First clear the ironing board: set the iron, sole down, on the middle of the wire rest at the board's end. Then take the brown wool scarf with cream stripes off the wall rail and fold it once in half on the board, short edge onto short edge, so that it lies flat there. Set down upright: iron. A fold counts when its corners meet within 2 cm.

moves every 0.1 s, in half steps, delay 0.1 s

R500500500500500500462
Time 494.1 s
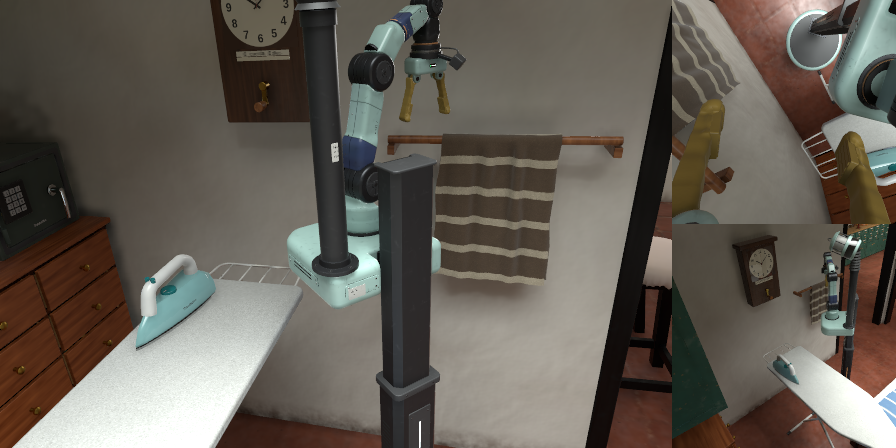C524 R551560537500600500414500449100e519529509

R492506506500494502500
R483514515498486502500
R459528528496472504500
R432544540495458510500
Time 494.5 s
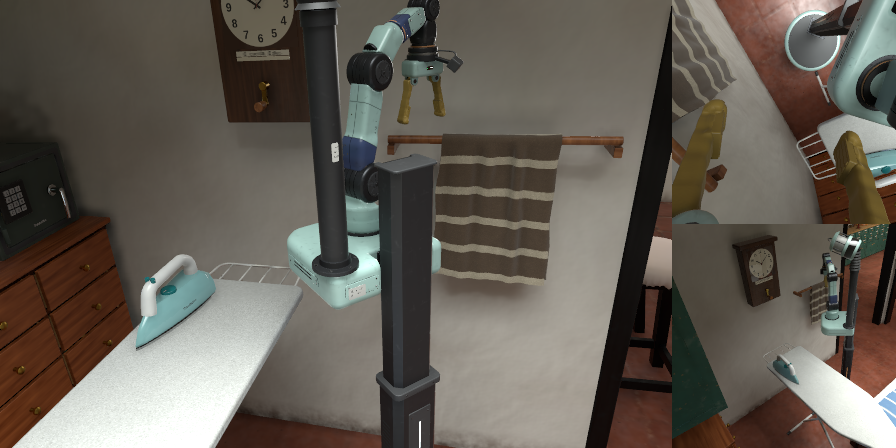C524 R548562539500600499418499443088e518529509

R412554543491446515500
R402560537489442515500
R395560530489440515500
R391558520487440517500
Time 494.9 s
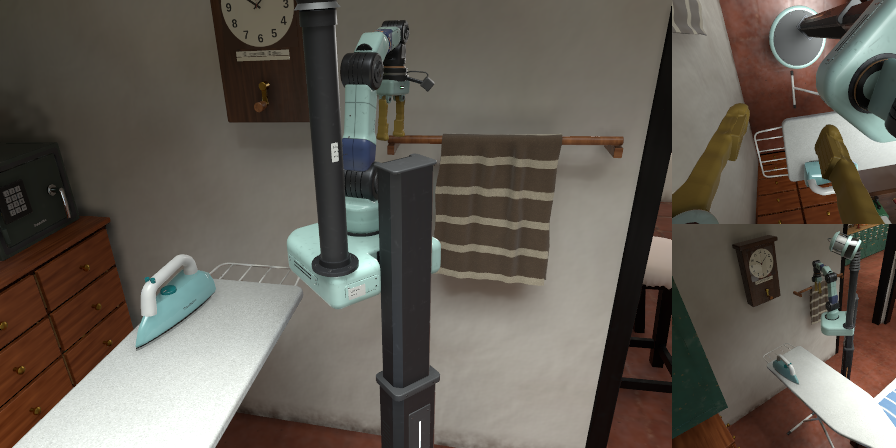C524 R529574548493599489447487416062e515529508

R389556514487442519500
R388554510485444517500
R386552506487444515500
R386552502489446515500
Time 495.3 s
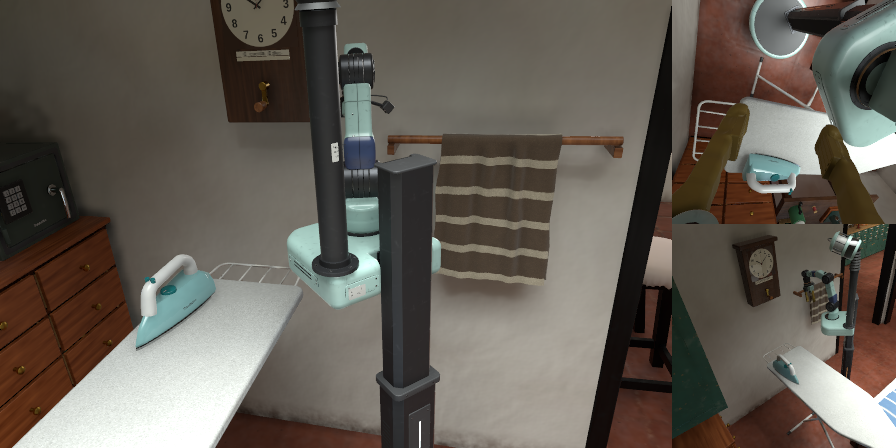C524 R505586550492596473489473404062e512530514

R386550498491448515500
R386550494495450512500
R387550490499452512500
R387552486503454512500
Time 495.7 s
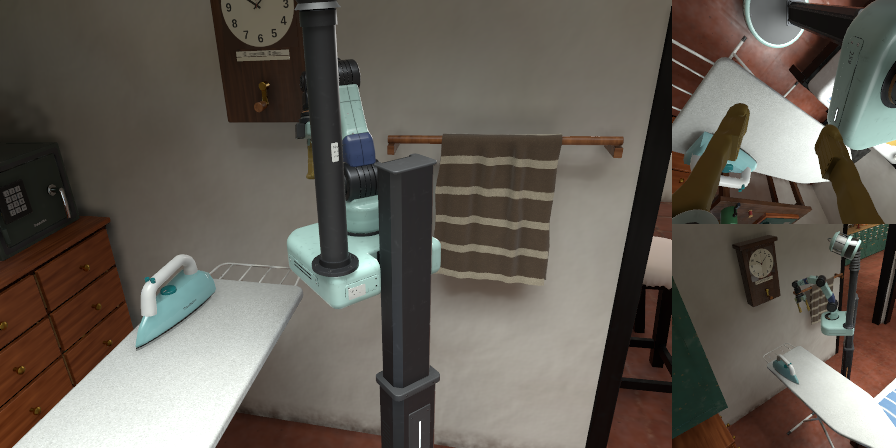C524 R481598549498594465528467410062e503533523

R387552484509458514500
R387552482515460515500
R387552482519460517500
R387550480521462521500
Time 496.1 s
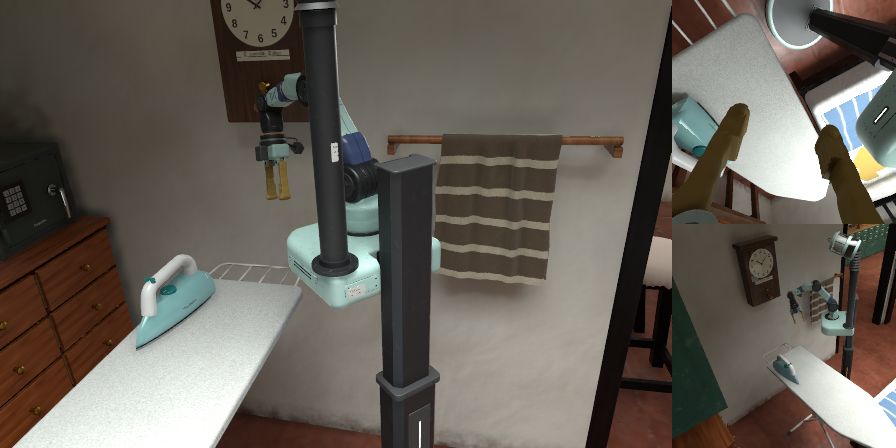C524 R457609545502596471558476422062e491539526

R385548480523464525500
R383546482525466527500
R381544482526468529500
R379542480526472533500
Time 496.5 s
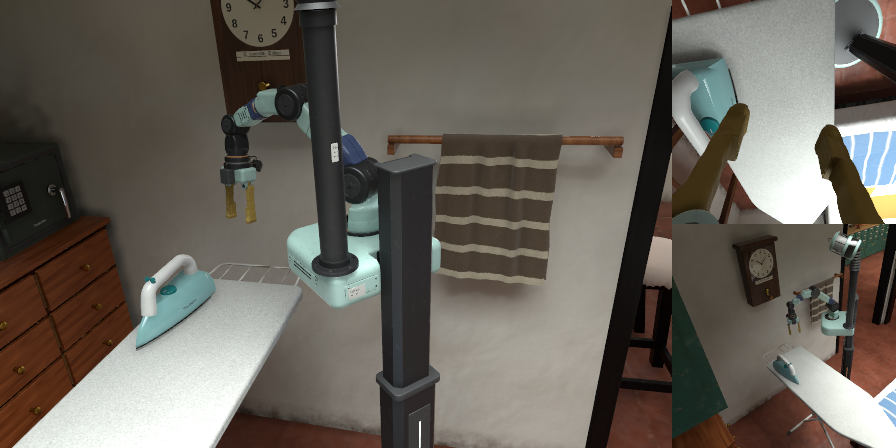C524 R432620541493599487579498439062e479544523

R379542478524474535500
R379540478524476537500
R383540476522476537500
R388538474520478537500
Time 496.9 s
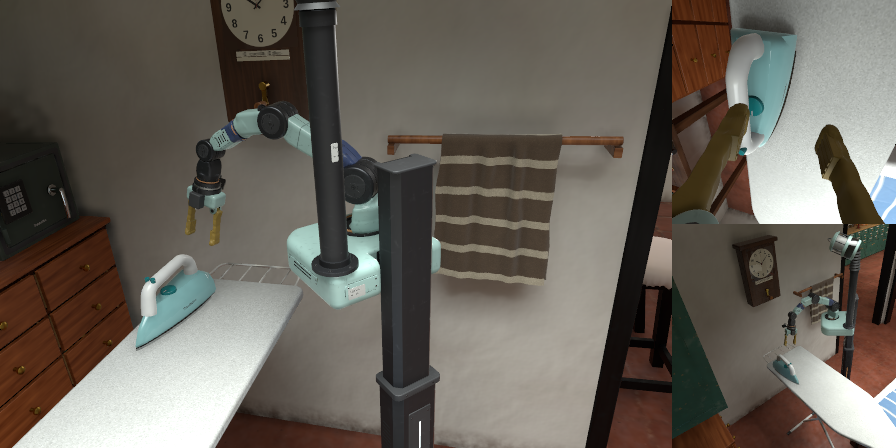C524 R407629535471596501587526458062e469553519

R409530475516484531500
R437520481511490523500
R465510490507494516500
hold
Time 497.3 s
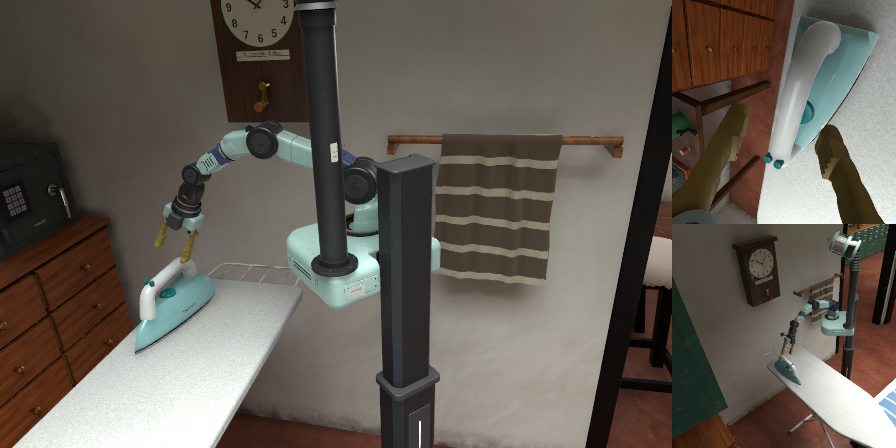C524 R390635530454589507584546471062e463562515

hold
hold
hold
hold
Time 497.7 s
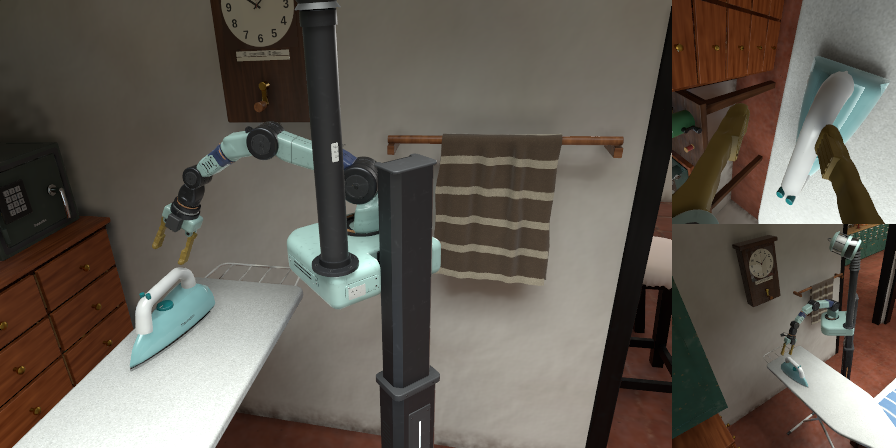C524 R389635530452588507583548472062e462562515

hold
R503500478496498496506
R506504454492496492500
R508506431489494487500
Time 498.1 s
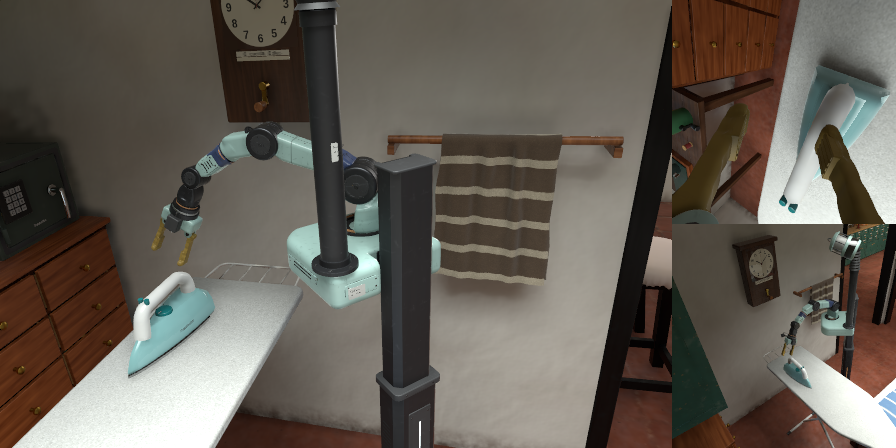C524 R390636527454589505584546472062e462562514

R510508419489494485500
R508510419487494485500
R506518430487494487500
R498534454491496490500
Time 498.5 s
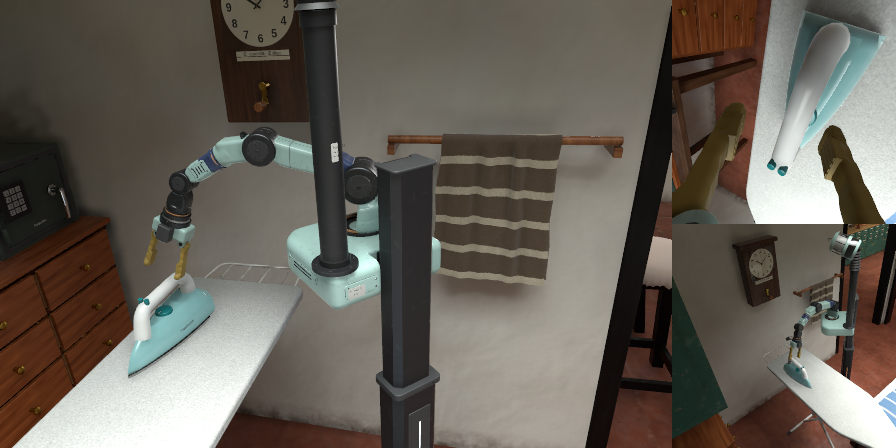C524 R391638511463593496590534472068e460564508

R491550480
R488552495
R486544499
R488532499
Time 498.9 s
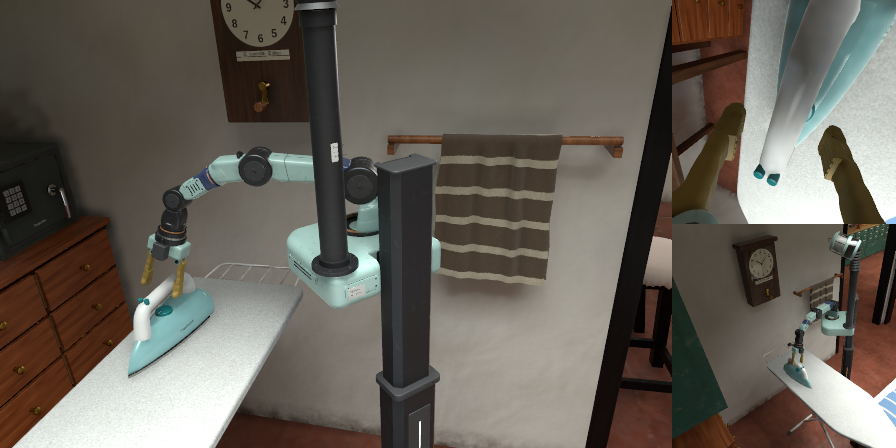C524 R389648506467594493591530472068e457574506

R492522498
hold
hold
hold
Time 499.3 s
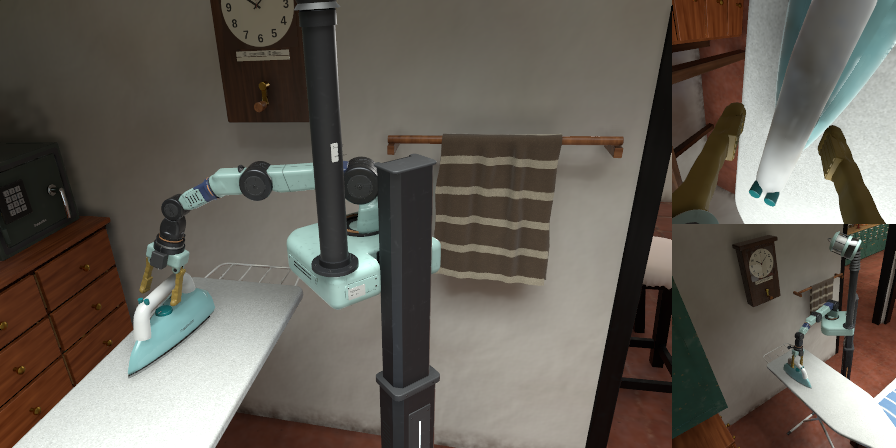C524 R388652506466594493591530473068e457582506

R500500500
R500500500500498500460
R500500500500498500460
R500500502500500500460
hold
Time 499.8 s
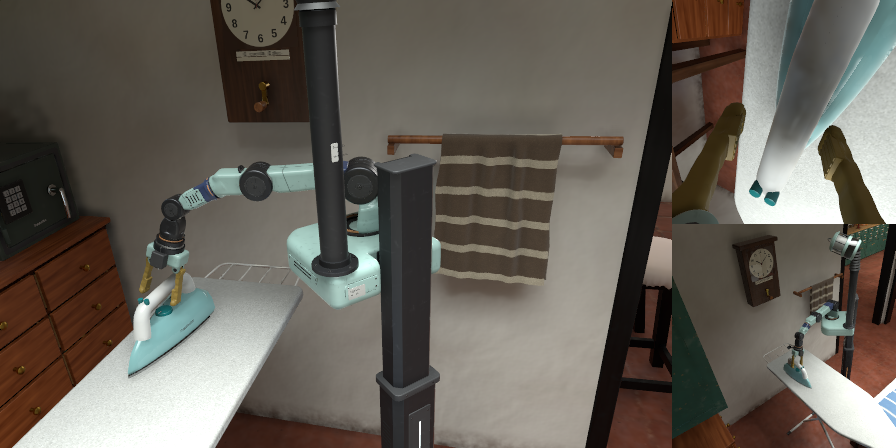C524 R388652506466594493591531473068e457582506

R502500500500500500460
R502500500500500500460
R498498500500500502473
hold
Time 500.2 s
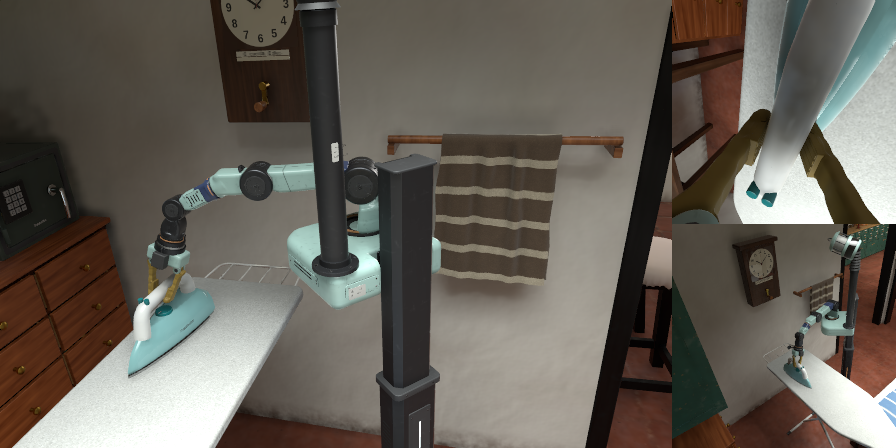C524 R388652506467594493591530473024e457582506

hold
hold
R496480500
R496464502500502500500
R496444506500504502500
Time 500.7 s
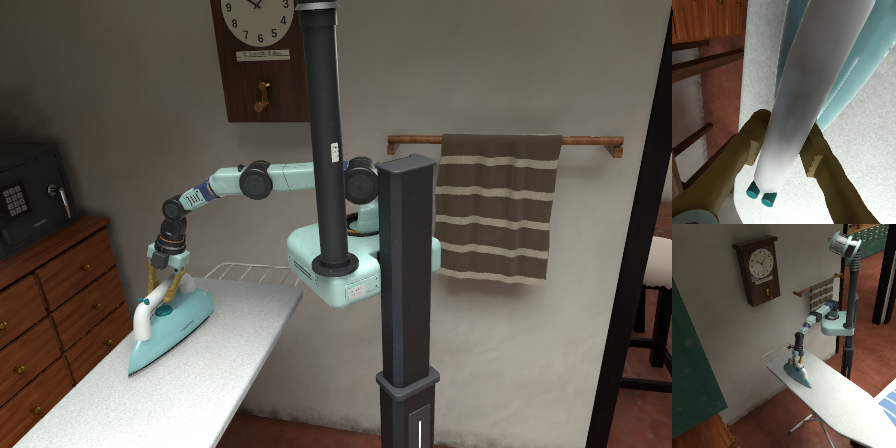C524 R388651506467594493592530473024e457581506

R505432514498508504500
R516444535498518502500
R527466557500530502500
R530480571500536502500
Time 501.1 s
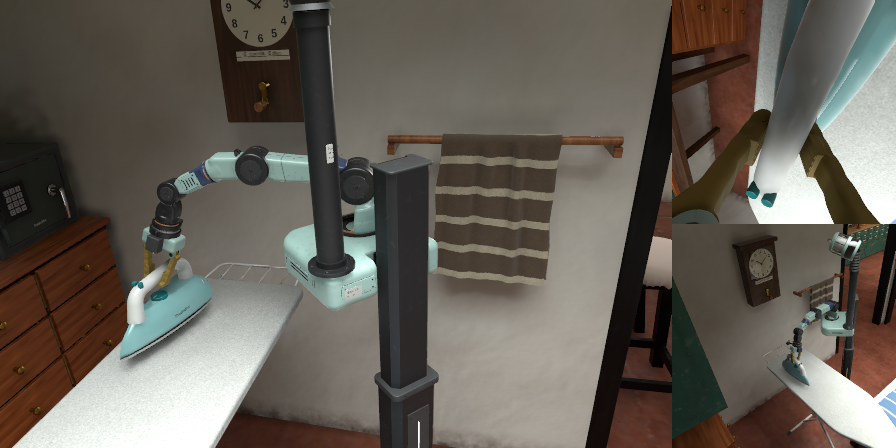C524 R387642509467594495589530466024e458572508

R532482572500536500500
R532484570500536500500
R532484568500536502500
R530484567500536500500
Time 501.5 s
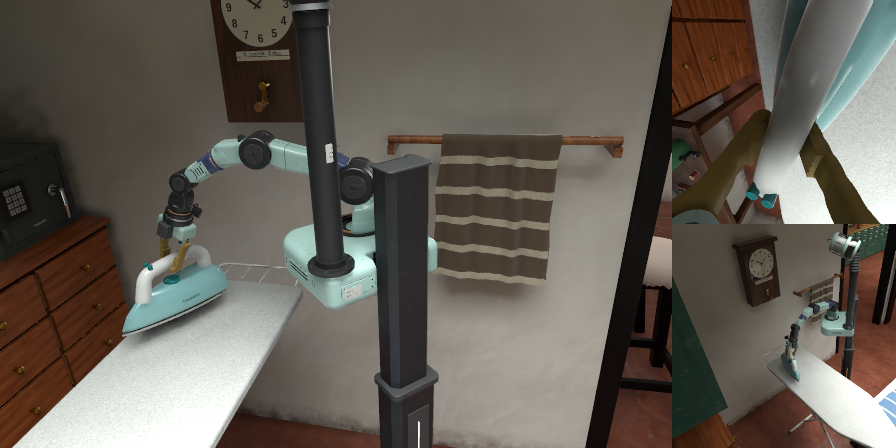C524 R392640524466594505577531443024e460566512

R525484565500536500500
R521488565500536500500
R519486565500536500500
R526486567500536500500
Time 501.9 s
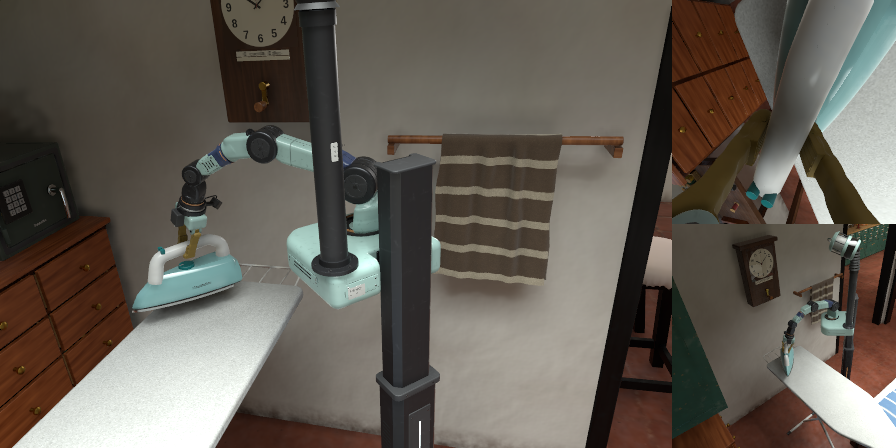C524 R397638539468594514558530425024e462565517

R532486568500536502500
R546490568500536500500
R556494567500536500500
R560496567500536500500
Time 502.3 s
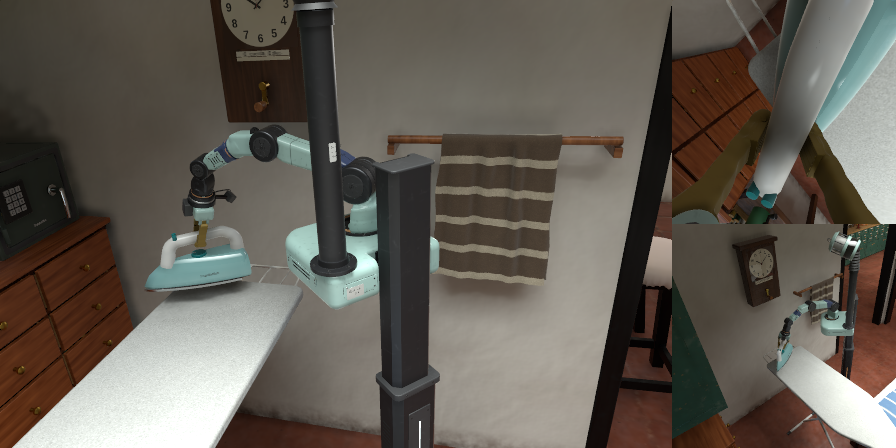C524 R403638554474594521535530411024e464565522

R560498567500536500500
R560498567502536500500
R562498565500536500500
R562498565500536500500
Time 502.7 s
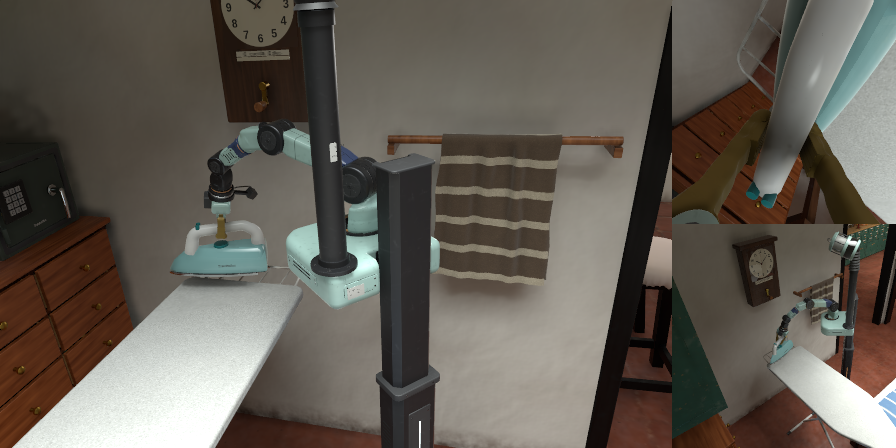C524 R415639570481594528510531405024e467564528

R562498565500536500500
R555502559500532500500
R547510550500528502500
R530528530502518502500
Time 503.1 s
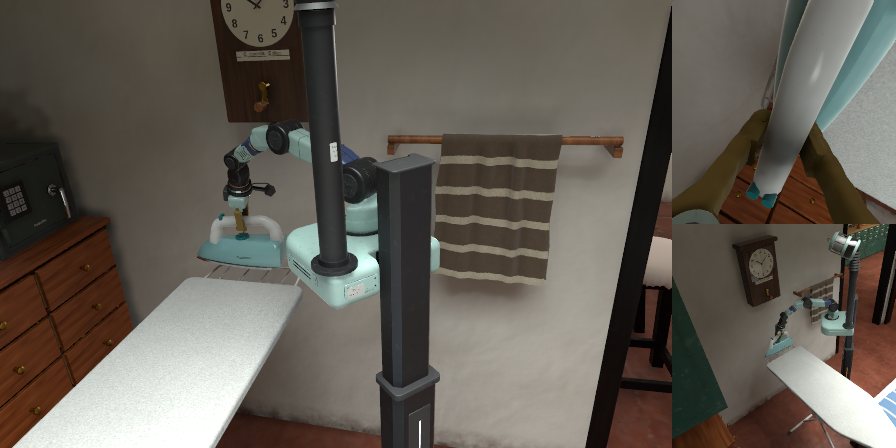C524 R427641584489594532485530406024e471566535

R513540511
R502540498
R500528494
R502510494
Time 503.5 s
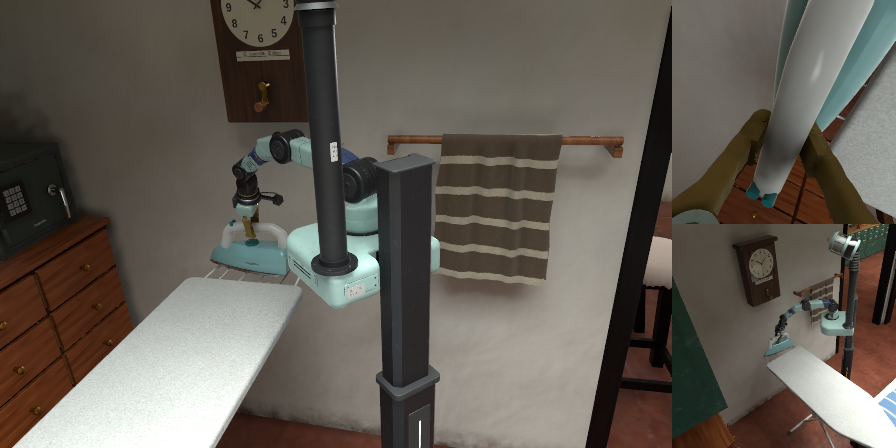C524 R431650589491594533477531408024e471573538

R502496496
hold
hold
hold
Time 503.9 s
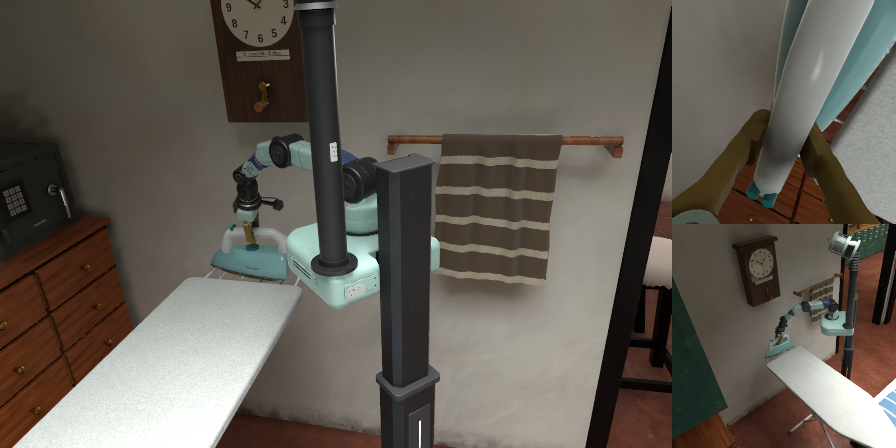C524 R431653588491594533477530407024e471575538

hold
R502490496
R504488496
hold
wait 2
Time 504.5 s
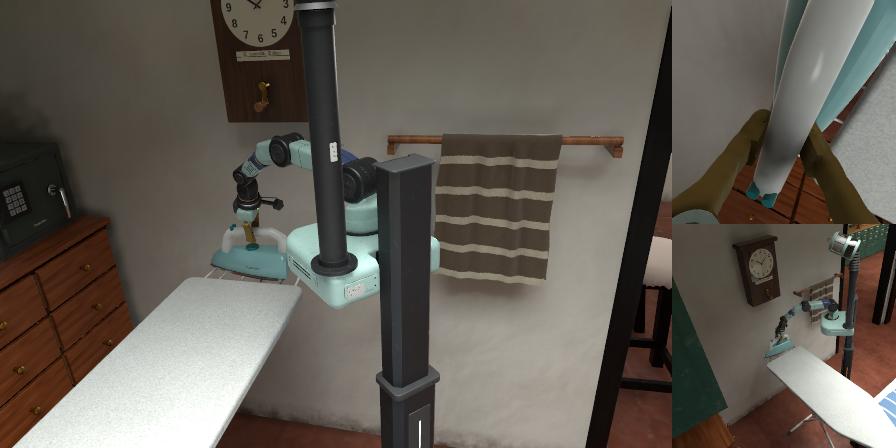C524 R431653588491594533477531407024e471574538

R502498498
R502504496
R502504496
R502502496
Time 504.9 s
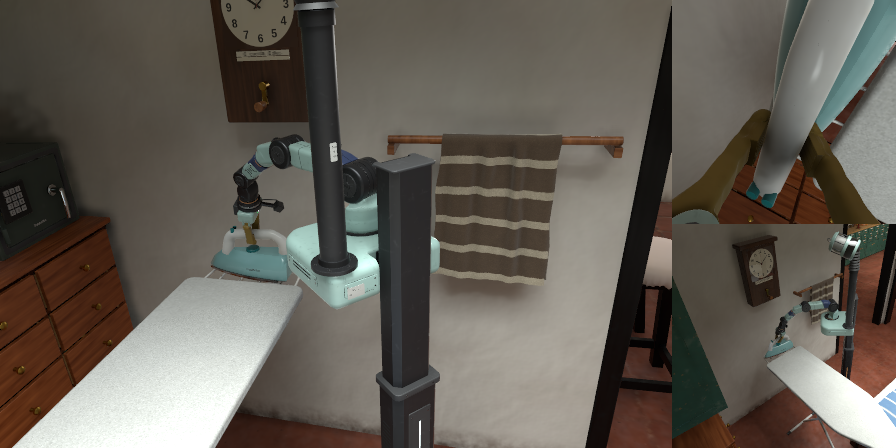C524 R431655588491594533477531408024e471576538

R502502498
R502500498
R502494498
hold
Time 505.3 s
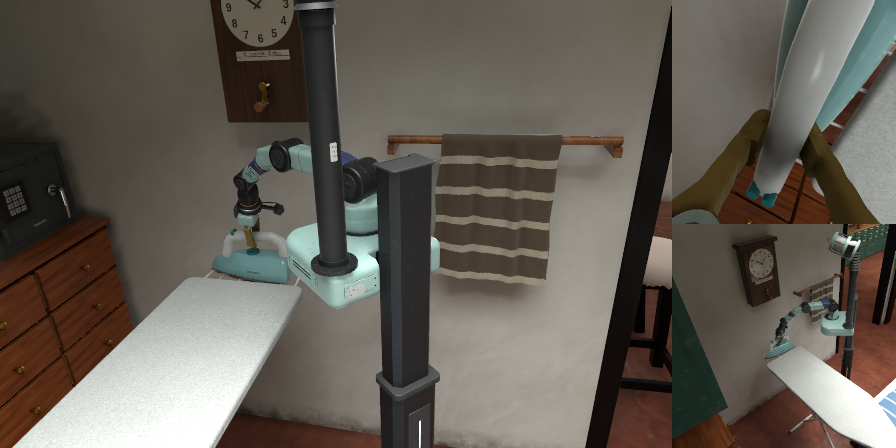C524 R431657588491594533477531408024e471578538

hold
R502494498
R502498498
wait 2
R502500498
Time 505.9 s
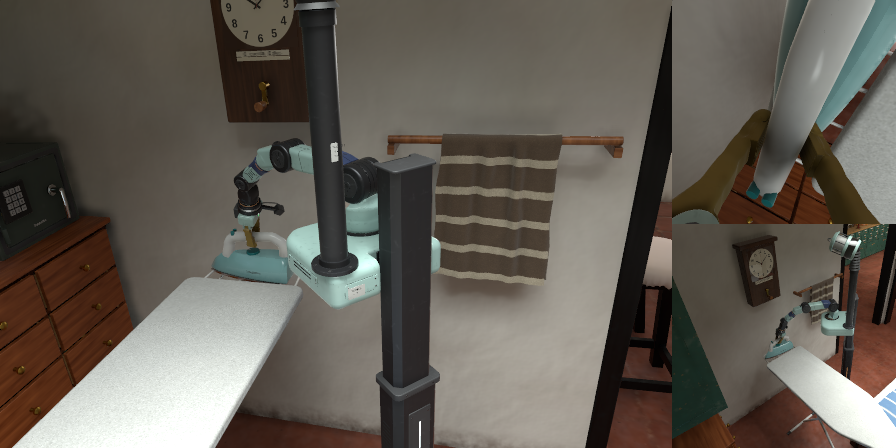C524 R431657588491594534478531408024e471578538

R502504498
hold
hold
R500494500500500500500
hold
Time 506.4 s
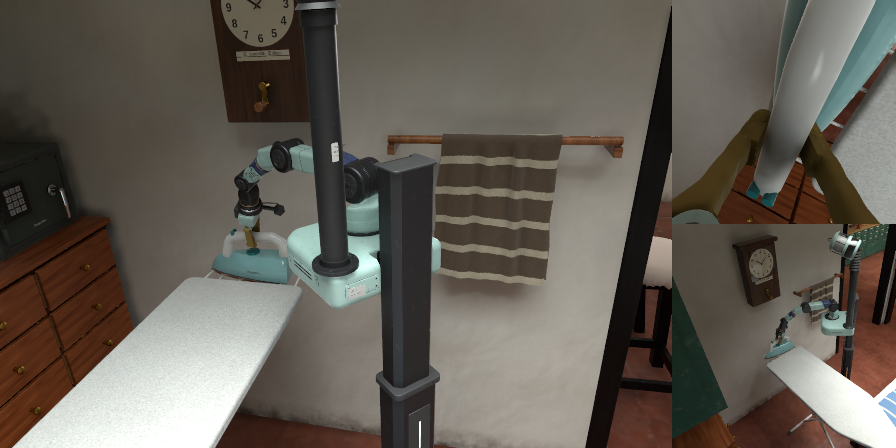C524 R431657588490594534477531408024e471578538

hold
hold
R502492498
hold
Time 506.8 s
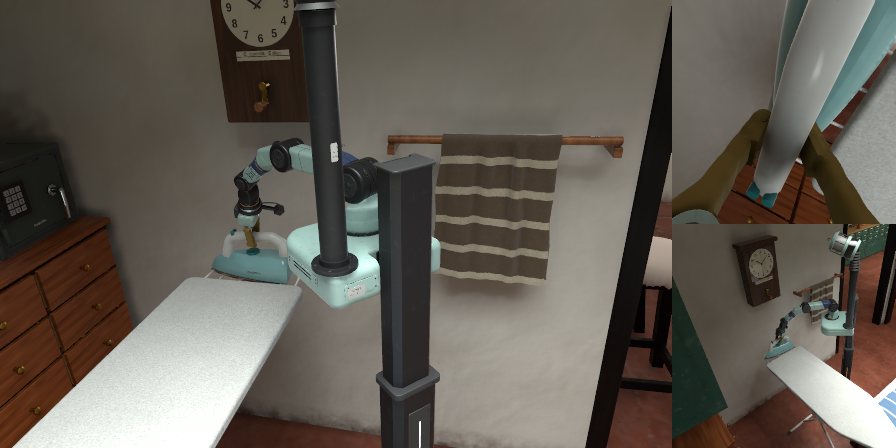C524 R431657588491594534477531408024e471578538

hold
hold
R502492498500500502536
R502498498500500500500
hold
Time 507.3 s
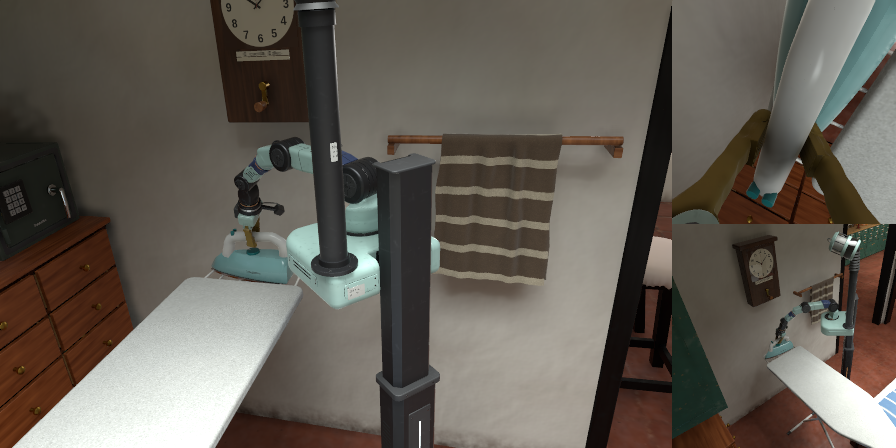C524 R431657588490594534477531408024e471577538

hold
hold
hold
hold
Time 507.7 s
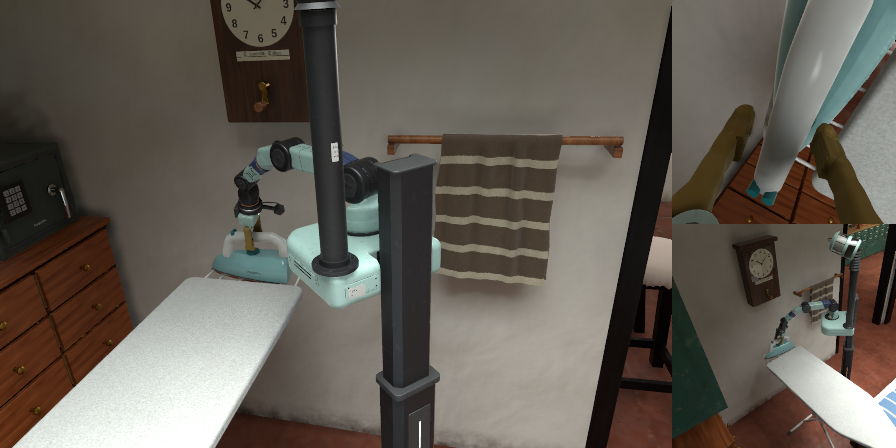C524 R431656588491594534477531408060e471577538

hold
hold
R502496500
R502490496
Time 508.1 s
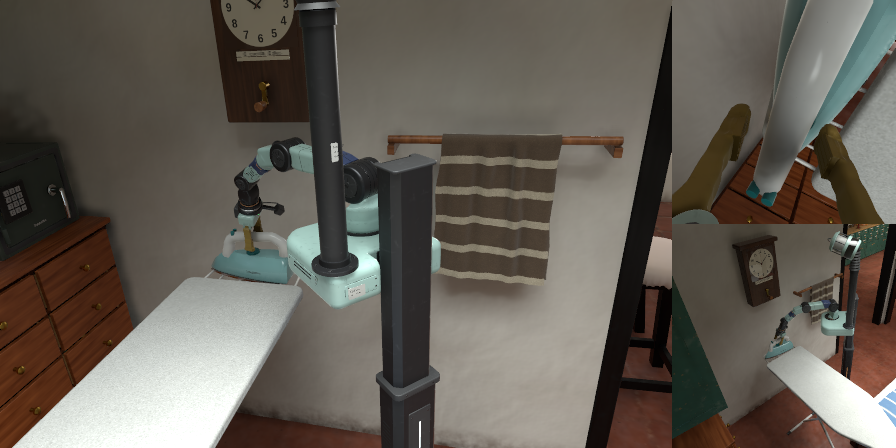C524 R431656588491594534477531408060e471577538

R504468492
R503442488
R515426487496508498500
R532422490494518496500
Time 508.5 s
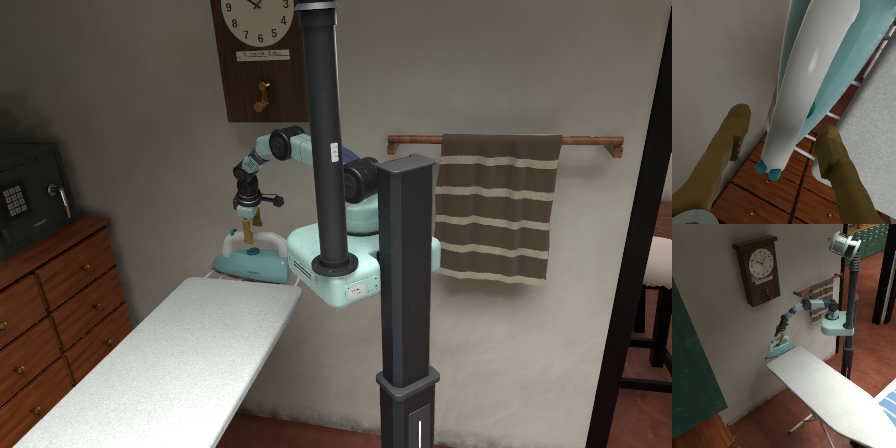C524 R432647586491594534477531408060e471570537

R562428495490534497500
R594438499484554495500
R614442498480568495500
R620442494478572495500
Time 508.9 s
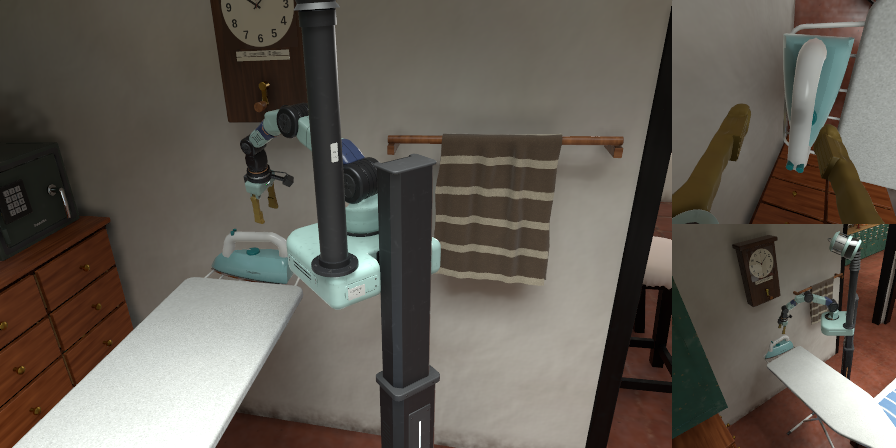C524 R447633585502597526450523416060e477557536

R618442490480572495500
R615442486482572495500
R615442484484572497500
R615442484486572497500
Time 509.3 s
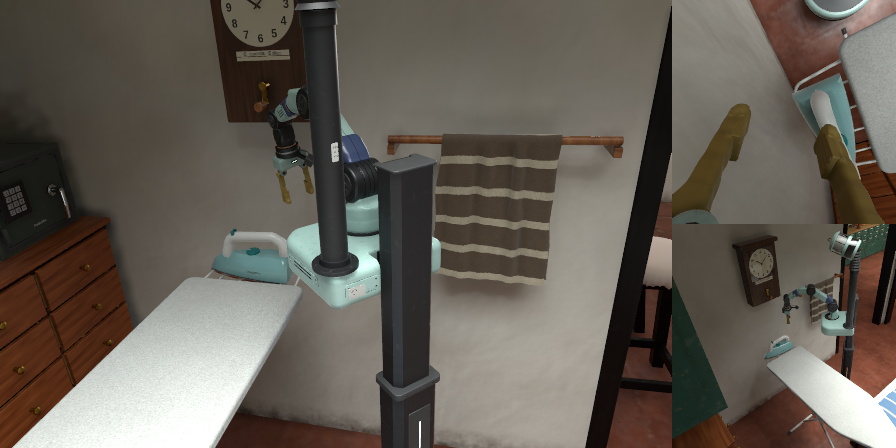C524 R472620583512599508414514450060e489547537

R615440484488572499500
R613440484490574501500
R613442484494574500500
R613444484498572500500
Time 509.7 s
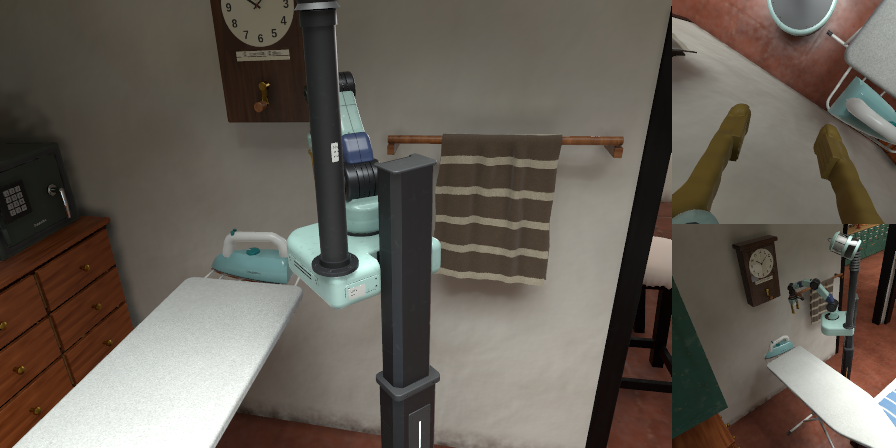C524 R496607580510599495401510500060e501541535

R613444484500572502500
R613446484504572502500
R615448484508572500500
R617452484510570499500
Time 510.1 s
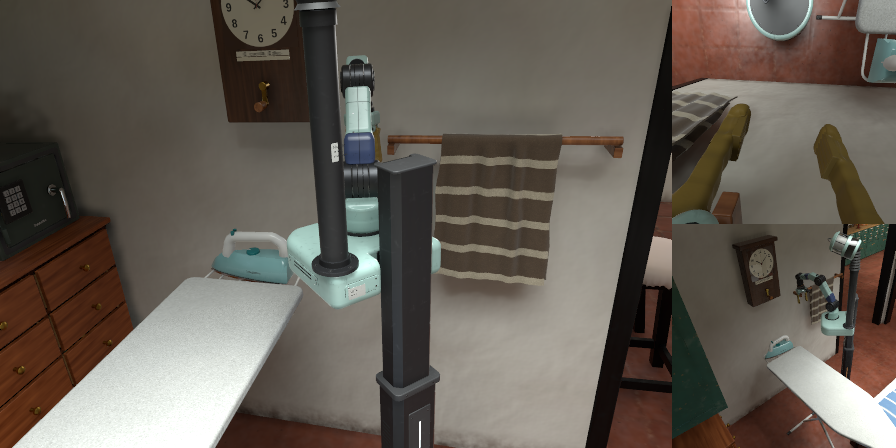C524 R520595577503600493414506551060e513536531

R619454486514568497500
R622456488518568495500
R624460489522566493500
R626466491526562491500
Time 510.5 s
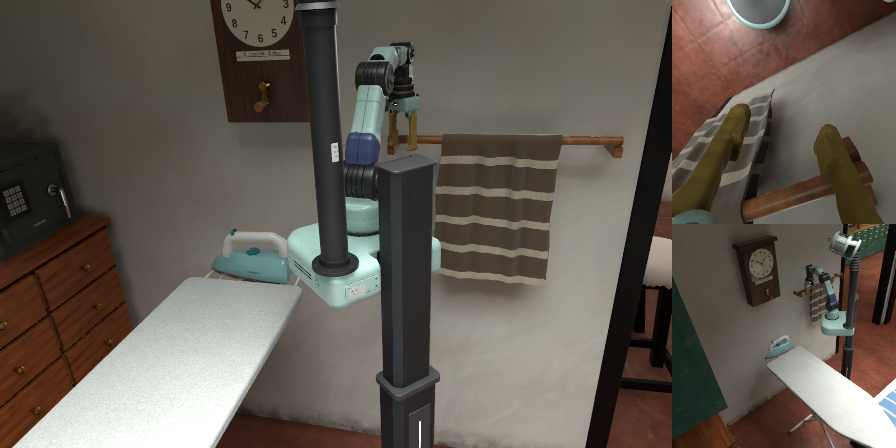C524 R545585574502600504450497586060e522535527

R628470495527560489500
R630472499529556488500
R630476503531552486500
R632480503533550484500
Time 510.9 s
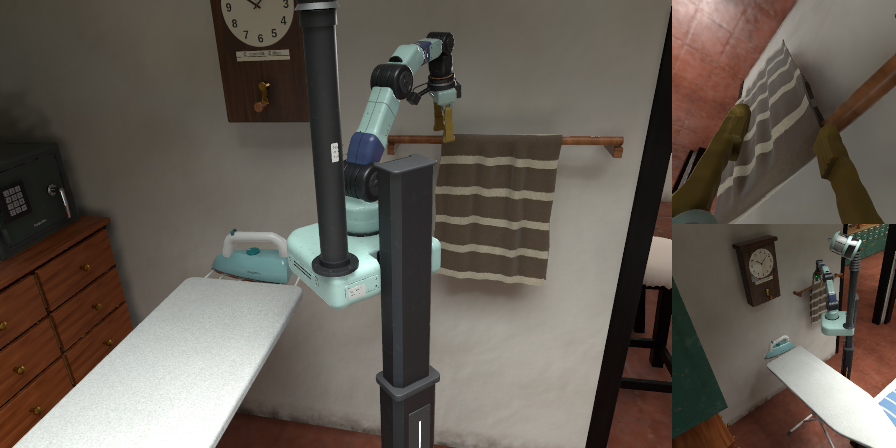C524 R572579573513597522489479597060e531537525

R630484503535546484500
R626484501533542482500
R604486498527534485500
R572490498519524489500
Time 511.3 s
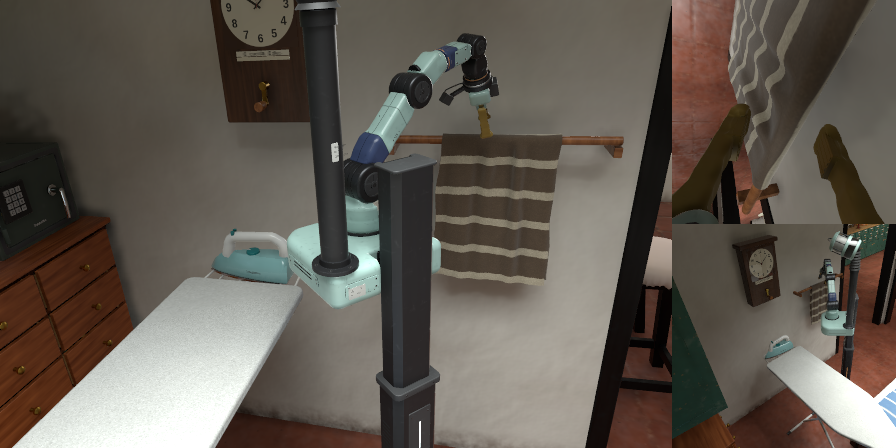C524 R598576574531588537516457589060e541542524

R540494498512514493500
R518496499
hold
hold
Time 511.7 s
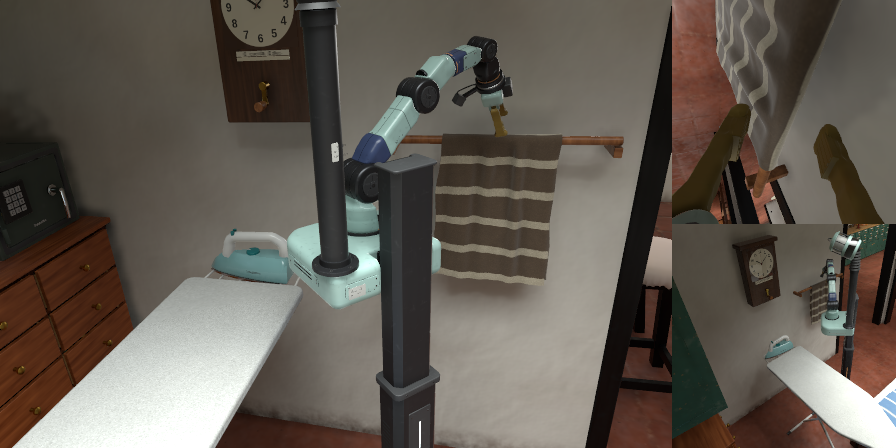C524 R606575573537584540522450584060e544545523

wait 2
R500500502
R500502502
R500502502
hold
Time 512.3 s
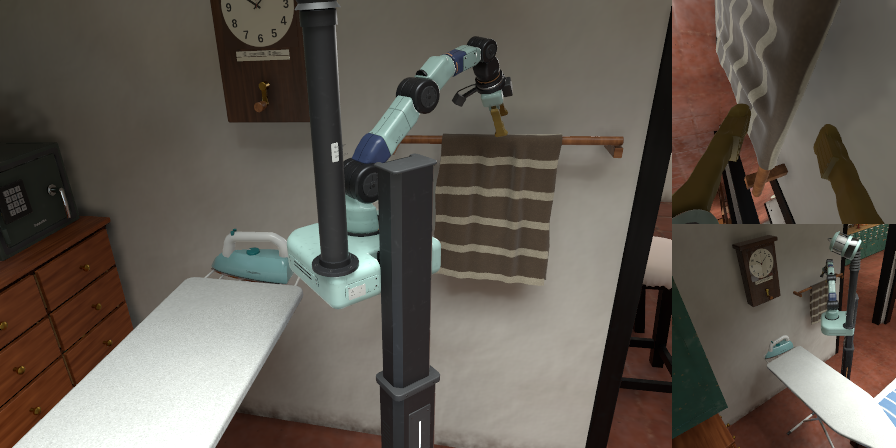C524 R606575574538584540522450584060e544545524

hold
R503514510500500498500
R505530520
R505538526
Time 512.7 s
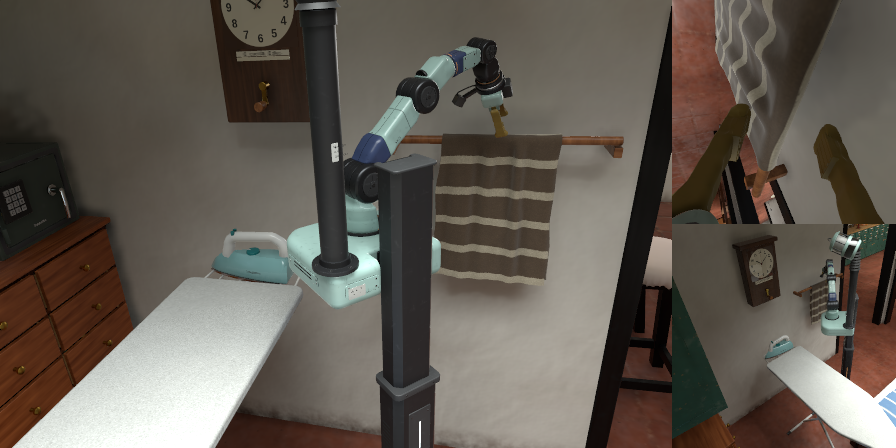C524 R606576574538583540522450584060e544545524

R505538526
R505532520500500498500
R505522512
R502510506
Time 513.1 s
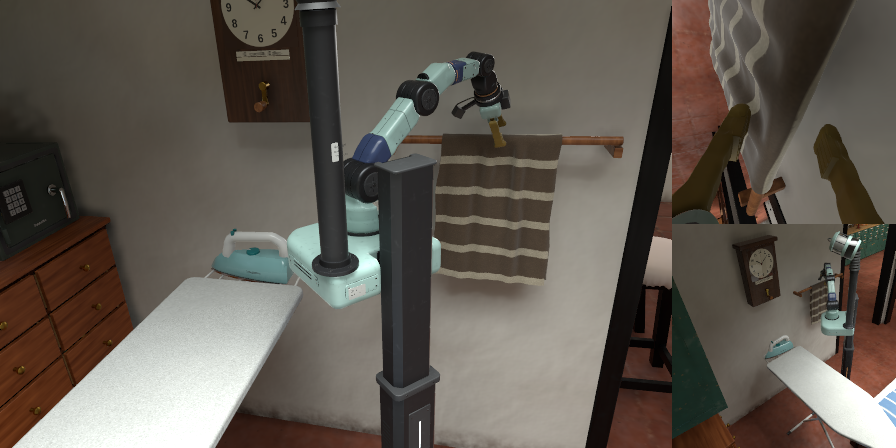C524 R607584580539583540521450584060e545547526

hold
hold
R500500500500500500460
R500500500500500500460
R500500500500500500460
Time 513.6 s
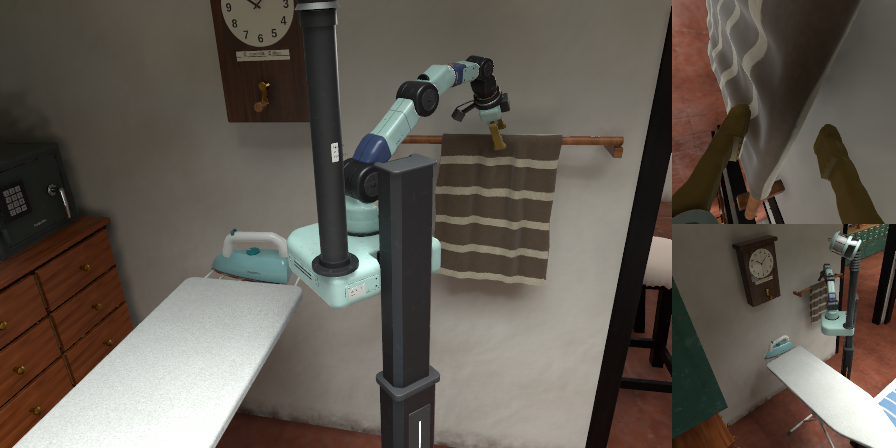C524 R608586580539583540521450584060e545547527

R500500500500500500460
R500500500500500500467
hold
hold
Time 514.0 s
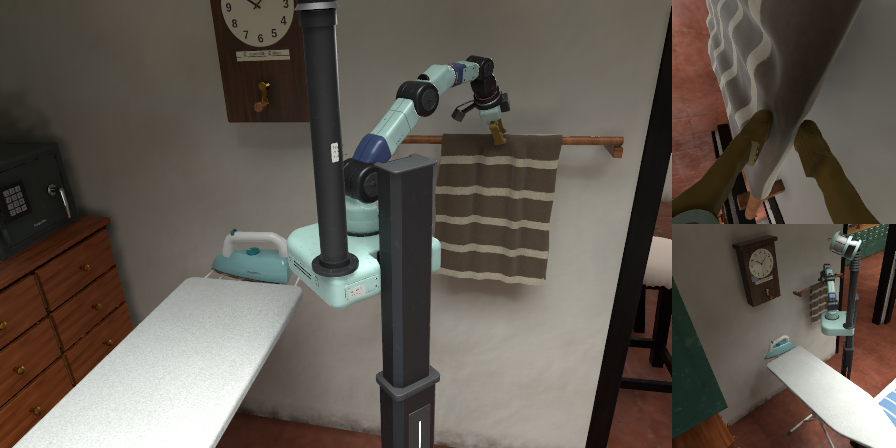C524 R608585580539583540521450584022e545547527

R500504504
hold
hold
hold
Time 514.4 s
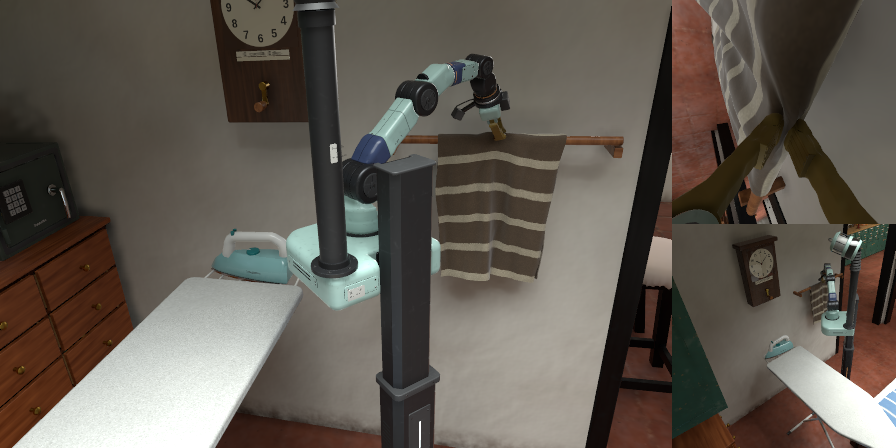C524 R607584579539583540521449584004e545547526

hold
hold
hold
hold
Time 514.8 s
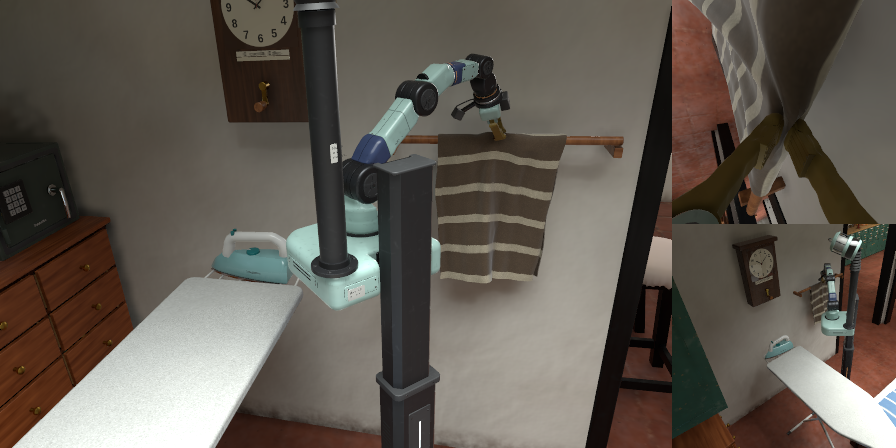C524 R607584579539583540521449584004e545547526

hold
hold
hold
hold
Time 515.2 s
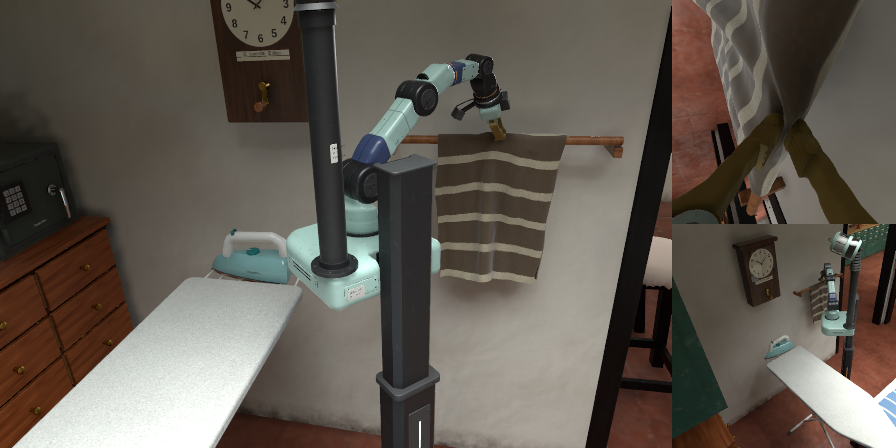C524 R607584579539583540521449584004e545547526

hold
hold
hold
hold
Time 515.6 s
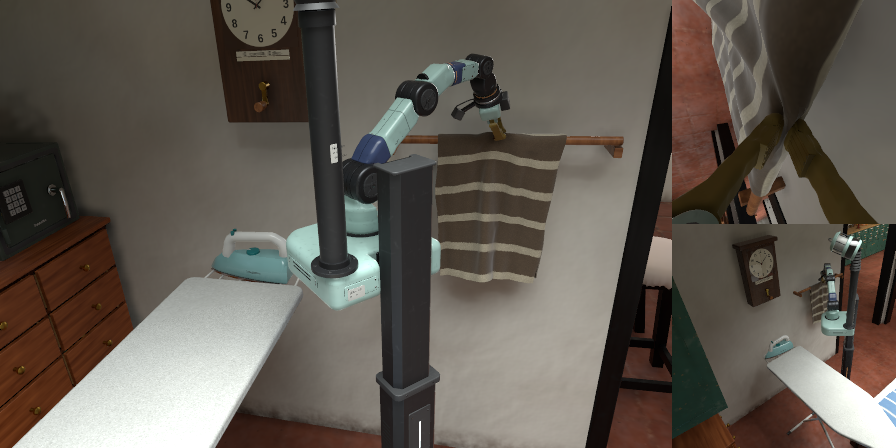C524 R607584579539583540521449584004e544547526

hold
hold
hold
hold
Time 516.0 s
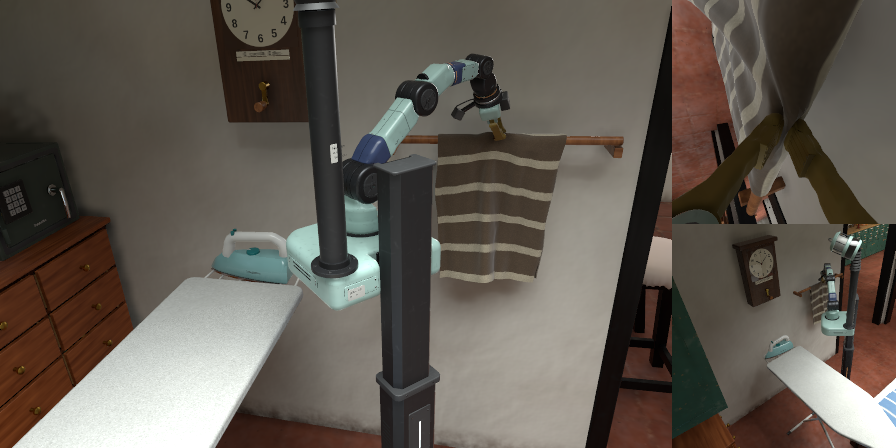C524 R607584579539583540521449584004e544547526

hold
hold
hold
hold
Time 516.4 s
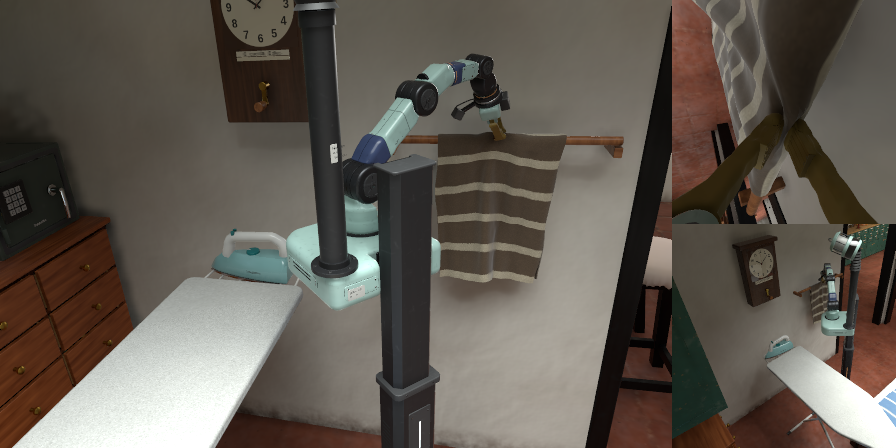C524 R607584579539583540521449584004e545547526

hold
hold
hold
hold
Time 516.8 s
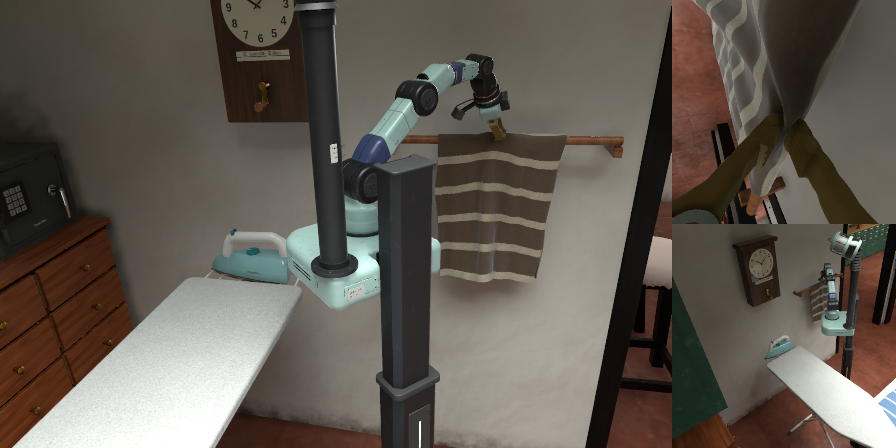C524 R607584579539583540521449584004e545547526

hold
hold
hold
hold
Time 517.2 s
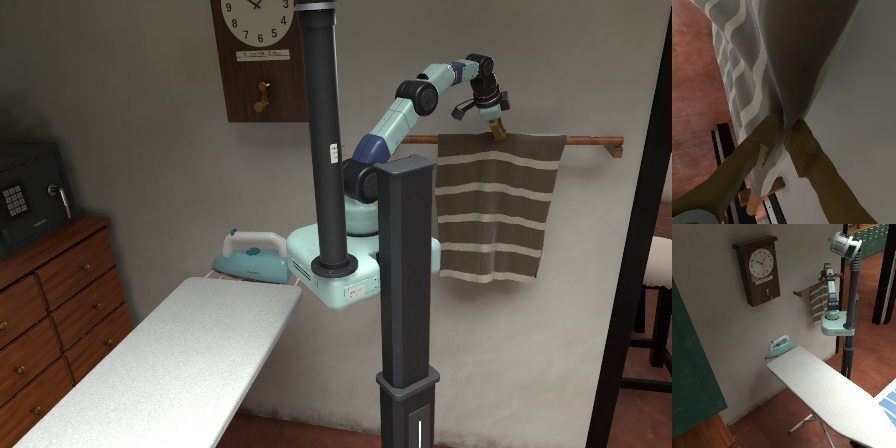C524 R607584579539583540521449584004e545547526

hold
hold
hold
hold
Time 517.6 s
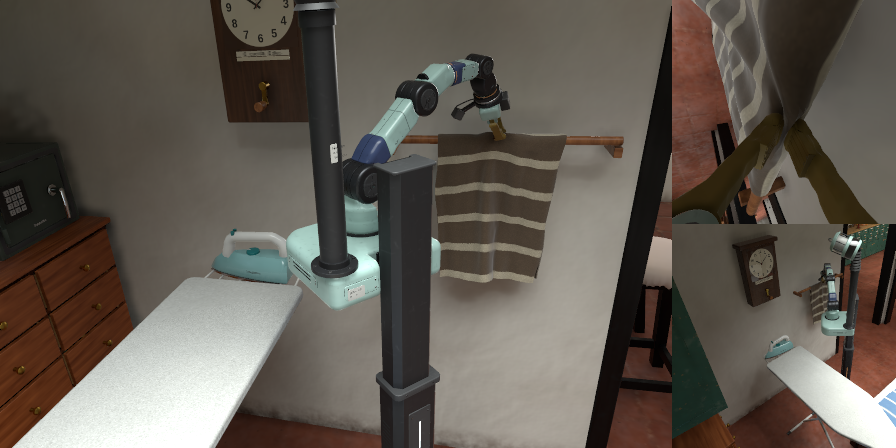C524 R607584579539583540521449584004e545547526

R502506506
R502498504
R498480498500500502500
R491462490504502502500
R485442487508504500500
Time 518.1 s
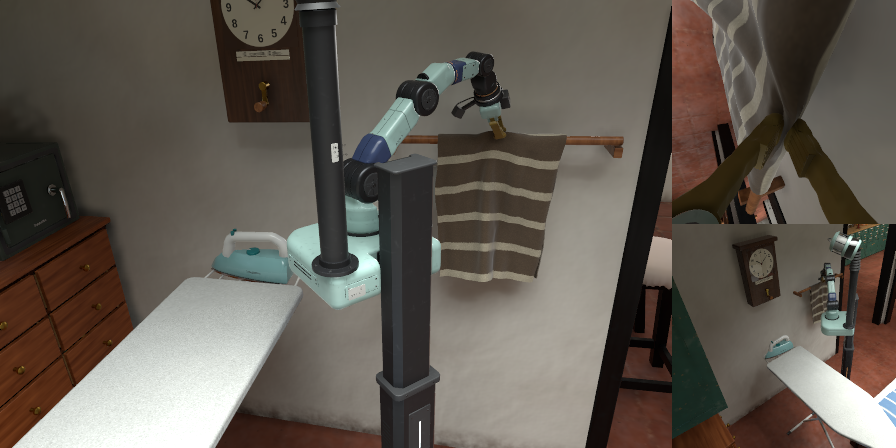C524 R607582579539583540521450584004e544546526

R479426487514504495500
R471410488520504493500
R465402488524504493500
R461398486524506493500
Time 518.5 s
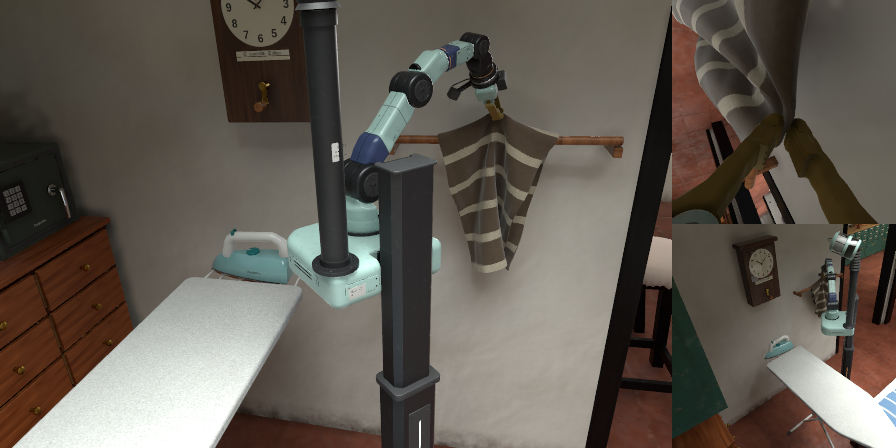C524 R603567577542577547522441578004e539540521

R461396484526506493500
R459394482528508491500
R459392480527510487500
R459394478527512487500
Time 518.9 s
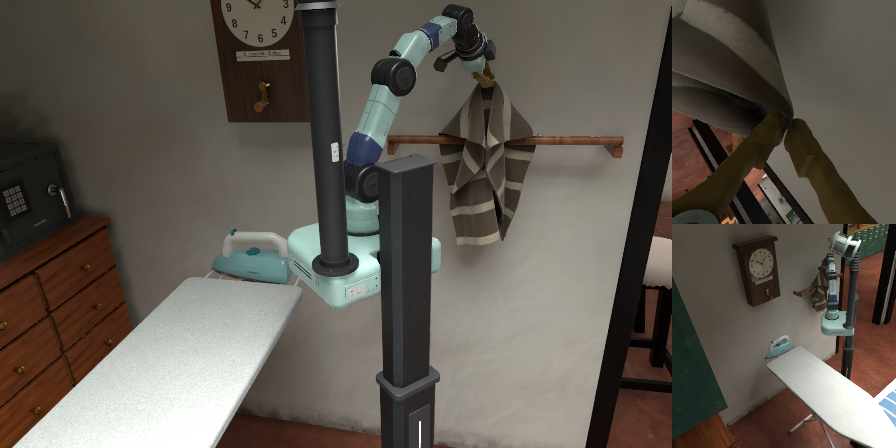C524 R595545573549565558522426564004e529533514

R457394474529512486500
R454398472529512486500
R448402473529510486500
R435410481529502488500
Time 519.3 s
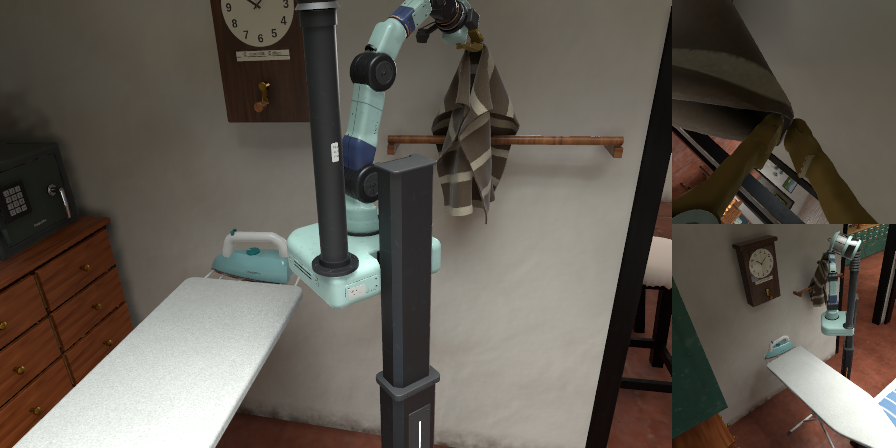C524 R585522567561546565519413545004e519529507

R420424496526494493500
R407450523516482497500
R400476545506472500500
R397492556500466500500
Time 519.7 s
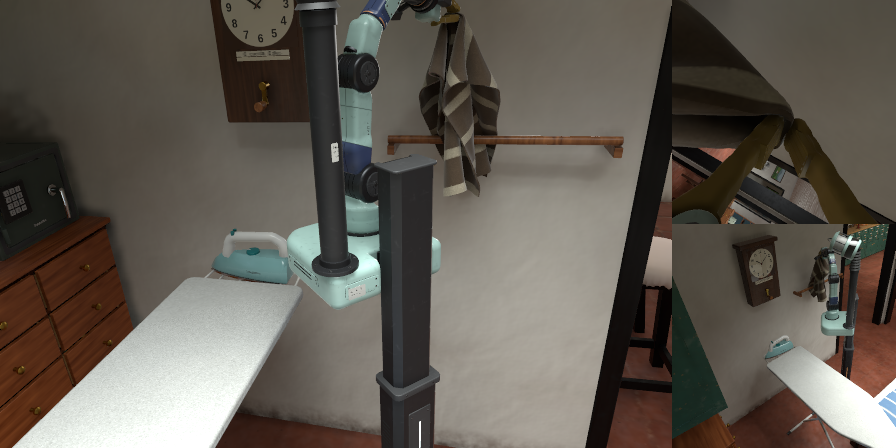C524 R569506566561531573513405530004e511528501

R393502556498462502500
R388506550496462502500
R384508540494460500500
R382512532492460500500
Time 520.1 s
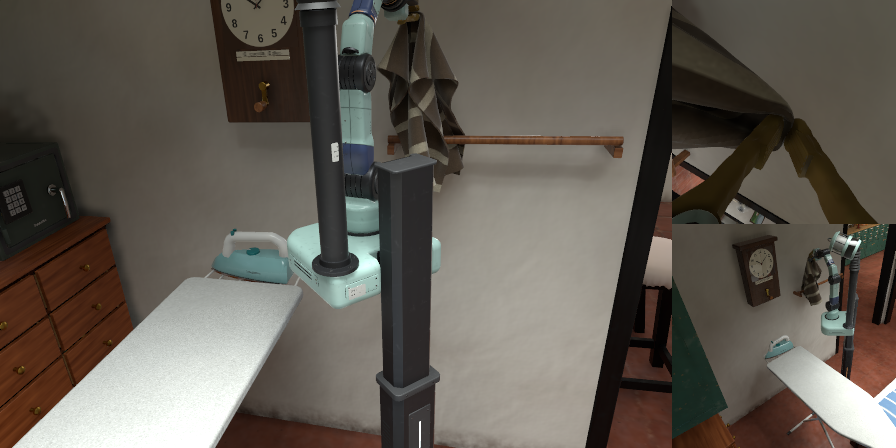C524 R546506577541532585506406532004e510528499

R381518528490460503500
R381526522486460503500
R383530516486462501500
R382532508486462497500
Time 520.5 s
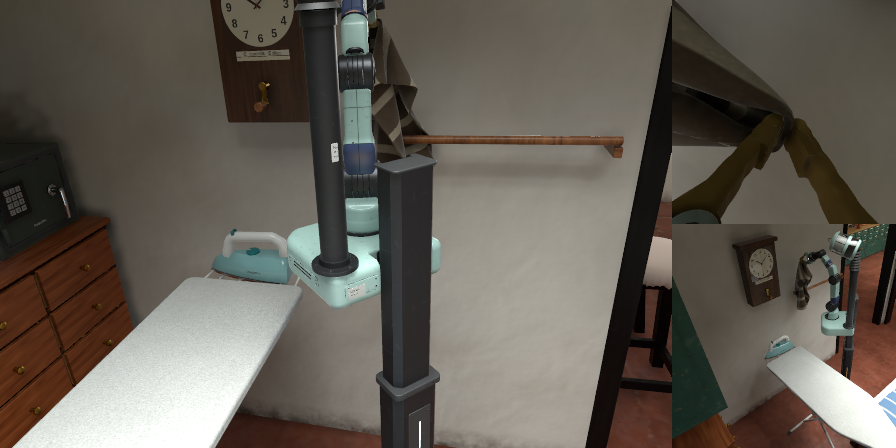C524 R521509583517538591497408539003e512528500

R382532498484462497500
R381530486484462497500
R383530478486464495500
R388528470488464493500
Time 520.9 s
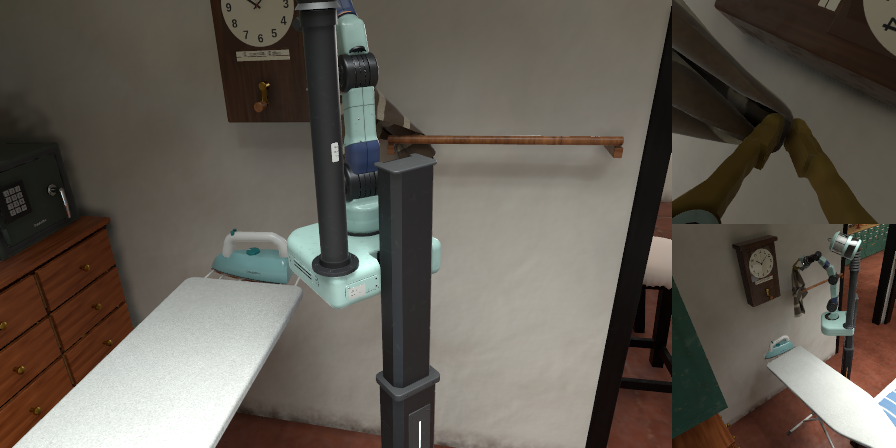C524 R497515582495547588484412545003e511528502

R400526465490466495500
R426520470492474496500
R453514478494484496500
R477508489
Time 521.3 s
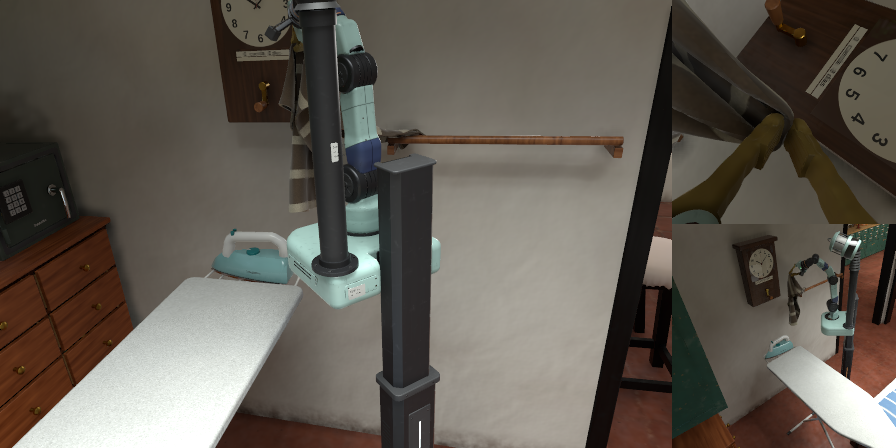C524 R477519575478553582470416546003e510528503

R492504498498496498500
hold
hold
hold
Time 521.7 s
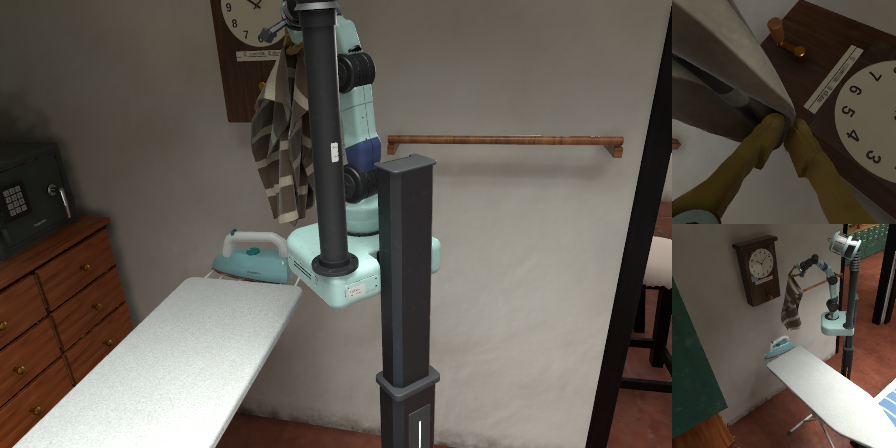C524 R474521574476555580467418546003e510528504

hold
hold
hold
hold
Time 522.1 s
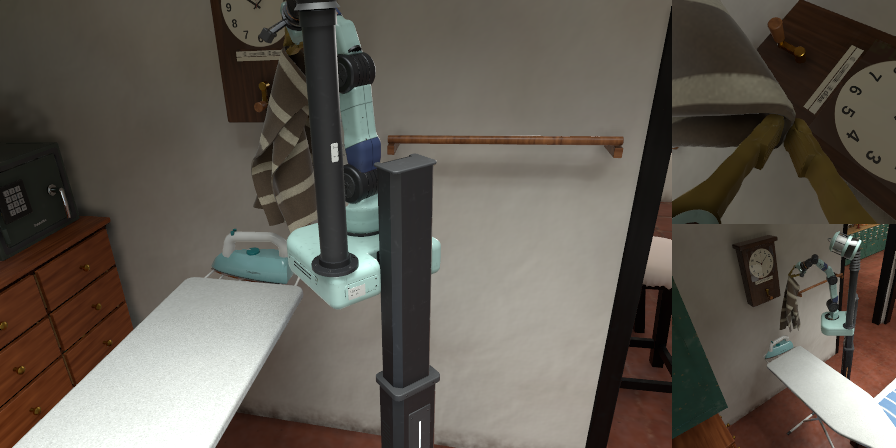C524 R474521574476555580467418546003e510528504

hold
hold
R500498498
hold
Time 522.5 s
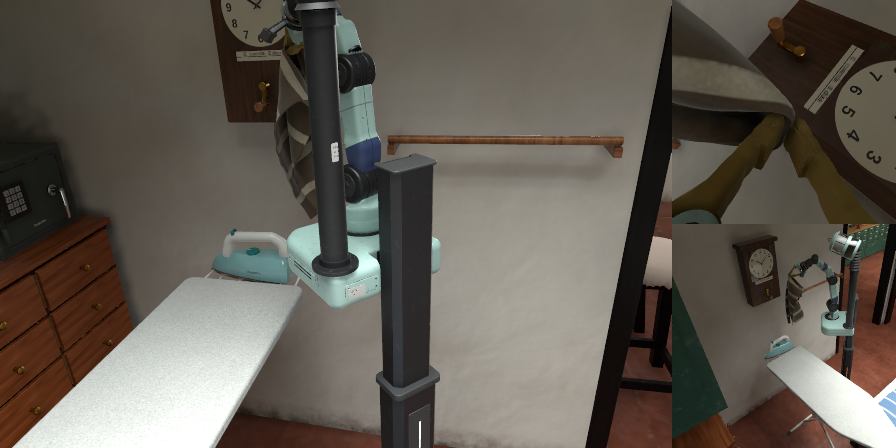C524 R474521574476555580467418546003e510528504

hold
hold
hold
hold
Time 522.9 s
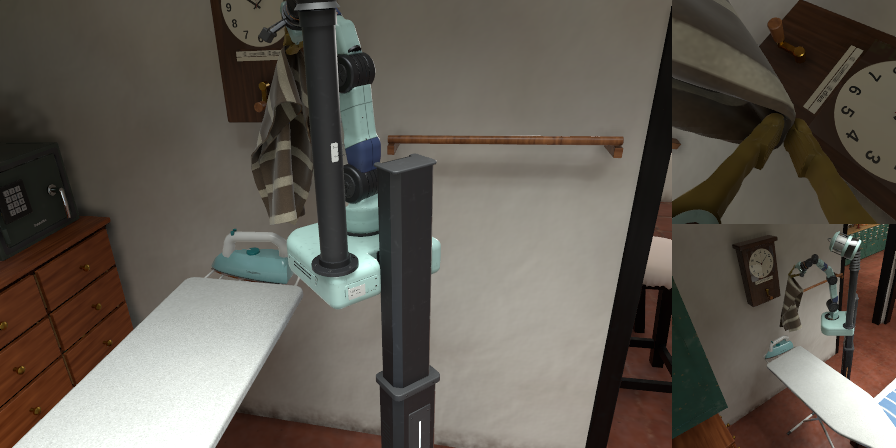C524 R473520574476555580467418546003e509528504

hold
hold
hold
hold
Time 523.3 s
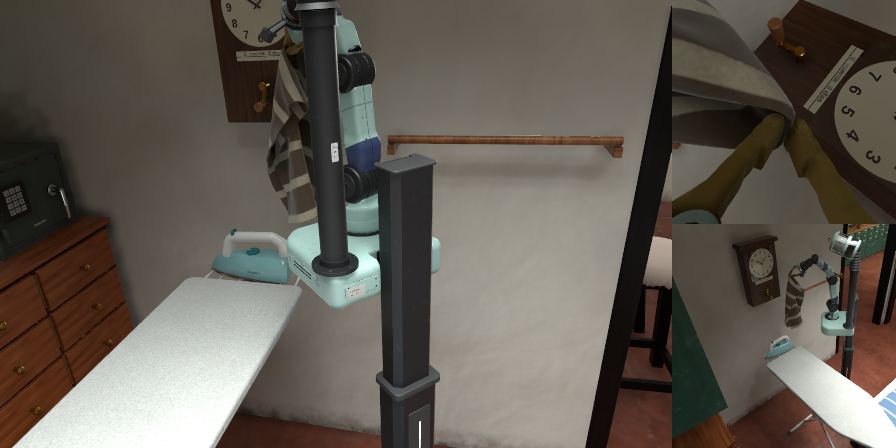C524 R474520574476555580467418546003e509528504

hold
hold
hold
hold
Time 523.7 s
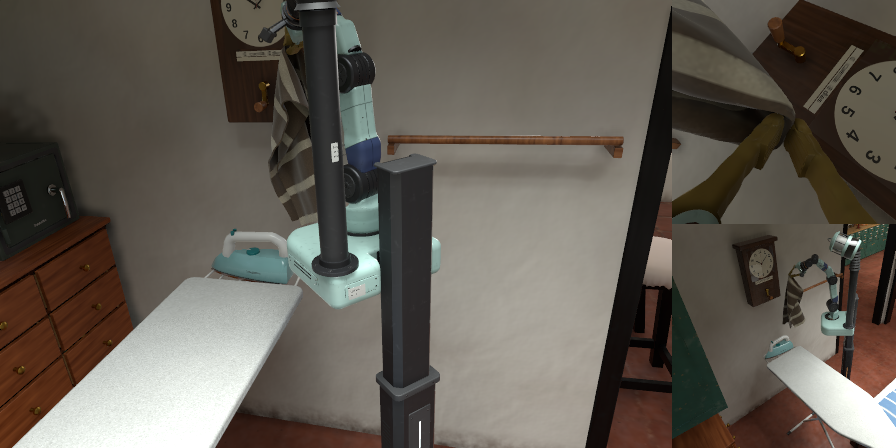C524 R474520574476555580467418546003e509528504

hold
hold
hold
hold
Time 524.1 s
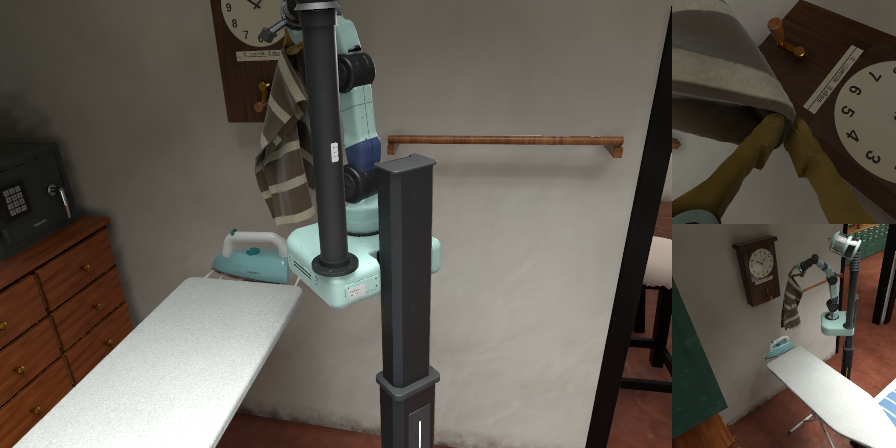C524 R474520574476555580467418546003e509528504

hold
hold
hold
hold
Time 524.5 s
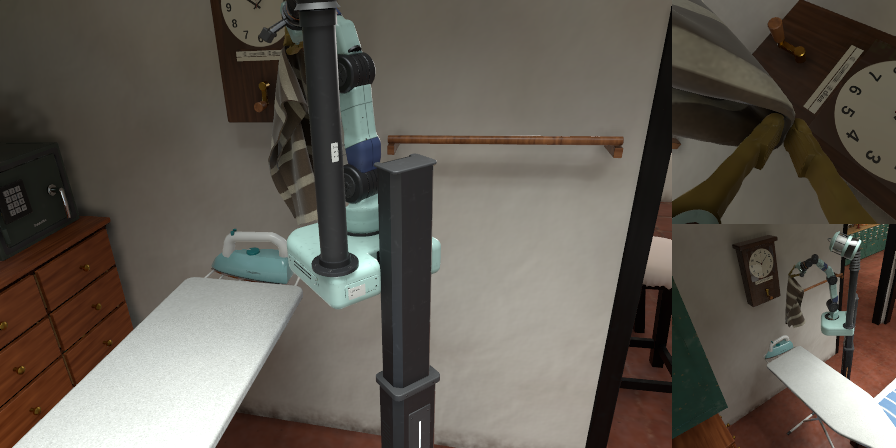C524 R474520574476555580467418546003e509528504

hold
hold
hold
hold
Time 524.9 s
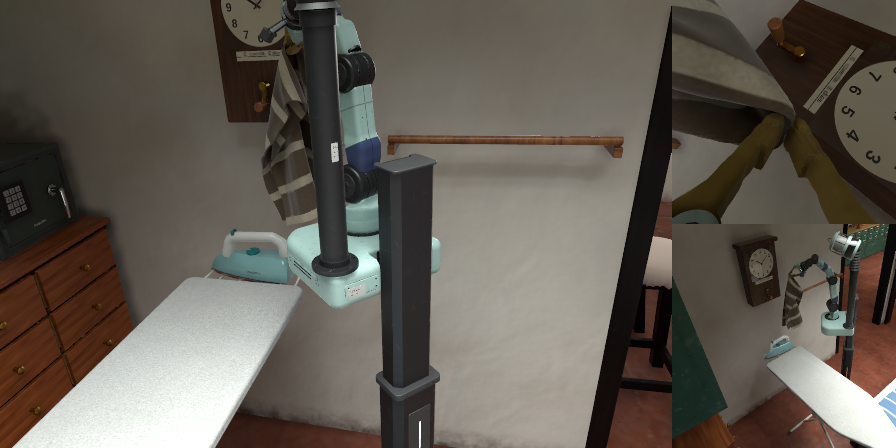C524 R474520574476555580467418546003e509528504

hold
hold
hold
hold
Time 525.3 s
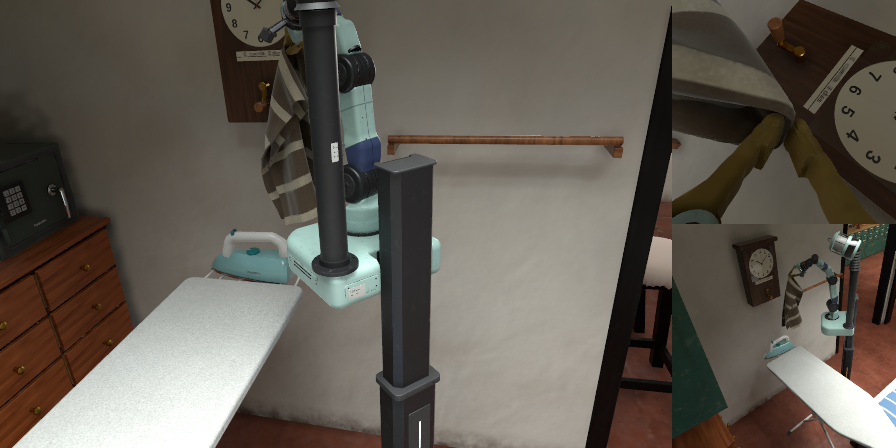C524 R474520574476555580467418546003e509528504

hold
hold
hold
hold
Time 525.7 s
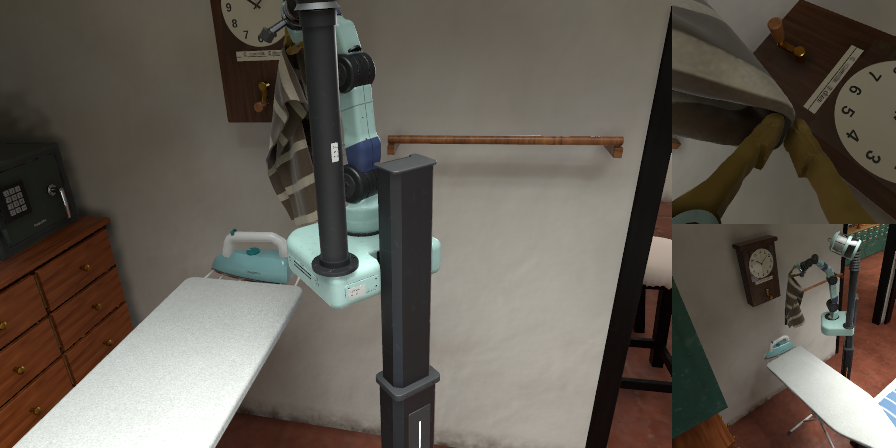C524 R474520574476555580467418546003e509528504

hold
hold
hold
hold
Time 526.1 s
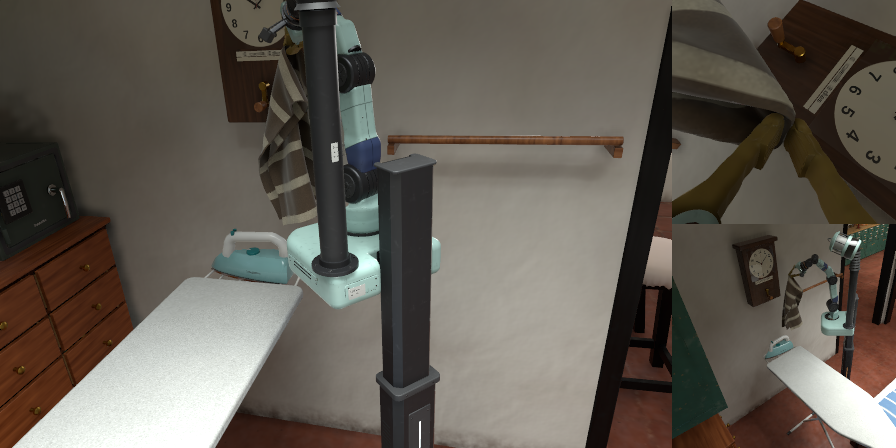C524 R474520574476555580467418546003e509528504

hold
hold
hold
hold
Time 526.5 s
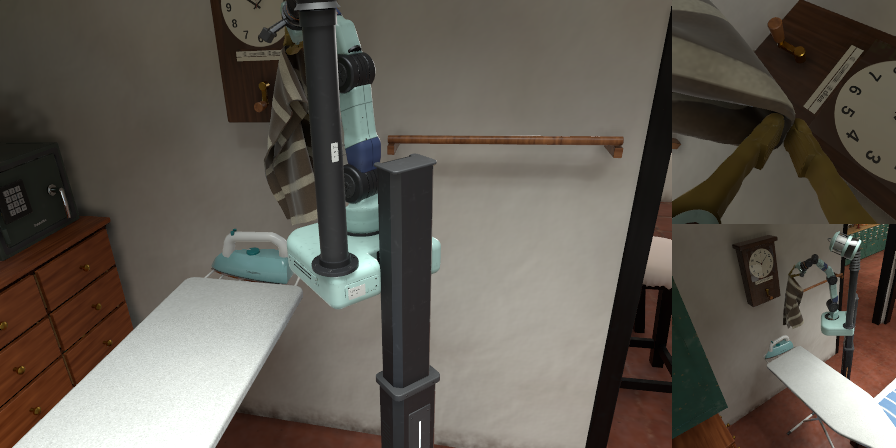C524 R474520574476555580467418546003e509528504

hold
hold
hold
hold
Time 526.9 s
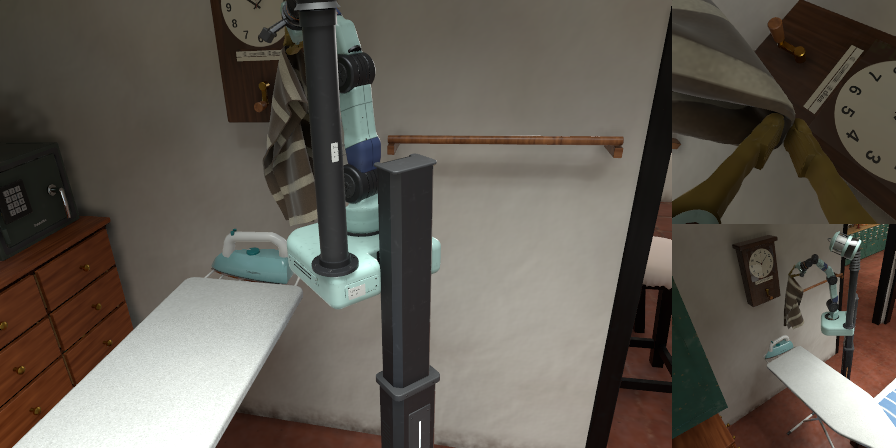C524 R474520574476555580467418546003e509528504

hold
hold
hold
hold
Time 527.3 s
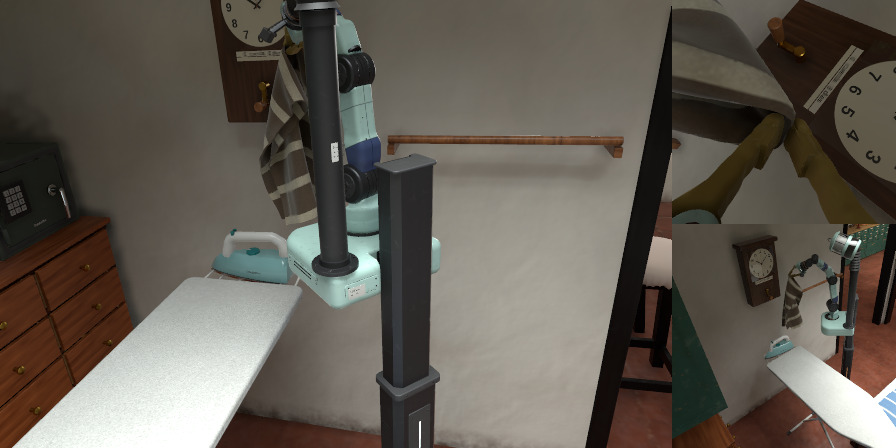C524 R474520574476555580467418546003e509528504

hold
hold
hold
hold
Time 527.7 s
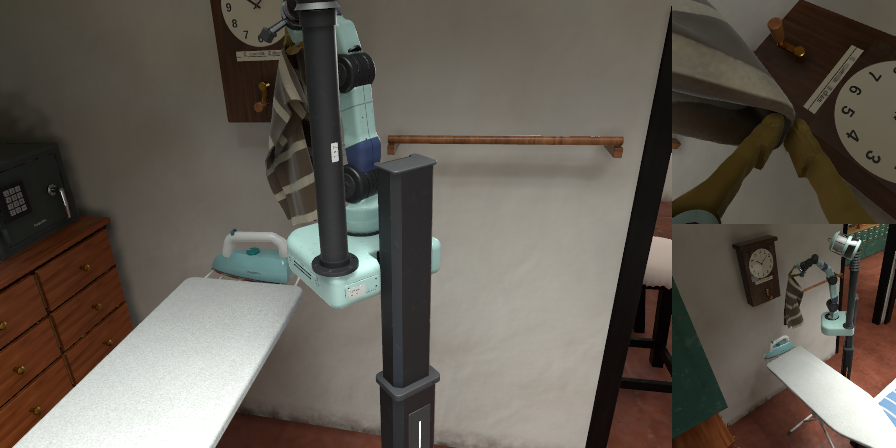C524 R474520574476555580467418546003e509528504

hold
hold
hold
hold
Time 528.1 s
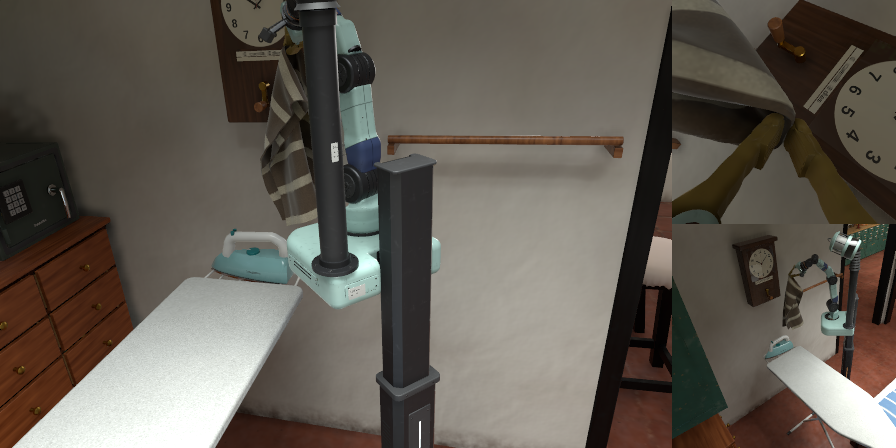C524 R474520574476555580467418546003e509528504

hold
hold
hold
hold
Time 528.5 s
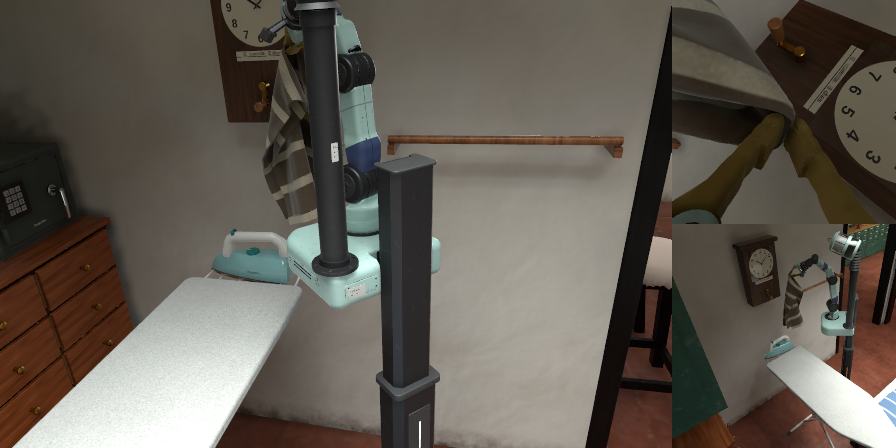C524 R474520574476555580467418546003e509528504

hold
hold
hold
hold
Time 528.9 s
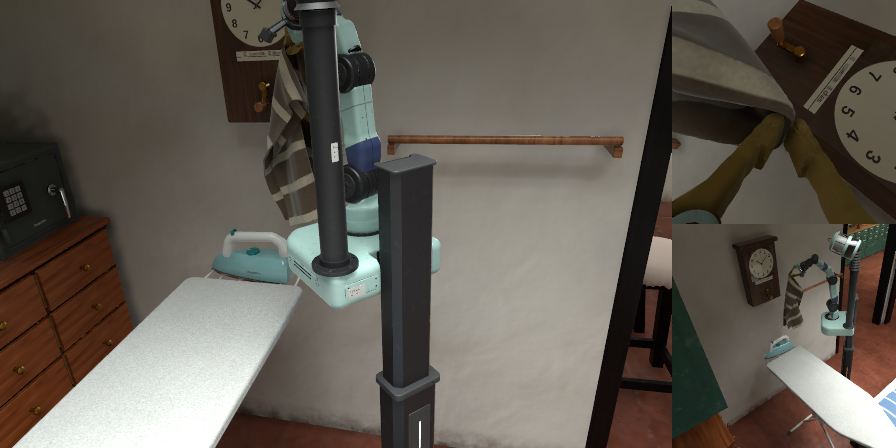C524 R474520574476555580467418546003e509528504

hold
hold
hold
hold
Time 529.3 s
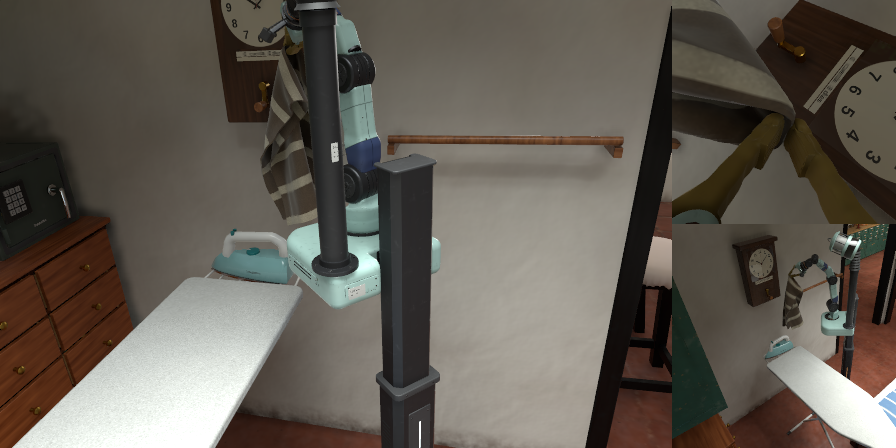C524 R474520574476555580467418546003e509528504

hold
hold
hold
hold
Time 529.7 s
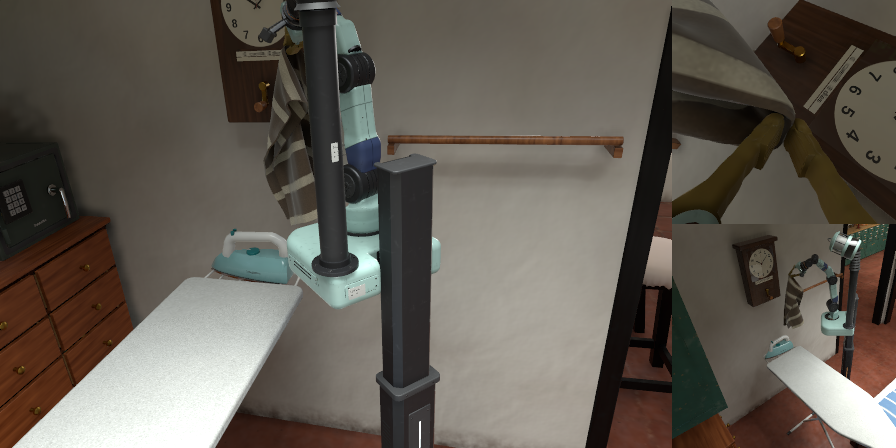C524 R474520574476555580467418546003e509528504

hold
hold
hold
hold
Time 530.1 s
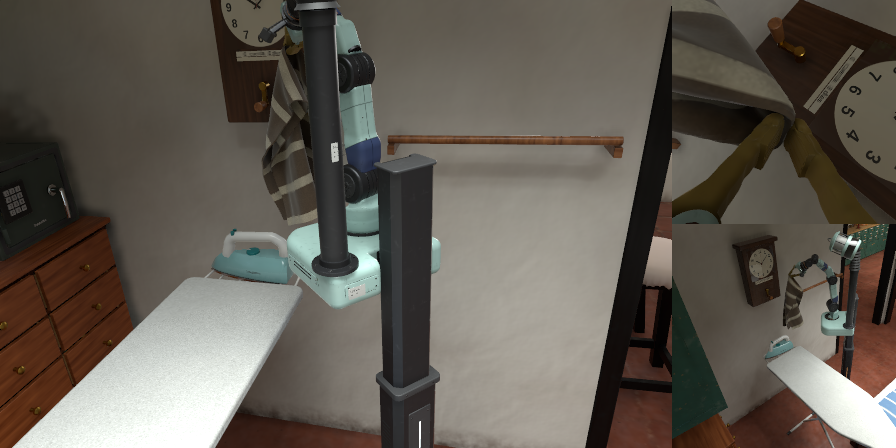C524 R474520574476555580467418546003e509528504

hold
hold
hold
hold
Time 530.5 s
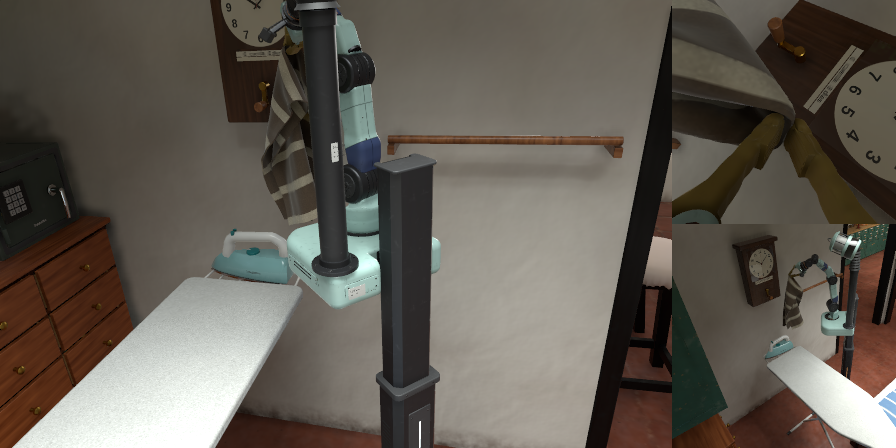C524 R474520574476555580467418546003e509528504

hold
hold
hold
hold
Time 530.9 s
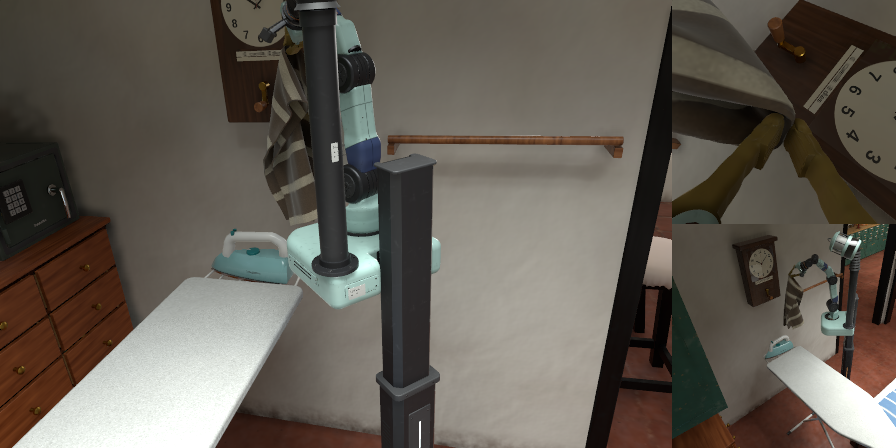C524 R474520574476555580467418546003e509528504

hold
hold
hold
hold
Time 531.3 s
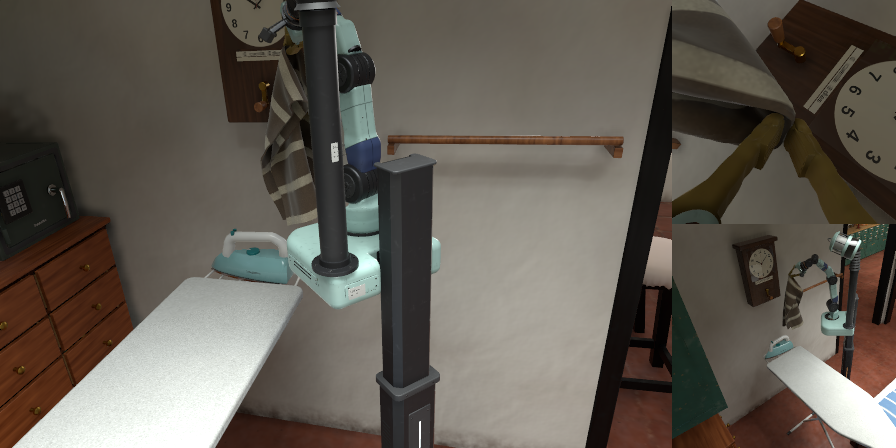C524 R474520574476555580467418546003e509528504

hold
hold
hold
hold
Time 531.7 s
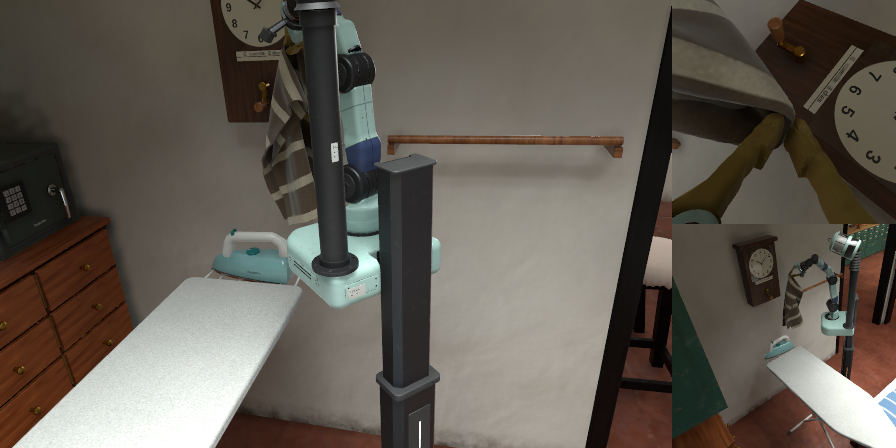C524 R474520574476555580467418546003e509528504

hold
hold
hold
hold
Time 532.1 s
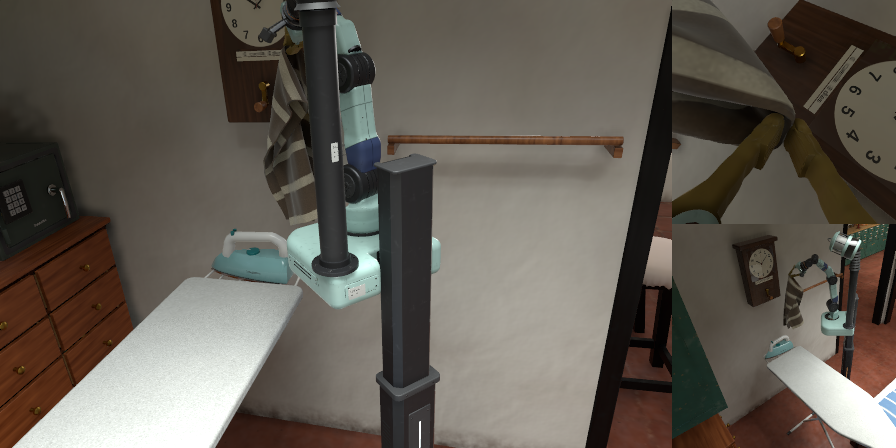C524 R474520574476555580467418546003e509528504

hold
hold
hold
hold
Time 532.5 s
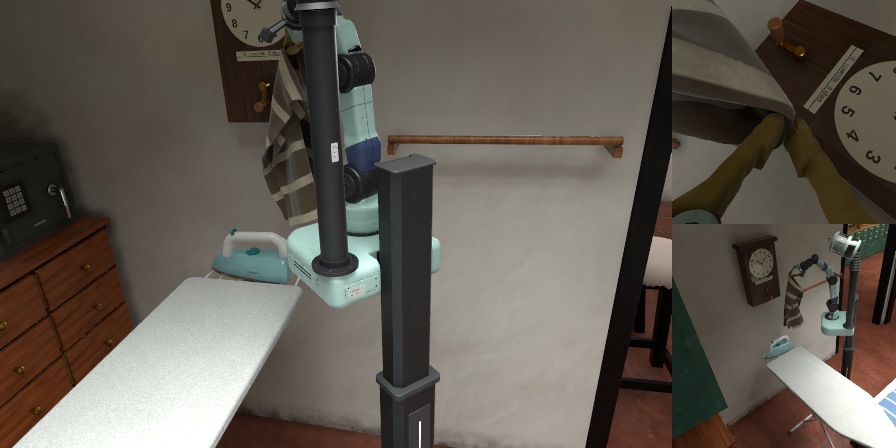C524 R474520574476555580467418546003e509528504

hold
hold
hold
hold
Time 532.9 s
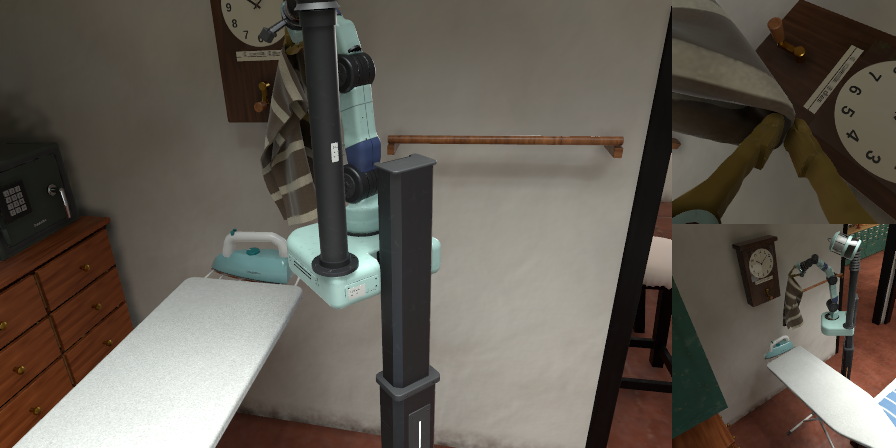C524 R474520574476555580467418546003e509528504

hold
hold
hold
hold
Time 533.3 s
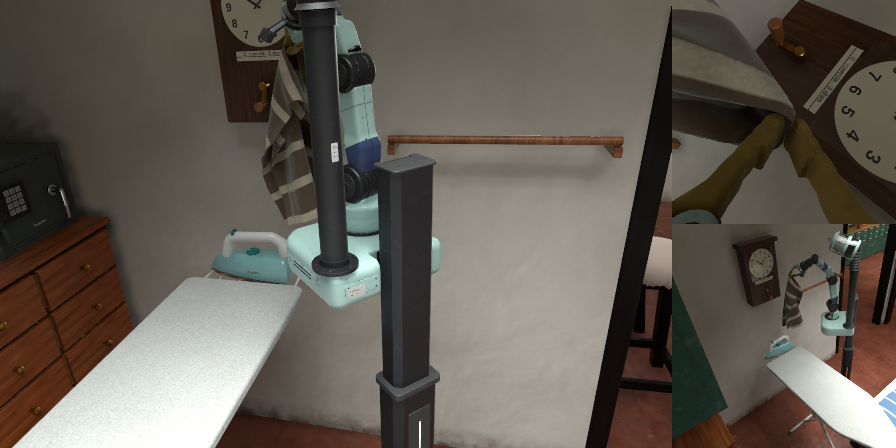C524 R474520574476555580467418546003e509528504

hold
hold
hold
hold
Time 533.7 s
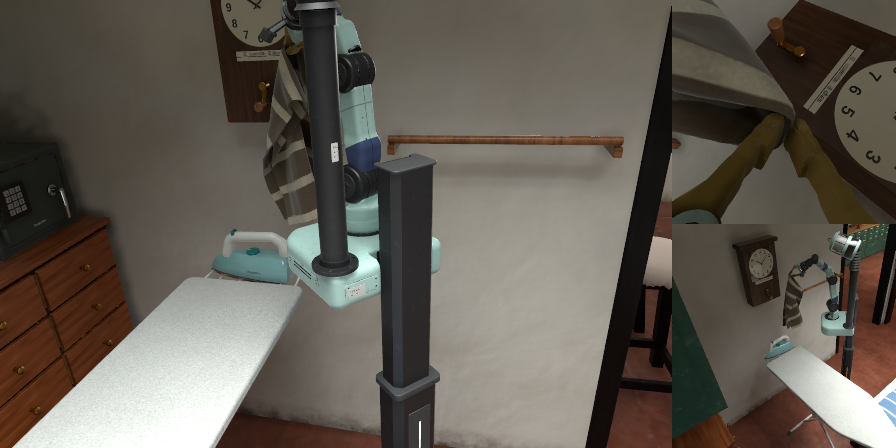C524 R474520574476555580467418546003e509528504

hold
hold
hold
hold
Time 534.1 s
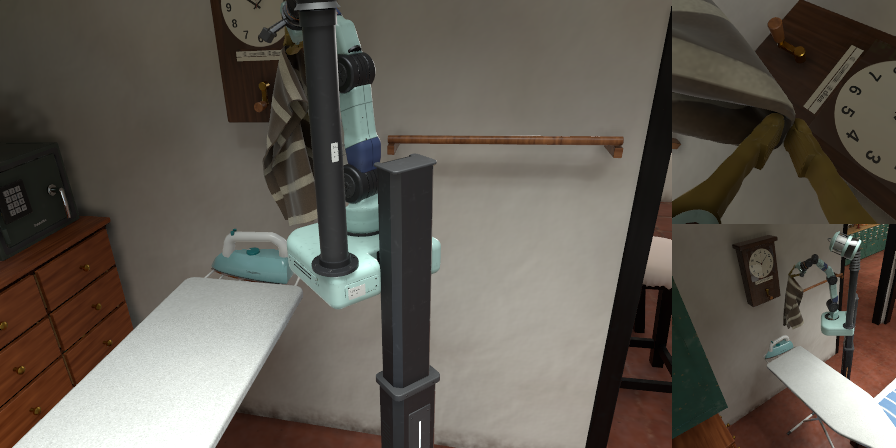C524 R474520574476555580467418546003e509528504

hold
hold
hold
hold
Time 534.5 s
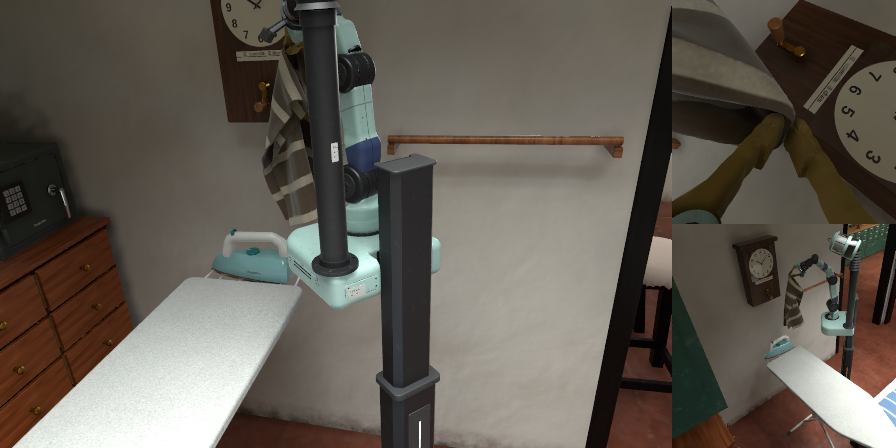C524 R474520574476555580467418546003e509528504

hold
hold
hold
hold
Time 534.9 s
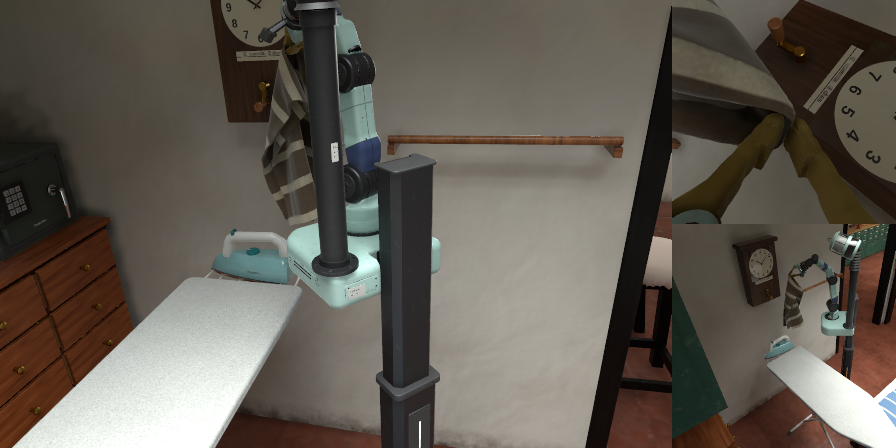C524 R474520574476555580467418546003e509528504

hold
hold
hold
hold
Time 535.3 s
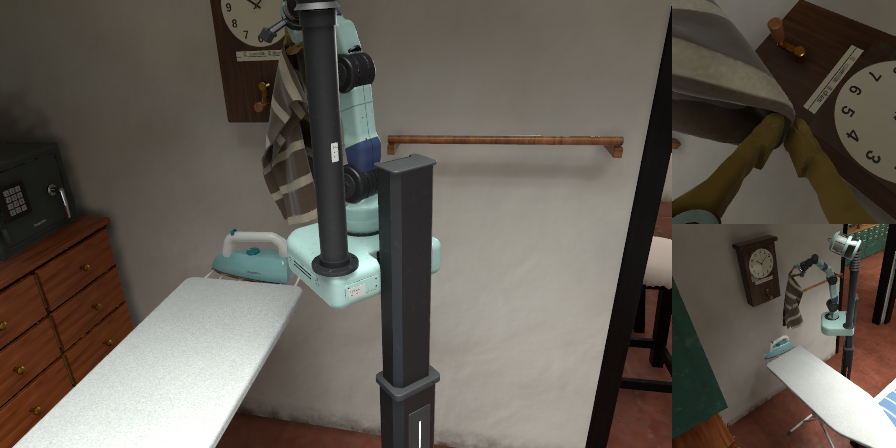C524 R474520574476555580467418546003e509528504

hold
hold
hold
hold
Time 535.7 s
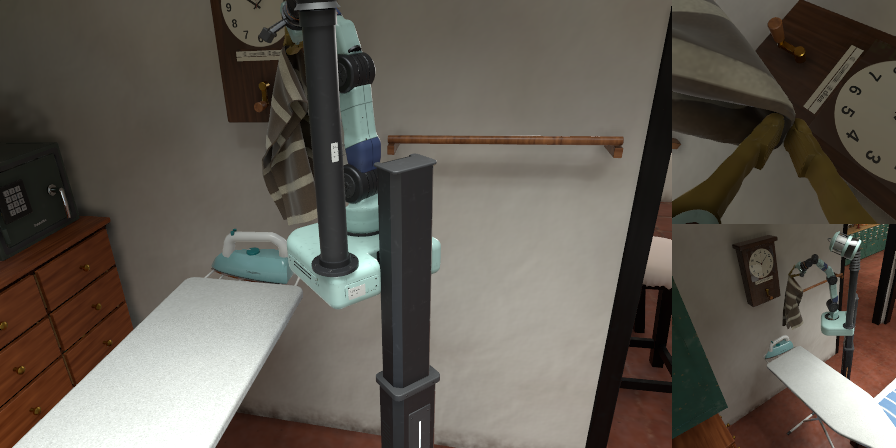C524 R474520574476555580467418546003e509528504

hold
hold
hold
hold
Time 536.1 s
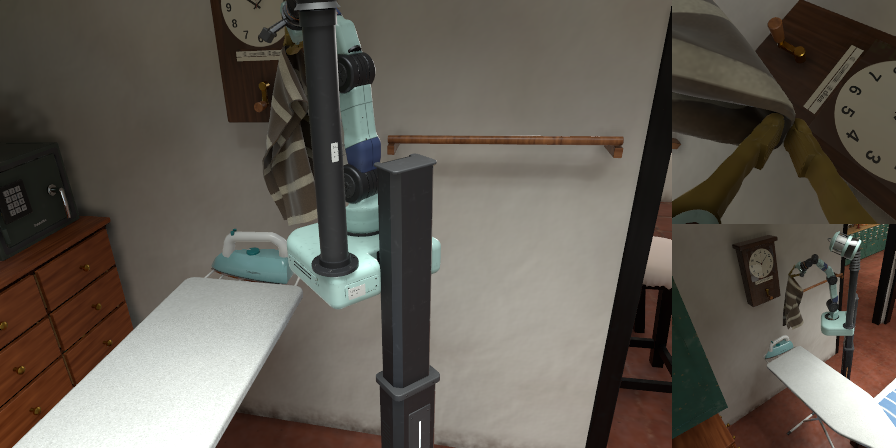C524 R474520574476555580467418546003e509528504

hold
hold
hold
hold
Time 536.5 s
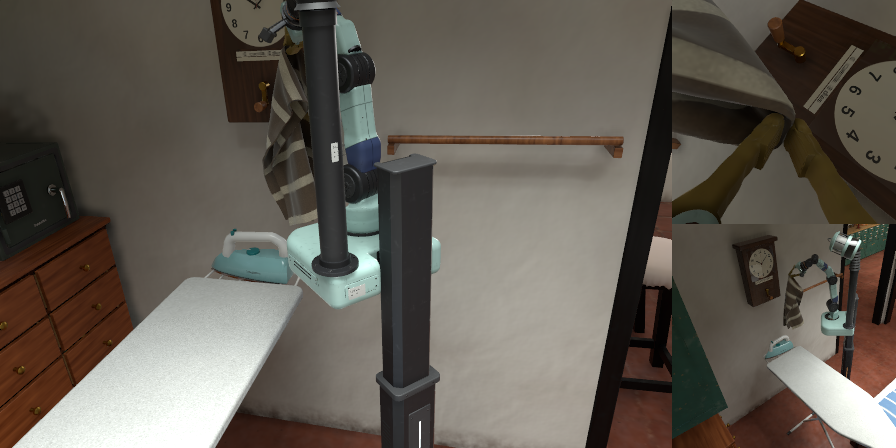C524 R474520574476555580467418546003e509528504

hold
hold
hold
hold
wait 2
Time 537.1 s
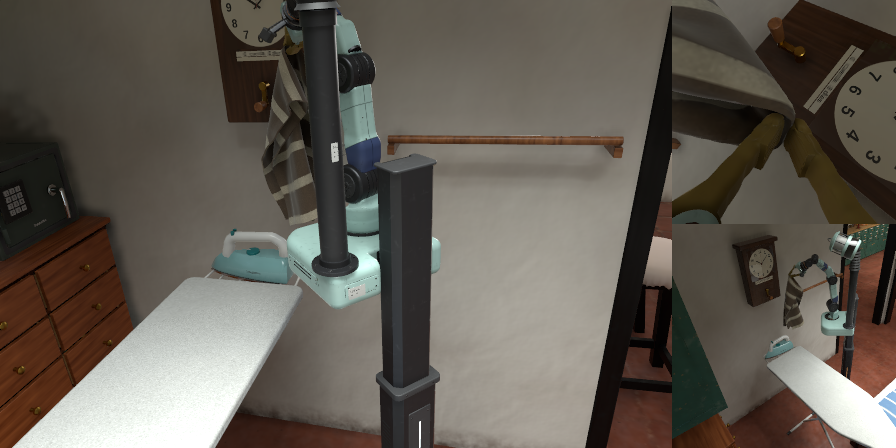C524 R474520574476555580467418546003e509528504

hold
hold
hold
hold
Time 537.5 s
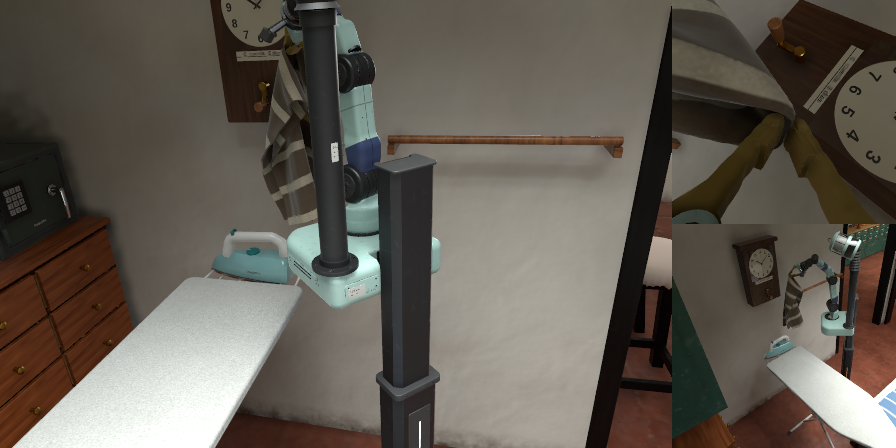C524 R474520574476555580467418546003e509528504

R496502496500494498500
R488504493500488494500
R477508485501478488500
R467512480501468484500
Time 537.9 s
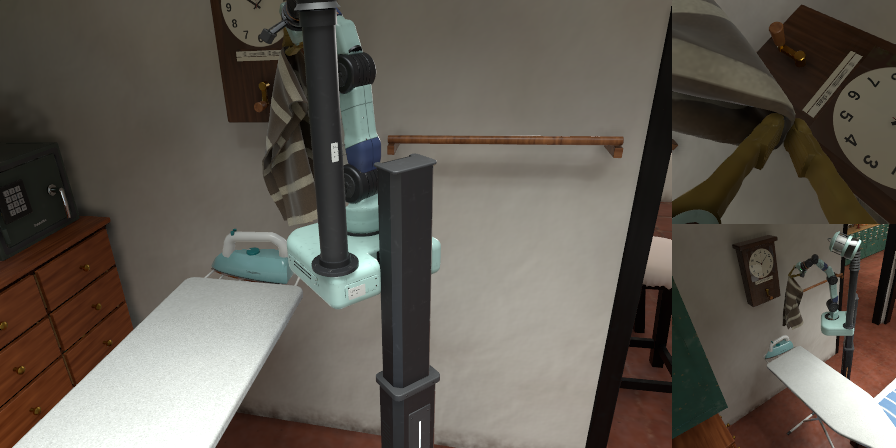C524 R472521573474555579463418545003e510528504

R463512474501460482500
R460512470501458482500
R462512468503458482500
R462512468505458482500
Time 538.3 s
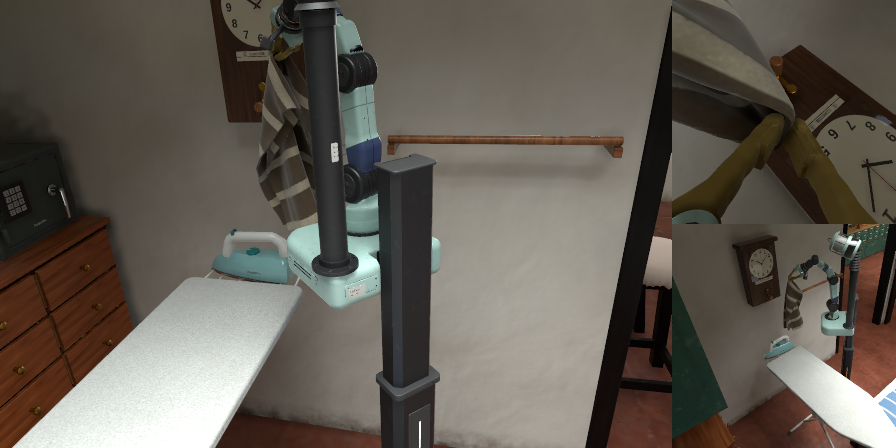C524 R465524568461558571443424531003e511528503

R462510466507456484500
R464510464507456486500
R466508462509456487500
R466506464509458487500
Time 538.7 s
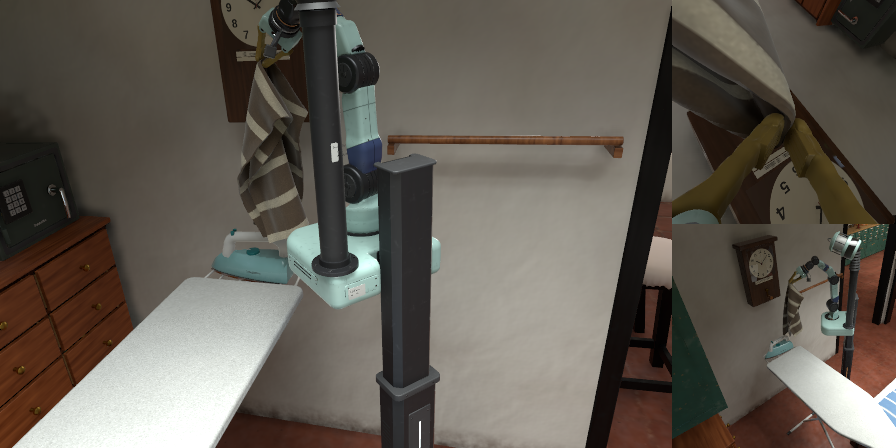C524 R456526561448561560427431507003e512528502

R468508466509458485500
R468512468509458485500
R471516474511458485500
R473518477511458483500
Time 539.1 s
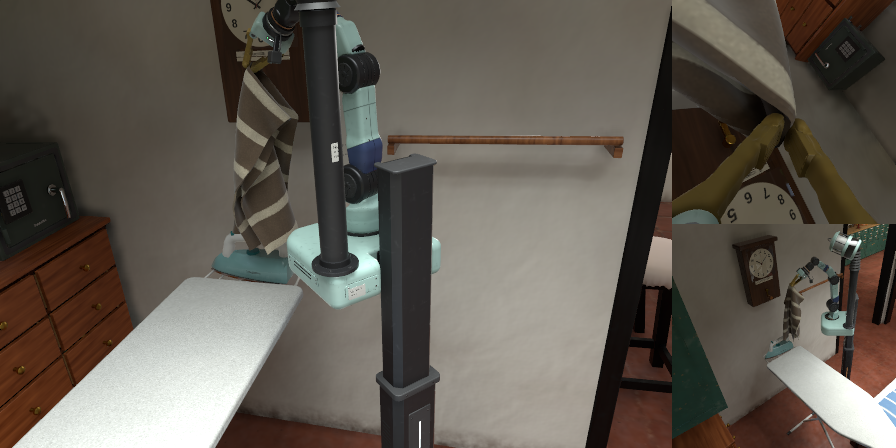C524 R449528553438563547423440478003e511528502

R475520481511458483500
R475524485511458483500
R477528491509458481500
R480532495509460481500
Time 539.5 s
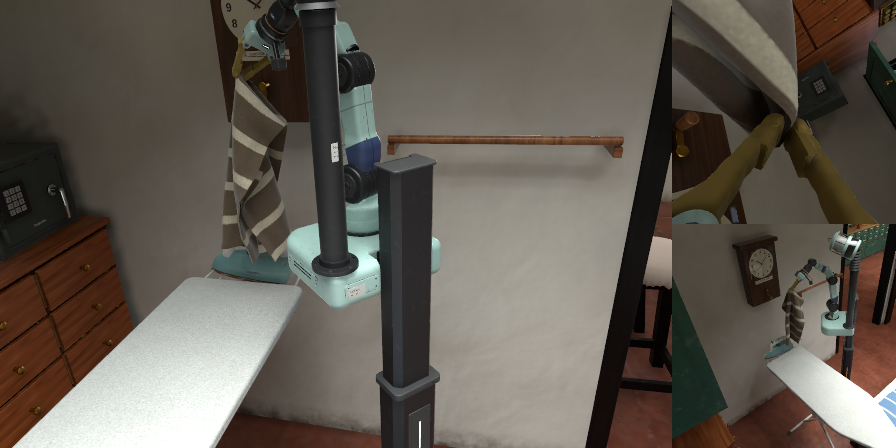C524 R444533549434568532427453450003e509528505

R482534499509460481500
R486536501509460481500
R488536501509458483500
R488536501507456486500
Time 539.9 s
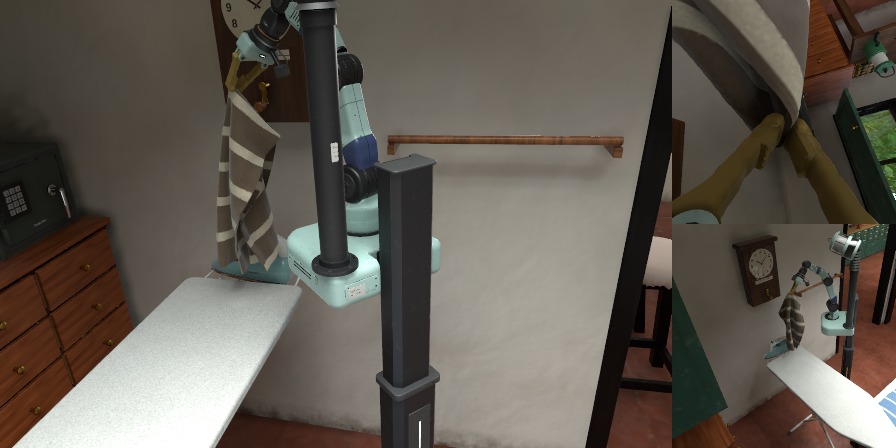C524 R439540549436575517440466427003e503530511

R490534501507456488500
R490534501508456492500
R492532500506458494500
R496530498506462496500
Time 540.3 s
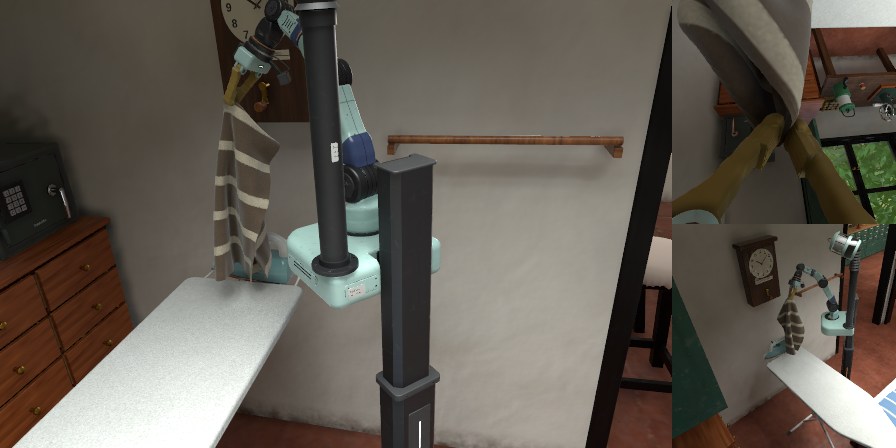C524 R437548549440580501465475410003e498532518

R498522498504470498500
R500512498502480498500
R500506500
R500502500502498500500
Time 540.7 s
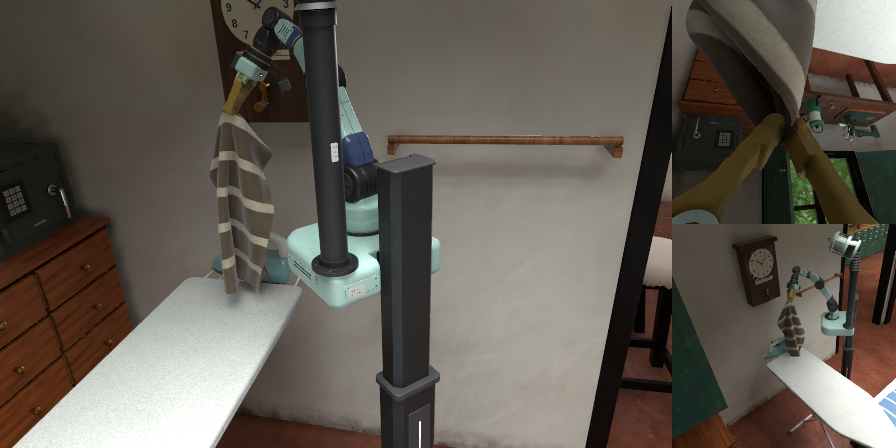C524 R436553549444582490485478403003e495535523

hold
hold
hold
hold
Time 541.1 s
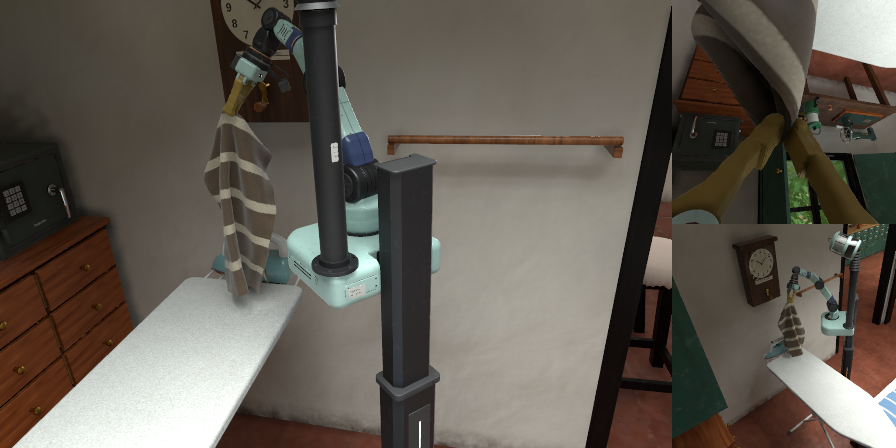C524 R436553549444582490486479403003e495535522

hold
hold
hold
hold
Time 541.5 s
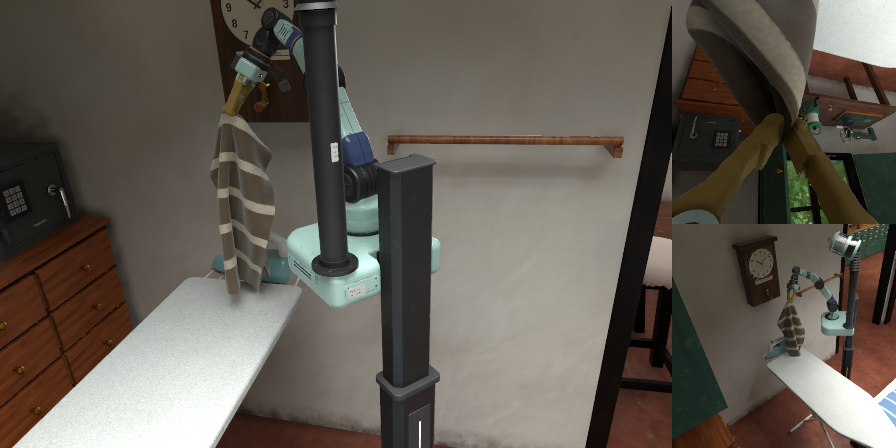C524 R436553549444582490486479403003e495535522

hold
hold
hold
hold
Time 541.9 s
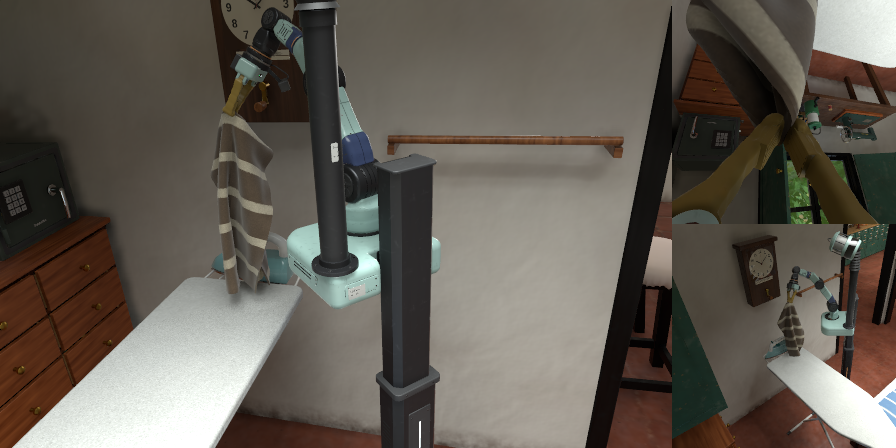C524 R436553549444582490486479403003e495535522

hold
hold
hold
hold
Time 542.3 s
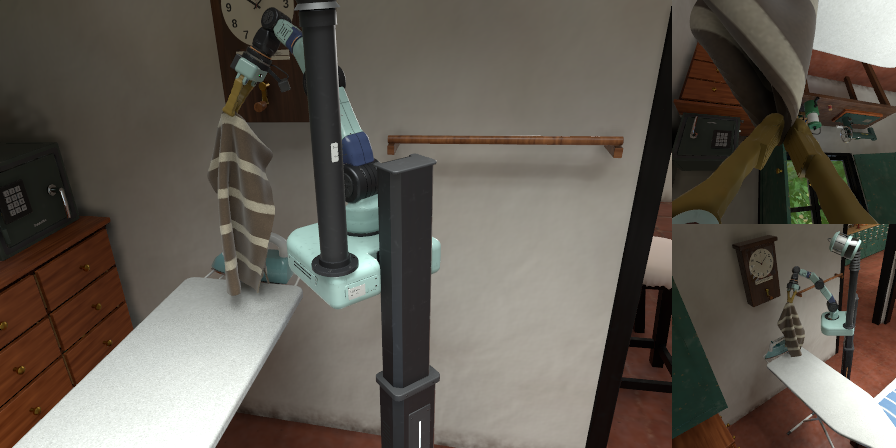C524 R436553549444582490486479403003e495535522

hold
hold
hold
hold
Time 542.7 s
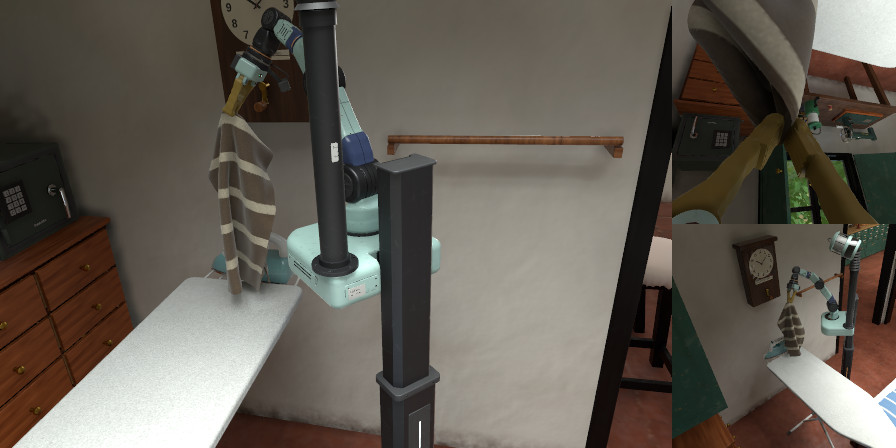C524 R436553549444582490486479403003e495535522

hold
hold
hold
hold
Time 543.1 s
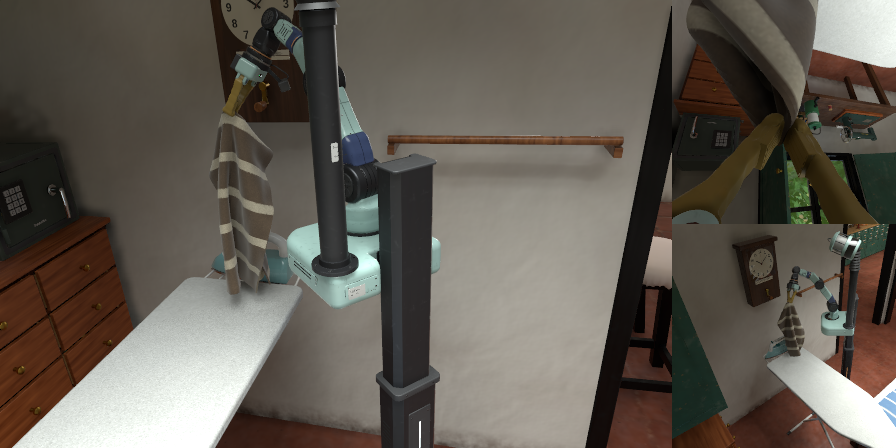C524 R436553549444582490486479403003e495535522

hold
hold
hold
hold
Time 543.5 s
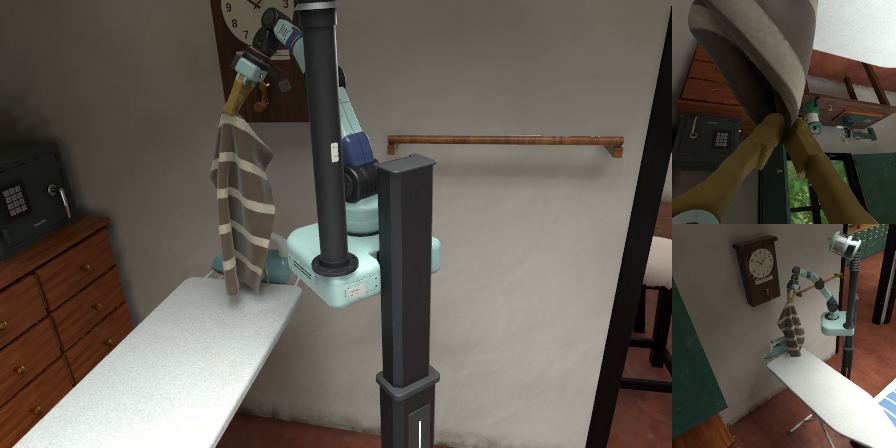C524 R436553549444582490486479403003e495535522

hold
hold
hold
hold
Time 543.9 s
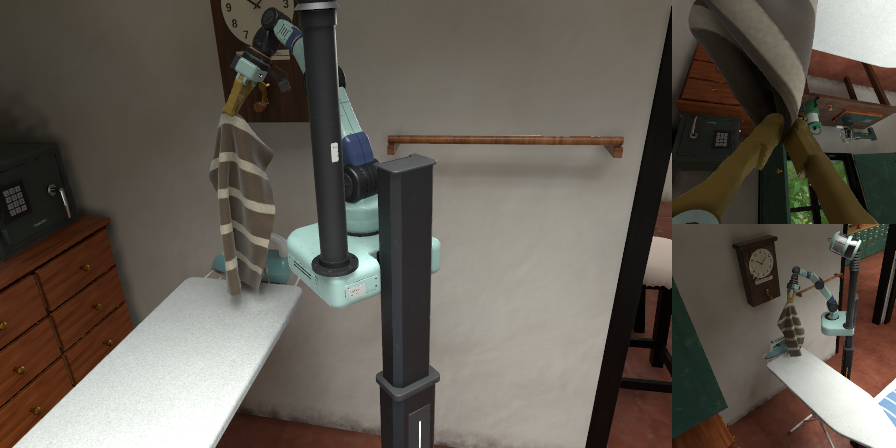C524 R436553549444582490486479403003e495535522

hold
hold
hold
hold
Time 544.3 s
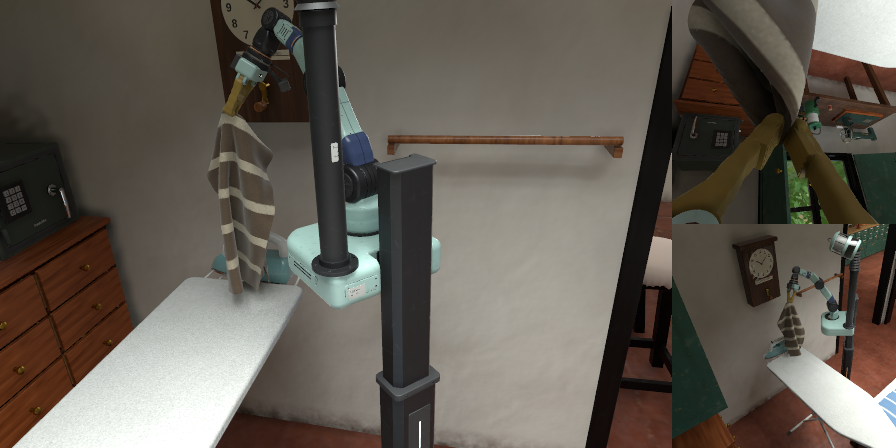C524 R436553549444582490486479403003e495535522

hold
hold
hold
hold
hold
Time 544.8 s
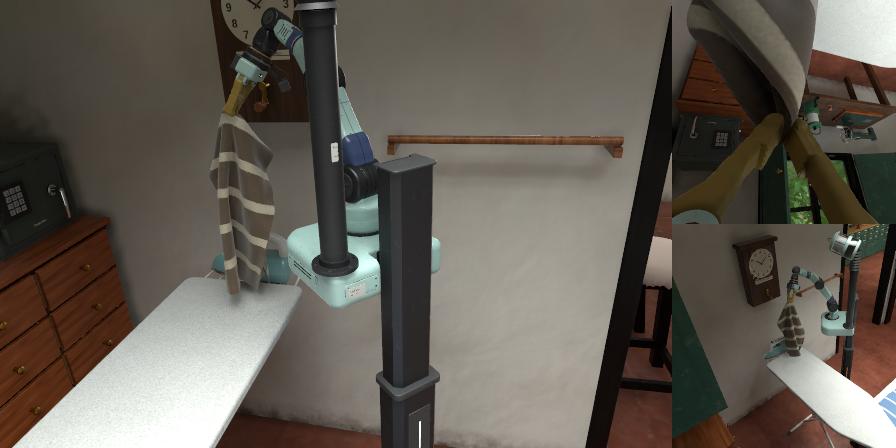C524 R436553549444582490486479403003e495535522

hold
hold
hold
hold
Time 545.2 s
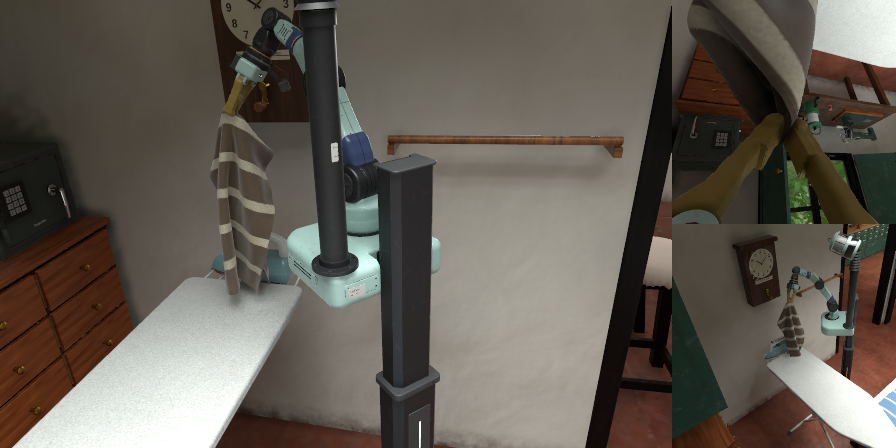C524 R436553549444582490486479403003e495535522

hold
hold
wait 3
R500518496498500500500
R497540488
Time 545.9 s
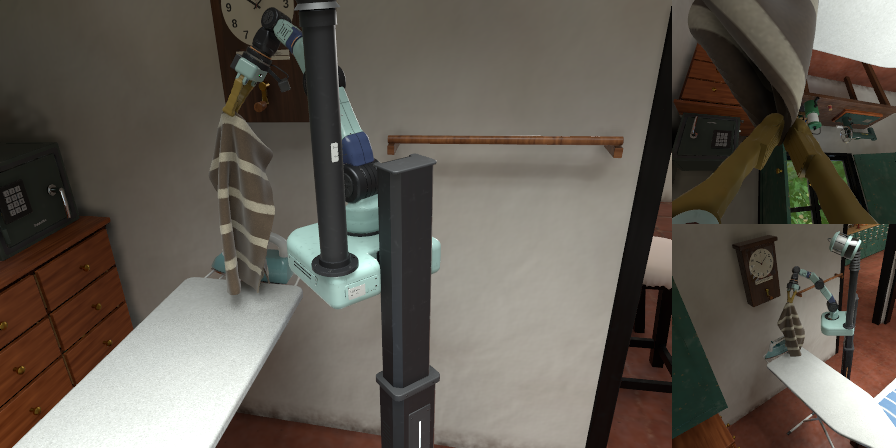C524 R436553549444582490486479403003e495535522

R494550468496498498500
R489550447494498496500
R486546431494500496500
R484540421494500496500
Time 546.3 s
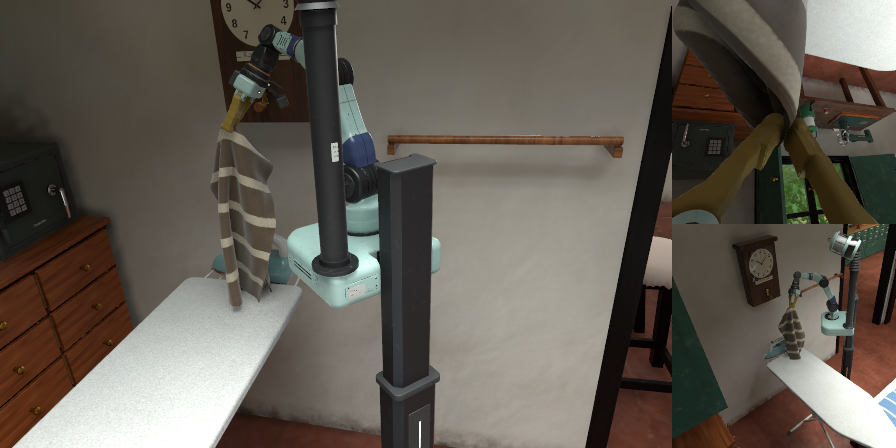C524 R434563542445582487487476404003e500531515

R482538419492498496500
R482540421490498497500
R482548427488498497500
R484554429488498497500
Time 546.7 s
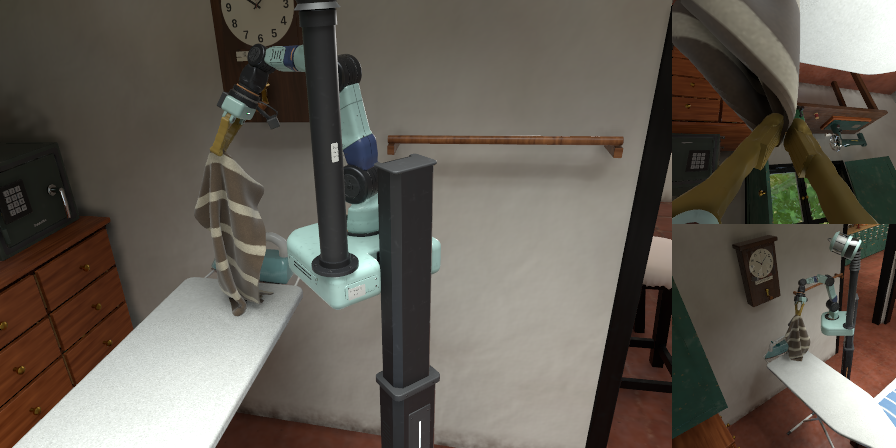C524 R430573525447583483486472405003e503529507

R484554431488498497500
R484554431488496497500
R484556431488496497500
R482558431490498497500
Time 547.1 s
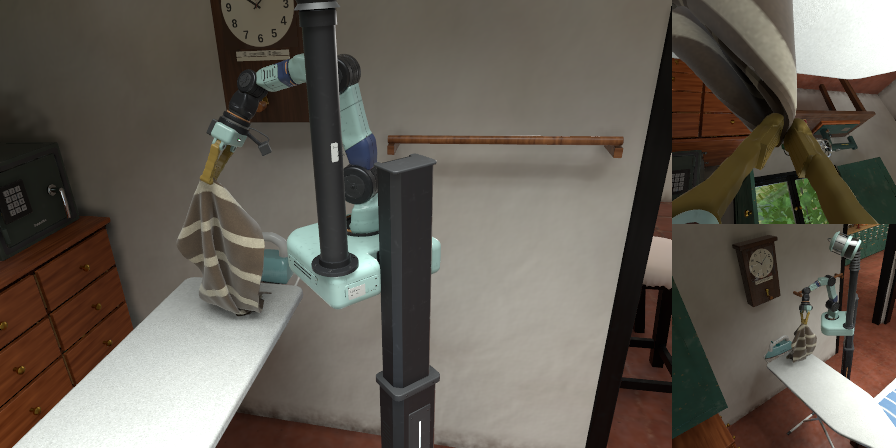C524 R426585510450583476487465407003e503529505

R485560435490498497500
R485562439488498497500
R485566441488498497500
R485568441490498497500
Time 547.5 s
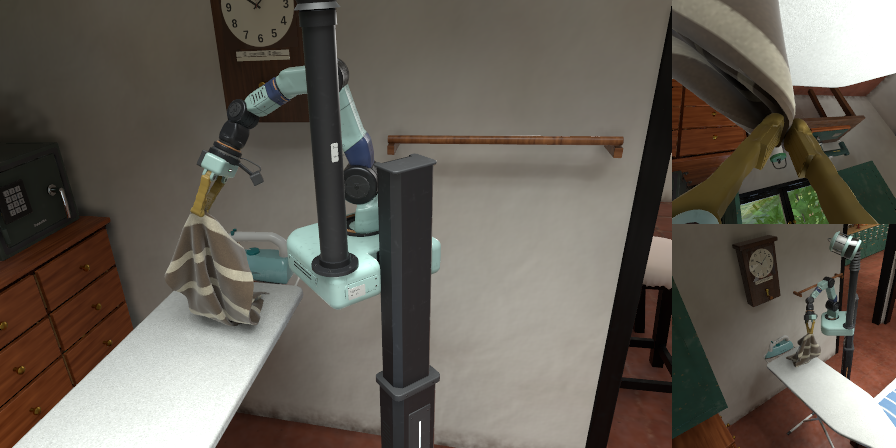C524 R423598496453583469487459410003e497530505

R487568443490498499500
R487566443488498499500
R485566443488498497500
R485568443490498497500
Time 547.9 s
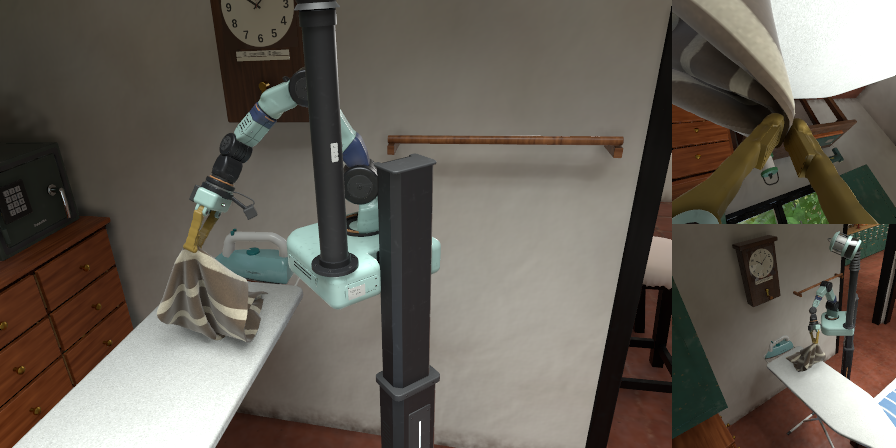C524 R420613484455581463488453412003e487534503

R485568443490496499500
R485568443490496499500
R485568443490498499500
R485568441490498499500
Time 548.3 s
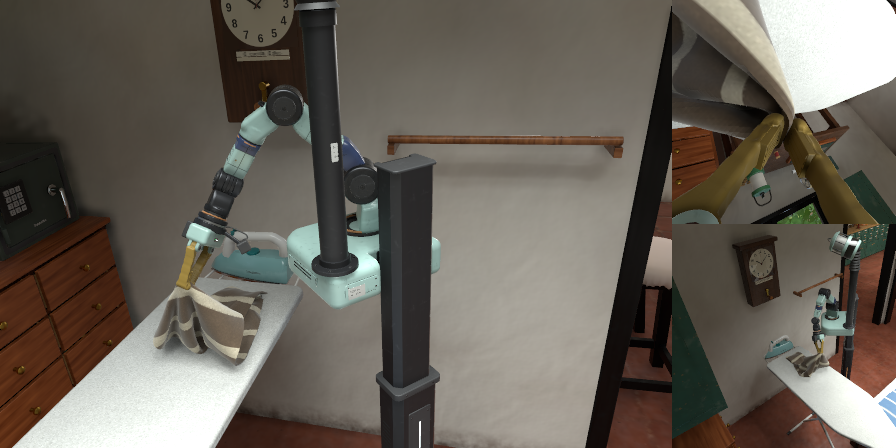C524 R417629471458580457488448415003e474543499

R483568441490498499500
R483566443492498498500
R483566443492498500500
R483568443490498501500
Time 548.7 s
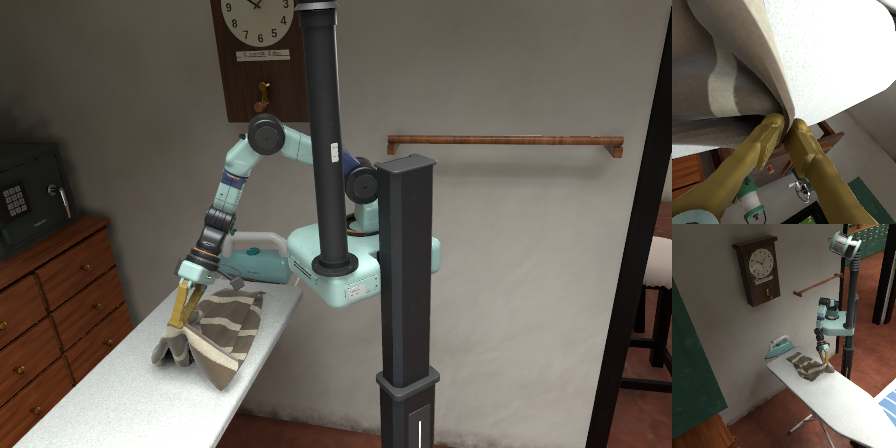C524 R414644459461578452488444418003e465556493

R485570445490498499500
R485568445492498498500
R483568443492498500500
R483566445492498500500
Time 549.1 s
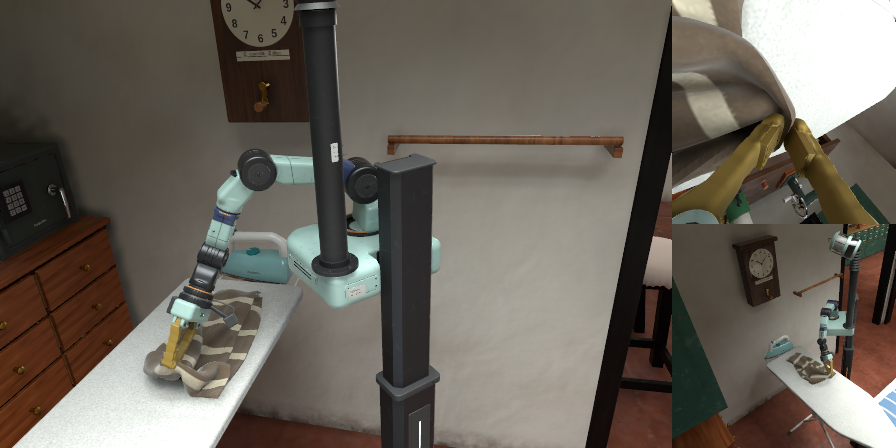C524 R411659447463576447489440421003e460572486

R485556453492498500500
R490542464494500500500
R495522480496500500500
R498506492
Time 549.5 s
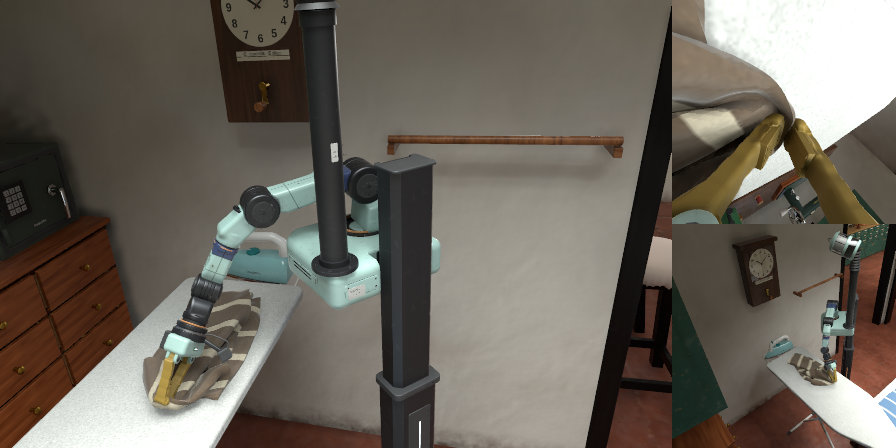C524 R408672437464574443490437423003e460589482

hold
hold
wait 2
R498500498
hold
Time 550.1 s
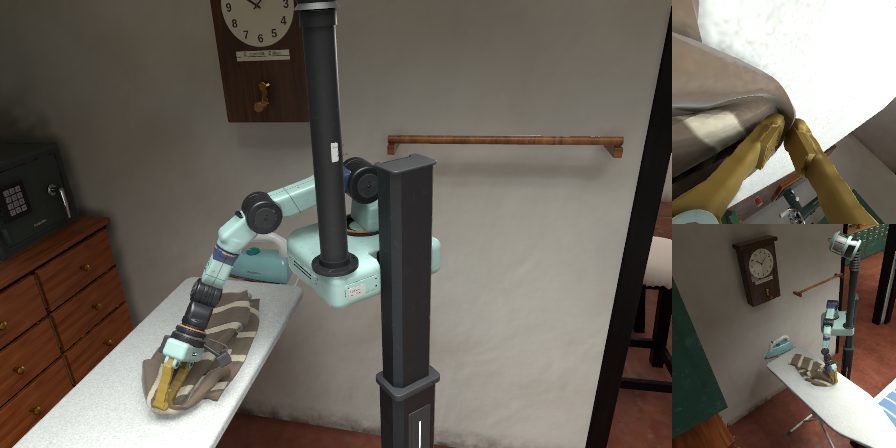C524 R408673436464574443490436424003e461591482

R500500498
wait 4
R500500500500500500540
R500500500500500500540
R500500500500500500540
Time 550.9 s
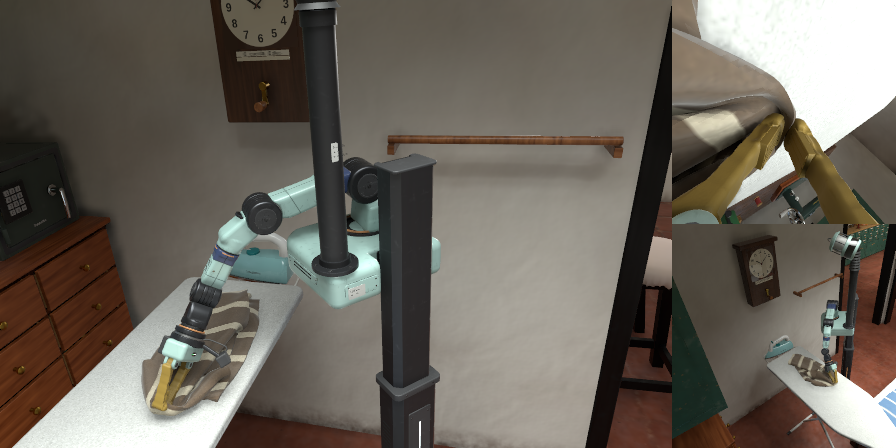C524 R408673436464574443490436424003e461591482

R500500498498500500540
R500500500498500500525
hold
hold
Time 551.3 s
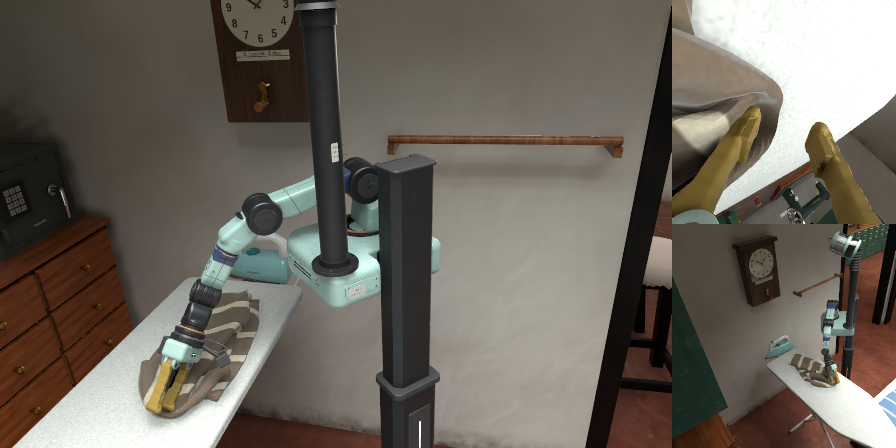C524 R408673436464573442490435424043e461592482

hold
R502502502
hold
hold
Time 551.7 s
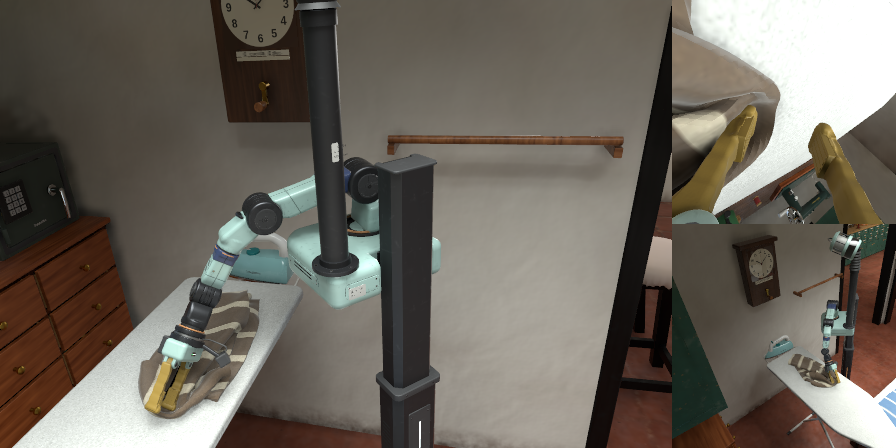C524 R408672436464573442490435425049e461591482

R500496502
R500484504
R502464508
R505444510
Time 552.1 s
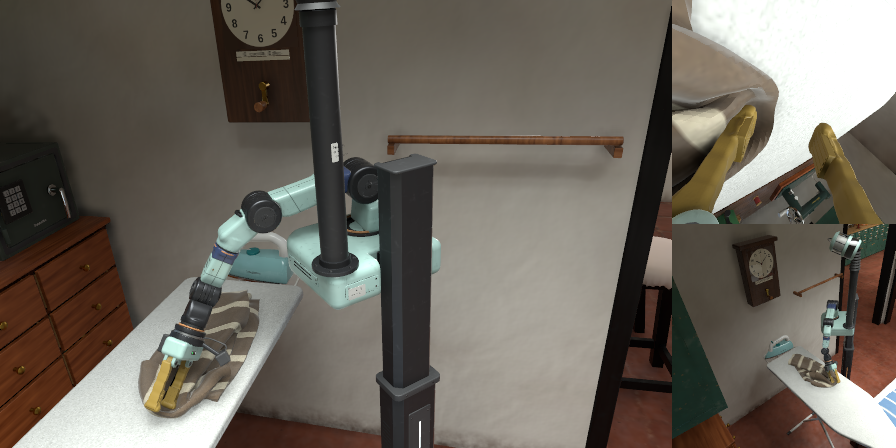C524 R408671436464573442490435424050e460590482

R506424504498498500500
R508408496494494500500
R511400483492490498500
R513398475490488499500
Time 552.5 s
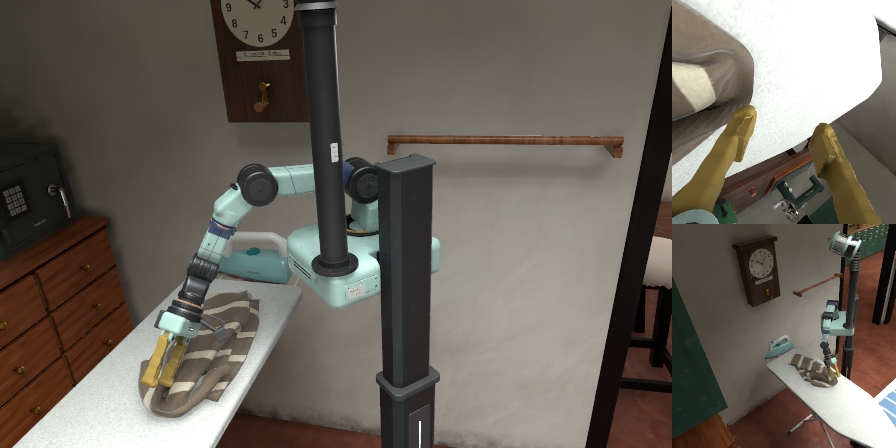C524 R409656437465572440491434425050e460574483

R517396473492484496500
R525390475494482494500
R535384486500482492500
R546382502505482490500
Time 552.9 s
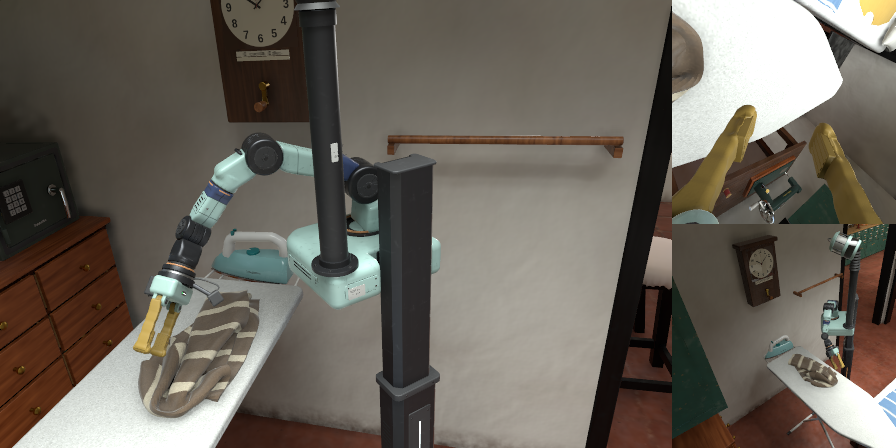C524 R412633432473570434497430428050e465559485

R550386527517488487500
R551394551529496488500
R544406576538508492500
R535416592540520496500
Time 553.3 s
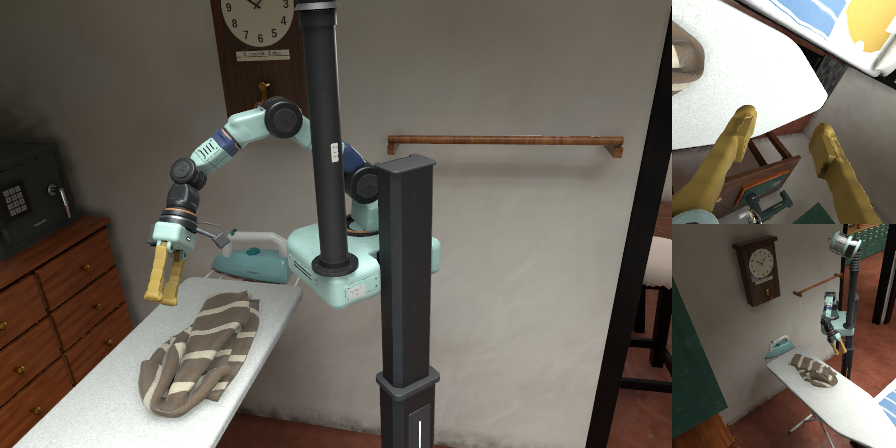C524 R422609437483579441498440420050e476543489

R523422599540528502500
R515428601538532506500
R508444584530528508500
R503462556520522507500
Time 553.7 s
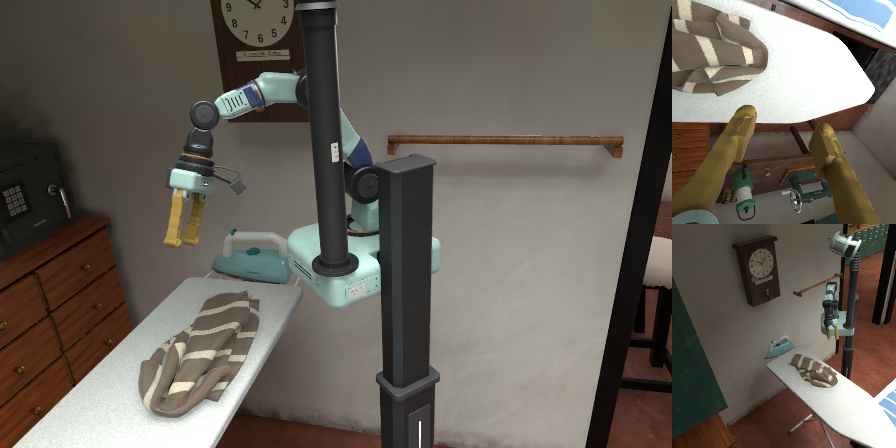C524 R428591457473591469482463409050e491533494

R502480530512512503500
hold
R498498502502502500500
hold
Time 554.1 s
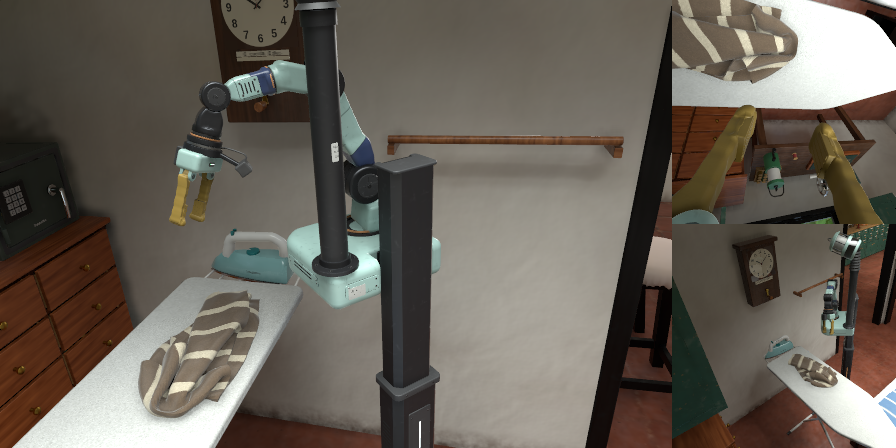C524 R428586465468593480474471408050e495531495

hold
R502504502
R502512500e500510500
R500520500e500522500
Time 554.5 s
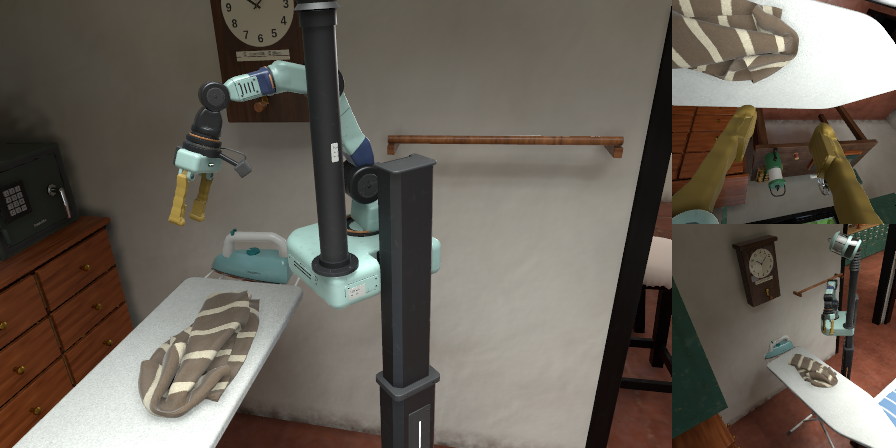C524 R428586465468593481474471408050e495531495

R500528500e500534500
R500538500e500540500
R500546500e500542500
R500554500e500542500
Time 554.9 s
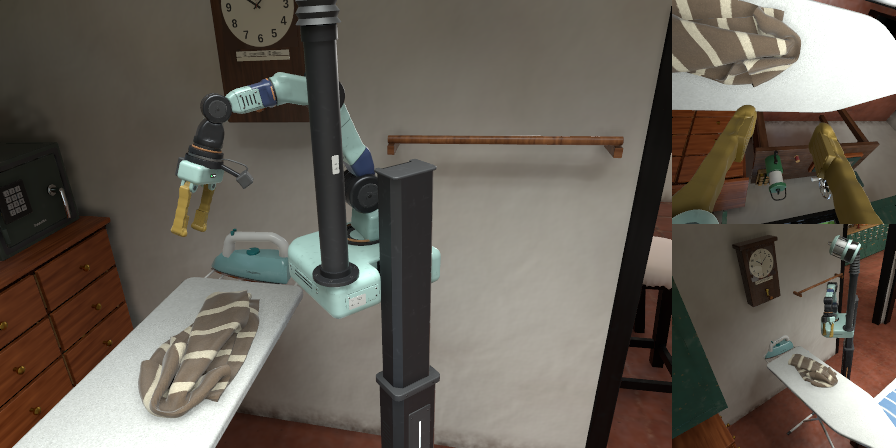C524 R428593465468593481474472408050e495538495

R502548502e500542500
R502544502e500542500
R500542500e500542500
R500542500e500542500
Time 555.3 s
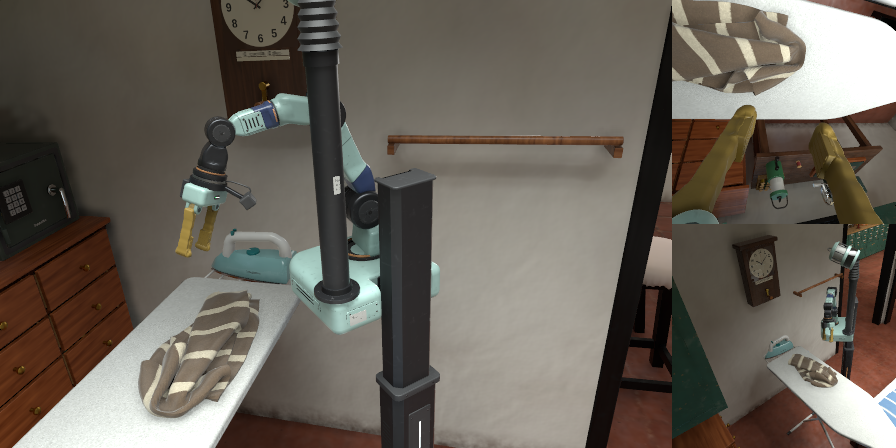C524 R428603465468593481474472408050e495547495

R500538500e500542500
R500540500e500542500
R500540500e500542500
R502542500e500542500
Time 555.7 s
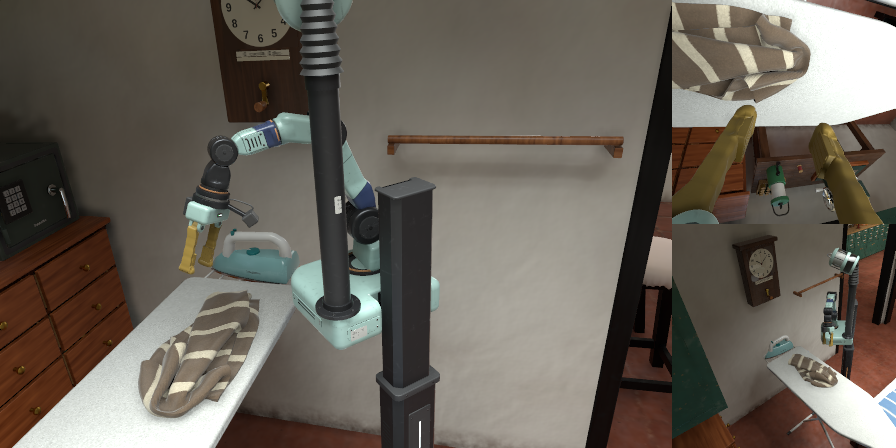C524 R428612465468593481474471408050e495556495

R502544500e500542500
R500542500e500542500
R500540502e500542500
R500542502e500542500
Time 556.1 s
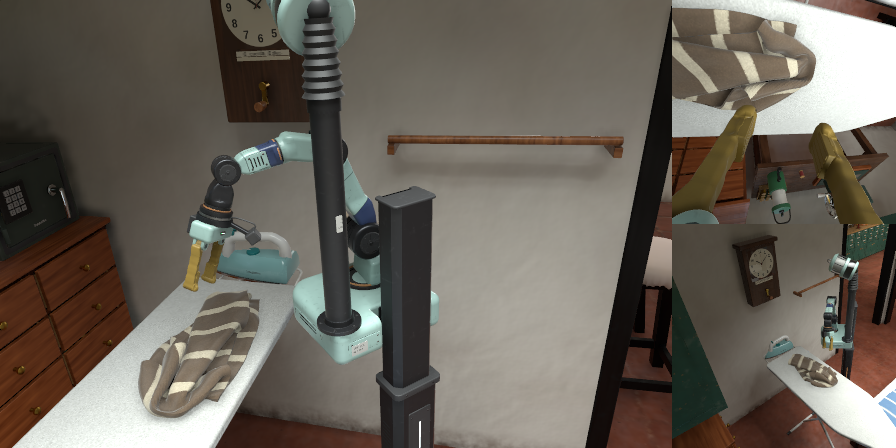C524 R428622465468593481474471408050e495565495

R500542500e500542500
R500540500e500542500
R502538500e500542500
R502540500e500542500
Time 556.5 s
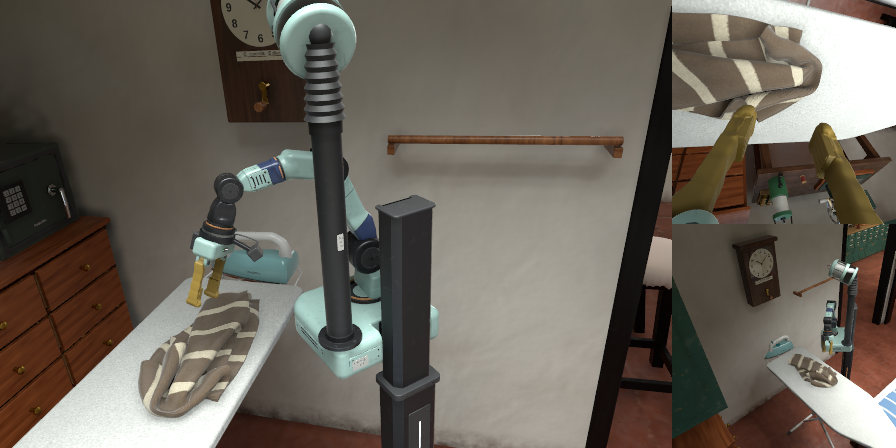C524 R428631465468593481474471408050e495574495

R500542500e500542500
R500542500e500542500
R500542500e500542500
R500538500e500542500
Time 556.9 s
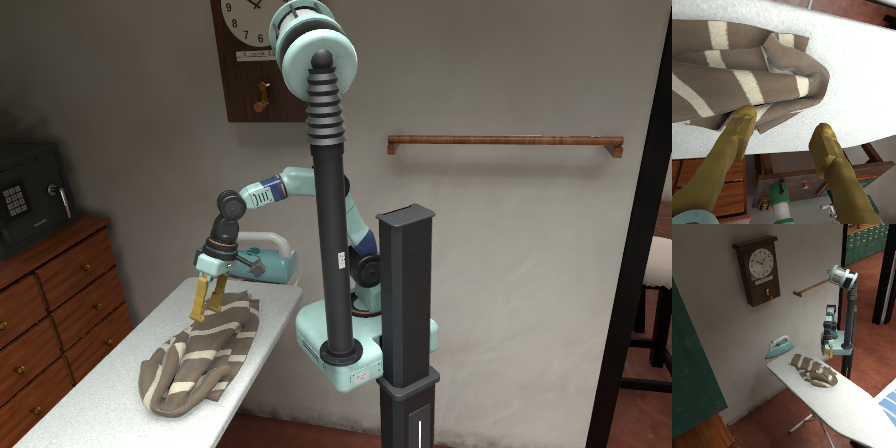C524 R428640465468593481474471408050e495583495

R500530502e500542500
R500520502e500532500
R502510500
hold
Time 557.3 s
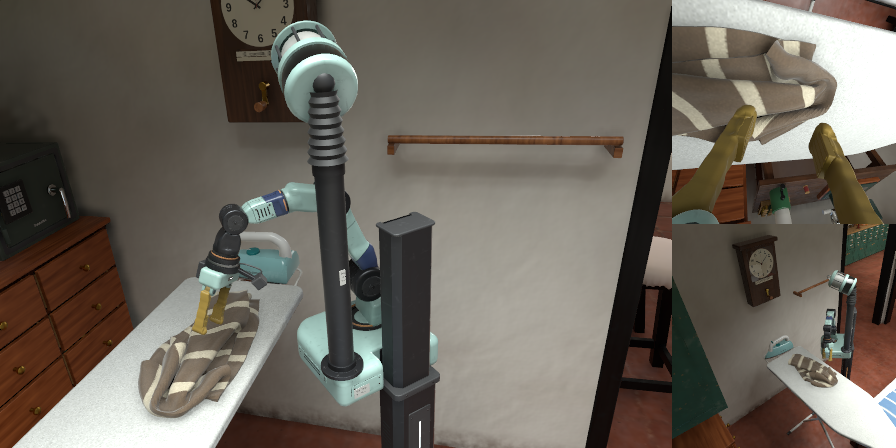C524 R428646465468593481474472408050e495592495

R500502500
hold
hold
R500502502498500498490
R492506504494502494500
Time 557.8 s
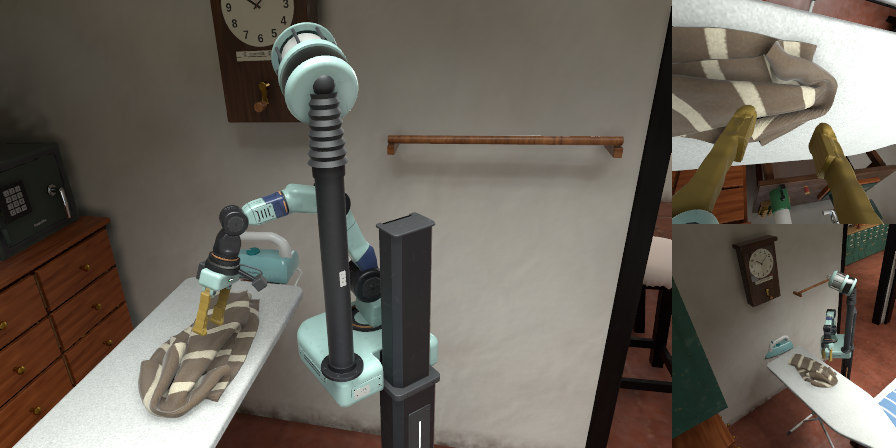C524 R428647465468593481474471408050e495592495

R478510509485502491500
R455516518469504488500
R433518530455506488500
R420508544450506497500
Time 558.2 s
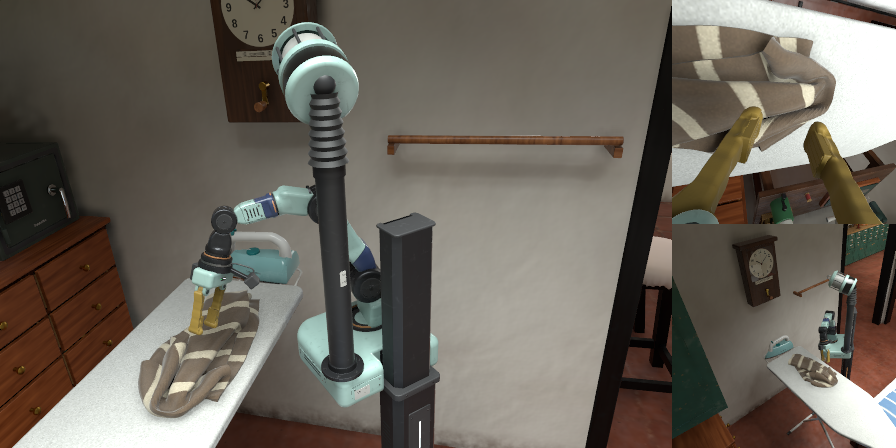C524 R423649467474592470470462412040e488594497

R417498554448508509500
R421496558453510515500
R427502554459510516500
R436522539464508510500
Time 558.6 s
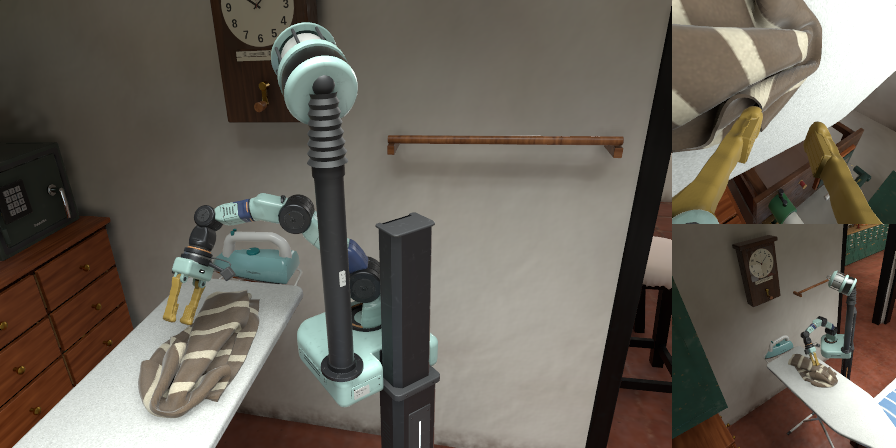C524 R406650478471574440467433433040e474604507

R445542521470506502500
R460554504478502497500
R476554495482500495500
R488540495488500495500
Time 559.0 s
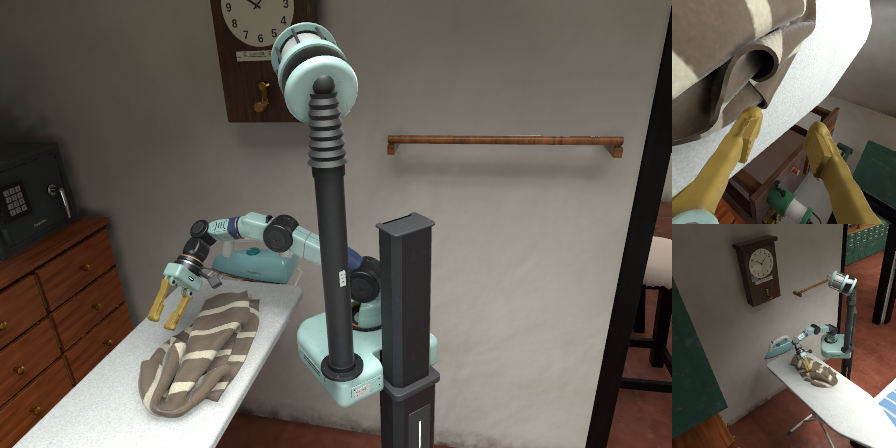C524 R395657483467558426466419451040e464620514

R494526496492502496500
R498514498
R500504500500500500500
R500500500
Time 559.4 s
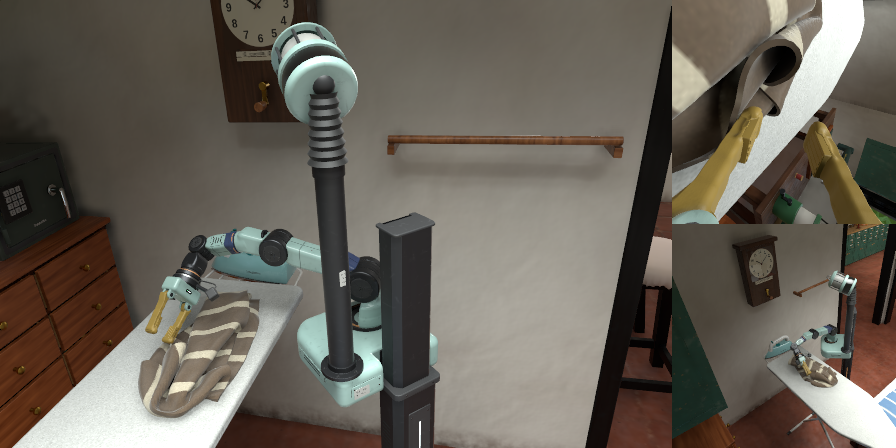C524 R393664482469554422464417457040e461627515

hold
hold
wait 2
R500498502
hold
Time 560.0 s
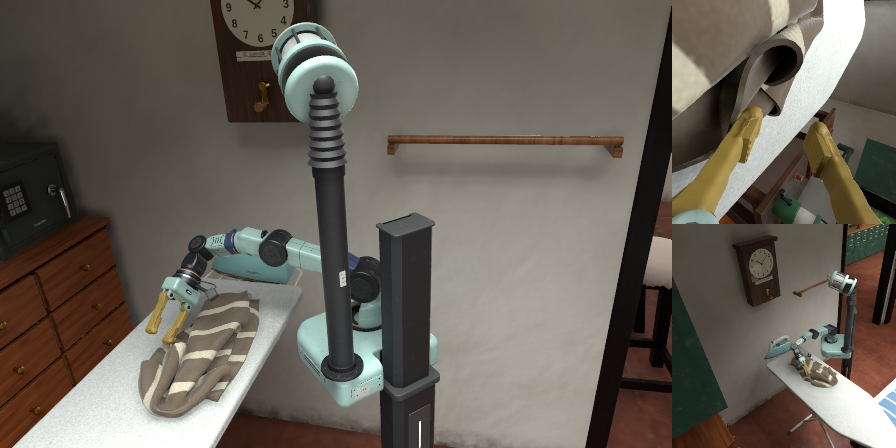C524 R393664482469554422464417457040e461627515

hold
hold
R502500498496504492487
R506500498491510484500
R510502495485518473500
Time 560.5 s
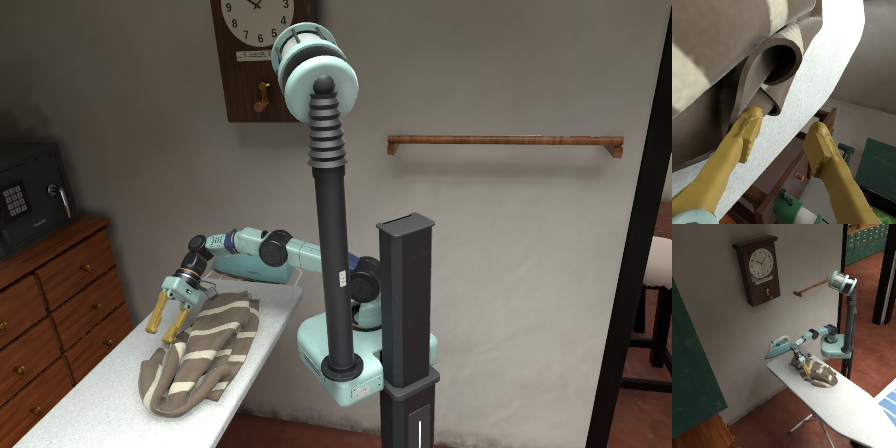C524 R393664482469554422462418458040e461628515

R514500493478526463500
R518502491474530455500
R522502491471532451500
R521506487473532451500
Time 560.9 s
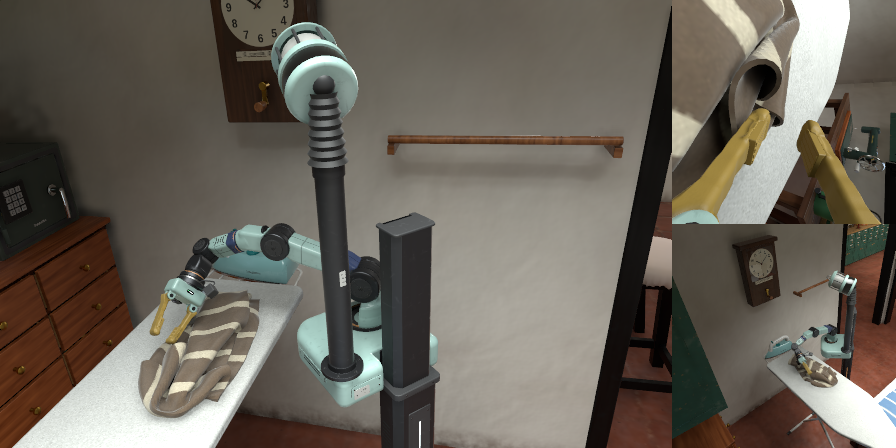C524 R396664481468550419436426479027e462623515

R519508481478528455500
R509512476487516473500
R501516472495506490500
R497516472
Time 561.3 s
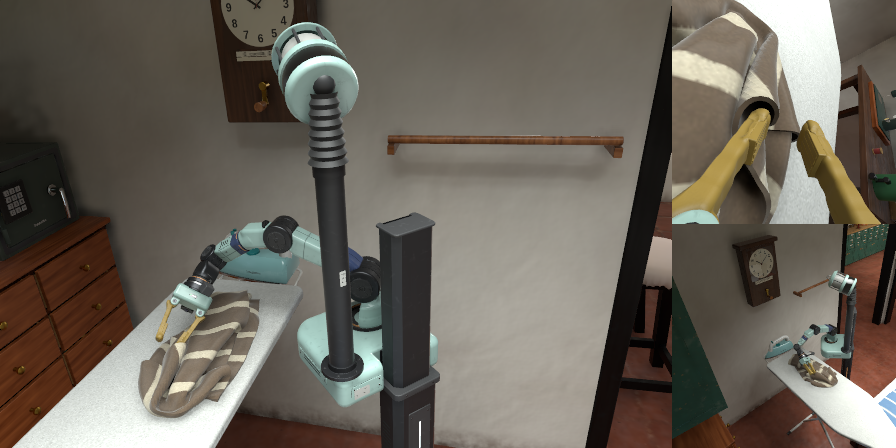C524 R399666477467547418415448504027e464618514

R497514476
R497510482
R499506490
hold
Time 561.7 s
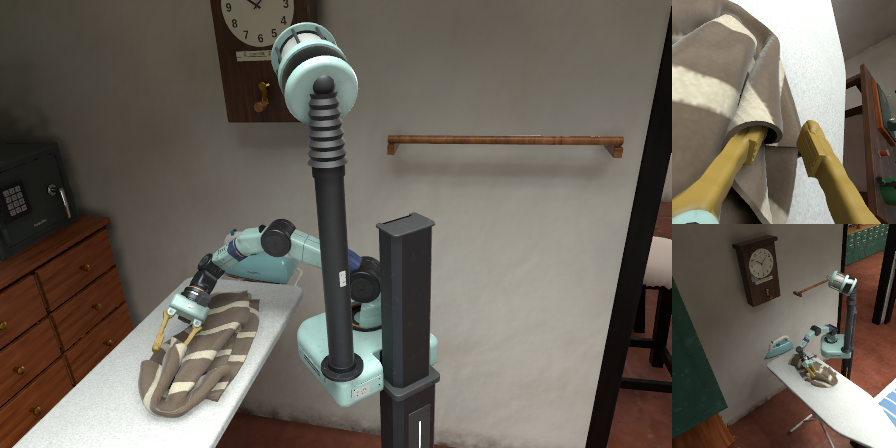C524 R398669471467547418414449505027e463619511

R500500498
hold
hold
hold
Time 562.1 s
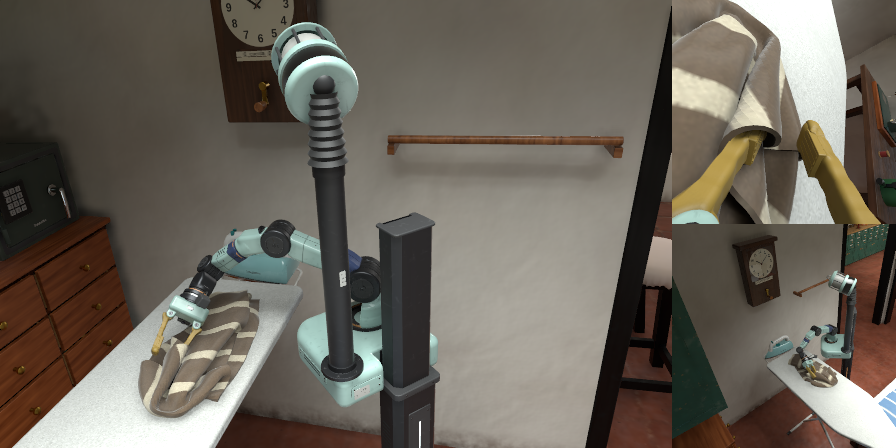C524 R398669471467547418414448505027e463619511

R502498500500500500473
hold
R500500500
hold
hold
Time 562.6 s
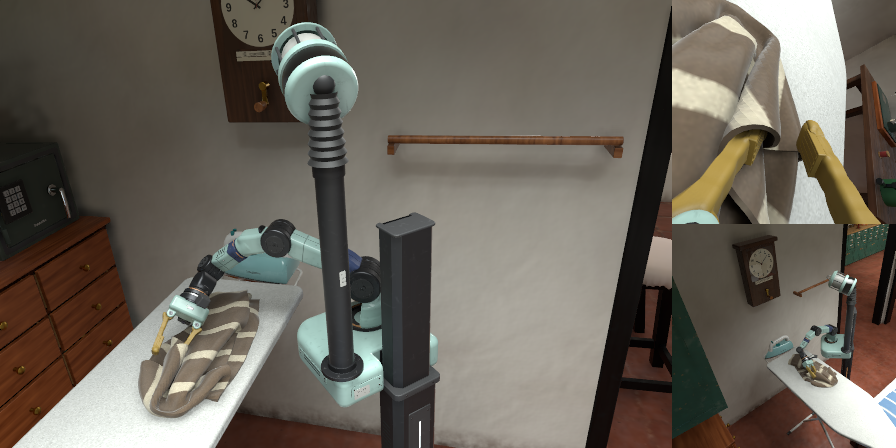C524 R398669471467547418414448505021e463619511

hold
hold
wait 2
R492496498498504498500
R480494495496512494500
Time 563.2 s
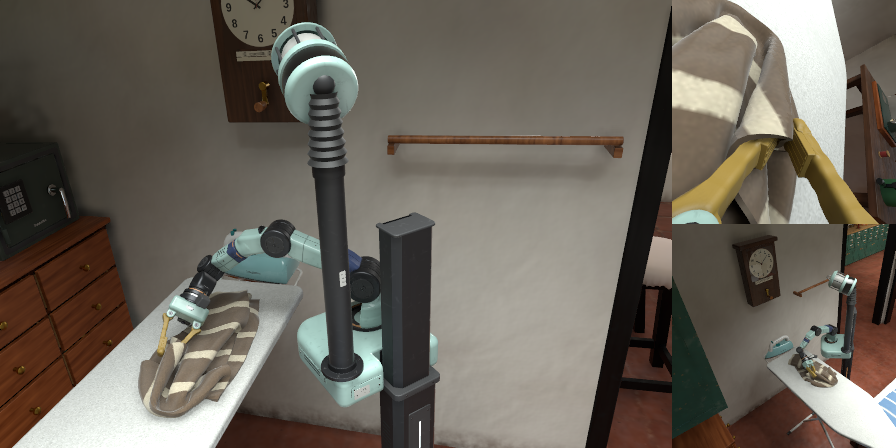C524 R398669471467547418414449505002e463619511

R461488490493522488500
R445482487491532484500
R439486483489538483500
R437492481485540483500
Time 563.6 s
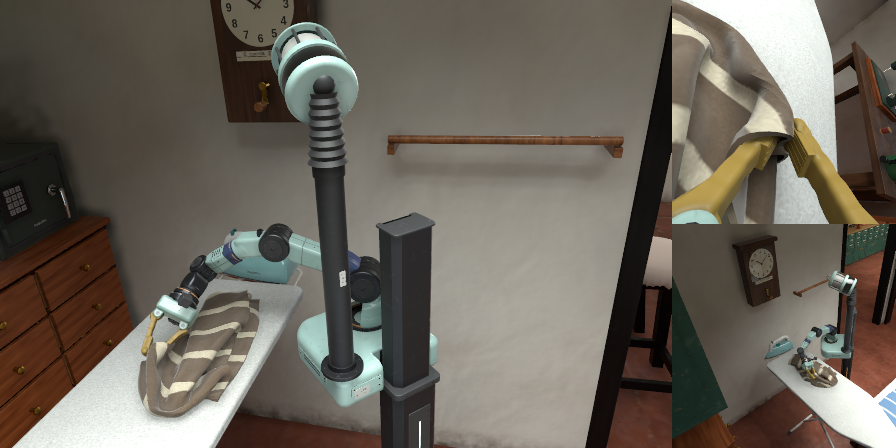C524 R389666468457547423412458523002e462621509

R439500481483542485500
R443506483483542485500
R447510483481542485500
R449510483481540485500
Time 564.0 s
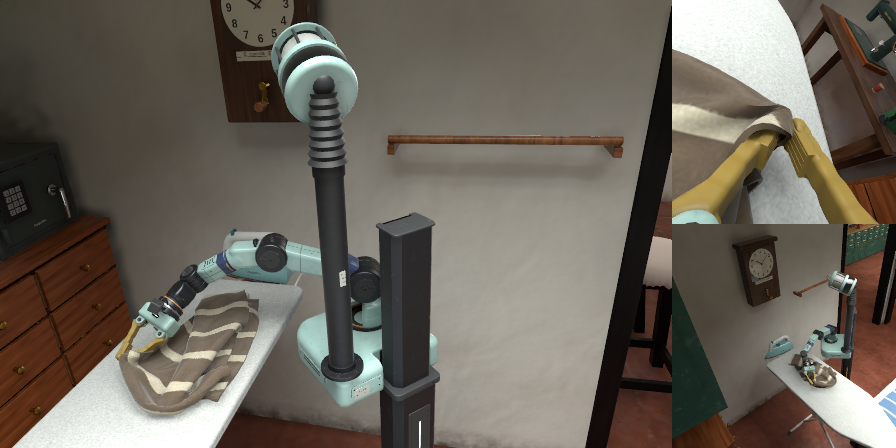C524 R377667464442544432419473552002e460625504

R453516484479540487500
R455520486479540487500
R459526490481538489500
R466530492483534491500
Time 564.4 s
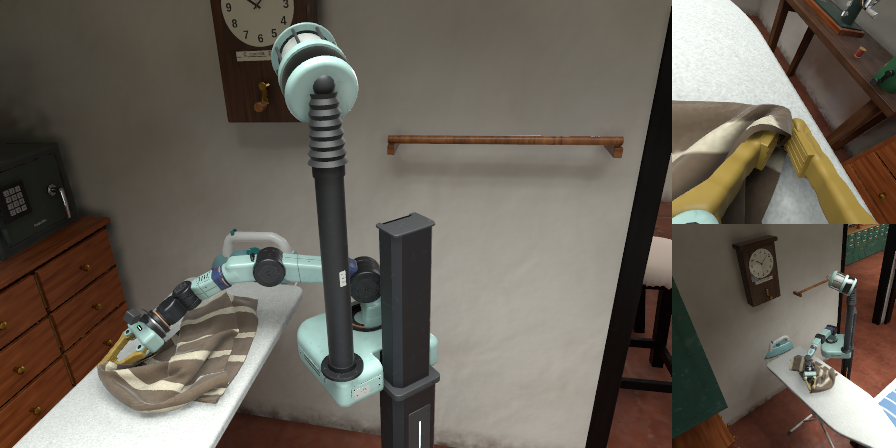C524 R367671460429542444435490576002e458631498

R478526495486526495500
R486516499490516497500
R494508498496508498500
hold
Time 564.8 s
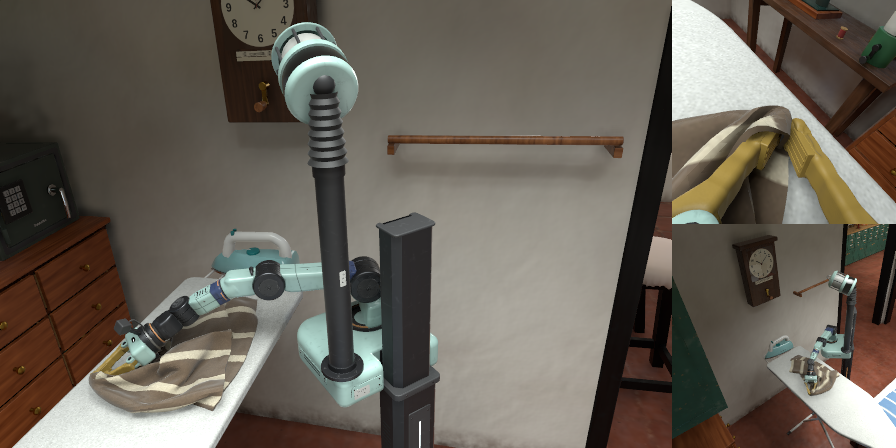C524 R363675460422541452448500585002e457637495

hold
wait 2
R498500500500500500522
hold
hold
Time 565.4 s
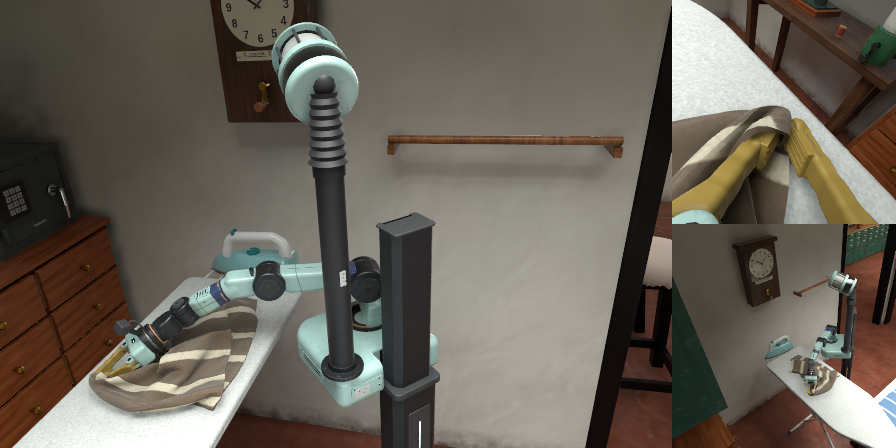C524 R363675460422541453448500585002e457638494

hold
hold
hold
hold
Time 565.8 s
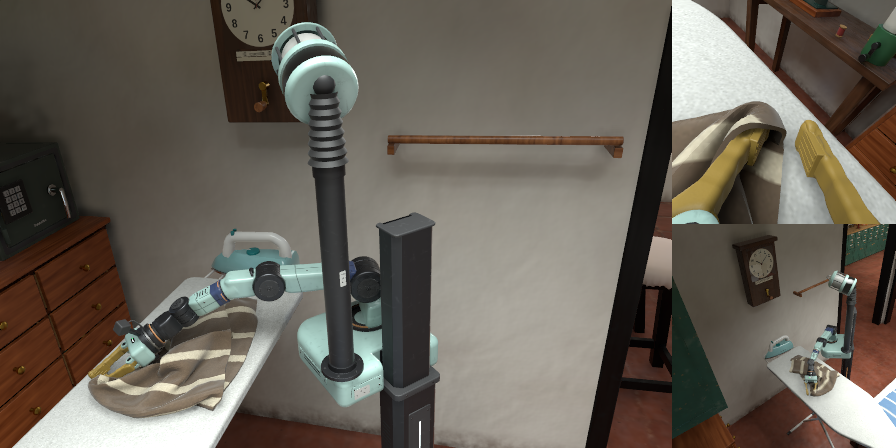C524 R363675460422541453448500586024e457638494

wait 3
R502498500
R508494504
R517482509
R529470518
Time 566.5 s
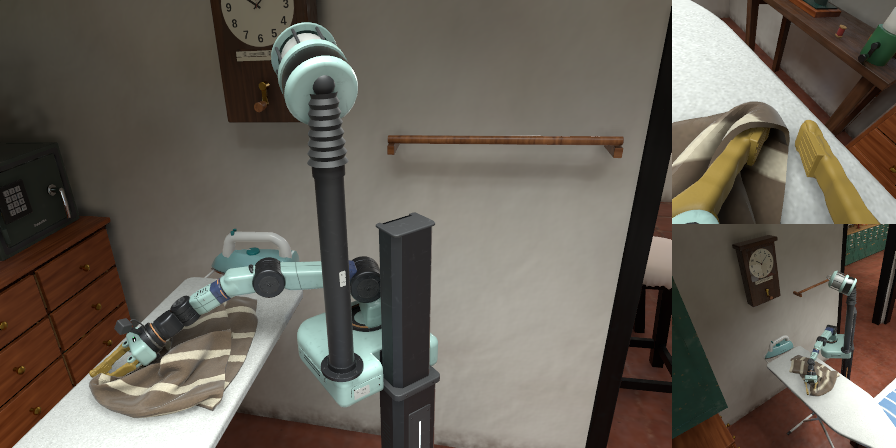C524 R364675460422541453448500586024e458635494

R535452520
R531432518
R529416516504492506500
R531406514513482511500
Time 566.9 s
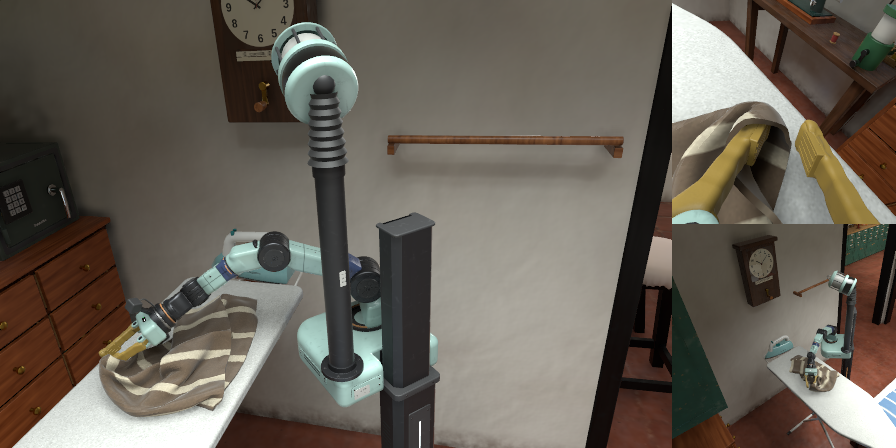C524 R370663464422540453448499585024e462620496

R533412514527468519500
R535432514541454526500
R539458520550446529500
R544480528554444527500
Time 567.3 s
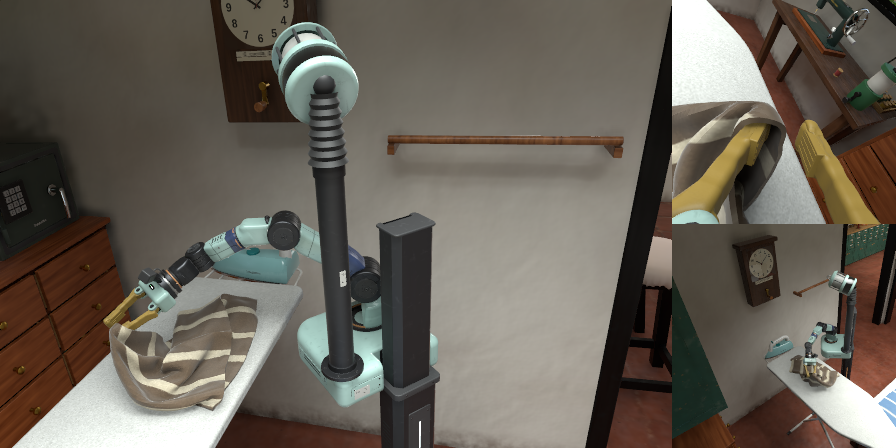C524 R378646467429541442430471565024e468610501

R550496537555444521500
R557508551559446517500
R564518569561446511500
R571526584562446505500
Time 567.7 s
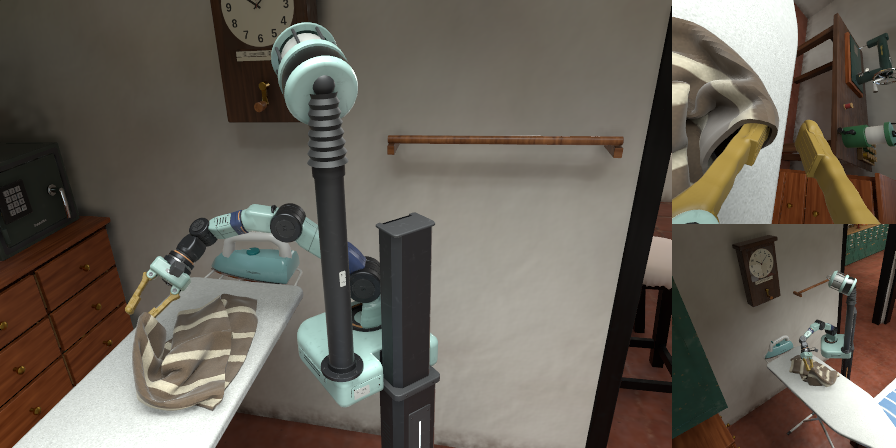C524 R389645477446556437420442516024e470608507

R575530598562450499500
R578528606558454491500
R582522612553460485500
R584516614551466481500
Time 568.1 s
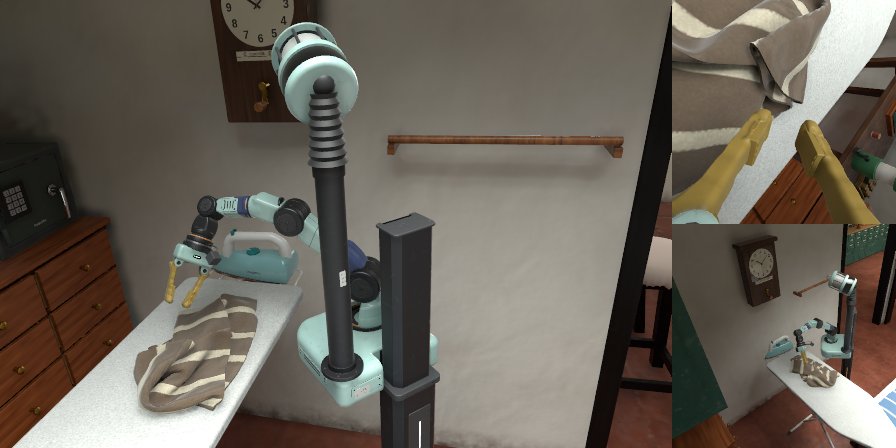C524 R404651497468581451424447463024e472607512

R584508612547472477500
R588502607543476474500
R590494603538482470500
R589486597534486470500
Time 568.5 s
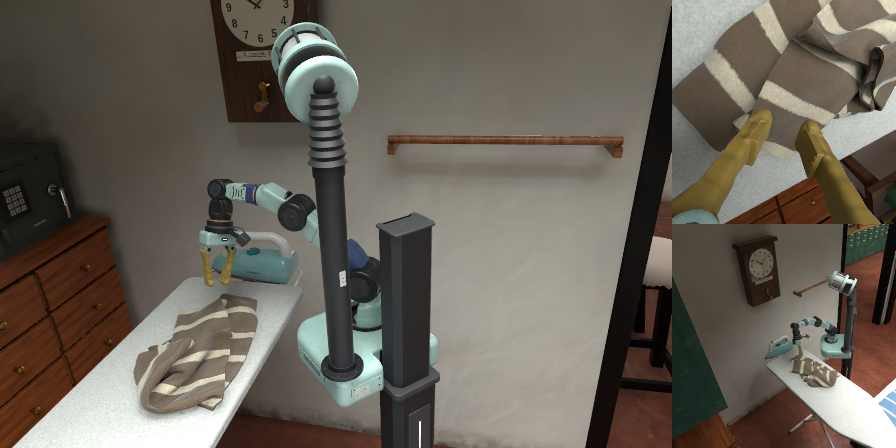C524 R422652521489596474428475435024e474606516

R576486578529490472500
R555488553519494479500
R530492530511498487500
R513498513
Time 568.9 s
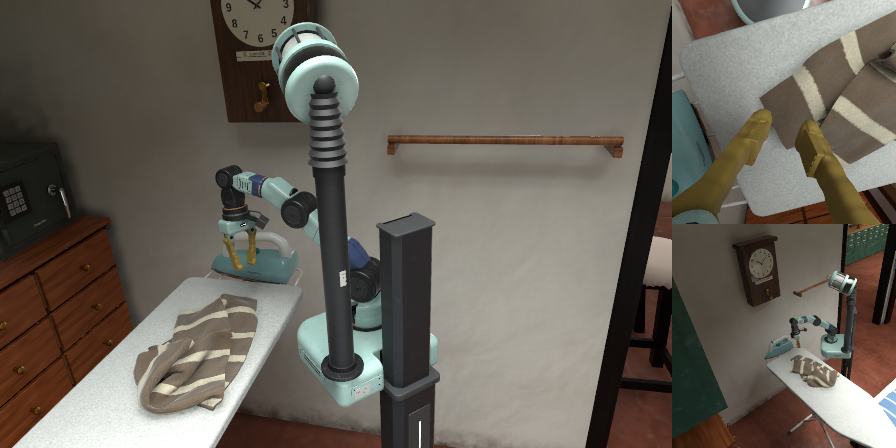C524 R436649535506599490431497428024e476606519

hold
R502500502502500498500
hold
hold
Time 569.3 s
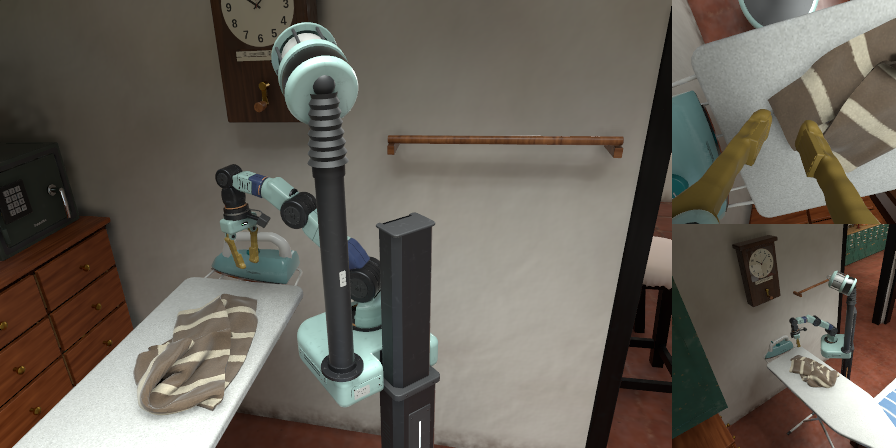C524 R437648536507599492431499428024e476606519

R500532498500500500512
R500566498
R500586498
R498592498
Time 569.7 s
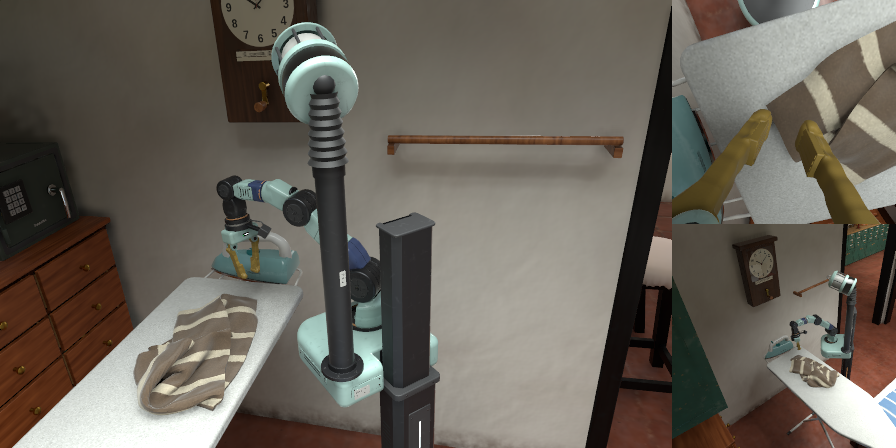C524 R437658535508599492431500428027e477604518

R498586496
R500572498
R500552500
R500536500
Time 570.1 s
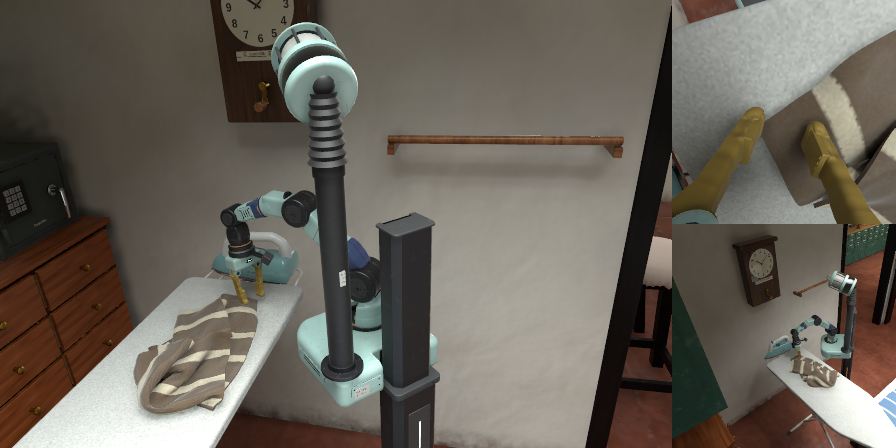C524 R436676535508599492431500428036e477605518

R500518500
hold
hold
hold
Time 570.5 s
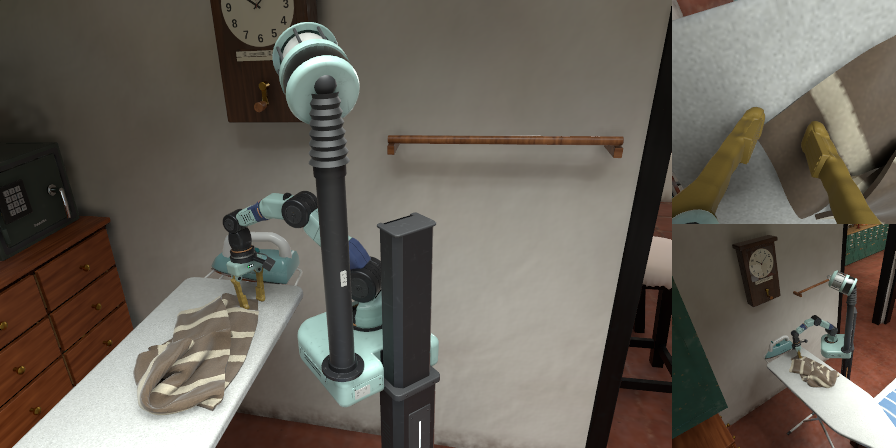C524 R436678535507599492431499428036e476605519

R500508502502500498490
R500508500502500498490
R500508500502500496490
hold
R500506502500500498490
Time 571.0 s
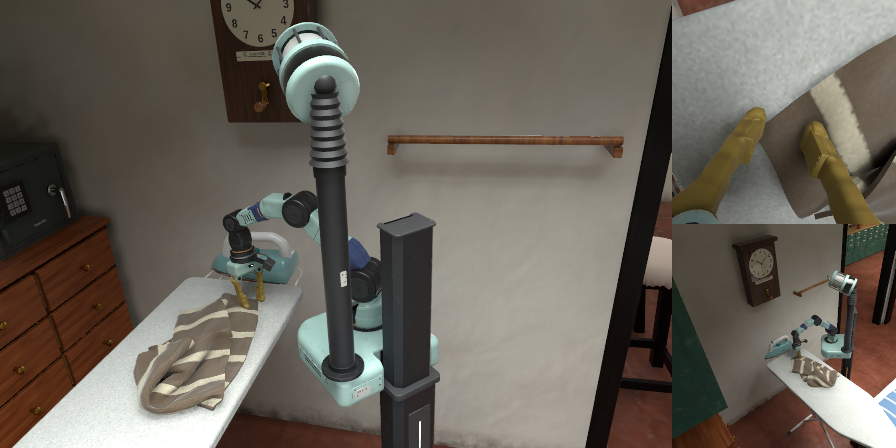C524 R436678535507599492431499428027e476605519

R500504502500500500490
R500506502500500498490
R500506502502500498490
hold
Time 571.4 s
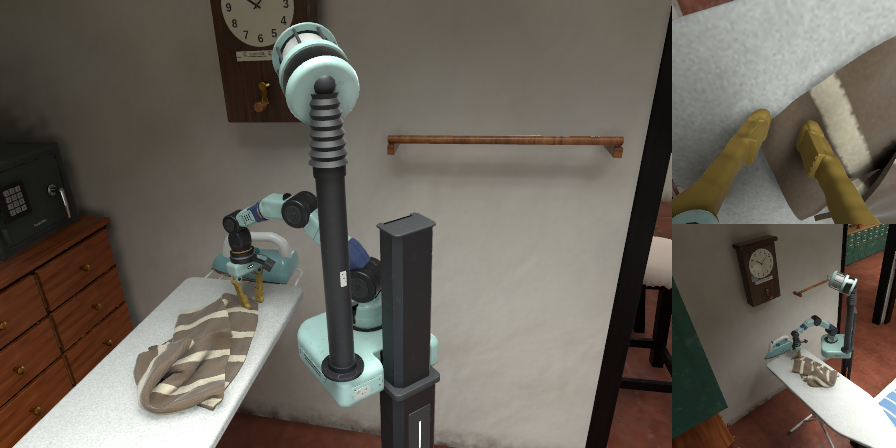C524 R436678535507599492431499428026e476605519

R500504502500500498491
R500500502500500498492
R500502502500500500492
R500502502500500500492
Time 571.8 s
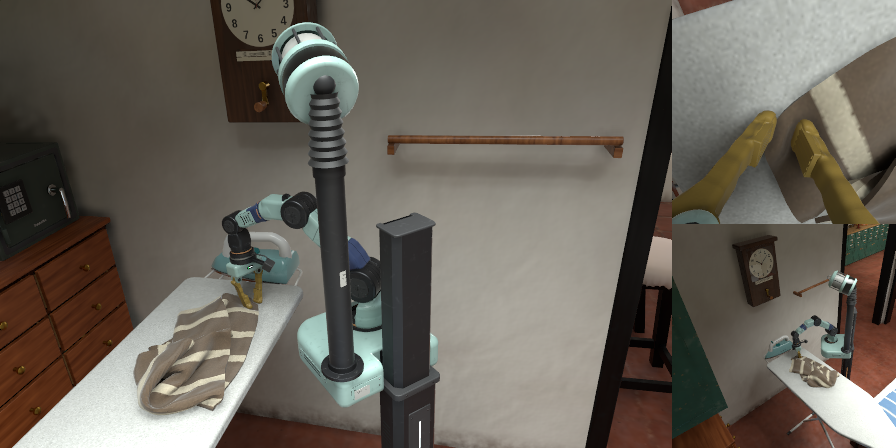C524 R436679535508599492431500428017e476606519

R500500502500500500493
hold
R502500500
hold
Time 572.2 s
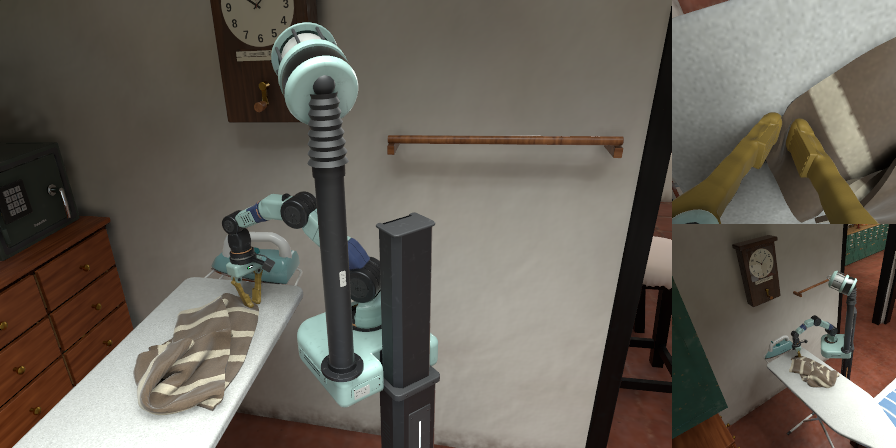C524 R436679535507599492431499428007e476605519

R500500500500500498495
hold
hold
hold
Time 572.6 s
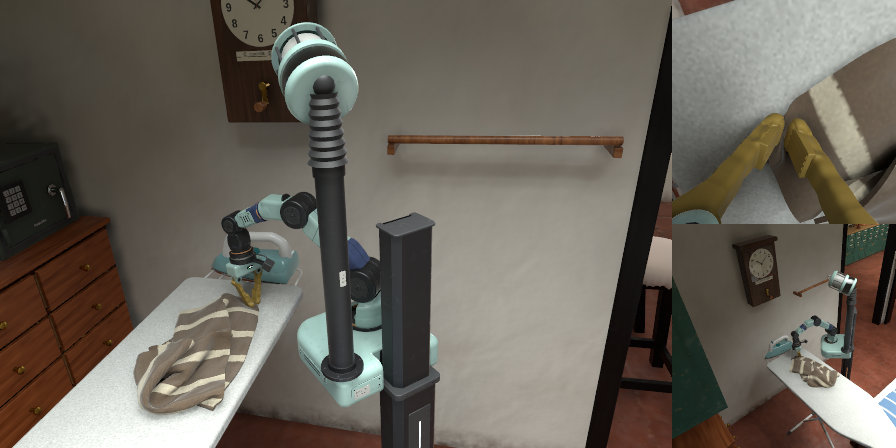C524 R436679535508599492431500428003e476606519

hold
R510494505500504500500
R521488509500506500500
R537482514500508500500
R549482519500512500500
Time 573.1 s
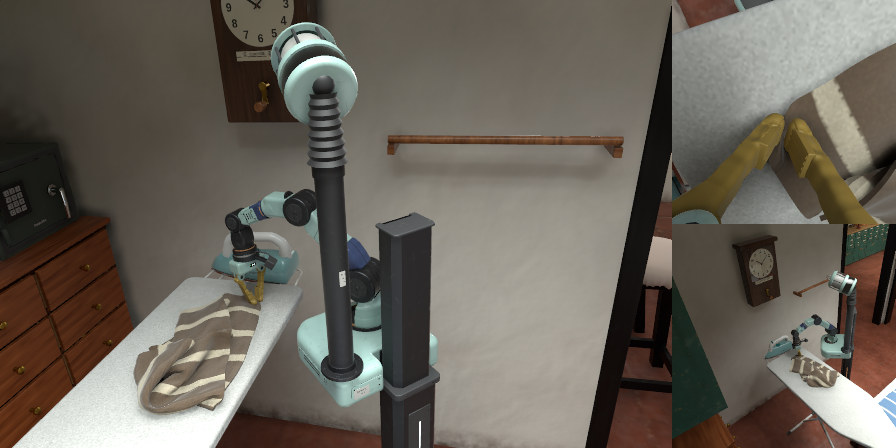C524 R439677536507599492429499430003e478604519

R557488523500514500500
R562496527502514498500
R566502527502514496500
R566504527500514498500
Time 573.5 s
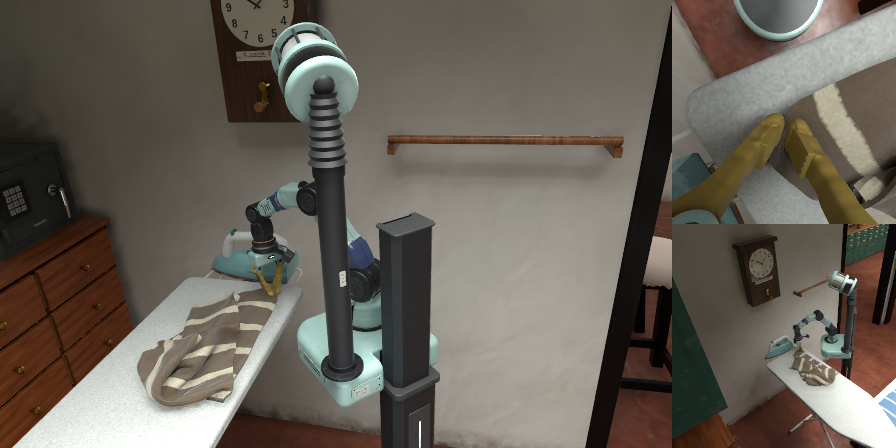C524 R451675541506599491422499437003e486598519

R557506523500512498500
R549508519500512498500
R535510516502510498500
R523510511502508498500
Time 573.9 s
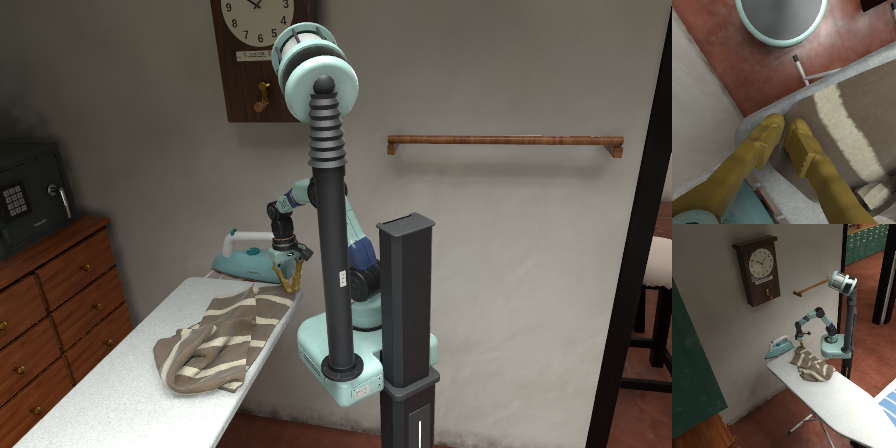C524 R463676546505599490416499445003e493595520

hold
hold
hold
R502500502
R502500502500500500527
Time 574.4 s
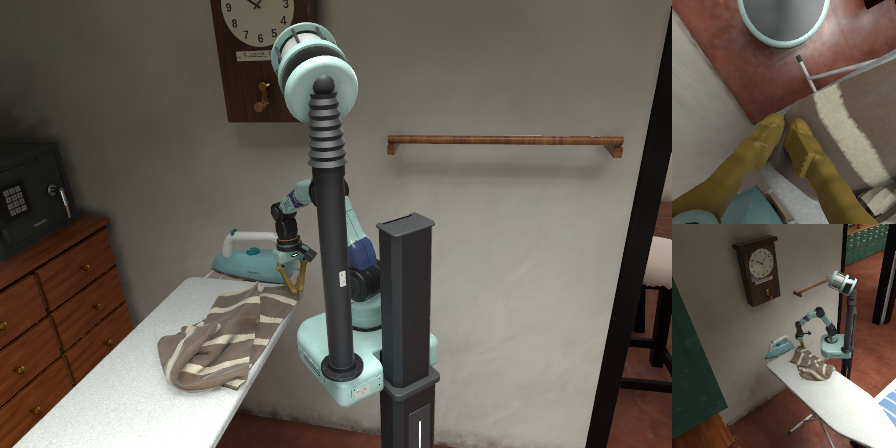C524 R465677547506599491415500447003e493595520

hold
hold
hold
hold
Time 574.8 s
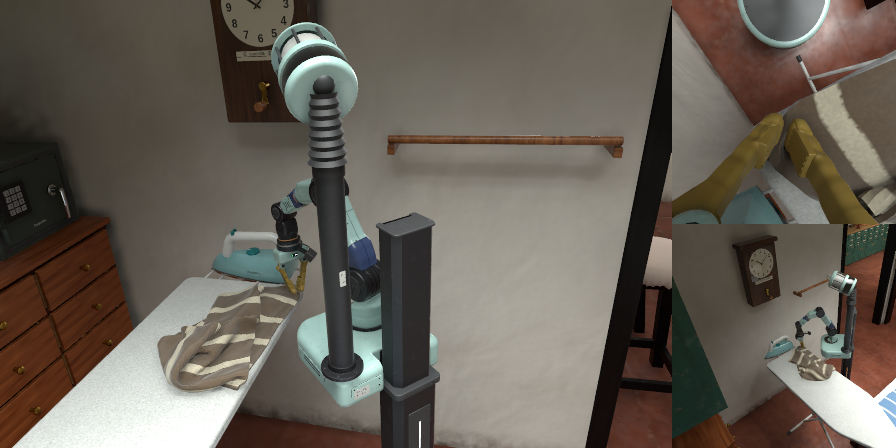C524 R465677547506599491415500447011e494595520

hold
hold
hold
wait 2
R500496500
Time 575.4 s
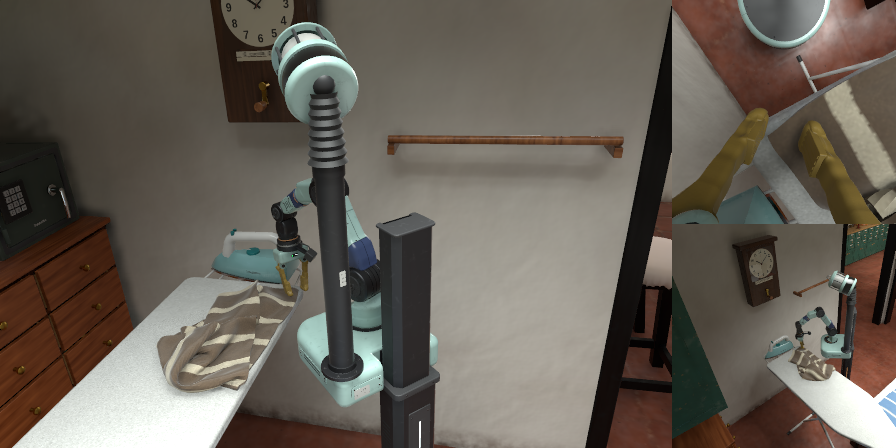C524 R465677547506599491415500447030e494595520

R500488500
R498472500
R496448500
R484436495498498506500
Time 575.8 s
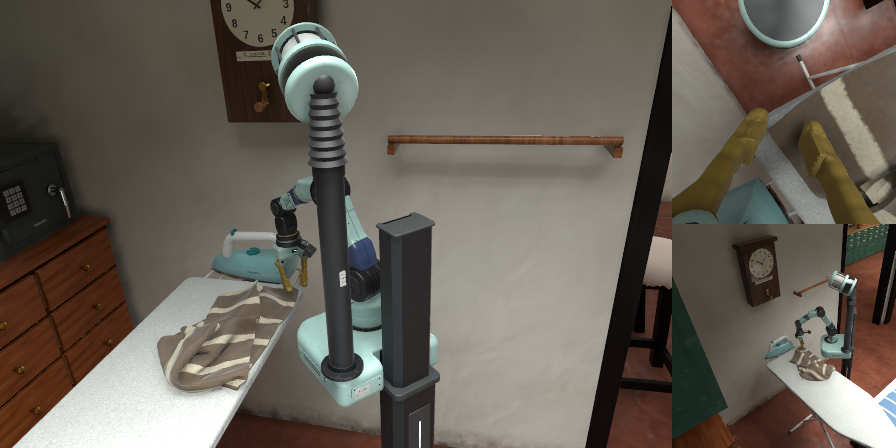C524 R465673547506599491415500447030e494595519

R455438482497492518500
R426444470497488528500
R408450459496484536500
R399452451494482538500
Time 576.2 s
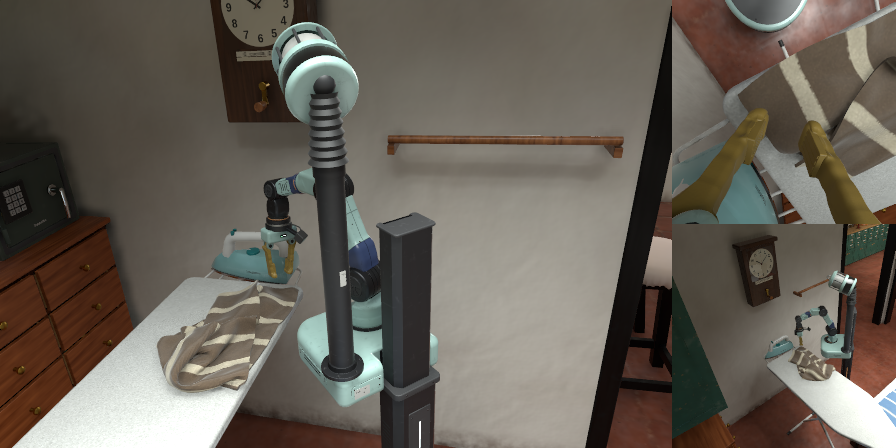C524 R453660542491599490420487442030e496593516

R399454447490486539500
R401458443482494535500
R401468441467510528500
R401484443453524517500
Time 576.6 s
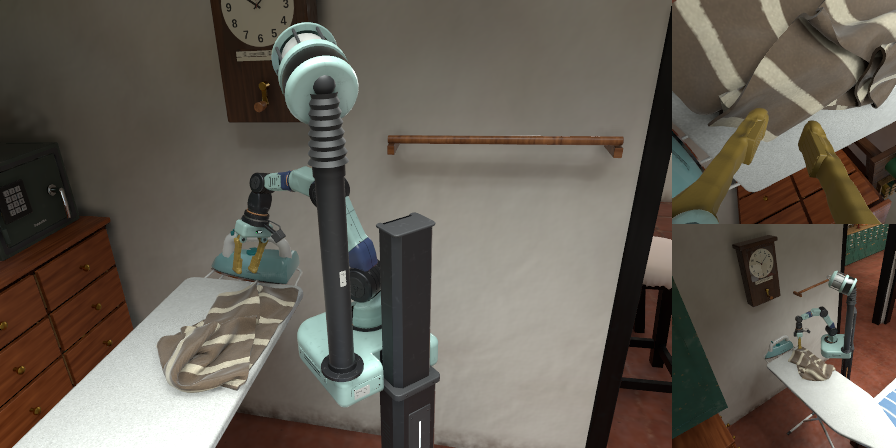C524 R432650530468593479430462439030e494593514

R407504447442536503500
R415516450435542491500
R423520454433540486500
R438520461441534485500
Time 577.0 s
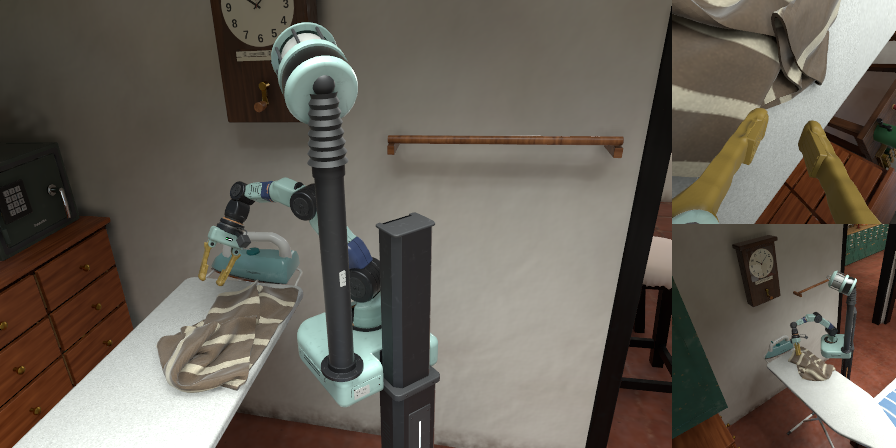C524 R413652519461579453418447480030e482601520

R458514472457524488500
R475508483474514493500
R490502493
R498500498496502500500
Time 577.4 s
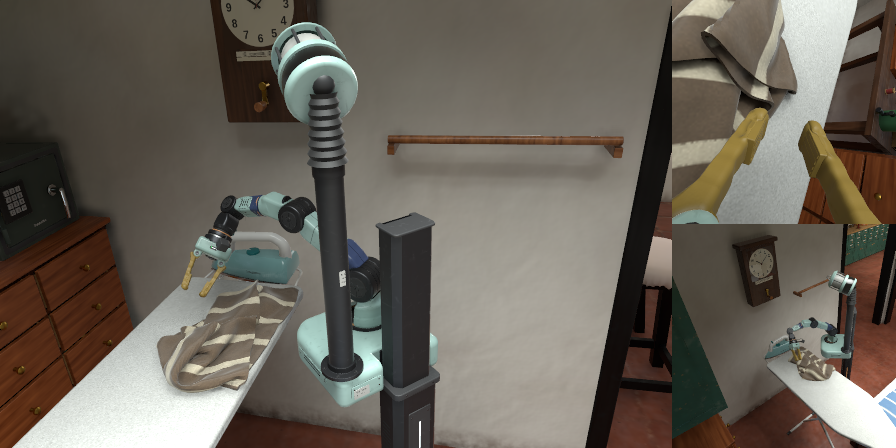C524 R405655514459568439412452506030e474611524

hold
hold
R500506496500508492520
R499512490499518480500
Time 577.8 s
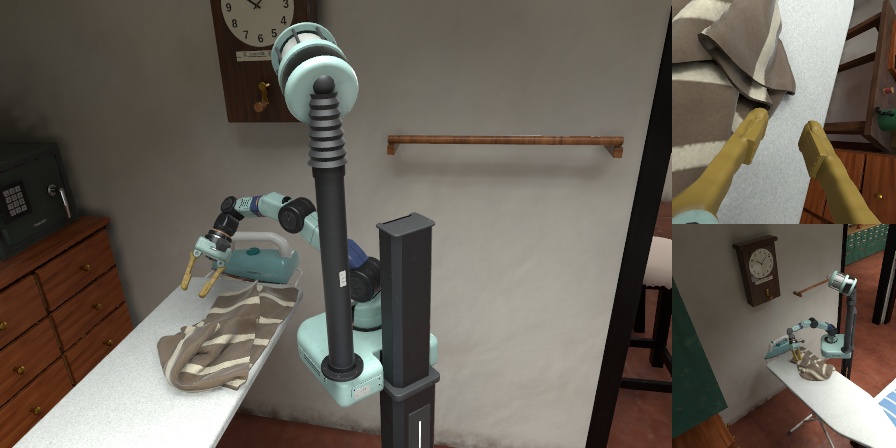C524 R405655513459567438412453508030e474611524

R499520482500532466500
R501526478502548454500
R501526476503560452500
R501522476504568454500
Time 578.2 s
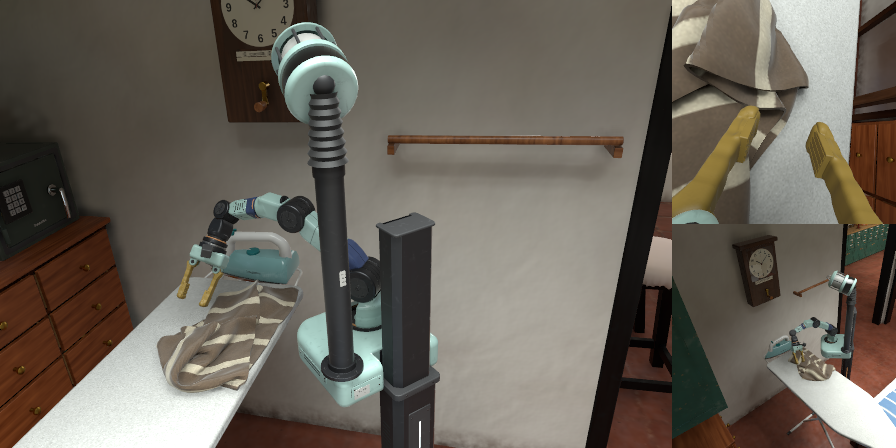C524 R405659509463578450408478534050e473608520

R499516476504572462500
R497510474504576470500
R493502472503580480500
R490500470501580490500
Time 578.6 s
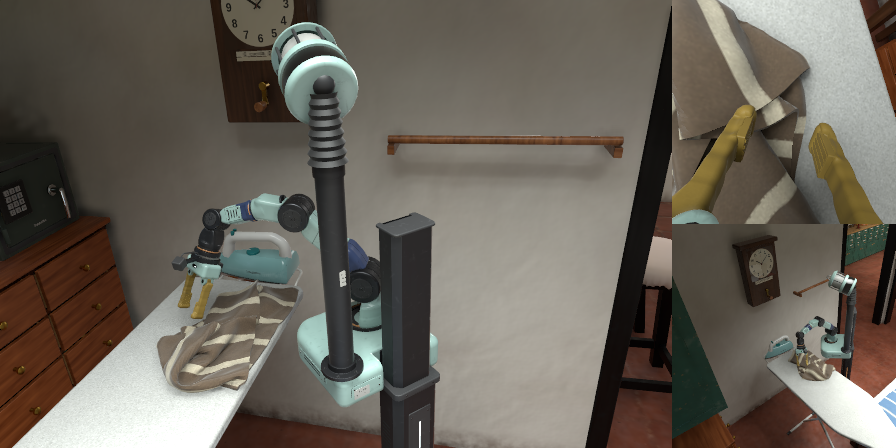C524 R404663504464589473436498577050e475604511

R489512473498564496500
R489530479496544502500
R493542488496524502500
R500542494
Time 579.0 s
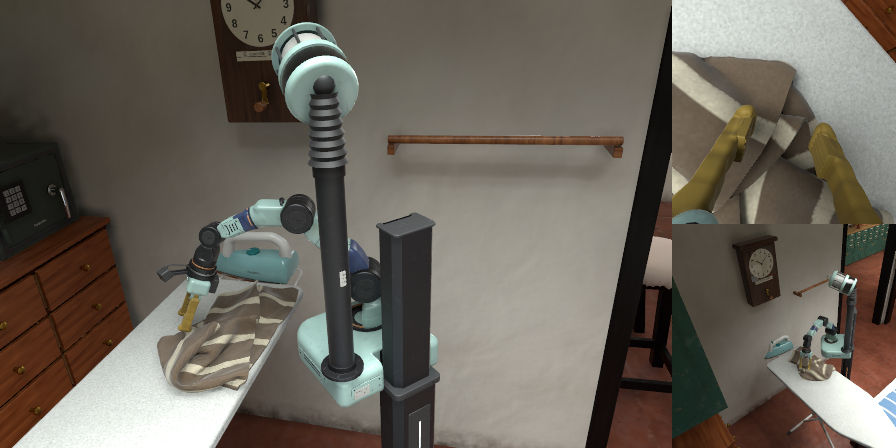C524 R402667498458590489473499596050e477601504

R502532498
R502520500
R502510500
hold
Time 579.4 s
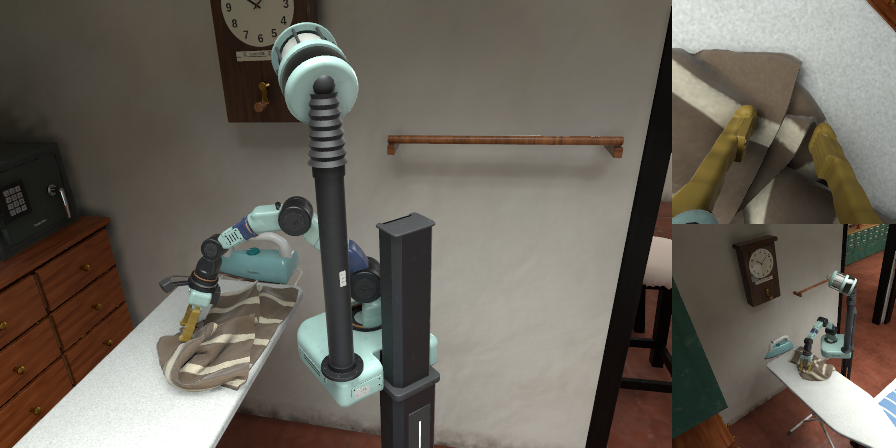C524 R402673498457590489475500597050e475602503

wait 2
R500500500500500500460
R500500500502500500460
R500500500502500500460
R500500500500500500500
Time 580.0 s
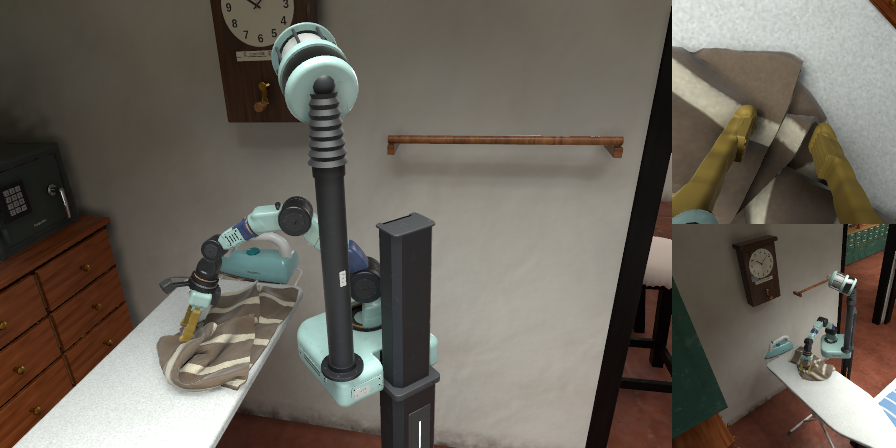C524 R402673498458590489474500597048e475602503

R500500500500500500490
R500500502500500500492
R502500502500500500495
R502500500500500500495
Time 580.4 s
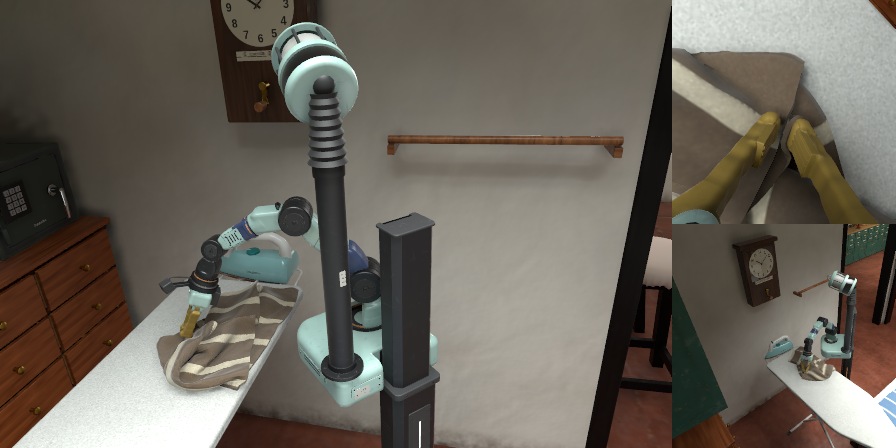C524 R402673498458590489474500597010e475603503

R500500500500500500495
R500500500500500500493
R500500500500500500490
R500500500500500500490
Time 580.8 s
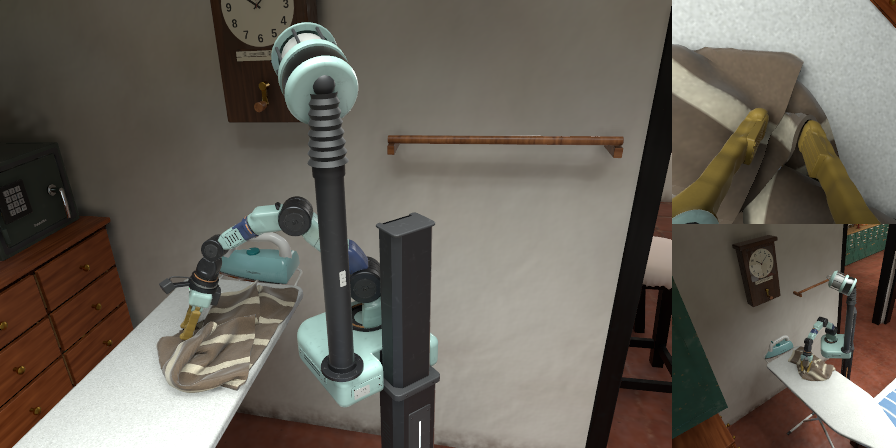C524 R402673498458590489474500597030e475603503

R500500500500500500490
R500500500500500500490
R500500500500500500490
R500500500500500500490
R502498500500500500490
hold
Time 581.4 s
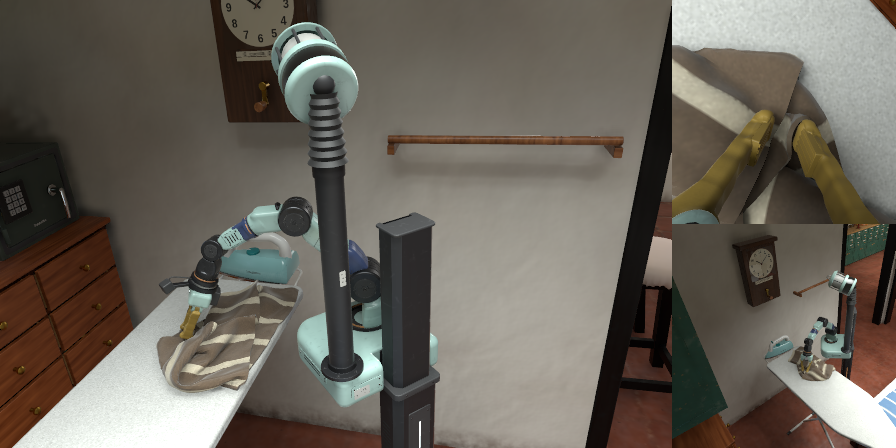C524 R402673498458590489474500597020e475603503

R500500500
R500500500500500500495
R500500502500500500495
hold
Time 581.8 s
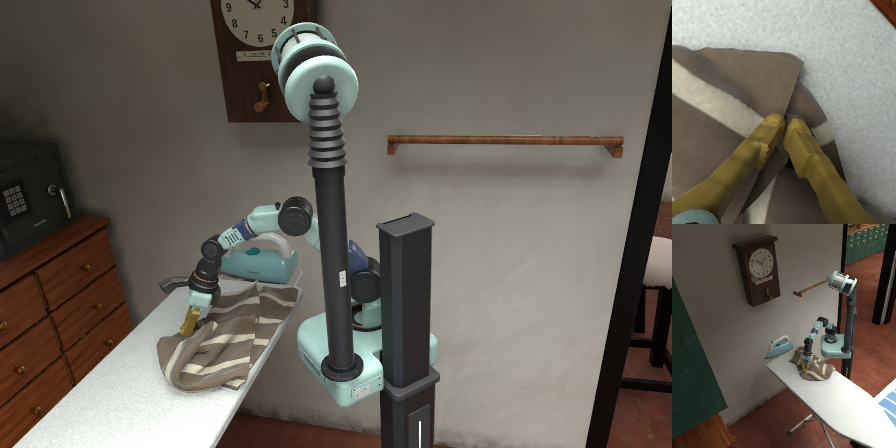C524 R402673498458590489474500597003e475603503

R500500500
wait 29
R500500500500500500529
hold
hold
hold
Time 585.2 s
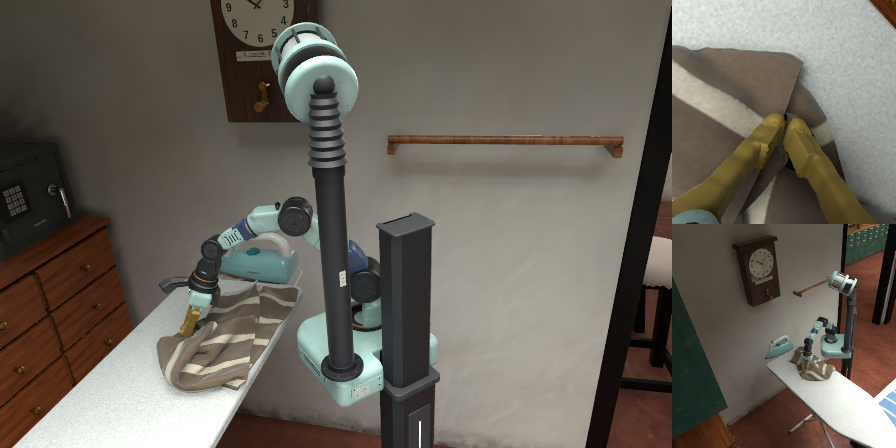C524 R402673498458590489474500597003e475603503

hold
hold
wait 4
R502494500
R500486500
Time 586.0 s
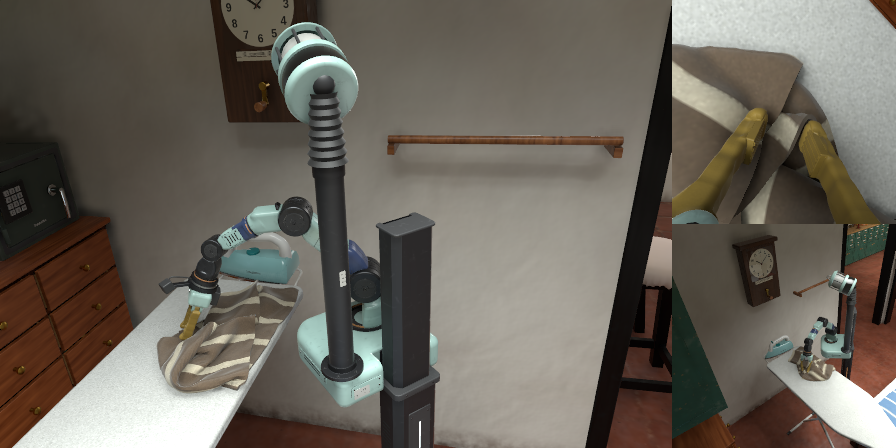C524 R402673498458590489474500597032e475603503

R500468500500498500500
R500448500500496500500
R512440505504478504500
R533446514513448509500
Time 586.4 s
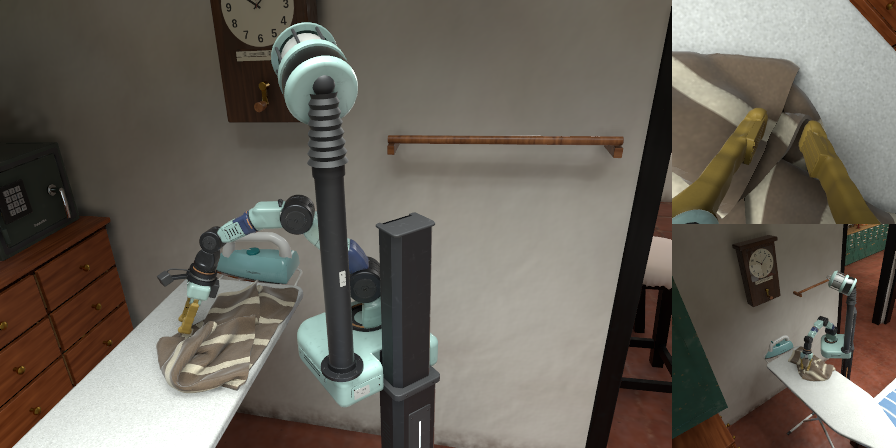C524 R402666498458590489473499596032e477601503

R545456520521426515500
R549466517523418519500
R547476514523418523500
R545484512523420527500
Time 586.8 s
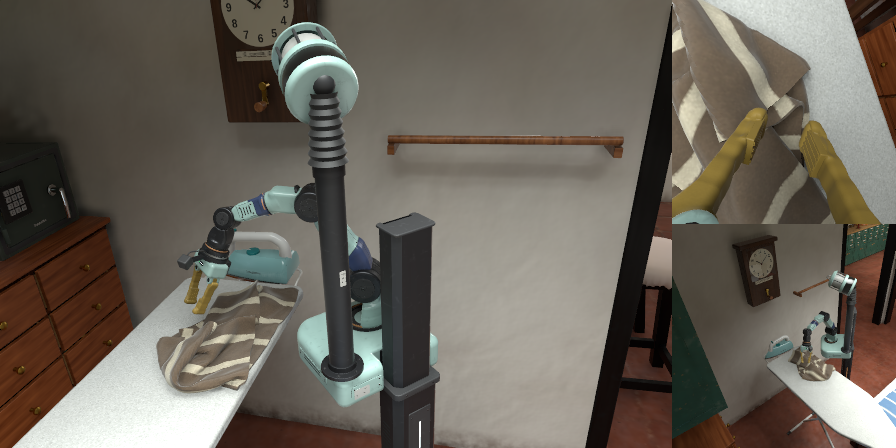C524 R411656501456587479433483572032e486595506

R543494510524420529500
R542504508524418529500
R540512506522420531500
R536518504520422535500
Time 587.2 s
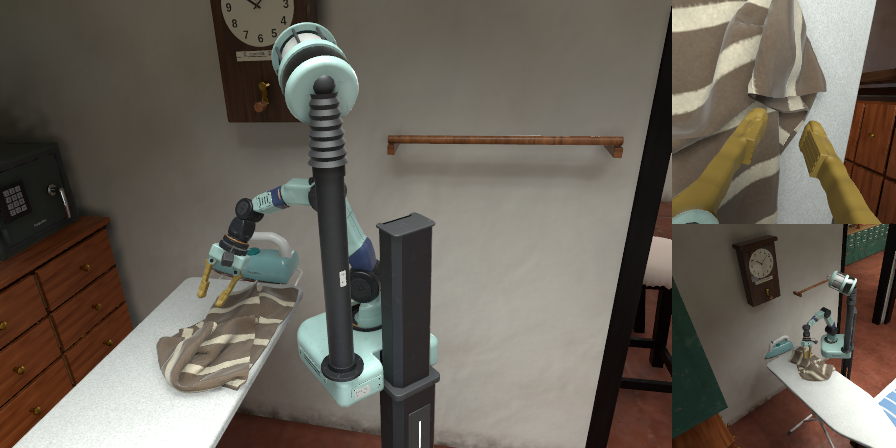C524 R420654503454582467411458519032e494592508

R530518502520426539500
R524512503518434543500
R518506503516448539500
R510502503512466529500
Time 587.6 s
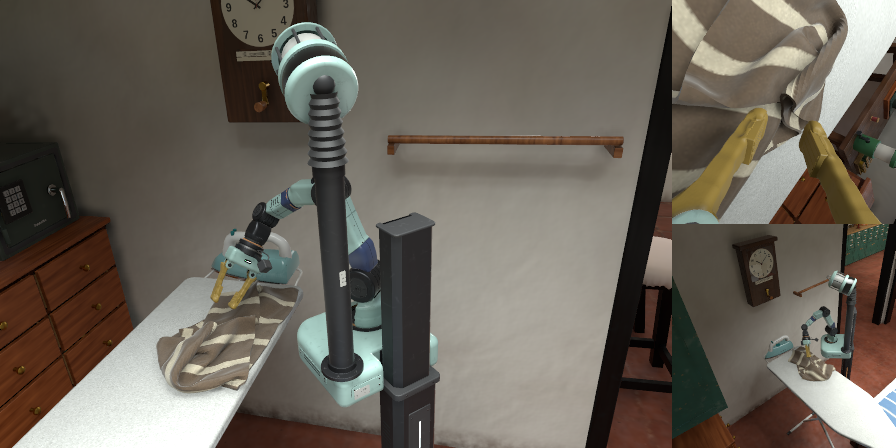C524 R426657504452574452432435467032e495592510

R504500502507480518500
R502500500
hold
hold
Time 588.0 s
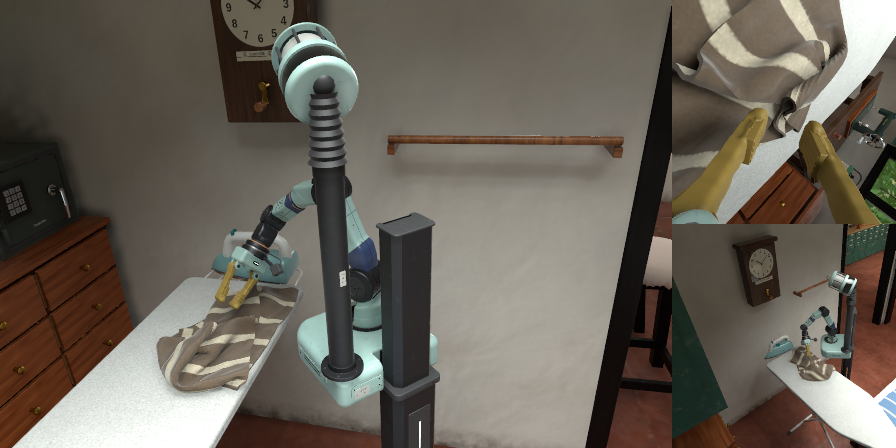C524 R428658504450569448449428453032e495592512

R496498498504490504532
R490494495511478509500
R481490491517460519500
R475486485523442527500
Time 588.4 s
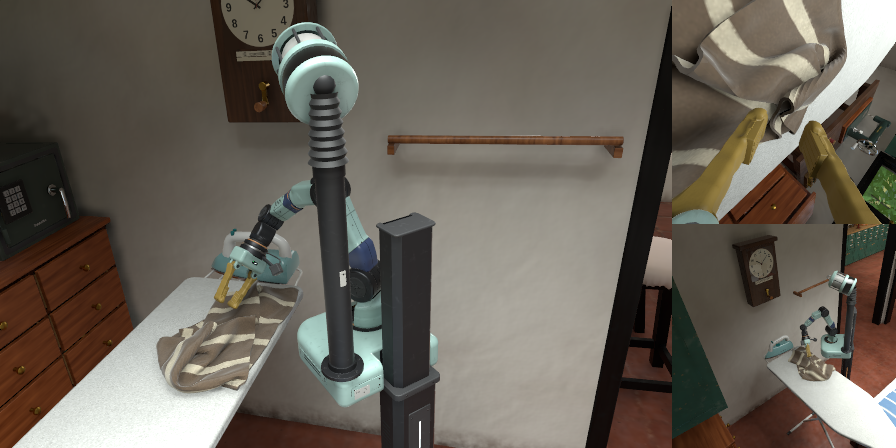C524 R427657504452570447456428446032e494593512

R475488485528434529500
R479490485528430531500
R481494487528428533500
R483496487526428533500
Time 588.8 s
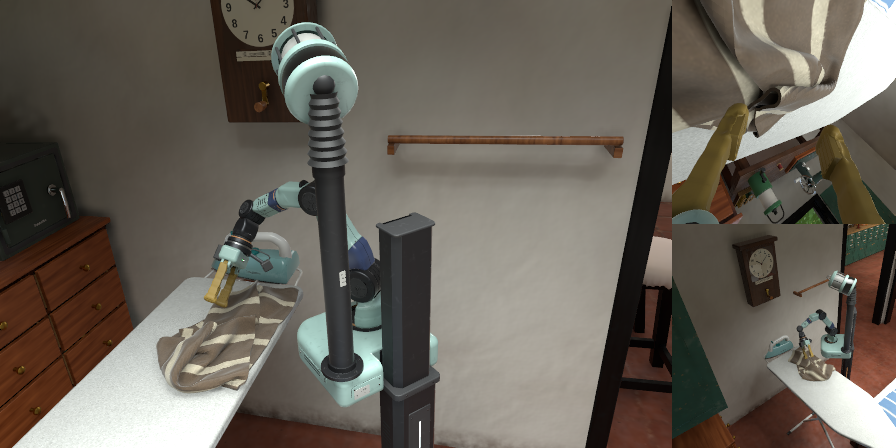C524 R422655501465572440502437423064e486597514

R487500489526428531500
R489504491526428531500
R492506492526428529500
R492508494524428529500
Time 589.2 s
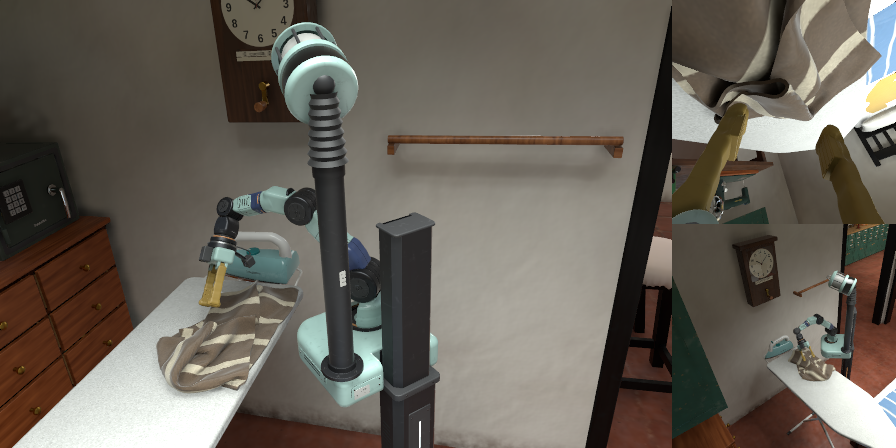C524 R419655498481578440557459429064e478603515

R494512496524426529500
R496518496523430525500
R498528492517446519500
R497538486509466512500
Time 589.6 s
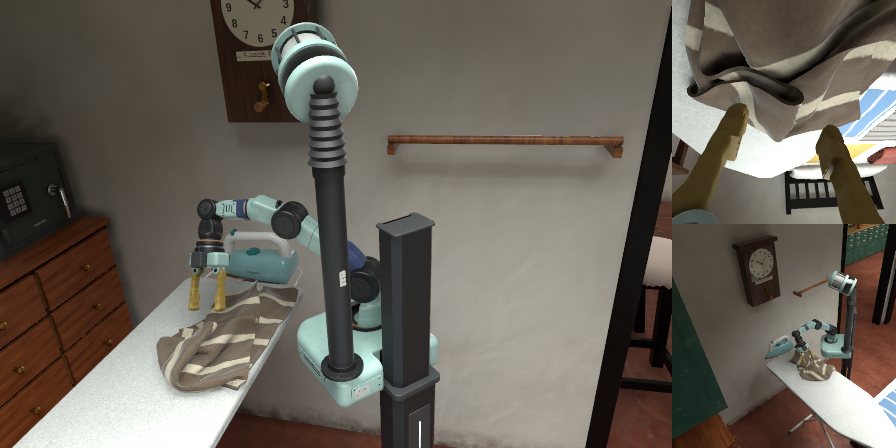C524 R418657497495586449593485466064e469610514

R499540482504484506500
R501536484
R501526488
R502516494
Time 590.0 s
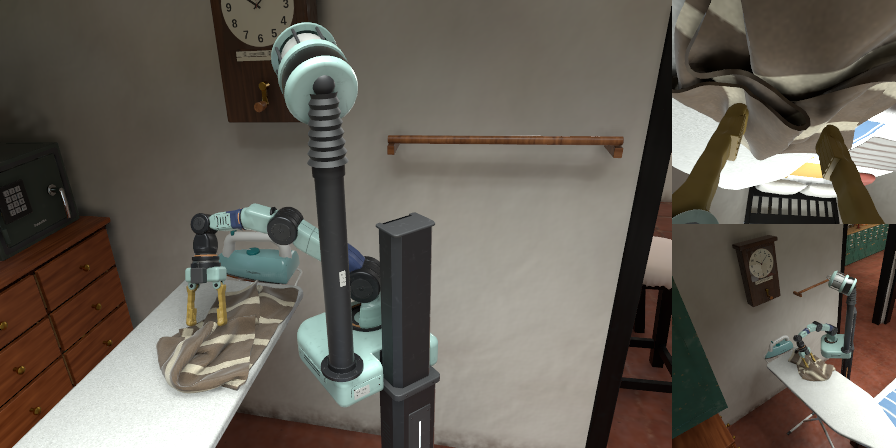C524 R417666494499588452598491481064e468612511

R502508498
hold
hold
hold
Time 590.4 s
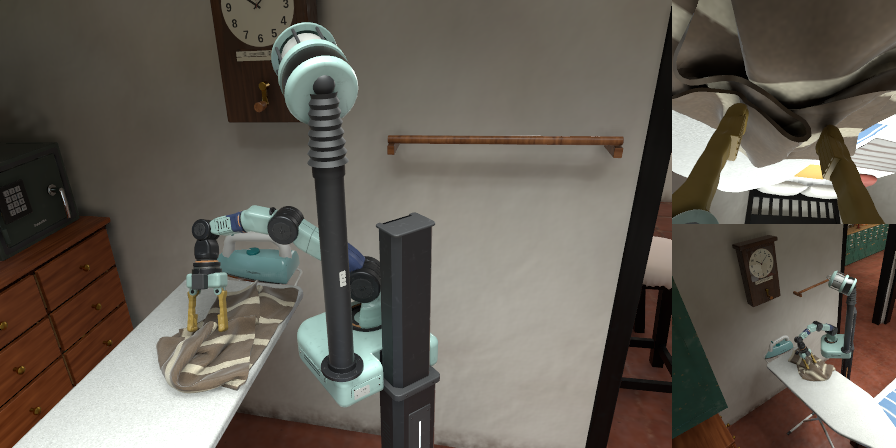C524 R418668493498588452598491481064e468611511

R500500500500500500460
R500500500500500500460
R500500500500500500460
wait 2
R500500500500500500490
R500500500500500500490
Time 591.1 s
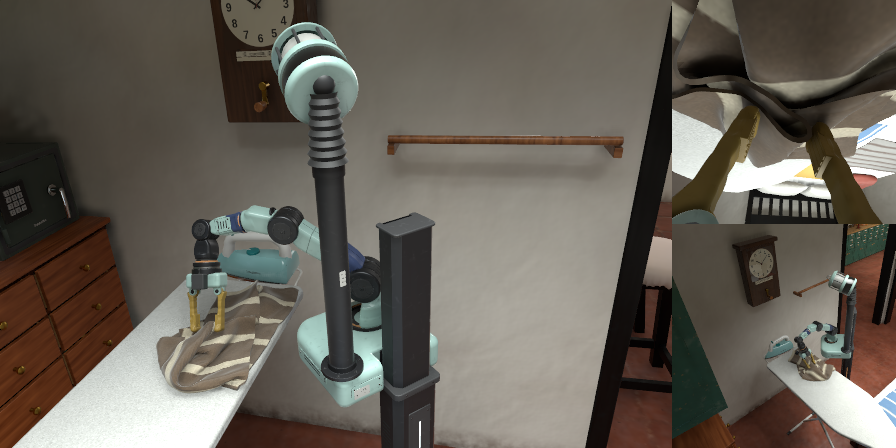C524 R418668493498588452598491481031e468611511

R500500500500500500490
R502500500500500500490
R502500500500500500490
R500498500500500500490
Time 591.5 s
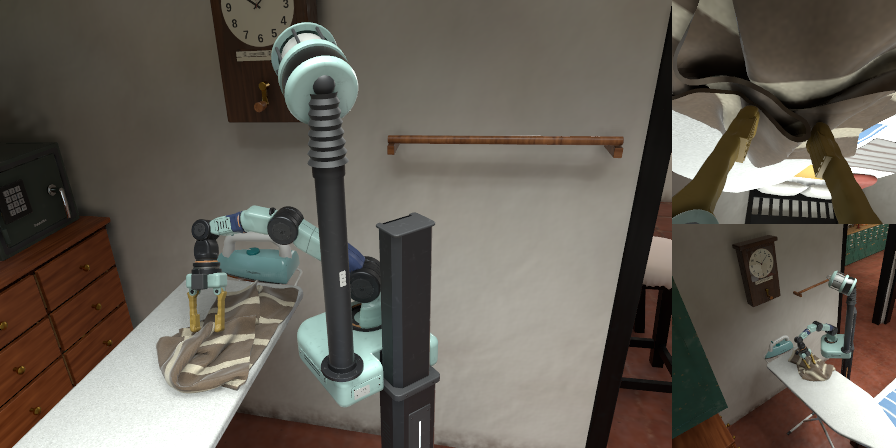C524 R418668492499588452598491481045e468611511

R500498502500500500490
R500500502500500500490
R500500500500500500490
R500500500500500500490
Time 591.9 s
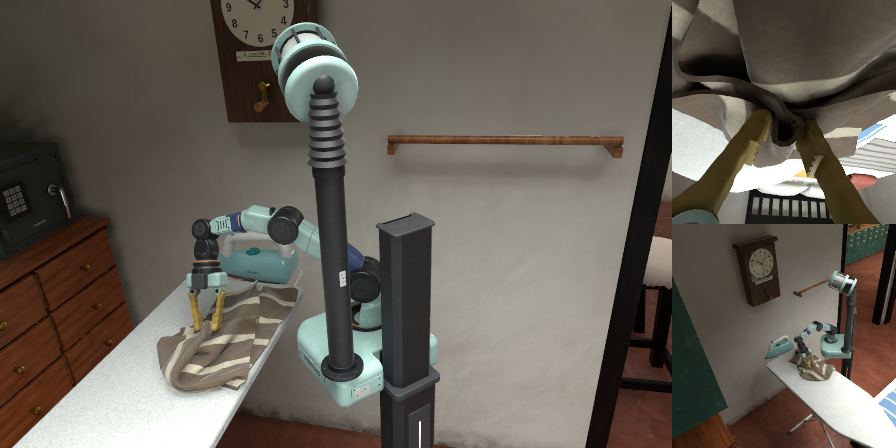C524 R418668493499588452598491481024e468611511

R502500500500500500490
R502500500500500500490
R500500500500500500490
R500500500500500500492
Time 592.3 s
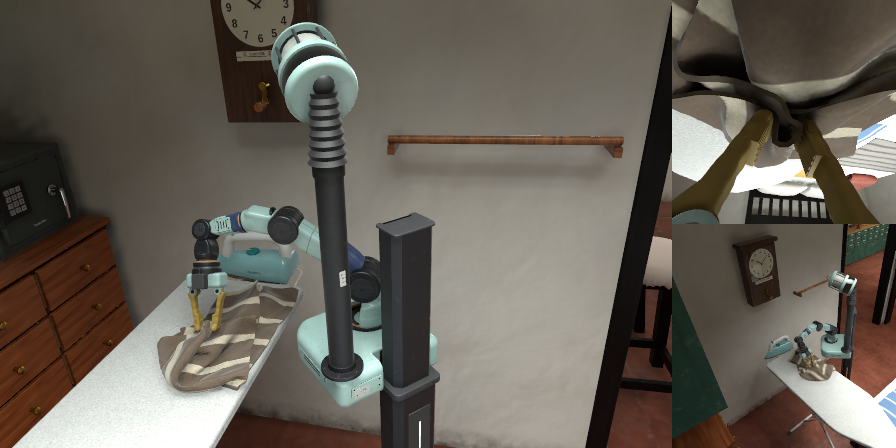C524 R418668493499588452598491481015e468611511

R500500500500500500493
R500500500500500500493
R500500500500500500492
R502500500500500500492
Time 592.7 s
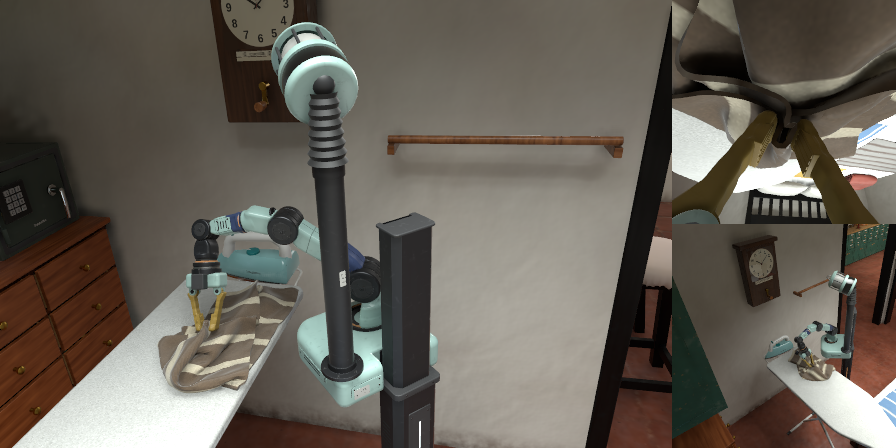C524 R417668493499588452598491481016e468611511

R502500500500500500492
R500498500500500500495
hold
hold
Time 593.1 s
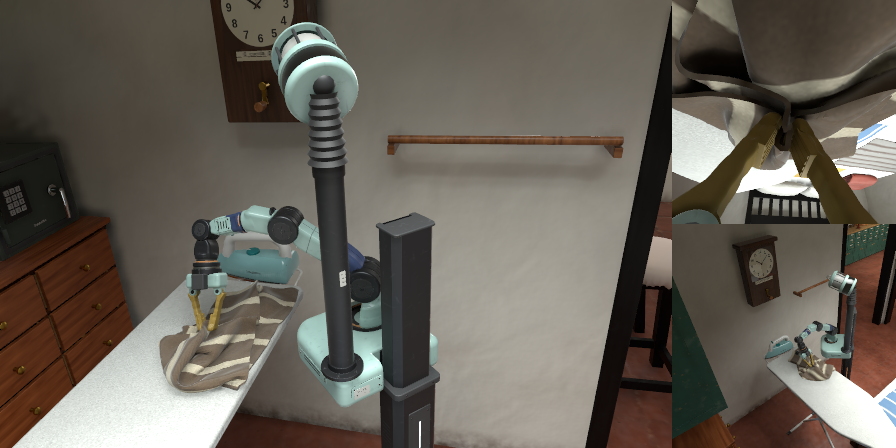C524 R418668492499588452598491481006e468611511

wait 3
R496492498506492506500
R488482497515484513500
R479470491523476521500
R473460487529472526500
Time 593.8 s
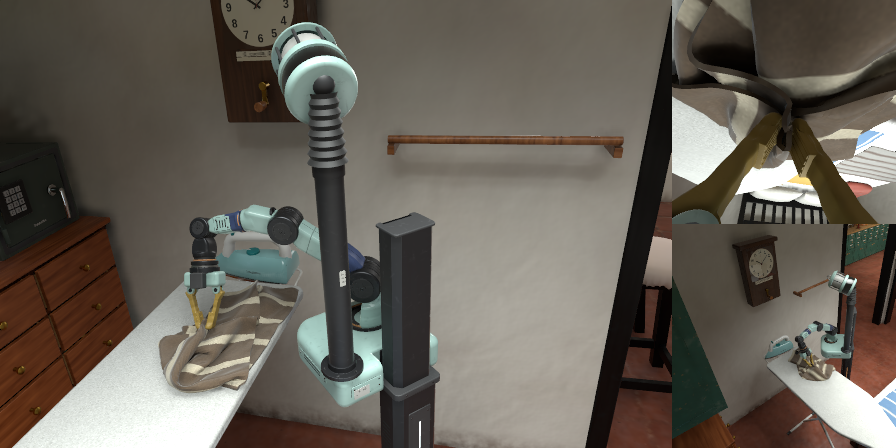C524 R416666492497590457599496486006e468611509

R475462489525474525500
R482470493517482519500
R490482497509490510500
hold
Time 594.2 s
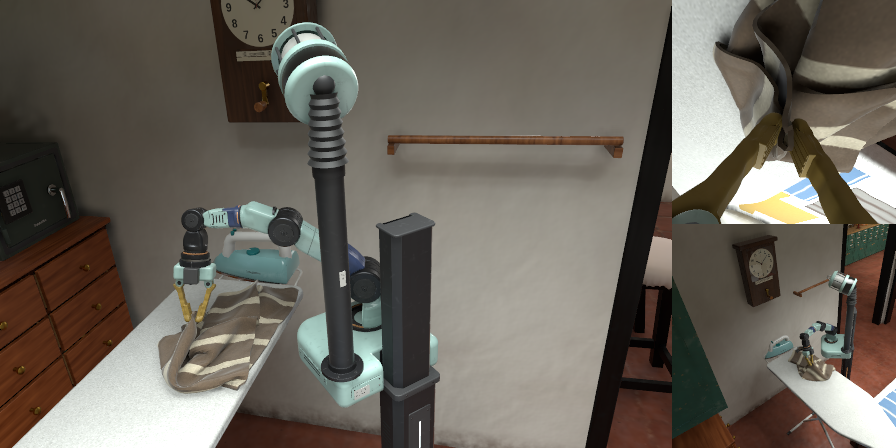C524 R411659490488595472599514505006e469609504

hold
hold
R500500500
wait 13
R492504498506494508500
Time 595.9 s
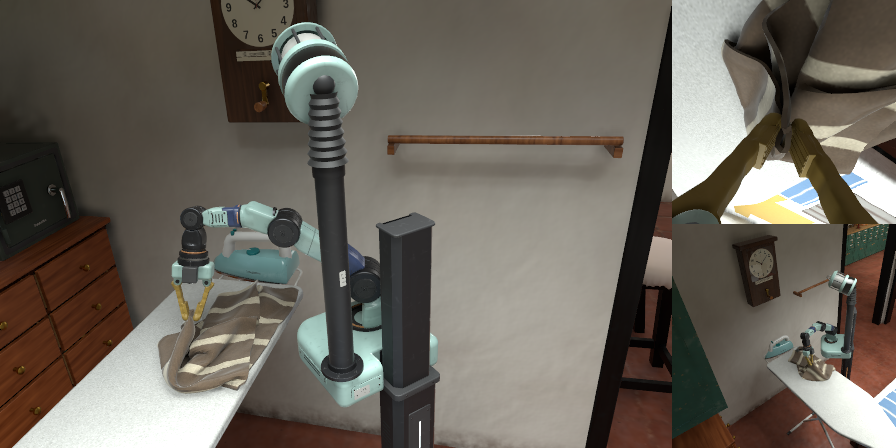C524 R411658490487595473599515507006e469609504

R480510495513484515500
R463516486523468525500
R447518479532456534500
R438512469536448540500
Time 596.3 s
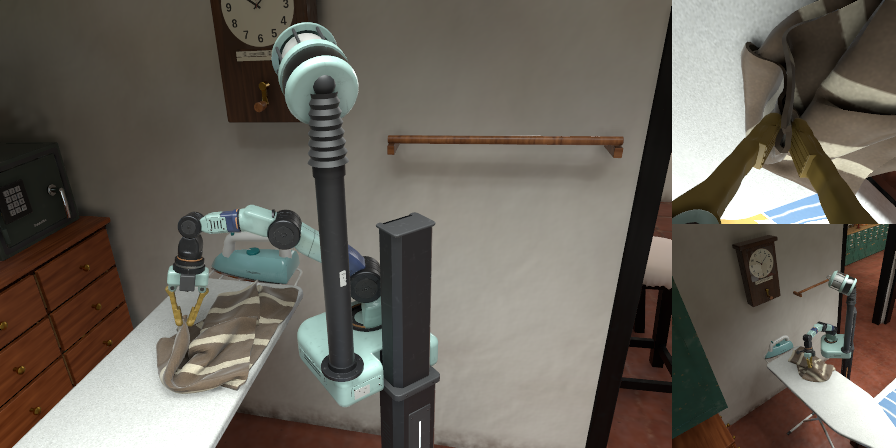C524 R405661488478596482593526526006e469609501

R438506463538442542500
R440502461542442544500
R438500461544446544500
R432502472550454545500
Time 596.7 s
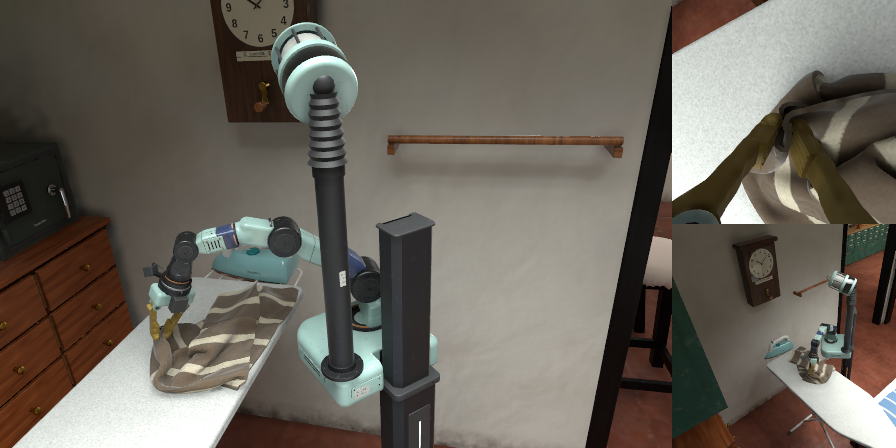C524 R392662480455589496564535569006e469610494

R425504480553462547500
R421508478551468549500
R424510470543470550500
R443516453530468540490
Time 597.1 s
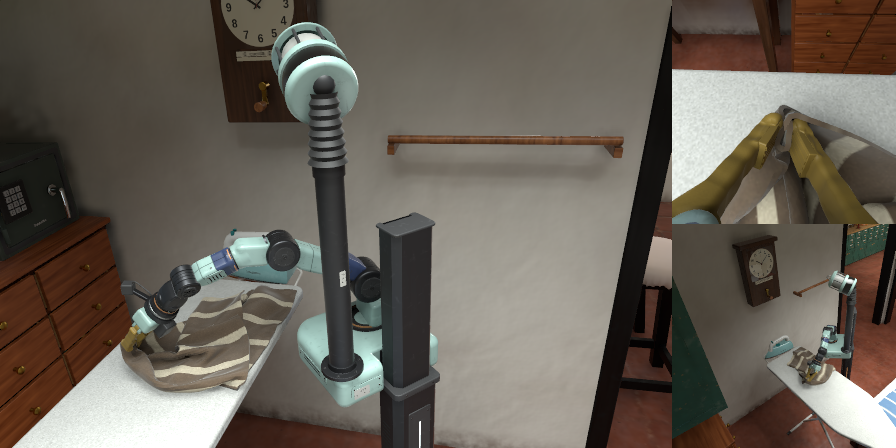C524 R376664475427567511532520592006e467615487

R465520442520466529500
R477526439515466521500
R483532441513470515500
R479536453513478515500
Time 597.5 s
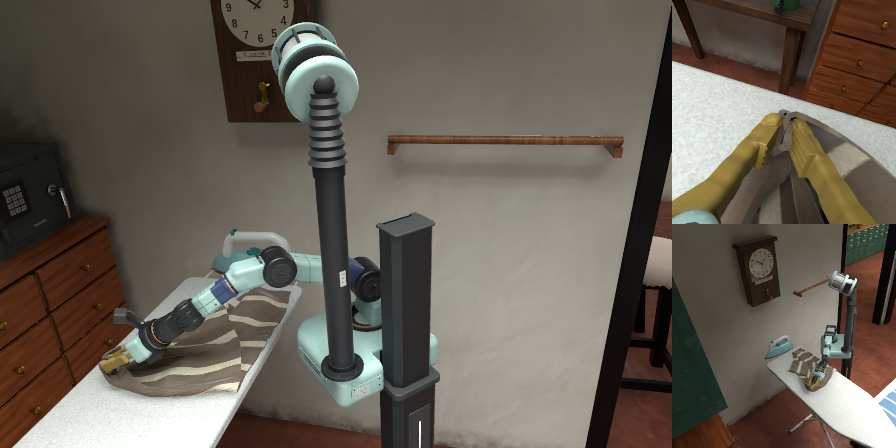C524 R369669463414550501507510599005e465622482

R474534469513486515500
R479524481511492513500
R487516489507494510500
hold
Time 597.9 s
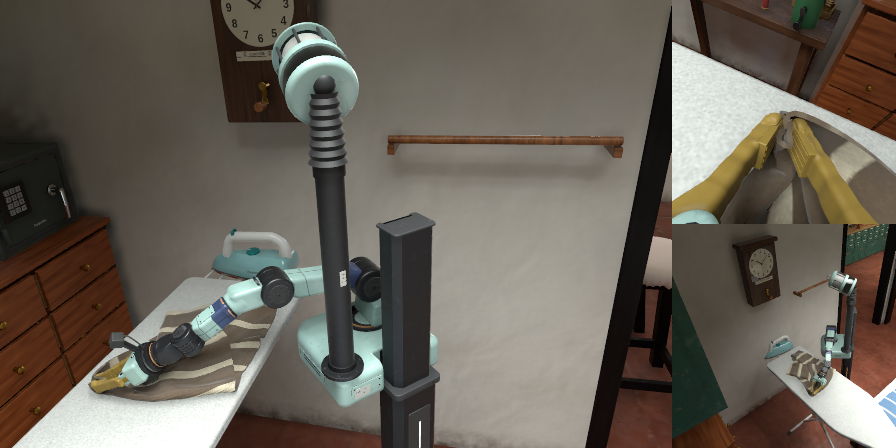C524 R365675457409542497497501600005e463633479

R494506498
hold
R496506498500500500500
hold
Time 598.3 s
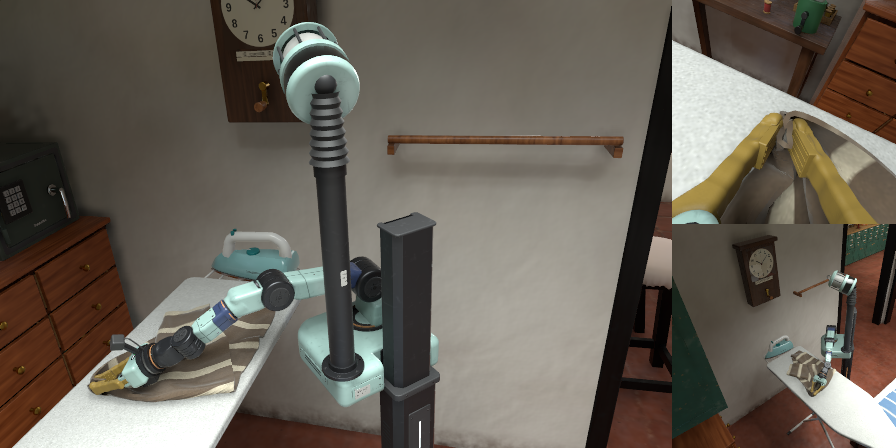C524 R365675457409540496496501600005e462635479

R496506500
R498502498
hold
R498504500500500500500
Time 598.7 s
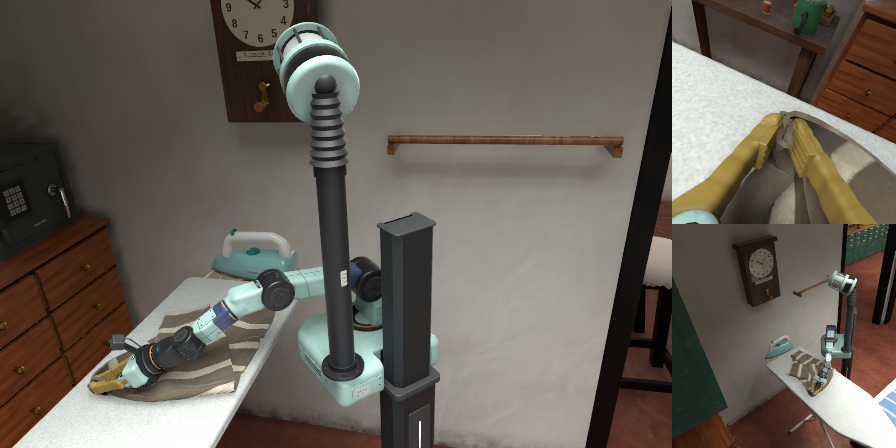C524 R365675457409540497497501600005e462634479

R498502500
hold
hold
hold
R498504500500500500527
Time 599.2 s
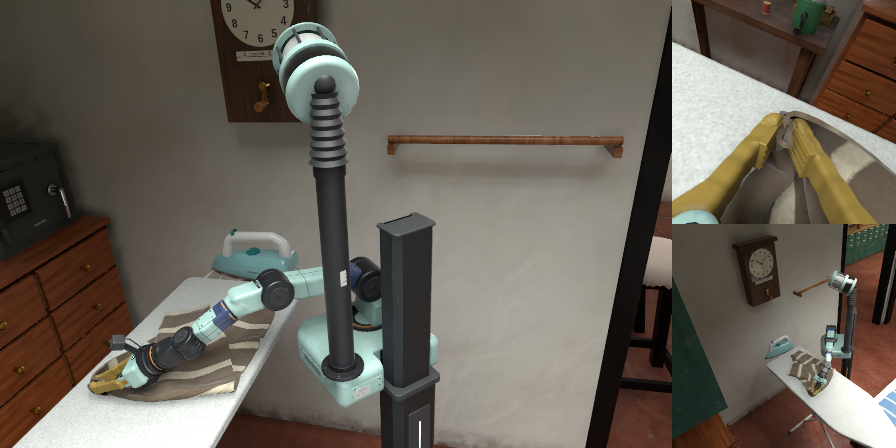C524 R365675457408540497497501600005e462634479

hold
hold
hold
hold
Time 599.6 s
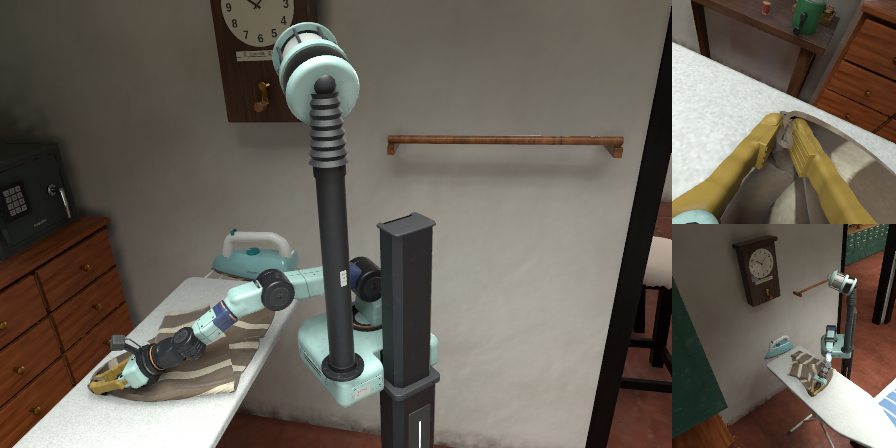C524 R365675457408540497497501600007e462634479

hold
R498500502
hold
hold
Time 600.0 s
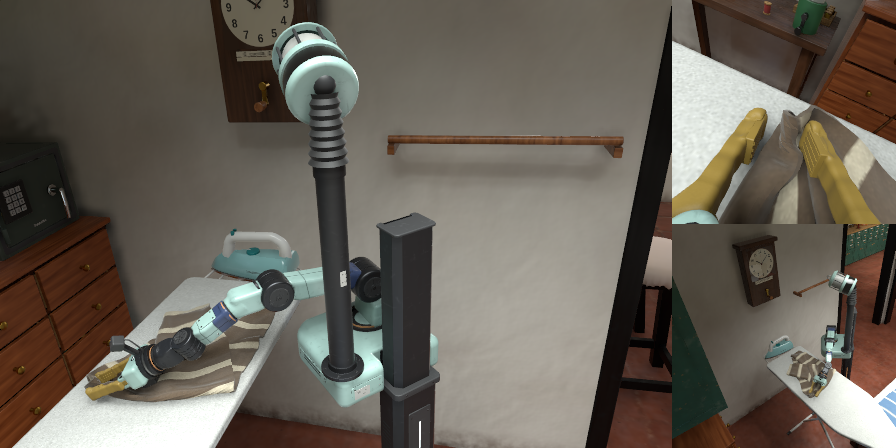C524 R365675456408540497497500600032e462634479

hold
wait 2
R500500502500500498500
R500494500
R502482498500500496500
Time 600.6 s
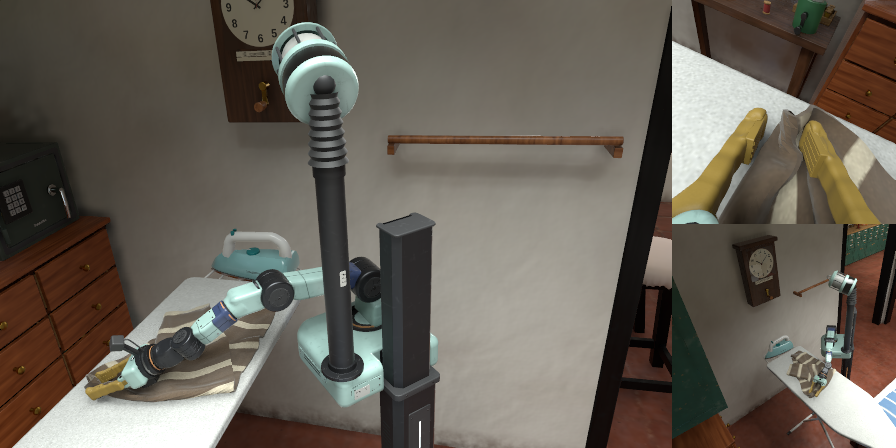C524 R365675456409540497497501600032e462634479

R510464495496504494500
R514456497482512493500
R512462503456526492500
R509474510438536493500
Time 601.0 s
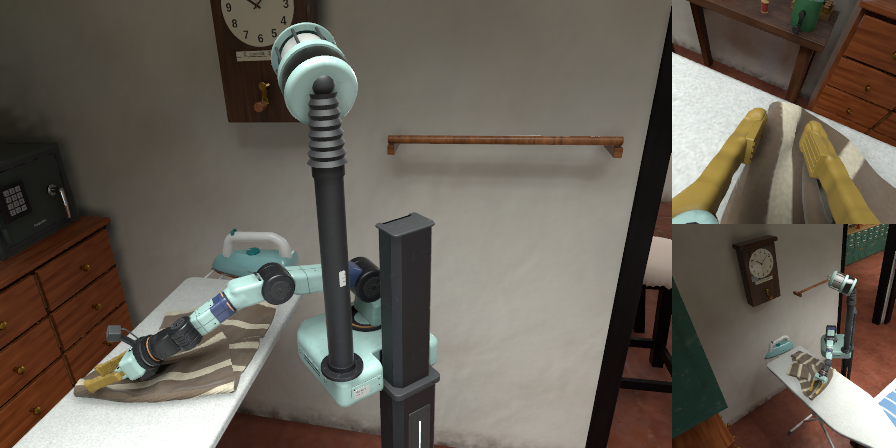C524 R366669456410544498501507600032e464629479

R505480514432540496500
R503484514432542498500
R503486514432544500500
R503486514432544500500
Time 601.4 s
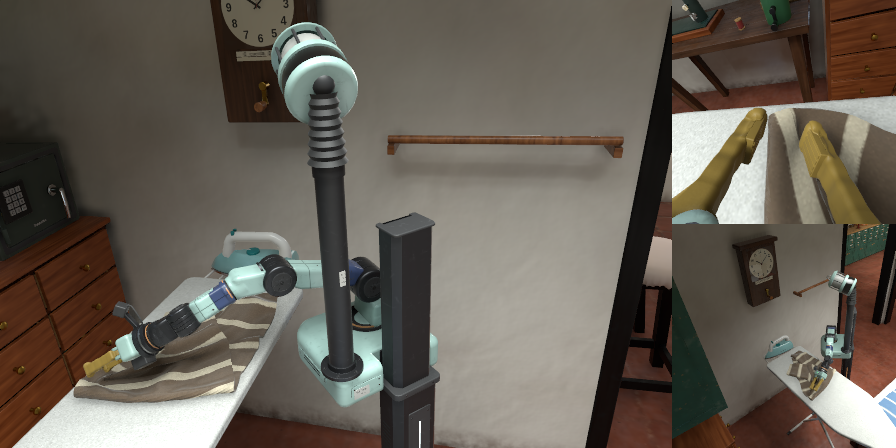C524 R368664458412547501529552581032e465626479

R505488516432542500500
R505490516432542502500
R505490514432544502500
R505490512432544502500
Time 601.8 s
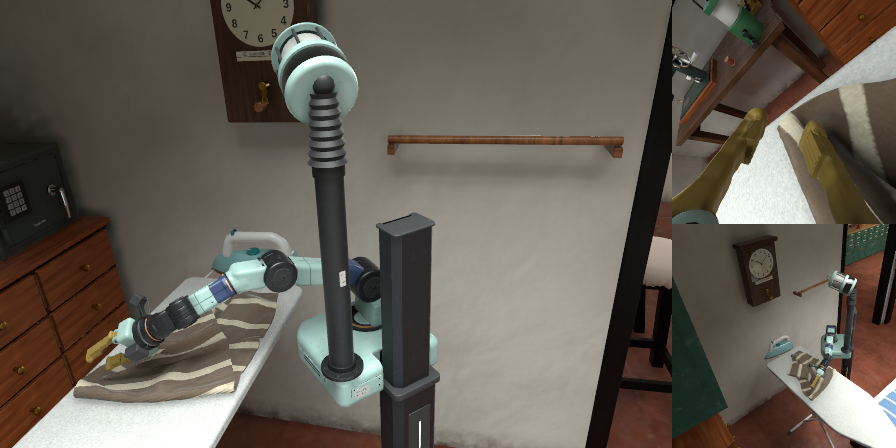C524 R368661461413549504548582532032e465623480

R507490512432544502500
R507490512432544502500
R507492512434544502500
R507492510434546502500
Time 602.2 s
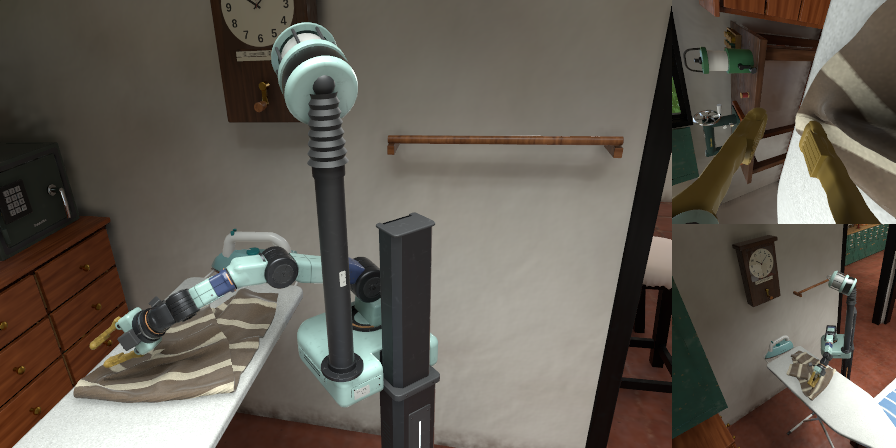C524 R369659464415551507548583472032e466621481

R509492510434546502500
R508492508434546502500
R508492508434546504500
R508494508434546504500
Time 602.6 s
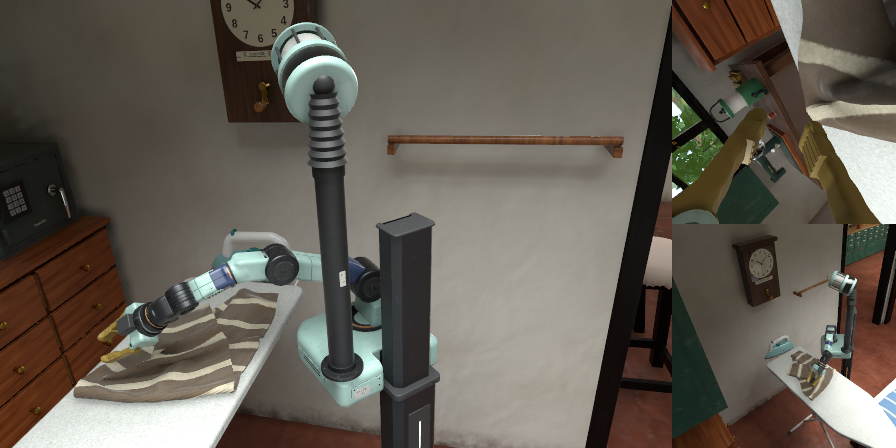C524 R371657466417555509529557423032e466620481

R508494508434546502500
R510492507434546502500
R510494505436548501500
R510494503436548501500
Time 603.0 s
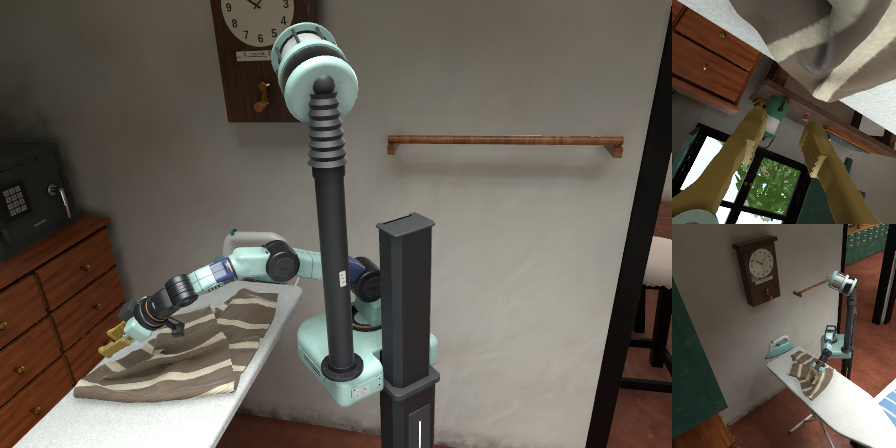C524 R373656467419558509497511401032e467618482

R510494501436548501500
R512494503436550501500
R512494501436550501500
R512494501436550501500
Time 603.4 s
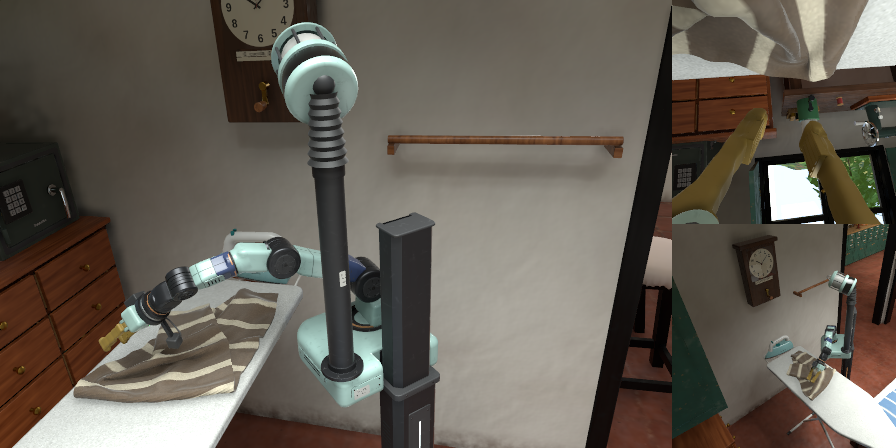C524 R375655468423562509462465415032e468617483

R512492501438550499500
R512494499438550499500
R512494497438552499500
R512494499438552499500
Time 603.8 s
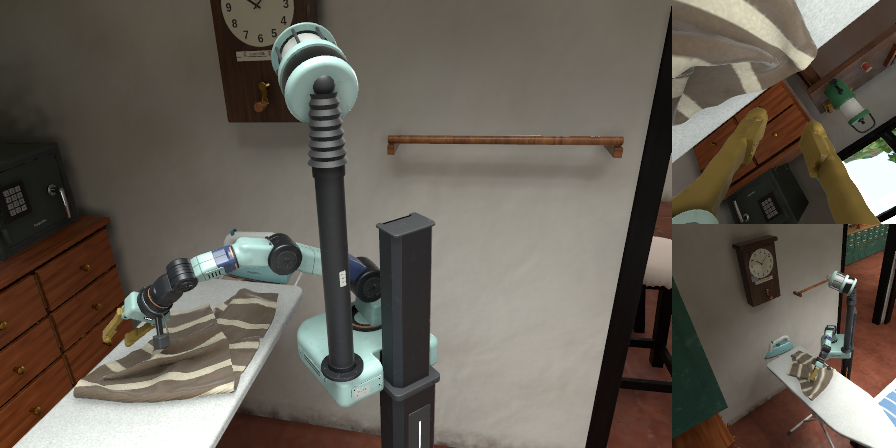C524 R377653468426567507437434459032e468615484

R514492497440552499500
R514494497440552497500
R514494495440554495500
R514492495440554495500
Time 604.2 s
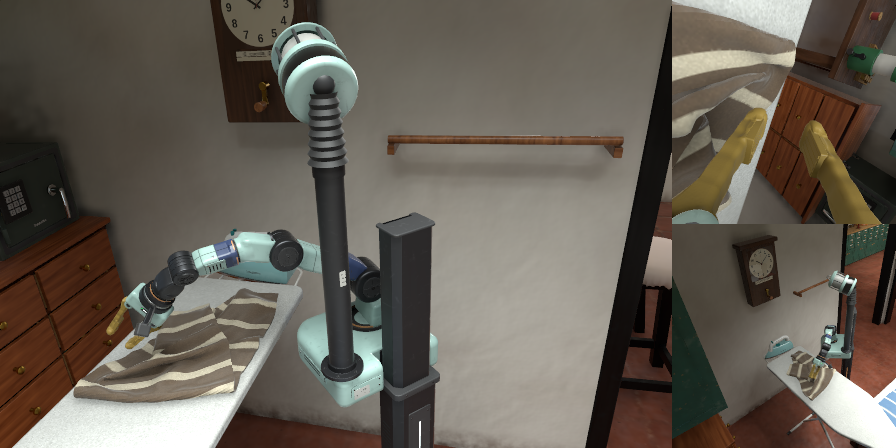C524 R380652467429570504431430518032e469613484

R514492493444550495500
R512494495454544496500
R508496496468530498500
R504498498480518499500
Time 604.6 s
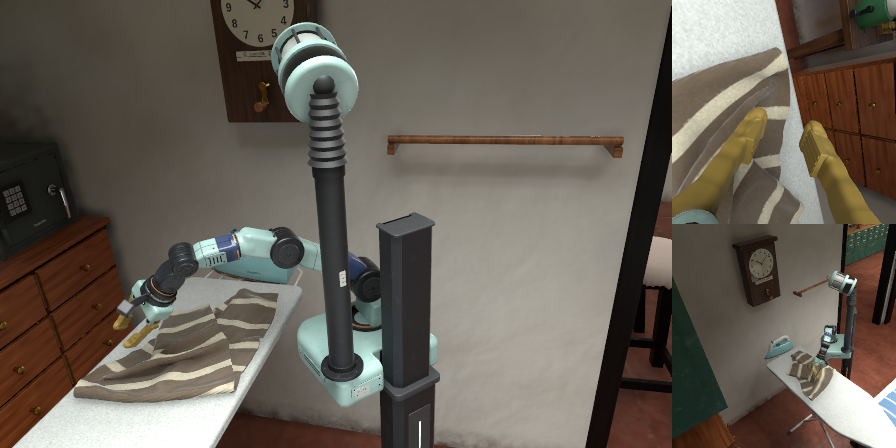C524 R383650466433574500445450567032e470612485

R502498500
hold
hold
R503504518506496496503
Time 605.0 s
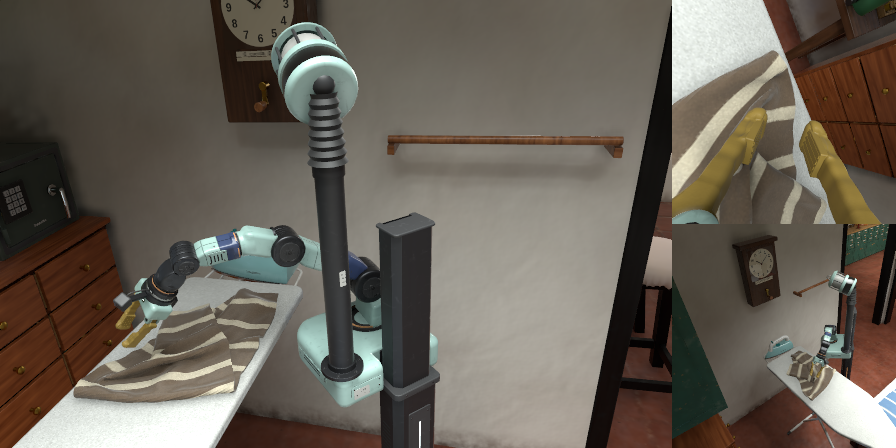C524 R383650466433574499451457576032e470612485

R506508540514492491503
R514516571525484485503
R523522599537476478503
R534524614539470474503
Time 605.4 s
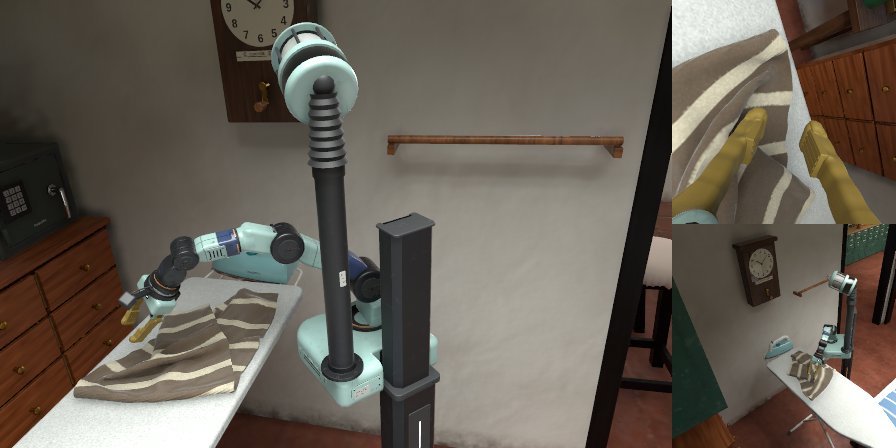C524 R385652474438578503443452567032e470611488

R546526620538466468500
R556526619536462466500
R564524615532460464500
R574522608528456462500
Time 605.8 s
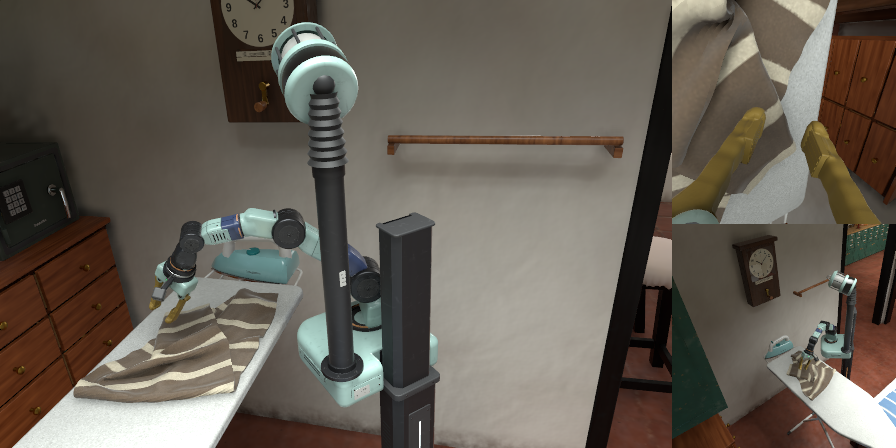C524 R393657499453588512420452536035e472606498

R584522602522454461500
R593520593516450459500
R601518585510448459500
R606516574504444462500
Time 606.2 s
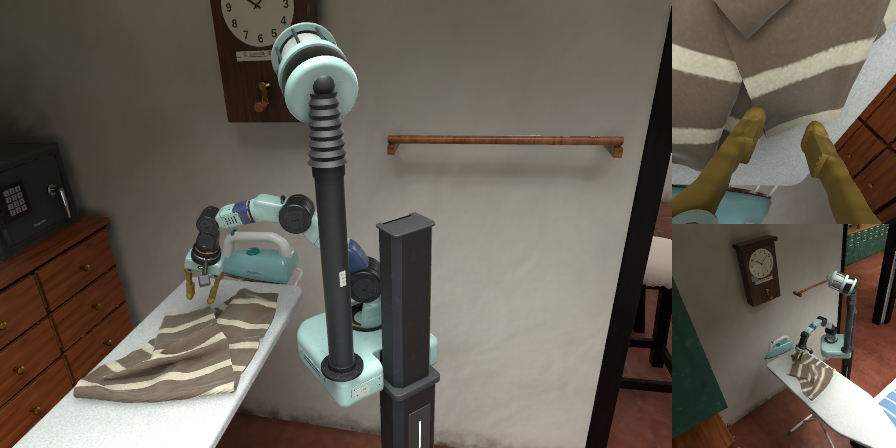C524 R410662521474596514404474498035e476602506

R612514564498442464500
R611514550490444468500
R604516539487446473500
R590530531487456481500
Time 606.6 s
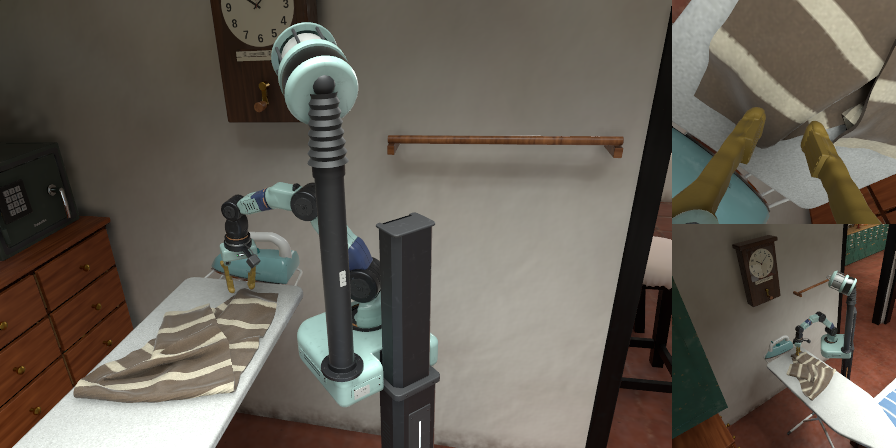C524 R433665535493600505409496458035e484598513

R571546526489468487500
R543550518494482492500
R519546511
R506534504
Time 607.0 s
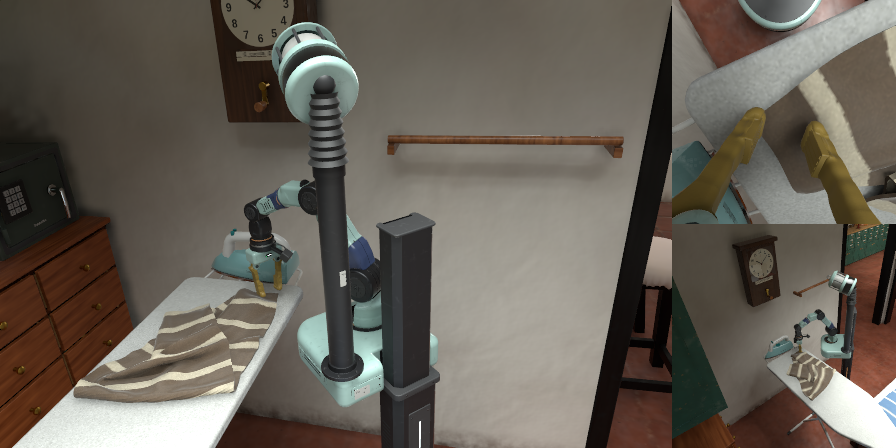C524 R448674541502600496422499437035e487597517

R502520500
hold
R502502500500500500497
hold
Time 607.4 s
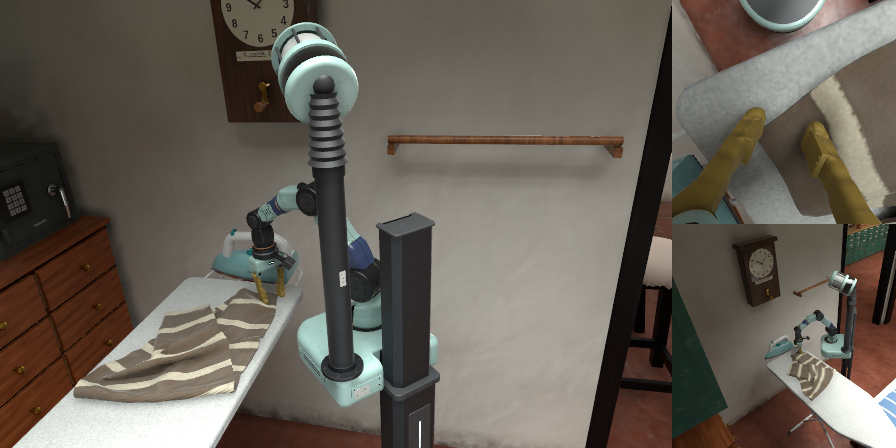C524 R449679541503600496423500437035e486598518

hold
R500500500500500498508
hold
hold
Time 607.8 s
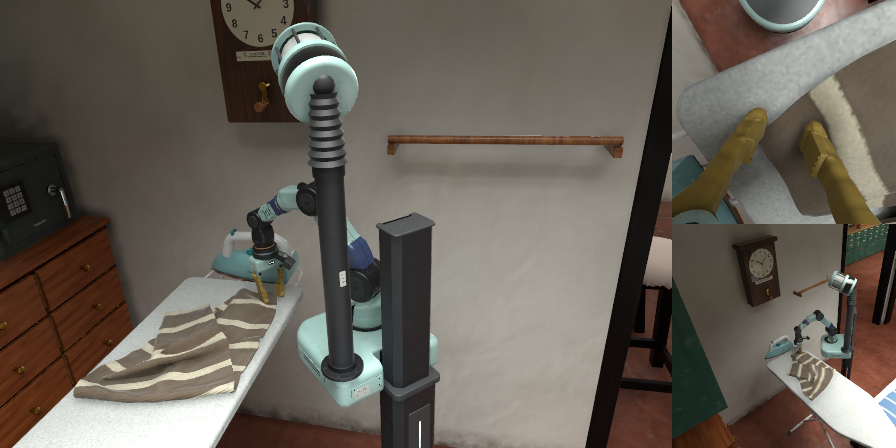C524 R449678541503600496423500437032e486598519

R500502502
hold
R500504500
hold
hold
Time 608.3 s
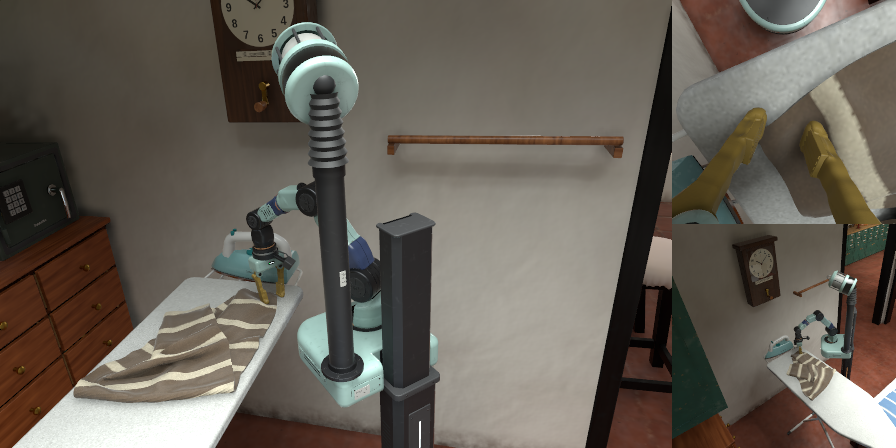C524 R449679541504600496423500437033e486598519

hold
R500504500502500500490
R500504500500500500490
R500504500500500500490
hold
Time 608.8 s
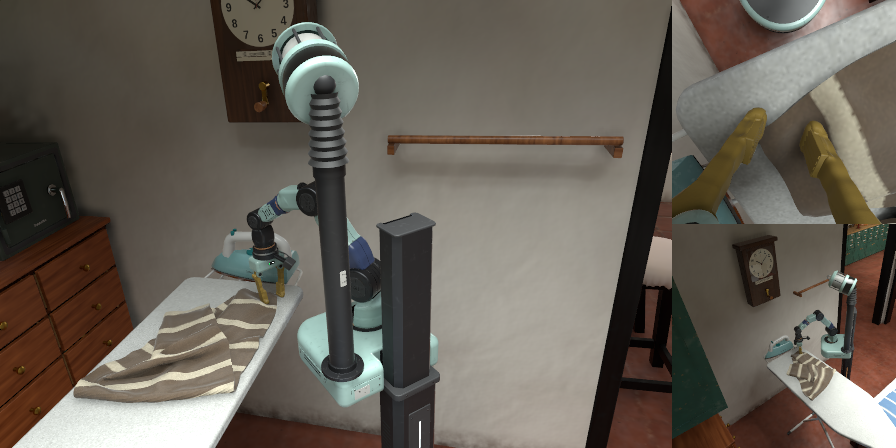C524 R449679541503600496423500437033e486598518

R500502502500500498490
R502502502500500498490
R502502502500500500490
R502502500500500500493
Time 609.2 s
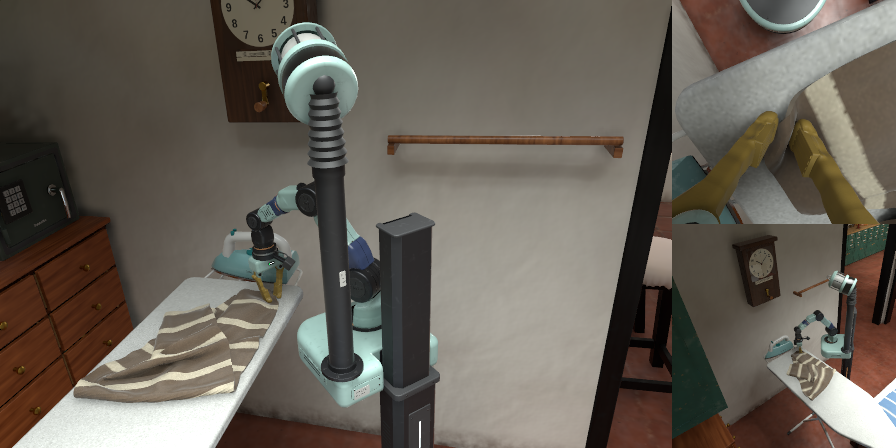C524 R449679541503600496423500437012e486598519

R502502500500500500494
R500500500
hold
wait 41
R512486507500504500500
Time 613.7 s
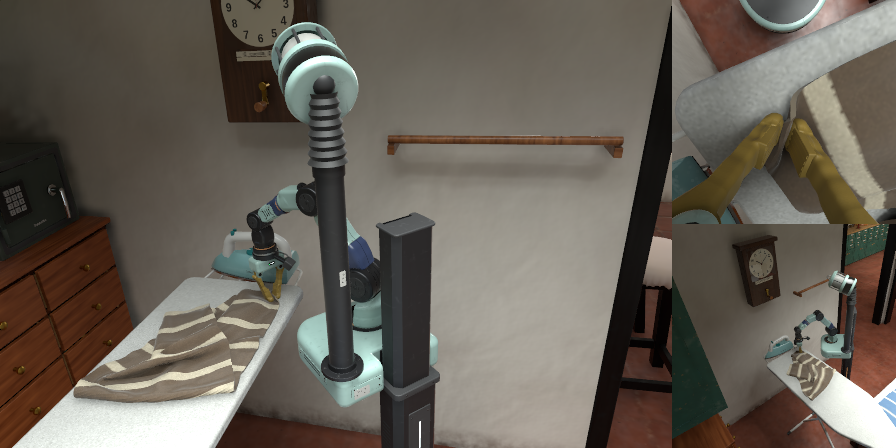C524 R449679541503600496423500437005e486598519

R527474515500510500500
R545482520500516500500
R557498523500518498500
R549510521500512498500
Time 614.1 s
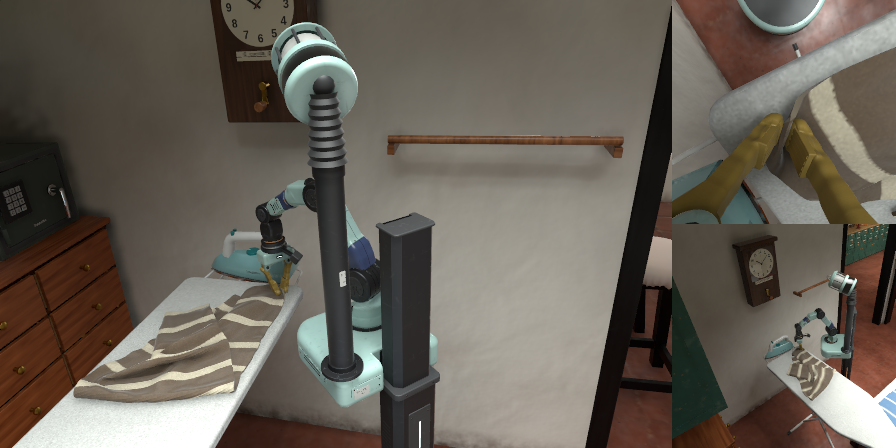C524 R456676544502600496417500444005e490596518

R533518514
R516514507
hold
hold
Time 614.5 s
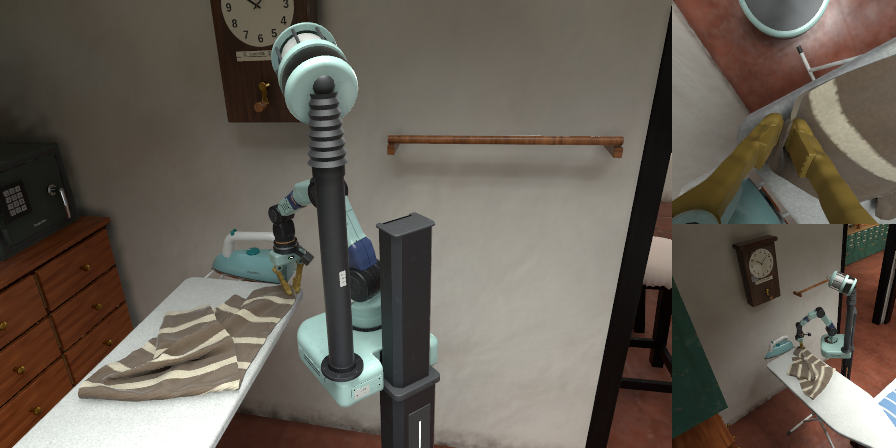C524 R462678547503600495416500446005e493595519

hold
hold
R502500502502500500525
hold
hold
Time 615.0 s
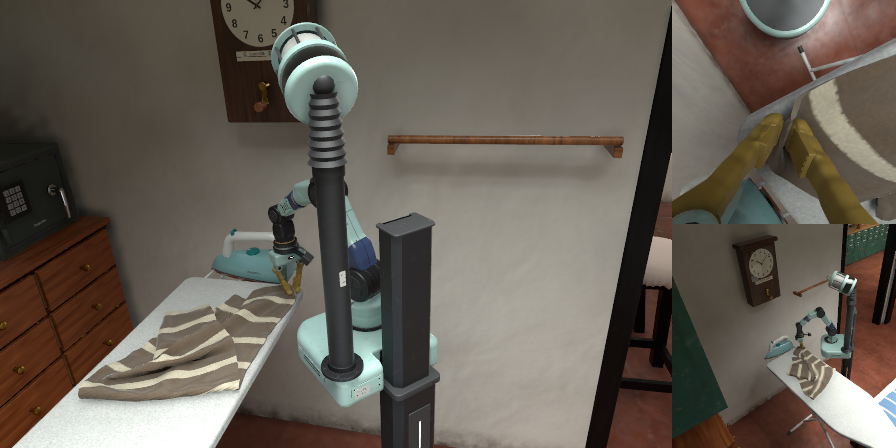C524 R462678547503600496416500446005e493595519

hold
hold
hold
hold
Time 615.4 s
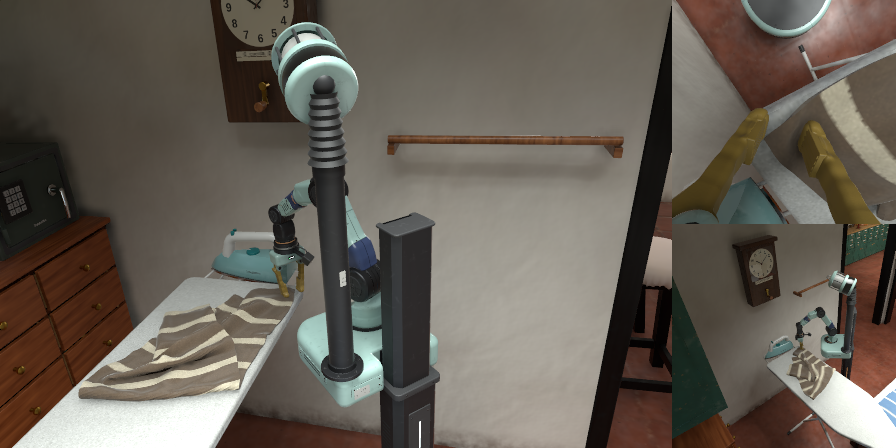C524 R462678547503600496416501446030e493595519

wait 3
R498496500
R498488500
R496474500500498500500
R490456503500492500500
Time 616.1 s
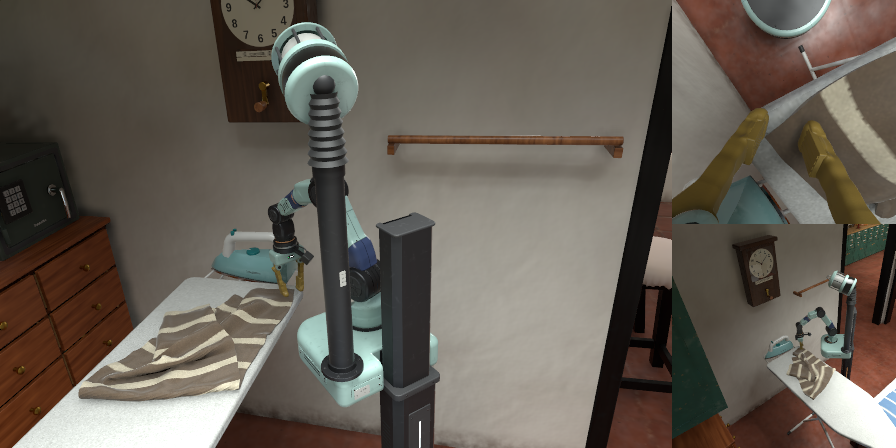C524 R462677547503600496416501446030e493595519

R478456505504472500500
R463468512508444500500
R449484515510422497500
R443492513512416497500
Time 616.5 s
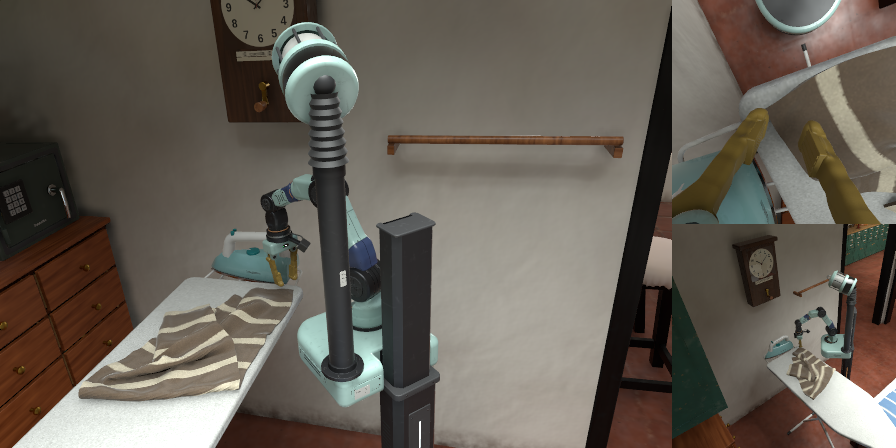C524 R457669548504600500429503429030e493595517

R440496509512414495500
R440498507512414495500
R440500503512416495500
R438500501514416493500
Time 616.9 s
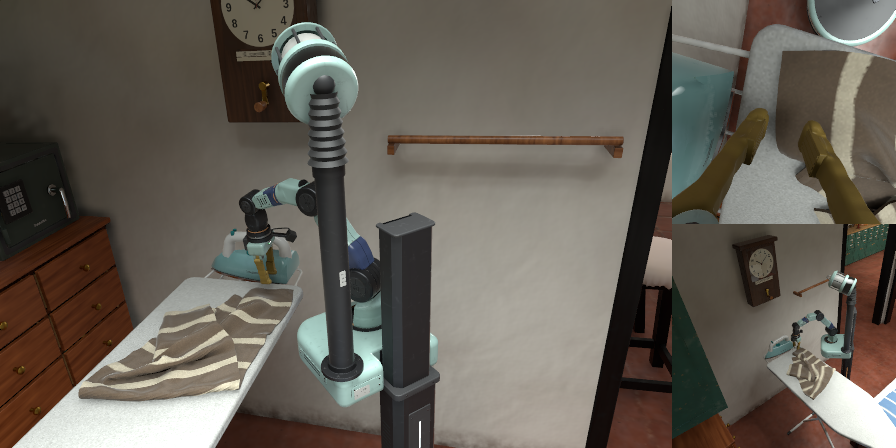C524 R445667550504599511485512402030e485599518

R438500497514414491500
R438500493513414489500
R435500487515416489500
R435498483515416489500
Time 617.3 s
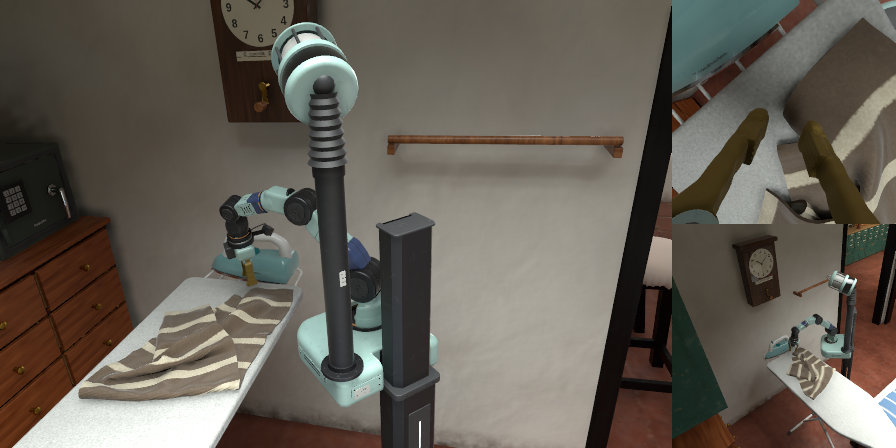C524 R431667550501597522547519414030e477603517

R437498479517416487500
R437500477519418485500
R436500473519418485500
R436500467519418483500
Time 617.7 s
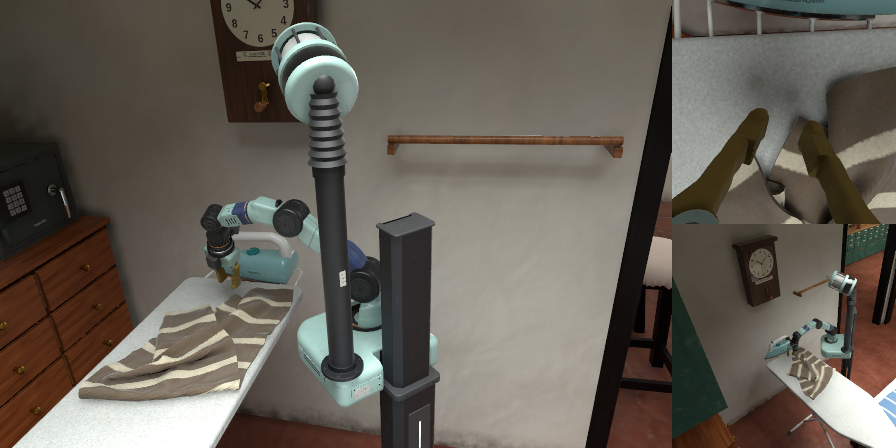C524 R418667545494594533589520460030e470609513

R440498463521420483500
R446498463521424483500
R456498468519438485500
R469500478513458489500
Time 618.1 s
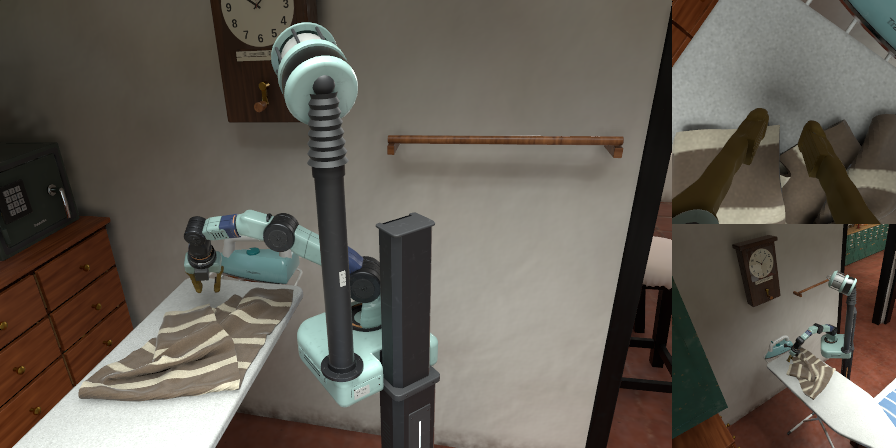C524 R405667538485590542598508519030e465615507

R481500487506476496500
hold
R500500498500498500500
R500500500
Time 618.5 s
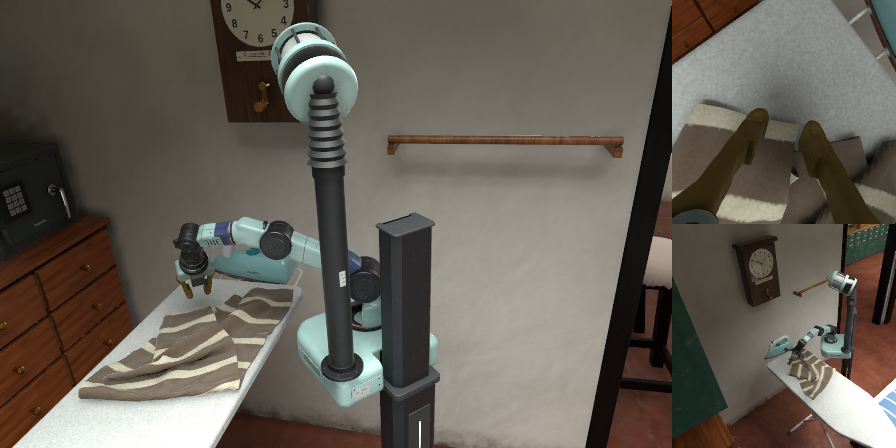C524 R401667534481588544592501539030e463617505

hold
hold
hold
R496518500502498500500
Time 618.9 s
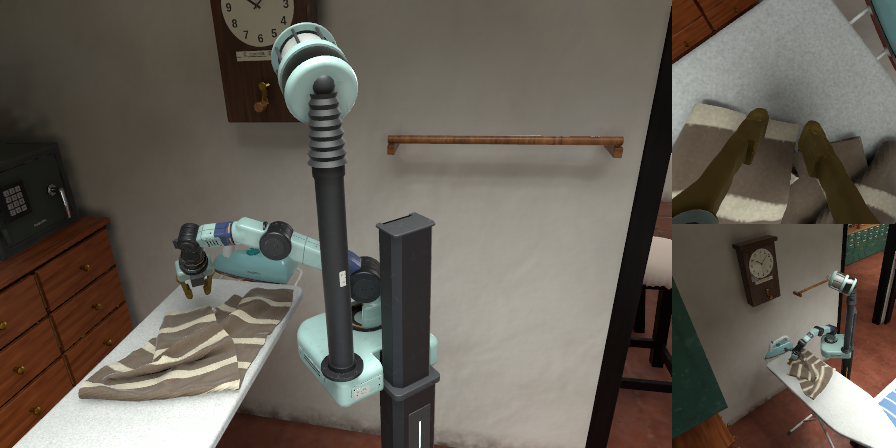C524 R401667534481588544592500539030e463618505

R492538498502496500500
R492544498500496500500
R494540500500496500500
R498530500
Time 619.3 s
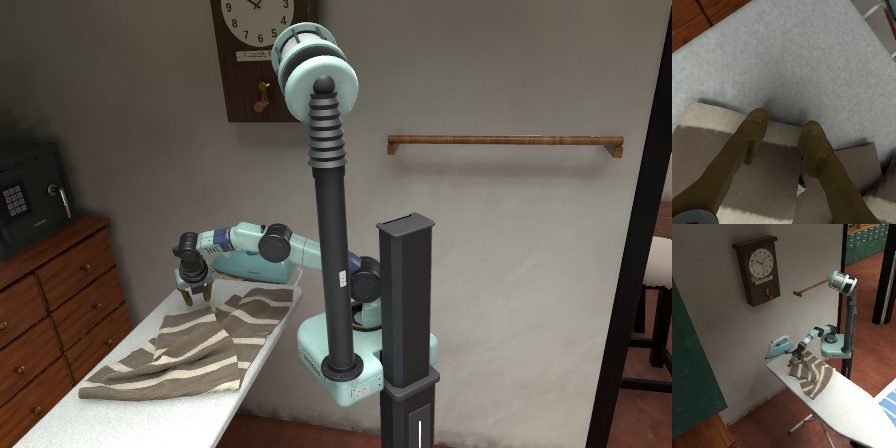C524 R400673534480588544591500541030e462619505

R500520500
R500510500
hold
R500504500
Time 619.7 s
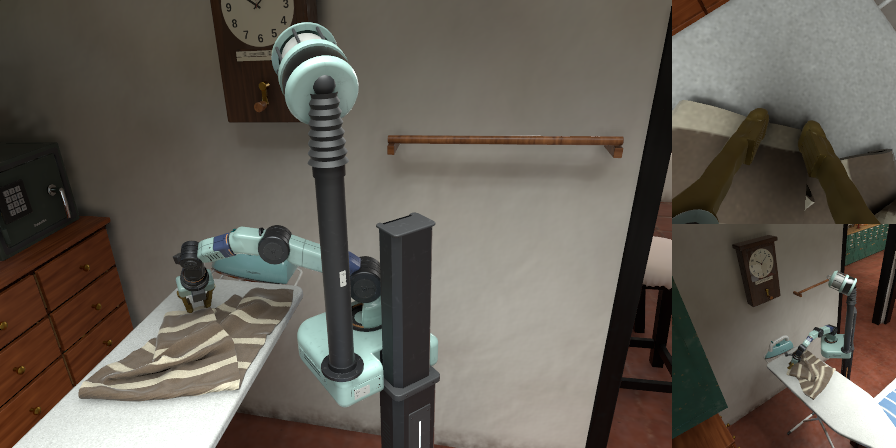C524 R399678534479587544591500542030e462620505

R500504500500500500500
hold
hold
R500506500500500500490
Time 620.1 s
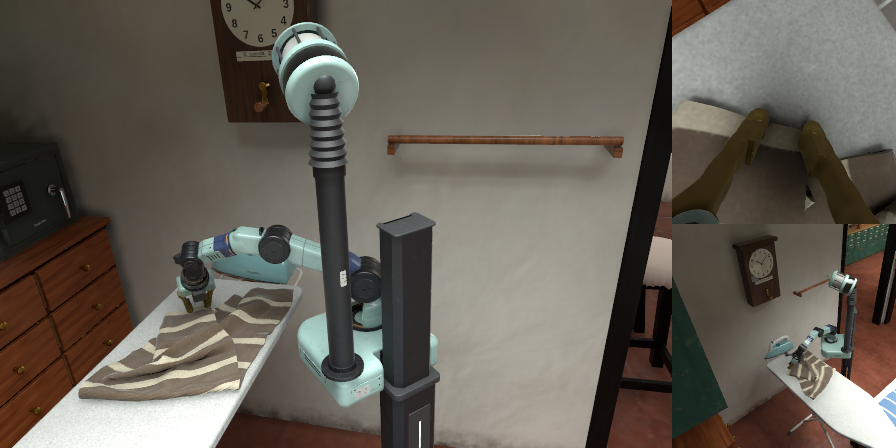C524 R399678534479587544591500542030e462620505

R500506500500500500490
R500506500500500498490
hold
hold
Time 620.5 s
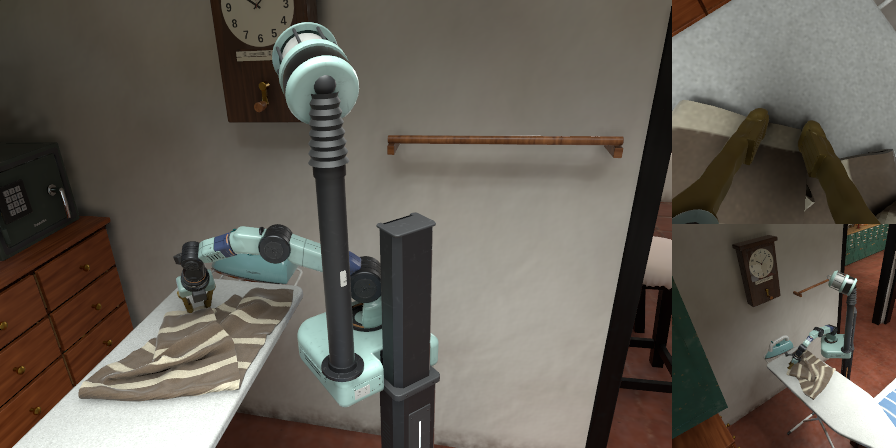C524 R399678534479587545591500542029e462620505

R500506502500500500490
R500506502498500500490
R500504502498500498495
R500504502500500498495
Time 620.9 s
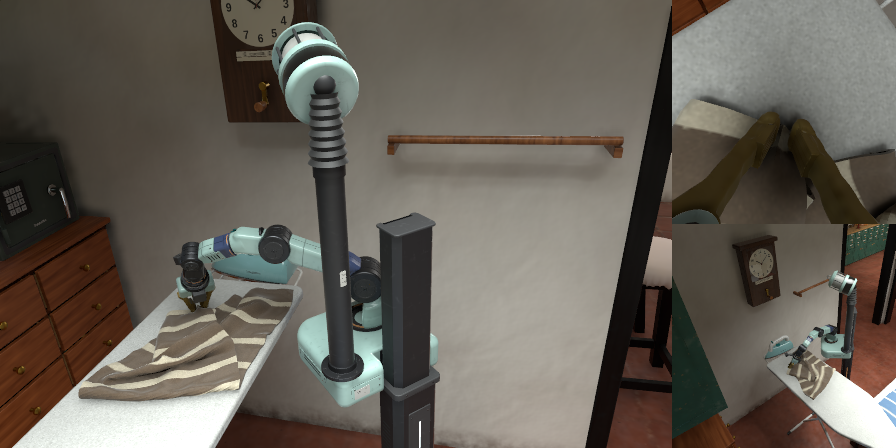C524 R399678534479587544591501542011e462620505

hold
hold
R502496500
R504486500502500500500
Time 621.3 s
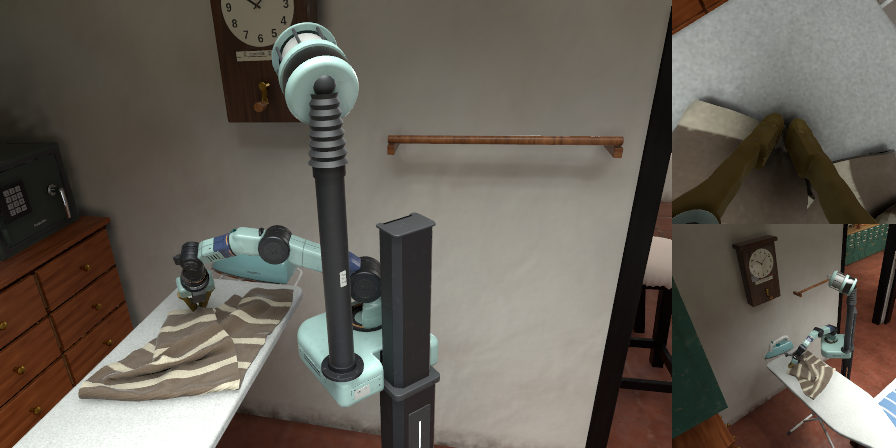C524 R399678534479587544591500542004e462620505

R508468502504500502500
R512452501504502502500
R520440499504504502500
R528432499504506500500
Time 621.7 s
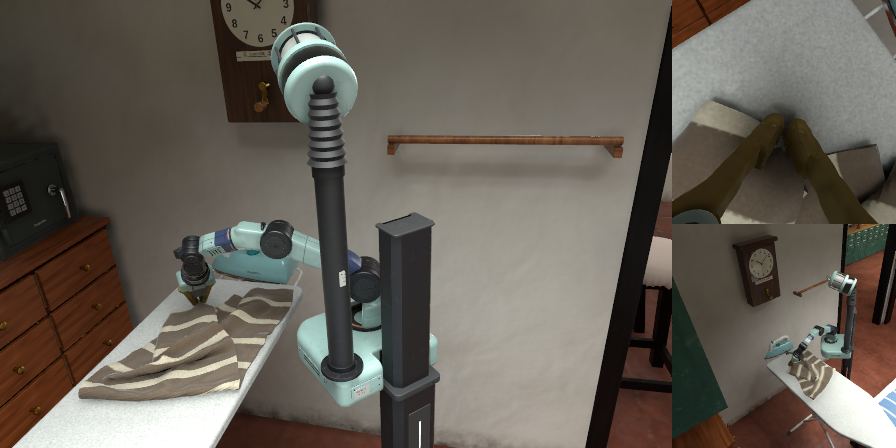C524 R401672534479586546591500542004e464616504

R538428498502508500500
R544426498502508500500
R548428497502510500500
R550434497500510500500
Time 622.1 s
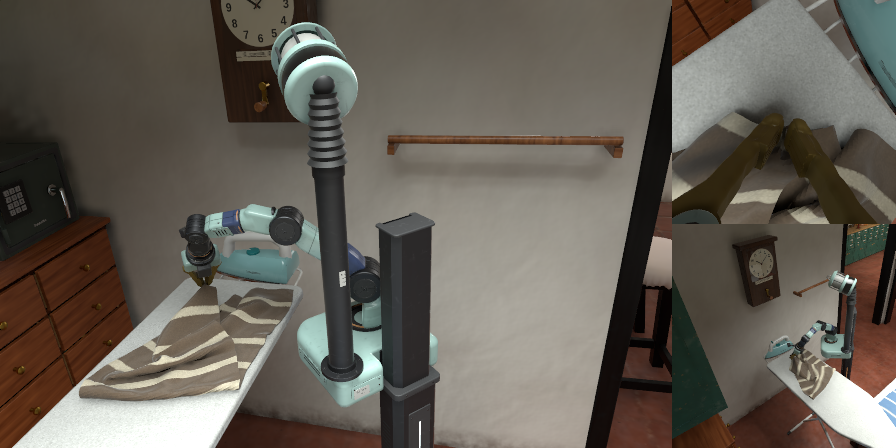C524 R408656534480585549593500538004e471607503

R540452498500508500500
R526470499
R512486501
R504496502500502498500
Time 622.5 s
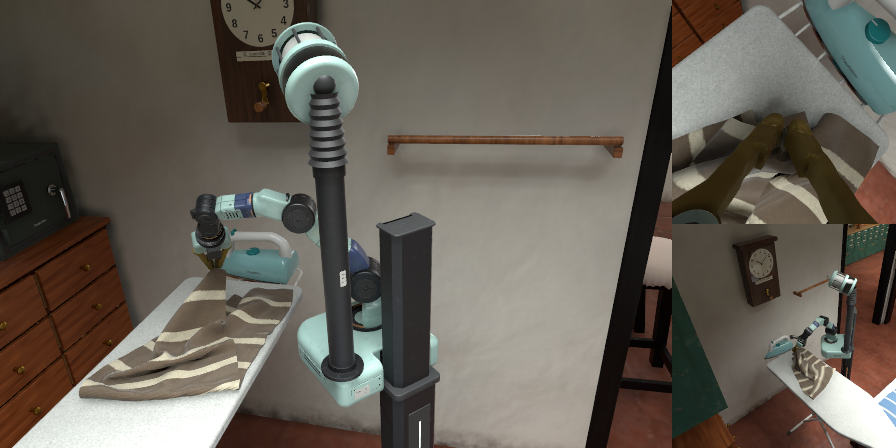C524 R416646533482585550594501533004e478601503

hold
hold
hold
hold
R516498497498504500500
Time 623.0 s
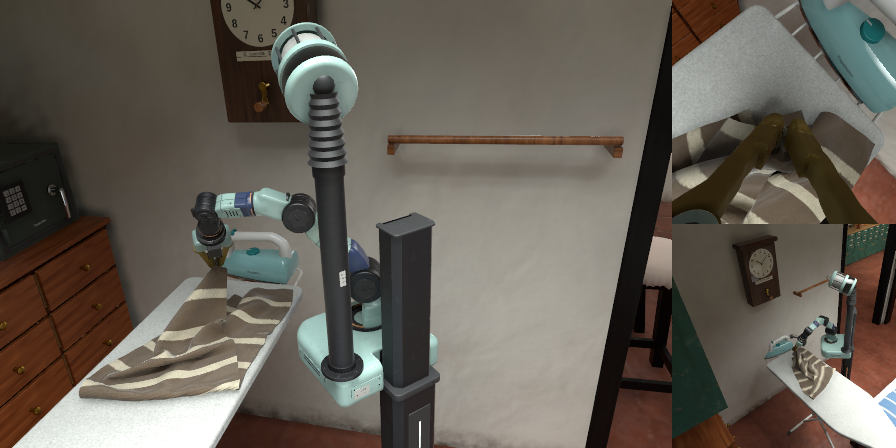C524 R417645533483585550595500532004e477601503

R536498492494510498500
R565498487490516499500
R589500483486522497500
R605504484484528495500
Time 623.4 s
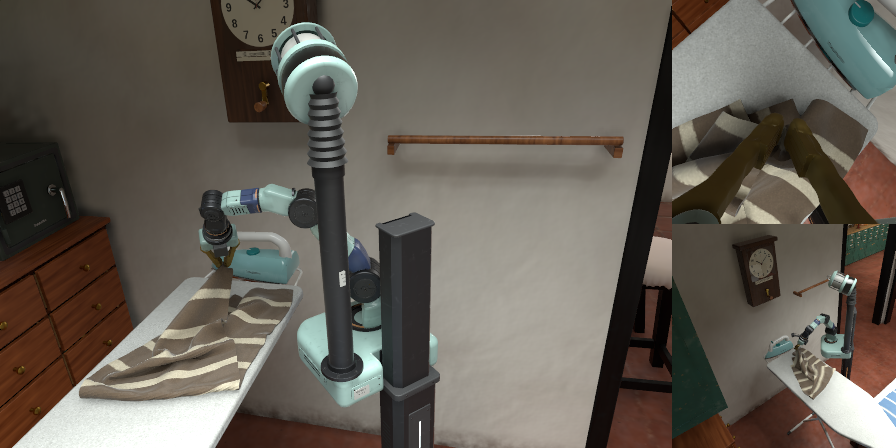C524 R424645532486587548597501526004e483597502

R610510488486530495500
R610518496486532497500
R608524504484536497500
R599532515486536497500
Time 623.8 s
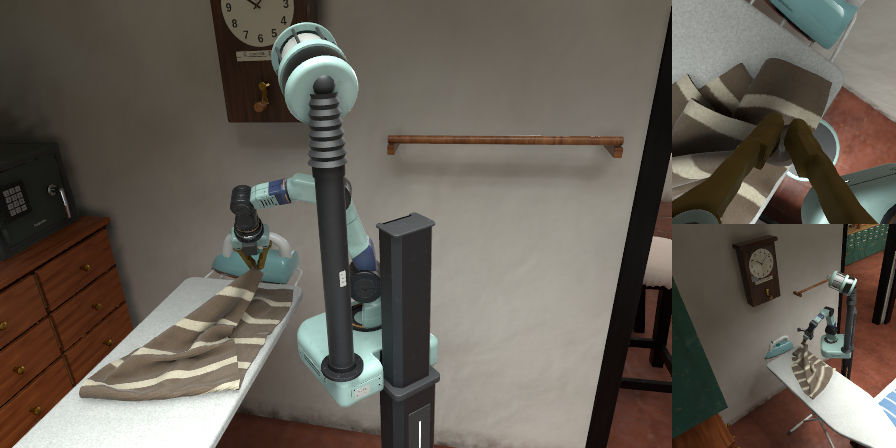C524 R447647529496592540600502506004e500590503

R583542524492534496500
R554552543500528496500
R525558559506520496500
R505556564508512496500
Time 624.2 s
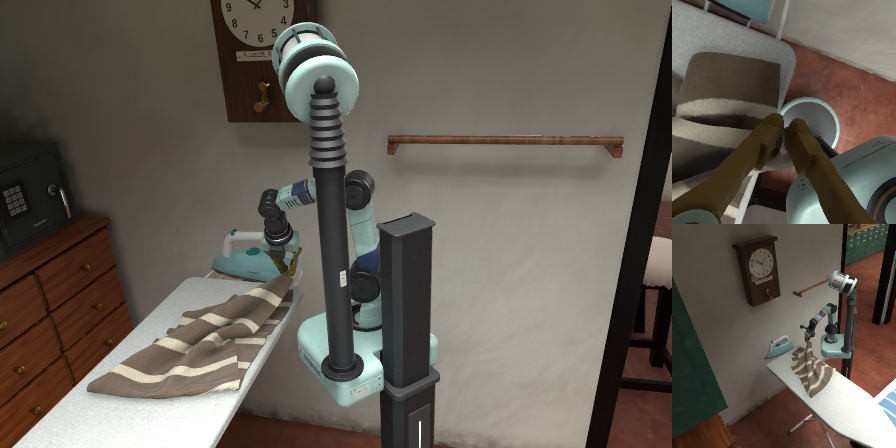C524 R464656535505594534598501482004e508589503

R493550560510506497500
R483544551510500497500
R474540545510496497500
R470538540508496500500
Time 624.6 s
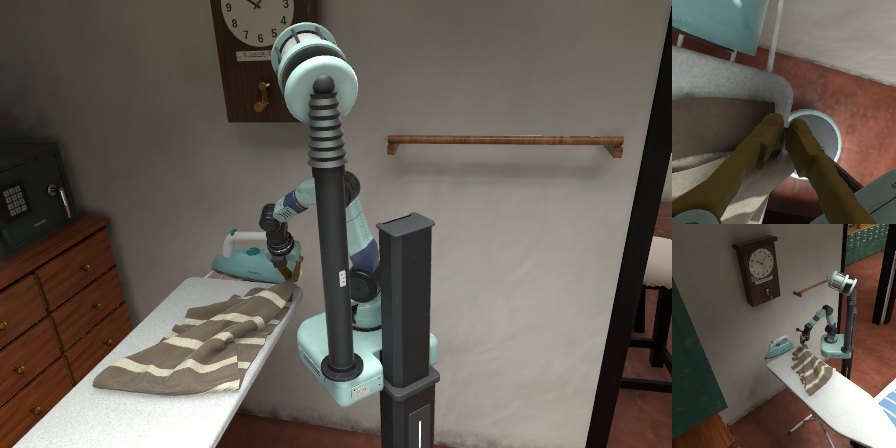C524 R463667547510592538597499477004e499590507

R472536534506494500500
R479526525
R487516517504496502500
hold
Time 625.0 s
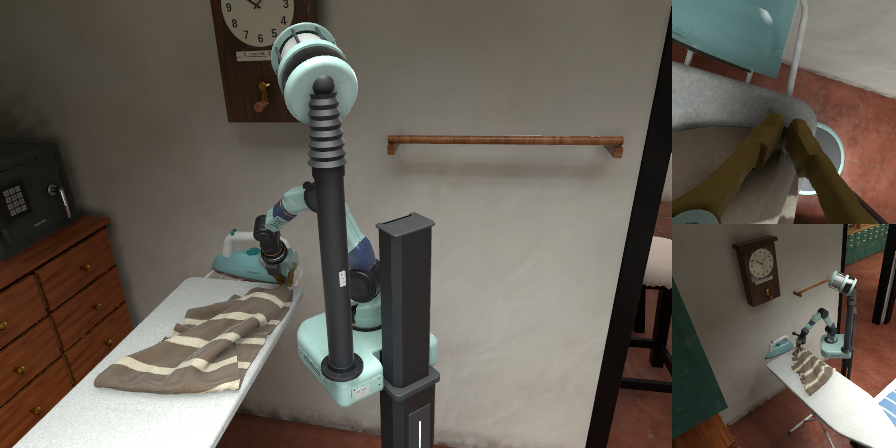C524 R457675554510590542598499480004e491594512

R498502502
hold
hold
R506500500500500500524
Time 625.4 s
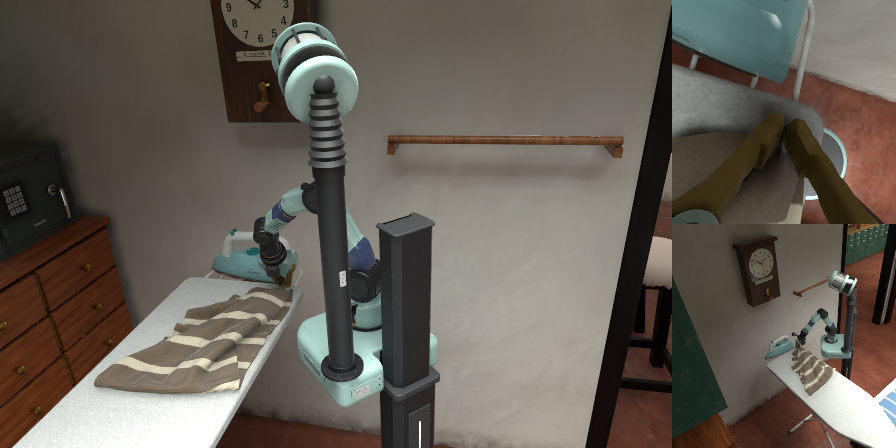C524 R456675555509590543598500481004e490594512

R510500497
hold
hold
hold
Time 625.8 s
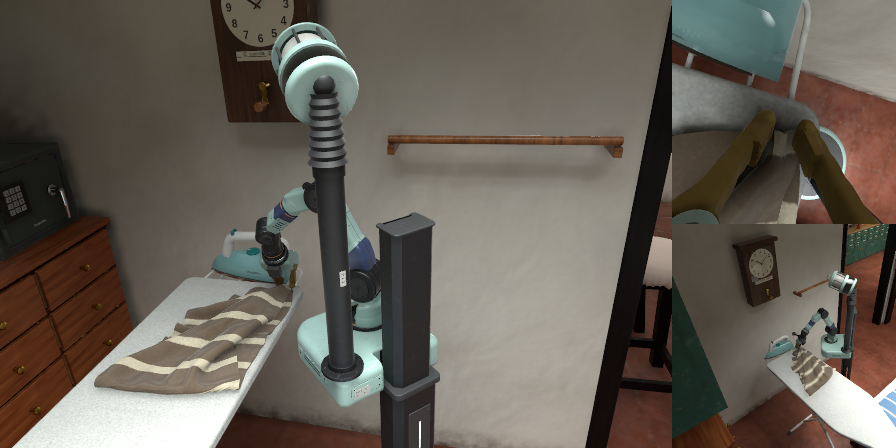C524 R457675555508590543598500481027e491594512

hold
R500490500
R500478502
R498460504
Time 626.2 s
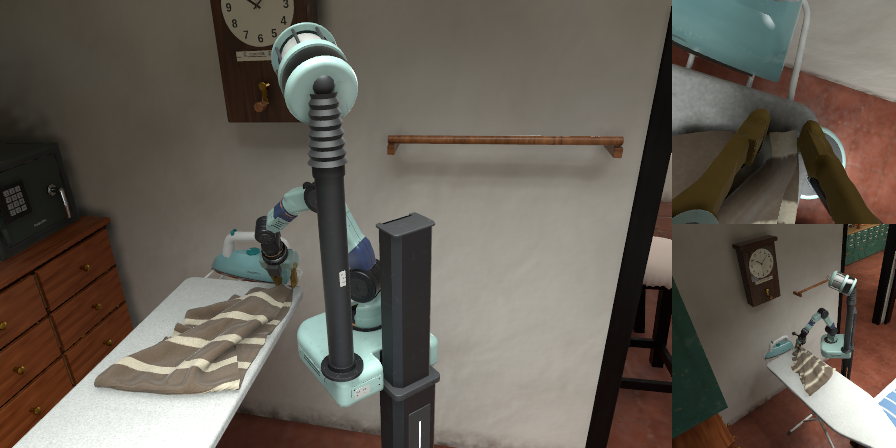C524 R457674555509590543598500481028e491594511

R490446503500496500500
R458452494496476498500
R423468486492454498500
R403488481492440498500
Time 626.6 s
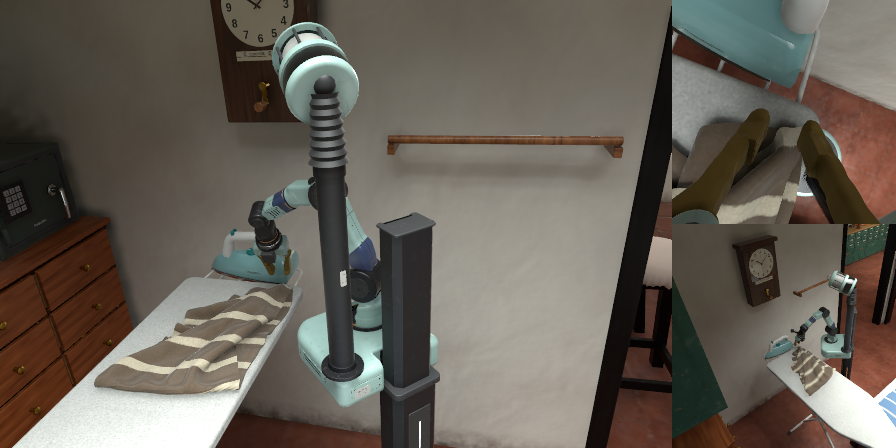C524 R451664554504591542600499493028e493593510

R393500478494434500500
R384506472496426502500
R378508464498420504500
R380506460502422508500
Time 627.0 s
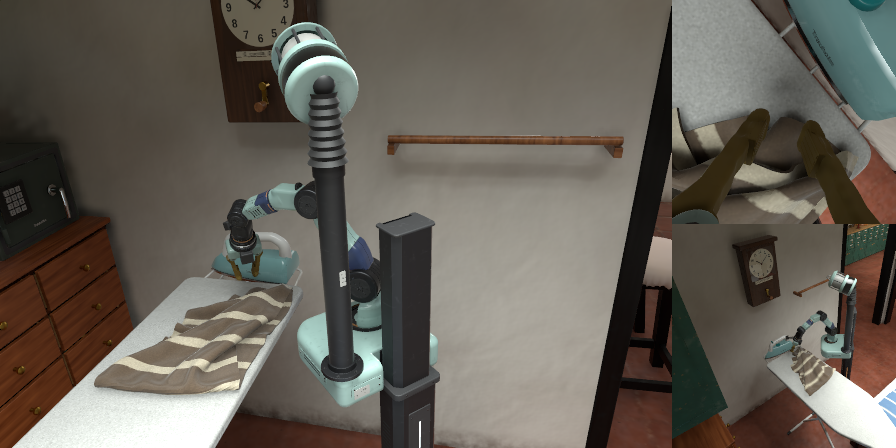C524 R428664549485592535591499542028e485597511

R392504460505428510500
R420502468504444508500
R449502479504464506500
R475500489502482504500
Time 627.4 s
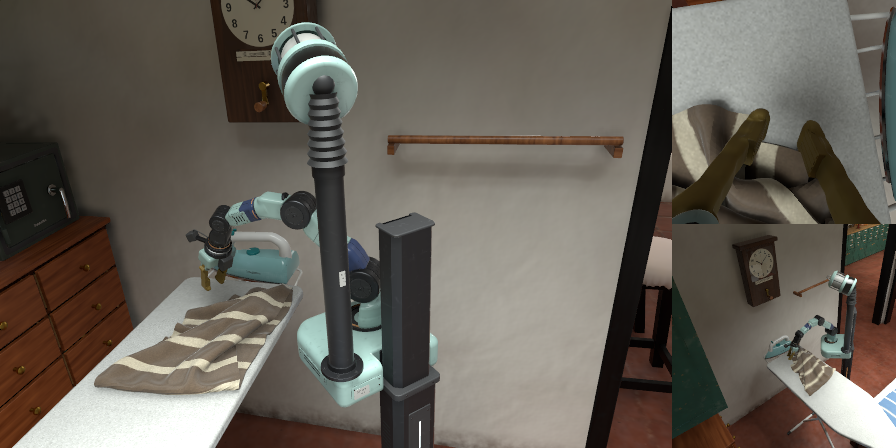C524 R408665541467591527563499578028e477602512

hold
R498500500
hold
R500504498
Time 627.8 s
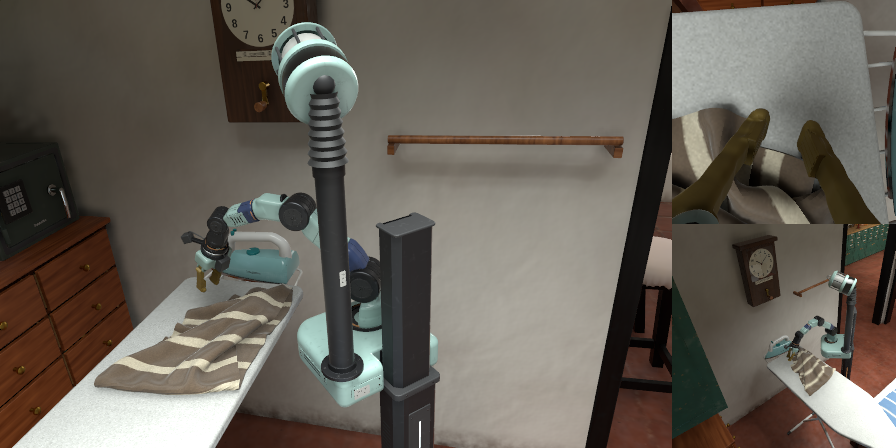C524 R406665540465590526559500581028e475603512

R498516494500500502500
R495532488500498502500
R495544488
R498546492
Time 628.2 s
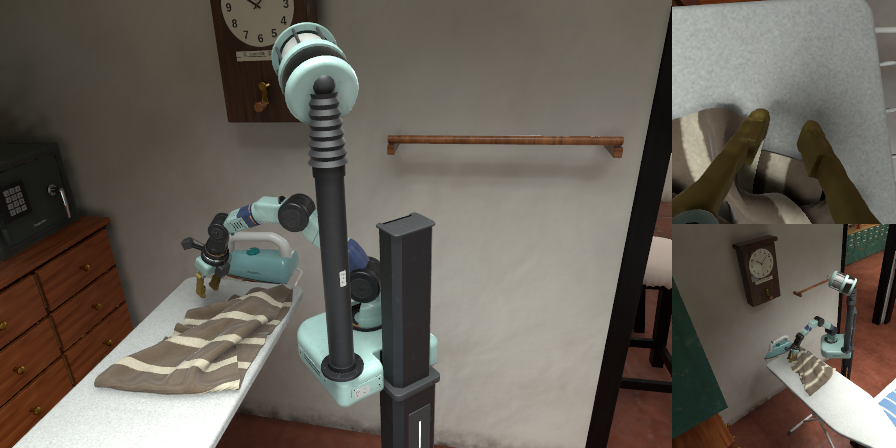C524 R406670538464590526559500581028e475604511

R500538496
R500528498
R500516500
R502508502
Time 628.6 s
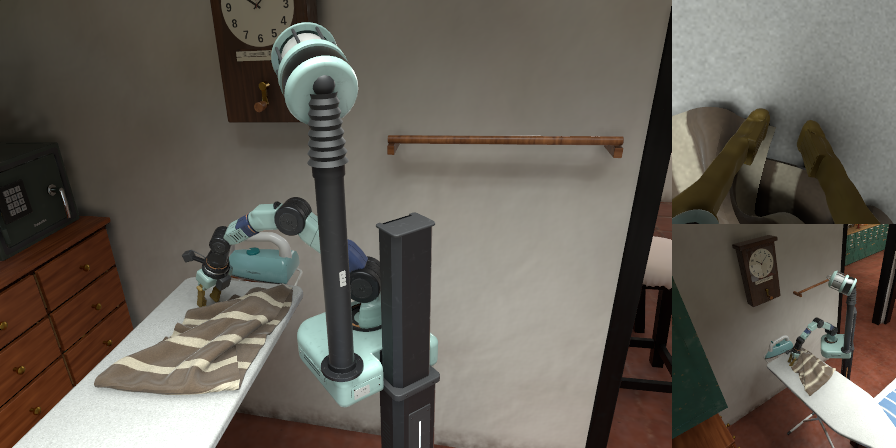C524 R405677538464590526558500581028e473606511

R504504506
R509502510
R513502519
R517502525
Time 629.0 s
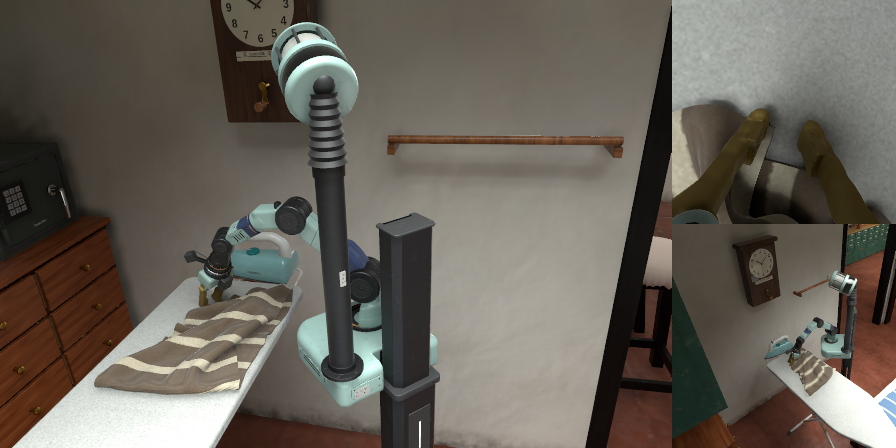C524 R406678539464590525558501581028e473606512

R519502527
R517502523
R513502517
R507500510
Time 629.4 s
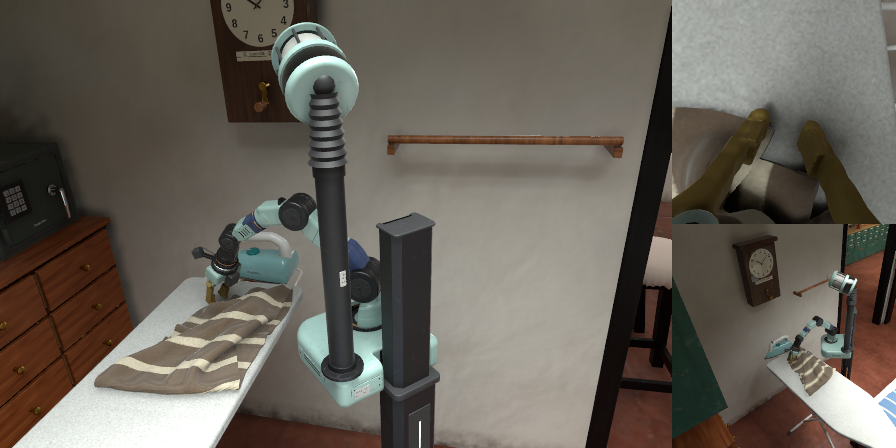C524 R410678544464590525558501581028e475604514

R502492504
R498486500
R491486488
R483492475
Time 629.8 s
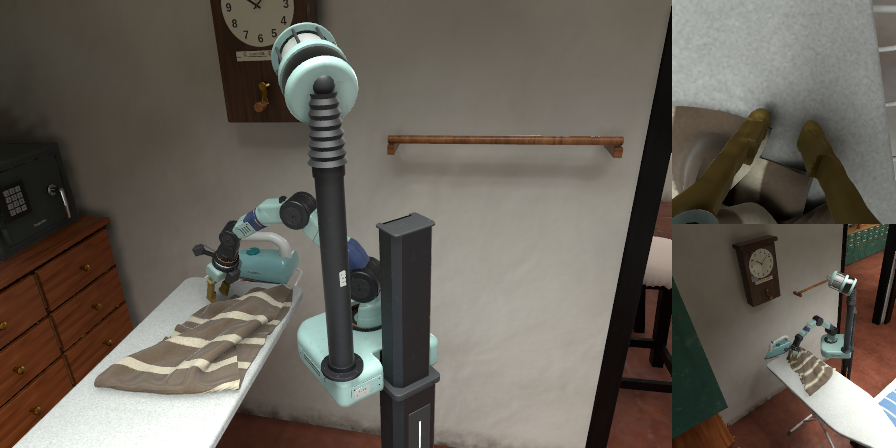C524 R410676544464590525558500581028e476604514

R478500471
R481504475
R489510485
R496514494
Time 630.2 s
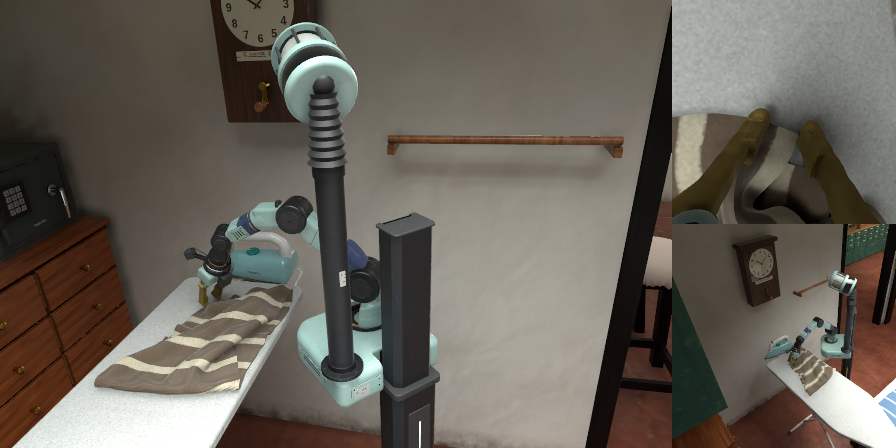C524 R406676538464590526559500581028e474605512

R500512498
R500510500
hold
hold
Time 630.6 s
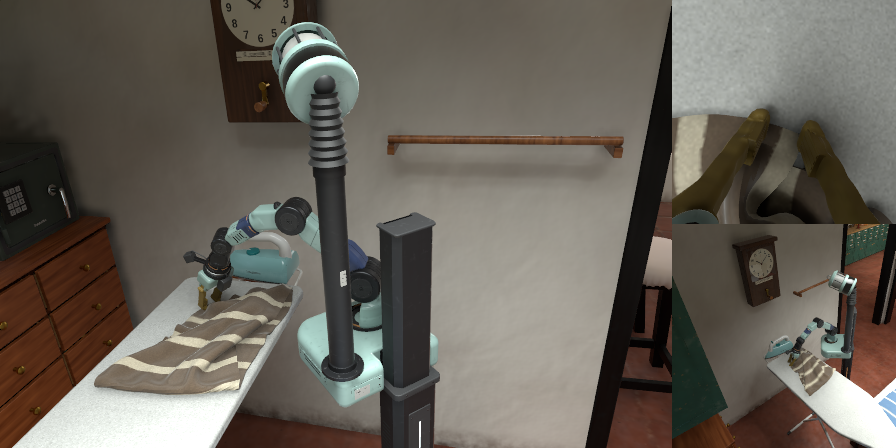C524 R406678538464589526558500581028e473606512

hold
R500498498
R498492496500502496500
R496494492
R493500490
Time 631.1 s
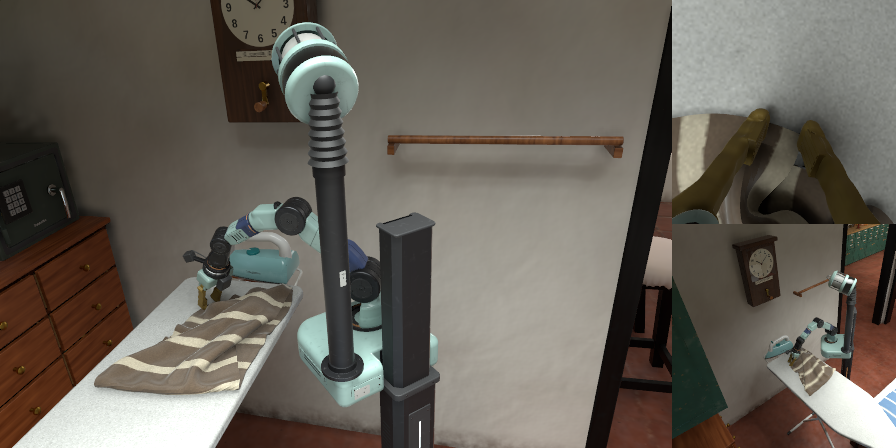C524 R405677538465590526559500581028e473606511

R496510494
R500516498
R500514500
R500512500
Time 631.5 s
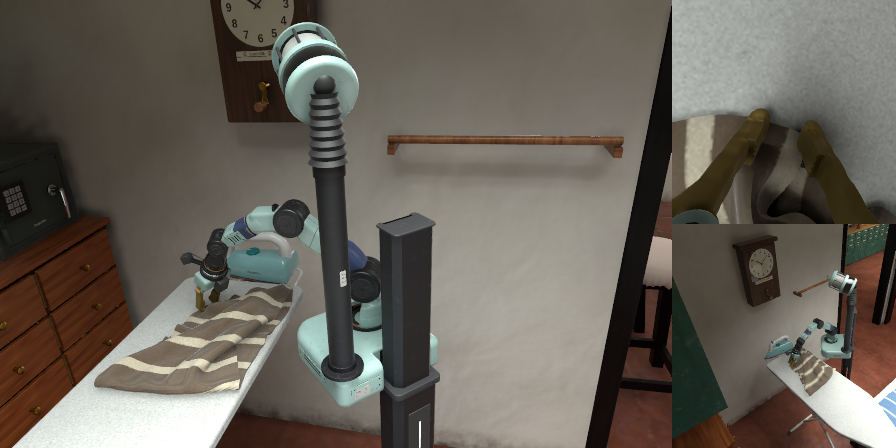C524 R405678536465590526559500581028e472607511

hold
hold
R500512500498500498490
R500512500498500498490
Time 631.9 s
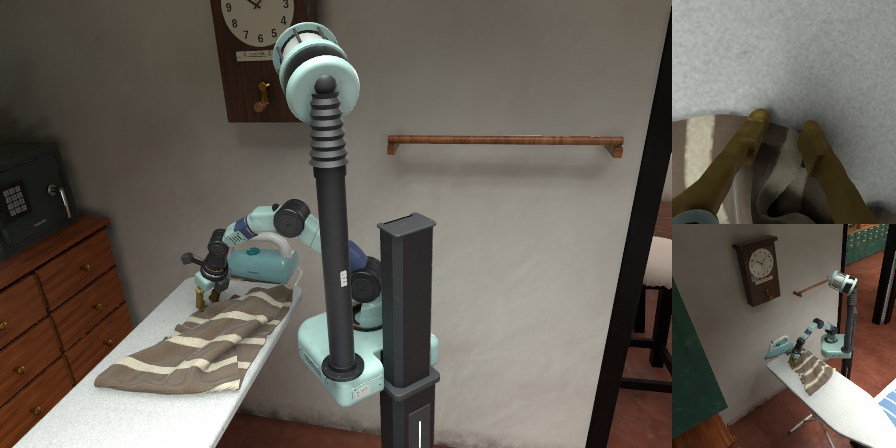C524 R404678536464590526559500581028e472607511

R500512500500500498490
hold
R500512500500500498490
R500510502500500498491
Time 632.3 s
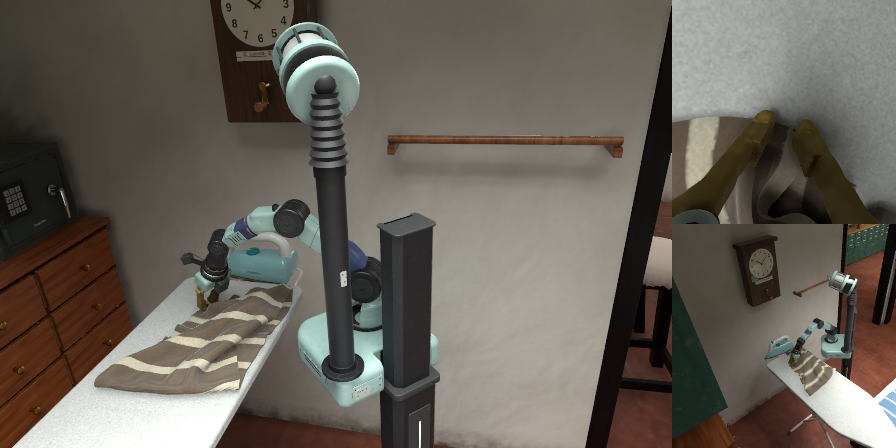C524 R404678536464590526559500581018e472607511

R500510502500500498491
R500510502500500498491
R500510502500500500495
R500510502500500500495
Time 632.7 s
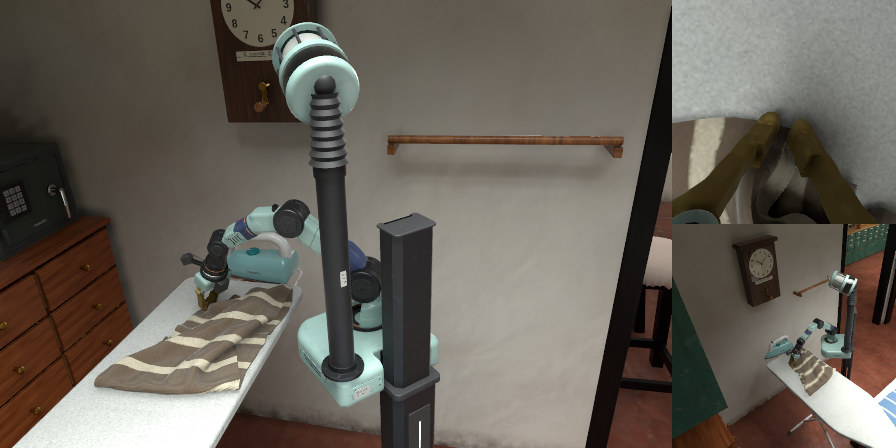C524 R404678536465590526559500581008e472607511

hold
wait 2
R500508502500500498490
hold
hold
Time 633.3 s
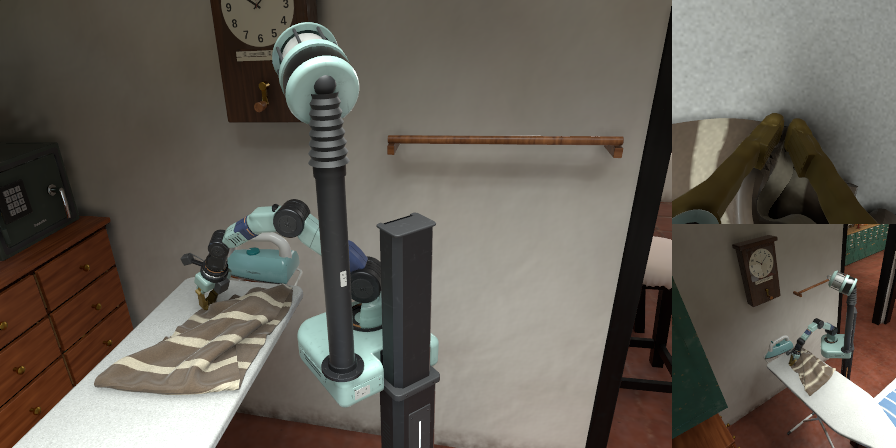C524 R404678536464590526559500581003e472607511

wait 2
R504494506
R511482509
R517472515
R527470519500502498500
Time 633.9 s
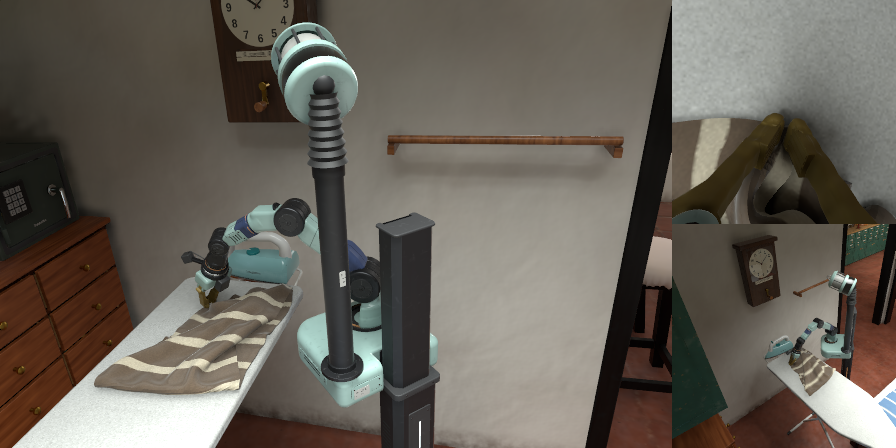C524 R405677537465590526559500581003e473606511

R541480526500506498500
R550492531500508500500
R545506526500506500500
R537516516500504498500
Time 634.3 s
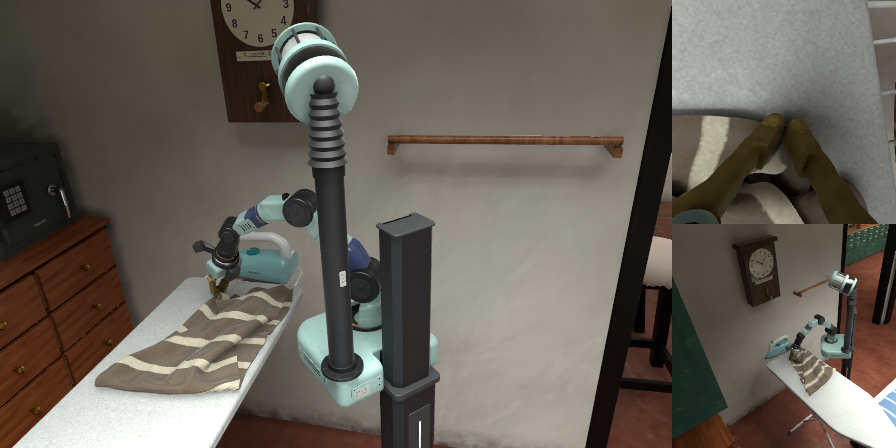C524 R413672542465590527561500579003e479601512

R524522507
R516520501
R508514500
hold
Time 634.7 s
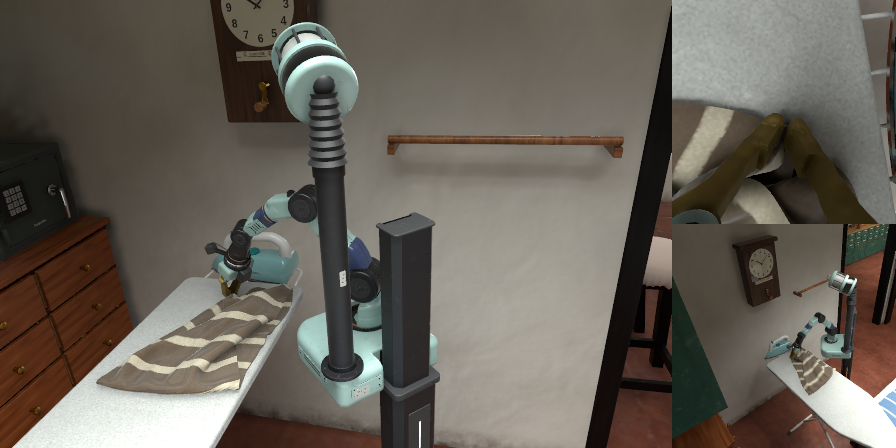C524 R419676544466590527563500578003e481599513

hold
hold
R502498496500502500531
R503496490502502502500
R502498492
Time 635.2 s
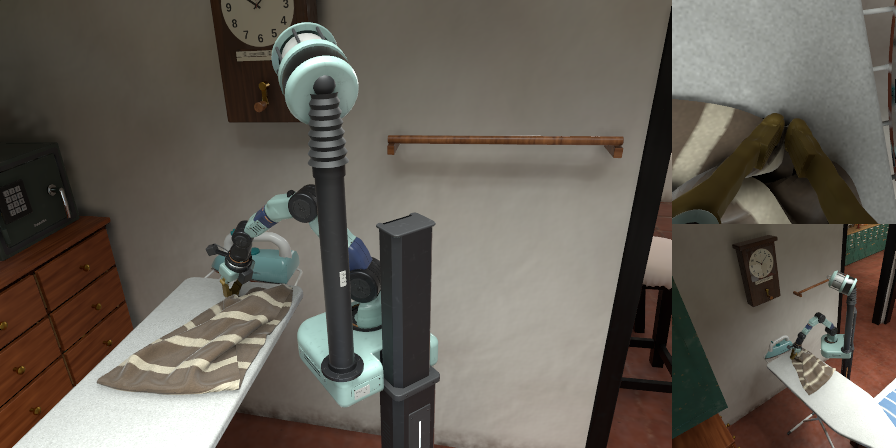C524 R420676544467590527563500578003e482599513

hold
R500498500
hold
R498492500
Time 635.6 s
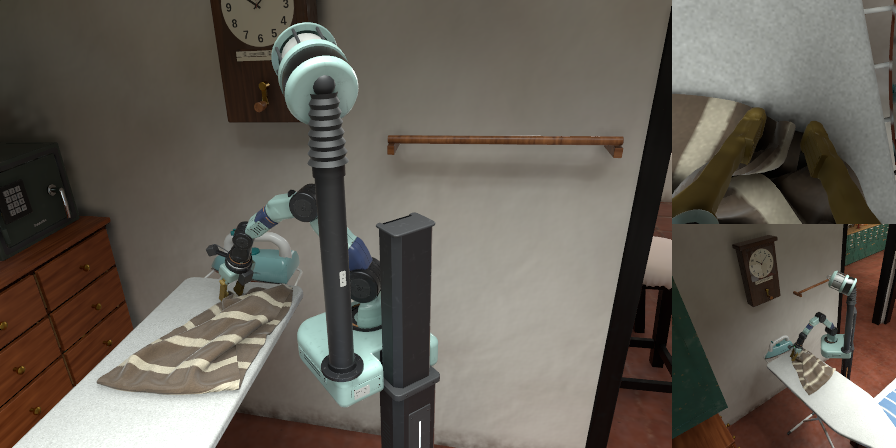C524 R420676543466590528563500577034e482598512

R496486498
R489488491
R483494483
R483500483
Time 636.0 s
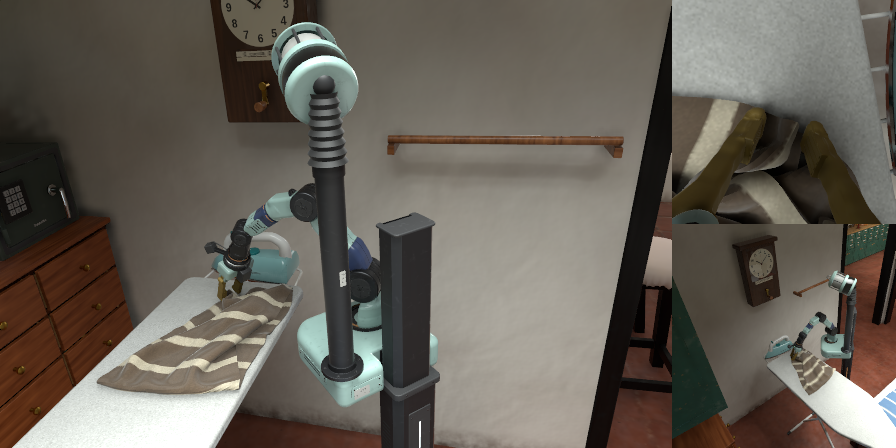C524 R419674542466590528563500577034e482598511

R487502489
R494502494
R500500498
hold
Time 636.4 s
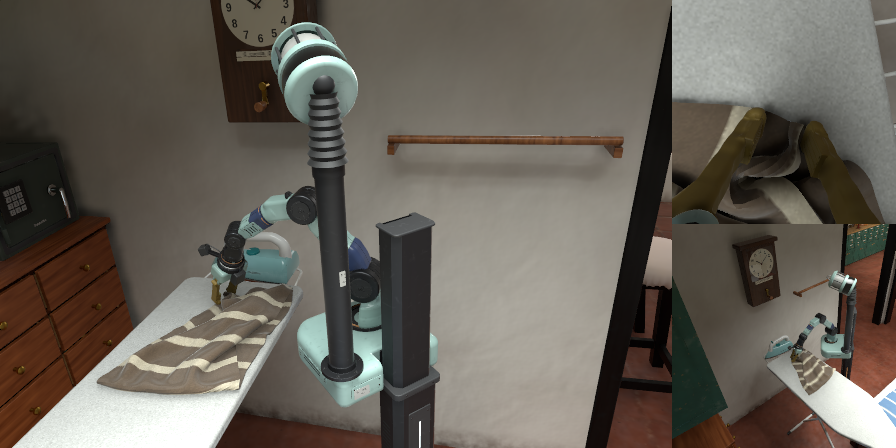C524 R416674539466590528563500577034e480599510

hold
R504488502498496498500
R504476502496492496500
R495478486
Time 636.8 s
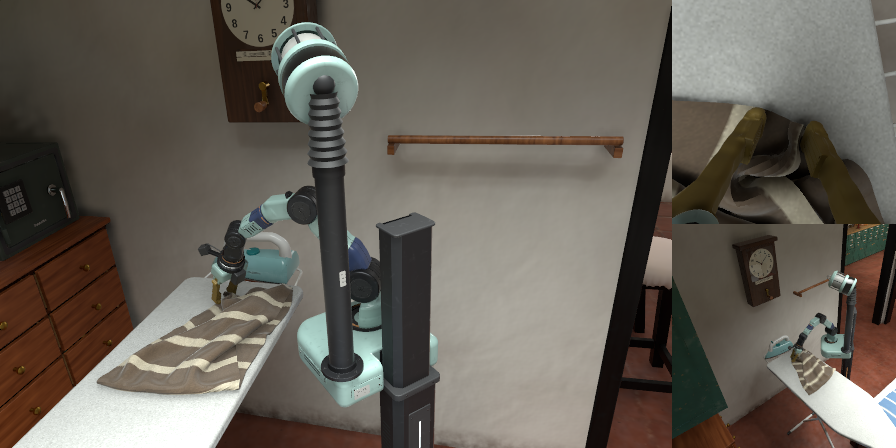C524 R416673539466590527562500578034e481599510

R482488469
R478504465500498500500
R482516471
R491524484
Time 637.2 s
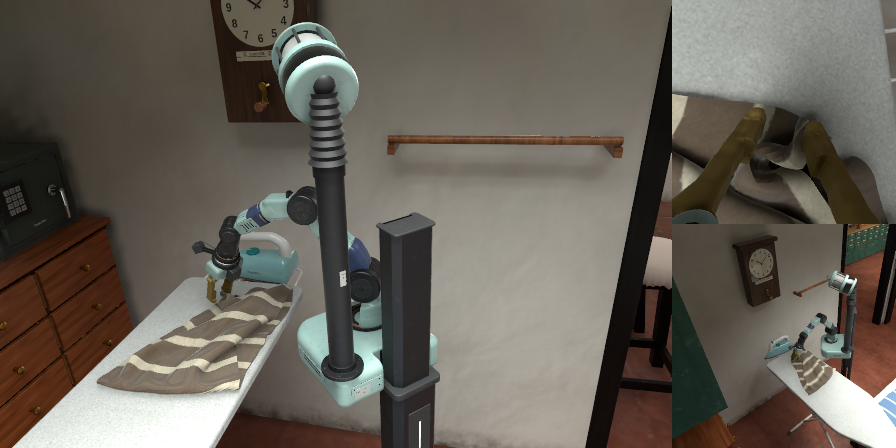C524 R414670534467591525560500580034e480599509

R500526496
R506520508
R511512515
R509510512
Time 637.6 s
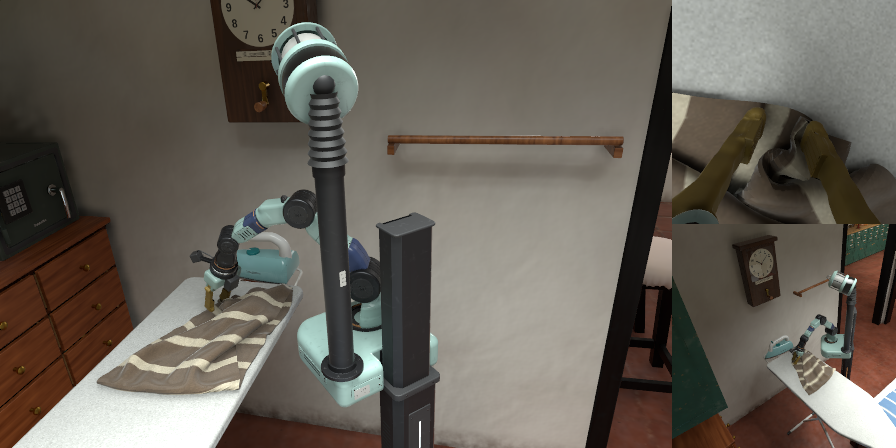C524 R413675533466591525560500580034e478601509

R504512506
R502510502
hold
hold
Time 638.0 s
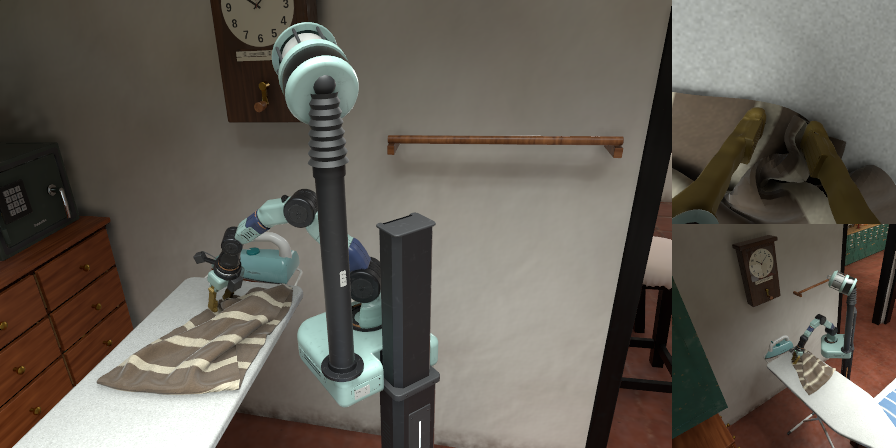C524 R414677534466591525560500580034e478601509

R500504502
R500502502
R504500506
R509502512
R511502515
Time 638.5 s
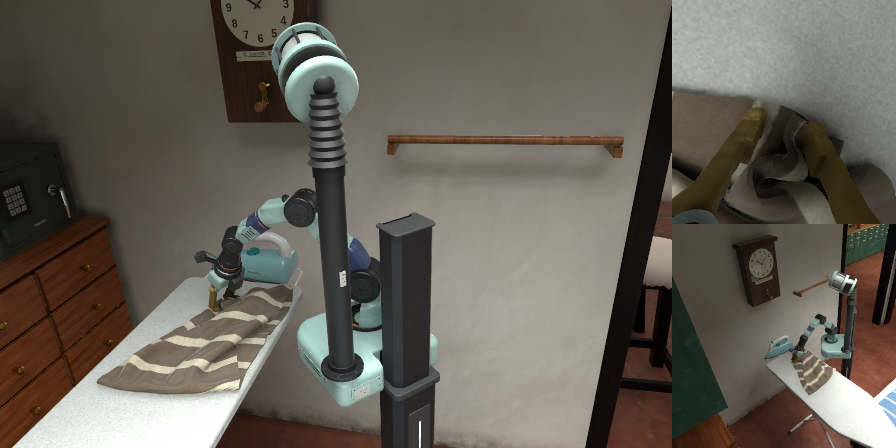C524 R415677535466591525560500580034e479600510

R511502515
R507500510
hold
hold
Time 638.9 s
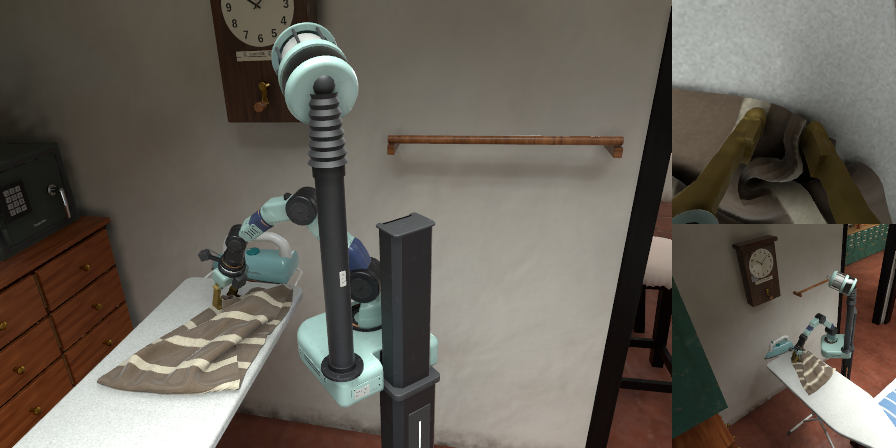C524 R416677537466591525560500580034e480600511

hold
R502496504
R506490508
R515492519
R522496529
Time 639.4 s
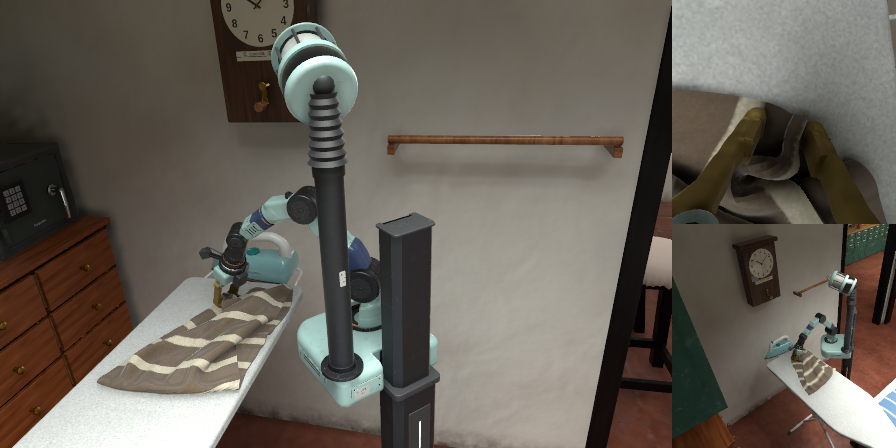C524 R417676538466591525560500580034e481599511

R526498533
R524498531
R515500519
hold
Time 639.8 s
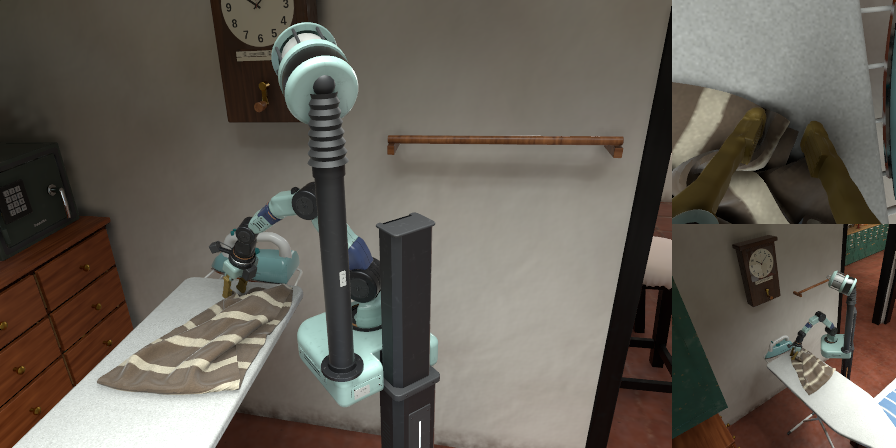C524 R422675545466591525560501580034e484598513

hold
hold
R500482500
R498464498502502500500
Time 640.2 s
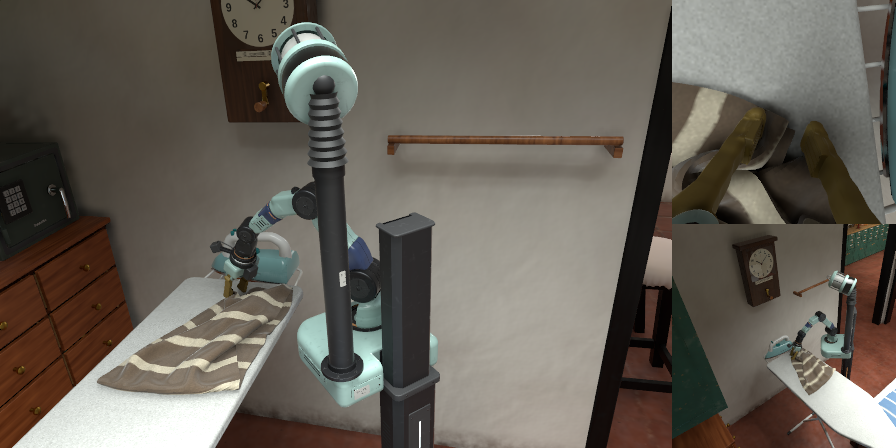C524 R422675545466591525560500580034e484598513

R493460490
R485464481500500500500
R472480467
R466496458
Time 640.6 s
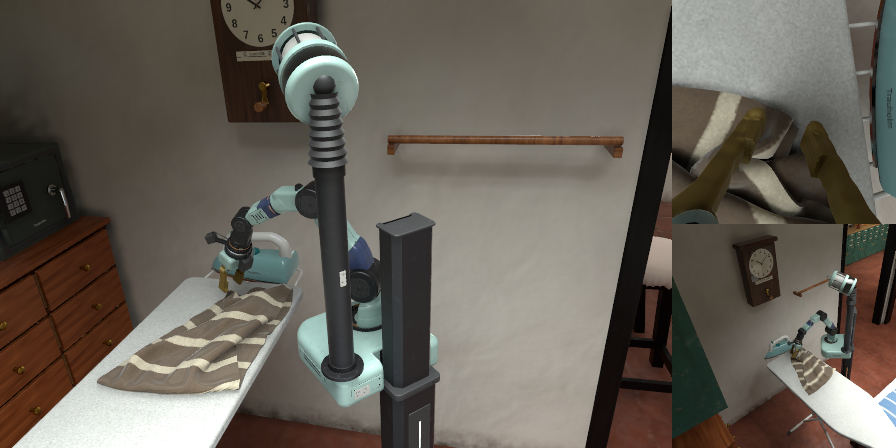C524 R420667542466591526561500580034e485596511

R468514460
R476526469
R489536485
R498538496
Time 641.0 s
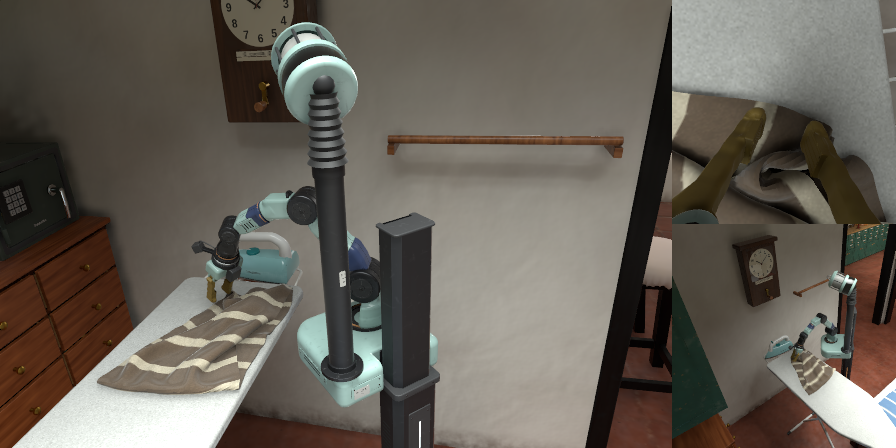C524 R414671534467591526561499580034e481599509

R500532500
R500522500
R502516500
R502510500
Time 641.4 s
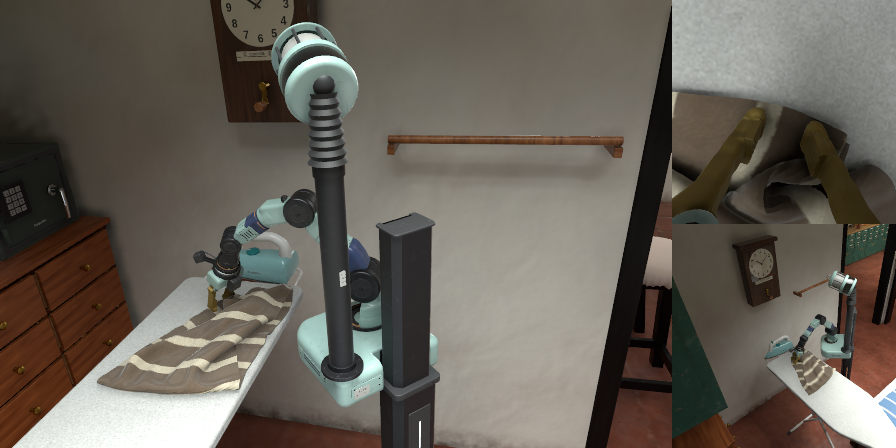C524 R414677534467591526560500580034e478601509

hold
hold
R500506500500500498490
R500506500500500498490
R500506500500500500490
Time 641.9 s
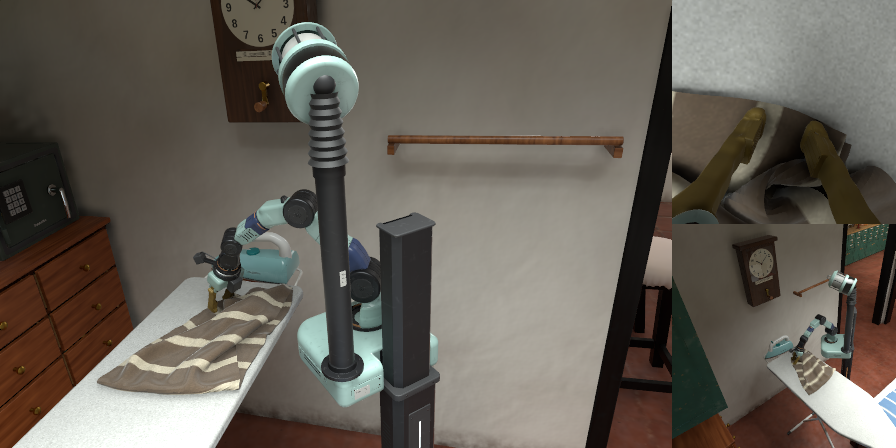C524 R414677534466591526560500580034e478601509

hold
R500506500500500498490
R500504502500500498490
R500504502500500500490
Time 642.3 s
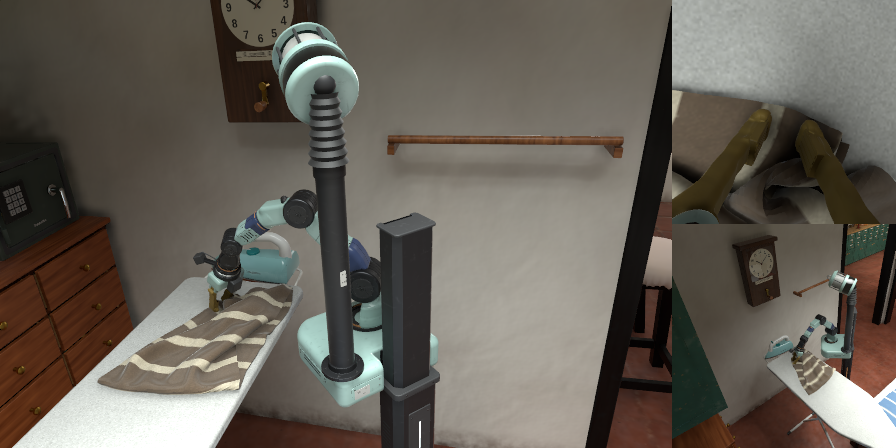C524 R414677534467591526560500580022e478601509

R500504502500500500492
R500504500500500500492
hold
hold
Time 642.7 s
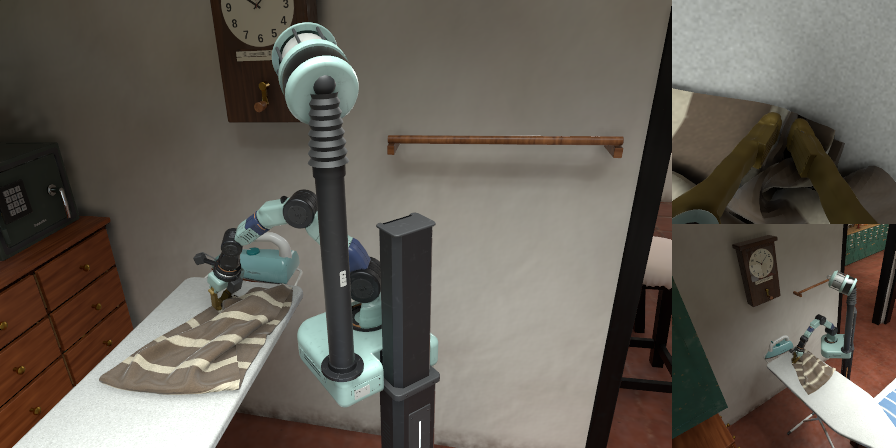C524 R414678534466590526560500580008e478601509

hold
R500496500
R498490500
R496476500500498502500
R492462500502496504500
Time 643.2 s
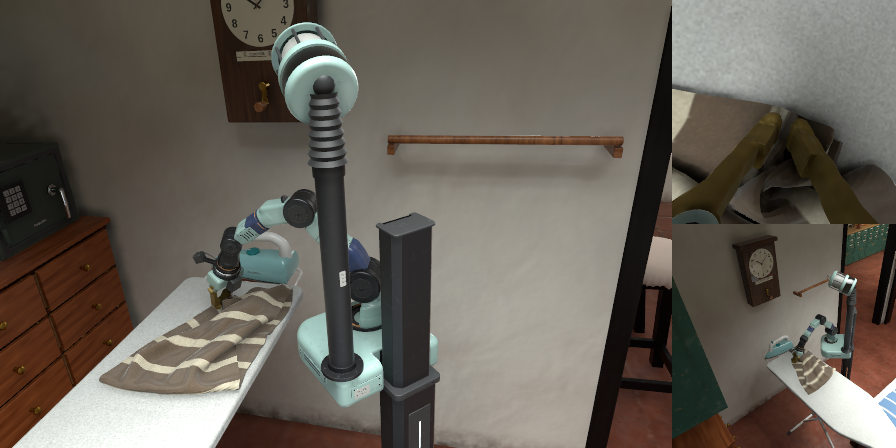C524 R414676534466591526560500580007e478601509

R484450501504494508500
R474442501507492510500
R464440506507490514500
R460438508509488516500
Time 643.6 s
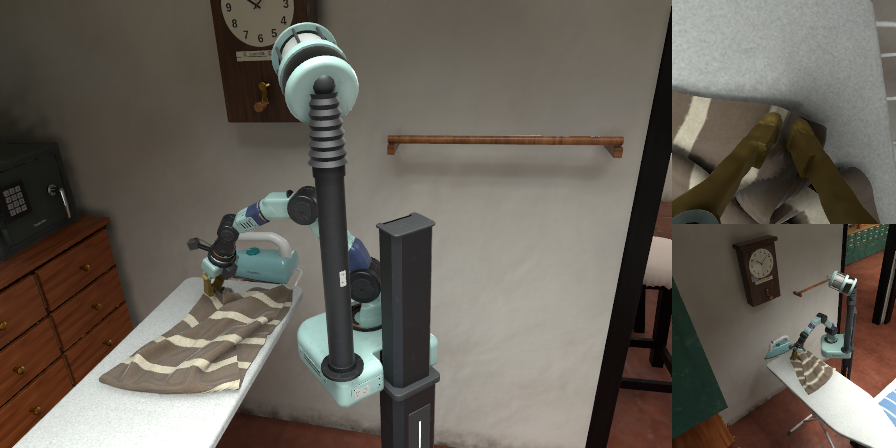C524 R409665534460587527556500583007e481599508

R460438508511488515500
R464442504509488514500
R474458503507492512500
R486474503504494508500
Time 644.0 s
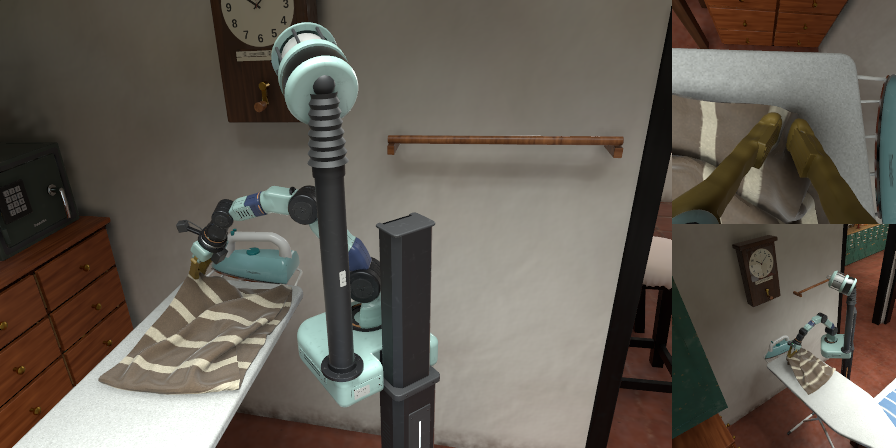C524 R401652535448581528548500587007e481598508

R494486502
hold
hold
hold
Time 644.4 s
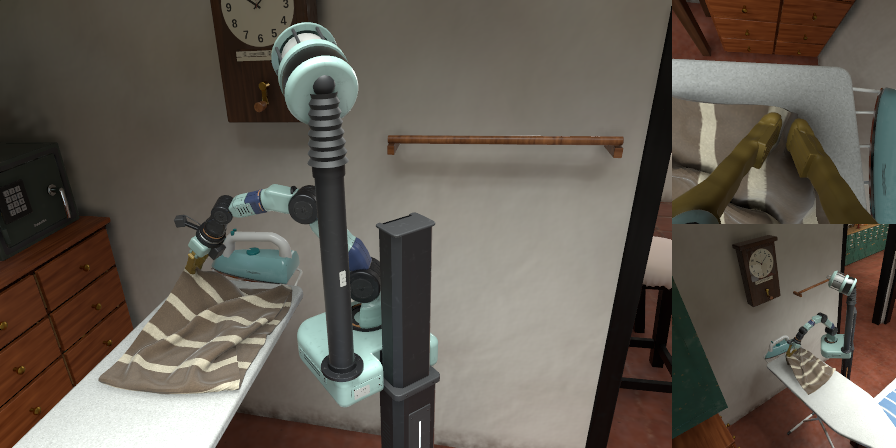C524 R400650536446579528547500588007e482598508

hold
R490502507502500504500
R477504513502498506500
R457510526504498508500
R442514539507496512500
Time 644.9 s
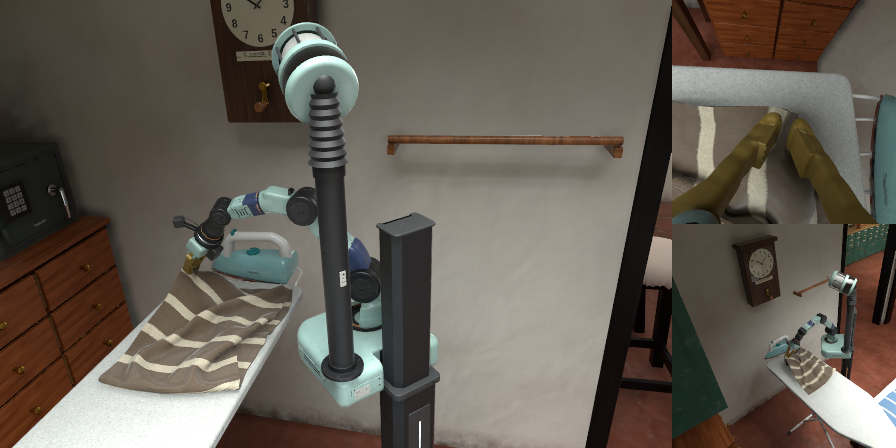C524 R397651538444577529546500589007e480599509

R442524545507496514500
R452532545507498512500
R468540532504498508500
R481546517
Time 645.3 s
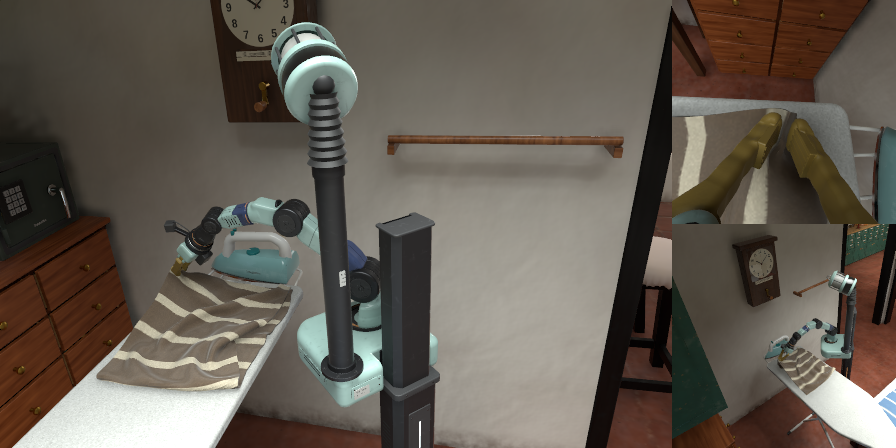C524 R385657546438572531544500590007e472608513

R490548495500498502500
R497544476500496498500
R500540466498494496500
R500536464498494496500
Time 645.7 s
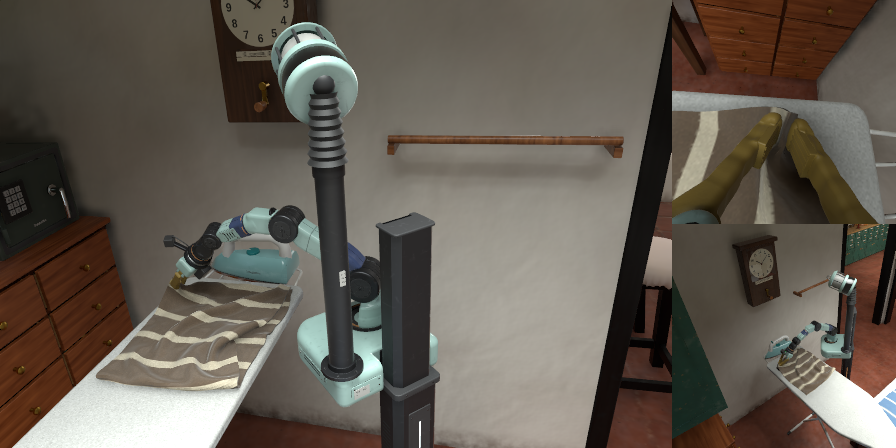C524 R383667544437572529542500591007e468612514

R500534466498496496500
R500532466498496496500
R501524474498496496500
R501516484498496496500
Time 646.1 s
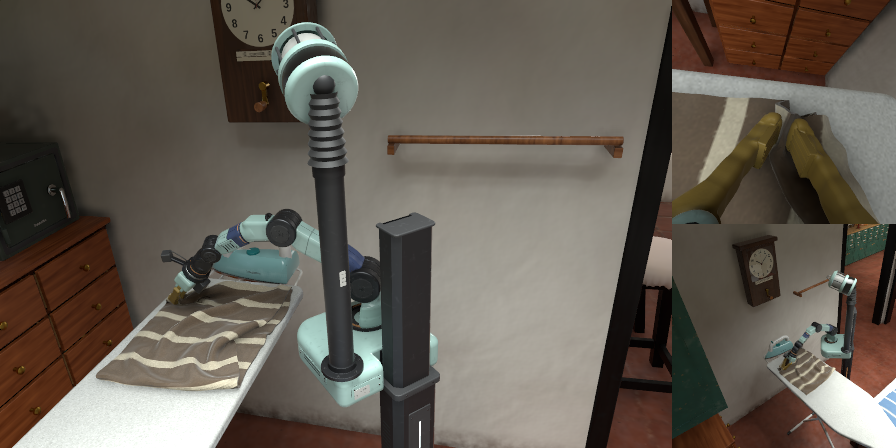C524 R383674537438574526539500592007e467613512

hold
R500504496
hold
hold
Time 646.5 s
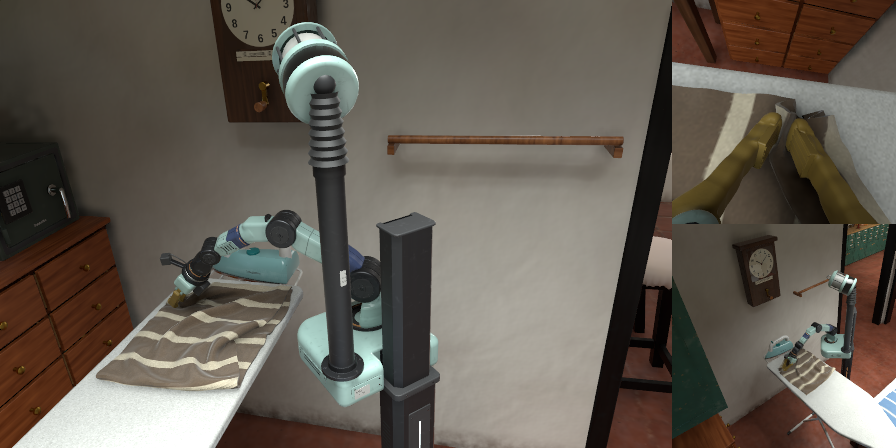C524 R383674536439575525538500593007e467614511

R502494494498498498500
R501486488498496496500
R503484480498494496500
R505486474
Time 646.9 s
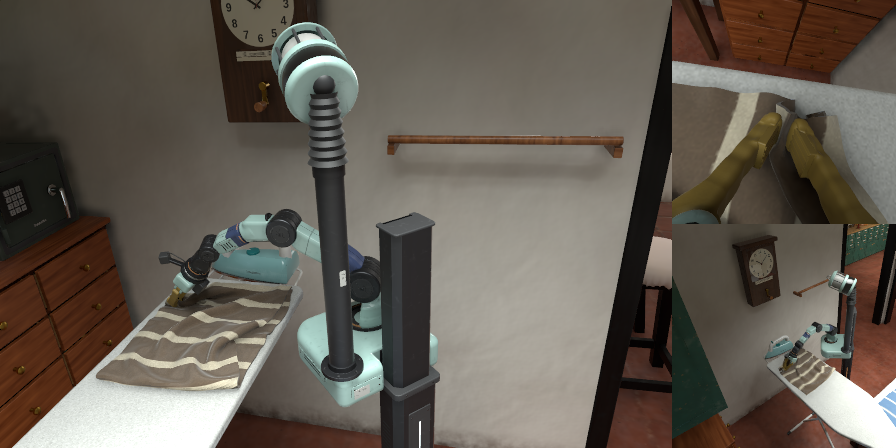C524 R384673534440576523536500593007e467613511

R508492468
R508498466
R507506474
R505510484
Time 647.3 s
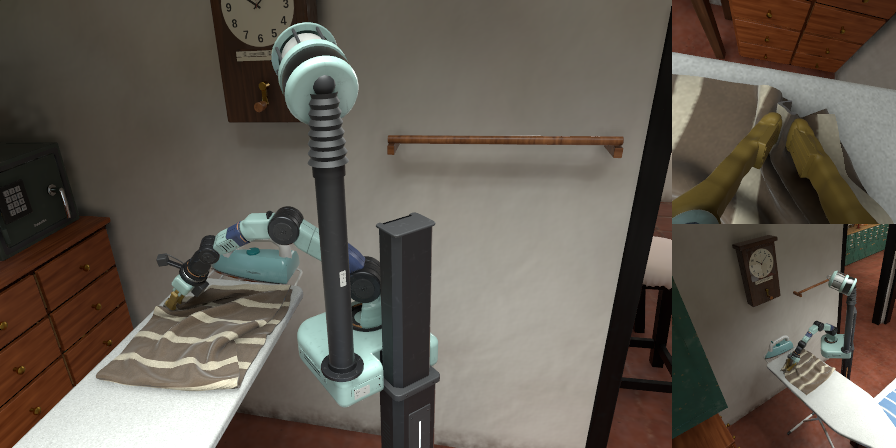C524 R385671527439576522535500594007e468610508

R502508492
hold
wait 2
R502502500500498498525
hold
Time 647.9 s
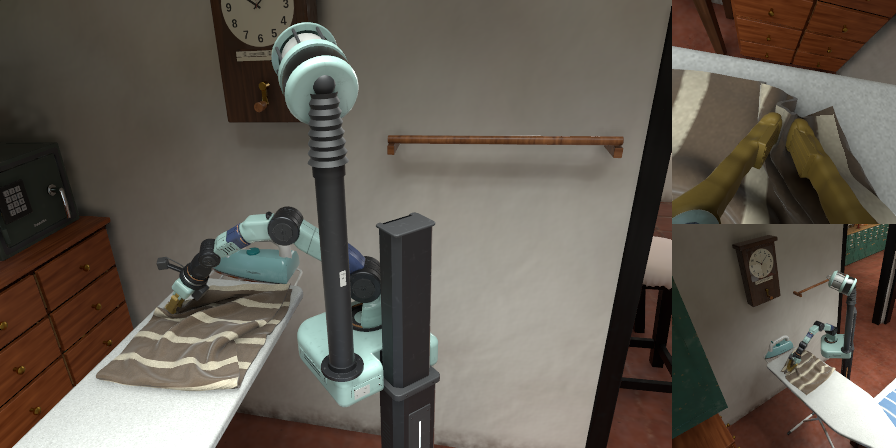C524 R385673526440576522535500594007e469610507

hold
hold
R500502502
R500498502
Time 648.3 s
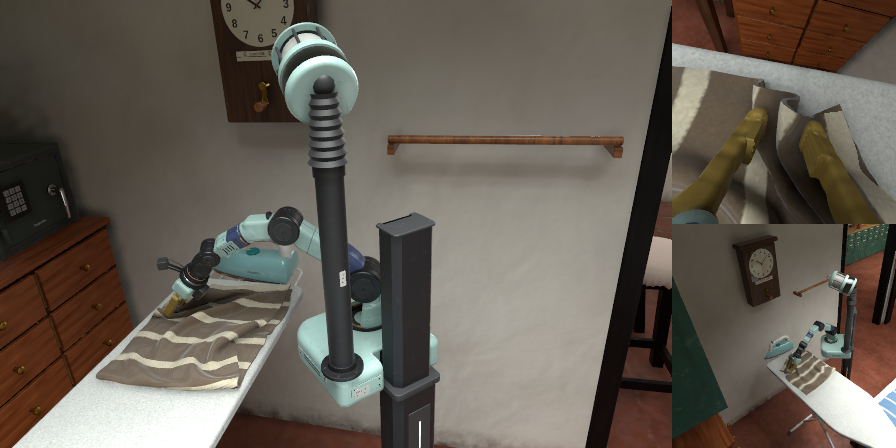C524 R386673526440577522534500594032e469610507

R502480500
R502460504
R503456518500500502500
R500462536500500504500
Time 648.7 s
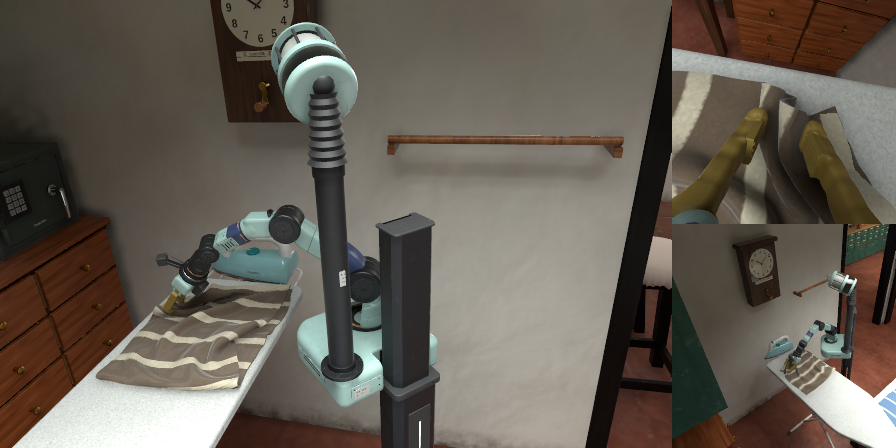C524 R386669526440577522534500594032e470608507

R497476554502500508500
R497490560502500508500
R498496540
hold
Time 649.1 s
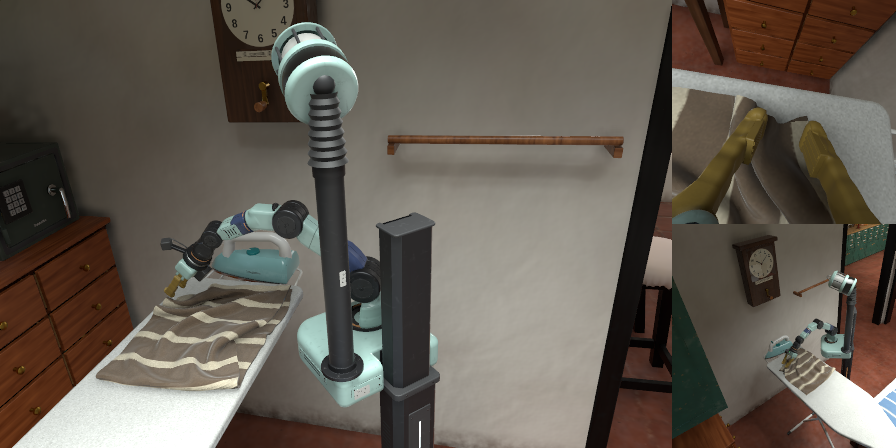C524 R386663536437574522534500594032e471608512

hold
hold
hold
R498516508500502498500
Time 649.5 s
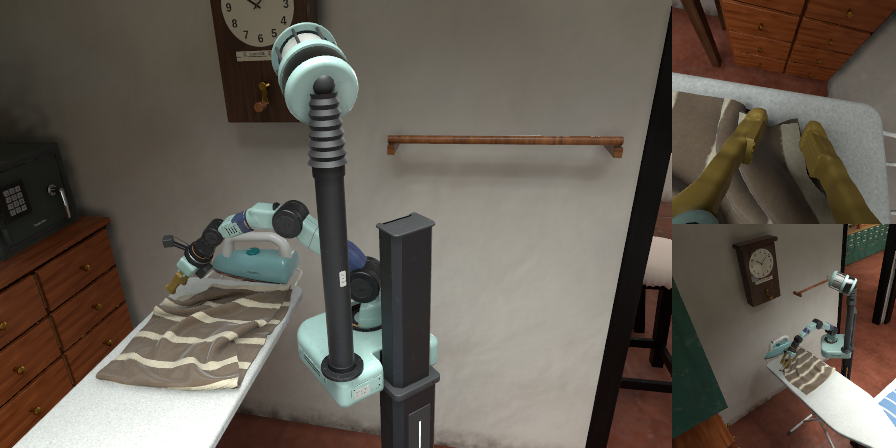C524 R385663538436574523534500594032e471608512

R497532514500504496500
R497544512500506494500
R498548506498506494500
R500542500
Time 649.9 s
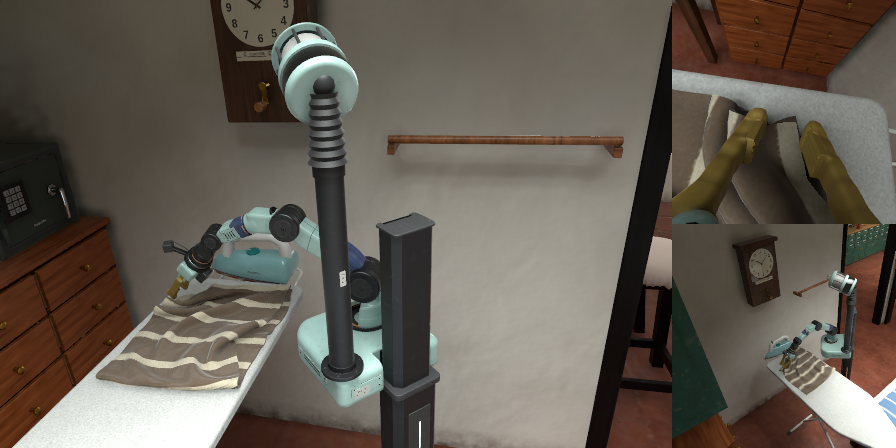C524 R385669540439576524536500593032e468612513

R500532498
R500522496
R500516498
hold
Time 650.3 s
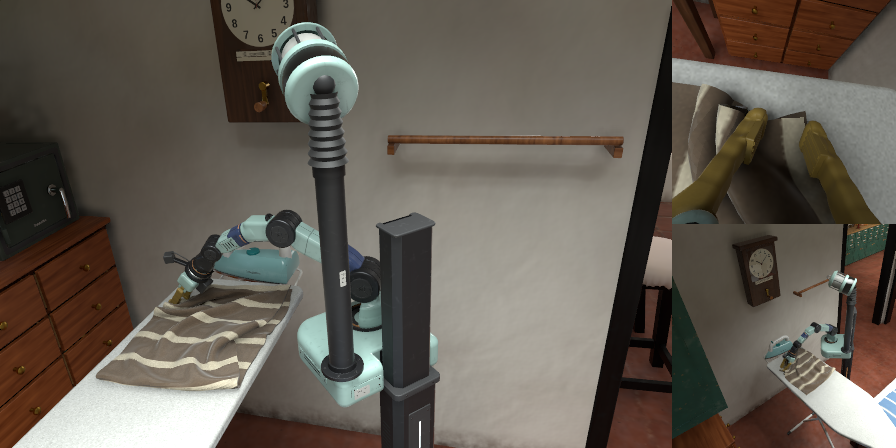C524 R384676540440576524537500593032e466614513

R500508500
hold
hold
R500498498
R500490496
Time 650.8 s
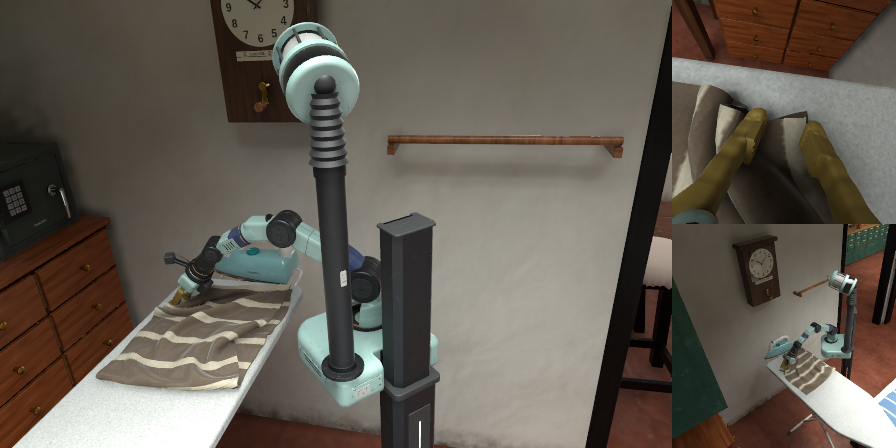C524 R385676540440576524537500593032e466615513

R498490492
R499496488
R499508490
R500516496
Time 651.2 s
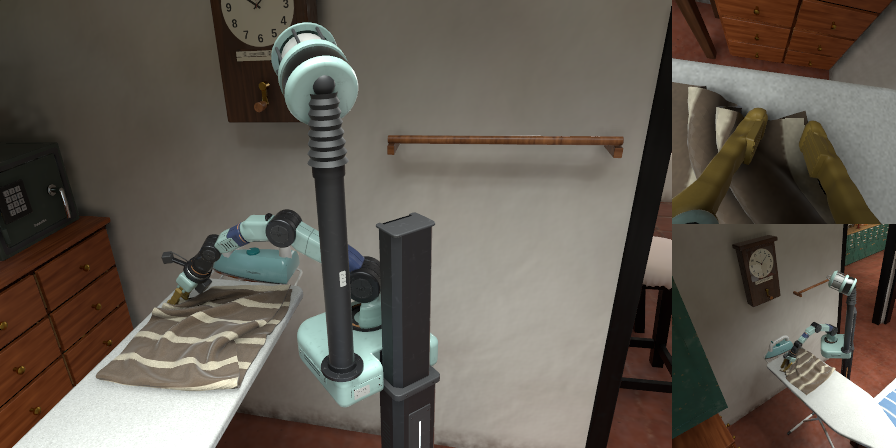C524 R384675538440577524537500593032e467614513

R500514500
hold
hold
R500508500498500498500
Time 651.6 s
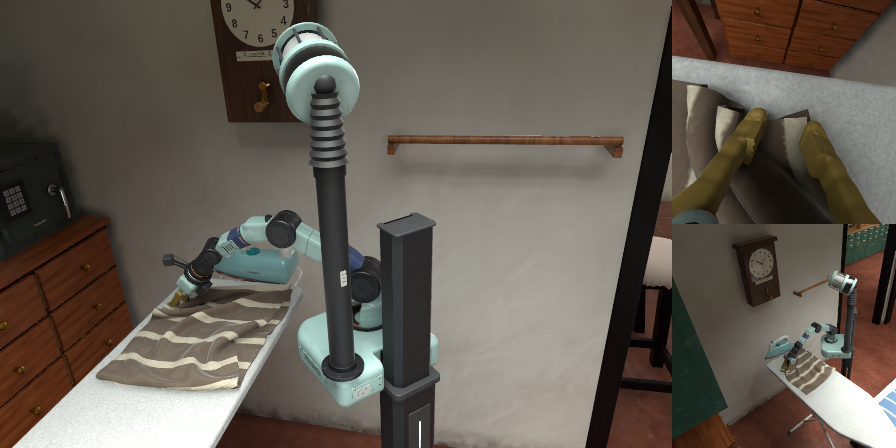C524 R384676537440576524537500593032e466614512

R500508500498500500500
R500508500498500500500
hold
hold
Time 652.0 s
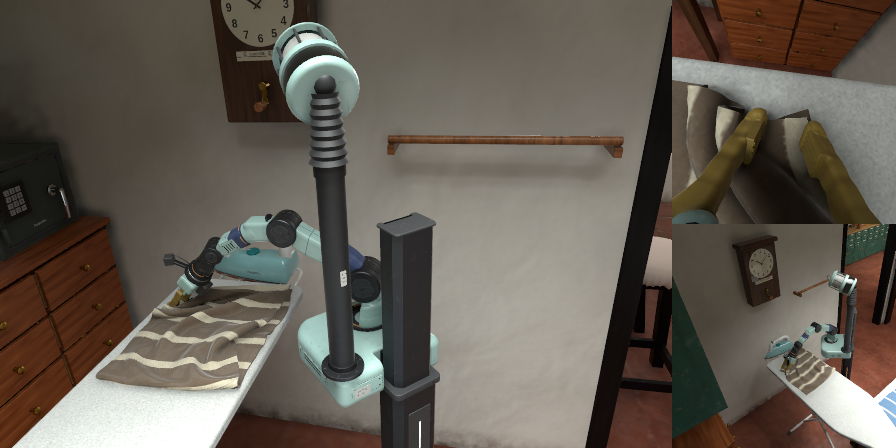C524 R384676537439576523537502593032e467614513

R500508500500500498490
R500508500500500498490
R500508500500500498490
hold
R500508500500500498490
R500506502500500498490
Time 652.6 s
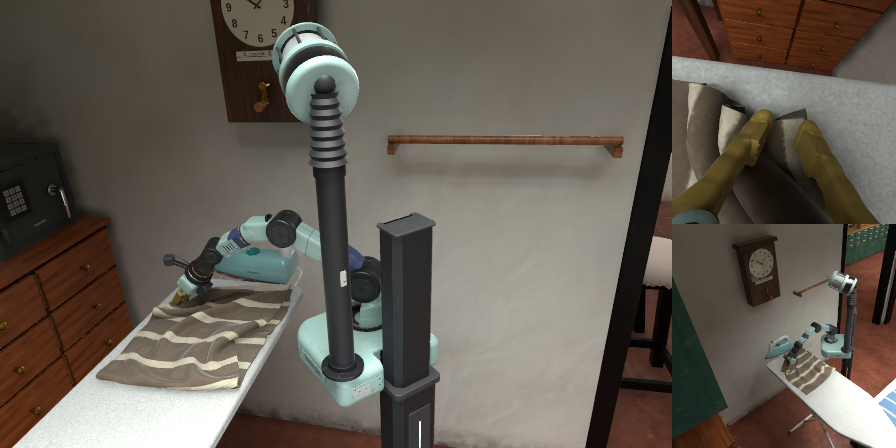C524 R384677537439576523537502593022e466614513

R498506502500500498492
R500506500500500500494
R500504500
hold
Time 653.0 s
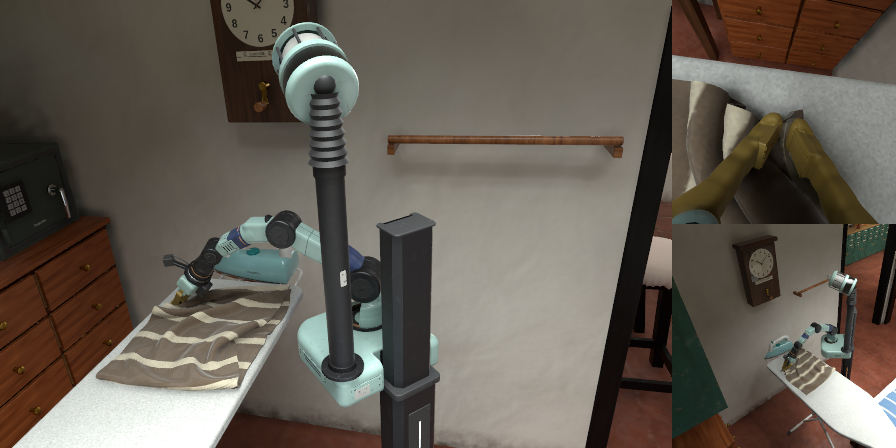C524 R384677537439576523537502593006e466614513

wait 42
R500496506502504500500
R499486512504506502500
R499486522504506502500
R500490532504504502500
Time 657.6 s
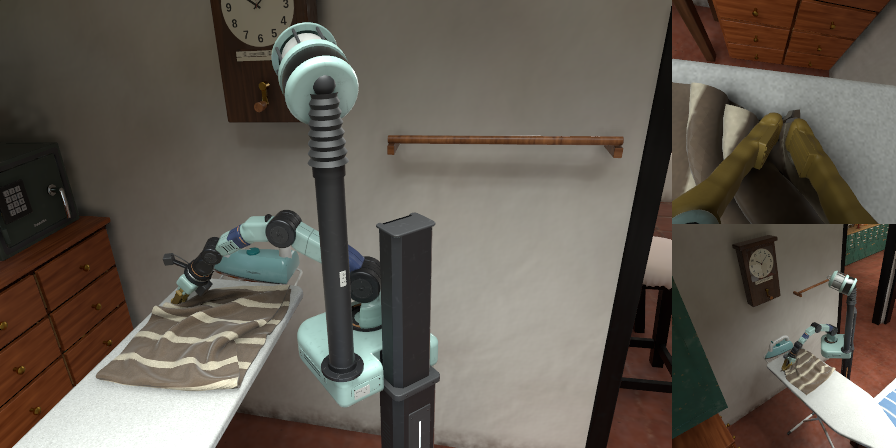C524 R384676538440576525539501592006e467614513

R502494534
R502496530
R501498518
hold
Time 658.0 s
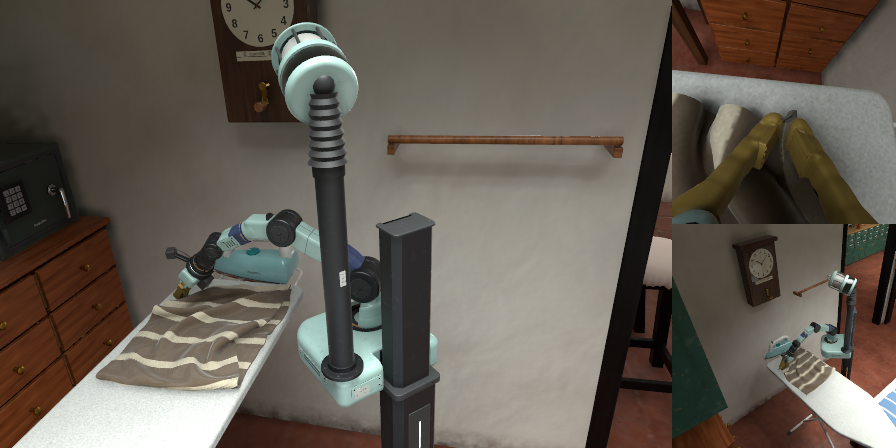C524 R384674545439575527541500591006e467615515

hold
hold
R501496522500504502500
R502492542502508506500
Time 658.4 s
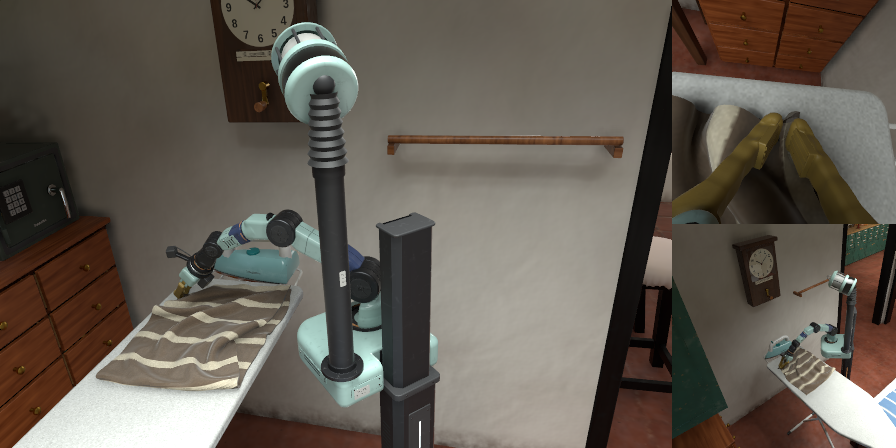C524 R384674546439574528541499591006e467615515

R505490556502508508500
R505490560502510508500
R505496558502510506500
R507502550504508506490
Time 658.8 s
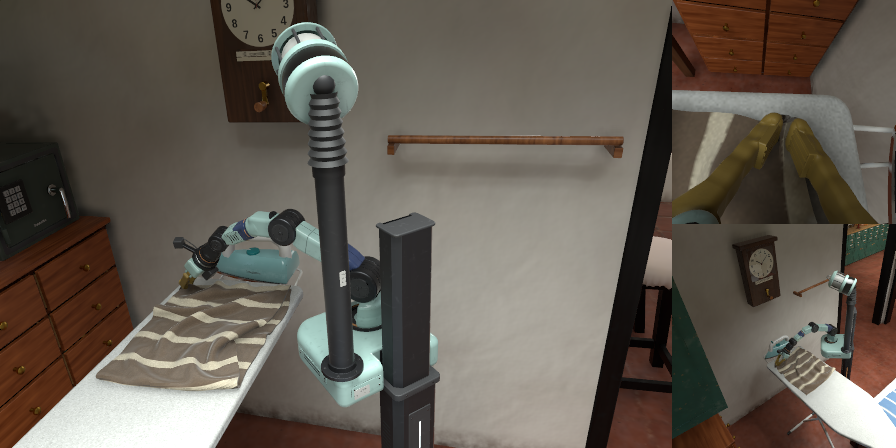C524 R385672558438571533547501588006e467616519

R508504544504508506500
R506502534502506504500
R503500520502504502500
R502500508
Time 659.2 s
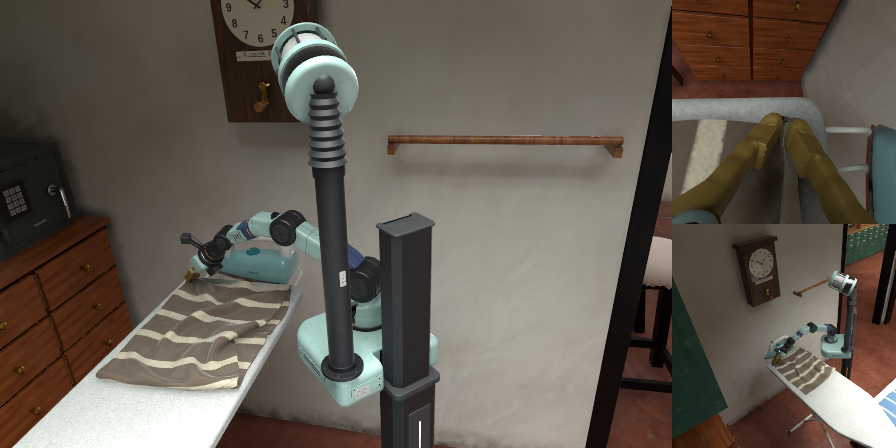C524 R386673566437568537551501586006e468618523

hold
hold
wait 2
R498506498500500500536
R498510494
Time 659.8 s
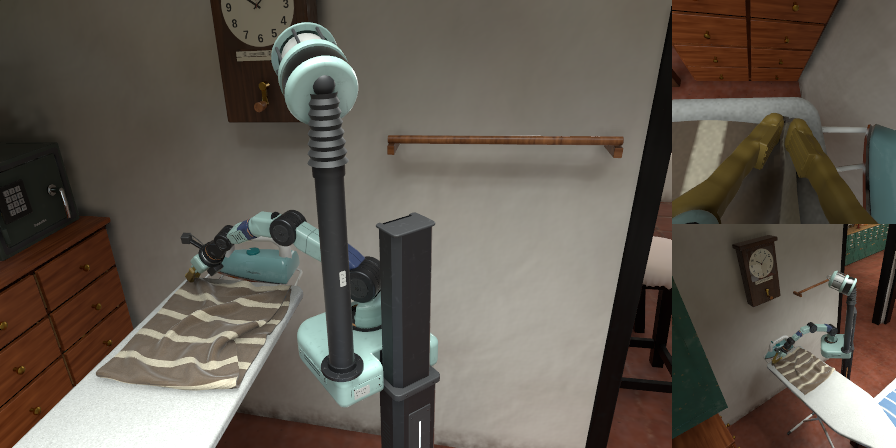C524 R386673566437568538551500586004e468618523

R498508496
hold
hold
R500496500
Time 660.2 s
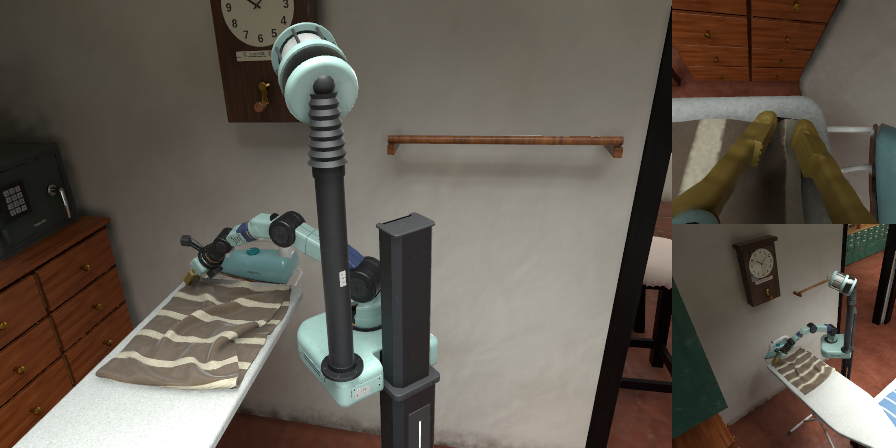C524 R386674566437568538551500586026e467619523

R502482500
R502464502
R503452510500502502500
R501452516
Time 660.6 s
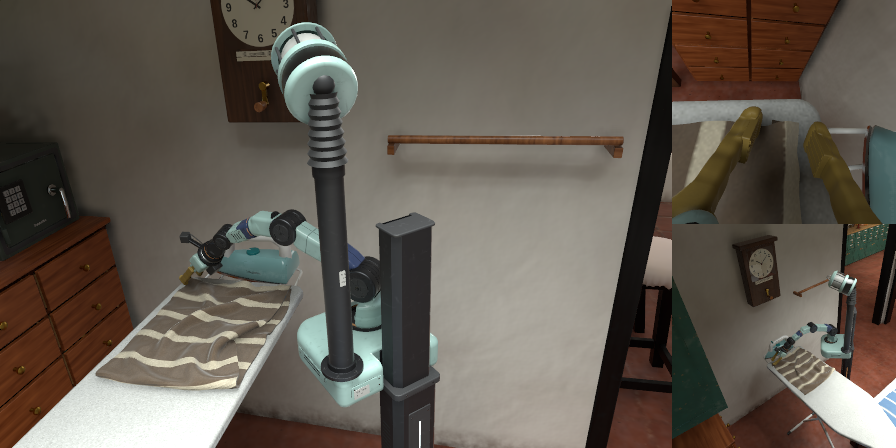C524 R386671566437568538551500586040e468618523

R499470514502500502500
hold
R500498502
hold
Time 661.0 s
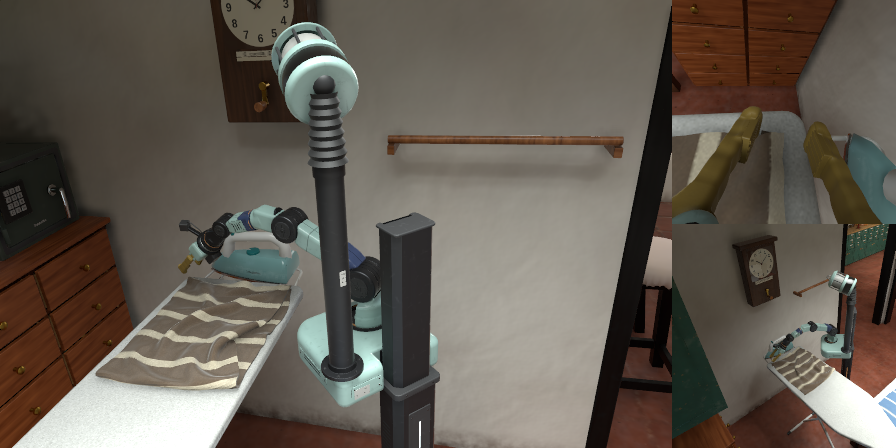C524 R386664568436567538552500586040e469617523

R502500498500500500530
R502496492
R503492482498500498500
R508488462496500496500
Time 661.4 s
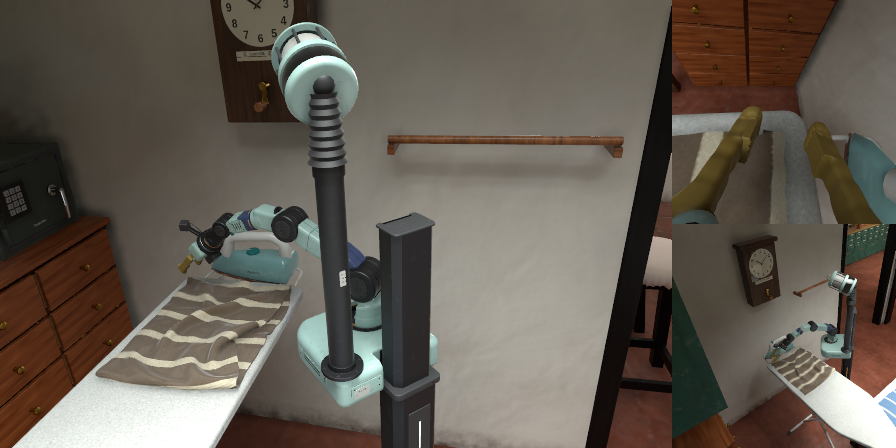C524 R386663567436567538552500586047e469616523

R511484443496500494500
R508488427494498492500
R504498416491496490500
R503504412489496489500
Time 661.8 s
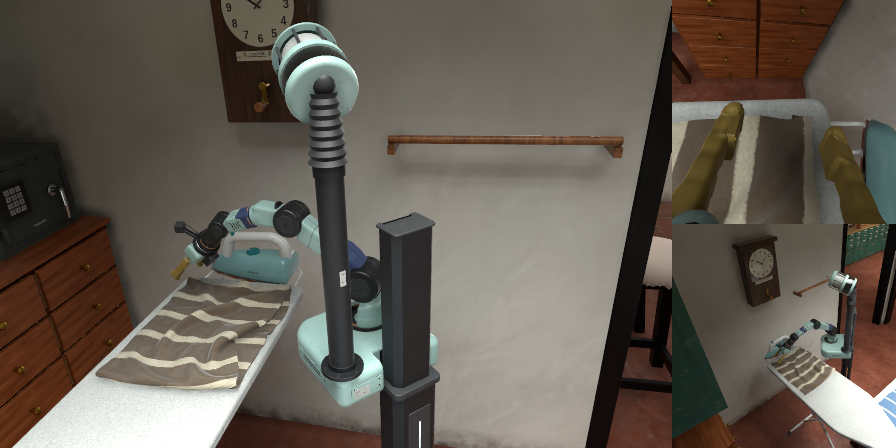C524 R388661554439571535551501586070e471610517

R505508410489498489500
R511508403489498487500
R517508397491498484500
R521508403491498486500
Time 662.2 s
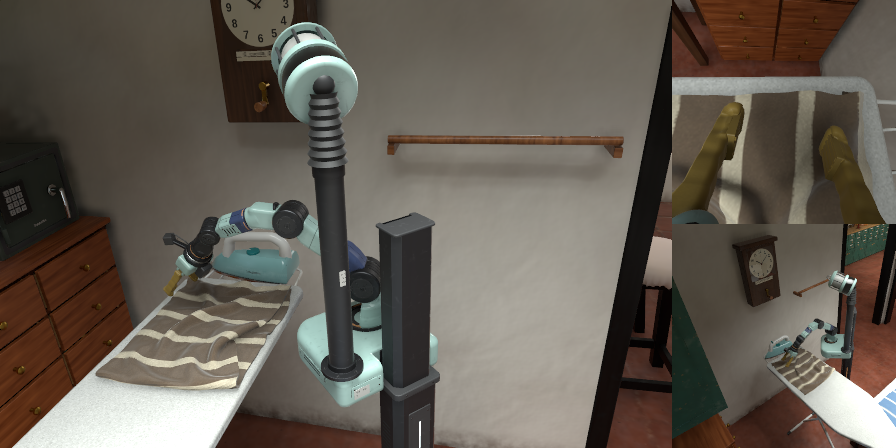C524 R390662534446578530550502587070e471607510

R522508415493500486500
R522512429495500488500
R519516441497500490500
R512518465
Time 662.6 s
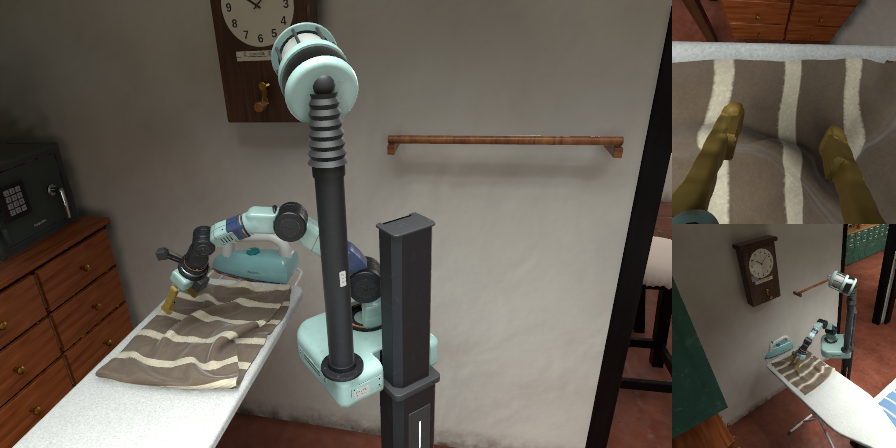C524 R394664517452584527550500586070e472605502

R503518488
R500512500
R500504502
hold
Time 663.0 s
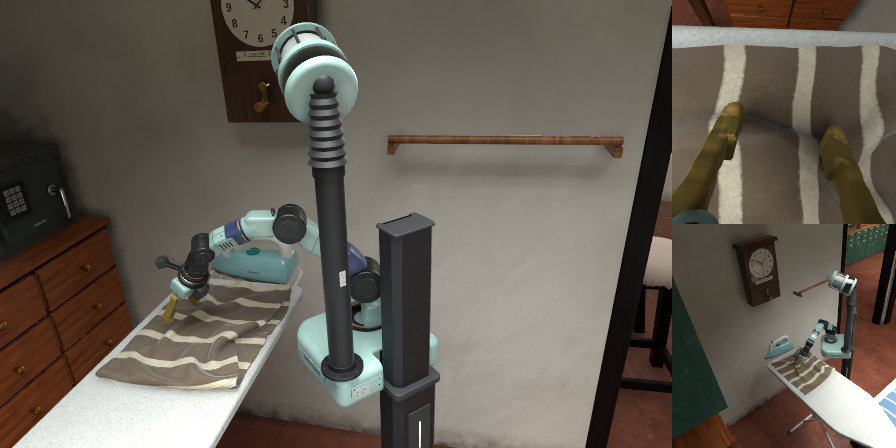C524 R395667514454585527550500586070e472606500

hold
R498512500498500498500
R496524502
R494528504
R492524506
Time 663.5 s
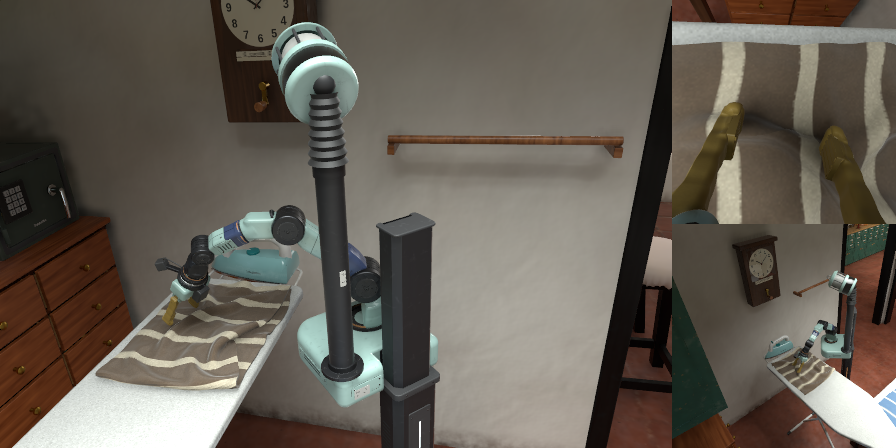C524 R395669514455585526550500586070e471607501

R492520504
R492518504
R494516504
R494512504
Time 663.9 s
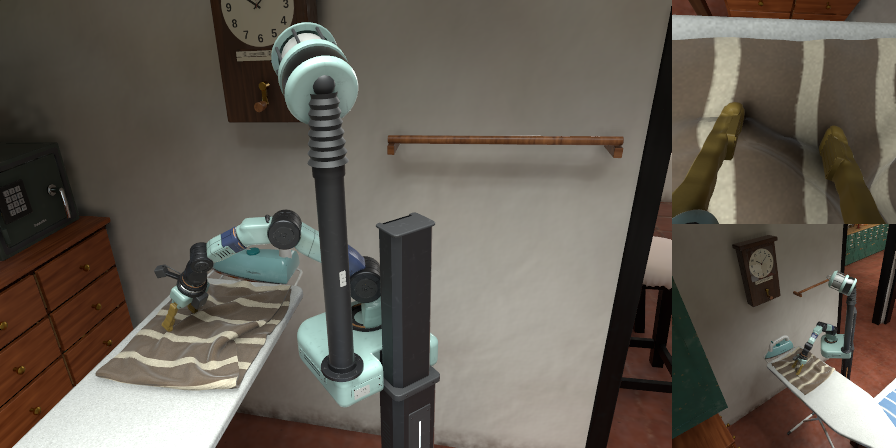C524 R393674515455585526550500586070e468610501

R496510504
R496508502
R496506502
R498506502
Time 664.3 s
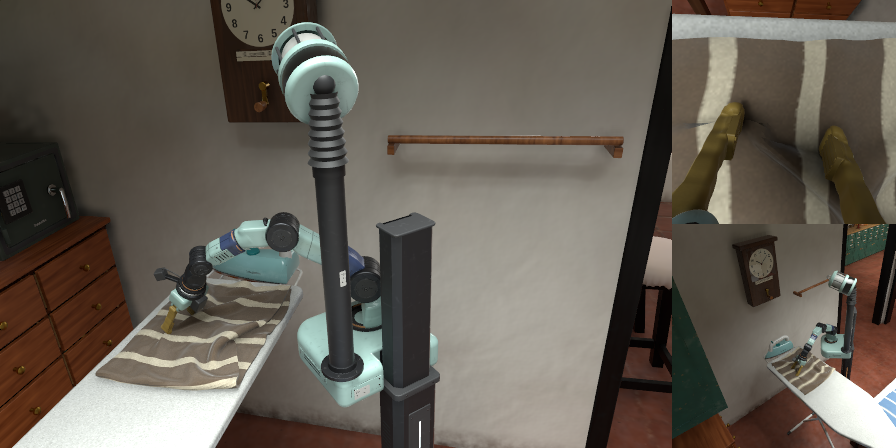C524 R392676516455585526550500586070e467611501

hold
hold
R496490502502498500508
R494476504502500500500
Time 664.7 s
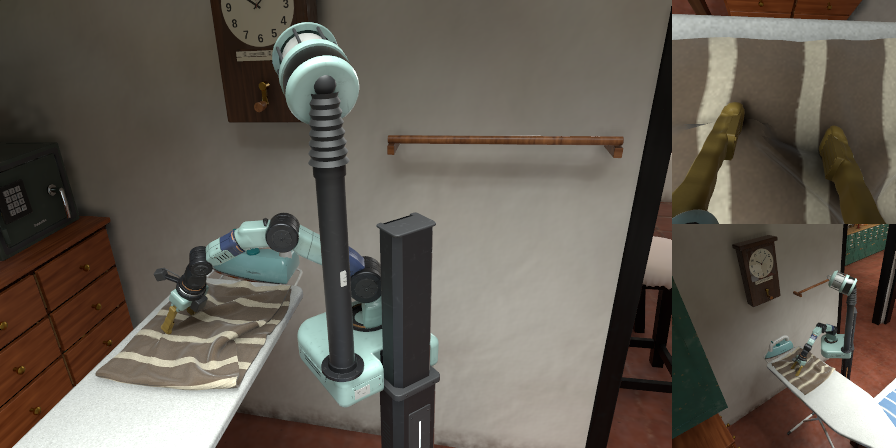C524 R392676516454585526550501587070e467611501

R491474519504506502500
R488482537506512506500
R485494549506518508500
R485502551504520508500
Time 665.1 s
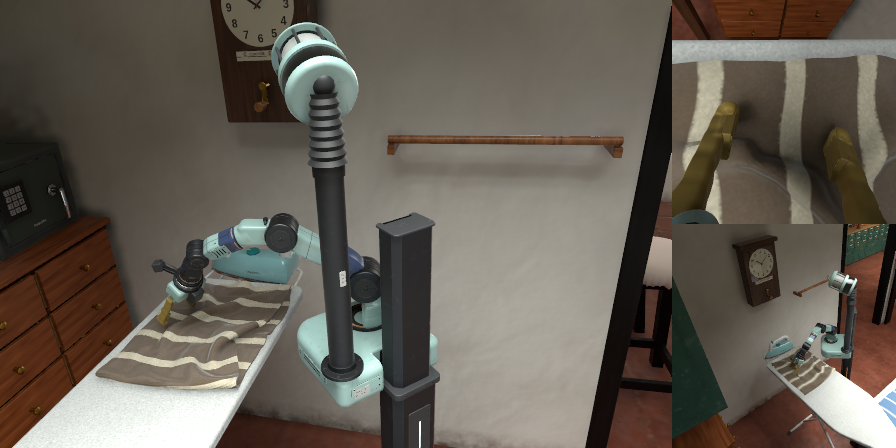C524 R389672521454583531555499584078e467612502

R490514535504512506500
R495522514
R498524502
R500522500
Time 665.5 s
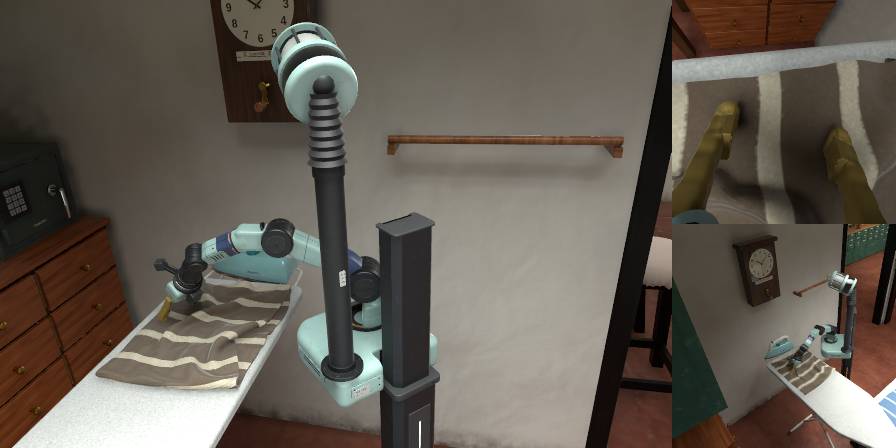C524 R387675527454581536561499579078e464616504

R496514502
R492508504
R484508509
R481508511
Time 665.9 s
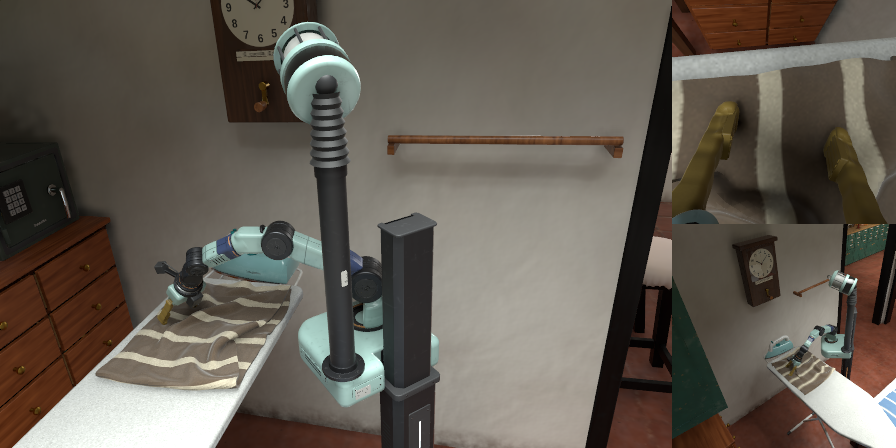C524 R387677528453581536561499579079e463617504

R484508509
hold
hold
hold
R490508507500502500500
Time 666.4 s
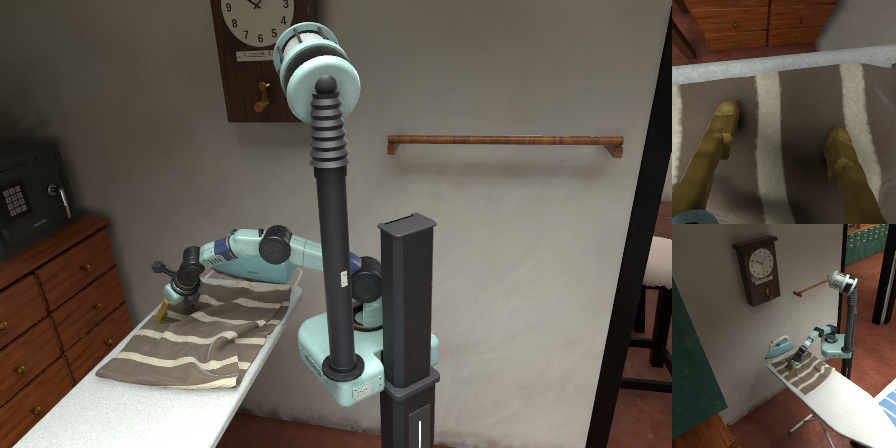C524 R385677528453581536561500579079e462620505

R485510511498504500500
R483510513
R483510511
hold
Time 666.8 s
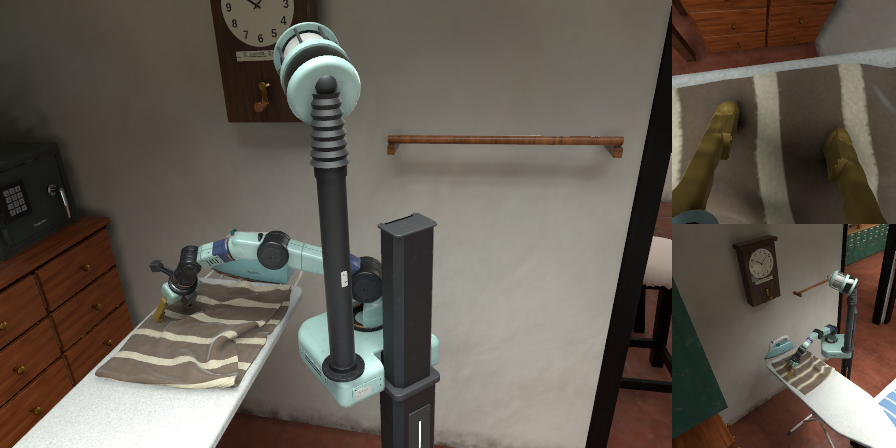C524 R383677530454581536562500578079e460624505

hold
hold
R492502504
R492494506
R494478504
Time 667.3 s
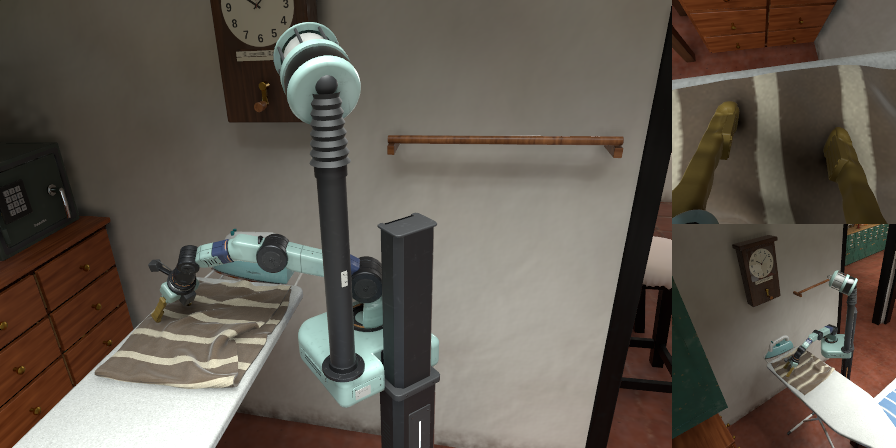C524 R382677530454581536562500578079e460626505

R498462506502498500500
R497458522504492504500
R494466544504486508500
R495478560505484510500
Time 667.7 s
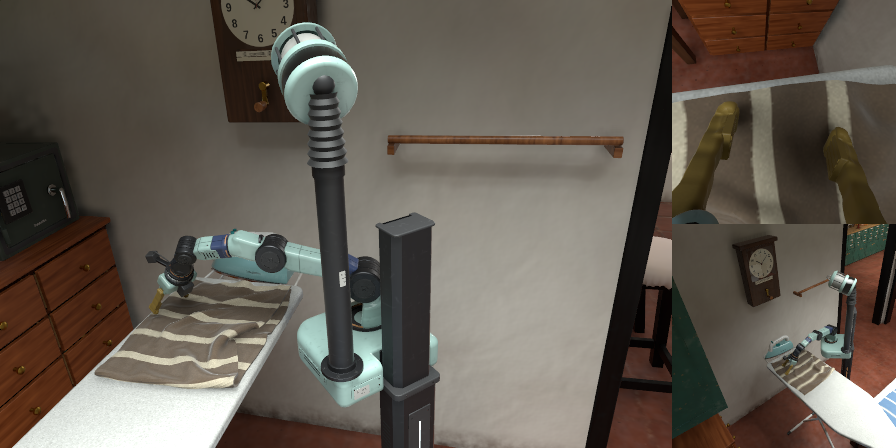C524 R381670533453580536560500580078e460626507

R498488568505484512500
R504490568507486514500
R511490561509490512500
R513492555509494510500
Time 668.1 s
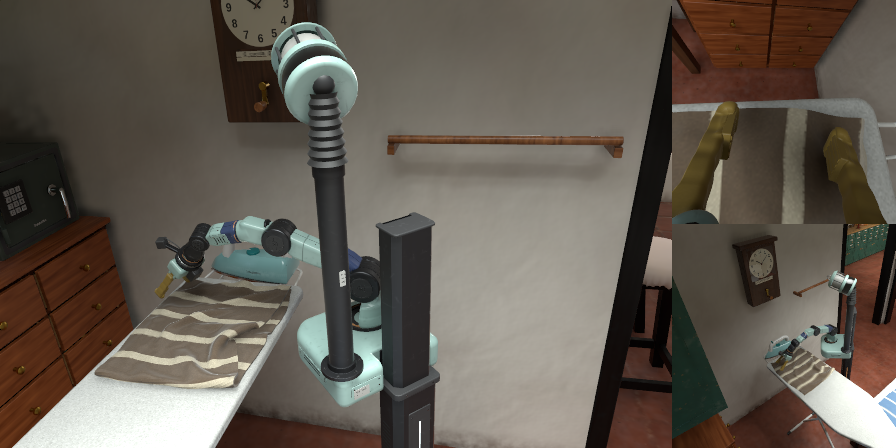C524 R381667546442575533550501586078e464619514

R511496548506496508500
R508502532504498506500
R503504518
R500502508
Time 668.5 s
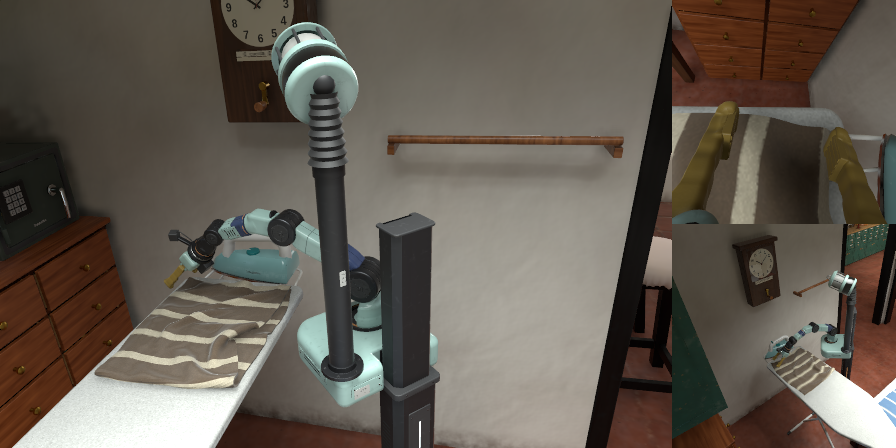C524 R383666556437570534547500588078e467616519

hold
hold
R500510498500500500460
R500520494500500500460
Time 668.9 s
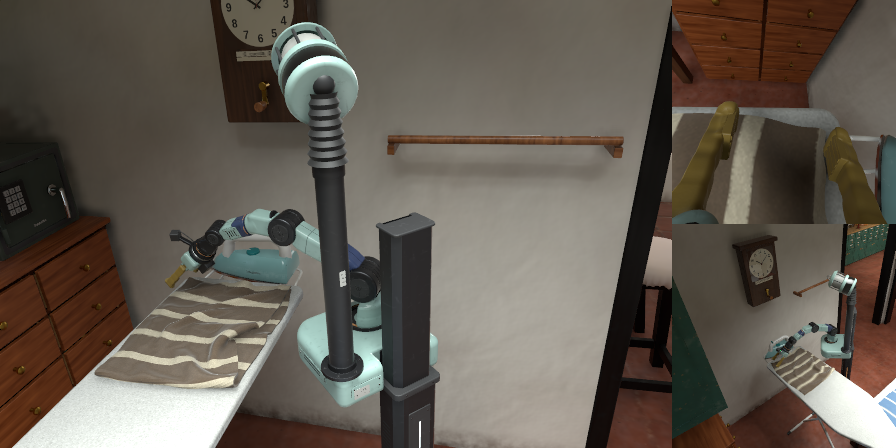C524 R383667557437569534547500588078e467616519

R500526494500500500460
R500528494
R502528496500500500460
R502526498
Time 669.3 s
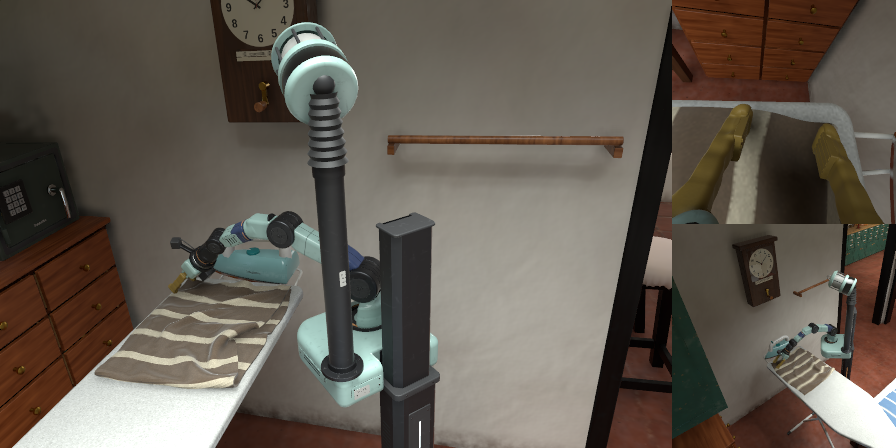C524 R383673556437569534547500588044e466617519

R500520500
R500518500500498500497
hold
hold
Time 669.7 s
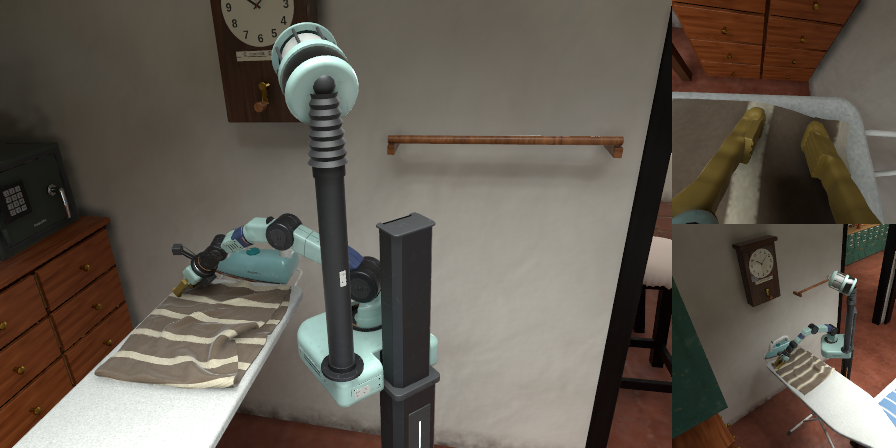C524 R383676556436569534546500589035e466619519

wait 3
R500506500498502498490
R500506500498502498490
R500506500500500498490
hold
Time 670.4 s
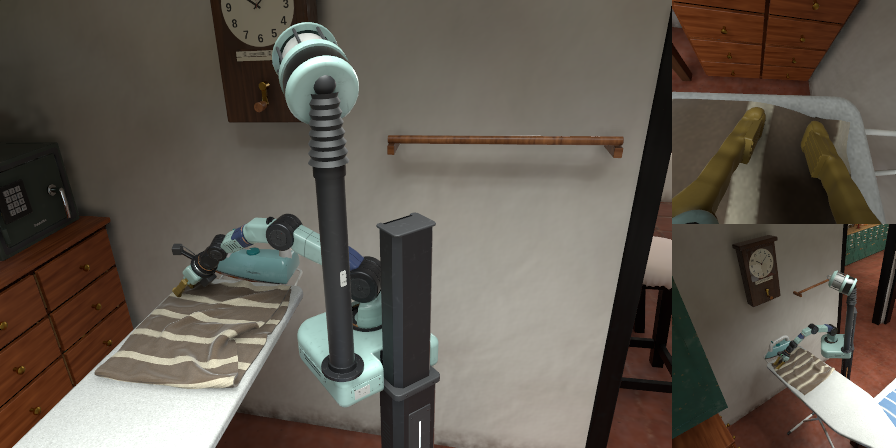C524 R383676556436569534547500588035e465619519

hold
R500506502498500500490
R502504502498500500490
R502504502500500498491
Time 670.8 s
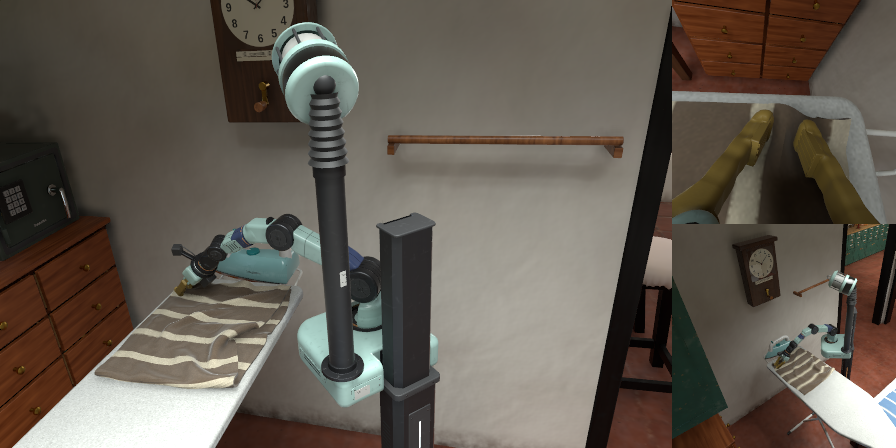C524 R383676556436569534547500589018e465619519

R500504502500500498492
R500502500500500500495
hold
hold
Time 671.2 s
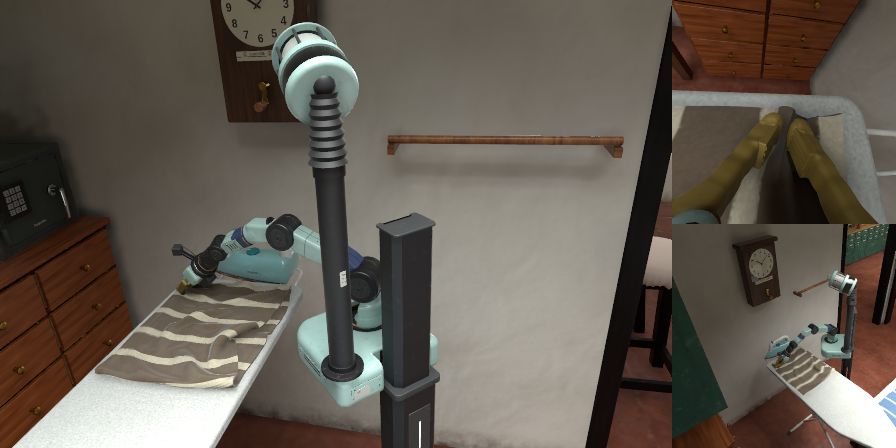C524 R383677556436569534546500589006e465619519

hold
hold
R498502492
R493502480
R490502470
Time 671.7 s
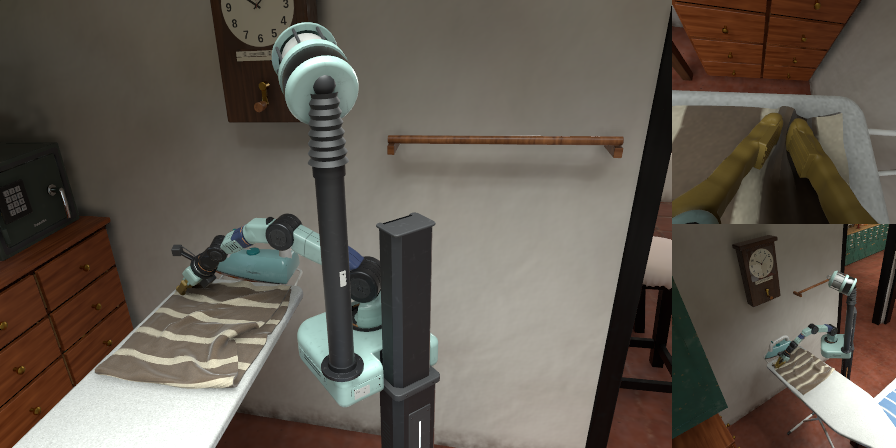C524 R382677555436569534547500589006e465619519

R488502469
R493502480
hold
hold
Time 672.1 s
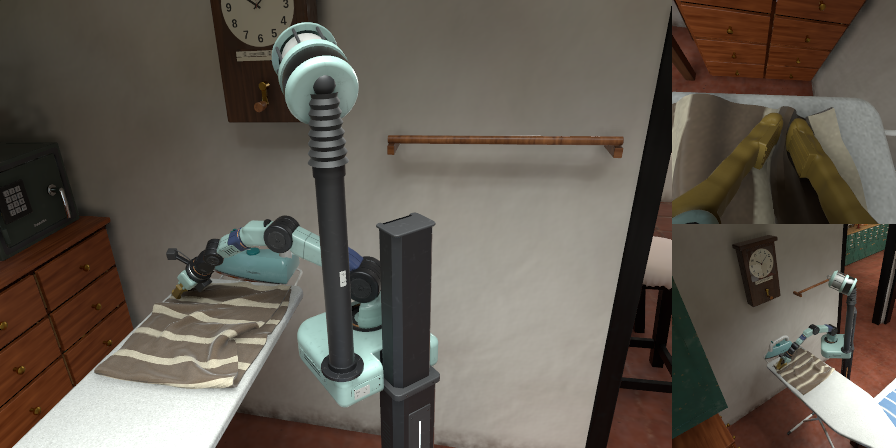C524 R381677550436569534547500588006e464619516

hold
R495502490
R493502484
R491502480
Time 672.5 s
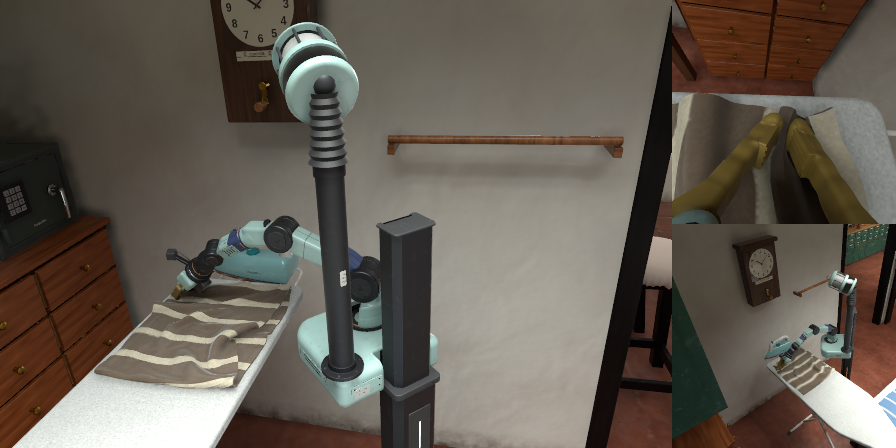C524 R381677549436569534547500589006e464619516

R491502478
hold
R498502494
hold
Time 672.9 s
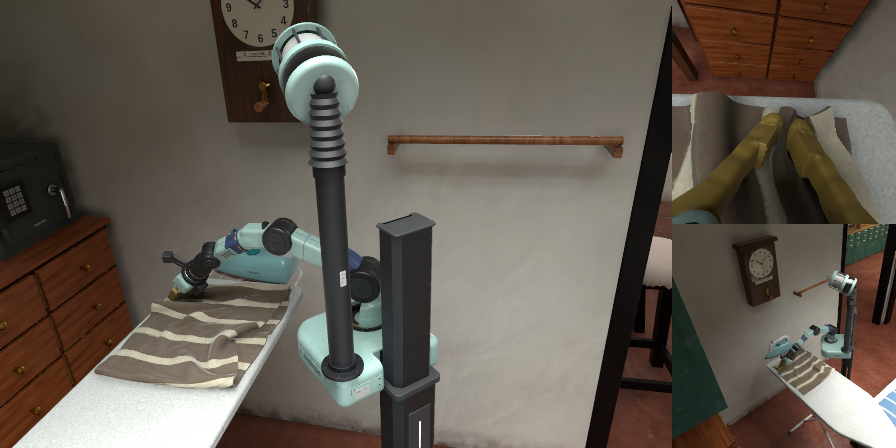C524 R379677546436569534547500589006e464620514

hold
R500502504
R503502512
R505502516
R507502520
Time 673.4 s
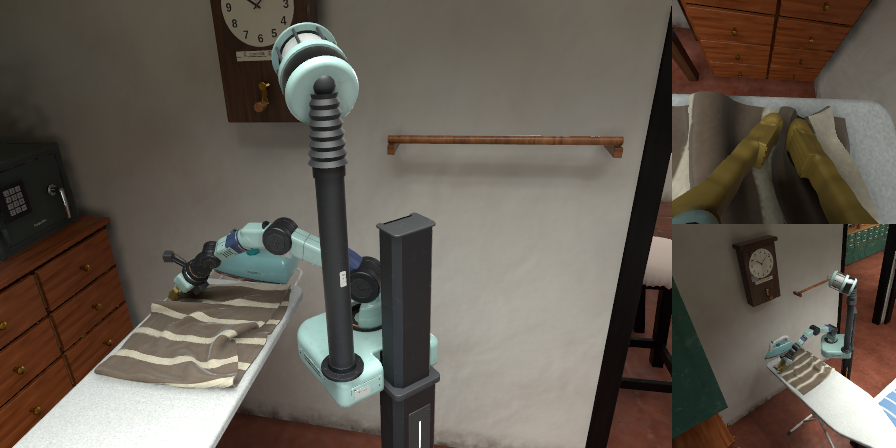C524 R380677547436569533546500589006e464620515

hold
hold
hold
R502502508
R505502514
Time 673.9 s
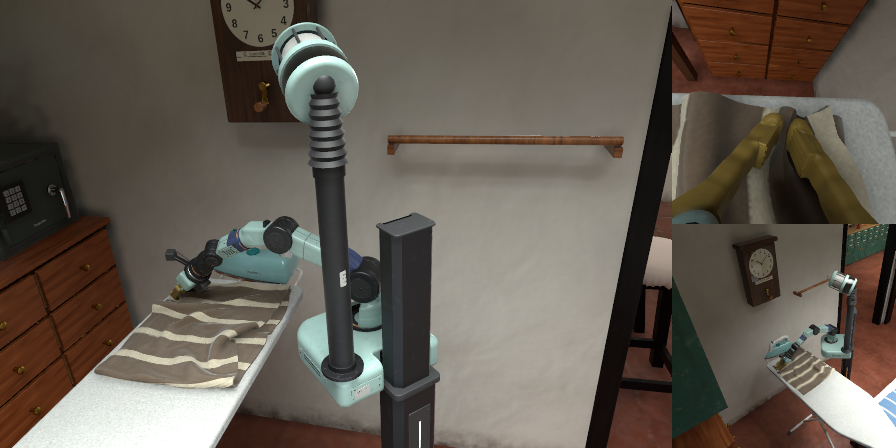C524 R380677549436569534546500589006e464619516

R505502516
R505502516
R503502512
hold
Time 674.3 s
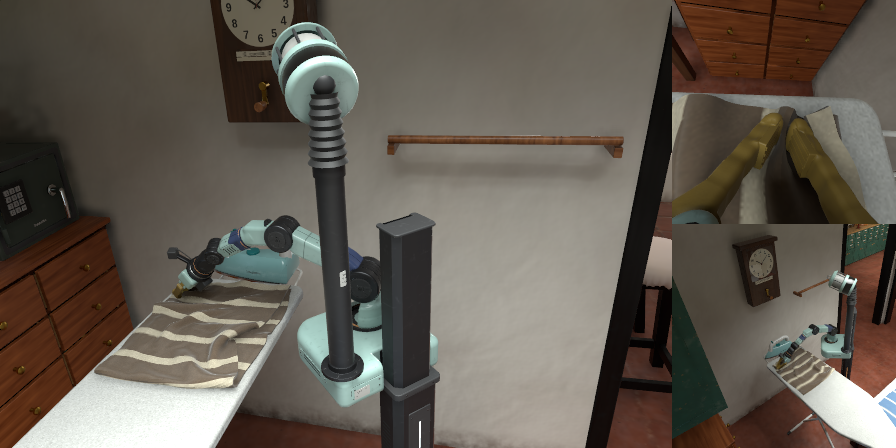C524 R381677551436569533546500589006e465619517

hold
hold
R495502488
R493502474
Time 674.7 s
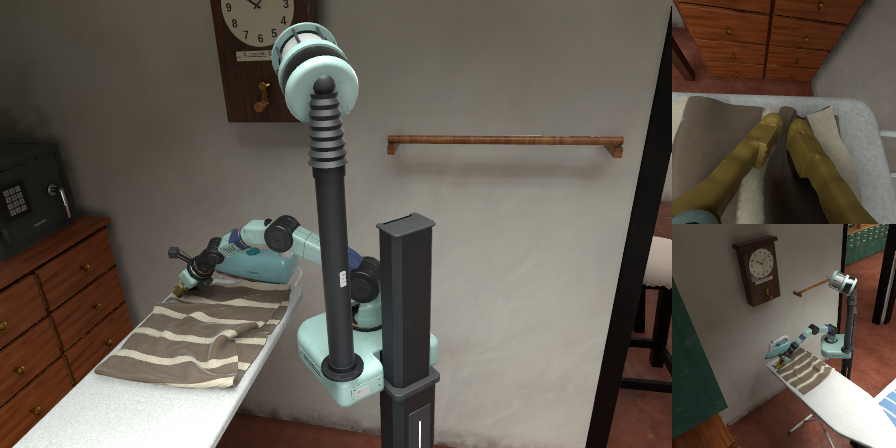C524 R381677552436569534547500589006e465619517

R488502467
R488502465
R493502476
hold
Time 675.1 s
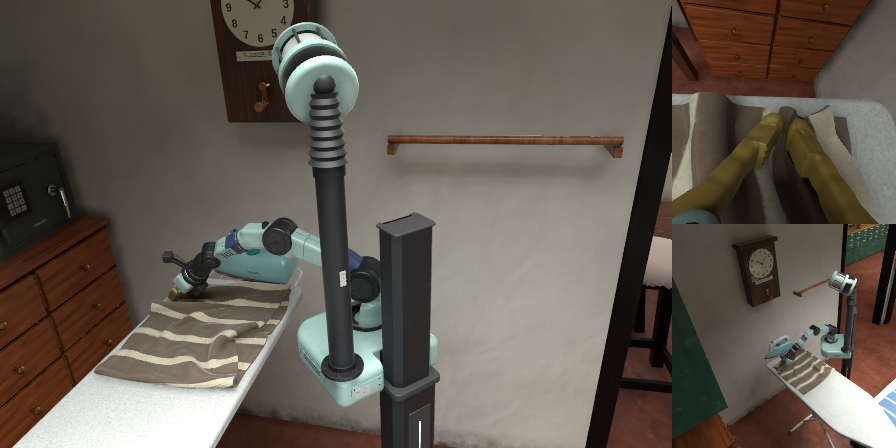C524 R379677545436569534547500588006e464620514

hold
hold
hold
R498502494500502500516
R497498490
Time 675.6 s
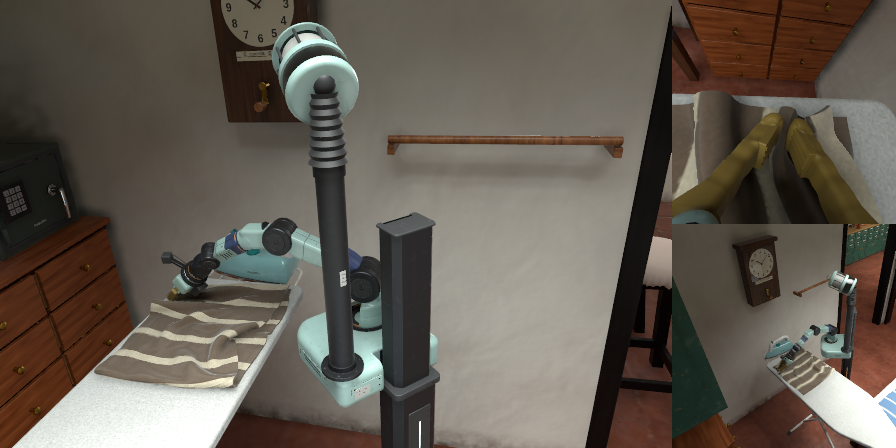C524 R379677545436569534546500589006e464619514

R497486490498500498500
R498472492
R498456496
R500450502500502502500
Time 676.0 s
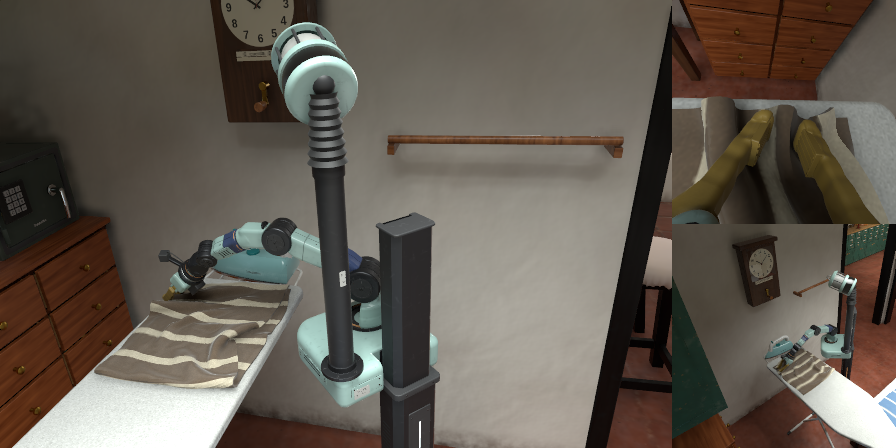C524 R379674543437570533547500588022e464619513

R503458516502506502500
R506472534502512502500
R509488554502518506500
R512500567504524508500
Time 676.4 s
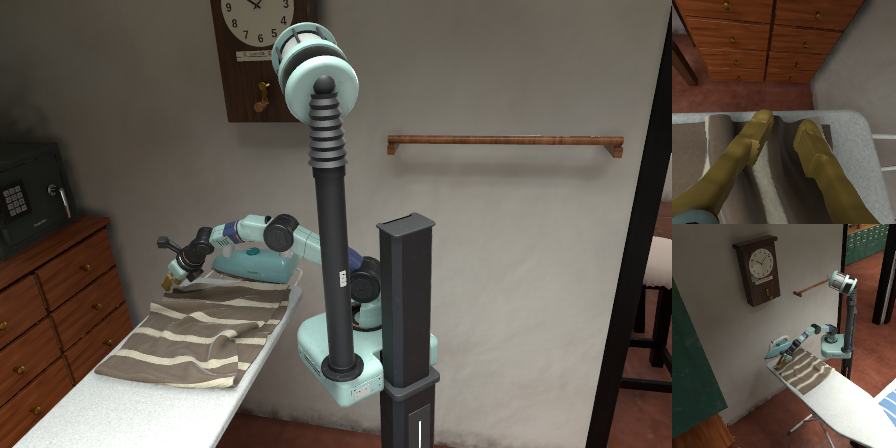C524 R379665546438569537551500586022e465617513

R511502565504524506500
R509502556504522504500
R506502534
R503500512502504502500
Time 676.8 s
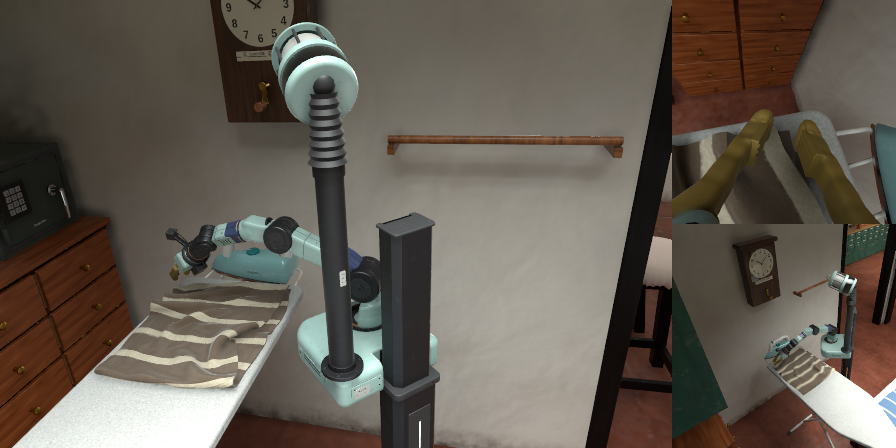C524 R381665560442566548564501577022e464620516

hold
hold
R498514508502496500478
R497530514502492500500
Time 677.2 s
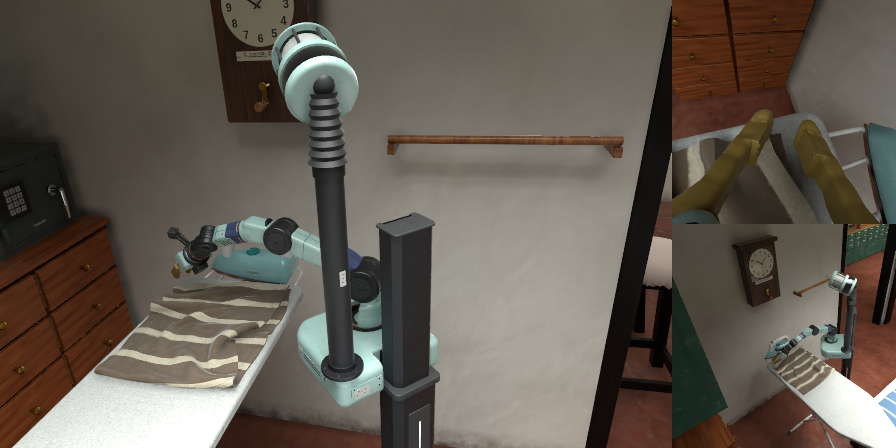C524 R382665561442565550566500575022e464620517

R497536516500490500500
R499534514500492500500
R500530508
R500526500500498500500
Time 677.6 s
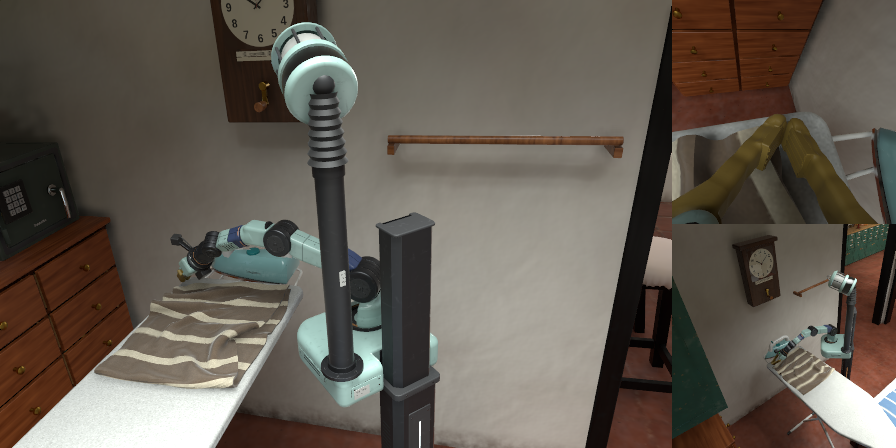C524 R381672564439564547561500579000e464623520

R500522498
R502518500
R502512500
hold
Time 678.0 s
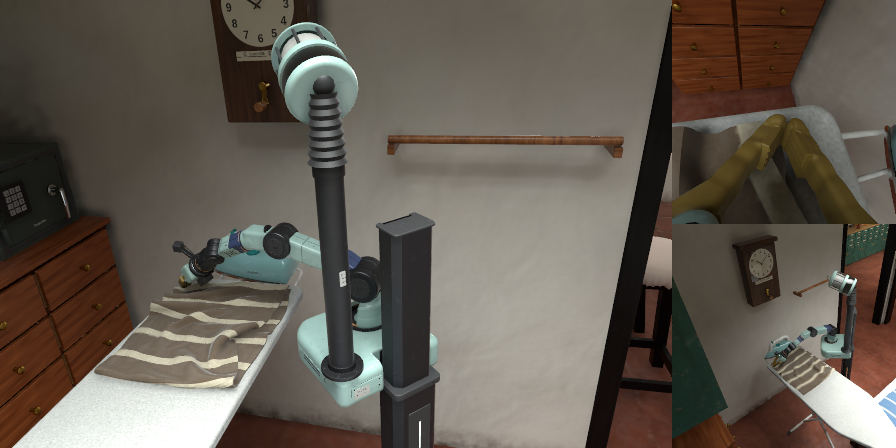C524 R381677564439564546560500580000e463625520

R500502500
hold
hold
R503502510
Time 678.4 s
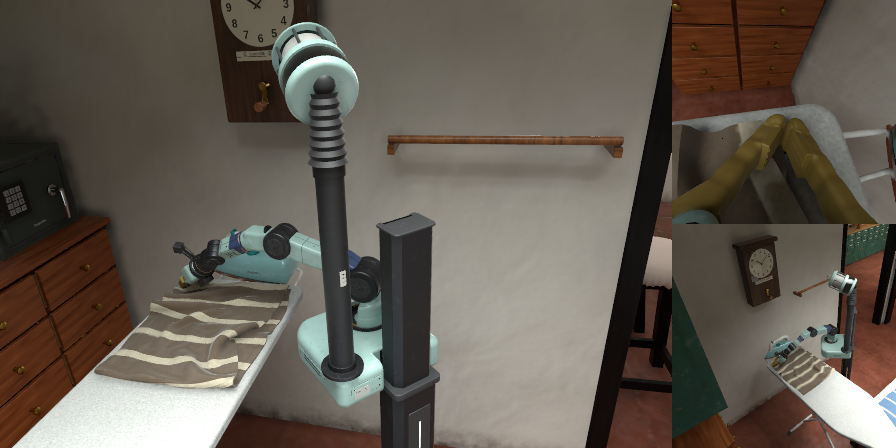C524 R381677564439564546560500580000e463626520

R505502518
R507502526
R508502532
R508502534
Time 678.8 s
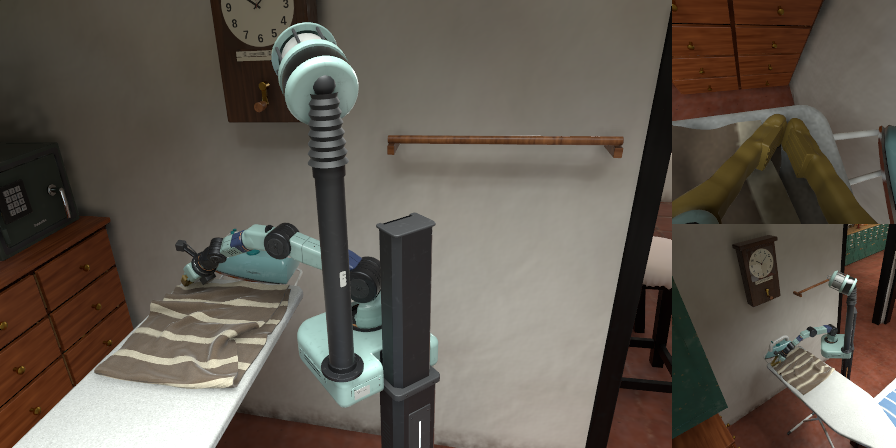C524 R382677568439564546560500580000e463626522

R508502532
R507502528
R505502524
R503502516
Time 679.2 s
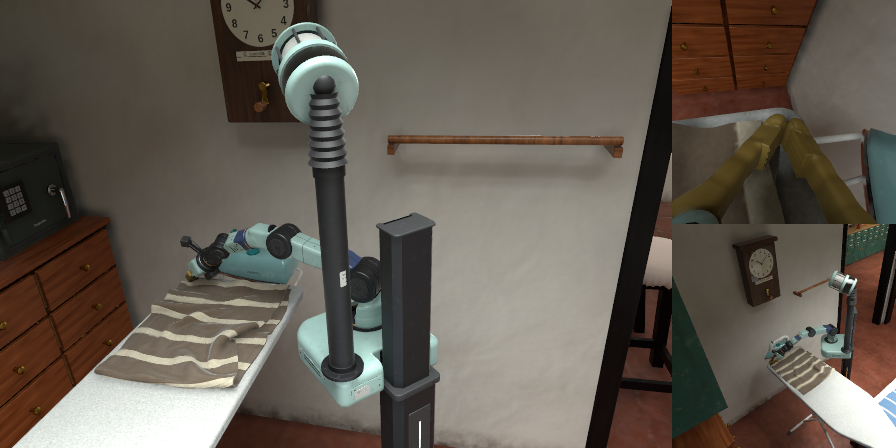C524 R383677574439564546560500580000e464628525

hold
hold
hold
R500490504
R500476502
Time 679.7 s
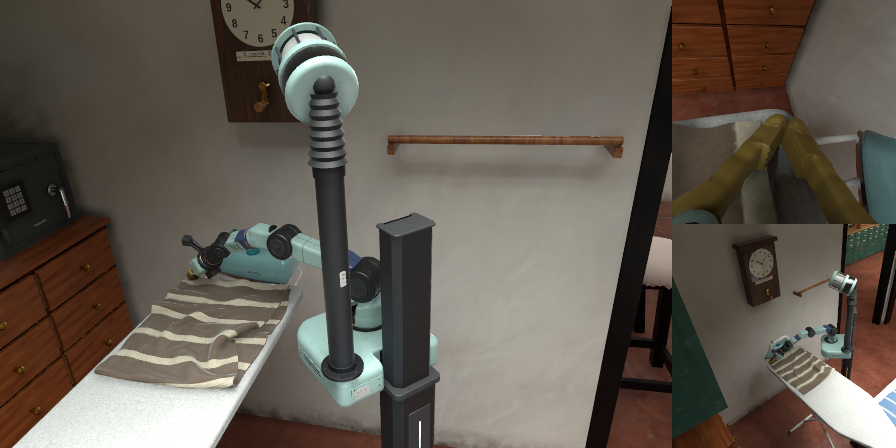C524 R384677575439564546560500580000e464629526

R496472496
R493478486502502502500
R491490478
R489502477502502502500
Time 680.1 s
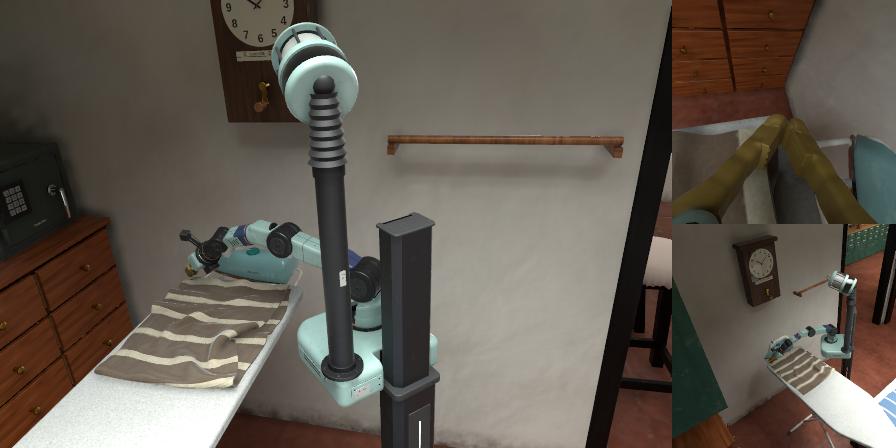C524 R383673574439564547561500579000e464627525

R491512484
R498520494
R500522498
R500518502
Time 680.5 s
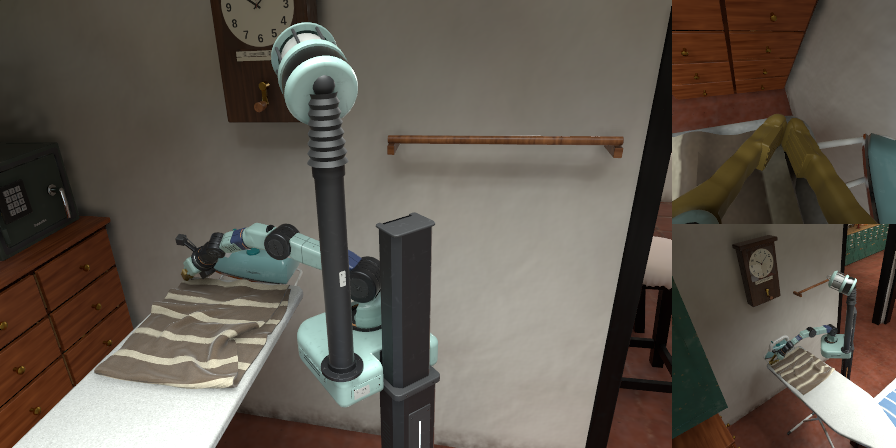C524 R381675571439563548562499579000e463627523

R504510506
R511504511
R515504519
R515504521
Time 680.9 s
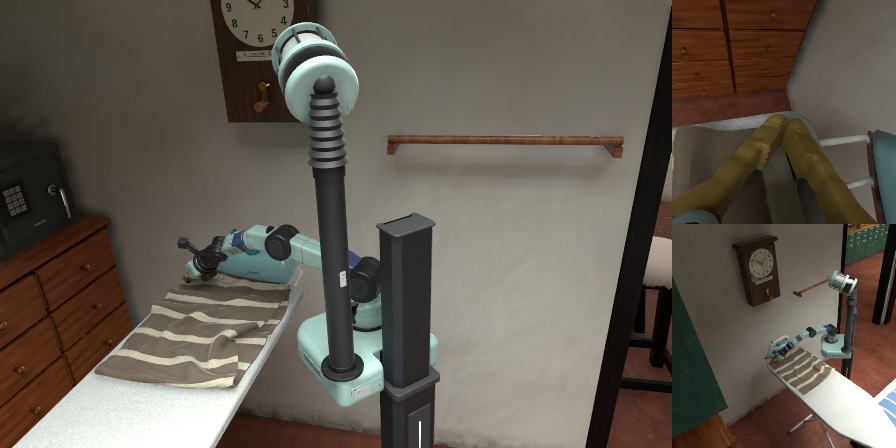C524 R382677571439563548561500579000e463628523

R511504515
hold
hold
hold
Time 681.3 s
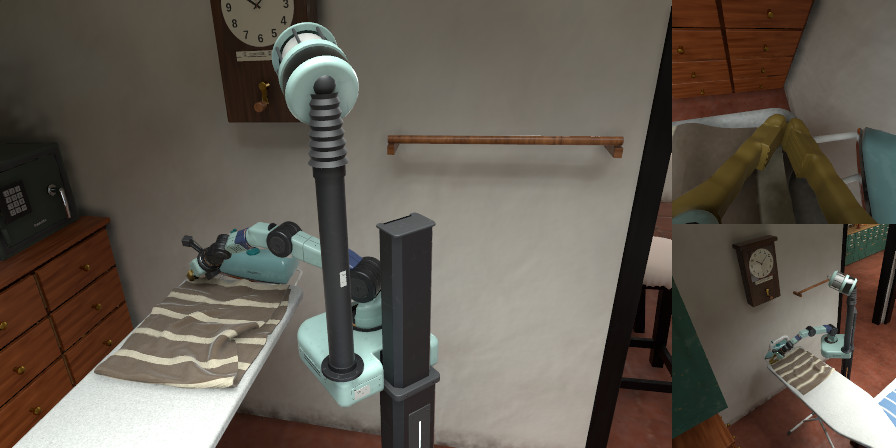C524 R384677574439563548561500579000e464626525

R502496504
R502488504
R500474504500502500500
R500458500
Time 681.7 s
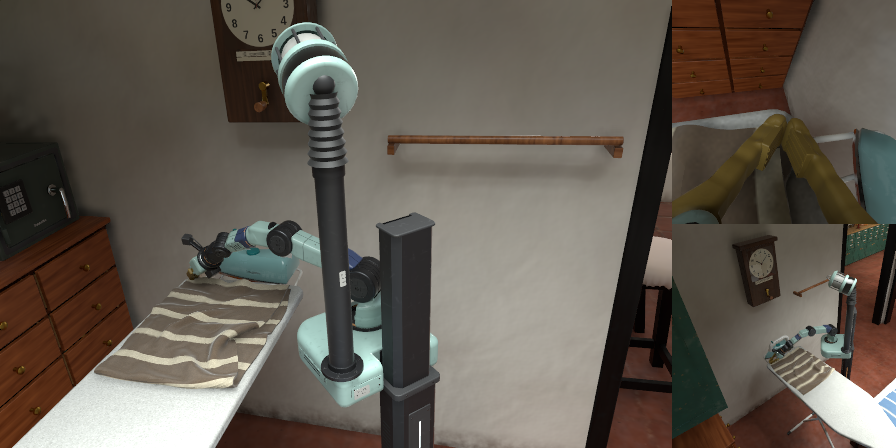C524 R384675574439563548562500579000e465626525

R501452482498498498500
R502456460494496494500
R503468442491494490500
R506480428491494488500
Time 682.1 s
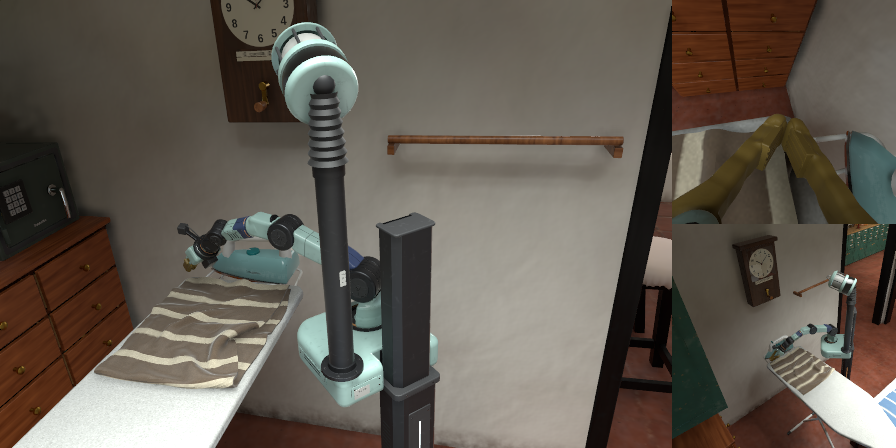C524 R384666569440566545561500579000e466621522

R512486415489492489500
R519488409489492487500
R525490413489492485500
R528492420491492486500
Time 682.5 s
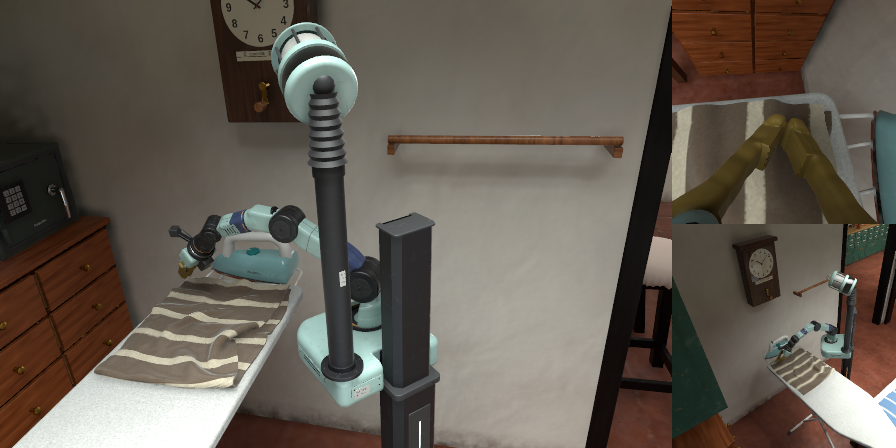C524 R387662551444574538556500583000e468612515

R523496441493494490500
R516498465496498492500
R507500484
hold
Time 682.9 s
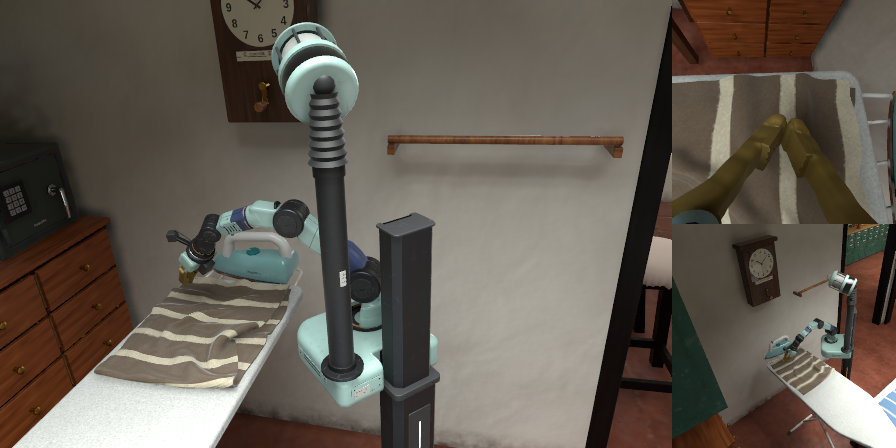C524 R392661540448579534554500584000e472607510

hold
hold
R496506530502502504520
R487514561507504510500
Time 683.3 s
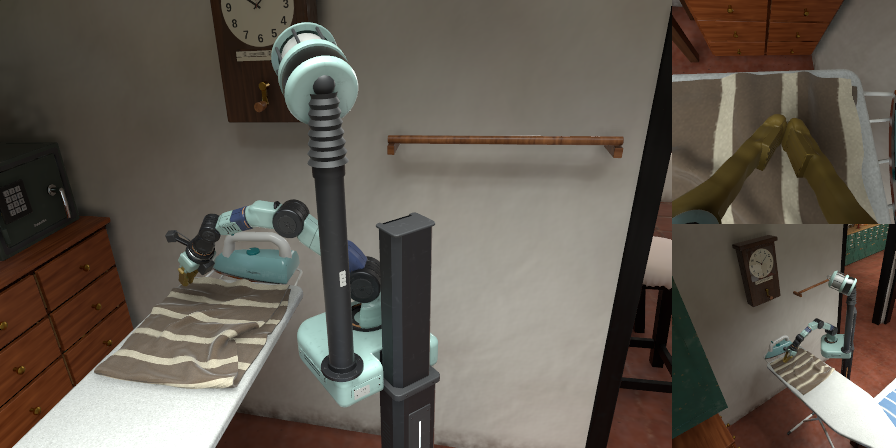C524 R391661540448579533554500584000e472607510

R482520581509506514500
R479522589511508515500
R479522591511508515500
R481520591511508515500
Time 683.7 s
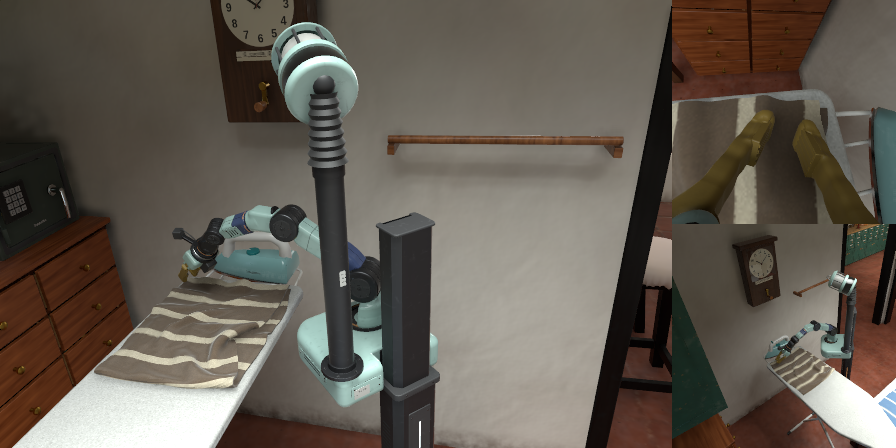C524 R387666558443571541558500582020e469612516

R481520587511508515500
R484520575511508513500
R490522547
R495522520
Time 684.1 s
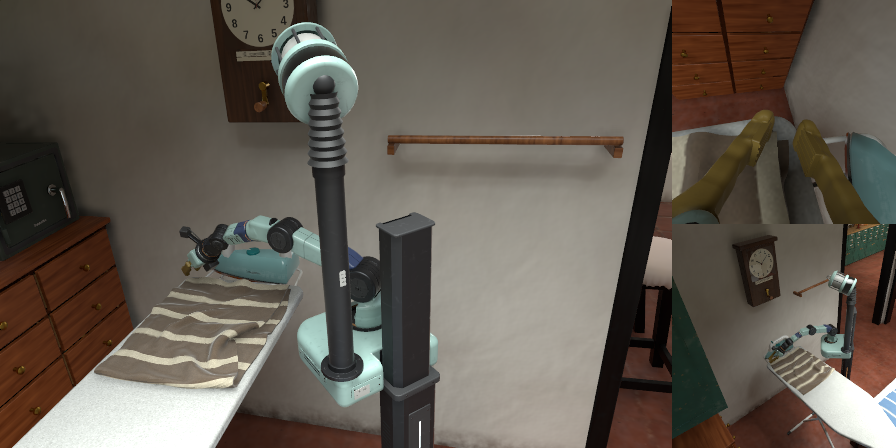C524 R384671574439563548562500578020e465623524

R500522506
R500522504
R500520504
R500516504
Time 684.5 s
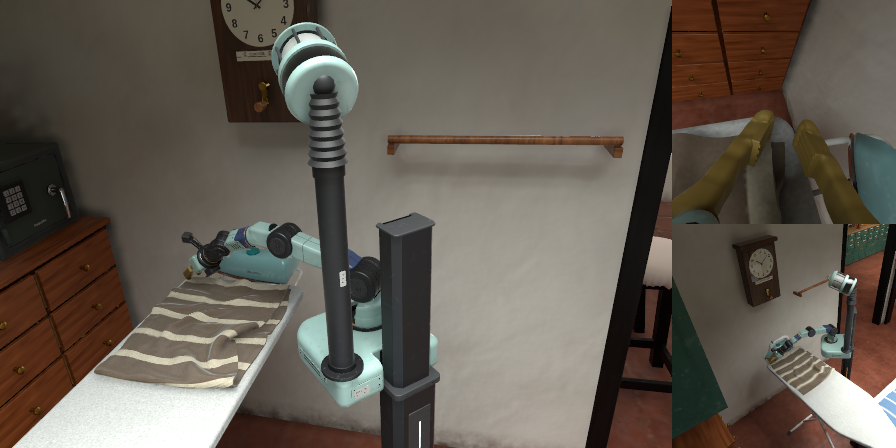C524 R383675576439562549562500578020e464628525

R502510502
R502504500
hold
R500504500500500500500
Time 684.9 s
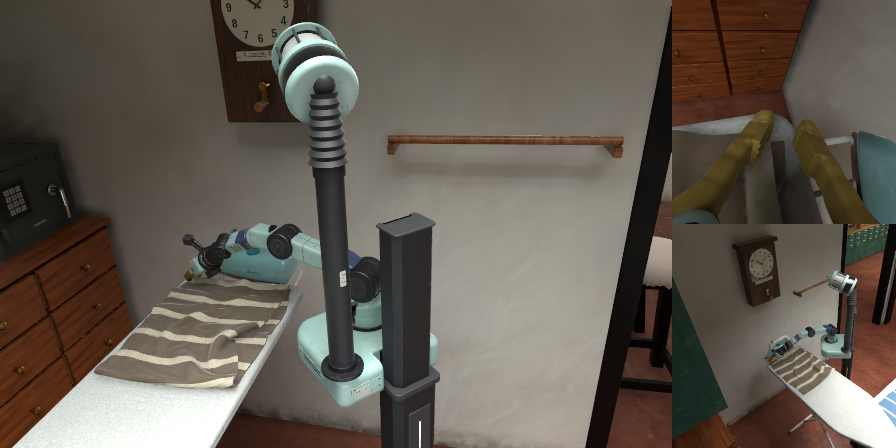C524 R384677576438562549562500578020e464628526

hold
hold
R500502504
R502502508
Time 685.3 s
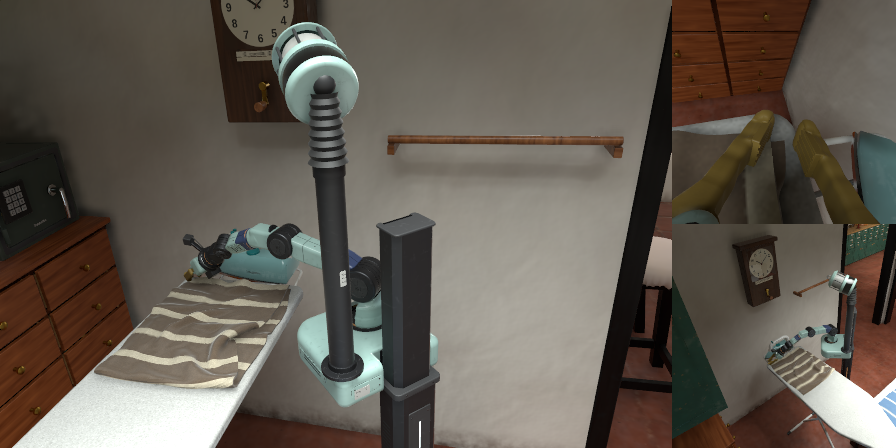C524 R384677576438562549562501578020e464628526

R505502514
R505502516
R505502512
hold
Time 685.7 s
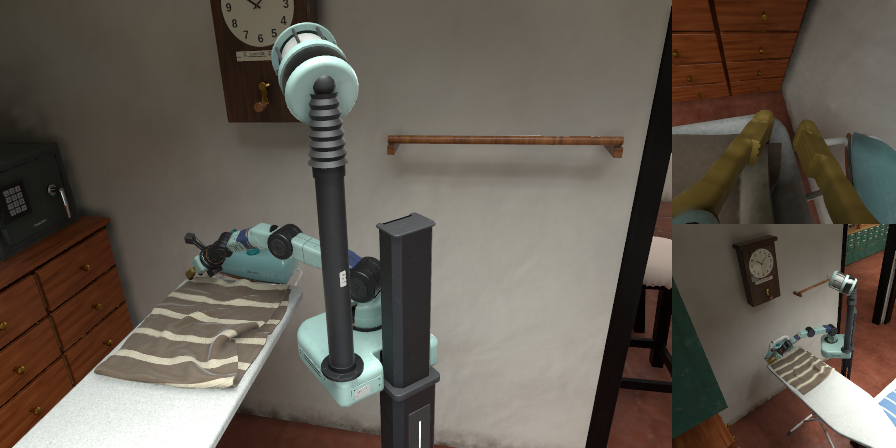C524 R384677578438562549562501578020e465629527

hold
R500502502
R500500502
R500492502
R502482502502502500500
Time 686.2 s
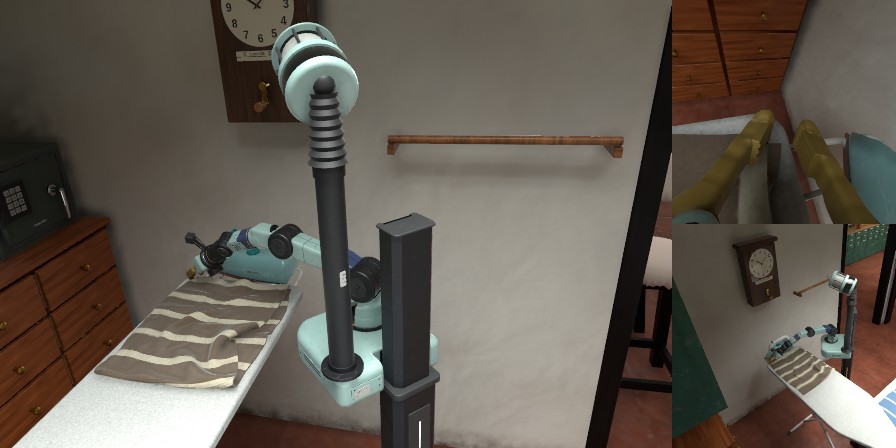C524 R384677579438562549562500578020e465629527

R510480503502506500500
R520486503502508500500
R524494505500508500500
R522504503500506500500
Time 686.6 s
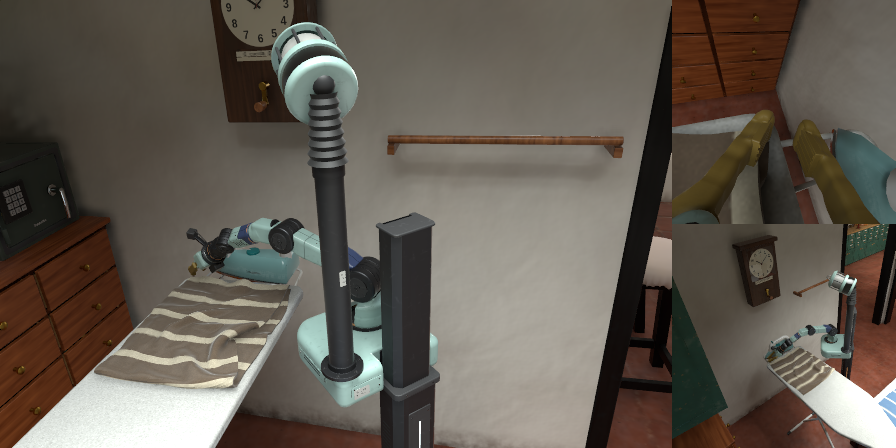C524 R387673579440561552565499576020e466625526

R512514501
R504518500
R502518498
R500516498
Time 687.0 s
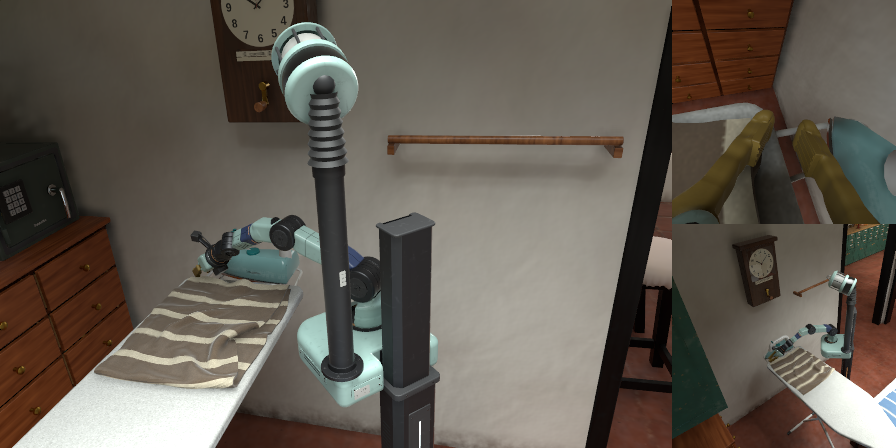C524 R390676580441561553567500574020e467623526

hold
hold
R500506500
hold
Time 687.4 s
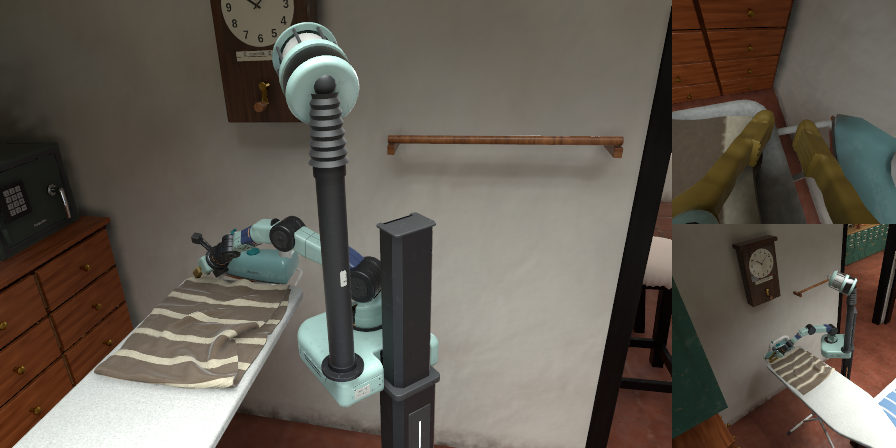C524 R390677580441561553567500574020e466624526

hold
R494506500
R488508499498500496500
R480508499
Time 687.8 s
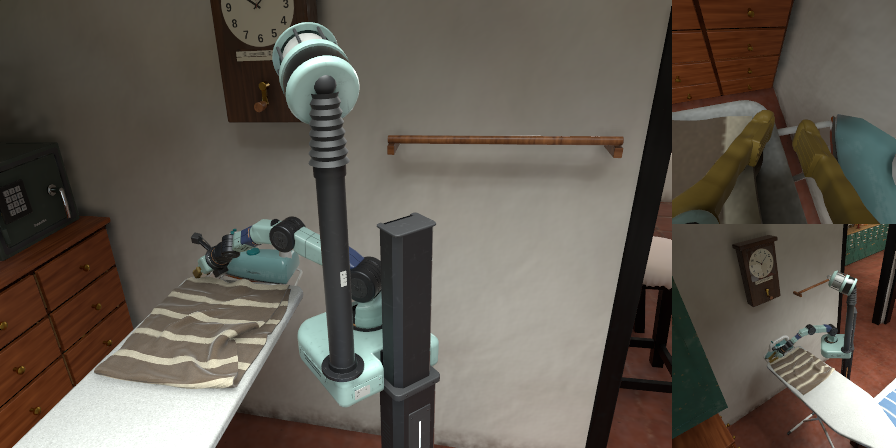C524 R389677580441561553567500574019e466624526

R478506499
R484490499
R492472500
R498454500
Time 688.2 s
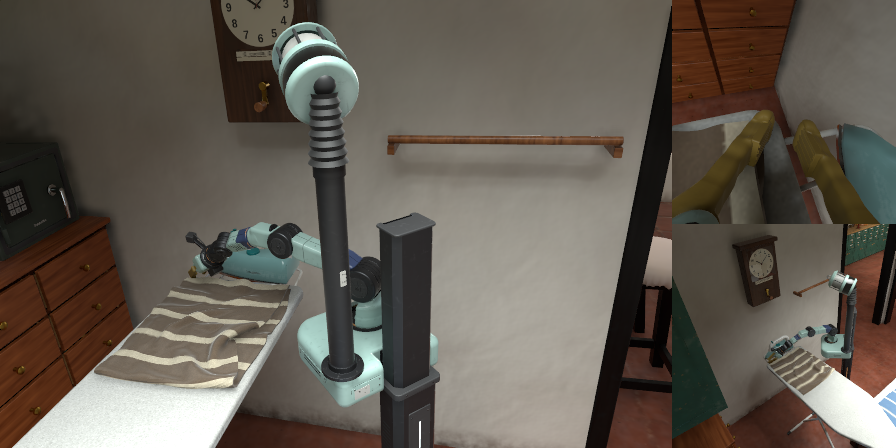C524 R386676579442563553567499574020e465628526

R504446494
R506456464496496496500
R508474429491490490500
R511484407491488486500
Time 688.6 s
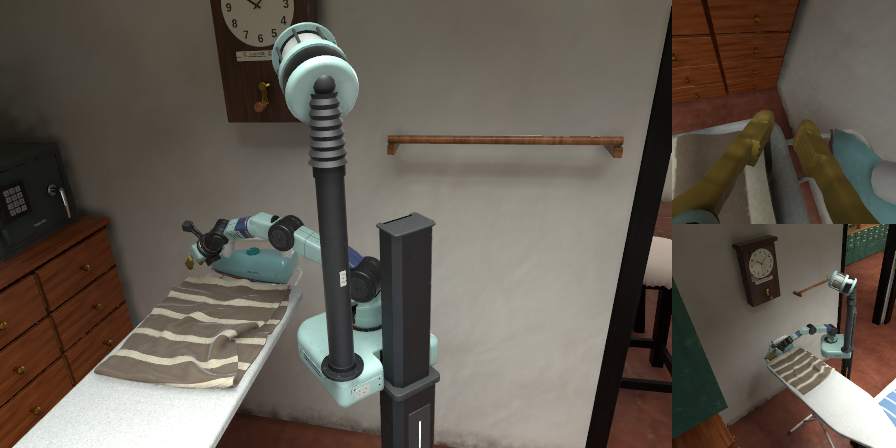C524 R387666574442565550565500576020e466622524

R513486397489488485500
R514488395487488485500
R515490397487486485500
R513492407489488487500
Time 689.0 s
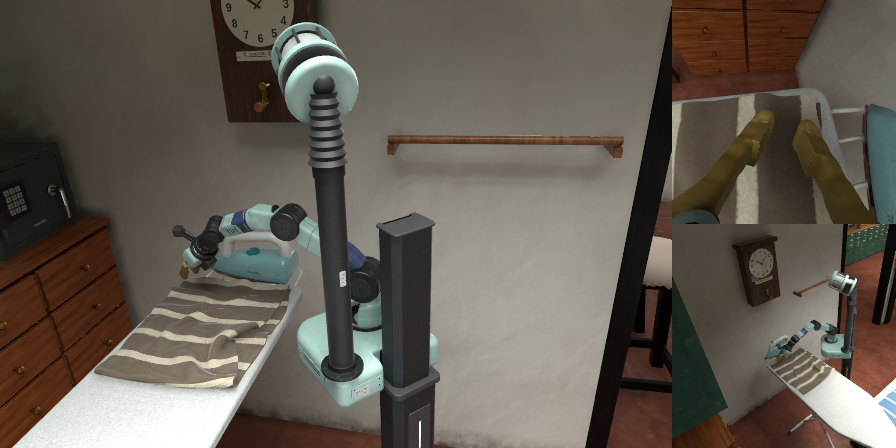C524 R389663553445574540558499581020e469611516

R512492423491490488500
R508496454494494492500
hold
hold
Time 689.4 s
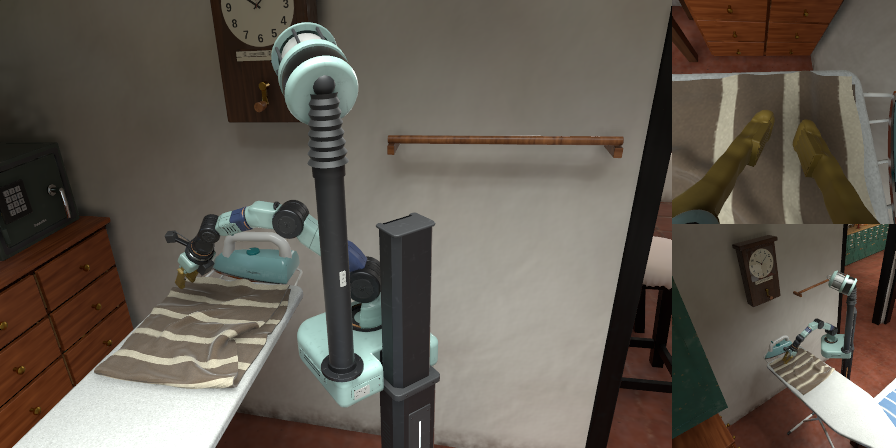C524 R391661539448579534553499585020e471607510

hold
hold
hold
R503500486498498498519
R508498468496498498500
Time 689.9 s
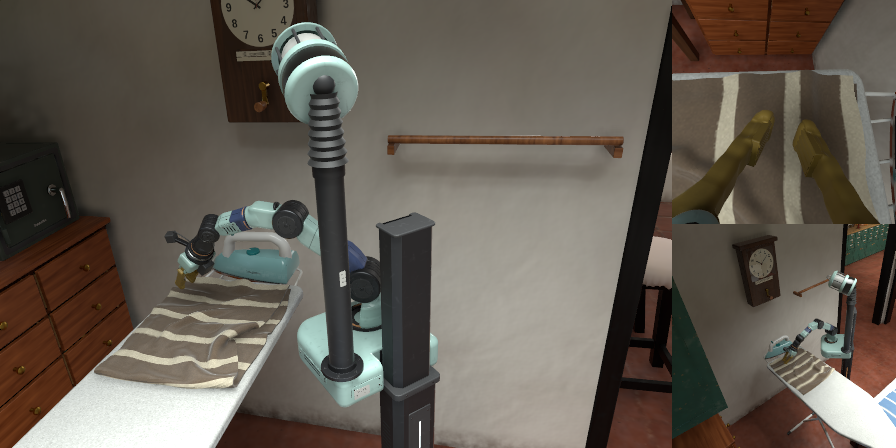C524 R391661539449579533553499585020e471607510

R517496441492496496500
R526494419490494495500
R535494406490494493500
R541494404489494491500
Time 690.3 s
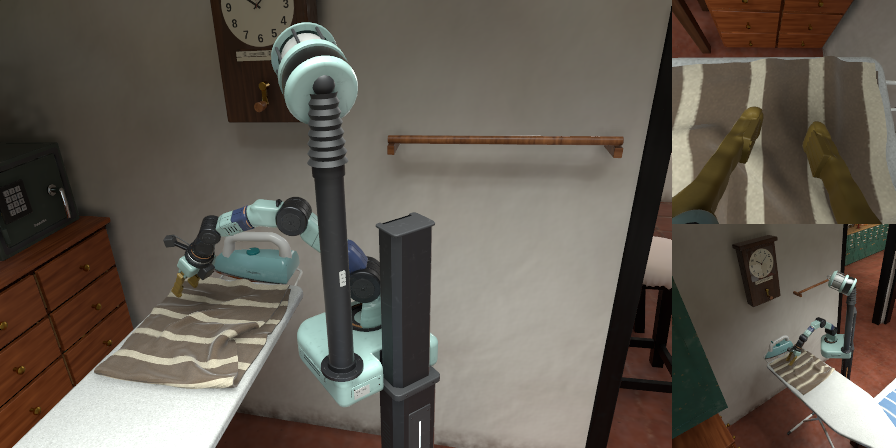C524 R395661528450582528551502586039e475603506

R549496405487494491500
R557496409487494489500
R565498412489494489500
R568500418489494489500
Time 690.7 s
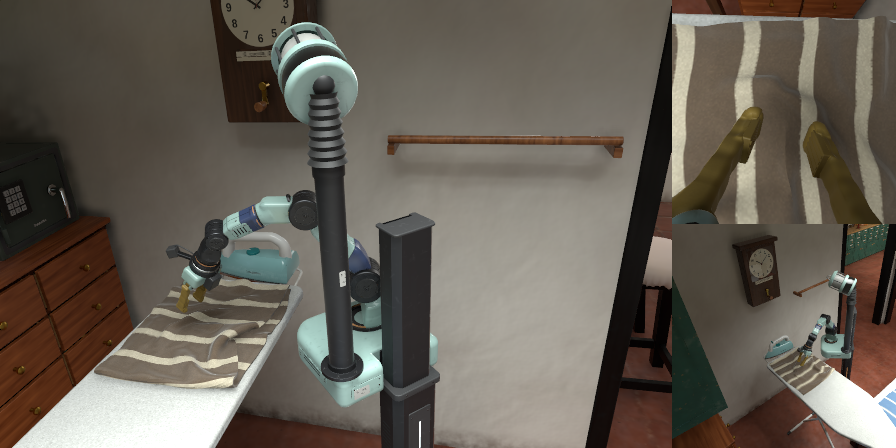C524 R405659508454587520548505588039e482597500

R566502430491494488500
R565502440493494488500
R565504448493496488500
R566508452493496488500
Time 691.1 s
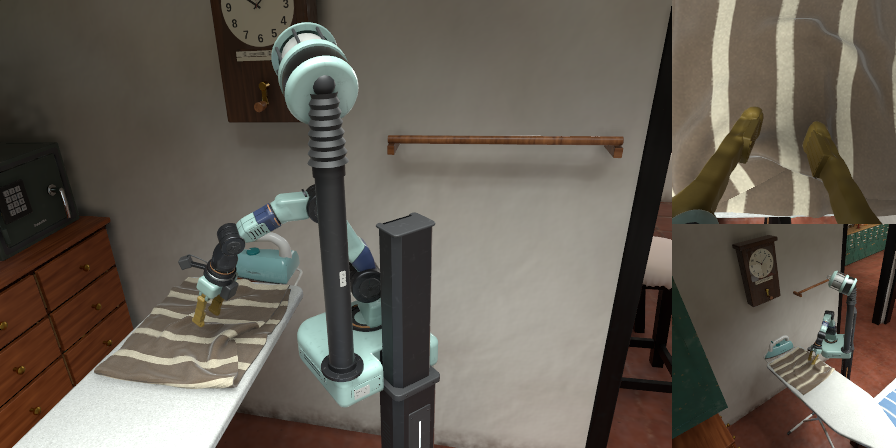C524 R419659492459590514544506590039e491593497

R566514454495496488500
R564522459495498490500
R548530465
R529534474498498496500
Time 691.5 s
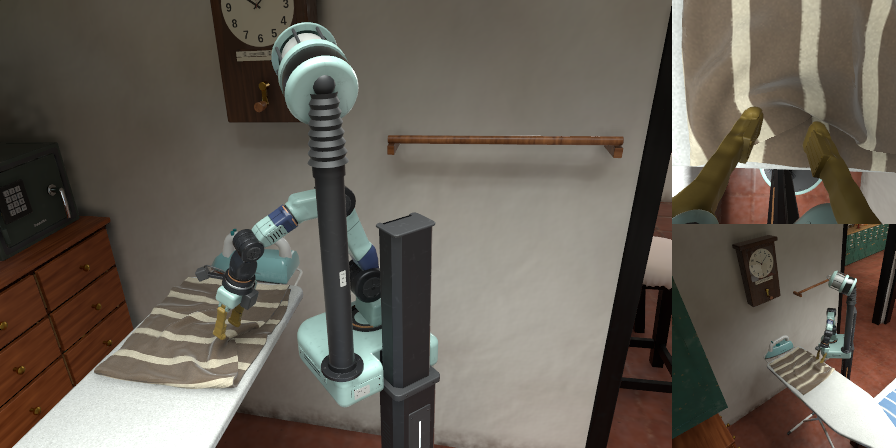C524 R433662483465593510543506590039e498591496

R517528483
R509518489
R506508494
hold
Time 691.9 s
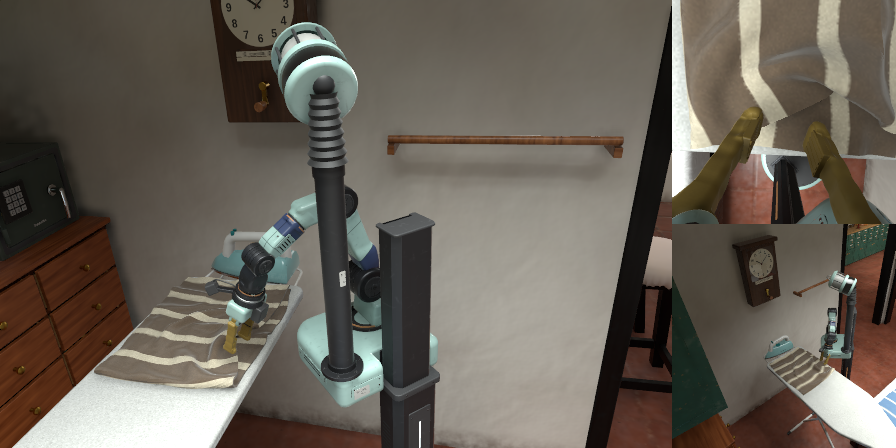C524 R438668479466594509542506591039e498591495

hold
hold
R498512498500504500500
R496522496500510500500
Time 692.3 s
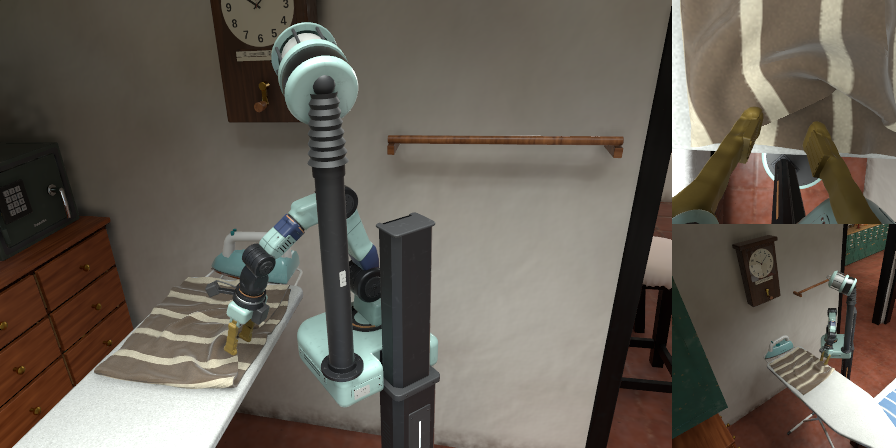C524 R438669478467594509542506590039e498591495

R496528496500512500500
R496528496500510500500
R498524498500506500500
R500518498
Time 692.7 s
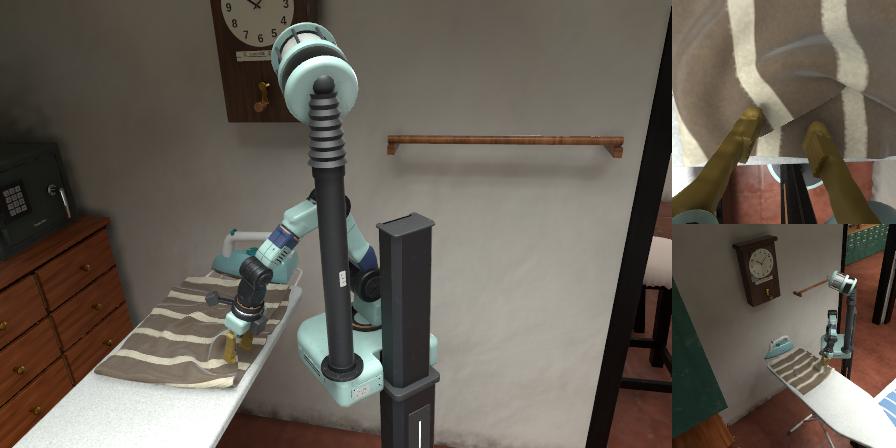C524 R437675477468594512549506587039e494592492

R502516500
R500514500
R500510502
hold
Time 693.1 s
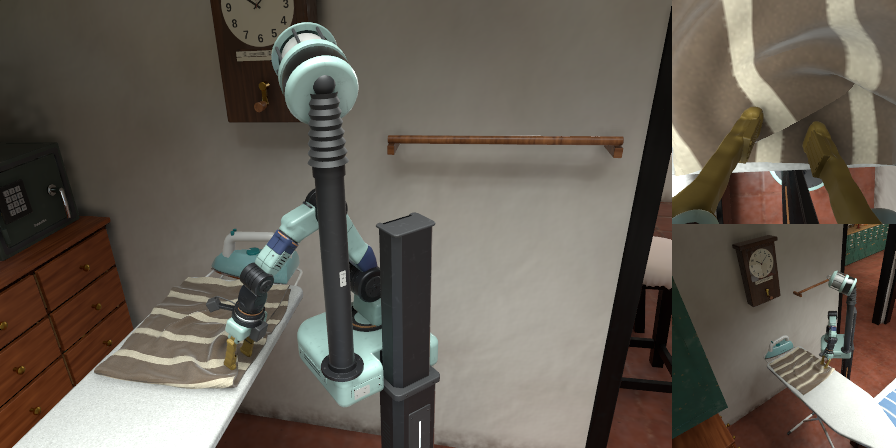C524 R437678477468594512549506587039e493593491

hold
R500504496502490498518
R501504490502480498500
R501504486500474500500
R499504484500476500500
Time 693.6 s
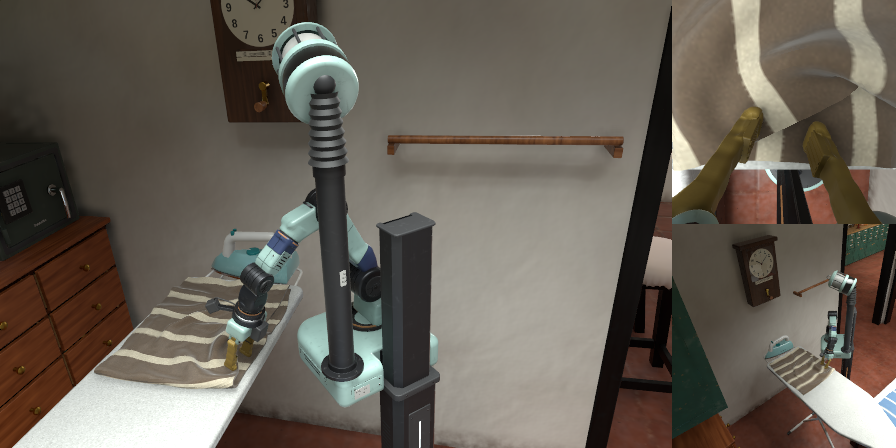C524 R437678477467594511543505590039e493593491

R499504490502484498500
hold
hold
hold
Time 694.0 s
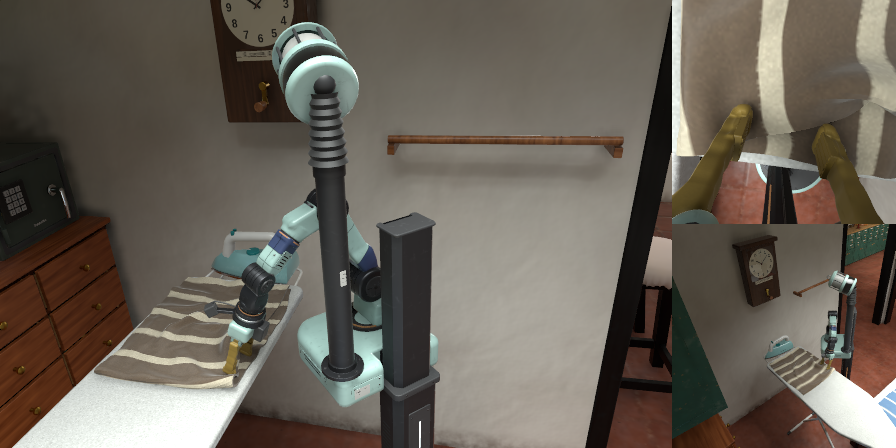C524 R437678475467594508533504594057e493593491

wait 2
R500504494500494500517
R501504488500488500500
R501504486500484500500
R501504486500484500500
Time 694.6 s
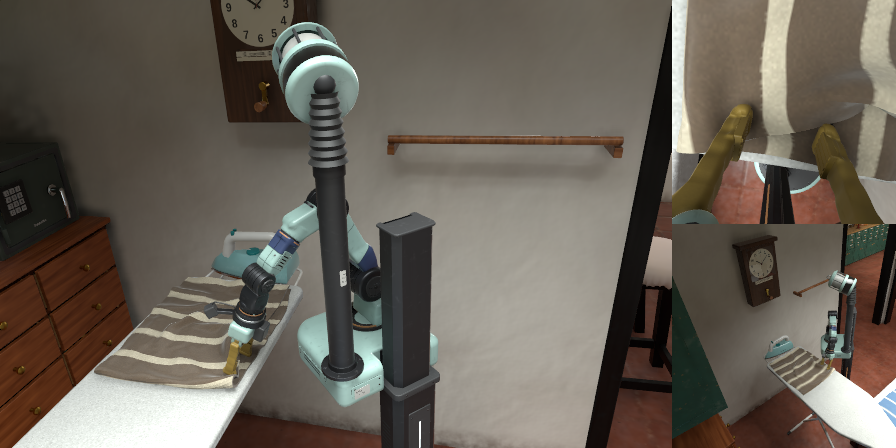C524 R438678474466594507529504596057e493593491

R501504490
hold
hold
hold
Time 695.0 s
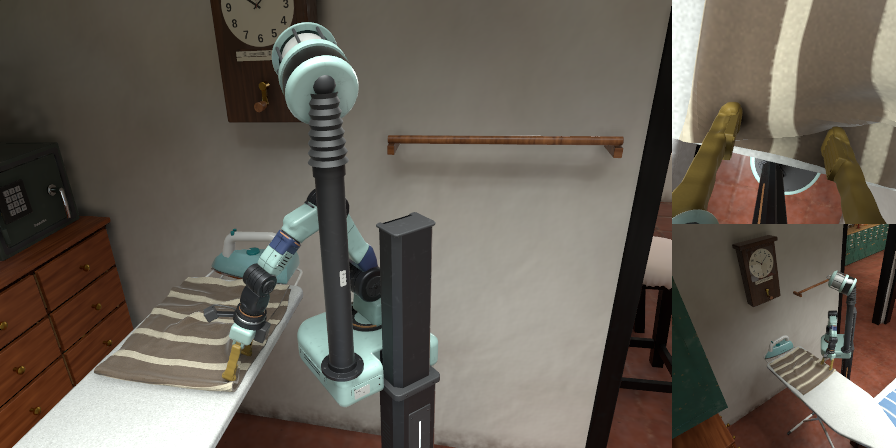C524 R438678472466594505522503597074e493593491

hold
R500498498512500497500
R500494498526500493500
R500490498532498492500
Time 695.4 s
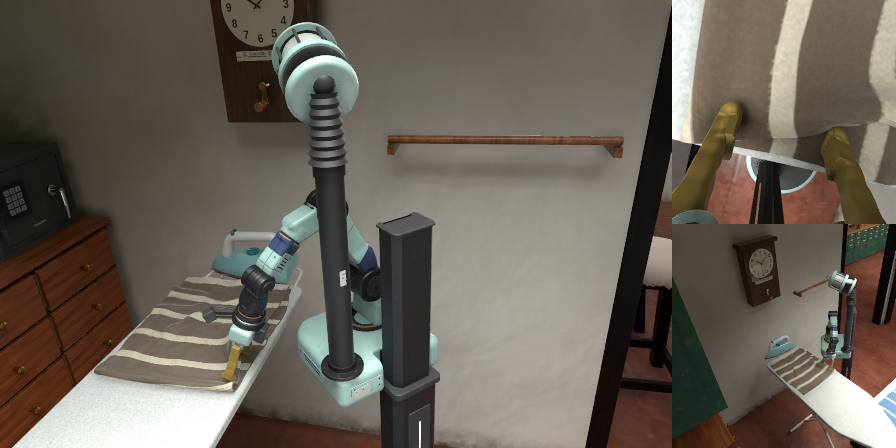C524 R438677472467594510522497597074e493593490

R500490496532498492500
R500490494532500492500
R501492490528500495500
R502496492518500497500
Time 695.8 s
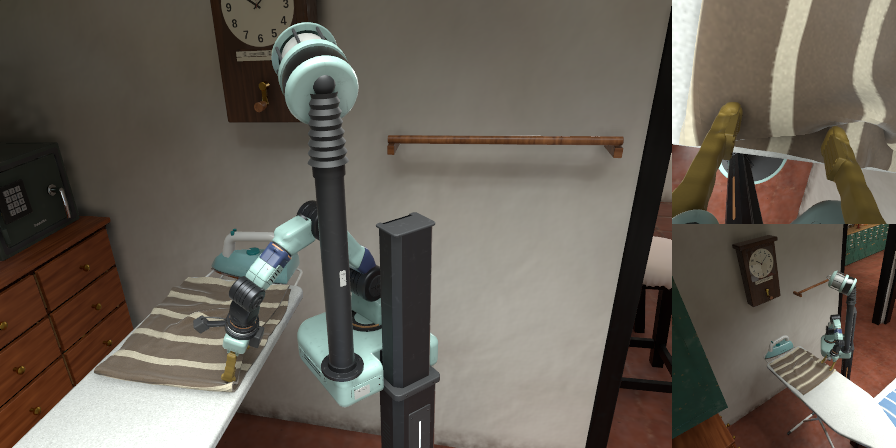C524 R438675471472591531521474594073e489597483

hold
hold
hold
R500504494
R497504488
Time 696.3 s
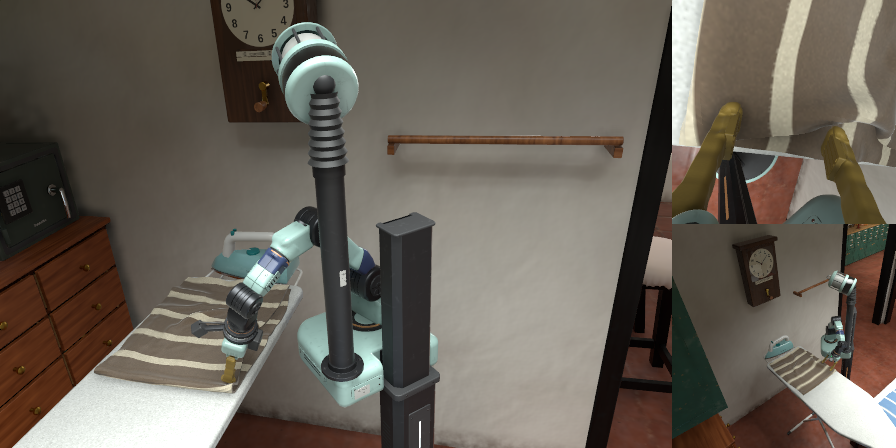C524 R438674470473589536521469593073e488599480

R495504484
R495504480
hold
hold
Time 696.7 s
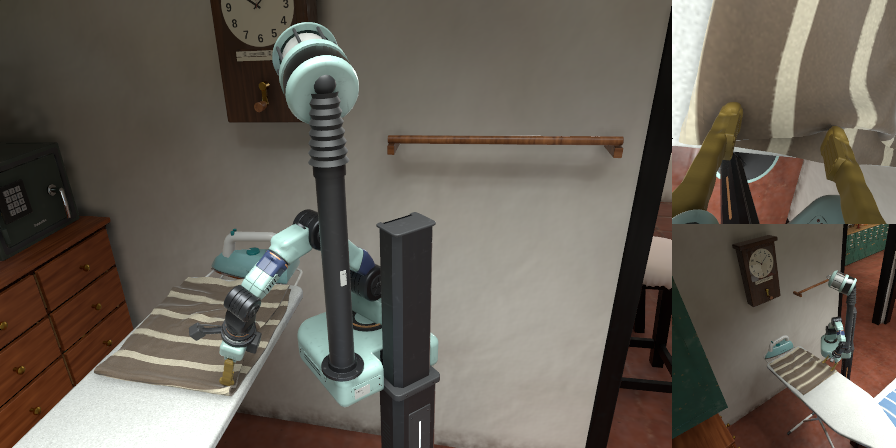C524 R437674468473589536521469593073e487601478

hold
R498496496
R498484496
R498468498
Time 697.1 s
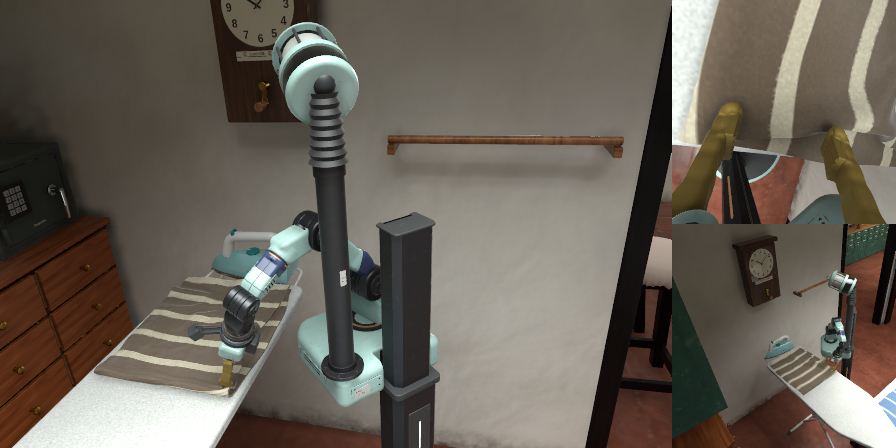C524 R437673467473589536521469593074e487601478

R500456504498506500500
R503464528486534501500
R505480550476564501500
R505494558472578501500
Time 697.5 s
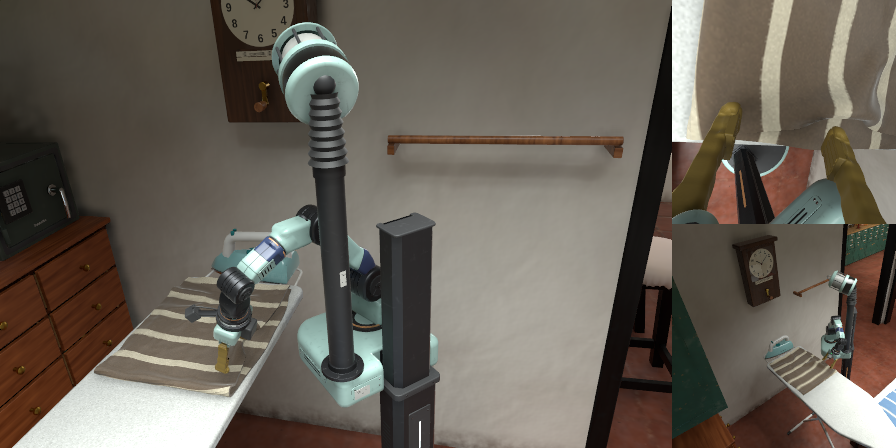C524 R437666471478592533537476590074e488599481

R507502554472582503500
R509504550474582503500
R509504548474582503500
R508504546476584503500
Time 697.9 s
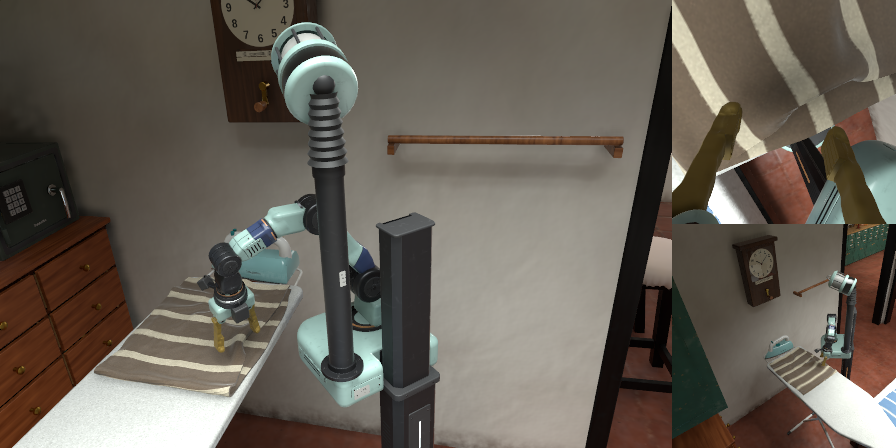C524 R438666482494598521583493555074e487596490

R508502542478582503500
R508498538480578503500
R506496534482572503500
R503498524486554501500
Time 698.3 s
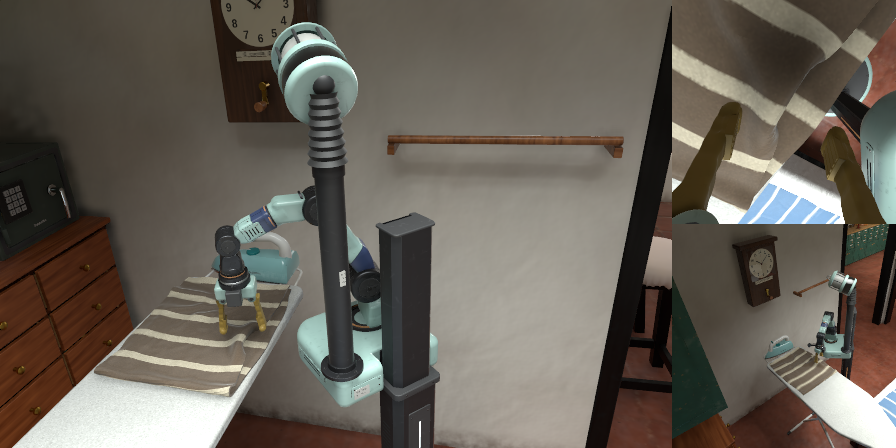C524 R440666491500600505600501498074e488594497

R501500514492534500500
R500500508496516500500
hold
hold
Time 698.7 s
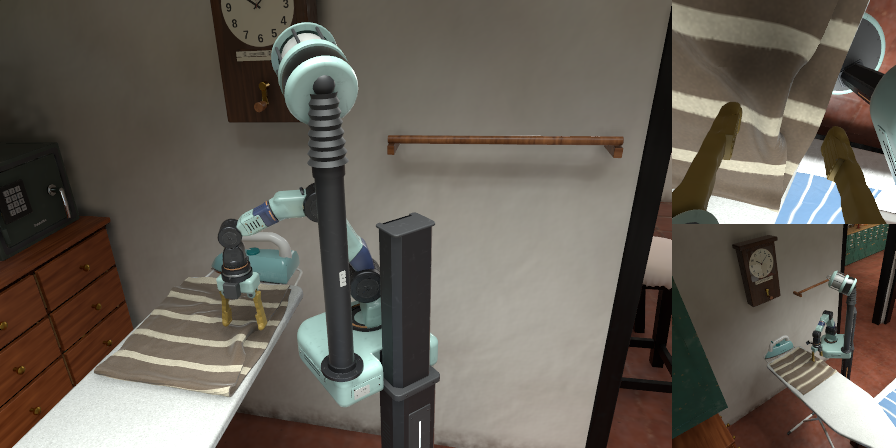C524 R440666494500600499597500476074e489594500

hold
R496512502502500500476
R494526504
R492532506502500500500
R492532506502500500500
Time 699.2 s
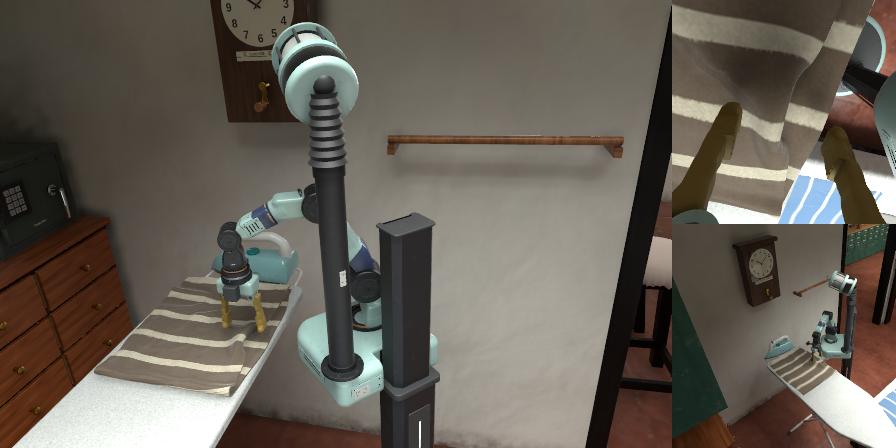C524 R439669494500600500597500476069e488594499

R490528505
R486522503
R480512505
R474506507
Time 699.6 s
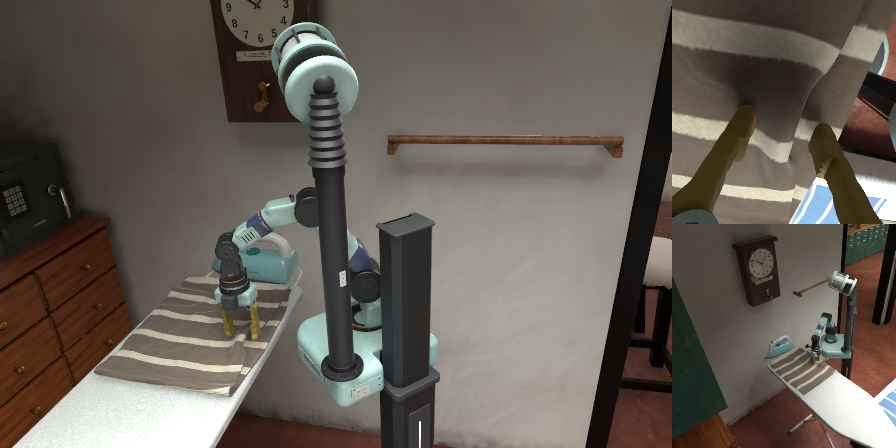C524 R437675495500600501597500476050e484596499

R472504507
R472504507
R476504507
R480504505
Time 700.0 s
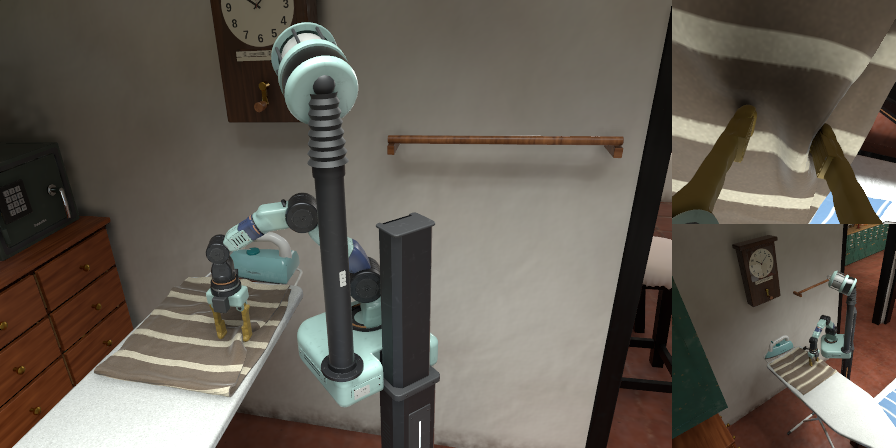C524 R431676497501600501597500476050e479600500

R488502503
hold
hold
hold
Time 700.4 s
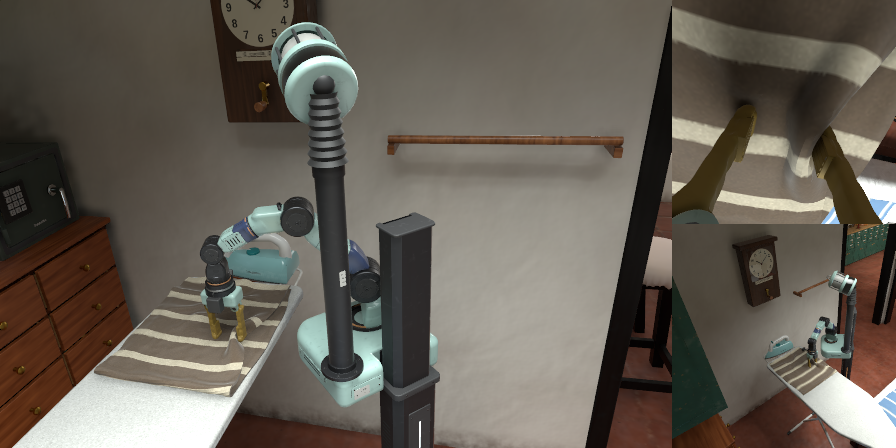C524 R428677497500600501597500476050e476601500

R500490500
R500482502
R496480502
R492484502
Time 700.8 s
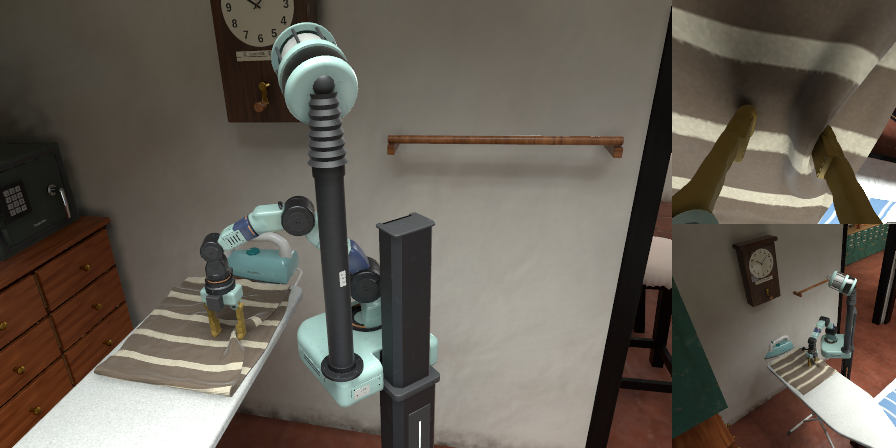C524 R428675498500600501597500476050e477601500

R484492505
R478500507
R476504507
R478504505
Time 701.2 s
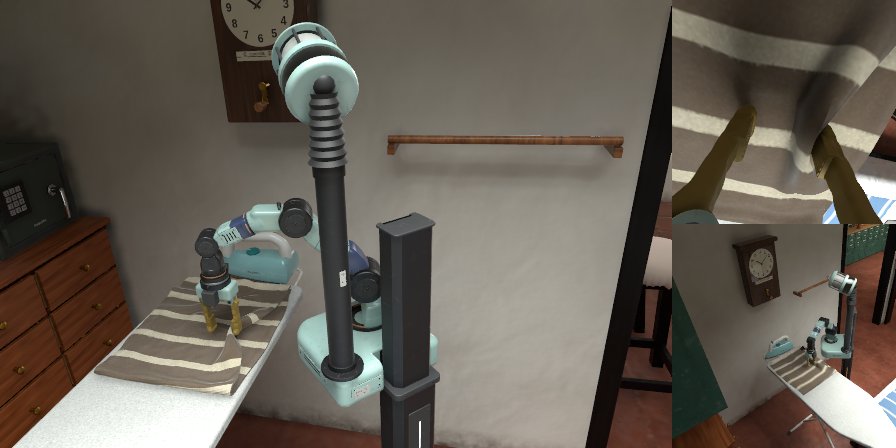C524 R425673499500600501597500476050e475603500

R482506503
R484508503
hold
hold
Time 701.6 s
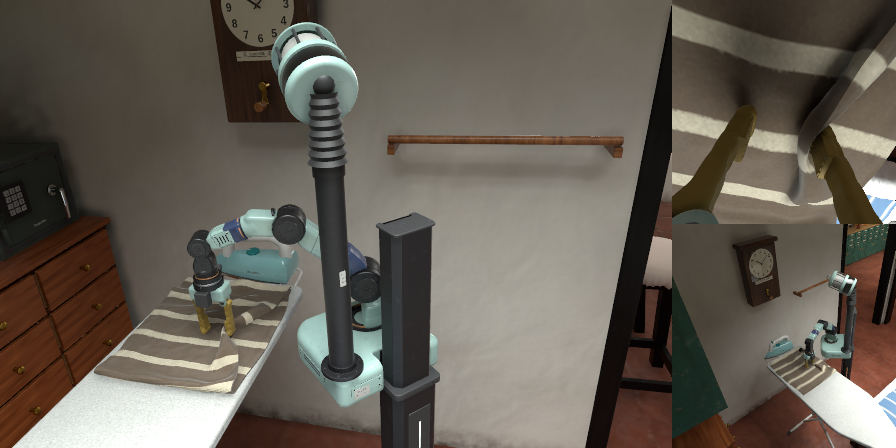C524 R421674499500600501597500476050e471607501

hold
R512498497498500500500
R524498495496500500500
R528496493492500502500
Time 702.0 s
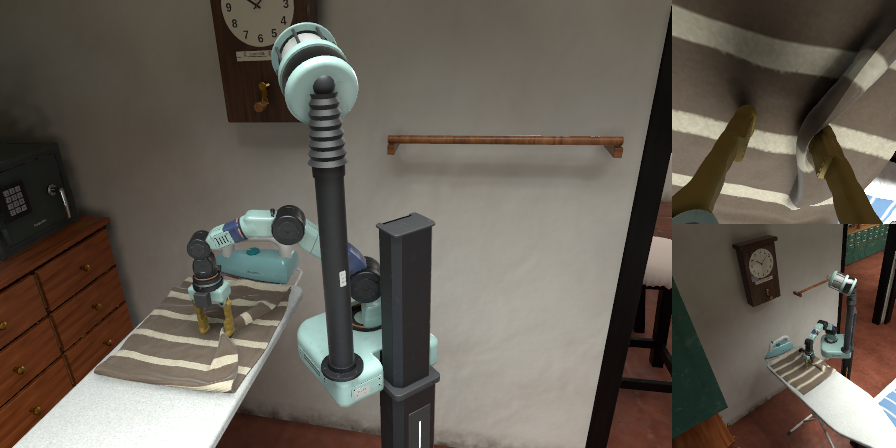C524 R422674499500600500597500476050e472606501

R526492493486500505500
R522486493476500505500
R518484493468500508500
R514482493464500508500
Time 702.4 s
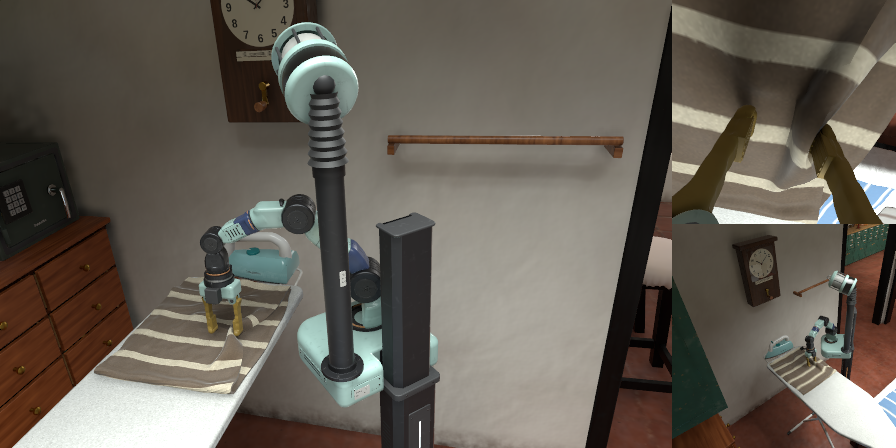C524 R427673498497599489597500476050e478600503

R512482493464500508500
R512482495468500508500
R510486495474500505500
R506492496484500503500
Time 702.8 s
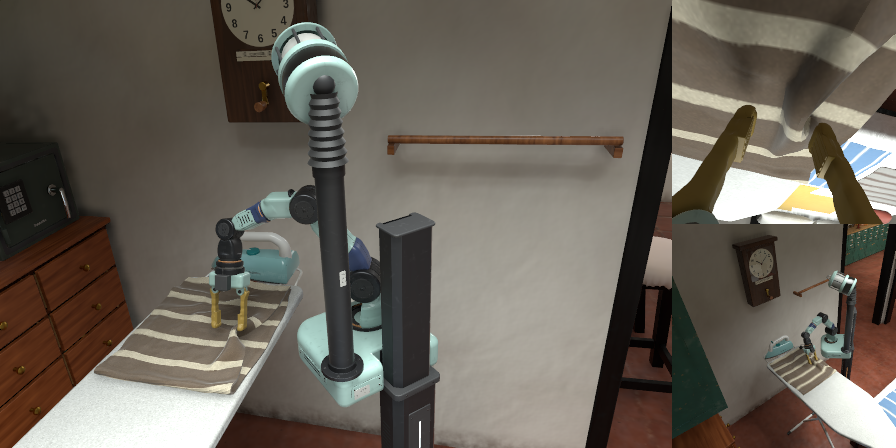C524 R430669496491593465597500476050e482597508

hold
hold
R504494498502500500504
R508490494502498500500
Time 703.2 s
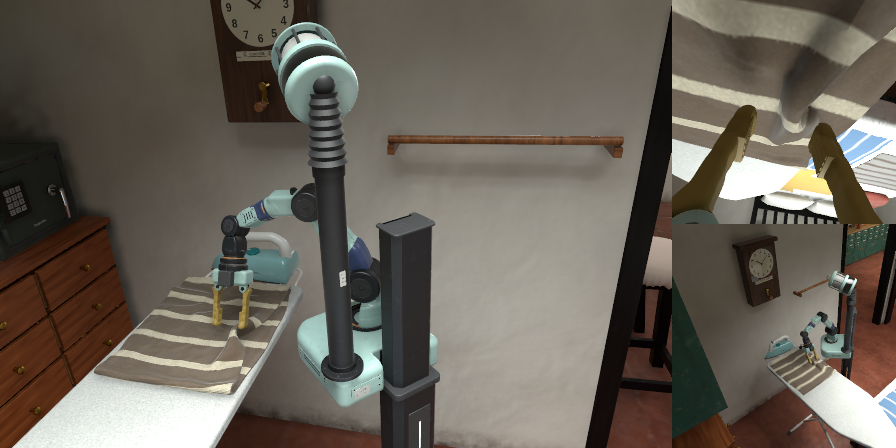C524 R430668496489590458597500476050e483597509

R513484483502488500500
R519480473504474502500
R524488463506452504500
R526498457508432504500
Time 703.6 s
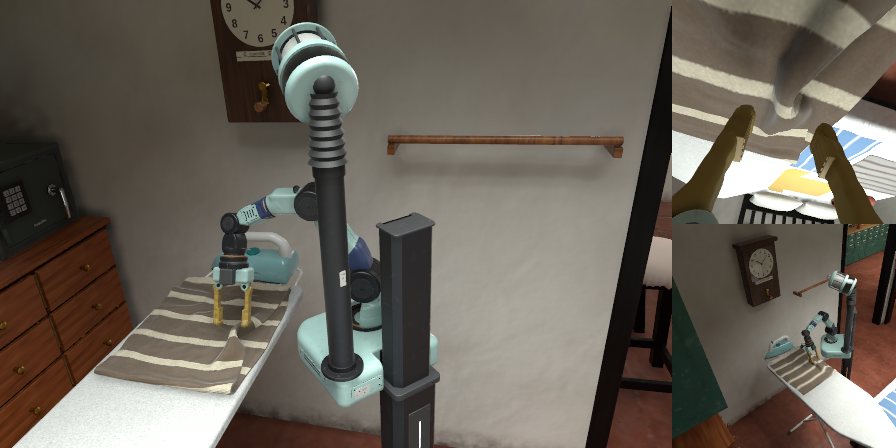C524 R433664492493591460599501485054e485596507

R528506458506420504500
R528508462504418504500
R528506466504420504500
R528506468502422504500
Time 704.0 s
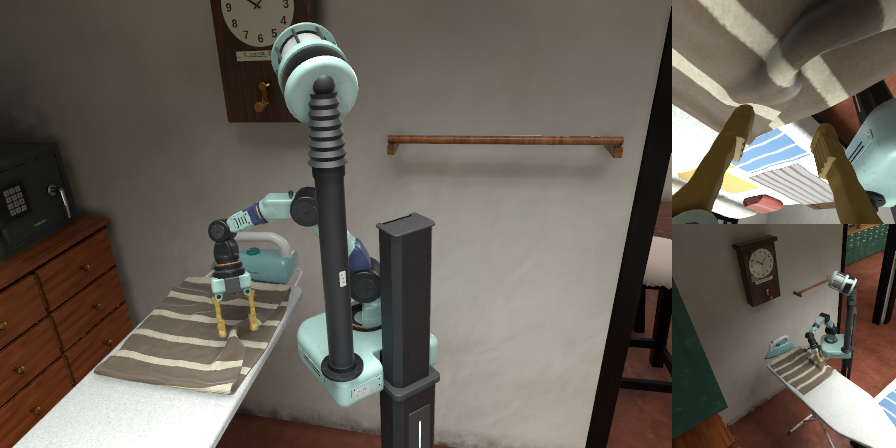C524 R439665483511593466592504540054e482598503

R525512475500432502500
R519520483500448500500
R510528491500472500500
R504534498
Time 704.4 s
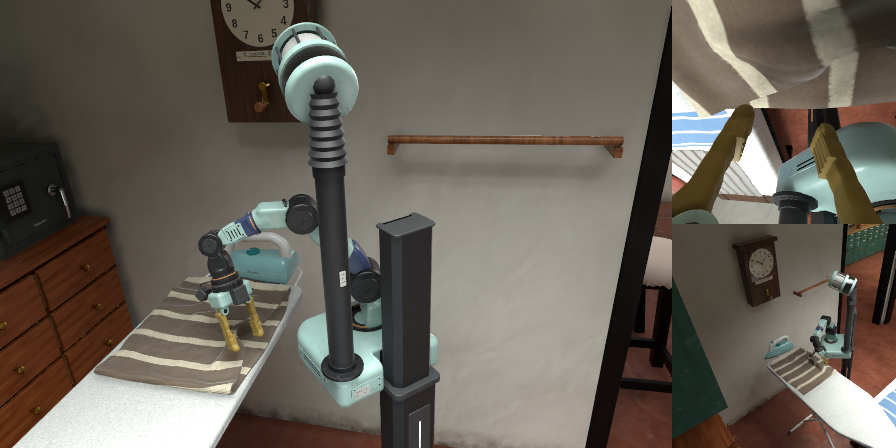C524 R444668478524594477561504579054e479600498

R500536500
R500532500
R500526500
R500520502500500500500
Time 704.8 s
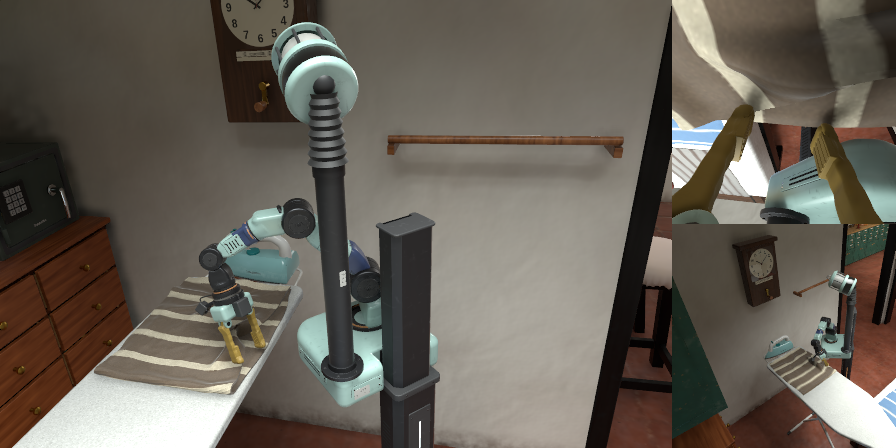C524 R444675477525594477558504582054e477602497

R500512502
hold
hold
R502504496500490500515
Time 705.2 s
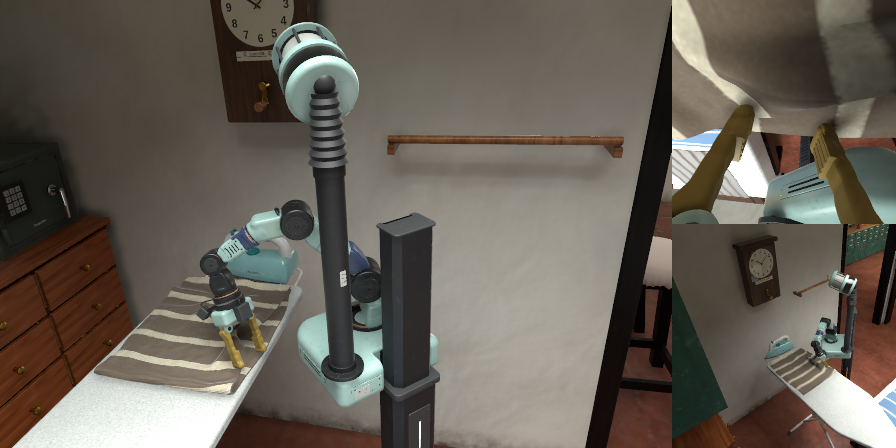C524 R444678478525594477558504582054e476602497

R502504492500480500500
R501504490502478498500
R501504488502478498500
R501504490500486500500
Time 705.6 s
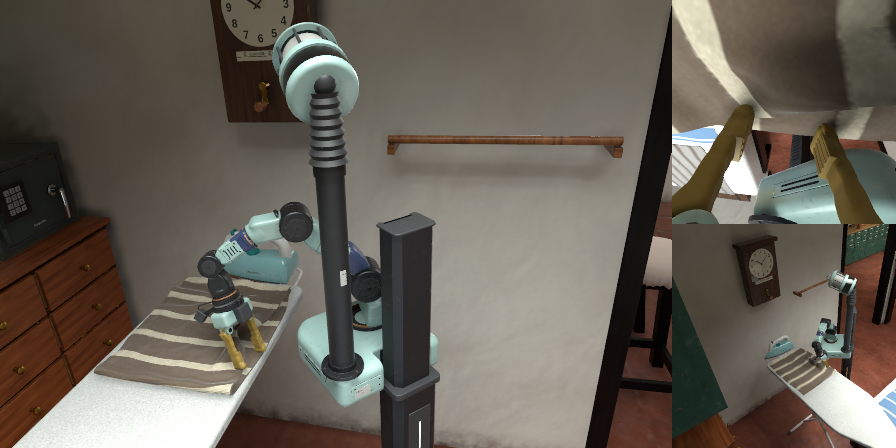C524 R445678477528594481549503587054e475603496

hold
hold
hold
hold
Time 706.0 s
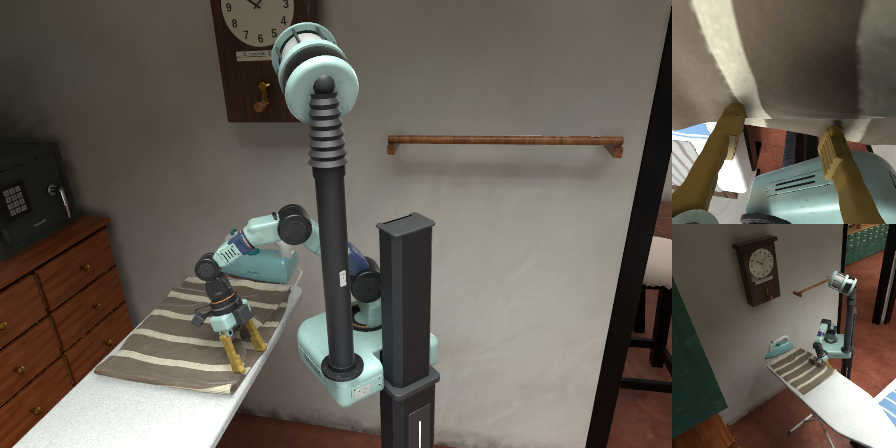C524 R445678476529594483543503590068e474604495

R502504496500494500516
R502504492500488500500
R501504488500486498500
R501504486500488498500
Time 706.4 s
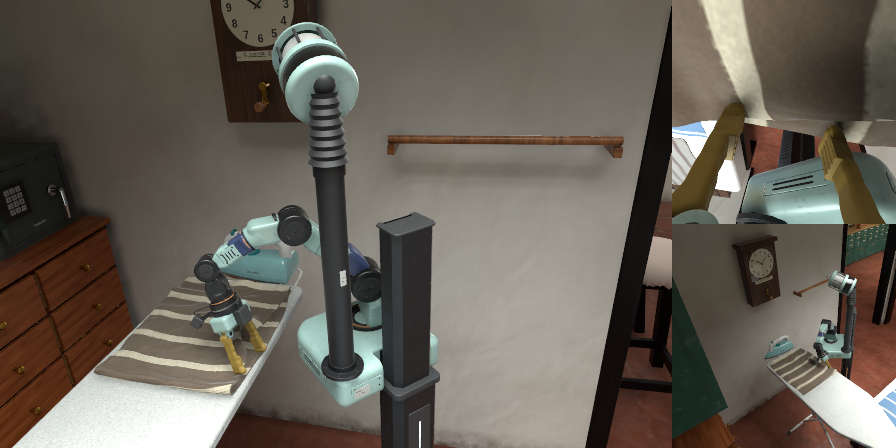C524 R445678475530594485538503592069e474604494

hold
hold
hold
R502502500500500500500
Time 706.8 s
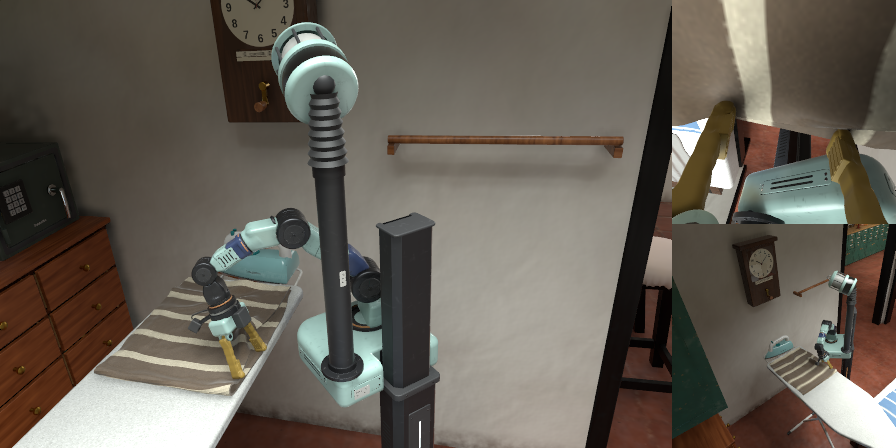C524 R445678474531594486534502594084e473605493

hold
hold
R502494500
R502486498
R500470498
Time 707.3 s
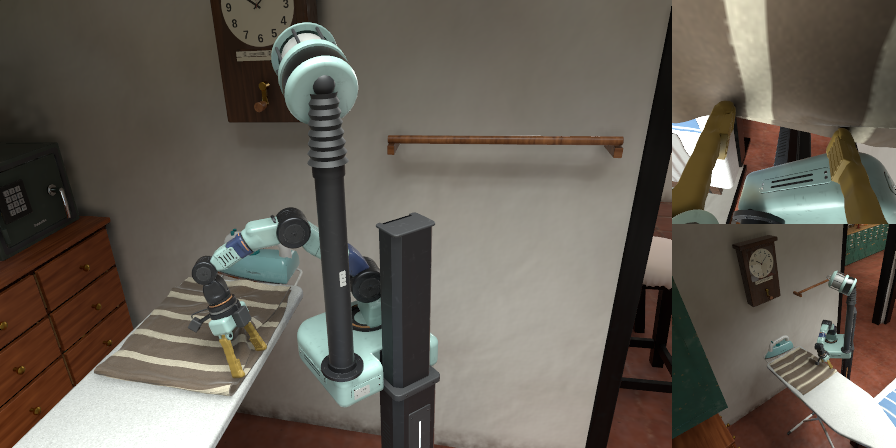C524 R445677473531594486534502594084e474605493

R500456502500502500500
R497450514500518500500
R492454530498536498500
R485468549498558498500
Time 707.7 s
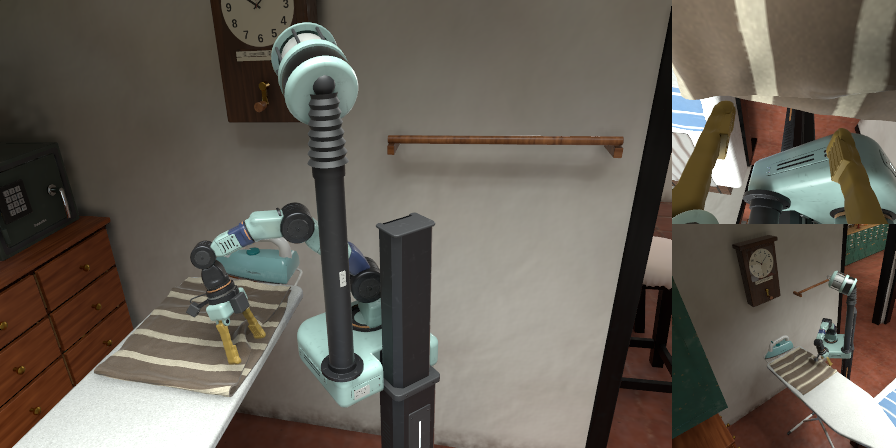C524 R445668475529594483543503590084e476603494

R479486563498576498500
R480496569496582496500
R482500571496584496500
R486500573498584496500
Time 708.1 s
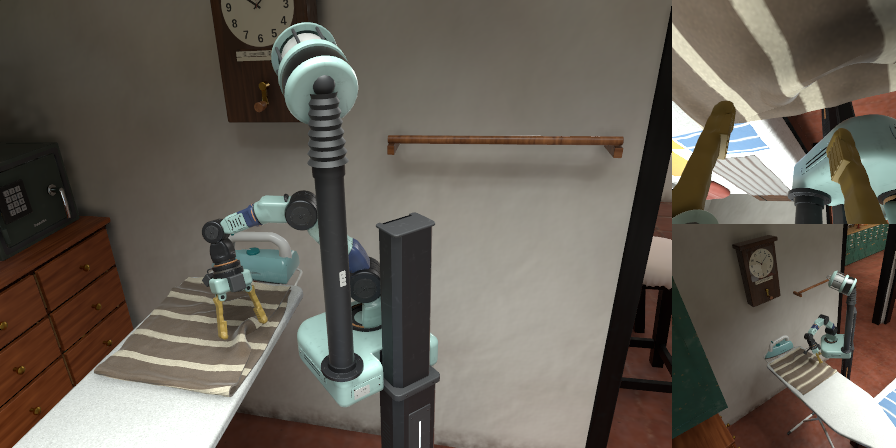C524 R440665489517593467584504554084e479599503

R490500575498582496500
R494502572496578494500
R498502566496572494500
R499500550498554496500
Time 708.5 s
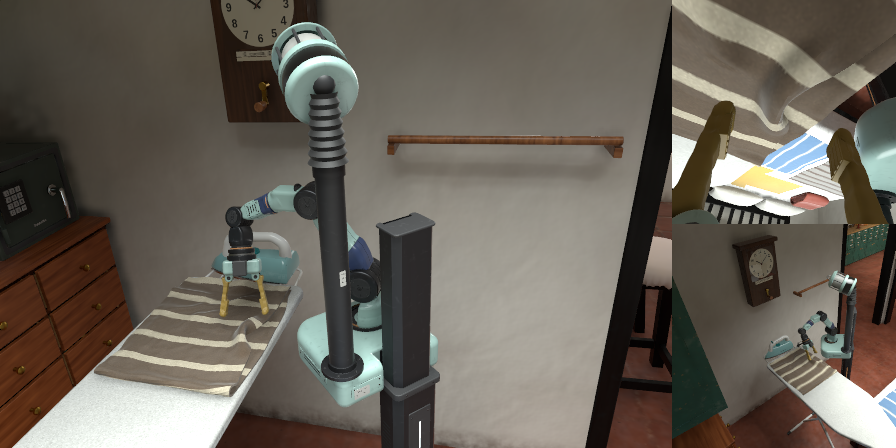C524 R438665504498591458600501498084e485597511

R500500532500534498500
R501500516
R500500504502504500500
hold
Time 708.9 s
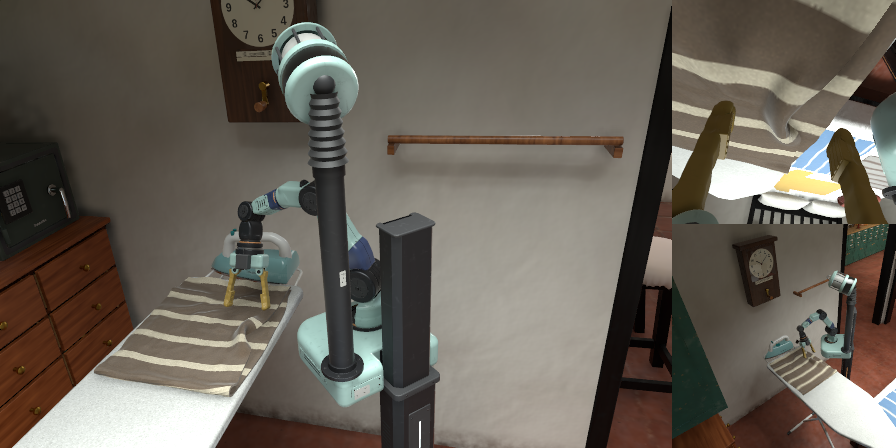C524 R438665510490590459597500476084e488596513

R500500500500500500500
R502502500500500500460
R500512502500498500460
R500522502500496500460
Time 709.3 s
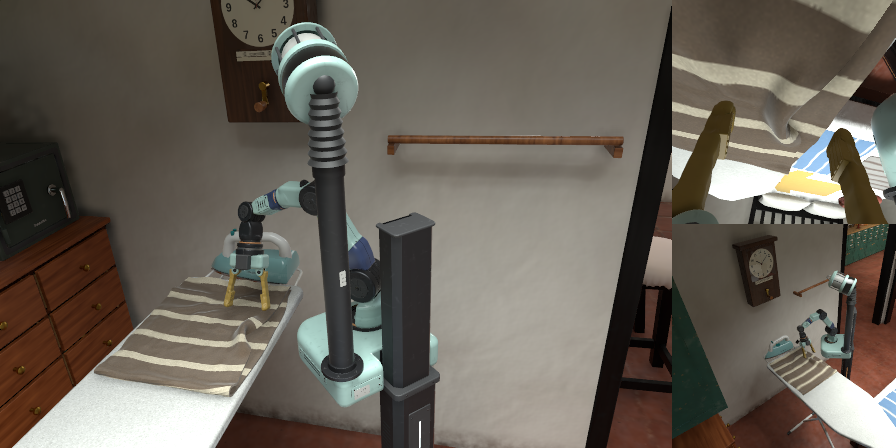C524 R438665510490591459597500476084e488595513

R498528504
R498532504500498500500
R500530502500496500476
R500524502
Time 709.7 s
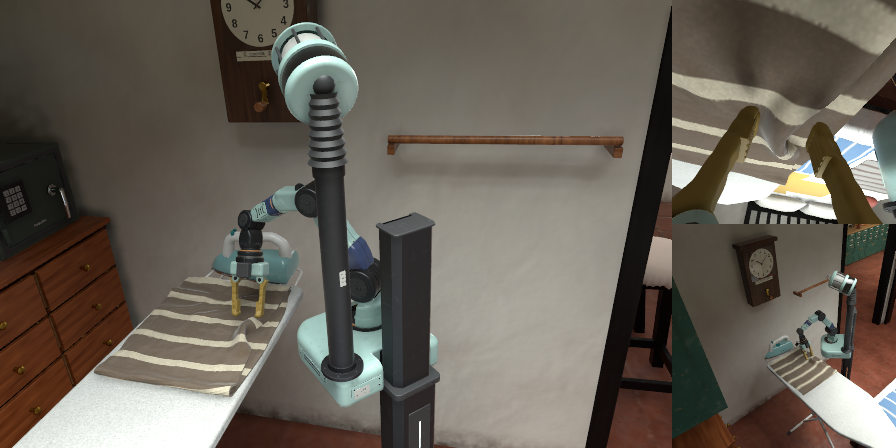C524 R438672511491590458598500479044e485597515

R500520500
R502518500
R504516500
R502514502
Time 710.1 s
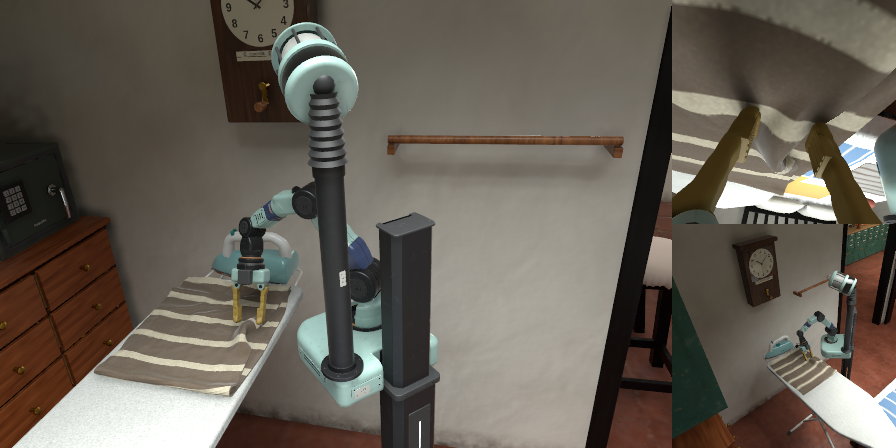C524 R438676511491590458598500479043e484598516

R500508500
R502504500
hold
hold
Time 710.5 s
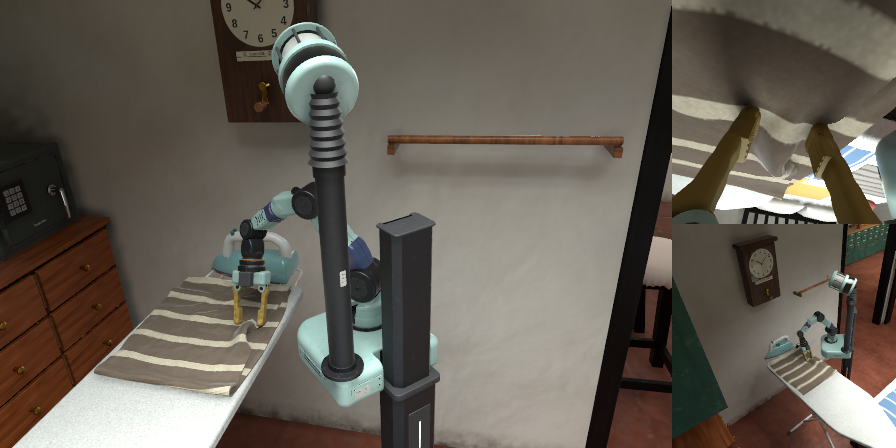C524 R438677511491590458598500479043e483599516

R508504502500494498522
R512504501500488498500
R516504501500486500500
R518504501500486500500
R514504501
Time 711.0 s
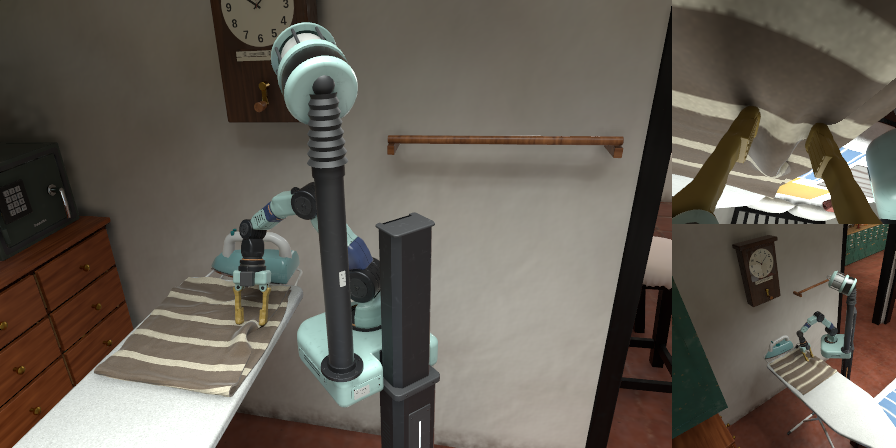C524 R440677511494591458599500486044e483599516

hold
hold
hold
hold
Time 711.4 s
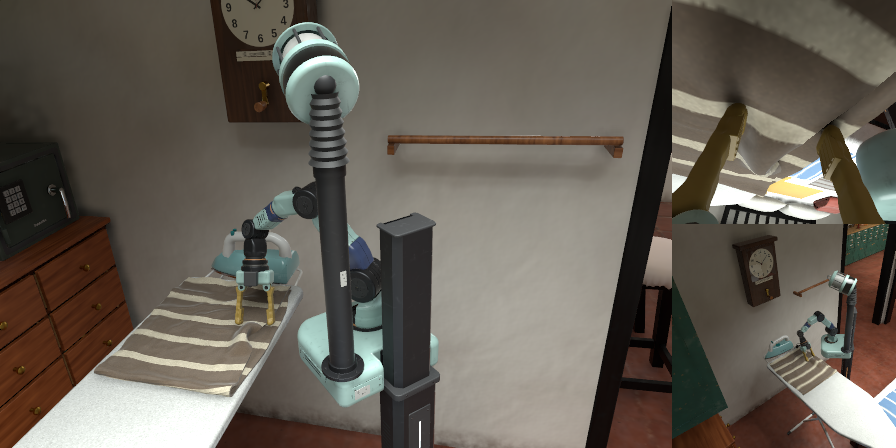C524 R442677511495591458599500489065e484599516

hold
R498496500
R498486500
R500468500
R502454498500504496500
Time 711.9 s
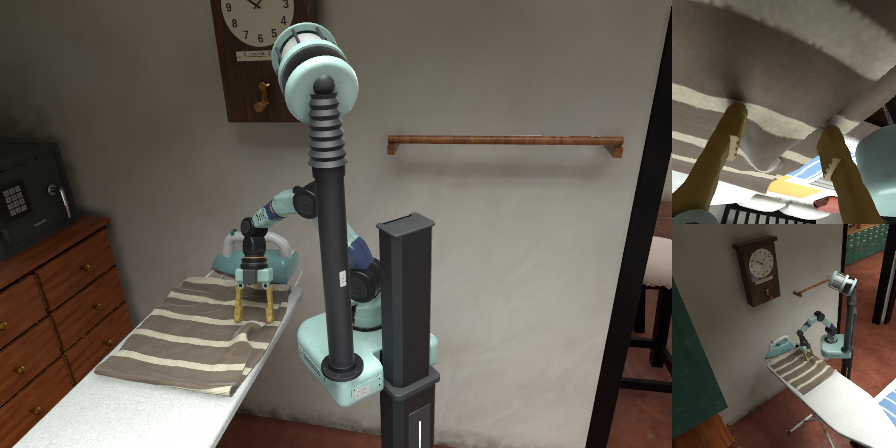C524 R441675511495591458599500489065e484598516

R507454488503522480500
R513464475508544462500
R512482471514562453500
R512496469519572449500
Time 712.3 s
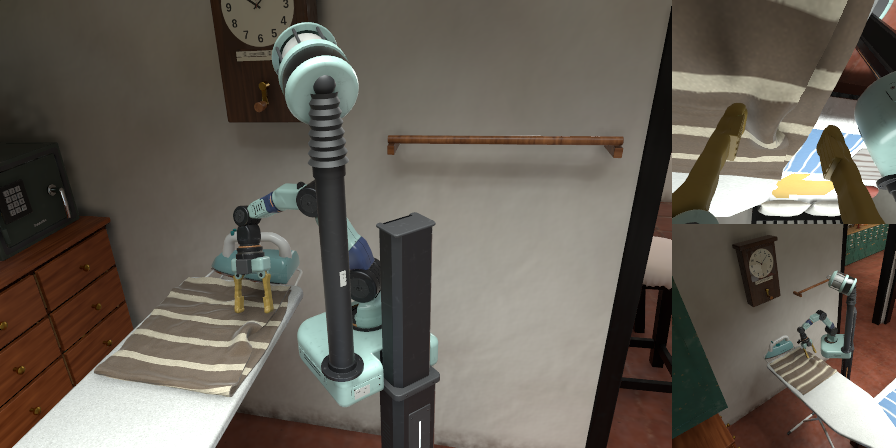C524 R443667508503593462593483467065e486596513

R512502469525576451500
R511504473532578456500
R511504475536580464500
R509502477538580470500
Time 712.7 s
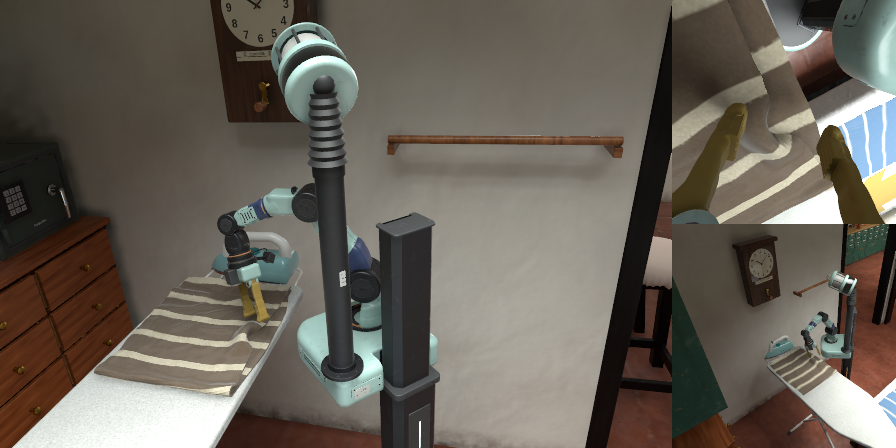C524 R445667502518596477551471419065e484597508

R509500479539578476500
R505500482537572482500
R503500486529554488500
R502498492518534495500
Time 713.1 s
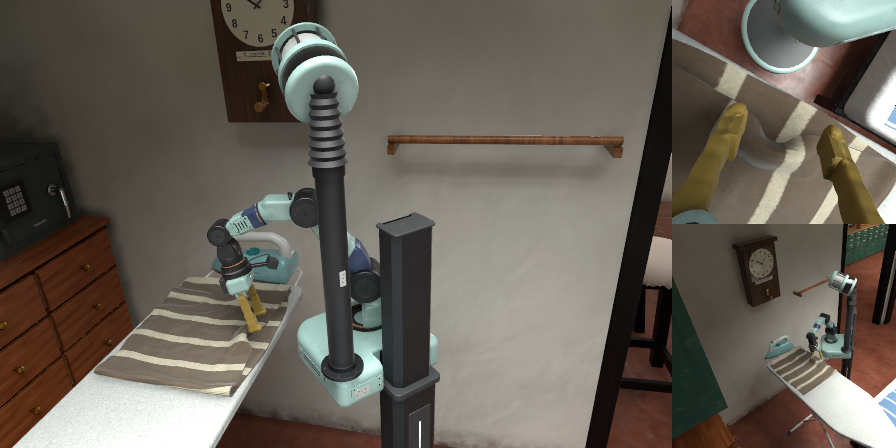C524 R447667497525597493497494400065e482597502

R502498498508516500500
R502500500
hold
hold
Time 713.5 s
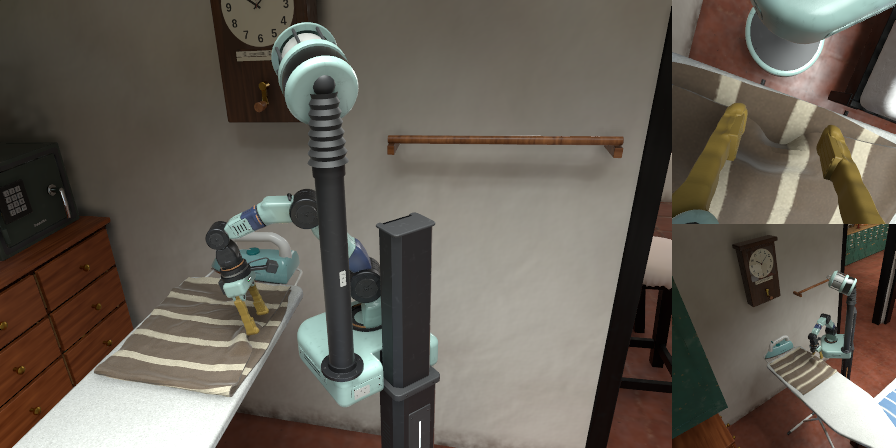C524 R447667497525597496486500401065e482598501

R494510498500500498514
R490520497
R488526497500502500500
R488526497
R492524498
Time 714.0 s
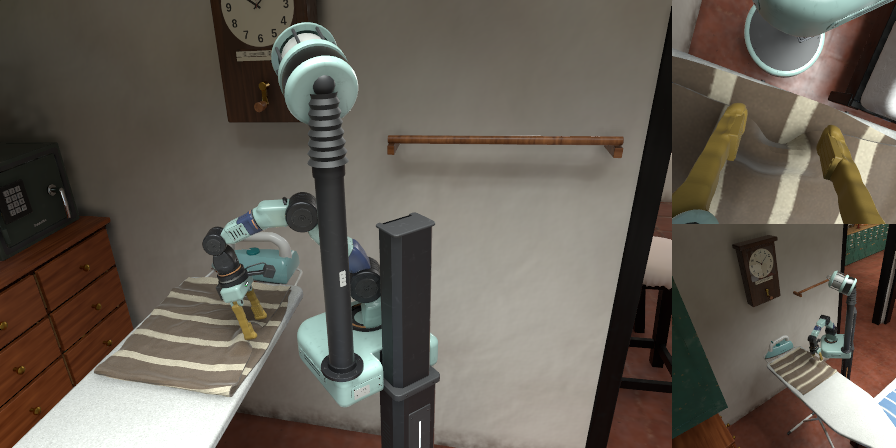C524 R445671496526596496485500401069e479600500

R498520498
R502518500
R504518500
R502516500
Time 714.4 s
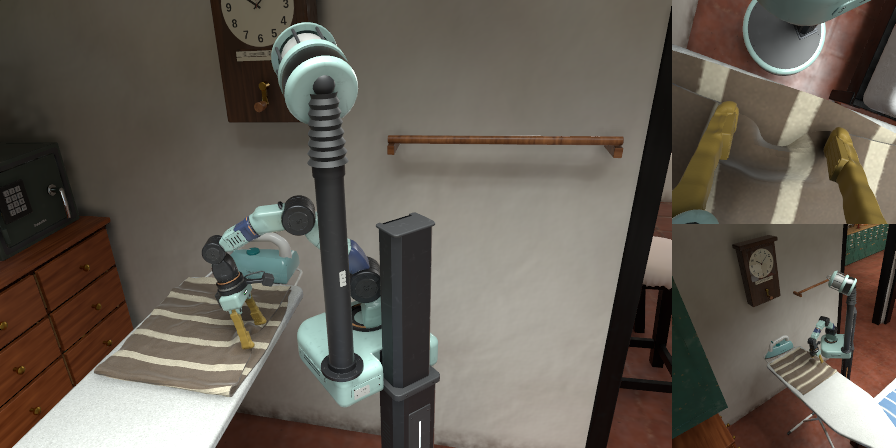C524 R444675496526596496485500401079e477601500

R502514500
R502508500
R502504500
hold
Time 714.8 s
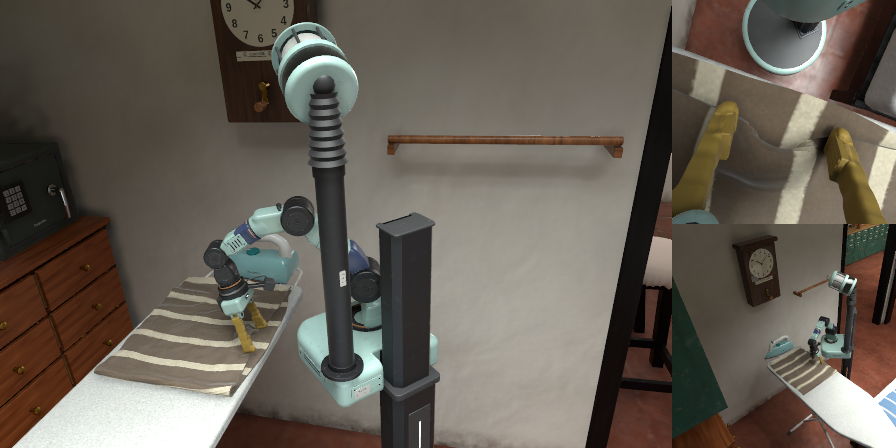C524 R445678496526597496485500401080e477601500

hold
R502504500500500498518
R504506500
R506506498
R506506498
hold
R504506500
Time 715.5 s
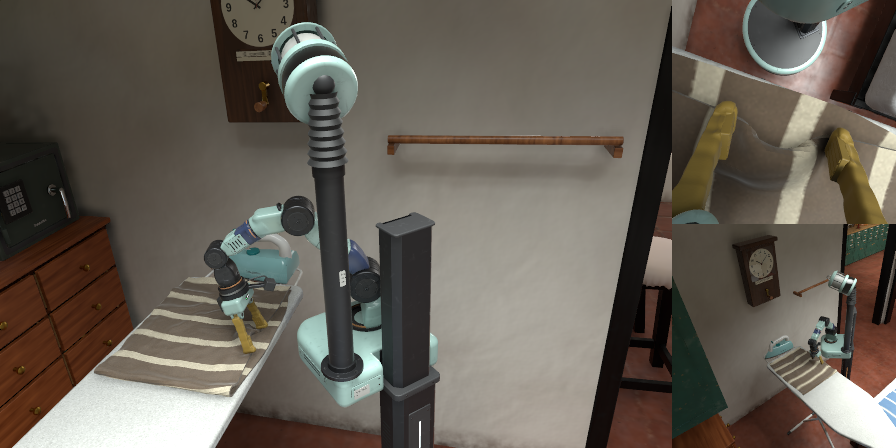C524 R445678495526597496485500401088e477601500

hold
hold
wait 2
R502490500
R502476500
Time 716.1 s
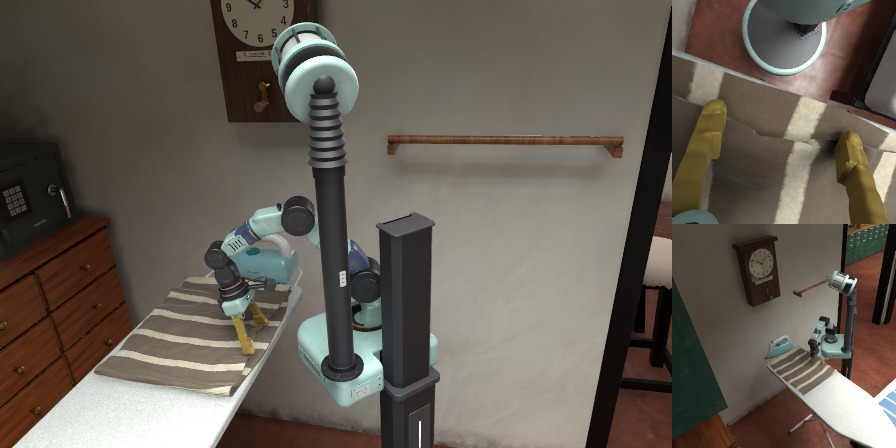C524 R445678495526597496485500401097e477601500

R502464500
R504458504
R513464513
R521470525
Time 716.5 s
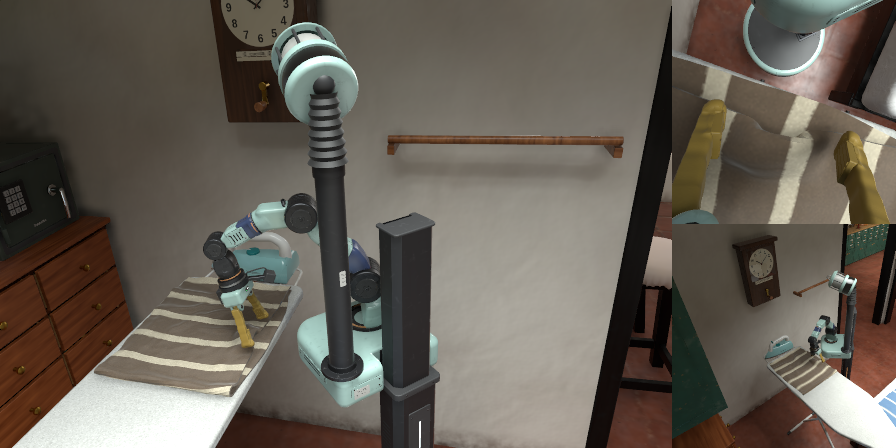C524 R446671495526596496485500401098e479599500

R524476529500500500500
R523482527
R515490517
hold
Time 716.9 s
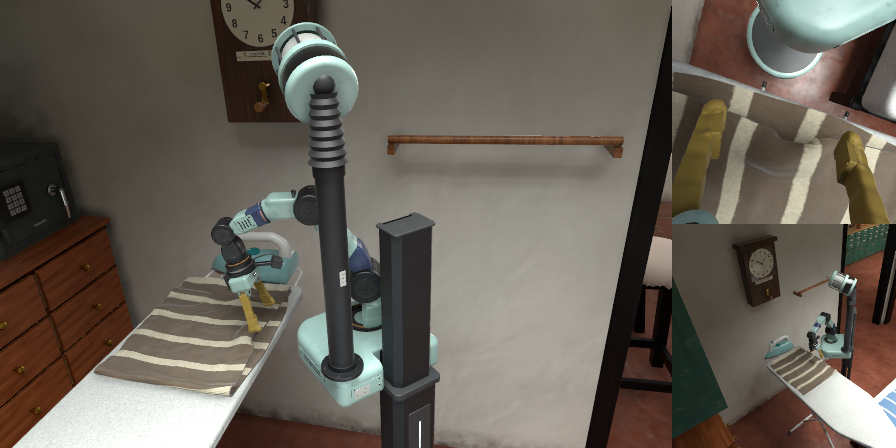C524 R450666501525597496485499401098e485596502

hold
hold
R498488500500500502500
R498472500500500504500
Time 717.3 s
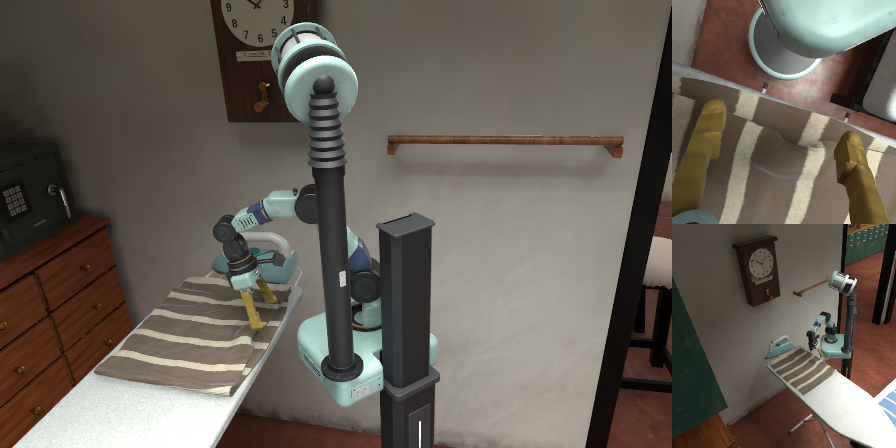C524 R451666502526597496485500401098e485596503

R500450498502500508500
R500432496503500512500
R504418496503498514500
R510414497503498514500
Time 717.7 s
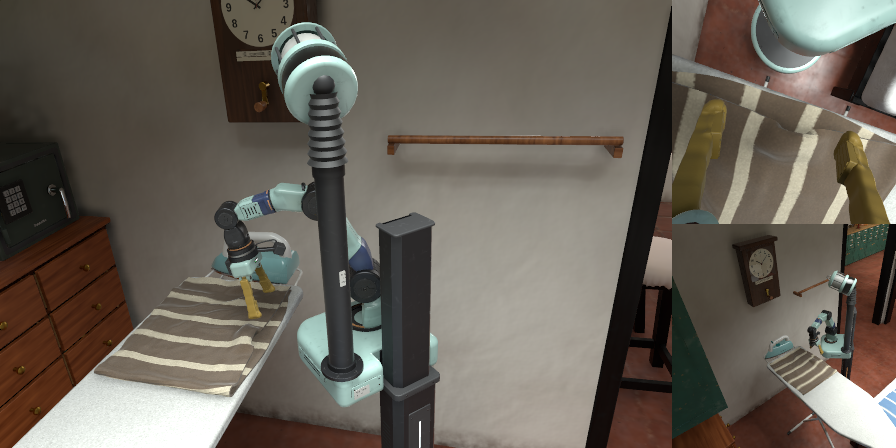C524 R450655501520598497485500401098e490593502

R516418499503500514500
R520426499503500512500
R518446499500500508500
R512468499500500504500
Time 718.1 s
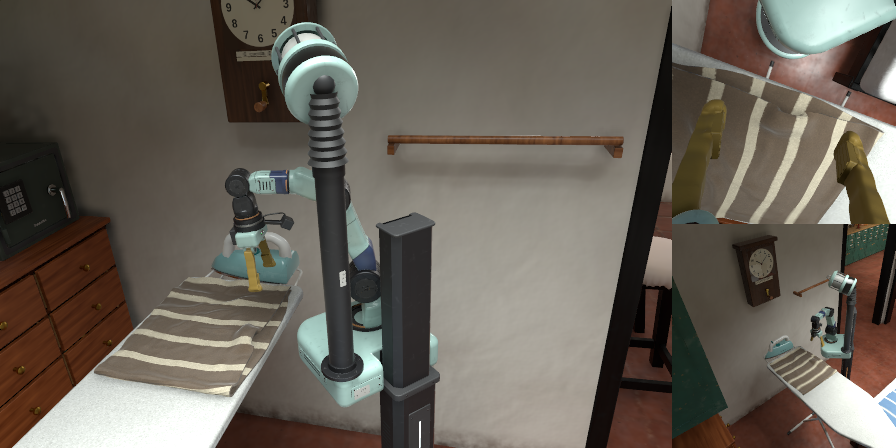C524 R453638501509600499486500401098e498591502

R506486500
hold
hold
hold
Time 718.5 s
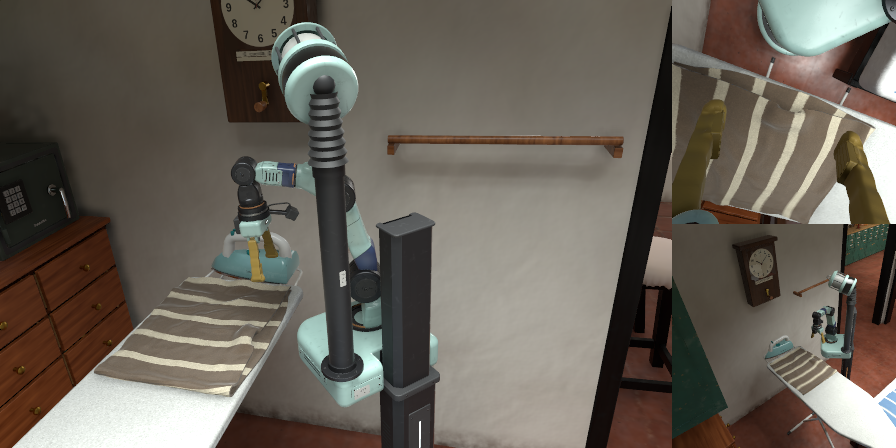C524 R455633501507600499486500401098e499590502

hold
hold
hold
hold
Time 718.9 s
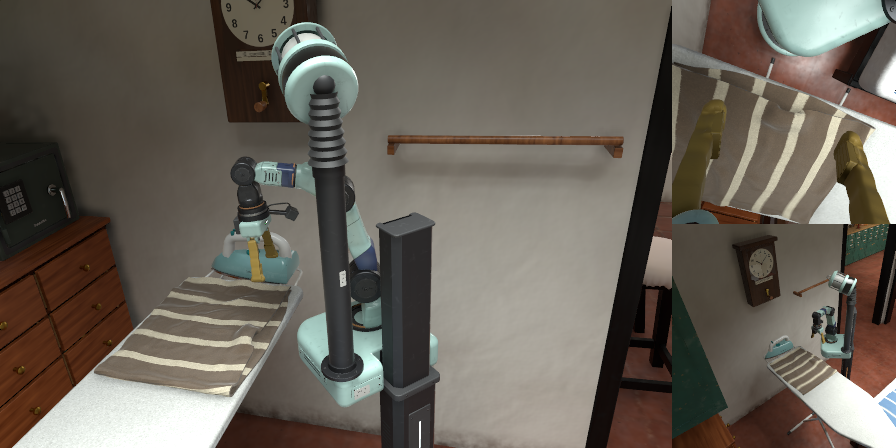C524 R455633501507600499486500401098e499590502

hold
hold
hold
hold
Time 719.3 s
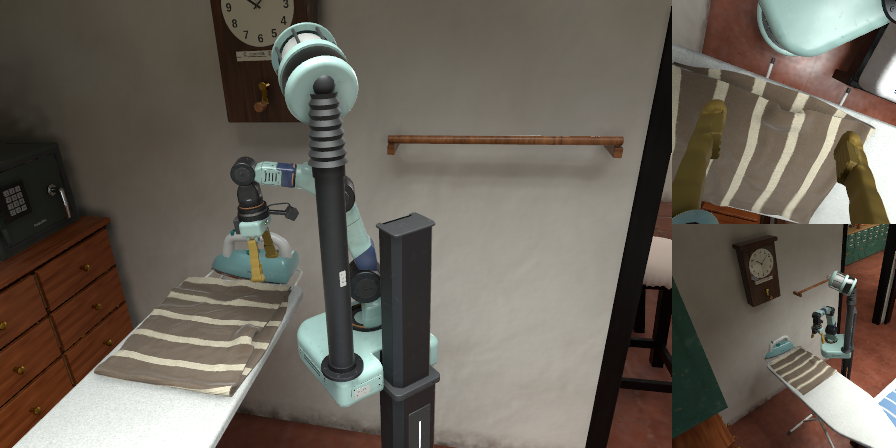C524 R455633501507600499486500401098e499590502

done
